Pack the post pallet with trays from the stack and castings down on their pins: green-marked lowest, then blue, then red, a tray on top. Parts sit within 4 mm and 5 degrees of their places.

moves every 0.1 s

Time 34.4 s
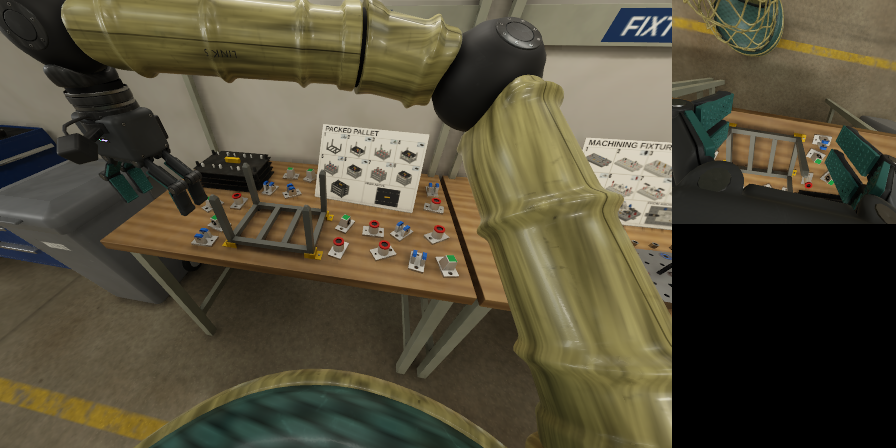C542 R422556330500600500404500529112e542511331

hold
R500499500
R500495500e500495500
R500489500e500489500
R500484499e500483500
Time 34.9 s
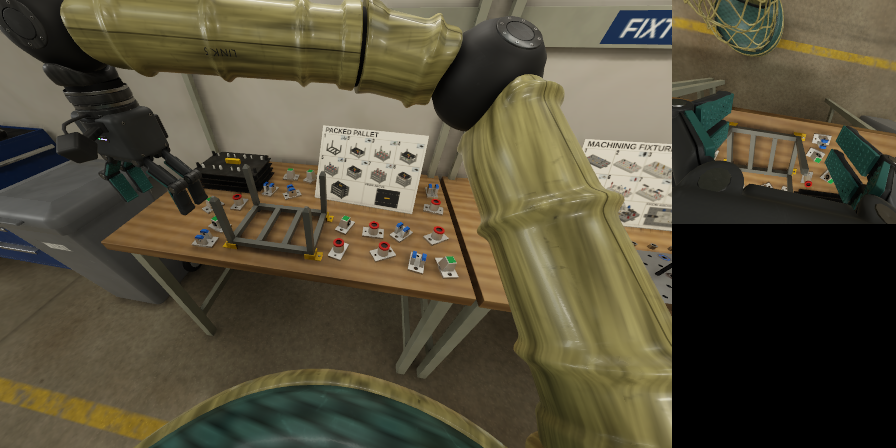C542 R422556330500600500404500529112e542511331

R500480499e500480500
R500476500e500478499
R500475500e499478499
R500476500e499479499
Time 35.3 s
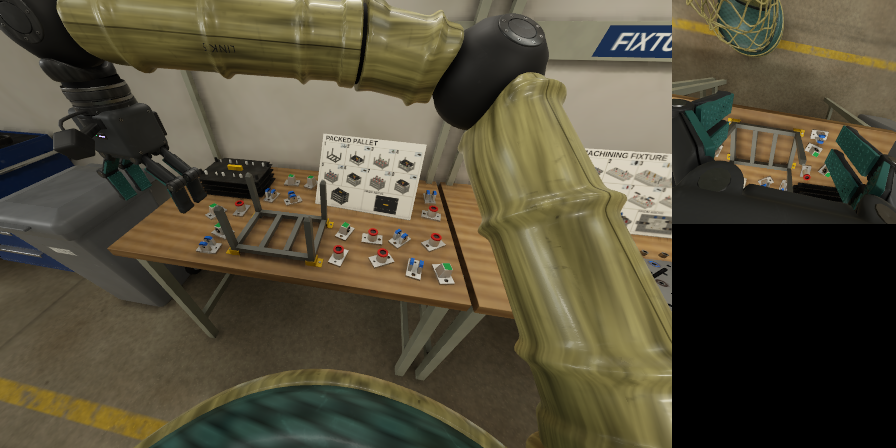C542 R422555330500600500404500529112e542510330

R500480500e500480500
R500481500e500481500
R500481500e500481500
R500482500e500481500
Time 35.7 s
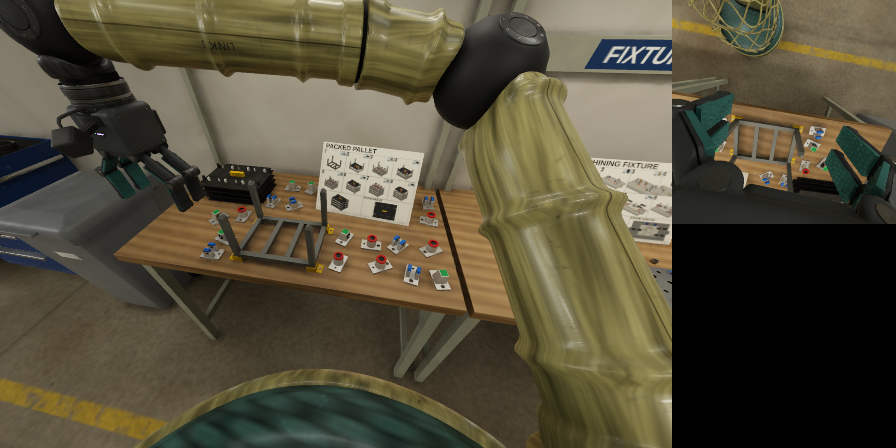C542 R422554330500600500404500529112e542510330

R500481500e500481500
R500480500e500481500
R500481500e500481500
R500482499e500481501
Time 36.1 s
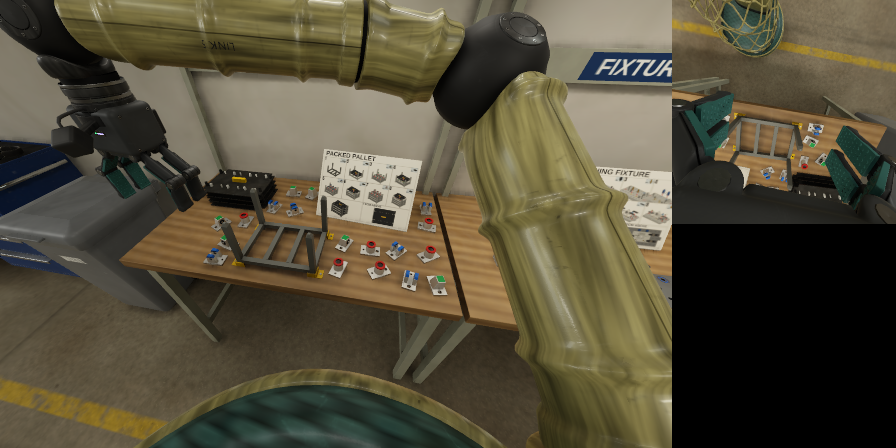C542 R422554330500600500404500529112e542510330

R500480499e500480501
R499479500e500479500
R500479500e500479500
R500478500e500479500
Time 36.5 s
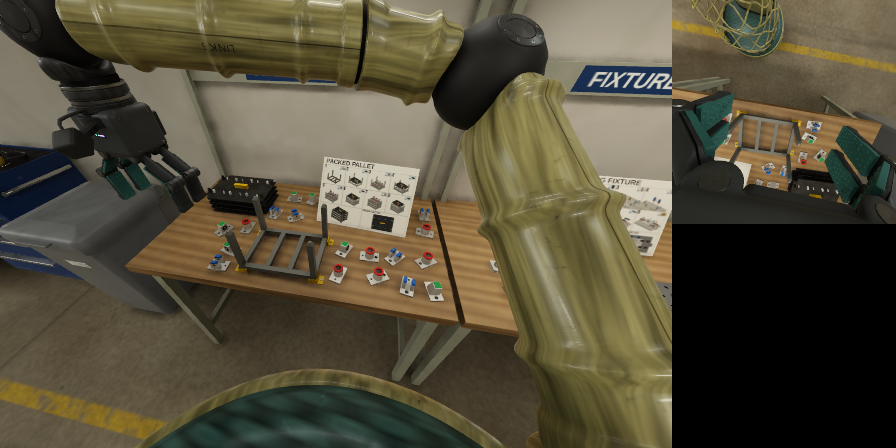C542 R422555330500600500404500529112e542511331

R500478500e500478500
R500479500e500478500
R500479500e500478500
R500478500e500479500
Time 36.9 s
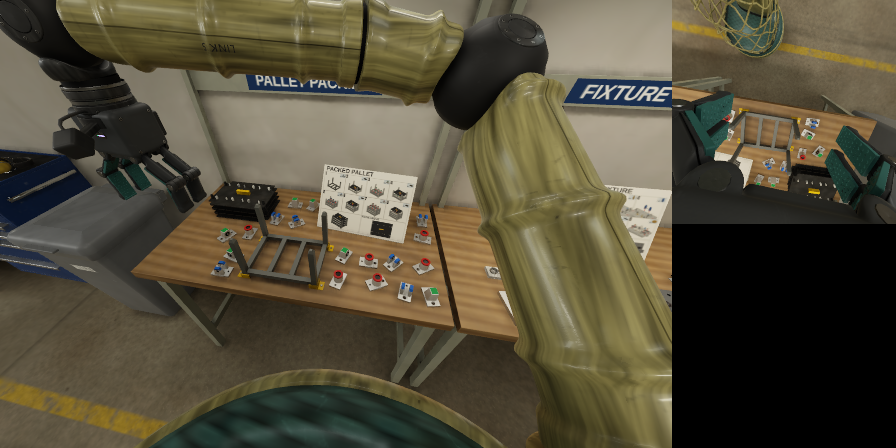C541 R422555330500600500404500529112e542511331

R500480500e500480500
R500485499e500482501
R500490499e500486501
R500495500
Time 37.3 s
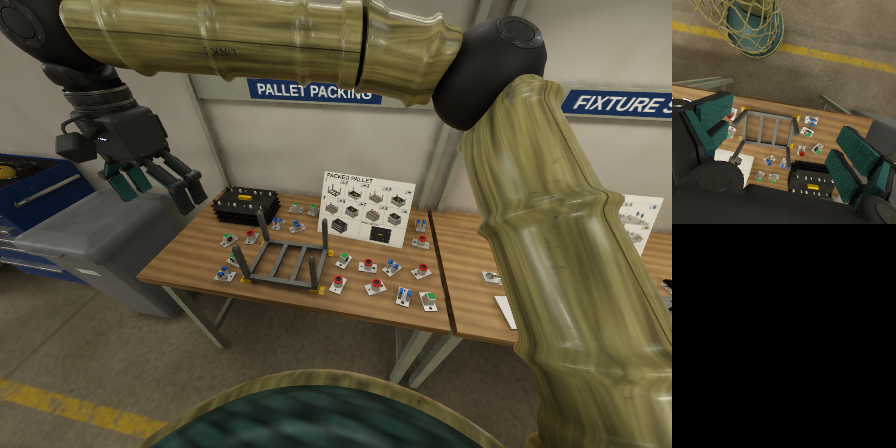C541 R422556330500600500404500529112e542511331

hold
hold
hold
hold
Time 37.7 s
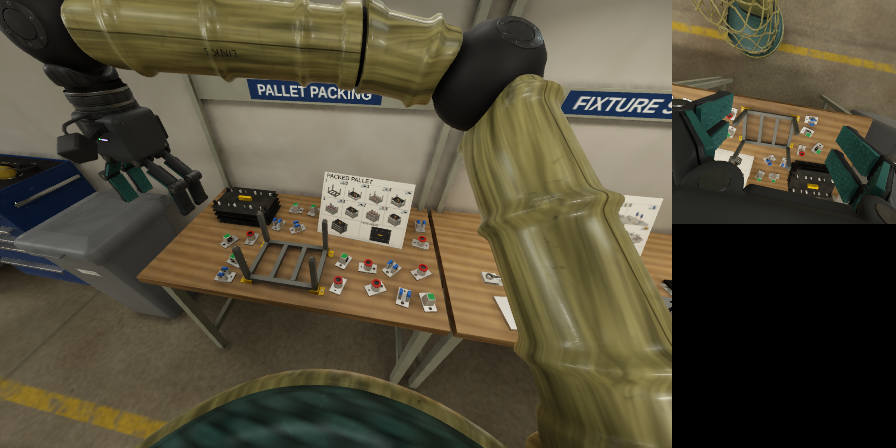C542 R422556330500600500404500529112e542511331

hold
B500500503
B500500509
B500500517
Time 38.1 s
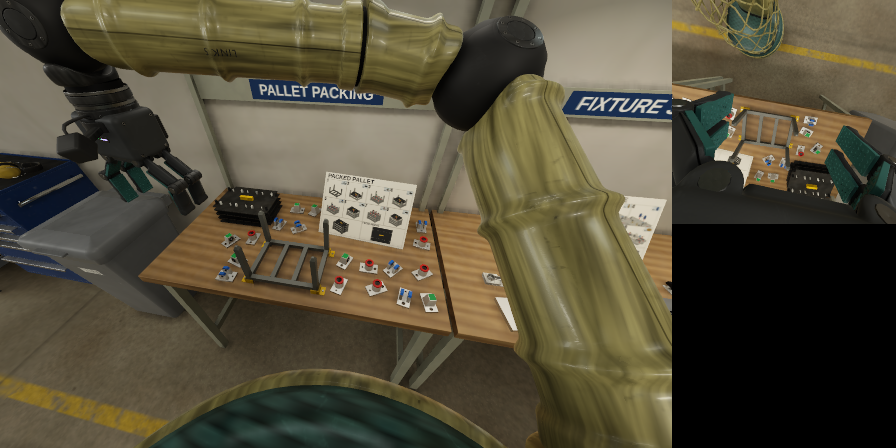C541 R422556330500600500404500529112e542511331

B500500525
R498500499 B500500533
B500500540
B500500546
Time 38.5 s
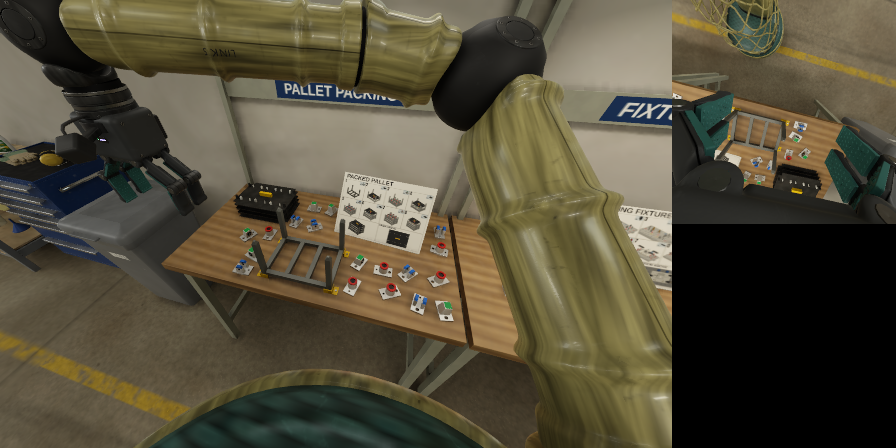C542 R422556330500600500404500529112e542511331

B500500553
B500500559
R499500500 B500500564
B500500569
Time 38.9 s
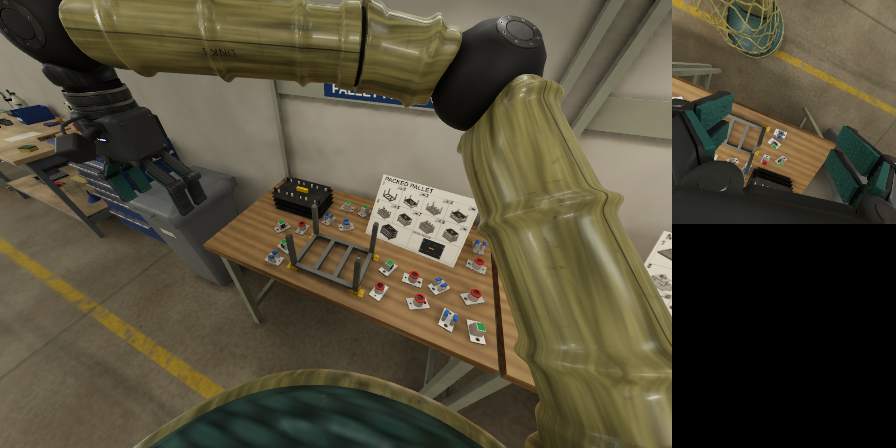C542 R422556330500600500404500529112e542511331

R499500499 B500500574
B500500577
B500500580
B500500582
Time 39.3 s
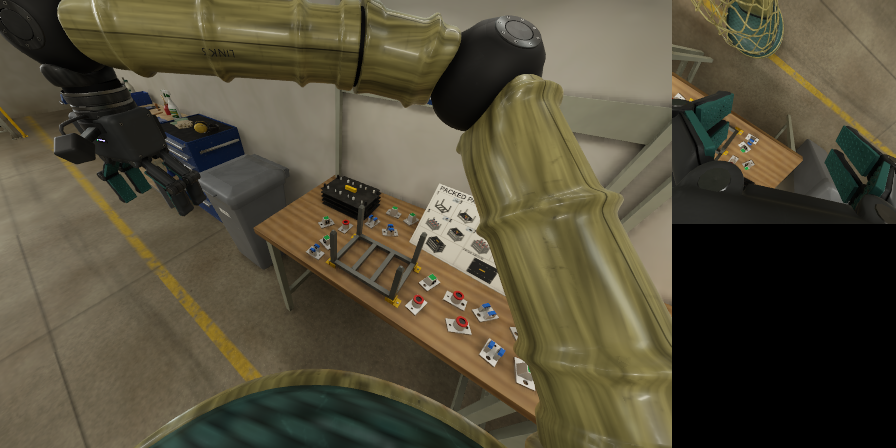C542 R422556329500600500404500529112e542511331

B500500583
B500500583
B500500583
B500500583
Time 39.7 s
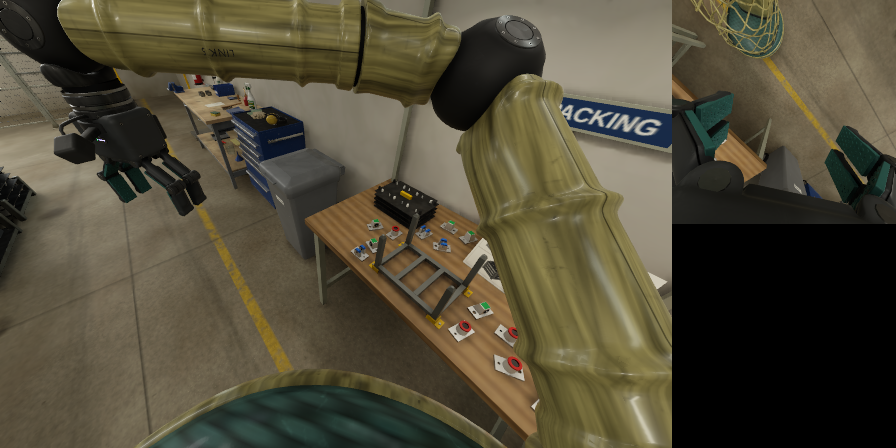C542 R422556329500600500404500529112e542511331

B500500581
B500500579
B500500576
B500500572
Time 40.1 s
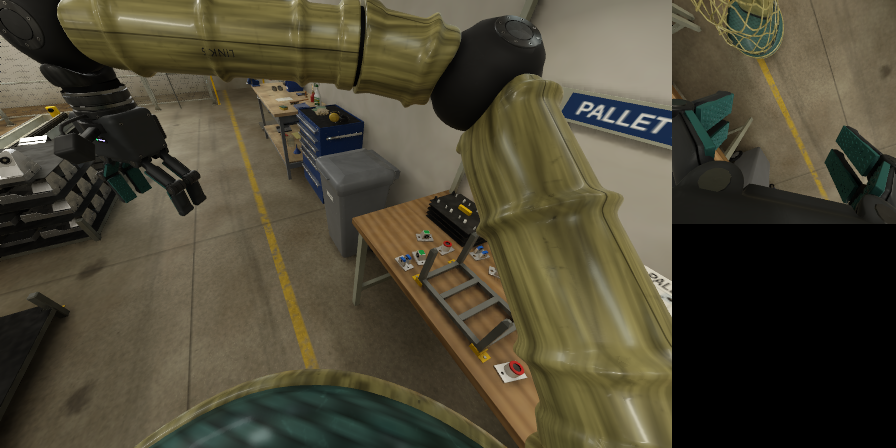C542 R422556329500600500404500529112e542511331

B500500567
B500500562
B500500557
B500500551
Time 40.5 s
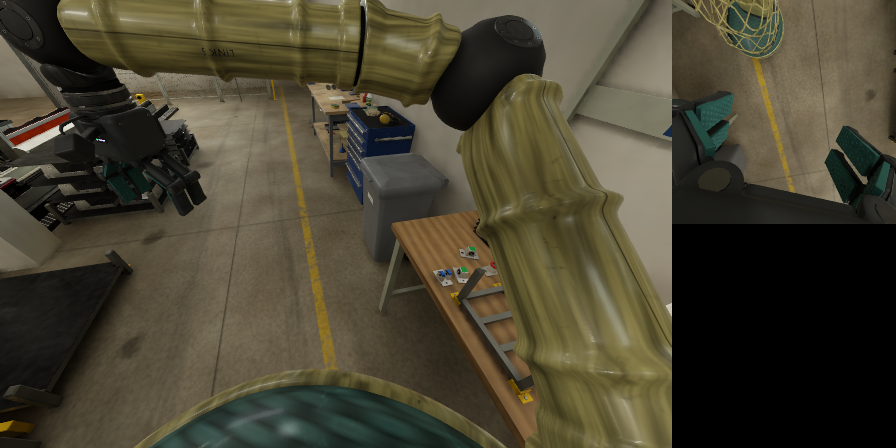C542 R422556329500600500404500529112e542511331

B500500544
R501500500 B500500537
B500500529
B500500522
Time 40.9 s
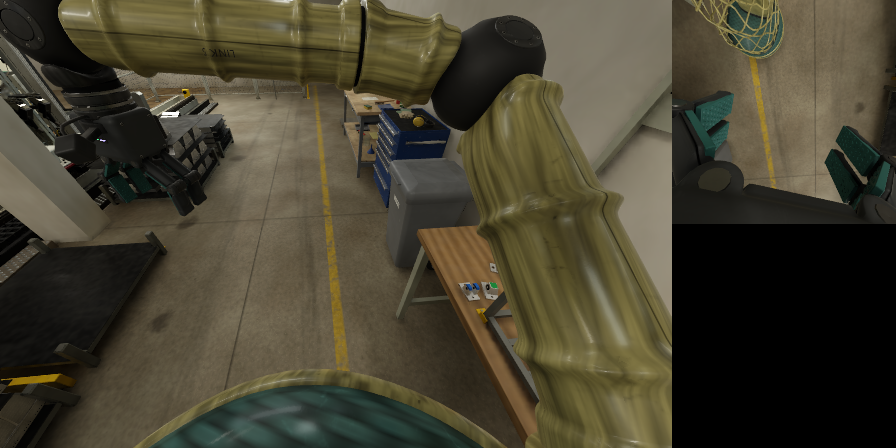C542 R422556330500600500404500529112e542511331

R501499500 B500500515
R501499500
B503500501
R501500500 B511500499
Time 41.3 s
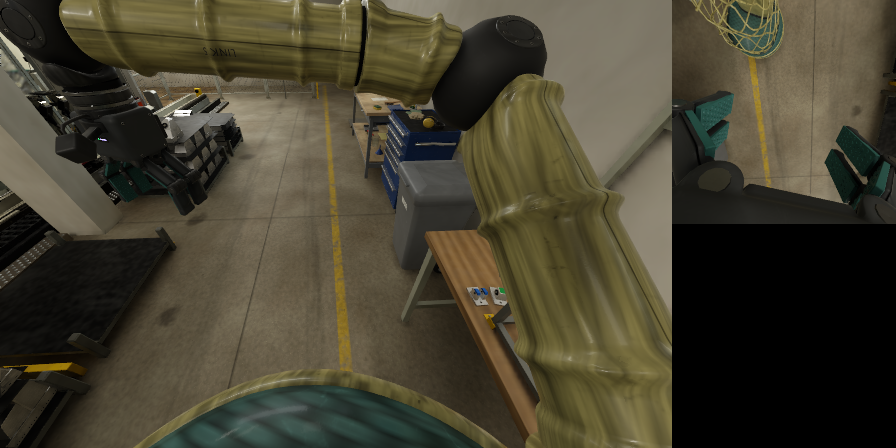C541 R422556330500600500404500529112e542511331

B519500499
B528500499
B536500500
B543500500
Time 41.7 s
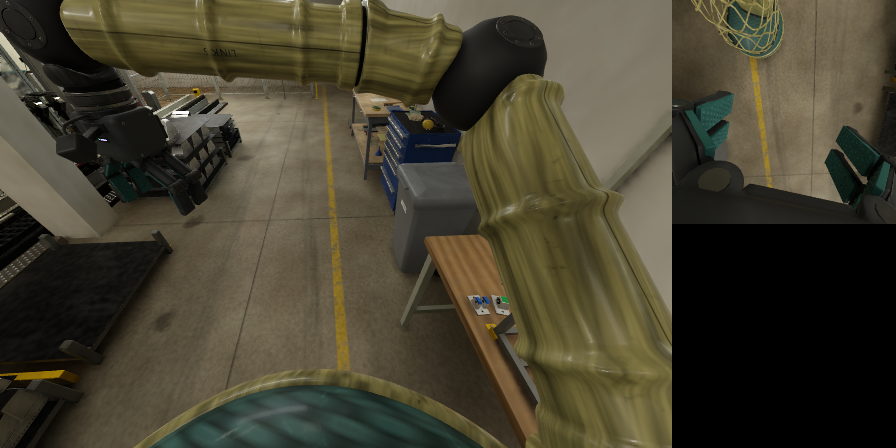C541 R422556330500600501404500529112e542511331

B550500499
B556500499
B560500499
B563500499
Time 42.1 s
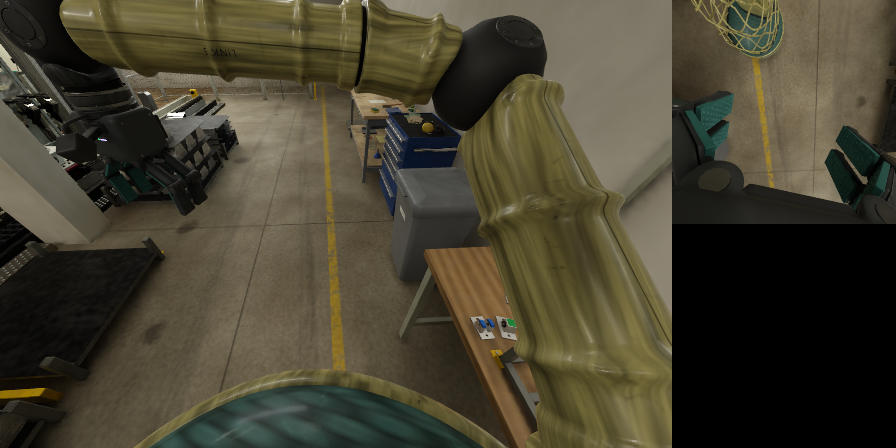C541 R422556330500600500404500529112e542511331

B565500500
B566500500
B565500499
B563500499
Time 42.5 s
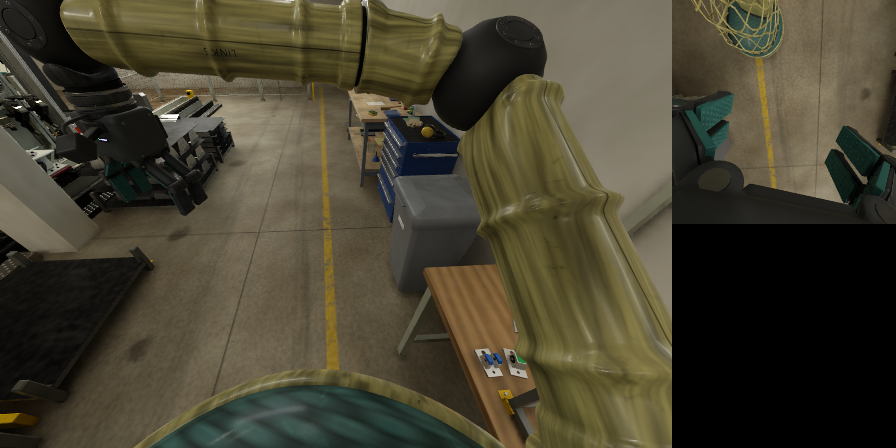C542 R422556330500600500404500529112e542511331

B560500499
B555500499
B550500500
B544500500
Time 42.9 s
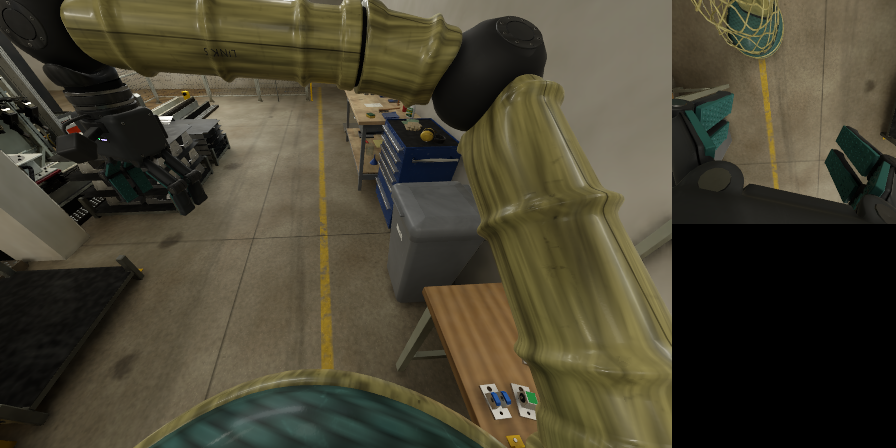C542 R422556330500600500404500529112e542511330

B536500500
B528500500
B519500500
B510500500
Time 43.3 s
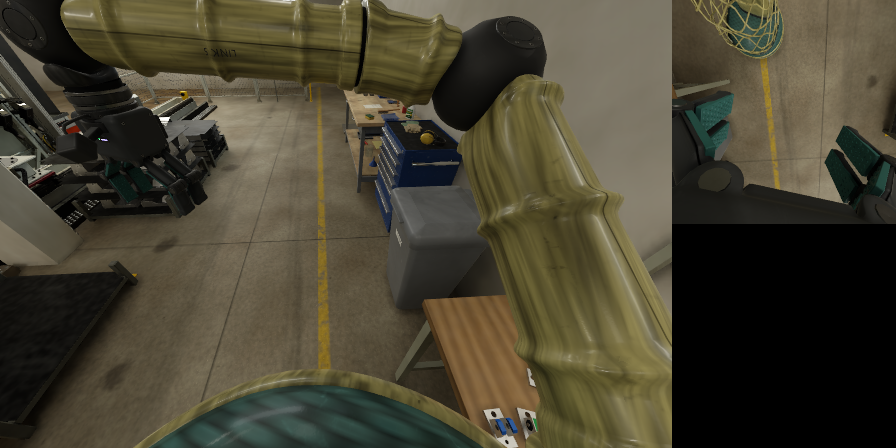C542 R422556330500600500404500529112e542511330

B503500498
B500500491
B500500482
B500500473
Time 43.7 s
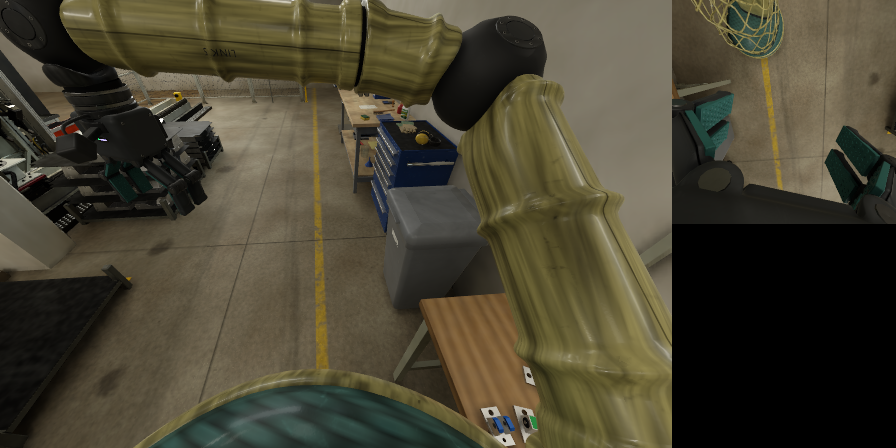C541 R422556330500600500404500529112e543511331

R502500502 B499500465
B499500456
R501499498 B500500448
B500500441
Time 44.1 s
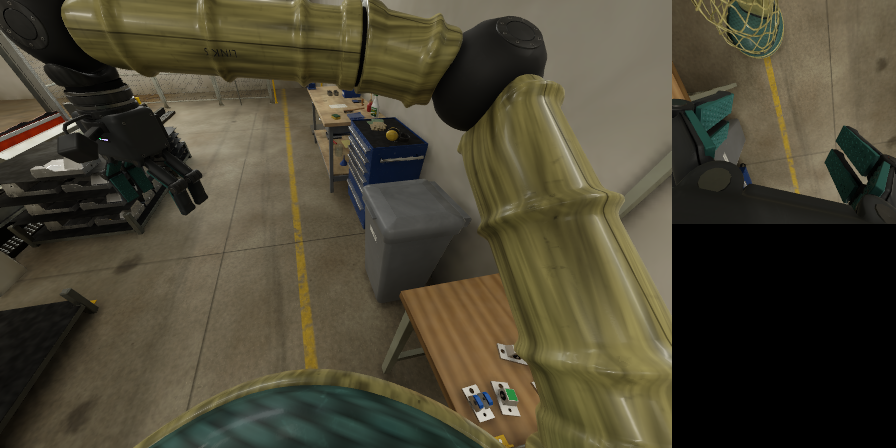C541 R422556330500600500404500529112e543511331

B500500435
R501500501 B500500429
B500500425
B500500422
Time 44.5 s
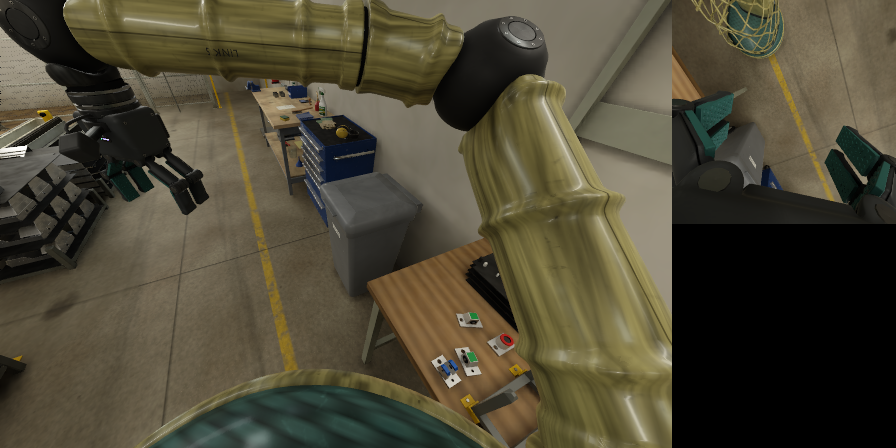C542 R422556330500600500404500529112e543511331

B500500420
B500500418
B500500418
B500500420
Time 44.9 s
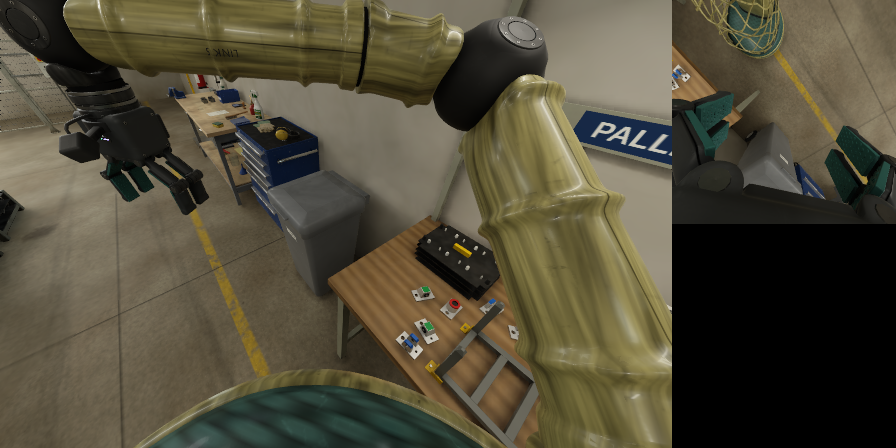C542 R422556330500600500404500529112e543511331

B500500422
B500500425
B500500429
B500500435
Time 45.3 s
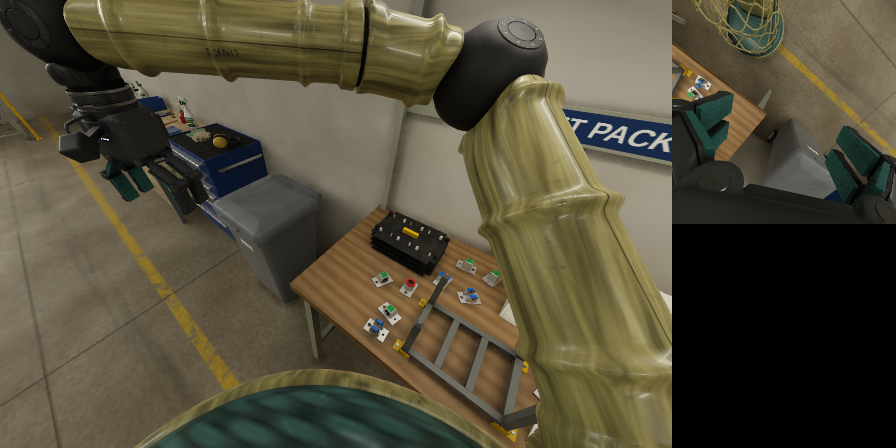C542 R422556330500600500404500529112e543511331

B500500441
R499500499 B500500448
B500500455
B500500463
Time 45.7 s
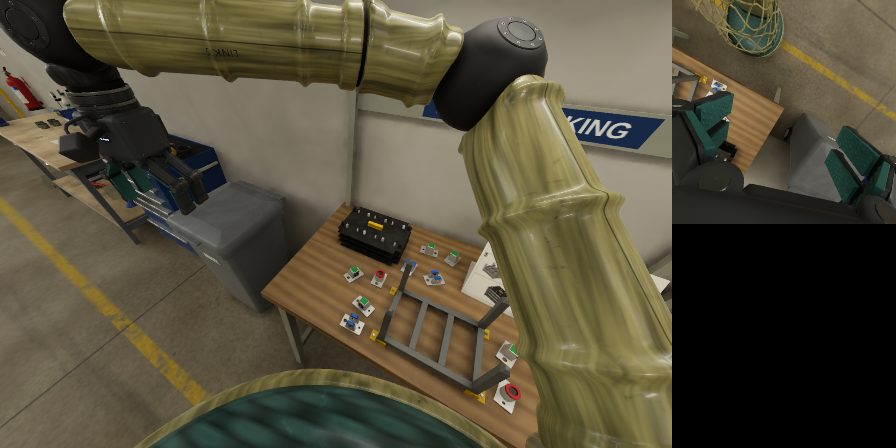C541 R422556330500600500404500529112e542511331

B500500473
R499500499 B500500482
B500500491
R498500499
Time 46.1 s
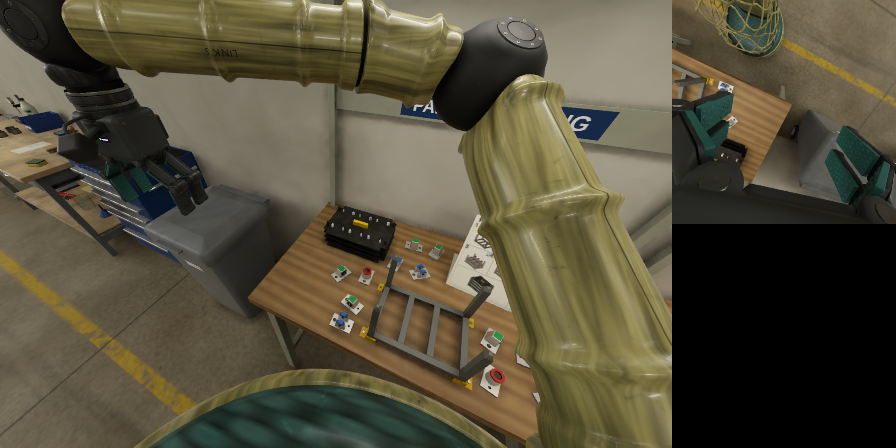C541 R422556330500600500404500529112e542511331

hold
hold
hold
R507506507500503500460
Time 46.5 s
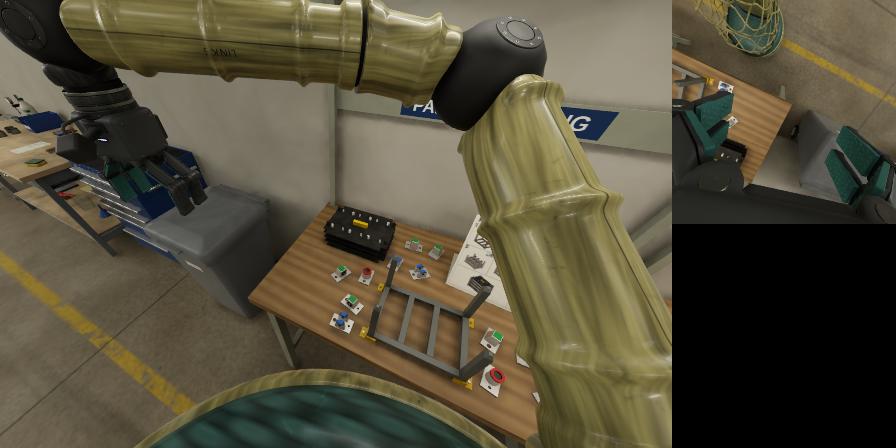C542 R422556330500600500404500529112e542511331

R514514516500507500460
R522522526500511500460
R528528533500514500460
R531531535500515500470
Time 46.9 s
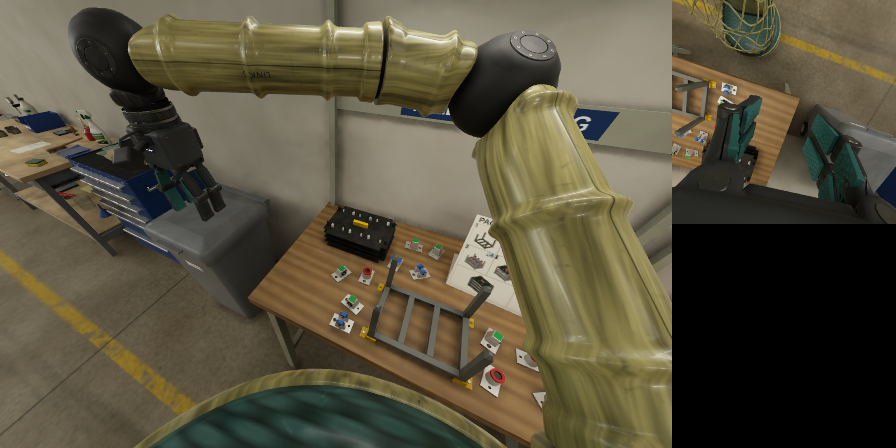C542 R430565340500600500410500543060e551515333

R532531535500515500500
R531531535500515500500
R530530536500515500500
R531531536500515500500
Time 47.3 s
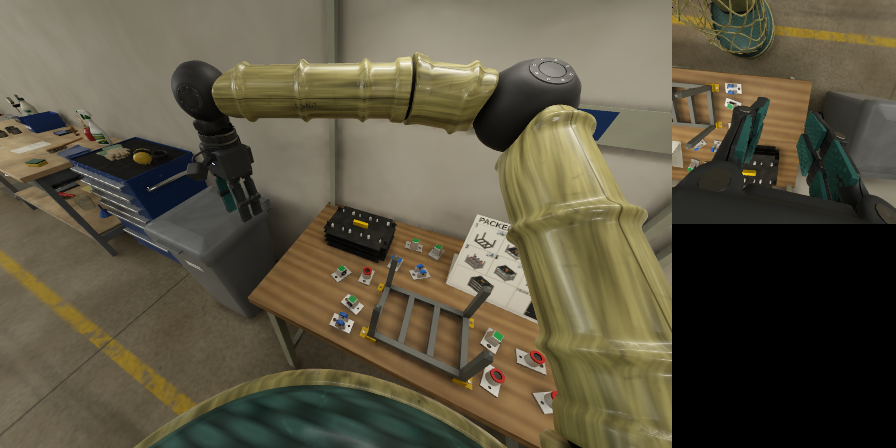C541 R444579355500600500422500563046e563521336

R532531536501515500500
R531531536501515500500
R531530536500516500500
R531530536500516500500
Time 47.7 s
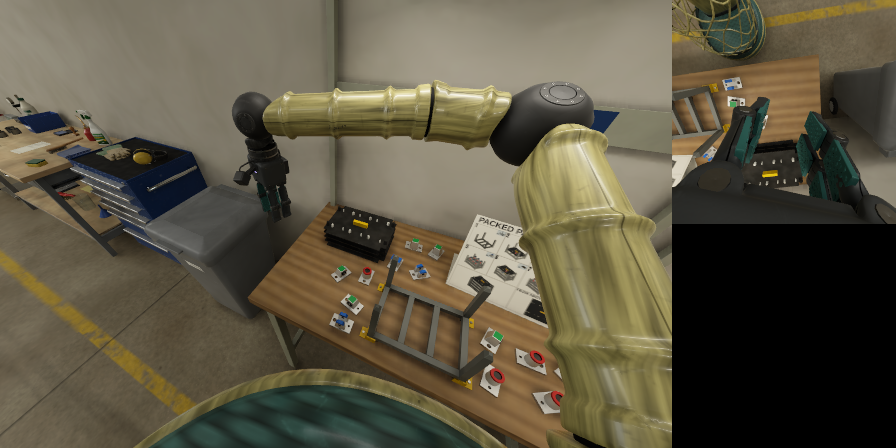C541 R458592371500600500439500579046e574528337

R530531535500515500500
R531531535501515500500
R531531535501515500500
R531531535500515500500
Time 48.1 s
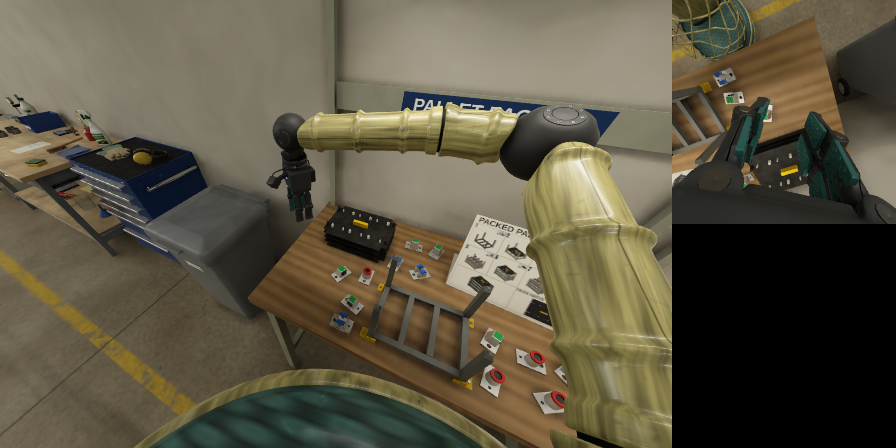C541 R471606387500600500458500591046e581535338

R531531536500515499500
R530531536501515499500
R530531535501515500500
R531531535501515500500
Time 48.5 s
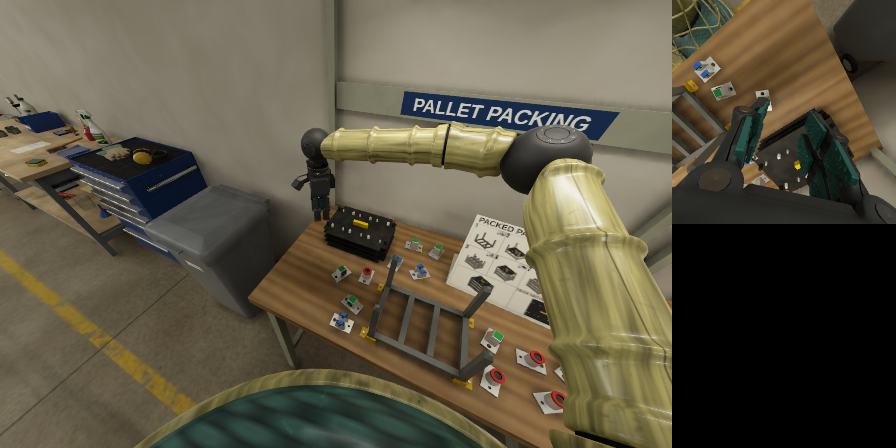C542 R485620402500600499480501598046e586543339

R531530536501515500500
R530531536501515500500
R530531535501515500500
R530531535500516500500
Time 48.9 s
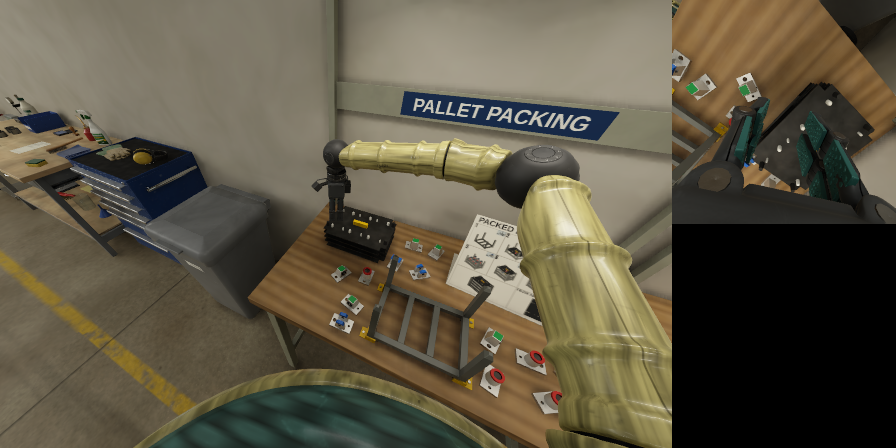C542 R498633418500600500503500600046e588552340

R530531535500516500500
R530531536501515499500
R530531536501515499500
R530530535501515500500
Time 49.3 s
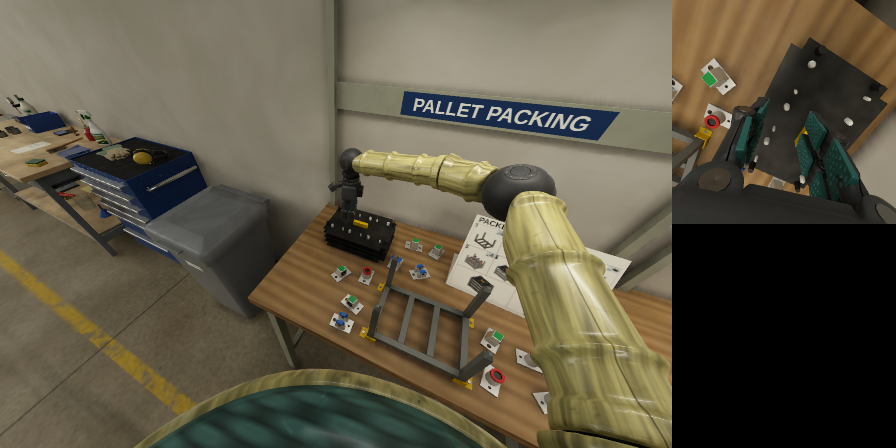C542 R512647434500600499527501596046e586562342

R528529533501514500500
R522523527502511499500
R515516519502508499500
R507507509501504500500
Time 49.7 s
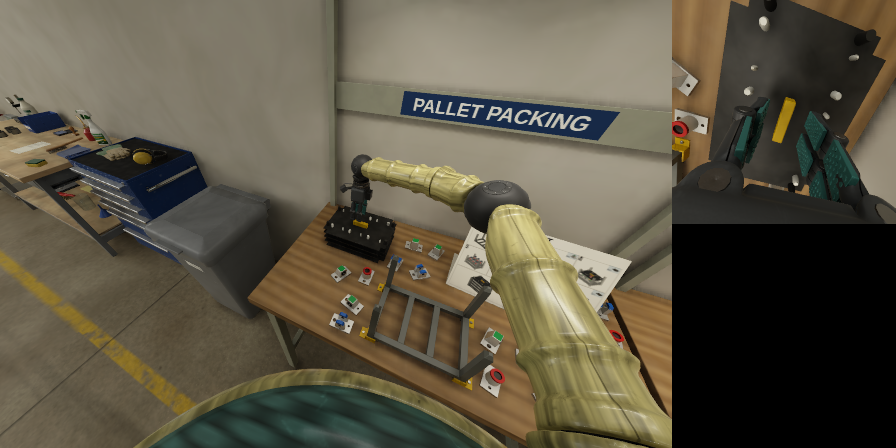C542 R522657445500600499543501590046e581572344

hold
R498499500
hold
R499501500
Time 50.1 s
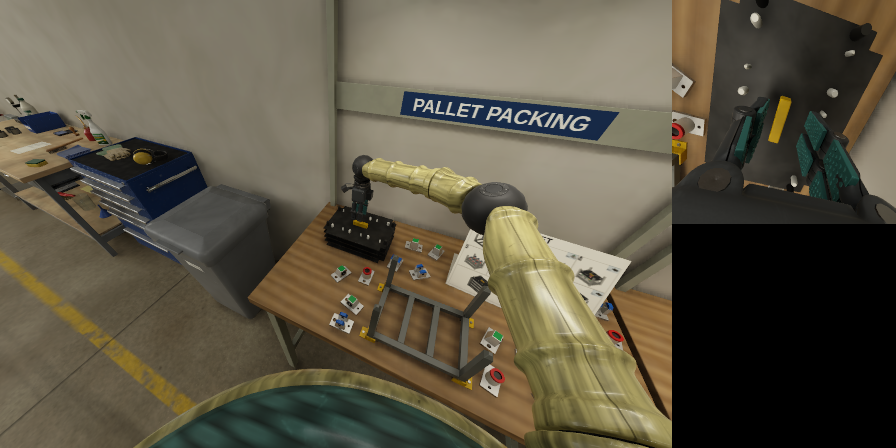C541 R522658446500600500544500590046e581572344

R501506498
R504514495
R505520494
R504522496
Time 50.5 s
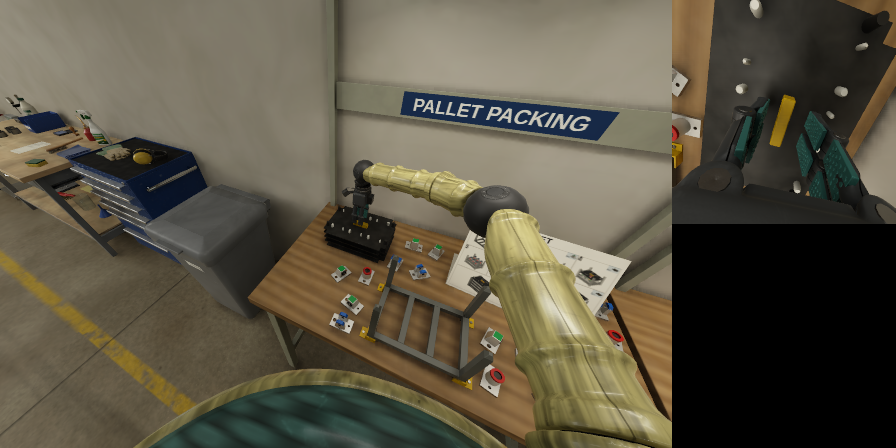C541 R524663445500600500544500590046e583575344

R502519497
R501514499
R500507500
R501502499
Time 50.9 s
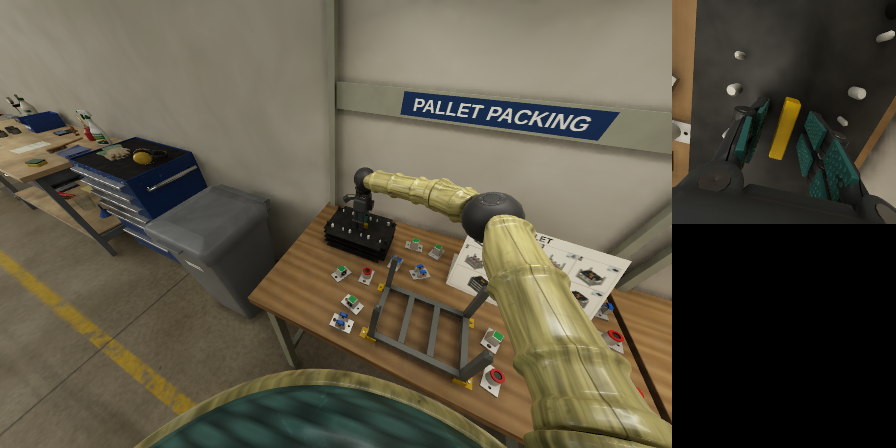C542 R524670444500600500544500590046e583578344

hold
R501500500500500500460
R499500500500500500460
R499500500500500500460
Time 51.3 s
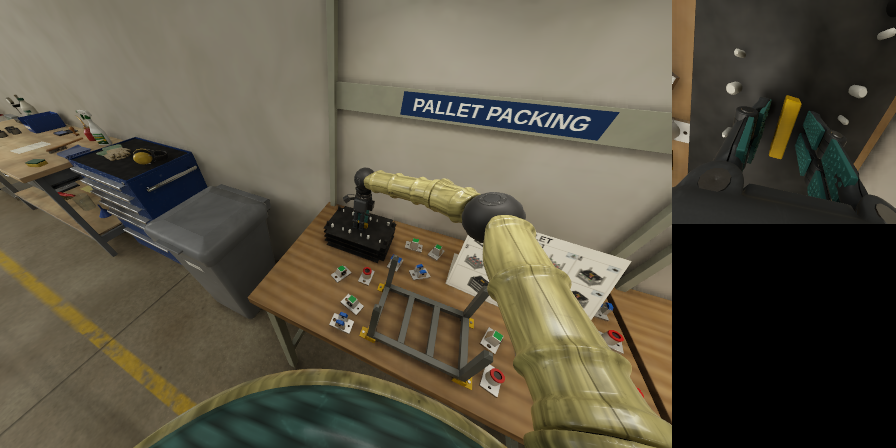C542 R524670444500600500544500590034e583578344

R500500500500500500466
hold
R499500500
R500500500
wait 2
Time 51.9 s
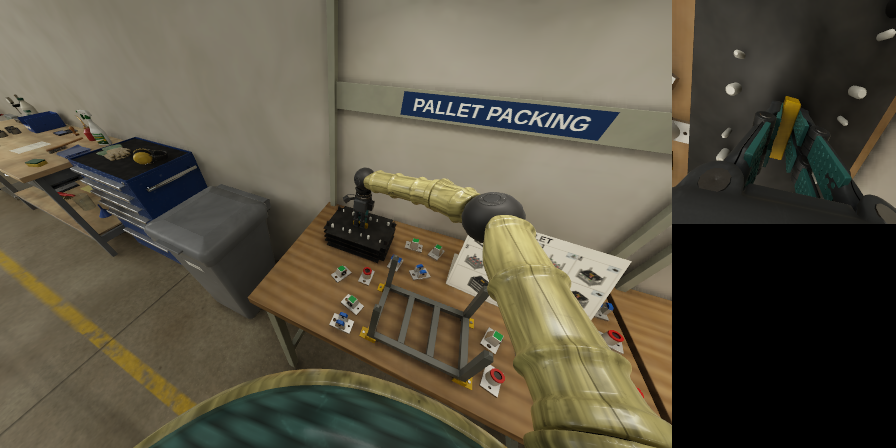C541 R525670444500600500544500590016e583578344

R499489500
R500476499
R502460495
R502449490
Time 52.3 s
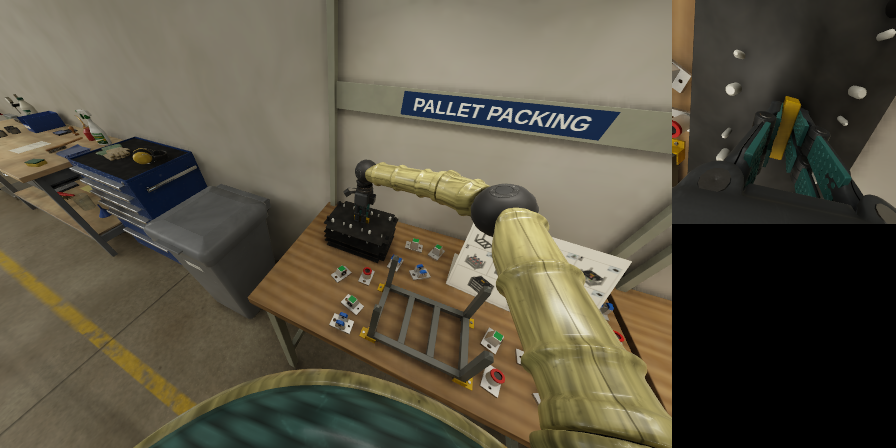C542 R525658442500600500544500590016e586572343

R505446483500500500500
R508451476
R512458468
R515463462
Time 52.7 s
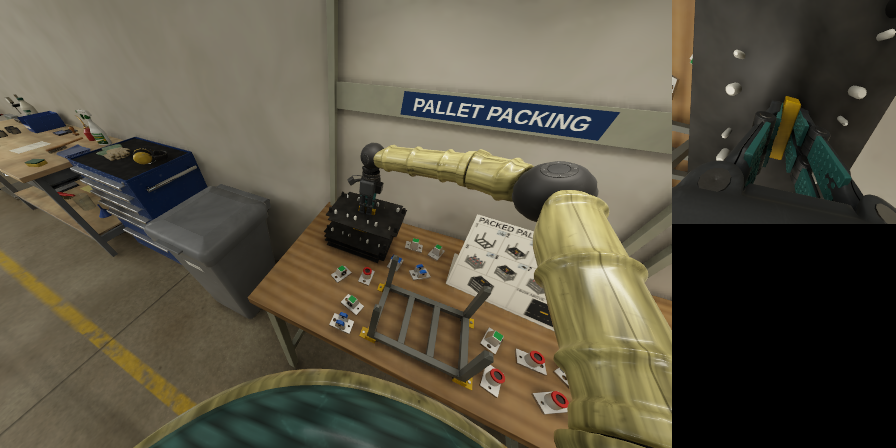C542 R529639431500600501544499590016e598557337

R517469457
R517475454
R518481452
R519485450
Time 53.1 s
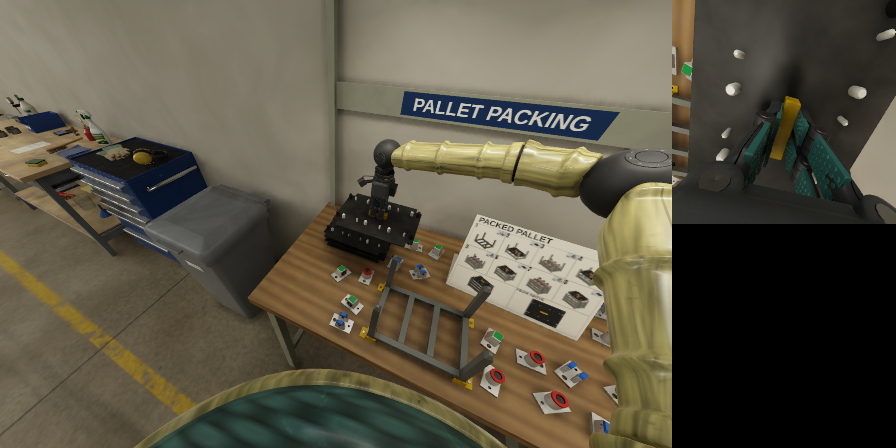C542 R537630411500600501544499590016e616547327

R520489449
R520493448
R519495448
R519497449e534497470
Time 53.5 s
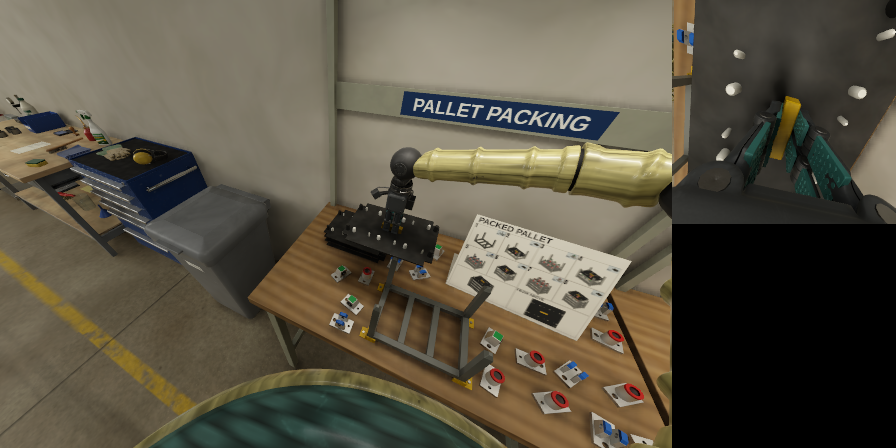C542 R545627389500600501544499590016e632541313

R519499449e533498469
R519502448
R519504448499499500500
R519504449
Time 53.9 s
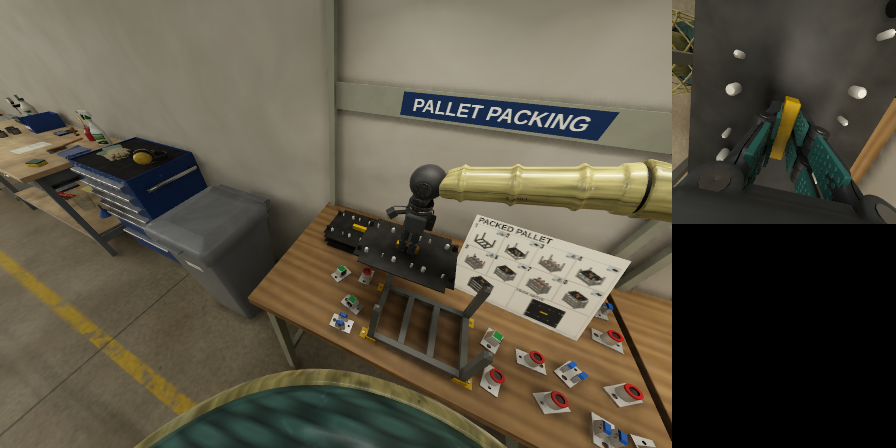C541 R554629367500600501543499590016e646540299

R519506449
R518507449
R518508450e525507465
R517509453e525511465
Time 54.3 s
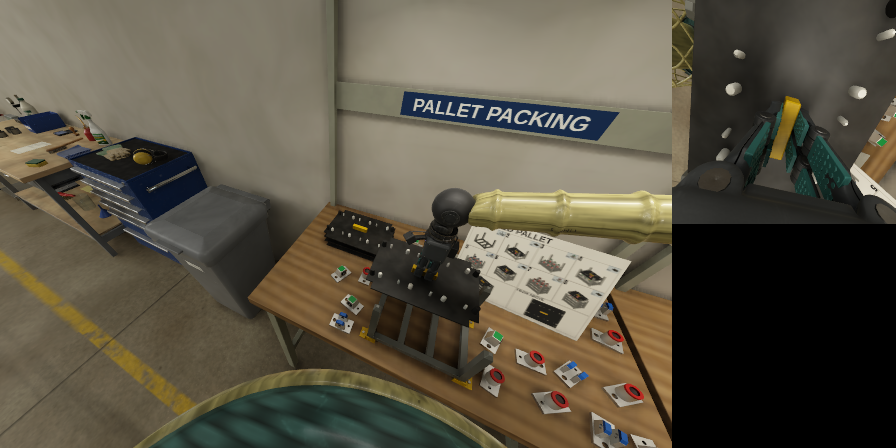C541 R562632346500600501543499590016e658541284

R514508462e519508471
R509505474
R504502487
hold
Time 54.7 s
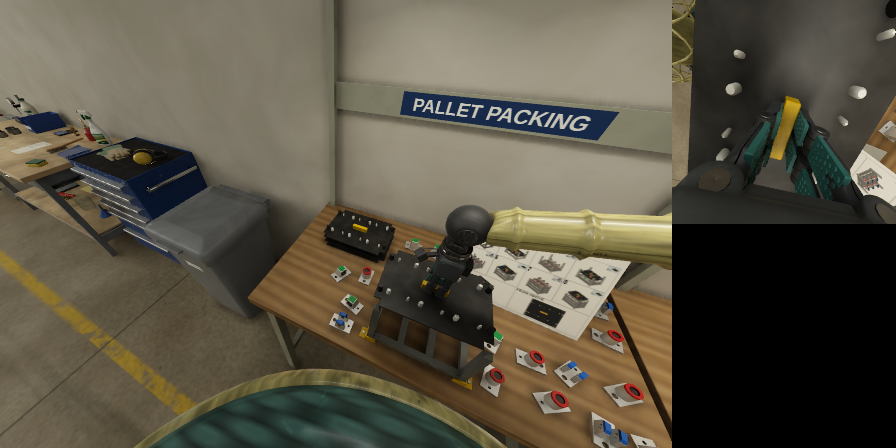C541 R566634337500600500543500590016e664543274

R499499500
hold
R500499499
R502501497
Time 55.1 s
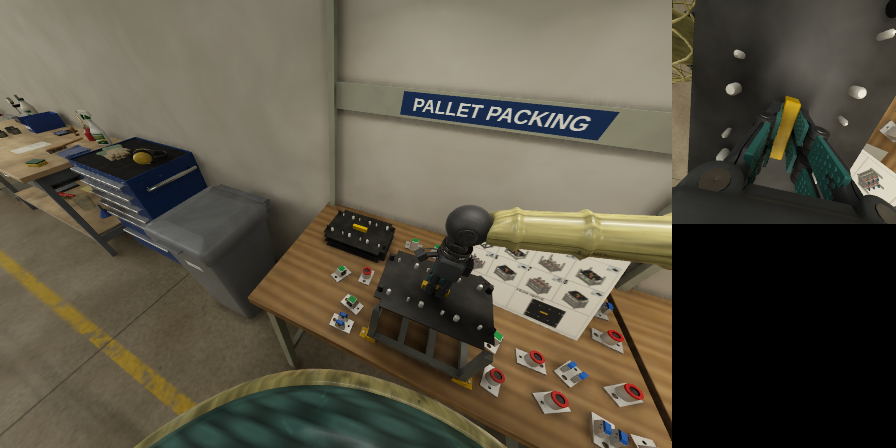C541 R566634336500600500543500590016e664543274

R503504496
R503507497
R502508498
R501509498
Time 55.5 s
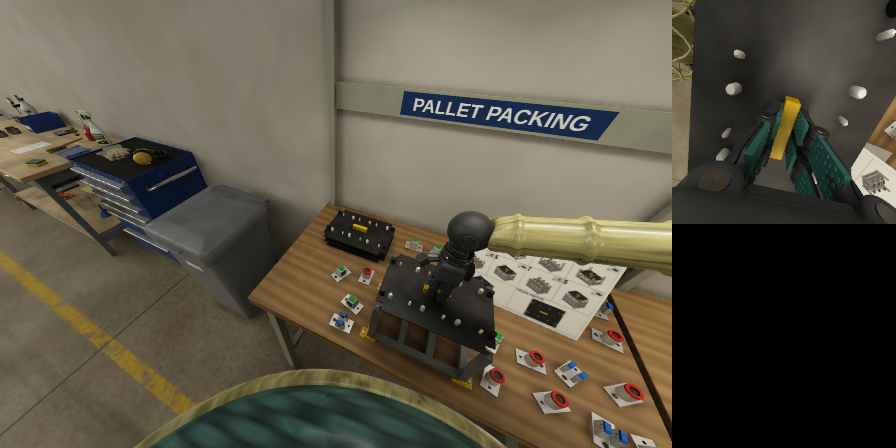C542 R567638335500600500543500590016e665545273

R500510499
R499511500
R499513500
R500519499
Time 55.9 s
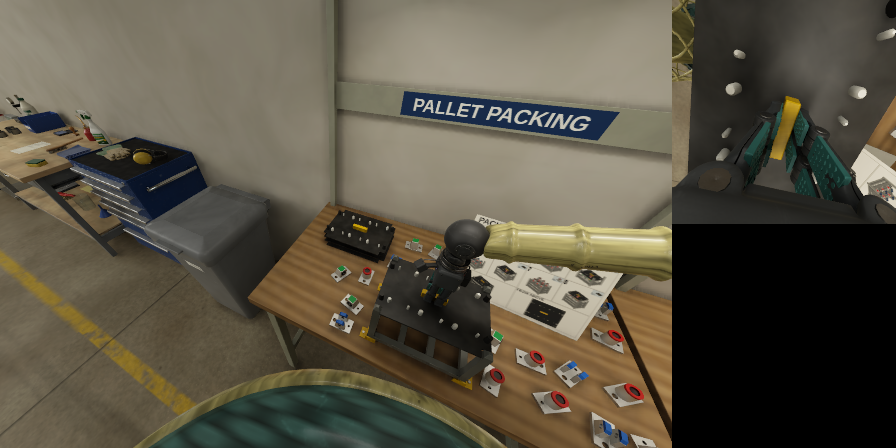C542 R567644335500600500543500590016e665547275

R500526499e502516505
R500534500
R500540500
R500543500500501500500
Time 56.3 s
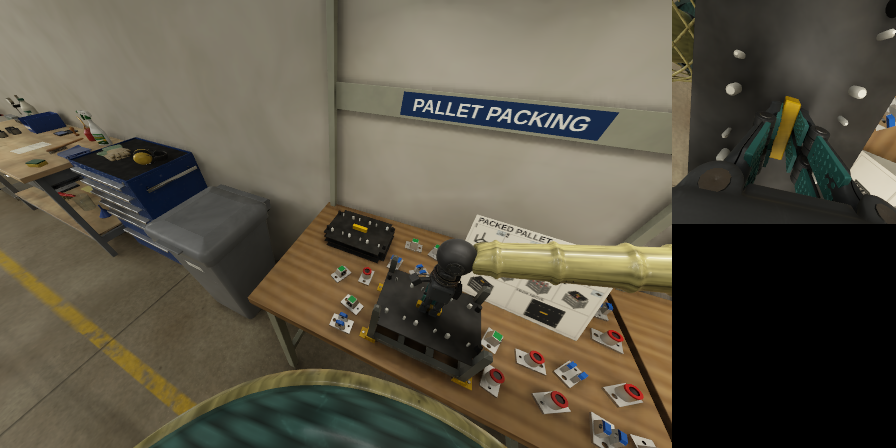C542 R567661335500600500543500590016e664555279

R500542500
R499538500e498523509
R499533499
R500525499
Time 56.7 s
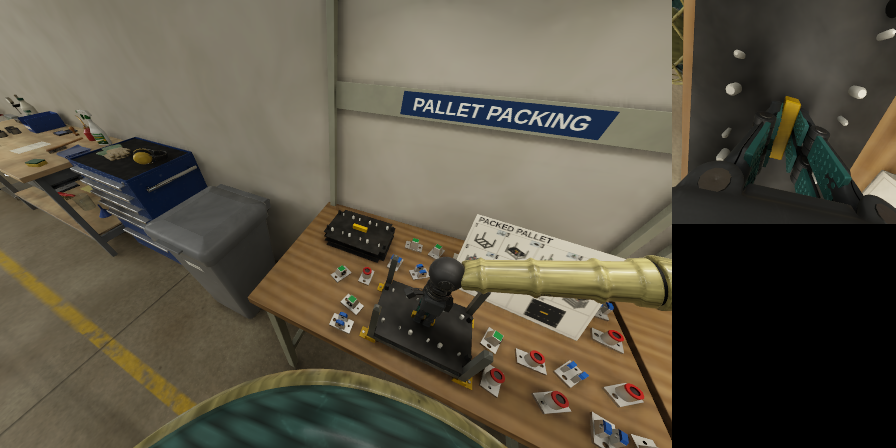C542 R567677335500600500544500590016e663564283

R500518500
R499512500
R499507500
R499503500
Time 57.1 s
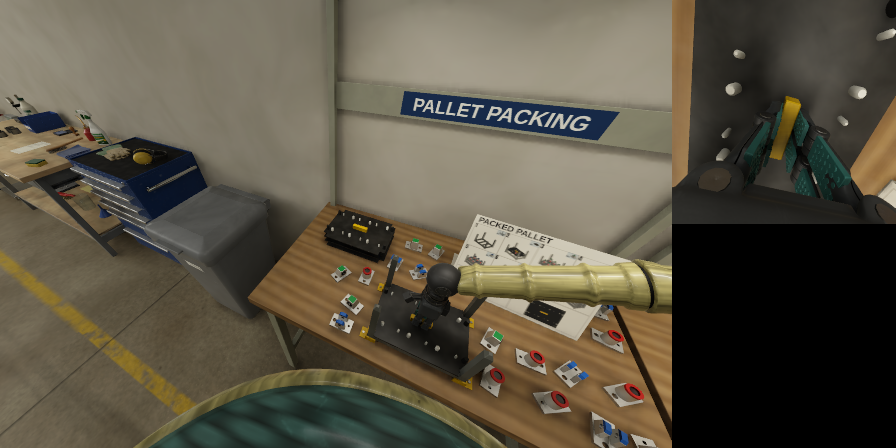C541 R567681335500600500544500590016e662568285

hold
hold
R500503500500500500530
hold
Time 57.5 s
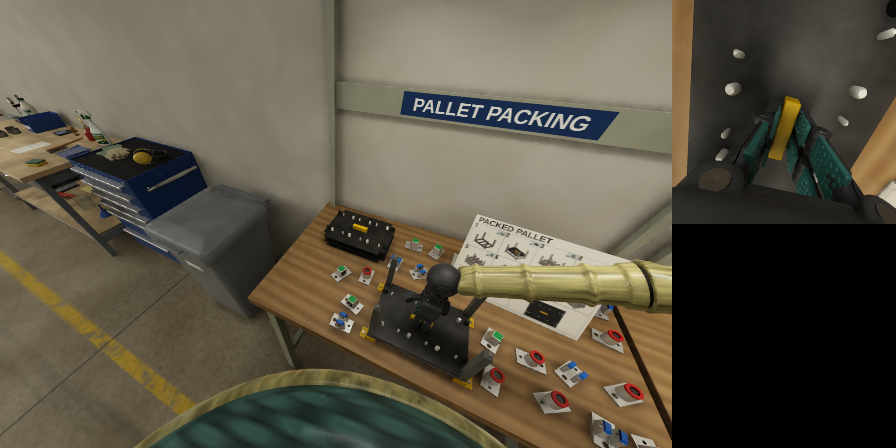C541 R567682335500600500544500590038e662568285

hold
R499501500
hold
R500500499
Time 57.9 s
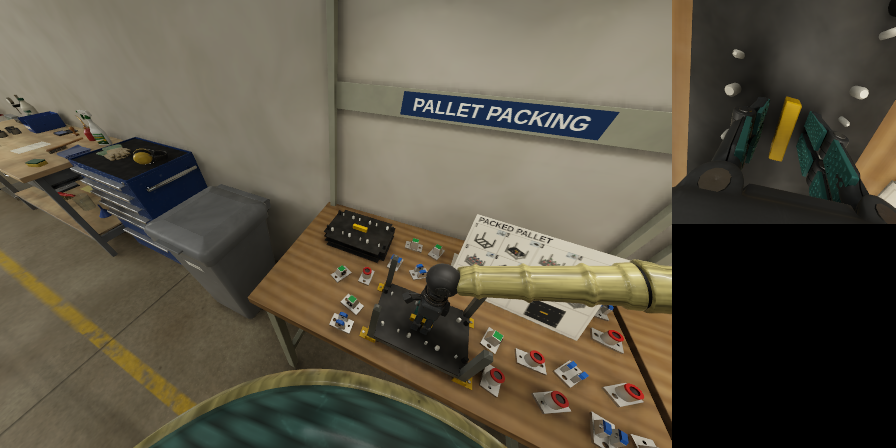C541 R567682335500600500544500590046e662568285

hold
hold
hold
R499489500500500500516
R500477503
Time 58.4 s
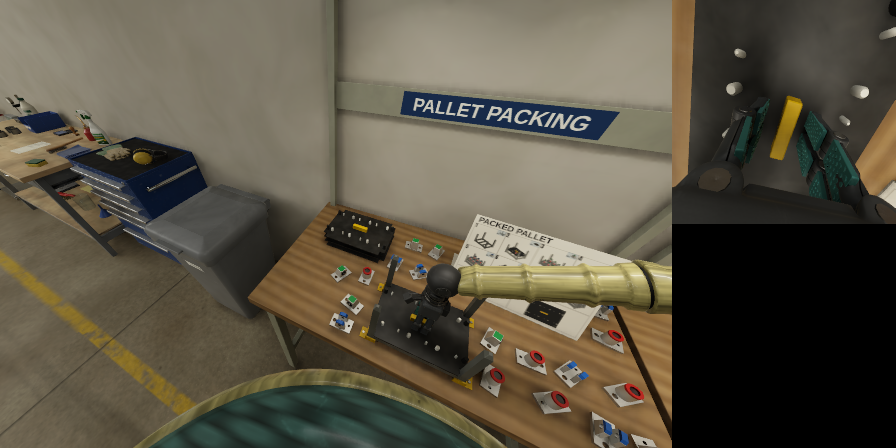C542 R567680335500600500543500590046e662567285

R503472515
R506473530e497487502
R509478543499499500500e494490508
R510483551e492492513
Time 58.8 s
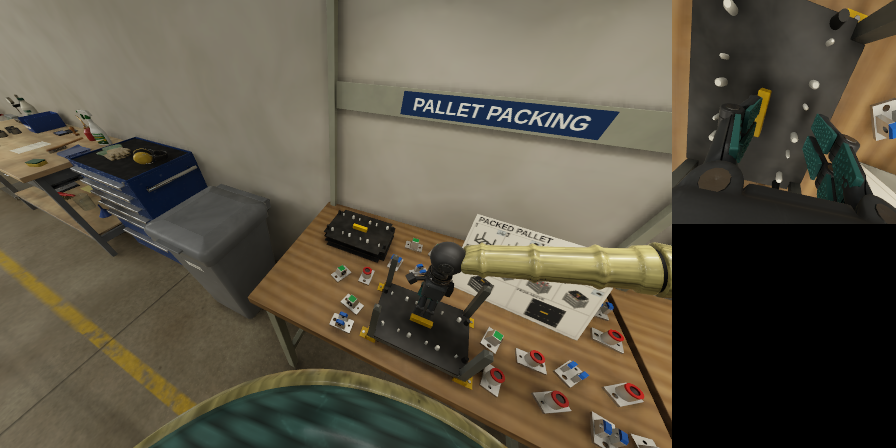C541 R570669347500600500543500590062e661561285

R511488555
R512491555
R512494555501499500500
R512495555
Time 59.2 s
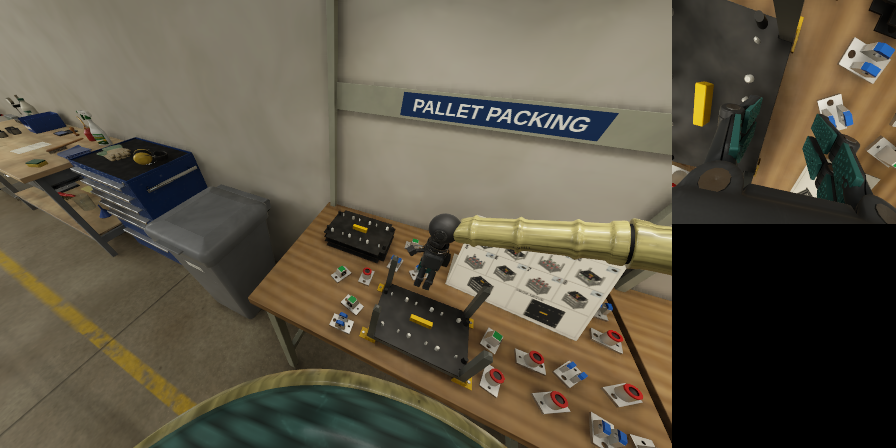C541 R575665370499600499542501591062e655560294

R511497556501499500500e483505522
R511498556e481508524
R512500556501499499500e479510526
R512501556
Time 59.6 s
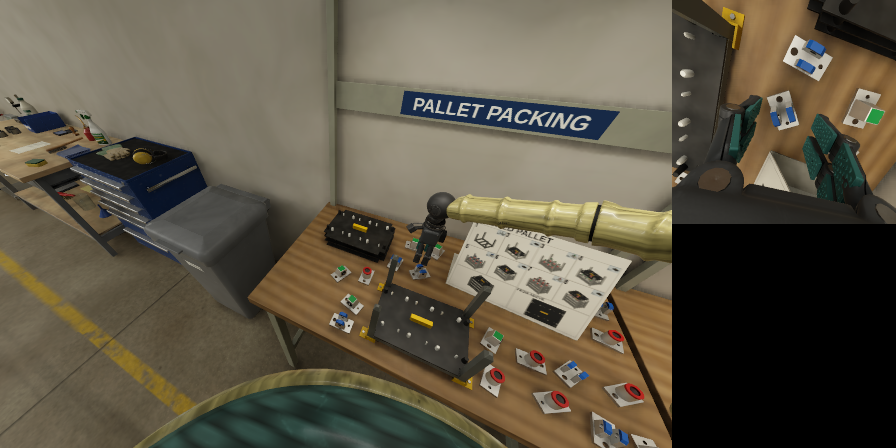C542 R580664395499600499541501591062e647562304

R512505555
R512507555
R512512554501499499500
R511515550
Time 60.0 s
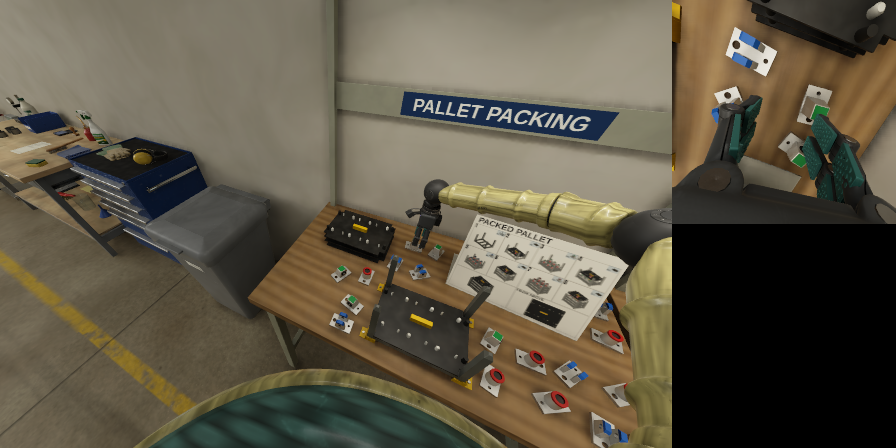C541 R585667419499600499540502592062e635568317

R508518535
R505518520502500499500
R502512508
hold
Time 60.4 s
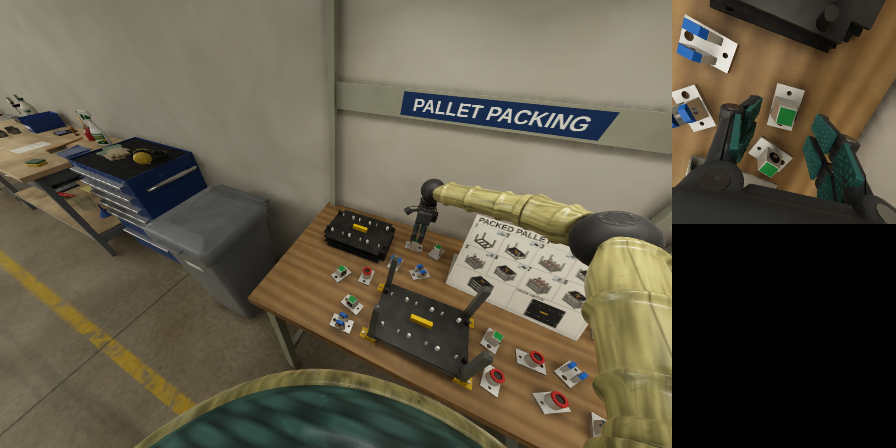C542 R588674429499600499540501592062e627575323

hold
hold
R500512501500499500500
R501523502500498500500
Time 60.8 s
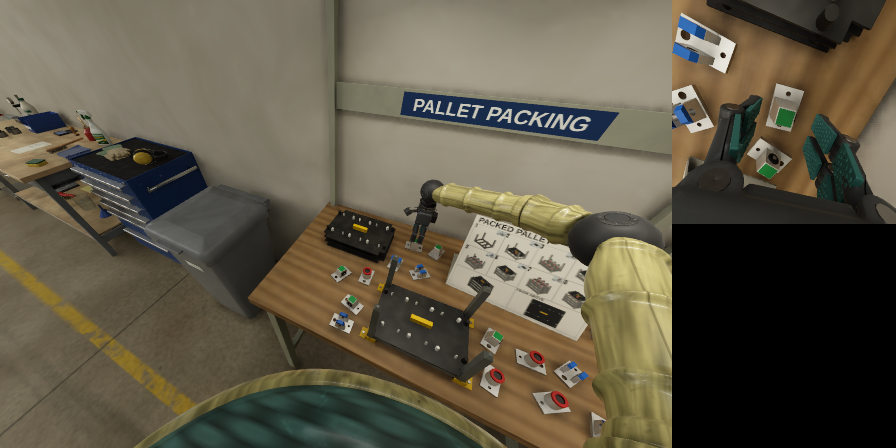C541 R588676430500600500539500592062e627576323

R502526501
R501521500
R499512499
hold
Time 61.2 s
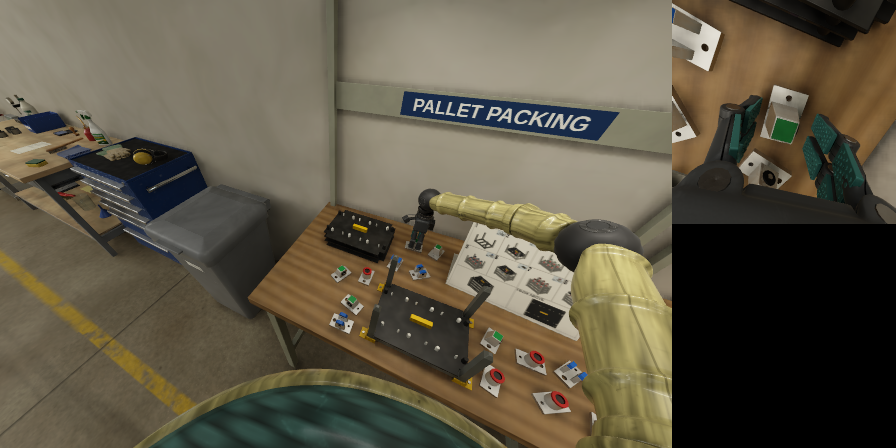C542 R588685430500600500538500592062e625581324

hold
R500500500500500500460
R500500500500500500460
R500500499500500500460
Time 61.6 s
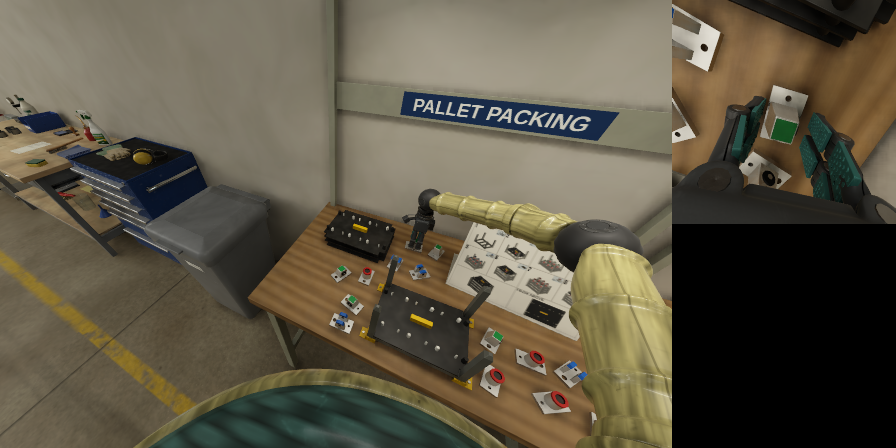C542 R588685430500600500538500592043e625581324

R499500499500500500460
R499500500500500500490
R499500501500500500490
R499500501500500500490
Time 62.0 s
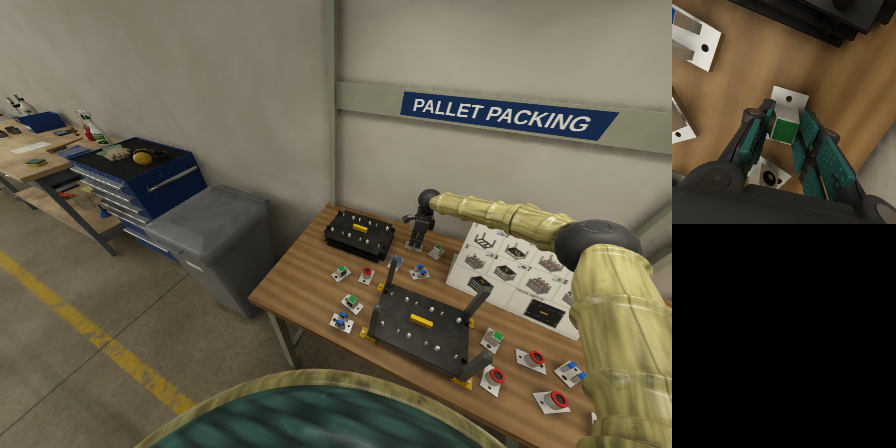C541 R588685430500600500538500592032e625581324

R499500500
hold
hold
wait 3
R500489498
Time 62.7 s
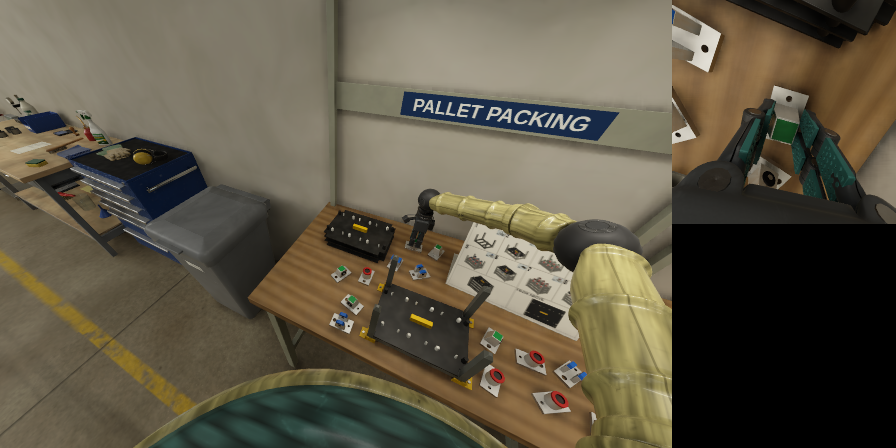C542 R588684429500600500538500592032e626581324

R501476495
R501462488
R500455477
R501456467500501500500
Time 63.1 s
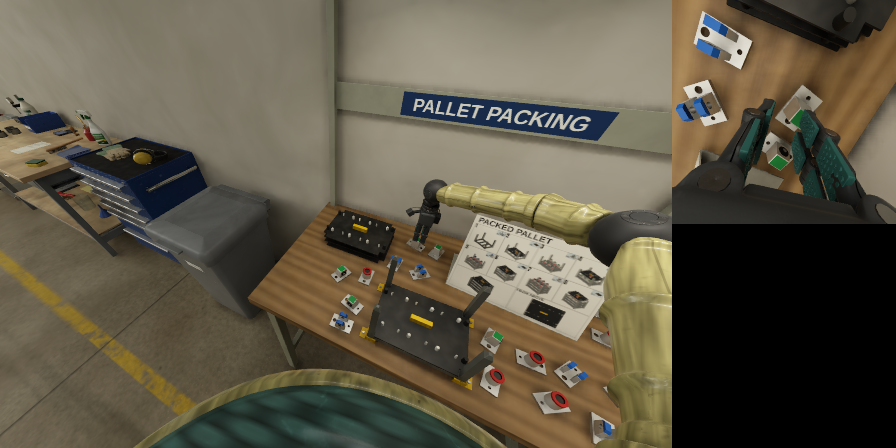C542 R588668423500600501538499592031e632571319

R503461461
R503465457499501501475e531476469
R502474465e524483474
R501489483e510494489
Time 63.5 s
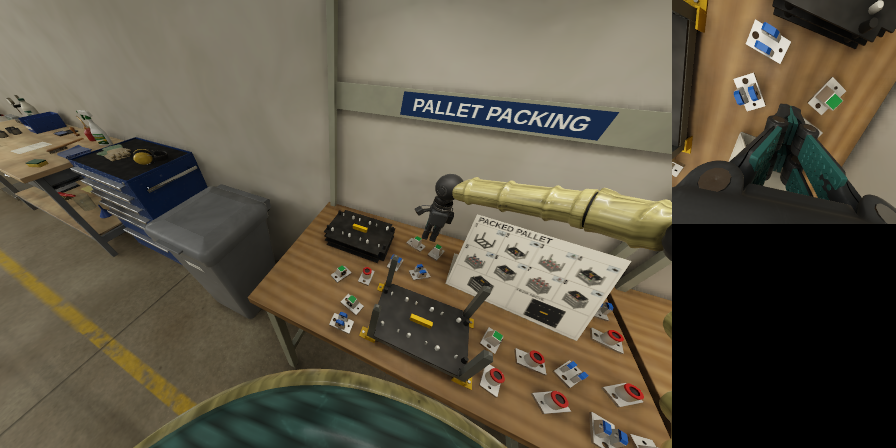C541 R589655408500600502540498592000e645560307

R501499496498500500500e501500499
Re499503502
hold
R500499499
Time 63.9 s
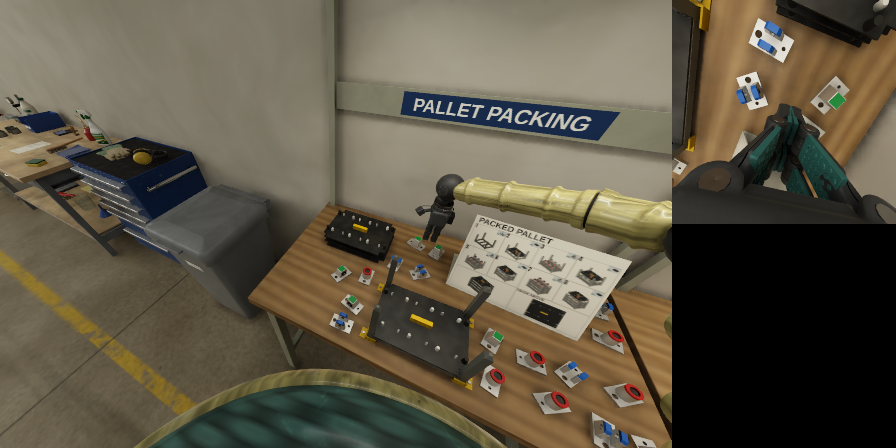C542 R590656407500600500540500592000e645560306

R500501502500501500540
R500507511500505500540
R500515521500510500540
R501522531500515500540
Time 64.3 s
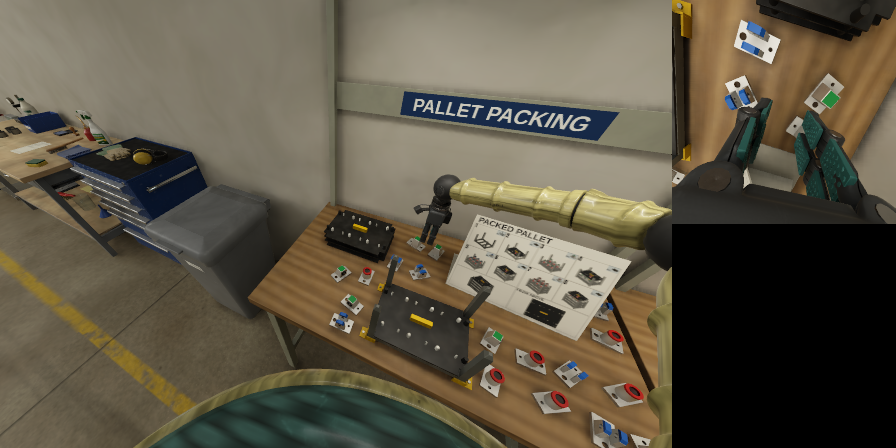C541 R590660413500600500549500587045e642563309

R502526537500518500522
R502528539500519499500
R502526536501517499500
R502519528501513499500
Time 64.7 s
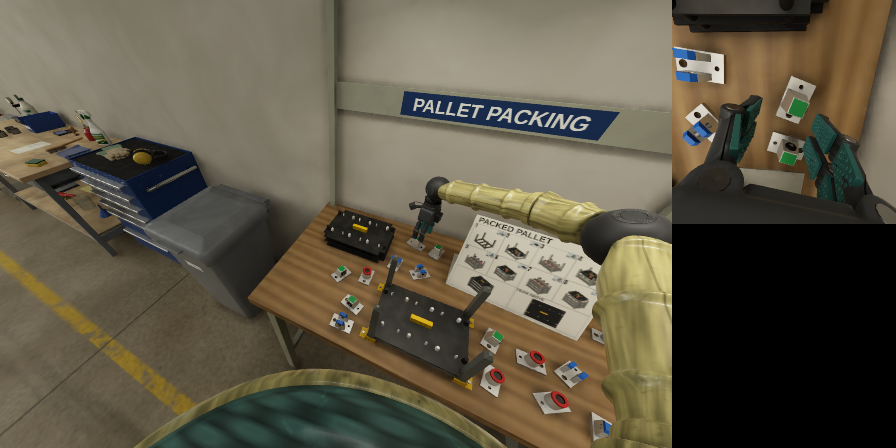C542 R591672429500600499570501572062e630572321

R501512517501509499500
R500505508
R500501501501501500500
R500499500
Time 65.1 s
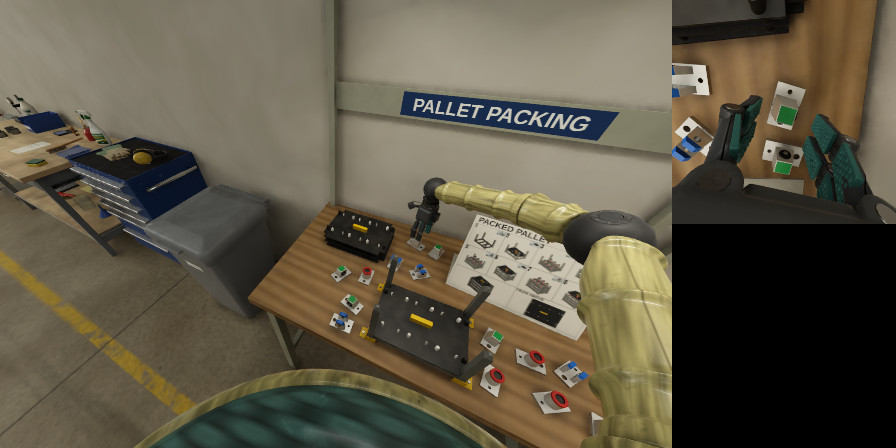C541 R592674432500600500574501567062e626575324

hold
R500504500
R499515501
R499523502
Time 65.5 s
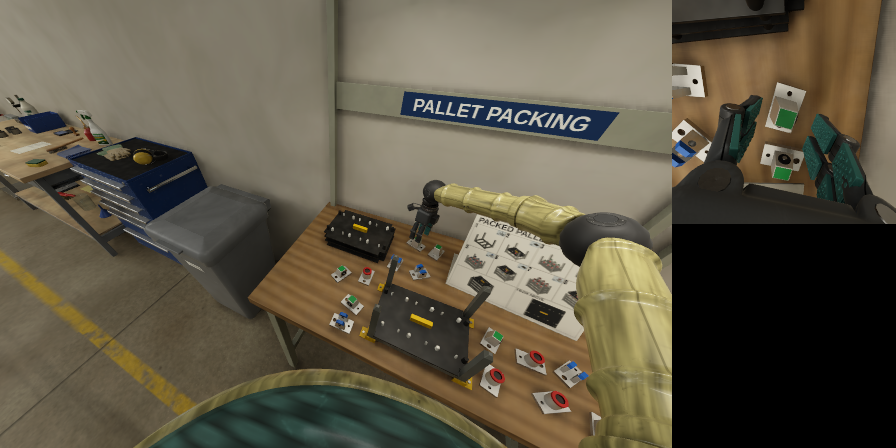C541 R592678433500600500574500567062e626577324

R500524502
R500519500
R500509499
hold
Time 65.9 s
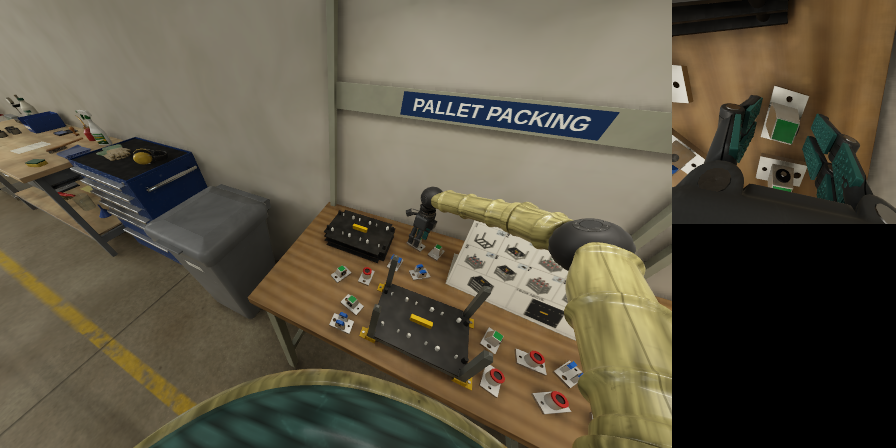C542 R592684433500600500574500567062e624582325

hold
R500500500501500500460
R500500500501500500460
R500500500500500500460
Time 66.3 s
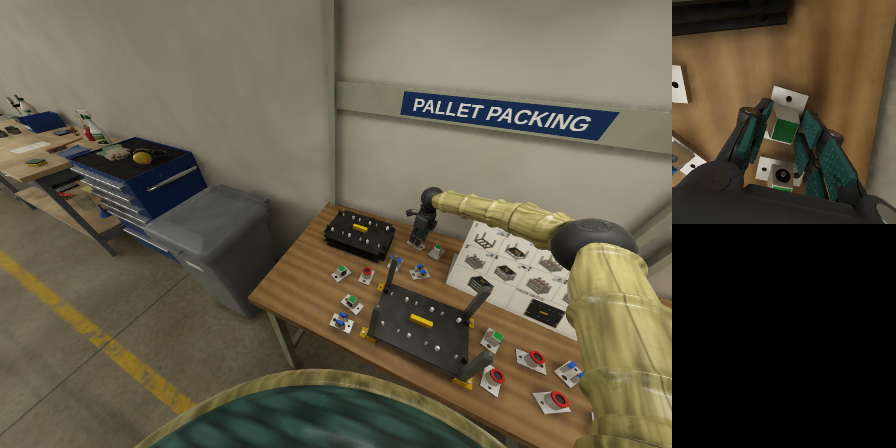C542 R592684433500600501574500567032e624582325

R499500500500500500461
R499500500
hold
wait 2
R500489498
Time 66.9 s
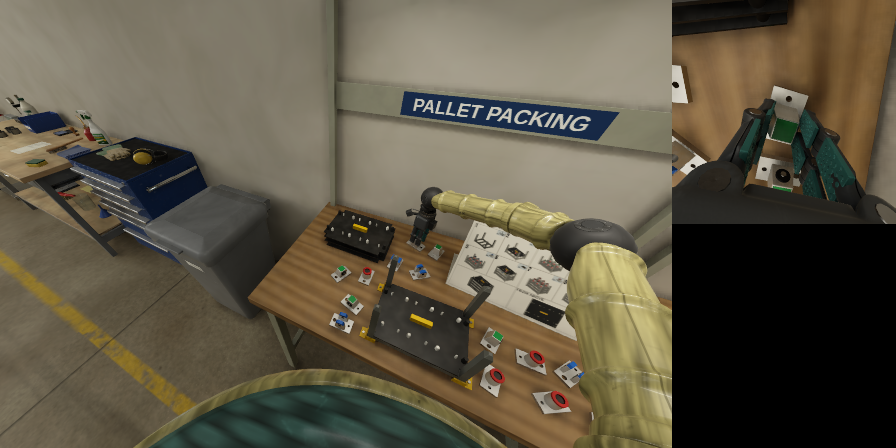C541 R592684433500600501574500567032e624582325

R500476495
R500462486500499500500
R499455475499497500500
R500455466499496500500
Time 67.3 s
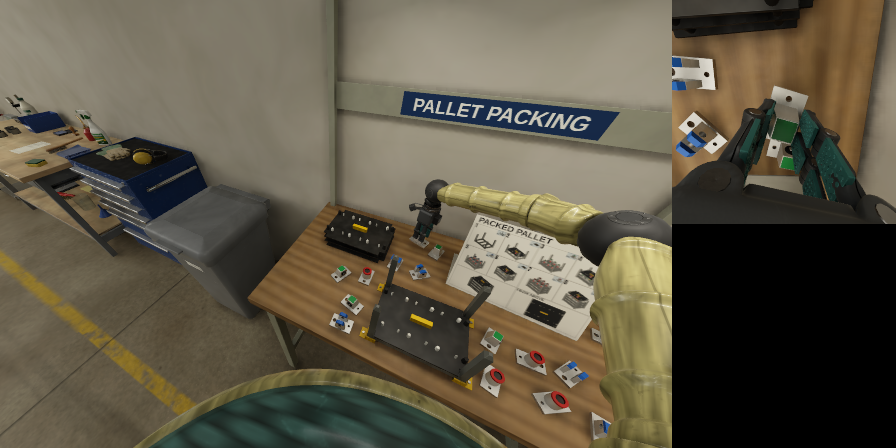C542 R592668425500600501572499569032e635568317

R501459460499495500500
R501464456499495500500
R501467454499495501500
R501470452499494501500
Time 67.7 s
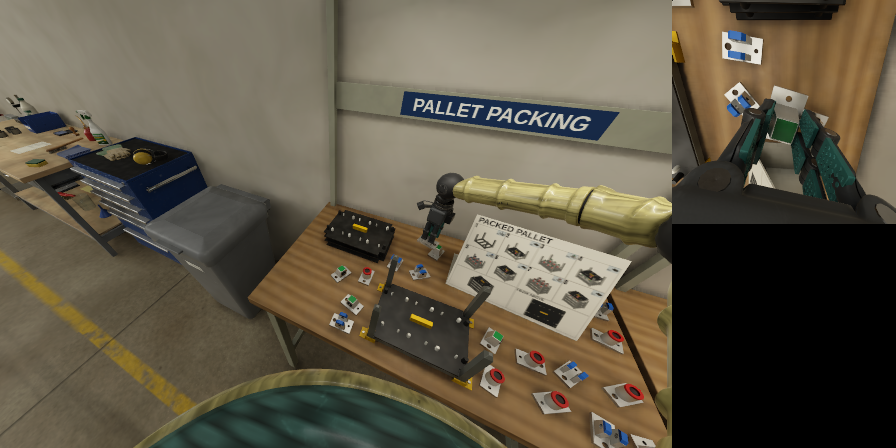C542 R592655408500600501567499574032e645558306

R501471451499494500500e528483464
R501473449499494500500
R500475448499494501500
R500477448499494501500
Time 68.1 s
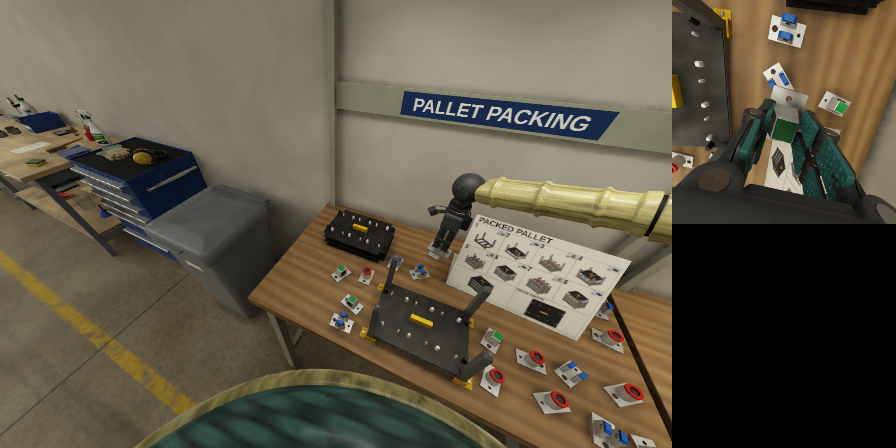C542 R593644387500600502560498580032e657551289

R501478448498494500500
R501480447498493500500
R501481447499493500500e520496459
R501483446499494500500e520499457
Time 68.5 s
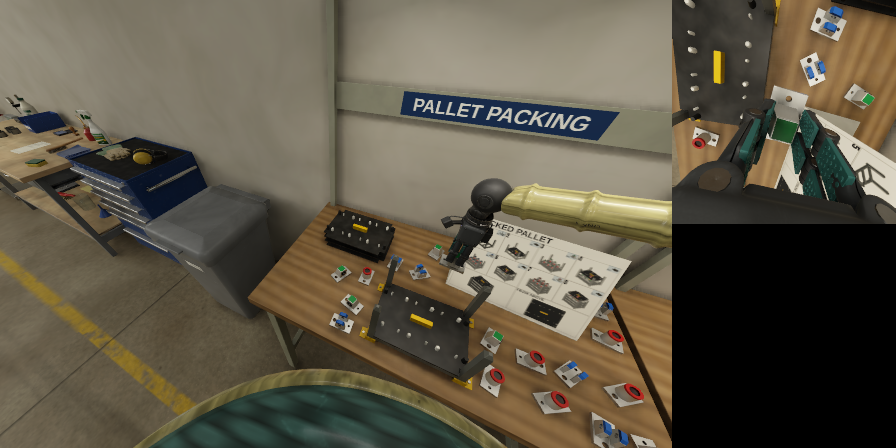C542 R594635364500600501552499585032e666547271

R501485446499494500500e518500457
R501490450499494500500
R500497457499495500500
R500513473499497500500
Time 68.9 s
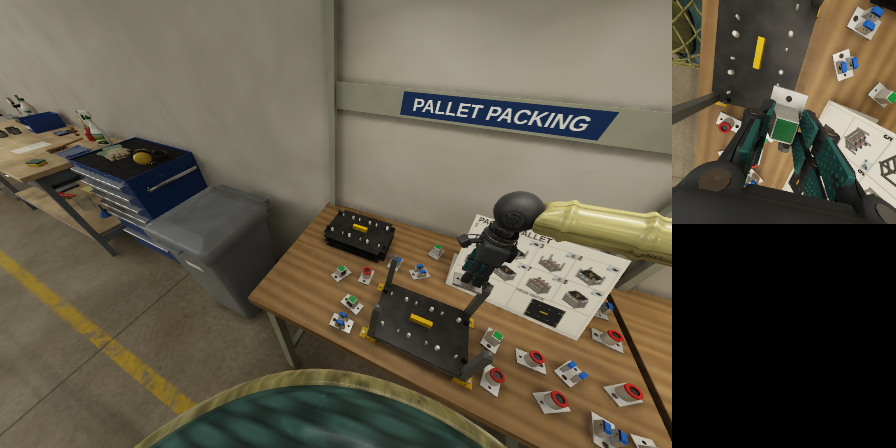C541 R594631343500600502545498589032e673548254

R500529489499498500500
R500544498
R499552500499500500500e500521513
R499554500e500523513
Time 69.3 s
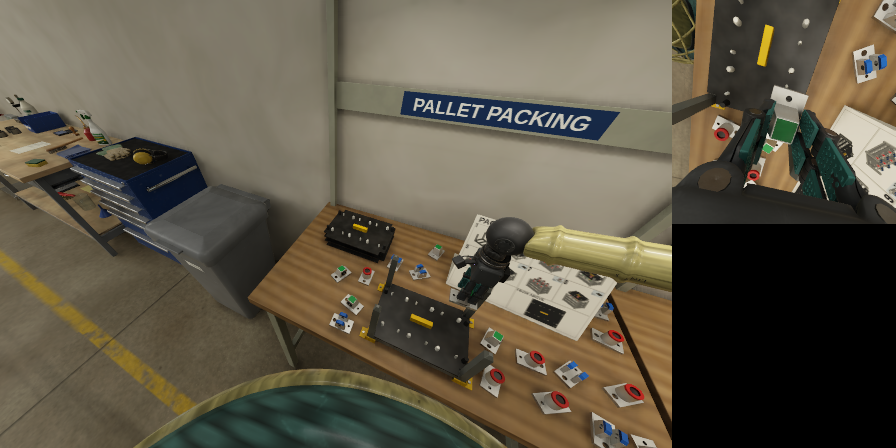C542 R594648340500600500544500590032e673554256

R500552499e498522514
R500541500
R499528500
R499514499
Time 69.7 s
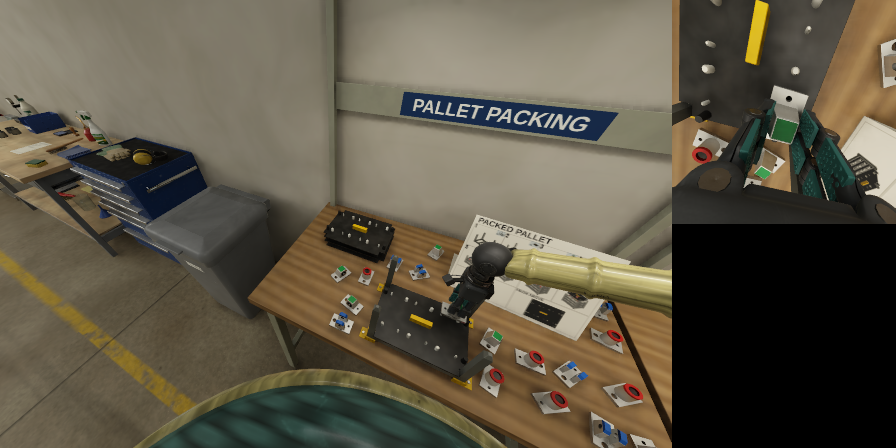C542 R594667340500600500544500590032e673562261

hold
hold
hold
hold
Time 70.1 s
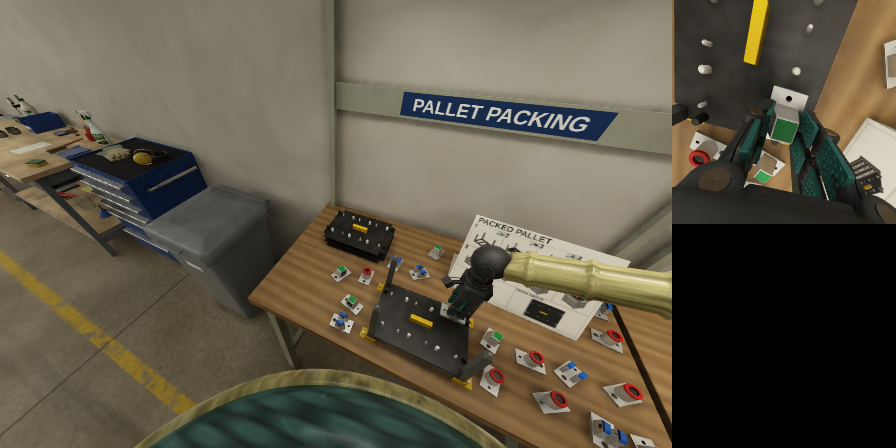C541 R594668340500600500544500590032e673562261

hold
hold
R499499501
hold
hold
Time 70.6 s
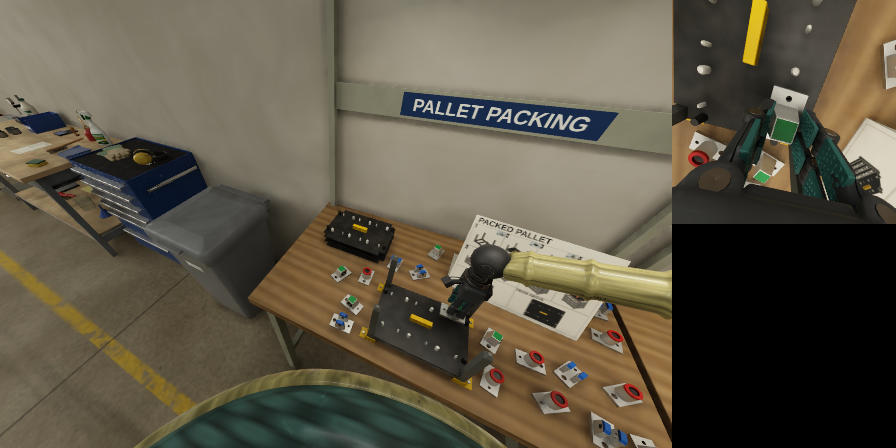C542 R594668340500600500544500590032e673562262

hold
R500502499
R500505499
R500508500
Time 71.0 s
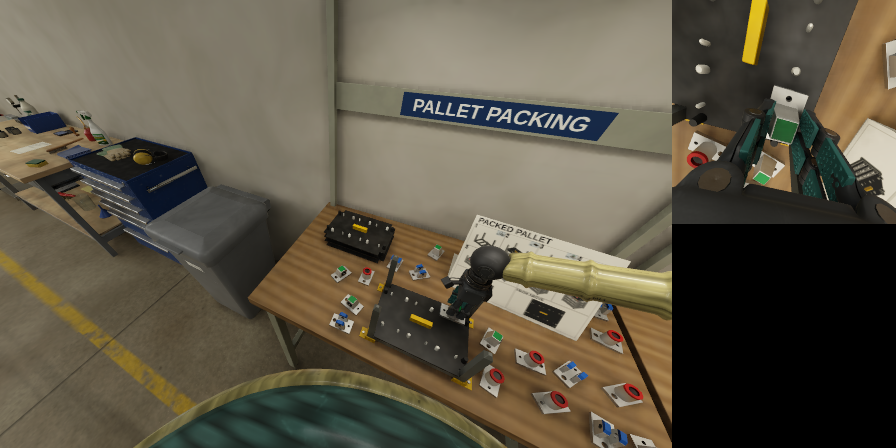C541 R594669340500600500544500590032e673563262

R499509500
R499510500
R499510500501500500500
R499508500
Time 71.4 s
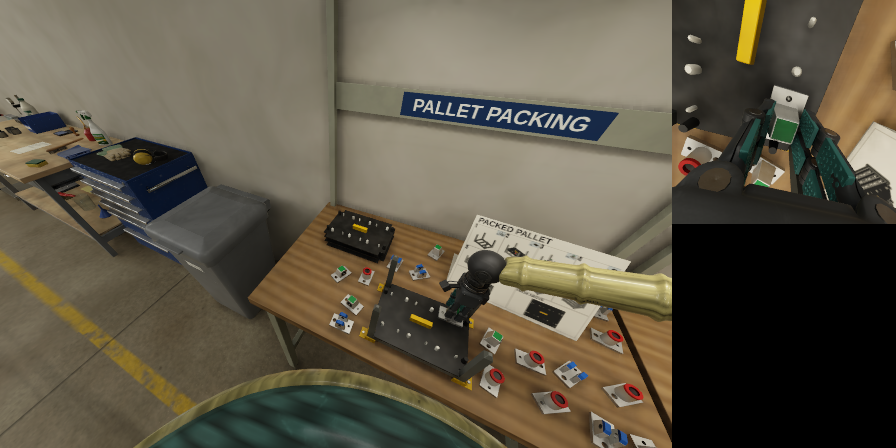C542 R594674340500600501544500590032e672565263

R500505500
R500502500
hold
hold
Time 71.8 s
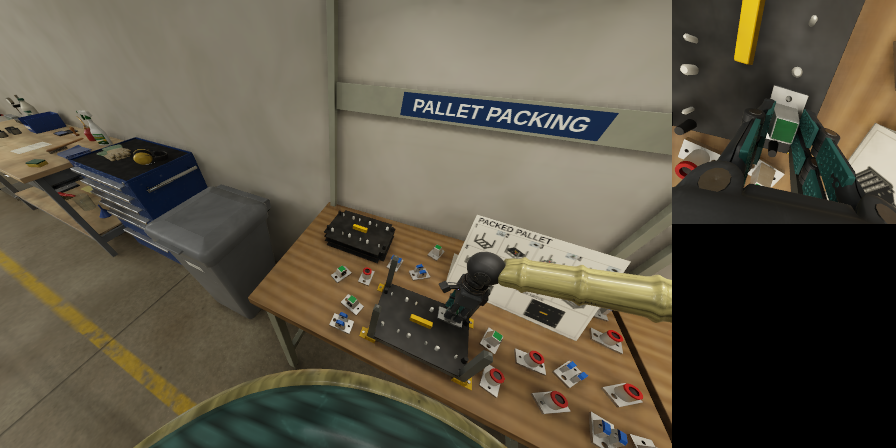C541 R594675340500600501544500590032e672565264

R500503500500500500530
hold
hold
R499499500
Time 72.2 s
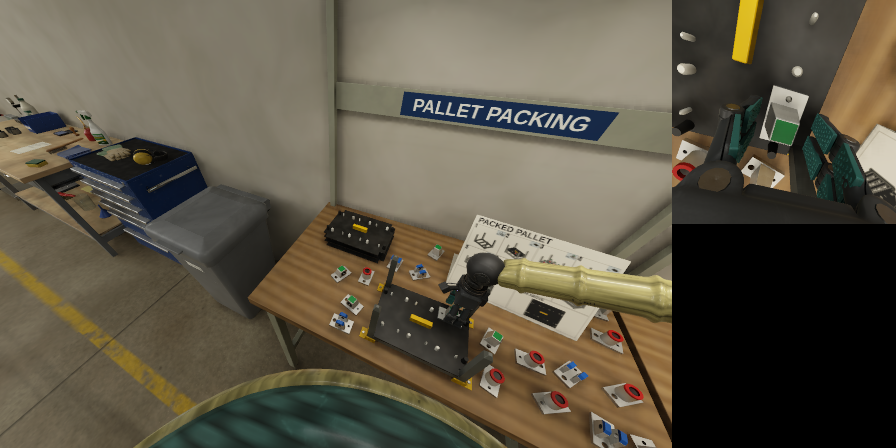C542 R594676340500600500544500590062e672565264

hold
hold
hold
R499489500500500500488
R497479500
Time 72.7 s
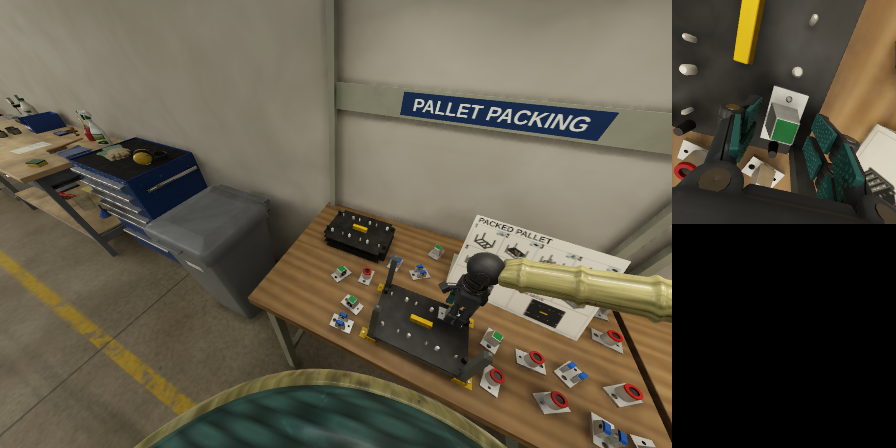C542 R594674340500600501544500590062e672564263

R484478502500502500500e496494507
R469484506500503500500e491496521
R456491510500504500500e483496537
R449496511499505500500e478496546
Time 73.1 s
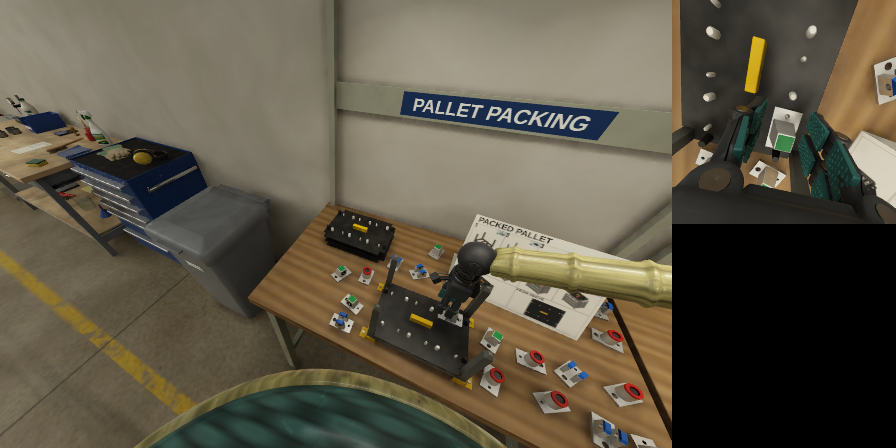C541 R583666342500600501547499588050e669561271

R445500510499505500500e475499549
R445502510500505500500e471502549
R445504510500505500500e469503548
R445505511500505500500e465505548
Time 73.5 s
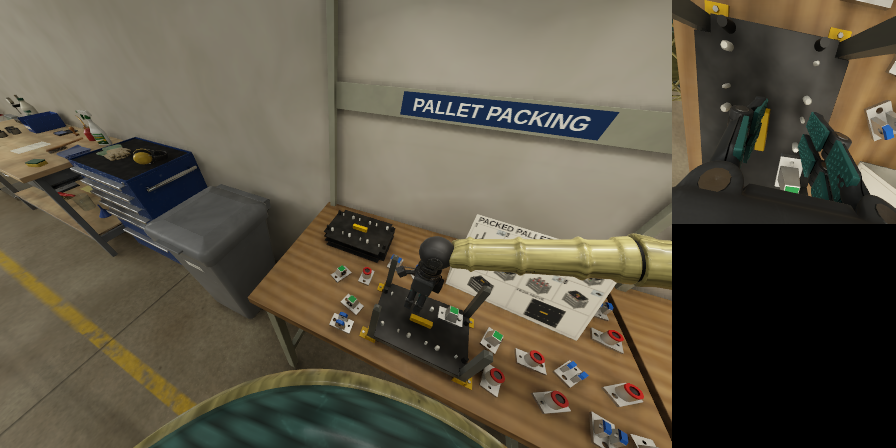C541 R559667347500600500554500584050e656562293

R446506512501505500500e464508545
R446507511501505500500
R446506510500505501500
R446507510500505501500
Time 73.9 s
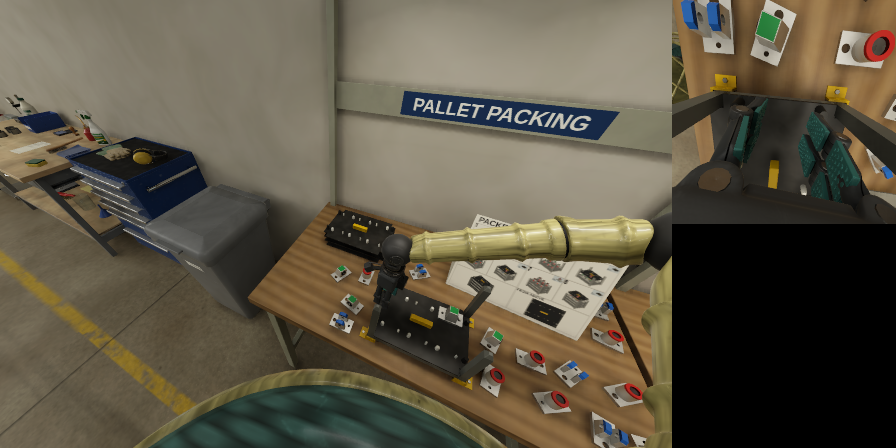C541 R536670352500600500561500580050e639564313

R447507510500505500500e460511535
R449507510501505500500e461513531
R460506508501504501500
R473504505500503501500
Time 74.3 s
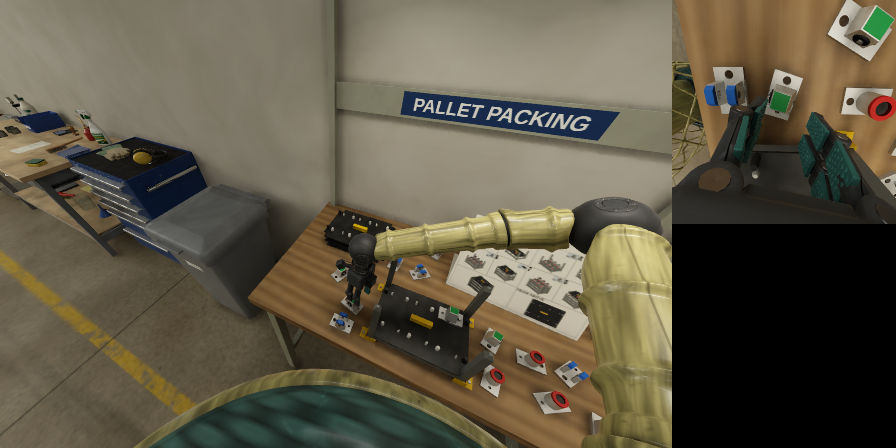C542 R515673355500600500566500575050e623569326

R487501503
hold
hold
hold
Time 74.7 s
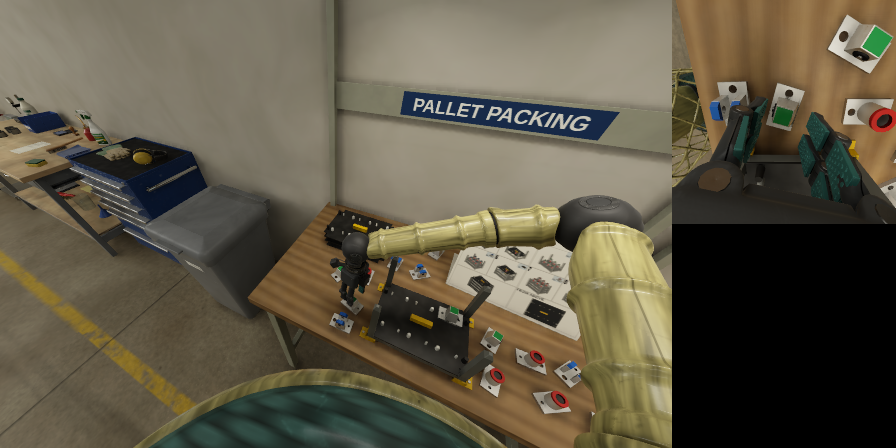C541 R511674356500600500567500574050e619570328

hold
hold
R500512500
R500524500
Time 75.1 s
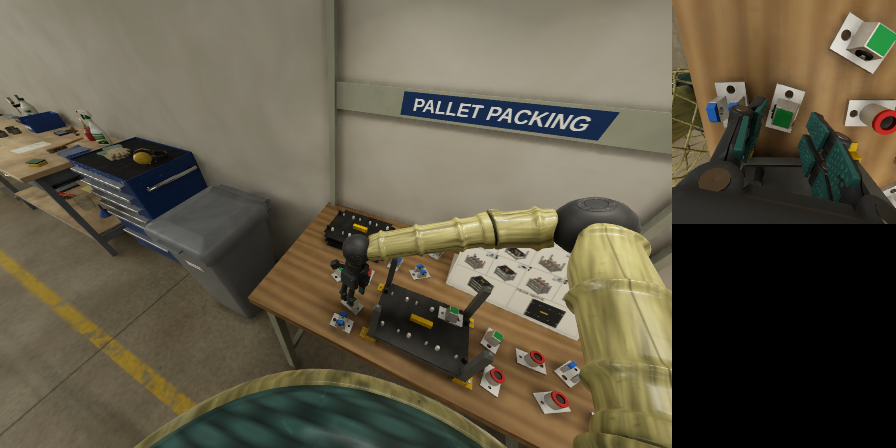C541 R511679356500600500567500574050e619573329

R500527500
R500521500
R500512499
hold
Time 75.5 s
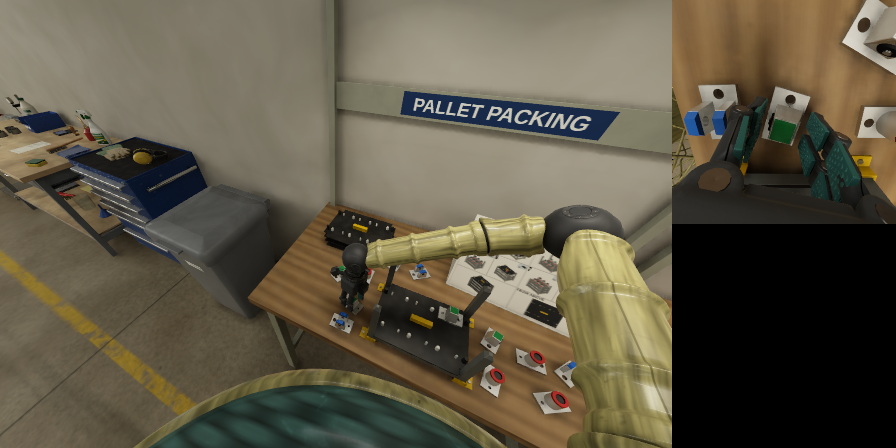C541 R511685356500600500567500574050e618576329

R500500500
R500500500501500500460
R499500500500500499460
R499499500500500499460
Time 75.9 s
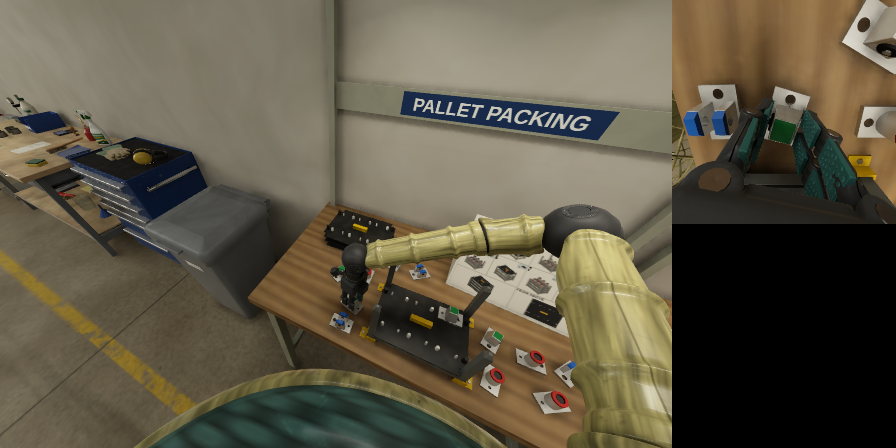C541 R511685356500600500567500574032e617576330

R500499500500500500464
hold
hold
hold
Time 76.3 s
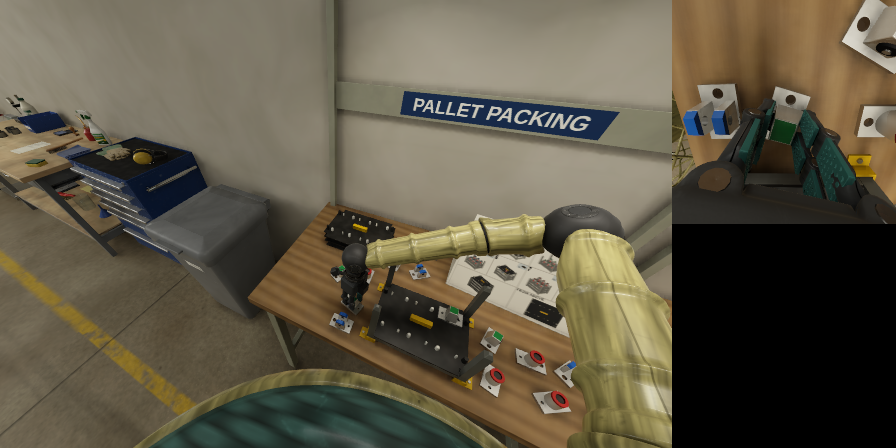C541 R511685356500600500567500574032e617576329

R499500500
hold
hold
hold
R500488500e504495498
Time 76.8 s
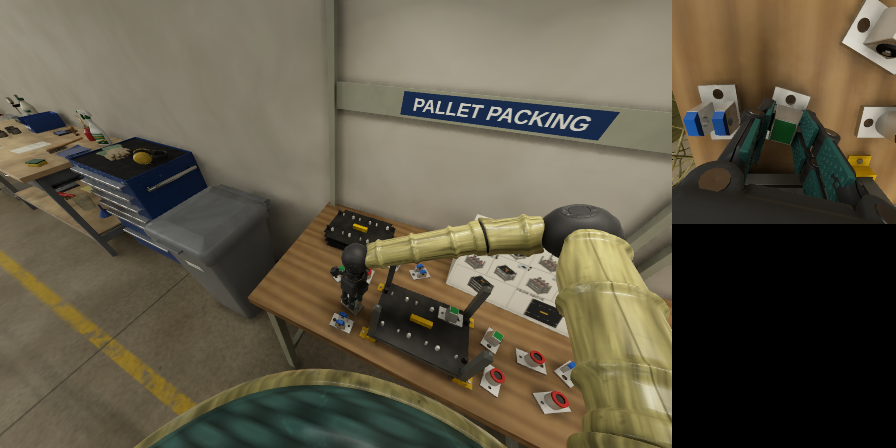C541 R511685356500600500567500574032e617576330

R503475500
R511463500500499500500
R520456499500498500500
R532458499500496500500e533474476
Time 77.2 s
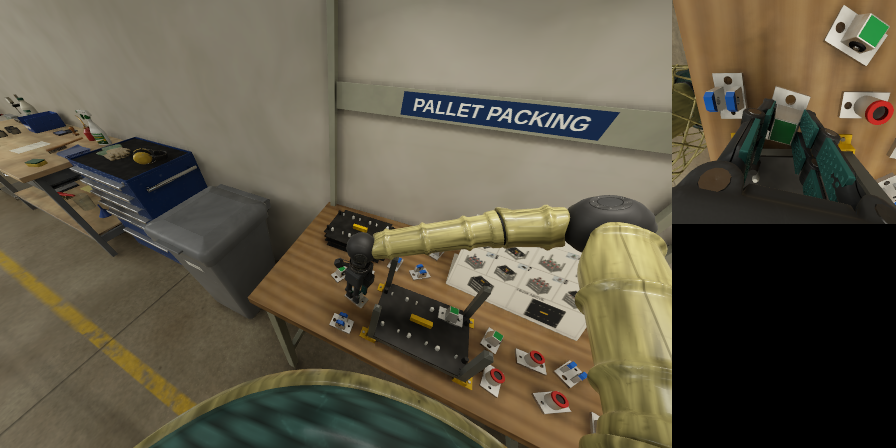C542 R516671356500600501566499575032e624567325

R541466496500495500500
R549478491499494500500
R551486486499493500500
R549494477499493499500e542495459
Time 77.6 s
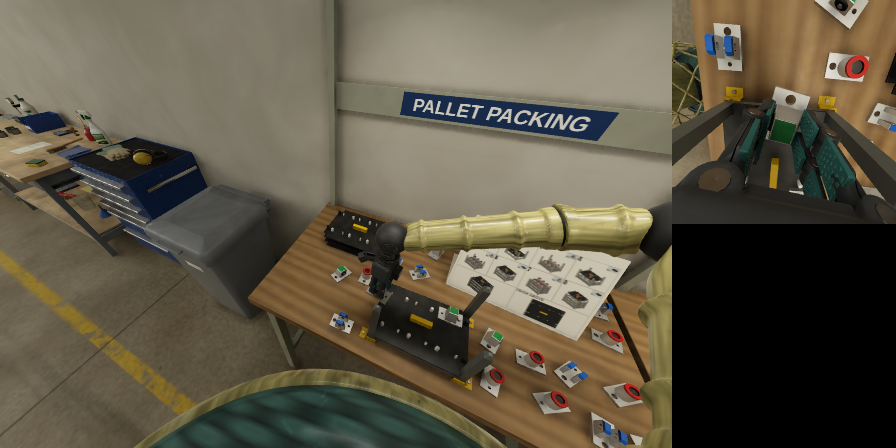C542 R536660353499600501559500581032e641559310

R545500470500493499500
R540506463500493500500
R535510458499493500500
R528513455499493499500
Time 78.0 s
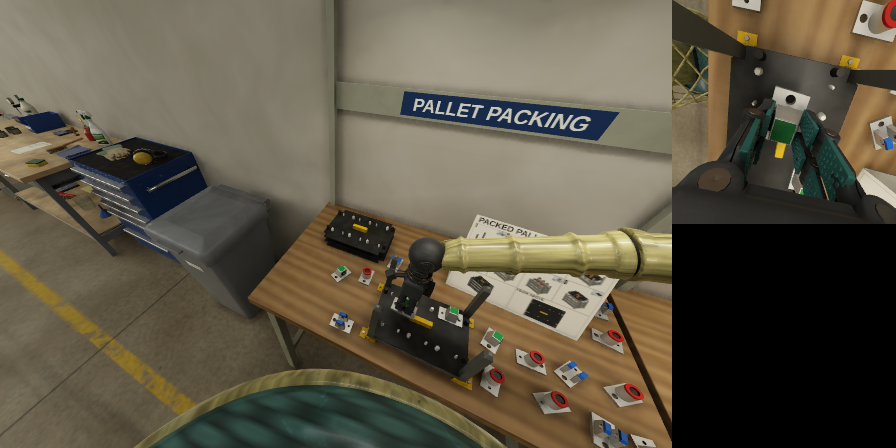C541 R555663335499600501549500587032e659560288

R521514456500494499500e523510467
R514514464500495499500
R508512475499497500500
R503506488
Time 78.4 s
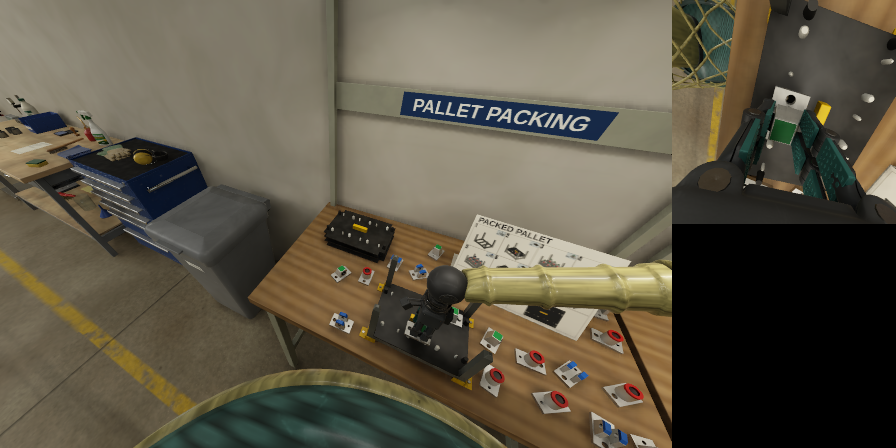C541 R561668322500600501544499590032e664564281

hold
hold
R499501499
R500504499
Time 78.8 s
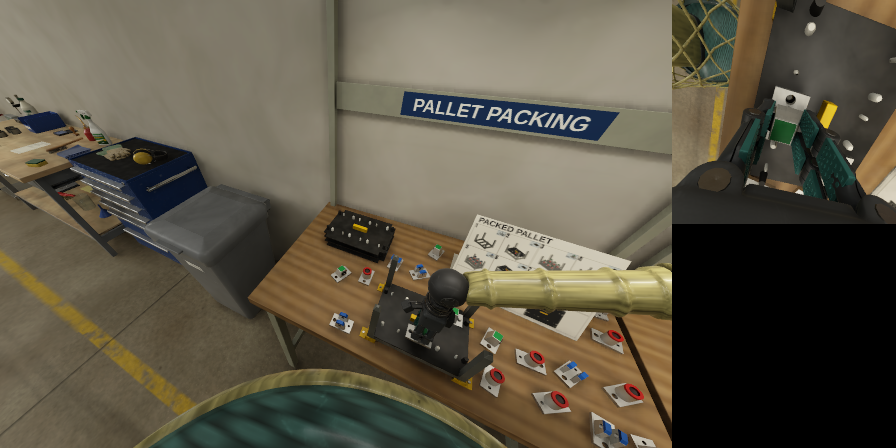C541 R561669321500600500544500590032e664564281

R500507499
R500510500
R499511500
R499510500
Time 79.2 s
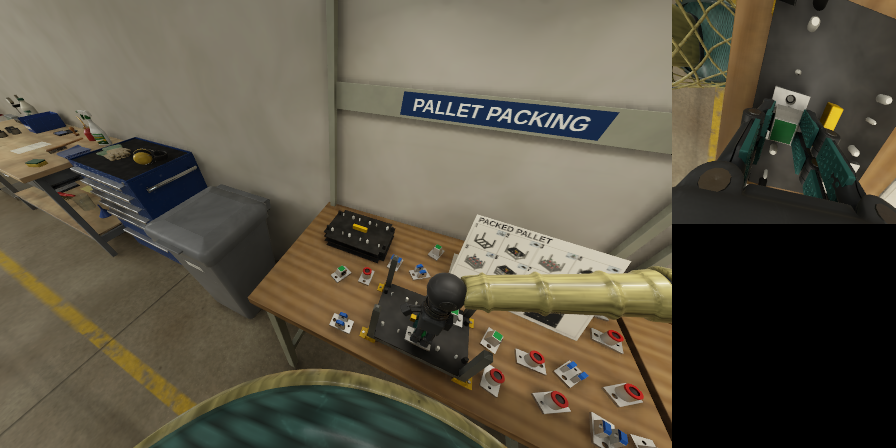C542 R561673321500600500544500590032e664566281

R499507500
R500505500
hold
hold
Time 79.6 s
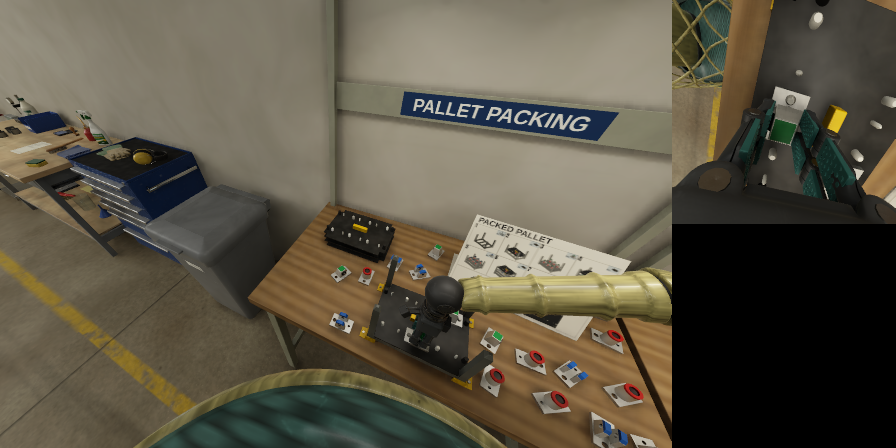C541 R561675321500600500544500590032e664567283

R500502500500499500529
hold
hold
hold
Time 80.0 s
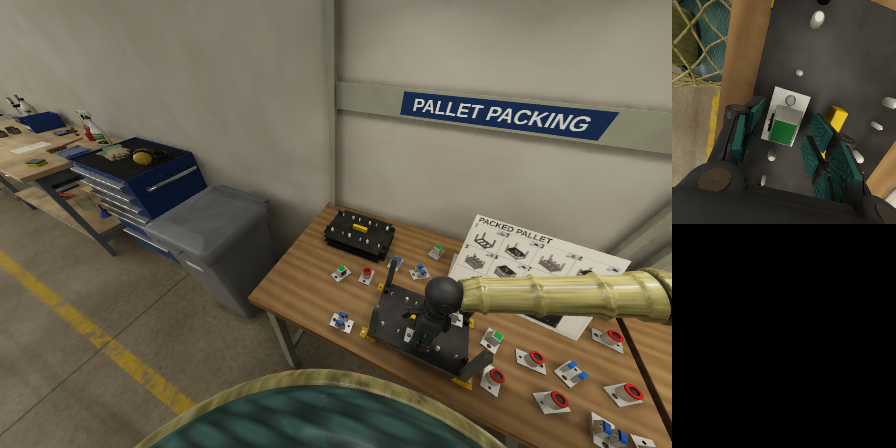C542 R561676321500600500543500590062e663568283

hold
hold
hold
hold
R499489500
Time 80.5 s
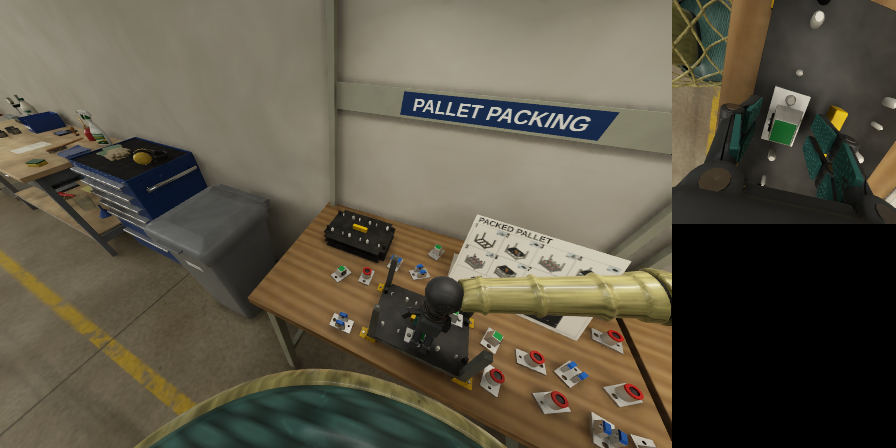C542 R561675321500600500543500590062e663568282

R498478501e501490496
R491473509500496500500
R483475520500491500500
R474482531500486500500
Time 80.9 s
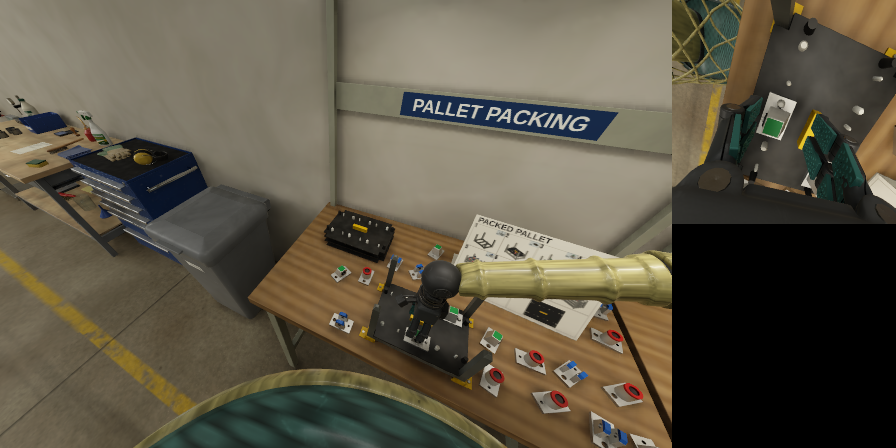C541 R554664329500600501531499595062e658560289

R467489538500483500500e470491541
R465496540500482500500e467496543
R466500540500482500500e466499541
R466503540500482500500e465502539
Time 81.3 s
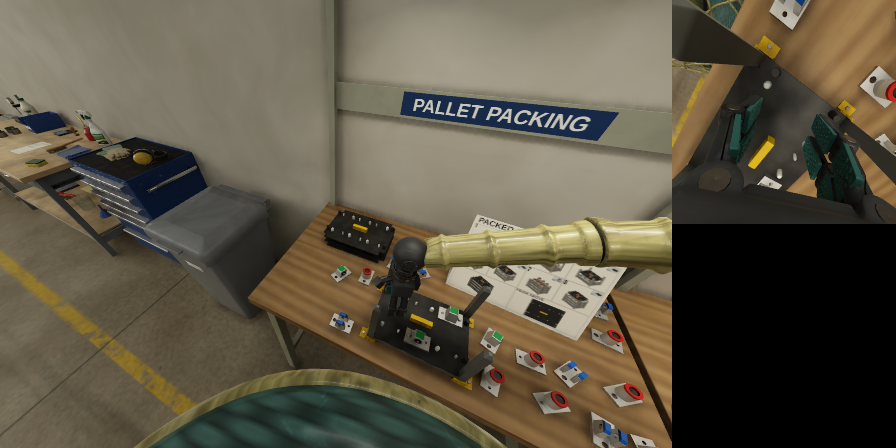C541 R541663344500600500508500600062e647559304

R465505540500482500500e466504536
R465506540501481500500e464506534
R465507540501481501500
R466508540501482501500
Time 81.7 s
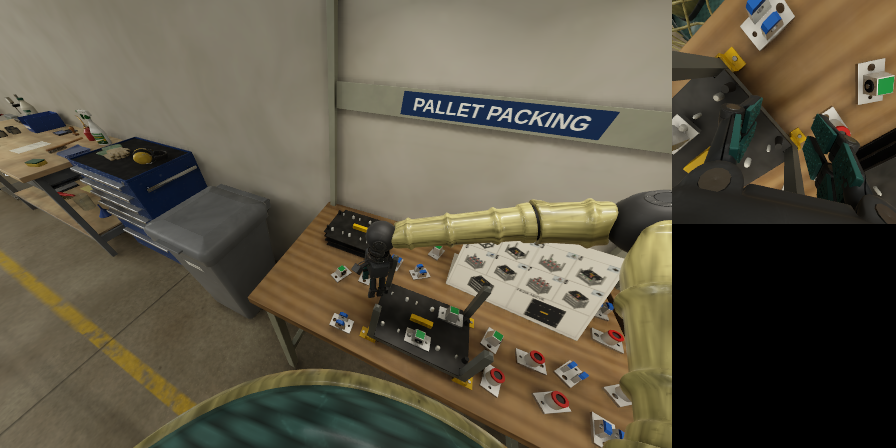C541 R526666361500600500480500598062e632561319

R467509540501482500500
R466510540501481500500
R465511541501481500500
R466511540501482500500
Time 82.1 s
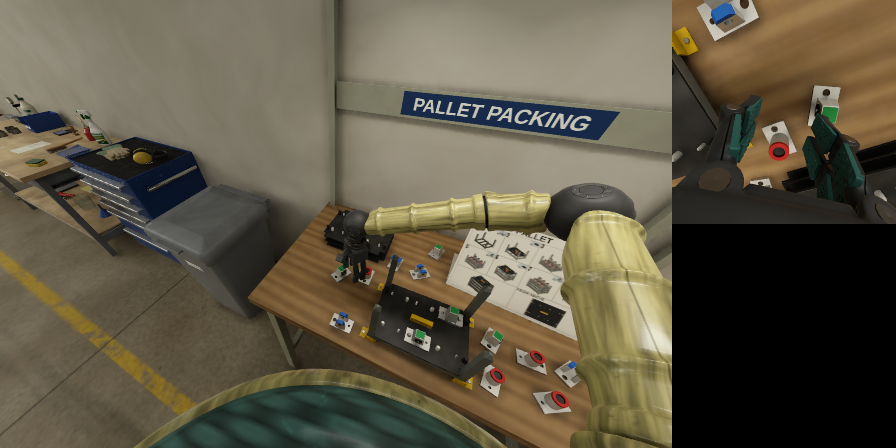C542 R511670379501600499453501588062e614565331

R469511538501483500500e465518519
R476509529501487501500e472515514
R484507520501491501500e480508509
R492503510501495500500e492505505
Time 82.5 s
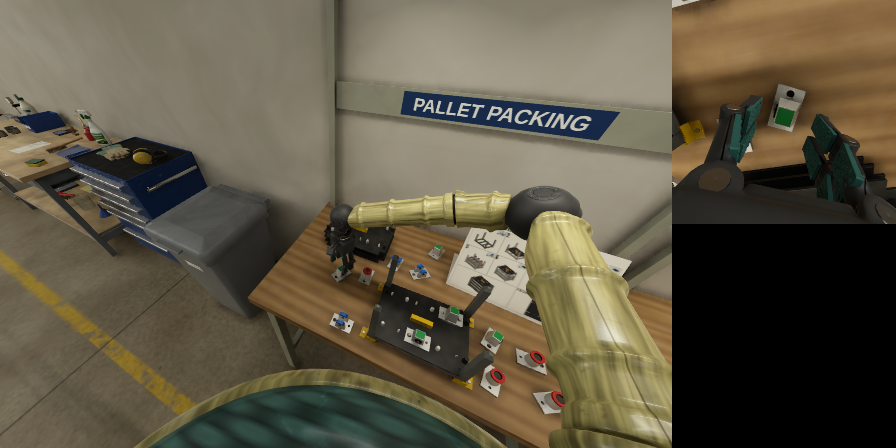C542 R502674390500600499438501579062e601570338

hold
hold
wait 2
R500500500
hold
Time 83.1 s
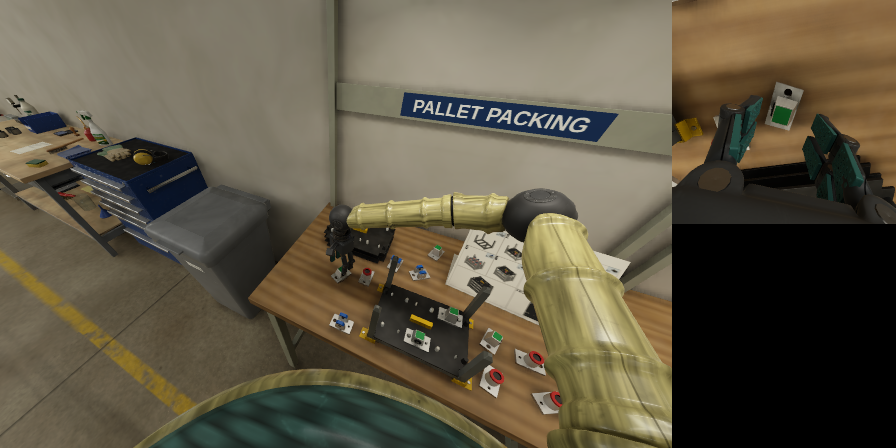C542 R501675390500600500438500578062e601572338

R501501499
hold
R500500500
hold
hold
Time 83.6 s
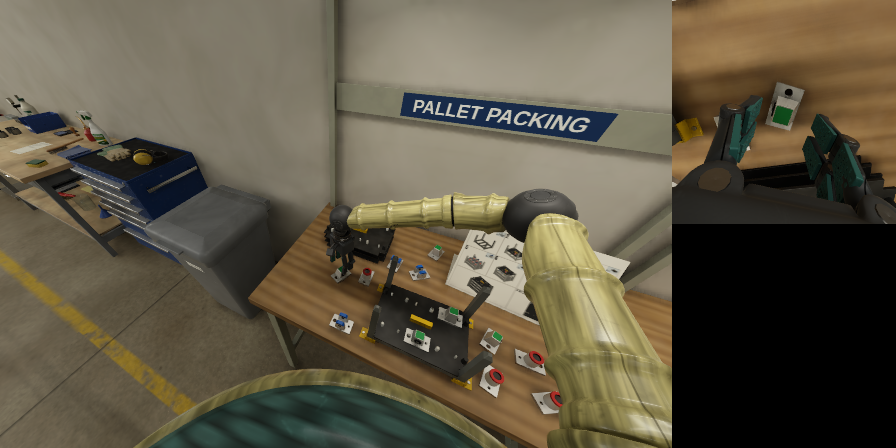C542 R502675390500600500438500578062e601572338

R500511499
R500522499
R500526499
R500521500
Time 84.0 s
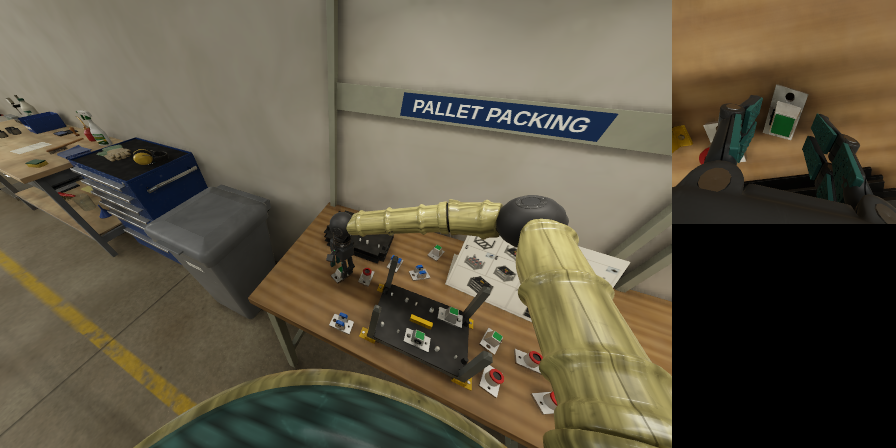C542 R502683390500600500438500578062e600577338

R500512500
hold
hold
R500500499500501500460
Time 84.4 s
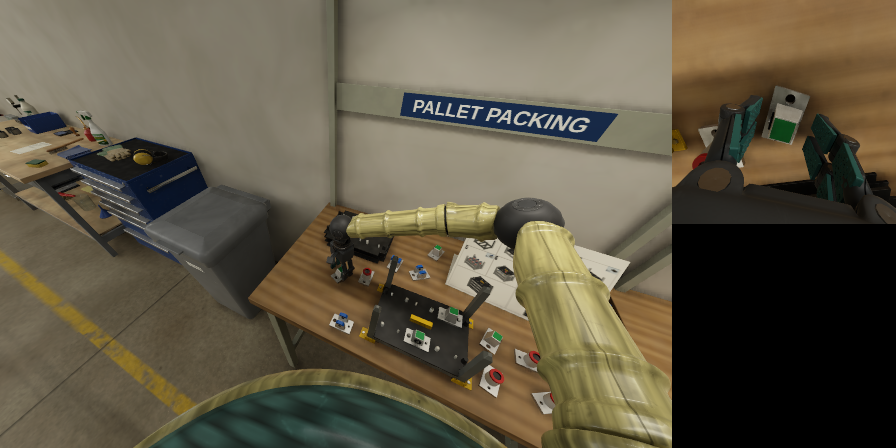C541 R502685390500600500438500579062e599578339

R500500500500501500460
R500500500500500500460
R500499500500500500460
R499500499500500500490
R499500500500500500490
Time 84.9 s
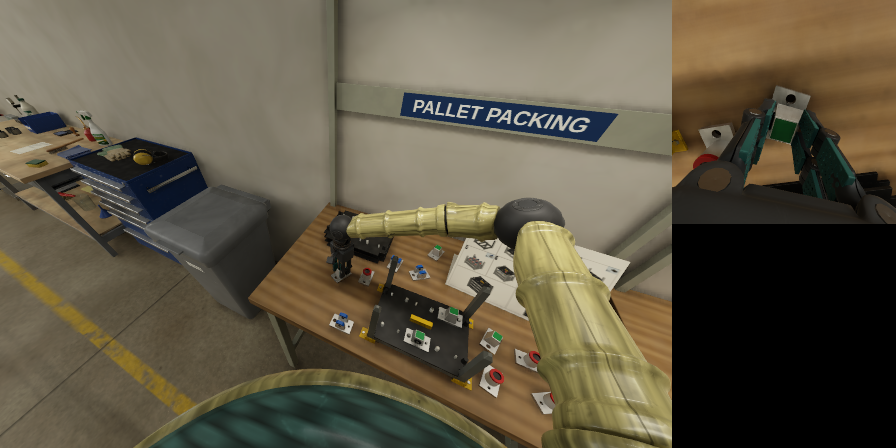C542 R502685390500600500439500579032e599578338

R500500500500500500490
hold
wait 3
R500489499
R502477497500501500500
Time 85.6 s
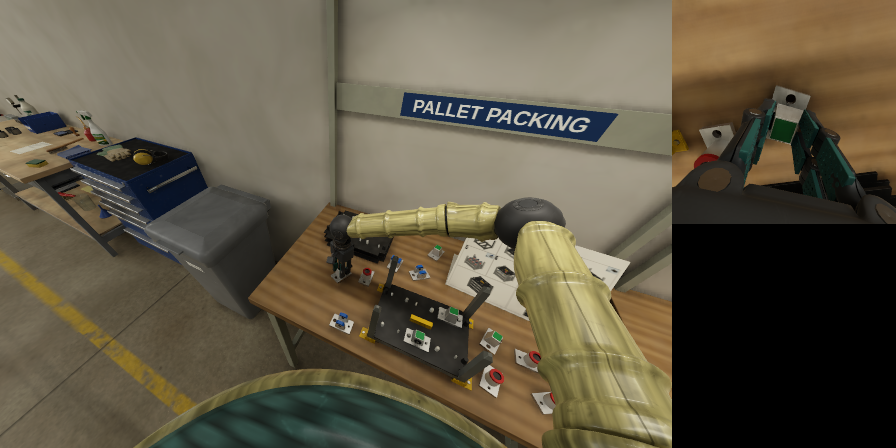C542 R502684390500600500439500579032e600577338

R508464491500503500500
R515457484500506500500
R522457478500509500500
R527461473499511500500
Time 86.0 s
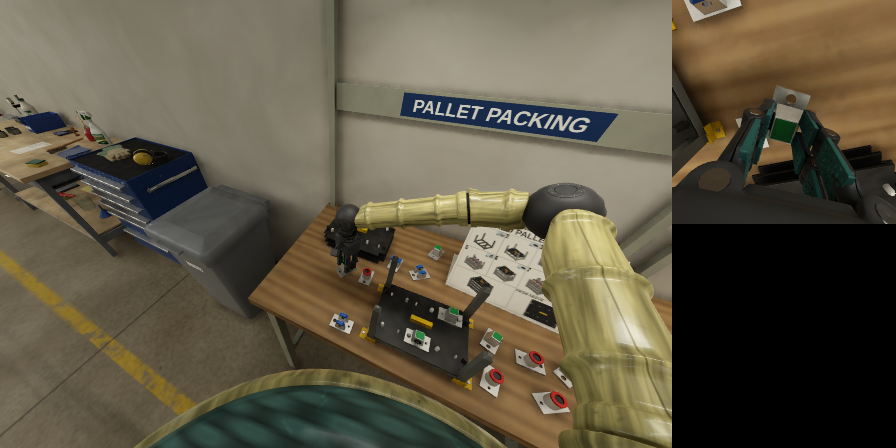C541 R508668384500600501446499584032e609565334

R530465470499512500500e539479476
R532468468499513500500e540480473
R533472466499514500500
R534474466499514500500
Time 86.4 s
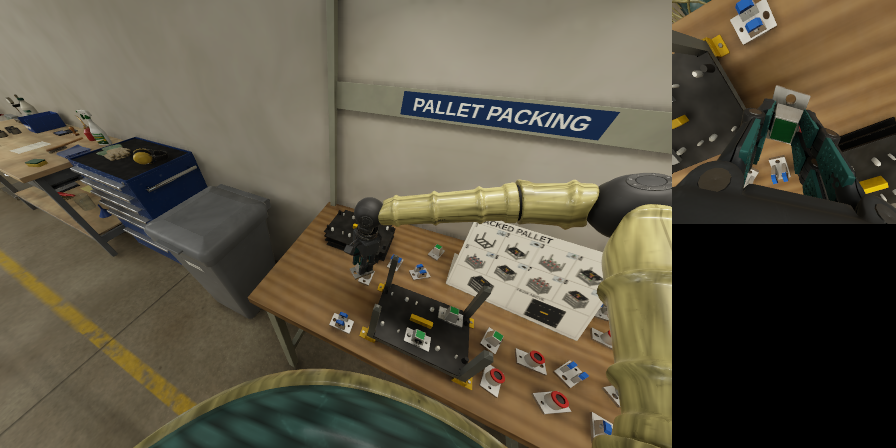C542 R521653370500600501463499593032e625555322

R535477465499514500500
R535478464499515500500
R536479463499515499500
R536480463499515499500e537490460
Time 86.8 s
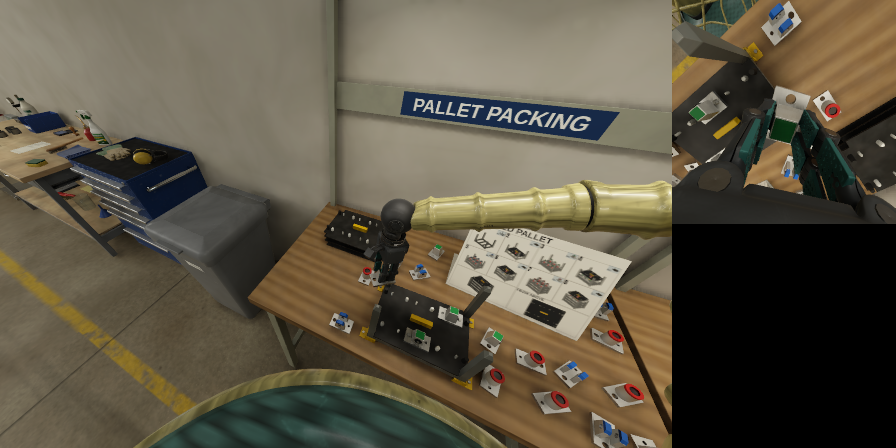C542 R537643355500600501483499599032e641547307

R536482463499515500500e536493457
R537484463499515500500e535493454
R537484463499515500500e534493451
R537485462499515500500e531495449
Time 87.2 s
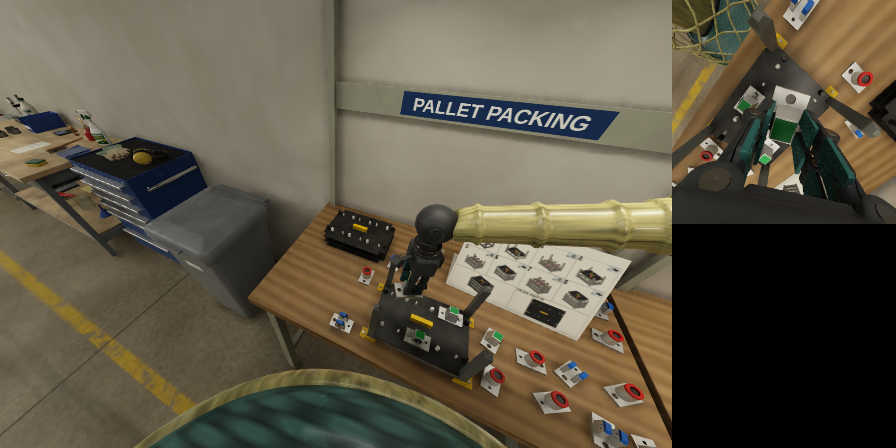C542 R553636339500600501505499600032e657544287

R537486462499515499500e532500446
R538488462499516499500e530503443
R538490462499516500500
R537492463499515500500
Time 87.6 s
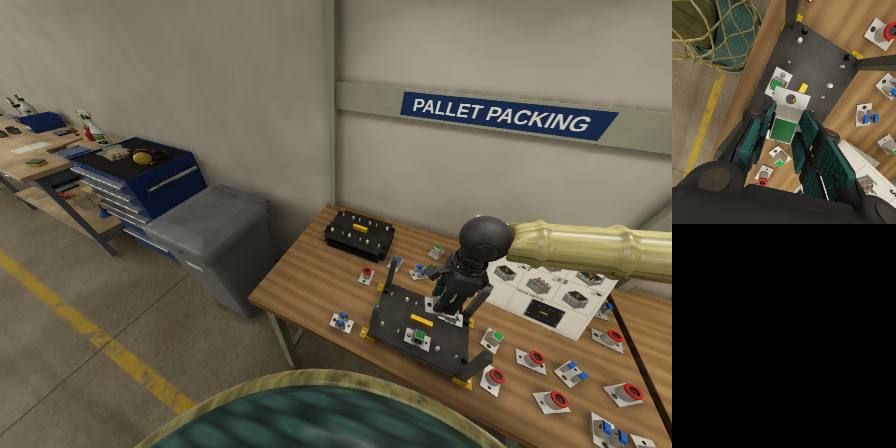C542 R569631323500600501528499596032e670545262

R533497466499514499500
R526504473499511499500
R515519484499507499500
R506533495e504518498
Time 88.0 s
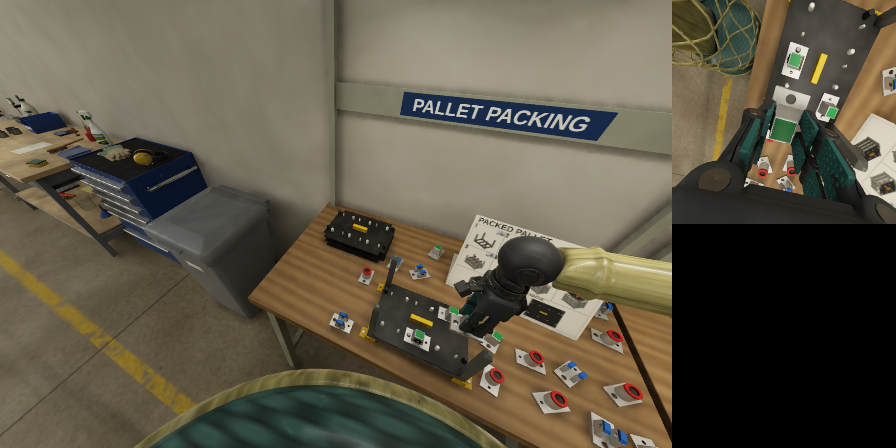C541 R580634312500600501543500590032e676551243

R501545500e501521511
R499551501
R499552500
R500549499
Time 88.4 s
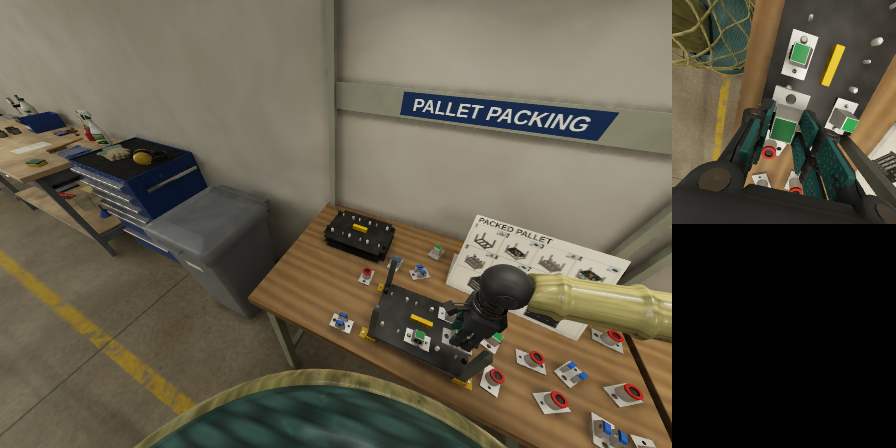C541 R581655311501600500544500590032e676559249

R500539499
R499527499e500514506
R500513500
hold
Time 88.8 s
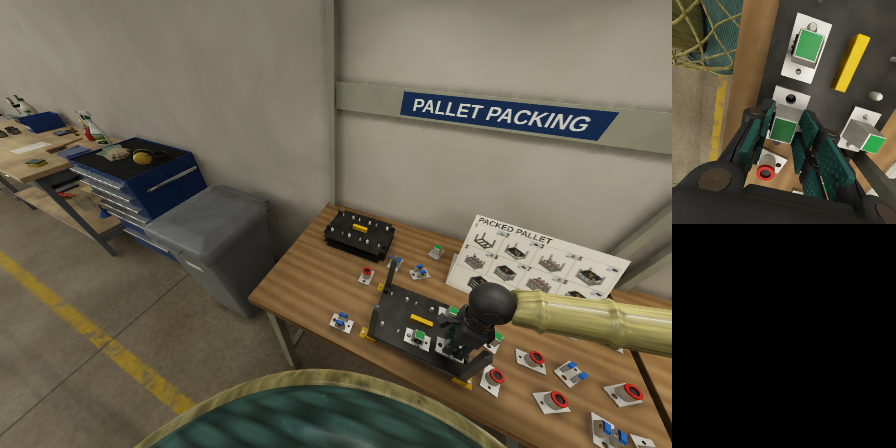C542 R581668311500600500544500590032e676565253

hold
hold
hold
hold
R499502500
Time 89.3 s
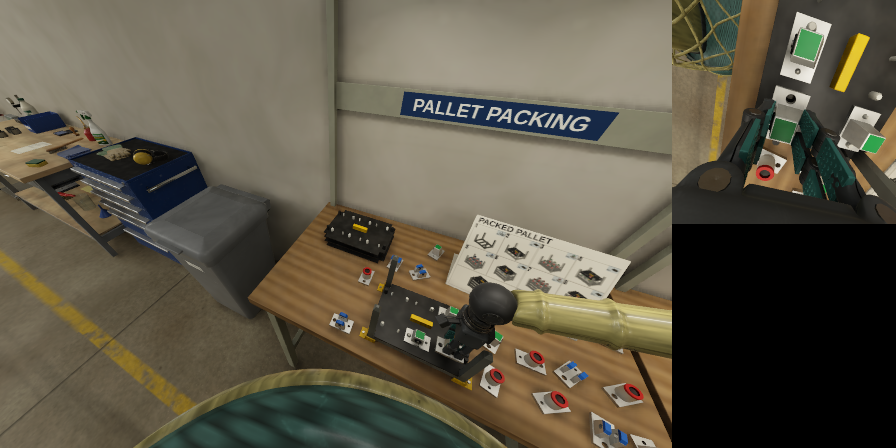C542 R581668311500600500544500590032e676565252

R499504501
R499507501
R499510500
R500511500
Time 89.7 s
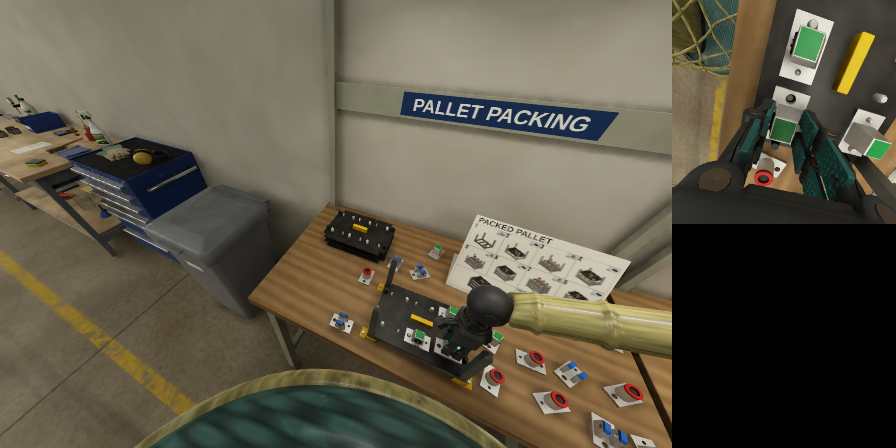C542 R581671311500600500544500590032e676566254

R500510500
R499507500
R499505500
hold
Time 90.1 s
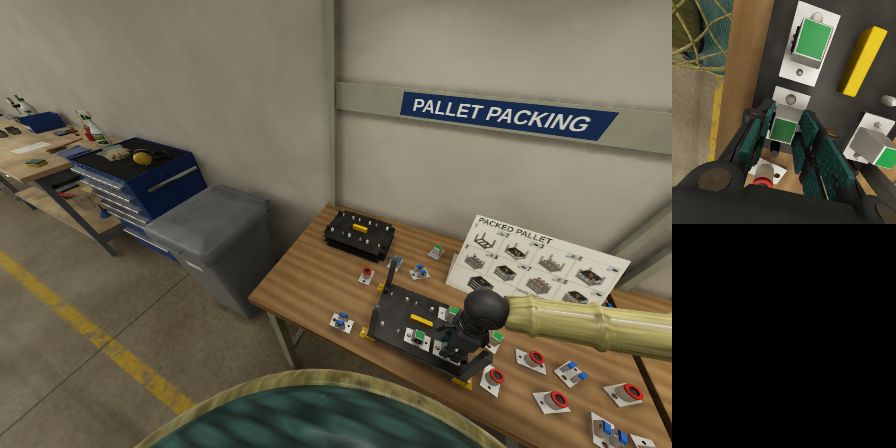C542 R581675311500600500544500590032e675568255

R500501500
hold
hold
R500501500500500500530
hold
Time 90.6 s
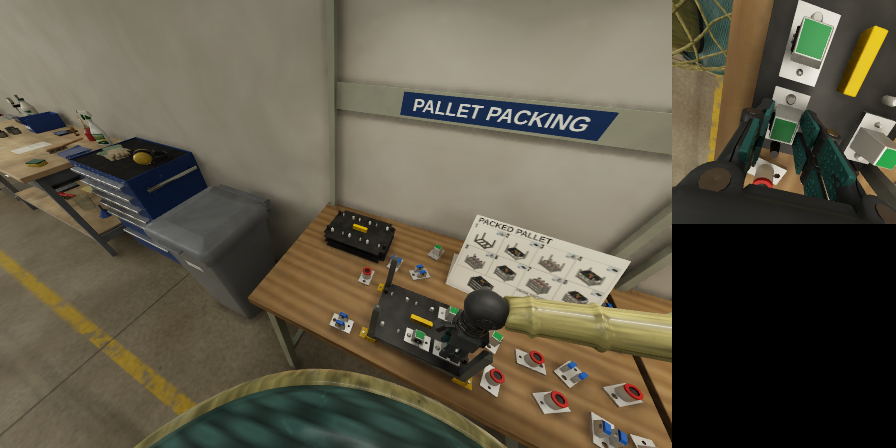C541 R581675312500600500544500590042e675568255

hold
hold
hold
hold
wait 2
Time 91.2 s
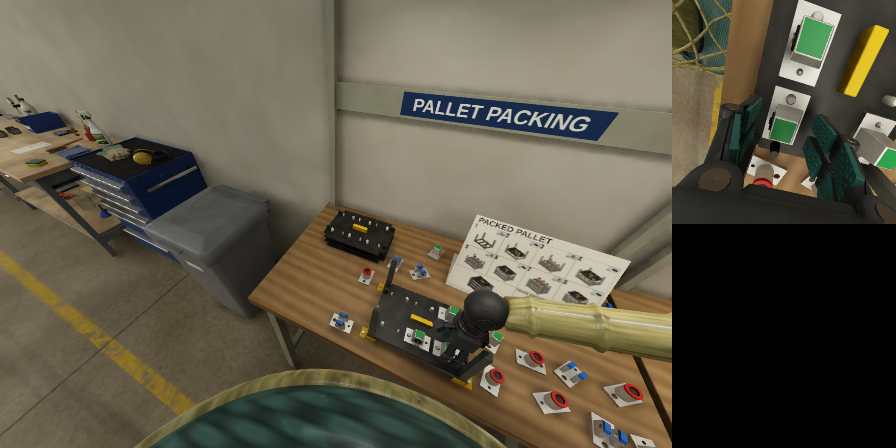C541 R581675312500600500544500590062e675568255

R499489500
R499477500
R500463501e504487485
R501453500500502500500
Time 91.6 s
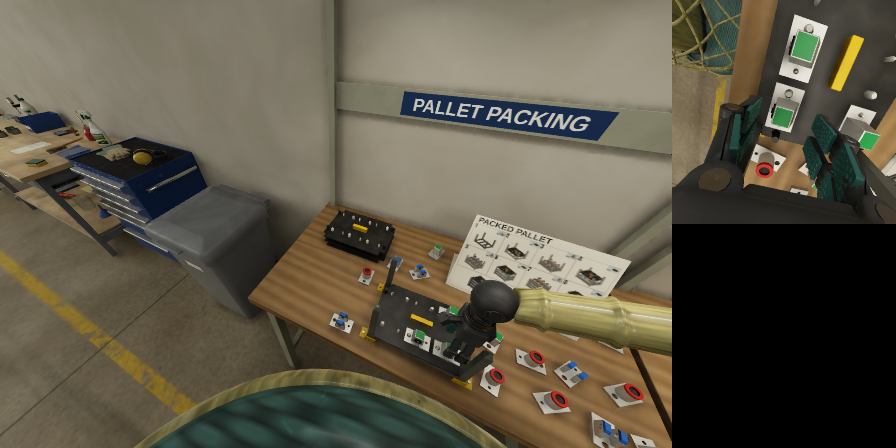C542 R581663312500600500544500590062e676564252

R503447500500505500500
R505447502500507500500
R508450503499511500500
R511455504499515500500
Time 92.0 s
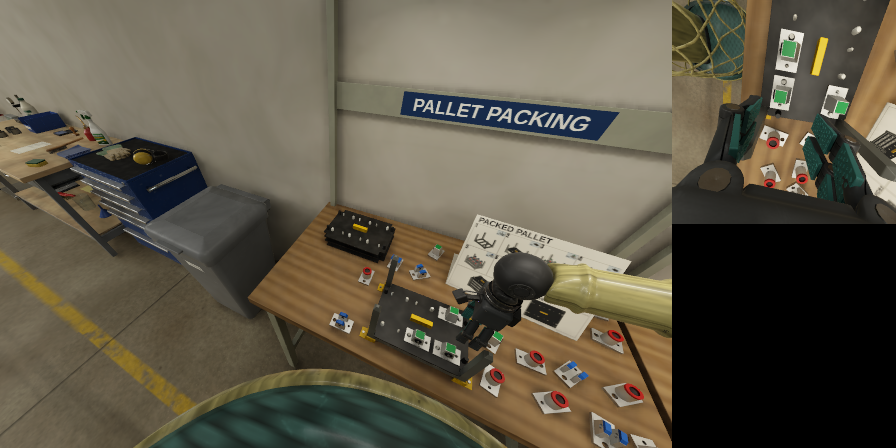C541 R584641312500600501556499583062e677555242

R514465504499518500500e503493479
R515476504499519500500e503498482
R515486504500519500500e502500485
R515492505500518499500e501501490
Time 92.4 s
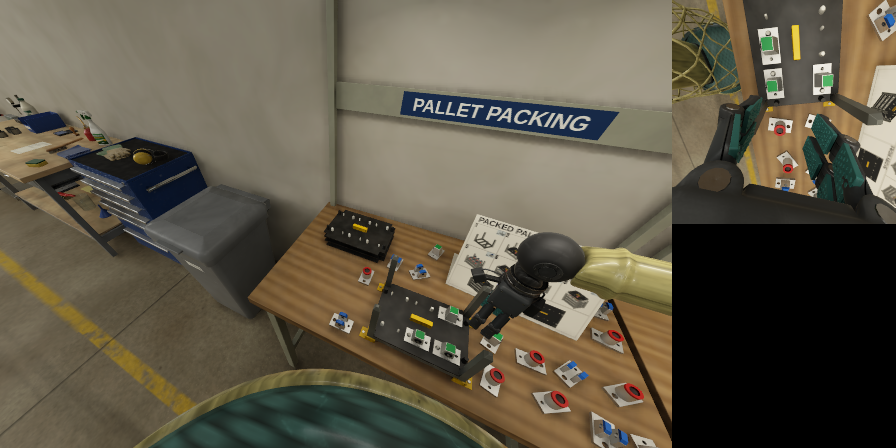C541 R590632314500600501577500564062e678553234

R515497505499518499500
R514500504499518500500
R514504504500519500500
R515506504500519500500
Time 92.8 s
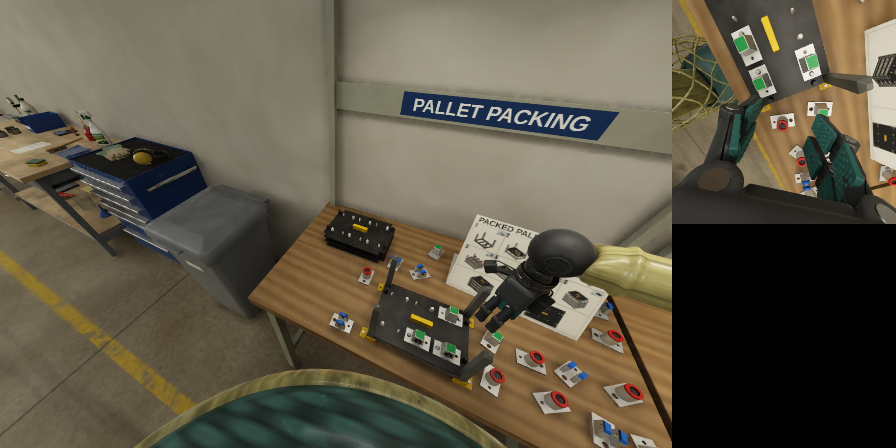C541 R597632316500600500591500540062e679555230

R514508504500518500500
R514510504500518499500
R514512504500518499500
R514514504500518500500
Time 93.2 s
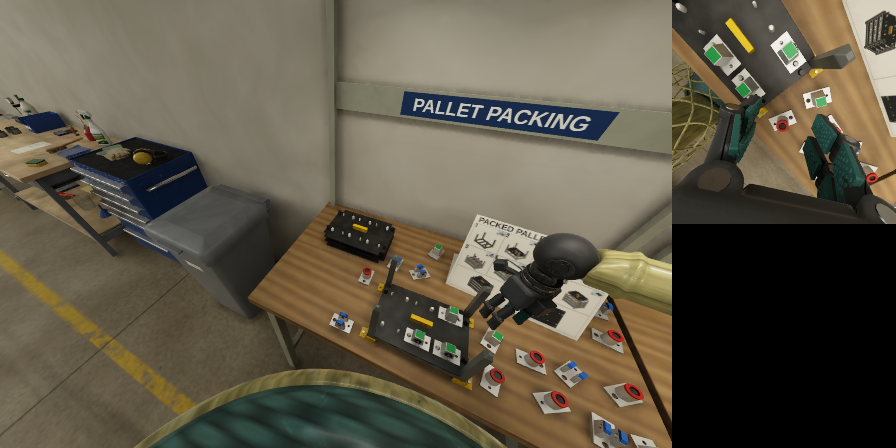C541 R604637318500600500599500514062e680557227

R515515504500518500500
R515516504500519499500
R514518504501518499500
R514519504501518500500e501511495
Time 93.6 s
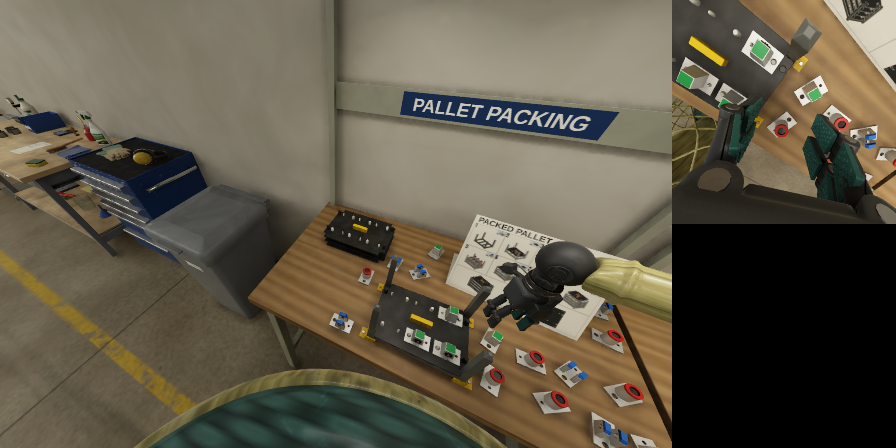C542 R610645319500600500599500486062e680560225

R515520504500518500500e501511497
R515521504500518500500
R514522505500518500500
R514524504500519500500
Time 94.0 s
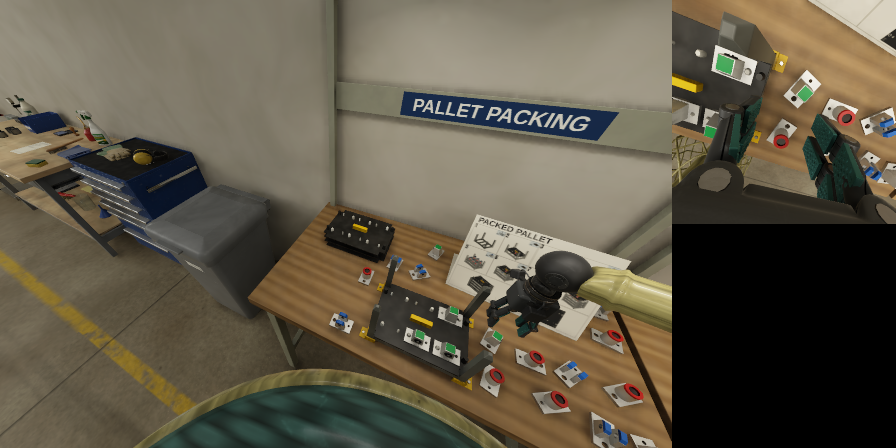C541 R617655321499600500591500459062e680564224

R514525503501519499500
R514526503501518499500
R514528504500518500500
R514529504500517500500
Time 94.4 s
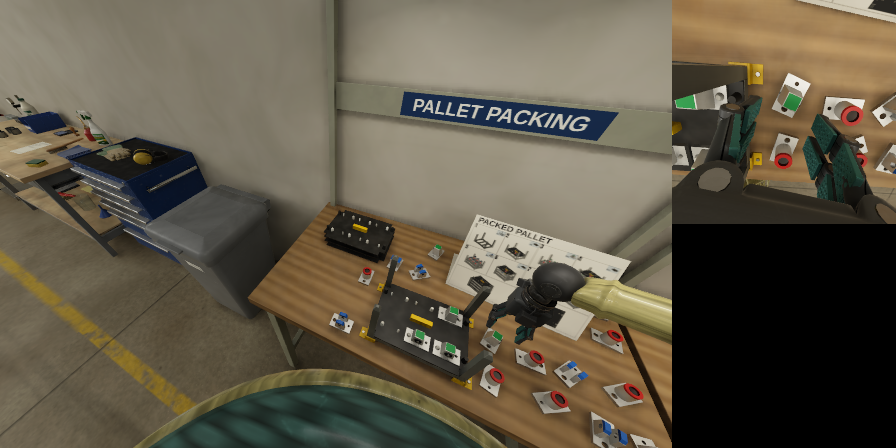C541 R623667323500600500577500436062e681567225

R510525503500513499500
R506519502500508499500
R503510501501504500500
R500503500
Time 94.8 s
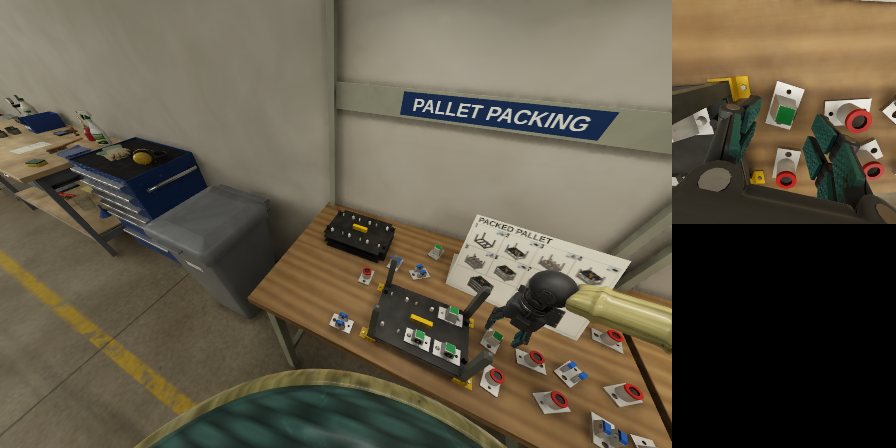C542 R626674324500600500569500428062e680568227

R499500499
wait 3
R499499500
R498499500
hold
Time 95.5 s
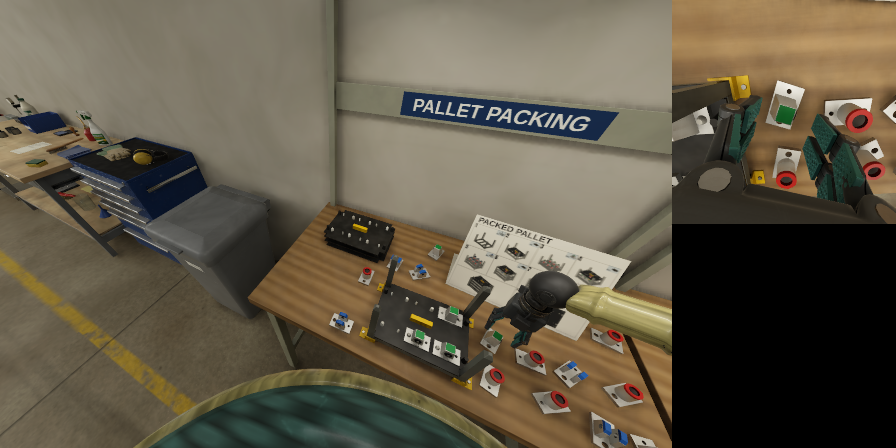C541 R626674324500600501569500428062e680568227

hold
hold
R500506501
R501514501500501500500
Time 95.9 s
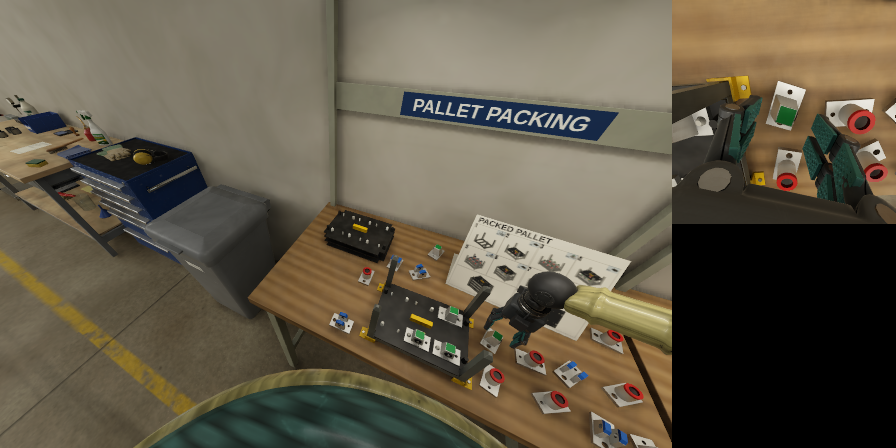C541 R626676324500600500569501428062e681569228

R501519501
R501520501e499508508
R501517500e499508506
R500512500
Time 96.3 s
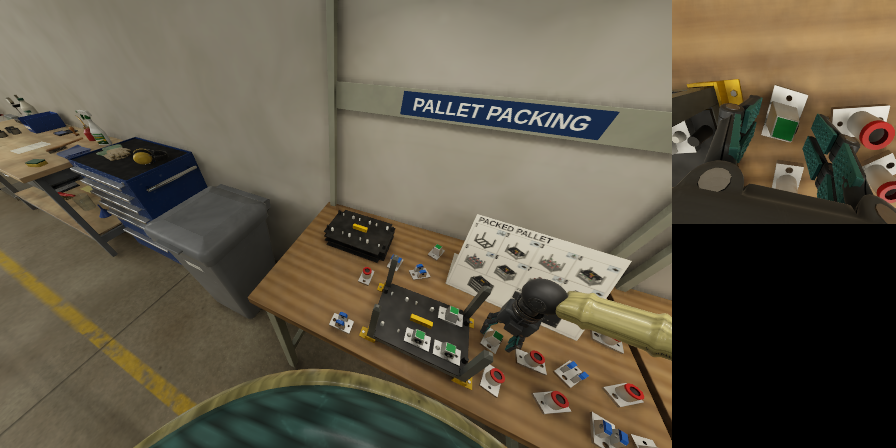C541 R626683324500600500569500427062e680570231

R499505500
R499501500
hold
R499500500500500500460
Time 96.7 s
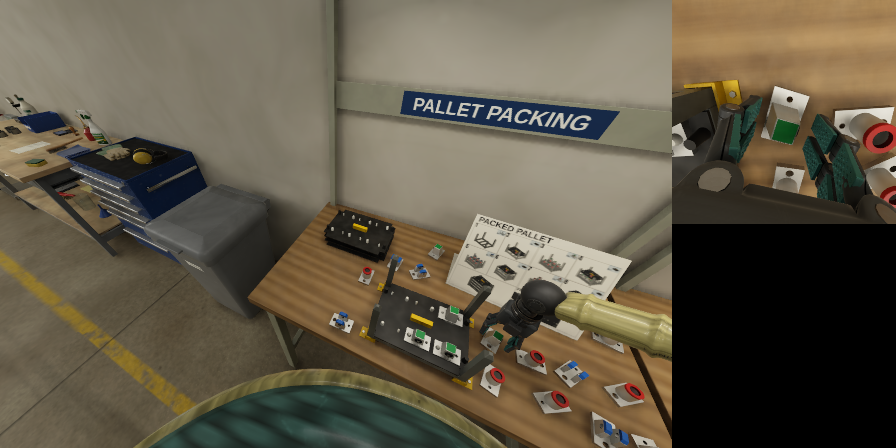C541 R626684324500600501569501427062e680571231

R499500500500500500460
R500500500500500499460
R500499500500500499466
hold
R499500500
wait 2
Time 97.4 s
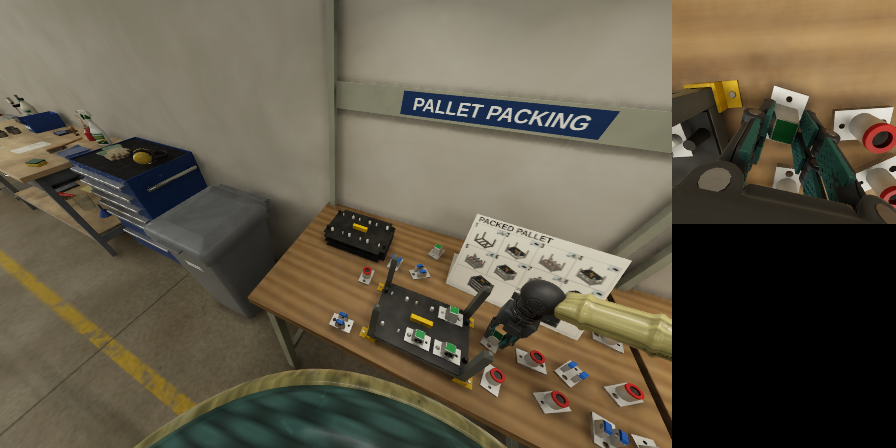C541 R626684324500600501569500427032e680571231

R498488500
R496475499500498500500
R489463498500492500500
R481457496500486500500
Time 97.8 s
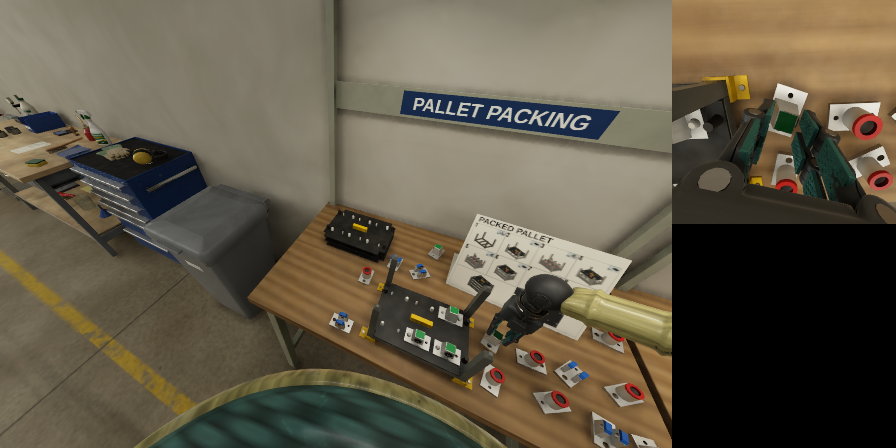C541 R624675324500600501572500431033e680568228

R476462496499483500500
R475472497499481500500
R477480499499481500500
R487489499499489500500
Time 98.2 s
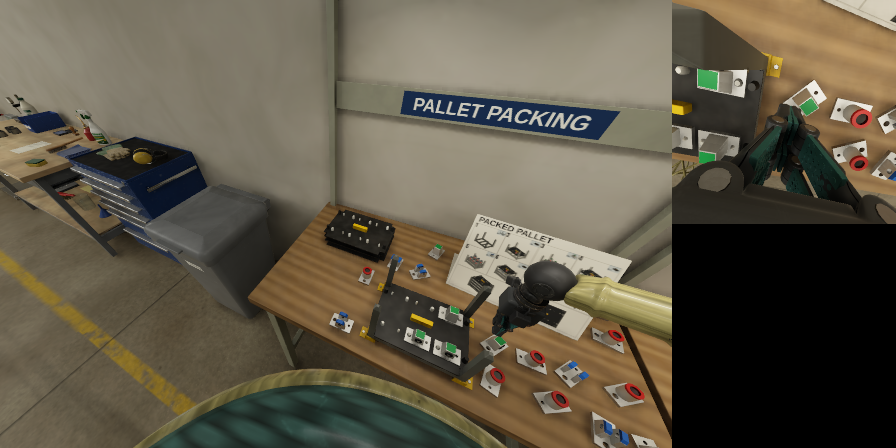C541 R615662322501600501588500453000e680564229

hold
R499500500
R500500500500500500540
R501501500500502500540
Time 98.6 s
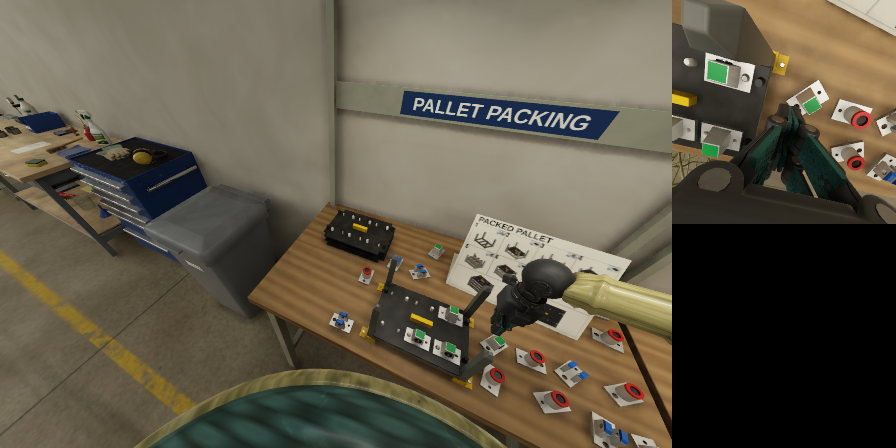C541 R614661322501600500589500455001e680563230

R502502499500505500540
R504504499500508500540
R506506499500510500500
R507508499500512500500
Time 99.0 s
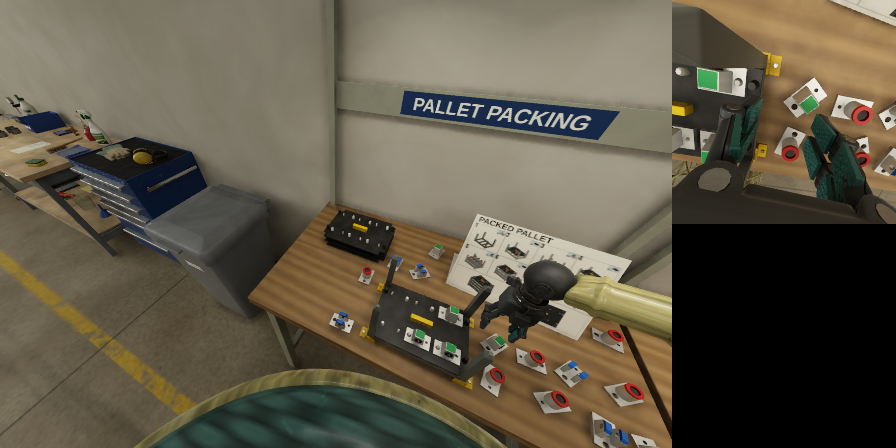C541 R616663322500600500584500446062e680564228

R508509499500514500500
R509510498500516500500
R510510498500517500500
R510510499500517500500
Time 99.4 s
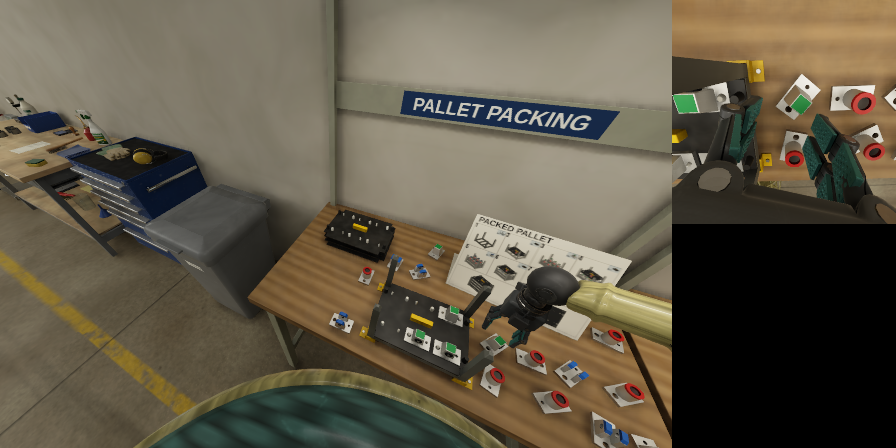C541 R620667321500600500569500428061e680566226

R510510499500517500500
R509510499500517500500
R509510498500516500500
R508508498500513500500
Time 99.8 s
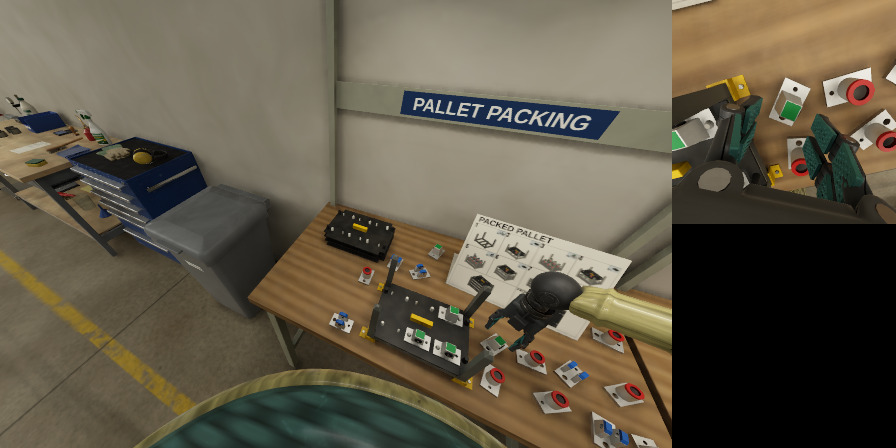C541 R624672321500600500549500413061e681567224

R505506499500509500500
R502503500500505500500
hold
hold
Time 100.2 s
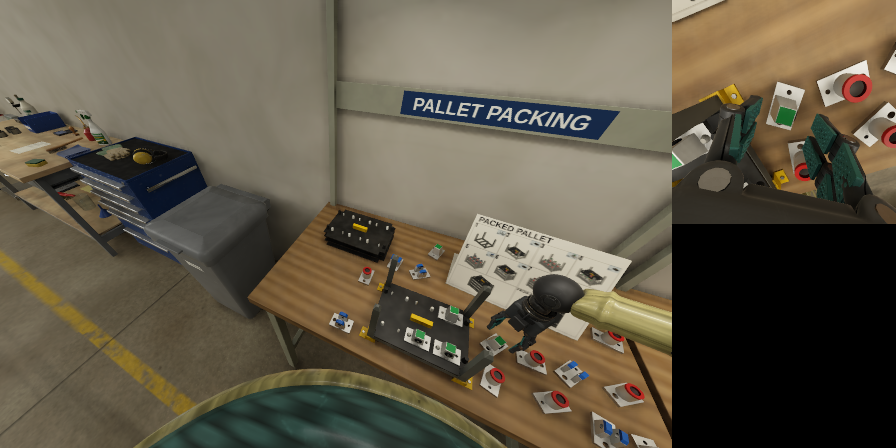C542 R626673320499600500541500409061e681568224

R500511499
R501523499
R501526499e500509507
R499520500
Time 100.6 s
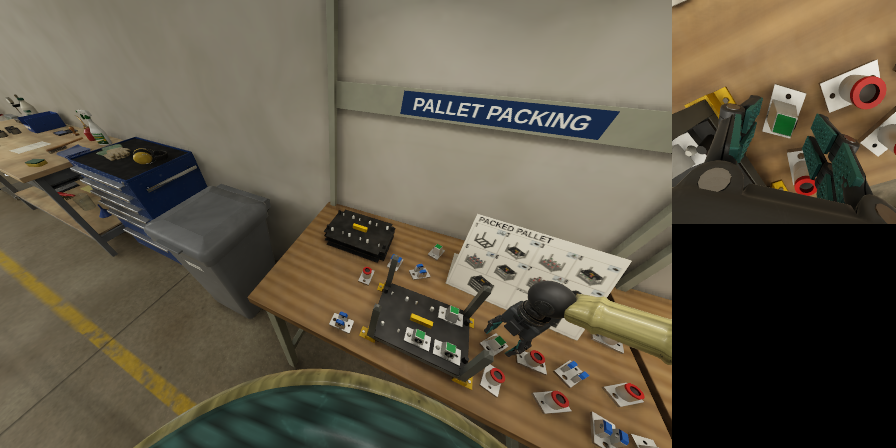C542 R626681320499600500541500409061e681570226

R499511500501500499500
R499503500
hold
R499499500500500500460
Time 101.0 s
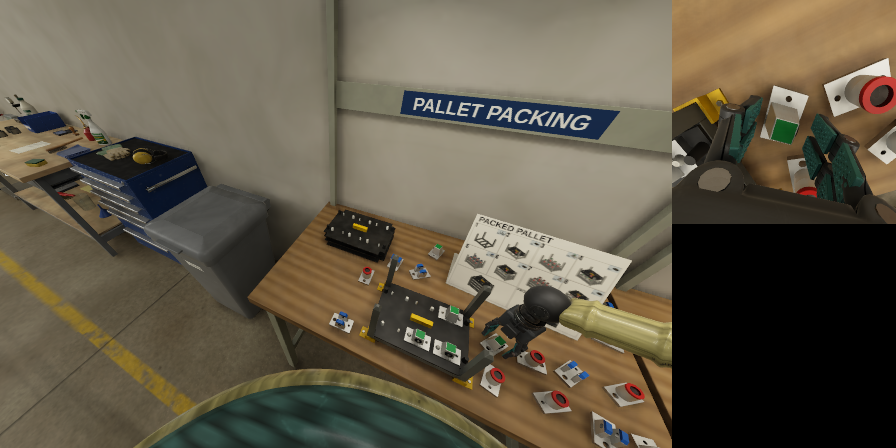C541 R626684320500600500541500409061e681571228

R500499500500500500460
R500500500500500500460
R499500500500500500460
R499500500500500500490
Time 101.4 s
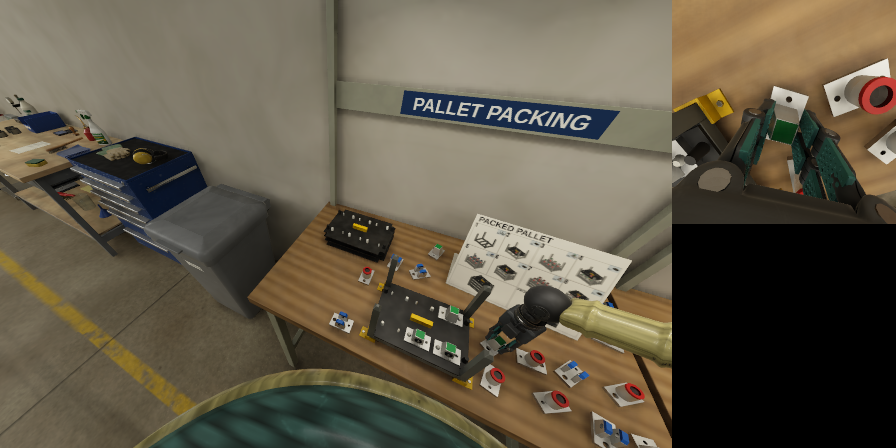C541 R626684320500600500541500409032e681571227

R499500500500500500490
R499500500500500500490
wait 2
R499488500500499500500
R496475500500497500500
R489464499500491500500
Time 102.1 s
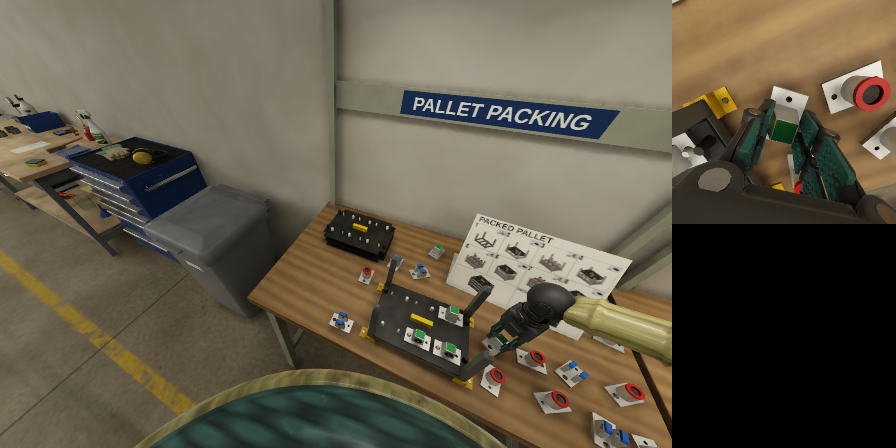C542 R625679320500600501542501409032e680570225

R482460497500486500500
R478465497499482500500
R478474498499481500500
R479481500500480500500
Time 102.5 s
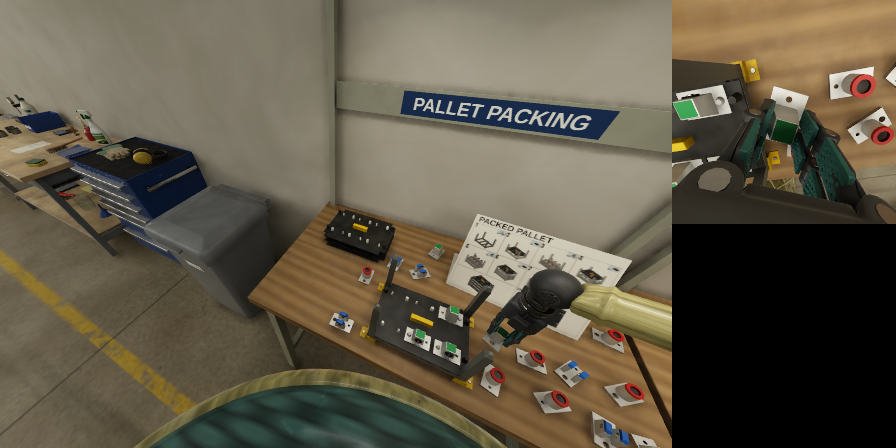C541 R618665319500600500563500423032e681565225

R479484501500480500500
R479486501500480500500
R478488502500481500500
R480490503500481500500e497496516
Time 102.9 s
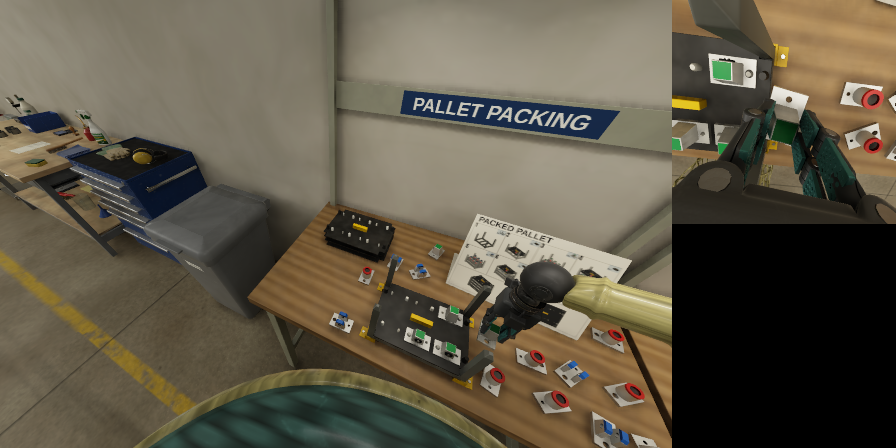C541 R609659319500600501583500445032e680562230

R481491503500480500500
R481493503500480501500
R482493505500481500500
R482494507500481500500
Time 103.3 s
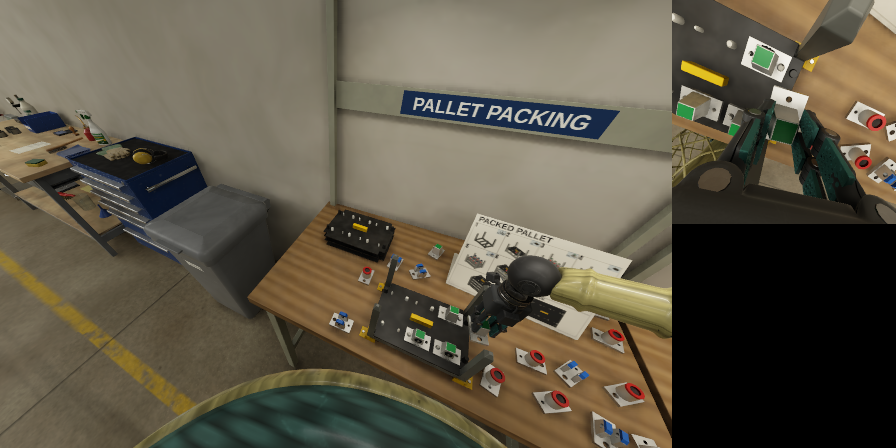C541 R601656321500600501596500472032e678559237

R482495507500481500500
R483495507500481500500
R484496508500480500500
R484497509500480501500e495497519
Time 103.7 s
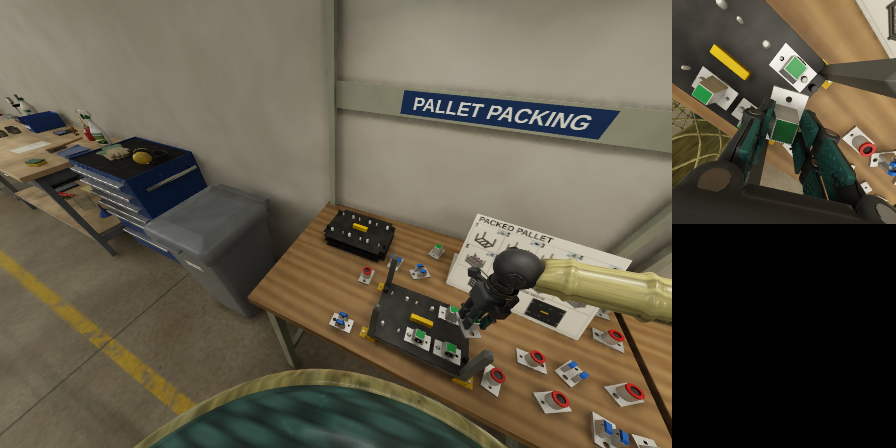C541 R593654324500600500600500501032e676556246

R484498510500481501500e495498519
R486499511500481500500e493496522
R486499512501481500500e492495522
R486500513501481500500e492496521
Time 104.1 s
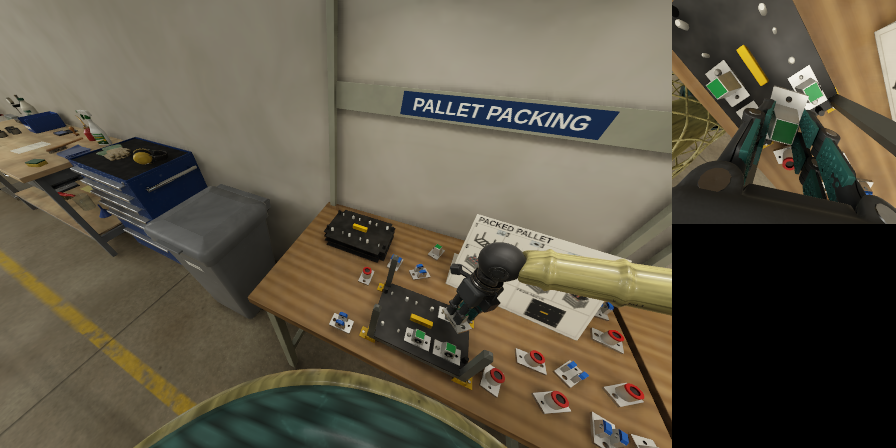C541 R587654329500600500595500530032e674554256

R486501513500480500500e492497522
R487501514500480500500e492498521
R488502515500481500500
R488504516500481500500
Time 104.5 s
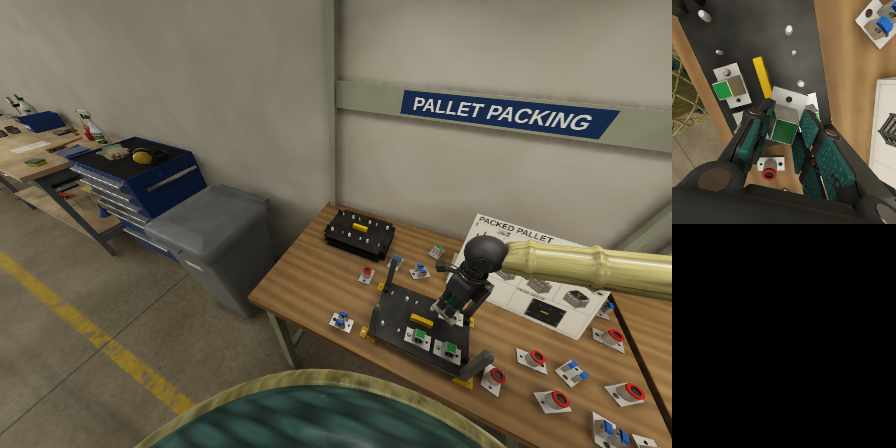C542 R582655335500600500582500557032e670553265

R488504517501481500500
R489506518501481500500
R490509518500480500500
R490513519500480500500
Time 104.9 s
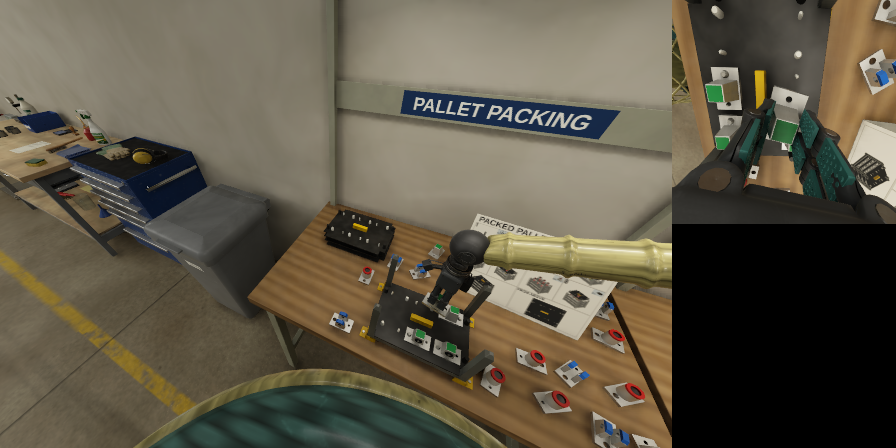C541 R577658343500600500562500578032e665552276

R491516519501482500500
R494518514501487500500
R496518509500492500500e496512512
R498511503500496500500e498509506
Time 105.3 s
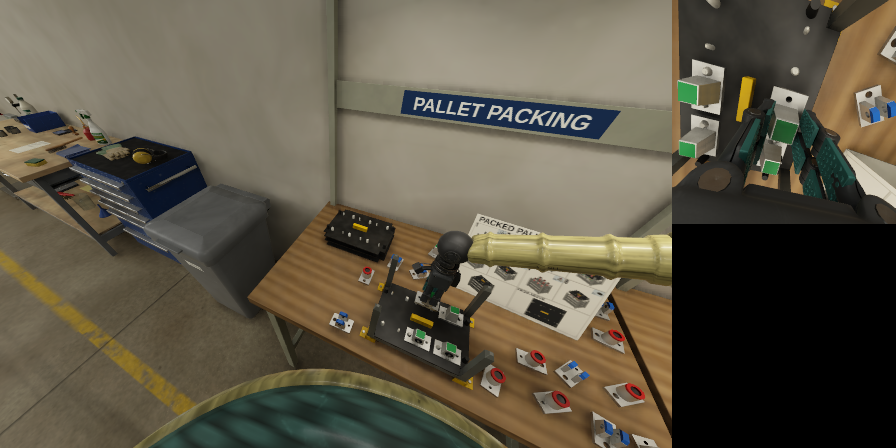C542 R574666349500600500545500589032e662557284

hold
hold
hold
hold
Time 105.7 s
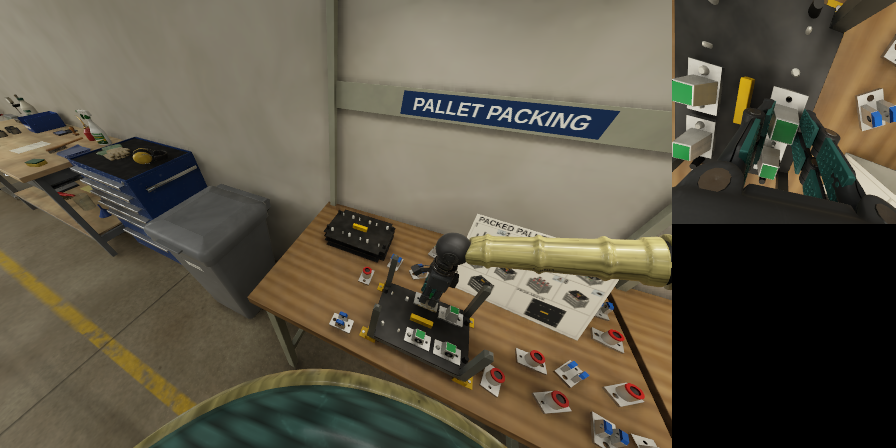C541 R574667349500600500544500590032e662557284

hold
R500500500
hold
R500499500
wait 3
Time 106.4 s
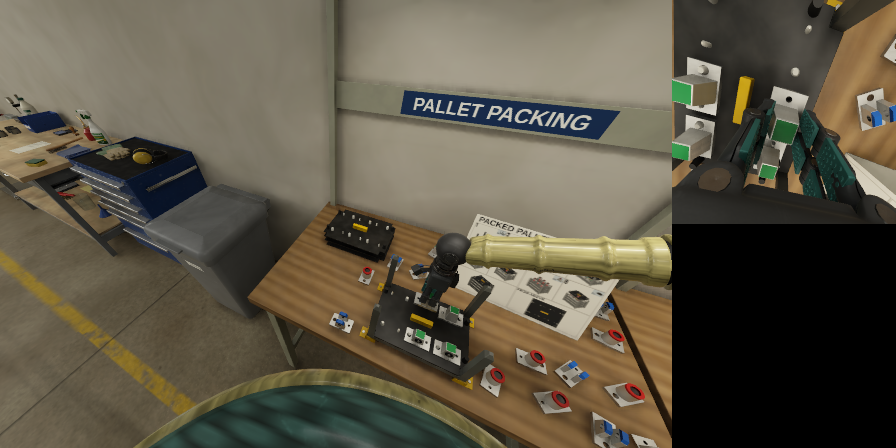C542 R574667349500600500544500590032e661557284

R500502500
R500506500
R500509499
R499510499
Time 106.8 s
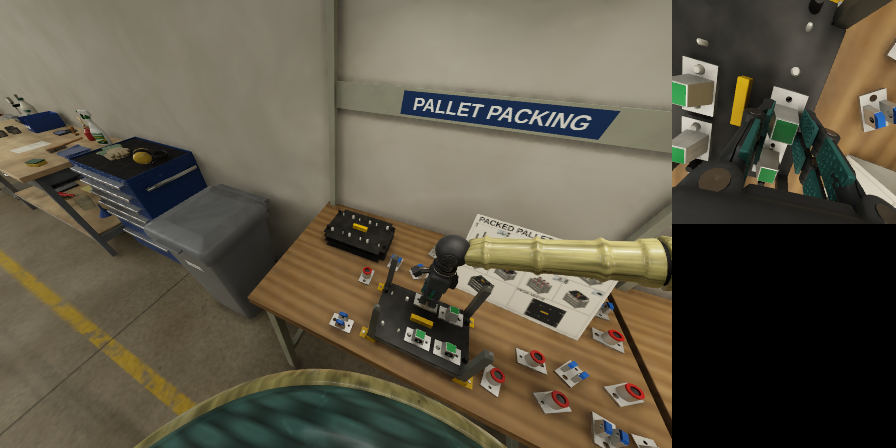C542 R575669349500600500544500590032e661558284

R499511500
R499510500
R500508500
R500505500
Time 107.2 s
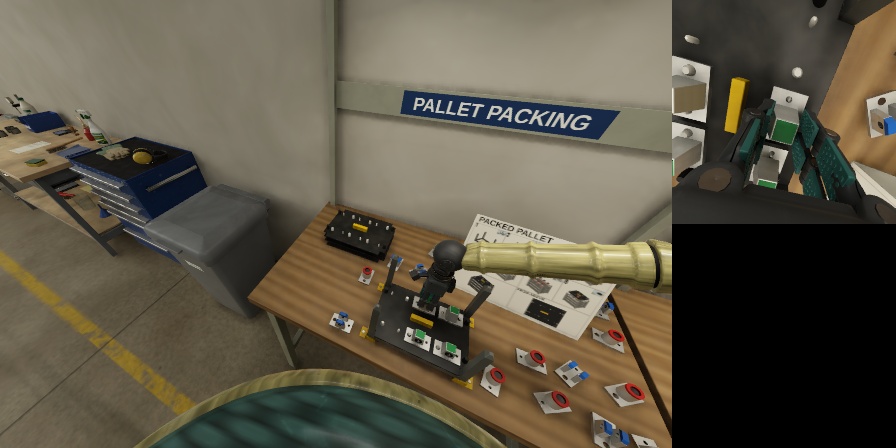C542 R574674349500600500544500590032e661560286

hold
hold
R500502499500500500530
hold
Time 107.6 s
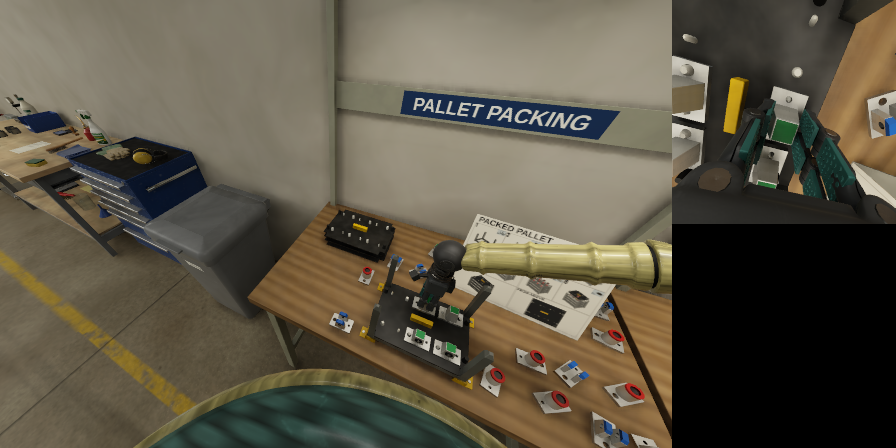C541 R575674350500600500544500590033e661560286

hold
hold
hold
hold
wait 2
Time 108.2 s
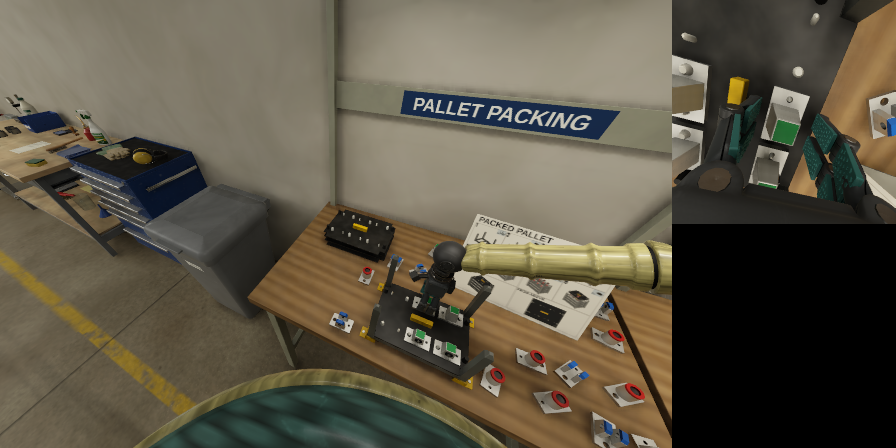C541 R575675349500600500544500590062e661561286

R500488501500500500487
R500478502500502500500
R504476509500507500500
R508481516500513500500
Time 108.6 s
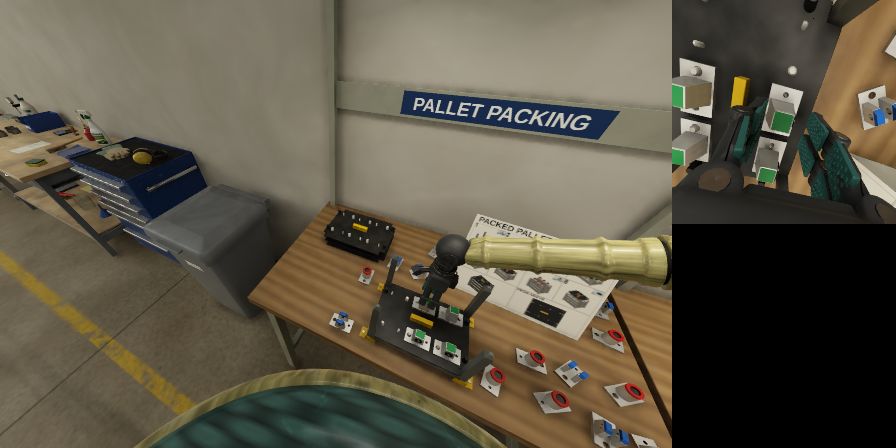C541 R575668351500600500548500588049e661557285

R511485523500517500500e500496499
R512489525500519500500e499500502
R512492524500520500500
R512494524500520500500
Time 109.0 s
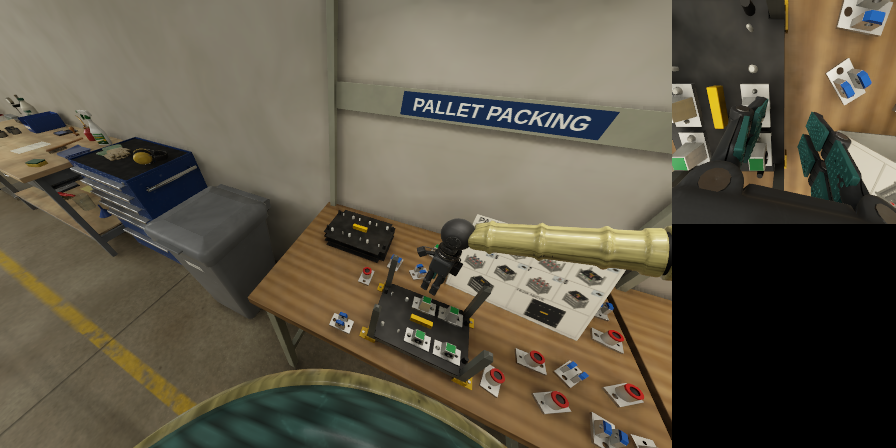C541 R581663361500600500570500571049e661556285

R512495524500520500500
R512495525500519499500
R513496525500519499500
R513496525501519500500
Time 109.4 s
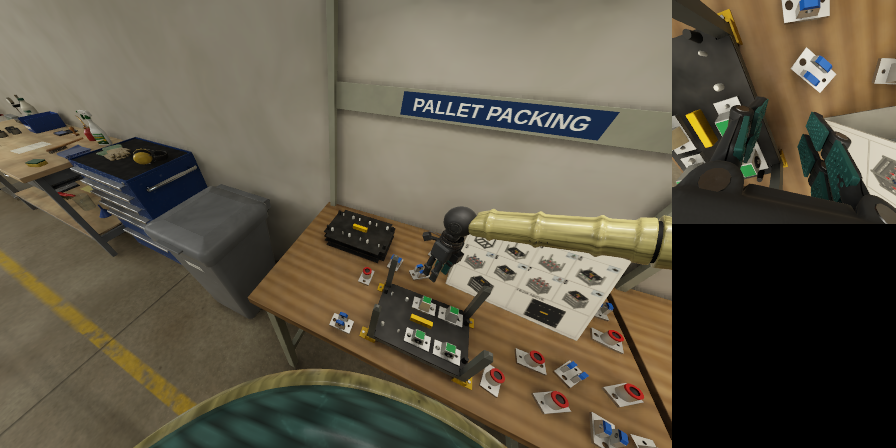C542 R586661372500600500588500548049e659556288

R512497524501519500500
R512498524500520500500
R512499524500520500500
R512499524500519499500e494504509
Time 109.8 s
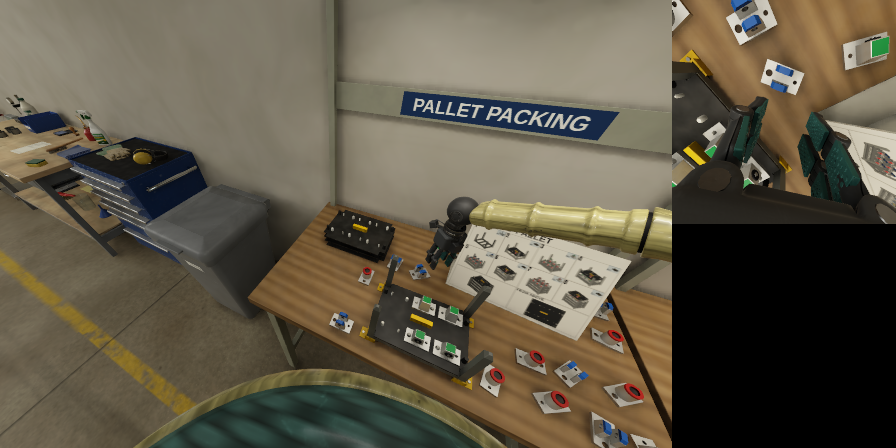C542 R592660384499600500599501516049e656556292

R513499524501519499500
R513500524501520500500
R512500525500520500500
R511502525500519500500
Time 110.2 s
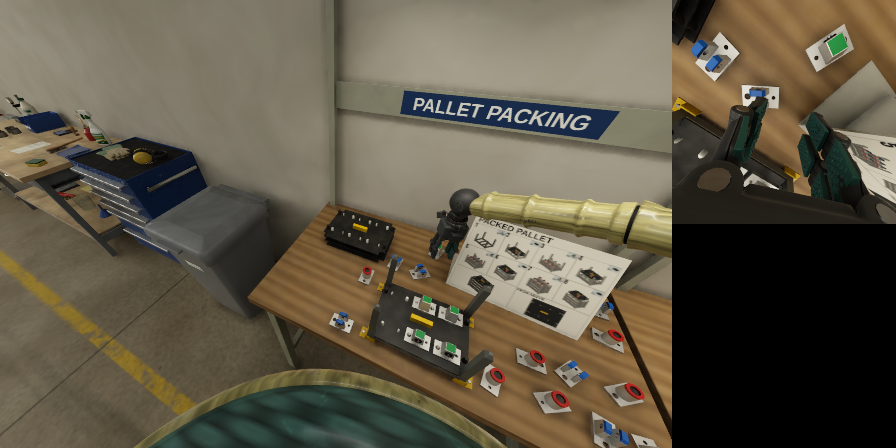C541 R597660393500600500599500490049e653557296

R512502525501519500500
R513502524501519499500
R512503524500519499500
R512505524500519500500
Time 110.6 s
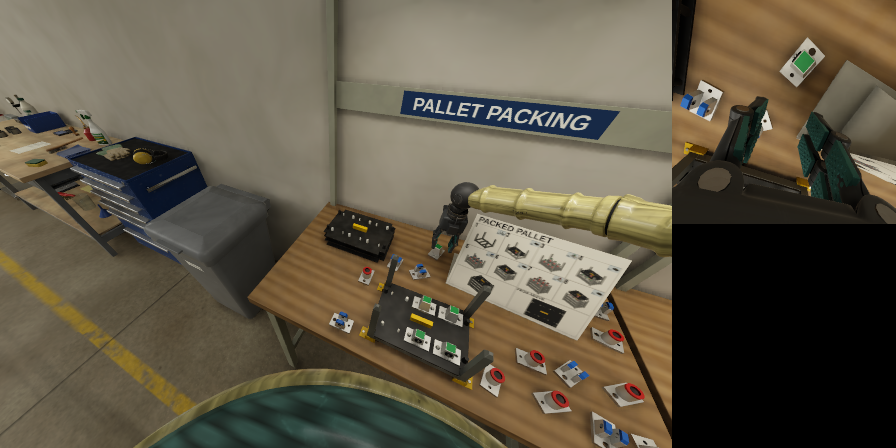C541 R603661404500600500592500462049e649559302

R512508524501519500500
R512509524501520499500
R512512524500520499500
R511516523500518500500
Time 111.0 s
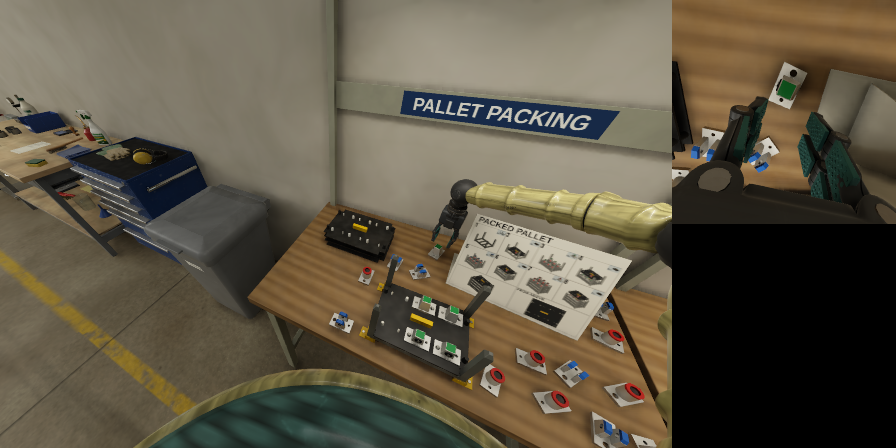C541 R608665415500600500577500436049e644563308

R508520517501513500500
R506520510501508499500
R502512503
R500503501
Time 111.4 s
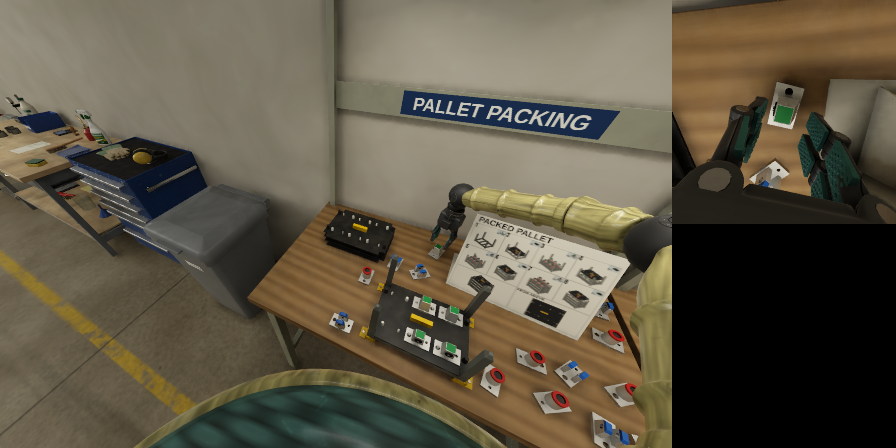C542 R611673420500600500567500426049e640568312

hold
R499500499
R500502499
R500507500500499500500
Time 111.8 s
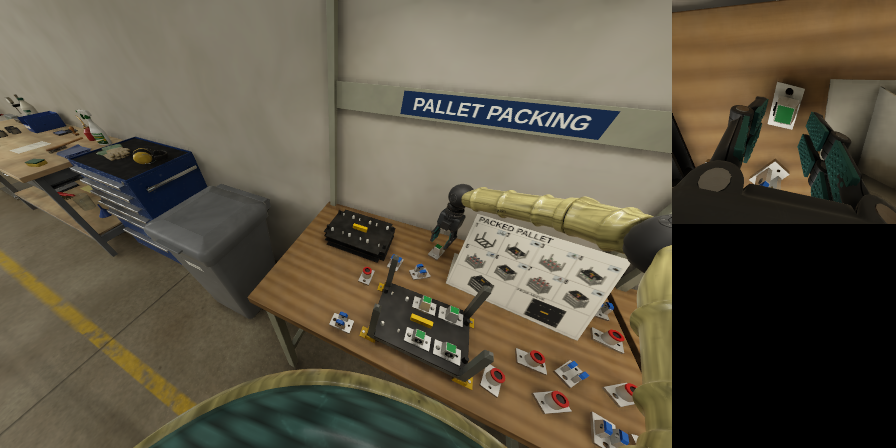C541 R611673420500600500568500426049e640568312

R500513500500498500500
R500519500500497500500
R500520500500497500500
R500517500
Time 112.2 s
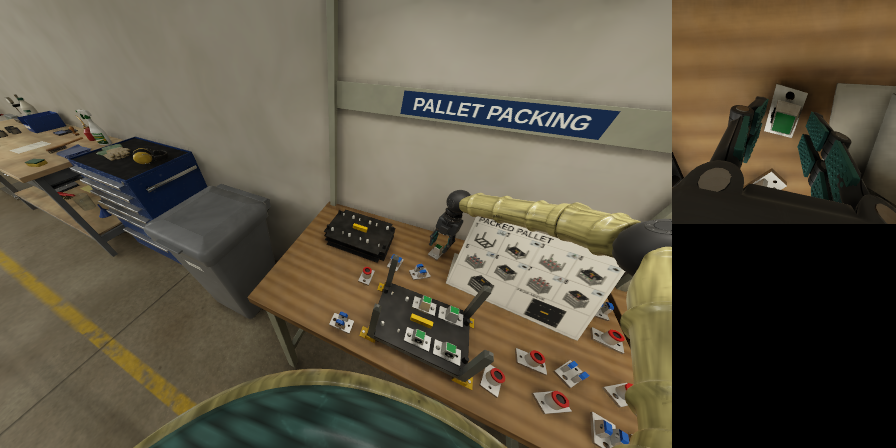C542 R611680420500600500570500429049e639572313

R500513500
R499506500
hold
R499499500
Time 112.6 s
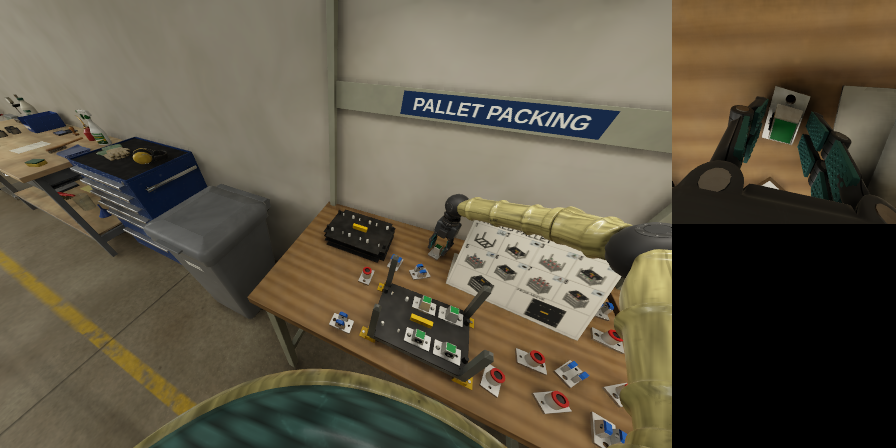C542 R611684420500600500571500429049e638574314

R500500500500500500460
R500500500500500500460
R499500500500500500460
R499499500500500500462
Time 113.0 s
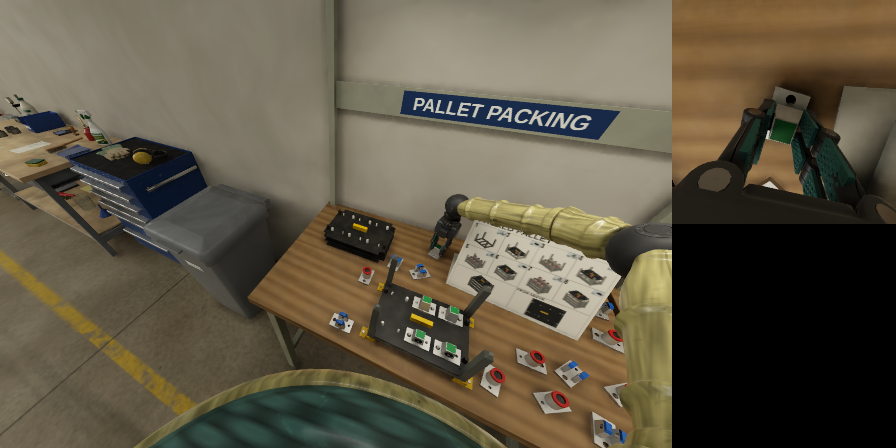C542 R611684420500600500571500429032e638574314

hold
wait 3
R498490498500501500500
R495479494500503500500
R486470485500508500500
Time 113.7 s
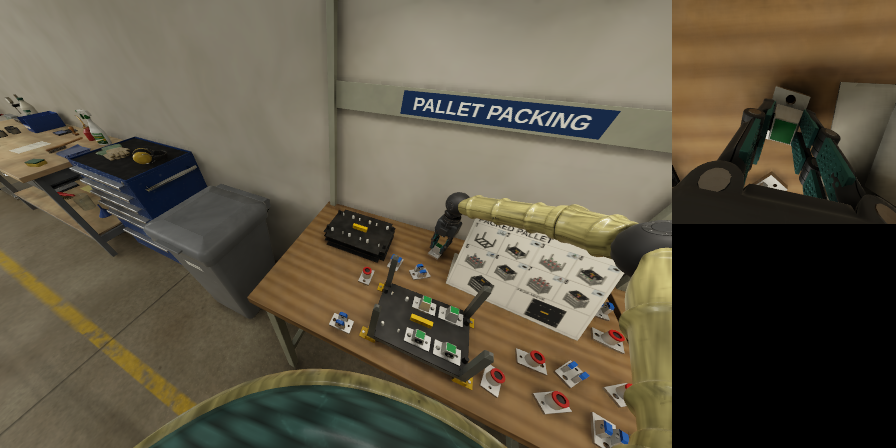C542 R610680418500600500569500428032e639571312

R477467475500514500500e515474483
R472469469500517500500
R471473468499518500500
R471478468499518501500
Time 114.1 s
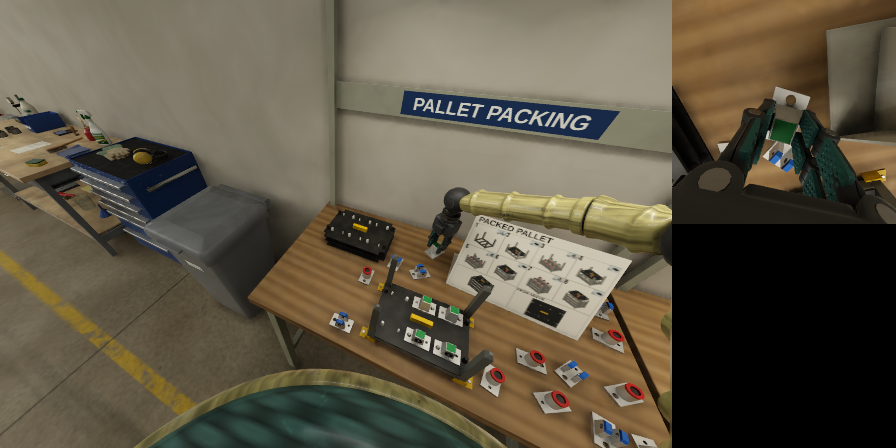C541 R600668407500600501550501414032e645560306

R471480468499518501500
R471482467499518500500
R470483467499519500500
R470486467499519501500
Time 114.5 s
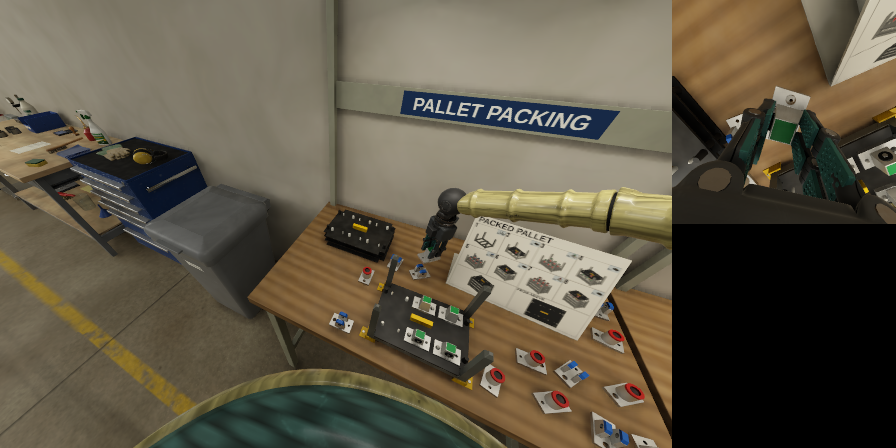C541 R587660393500600501525501403032e648550301

R470488467499518501500
R471490468499518500500e501488495
R471492468499518500500
R471495467499518501500
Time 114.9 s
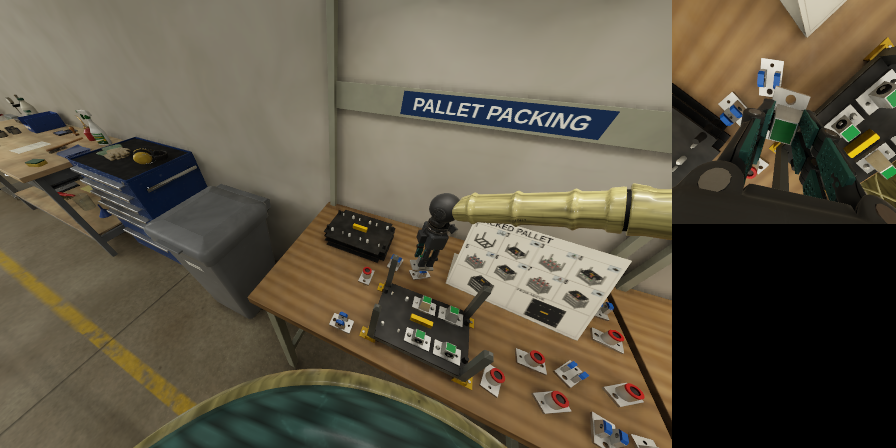C541 R573656377500600501495501400032e648543298

R471497467499518500500
R471500468499519500500
R472504470499518500500
R481505480500511500500
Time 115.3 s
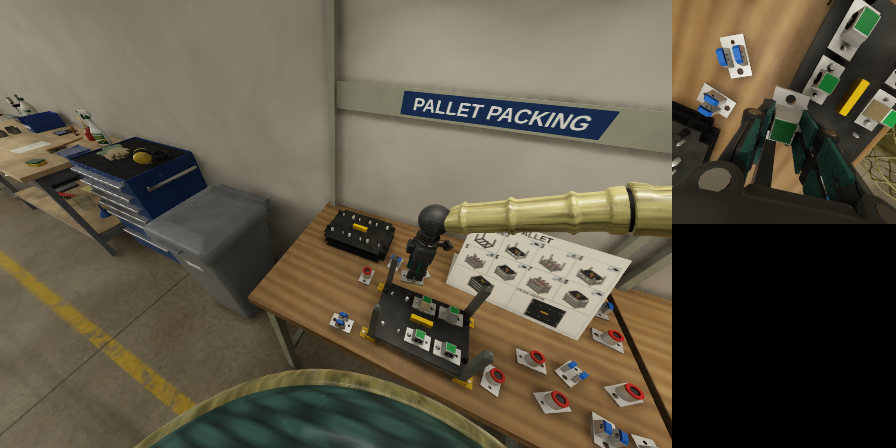C541 R563656365500600500471500404032e646540300

R492504491500504501500
R497503497499502501500
R498503497500502500500
R497503497500502500500
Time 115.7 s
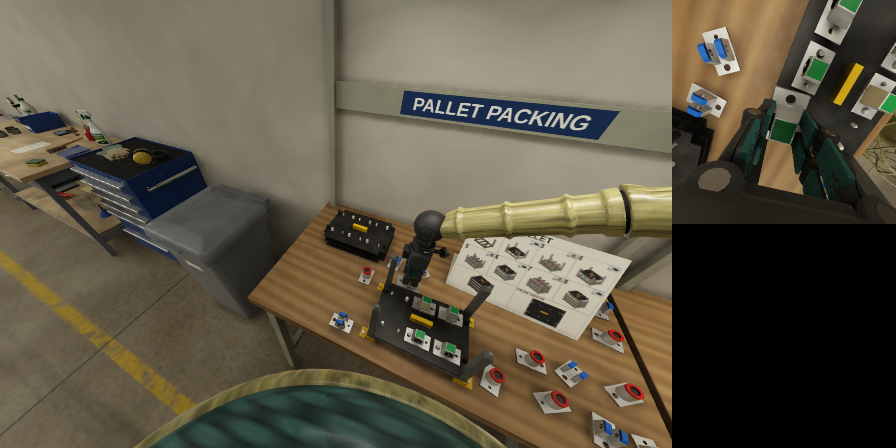C542 R560658362500600501465500406032e645540300

R496502497
R497502497500501500500
R497503497500502500500
R489505494499500501500e482482511
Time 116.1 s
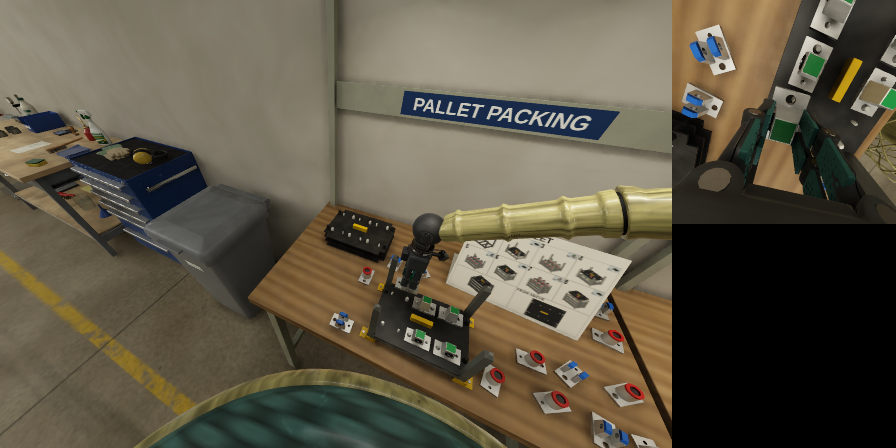C541 R559660361500600500463500407032e645541301

R481507491498498502500e455450522
R484506493498500501500e435431525
R499500499500503499500e425427519
R511495503502505497500e434438510
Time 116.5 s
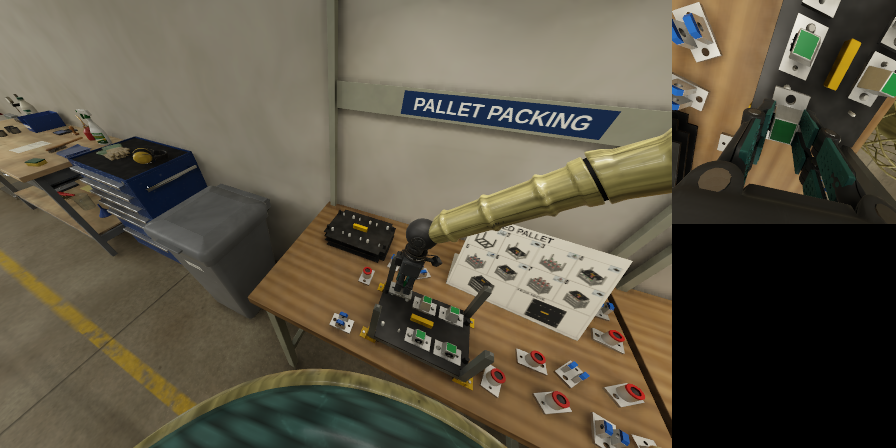C542 R555663358498600498463498407032e621515310

R511496502502504498500e461466504
R504501498
R499503498500502500500
R496505497
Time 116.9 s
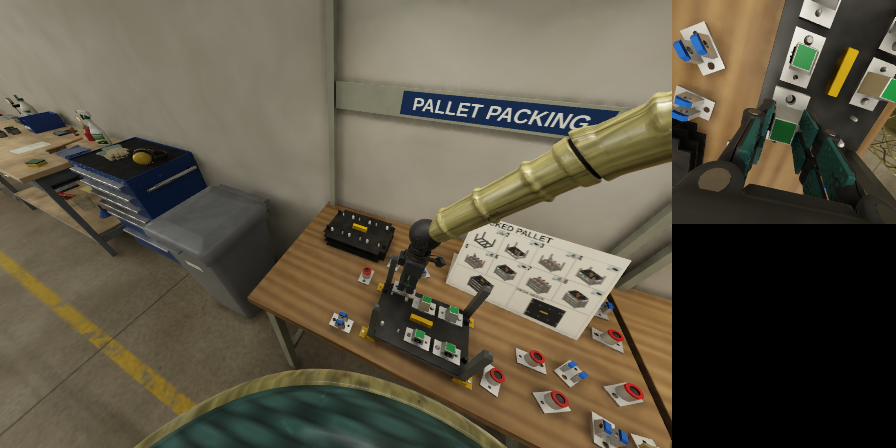C542 R557663358500600500459500409032e609507312

R495511497500502500500e485501509
R496516497e475499513
R498511499
hold
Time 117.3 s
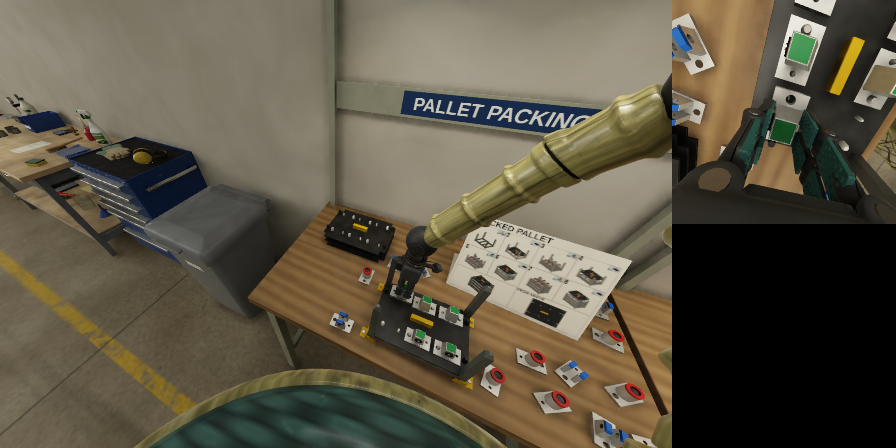C542 R556668357500600500457500410032e603507316

hold
hold
hold
R499499500
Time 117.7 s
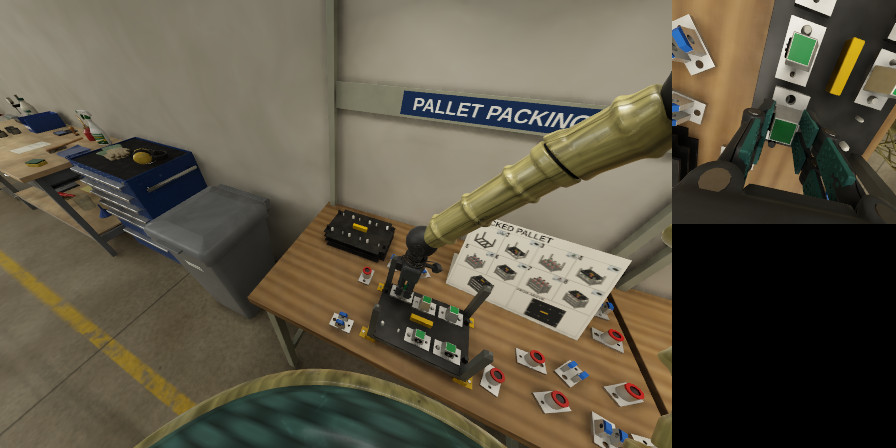C541 R556668357500600500457500410032e603507316

hold
hold
R499501502e492499503
R498503505e487500506
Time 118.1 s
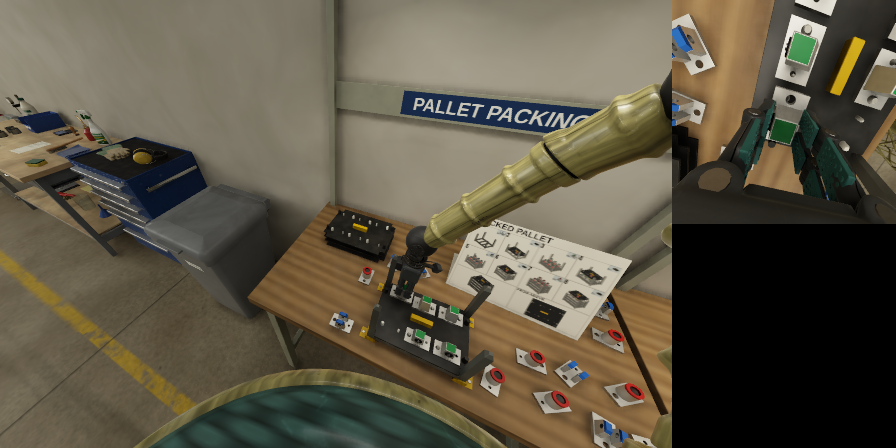C541 R555668357499600500457500410032e601507316

R498504505e487499506
R499504502e487498505
R500505499e486498505
R500505499e486499505
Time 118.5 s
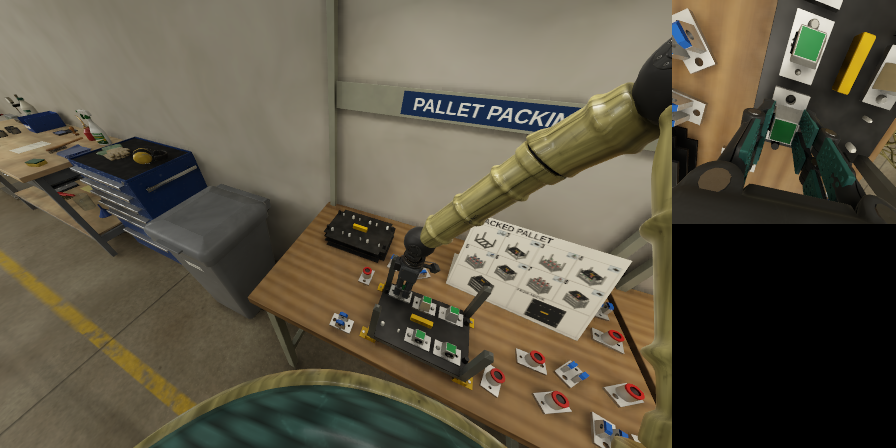C542 R555671358499600500457500410032e596506319

R499507500e486501506
R499509500e485502507
R500508500e486502507
R500505500e488501505
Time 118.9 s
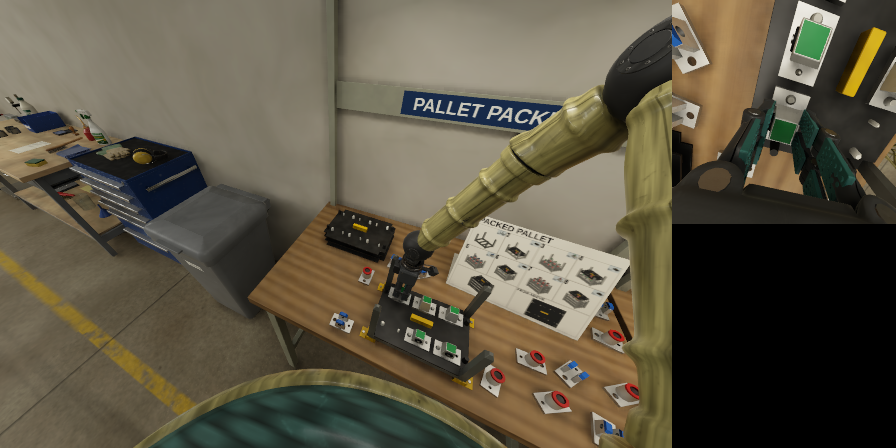C542 R555674358499600500457500410032e590507322

R500502500e492500503
Re497500501
hold
hold
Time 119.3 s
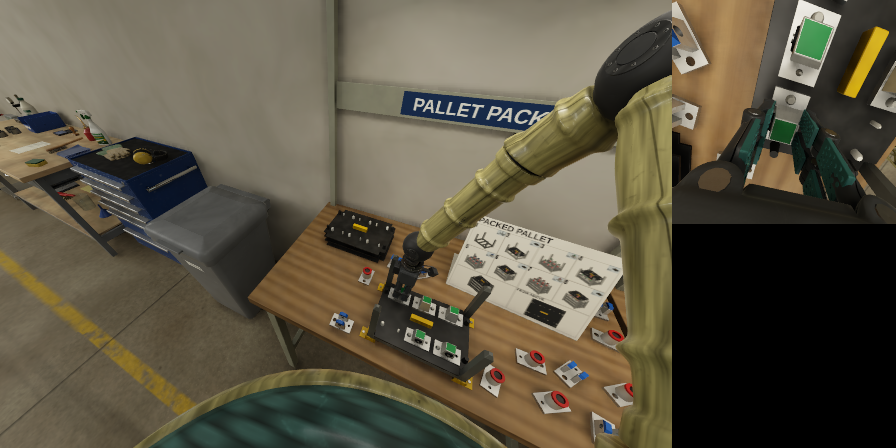C541 R555675358499600500457500410032e588507322

R500501500500500500530
hold
hold
hold
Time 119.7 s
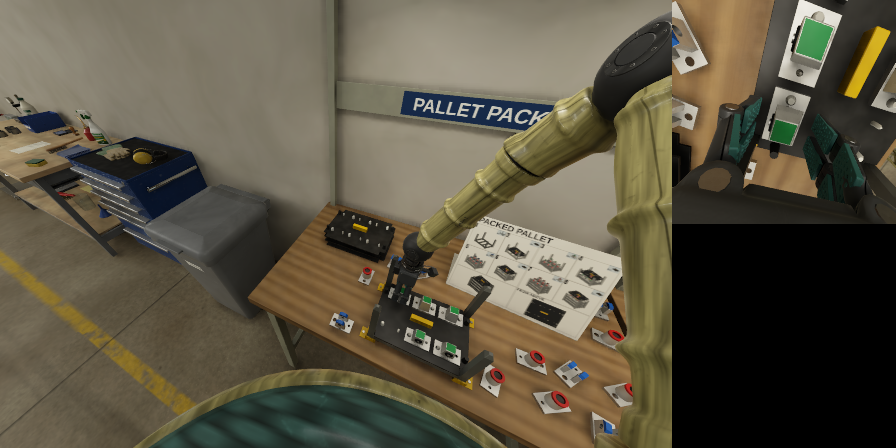C542 R555675358499600500457500410062e588507322

hold
hold
hold
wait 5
R500489500e497490494
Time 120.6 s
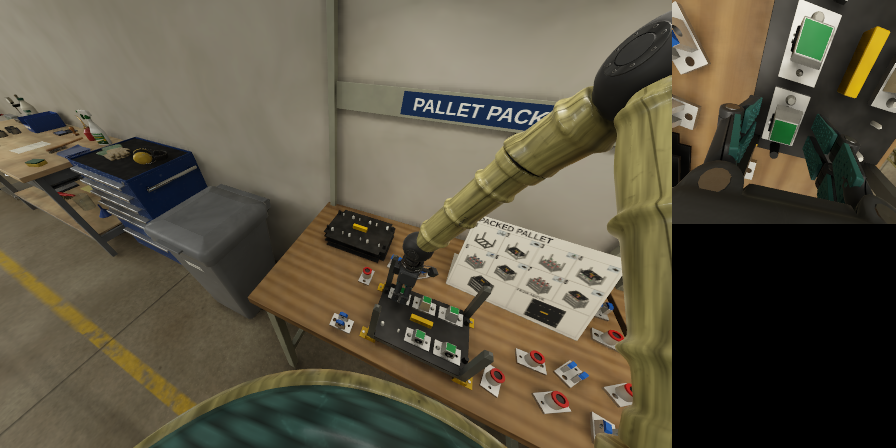C542 R555675358499600500457499410062e588507322

R501476500e496480487
R503462504501497500500e502472479
R506454509500492500500e518473473
R510451514500489500500e535480469
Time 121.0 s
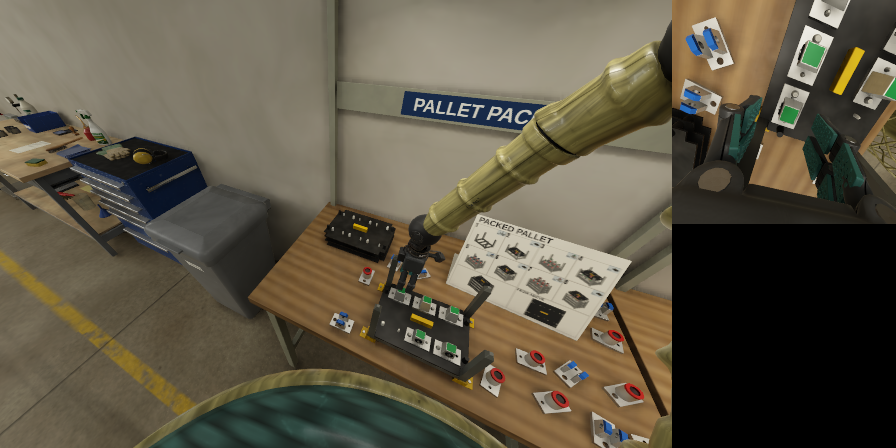C541 R558658361500600501464500407062e591496314

R514452517500487500500e542487468
R515453519499485500500e540492471
R513455520499485500500e542500474
R510465516500488500500e535504481
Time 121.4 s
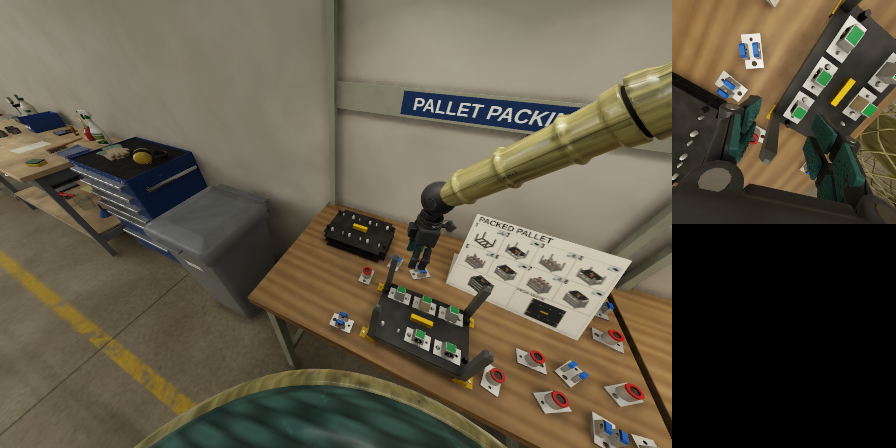C541 R563638369499600500484500401062e608492301

R509477512500491500500
R505489506
hold
hold
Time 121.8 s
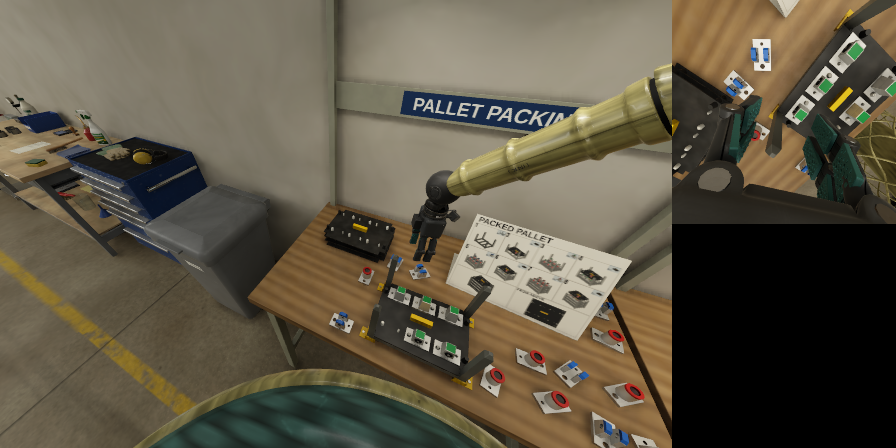C542 R565634371499600500490500400062e613493298

hold
hold
B496500497
B485500488
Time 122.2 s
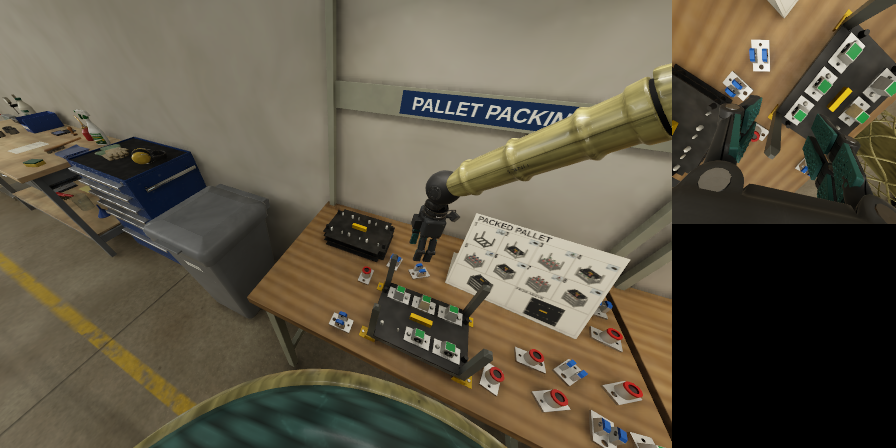C542 R565634371499600500490500401062e613493298

B470501477
B458501466
R500495492 B449502461
B446502458
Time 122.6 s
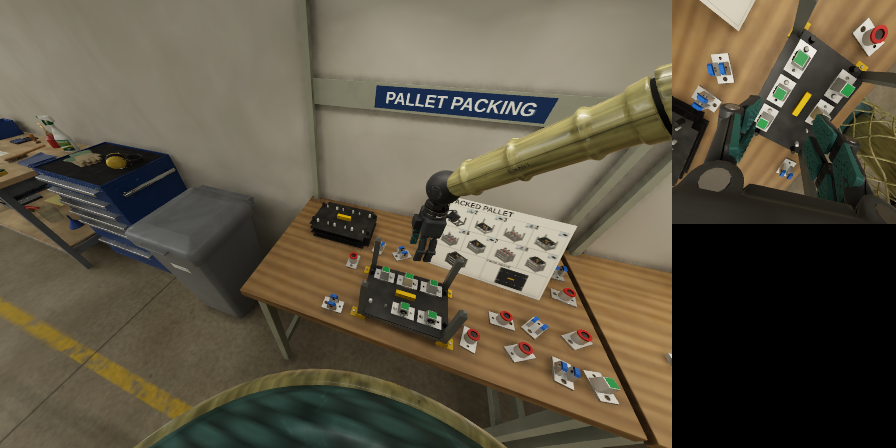C541 R565633371499600500490500401062e612493303

B448502460
B456501467
B469501477
R499501502 B484500488
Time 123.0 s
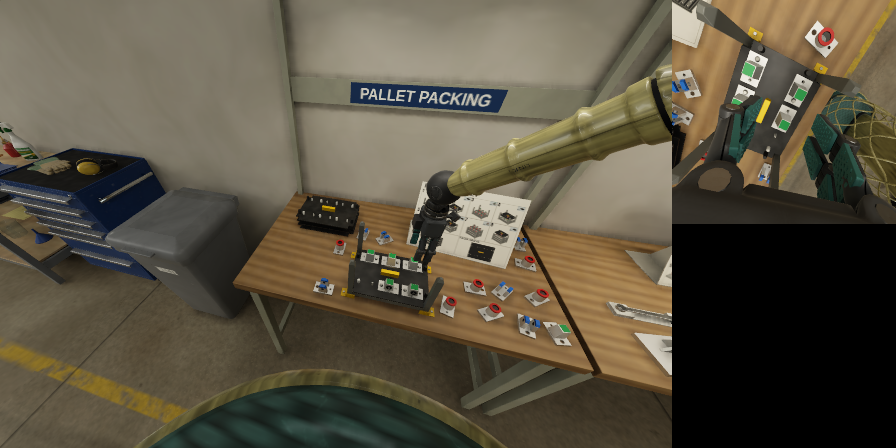C541 R565633372499600501490500401062e613493300

R499501503
hold
hold
hold
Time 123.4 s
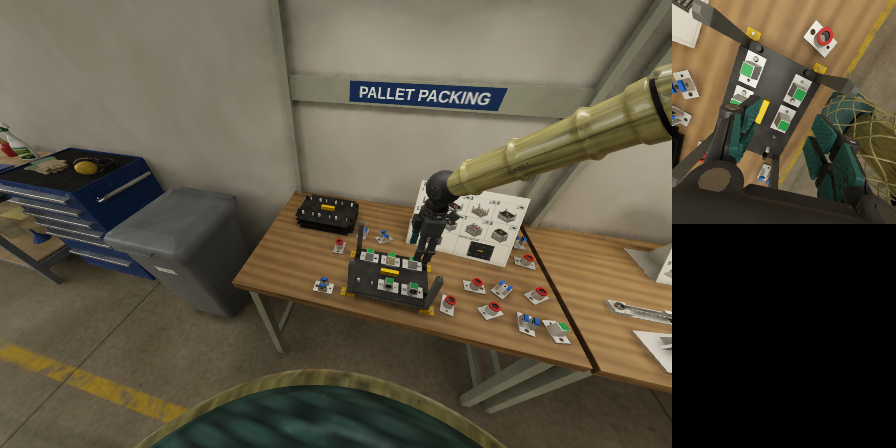C542 R565634371500600500490500401062e613493297

hold
hold
hold
hold
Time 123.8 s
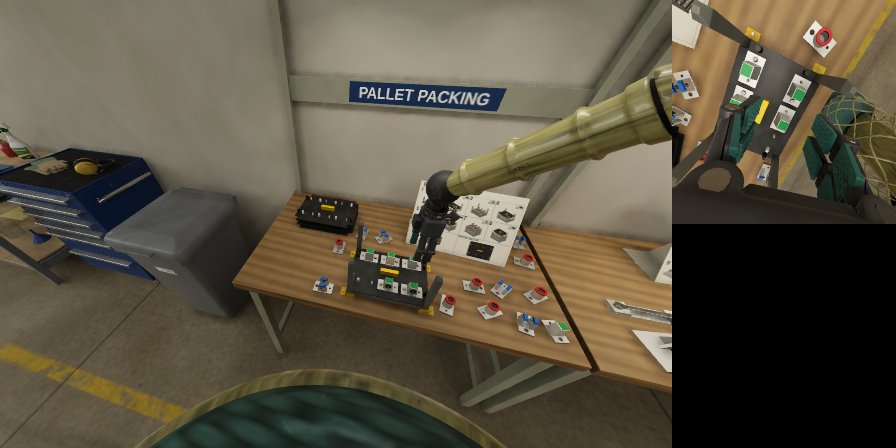C542 R565634371500600500490500401062e613493297

hold
R507494496500497500500
R516491494500494500500
R529495491500489500500
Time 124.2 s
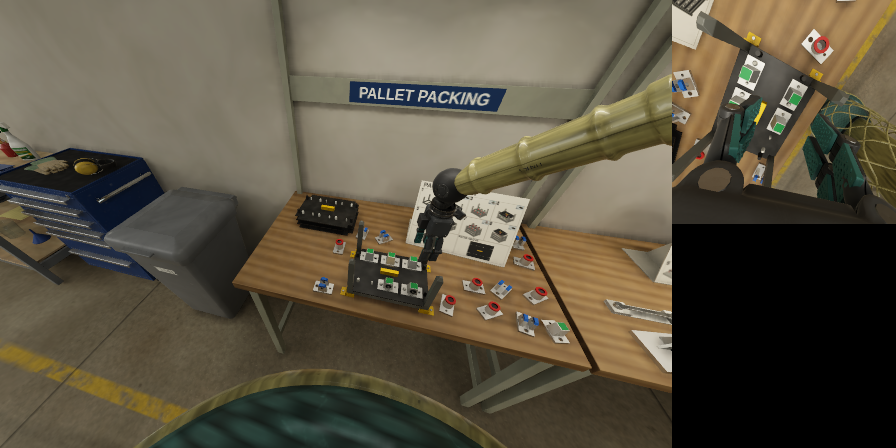C542 R570631370500600500496500400062e617493294

R540503486500484500500
R545509484500482500500
R546512484500482500500
R546514484500482500500
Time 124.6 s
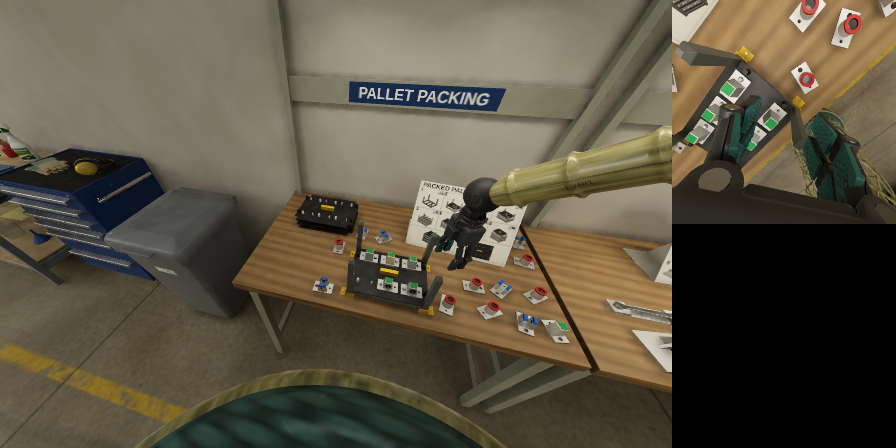C541 R589635363499600500523500403062e633499284

R546515484500482499500
R546515484500482499500
R546516484500482499500
R546517485500482499500
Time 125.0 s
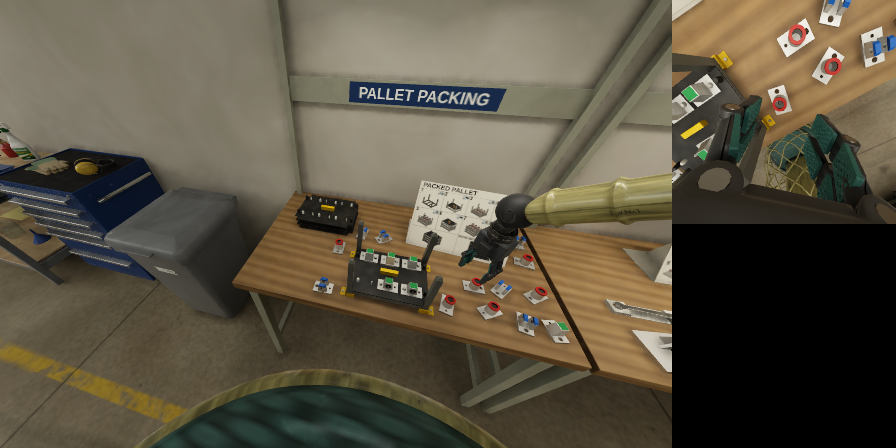C541 R609642356500600500549500413062e648507273

R546517485500482500500
R545517484500482500500
R546518483501481499500
R546519484501481499500
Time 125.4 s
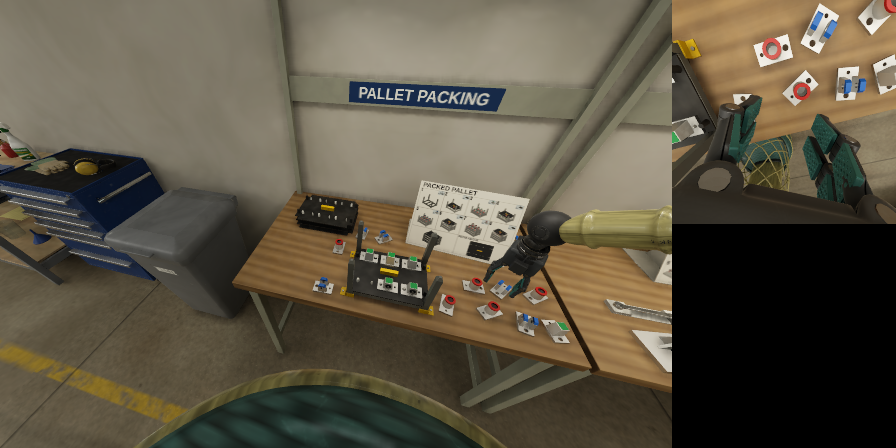C541 R630650349499600501571501430062e660518260

R545519485500482499500
R545519484500482499500
R545519485500482499500
R546519484500482499500
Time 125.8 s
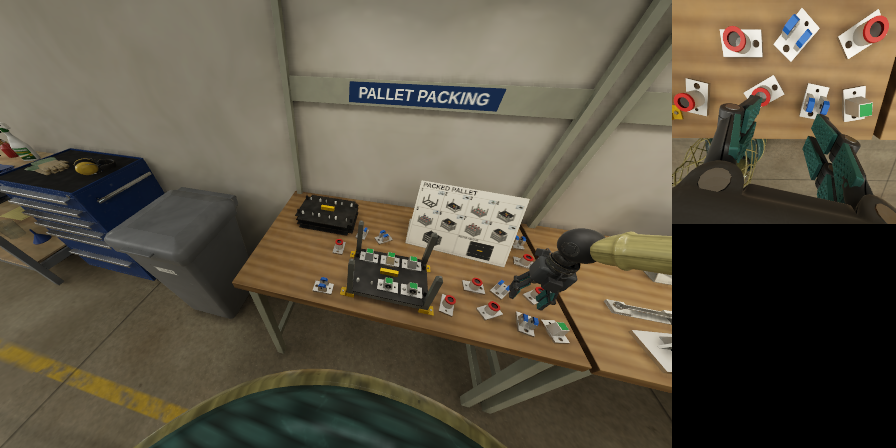C541 R650658343500600500588500452062e668528248

R546519484500482499500
R546520484500482500500
R545520484500482500500
R544520485500482499500
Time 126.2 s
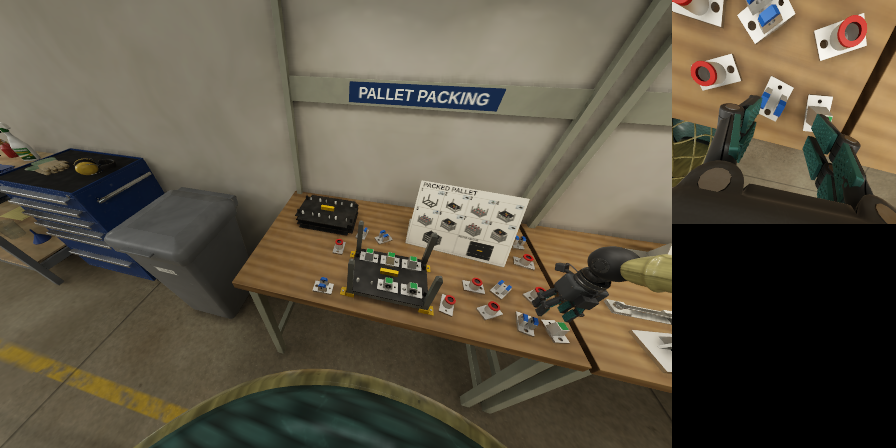C541 R670667336499600500598501478062e674539238

R542518486501483499500
R533514489500487499500
R523509492500491499500
R511504497500495499500
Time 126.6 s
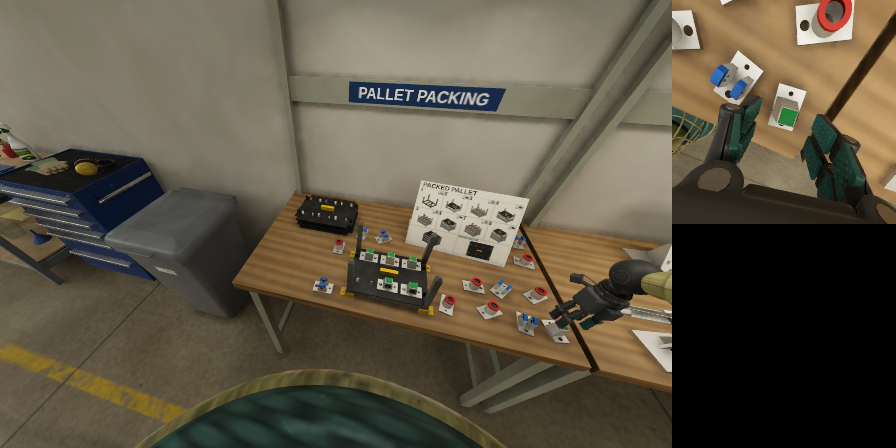C541 R683673331499600500600501496062e676545233

R501501499
hold
hold
hold
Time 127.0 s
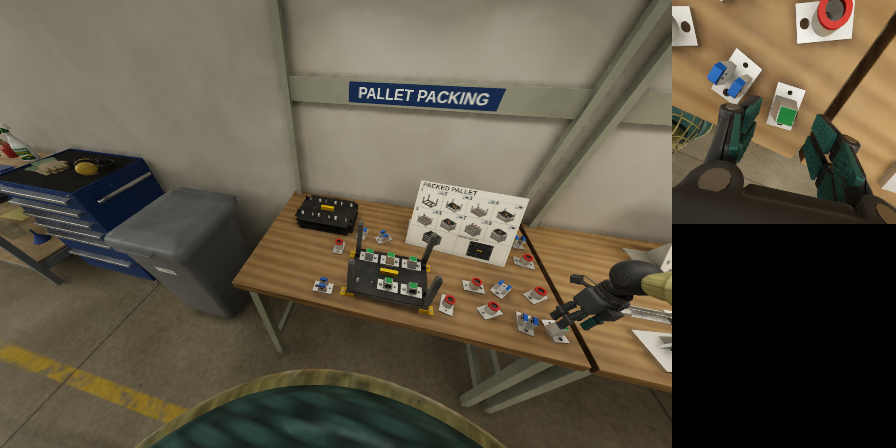C541 R683673331500600500600500496062e677546233

hold
hold
hold
hold
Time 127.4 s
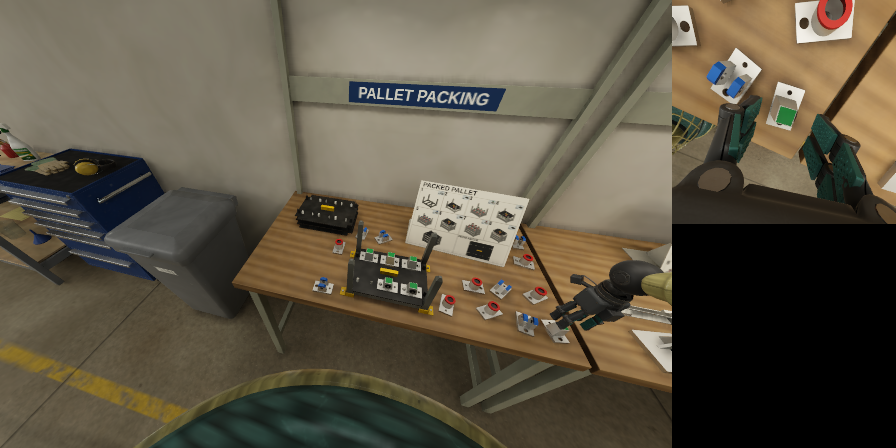C541 R683673331500600500600500496062e676546233

hold
R499510500500501500500
R501522501
R502526501500501500500
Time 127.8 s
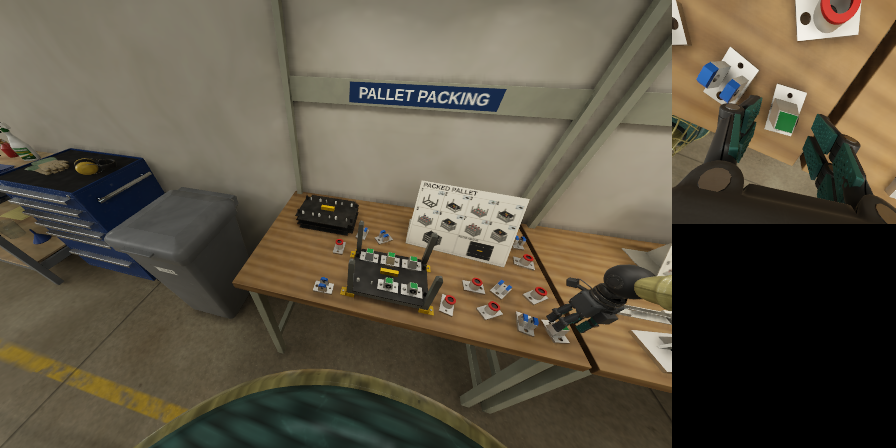C541 R684679332500600500600500495062e677547236

R501522500
R499512499
hold
hold
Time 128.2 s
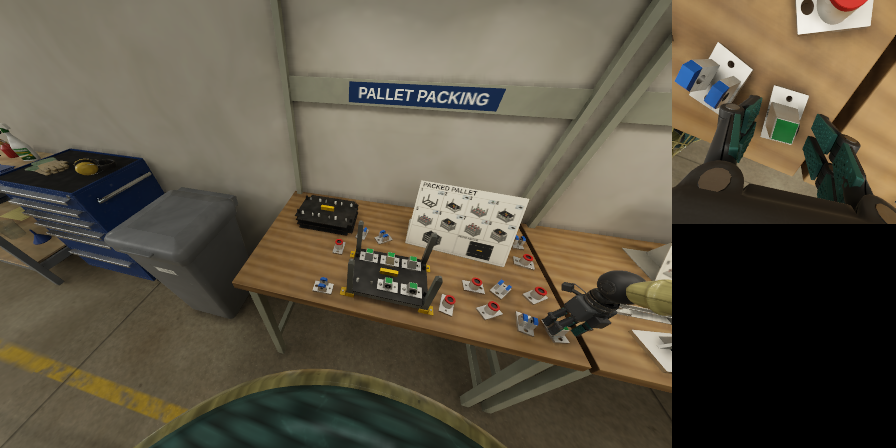C541 R684684331500600500600500495062e677550239

R499498501501500500460
R499499501500500500460
R499500500500500500460
R499500500500500500460
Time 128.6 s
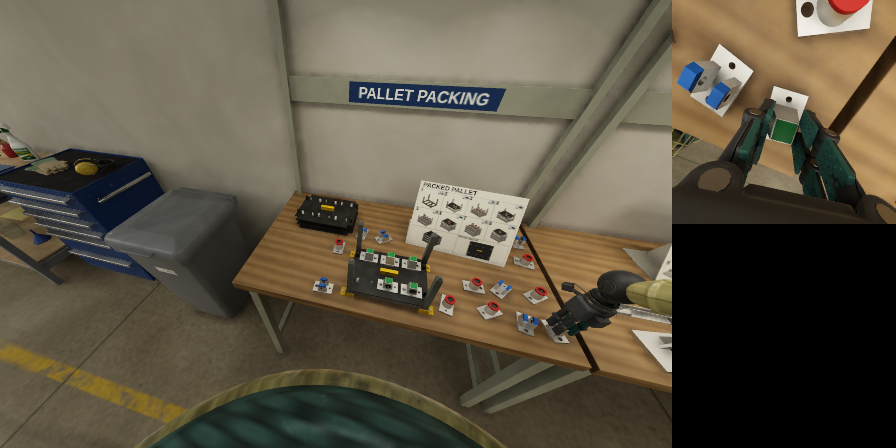C541 R684684332500600500600500495032e677550239

R499500499500500500490
R499499500500500499490
R500499500500500499490
hold
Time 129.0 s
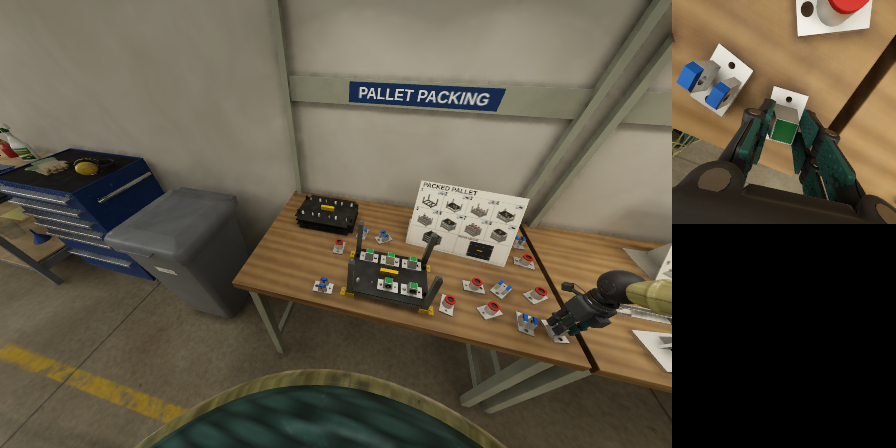C541 R684684332500600500600500495032e677549239

hold
R499500500
hold
R499498500
R499489500
R498477501
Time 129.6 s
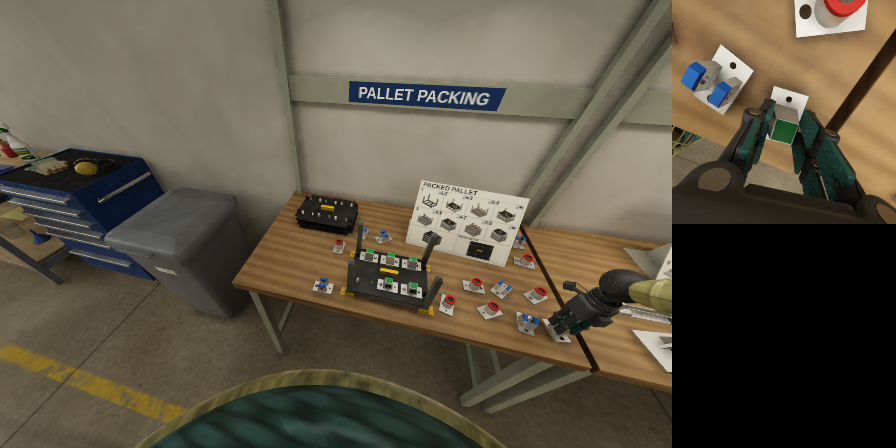C542 R684681331500600500600500495032e676549237

R491465504500503500500
R482458509500506500500
R471462517500509500500
R460472524499513501500
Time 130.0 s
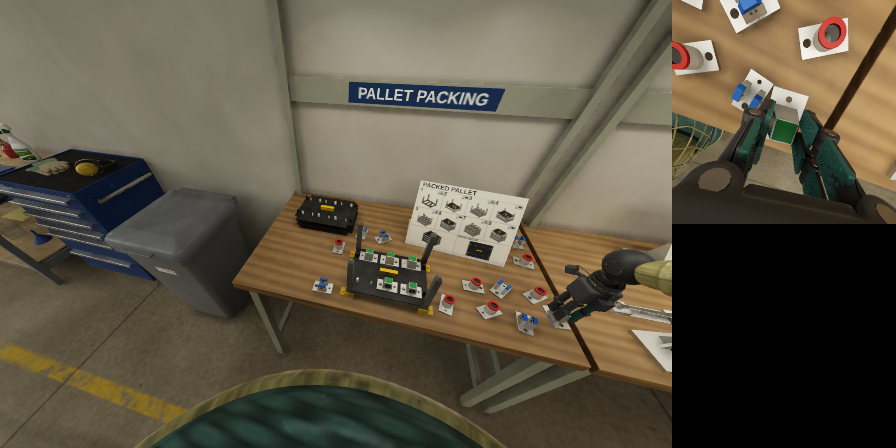C541 R675666337500600501599500484032e675542236

R454480526499515501500
R452485526500516500500
R451488525500516500500
R451490523500516500500
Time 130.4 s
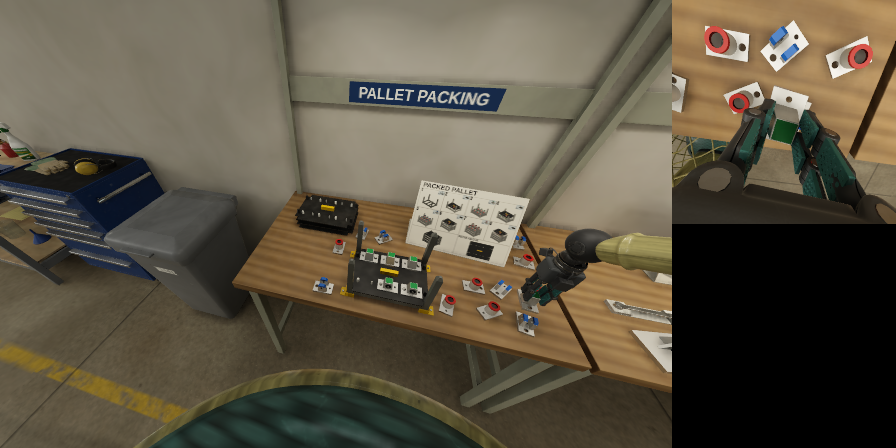C541 R655660348500600500592500461032e670533249

R451492522500516500500
R452494522500517501500e479481537
R450494521500517501500
R448493520500516500500
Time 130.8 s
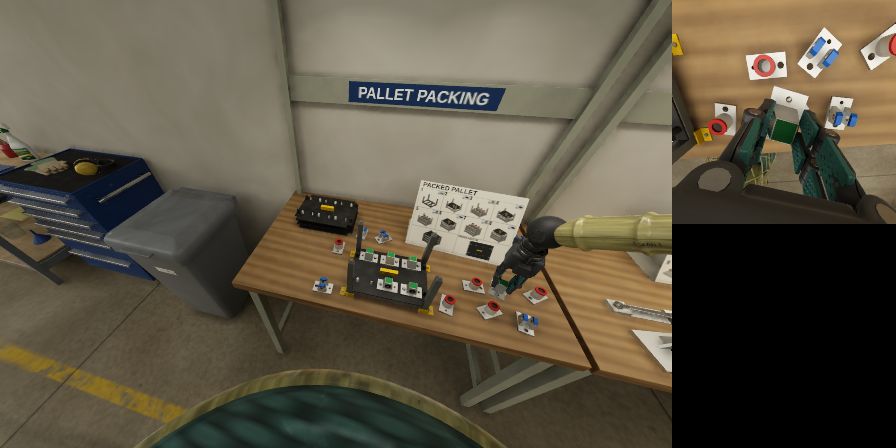C542 R630657358500600500577500437032e658522270

R447494519500516500500
R448495517500517500500
R448496516501517501500
R448496515501517501500
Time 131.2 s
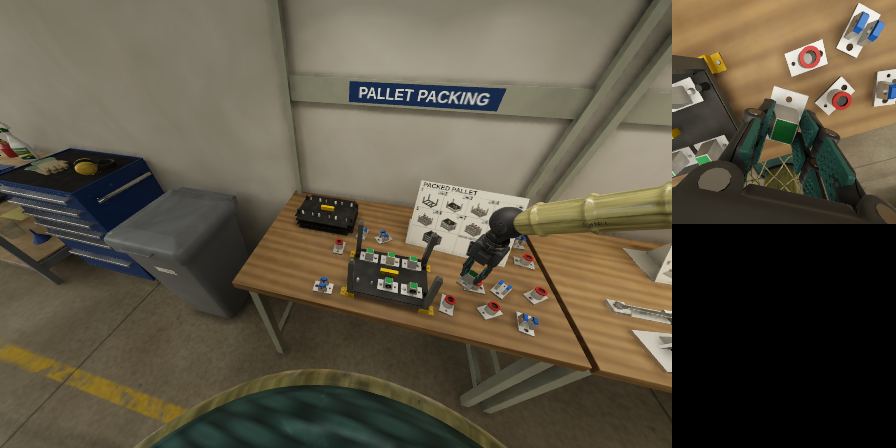C542 R611656364500600500561500421032e649518281

R447496514500516500500
R447496513500516500500
R446497512500517500500
R447498511500517500500
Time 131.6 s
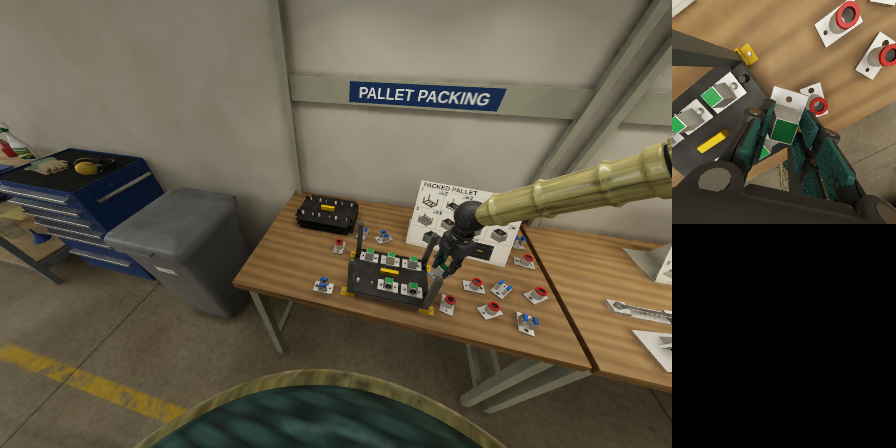C542 R588655370501600500539500408032e633512296

R446498509500517501500
R446498508500516501500
R446499507500516500500
R445499506500517500500
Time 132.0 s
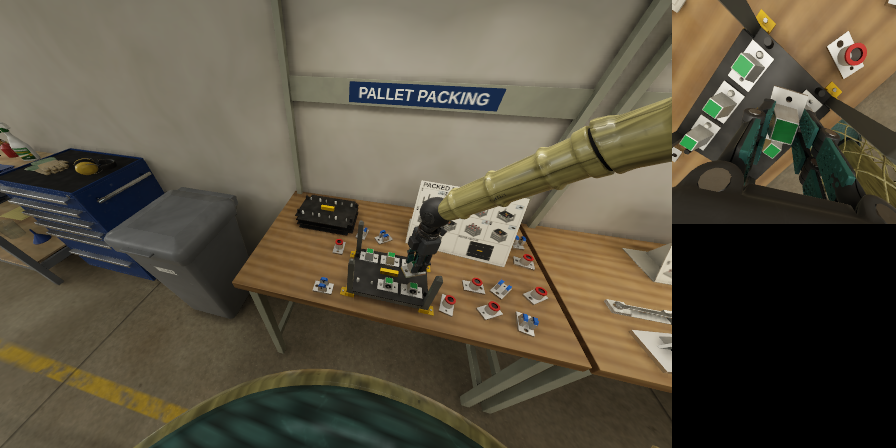C541 R564655373501600500515500401032e615507309

R445500505500517500500
R445501504500516501500
R446503502500516501500
R448506501501516500500
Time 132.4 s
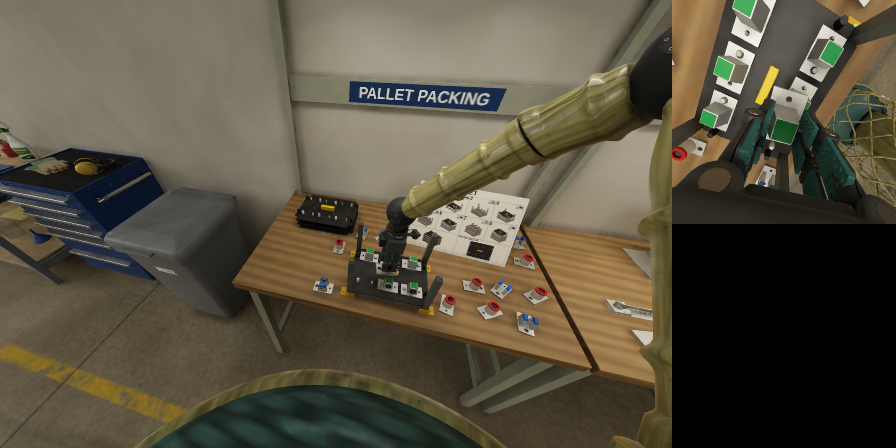C542 R541657375500600500490500401032e594505318

R453512501501514500500
R460518500500511500500
R476521500500507501500
R491520500
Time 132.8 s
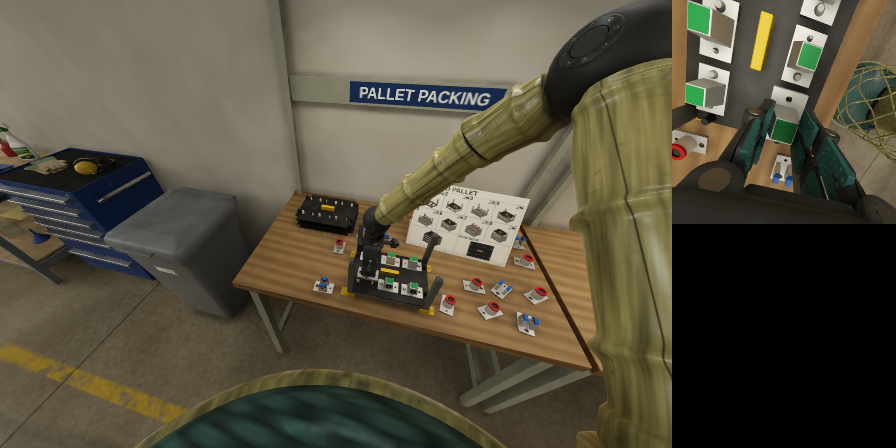C542 R527665375500600500476500403032e576507326

R499511500
R500503499500500500500
hold
hold
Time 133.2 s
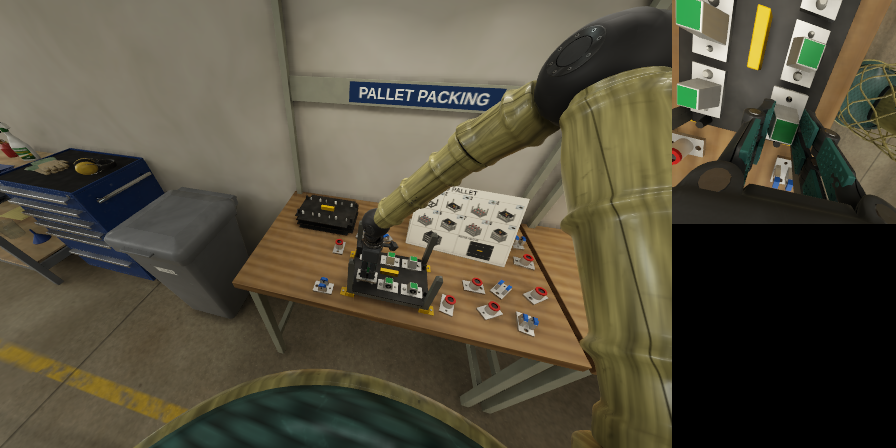C541 R526667375500600500476500403032e575509328

R497503498
R495506496
R495506497501500499500
R498504499
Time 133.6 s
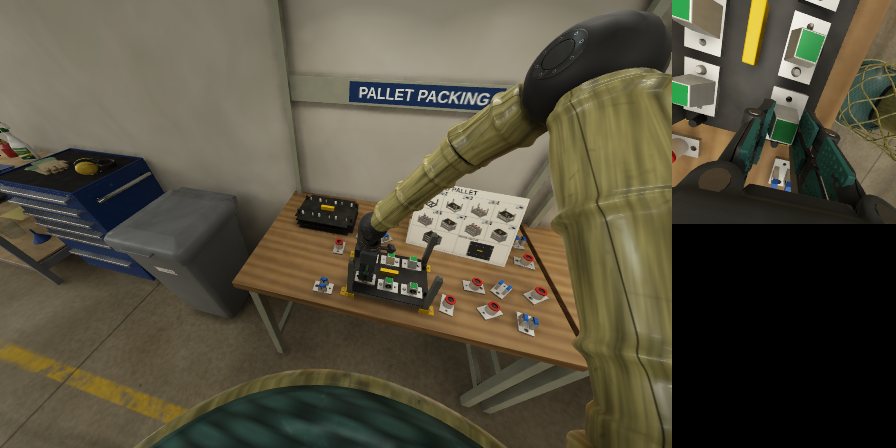C542 R525669374501600501476501403032e571510328

R499505500
R501506500
R501508500
R500509500
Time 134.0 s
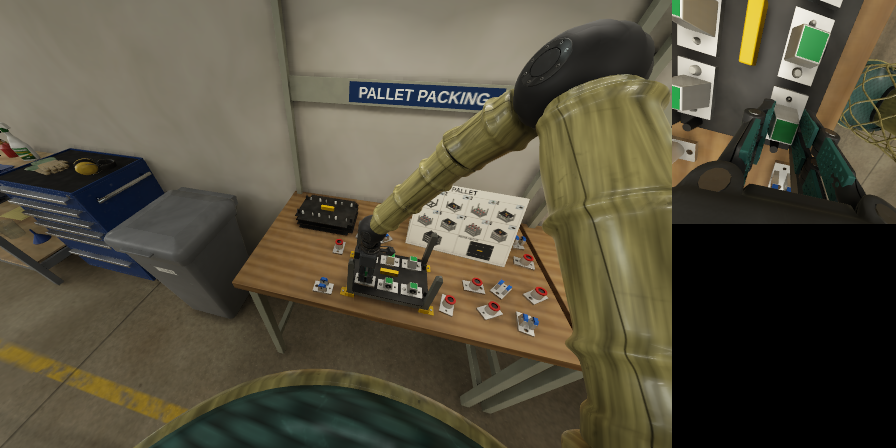C542 R525673374501600501476501403032e570511330

R499508500
R499506500e496504503
Re497501501
hold
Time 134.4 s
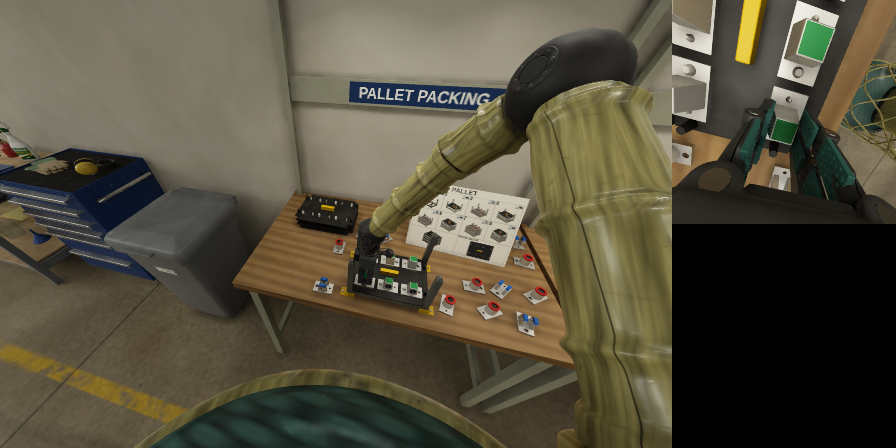C541 R525675374501600501476501403032e568513331

hold
hold
R500501500500500500530
hold
hold
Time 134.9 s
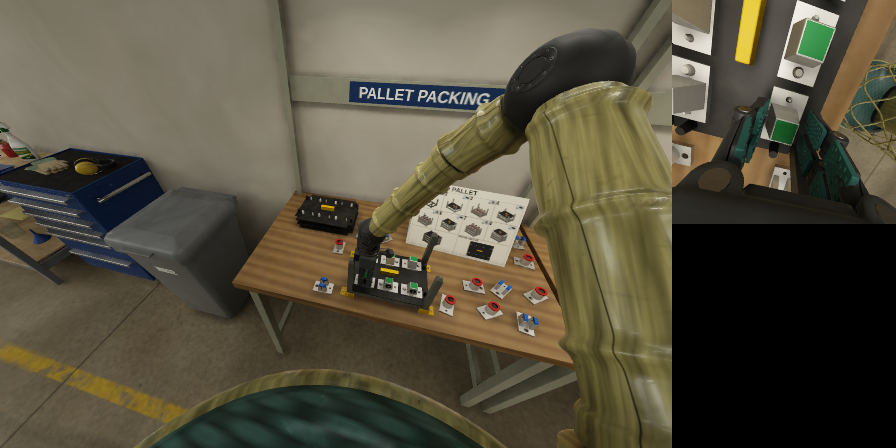C541 R525675374501600501476501403058e568513331

hold
hold
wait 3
R501500499
hold
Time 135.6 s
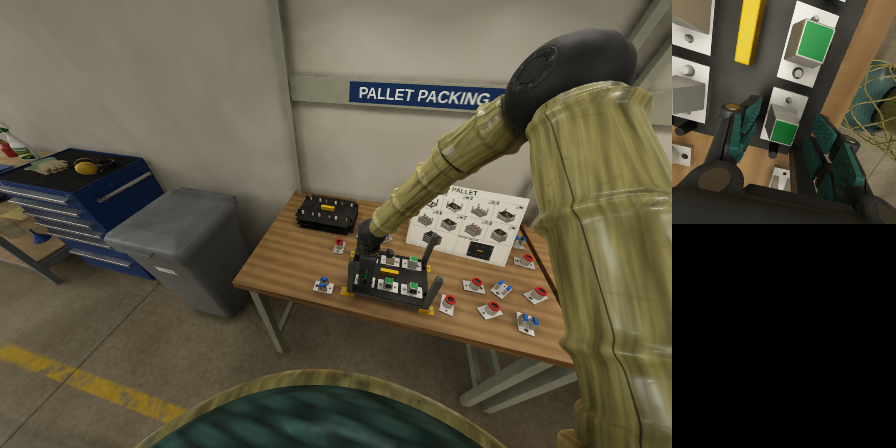C542 R525675374501600501476501403062e568513331

hold
hold
R500490500
R500477500
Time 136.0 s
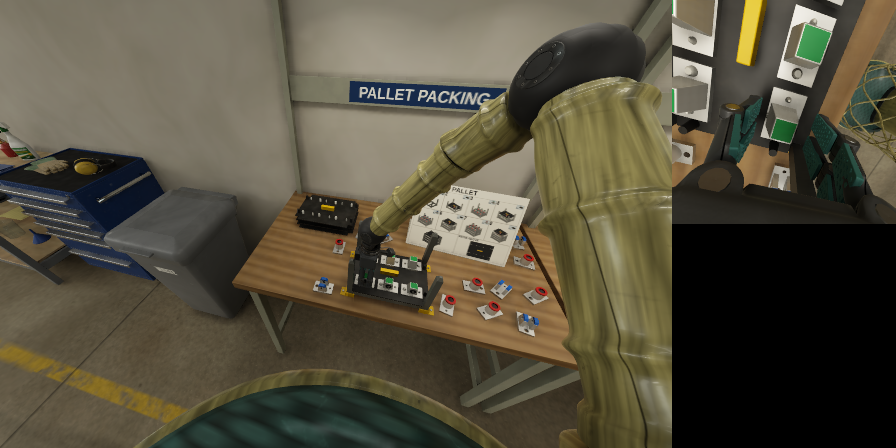C542 R525672374501600501476501403062e569512330

R505463500500501501500
R511455500500503501500
R515451500499504500500
R517450500499504500500
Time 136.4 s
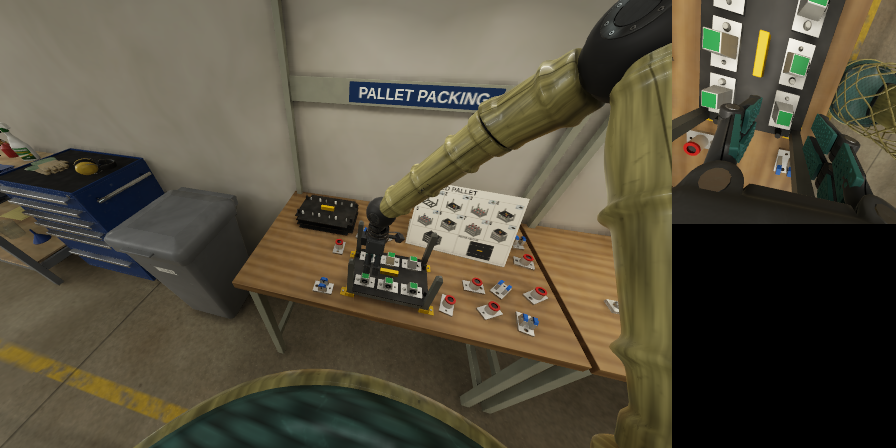C541 R530653374500600501471501404062e578501321

R518451501500504500500
R518454501500504500500
R514464500499503500500
R510476500499502500500
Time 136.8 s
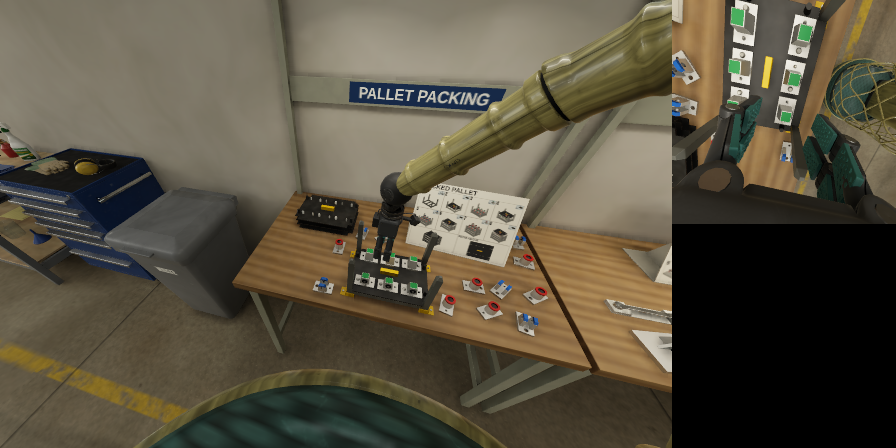C541 R537635374500600501467501406062e588490310

R505489501
hold
hold
hold
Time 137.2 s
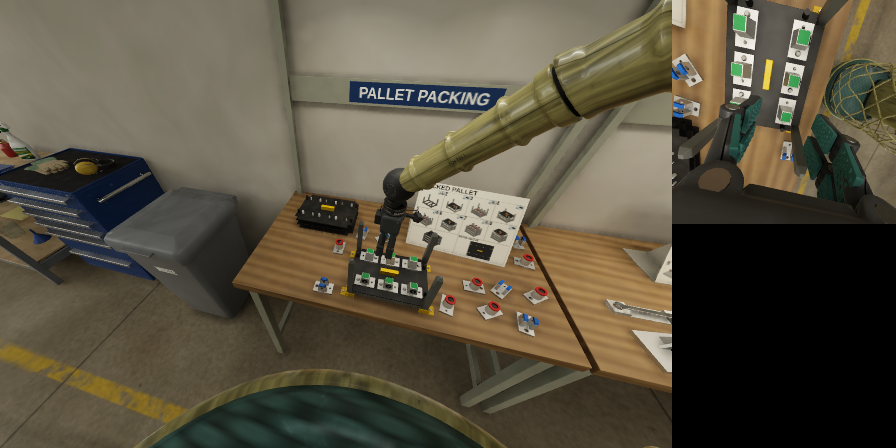C542 R538633374500600501466501406062e590489308

B501500501
B508500508
B521500522
R499501503 B534501536
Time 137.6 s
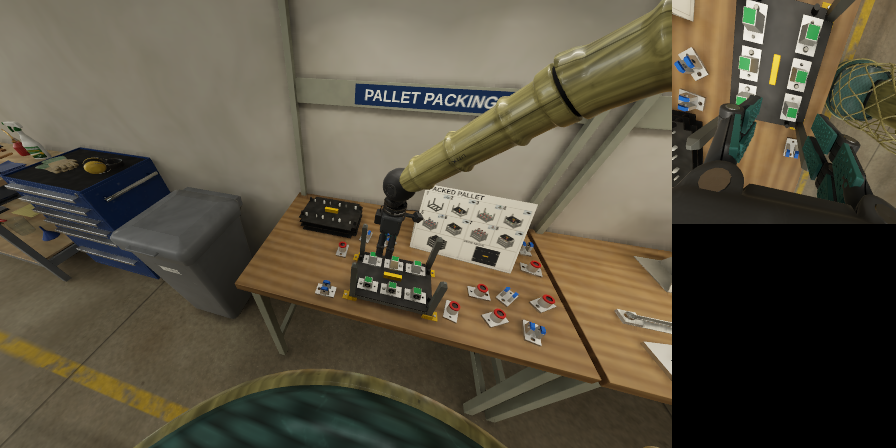C541 R538633375500600501466501406062e591489307

B543502547
R498502504 B548502551
B546502547
B538502539
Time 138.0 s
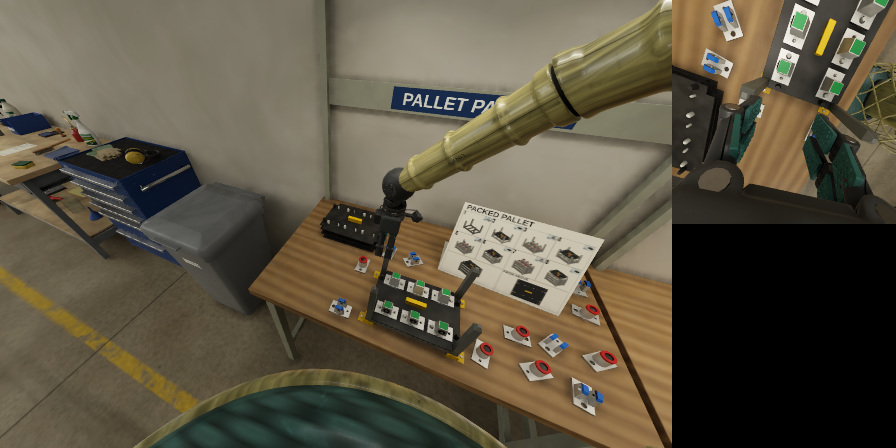C542 R537634374500600500466500406062e590489304

B525501526
R500498497 B511501511
R501498496
hold
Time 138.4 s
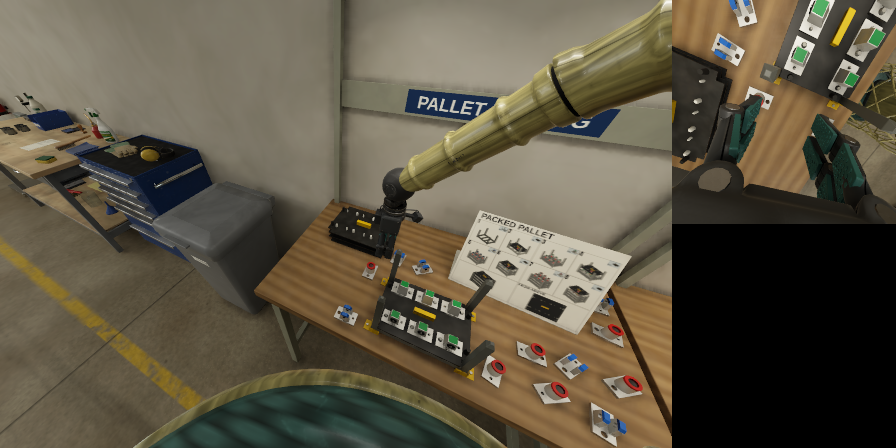C541 R538633374500600501466501406062e590489308

hold
hold
hold
hold
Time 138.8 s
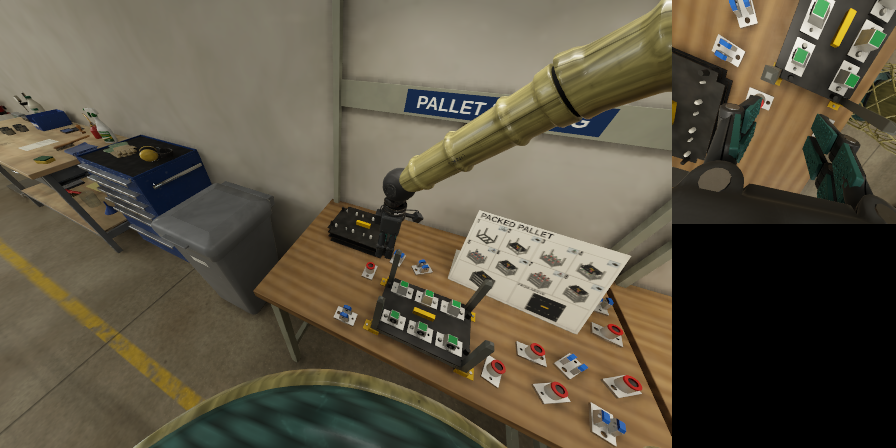C542 R538633374500600500466501406062e590489308

R499500500500500500484 B500500500
R499504510
R498510522500501500500
R496515535500502500500
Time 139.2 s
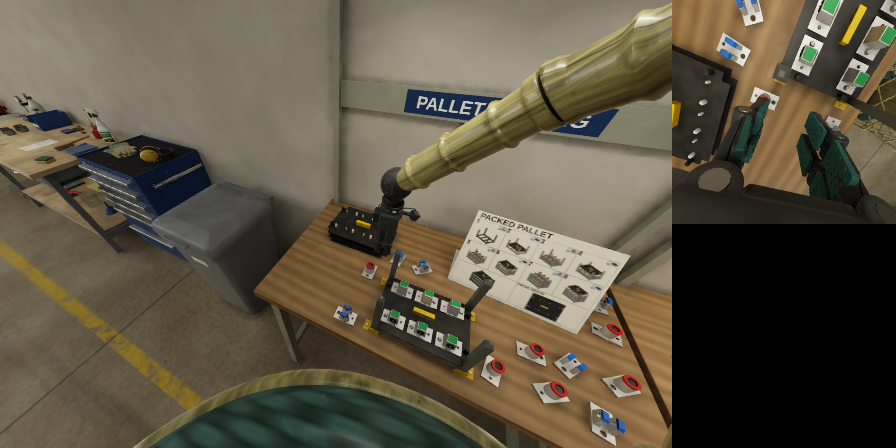C542 R537636381500600500465500406046e589492311

R494518545500502500500
R494520550500502500500
R494521551500502500500
R494521551501502500500
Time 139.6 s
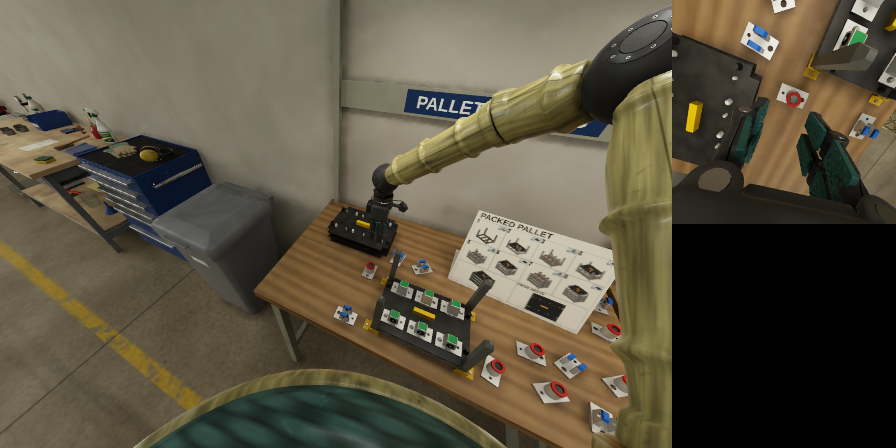C542 R534645402500600499462499407046e585507323

R494521550501502500500
R495521550501503500500
R494521551
R494521552501502500500
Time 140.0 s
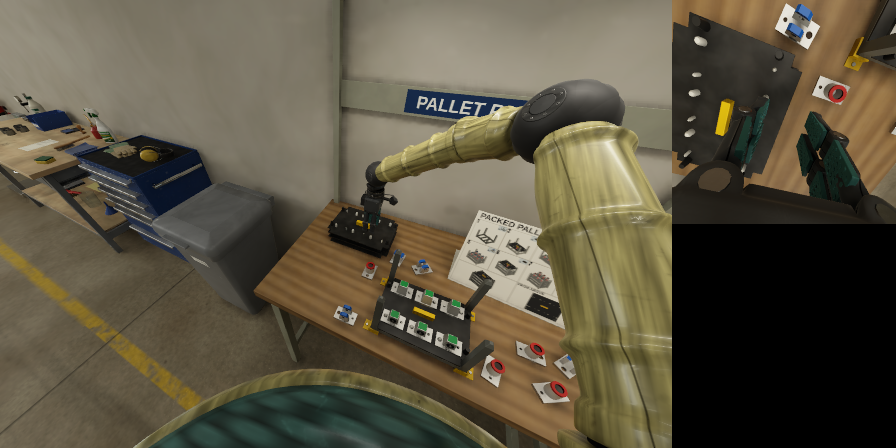C542 R532654424500600499459499409046e579526335

R494521551501502500500
R494521550502502499500
R495520547502502499500
R495516538501502500500
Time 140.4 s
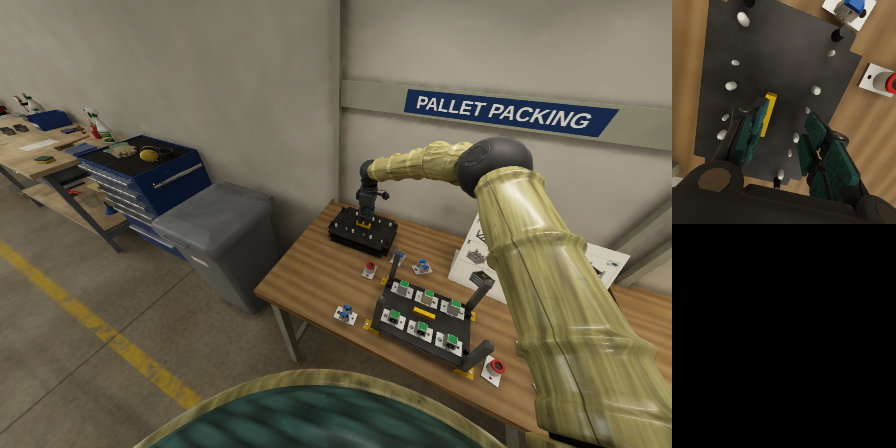C542 R530662445500600499457499410046e570549344

R497511526
R499505513502501500500
hold
hold
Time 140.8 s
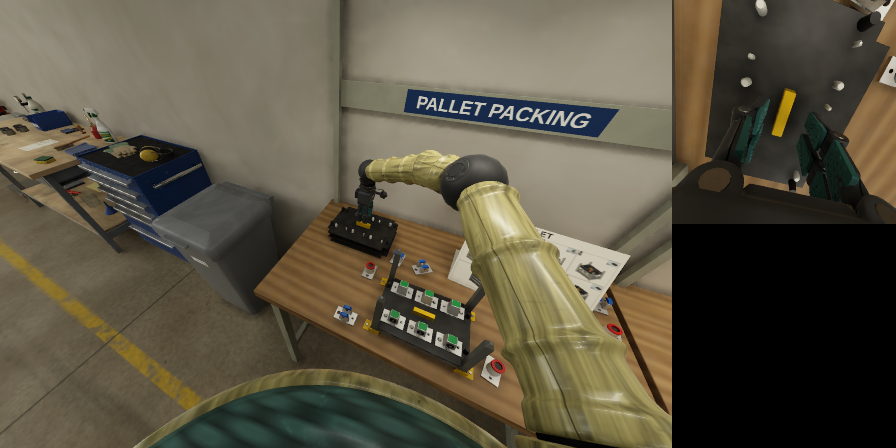C541 R529664450500600500455500411046e565558346

R500499500
R500501501
R500508501
R500515500
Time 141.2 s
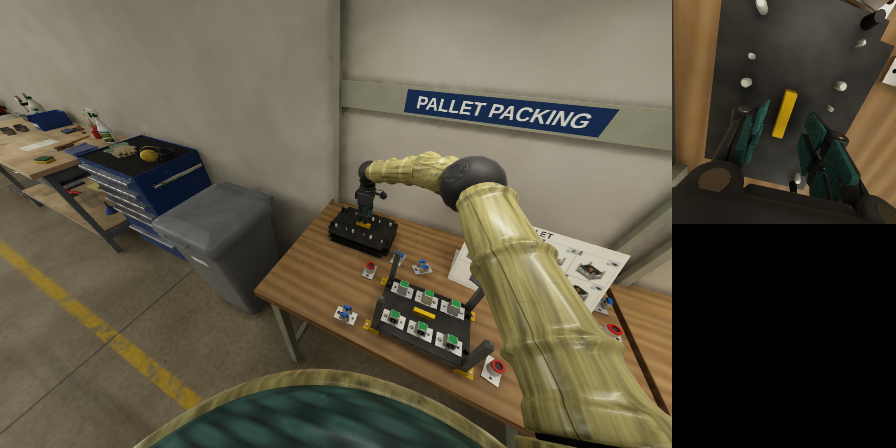C541 R529667450500600500455500411046e565559346

R500520500500501500500
R500521500
R499519499
R500513500
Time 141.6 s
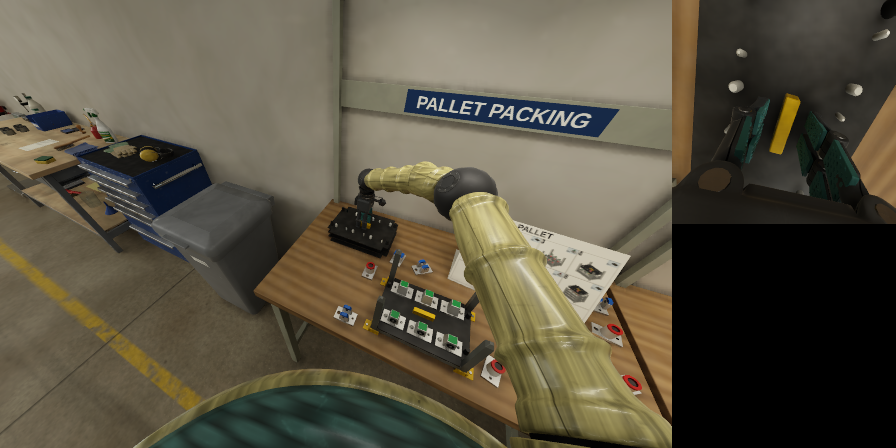C542 R529675450500600500455500411046e564565347

R500506500
hold
hold
R500500500500500500460
R500500500500500500460
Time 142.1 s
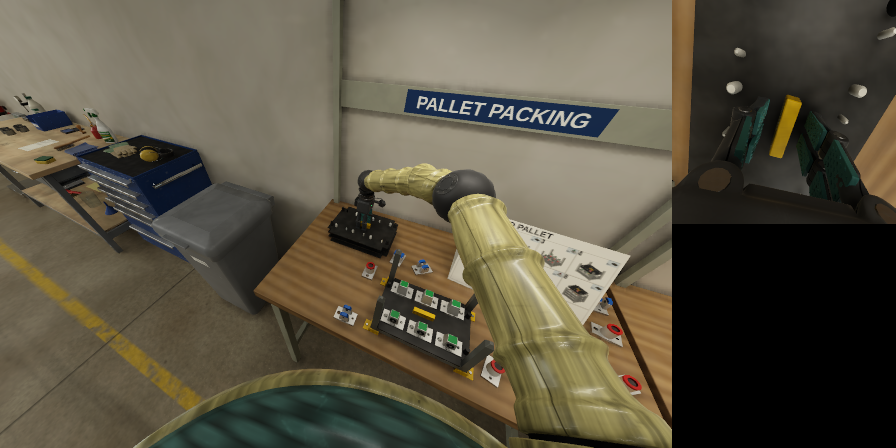C541 R529676450500600500455500411046e564566347

R500500499500500500460
R500499499500500500468
R500500500
hold
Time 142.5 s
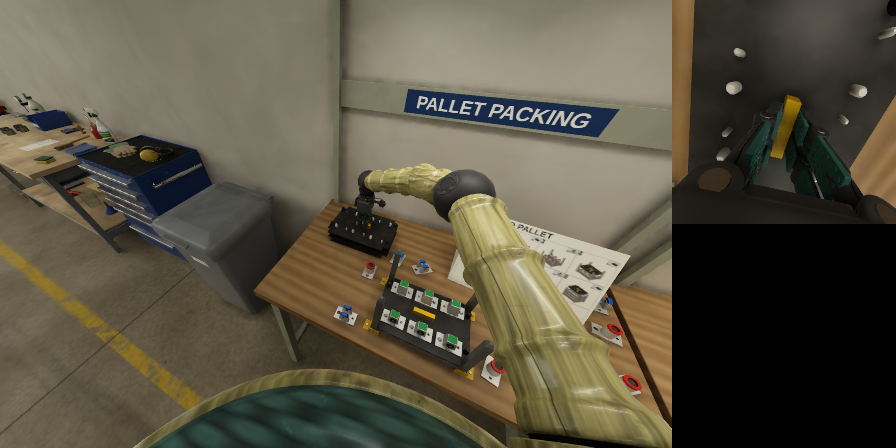C542 R529676450500600500455500411016e564566347

hold
hold
R499488500
R500474499e500477498
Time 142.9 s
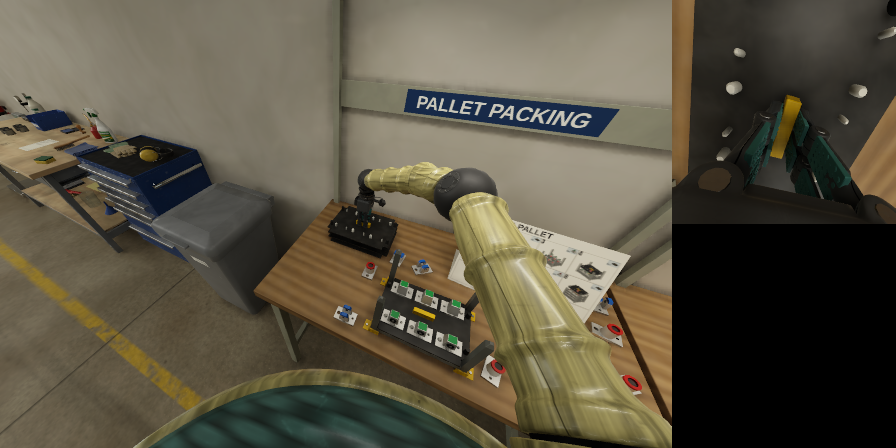C542 R529673450500600500455500411016e564565346

R502457496e505462495
R502446491
R505443485
R508447478
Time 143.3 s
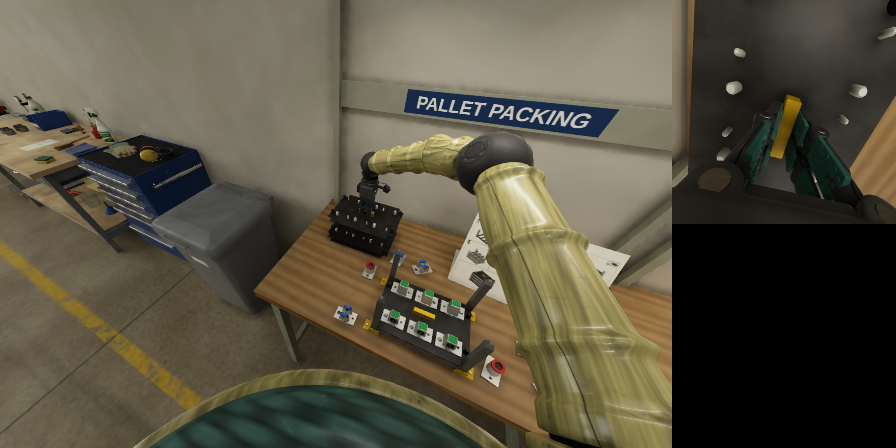C542 R531652445500600501455501411016e568546343

R511451471
R513455465
R516462459
R517468455
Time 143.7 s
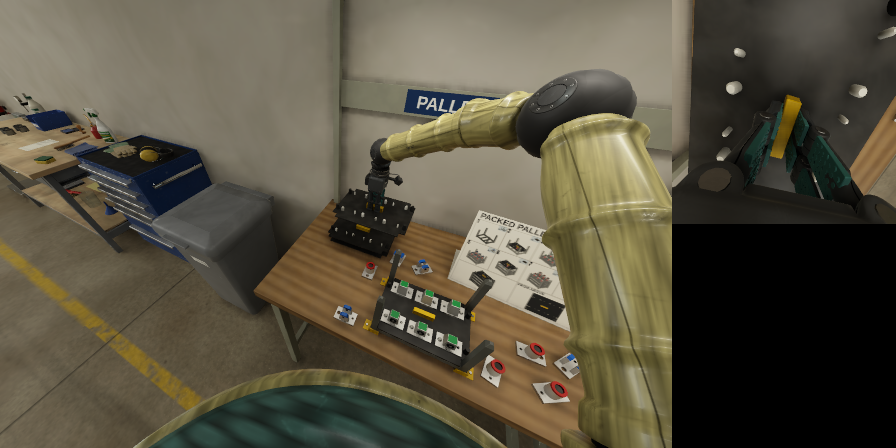C542 R537635430500600501454501411016e579523334

R518474452
R519479449499499500500
R519484448
R520487447e522466468
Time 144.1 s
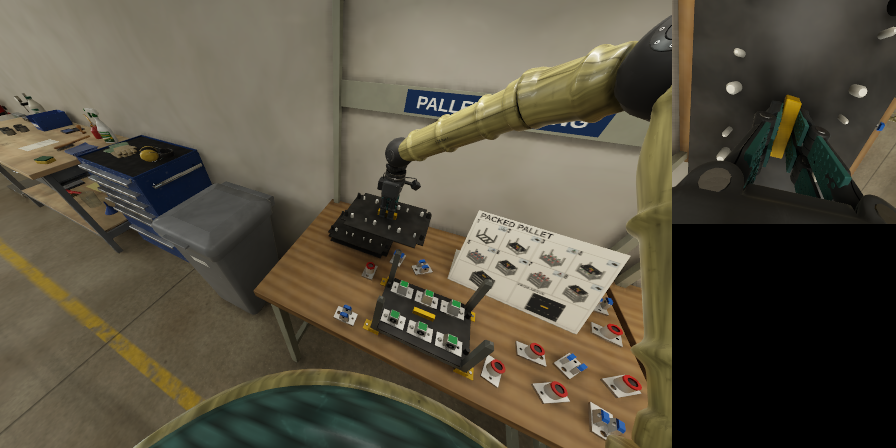C542 R545627408500600501455501411016e591505320

R521491447
R520494447
R520497446
R520498446499499500500
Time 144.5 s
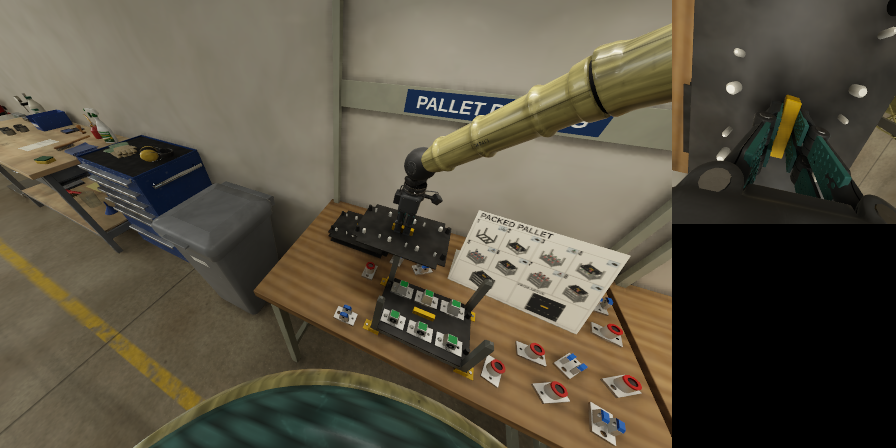C542 R554626385500600501455501410016e600492305

R520501447
R520503447
R520505447
R520507447
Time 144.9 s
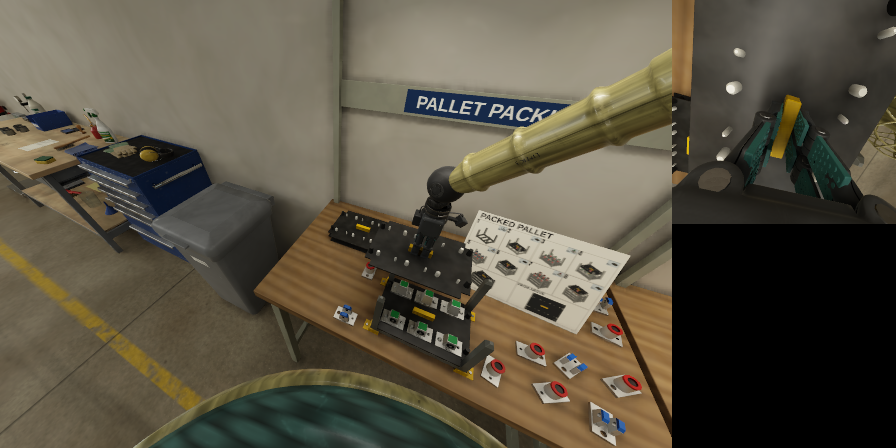C542 R563628362500600501456501410016e607484292

R519509448
R518510451499499500500
R514510462
R509509475
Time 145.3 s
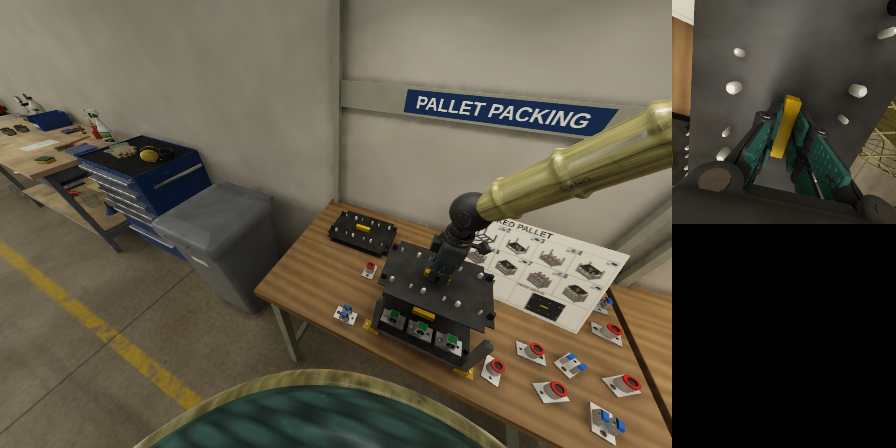C541 R570632344500600500457500410016e612480283

R504505488
hold
hold
hold
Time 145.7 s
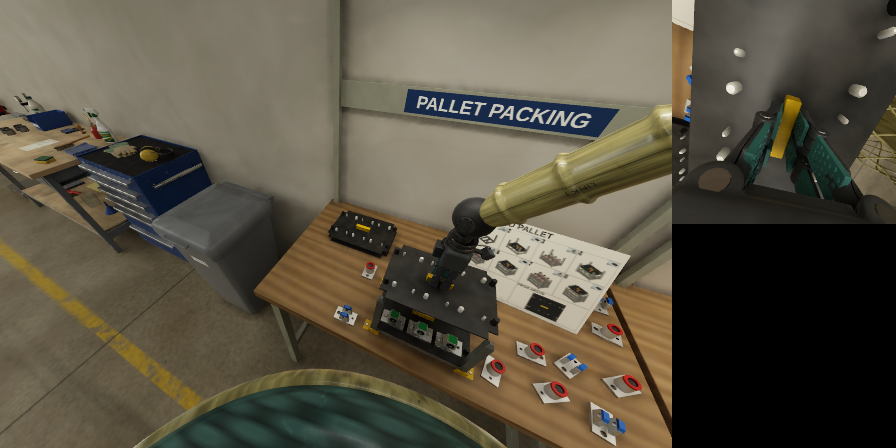C542 R571633342500600500457500410016e612479282

R501502498
R502506497
R501509497
R501509498
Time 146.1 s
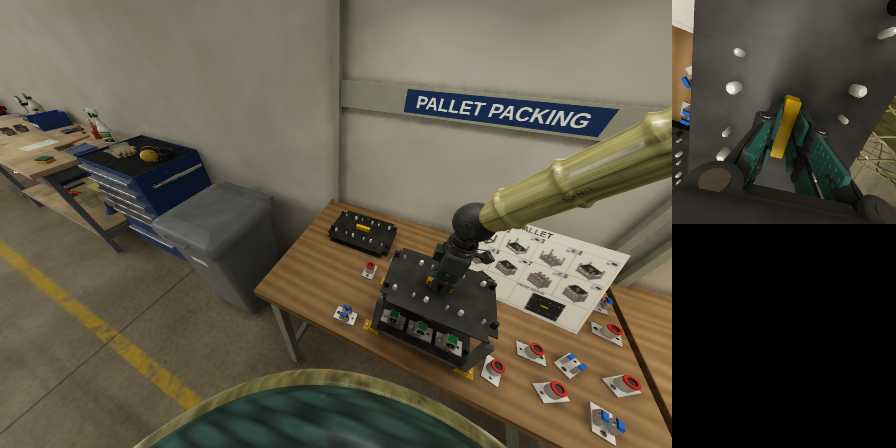C542 R572637340500600500457500410016e611480283

R500508499
R500508499
R500510500e490501511
R499512500e484500514
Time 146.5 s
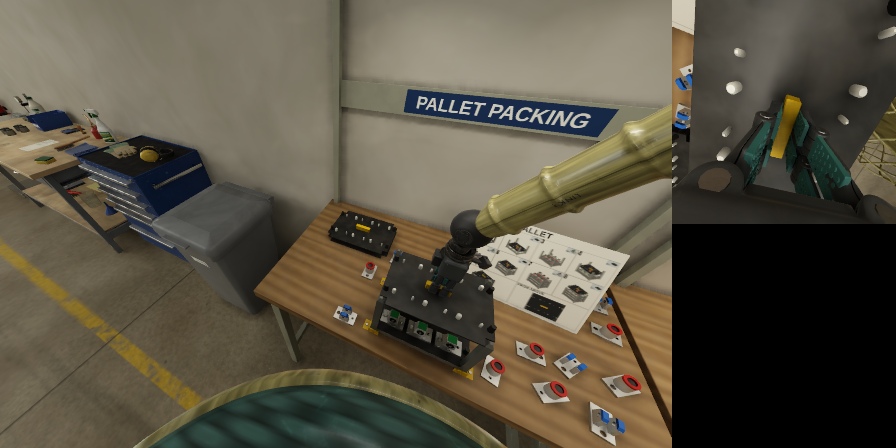C541 R572642340500600500456500410016e609482287

R499517500e477501518
R499522500501500500500e469503524
R500530500e466509531
R500536500e468516536
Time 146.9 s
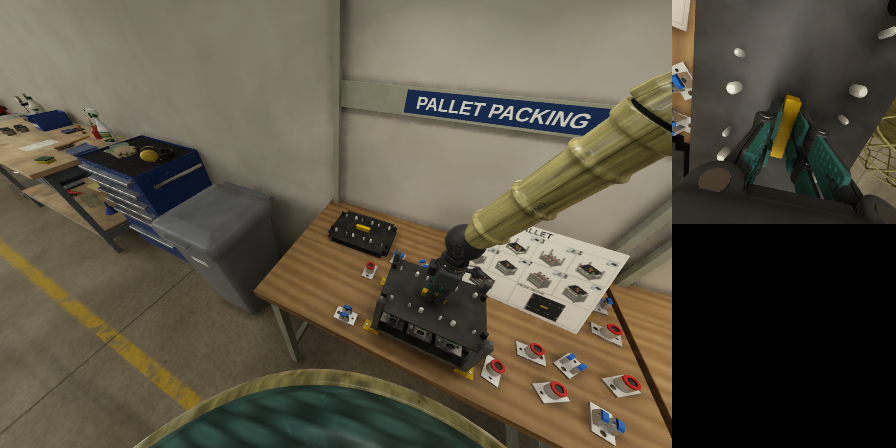C541 R572653341499600500456500410016e598484298

R500535500e467519535
R500530500e469518530
R500523499e478515522
R499516499e487512515
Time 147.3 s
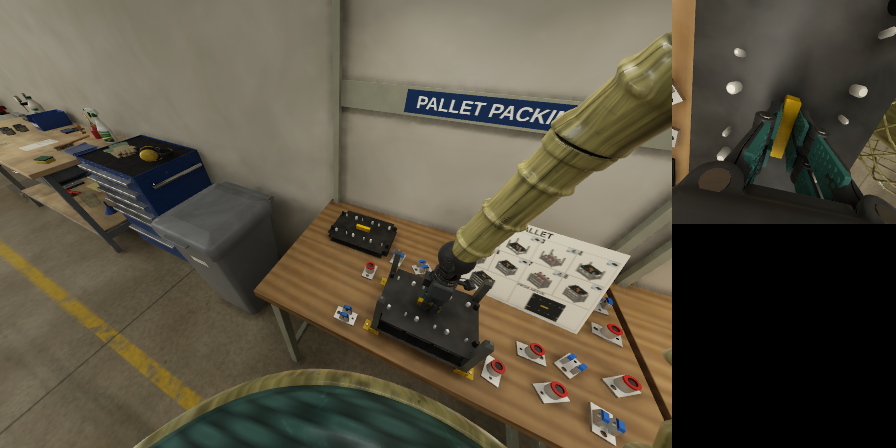C542 R572666340499600500456500410016e586491311

R500510500e492508510
R500507499e494506507
R500503499e497503503
Re500503501
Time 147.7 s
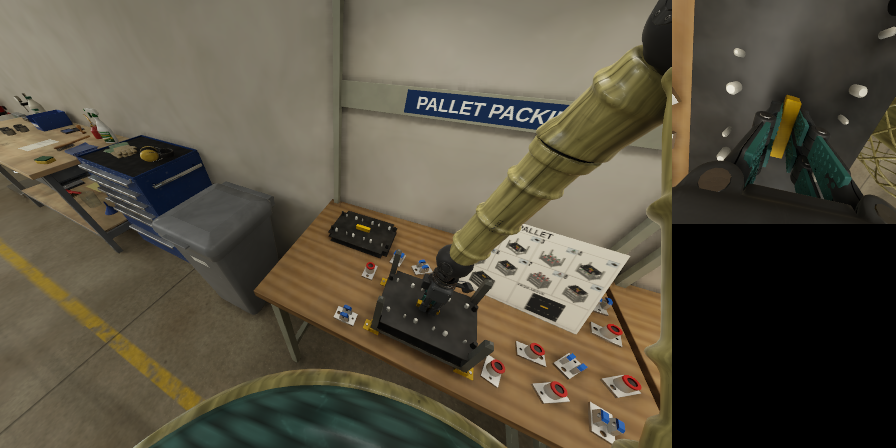C541 R572668341500600500457500410016e584494314

hold
hold
R500503500500500500530
hold
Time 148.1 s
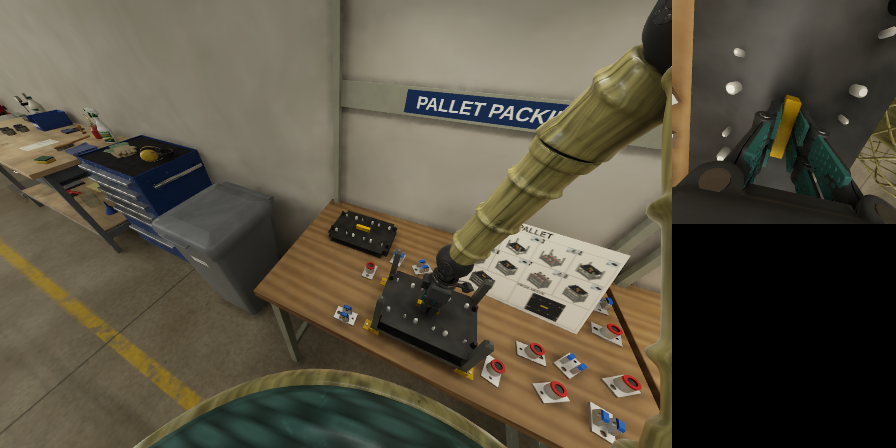C541 R572669341500600500456500410031e583494315

hold
hold
hold
hold
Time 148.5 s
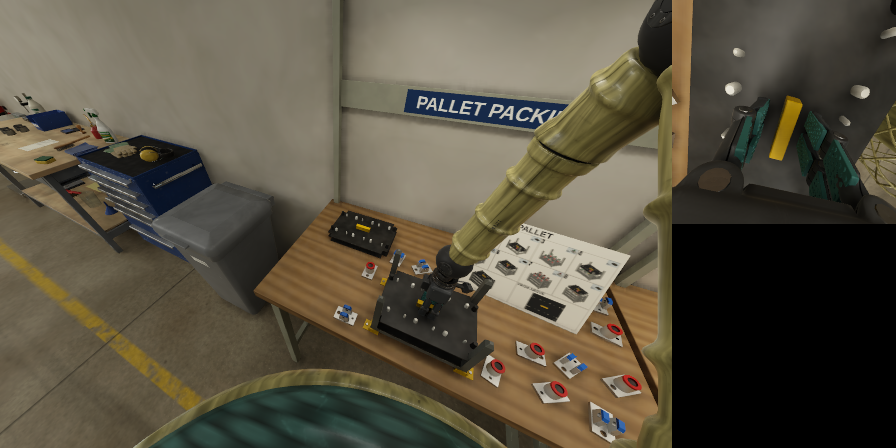C541 R572669341500600500457500410046e583494315

R499490499500500500520
R500481501
R503476511500497500500e527488479
R506478523500493500500e539496480
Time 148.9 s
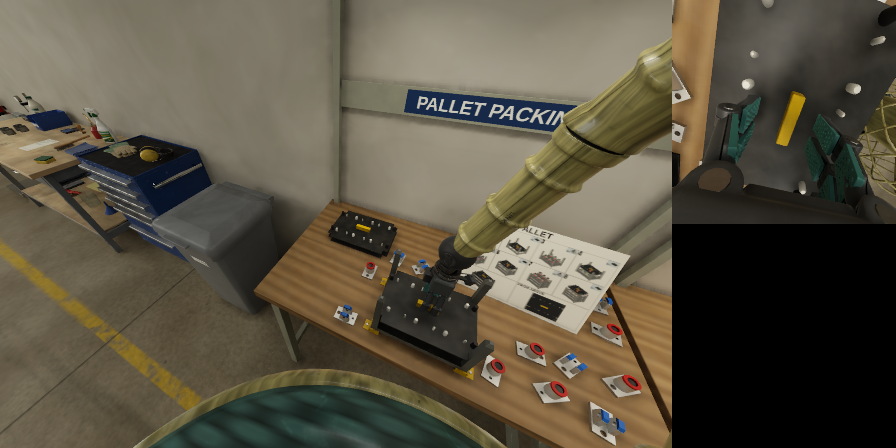C541 R573661344500600500459500409066e589490309

R511484536500489500500e543507486
R514491545500486500500
R514497549500485500500
R514501549500485500500
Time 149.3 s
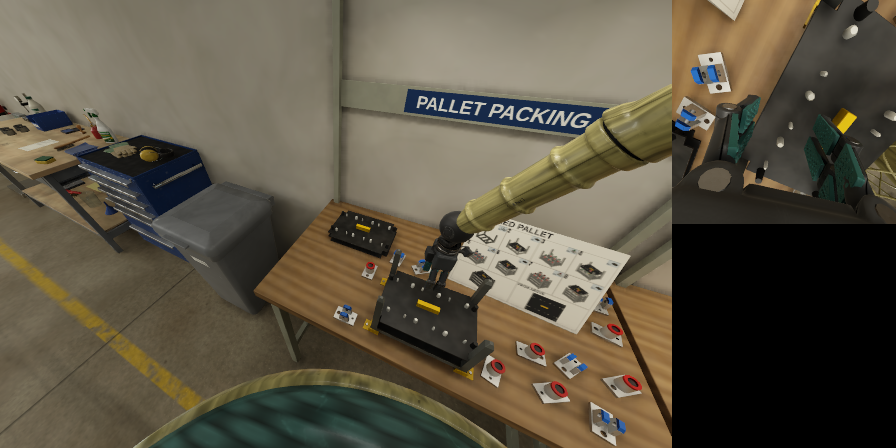C542 R578658363500600500479500402066e607496305

R514504549500485500500
R514508549501485500500
R513513548501485500500
R513517546501485500500
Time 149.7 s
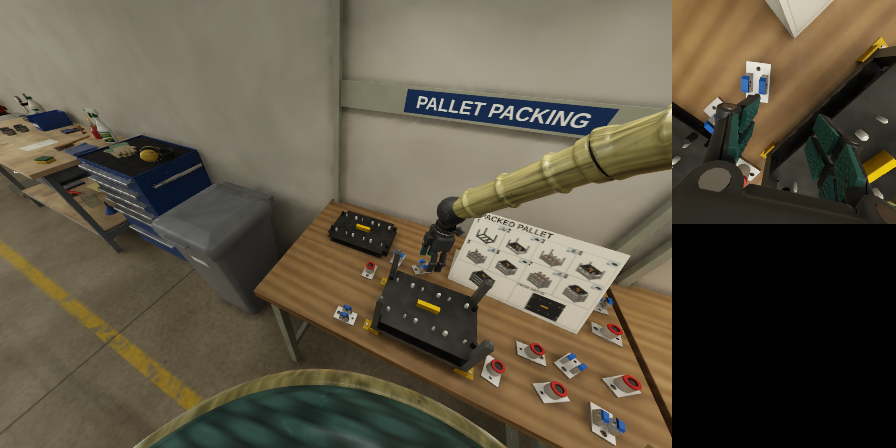C541 R585662384500600499502499400066e617512310

R511524541501487500500
R509529534501490499500
R506528521501493499500
R501522510
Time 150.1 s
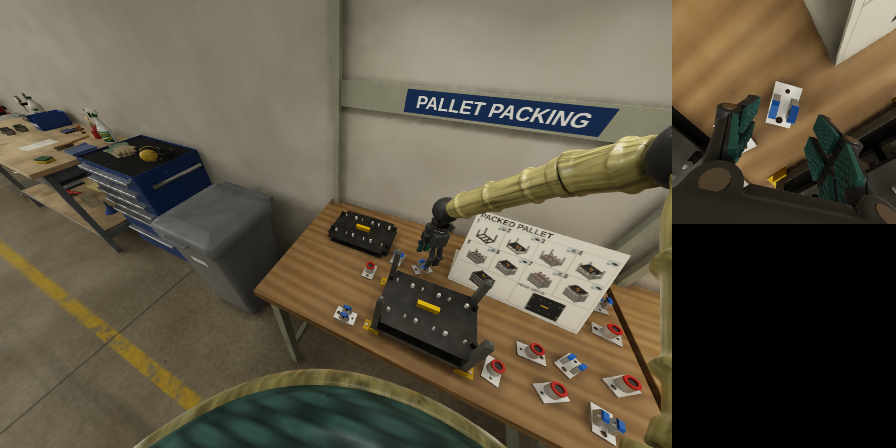C542 R588673396500600499516499401066e620528317

R499512503502499500500
hold
hold
hold
hold
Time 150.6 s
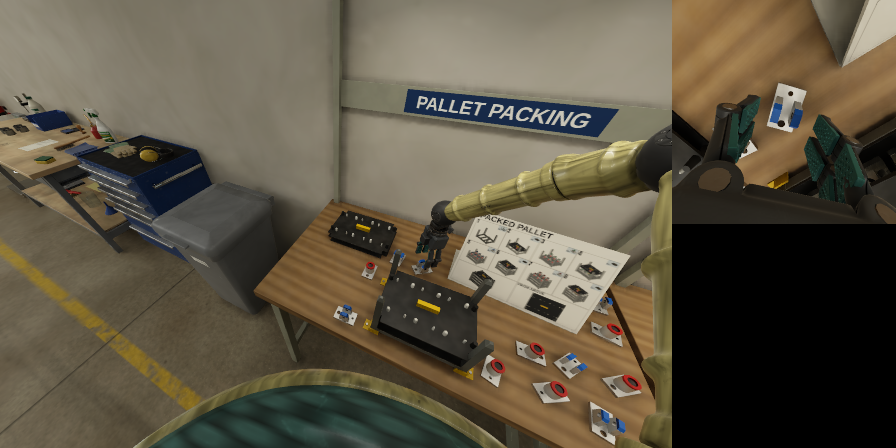C541 R588675397500600500516500401066e619530319

R500511499
R501523498e496513508
R500527498
R500522499
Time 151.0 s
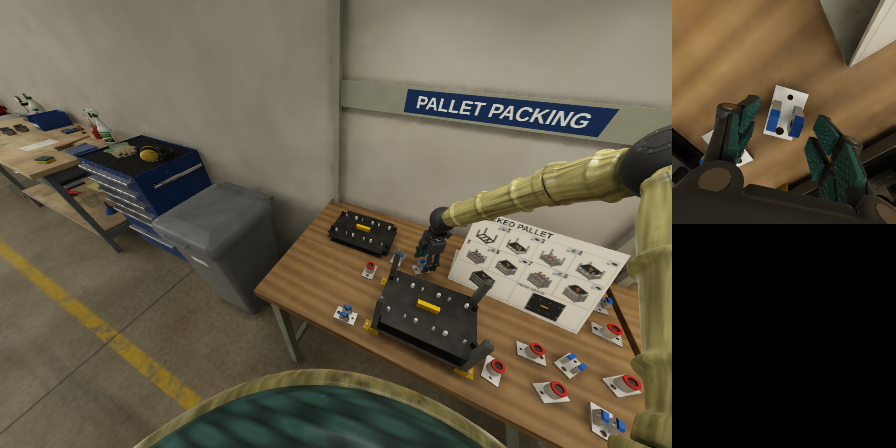C542 R588683396500600500516500401066e618535322

R500512499
R500504499
hold
R499500500500499500460
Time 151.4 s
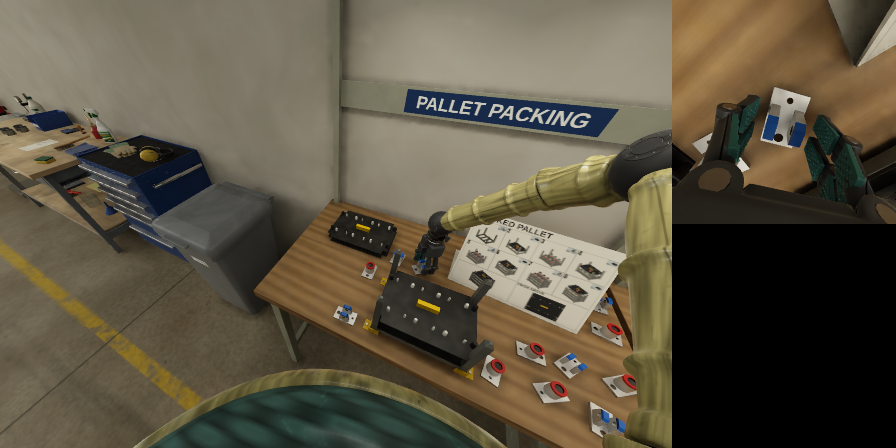C541 R589686396500600501516501401066e618537323

R499500500500499500460
R500499500500500500460
R500499500500500500460
R500499500500500500490
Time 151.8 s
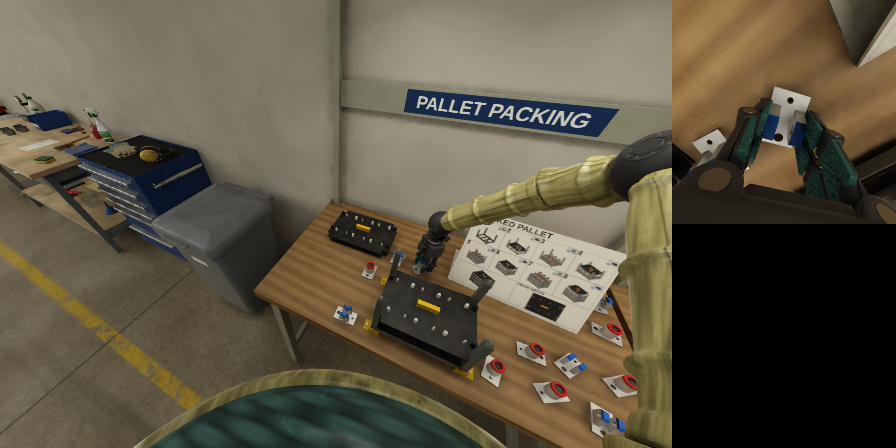C541 R588686396500600500517500401039e618537323

R500499500500500500490
R500499500500500500490
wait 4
R499489499
R499478499500501500500
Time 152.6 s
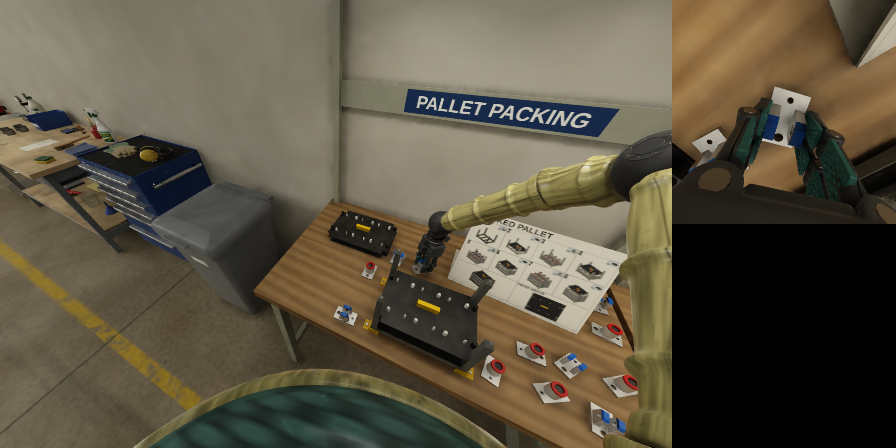C542 R588685396500600500517500401039e618536322

R498464496
R497455491500502500500
R495451486500504500500
R492453479499505500500
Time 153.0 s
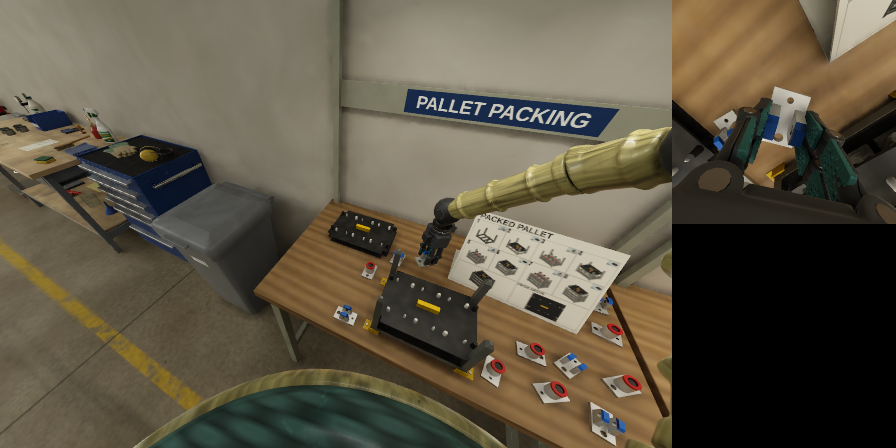C542 R587667393500600501513501401039e620522315

R489459472499507500500
R487465465499509500500e492458478
R485473459499510500500
R484479455499511500500
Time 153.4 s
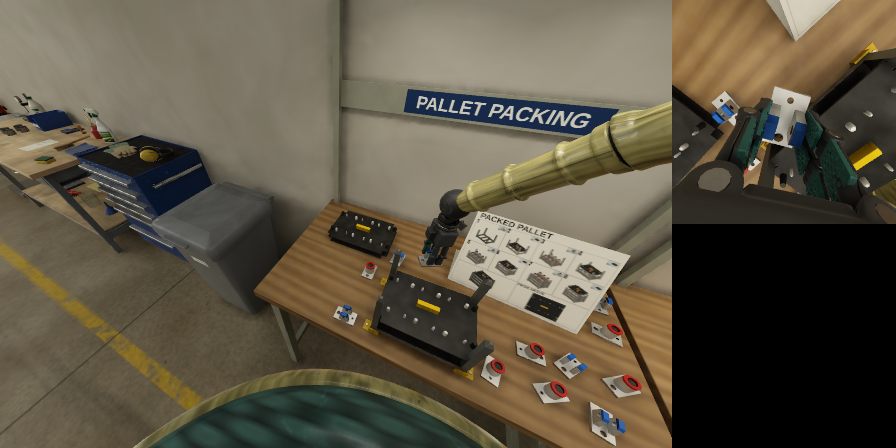C541 R582652378500600501500501400039e617504305

R483487452499512500500
R483493451499512500500
R483498451499512500500
R483501451499512500500
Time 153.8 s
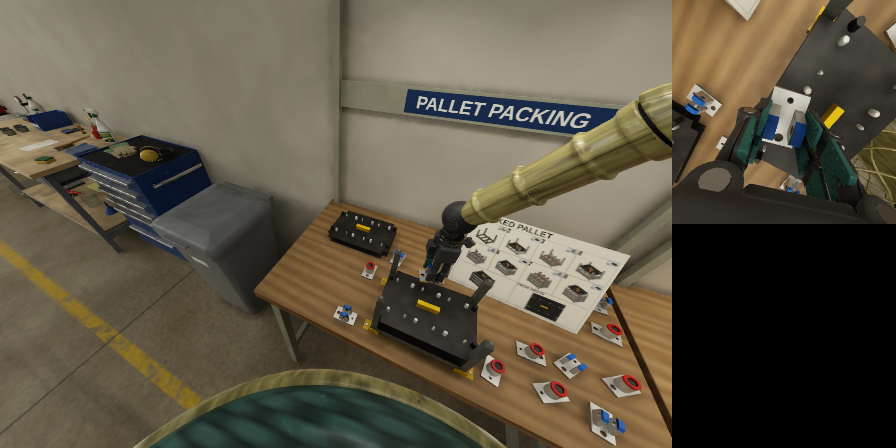C541 R575649358500600501482501402039e608490299

R483505451499512500500
R483509452499512500500
R484512454499512500500
R485513457499511500500
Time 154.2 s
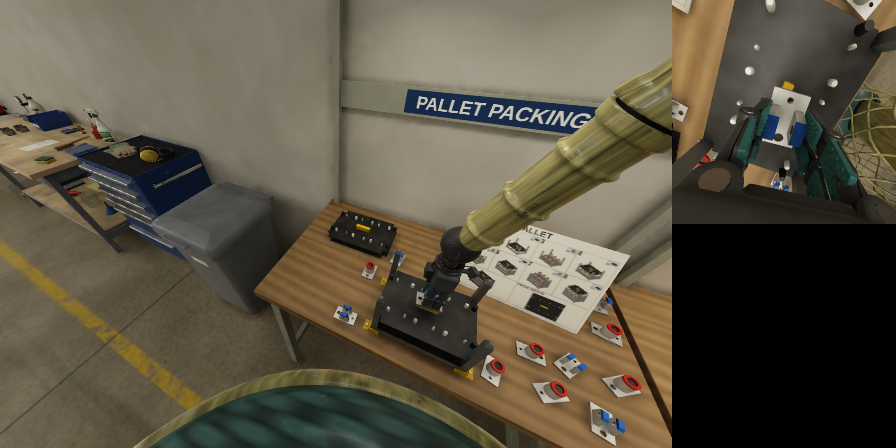C541 R569652337500600501465501406039e590482300

R488512468500508500500e452495513
R493510479500505500500e461500512
R497506490e481502507
R500502497e496501502
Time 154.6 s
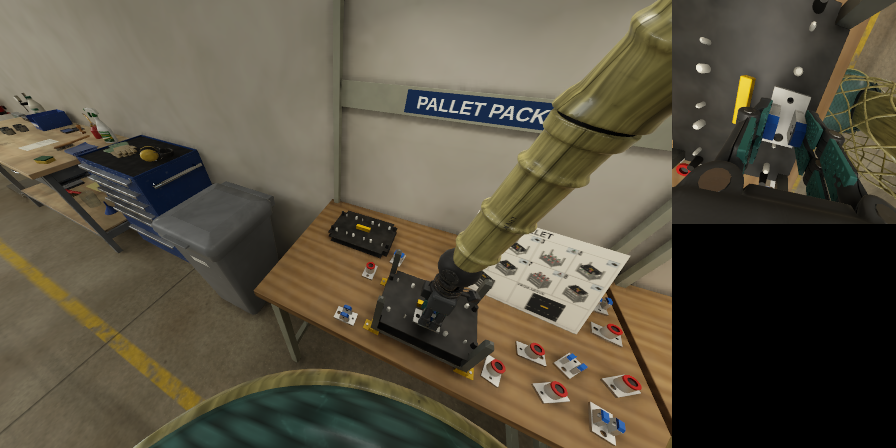C542 R565657327500600501457501410039e574481305

Re502501500
hold
R499500500500501500500
R499502500
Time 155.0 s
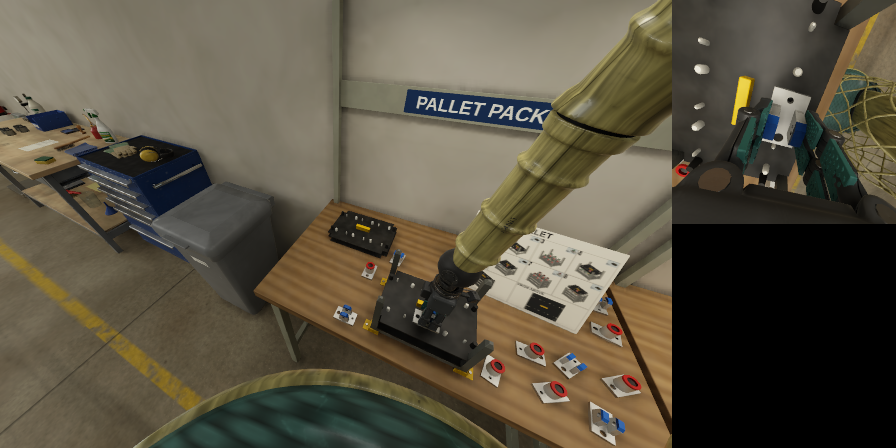C541 R565657327500600500456500410039e574482306

R500505499
R500508499
R500510500
R499511500
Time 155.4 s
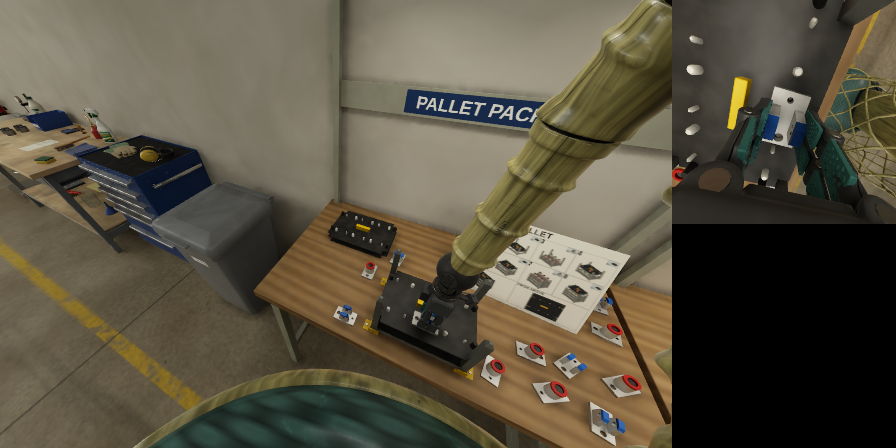C541 R565661326500600500456500410039e571484309

R500510500
R500508500
R500506500
hold
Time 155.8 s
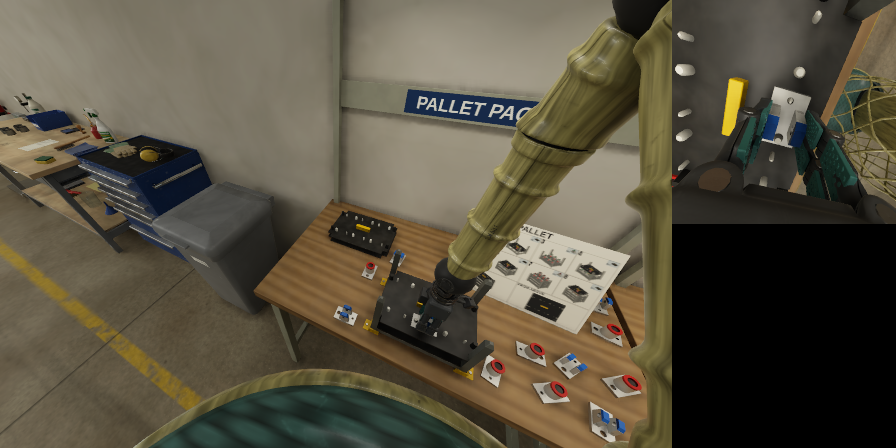C541 R565664326500600500456500410039e568487312

hold
R500503500500500500526
hold
hold
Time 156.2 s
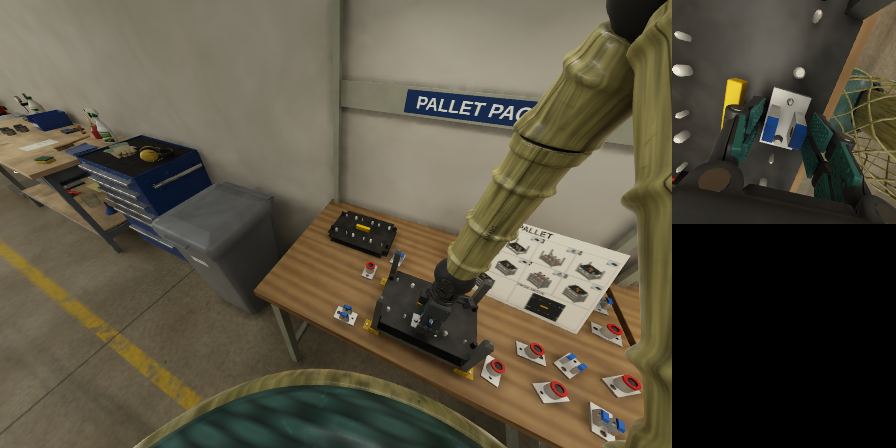C542 R565665326500600500456500410065e568488313

hold
hold
hold
hold
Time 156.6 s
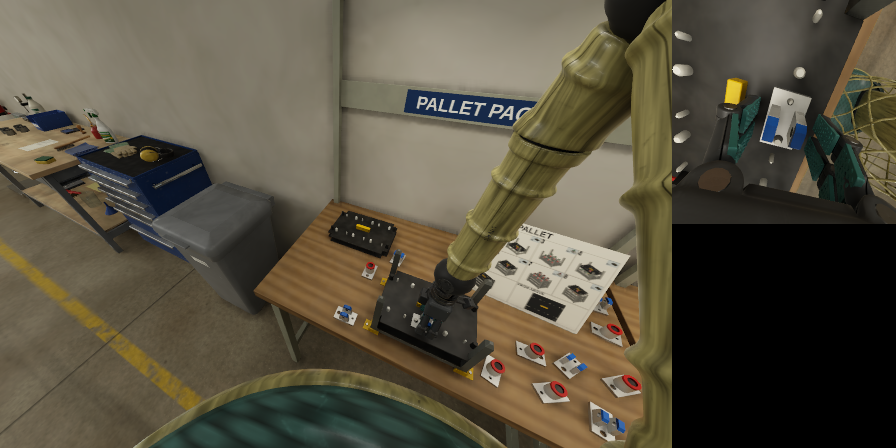C541 R565665326500600500456500410066e568488313

R499488500
R500474500
R504460498500499500500
R510452496500498500500
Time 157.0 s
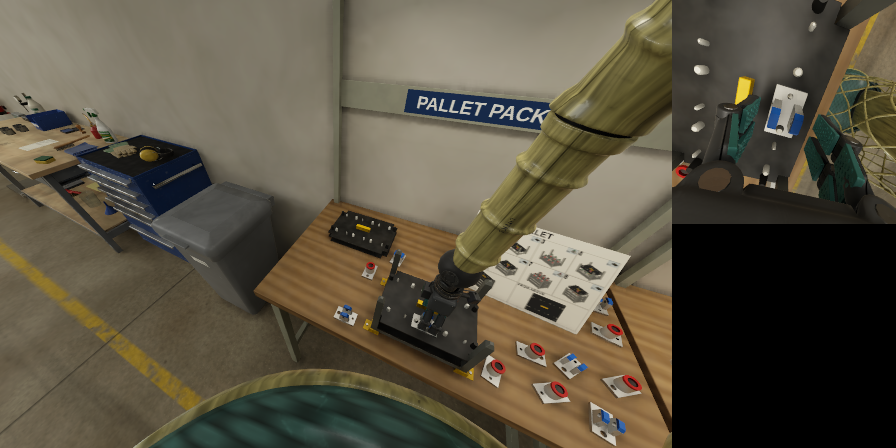C542 R566655326500600500457501410066e576479302

R521453495500495500500e555471441
R533459494499493500500e561481440
R543470492499491500500e563491444
R550481490500490500500e561500450
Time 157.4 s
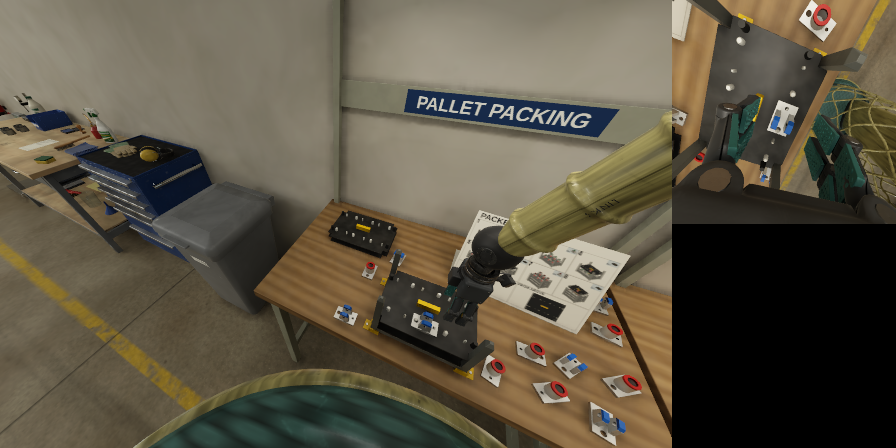C541 R579637324500600501466501406066e600470277

R554492489500489500500e556508458
R555500489499488500500e551513463
R555506489499488499500e546517468
R555510489499488499500e543519471
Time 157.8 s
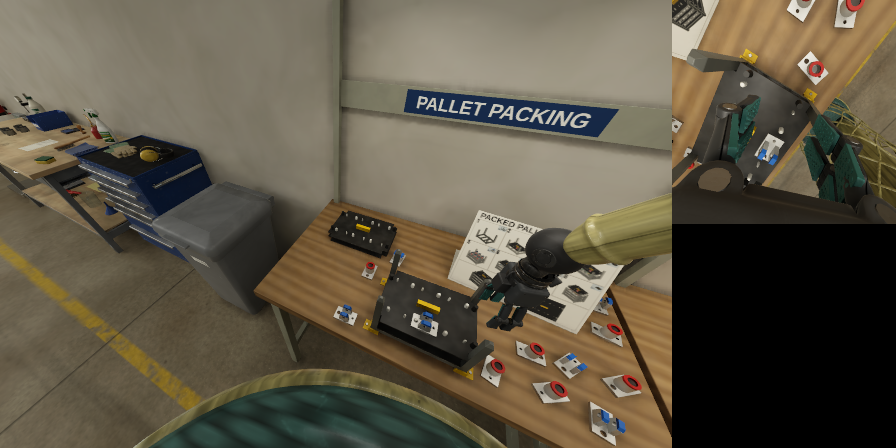C542 R605636319499600501485500401066e629478256

R555514489500489499500e539521474
R554517490500489499500
R553519490500489499500
R552520490500489499500
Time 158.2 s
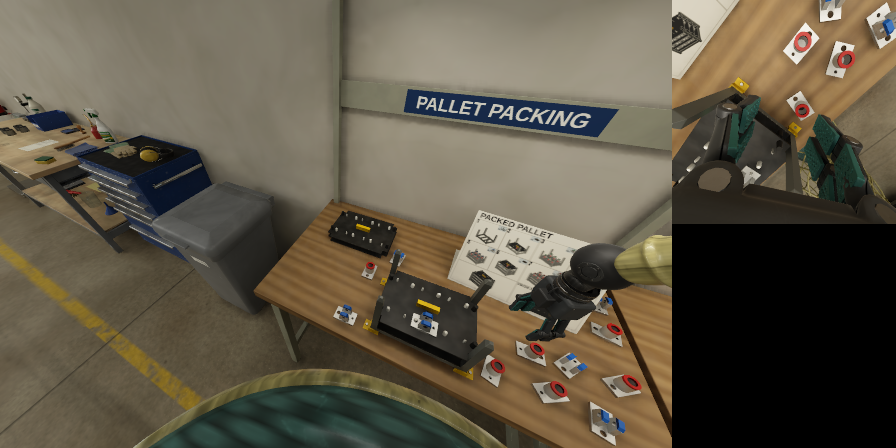C541 R625642315499600501499501400066e642486247

R551522489500489499500
R551524489500489499500
R551526489499489499500
R550528490500490499500
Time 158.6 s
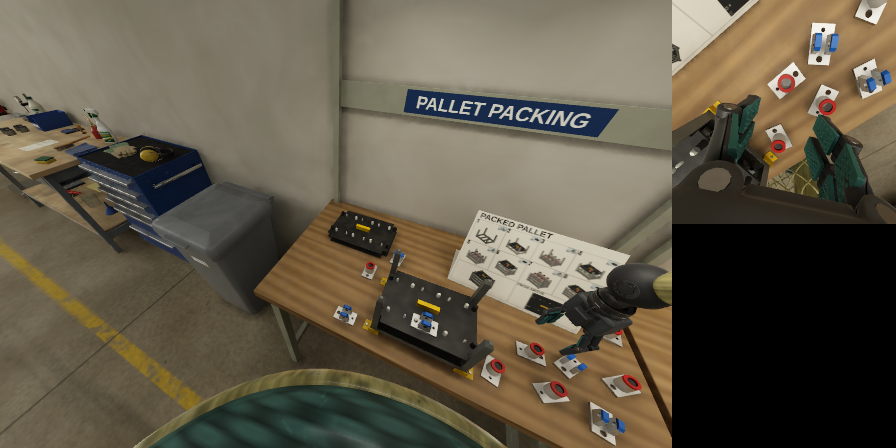C541 R647652311499600500516501401066e655500236

R548530491500490498500
R547531491500490498500
R544533491500491499500
R540535491500491499500
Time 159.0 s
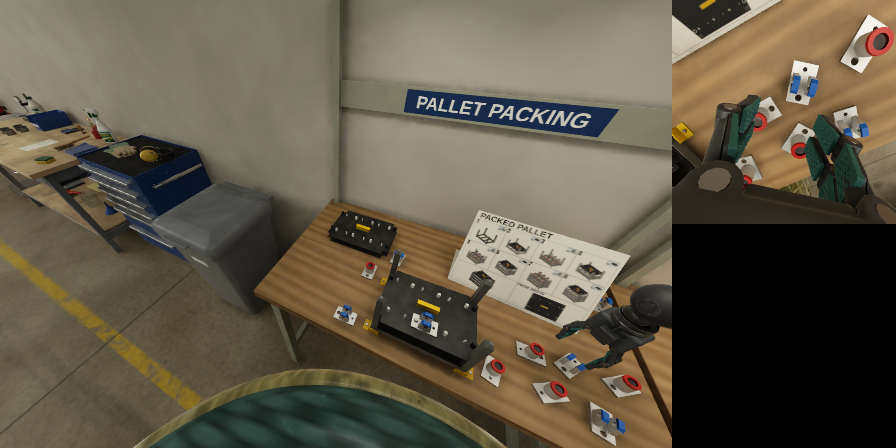C542 R667665307499600500530501405066e666514230

R529531493500494499500
R516524496500497499500
R506512498
R500503499
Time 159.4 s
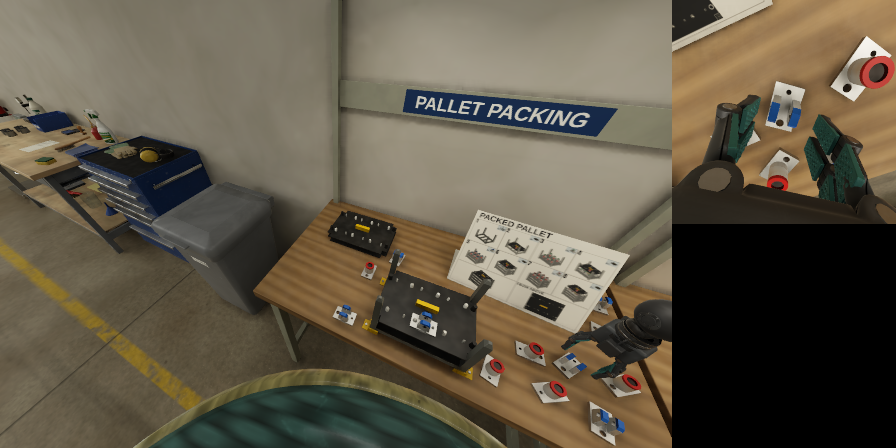C541 R675676305499600500535500407066e668524230

hold
hold
hold
hold
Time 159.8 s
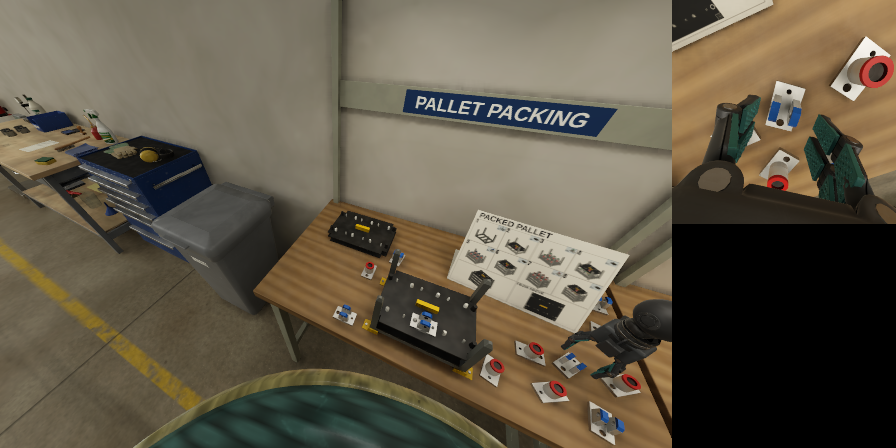C541 R675675305500600500536500407066e669523231

hold
R501501500
hold
hold
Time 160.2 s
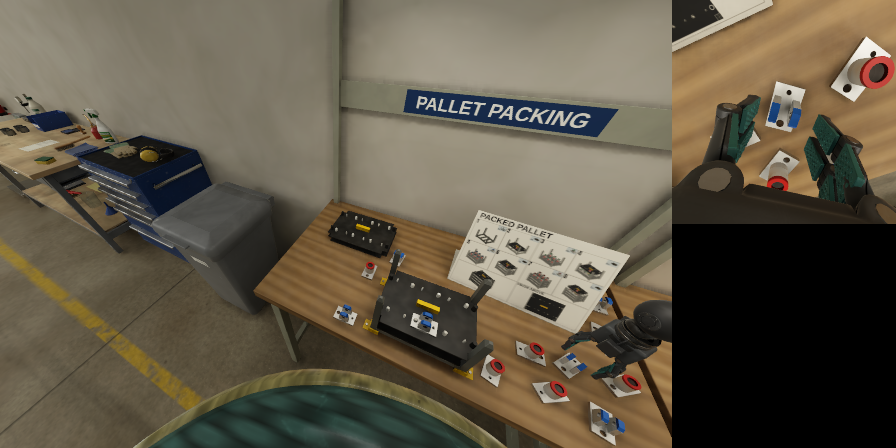C541 R676676305500600500535500407066e669524231

hold
hold
R499510500500499500500
R500521501500498500500
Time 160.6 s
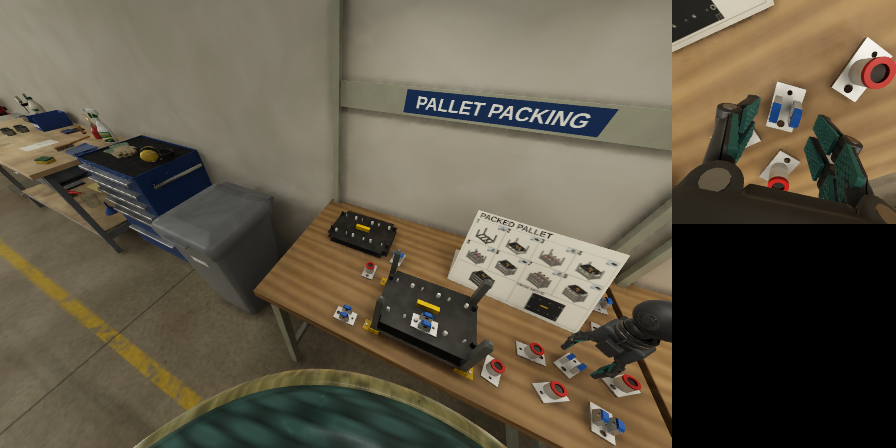C541 R676677305500600500536500407066e670525232

R501525500
R502520500
R499510500
R498502499
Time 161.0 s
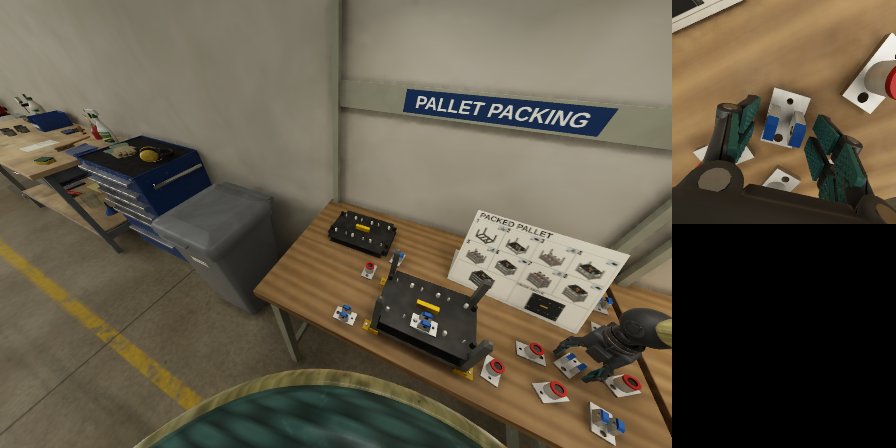C541 R676686305499600500537500407066e671530235

hold
R498498500500500499460
R498499501500500500460
R499500500500500500460
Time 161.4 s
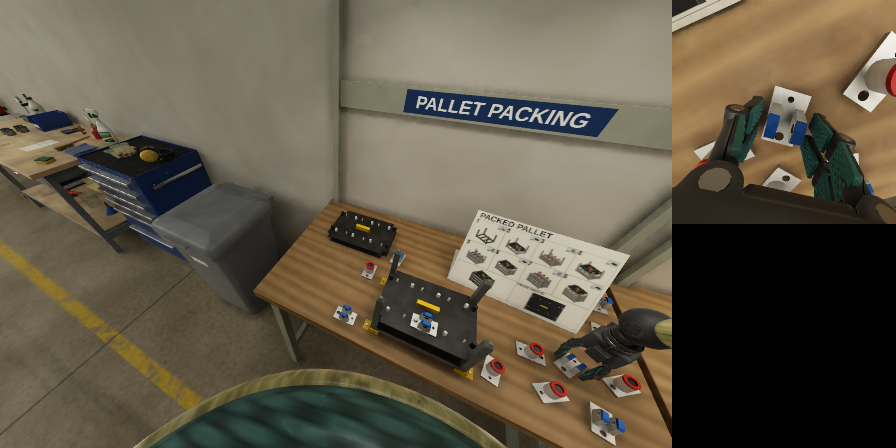C542 R676685305500600500537500407045e672530235

R500500499500500500460
R501500499500500500490
R500500500500500500490
R499500500500500499490
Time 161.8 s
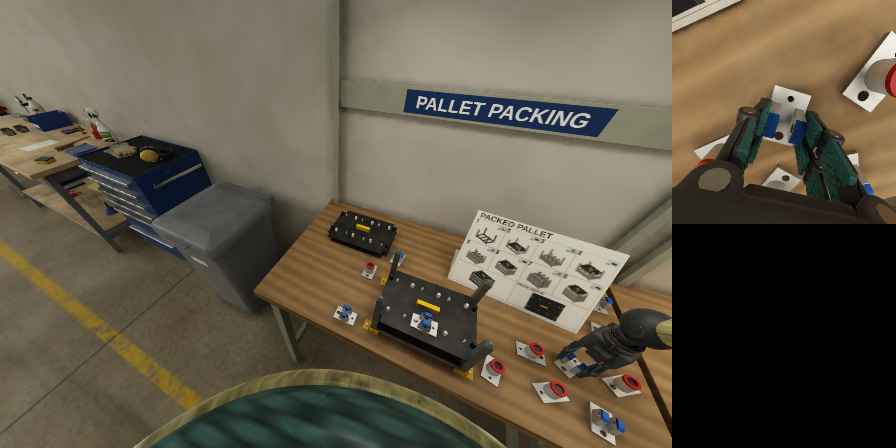C541 R676685305500600500537500407039e672530235

hold
hold
hold
R500500500500500500500
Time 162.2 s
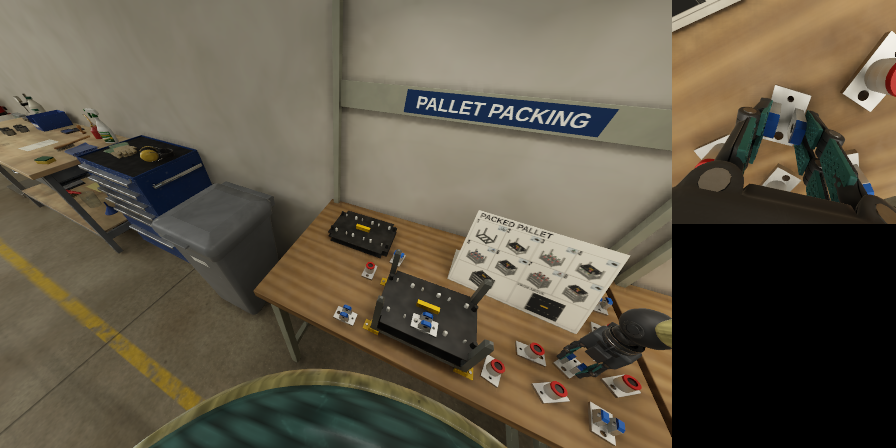C541 R676685305500600500537500407039e672530235

hold
hold
R499490501
R498478501
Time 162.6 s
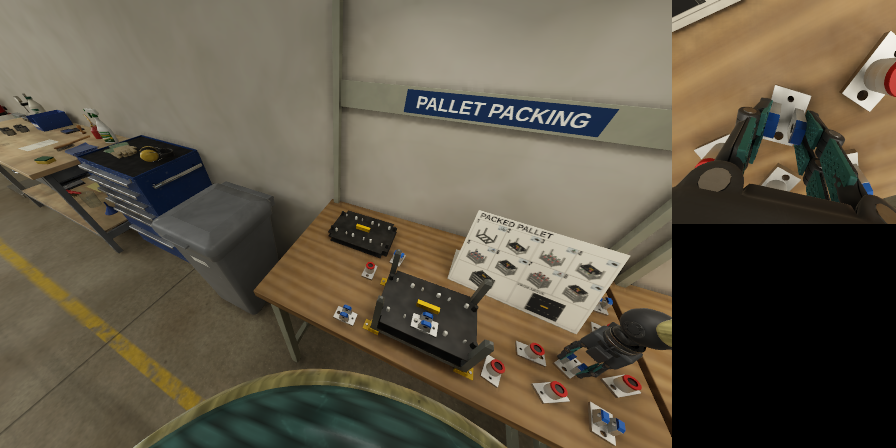C542 R676684305500600500537500407039e671529234

R492464505500502500500
R484456510500504500500
R474457516499507500500e484467507
R466463521499509500500
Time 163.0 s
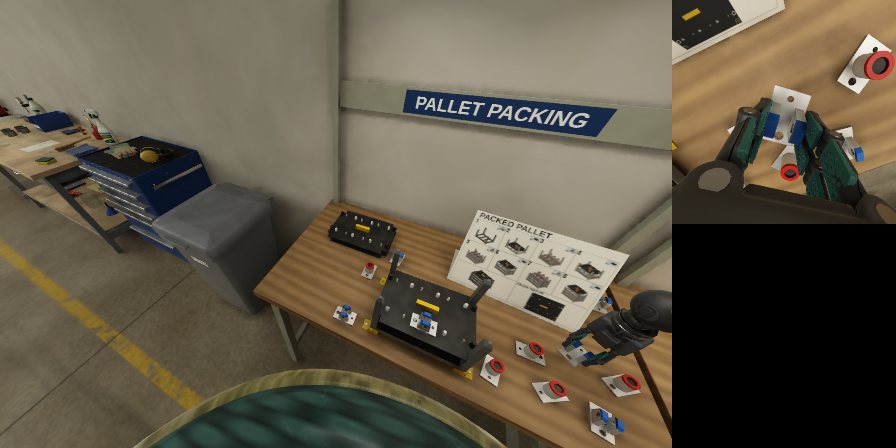C541 R670668310500600501531501405039e665517233

R460468523500510500500
R457471521500511500500
R456472519500511501500
R457474516500512501500
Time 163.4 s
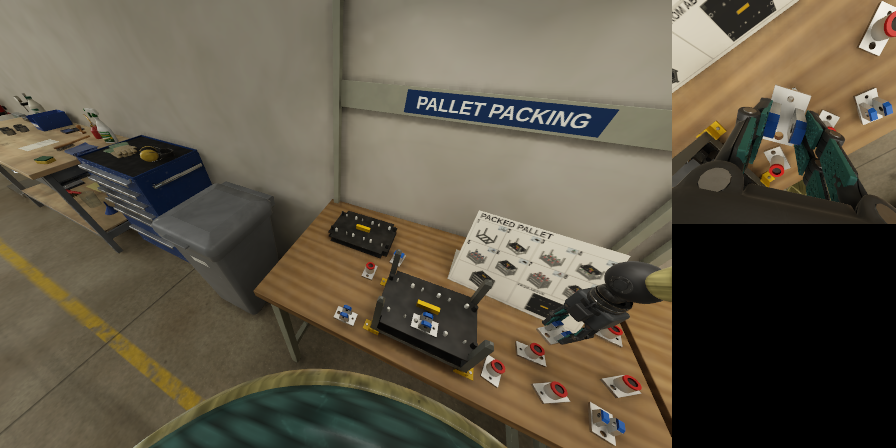C542 R653655318501600500516500401039e658504242

R456476514500512501500
R454477512500512501500
R451476510500512500500
R450476507500512500500
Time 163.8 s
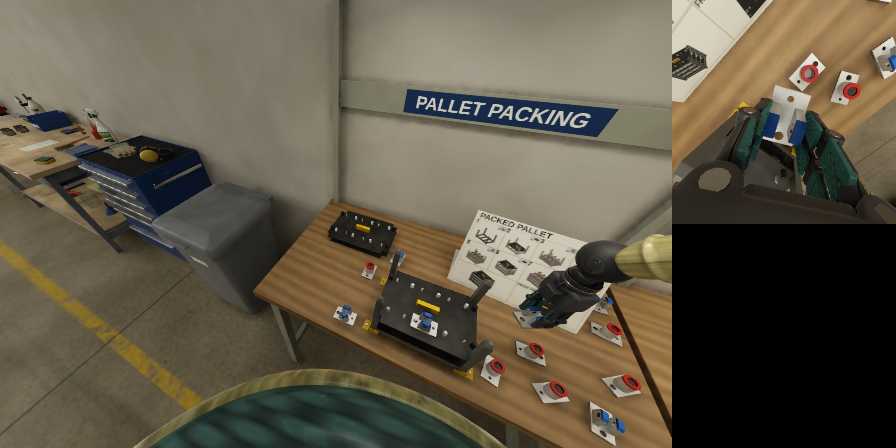C542 R633645323500600500497500400039e645492251

R449478503500513501500
R450481500500513501500
R450483497500512501500
R449485494499513501500
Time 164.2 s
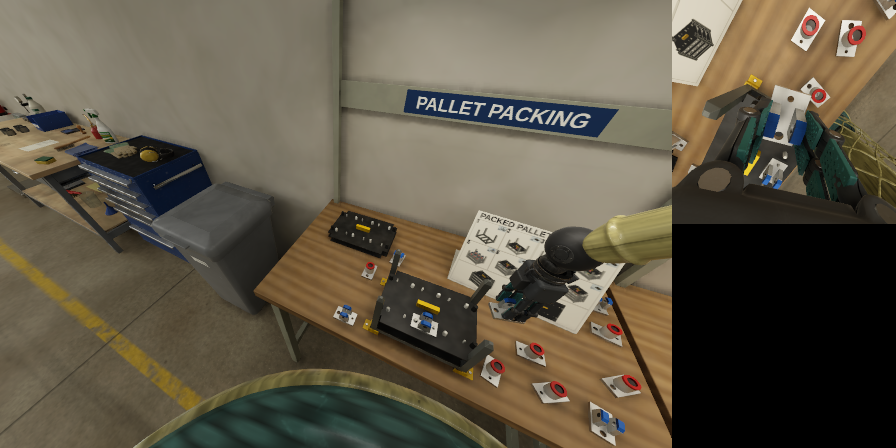C541 R611637323500600501478501402039e629479259

R448490491500513501500
R449497489500512500500
R456510489500510500500
R466523490500508501500
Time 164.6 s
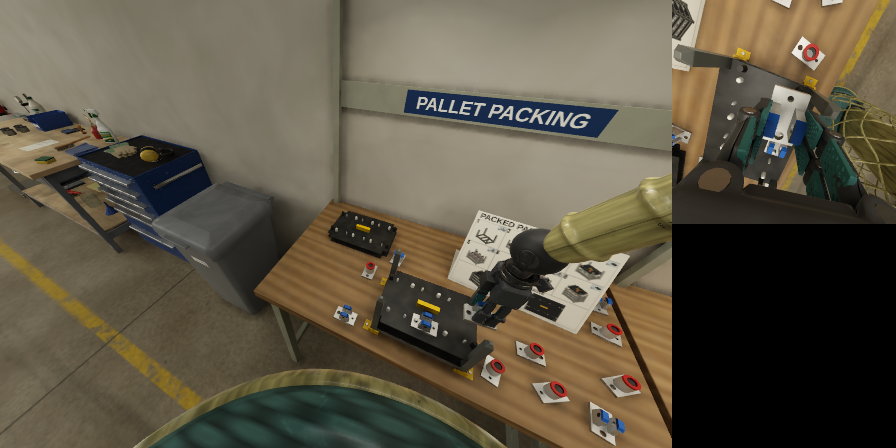C541 R591636319501600501461501408039e609470270

R479537493500505501500
R490544497500503501500
R496538499
R499526500
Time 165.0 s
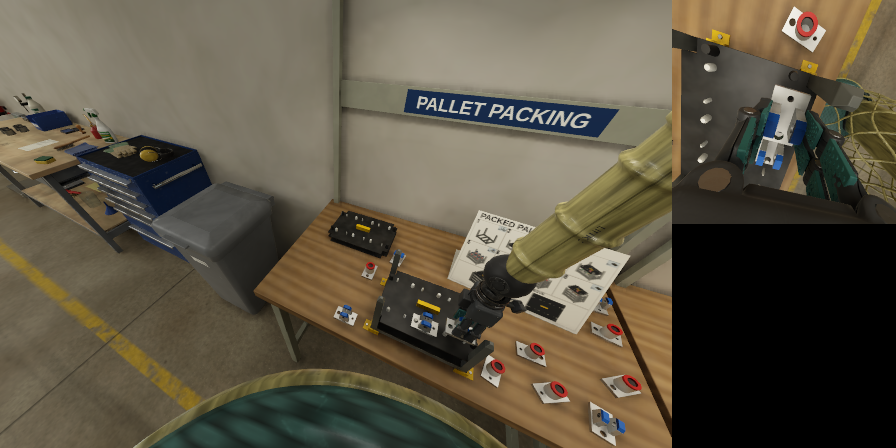C542 R584653317500600500456500410039e593477293

R500512499
R500503498
hold
hold
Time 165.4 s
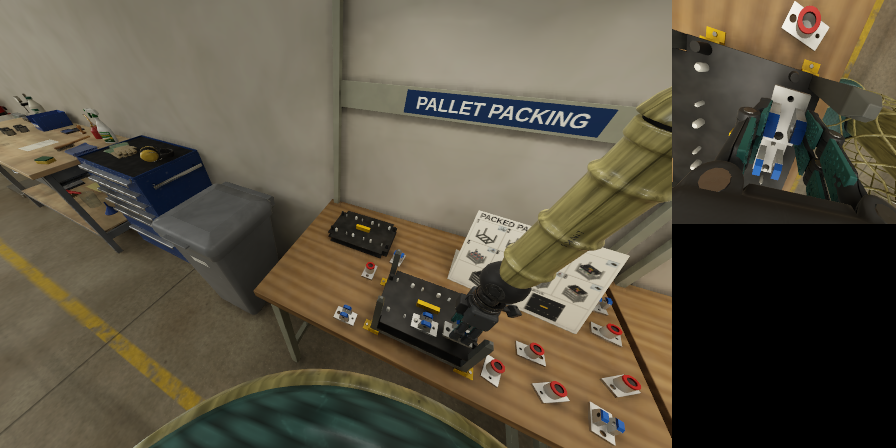C541 R584656317500600501456500410039e589480298

R500503501
R500506501
R500508500
R500510500
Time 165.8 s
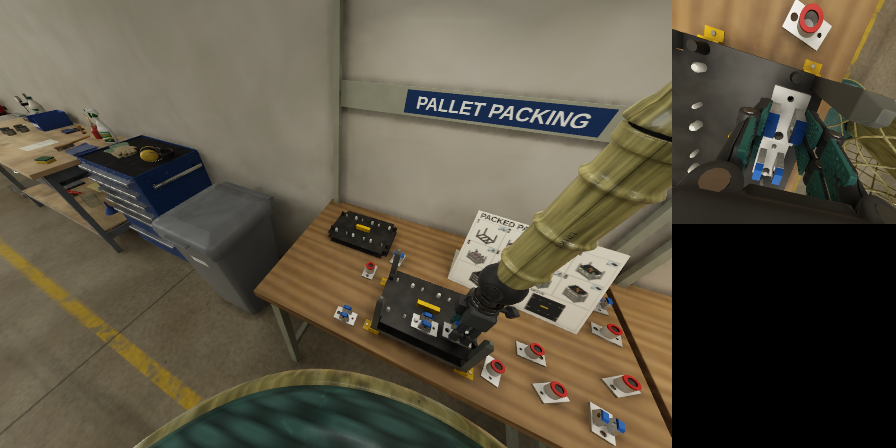C541 R585659317500600500456500410039e588482301

R500511500
R500510500
R500508500
R500505500
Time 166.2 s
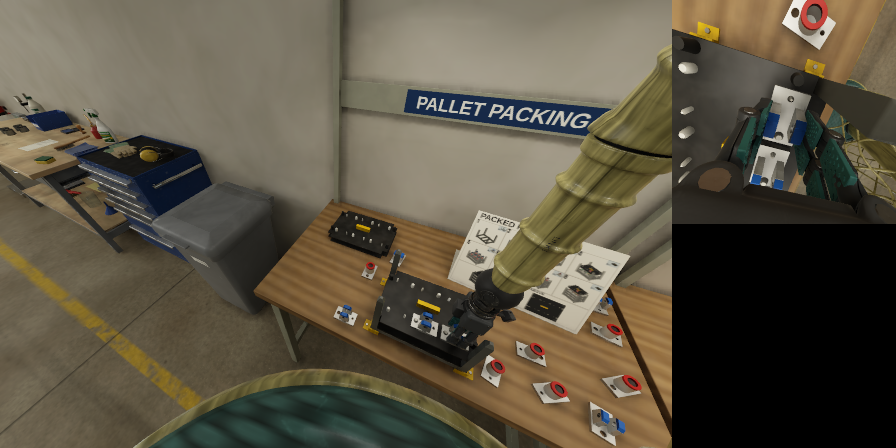C542 R585663317500600500456500410039e584486307

R499502500
hold
hold
R500503500500500500526
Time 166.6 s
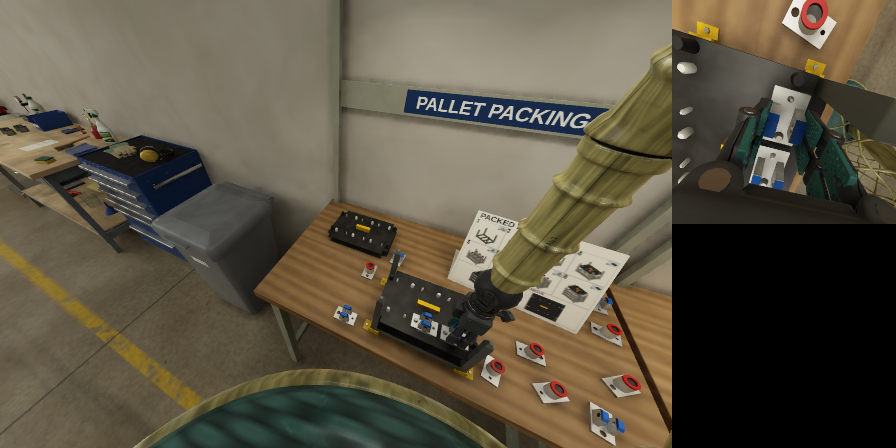C541 R585663317500600500456500410039e584486307

hold
hold
hold
R499499499
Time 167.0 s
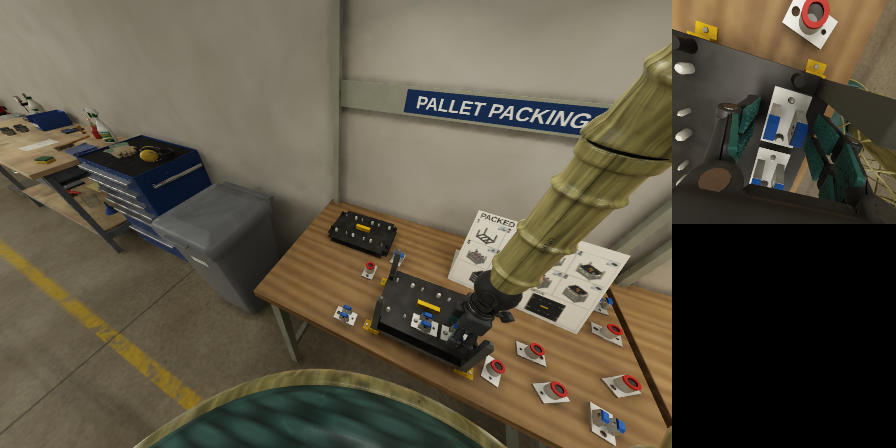C542 R585664317499600500456500410066e583487308

hold
hold
hold
R500489500500500500488
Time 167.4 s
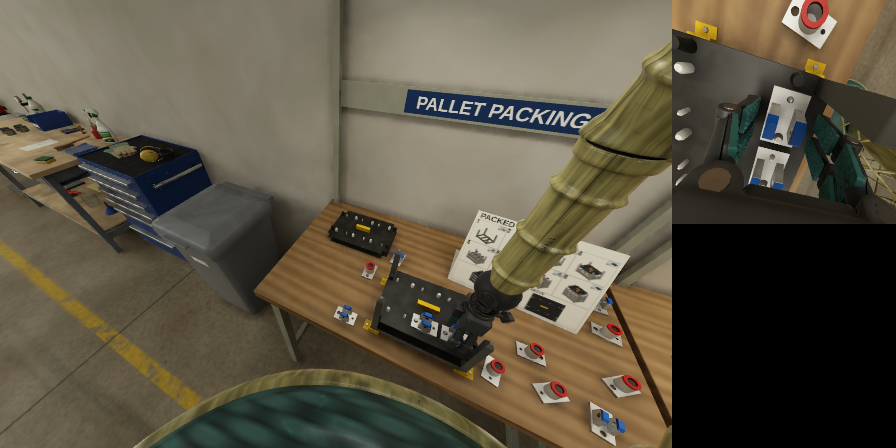C542 R585664317500600500456500410066e583487308

R499478502500499500500
R497473509500495500500
R496476519500491500500
R494484532500487500500
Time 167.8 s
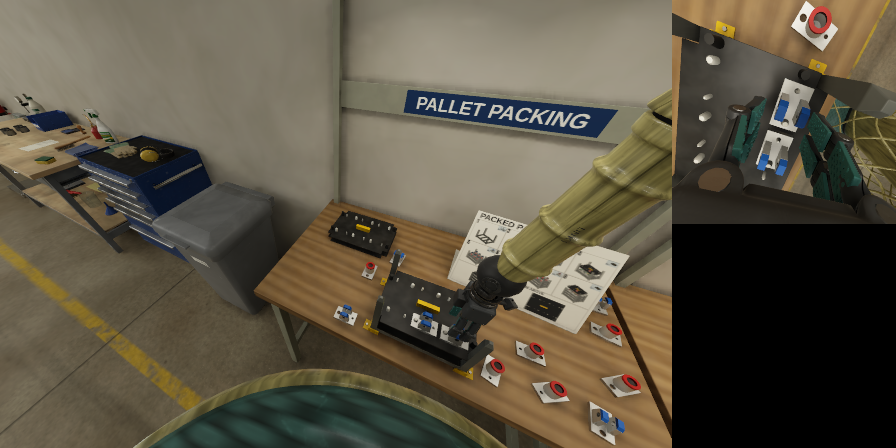C541 R584654322500600500463500407054e594480296

R492492542500483500500
R491498545500481500500e527517502
R491500544500481500500e522520508
R490502543500481500500e521523511
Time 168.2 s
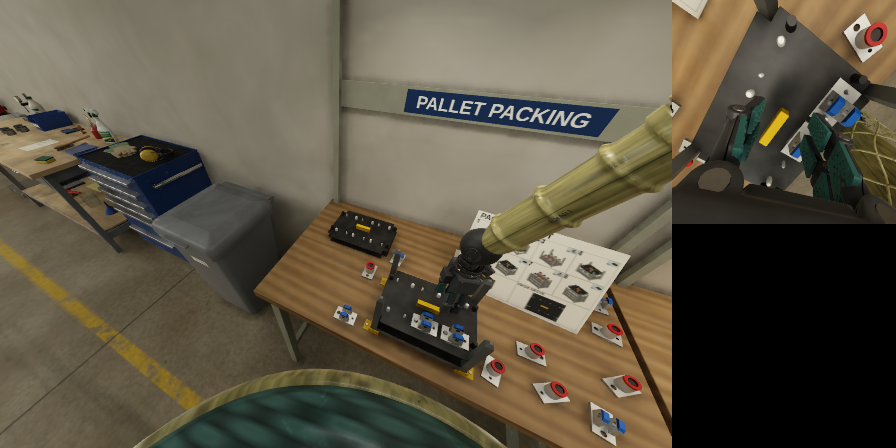C542 R580652340500600500489500401054e607486295

R490504544501481500500
R491506544501482500500
R491506544501482500500
R491507543501481500500
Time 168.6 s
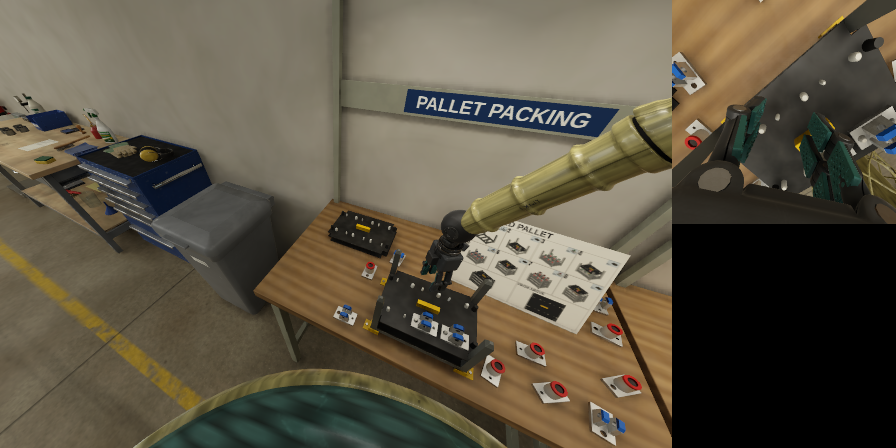C542 R576654359500600500517500402054e613497301

R491508543501481500500
R491509544501481500500
R491510544501481500500
R491512544500481500500
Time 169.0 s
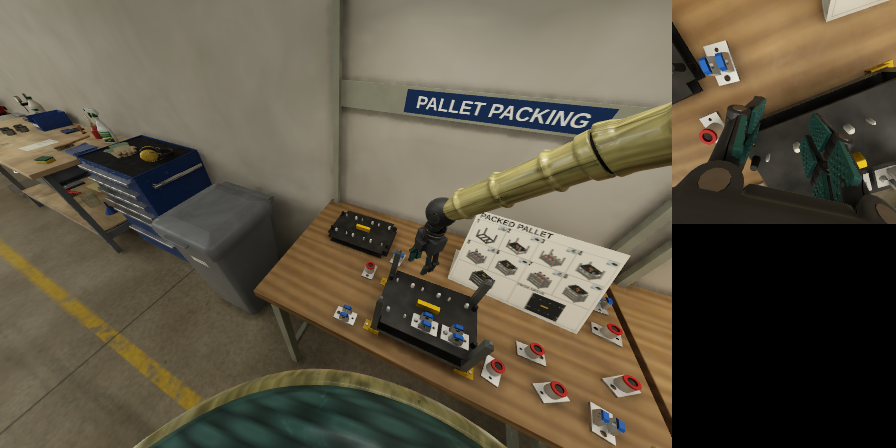C542 R572658378500600500545500411054e616511310

R490513544501481500500
R490515543501481500500
R491517543501482500500
R491520543501482500500
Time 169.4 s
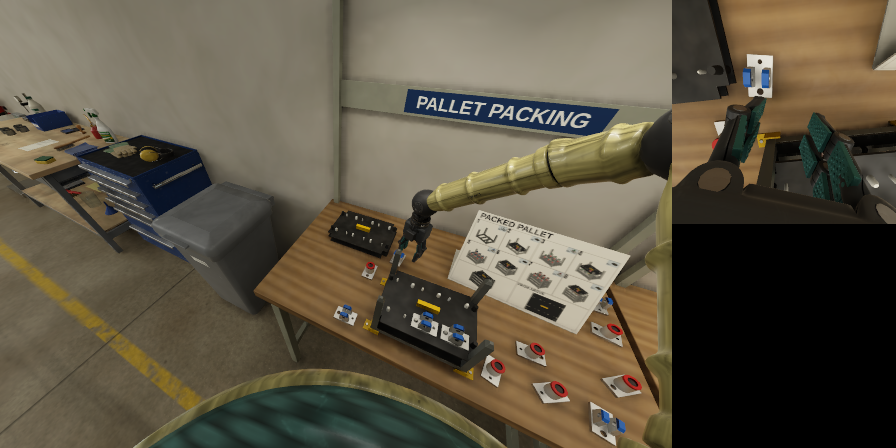C541 R568664397500600499568499427054e615527320

R491523540501483500500
R493524529501487500500
R496521517501492500500
R498511507
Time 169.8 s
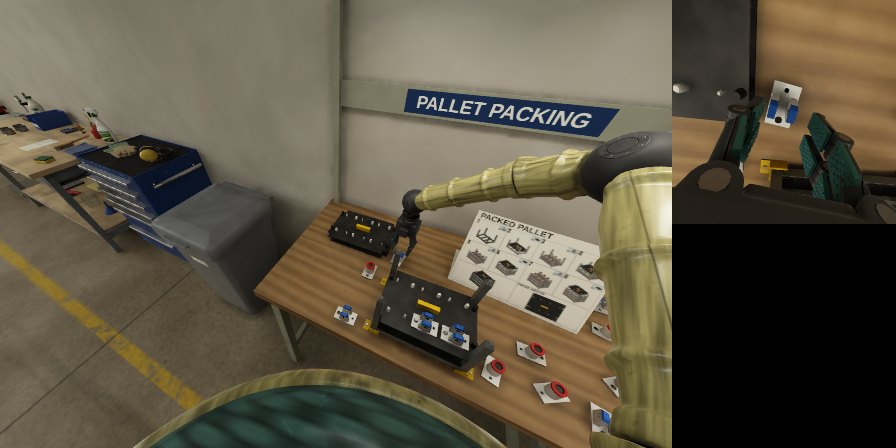C542 R566674410500600499581499442054e612541327

hold
R500500499
hold
hold
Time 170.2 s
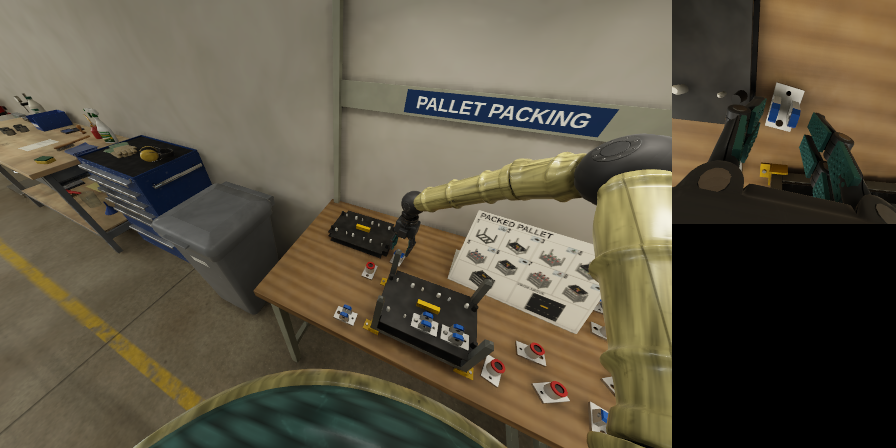C541 R566675410500600500581500442054e611542328

hold
hold
hold
hold
R501507499e497501502
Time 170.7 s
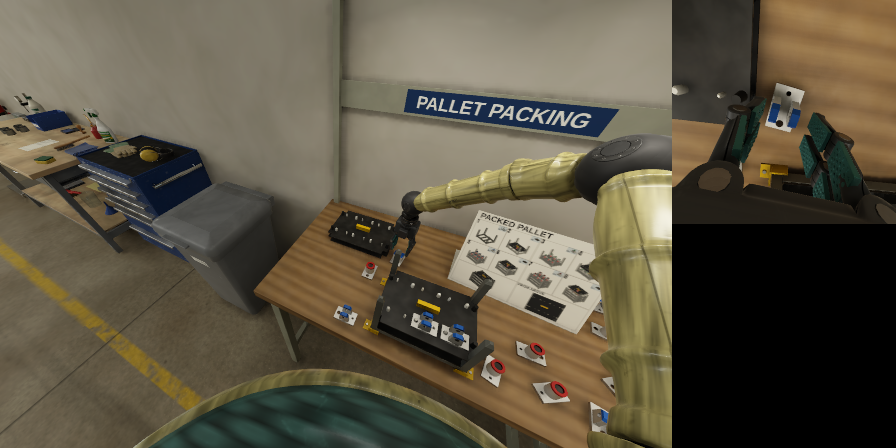C542 R566675410500600500581500442054e611542328

R502514499
R501519499
R501520499
R500518499
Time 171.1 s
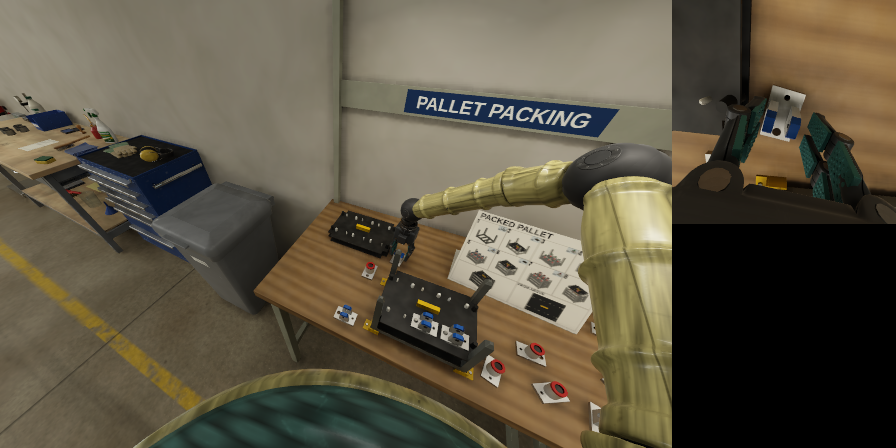C542 R566683410500600500581500442054e610546330

R500513499
R500506500
R500501500
hold
R499500500500500500460
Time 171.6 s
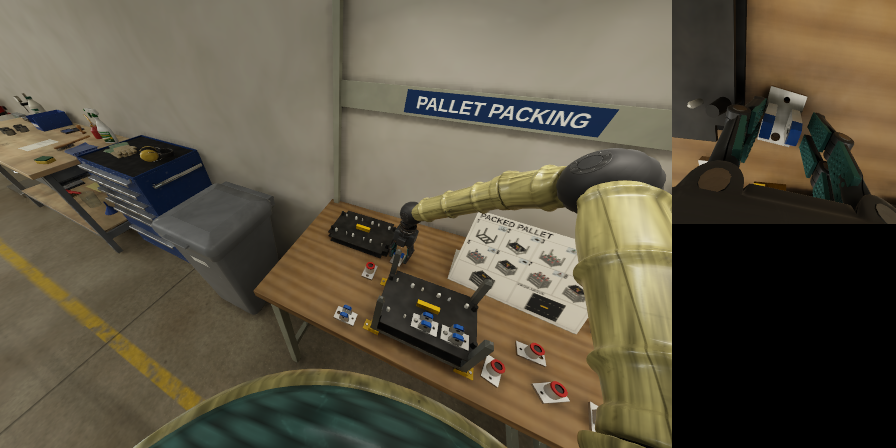C541 R566686410500600500581500442054e610548331

R499500500500500500460
R500500500500500500460
R500500500500500500490
R500500500500500500490
R500500500500500500490
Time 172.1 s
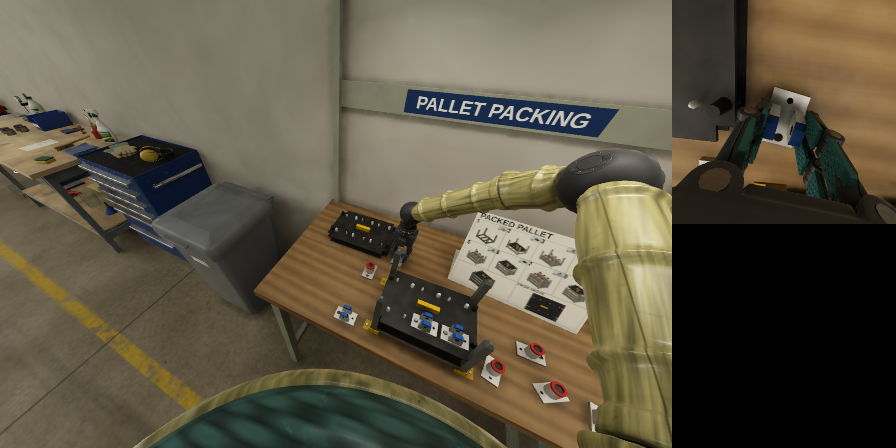C541 R566686410500600500581500442039e610548331

hold
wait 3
R502490498500498500500
R507480495500495500500
R515473490501490500500
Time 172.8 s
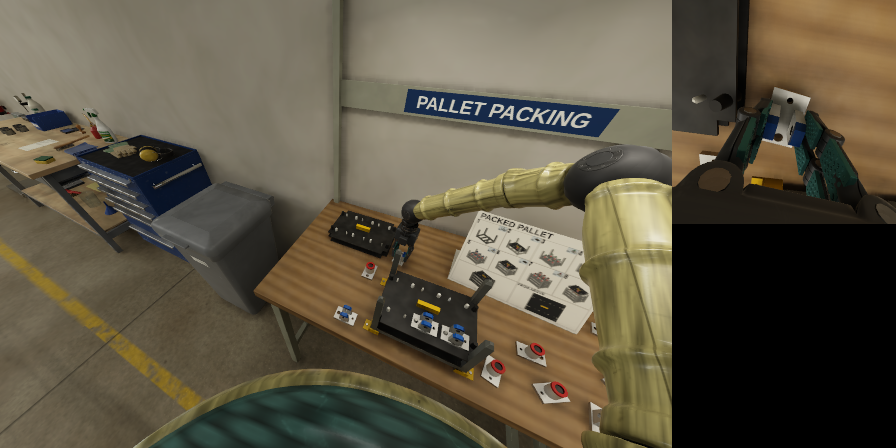C542 R568682409500600500583500445039e612545328

R521473484500485500500
R524475482500482500500
R523478482499481500500
R521479482499481500500
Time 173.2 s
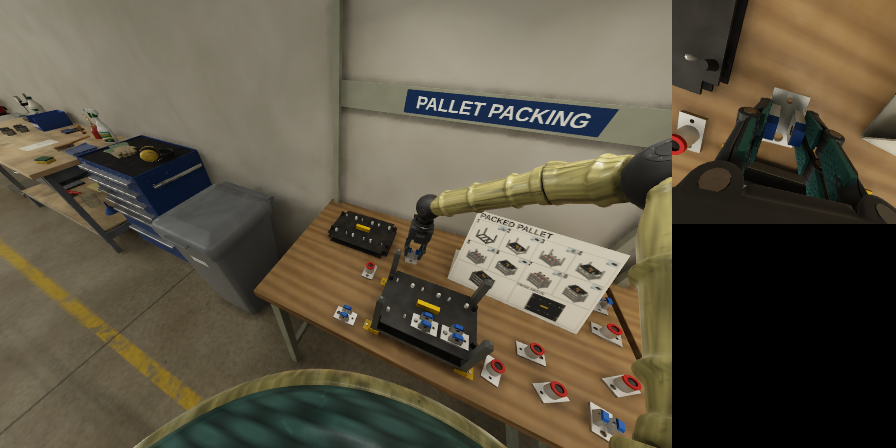C542 R577671402500600501595500467039e623538319

R520481480499482500500
R519482479500482500500
R518483479500481500500
R517483478499482500500
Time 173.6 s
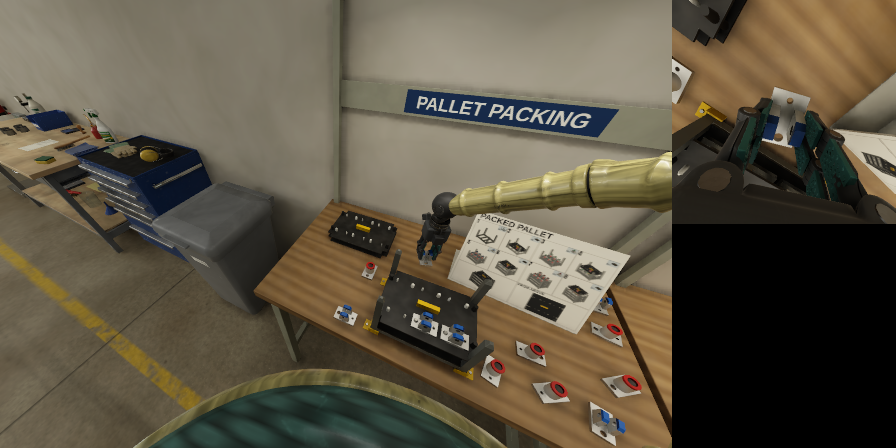C541 R586664393500600501600500495039e634533309

R515485478499482500500
R513485478500482500500
R512486476500481500500
R511487475499481500500
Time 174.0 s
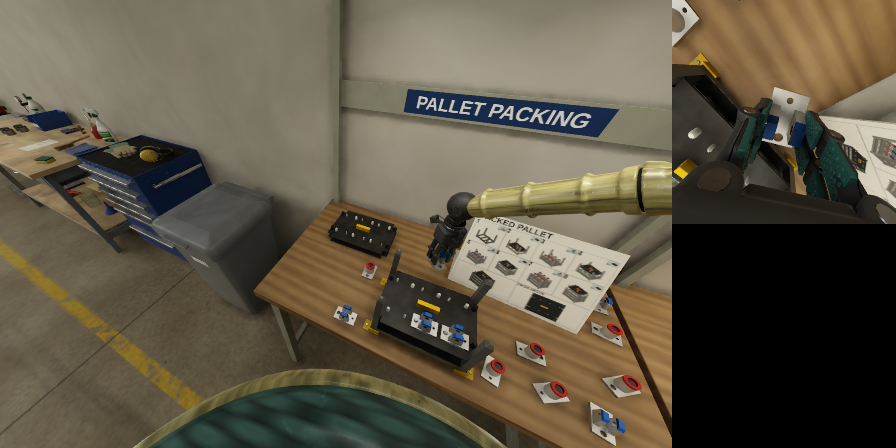C542 R592657383500600501597500523039e643530298

R509487475499482500500
R507488475500482500500e514492477
R506489474500482500500
R505490473499482500500
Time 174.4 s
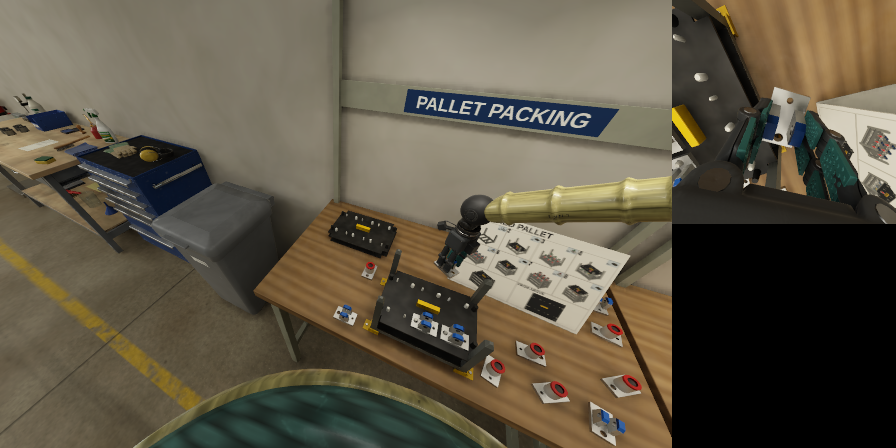C542 R596652372500600501587500549039e650527287

R504491473499482500500
R503493473500481500500
R501494472500481500500
R500496471499482500500
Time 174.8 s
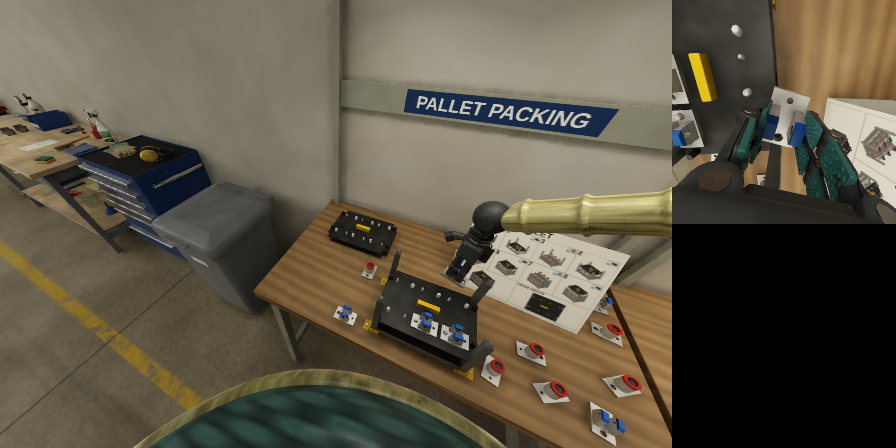C541 R597649358500600501567500574039e657526274

R499499470499482499500
R497505470500482500500
R496512472500484500500
R497517481499489500500
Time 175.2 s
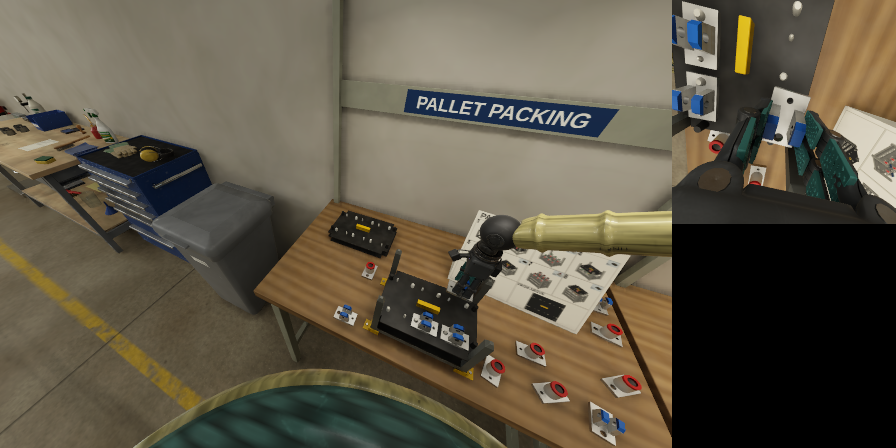C541 R597652348500600501549499587039e660527269

R498518490499494500500
R498512497
R499503499500499500500
hold
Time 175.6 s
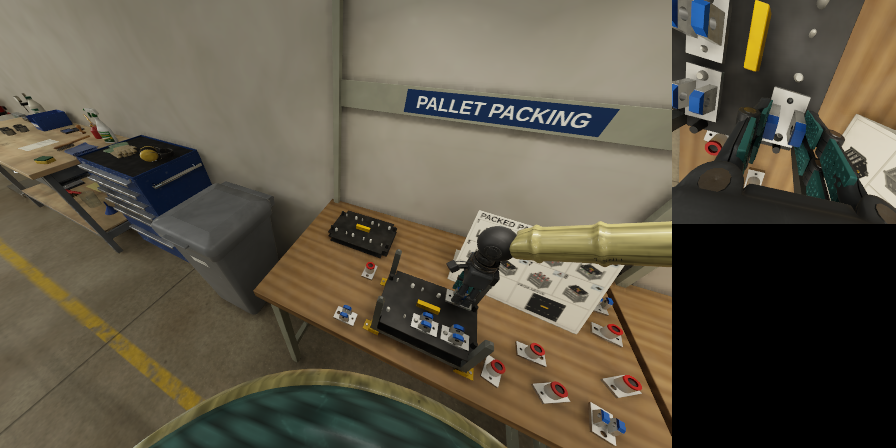C542 R596657345500600500544500590039e661529270

hold
R503501501
R506502502
R504503501
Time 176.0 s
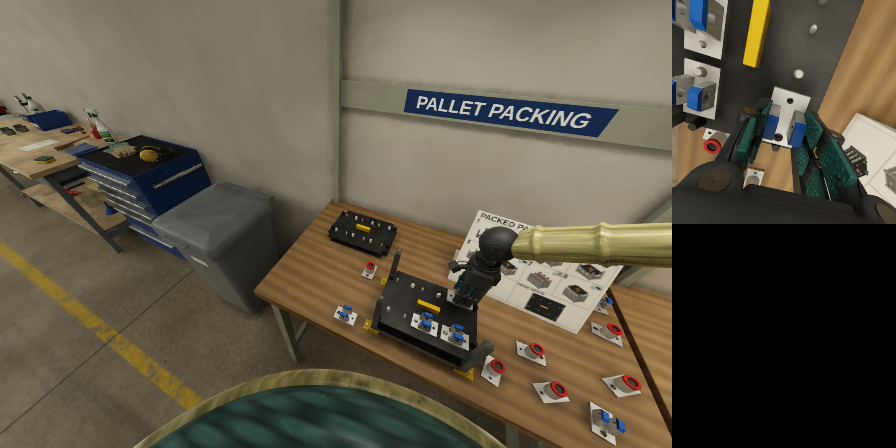C542 R598657345500600500544500590039e661530269

R501503500
R499505500
R499506500
R499508500
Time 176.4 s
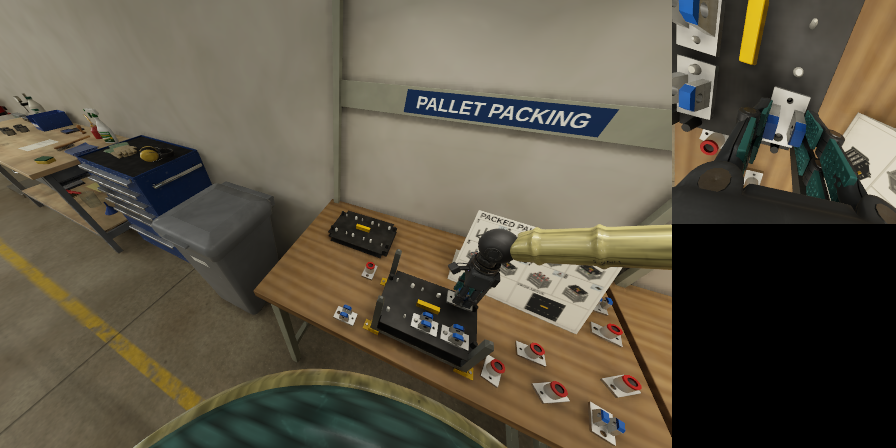C542 R598660345500600500544500590039e661531271

R499509500
R500508500
R500505500
hold
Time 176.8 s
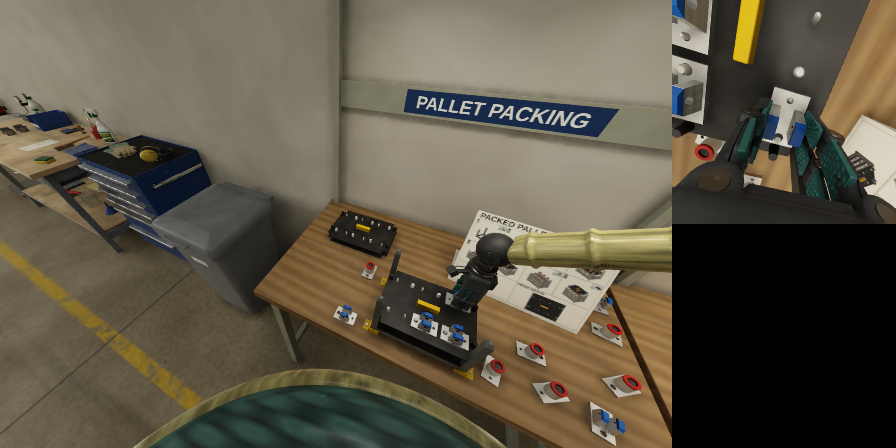C542 R598663345500600500544500590039e661533272

R499501499
hold
hold
R500501500500500500526
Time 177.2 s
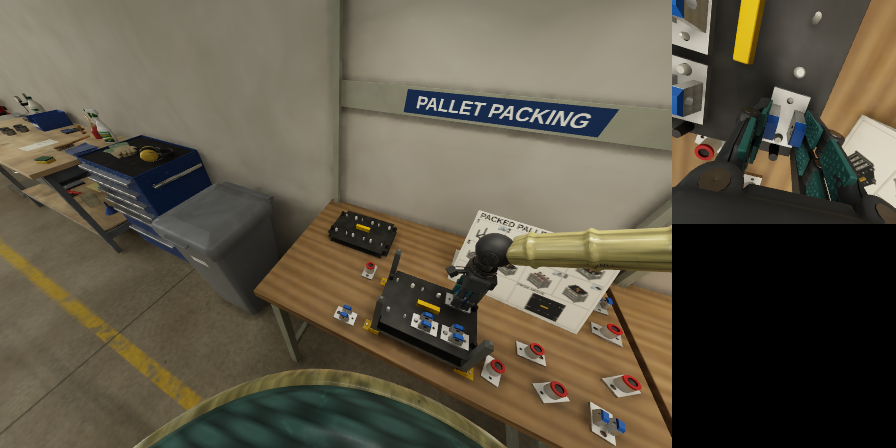C541 R598663345500600500544500590039e661532273

hold
hold
R499500499
hold
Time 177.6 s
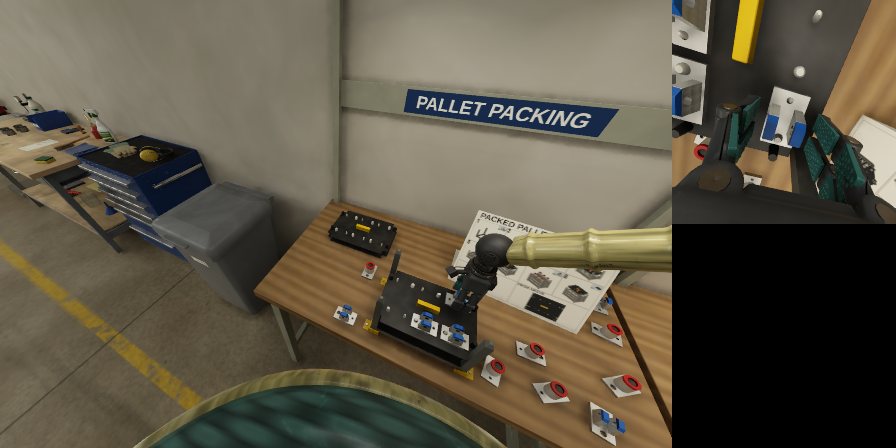C542 R598664345500600500544500590066e661533273

hold
hold
hold
R500488500
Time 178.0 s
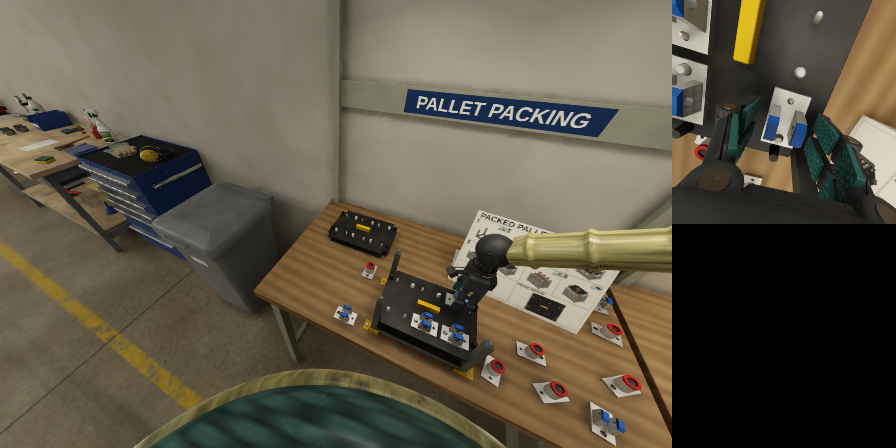C542 R598663345500600500544500590066e661532273

R498475501
R489464505
R478460510
R467463516
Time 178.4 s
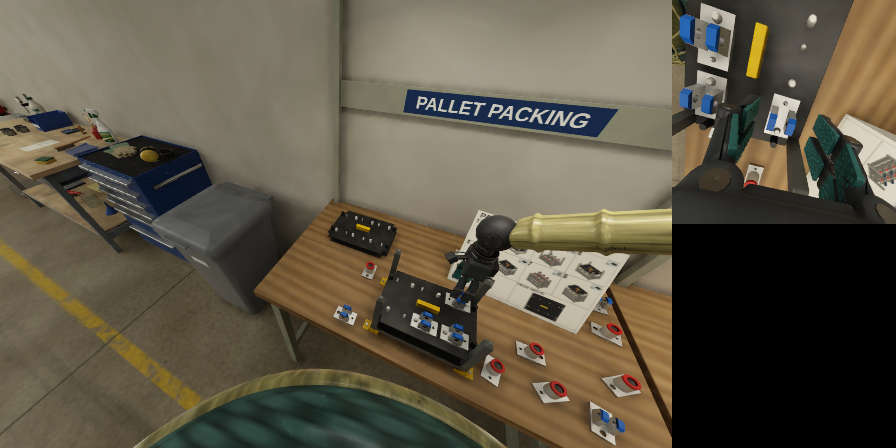C541 R592648348500600500544499590066e659526271

R458469519
R452476518
R449481516500499501500
R447487513
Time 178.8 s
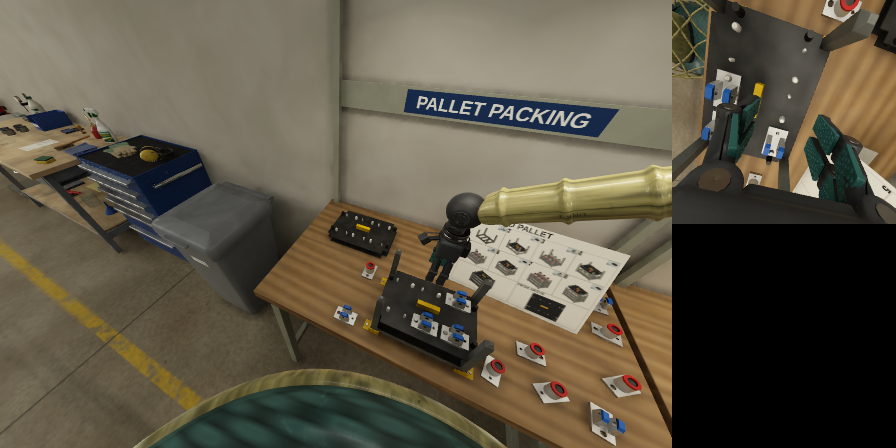C541 R571638355500600500543500590066e648517283

R445490510
R444494506
R444498503
R444503499
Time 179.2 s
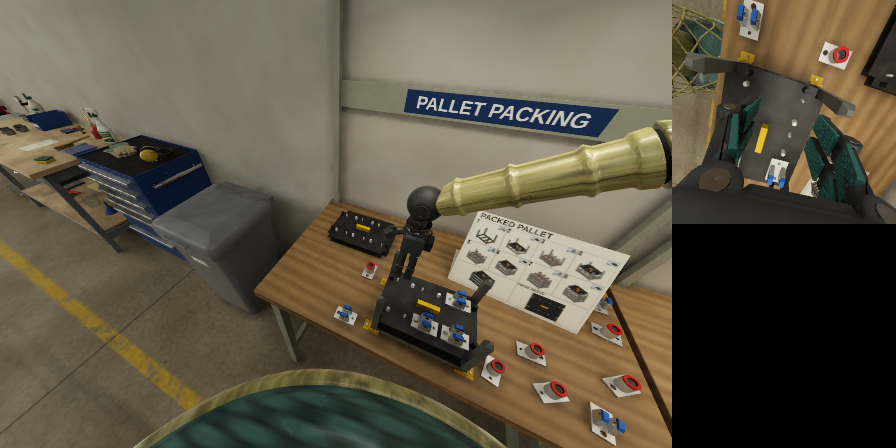C541 R547636358500600500543500590066e632513298

R445507495
R446513491500499500500
R448517488
R451523486
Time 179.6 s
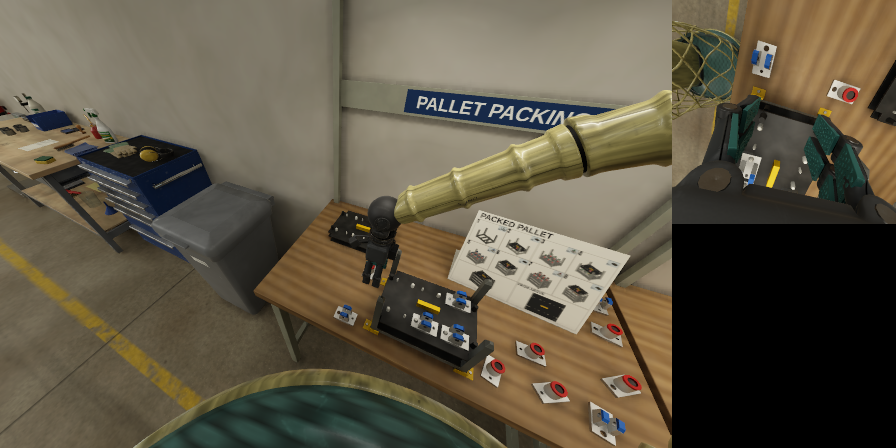C542 R524642353501600500542500591066e614512312

R455529485
R462537485
R468543486
R476547489
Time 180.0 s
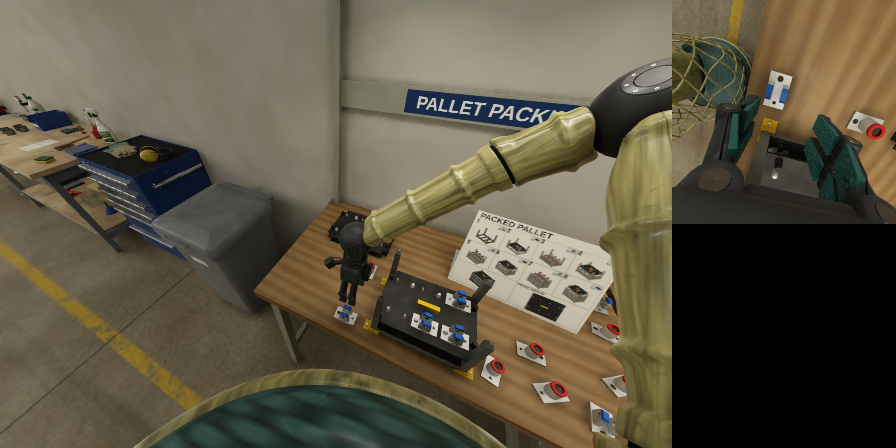C542 R508659347501600500542500591066e597519326

R484548491
R492541495
R497529498
R500514500
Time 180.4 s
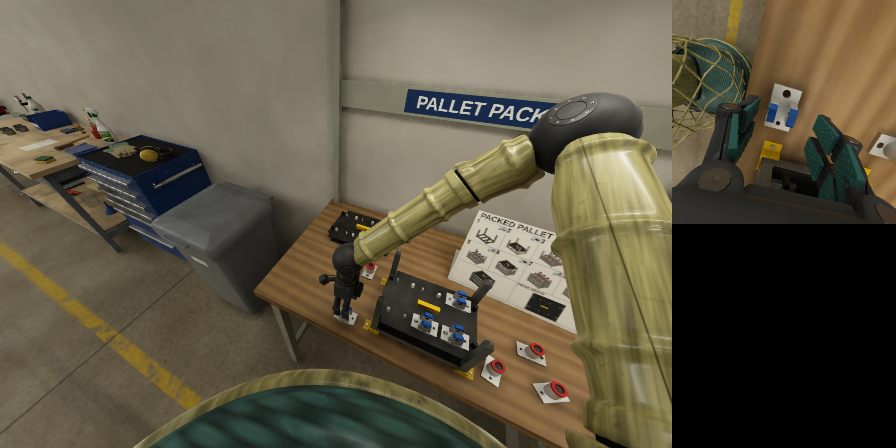C542 R505675345500600500542500591066e588530334

R500504499
hold
hold
R501507499
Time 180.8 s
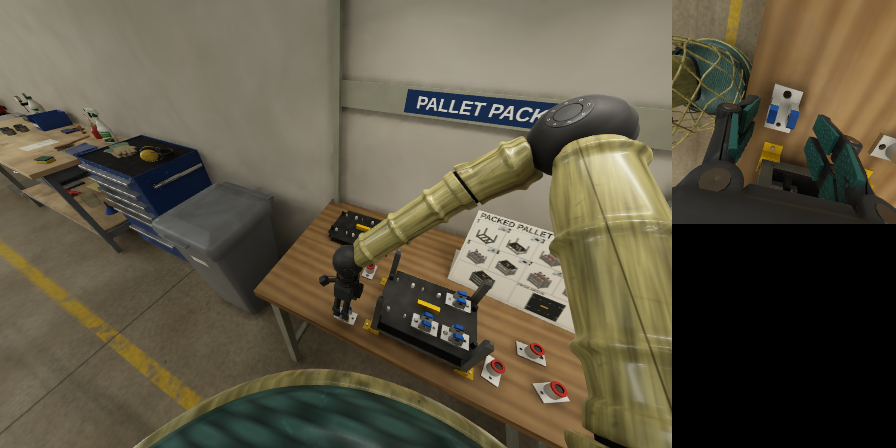C541 R505675345500600500542500591066e588530334

R501515499
R501520498
R500520498
R500517499
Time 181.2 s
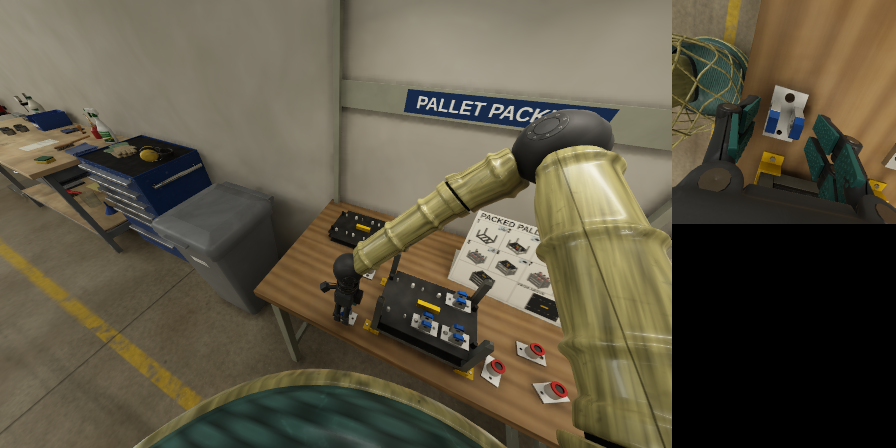C542 R505683345500600500542500591066e586536337

R500513500
R500507500
hold
hold
R500499500500499500460
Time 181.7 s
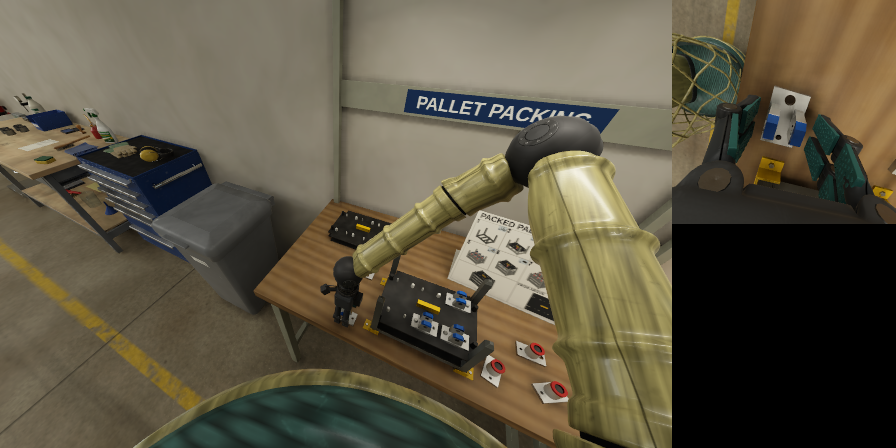C541 R505686345500600500542500591066e585538338

R500500500500499500460
R499500500500500500460
R499500500500500500460
R500500500500500500490
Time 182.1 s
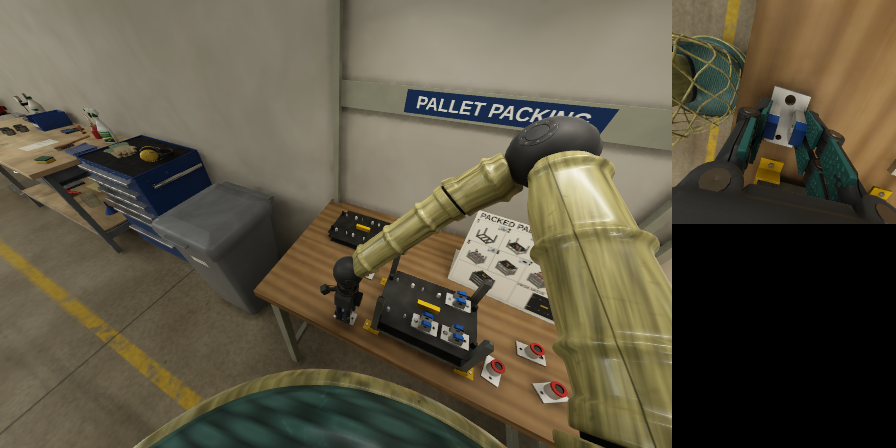C541 R505686345500600500541500591039e585538338

R500500500500500500490
R500500500500500500490
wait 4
R501489500
R503477502
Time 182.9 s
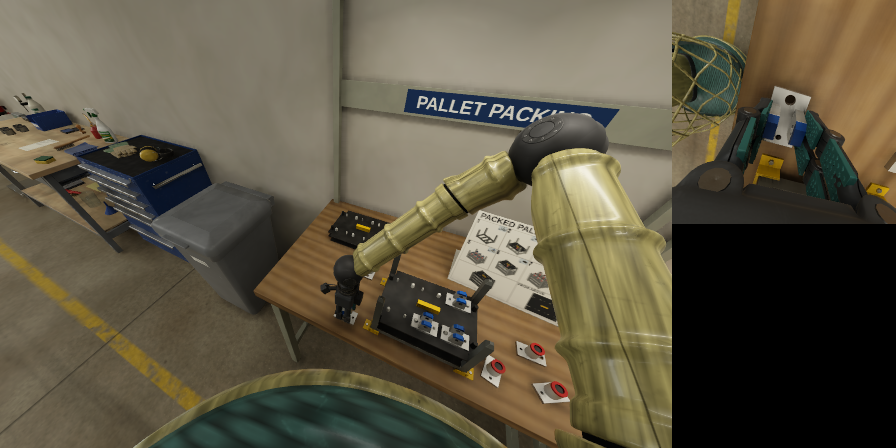C542 R505683345500600500541500591039e586537337

R508464506
R514456509
R519452512
R522453513500501500500
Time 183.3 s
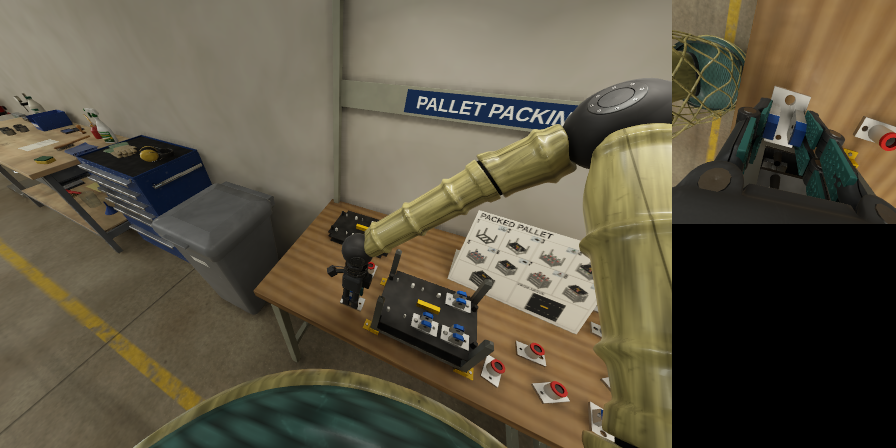C541 R512664349500600500541500591039e595525329

R524454512
R526454510
R529455506
R530457501
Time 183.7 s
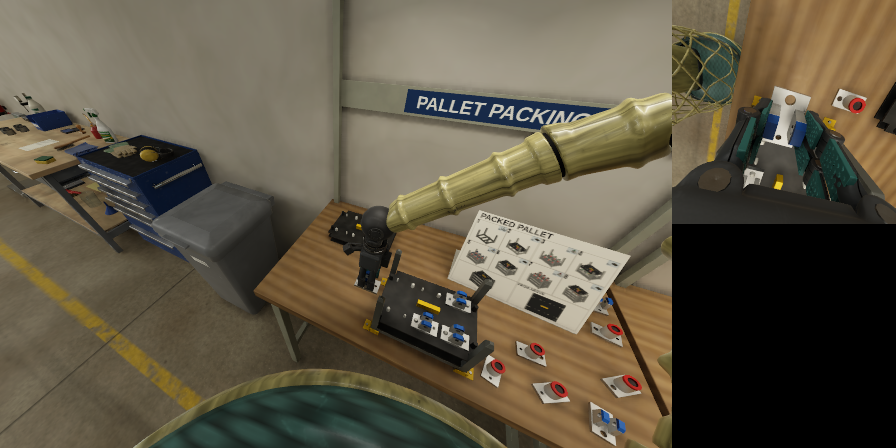C542 R524645353500600501542500591039e610514316

R532460494
R534464488
R533476480499501500500
R530492474
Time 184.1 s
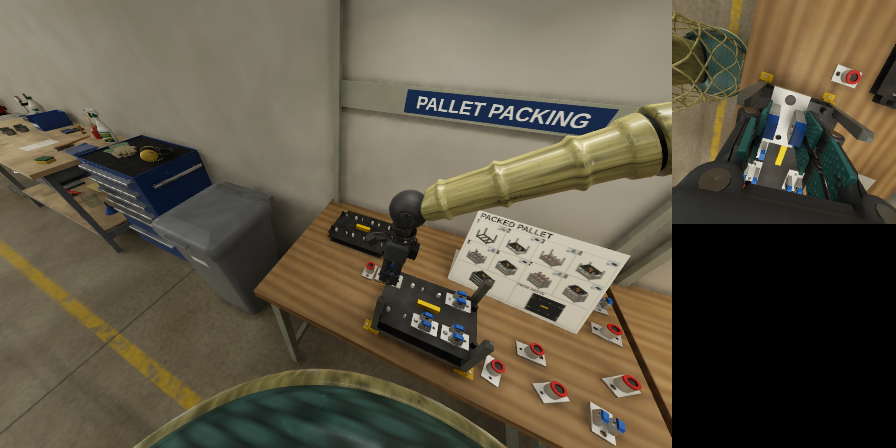C541 R538632346499600500543500590039e625507301

R524515473
R518532476500500499500
R511544483
R505546490
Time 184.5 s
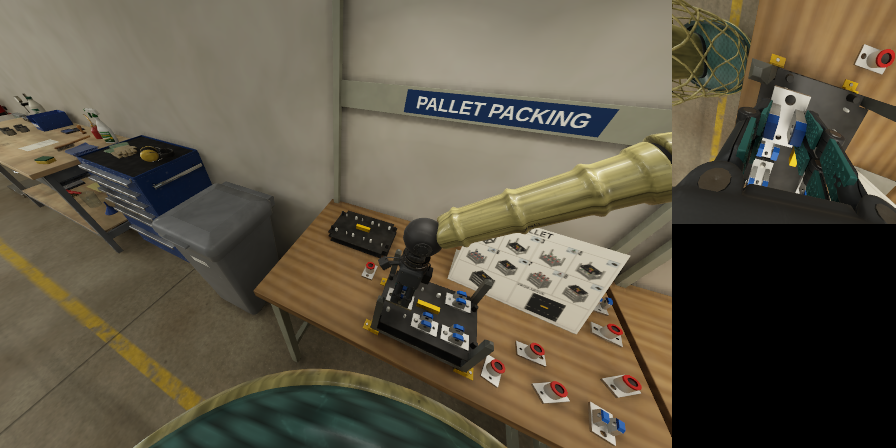C541 R545647337500600500543500590039e631511298

R502538494
R501525497
R500512499
hold
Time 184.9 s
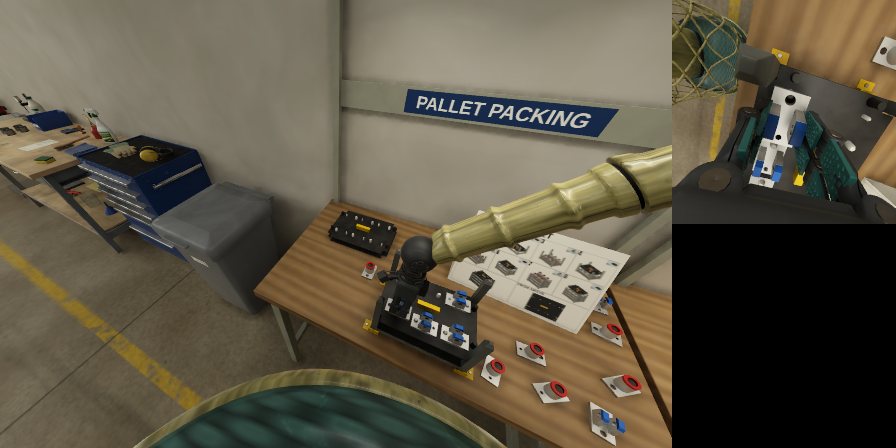C541 R545657336500600500543500590039e629517305

hold
hold
R499502501500501500500
R499504501
R499505501
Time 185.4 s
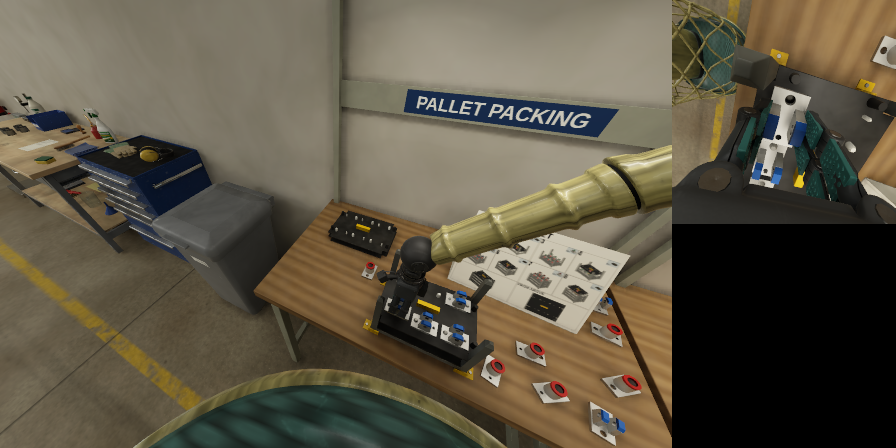C541 R545657336500600500544500590039e628518305

R500505501
R500505500
R500506499
R499508499
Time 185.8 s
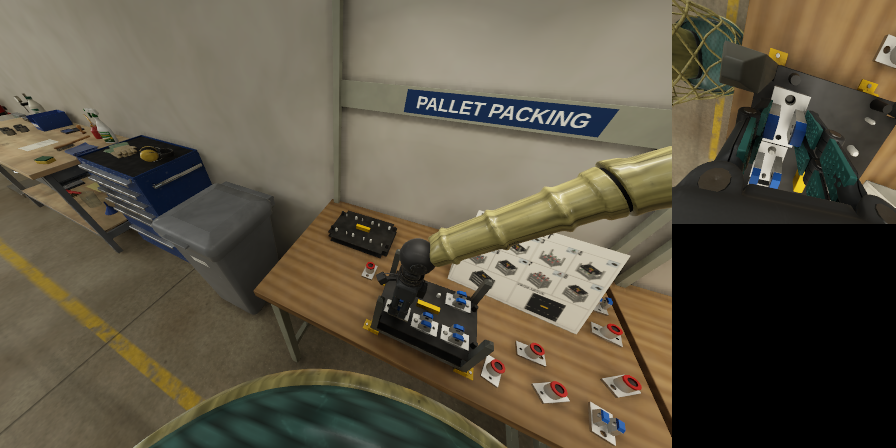C541 R545660337500600500543500590039e628519307

R499509500
R500508500
R500506500
hold
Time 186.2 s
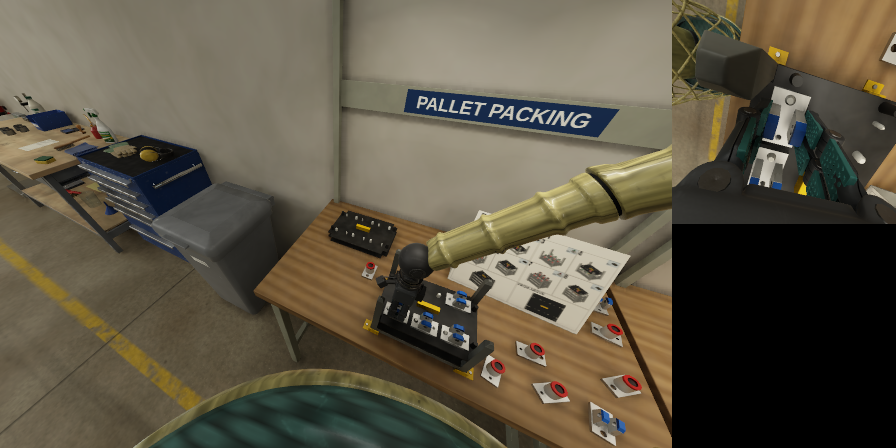C542 R545664336500600500544500590039e627522309

hold
R499501500500500500526
hold
hold
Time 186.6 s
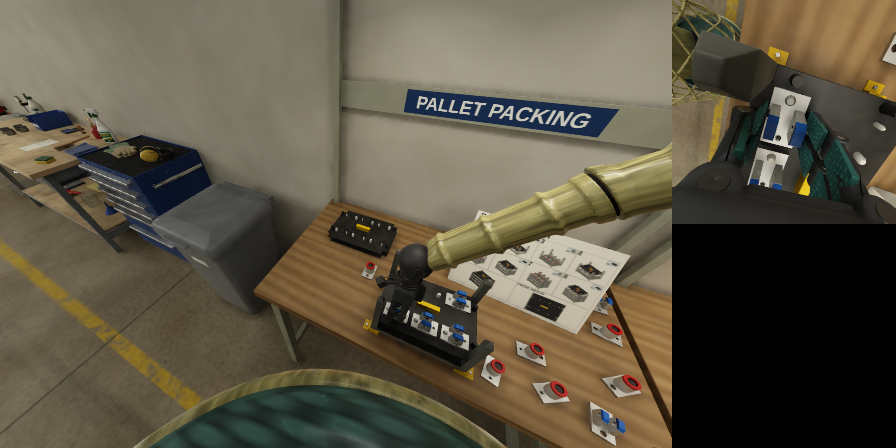C541 R545664337500600500544500590058e627522309

hold
hold
hold
R500489500
R501478499500501500500
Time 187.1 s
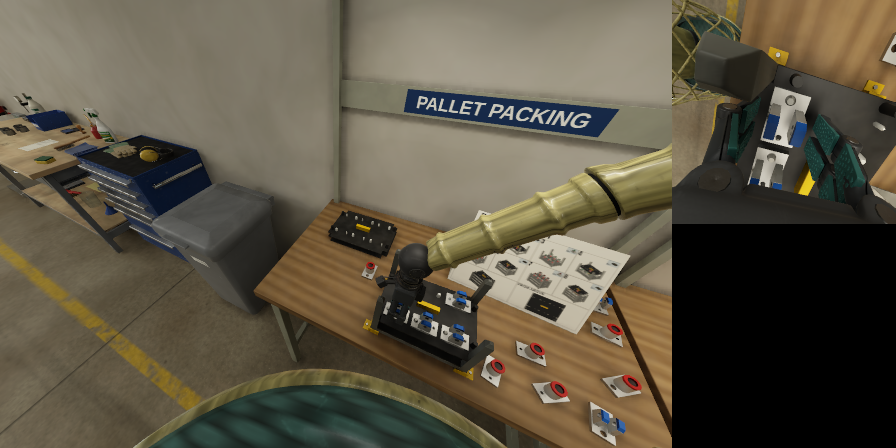C542 R545662336500600500544500590066e627521308

R506473495500505500500
R513475491500510500500
R521483489500514500500
R524493486499516500500
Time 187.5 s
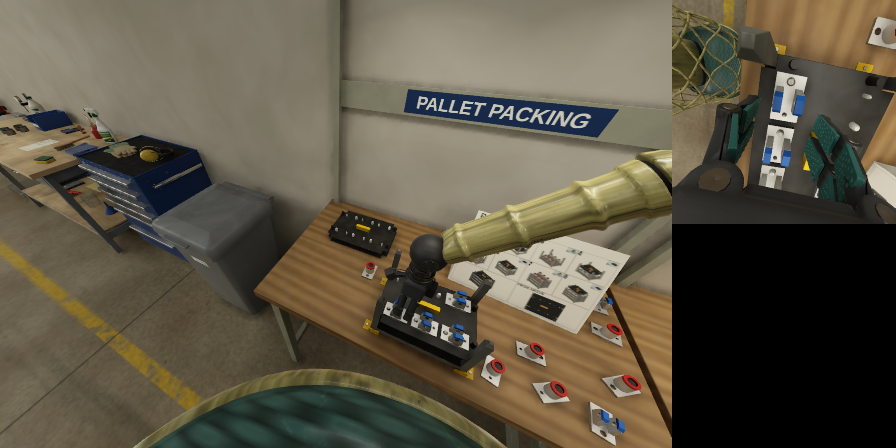C541 R551652333500600501555500583066e634514298

R520498488499514500500
R514500492500509499500
R506500496500505499500
hold
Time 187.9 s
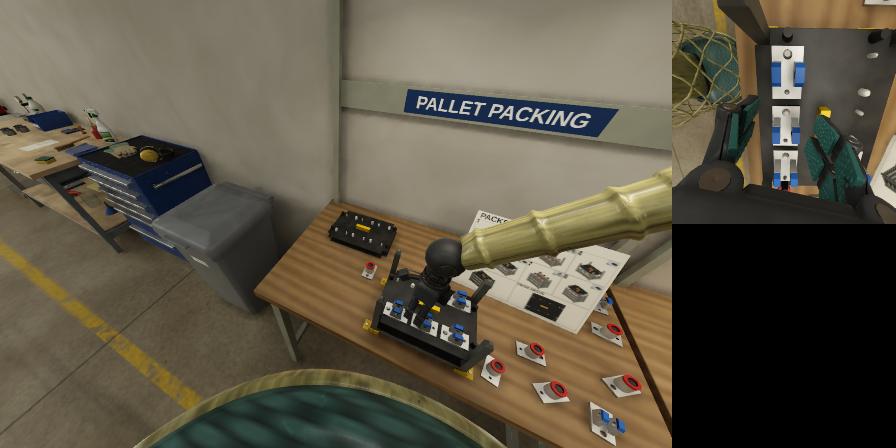C541 R557652330500600501567500574066e638513292

hold
hold
B501500499
B506500489
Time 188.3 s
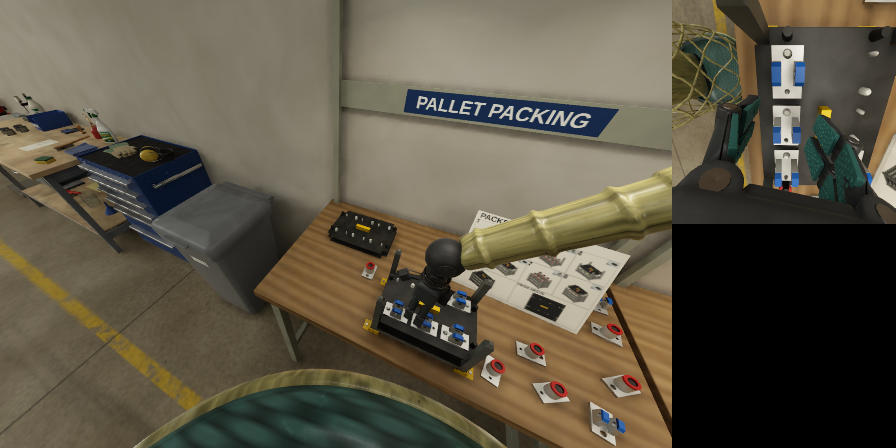C541 R557652329500600500568500574066e638513292

B514500472
R502500501 B522499456
B527499446
B527499447
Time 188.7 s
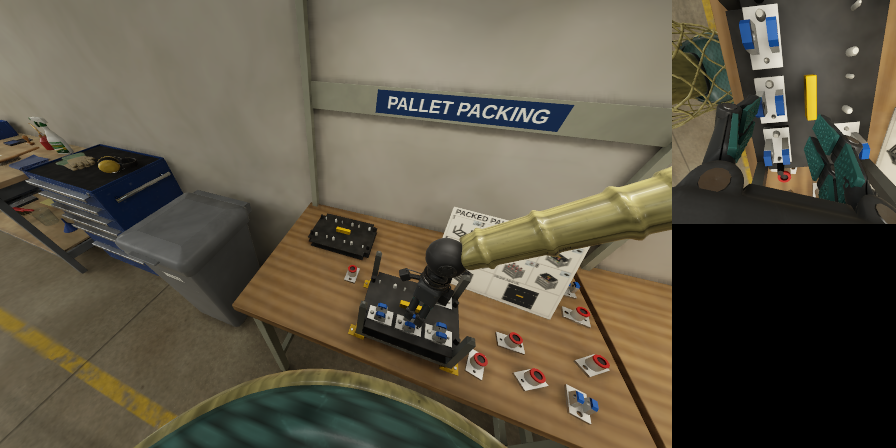C542 R558652329500600500568500574066e638513292

B523499456
B515500472
hold
R497499499
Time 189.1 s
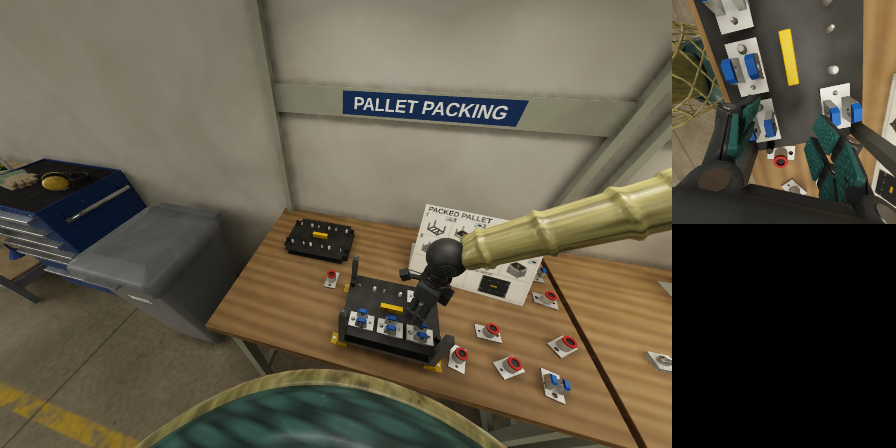C542 R557652329500600500567500574066e638513291

hold
hold
hold
hold
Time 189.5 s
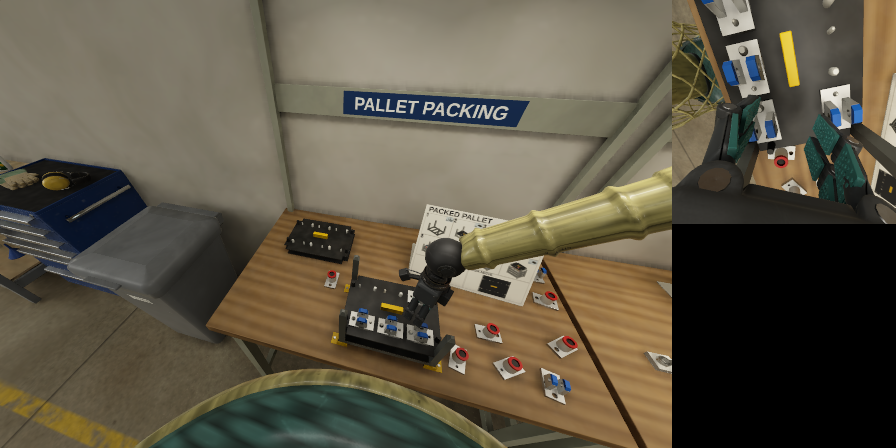C542 R557652329500600500567500574066e638513292

hold
R509499500500503500500
R521500501500507500500
R535502501500511500500
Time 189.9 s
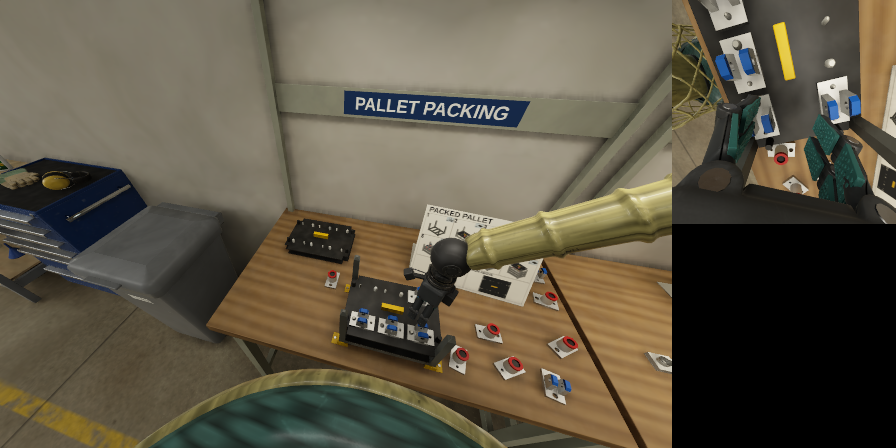C542 R562652329500600500571500570066e642513288

R545505500500515500500
R549507498500517500500
R550509496500517500500
R550509494500517499500
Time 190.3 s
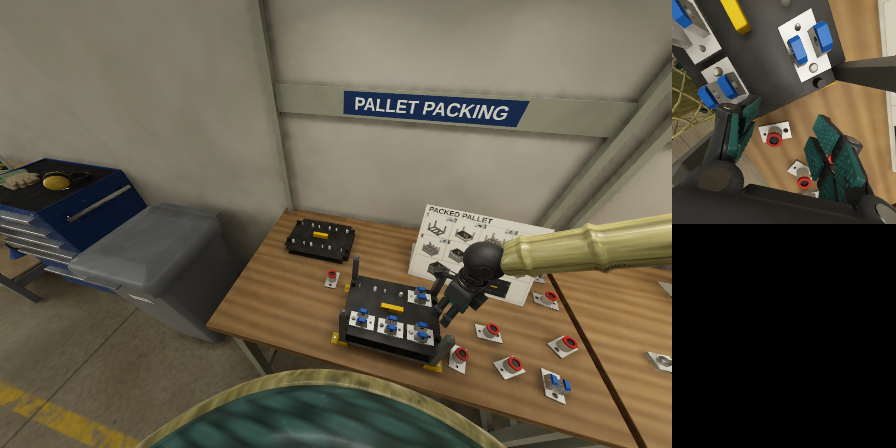C541 R585655329499600500587501549066e656518269

R550510492500518499500
R549510489500518499500
R548510487500518499500
R547511484500518499500e522516458
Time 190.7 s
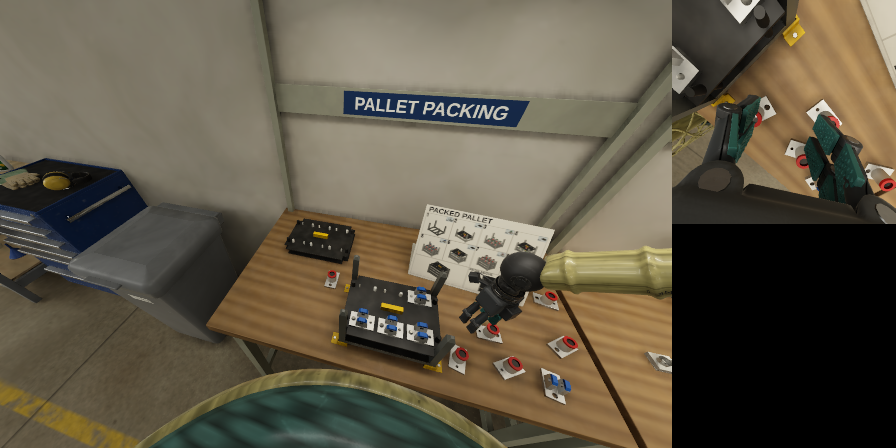C541 R606660324500600500597500524066e666524251

R546511482500518499500
R546511479500518499500
R545511478499518499500
R543512475499517500500
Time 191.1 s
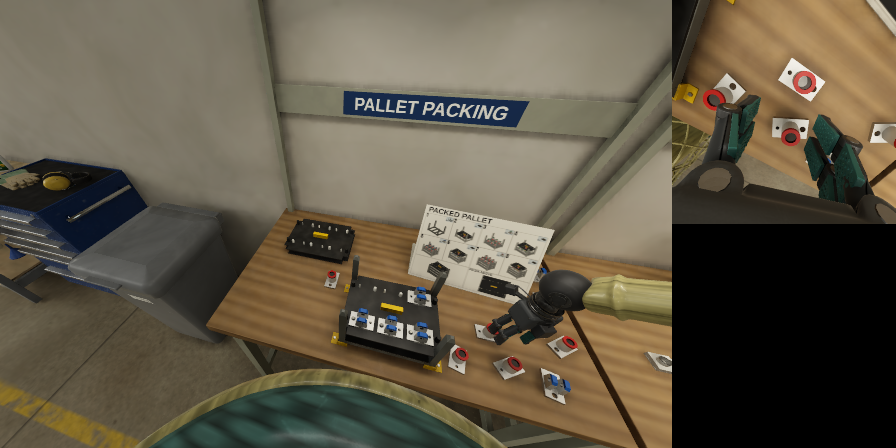C541 R624664316500600500600500500066e671530236

R541512473500517499500
R541512471500518499500
R539512470499517499500
R536513469499516499500e500505466
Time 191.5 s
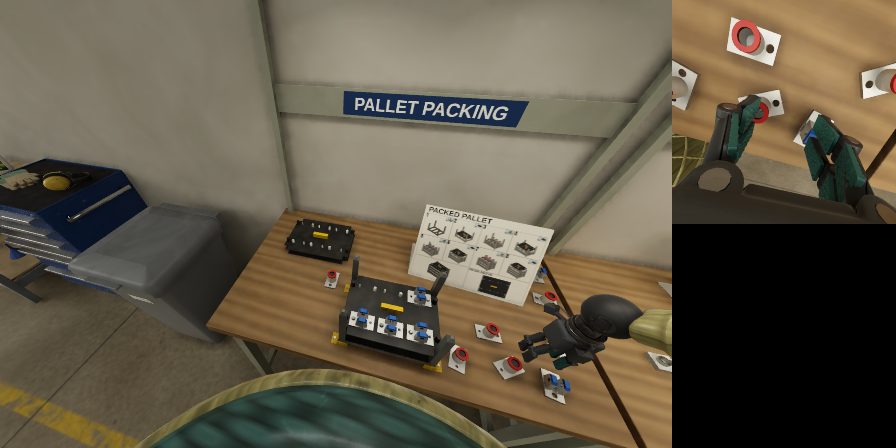C541 R642670303499600500597501474066e676539214

R533513470499515499500e495488481
R525510476500512499500e495486489
R516507484500508499500e495485501
R508504491499504499500
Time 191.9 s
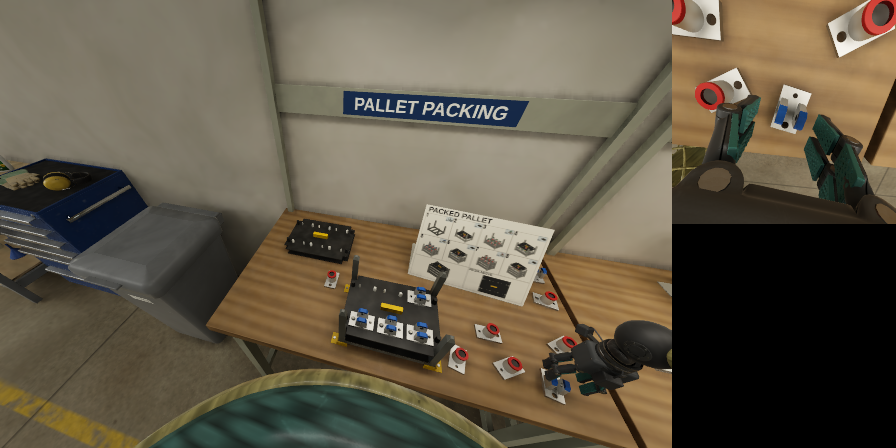C541 R653675293499600501590501457066e674534208

hold
hold
hold
R501511501
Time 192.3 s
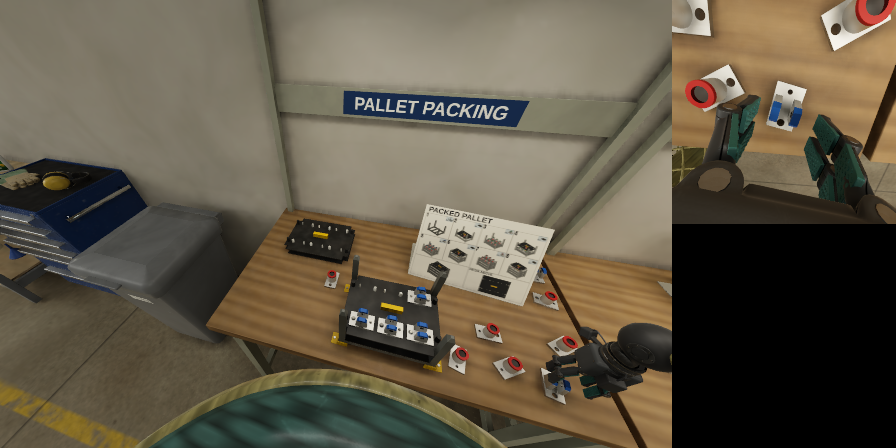C541 R654675292499600500590500456066e674533208

R501521502500500499500
R501525502
R501521501
R500511500
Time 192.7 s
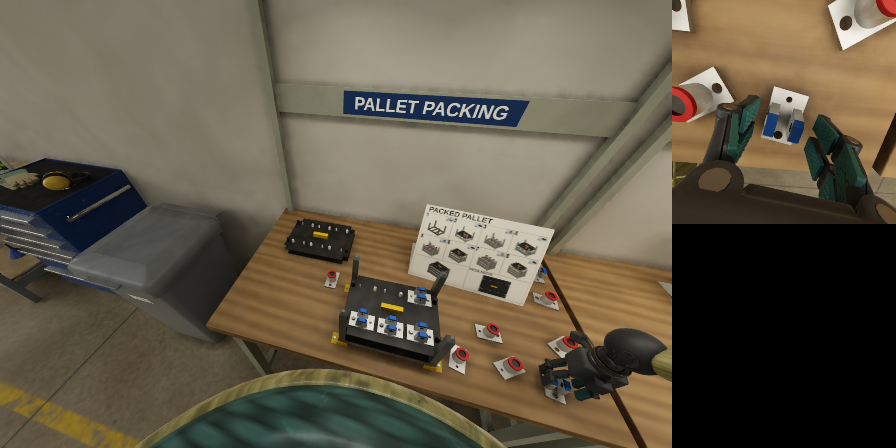C542 R655685292500600499590500456066e676541211

hold
R498499500
R498499500500500500460
R499499500500500500460
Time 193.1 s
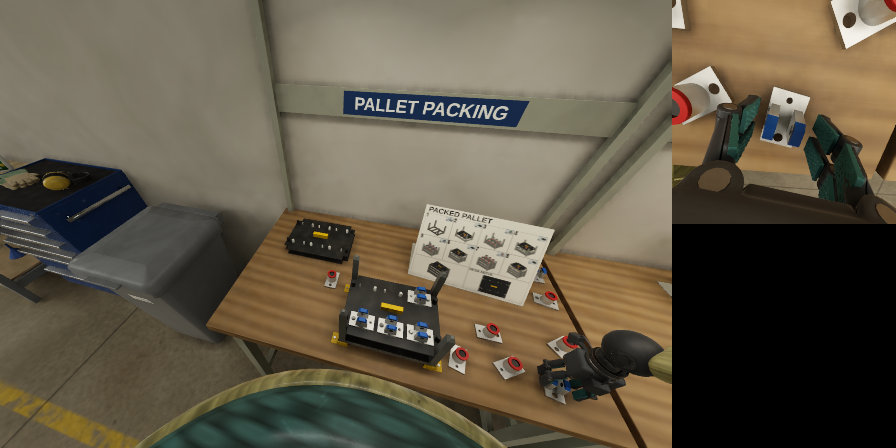C541 R655685293500600500590500456061e677542211

R500500500500500500460
R500500499500500500460
hold
hold
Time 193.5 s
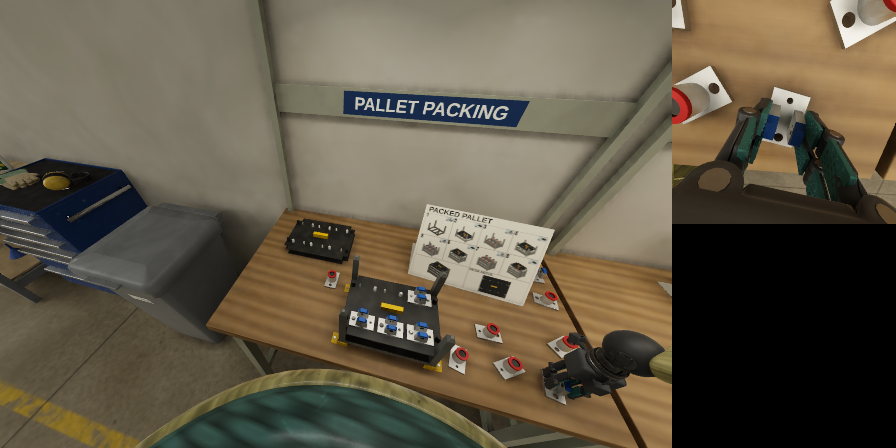C541 R655685292500600500590500456039e677542211

hold
hold
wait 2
R498489501500499500500
R495477503500498500500
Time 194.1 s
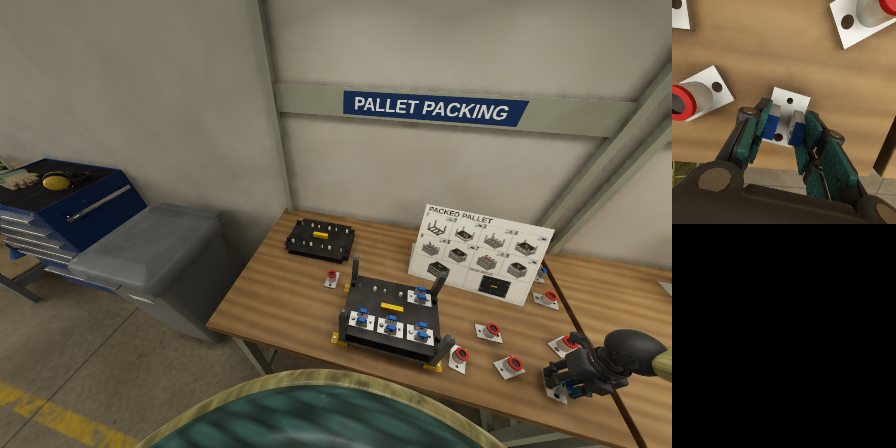C541 R654682293500600500590500457039e676541211

R487465508500495500500e493476498
R476458511500492500500
R467459516500488500500
R461465520500485500500
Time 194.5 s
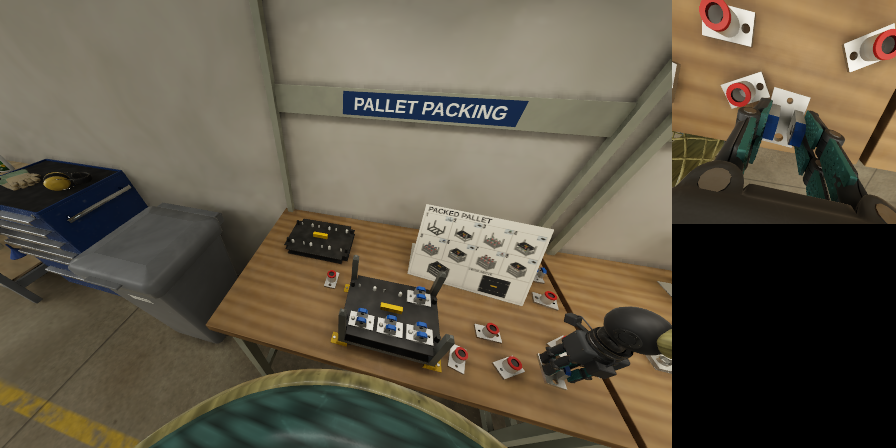C541 R643666298500600500596500470039e672529213

R456471522500483500500
R455475522500483500500
R456479522500483501500
R455482523500482501500
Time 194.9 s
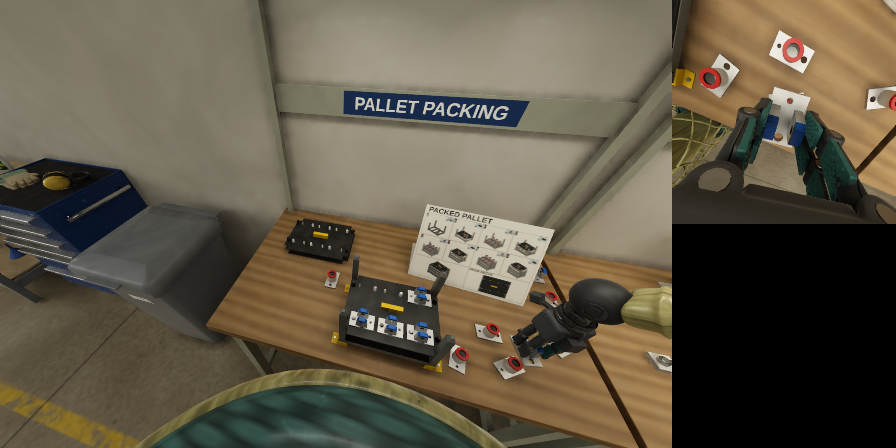C541 R625656308501600500600499496039e669521226

R453483525500481501500
R451485525500481501500
R451487525501481501500
R451488524501481501500
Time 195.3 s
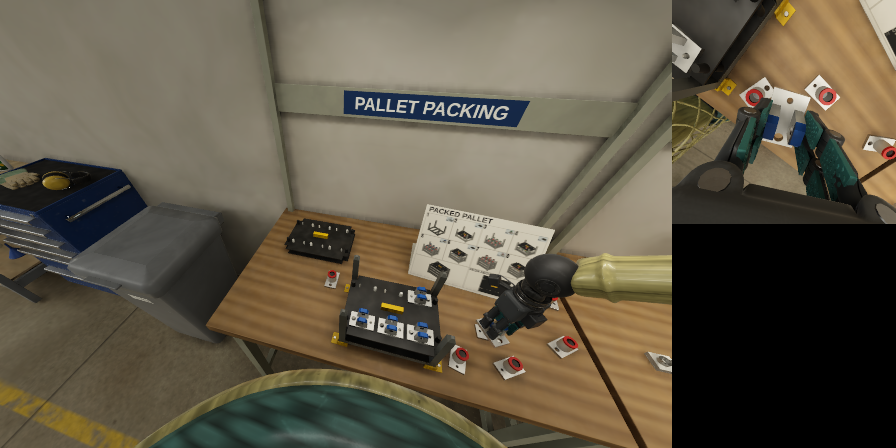C542 R604650318501600500597499524039e662513246

R452490524500481501500
R452492525500482501500
R452493525501482501500
R451493525501481501500
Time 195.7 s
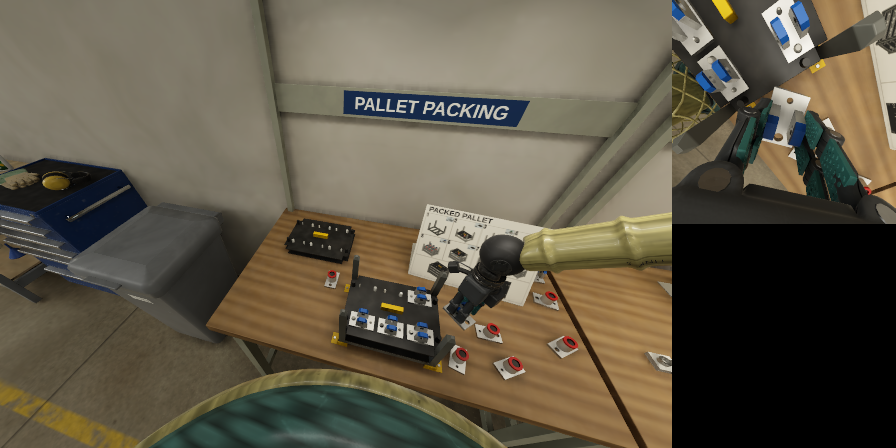C542 R584647328501600500586499550039e651508267

R452494525501481501500
R452496525500481501500
R452498525500481501500
R451499525501481501500
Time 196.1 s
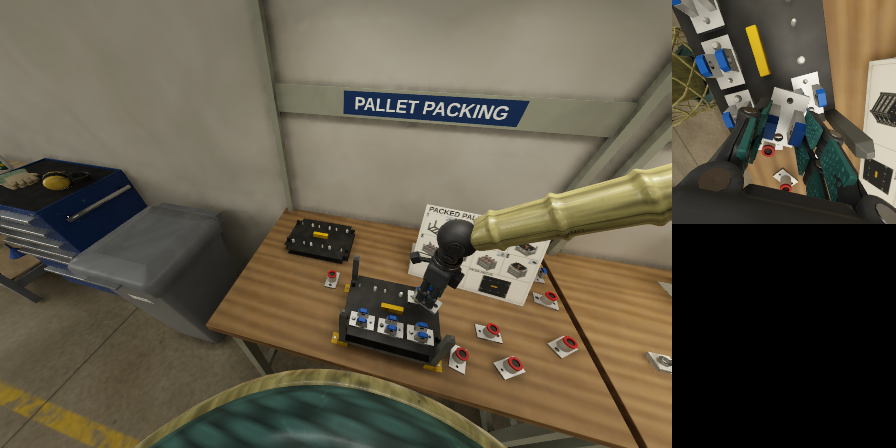C542 R563646339501600499569500573039e638507286

R452500525501481501500
R452502525501481500500
R452504525500481500500
R452507526500482501500
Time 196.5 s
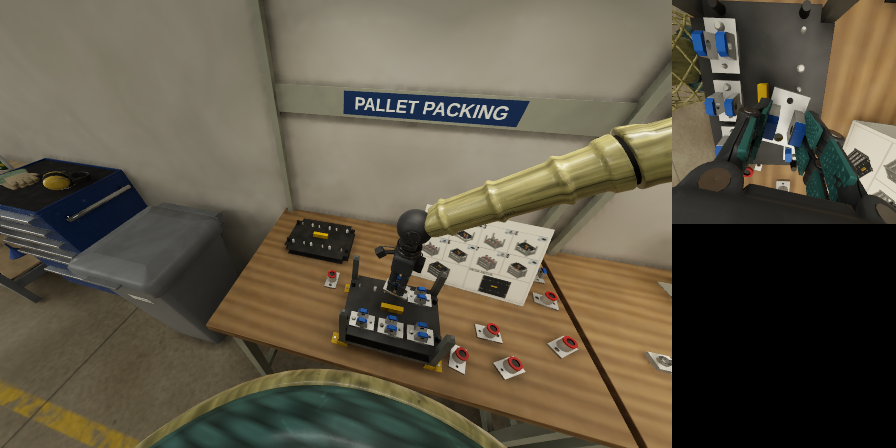C541 R542647350501600499545500589039e624510304

R453511525501482501500
R457516522501483501500
R470518515501488501500
R484518509501494501500
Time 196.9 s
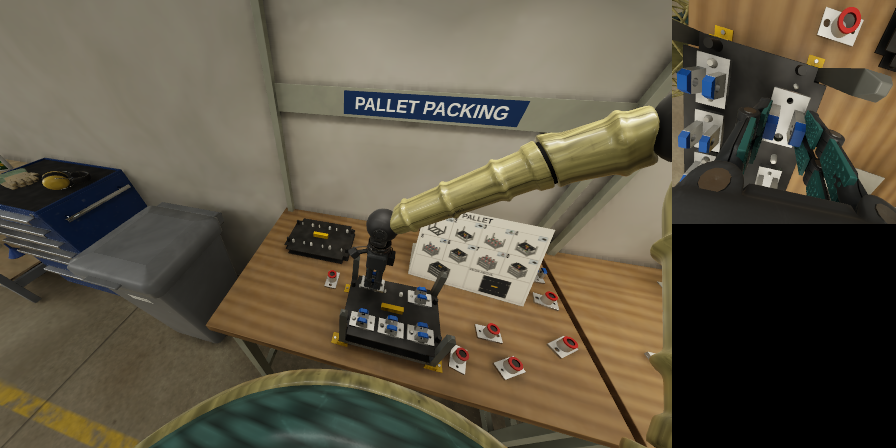C542 R527654357501600500526500597039e611518318

R494510504
R499503501500499500500
hold
hold
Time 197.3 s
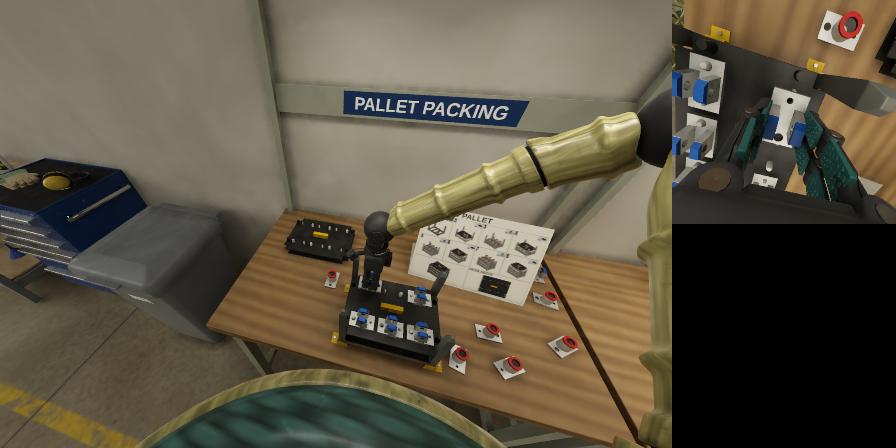C541 R526656358500600500524500597039e609520320

R497502503
R495504506
R496505505
R499505502
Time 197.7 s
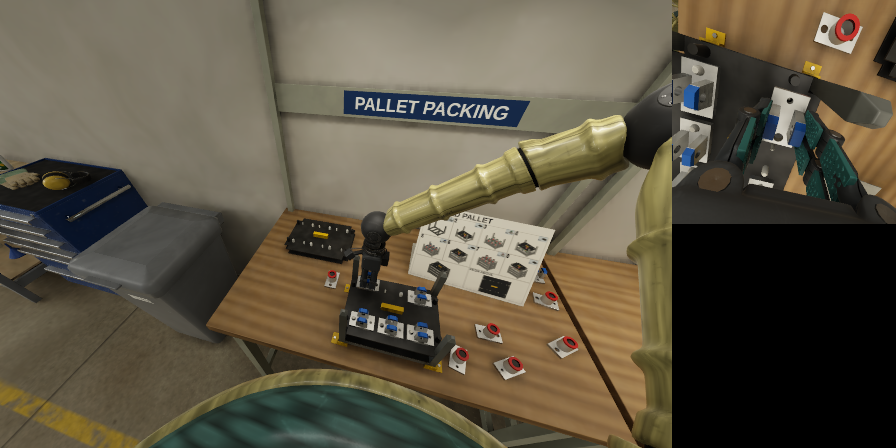C542 R524658360500600500524500597039e608521322

R500505500
R500506499
R500508500
R500509500
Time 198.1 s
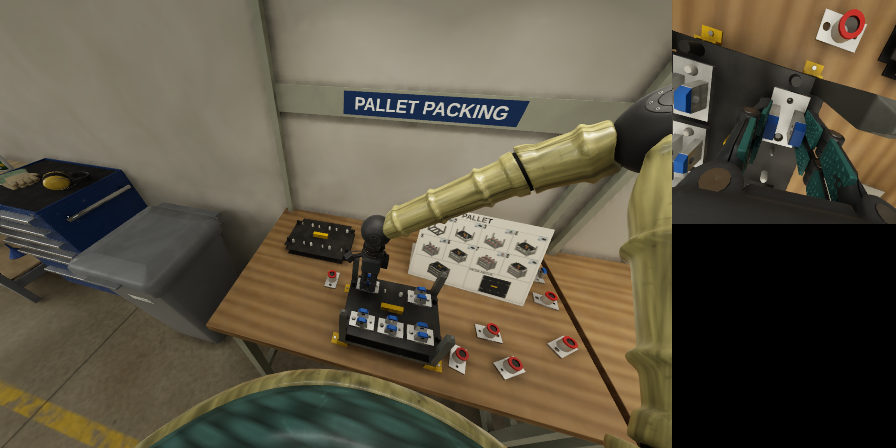C542 R524661360500600500524500597039e607523323

R500508500
R500506500
hold
hold
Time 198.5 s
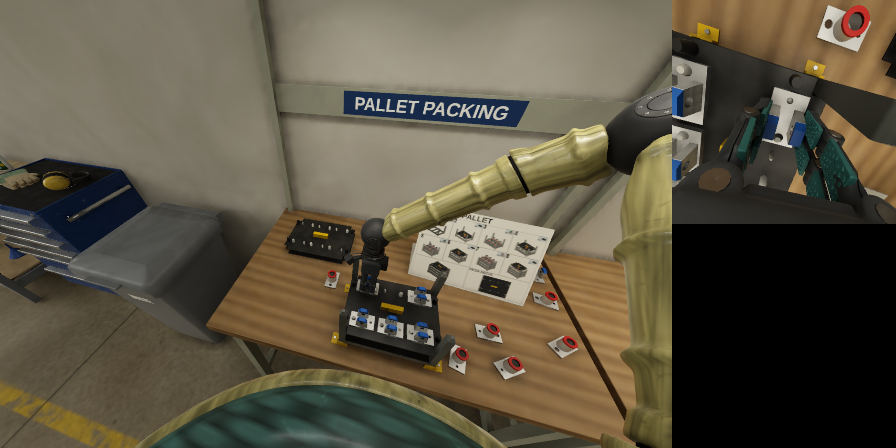C541 R524663360500600500524500597039e607525324

R500501500500500500526
hold
hold
hold
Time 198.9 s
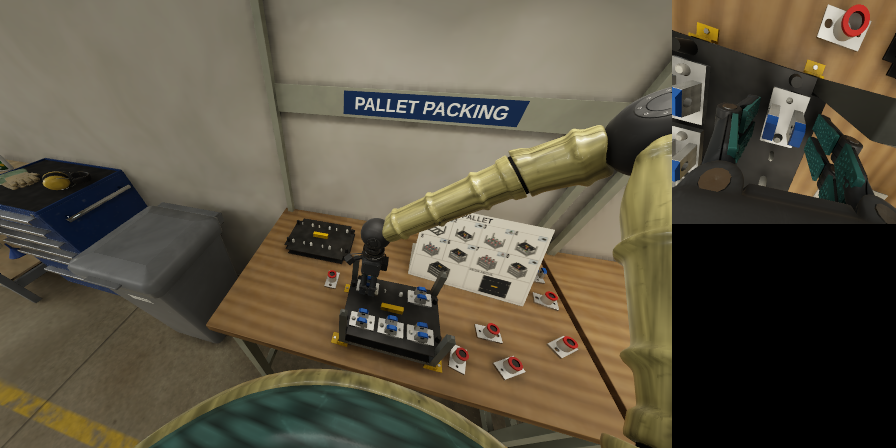C541 R524664360500600500524500597066e607525324

hold
hold
R499488500
R501476500
R506468501500502500500
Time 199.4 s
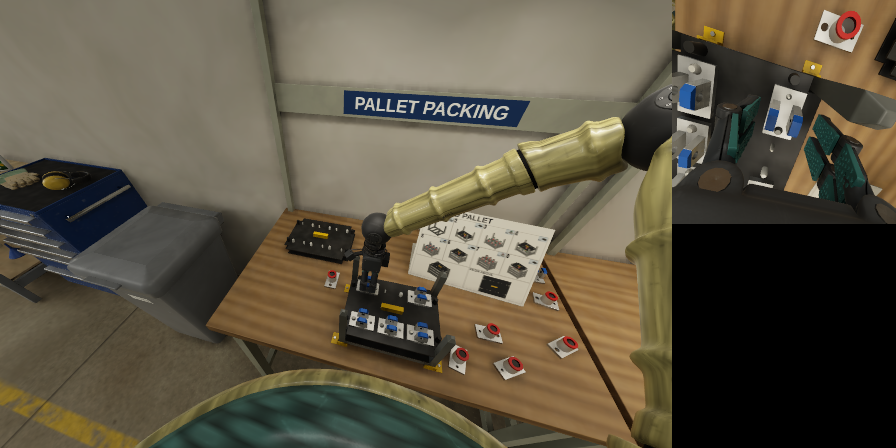C542 R525657360500600500525500597066e608522322

R515466502500504500500
R530469504500507500500
R543475506500511500500
R549479508500513500500
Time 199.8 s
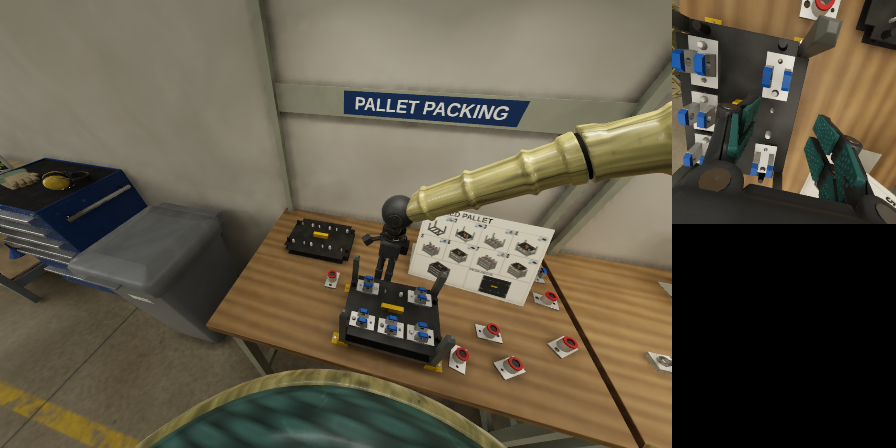C541 R539644362500600500537500593066e619515311

R551481508500513500500
R551482508500512500500
R551484508499513500500
R551484509499513499500
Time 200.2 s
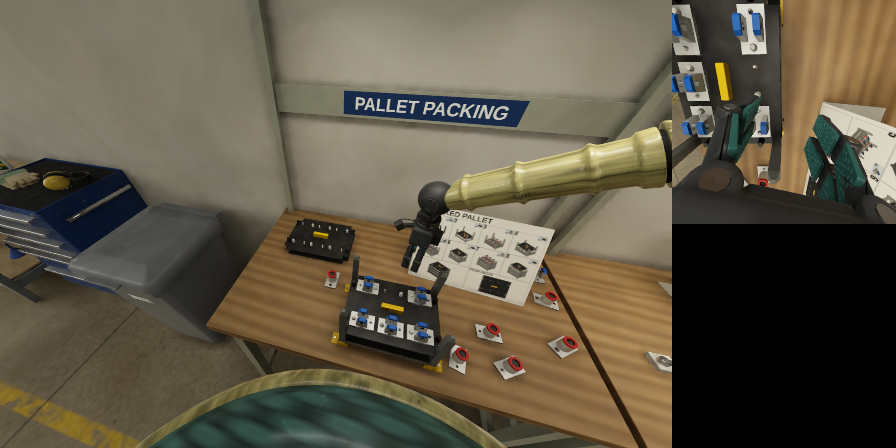C541 R562637366499600500554500584066e634513297

R552485508500513499500
R551484508500513499500
R552484508500513499500
R552485508500513499500
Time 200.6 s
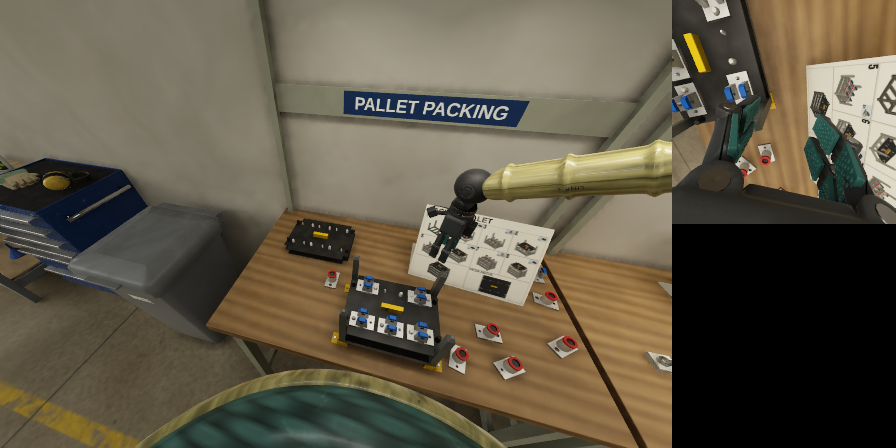C541 R585630369500600500570500572066e644513285

R552486509500513500500
R551486509500513500500e514500479
R552486509500513499500
R552486508500513499500
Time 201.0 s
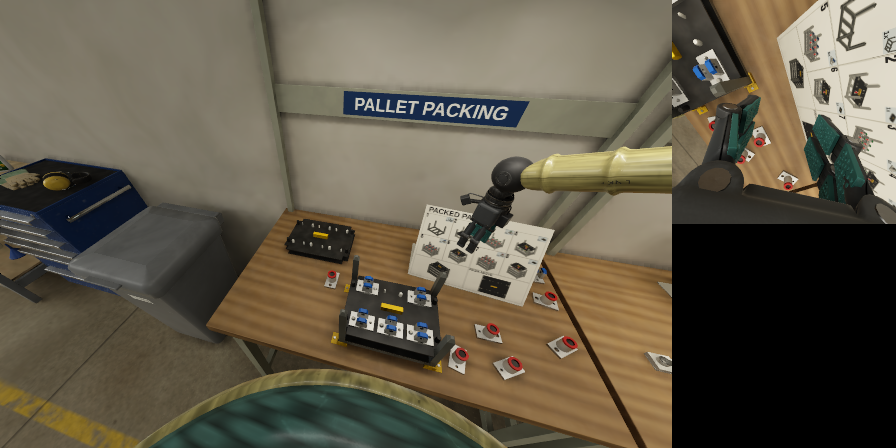C541 R608624373500600500583500556066e651514274

R551487508500513499500
R552487509500513499500
R553488509500513499500
R552488509500513499500
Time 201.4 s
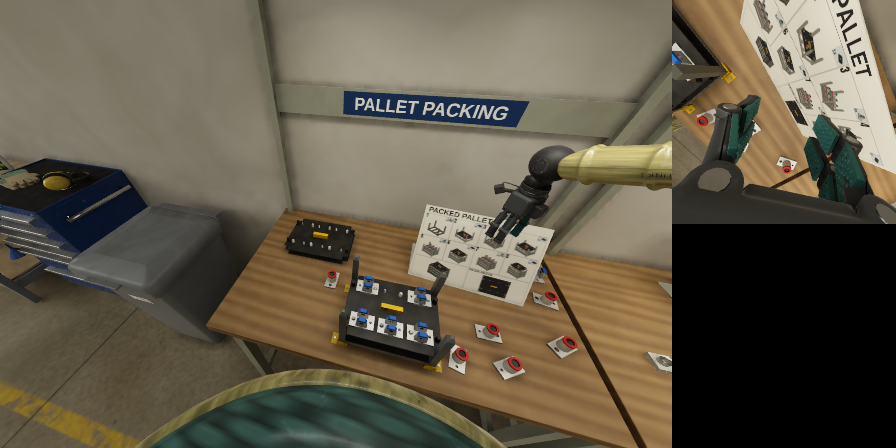C542 R631619377500600500592500539066e656516268

R552488508500513499500
R552489508500514499500
R553490509500514499500
R553492509500513499500
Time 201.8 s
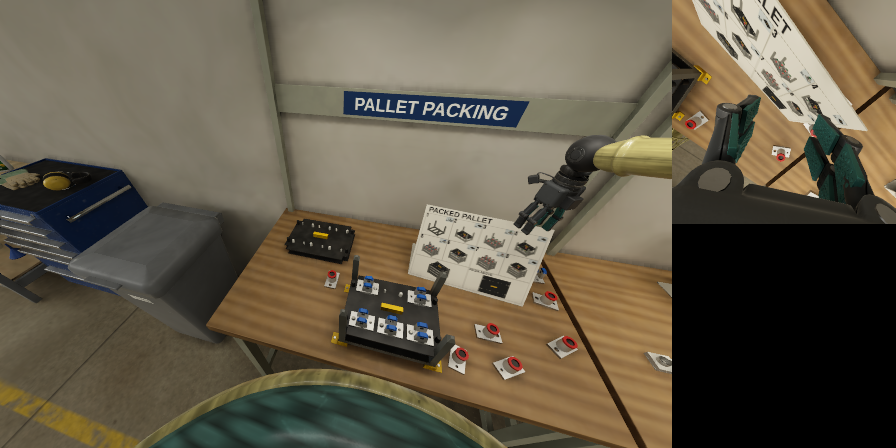C541 R654614380500600500598500519066e658519265

R553493509500513499500
R553495508500513499500
R553497508500513499500
R553501508500514499500
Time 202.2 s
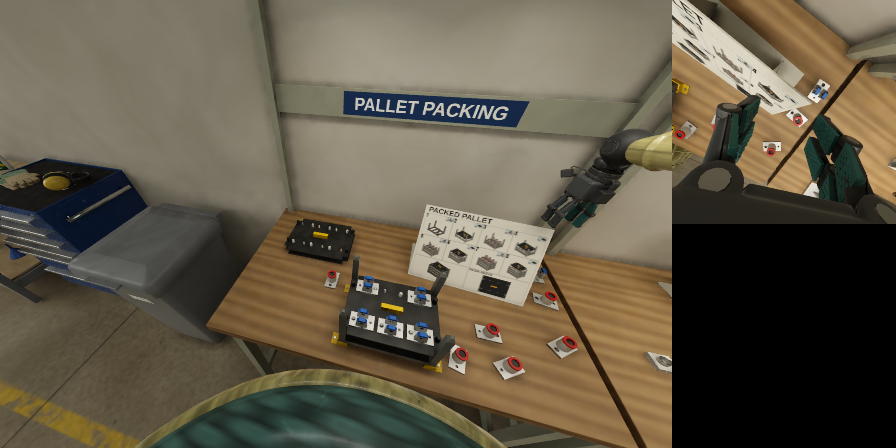C541 R677612384499600500600501499066e659523268

R553507509501514499500
R550516509501512499500
R545525508500511499500
R535536506500509499500e498525522
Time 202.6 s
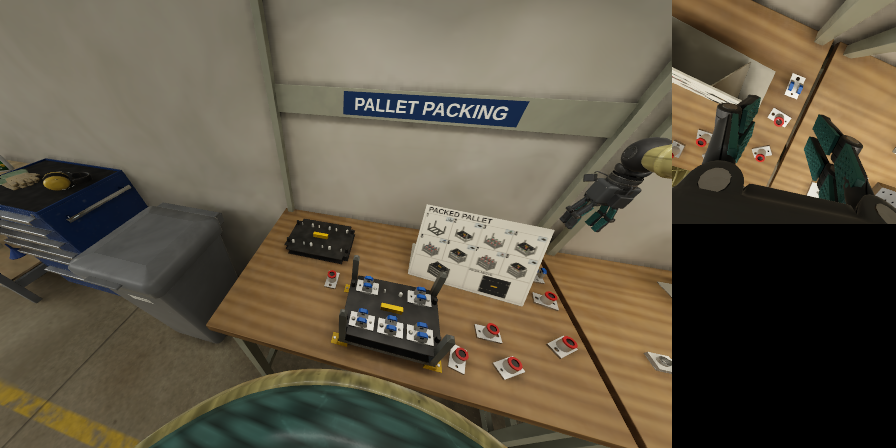C541 R699620387499600500598501481066e659533276

R524546505500506499500
R514551503500504498500
R507554502
R503555501501501499500
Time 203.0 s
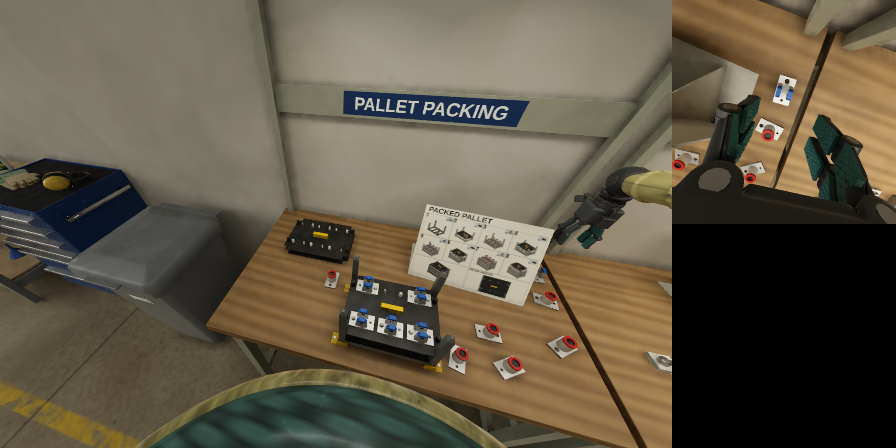C541 R705643388500600499597500476066e659545283

R501556500
R499555500
R497552501
R497541501
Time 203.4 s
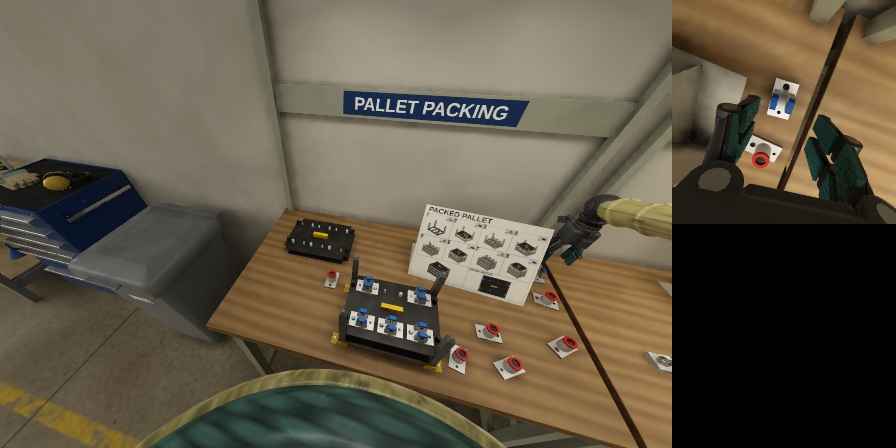C542 R705665388500600500597500475066e659558287

R498528500
R499514500
hold
hold
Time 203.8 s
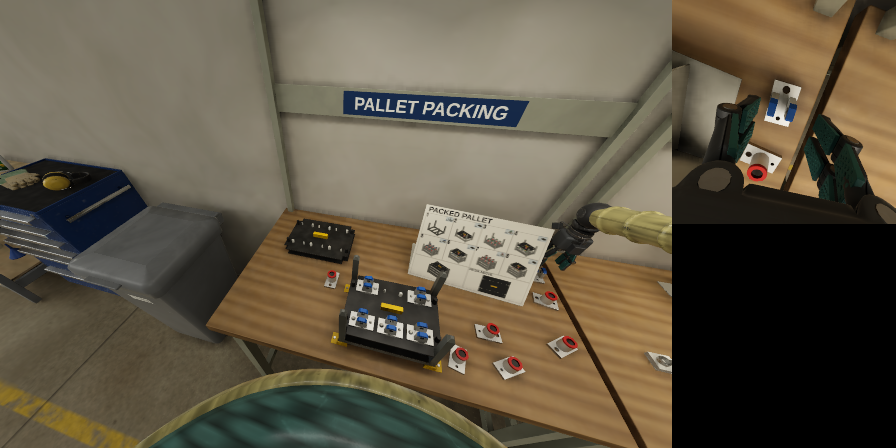C541 R705671388500600500597500476066e659563289

hold
hold
hold
R498509500
R497519501
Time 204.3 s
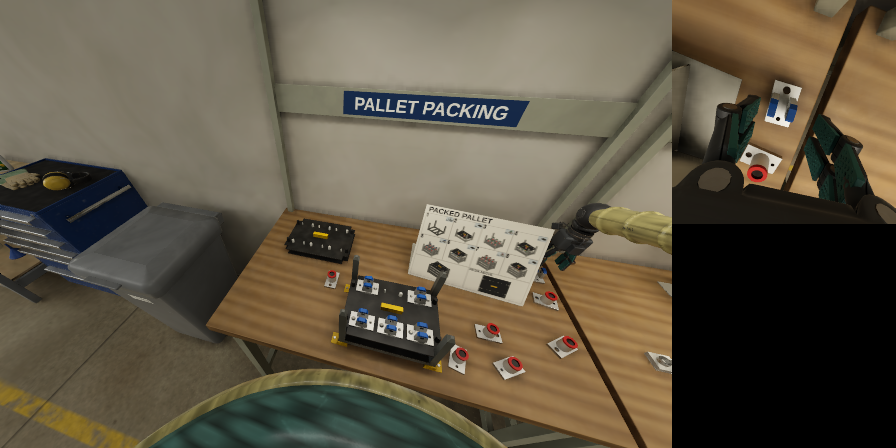C541 R705674389500600500597500476066e659566290

R497526502e495515509
R498527503e494516509
R498523501e495514508
R499516500e497511505
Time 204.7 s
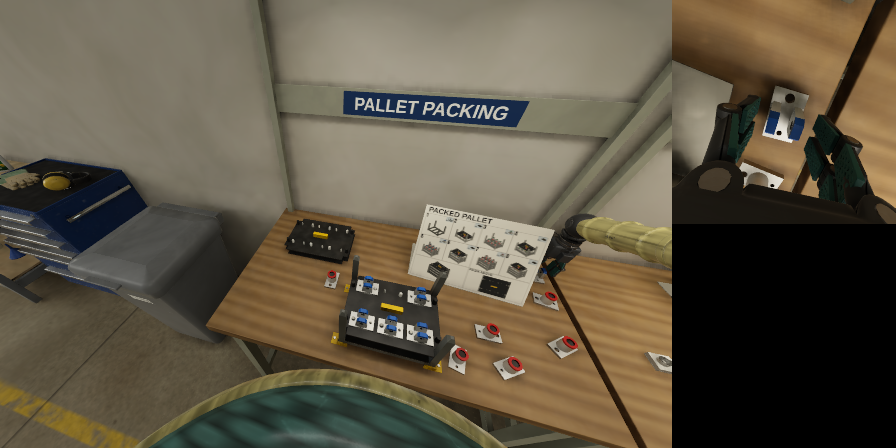C542 R704684389500600500597500476066e657571293

R499507500e499505500
hold
hold
R499499500500500500460
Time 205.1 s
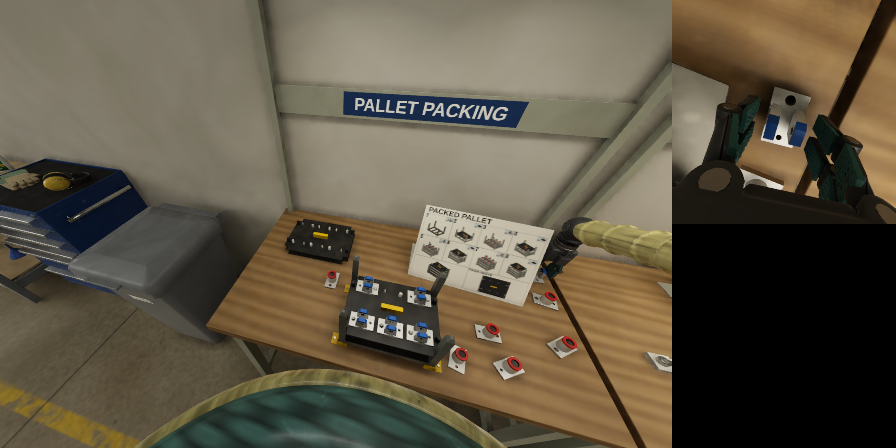C541 R704686389500600500597500476066e657573293

R500499500500500500460
R499499500500500500460
R499499500500500500460
R499499500500500500490
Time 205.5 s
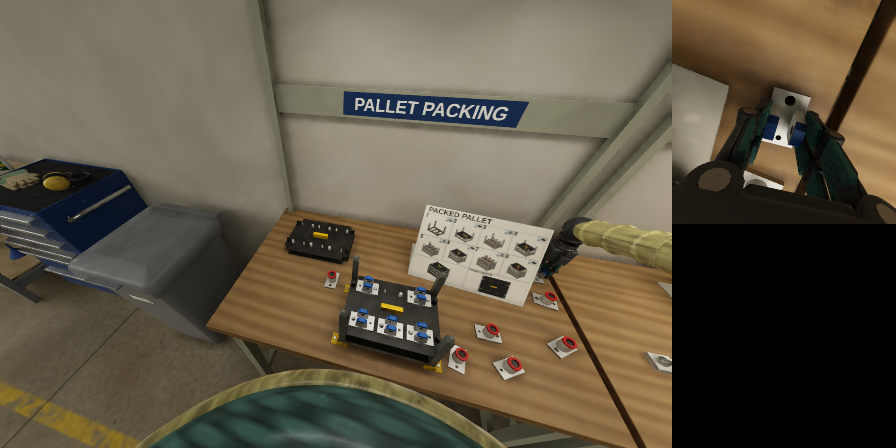C541 R704687389500600500597500476039e657573293

R499499500500500500490
R499499500500500500490
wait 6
R499498499
hold
hold
hold
R499487500
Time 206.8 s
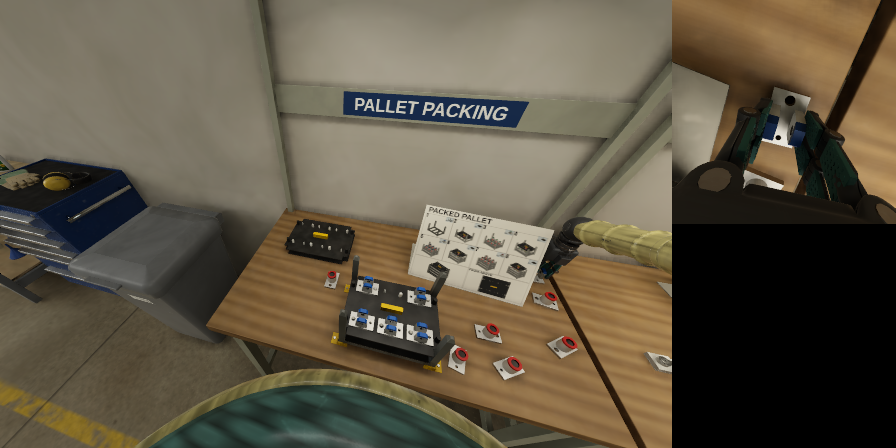C542 R704686389500600500597500476039e657573293

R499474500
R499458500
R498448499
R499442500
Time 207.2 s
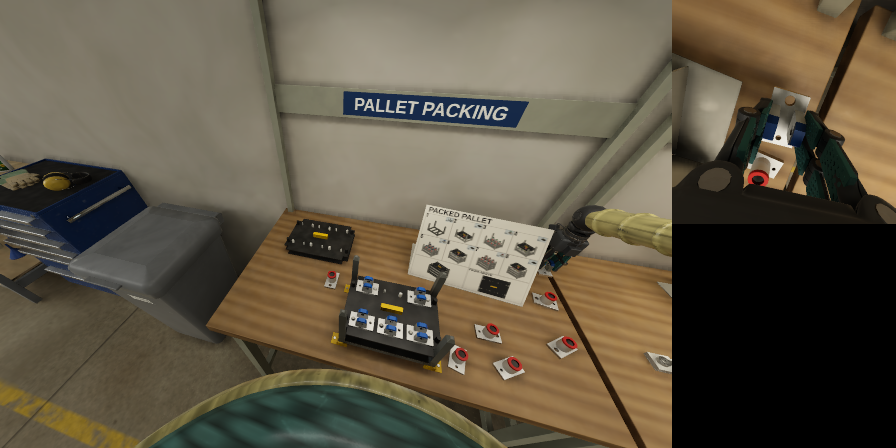C542 R704671389500600501597500476039e659562289

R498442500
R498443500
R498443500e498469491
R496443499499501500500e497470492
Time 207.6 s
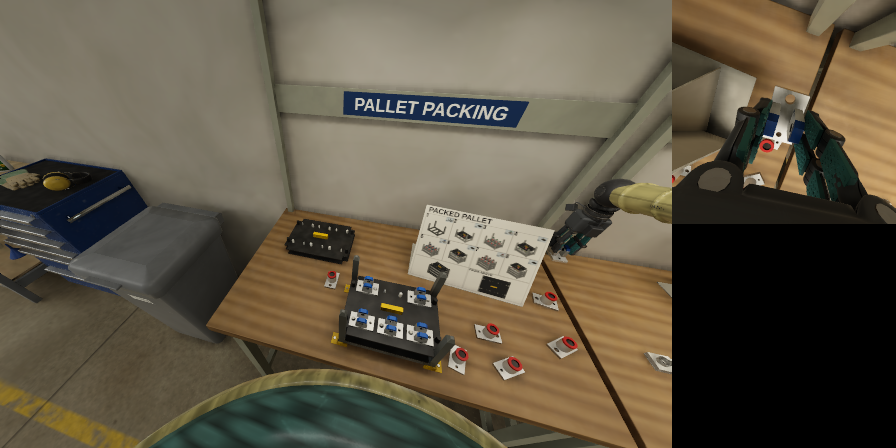C541 R704646389500600501597500475041e660548284

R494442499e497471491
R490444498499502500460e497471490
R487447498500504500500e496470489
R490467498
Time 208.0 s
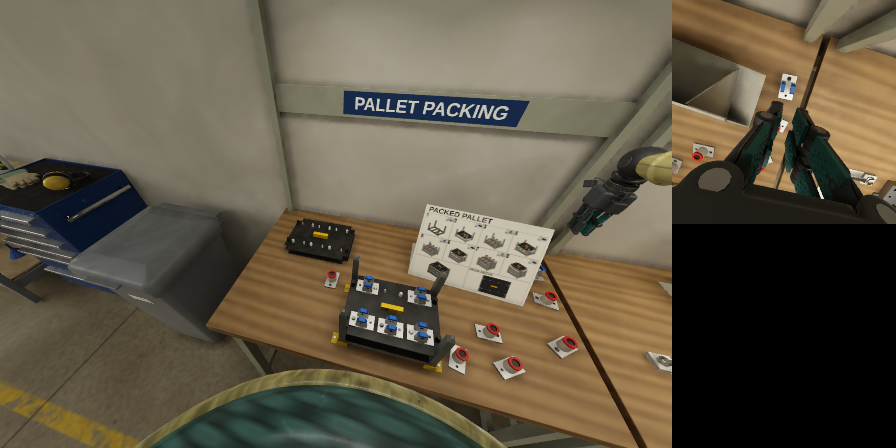C541 R701622388501600501596500472003e659534278

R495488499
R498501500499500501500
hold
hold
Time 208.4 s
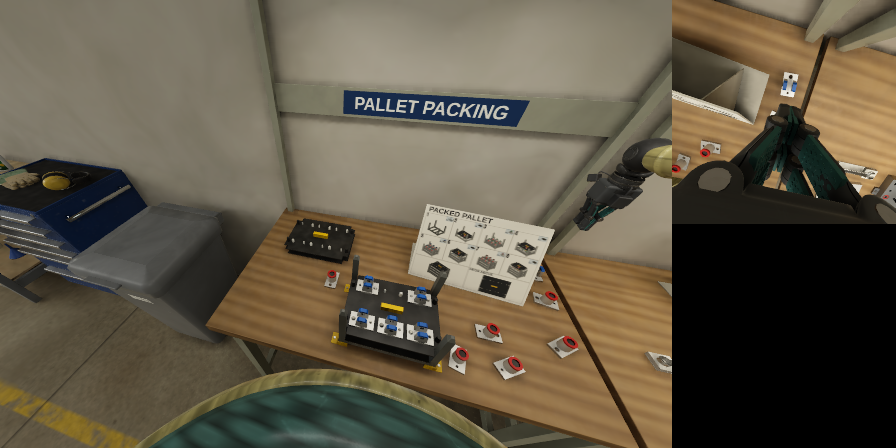C542 R699619388500600500596500471000e658533277

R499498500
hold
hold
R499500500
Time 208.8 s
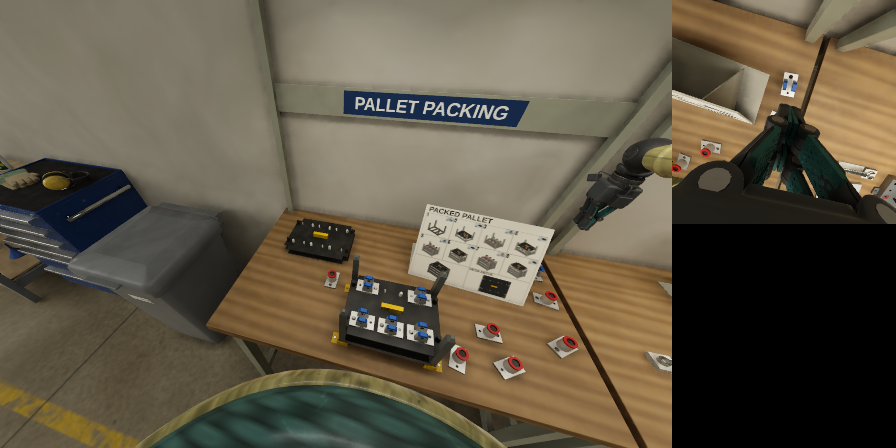C541 R700619388500600500596500471000e658533278

hold
hold
R499509500500499500540
R500521501500499500540
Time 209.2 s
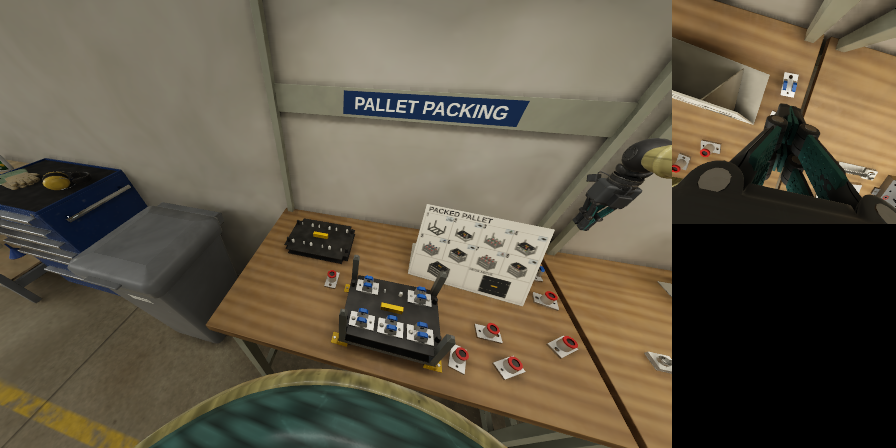C541 R700621388500600500596500472003e659534278

R502537502500498500540
R504546503500498500530
R504552502500498500500
R503552502500497499500
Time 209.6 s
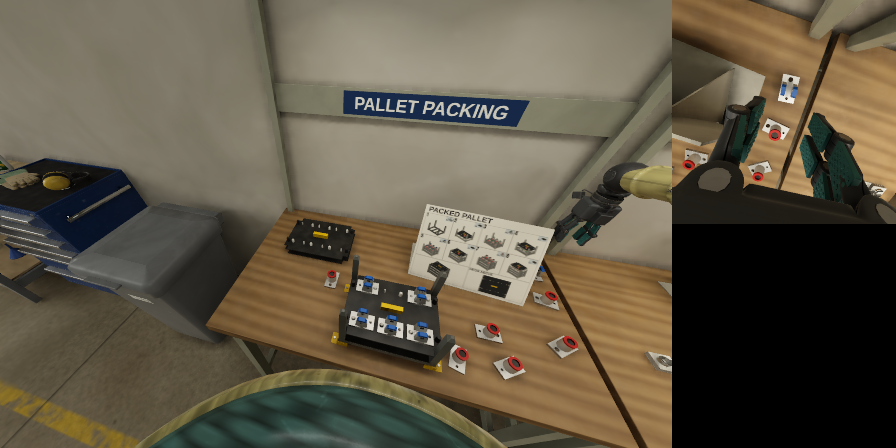C542 R701639389499600500597501474054e659544282

R503551502501497499500
R503551503501497500500
R503551502501497500500
R503549502500497499500e496530512
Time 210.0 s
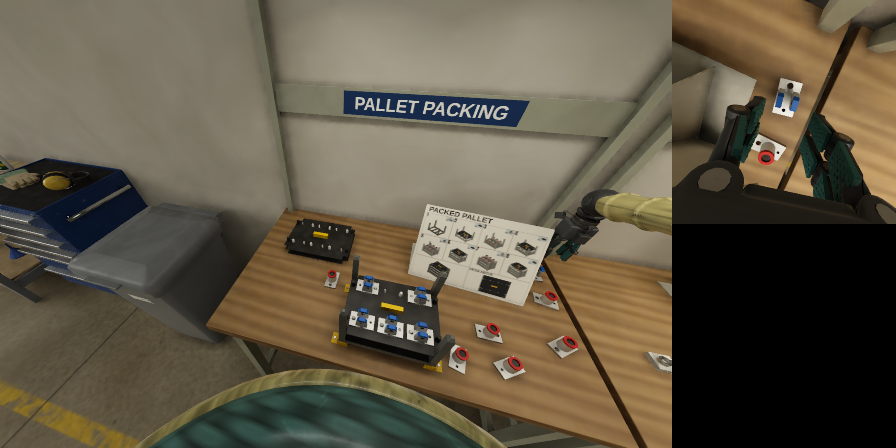C541 R703662390499600500598501479054e659558288

R503538501e495523511
R501525501501499500500e497516507
R499511500501499500500
hold
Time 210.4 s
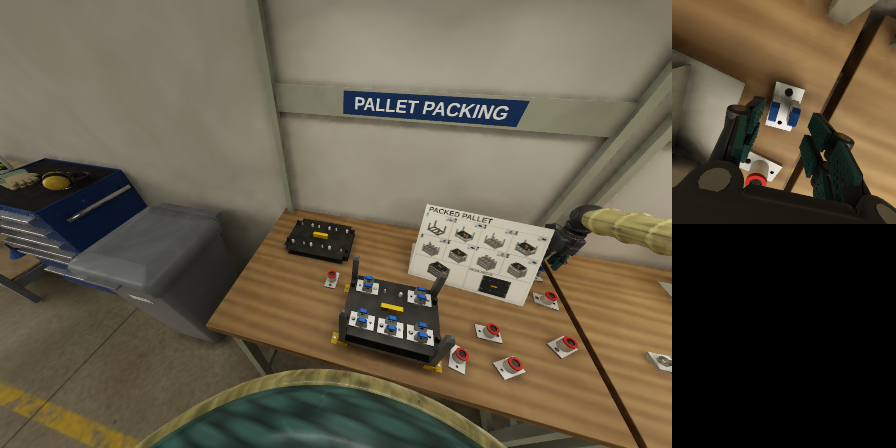C542 R703675391499600500598501481054e657566292

hold
R500499500
R500501500
R499511501
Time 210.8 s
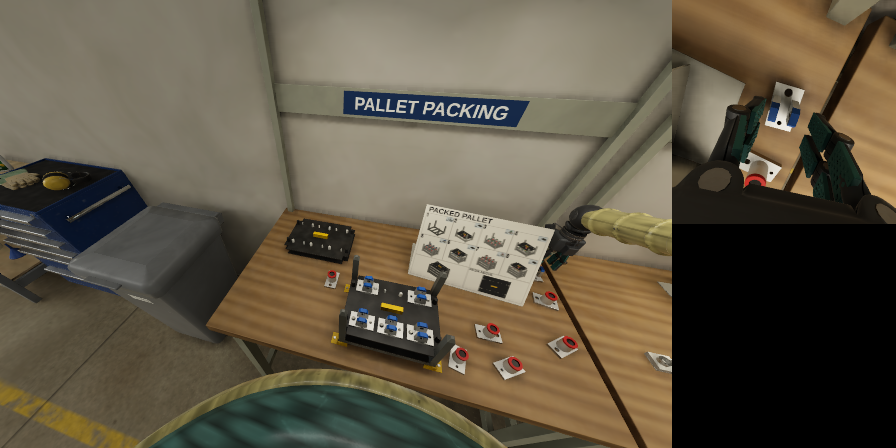C542 R704675391500600500598500482054e657566292

R499522501
R499526501
R500522501
R499511500
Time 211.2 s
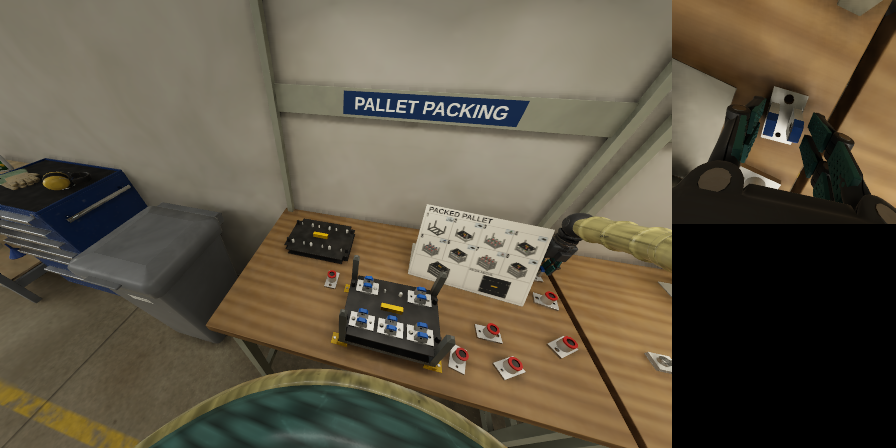C542 R703685391499600500598501481054e656573294

hold
hold
R499499500500500499460
R499500500500500499460
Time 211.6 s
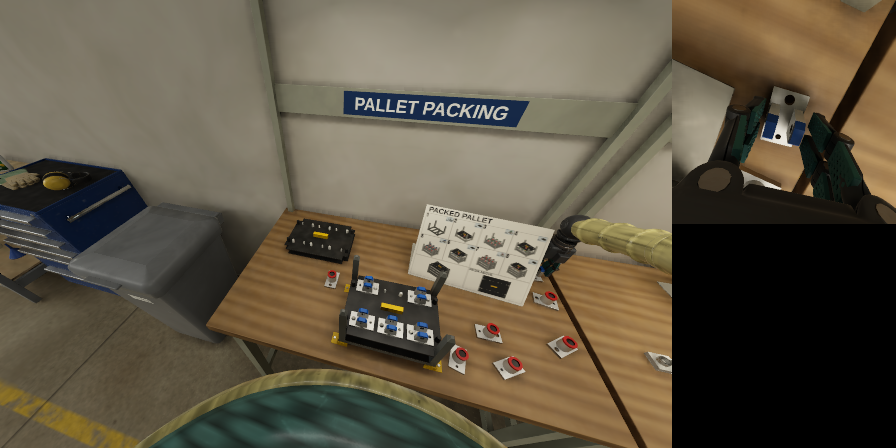C541 R704686391500600500598500481053e656573295

R499500500500500500460
R500499500500500500460
hold
hold
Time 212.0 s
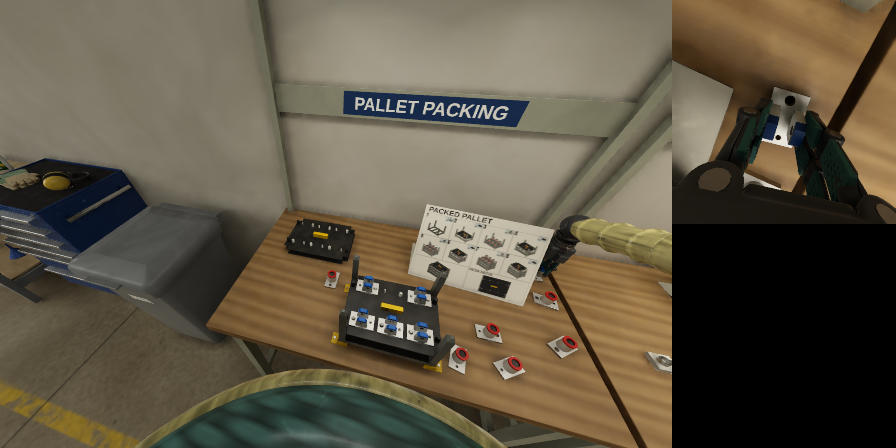C541 R703686391500600500598500481039e656573295

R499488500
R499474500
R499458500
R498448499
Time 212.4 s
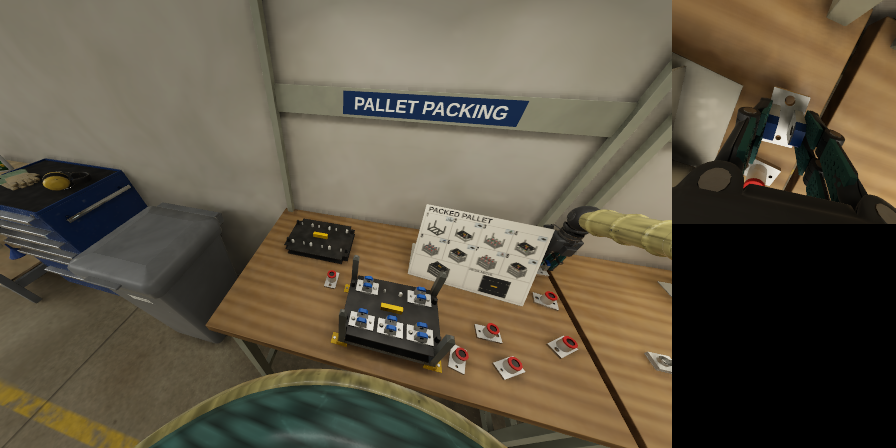C542 R703673391501600500598500482039e657567292

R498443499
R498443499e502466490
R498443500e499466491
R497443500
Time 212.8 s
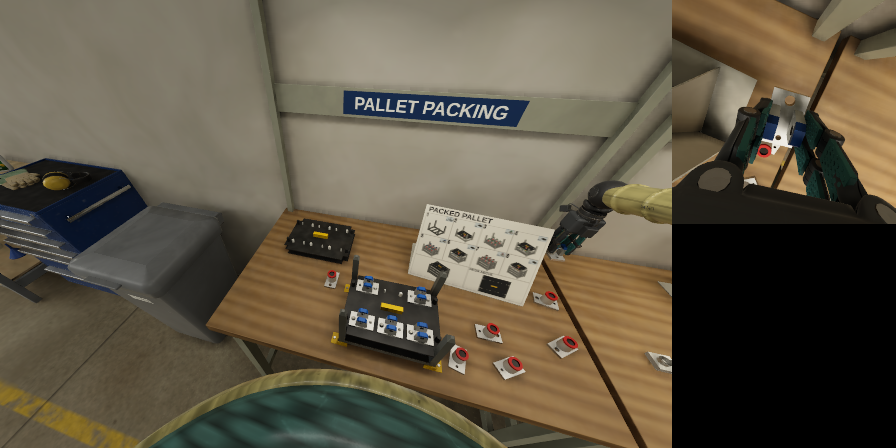C542 R703649391501600501598499481039e658551287

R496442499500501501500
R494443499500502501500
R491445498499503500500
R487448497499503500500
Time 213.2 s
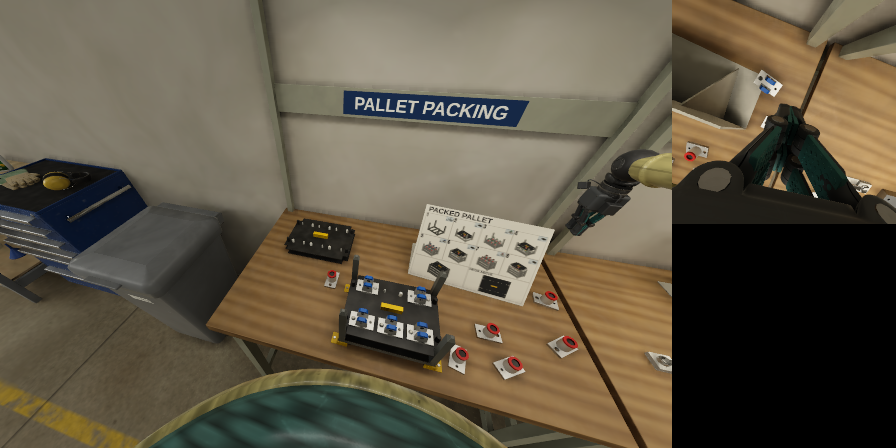C541 R700625390501600501598499478000e658539281

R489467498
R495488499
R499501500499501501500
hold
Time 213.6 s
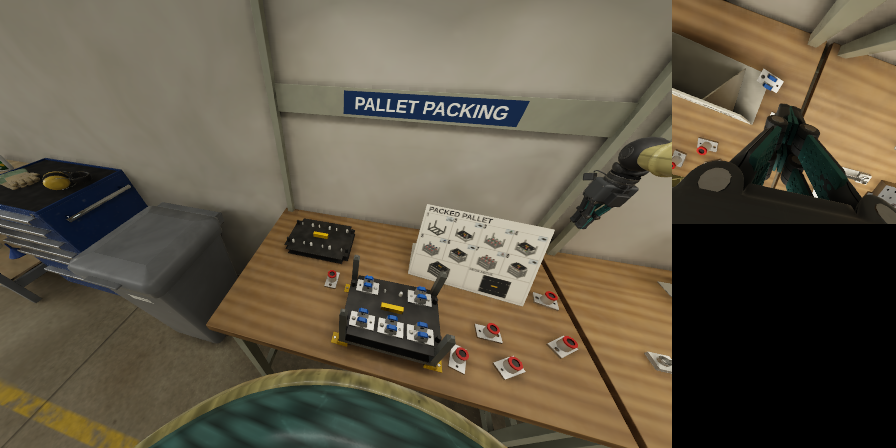C542 R699620390500600500597500477000e658534279

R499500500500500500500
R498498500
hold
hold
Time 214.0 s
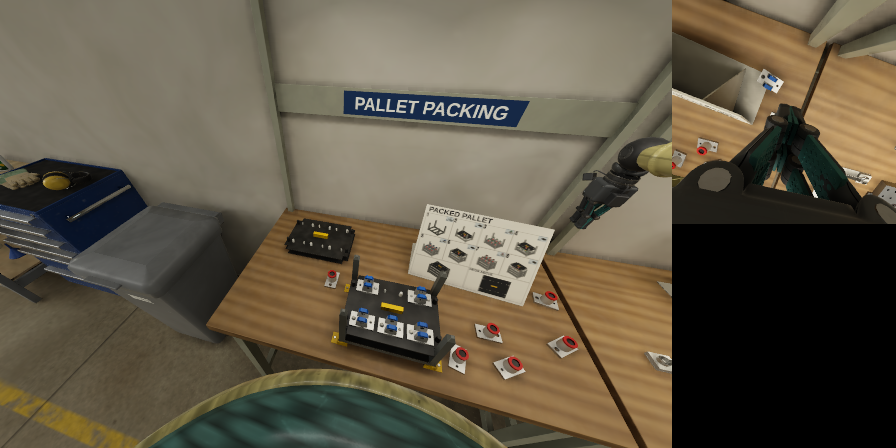C541 R699619390500600500597500477000e658534280

hold
R501501500500504501540
R501502499501508501540
R501505498501513502540
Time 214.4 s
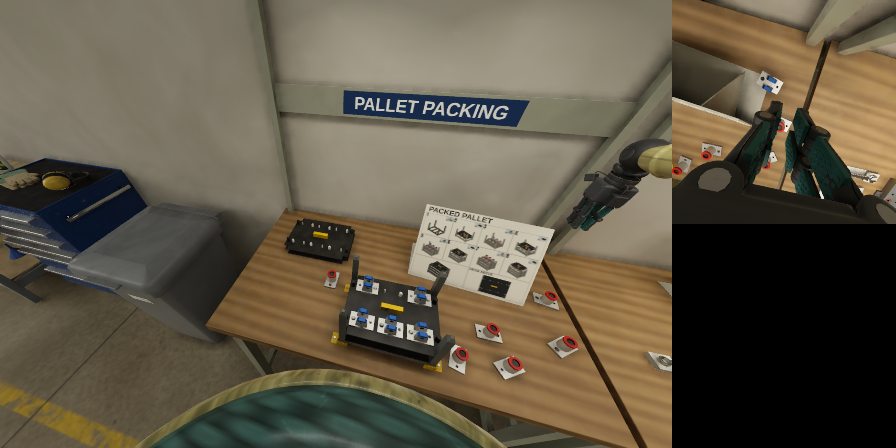C542 R699621390499600501595501469029e658535279

R502507498501516503540
R503509498501518504518
R503510499501519504500
R502511499501519504500
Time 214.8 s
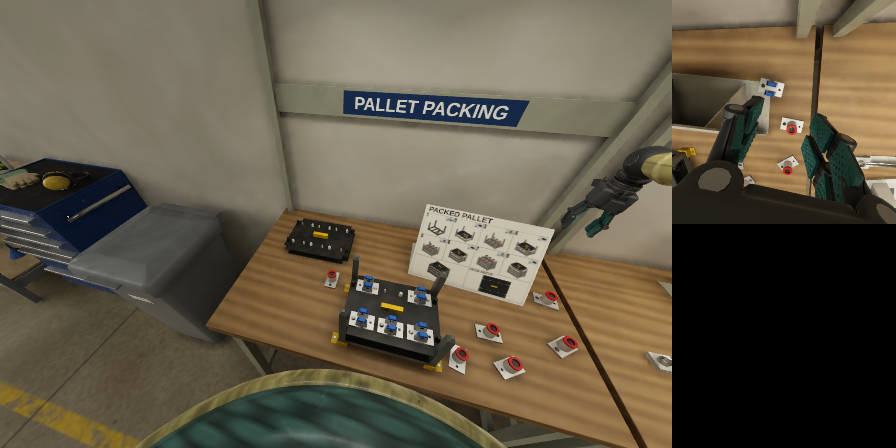C541 R701625389494600503583507444058e659537279

R501511499501518504500
R500512498501518504500
R500513498500519504500
R500514499500519505500
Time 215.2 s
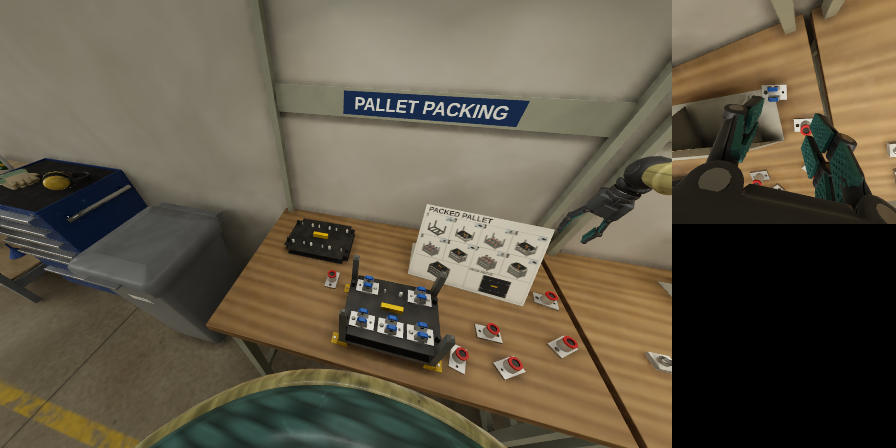C541 R701631389489599507563512423058e660540279

R499515500500518505500
R498515500499518505500
R498515500499518505500
R497516500499518505500
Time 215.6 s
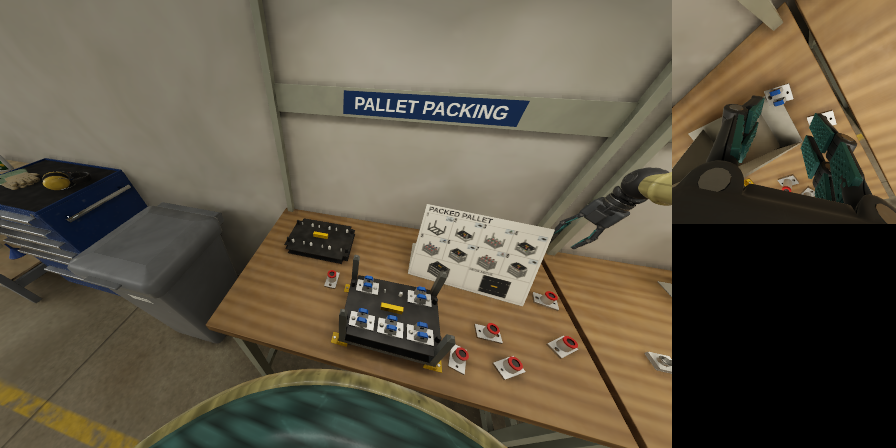C542 R701638389483598509539515409058e661544279

R497517500499518505500
R497517500499518505500
R496518500498518505500e504514499
R495519501498518505500e504515499
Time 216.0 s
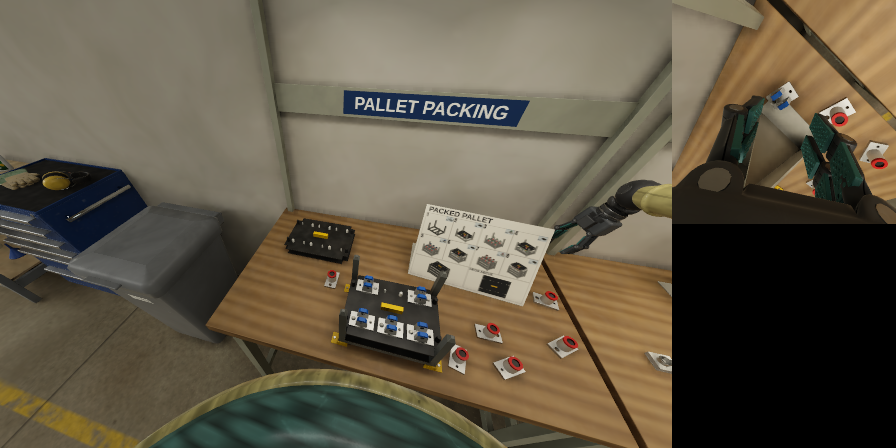C541 R700646389478597512511515402058e662549279

R495520502498518506500e502514501
R494520502498518506500e505518498
R494520502497518506500e504519498
R495520501497518506500e503518499
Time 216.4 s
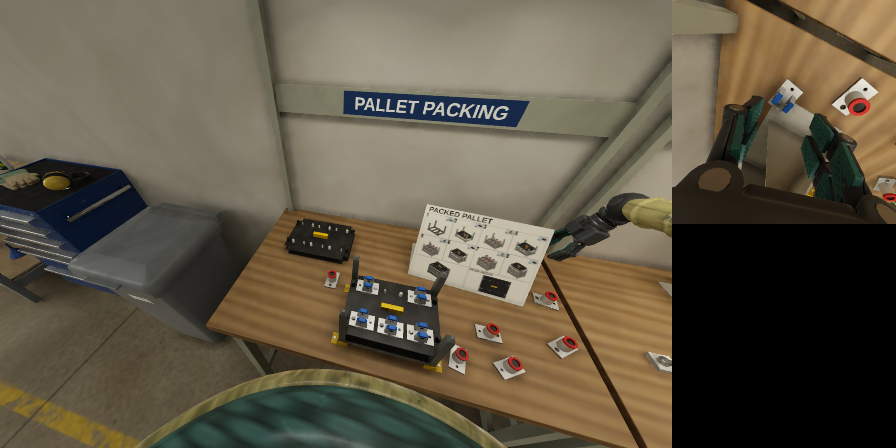C541 R697655390473595515483510402058e664557279

R494520502497517506500e503519499
R493521502497517506500e503519500
R492522503497517506500e502519501
R491524504497515505500e501521502
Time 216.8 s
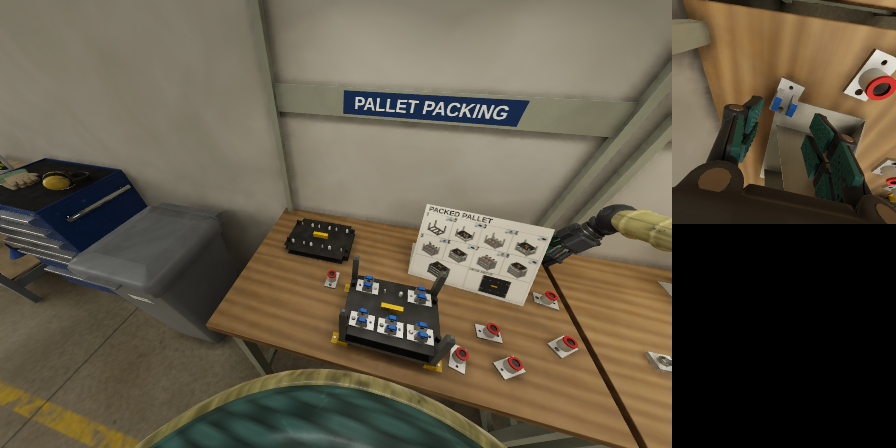C541 R695665391469593517458503409058e665565280

R491524504498511504500e500519503
R491524504499506503500
R492520504
R494512502
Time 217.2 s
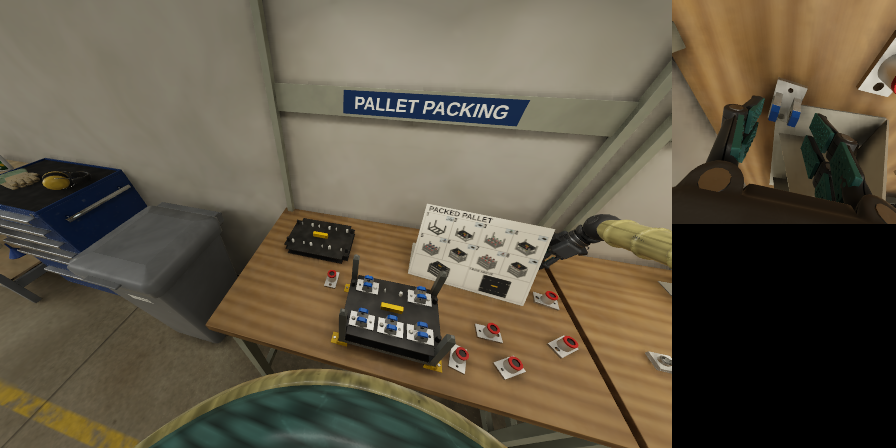C542 R691674393467593518451499413058e664572282

R497503501
R499499499
hold
R499500500
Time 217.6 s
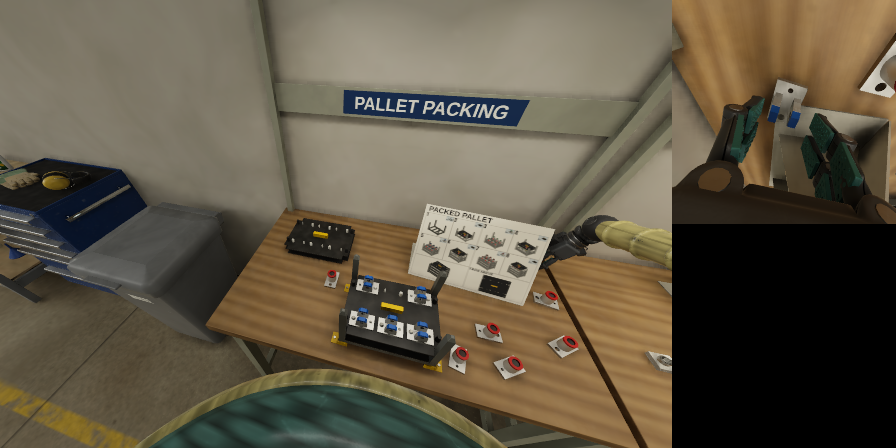C541 R691675393467593518451500413058e664572282

R496507501
R493515503499501500500
R492519504
R492519504e498518503
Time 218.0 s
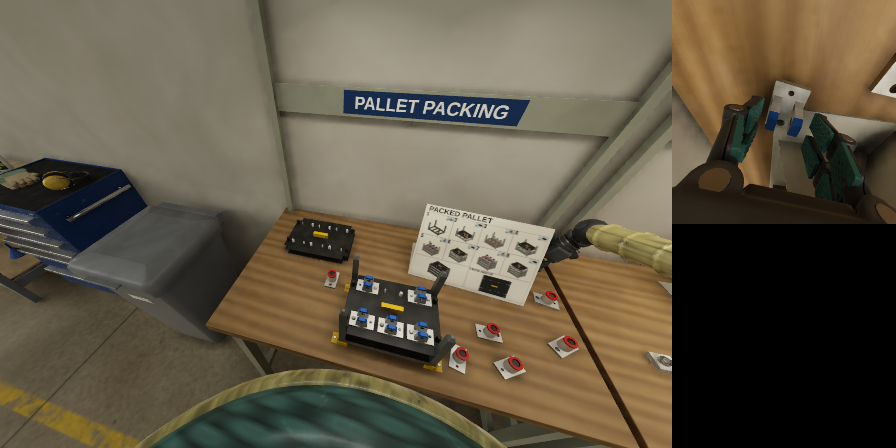C542 R689681394467593518450499413058e663575284

R493516503e500518501
R495512501
R497505501
hold
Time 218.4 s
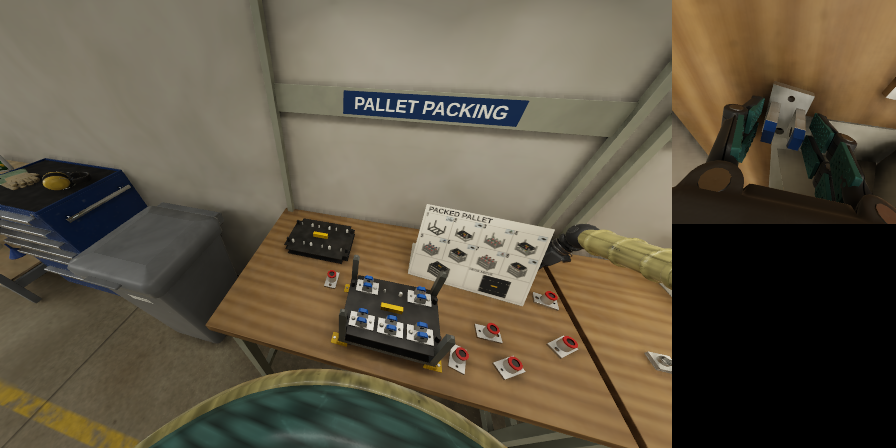C542 R687686395467593518450499413058e662581285

hold
R499499500500500500460
R499500500500500500460
R499500500500500500460
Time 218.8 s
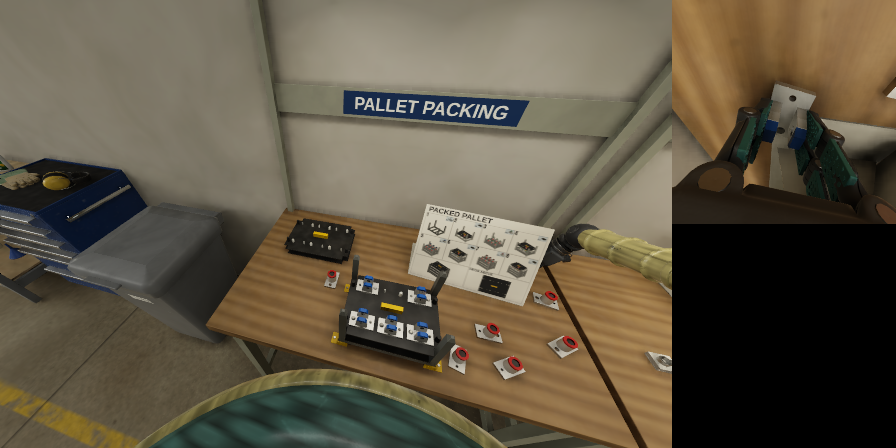C541 R687686395467593518450499413039e662581285

R499499500500500500490
R499499500500500500490
R499499500500500500490
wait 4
R503491500
R508483500500499500500
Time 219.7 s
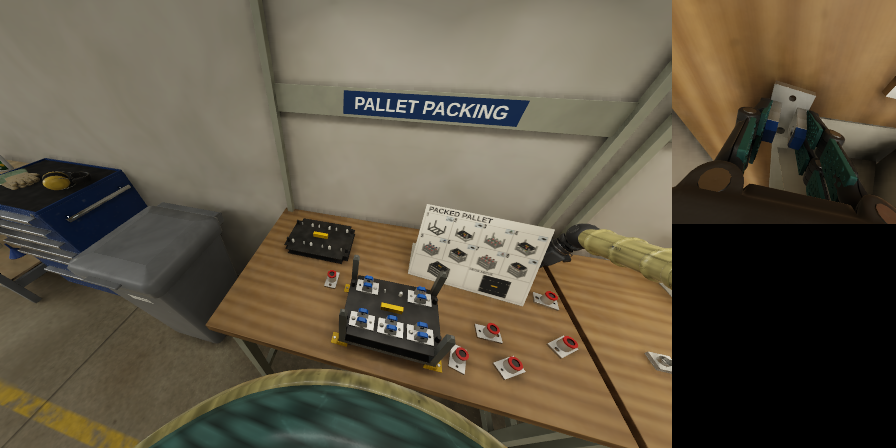C542 R688685395467593518450499413039e662580284

R518475499500496500500
R526471498500493499500
R531468495500490499500
R531469490499486500500
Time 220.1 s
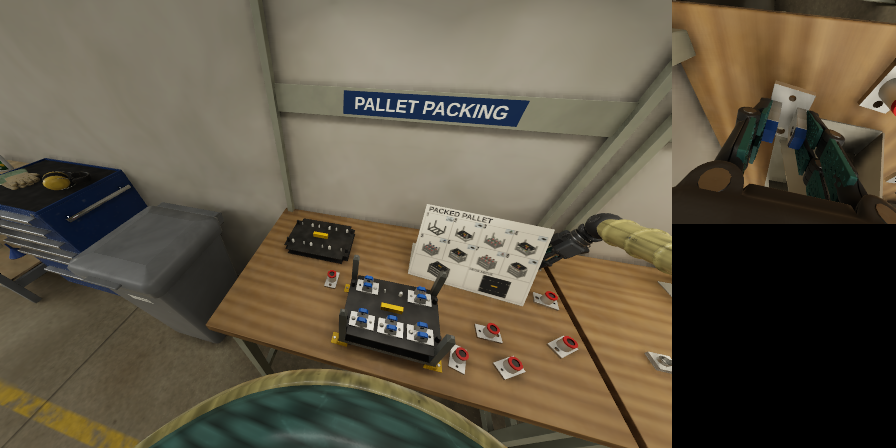C542 R698673394466593515459499409039e661579287

R525470481499483500500
R514473474500481499500
R502475468500481499500
R492477464500481500500
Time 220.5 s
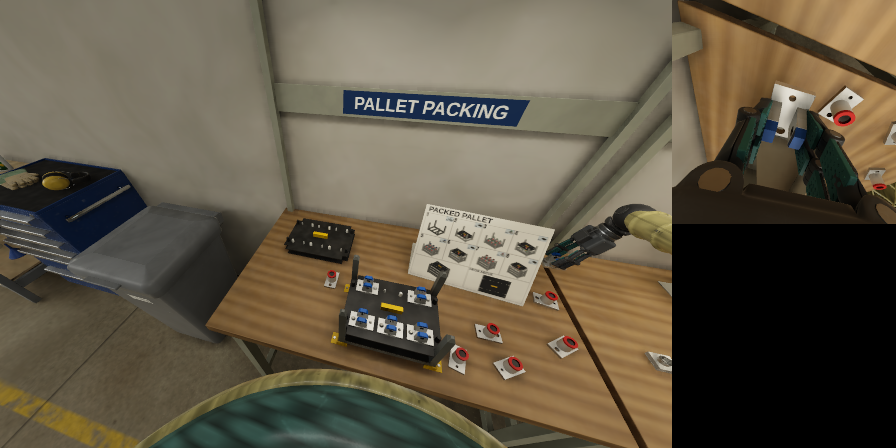C542 R705662383464593505485499401039e663574283

R483480465500480500500
R477483467499480500500
R472485470499480500500
R470487471499480500500
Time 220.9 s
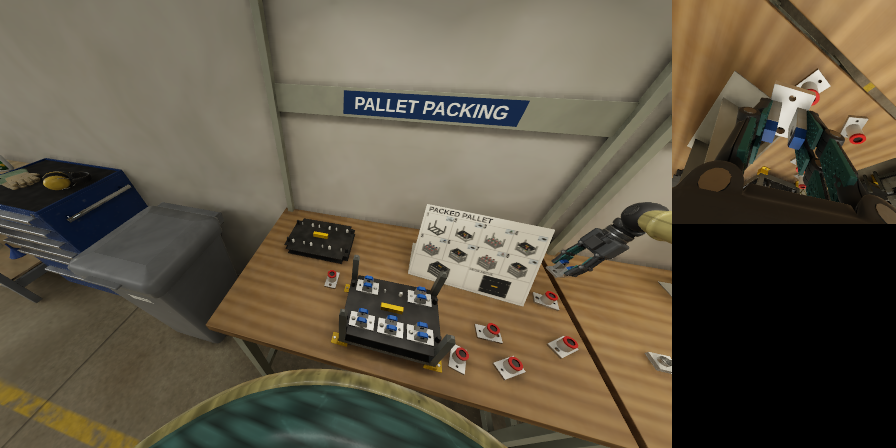C542 R697655369465593494514499401039e670564267

R468488472499480500500
R466488474500481501500
R465488477500481501500
R464489478499480500500
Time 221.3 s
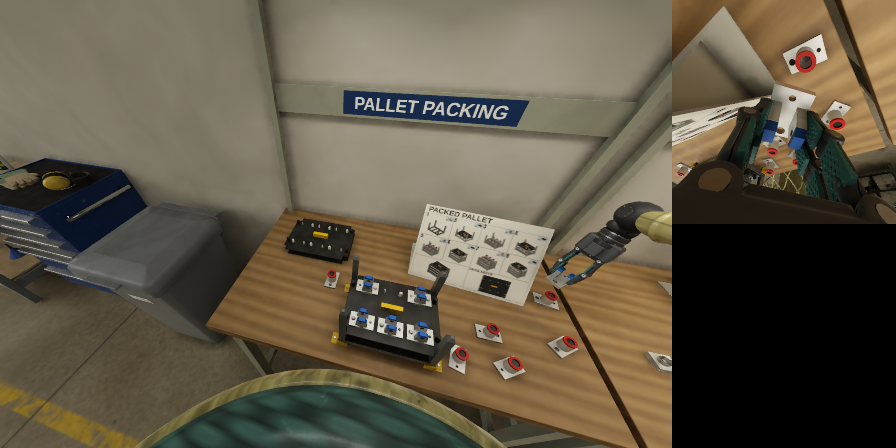C541 R683650358468594485541499409039e674558256

R463489479499480500500
R462489480500480501500
R461489482500480501500
R461490484500481500500
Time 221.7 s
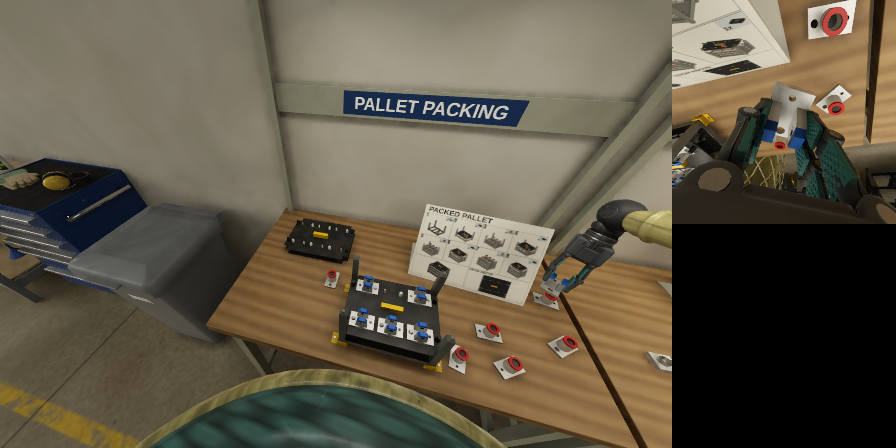C541 R668646350474594476567499425039e675554249

R460490485500481500500
R460490486500480500500
R459490488500480500500
R459489489499481501500
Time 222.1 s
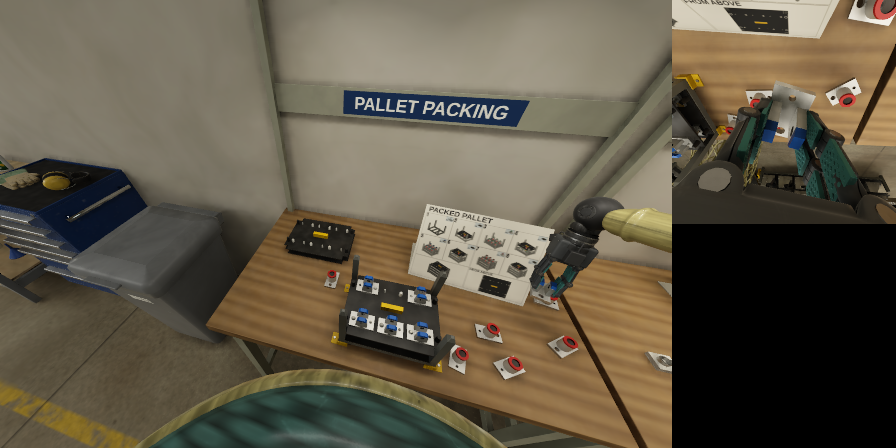C541 R651642344483594471585499448039e675550247

R459489490499481500500
R459489492500481500500
R459490493500480500500
R459490493500480501500
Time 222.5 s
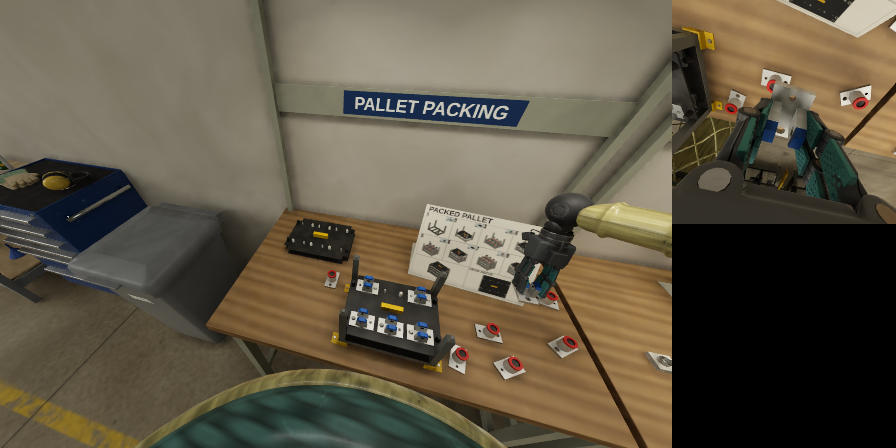C541 R634638340493594467597498475039e674546250

R458489495500481501500
R459489497500481500500
R459489498500481500500
R459490499500481501500e491492520
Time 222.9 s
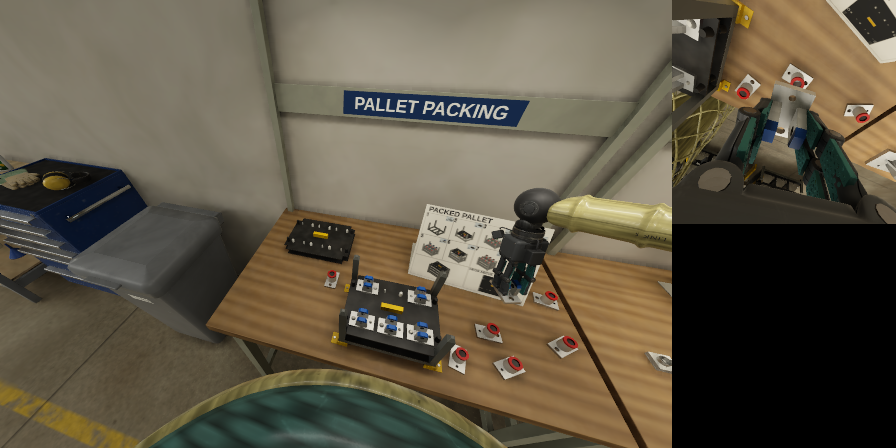C541 R617634338503594466600498504039e670541257

R459490500500481501500
R459490501500481501500
R459490502501481500500
R459491503501481500500
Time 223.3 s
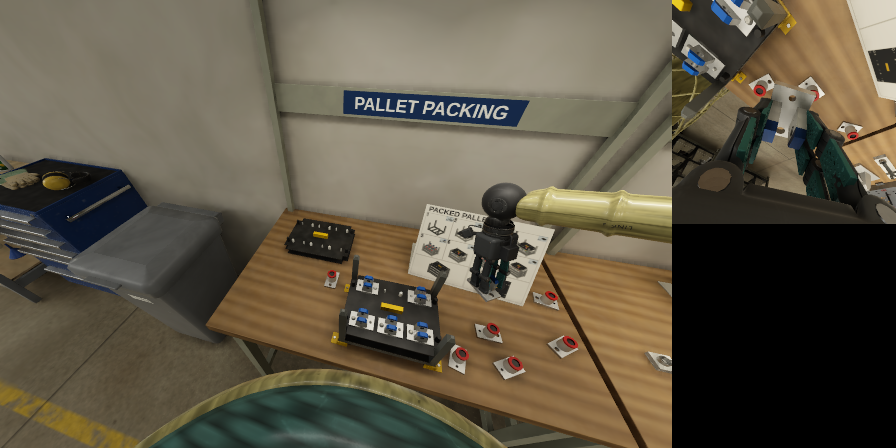C542 R599630339512594469595499533039e664536268

R459491504500481501500
R459492506500481501500e481492530
R460493507500481500500e480493531
R460494508500481500500
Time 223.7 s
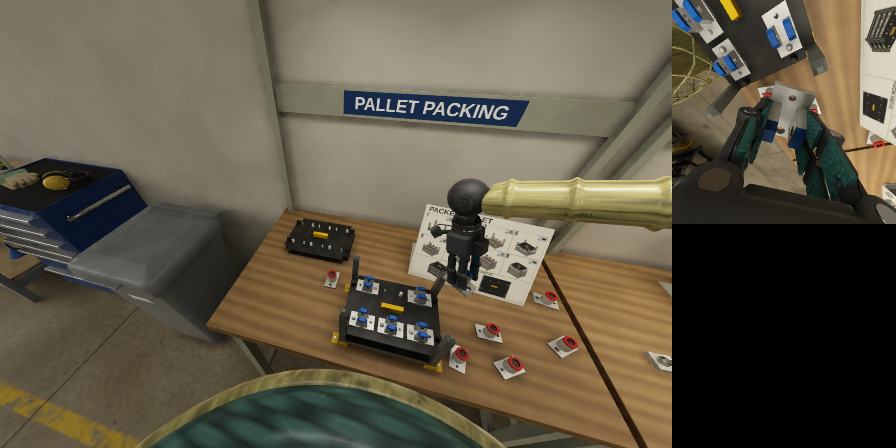C541 R582627341520594474581499559039e656532282

R459495509500481501500
R459497510500481501500
R460501511501481501500
R461504513501481501500
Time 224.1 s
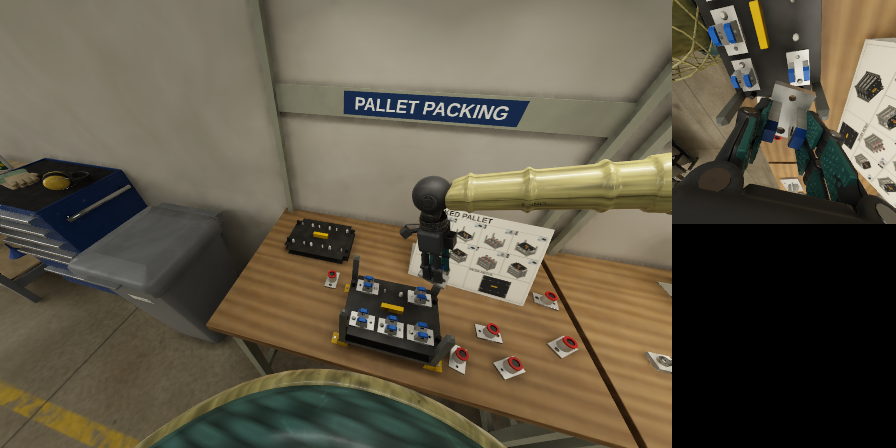C541 R564626346527595481561499579039e644528296

R463510514500481501500e473505532
R466517514500481500500e474512532
R472528513501483500500e477516529
R478537512501485501500
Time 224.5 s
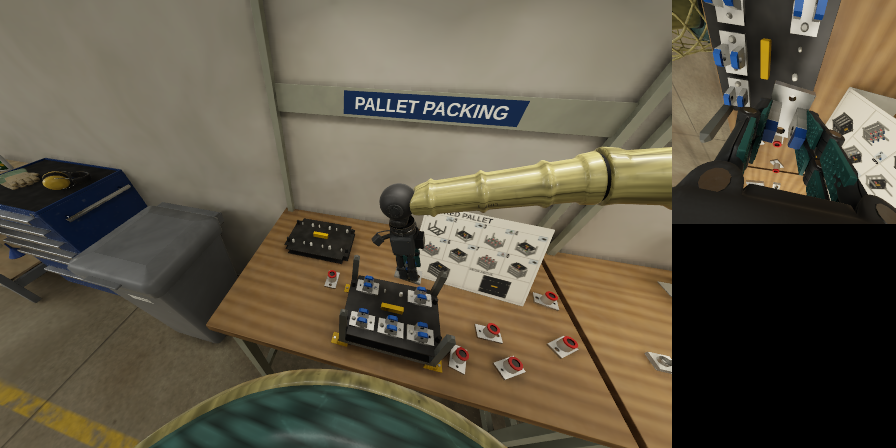C542 R550633351531594489537499593039e632532310

R486546508500488501500
R493549505500492501500
R497541503501496501500
R499529501
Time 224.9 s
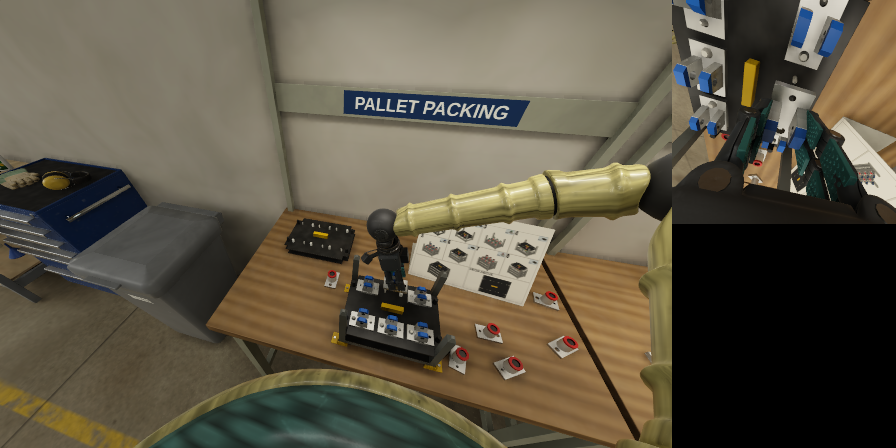C542 R545653354531595493524500597039e627542318

R501515499
hold
R500499500500500500500
R500499500
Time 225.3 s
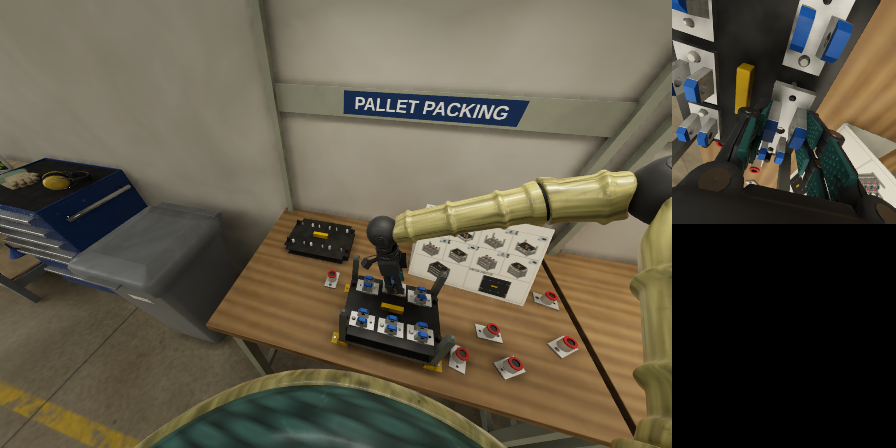C541 R545657354531595493524499597039e626544319

hold
hold
hold
R500500500
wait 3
R500503500
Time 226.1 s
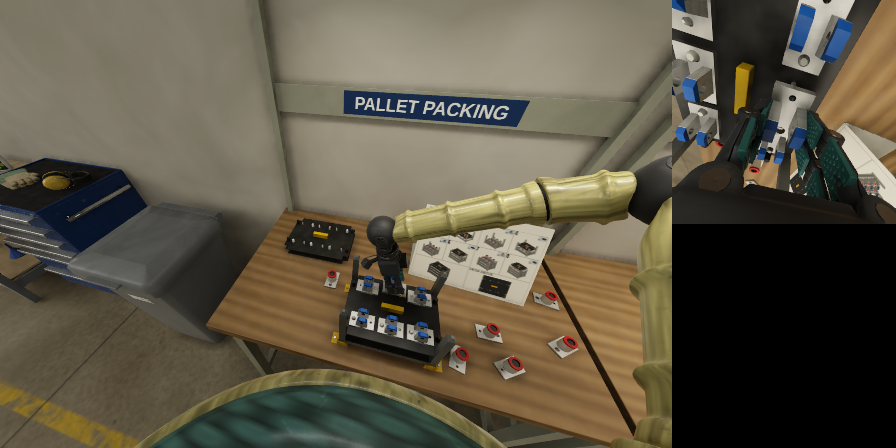C542 R545657354531595493524499597039e626544319

R500506500
R500509500500499500500
R500510500e501509502
R500510500
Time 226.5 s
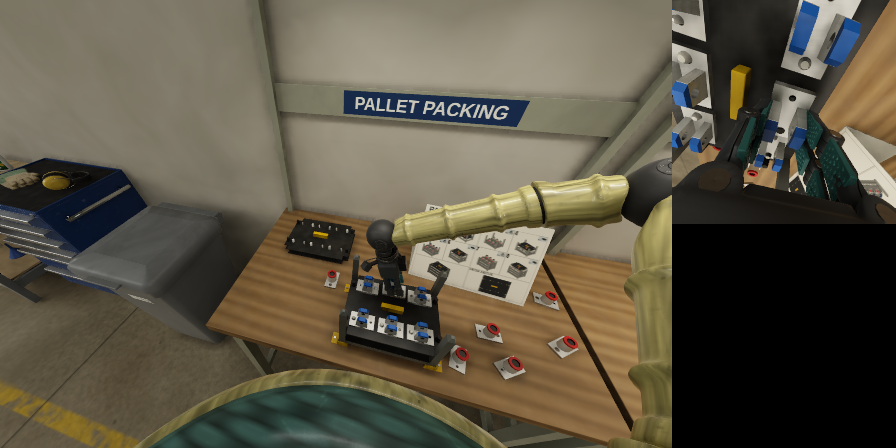C542 R546661354531595493523499597039e626547320

R500510500
R500509500
R500506500
hold
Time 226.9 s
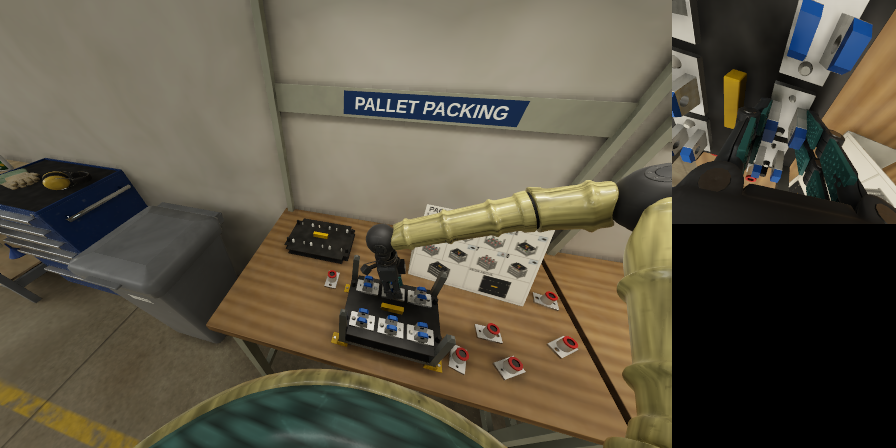C542 R546664354531595493523499597039e626550321

R500502500
hold
hold
R500502500500500500526
hold
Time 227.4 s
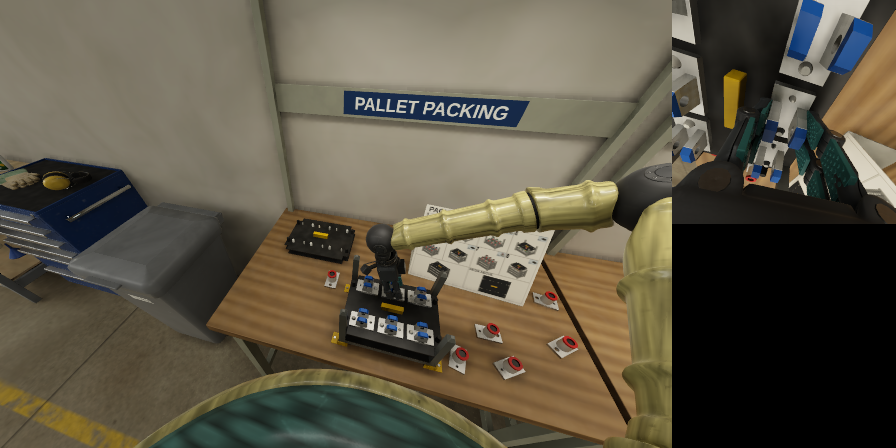C541 R546665355531595493523500597048e626550321

hold
hold
hold
hold
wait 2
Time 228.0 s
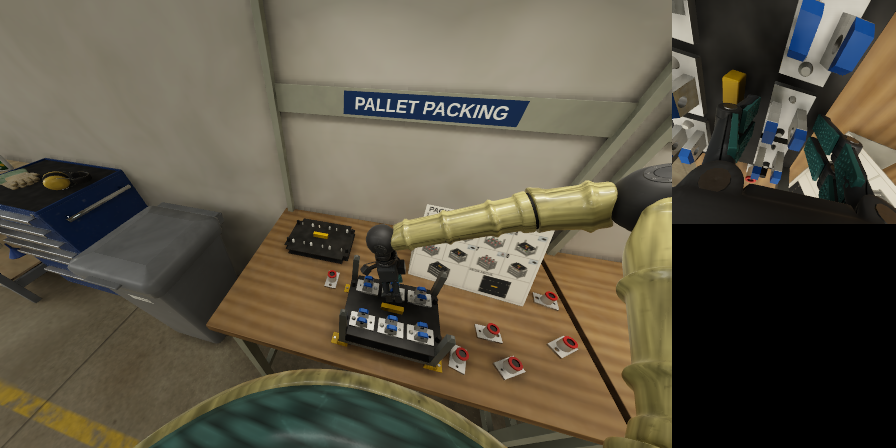C541 R546665355531595493523499597066e626550321

R499489500
R499478500
R499472503
R497473509500500500480
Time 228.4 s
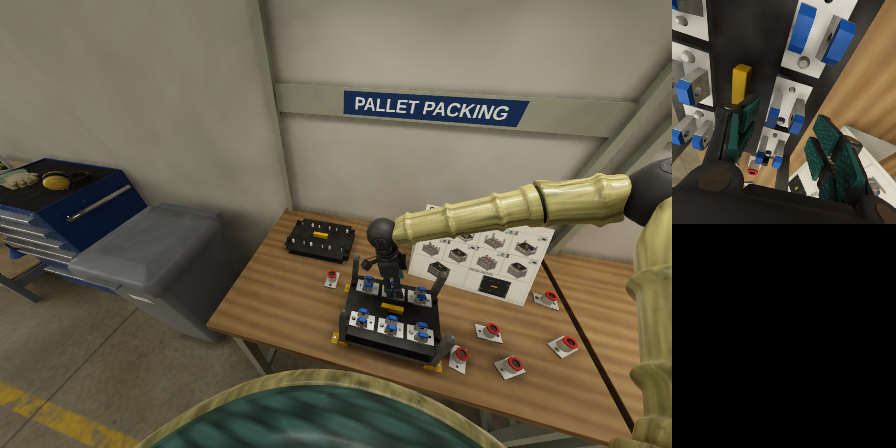C541 R545657355531595494523499597066e627545319

R493482525501501502500
R488493539501501503500e490506509
R483500548501500504500
R480505550501500504500
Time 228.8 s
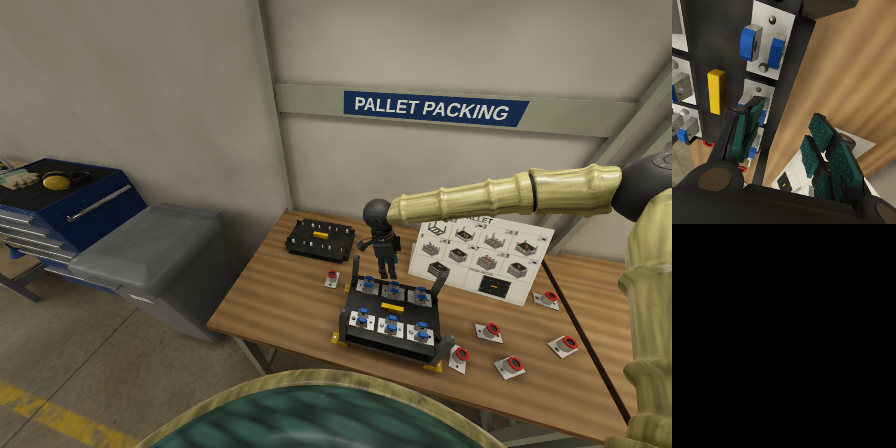C542 R541653370527596494524500597047e622546323

R478507550502500504500
R475508548502500505500
R473509547502500505500
R472510546502501505500
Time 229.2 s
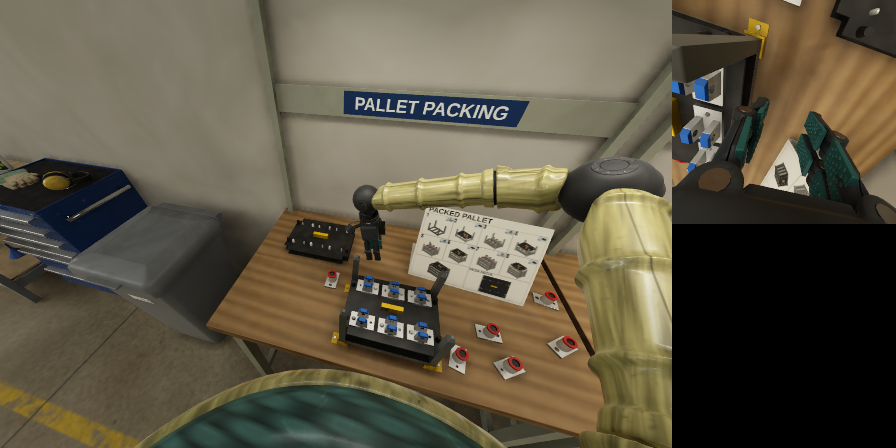C541 R530656391520598495524500597046e611553331

R469511544502501504500
R466512542503500504500
R464511541503500505500
R463512539502500505500
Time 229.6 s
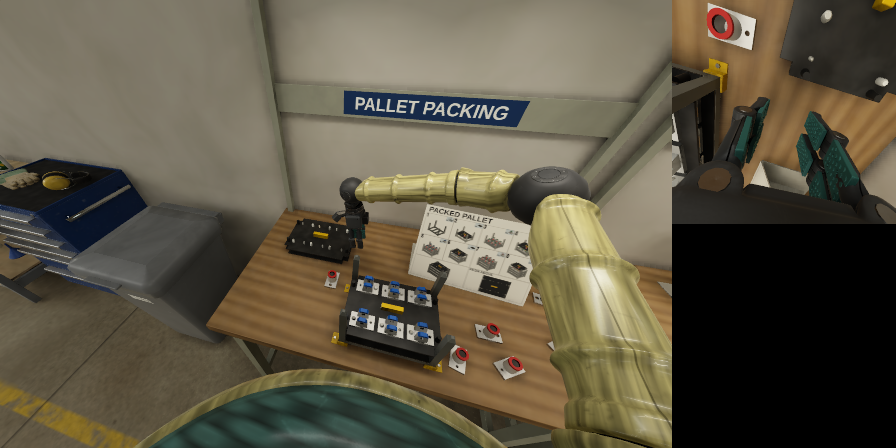C542 R516660410514599496526500597046e596561339

R461512537502500505500
R459513535503500504500
R457513533503500504500
R455512531503501505500
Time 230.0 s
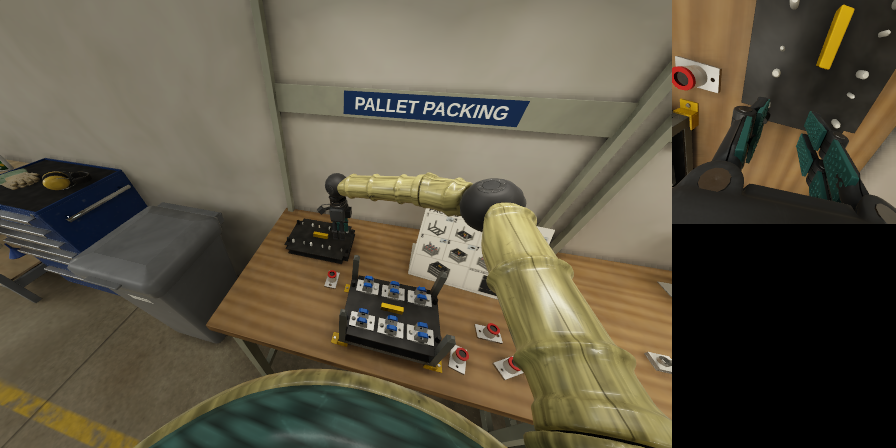C542 R499666425507600497526501597046e577572345

R455513528502501505500
R456512525502500504500
R464510519502500503500
R475507512502500502500
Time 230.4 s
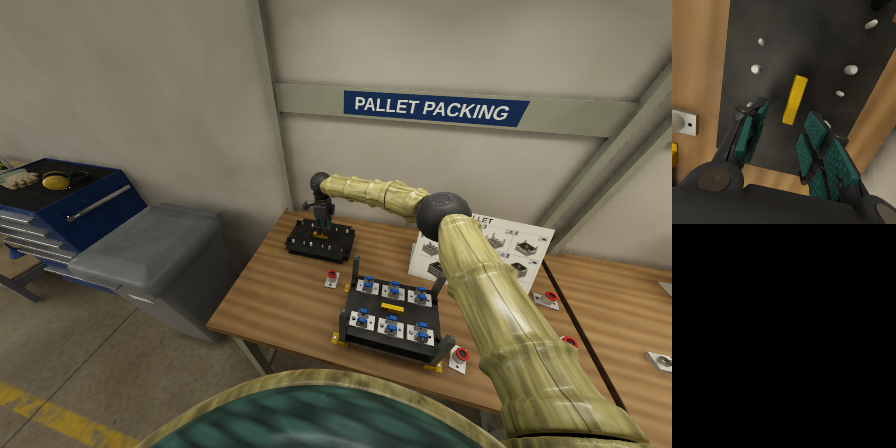C542 R481670436501600498527501596046e556581347

R488503506
hold
hold
hold
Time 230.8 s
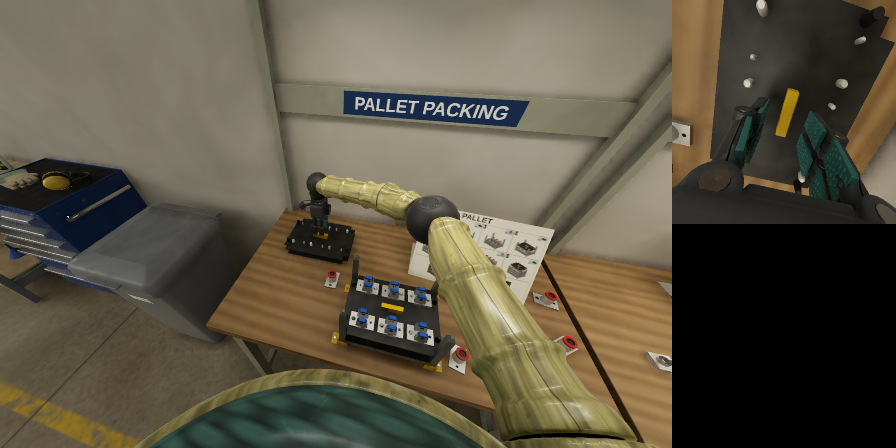C542 R478671437500600499527501596046e552583348

hold
hold
R499507501
R499515502501499500500
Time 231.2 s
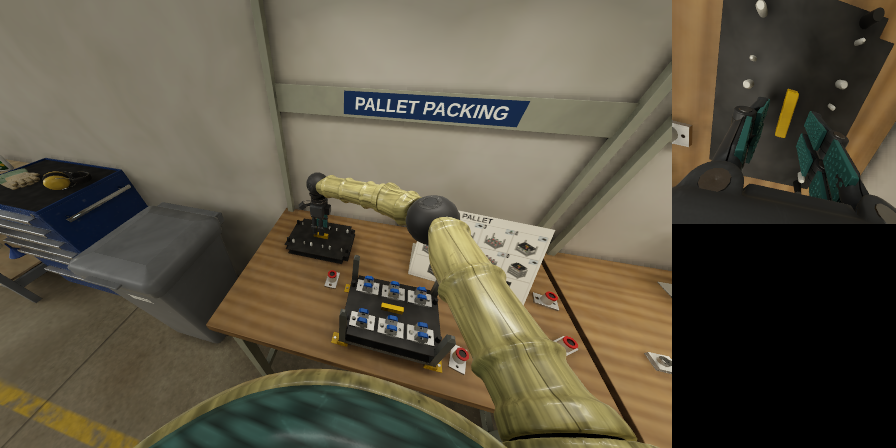C541 R478672438500600500527500596046e552583348

R499521502
R500521502500499500500
R500519500
R500513500
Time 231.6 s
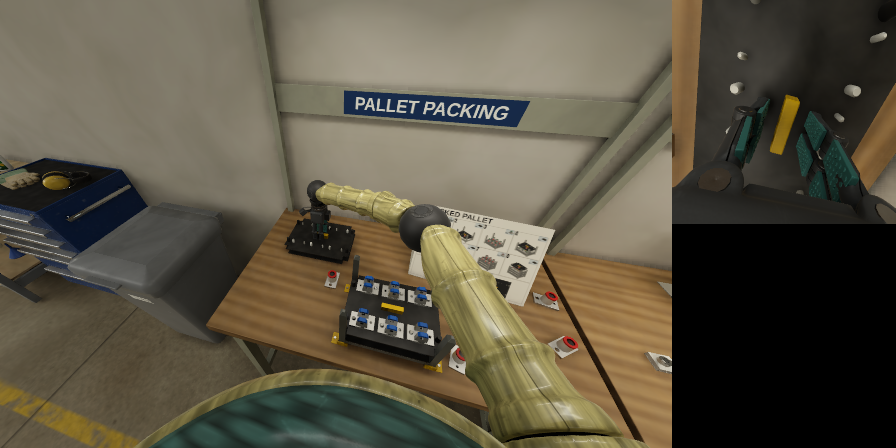C542 R478681438500600500525500597046e549589347

R500507500
hold
hold
R500499500500500500460
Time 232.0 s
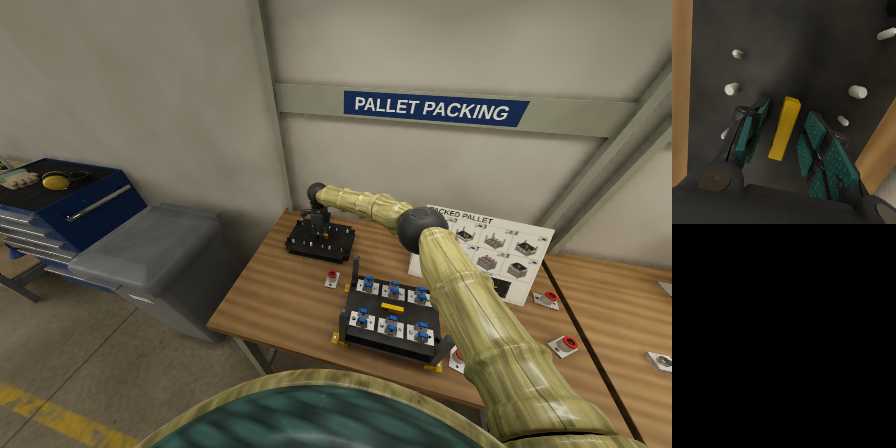C542 R478683438500600500525500597046e549590347

R500500500500500500460
R499500499500500500460
R500500499500500500478
R500499500
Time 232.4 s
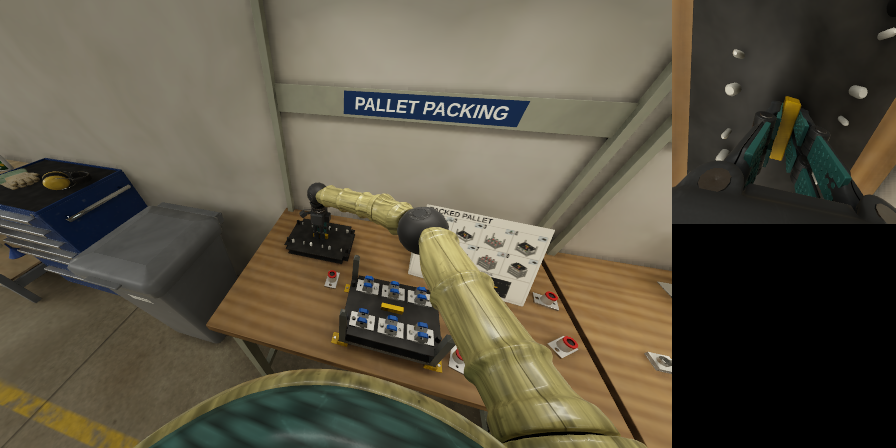C542 R478683438500600500525500597016e549590347

hold
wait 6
R500488500
R501475499
R503459498
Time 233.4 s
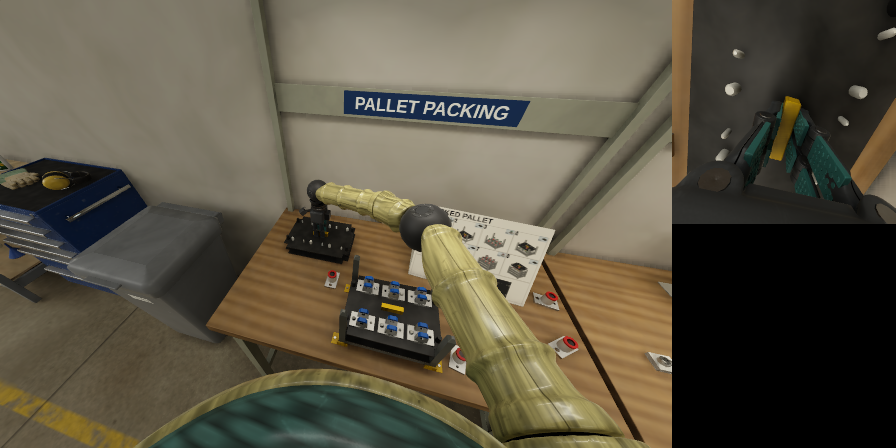C542 R478678438500600500525500597016e551587347

R507449495
R513446491
R518448487
R523452483
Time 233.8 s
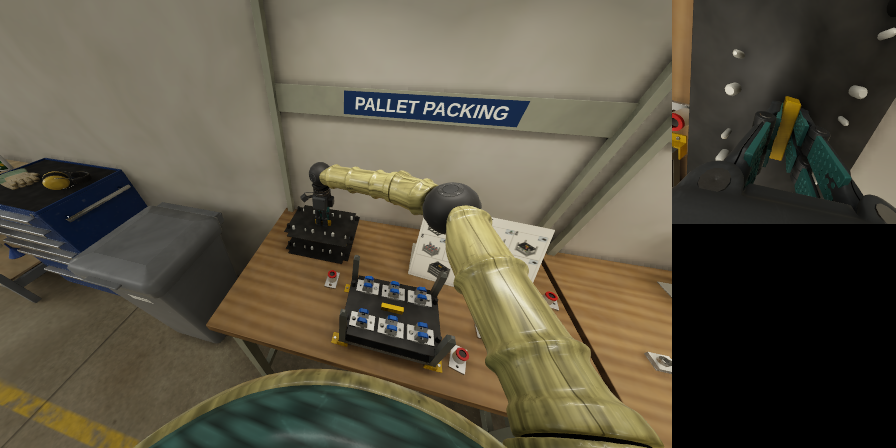C542 R483657435500600501525499597016e563572347

R527456479
R530461474
R533465471
R535470468
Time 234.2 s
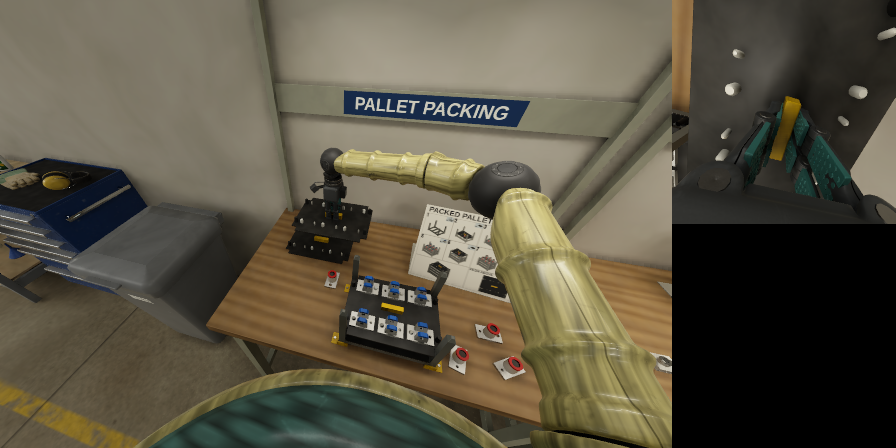C542 R495640424500600501525499597016e582559343

R536474465
R536478462
R535481460
R534485458
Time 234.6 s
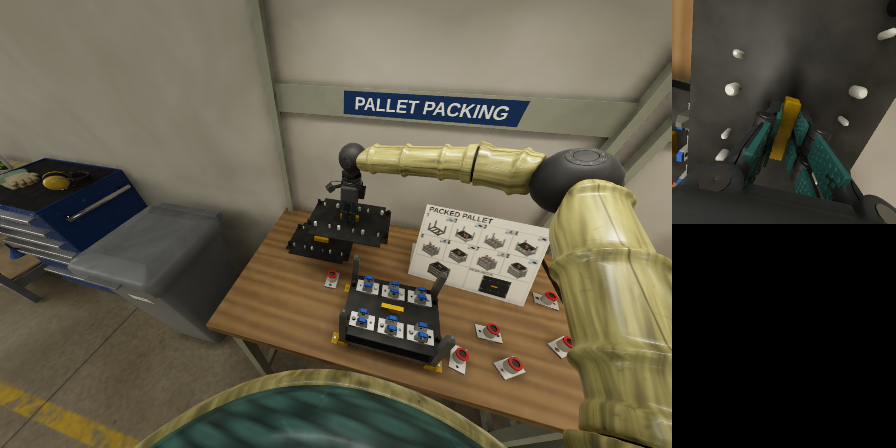C542 R511631408500600501525499597016e603549334

R533488456
R531491454e542492474
R529493453499499500500
R527496452
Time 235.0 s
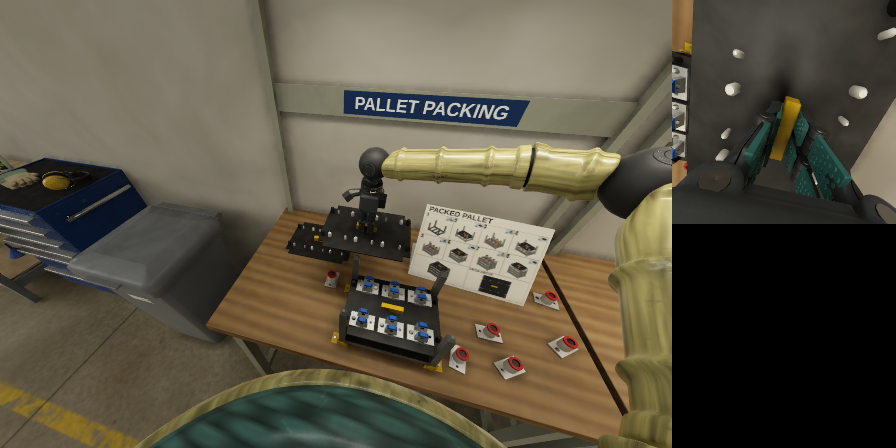C542 R524627389500600501525499597016e622544322

R525497451
R523500449
R521502448
R518504448
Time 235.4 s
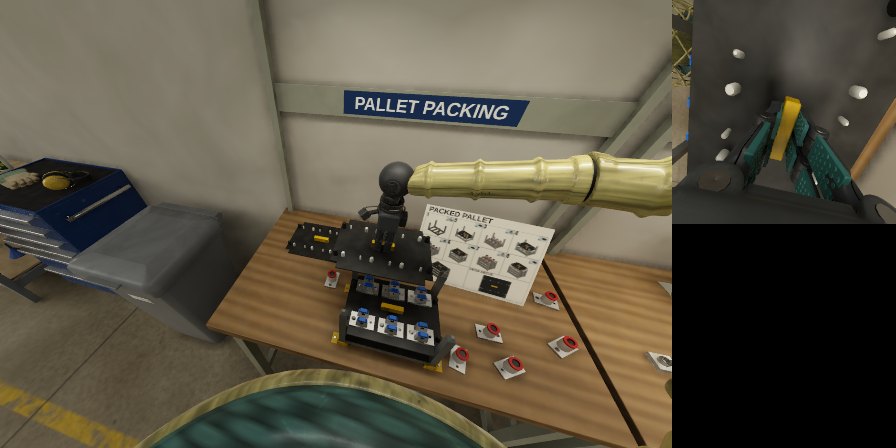C542 R534627368500600501524499597016e637541309

R516505448e527502474
R514508448
R512511451
R508512462
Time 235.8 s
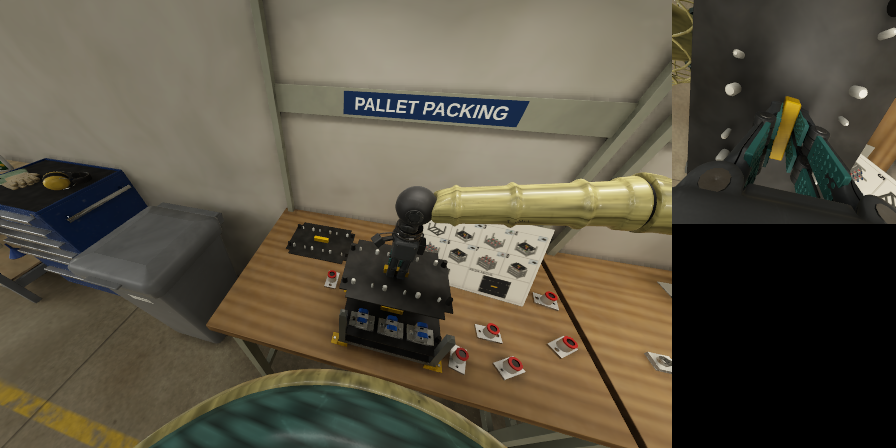C541 R541631346500600501524499597016e648542298

R505510475
R502506488
R500502496
hold
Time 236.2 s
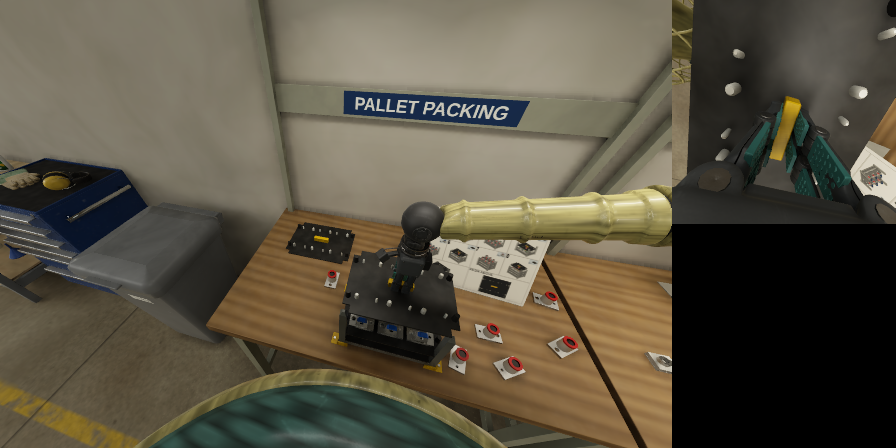C542 R542634339500600500524500597016e650543296

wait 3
R499499500
R499500500
hold
hold
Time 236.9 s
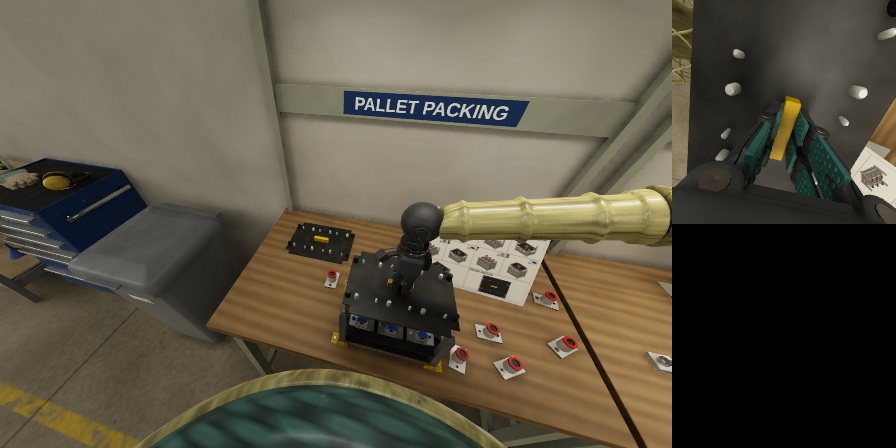C542 R542634339500600500524500597016e650544296

hold
R498502500
R497507500
R498509500
R499509500
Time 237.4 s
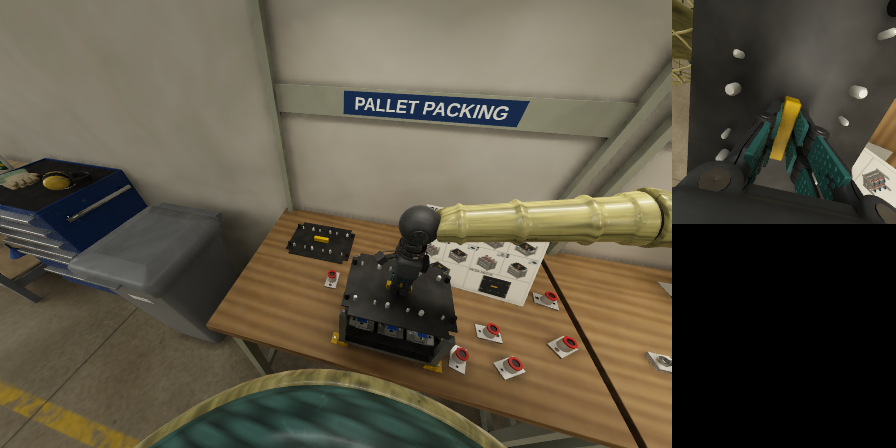C542 R541637339500600500524500597016e649545297

R500509500e499510503
R500510500e499510503
R499513500
R499516500
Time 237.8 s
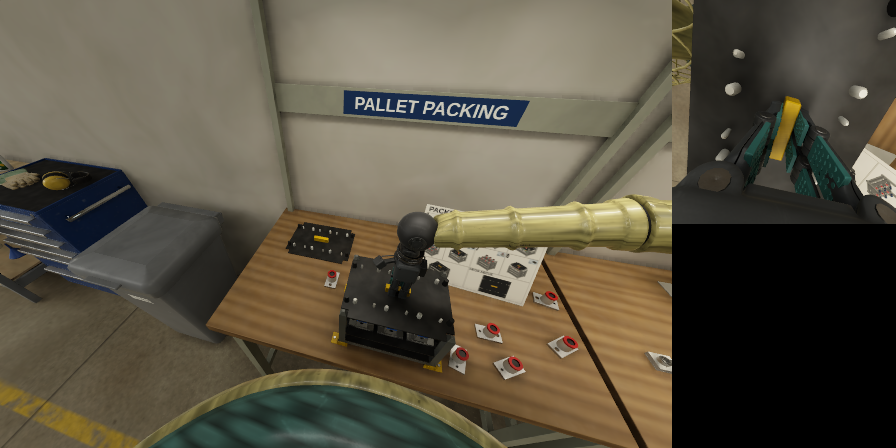C542 R541642339500600500524500597016e649548299

R499521499
R500524500500500500500
R500522499
R500517500
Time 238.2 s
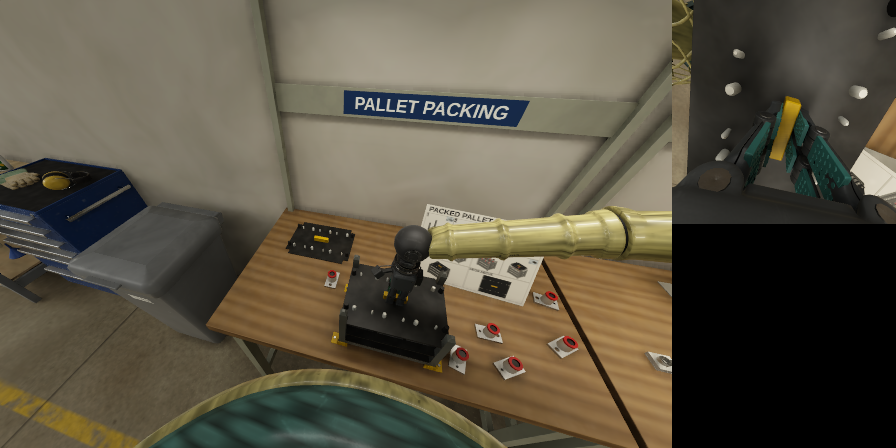C542 R541652339500600500525500597016e648553301

R499511500
R499508499
hold
hold
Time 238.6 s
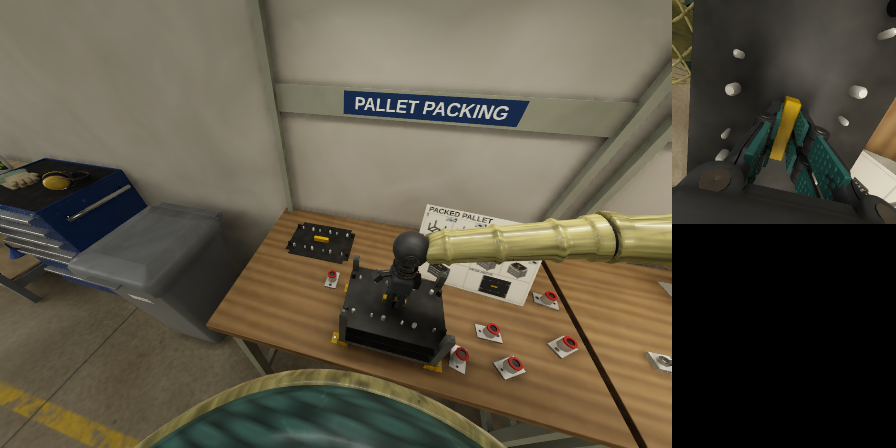C541 R541656339500600500524500597016e648555302

R500503499499500500530
hold
hold
hold
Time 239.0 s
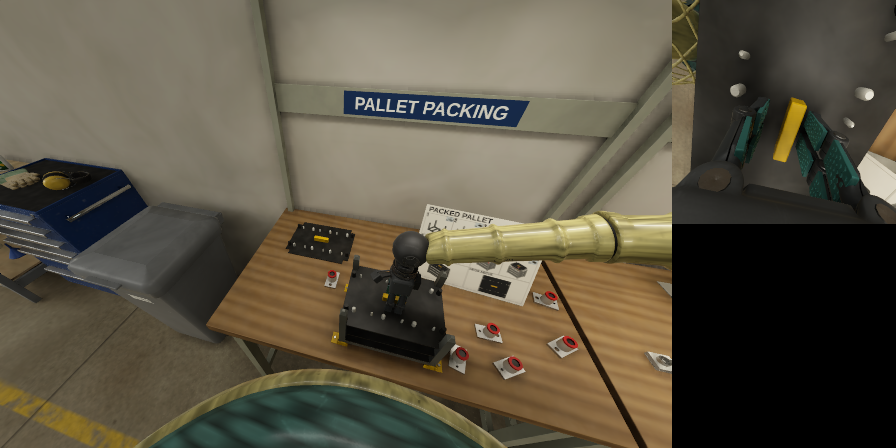C541 R541656339500600500524500597046e648555303

hold
hold
R500492501500500500516e503499497
R502482501
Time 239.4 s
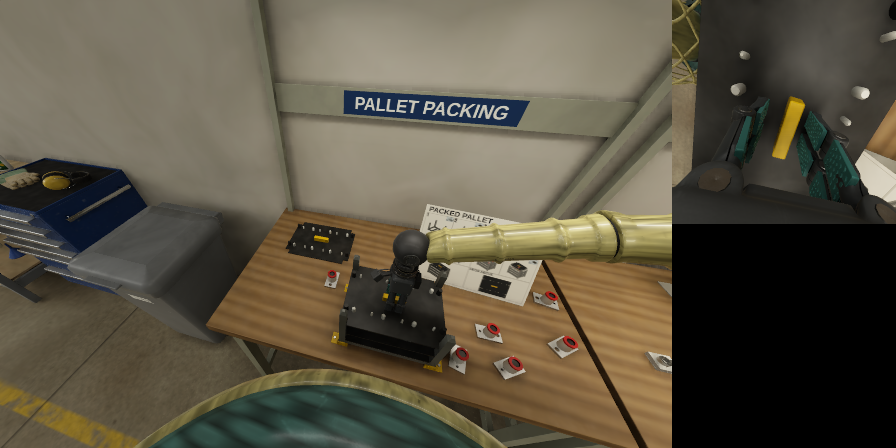C542 R541654339500600500525500597052e648555302

R511476499
R522476497
R536481495
R546487494e532498454
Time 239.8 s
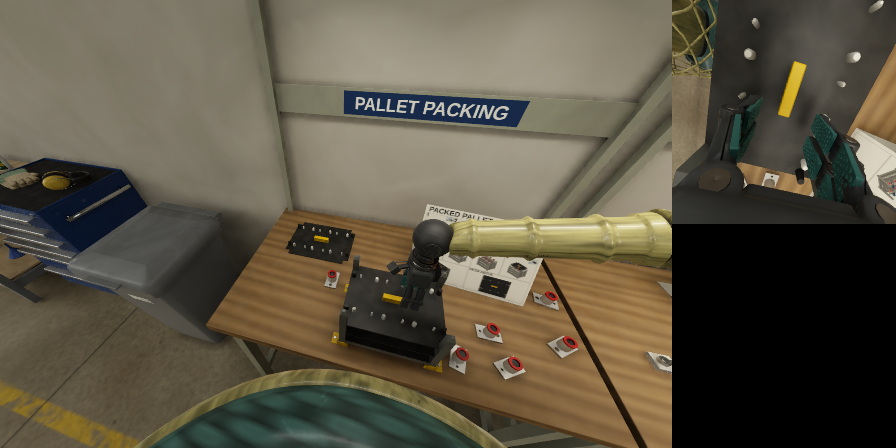C541 R553645338500600500524500597062e656550291

R551492494e531503451
R551496494e530506450
R550499494
R551501495
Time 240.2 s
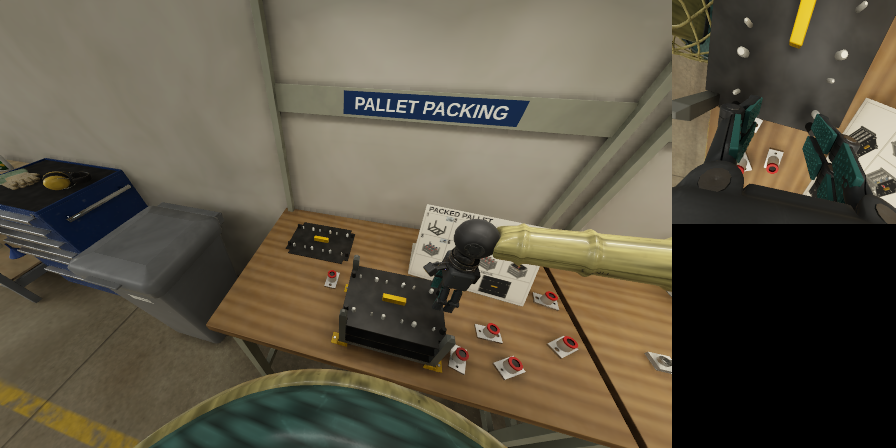C541 R575643335499600500524500597062e668552269

R551504495
R551507494
R550510494
R549513495500501500500e512516460
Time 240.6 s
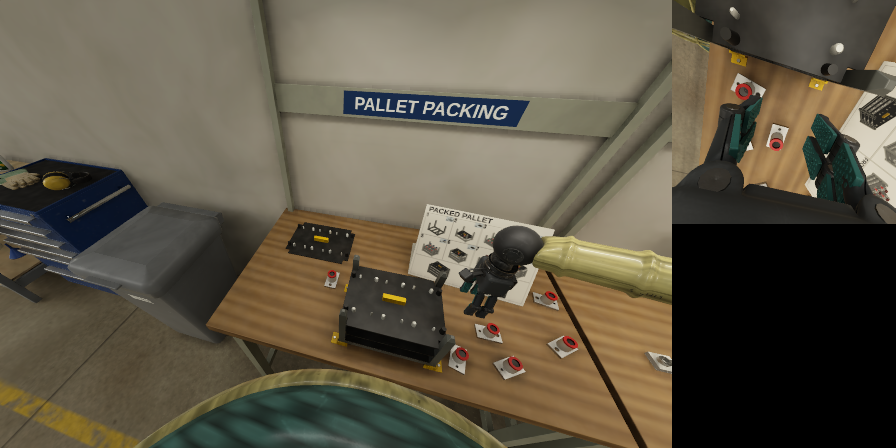C541 R598647333499600500525500597062e676556249

R548517495e511517461
R546522495e508515467
R542528495e505514475
R537533495e504515480
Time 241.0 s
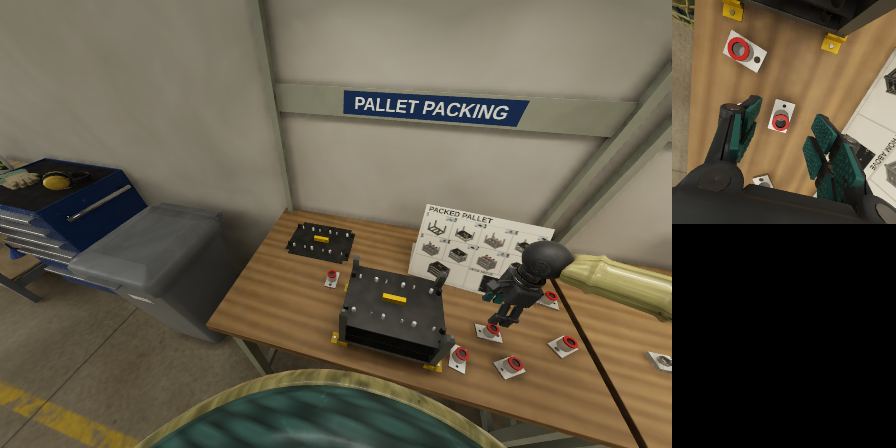C541 R617657331499600500525501597062e679563235

R530538497
R522541497
R511534499
R503524499
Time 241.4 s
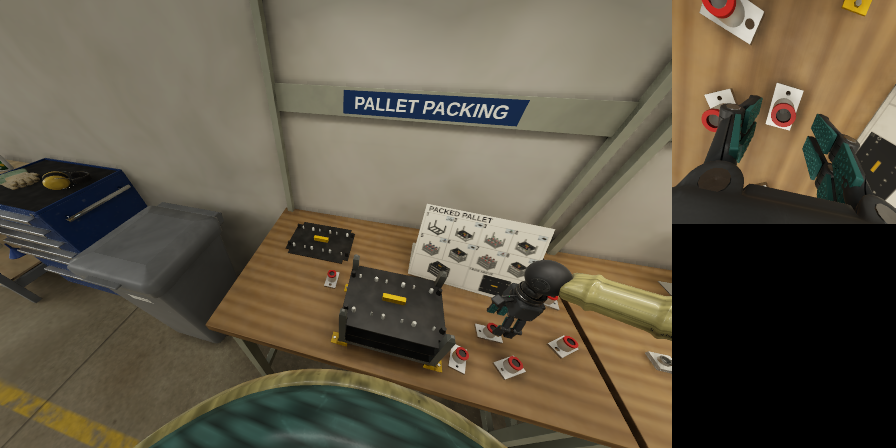C541 R625673330499600499525501597062e680568232

R500512500501500499500
hold
hold
hold
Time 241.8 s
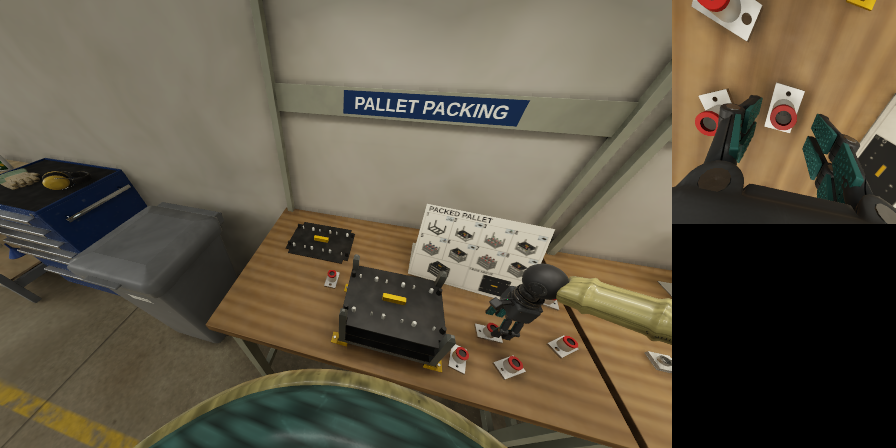C541 R626675330500600500525500597062e680569233

R499511500
R499522500
R499524499
R499520500
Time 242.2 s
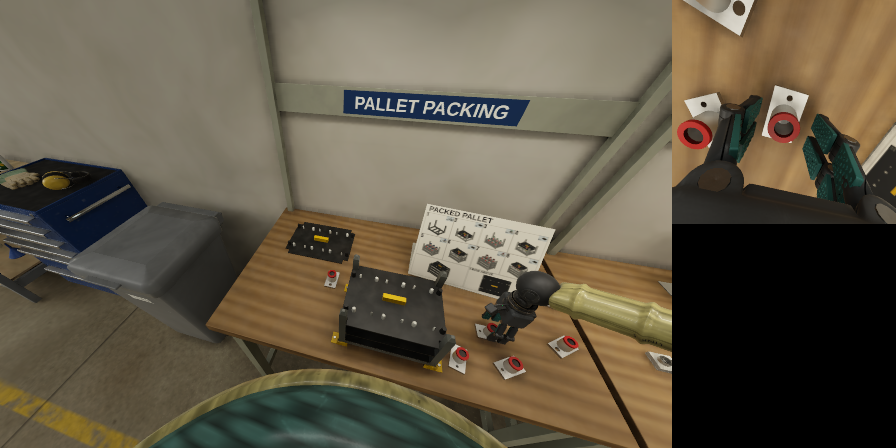C542 R626683329500600500525500597062e680570236

R499511500
hold
hold
R499499500500500499460
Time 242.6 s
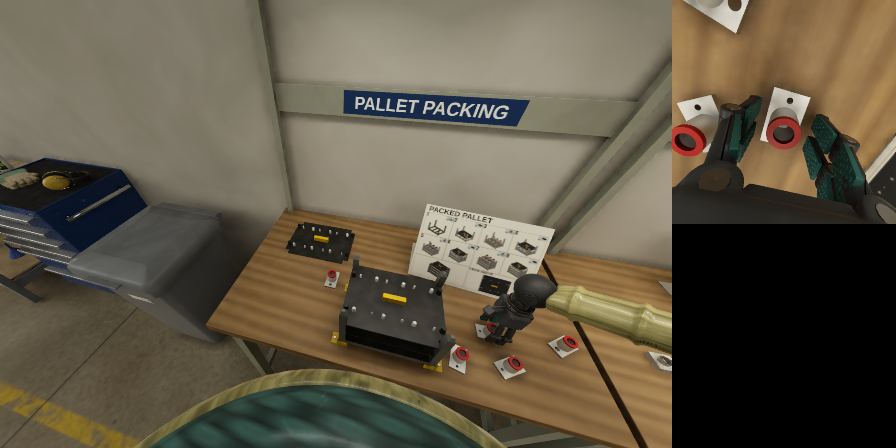C541 R626685330500600500525500597062e680571237

R499500500500500500460
R499500500500500500460
R500500500500500500460
R500500500500500500490
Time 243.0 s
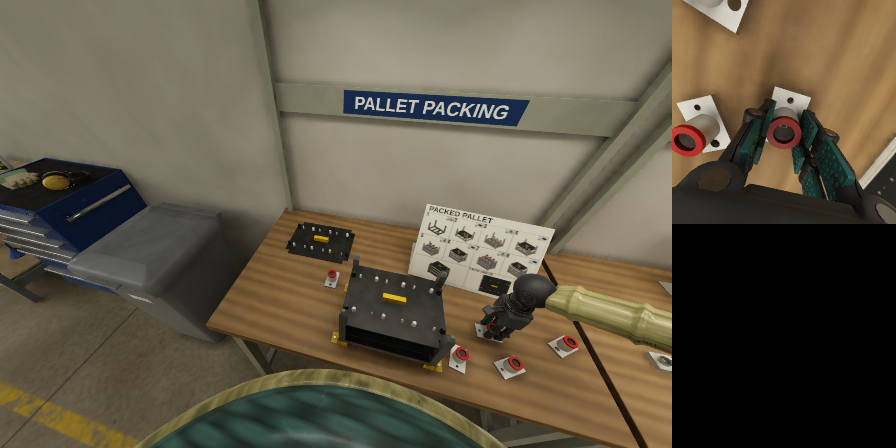C541 R625685330500600500525500597031e679571237

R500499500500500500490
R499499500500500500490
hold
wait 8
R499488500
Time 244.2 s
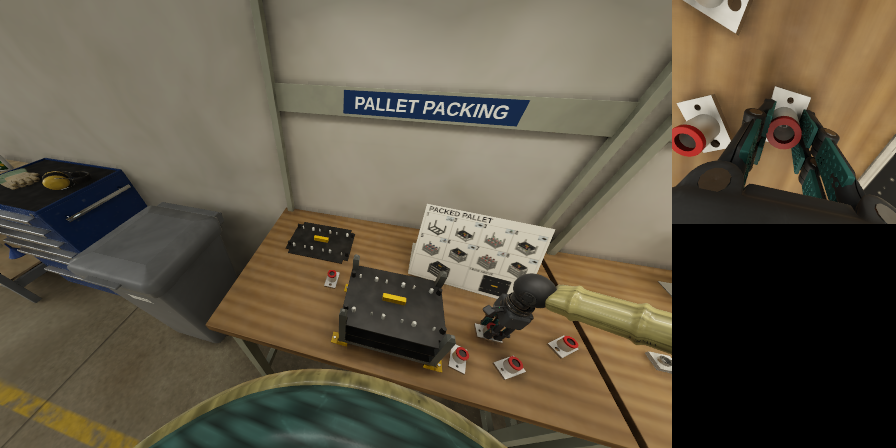C541 R625685330500600500525500597031e679571237

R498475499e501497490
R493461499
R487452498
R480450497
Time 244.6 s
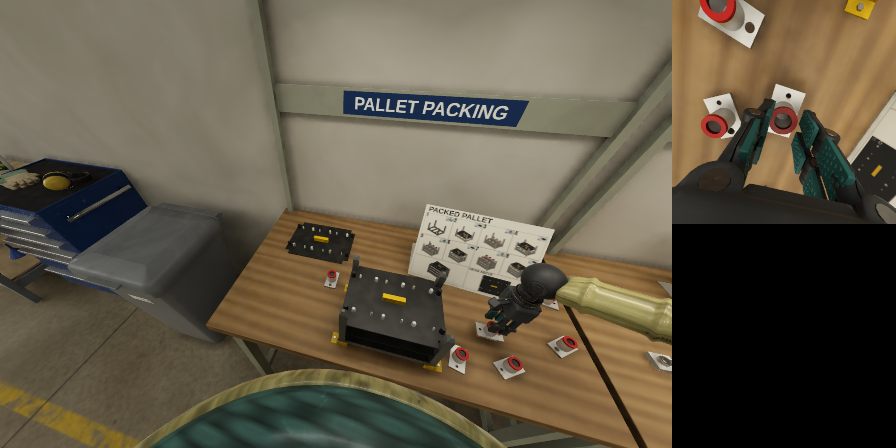C541 R623670329500600501525499597032e680568232

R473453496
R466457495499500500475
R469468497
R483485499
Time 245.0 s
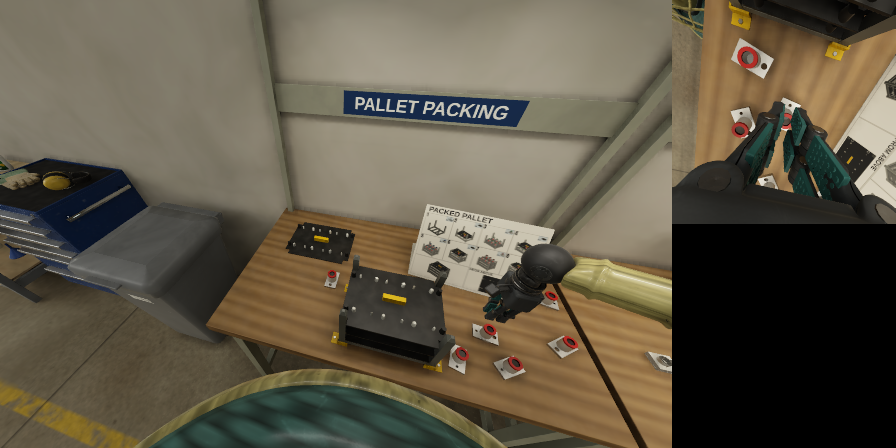C541 R611652327500600501525499597000e680562233

hold
hold
R504507500500501500540
R508515501500502500540
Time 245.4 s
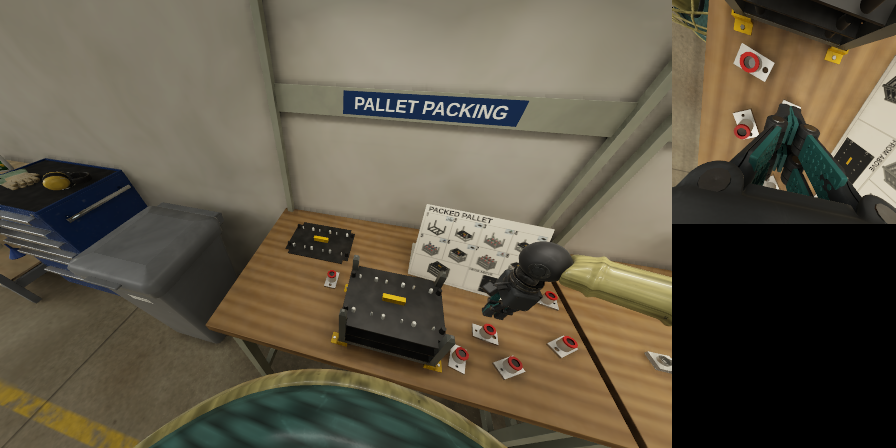C541 R610653327500600500526500597000e679562234

R513525502500504500540
R518533502500505500540
R520537502500505500522
R520535502500505500500
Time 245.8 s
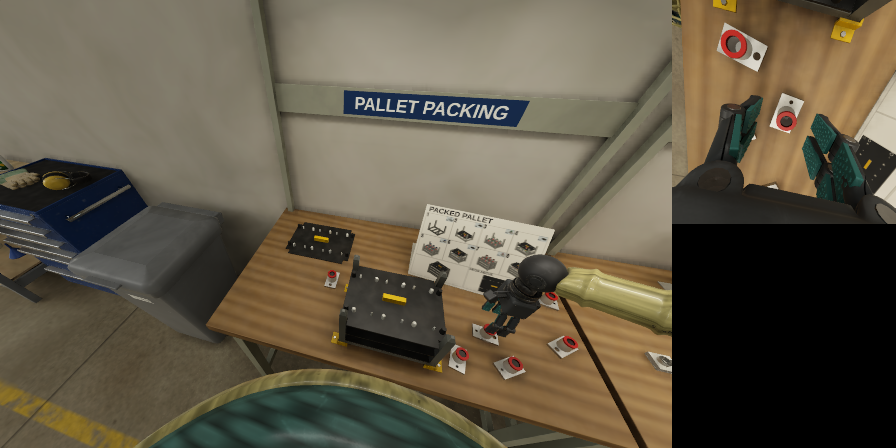C541 R618666328500600500532500595062e680565234

R515526502501504500500
R509517501
R504508501500501499500
hold
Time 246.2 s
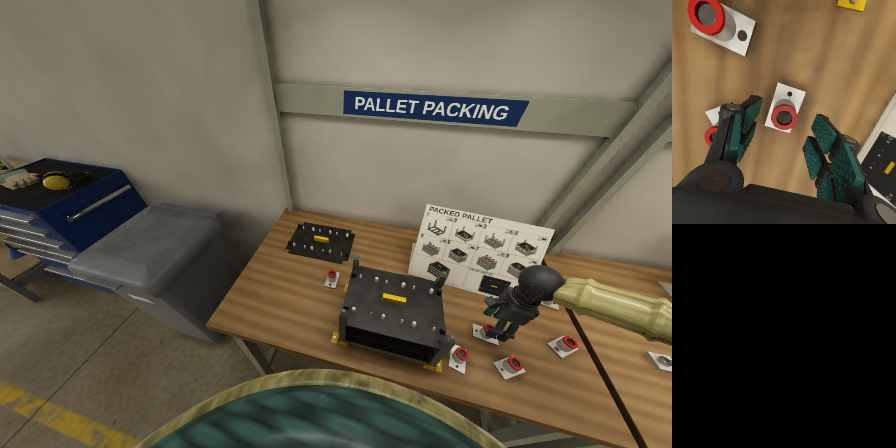C541 R623675329500600500536500593062e680568235

hold
hold
R498511499501502500500e500508501
R498523499501503500500
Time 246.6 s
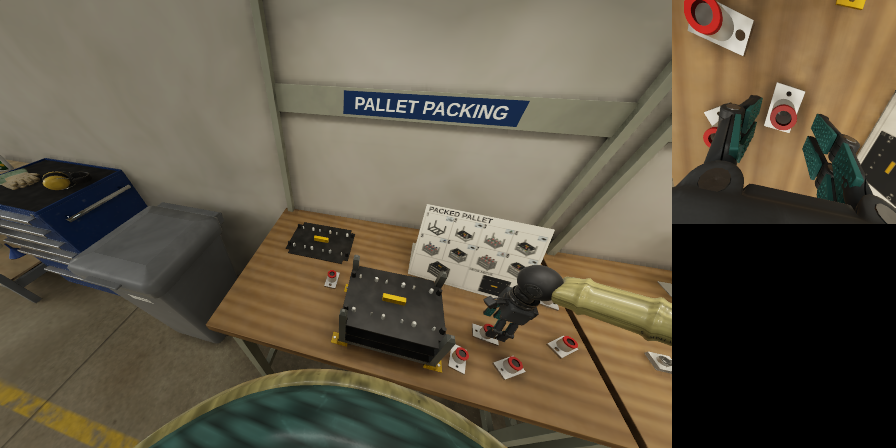C541 R623676329500600500537500593062e680569235

R499526500
R500521501
R500512500
R499503499
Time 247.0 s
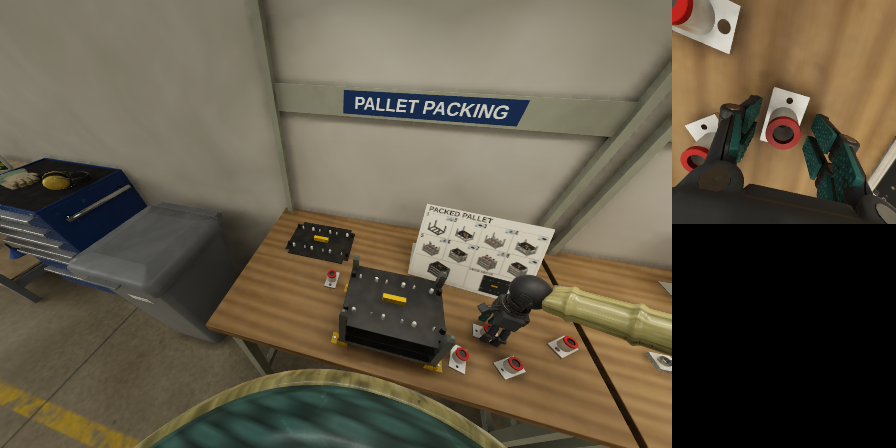C542 R622685329500600500538500592062e679571238

hold
R499499500500500500460
R500500500500500500460
R500500500500500500460
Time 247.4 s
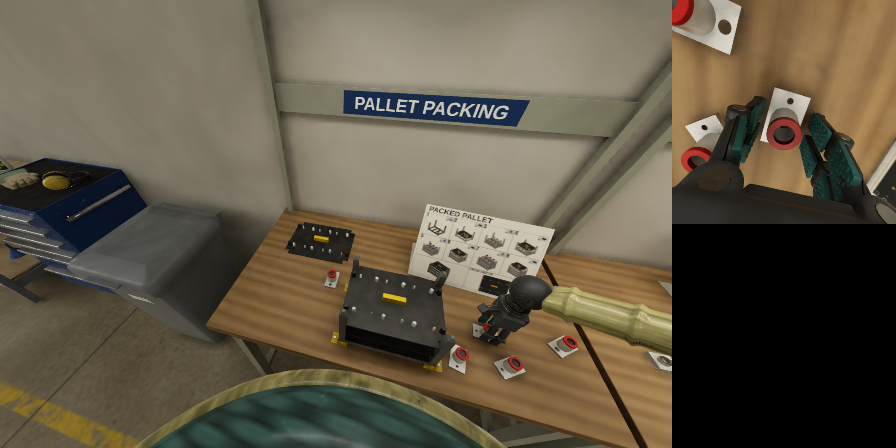C542 R622685329500600501538499592043e679571238

R499500500500500500460
R499500500500500500490
R499500500500500500490
R499500500500500500490
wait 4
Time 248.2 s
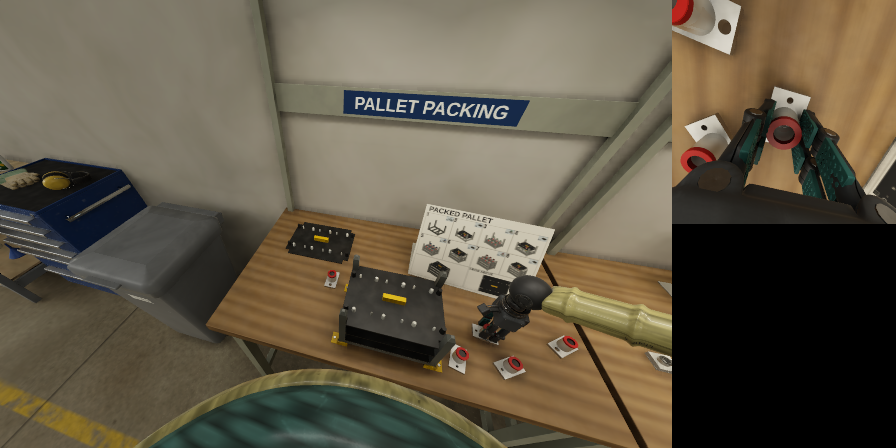C541 R622685329500600501538499592031e679571238

R499489500
R498476499
R495462499
R490452498
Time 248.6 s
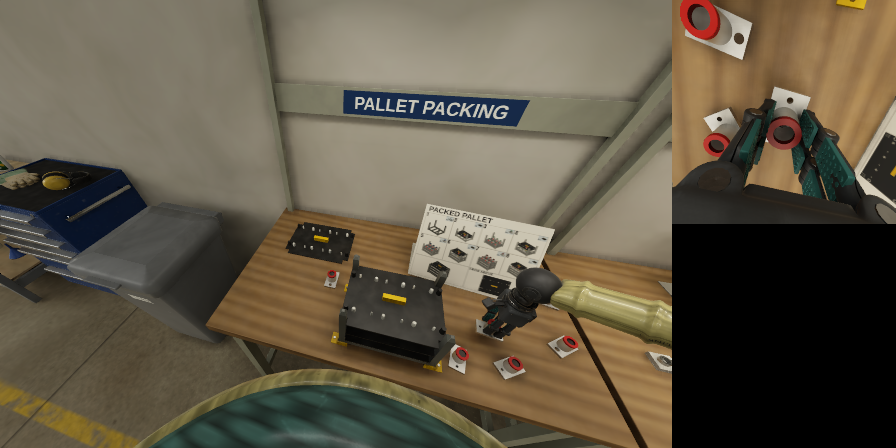C541 R621674328500600501538499592031e680569235

R484448498499499500500
R477450497e500487496
R470454497499499500500e499489503
R465458497500498500500
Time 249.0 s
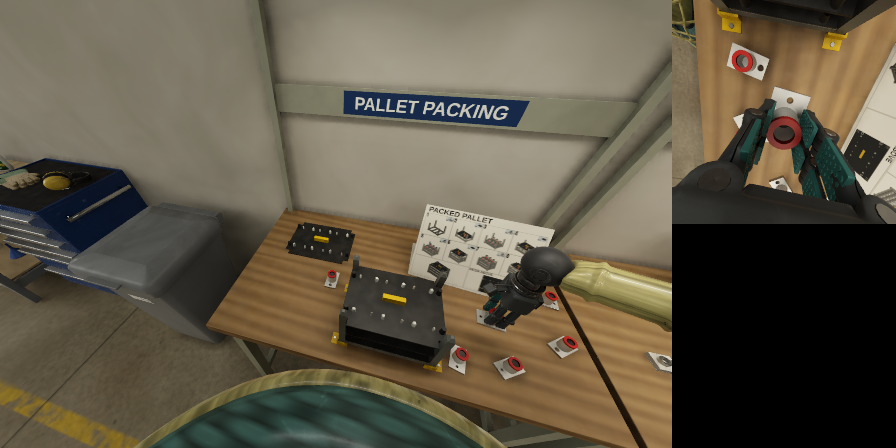C541 R611653327500600501537499593031e680563232

R459463498
R454468500499498501500
R451474503499497500500
R449479507500497500500
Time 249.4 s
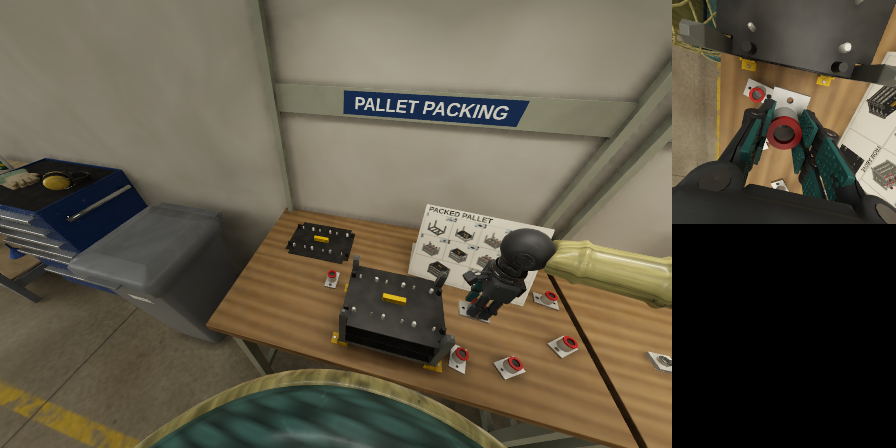C541 R591641327500600501534499594031e677555244

R448484511500497501500e484484549
R449489515e480486553
R449494520500498501500e476488557
R450497525500497500500e472489559
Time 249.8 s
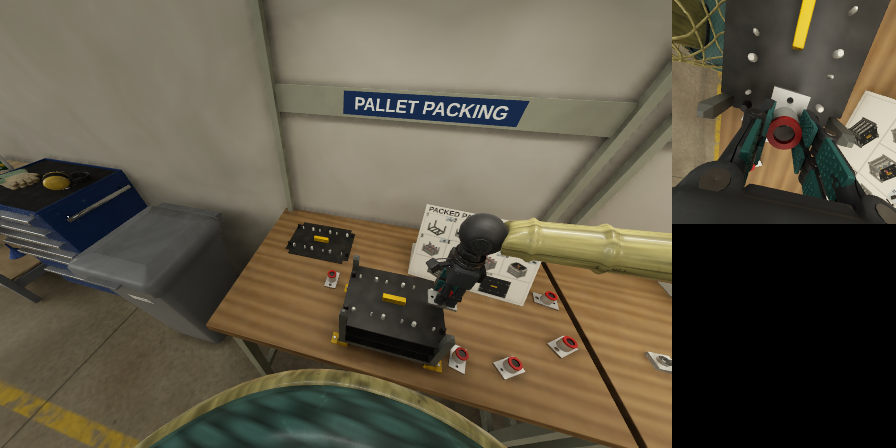C541 R570637334500600500530500595031e668548267

R453500529500497500500
R455504531500497501500
R458507534501497501500
R463510534e469505545
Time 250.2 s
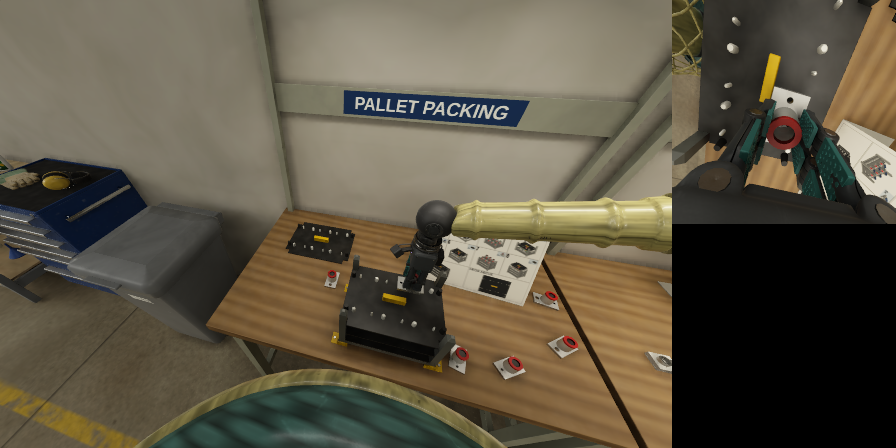C541 R551639348500600500526500597031e654545291

R473513527501499500500
R484513518501499500500
R493507509501499501500
hold
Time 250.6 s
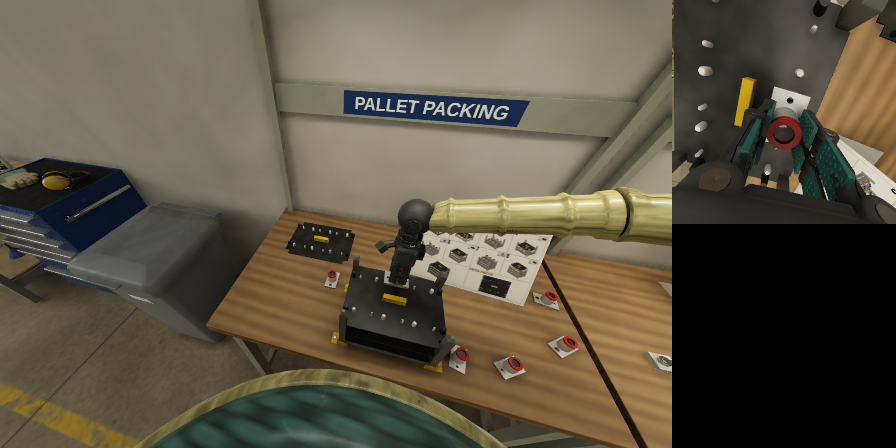C542 R545643354500600500525500597031e647548301

hold
hold
hold
hold
R500500500
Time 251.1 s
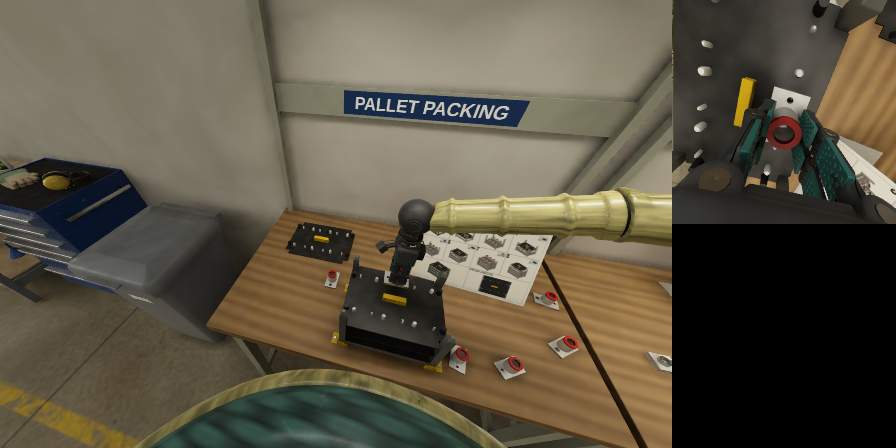C542 R545643354499600501525500597031e647548301

hold
R500500500
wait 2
R500502501
R501505502501500500500
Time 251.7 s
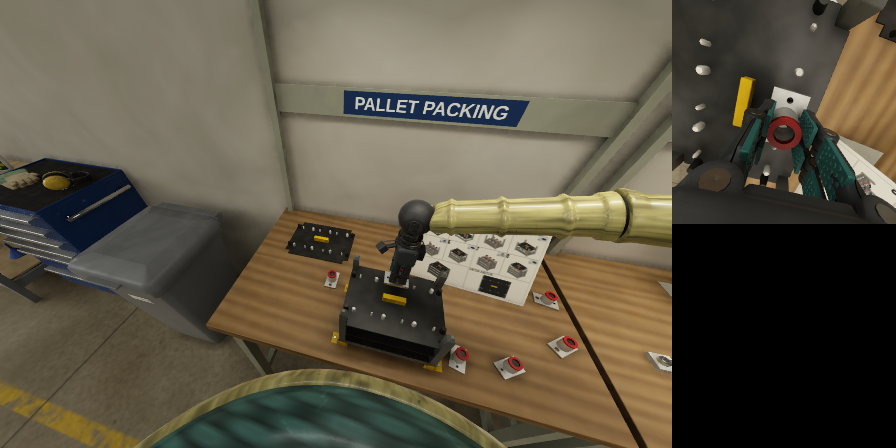C541 R545644355499600501525499597031e647548301

R501506502
R500506501
R500506500
R500506500
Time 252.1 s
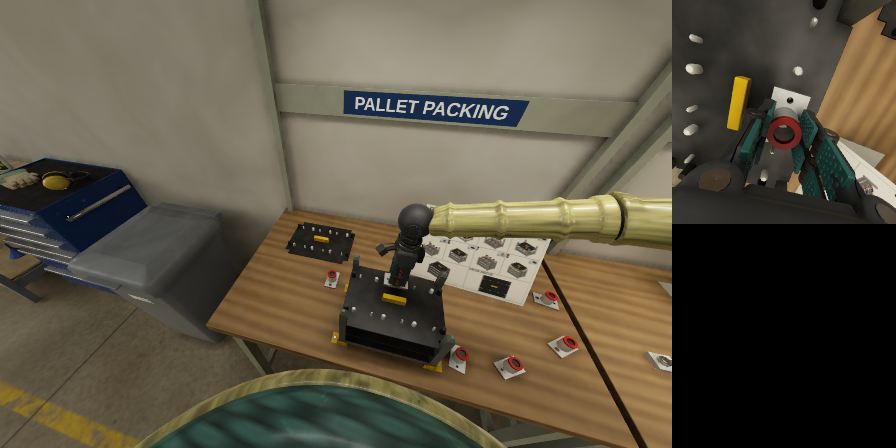C541 R546647355499600501525499597031e647550301

R500507500
R499509500
R499508500
R500506500
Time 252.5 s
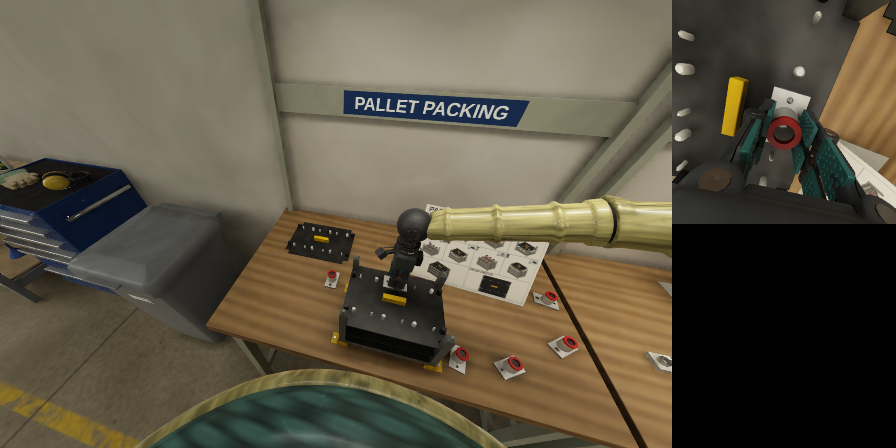C542 R545651355499600501525499597031e647552302

hold
hold
R500503500500500500531
hold
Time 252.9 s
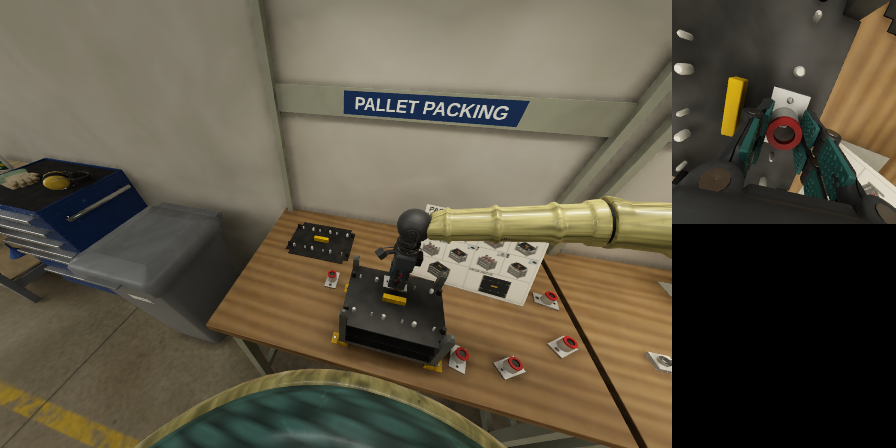C541 R546651355499600501525499597043e647552303

hold
hold
hold
hold
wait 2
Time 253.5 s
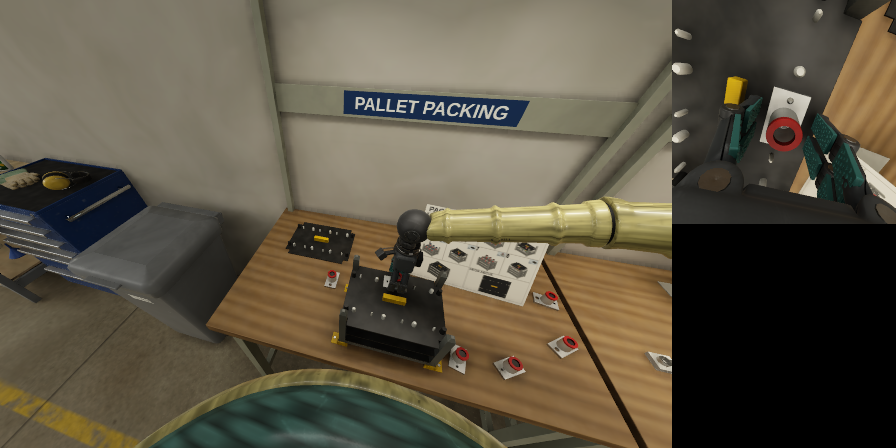C542 R546651355499600501525499597062e647552303

R499489500
R500477499
R505466496e507485487
R512462492500498500500e513485479
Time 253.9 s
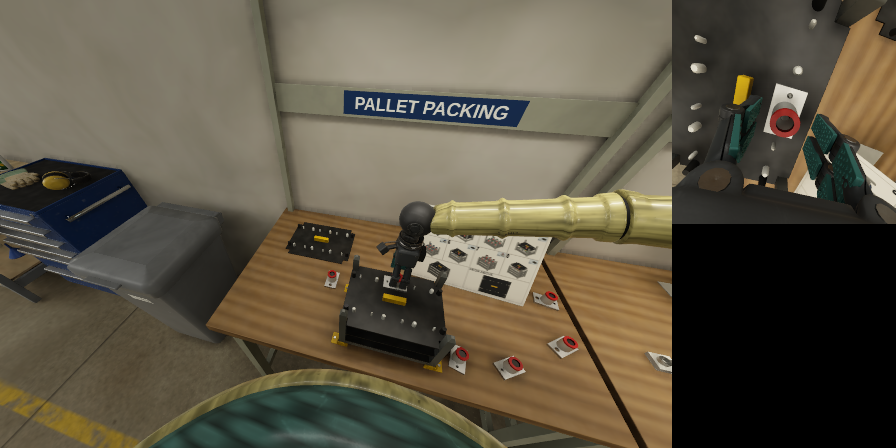C542 R547643354499600501525499597062e649548299

R525468485500495500500e521487468
R536480478499494500500e528494459
R542492473499493500500e532503453
R545501472499492500500
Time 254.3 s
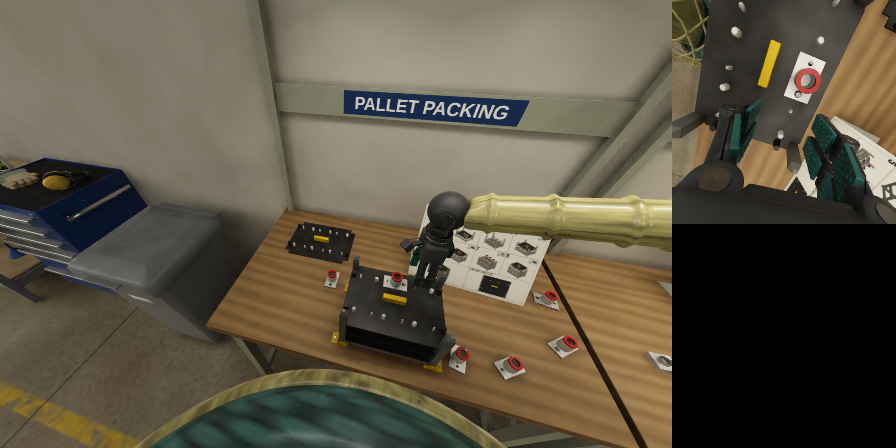C541 R560633346499600502516499599062e660545283

R545509472499492499500
R544513473499492499500
R543516473500492499500
R542518473500493500500e522520448
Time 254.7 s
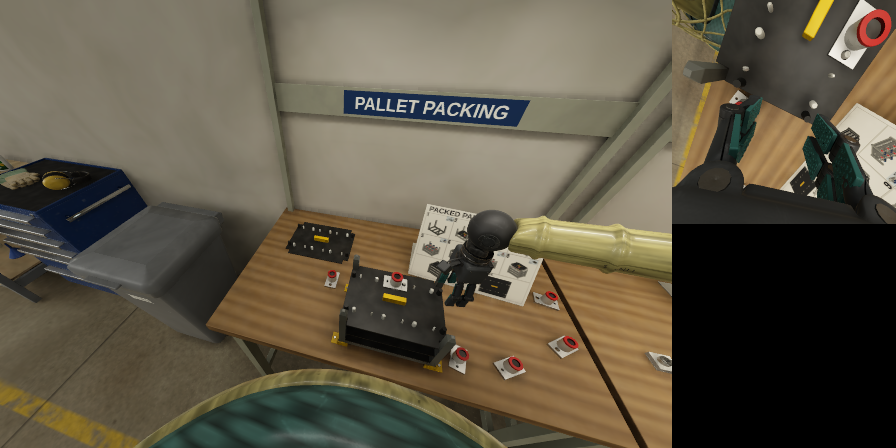C542 R580638334499600501504499600062e671550260

R542519474499493500500e520521448
R542521474499493499500e517521448
R541522475500493499500
R540524475500493499500
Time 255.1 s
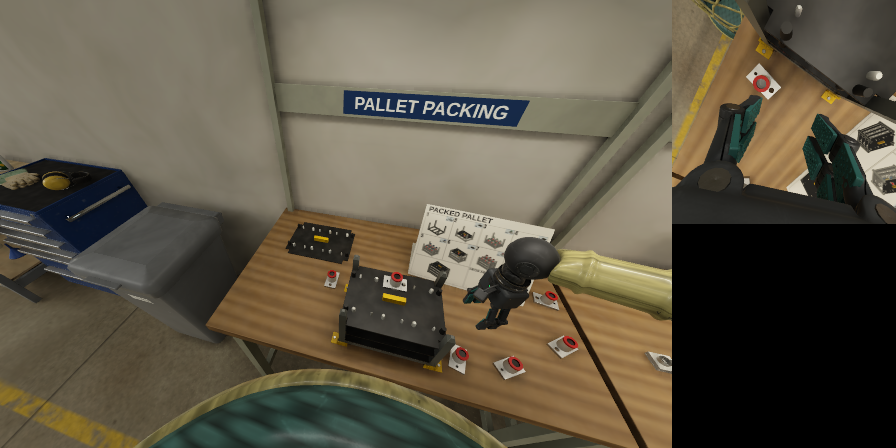C542 R598647323499600501494499600062e679560237

R539525475500493499500
R538526475499493499500
R538528476499493499500
R537530478500493499500
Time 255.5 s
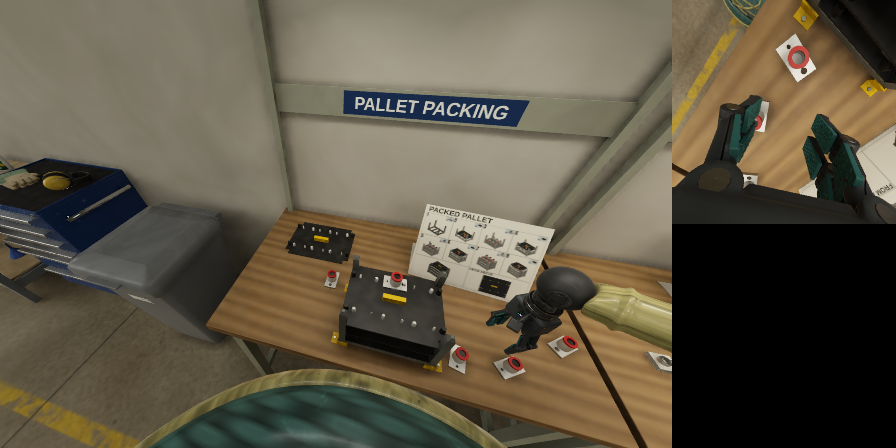C541 R615658312499600500483500598062e681568216

R534532479500494499500
R530532480500495499500
R521528487500497500500
R511521493500498500500
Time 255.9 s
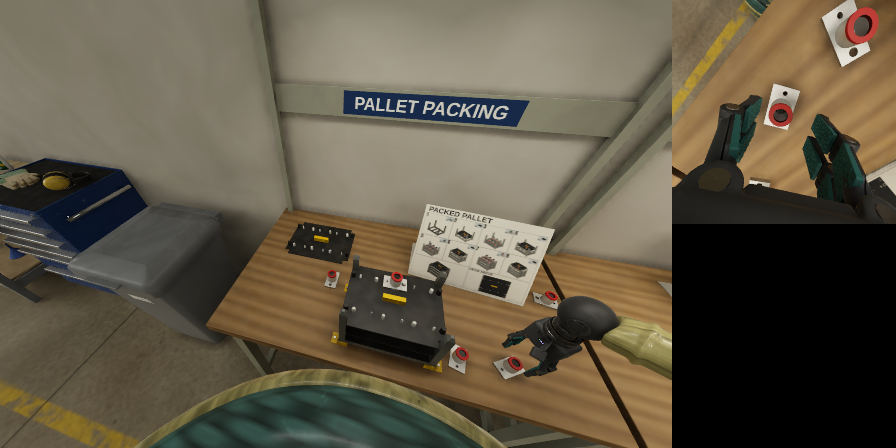C541 R628672305499600500475499597062e680574203

R503511498
hold
R500499500
hold
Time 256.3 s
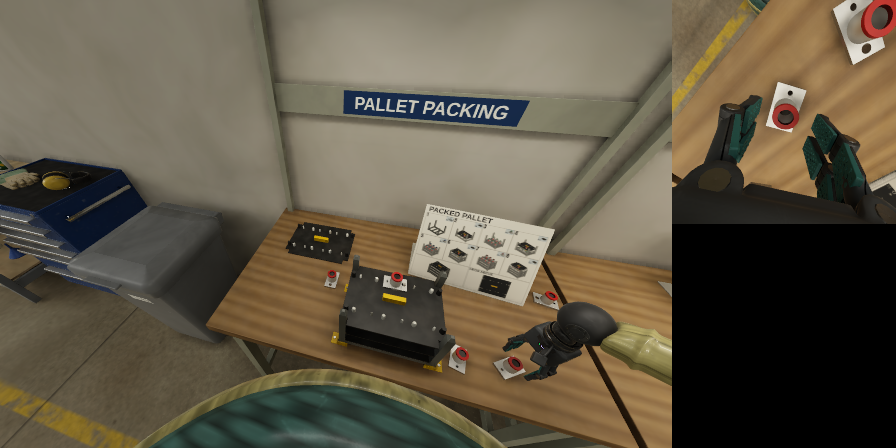C541 R630675304499600500474500597062e680574203

R499501500
R498511501
R497521501
R497523501
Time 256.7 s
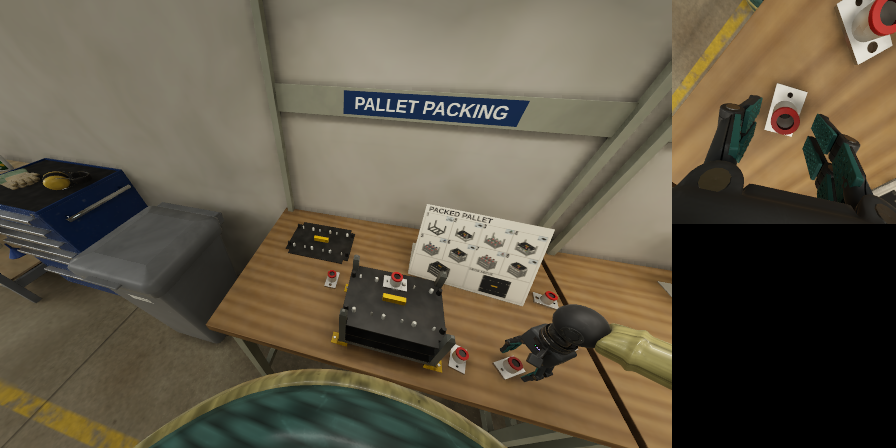C541 R629680304500600500474500597062e681574206

R498520500500500499500
R499511499
R500503500
hold
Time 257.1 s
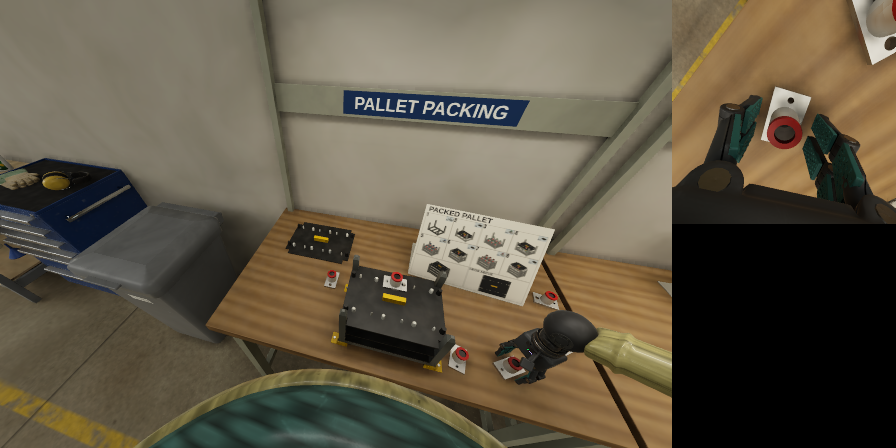C541 R629685304500600500474500597062e681574209

R499500500500500500460
R499500500500500500460
R500499500500500500460
R500499500
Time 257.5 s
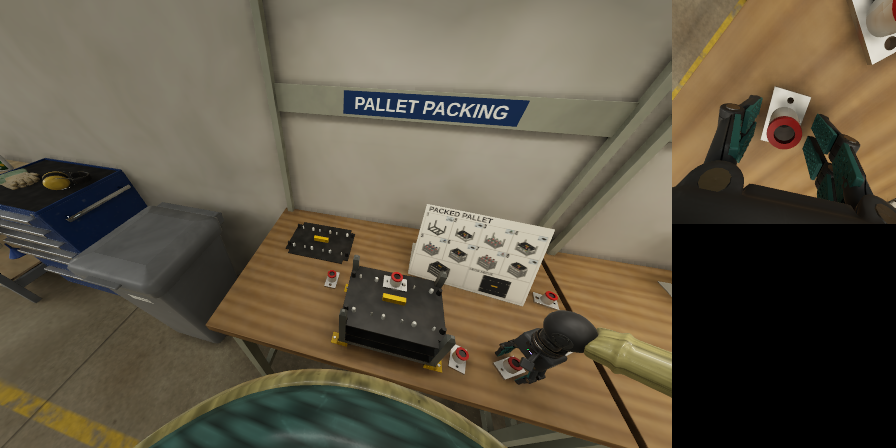C542 R629685304500600500474500597062e681574209

hold
R499500500500500500460
R499500500500500500490
R499500500500500500490
R499500500500500500490
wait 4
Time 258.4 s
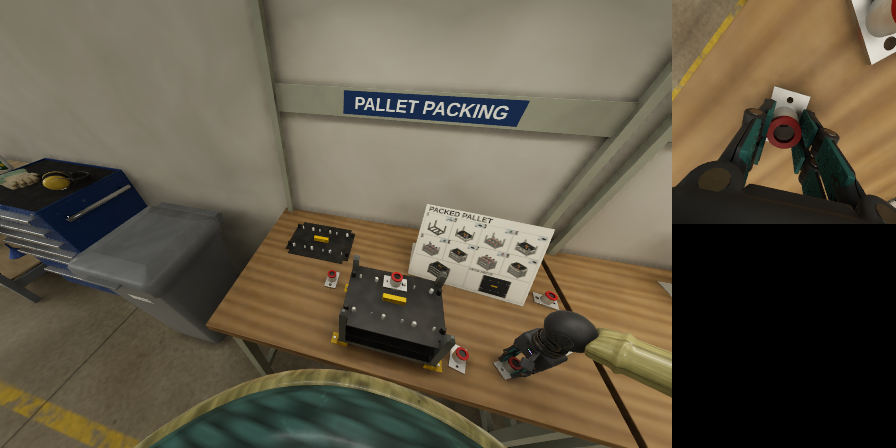C541 R629685304500600500474500597031e681574209

R497489501
R494477504500501500500e501500495
R485466511500504500500
R476460517500506500500
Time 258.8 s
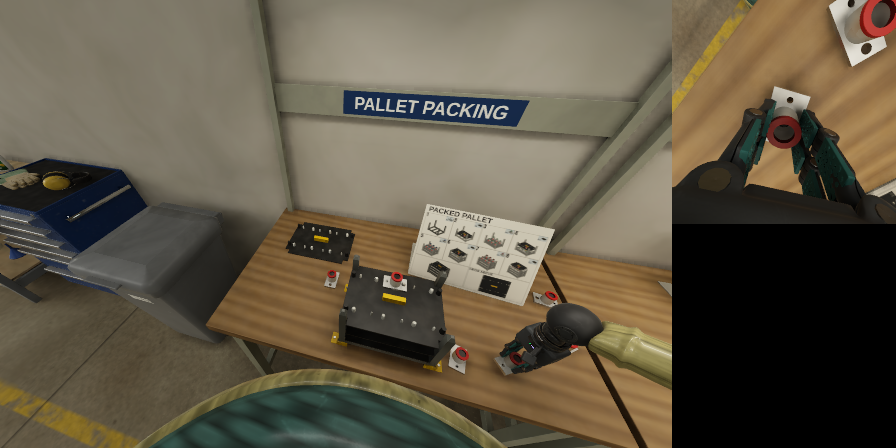C541 R624675307500600501478499598031e681572211

R470458523500506500500
R467459524499507500500
R466461525499508500500
R466463525500508500500
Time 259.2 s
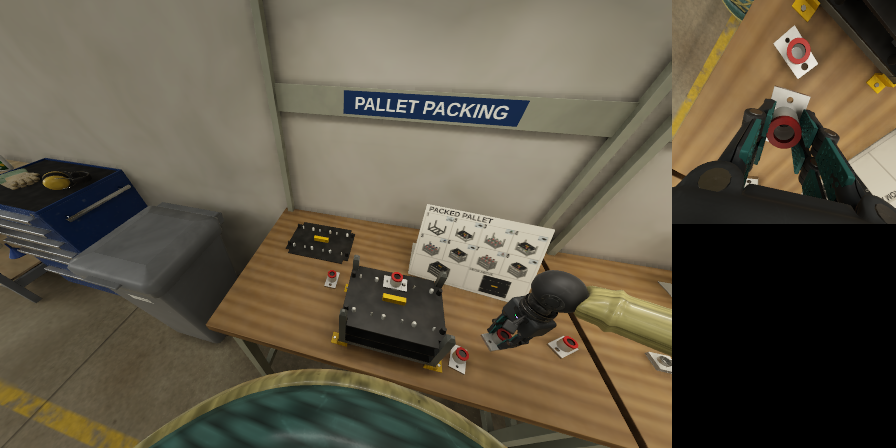C541 R611657317500600500489500599031e680564227

R465465525500508500500e495482542
R464465526500508501500e493482542
R463467527500509501500e490480545
R463468528500509500500
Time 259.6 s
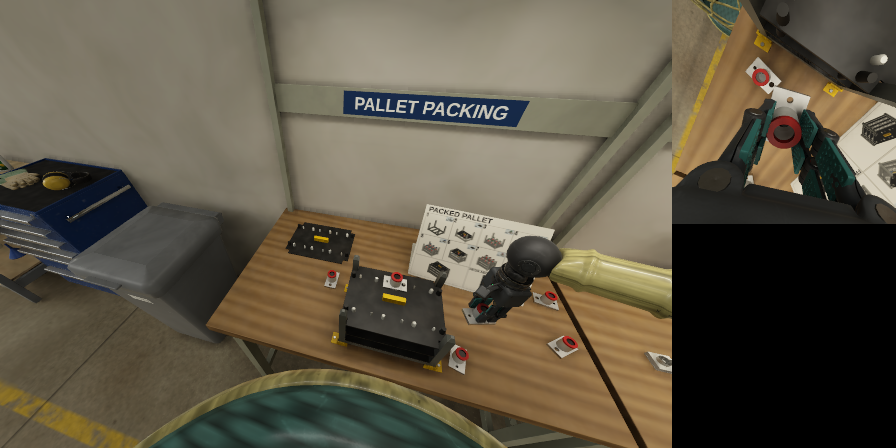C541 R597645327500600500500500600031e678558242

R462469528500509500500
R461471528500509500500
R460473529500509500500
R459478529500509501500e478483546
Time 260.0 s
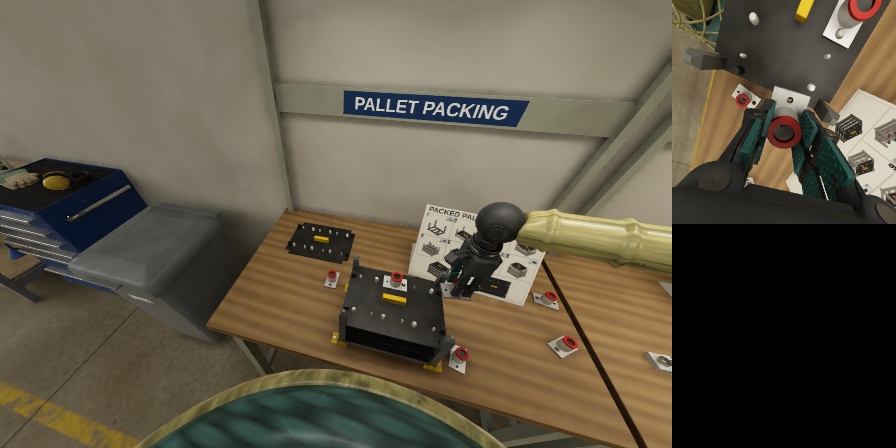C541 R581632339501600500514500599031e669547263

R462487528501509501500e478489542
R468499523501508500500e481496537
R480517514501505500500e487504527
R492532507e495514516
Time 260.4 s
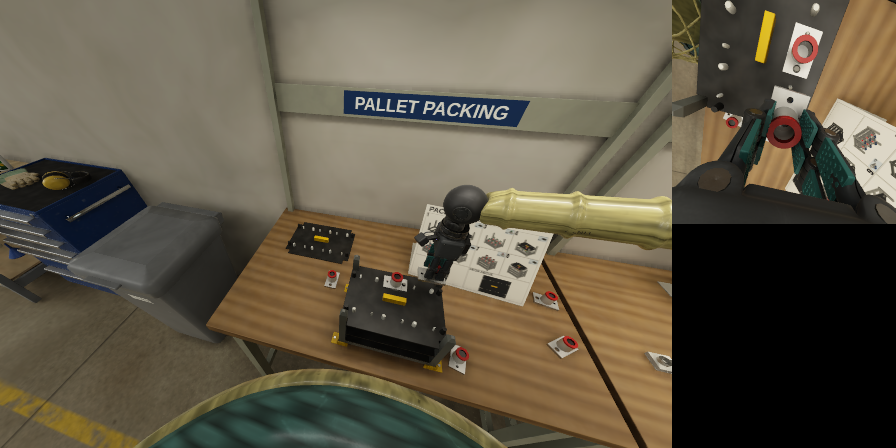C542 R567632349501600500525500597031e661544280

R499534501e499515508
R501527499e500513505
R500514499500500500500e501507502
hold
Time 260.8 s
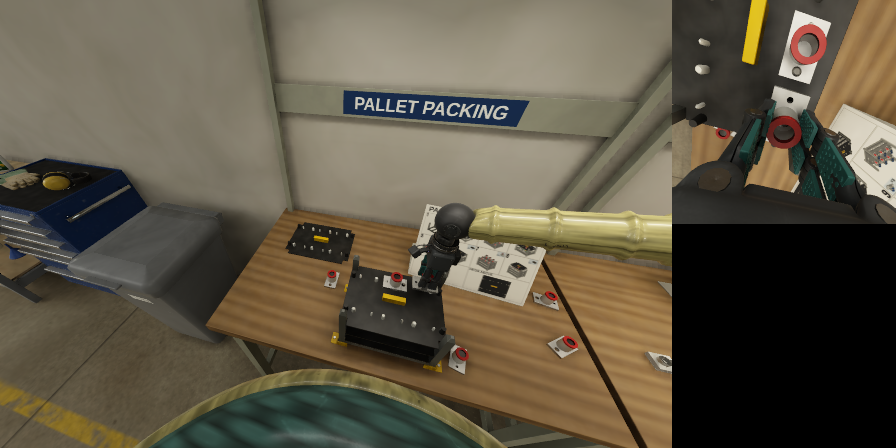C542 R567643350500600500526500597031e660550283

hold
hold
R501502500500500501500
R501506500501500501500
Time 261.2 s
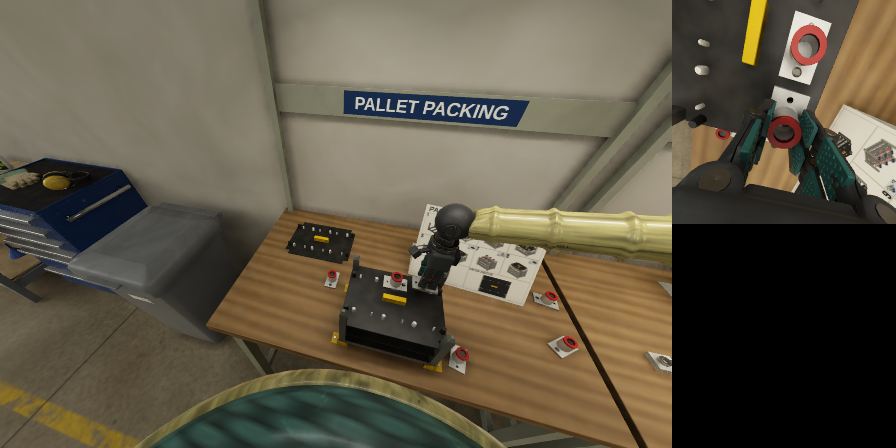C541 R567644350499600500526500597031e661550282

R501509499
R500510499
R499510500
R499510500
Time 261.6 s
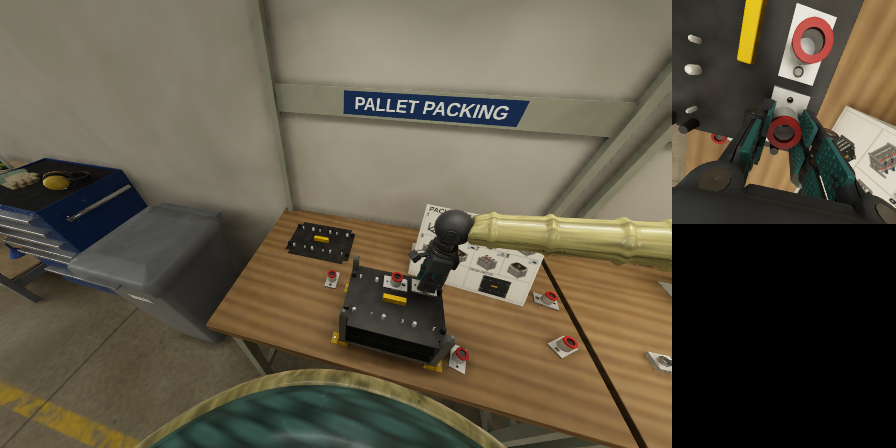C541 R567648350499600501526499597031e661552283

R500508500
R500506500
hold
hold
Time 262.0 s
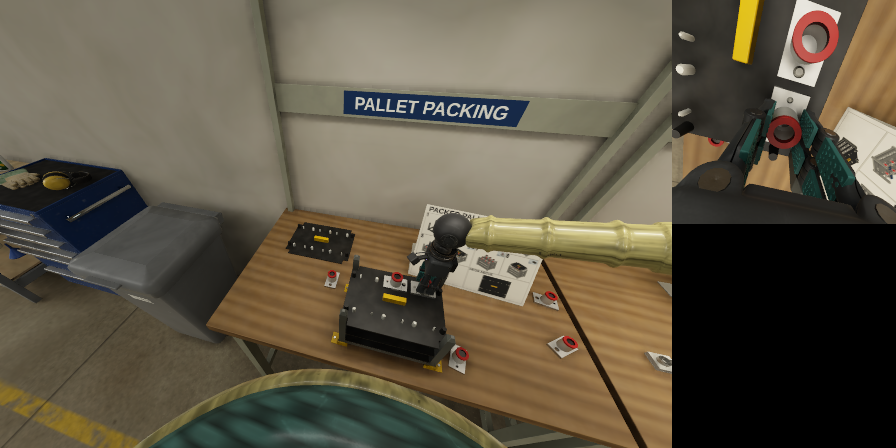C541 R567650350499600501525499597031e661553284

R500503500500500500531
hold
hold
hold
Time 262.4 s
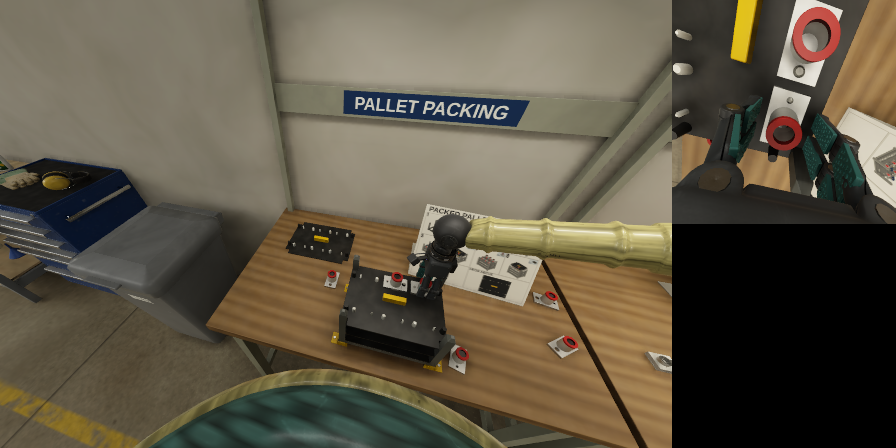C542 R567651350499600501525499597062e661553284

R499499499
hold
hold
hold
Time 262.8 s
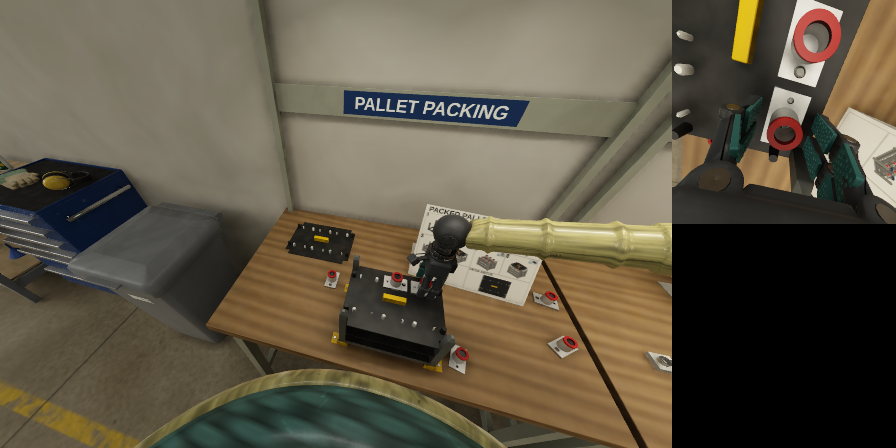C541 R567651350499600501525499597062e661553284

R500488500500500500488
R500475500
R504462499500497500500
R509456497500494500500e508485480
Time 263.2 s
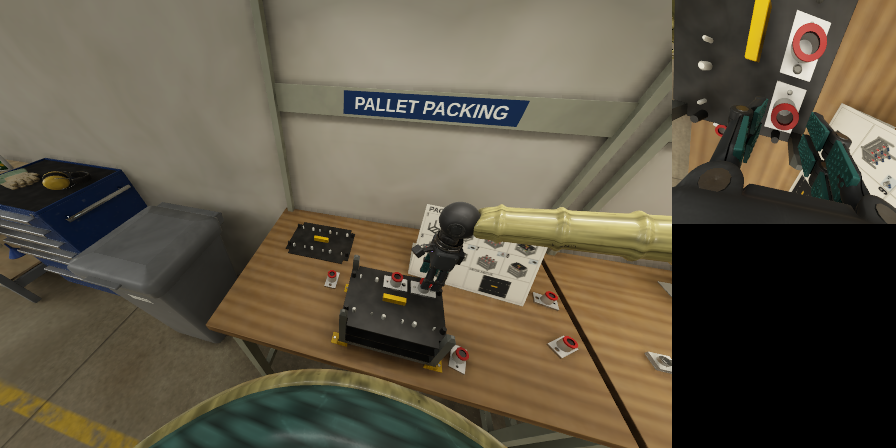C542 R569639349499600501523499597050e662548280

R518462495500489500500
R525475493500484500500
R527489491499481500500
R525498489499481499500
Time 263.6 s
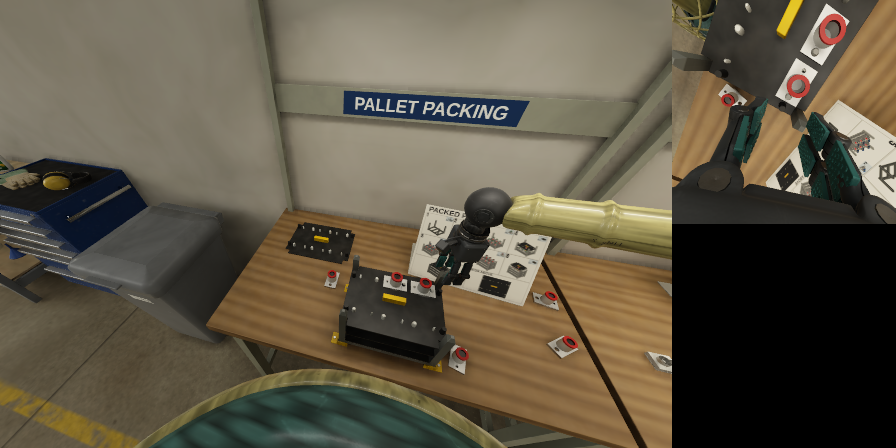C541 R579630346499600501499499600050e667546269

R522505488500481499500
R520509487500481499500
R518513484500481500500
R517515483500482500500
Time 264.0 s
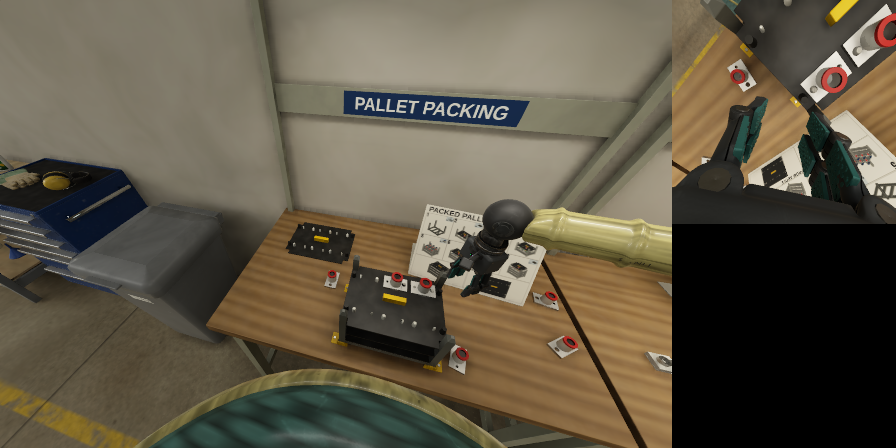C541 R588634340499600501470499595050e672550258

R514518482500482499500
R511519481500481499500
R509521479500481500500e508516479
R507524478500481500500e507517481
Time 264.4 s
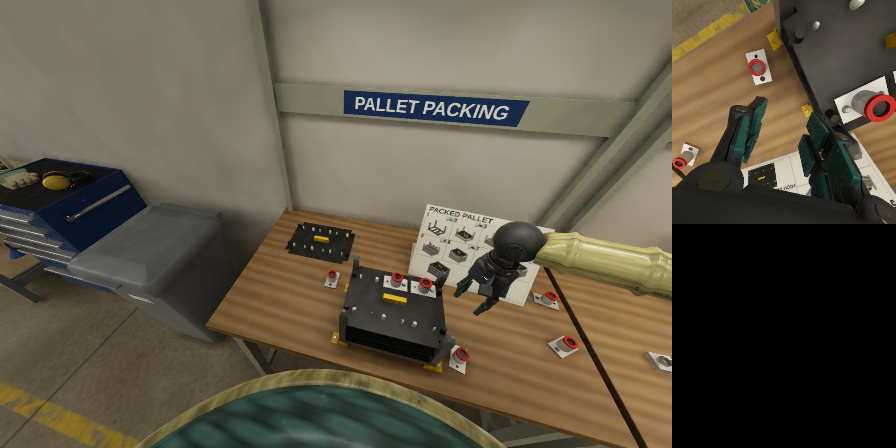C542 R593643331499600501445499583050e676555249

R505527476500481499500e506515484
R503528475500482499500e505514485
R500532473500482500500
R498534472500481500500
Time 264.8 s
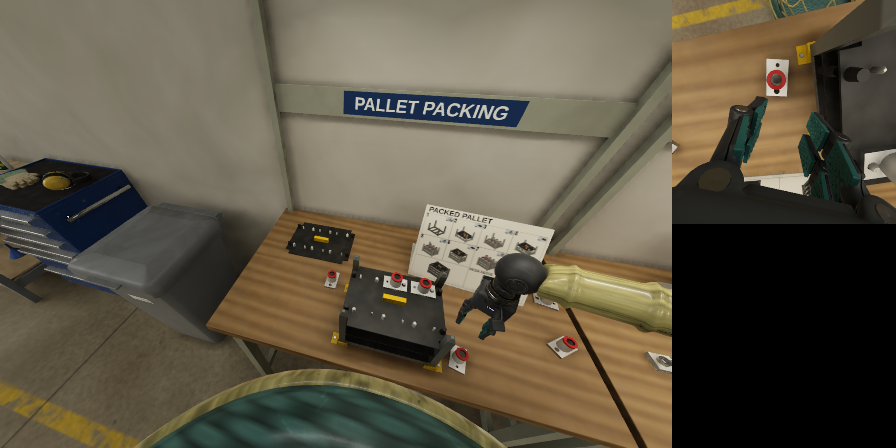C541 R594657320500600501423499564050e678562242

R497539472500482499500
R496541475500485500500
R496536483499490500500
R497525491500495500500e500513502
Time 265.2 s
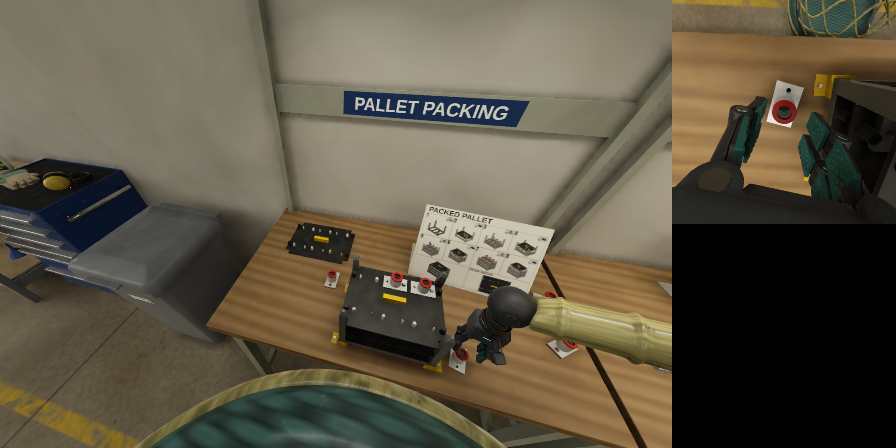C541 R592673311500600500412500548050e679568240

R498513497500498500500
hold
hold
R500512500
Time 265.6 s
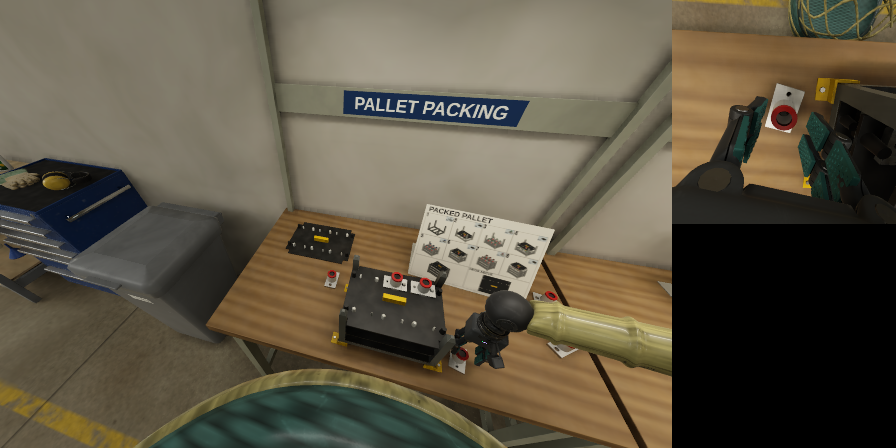C541 R592675311500600500412500547050e679570241

R500524500
R500526501
R499521501
R499512499
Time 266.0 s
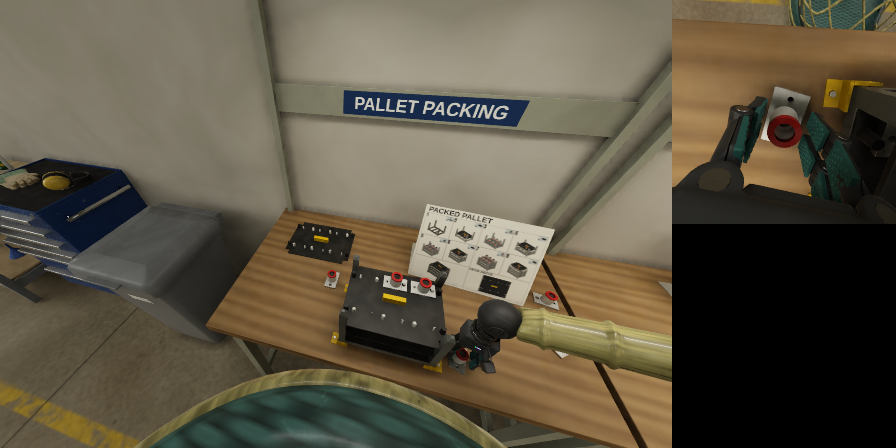C542 R592686310500600500412500547050e678573245

hold
hold
R500499501500500500460
R500500501500500500460
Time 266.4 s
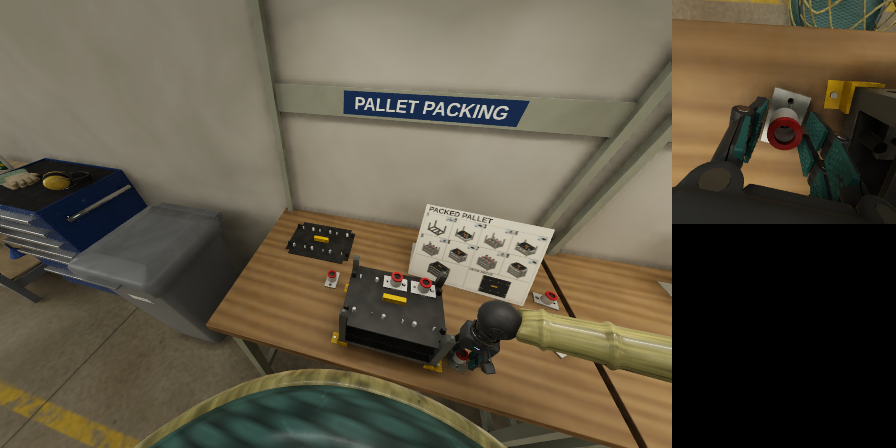C541 R592686311500600500412500547040e678574245

R499500500500500500460
R499500499500500500469
hold
hold
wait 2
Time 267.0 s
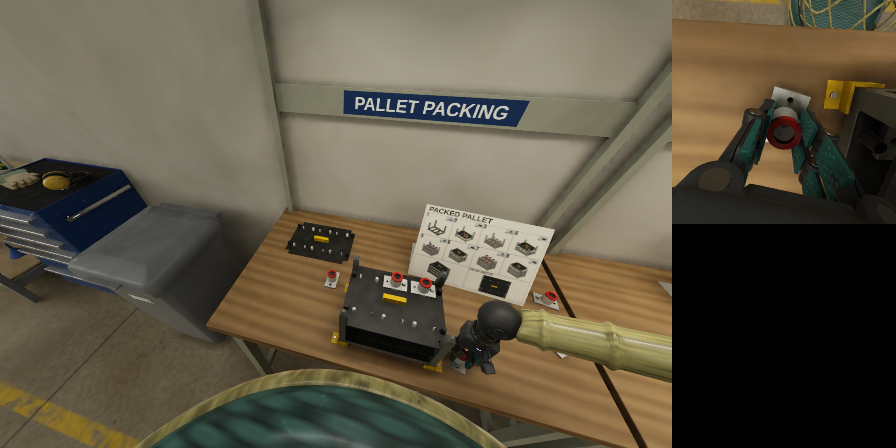C541 R592686310500600500412500547031e678574245

R499488500
R499475500
R499460501e503486485
R499449501e502484483
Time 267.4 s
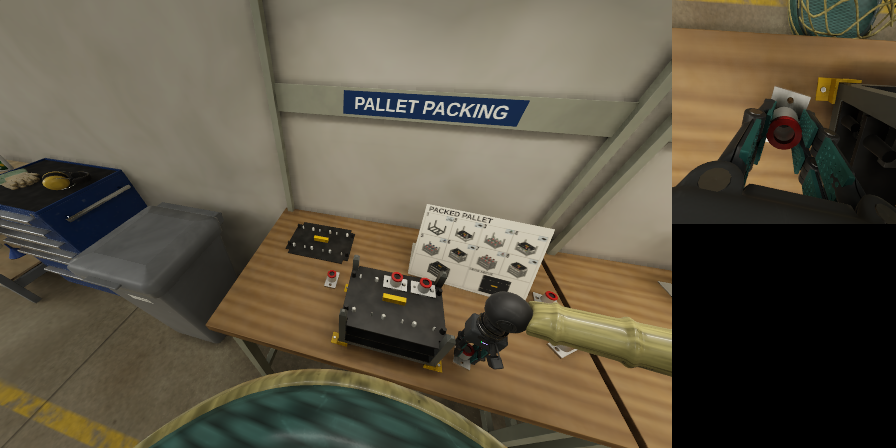C541 R592670311500600500412499547031e679568239

R498444503500501499500e502482485
R497444505500502500500e500481489
R495445509499504500500e498480498
R492445514499506500500e497478506
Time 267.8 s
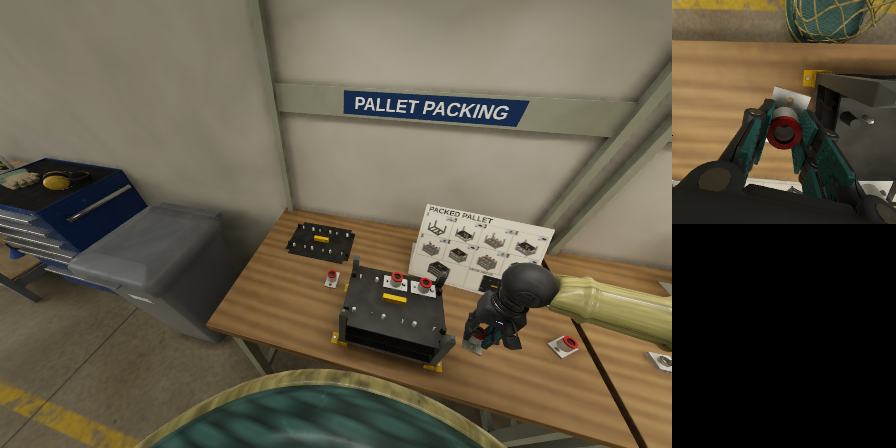C541 R591649313500600500414500551031e679562236

R488450523500510500500
R484456530500513500500
R479464535499516500500
R475473538500518500500
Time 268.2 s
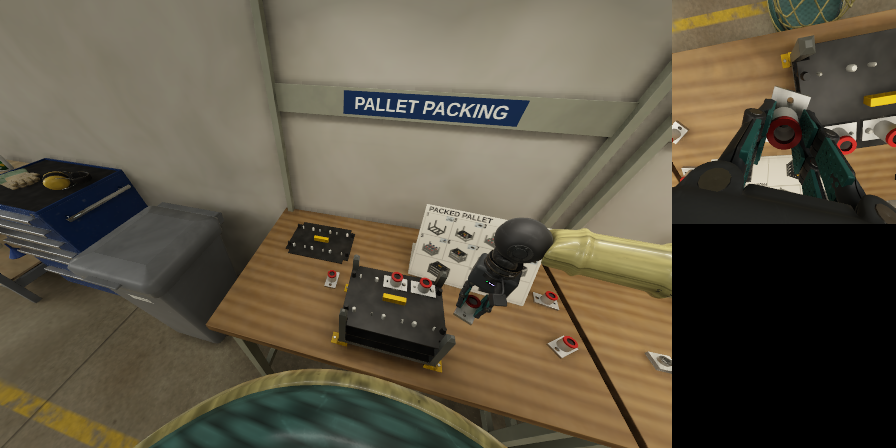C541 R584631326500600500427500568031e675551248

R473481537500519500500
R471486534500519500500e481485545
R470490532501519500500e480488543
R469493530501519500500e479488541
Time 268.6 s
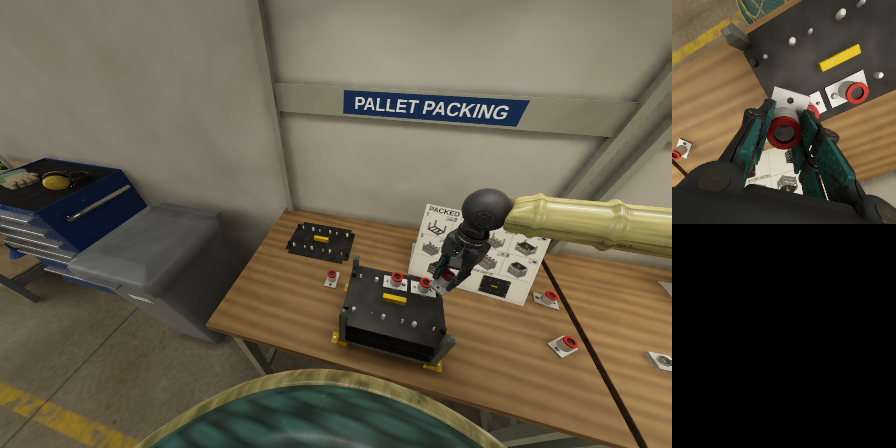C541 R571626341500600500449500586031e667543268

R467495527500519500500e477490541
R465496525500519500500
R463497523501519500500
R462498521501519501500
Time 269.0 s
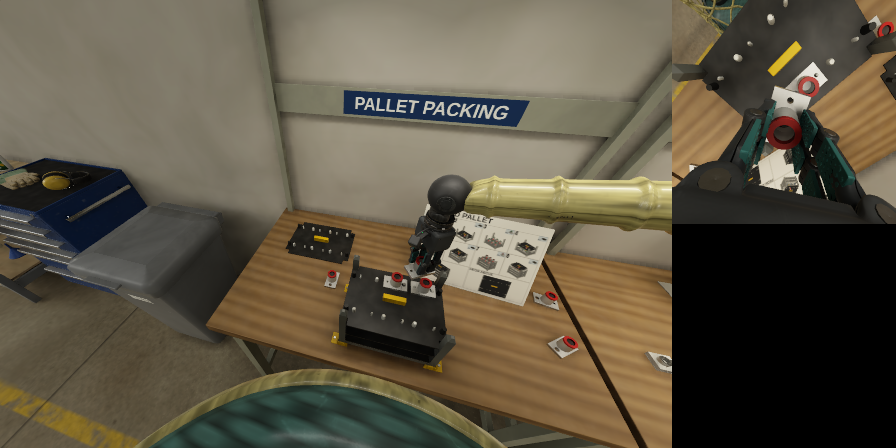C542 R556625352500600500476500597031e656538286

R460500517501519501500
R459501516501520500500
R457502514500520500500
R456503512500519500500e467498534
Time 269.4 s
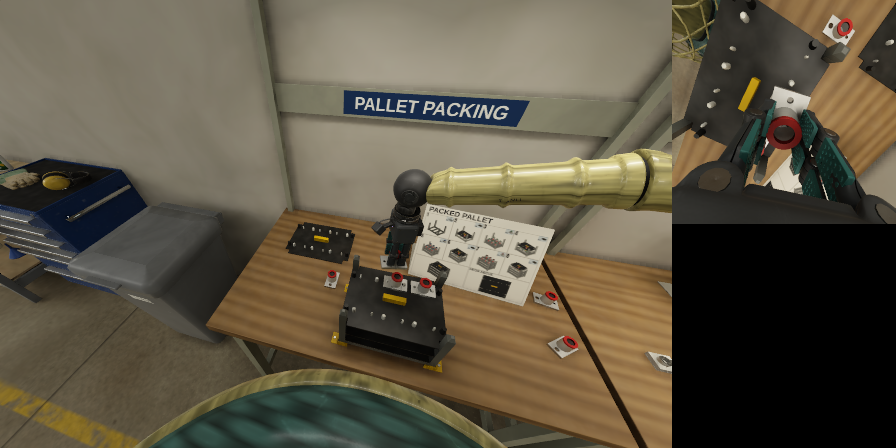C542 R538626358500600500506500600031e642534302

R457507508501517500500e468500531
R462513506501515501500
R476525503500510501500
R490535501
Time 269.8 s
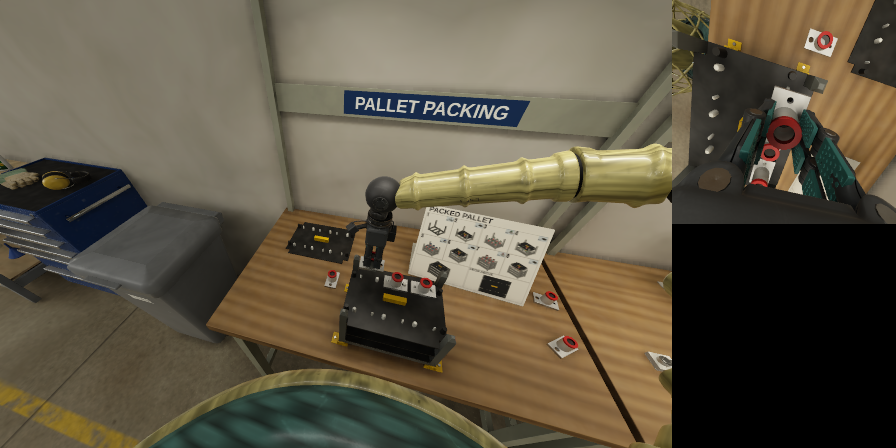C541 R525634361500600500525500597031e630536314

R498534500
R501526499
R501514499
hold
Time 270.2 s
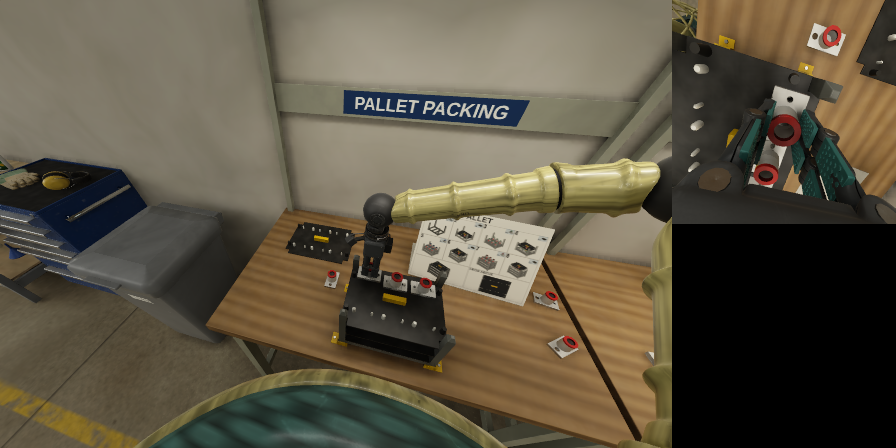C542 R524644361500600500524500597031e628541317

hold
hold
R500501499500501500500
R500502499
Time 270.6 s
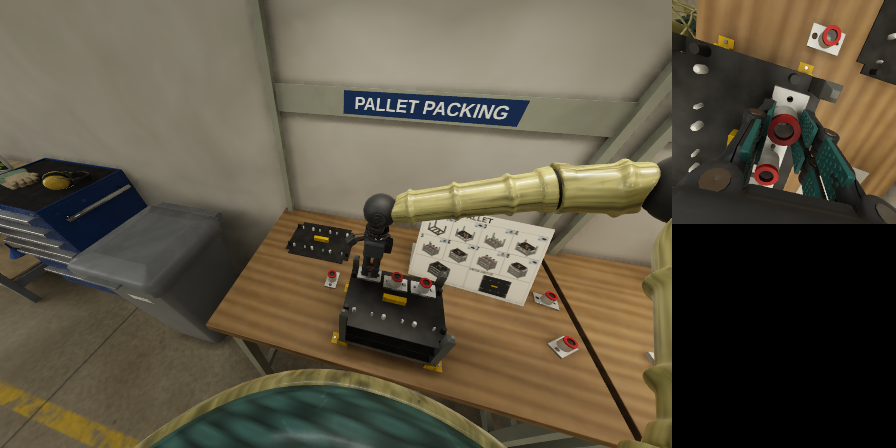C542 R524644361500600500525500597031e628541317

R500504499
R500506499
R499508500
R499509500
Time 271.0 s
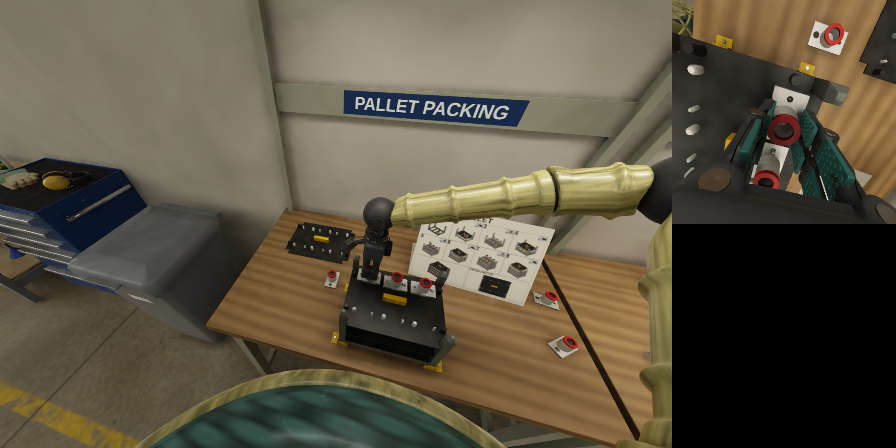C541 R524647361500600500525500597031e628543318

R500508500
R500506500
R500503499
hold
hold
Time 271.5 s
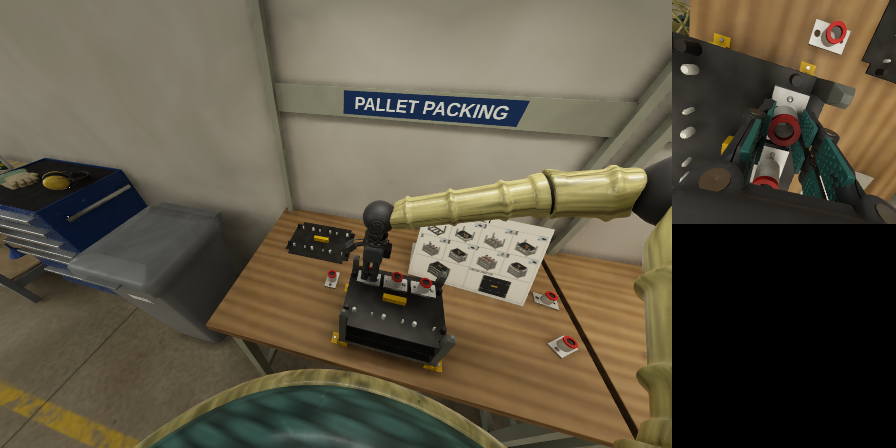C541 R524649361500600500525500597031e627544318

R500502500500500500531
hold
hold
hold
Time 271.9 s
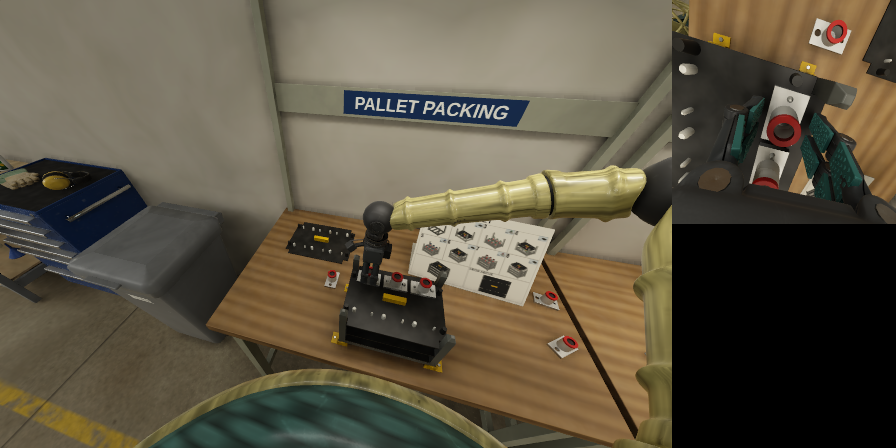C542 R524649361500600500525500597062e627544318

hold
hold
R499488499
R497476498500499500500
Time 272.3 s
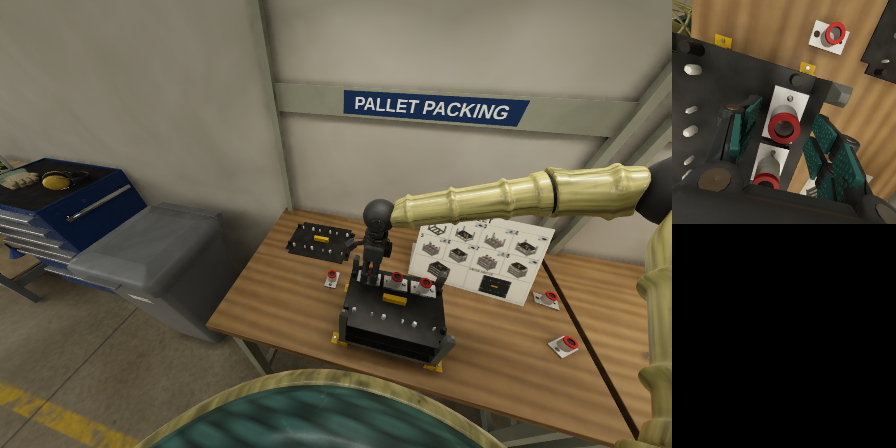C542 R524646360500600500525500597062e628543318

R489468493500495500500e499485496
R479467486500490500500
R471476482500485500500
R467487481500482500500
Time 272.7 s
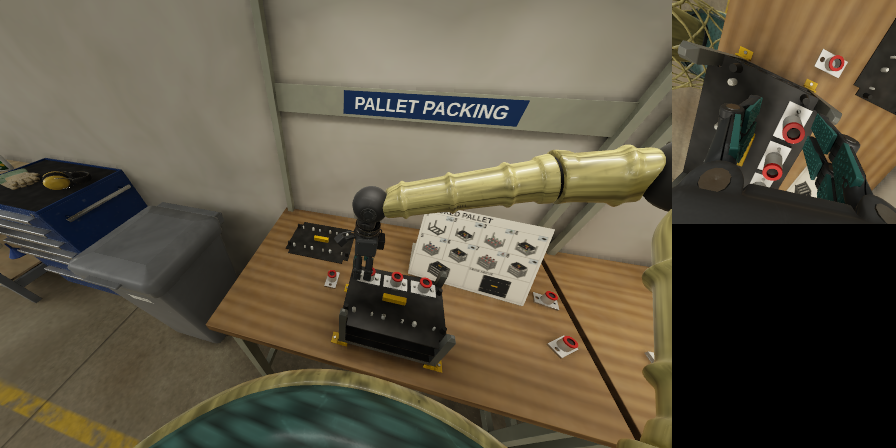C541 R515634354500600500508500600062e624536318

R467497483500481500500
R469501486500481500500
R472505489500481500500
R474507492500480500500
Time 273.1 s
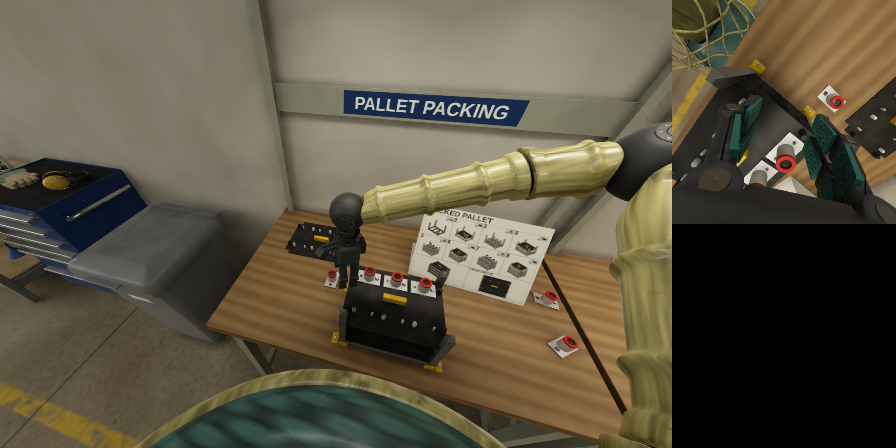C541 R502635349500600501479499598062e614536325

R476509496500480500500
R479511500500481500500
R482513504500481500500
R485514507500481500500
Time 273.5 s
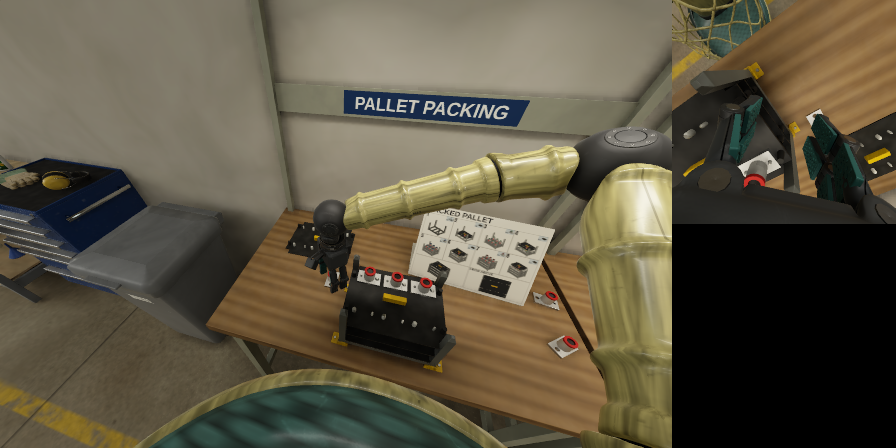C541 R493640349500600500451500587062e606540330

R487515510500481501500e489518510
R489517514500481501500e490521510
R492518518500481500500
R495519522500481500500
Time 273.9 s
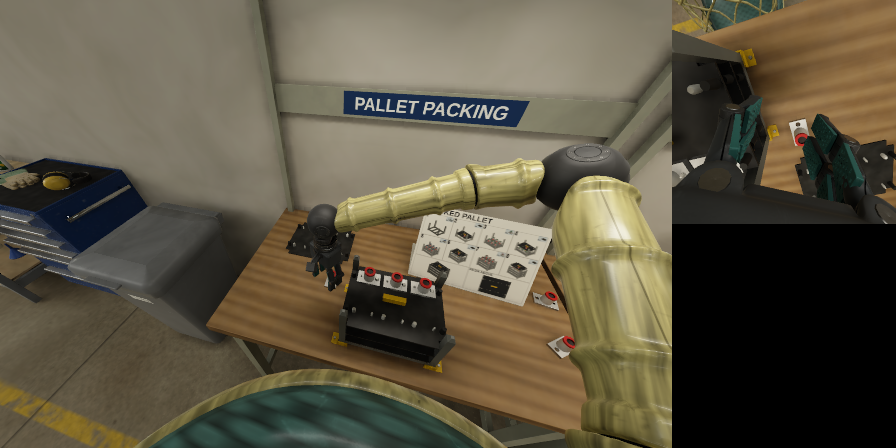C542 R489648356500600500428500569062e601548335

R497521526501481500500
R500523529501481500500
R502525532500480500500
R505528535500481500500
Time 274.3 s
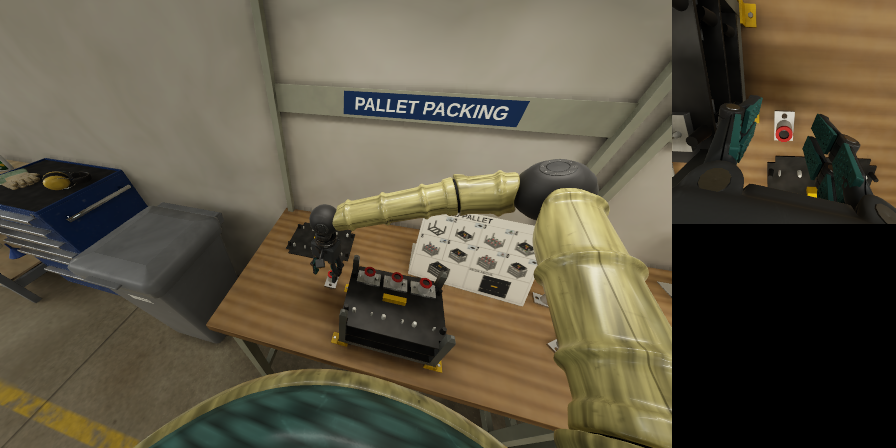C542 R489660371500600499409501542062e597559338

R507533538501482500500
R508535536501484500500
R506532526501489500500
R503524514501494501500
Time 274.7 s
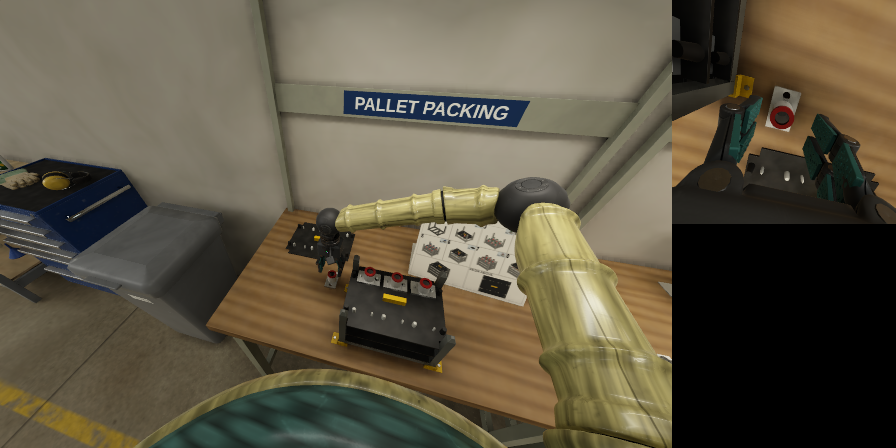C542 R492674382500600499403500525062e595569340

R502513505
hold
hold
hold
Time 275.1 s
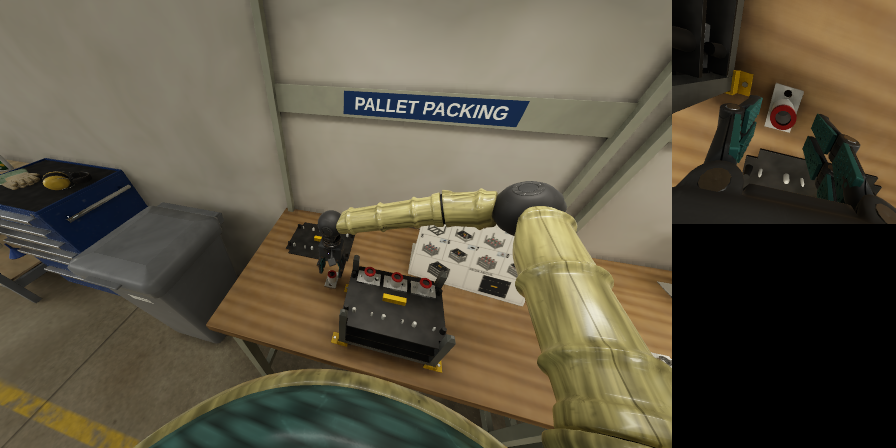C541 R492675383500600500403500525062e595569340

R500512500
R500524500
R500527499
R500521500
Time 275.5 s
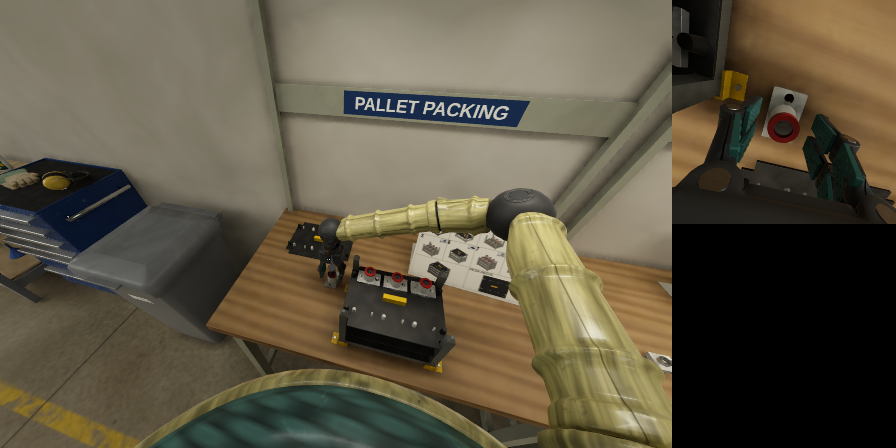C542 R492684383500600500403500525062e594574340

R500512500
hold
hold
R500500500500499500460
R500500500500500499460
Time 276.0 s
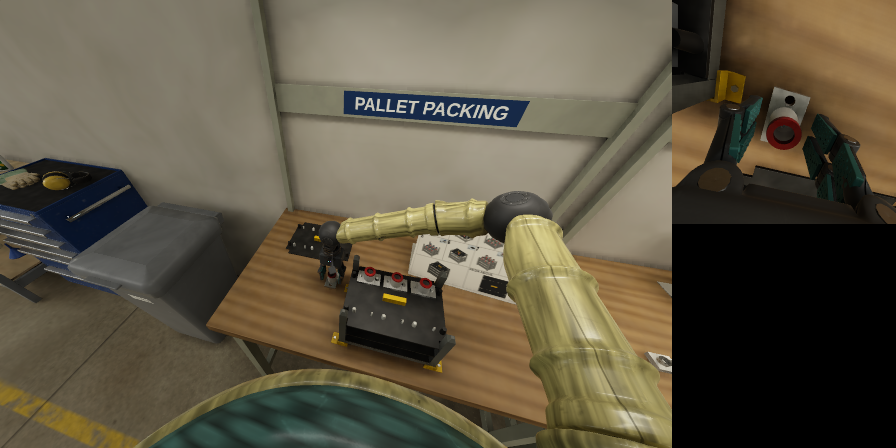C541 R492686383500600500403500525062e593576341

R500500499500500499460
R499499499500500500460
R499500500500500501490
R500500500500500500490
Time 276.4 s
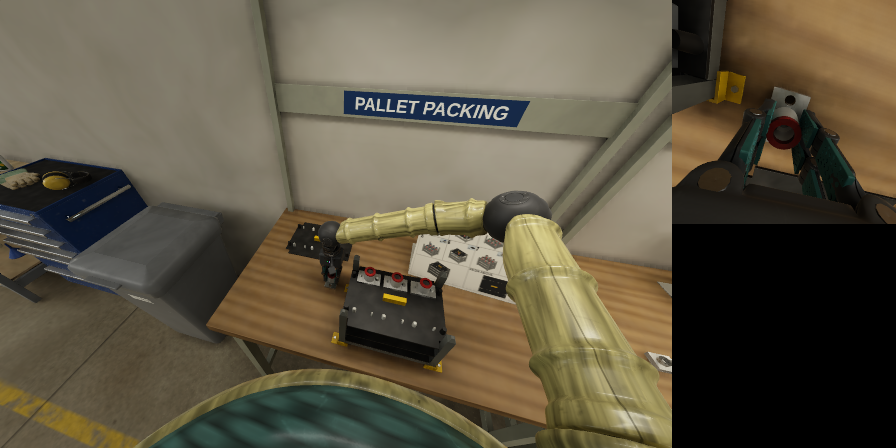C541 R492686383500600500403500525031e593576341

R500500500500500500490
hold
hold
hold
hold
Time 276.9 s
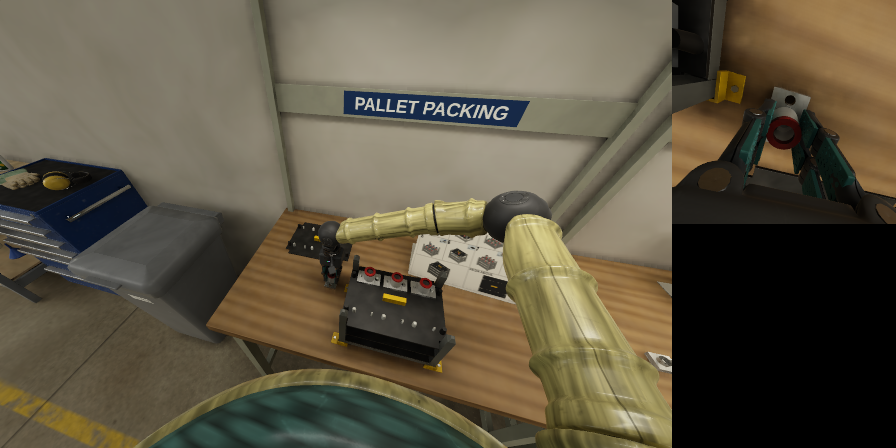C541 R492686383500600500403500525031e593575341

R500488500
R500474499e508487497
R500459496500502500500
R501449492500504500500
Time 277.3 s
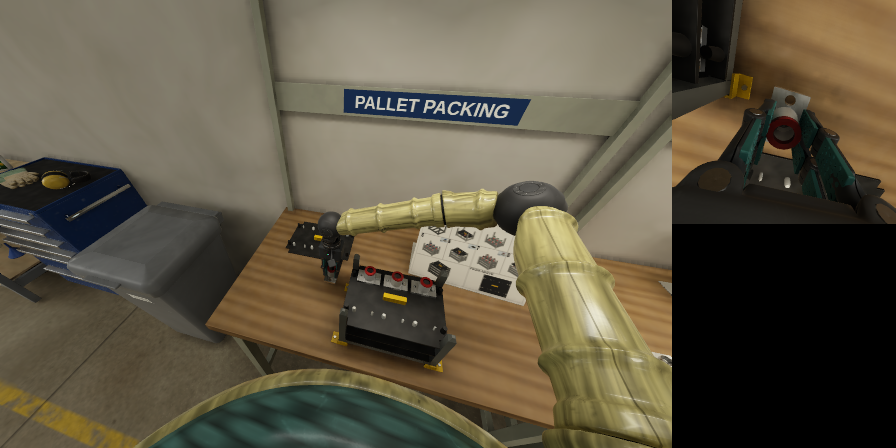C542 R492672382500600500404500527031e595569340

R501444488500507500500
R501446482500509500500
R503448476499513500500
R505451472499516500500
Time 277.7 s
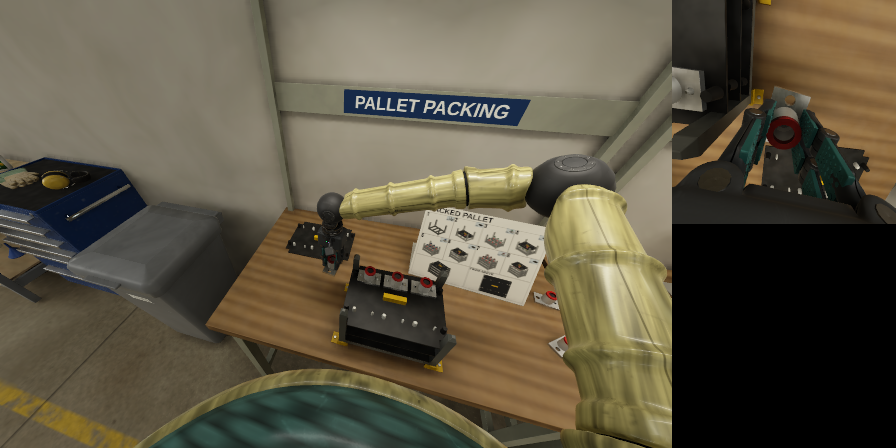C542 R494649373499600501409499542031e601553336

R507457469499518500500e517471487
R509463467499519499500e516474487
R510470468499519499500
R511476469499520500500
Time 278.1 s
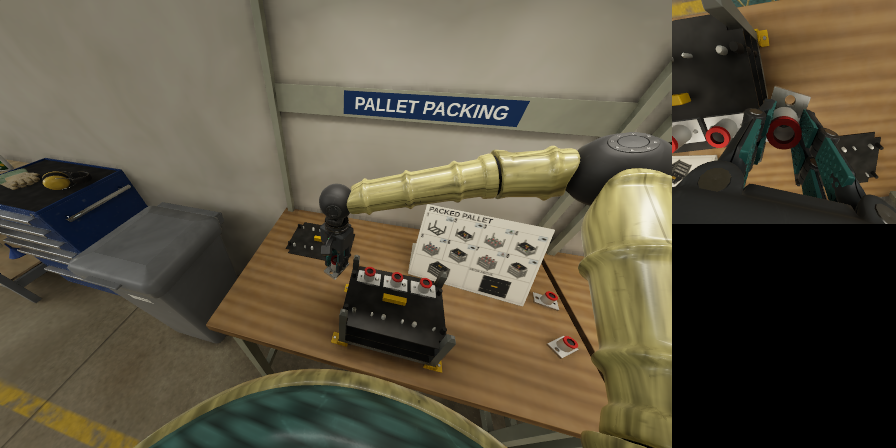C541 R497635359500600501424500565031e608542330

R513480470499520500500
R515483471499520500500
R517486473499520500500
R518490474500520500500
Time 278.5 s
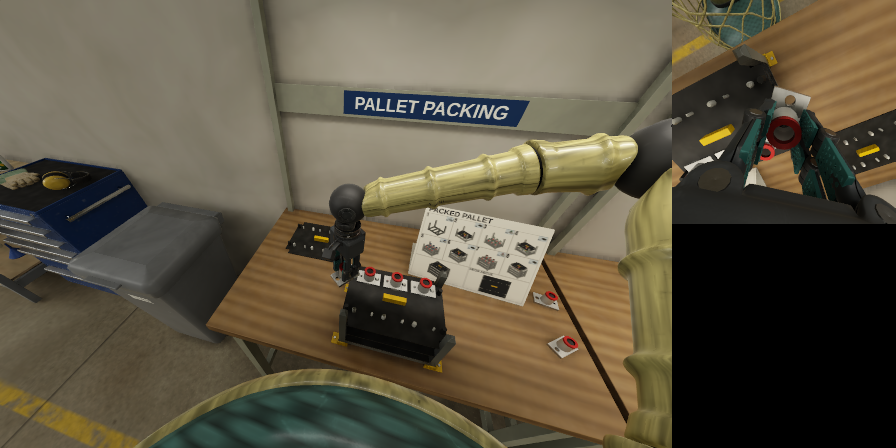C541 R504629347500600501447499585031e615534323

R520493475500520500500
R522495476499519500500
R523497478499519500500
R524500479499520500500e523497481
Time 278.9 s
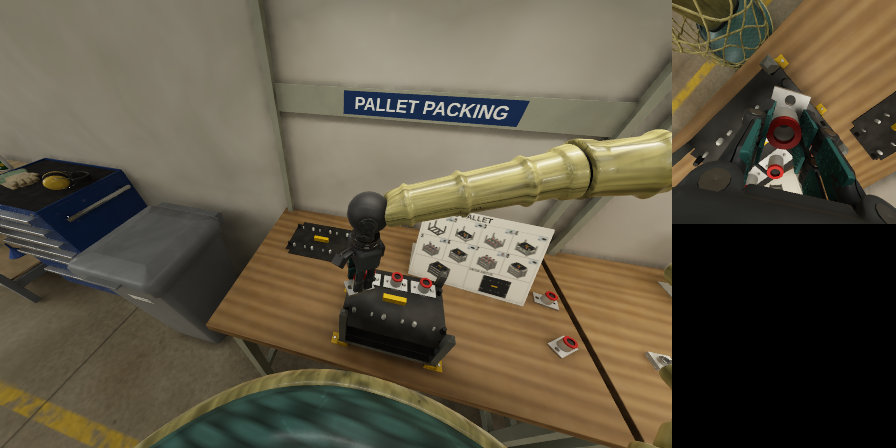C541 R514627337500600501474499597031e624529315

R526502481499520500500e524499480
R528505482499519499500e524500480
R529509483500519499500
R530513484500519500500
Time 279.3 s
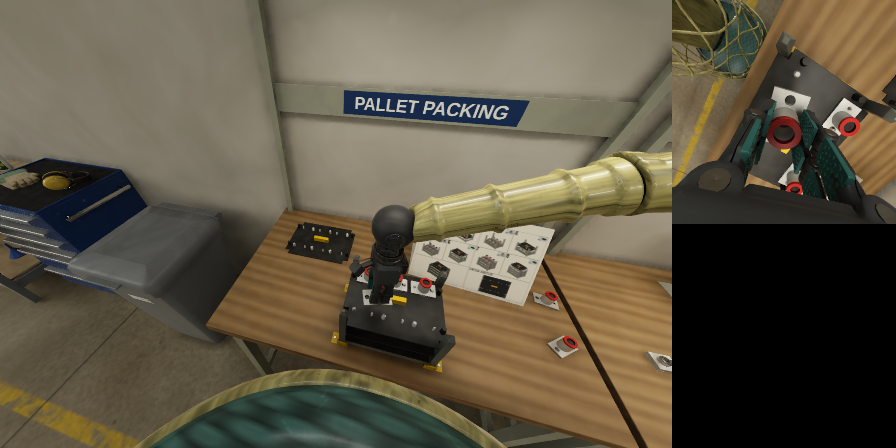C541 R526630330500600501503499600031e635529306

R531520485500519500500
R530527488500518500500
R521528492500512499500
R511523496500506499500
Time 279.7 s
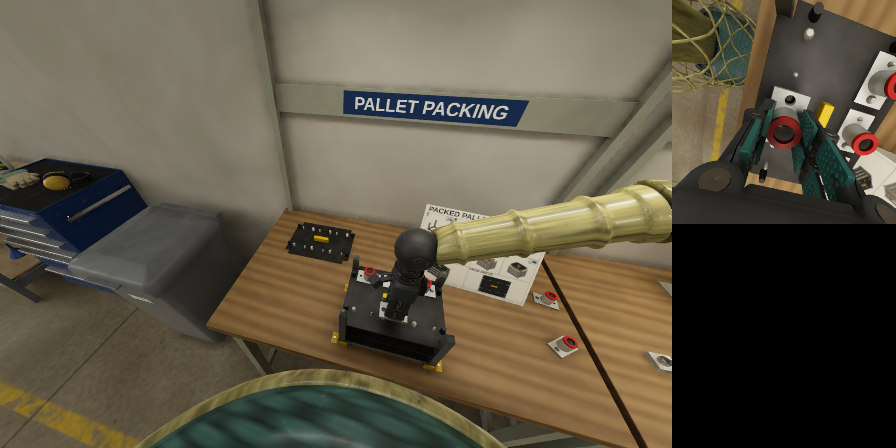C541 R537642325500600501525500597031e644534299

R502513498e503511502
Re502506501
R500499500500500500500
R500499500
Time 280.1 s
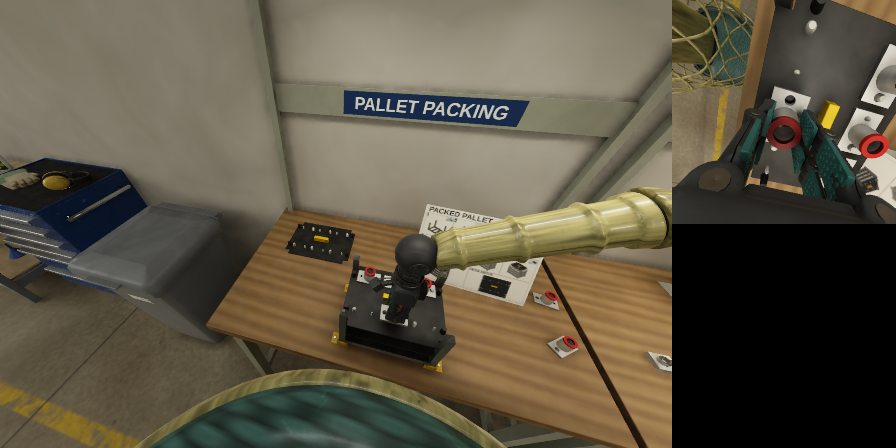C541 R538644325500600501526499597031e645537299

R500500500
R500501501
R501503501500499501500
R501507500
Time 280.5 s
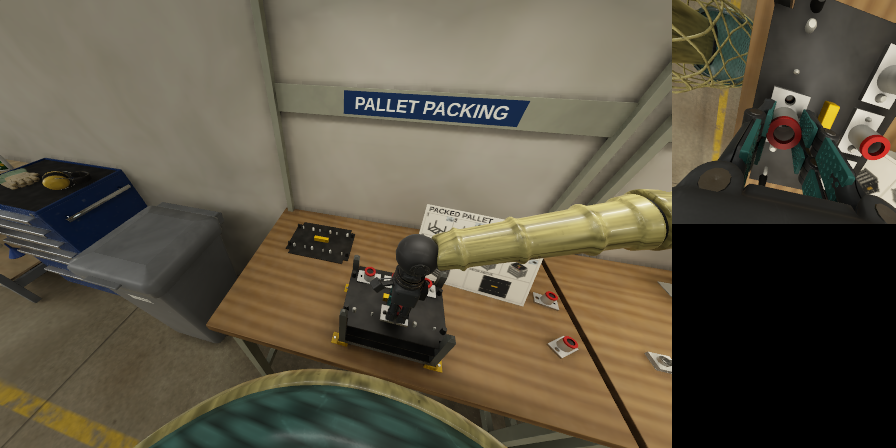C541 R538645325499600501525500597031e646538299

R500510499
R499511500
R499510501
R500508500
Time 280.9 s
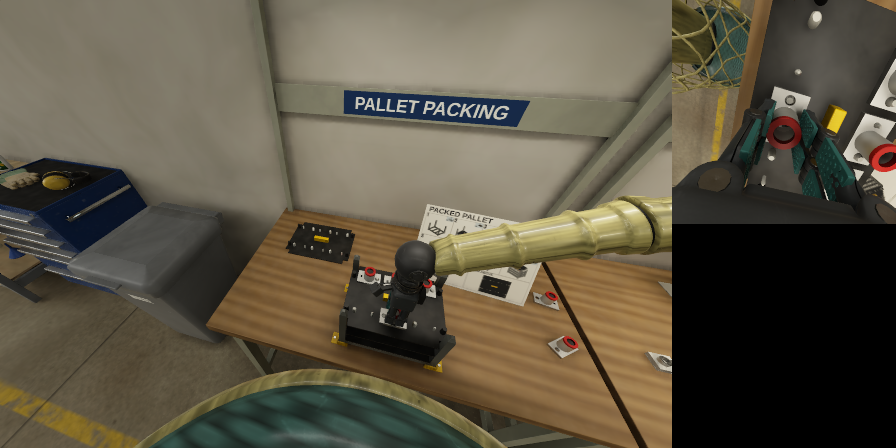C542 R538650325499600500525500597031e646541300

R500505499
R500502500
R500501500
hold
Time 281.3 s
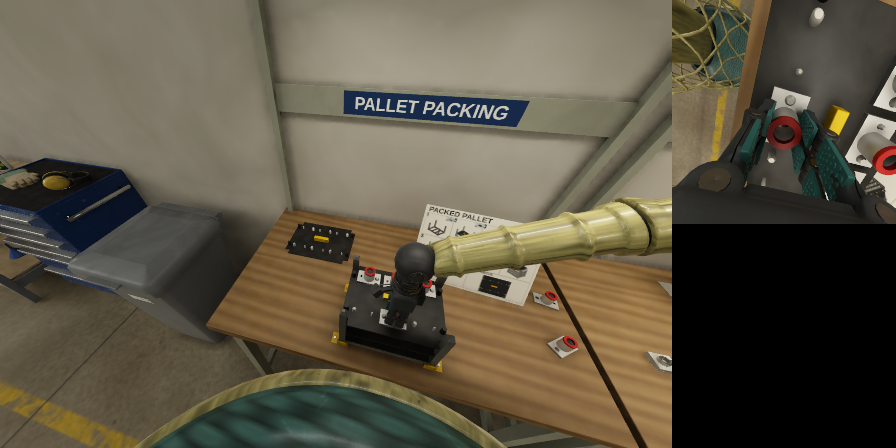C541 R538651325499600500525500597031e645542301

hold
R500501500500500500531
hold
hold
hold
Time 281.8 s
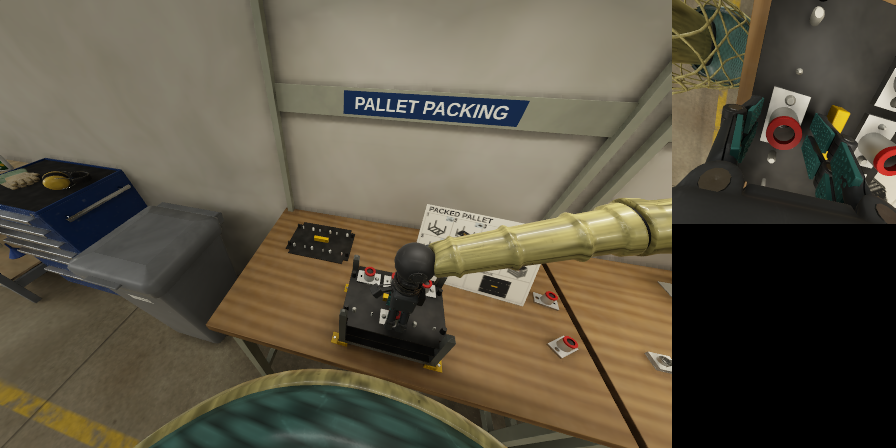C542 R538651325499600500525500597062e645542301

hold
hold
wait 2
R499488500500500500497
R501476500
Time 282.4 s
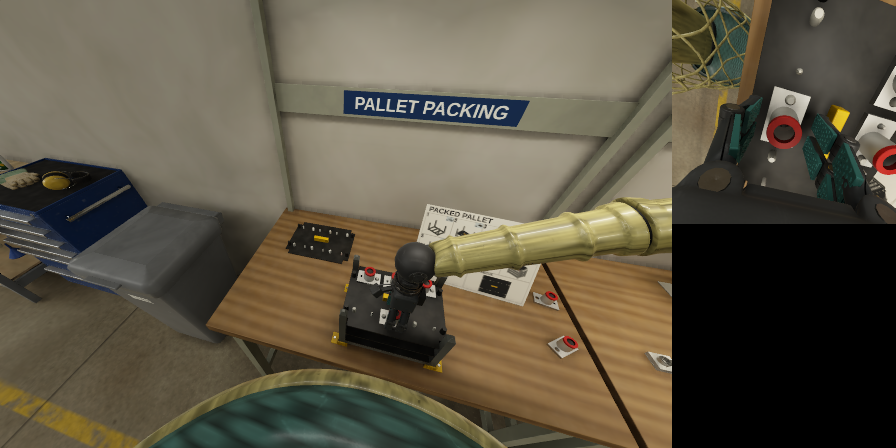C542 R538649325499600500525500597062e645540300

R510469498
R521468497500501500500e521486467
R537475497500502500500e532495454
R550485497500502500500
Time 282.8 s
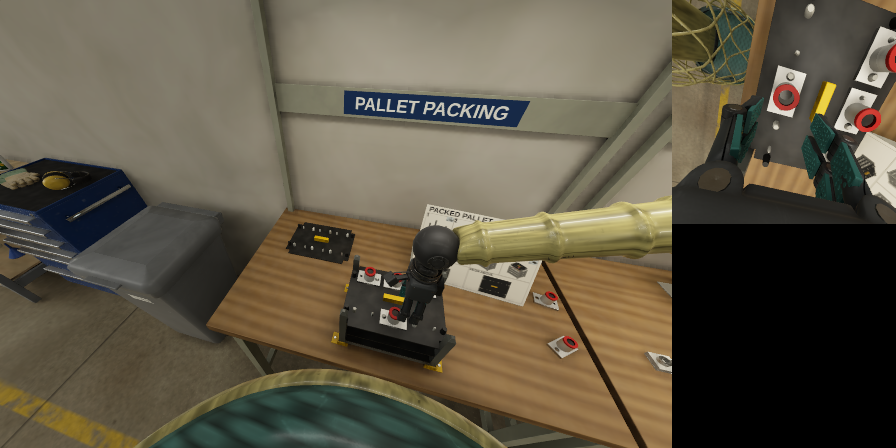C541 R548636324499600501526499596059e654535286

R555493498500502500500
R556498498
R556502500499502499500
R556505502499503499500e525520448
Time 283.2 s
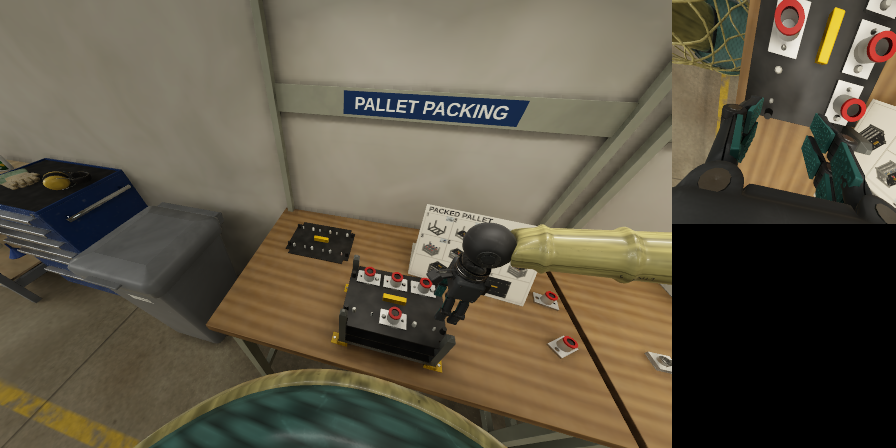C541 R571635324498600501529500596059e669539261

R556507503
R556509503500502499500
R556509505500502499500
R555510507500502499500
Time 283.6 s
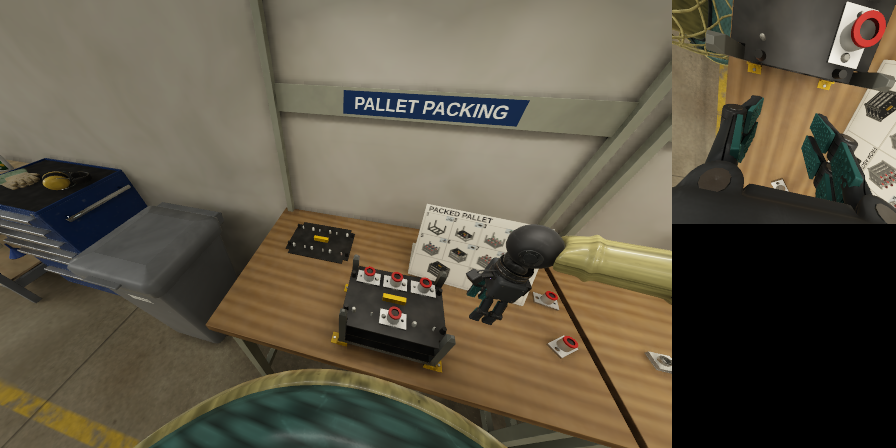C541 R596638325498600501532500595059e676548240

R555511508500502499500
R555513509500502498500
R555514510500502498500e505515479
R554514512500502499500e504515483
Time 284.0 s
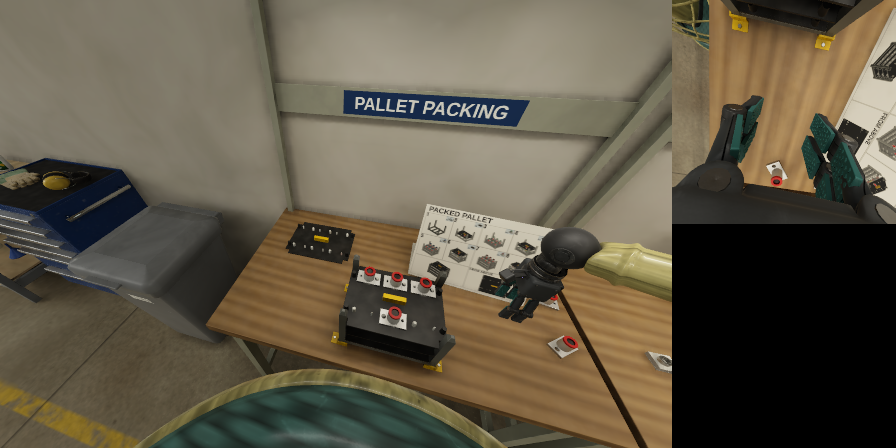C541 R619643329499600500535500594059e679555228

R553514513500502499500
R552515514500502499500
R552516516500502499500
R552517517500502499500
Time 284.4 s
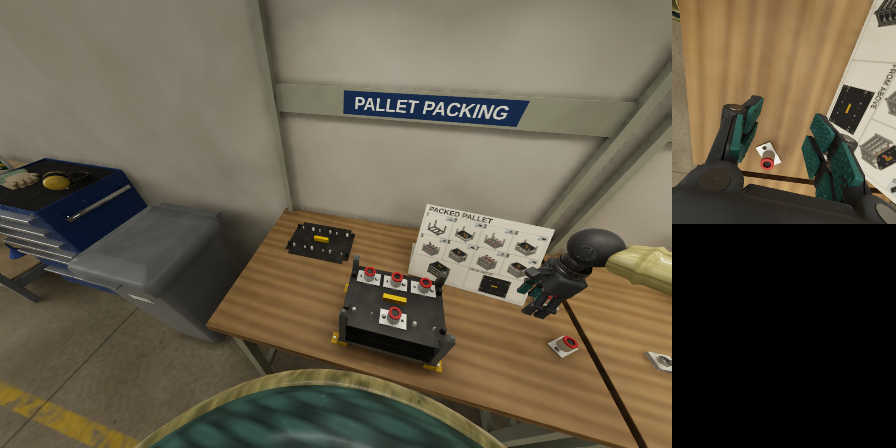C541 R645650336498600500538501593059e680559225

R552517518500502498500
R551518519501502498500
R550518520501502499500
R549519520500502499500
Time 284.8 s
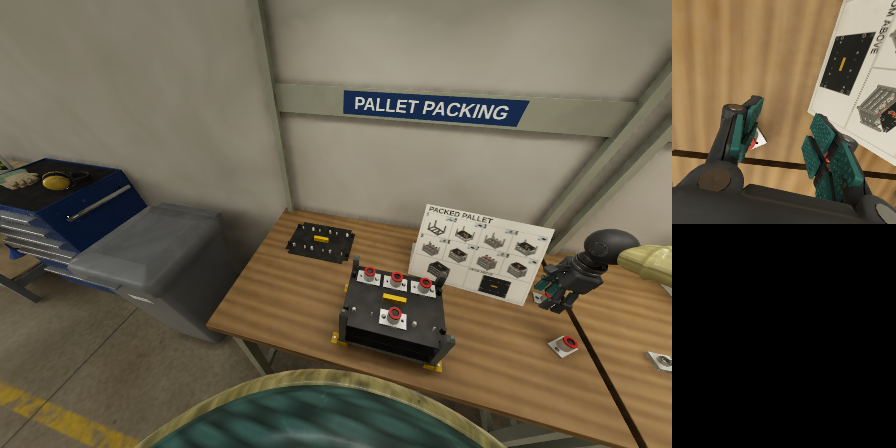C541 R664657343499600500540501592059e680559229

R548520521500502498500
R548523522501502498500
R546525523501502499500e497512527
R542526521e496514529
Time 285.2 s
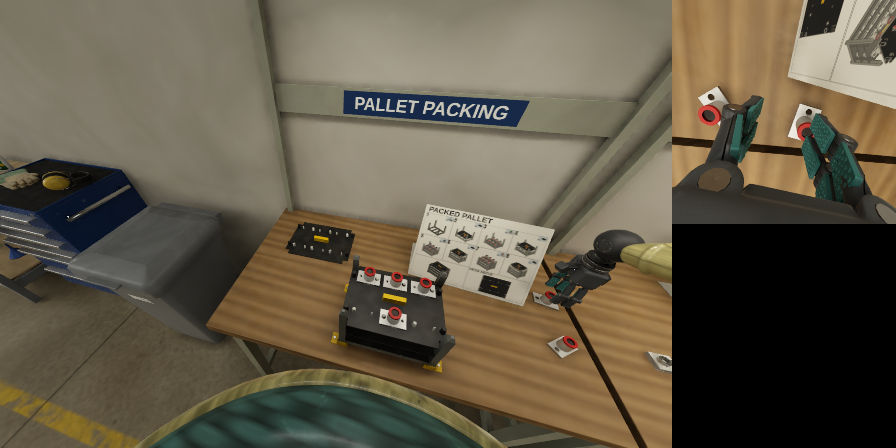C541 R685667352499600500543501590059e678563241

R530524515500501498500
R517519510
R507510505
R501503502501500499500
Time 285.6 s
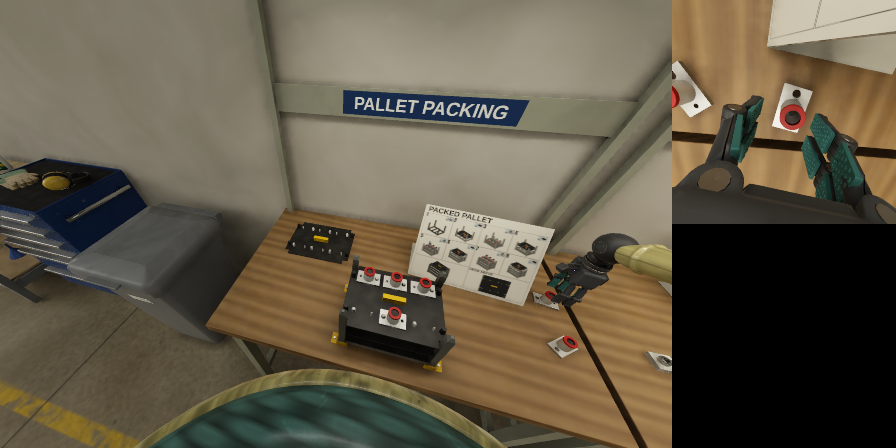C542 R694675357500600499544501590059e677566249

hold
hold
R499512502500500500491
R499523504
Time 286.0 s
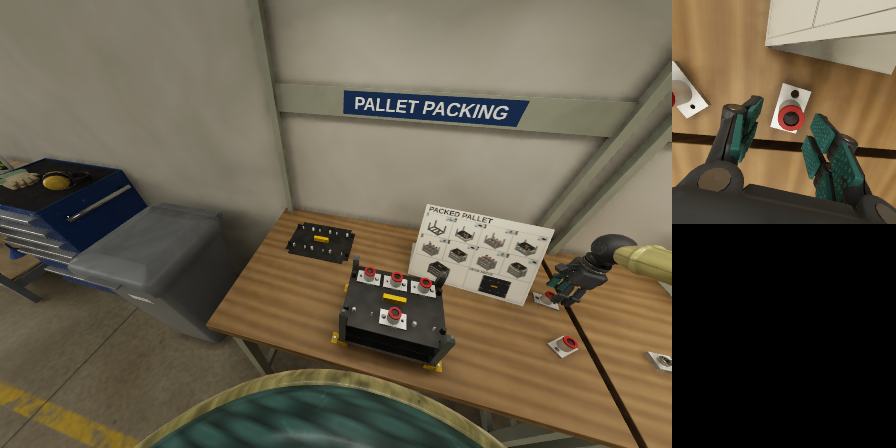C541 R694677357500600500544500590058e677566250

R499526504
R499520502
R499511500
hold
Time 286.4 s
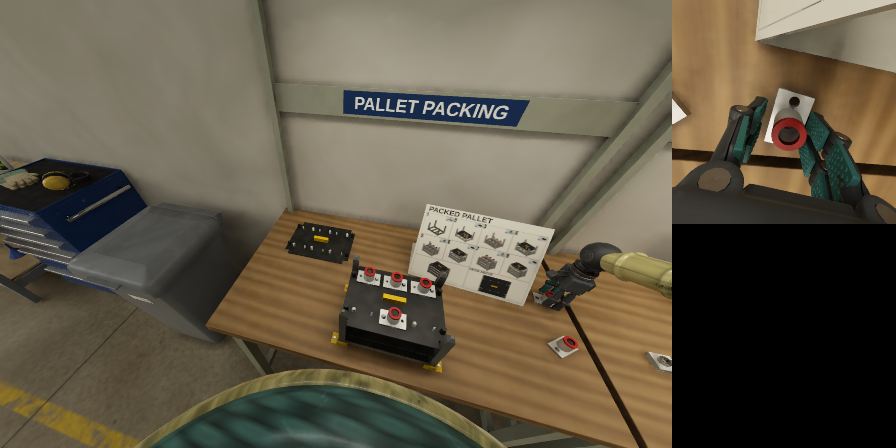C542 R694686358499600500544500590050e676570254

hold
R499499500500500499460
R500499500500500500460
R500499500500500500460
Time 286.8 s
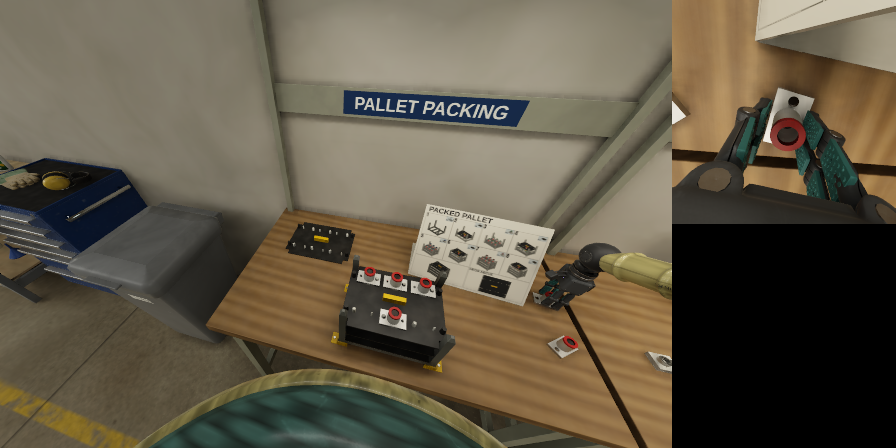C542 R694686358500600500544500590031e676570254

R499499499500500500469
hold
R499499500
hold
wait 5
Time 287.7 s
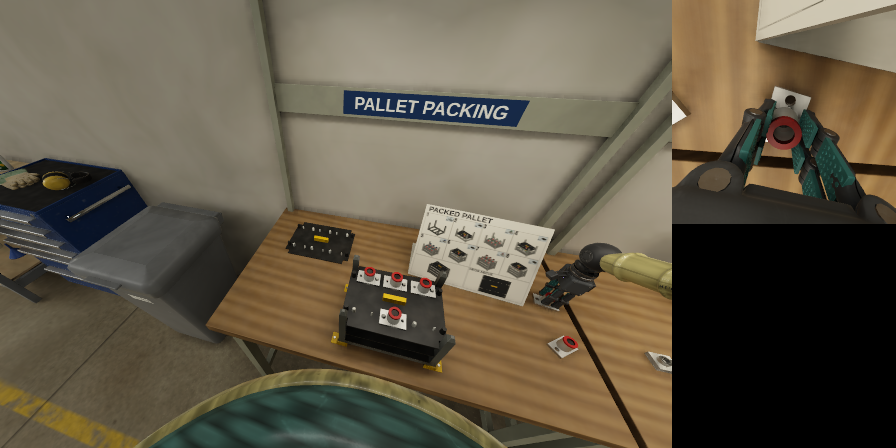C541 R694686358500600500544500590031e676570254

R498488500
R497475499
R494460496
R489451493
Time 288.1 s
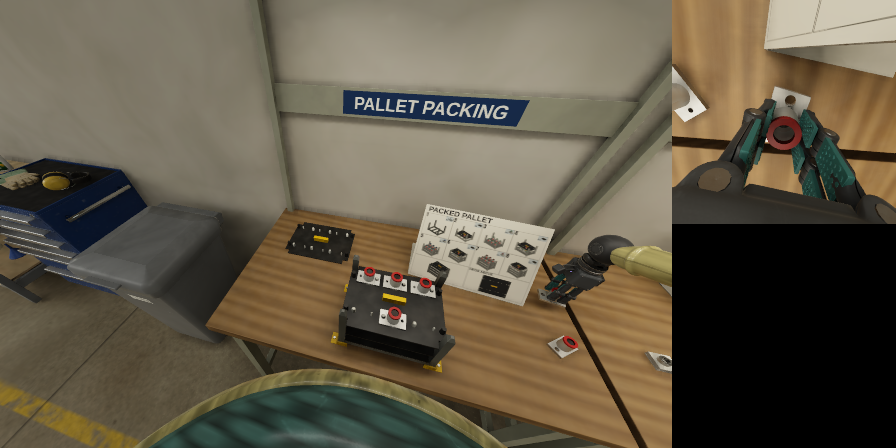C542 R692674357500600500544500590031e676566249

R483448490500499500500
R478450487
R473454483499499501500
R468458481499498501500
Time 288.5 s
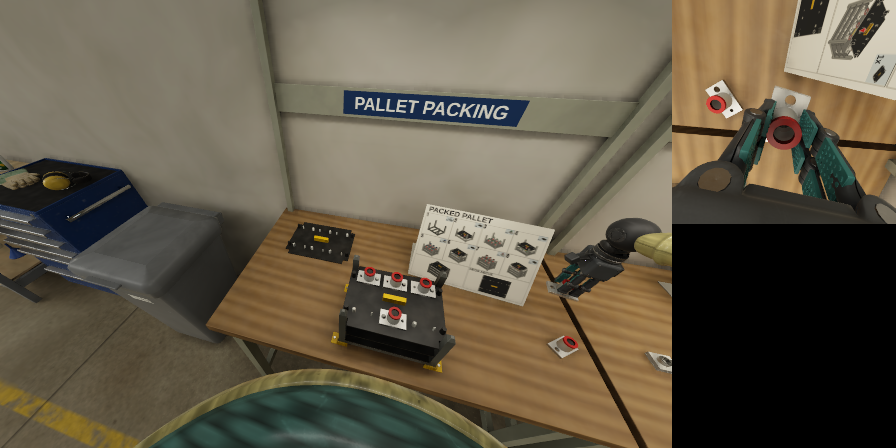C541 R681651349500600501542499591031e679558233

R463463479
R460466478499498500500
R457470478499498501500
R455473478499498501500
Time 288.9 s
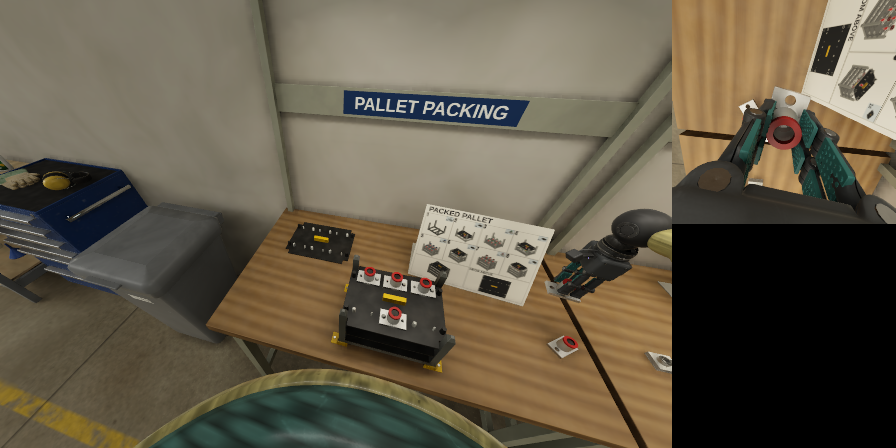C541 R666639341500600501540499592031e679556225

R453477478499498501500
R451479479499498501500
R450482480499498501500e501503488
R449484481499497501500
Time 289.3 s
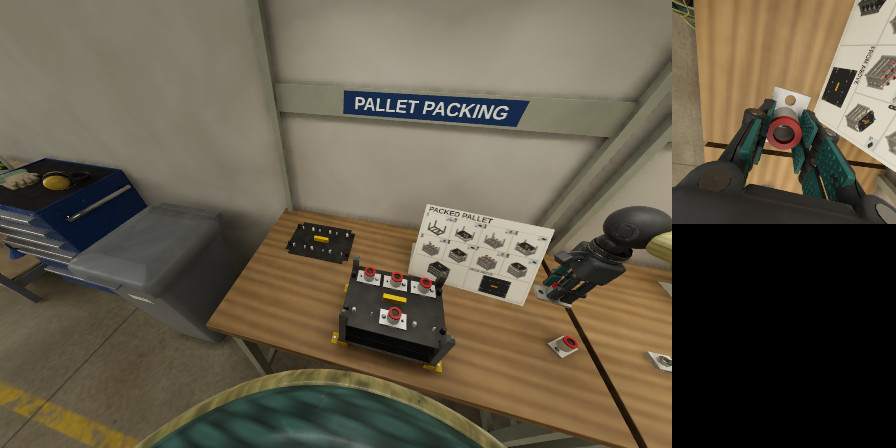C541 R646631332500600501537499593031e680557217

R448487482499497501500
R447488483500498500500
R445490485500498500500
R444491486499497501500
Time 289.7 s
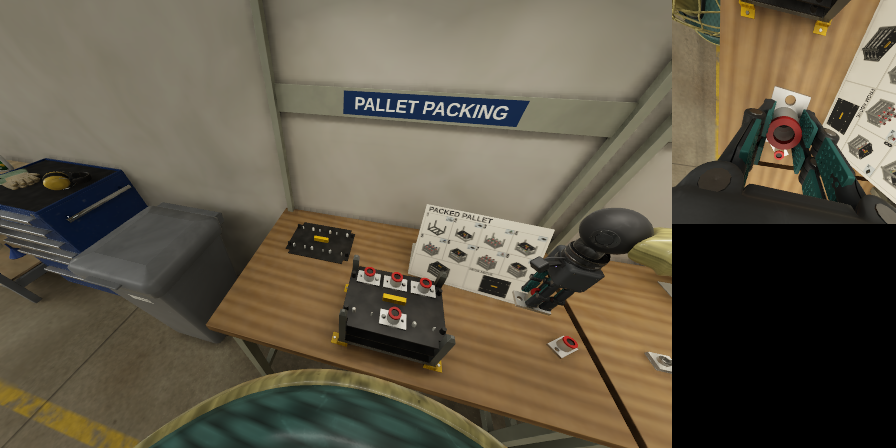C541 R623627325501600501534499594031e679554218

R444493488499497501500
R445495490500498501500
R444497492500498501500
R443498493499498501500e493481536
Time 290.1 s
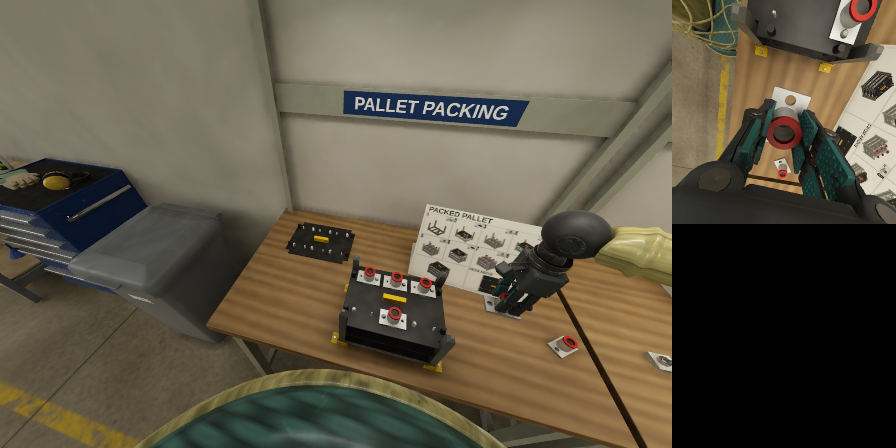C541 R600625321501600501530499595031e677547229

R443500494499497501500e490482542
R443501496e487481546
R444504498500498501500
R444506499500497501500
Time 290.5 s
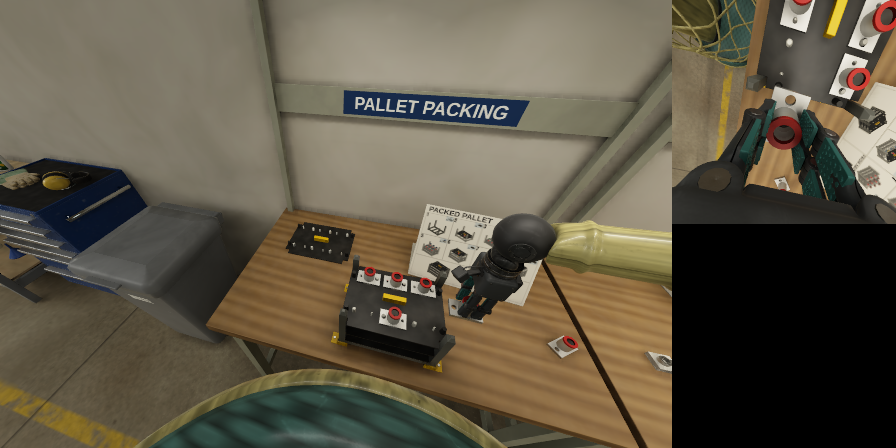C541 R576626319501600500527500596031e672538249

R447509500
R453514501500498501500
R469523501e483503540
R485531500e493515526
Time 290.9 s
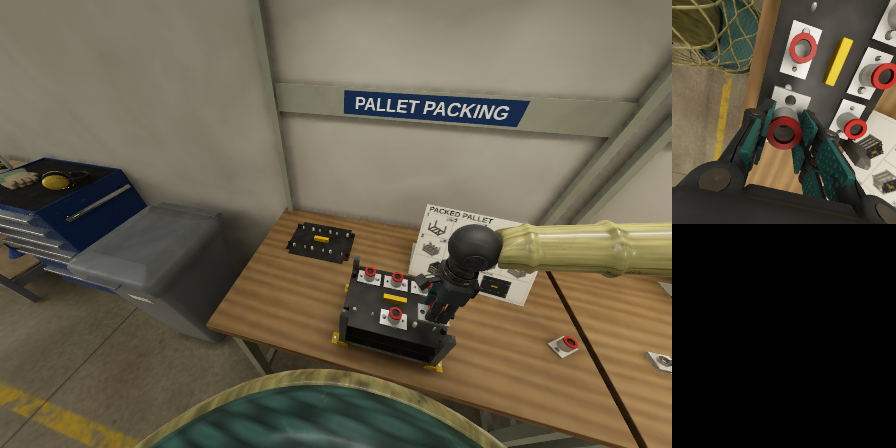C542 R560634319501600500525500597031e663534270

R496531499e497517516
R500525499500500500500e499514511
R499514500
hold
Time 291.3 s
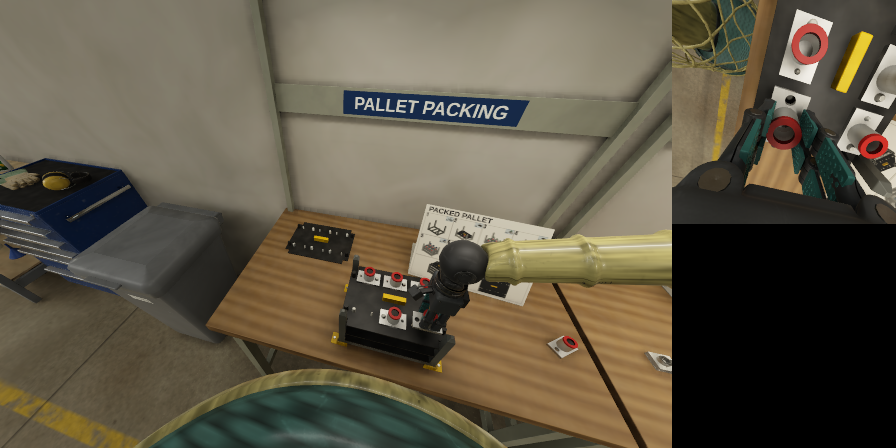C542 R559644320500600500525500597031e662540276

hold
hold
hold
hold
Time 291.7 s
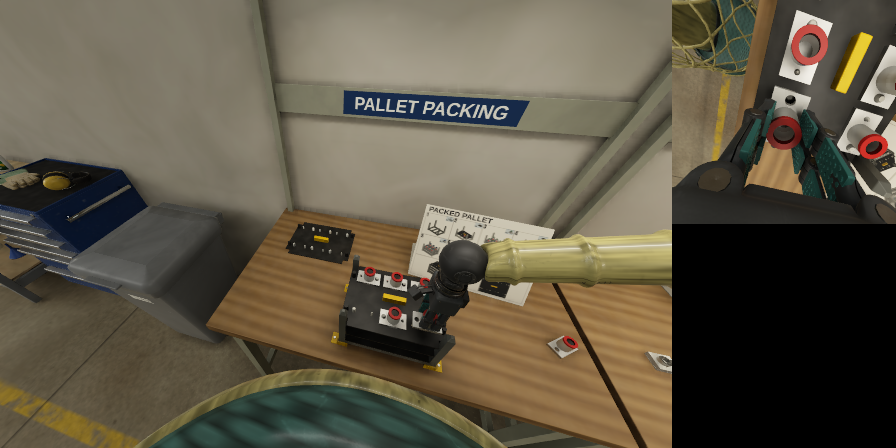C541 R559643320500600500525500597031e662540276

R499500500
hold
R500500500
hold
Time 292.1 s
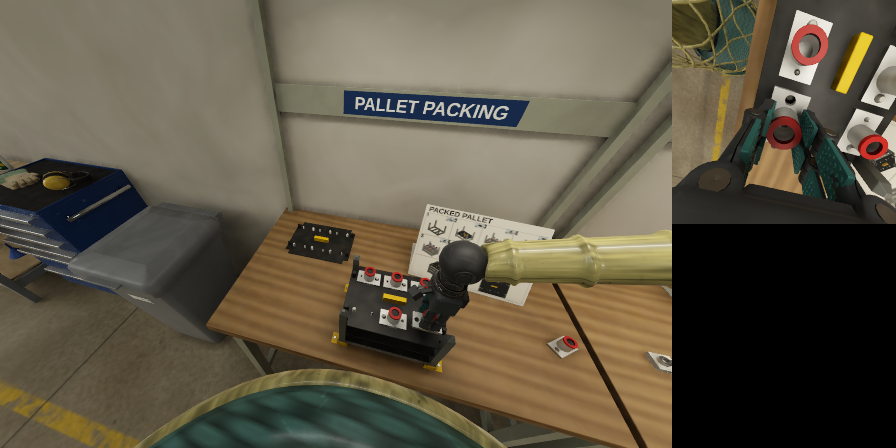C541 R559644320500600500525500597031e662540276

hold
hold
R500501500500500501500
R500504500
R500507500
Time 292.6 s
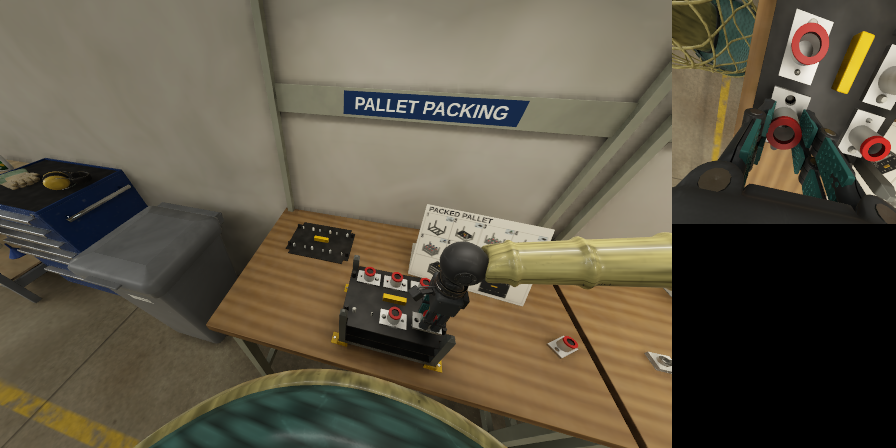C541 R559645320499600500525500597031e662541276

R500510500501499500500
R500511500
R500510500500500500500
R500508500
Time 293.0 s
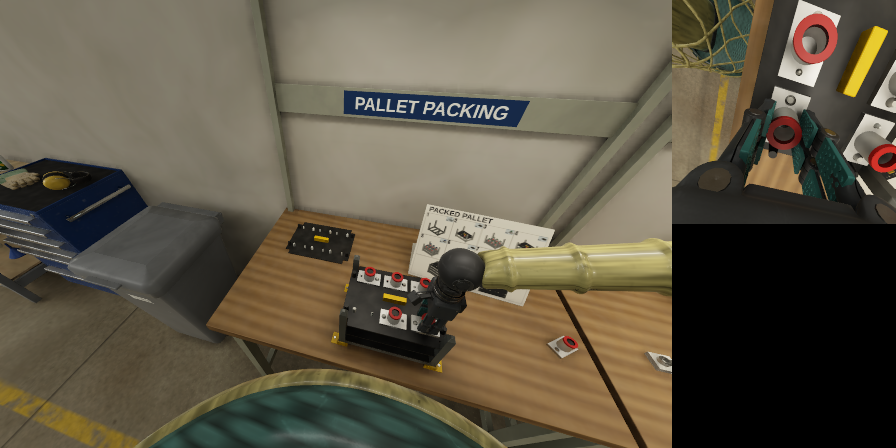C541 R560650320499600501524500597031e662543277

R500506500
hold
hold
R500501500500500500531
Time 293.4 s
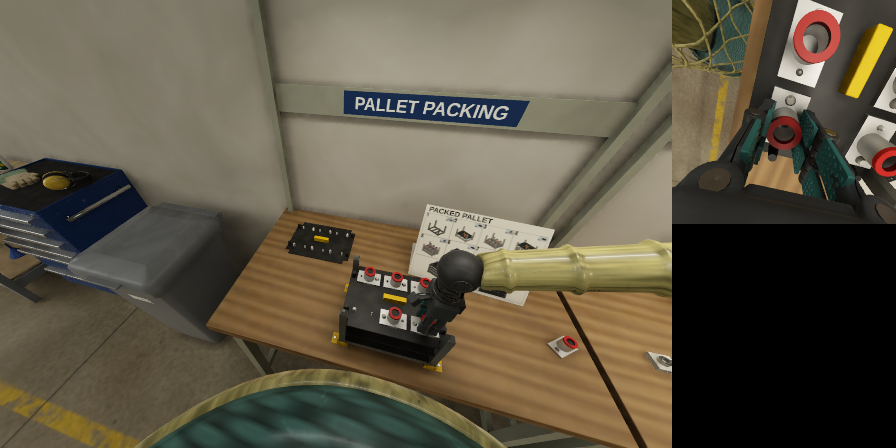C541 R560651320499600501524500597031e662544278

hold
hold
hold
R499499500
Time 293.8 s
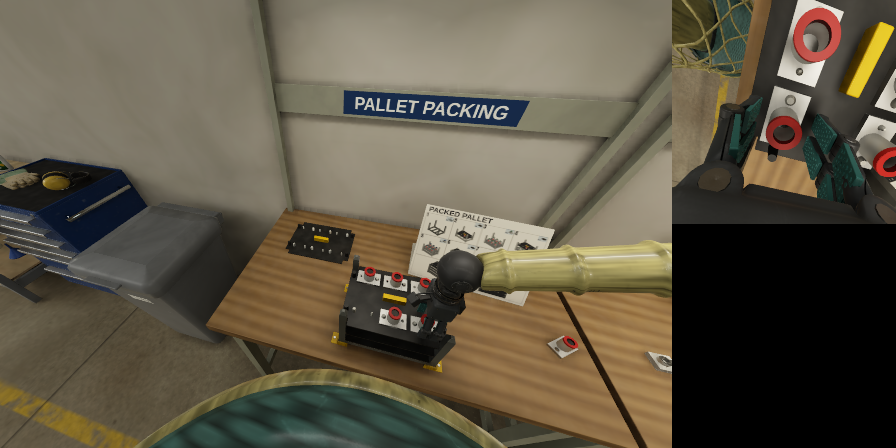C541 R560651320499600501524500597062e662544278

hold
hold
hold
R500488500
R501475501500499500500
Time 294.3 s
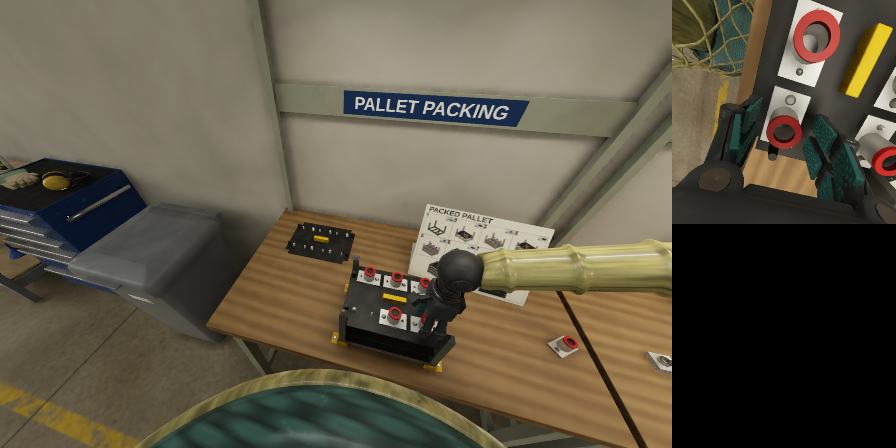C542 R560649320499600501524500597062e662543277

R507465506500495500500
R513463512500491500500e507486477
R516471514500491500500e506492480
R515484512500492500500e505498486
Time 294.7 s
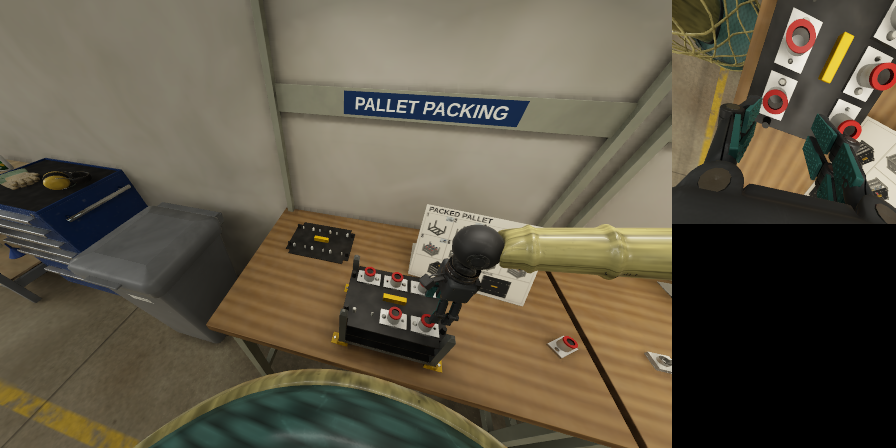C541 R565635324499600501514499599062e665537268

R509493508500495499500
hold
hold
hold
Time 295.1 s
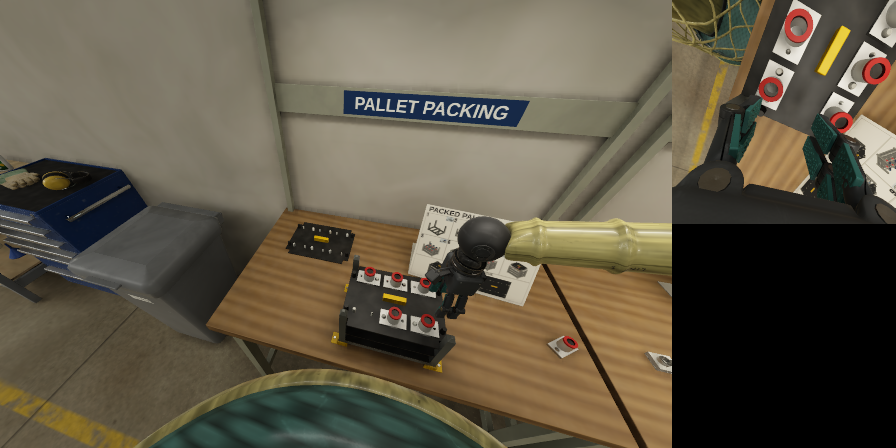C541 R567633326499600501510499600062e665536266

hold
hold
B500500495
B500500483
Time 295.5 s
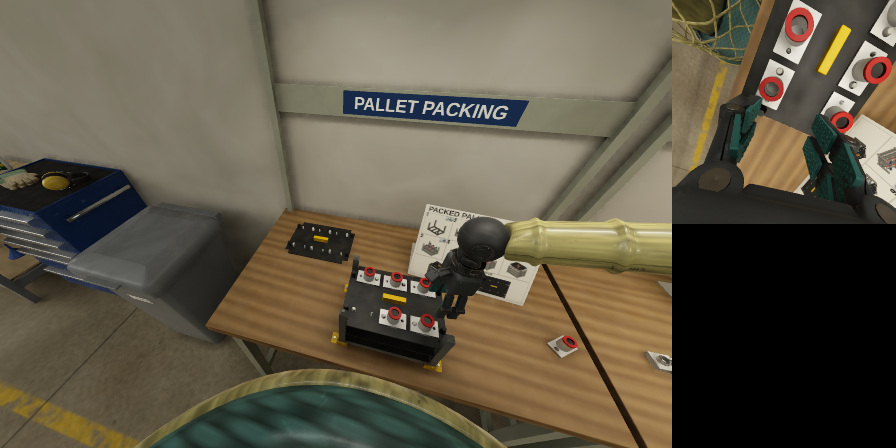C542 R567633326499600501510499600062e665536266

B500500472
R501500498 B500500471
R501500499 B500500481
R499500501
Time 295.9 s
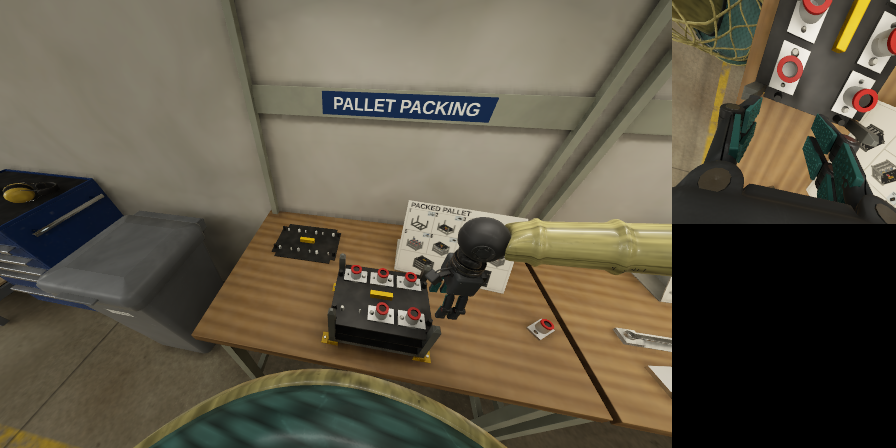C541 R567633326499600501510499600062e665537267

hold
hold
hold
hold
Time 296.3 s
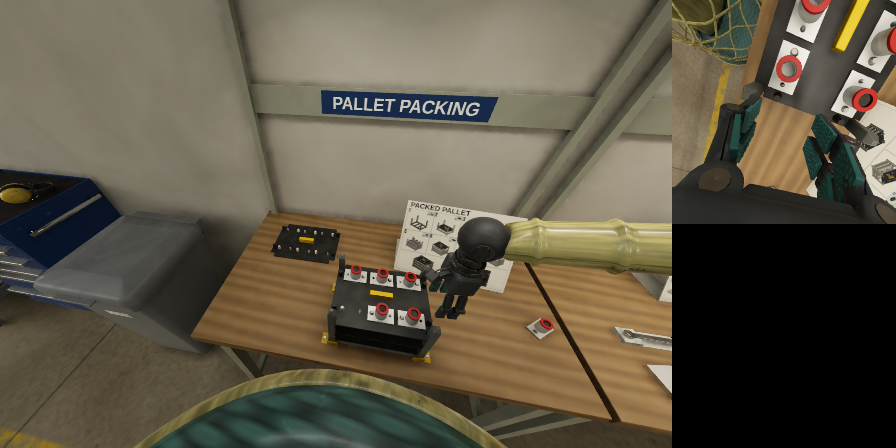C541 R567633326499600501510499600062e665536267

hold
hold
hold
hold
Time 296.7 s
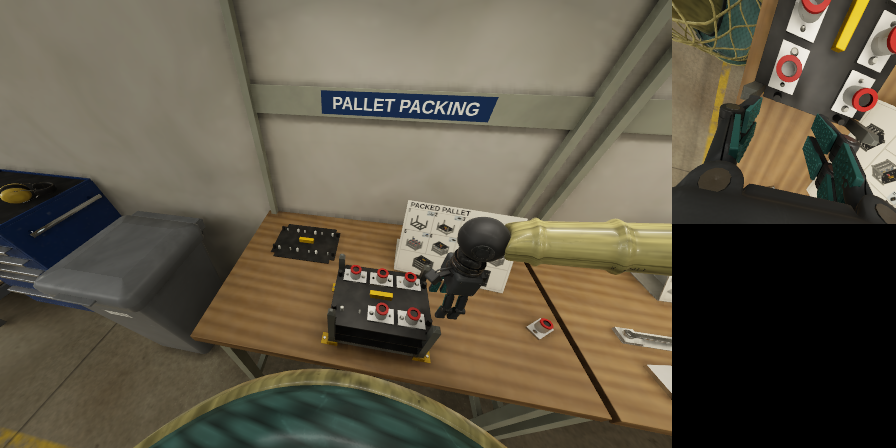C542 R567633326499600501510499600062e665536266

R510502500500499500500
R521504502500497500500
R534509502500495500500
R544514503500494500500
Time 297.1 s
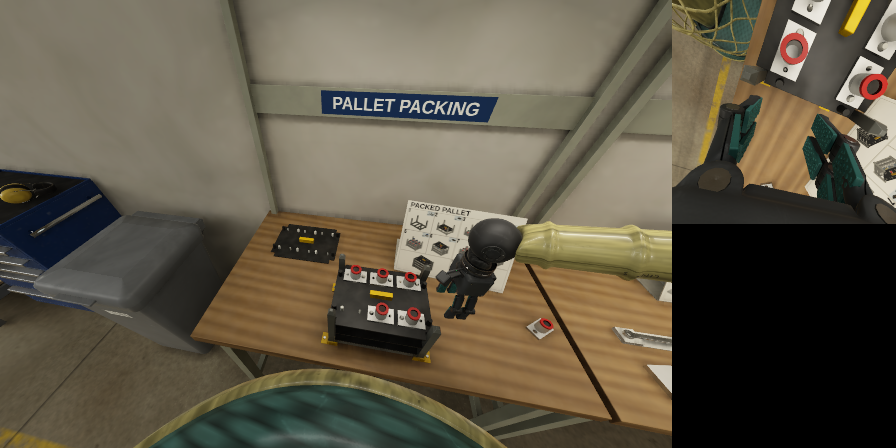C542 R576635326499600501505499600062e669539259

R548518503500494500500
R548519504500493499500
R548520504500493499500e513523468
R548519504500493499500e512522468
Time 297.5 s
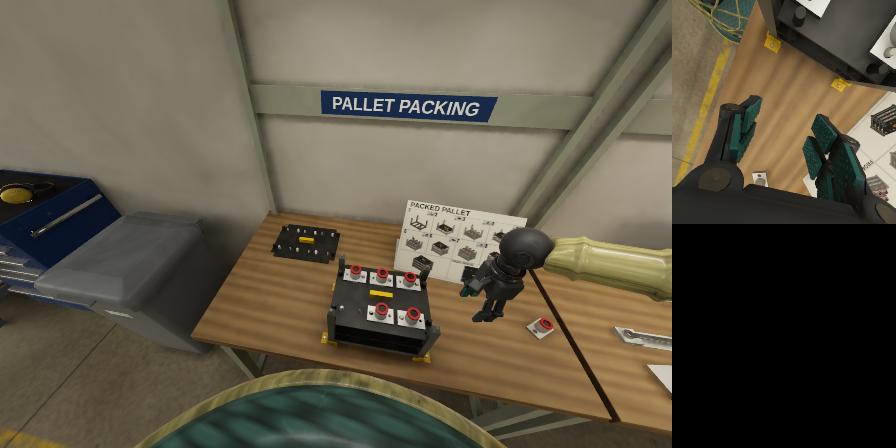C542 R597643328499600500495500600062e676549244

R549519503500493499500
R549520503501493499500
R548520504501494499500
R548520504500494499500
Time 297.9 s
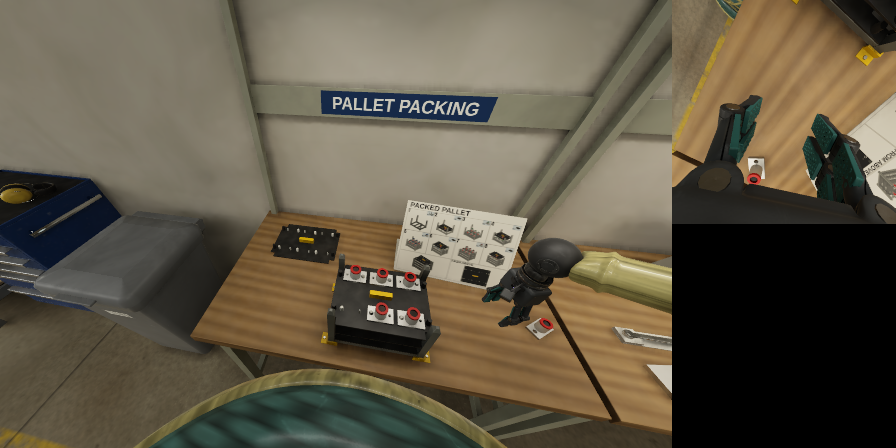C541 R618652329499600500485500599062e679556232

R548520505500493499500
R548520504500493499500
R549519504501493499500
R549520504501494499500
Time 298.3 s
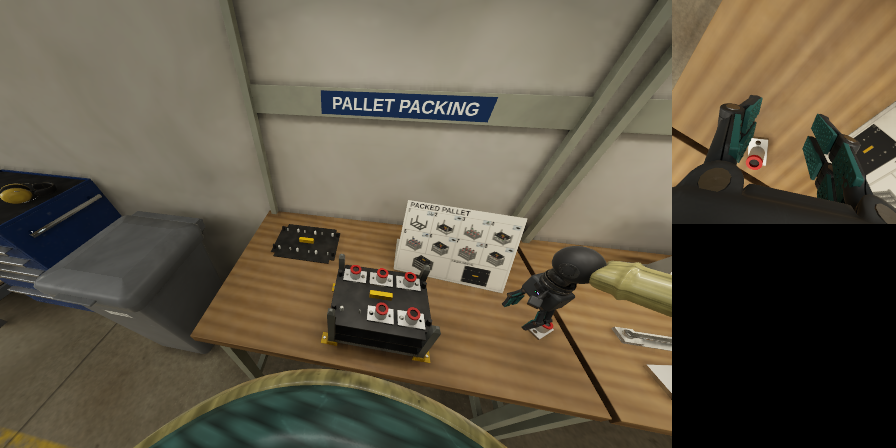C541 R639661331499600500475500597062e680560225

R548520503500494499500
R547520504500493499500e501509497
R547519505500493499500e501509498
R544519503500494499500
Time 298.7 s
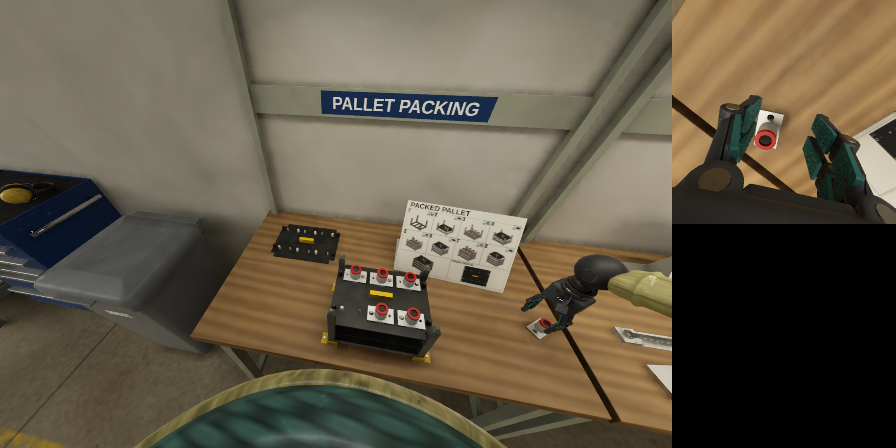C541 R661670333499600499465500594062e680564224

R535514503501495499500
R523509502501497499500
R511503502
R502500501
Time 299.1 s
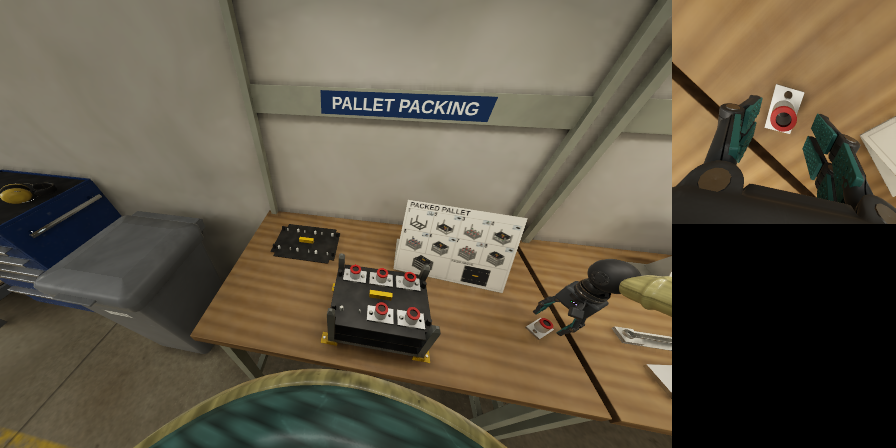C541 R672675333500600500461500592062e680565225

hold
hold
hold
hold
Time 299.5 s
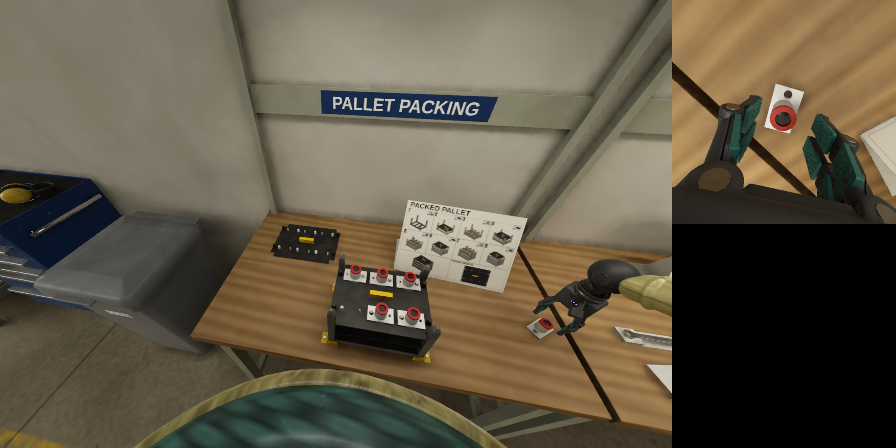C541 R672675334500600500461500592062e680565225

R500511500500499500500
R500522500
R500526500
R500521500
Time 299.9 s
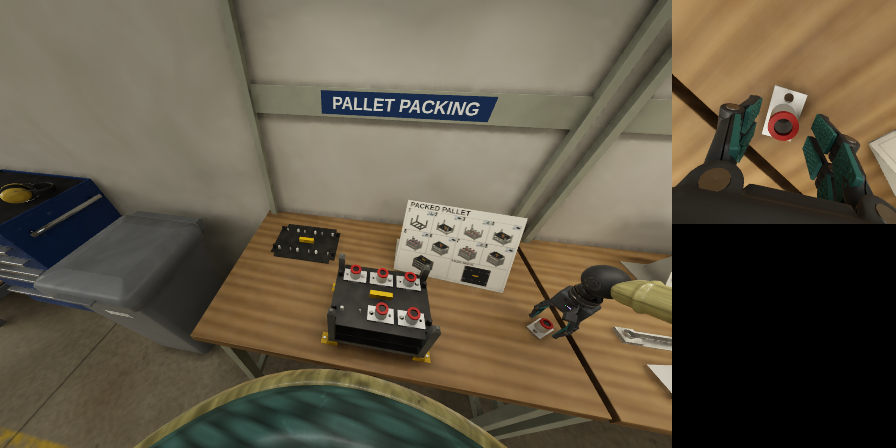C542 R672682334500600500460500592062e680566228

R500512499
hold
hold
R498499500500500500460
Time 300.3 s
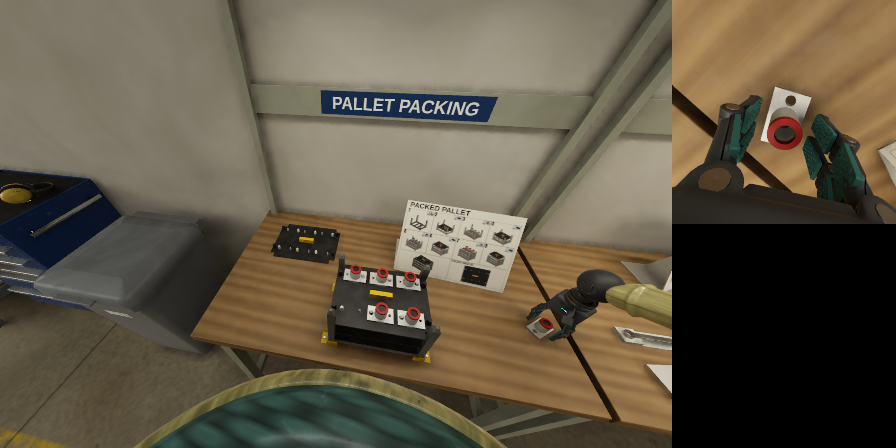C541 R672685334500600500460500592062e680567229

R499499500500500500460
R499499500500500500460
R499499500500500500460
hold
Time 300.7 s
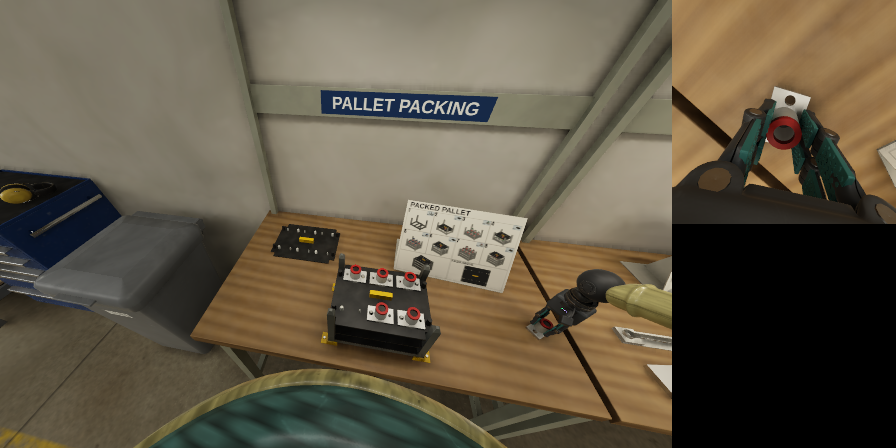C541 R672685333500600500460500592031e680567229

hold
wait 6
R497488500
R493477500
R482466500500502500500
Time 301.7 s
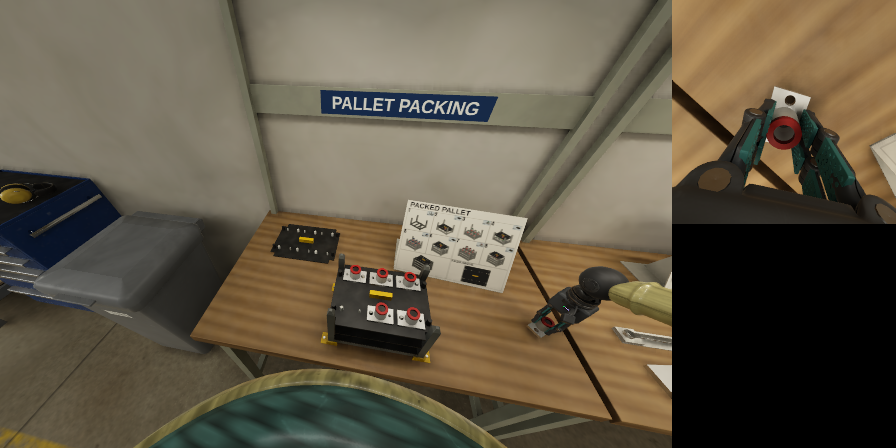C542 R671681333500600500460500592031e680566227

R470462499500503500500
R460462500500504500500
R455467500499504500500
R453471500499505500500
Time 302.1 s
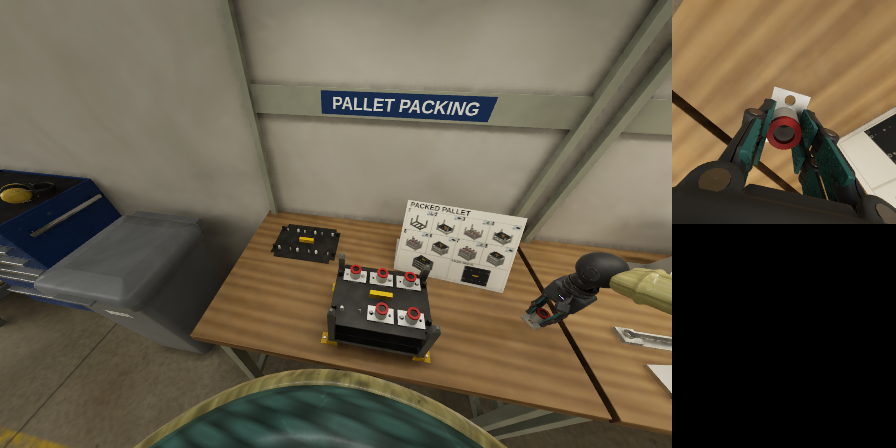C541 R656665333500600501465500594031e680562224

R452473500499505501500e499493506
R450475500499505501500
R449476500500505501500
R448477500500505500500
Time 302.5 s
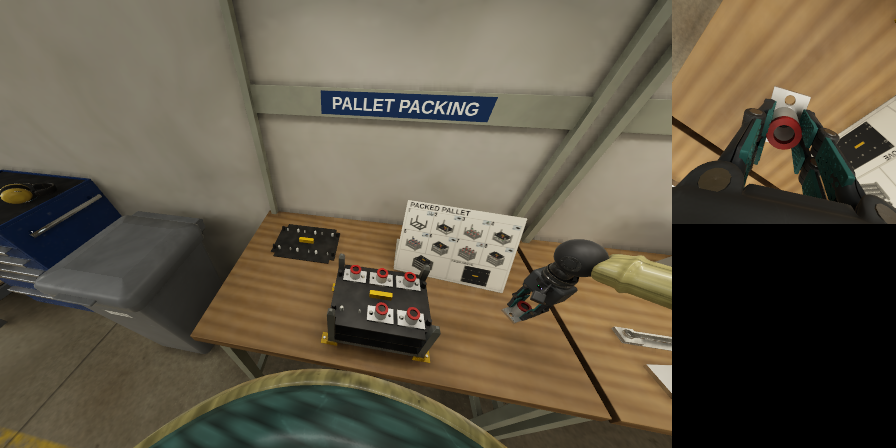C541 R635655333500600500472500596031e679558228

R447478500500505500500
R447480500499505501500
R448481500499505501500e494486526
R448482500500505501500e493486527
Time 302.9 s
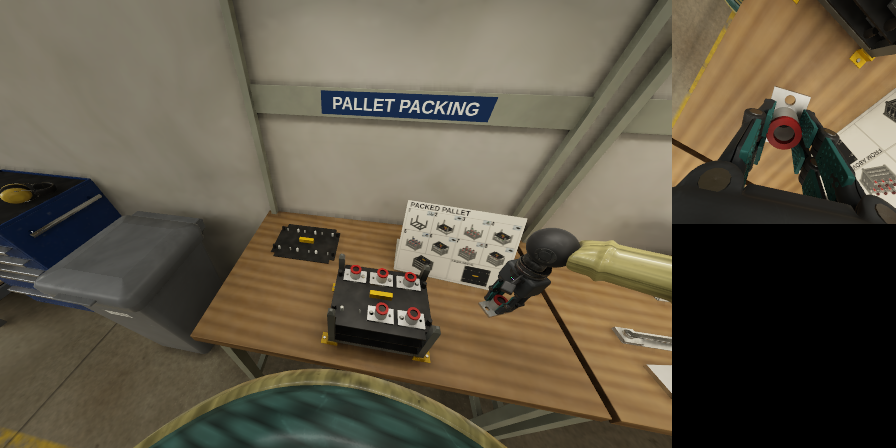C541 R613646333500600500480500598031e677551238

R447483499500505501500e491484530
R447483499500506500500e488482535
R447483500500506500500e486482537
R446484501500505501500e483482539
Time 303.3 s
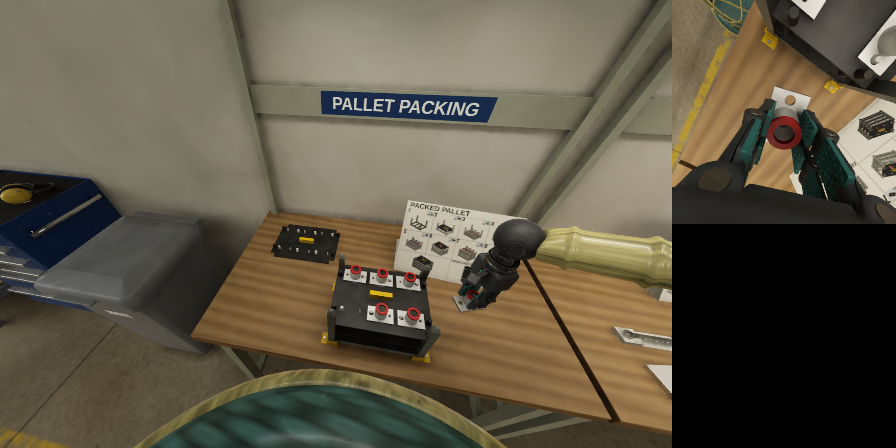C541 R590639332501600500488500599031e672544253

R446485500500505501500e481482540
R446486500500505501500
R446487500500505501500
R446487500499506501500
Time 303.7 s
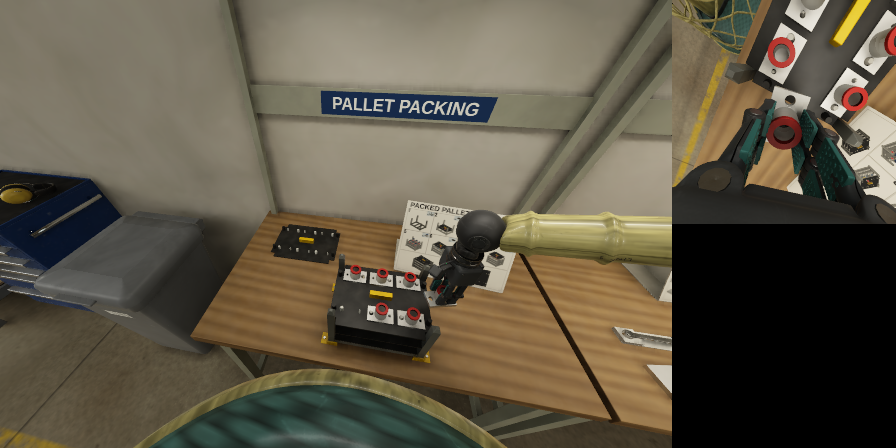C541 R567634332500600500495500600031e663535271

R445488500500506500500
R445489500500505500500e466484544
R445490500500505501500
R445491500500506501500
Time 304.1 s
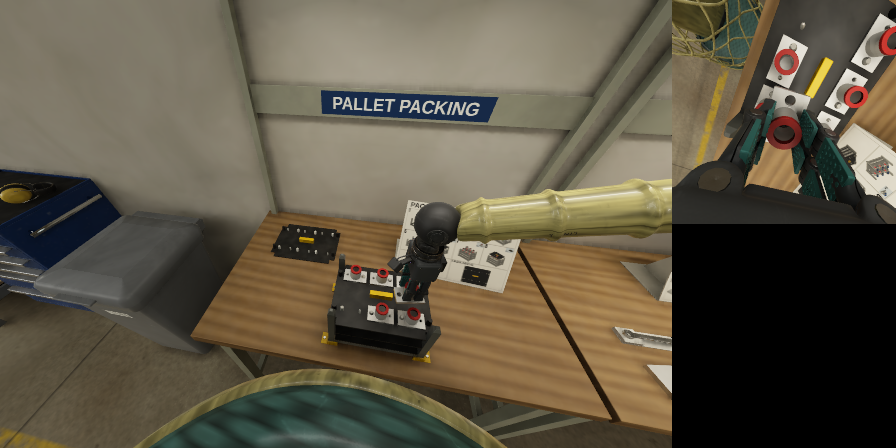C542 R544629332501600500504500600031e648527290

R445493500500506501500
R444495500500505501500
R445498500500505501500e455494538
R449504500500505501500
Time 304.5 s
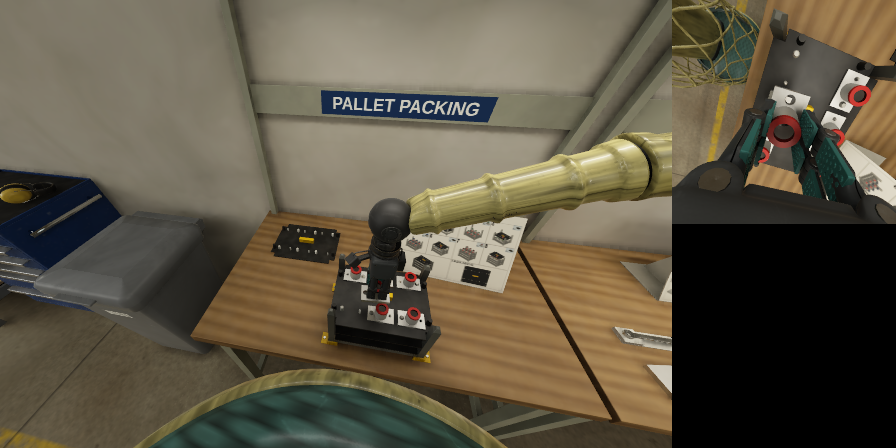C541 R521627332501600500512500599031e629521308

R456512500500505501500
R472523500
R487532501
R497532501
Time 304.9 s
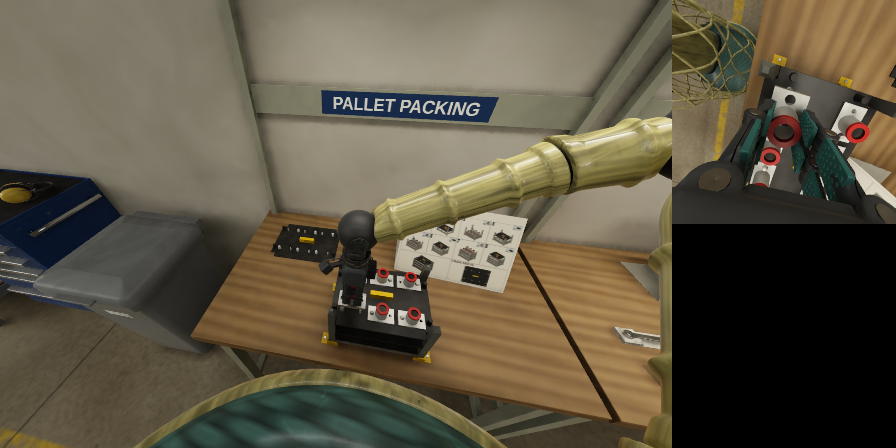C542 R508636332500600500517500599031e616525319

R500525500
R500513500
R499504499
hold
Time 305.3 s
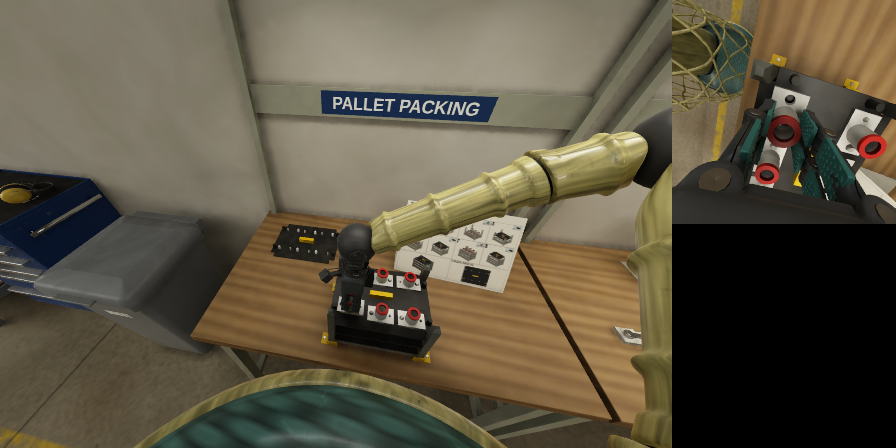C542 R507643332500600500516500599031e614529322

hold
hold
hold
R500500500
hold
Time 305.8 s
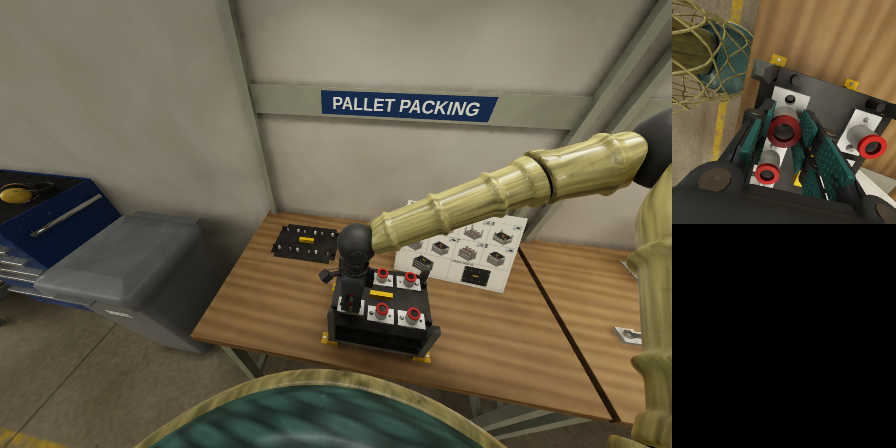C541 R508643332500600500516500599031e614529322

hold
hold
R500501501
R501503501
R501507501
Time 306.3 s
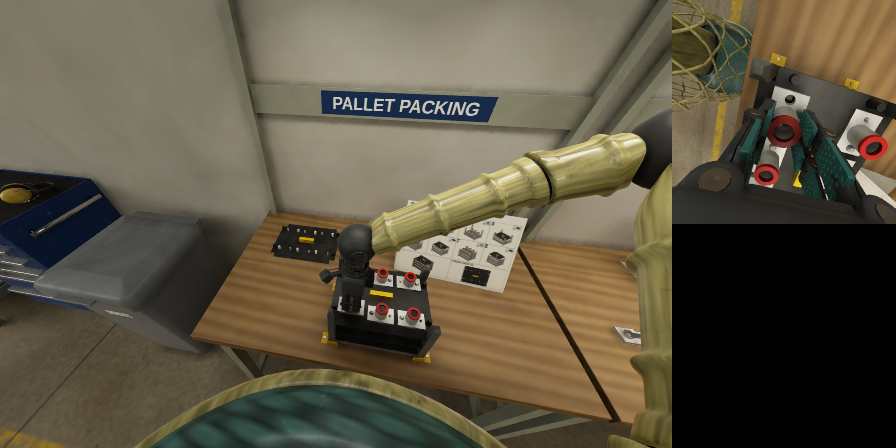C541 R508644332500600500516500599031e614529322

R500510500
R500511500
R500510500
R500508500
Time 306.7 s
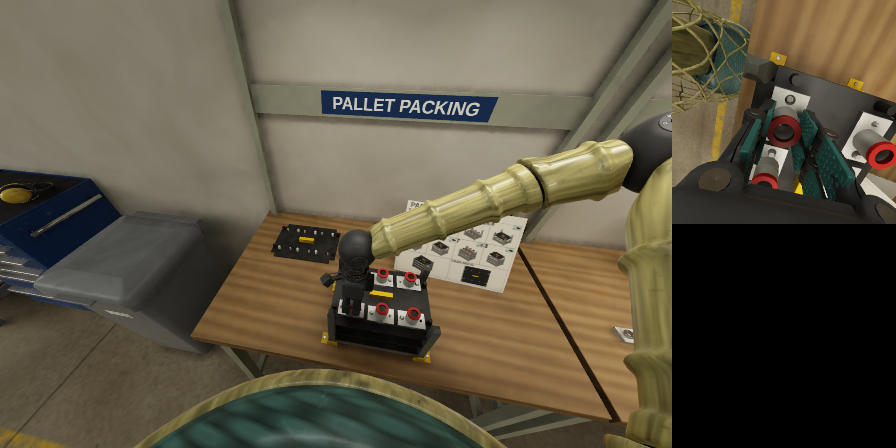C541 R508649332499600500516500599031e614532323

R500506500
hold
hold
R500501500500501499531
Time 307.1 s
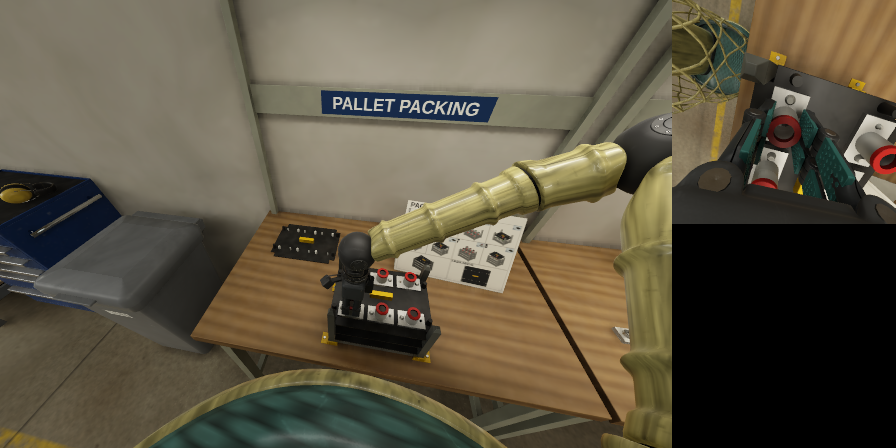C541 R508650332499600500516500599031e613533324

Re499504502
R500501500500500500500
hold
hold
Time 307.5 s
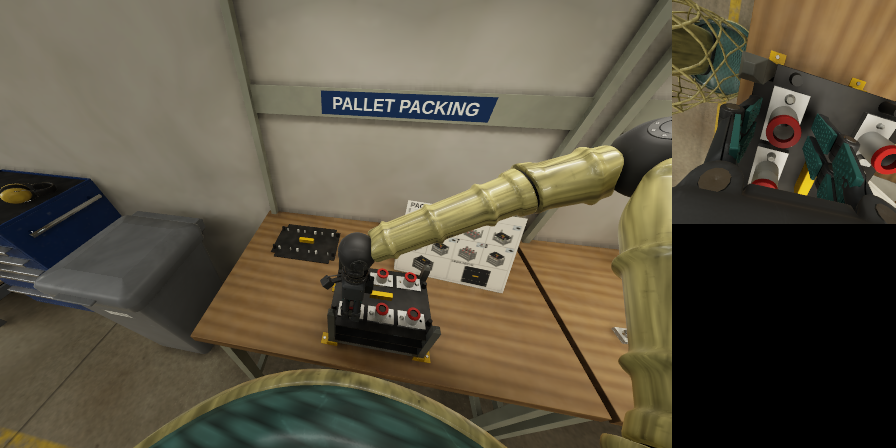C542 R508651332500600500517500599062e613534324

hold
hold
hold
hold
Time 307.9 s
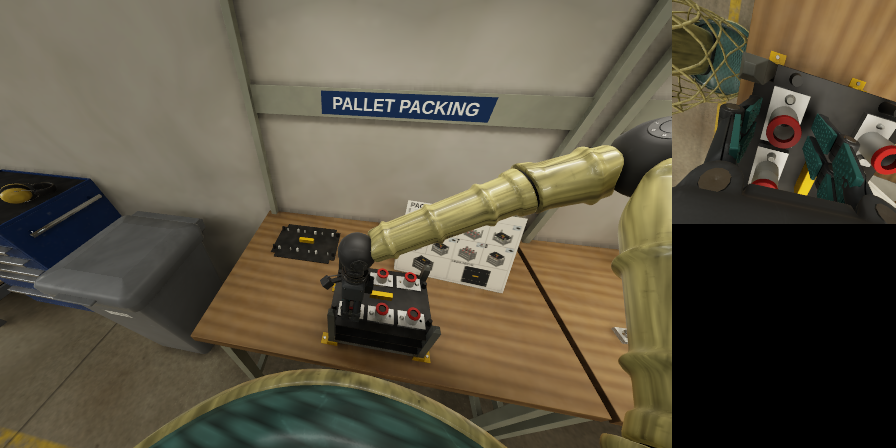C542 R508650332500600500517500599062e613534324

R500488500
R501475502
R509466508500503500500
R518465513500506500500
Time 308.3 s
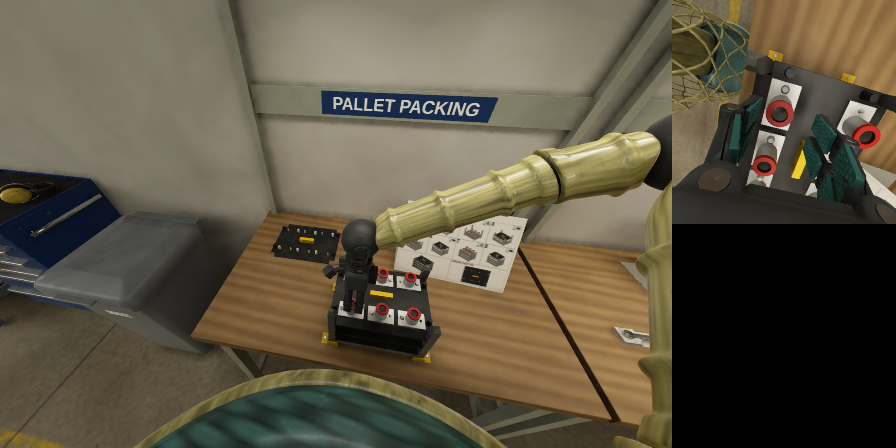C541 R511639335500600500520500598062e617528320

R521472516500507500500
R519484514500506500500
R510494509499504500500
R502498503
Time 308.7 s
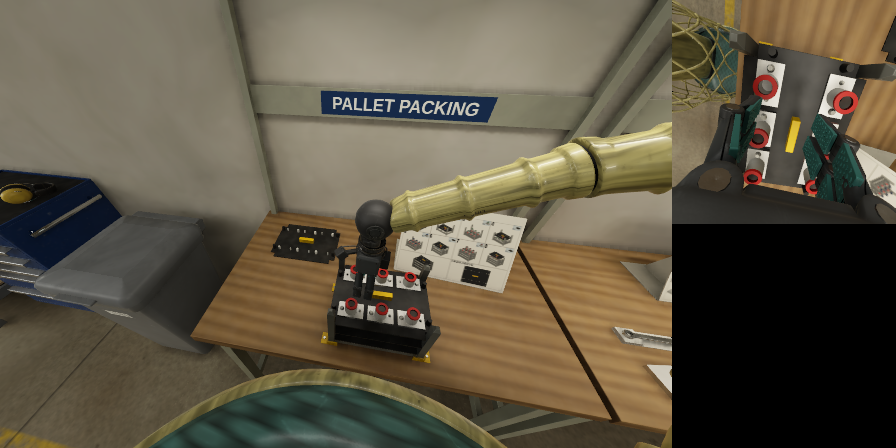C541 R517633339499600500527501596062e624525313

R500500500500500499500
hold
B500500501
B497500511
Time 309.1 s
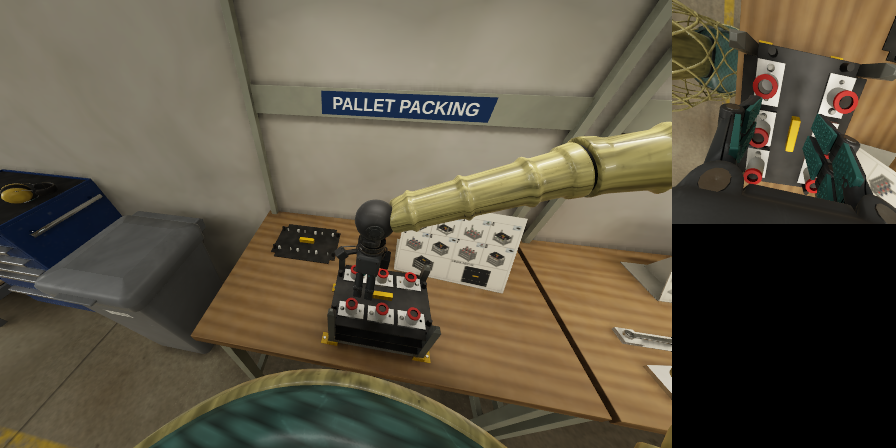C541 R517633339500600500527500596062e624524313

R499500500 B493500528
R497500500 B489500545
R496499500 B487499555
B487499555
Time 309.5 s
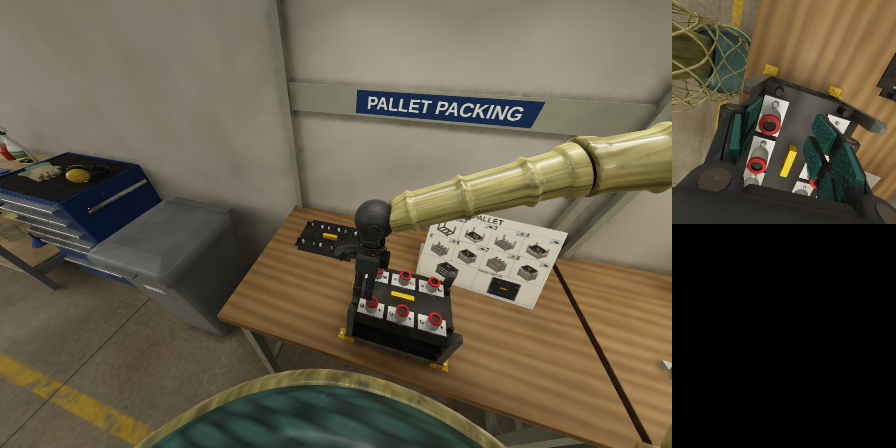C541 R517633339500600500527500596062e626524311

B489500544
B493500527
hold
R502500500
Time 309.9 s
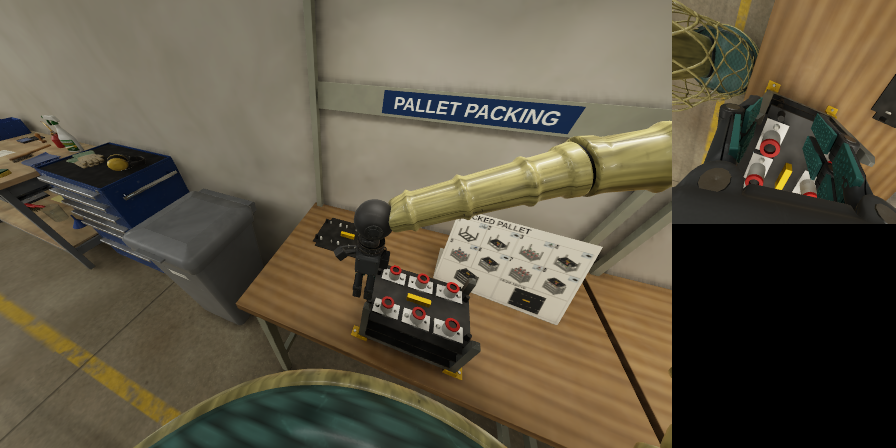C541 R517633339500600500527500596062e623524314

hold
hold
hold
R499504510500500500484 B500500500
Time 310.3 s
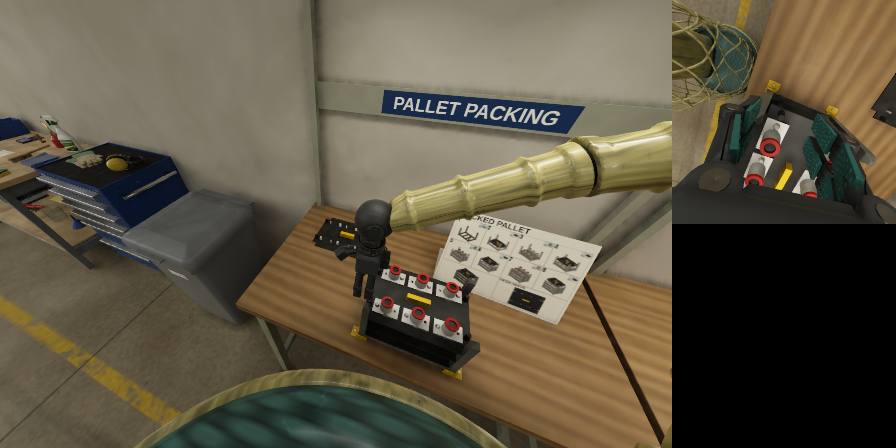C541 R517633340500600500527500596062e623524313

R498509521
R497515534500501500500
R496519544500502500500
R496520549
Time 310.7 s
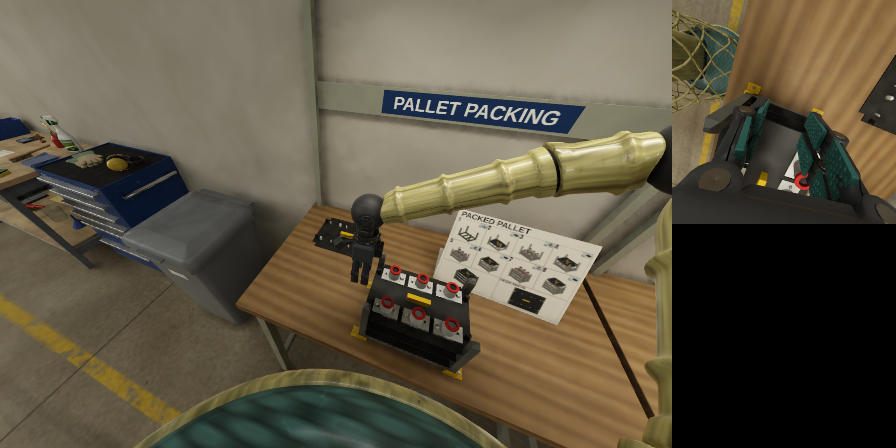C542 R516640355500600499529501596046e620529318

R496521549501501500500
R497521550501502500500
R496521550
R496520550501501500500
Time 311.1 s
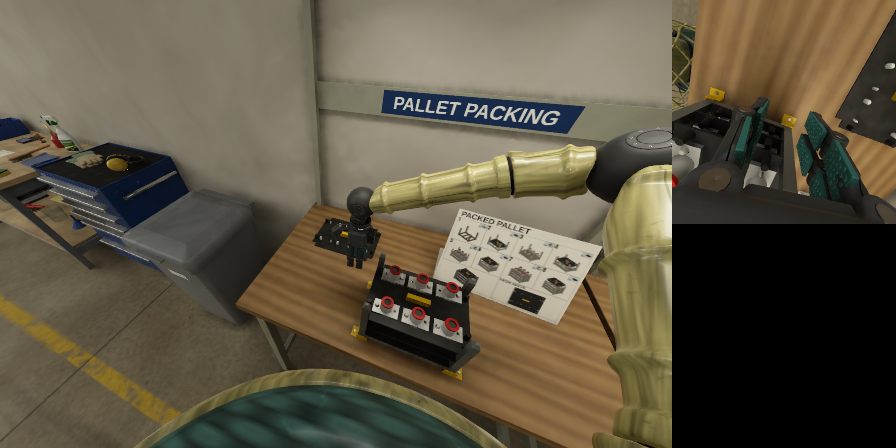C541 R514649377500600499530501595046e612539327

R496520549501502500500
R496521549
R496521550502501500500
R496520550502501500500
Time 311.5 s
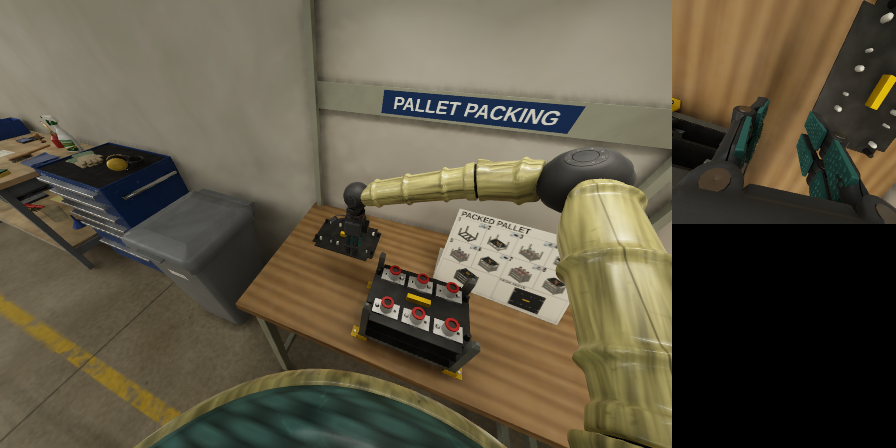C542 R513658399500600499532501595046e603549334

R496520550502502500500
R496521549
R496521549501501500500
R496521550501502500500
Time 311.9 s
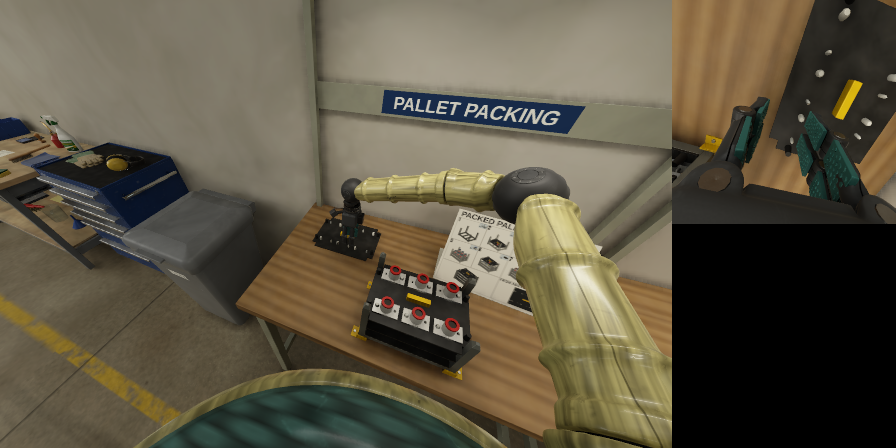C541 R511667420500600499534501594046e592562341

R496520550
R496520549502501499500
R496519546502501499500
R496515536
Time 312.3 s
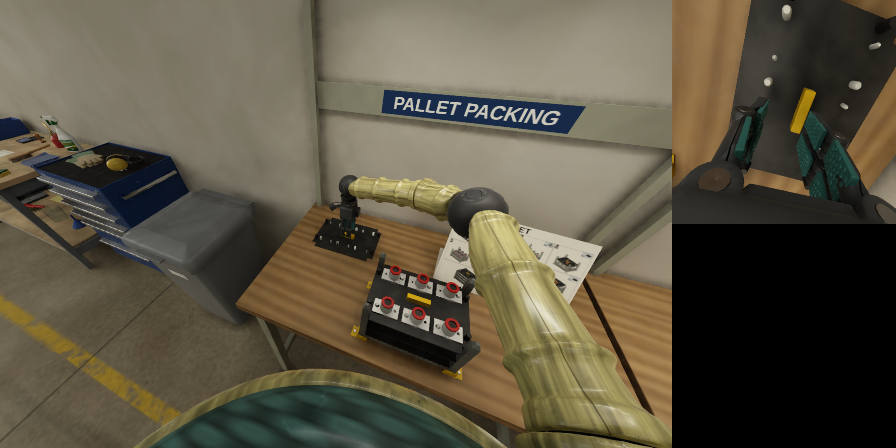C542 R509677442500600499536501593046e571579346

R498510525502501500500
R499505513
hold
hold
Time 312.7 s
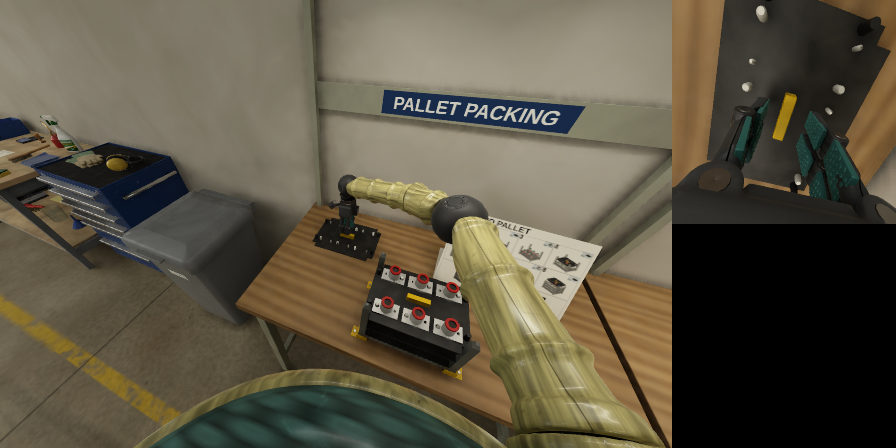C541 R509678445500600500537500593046e567582347

hold
R501507500
R503515500
R503520500
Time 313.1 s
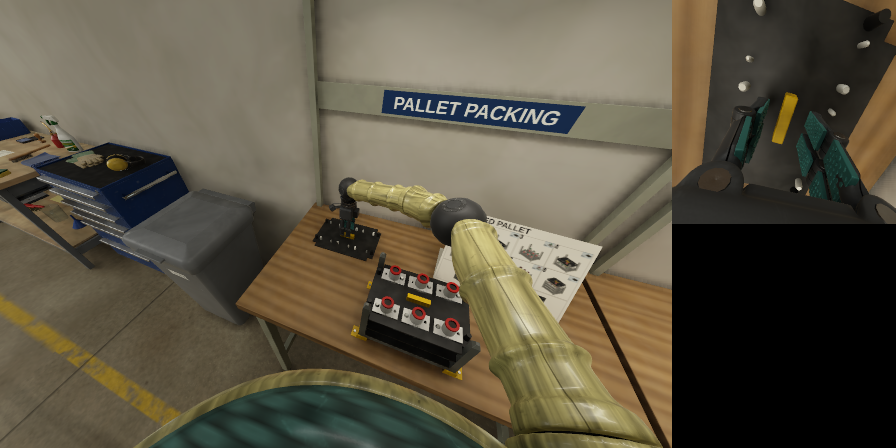C541 R510682445500600500537500593046e567584346

R502521501
R501518500
R500514499
hold
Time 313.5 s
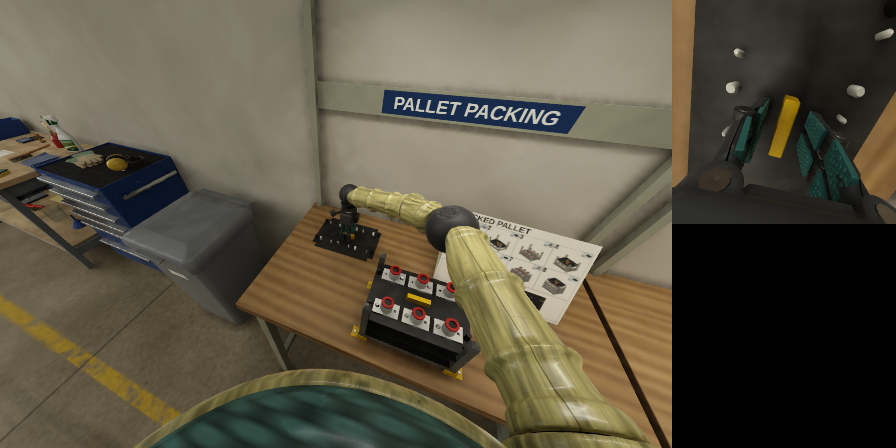C542 R510689445500600500537500593046e566589346

R500502500
R500500500500501500460
R499500499500501500460
R500499500500500500460
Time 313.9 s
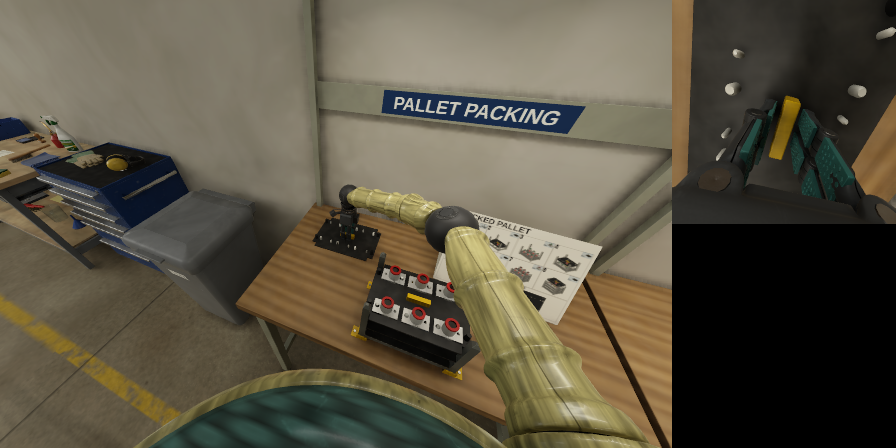C542 R510689445500600500538500593018e565589346

R500499500500500500470
hold
hold
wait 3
R500488500
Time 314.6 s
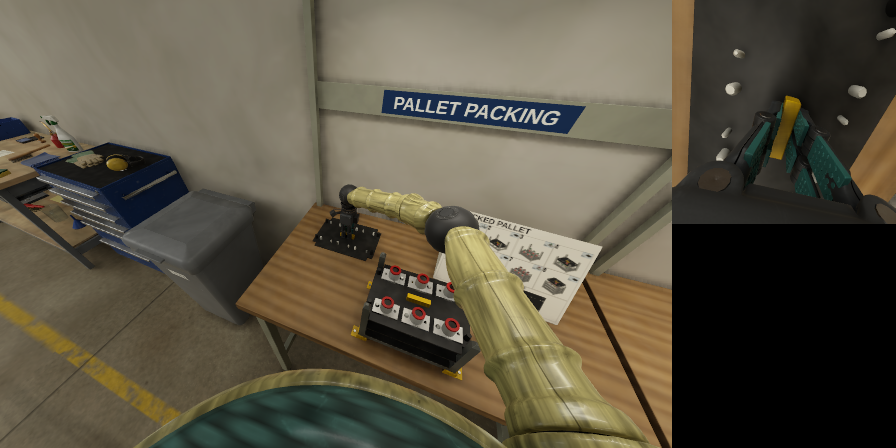C542 R510688445500600500538500593016e566588346

R500475499
R502458498
R505447495
R508441493
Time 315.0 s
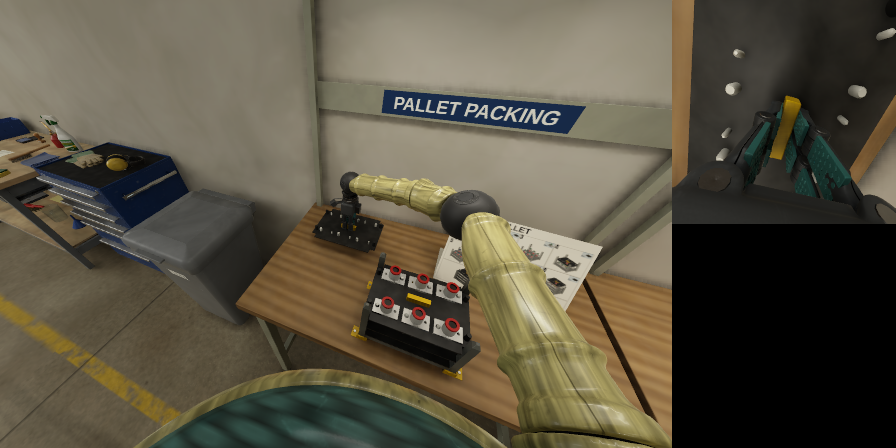C542 R511671444500600501538499593016e571578346

R511443489
R516447485
R520449481
R524453475
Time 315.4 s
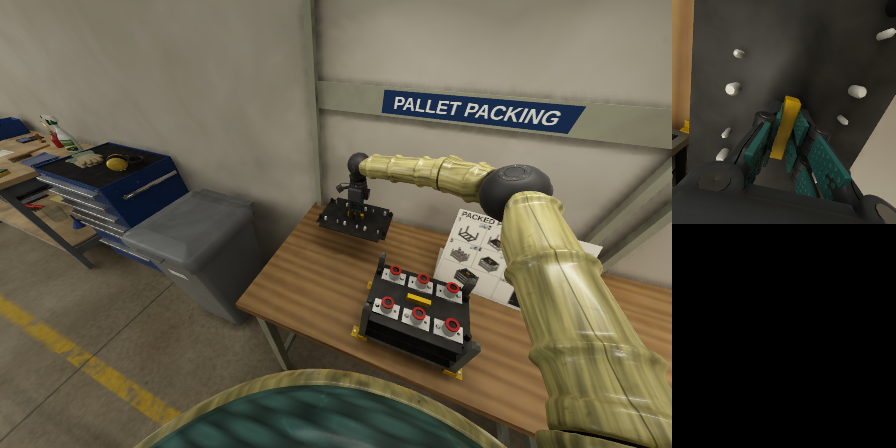C542 R519649437500600501538499593016e585561342

R526457471
R528463467
R530468463
R531473459e543470473
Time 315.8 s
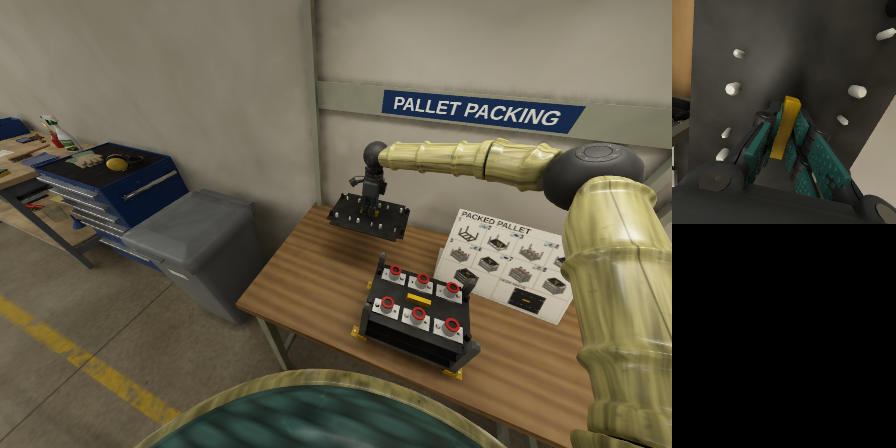C542 R531634422500600501538499593016e604547333

R530477457
R529482454
R528487452
R526491450499499500500
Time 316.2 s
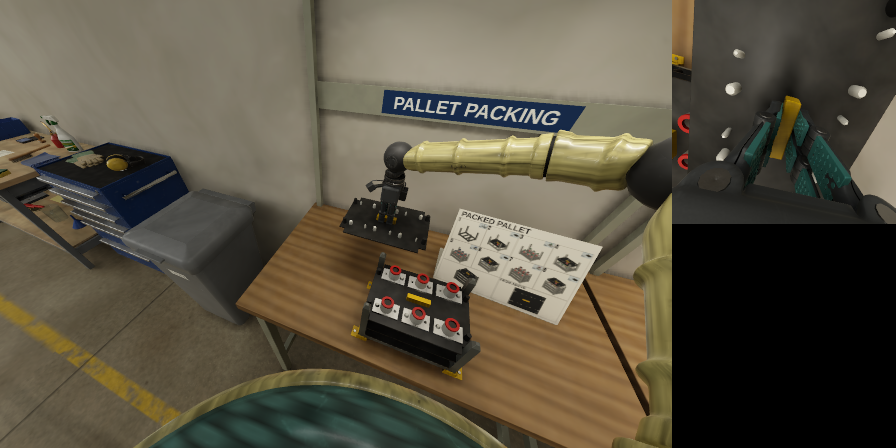C542 R543628402500600502538499593016e622537320

R524493448
R522496447
R519499447
R516502446
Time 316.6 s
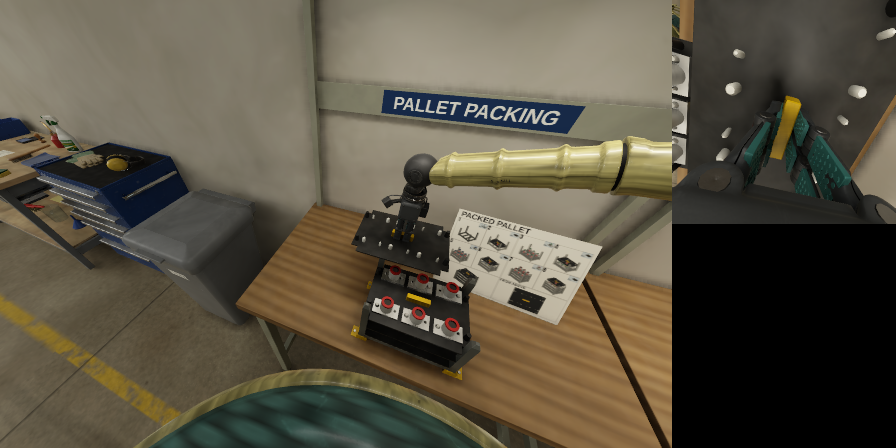C541 R552627379500600502537498593016e638532305

R515504445
R513506444e527501469
R510506444e525503470
R507508445
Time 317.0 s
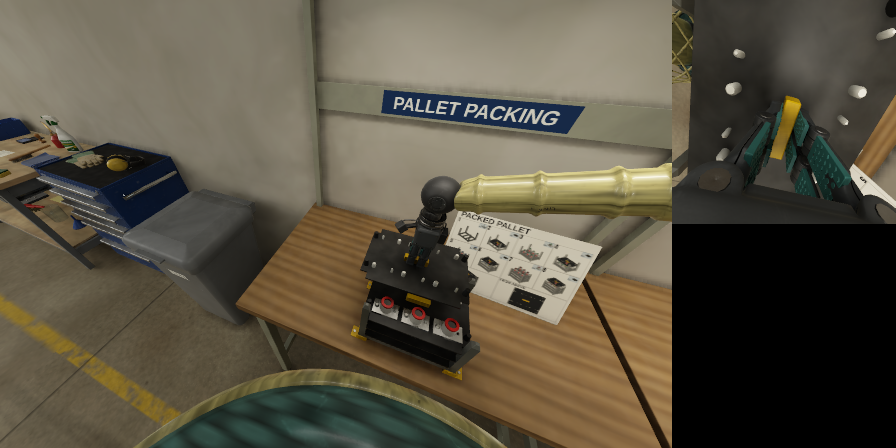C541 R558630355500600502537498593016e649532291

R505510448
R503508458
R501505471
R500503485
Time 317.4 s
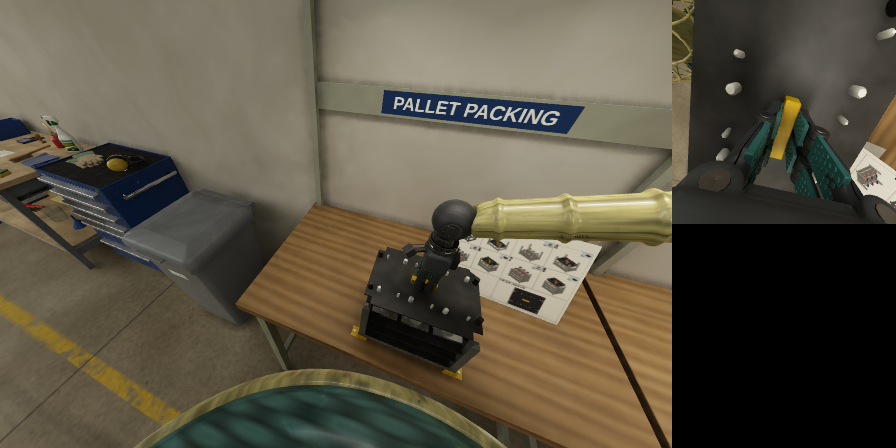C541 R559633339500600501537499593016e656532282

hold
R499499500499500500500
hold
R500499500
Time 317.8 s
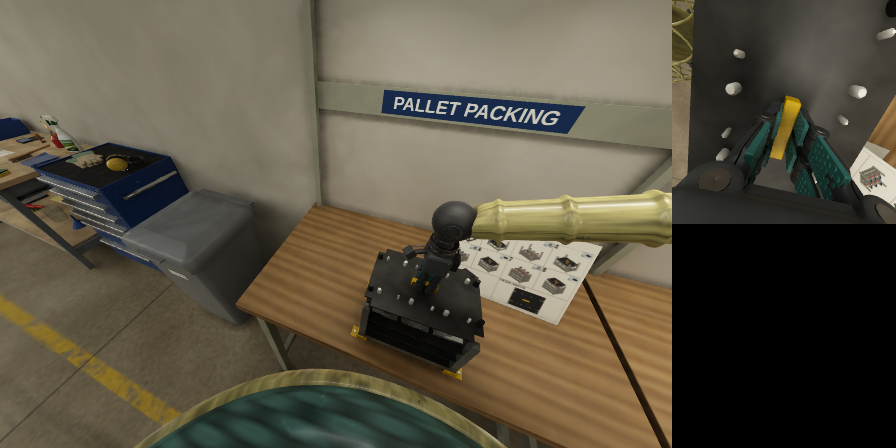C542 R559634339500600500537500593016e656532282

R501502499
R501506498
R501508498
R501508499
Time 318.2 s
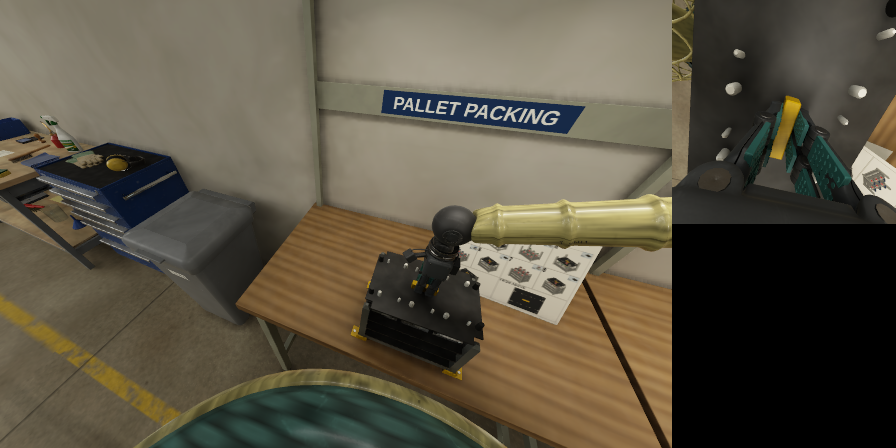C542 R560637338500600500537500593016e656534282

R500508499
R499508500
R499508500
R500508500
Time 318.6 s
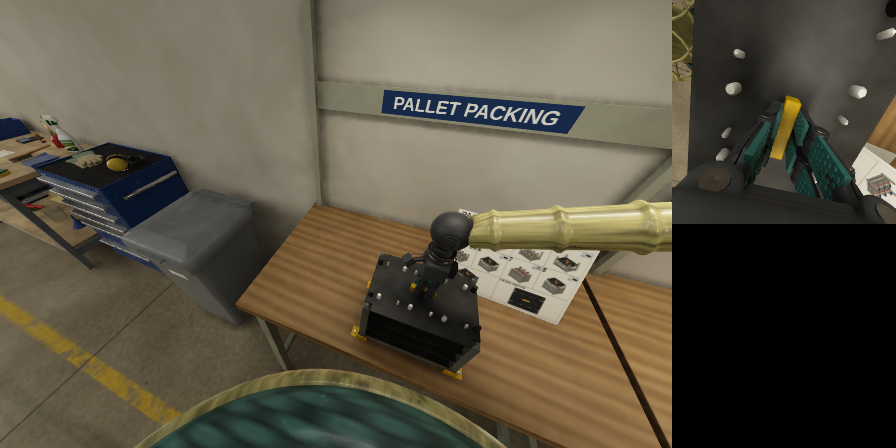C542 R560641338500600500537500593016e656535283

R500508499e502509502
R499507499e500506503
R499503499e499502502
hold
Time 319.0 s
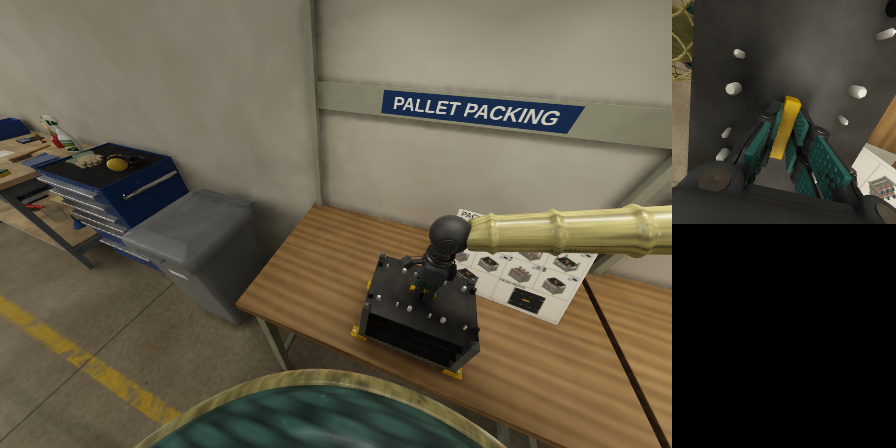C541 R560643339500600501537499593016e656537284

hold
R499502499500500500530
hold
hold
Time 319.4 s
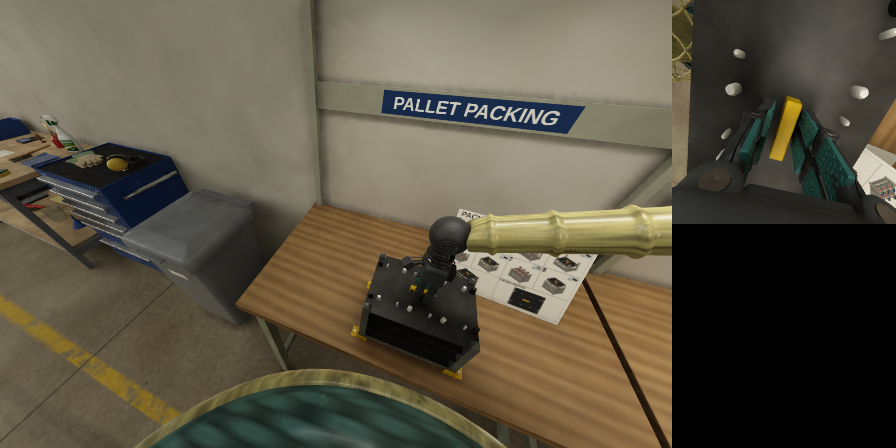C541 R560643338500600501537499593043e656538284

hold
hold
R500500500
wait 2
R500488500
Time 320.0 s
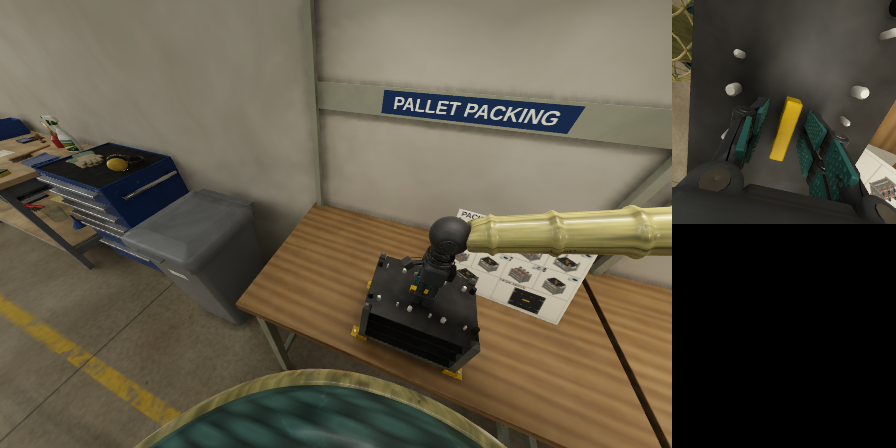C542 R560643338500600500537500593046e656538284

R499474499
R496461491
R492455481
R488454473
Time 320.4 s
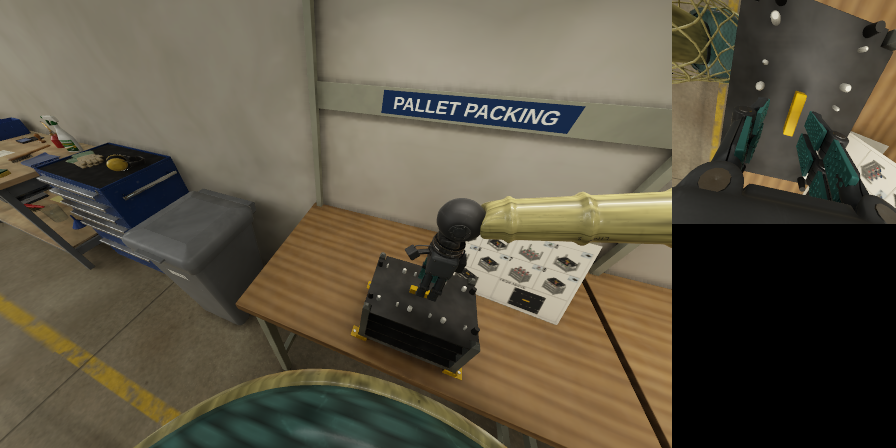C541 R558626333500600501537499593046e657530278

R486458468e501480482
R488468471
R491479479
R495490489
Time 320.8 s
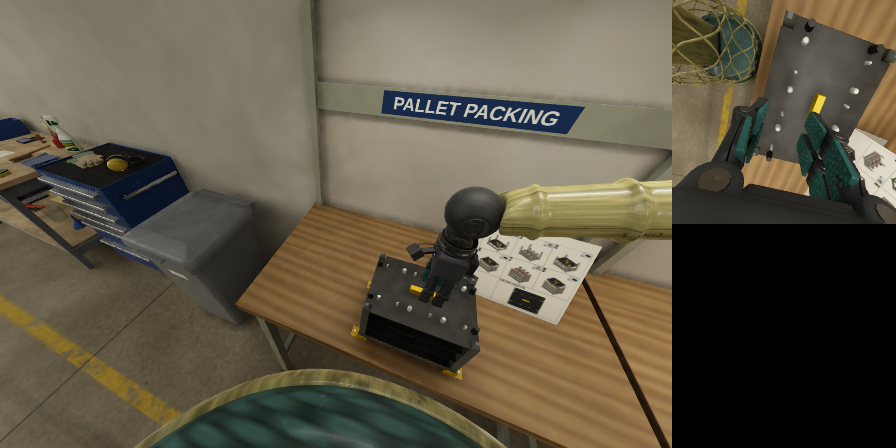C541 R553614322500600501537499593046e657522271

hold
hold
hold
hold
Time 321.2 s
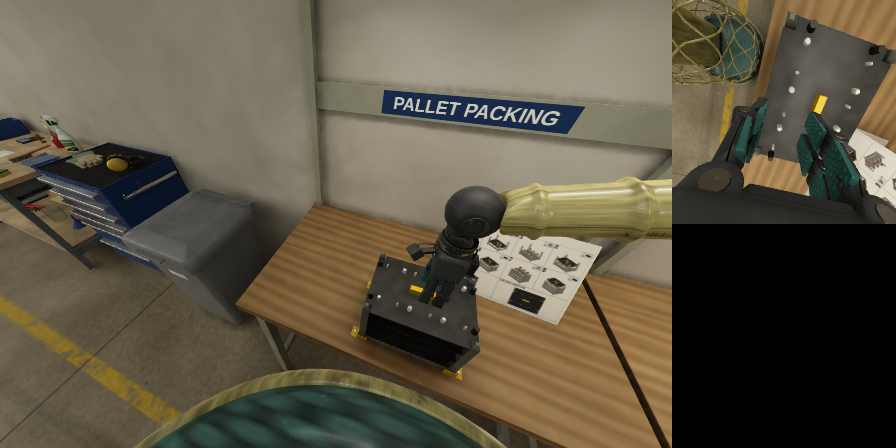C541 R553614322500600501537499593046e657522271

hold
hold
hold
hold
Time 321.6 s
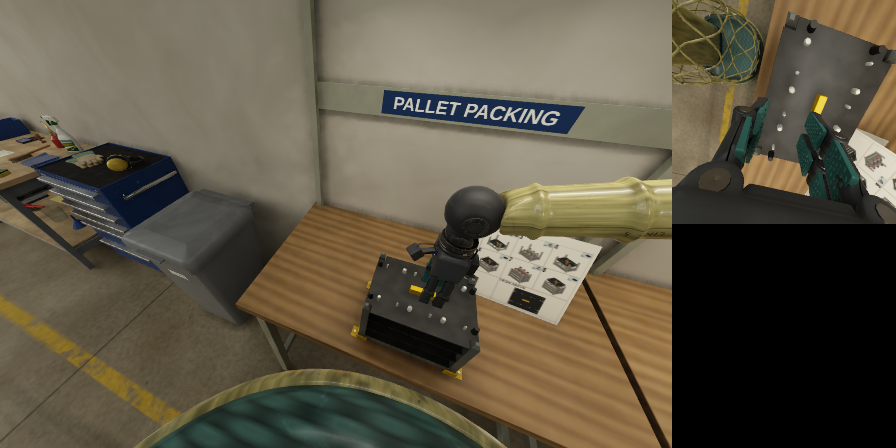C542 R553614322500600501537499593046e657522271

hold
hold
hold
hold
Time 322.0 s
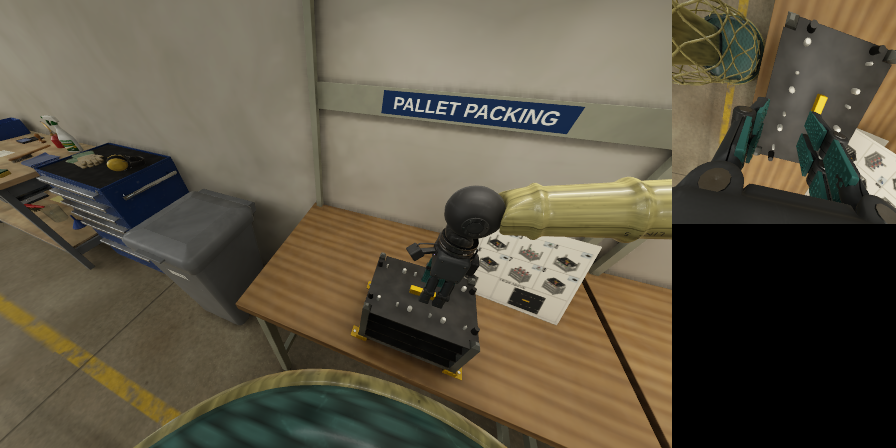C541 R553614322500600501537499593046e657522271

done
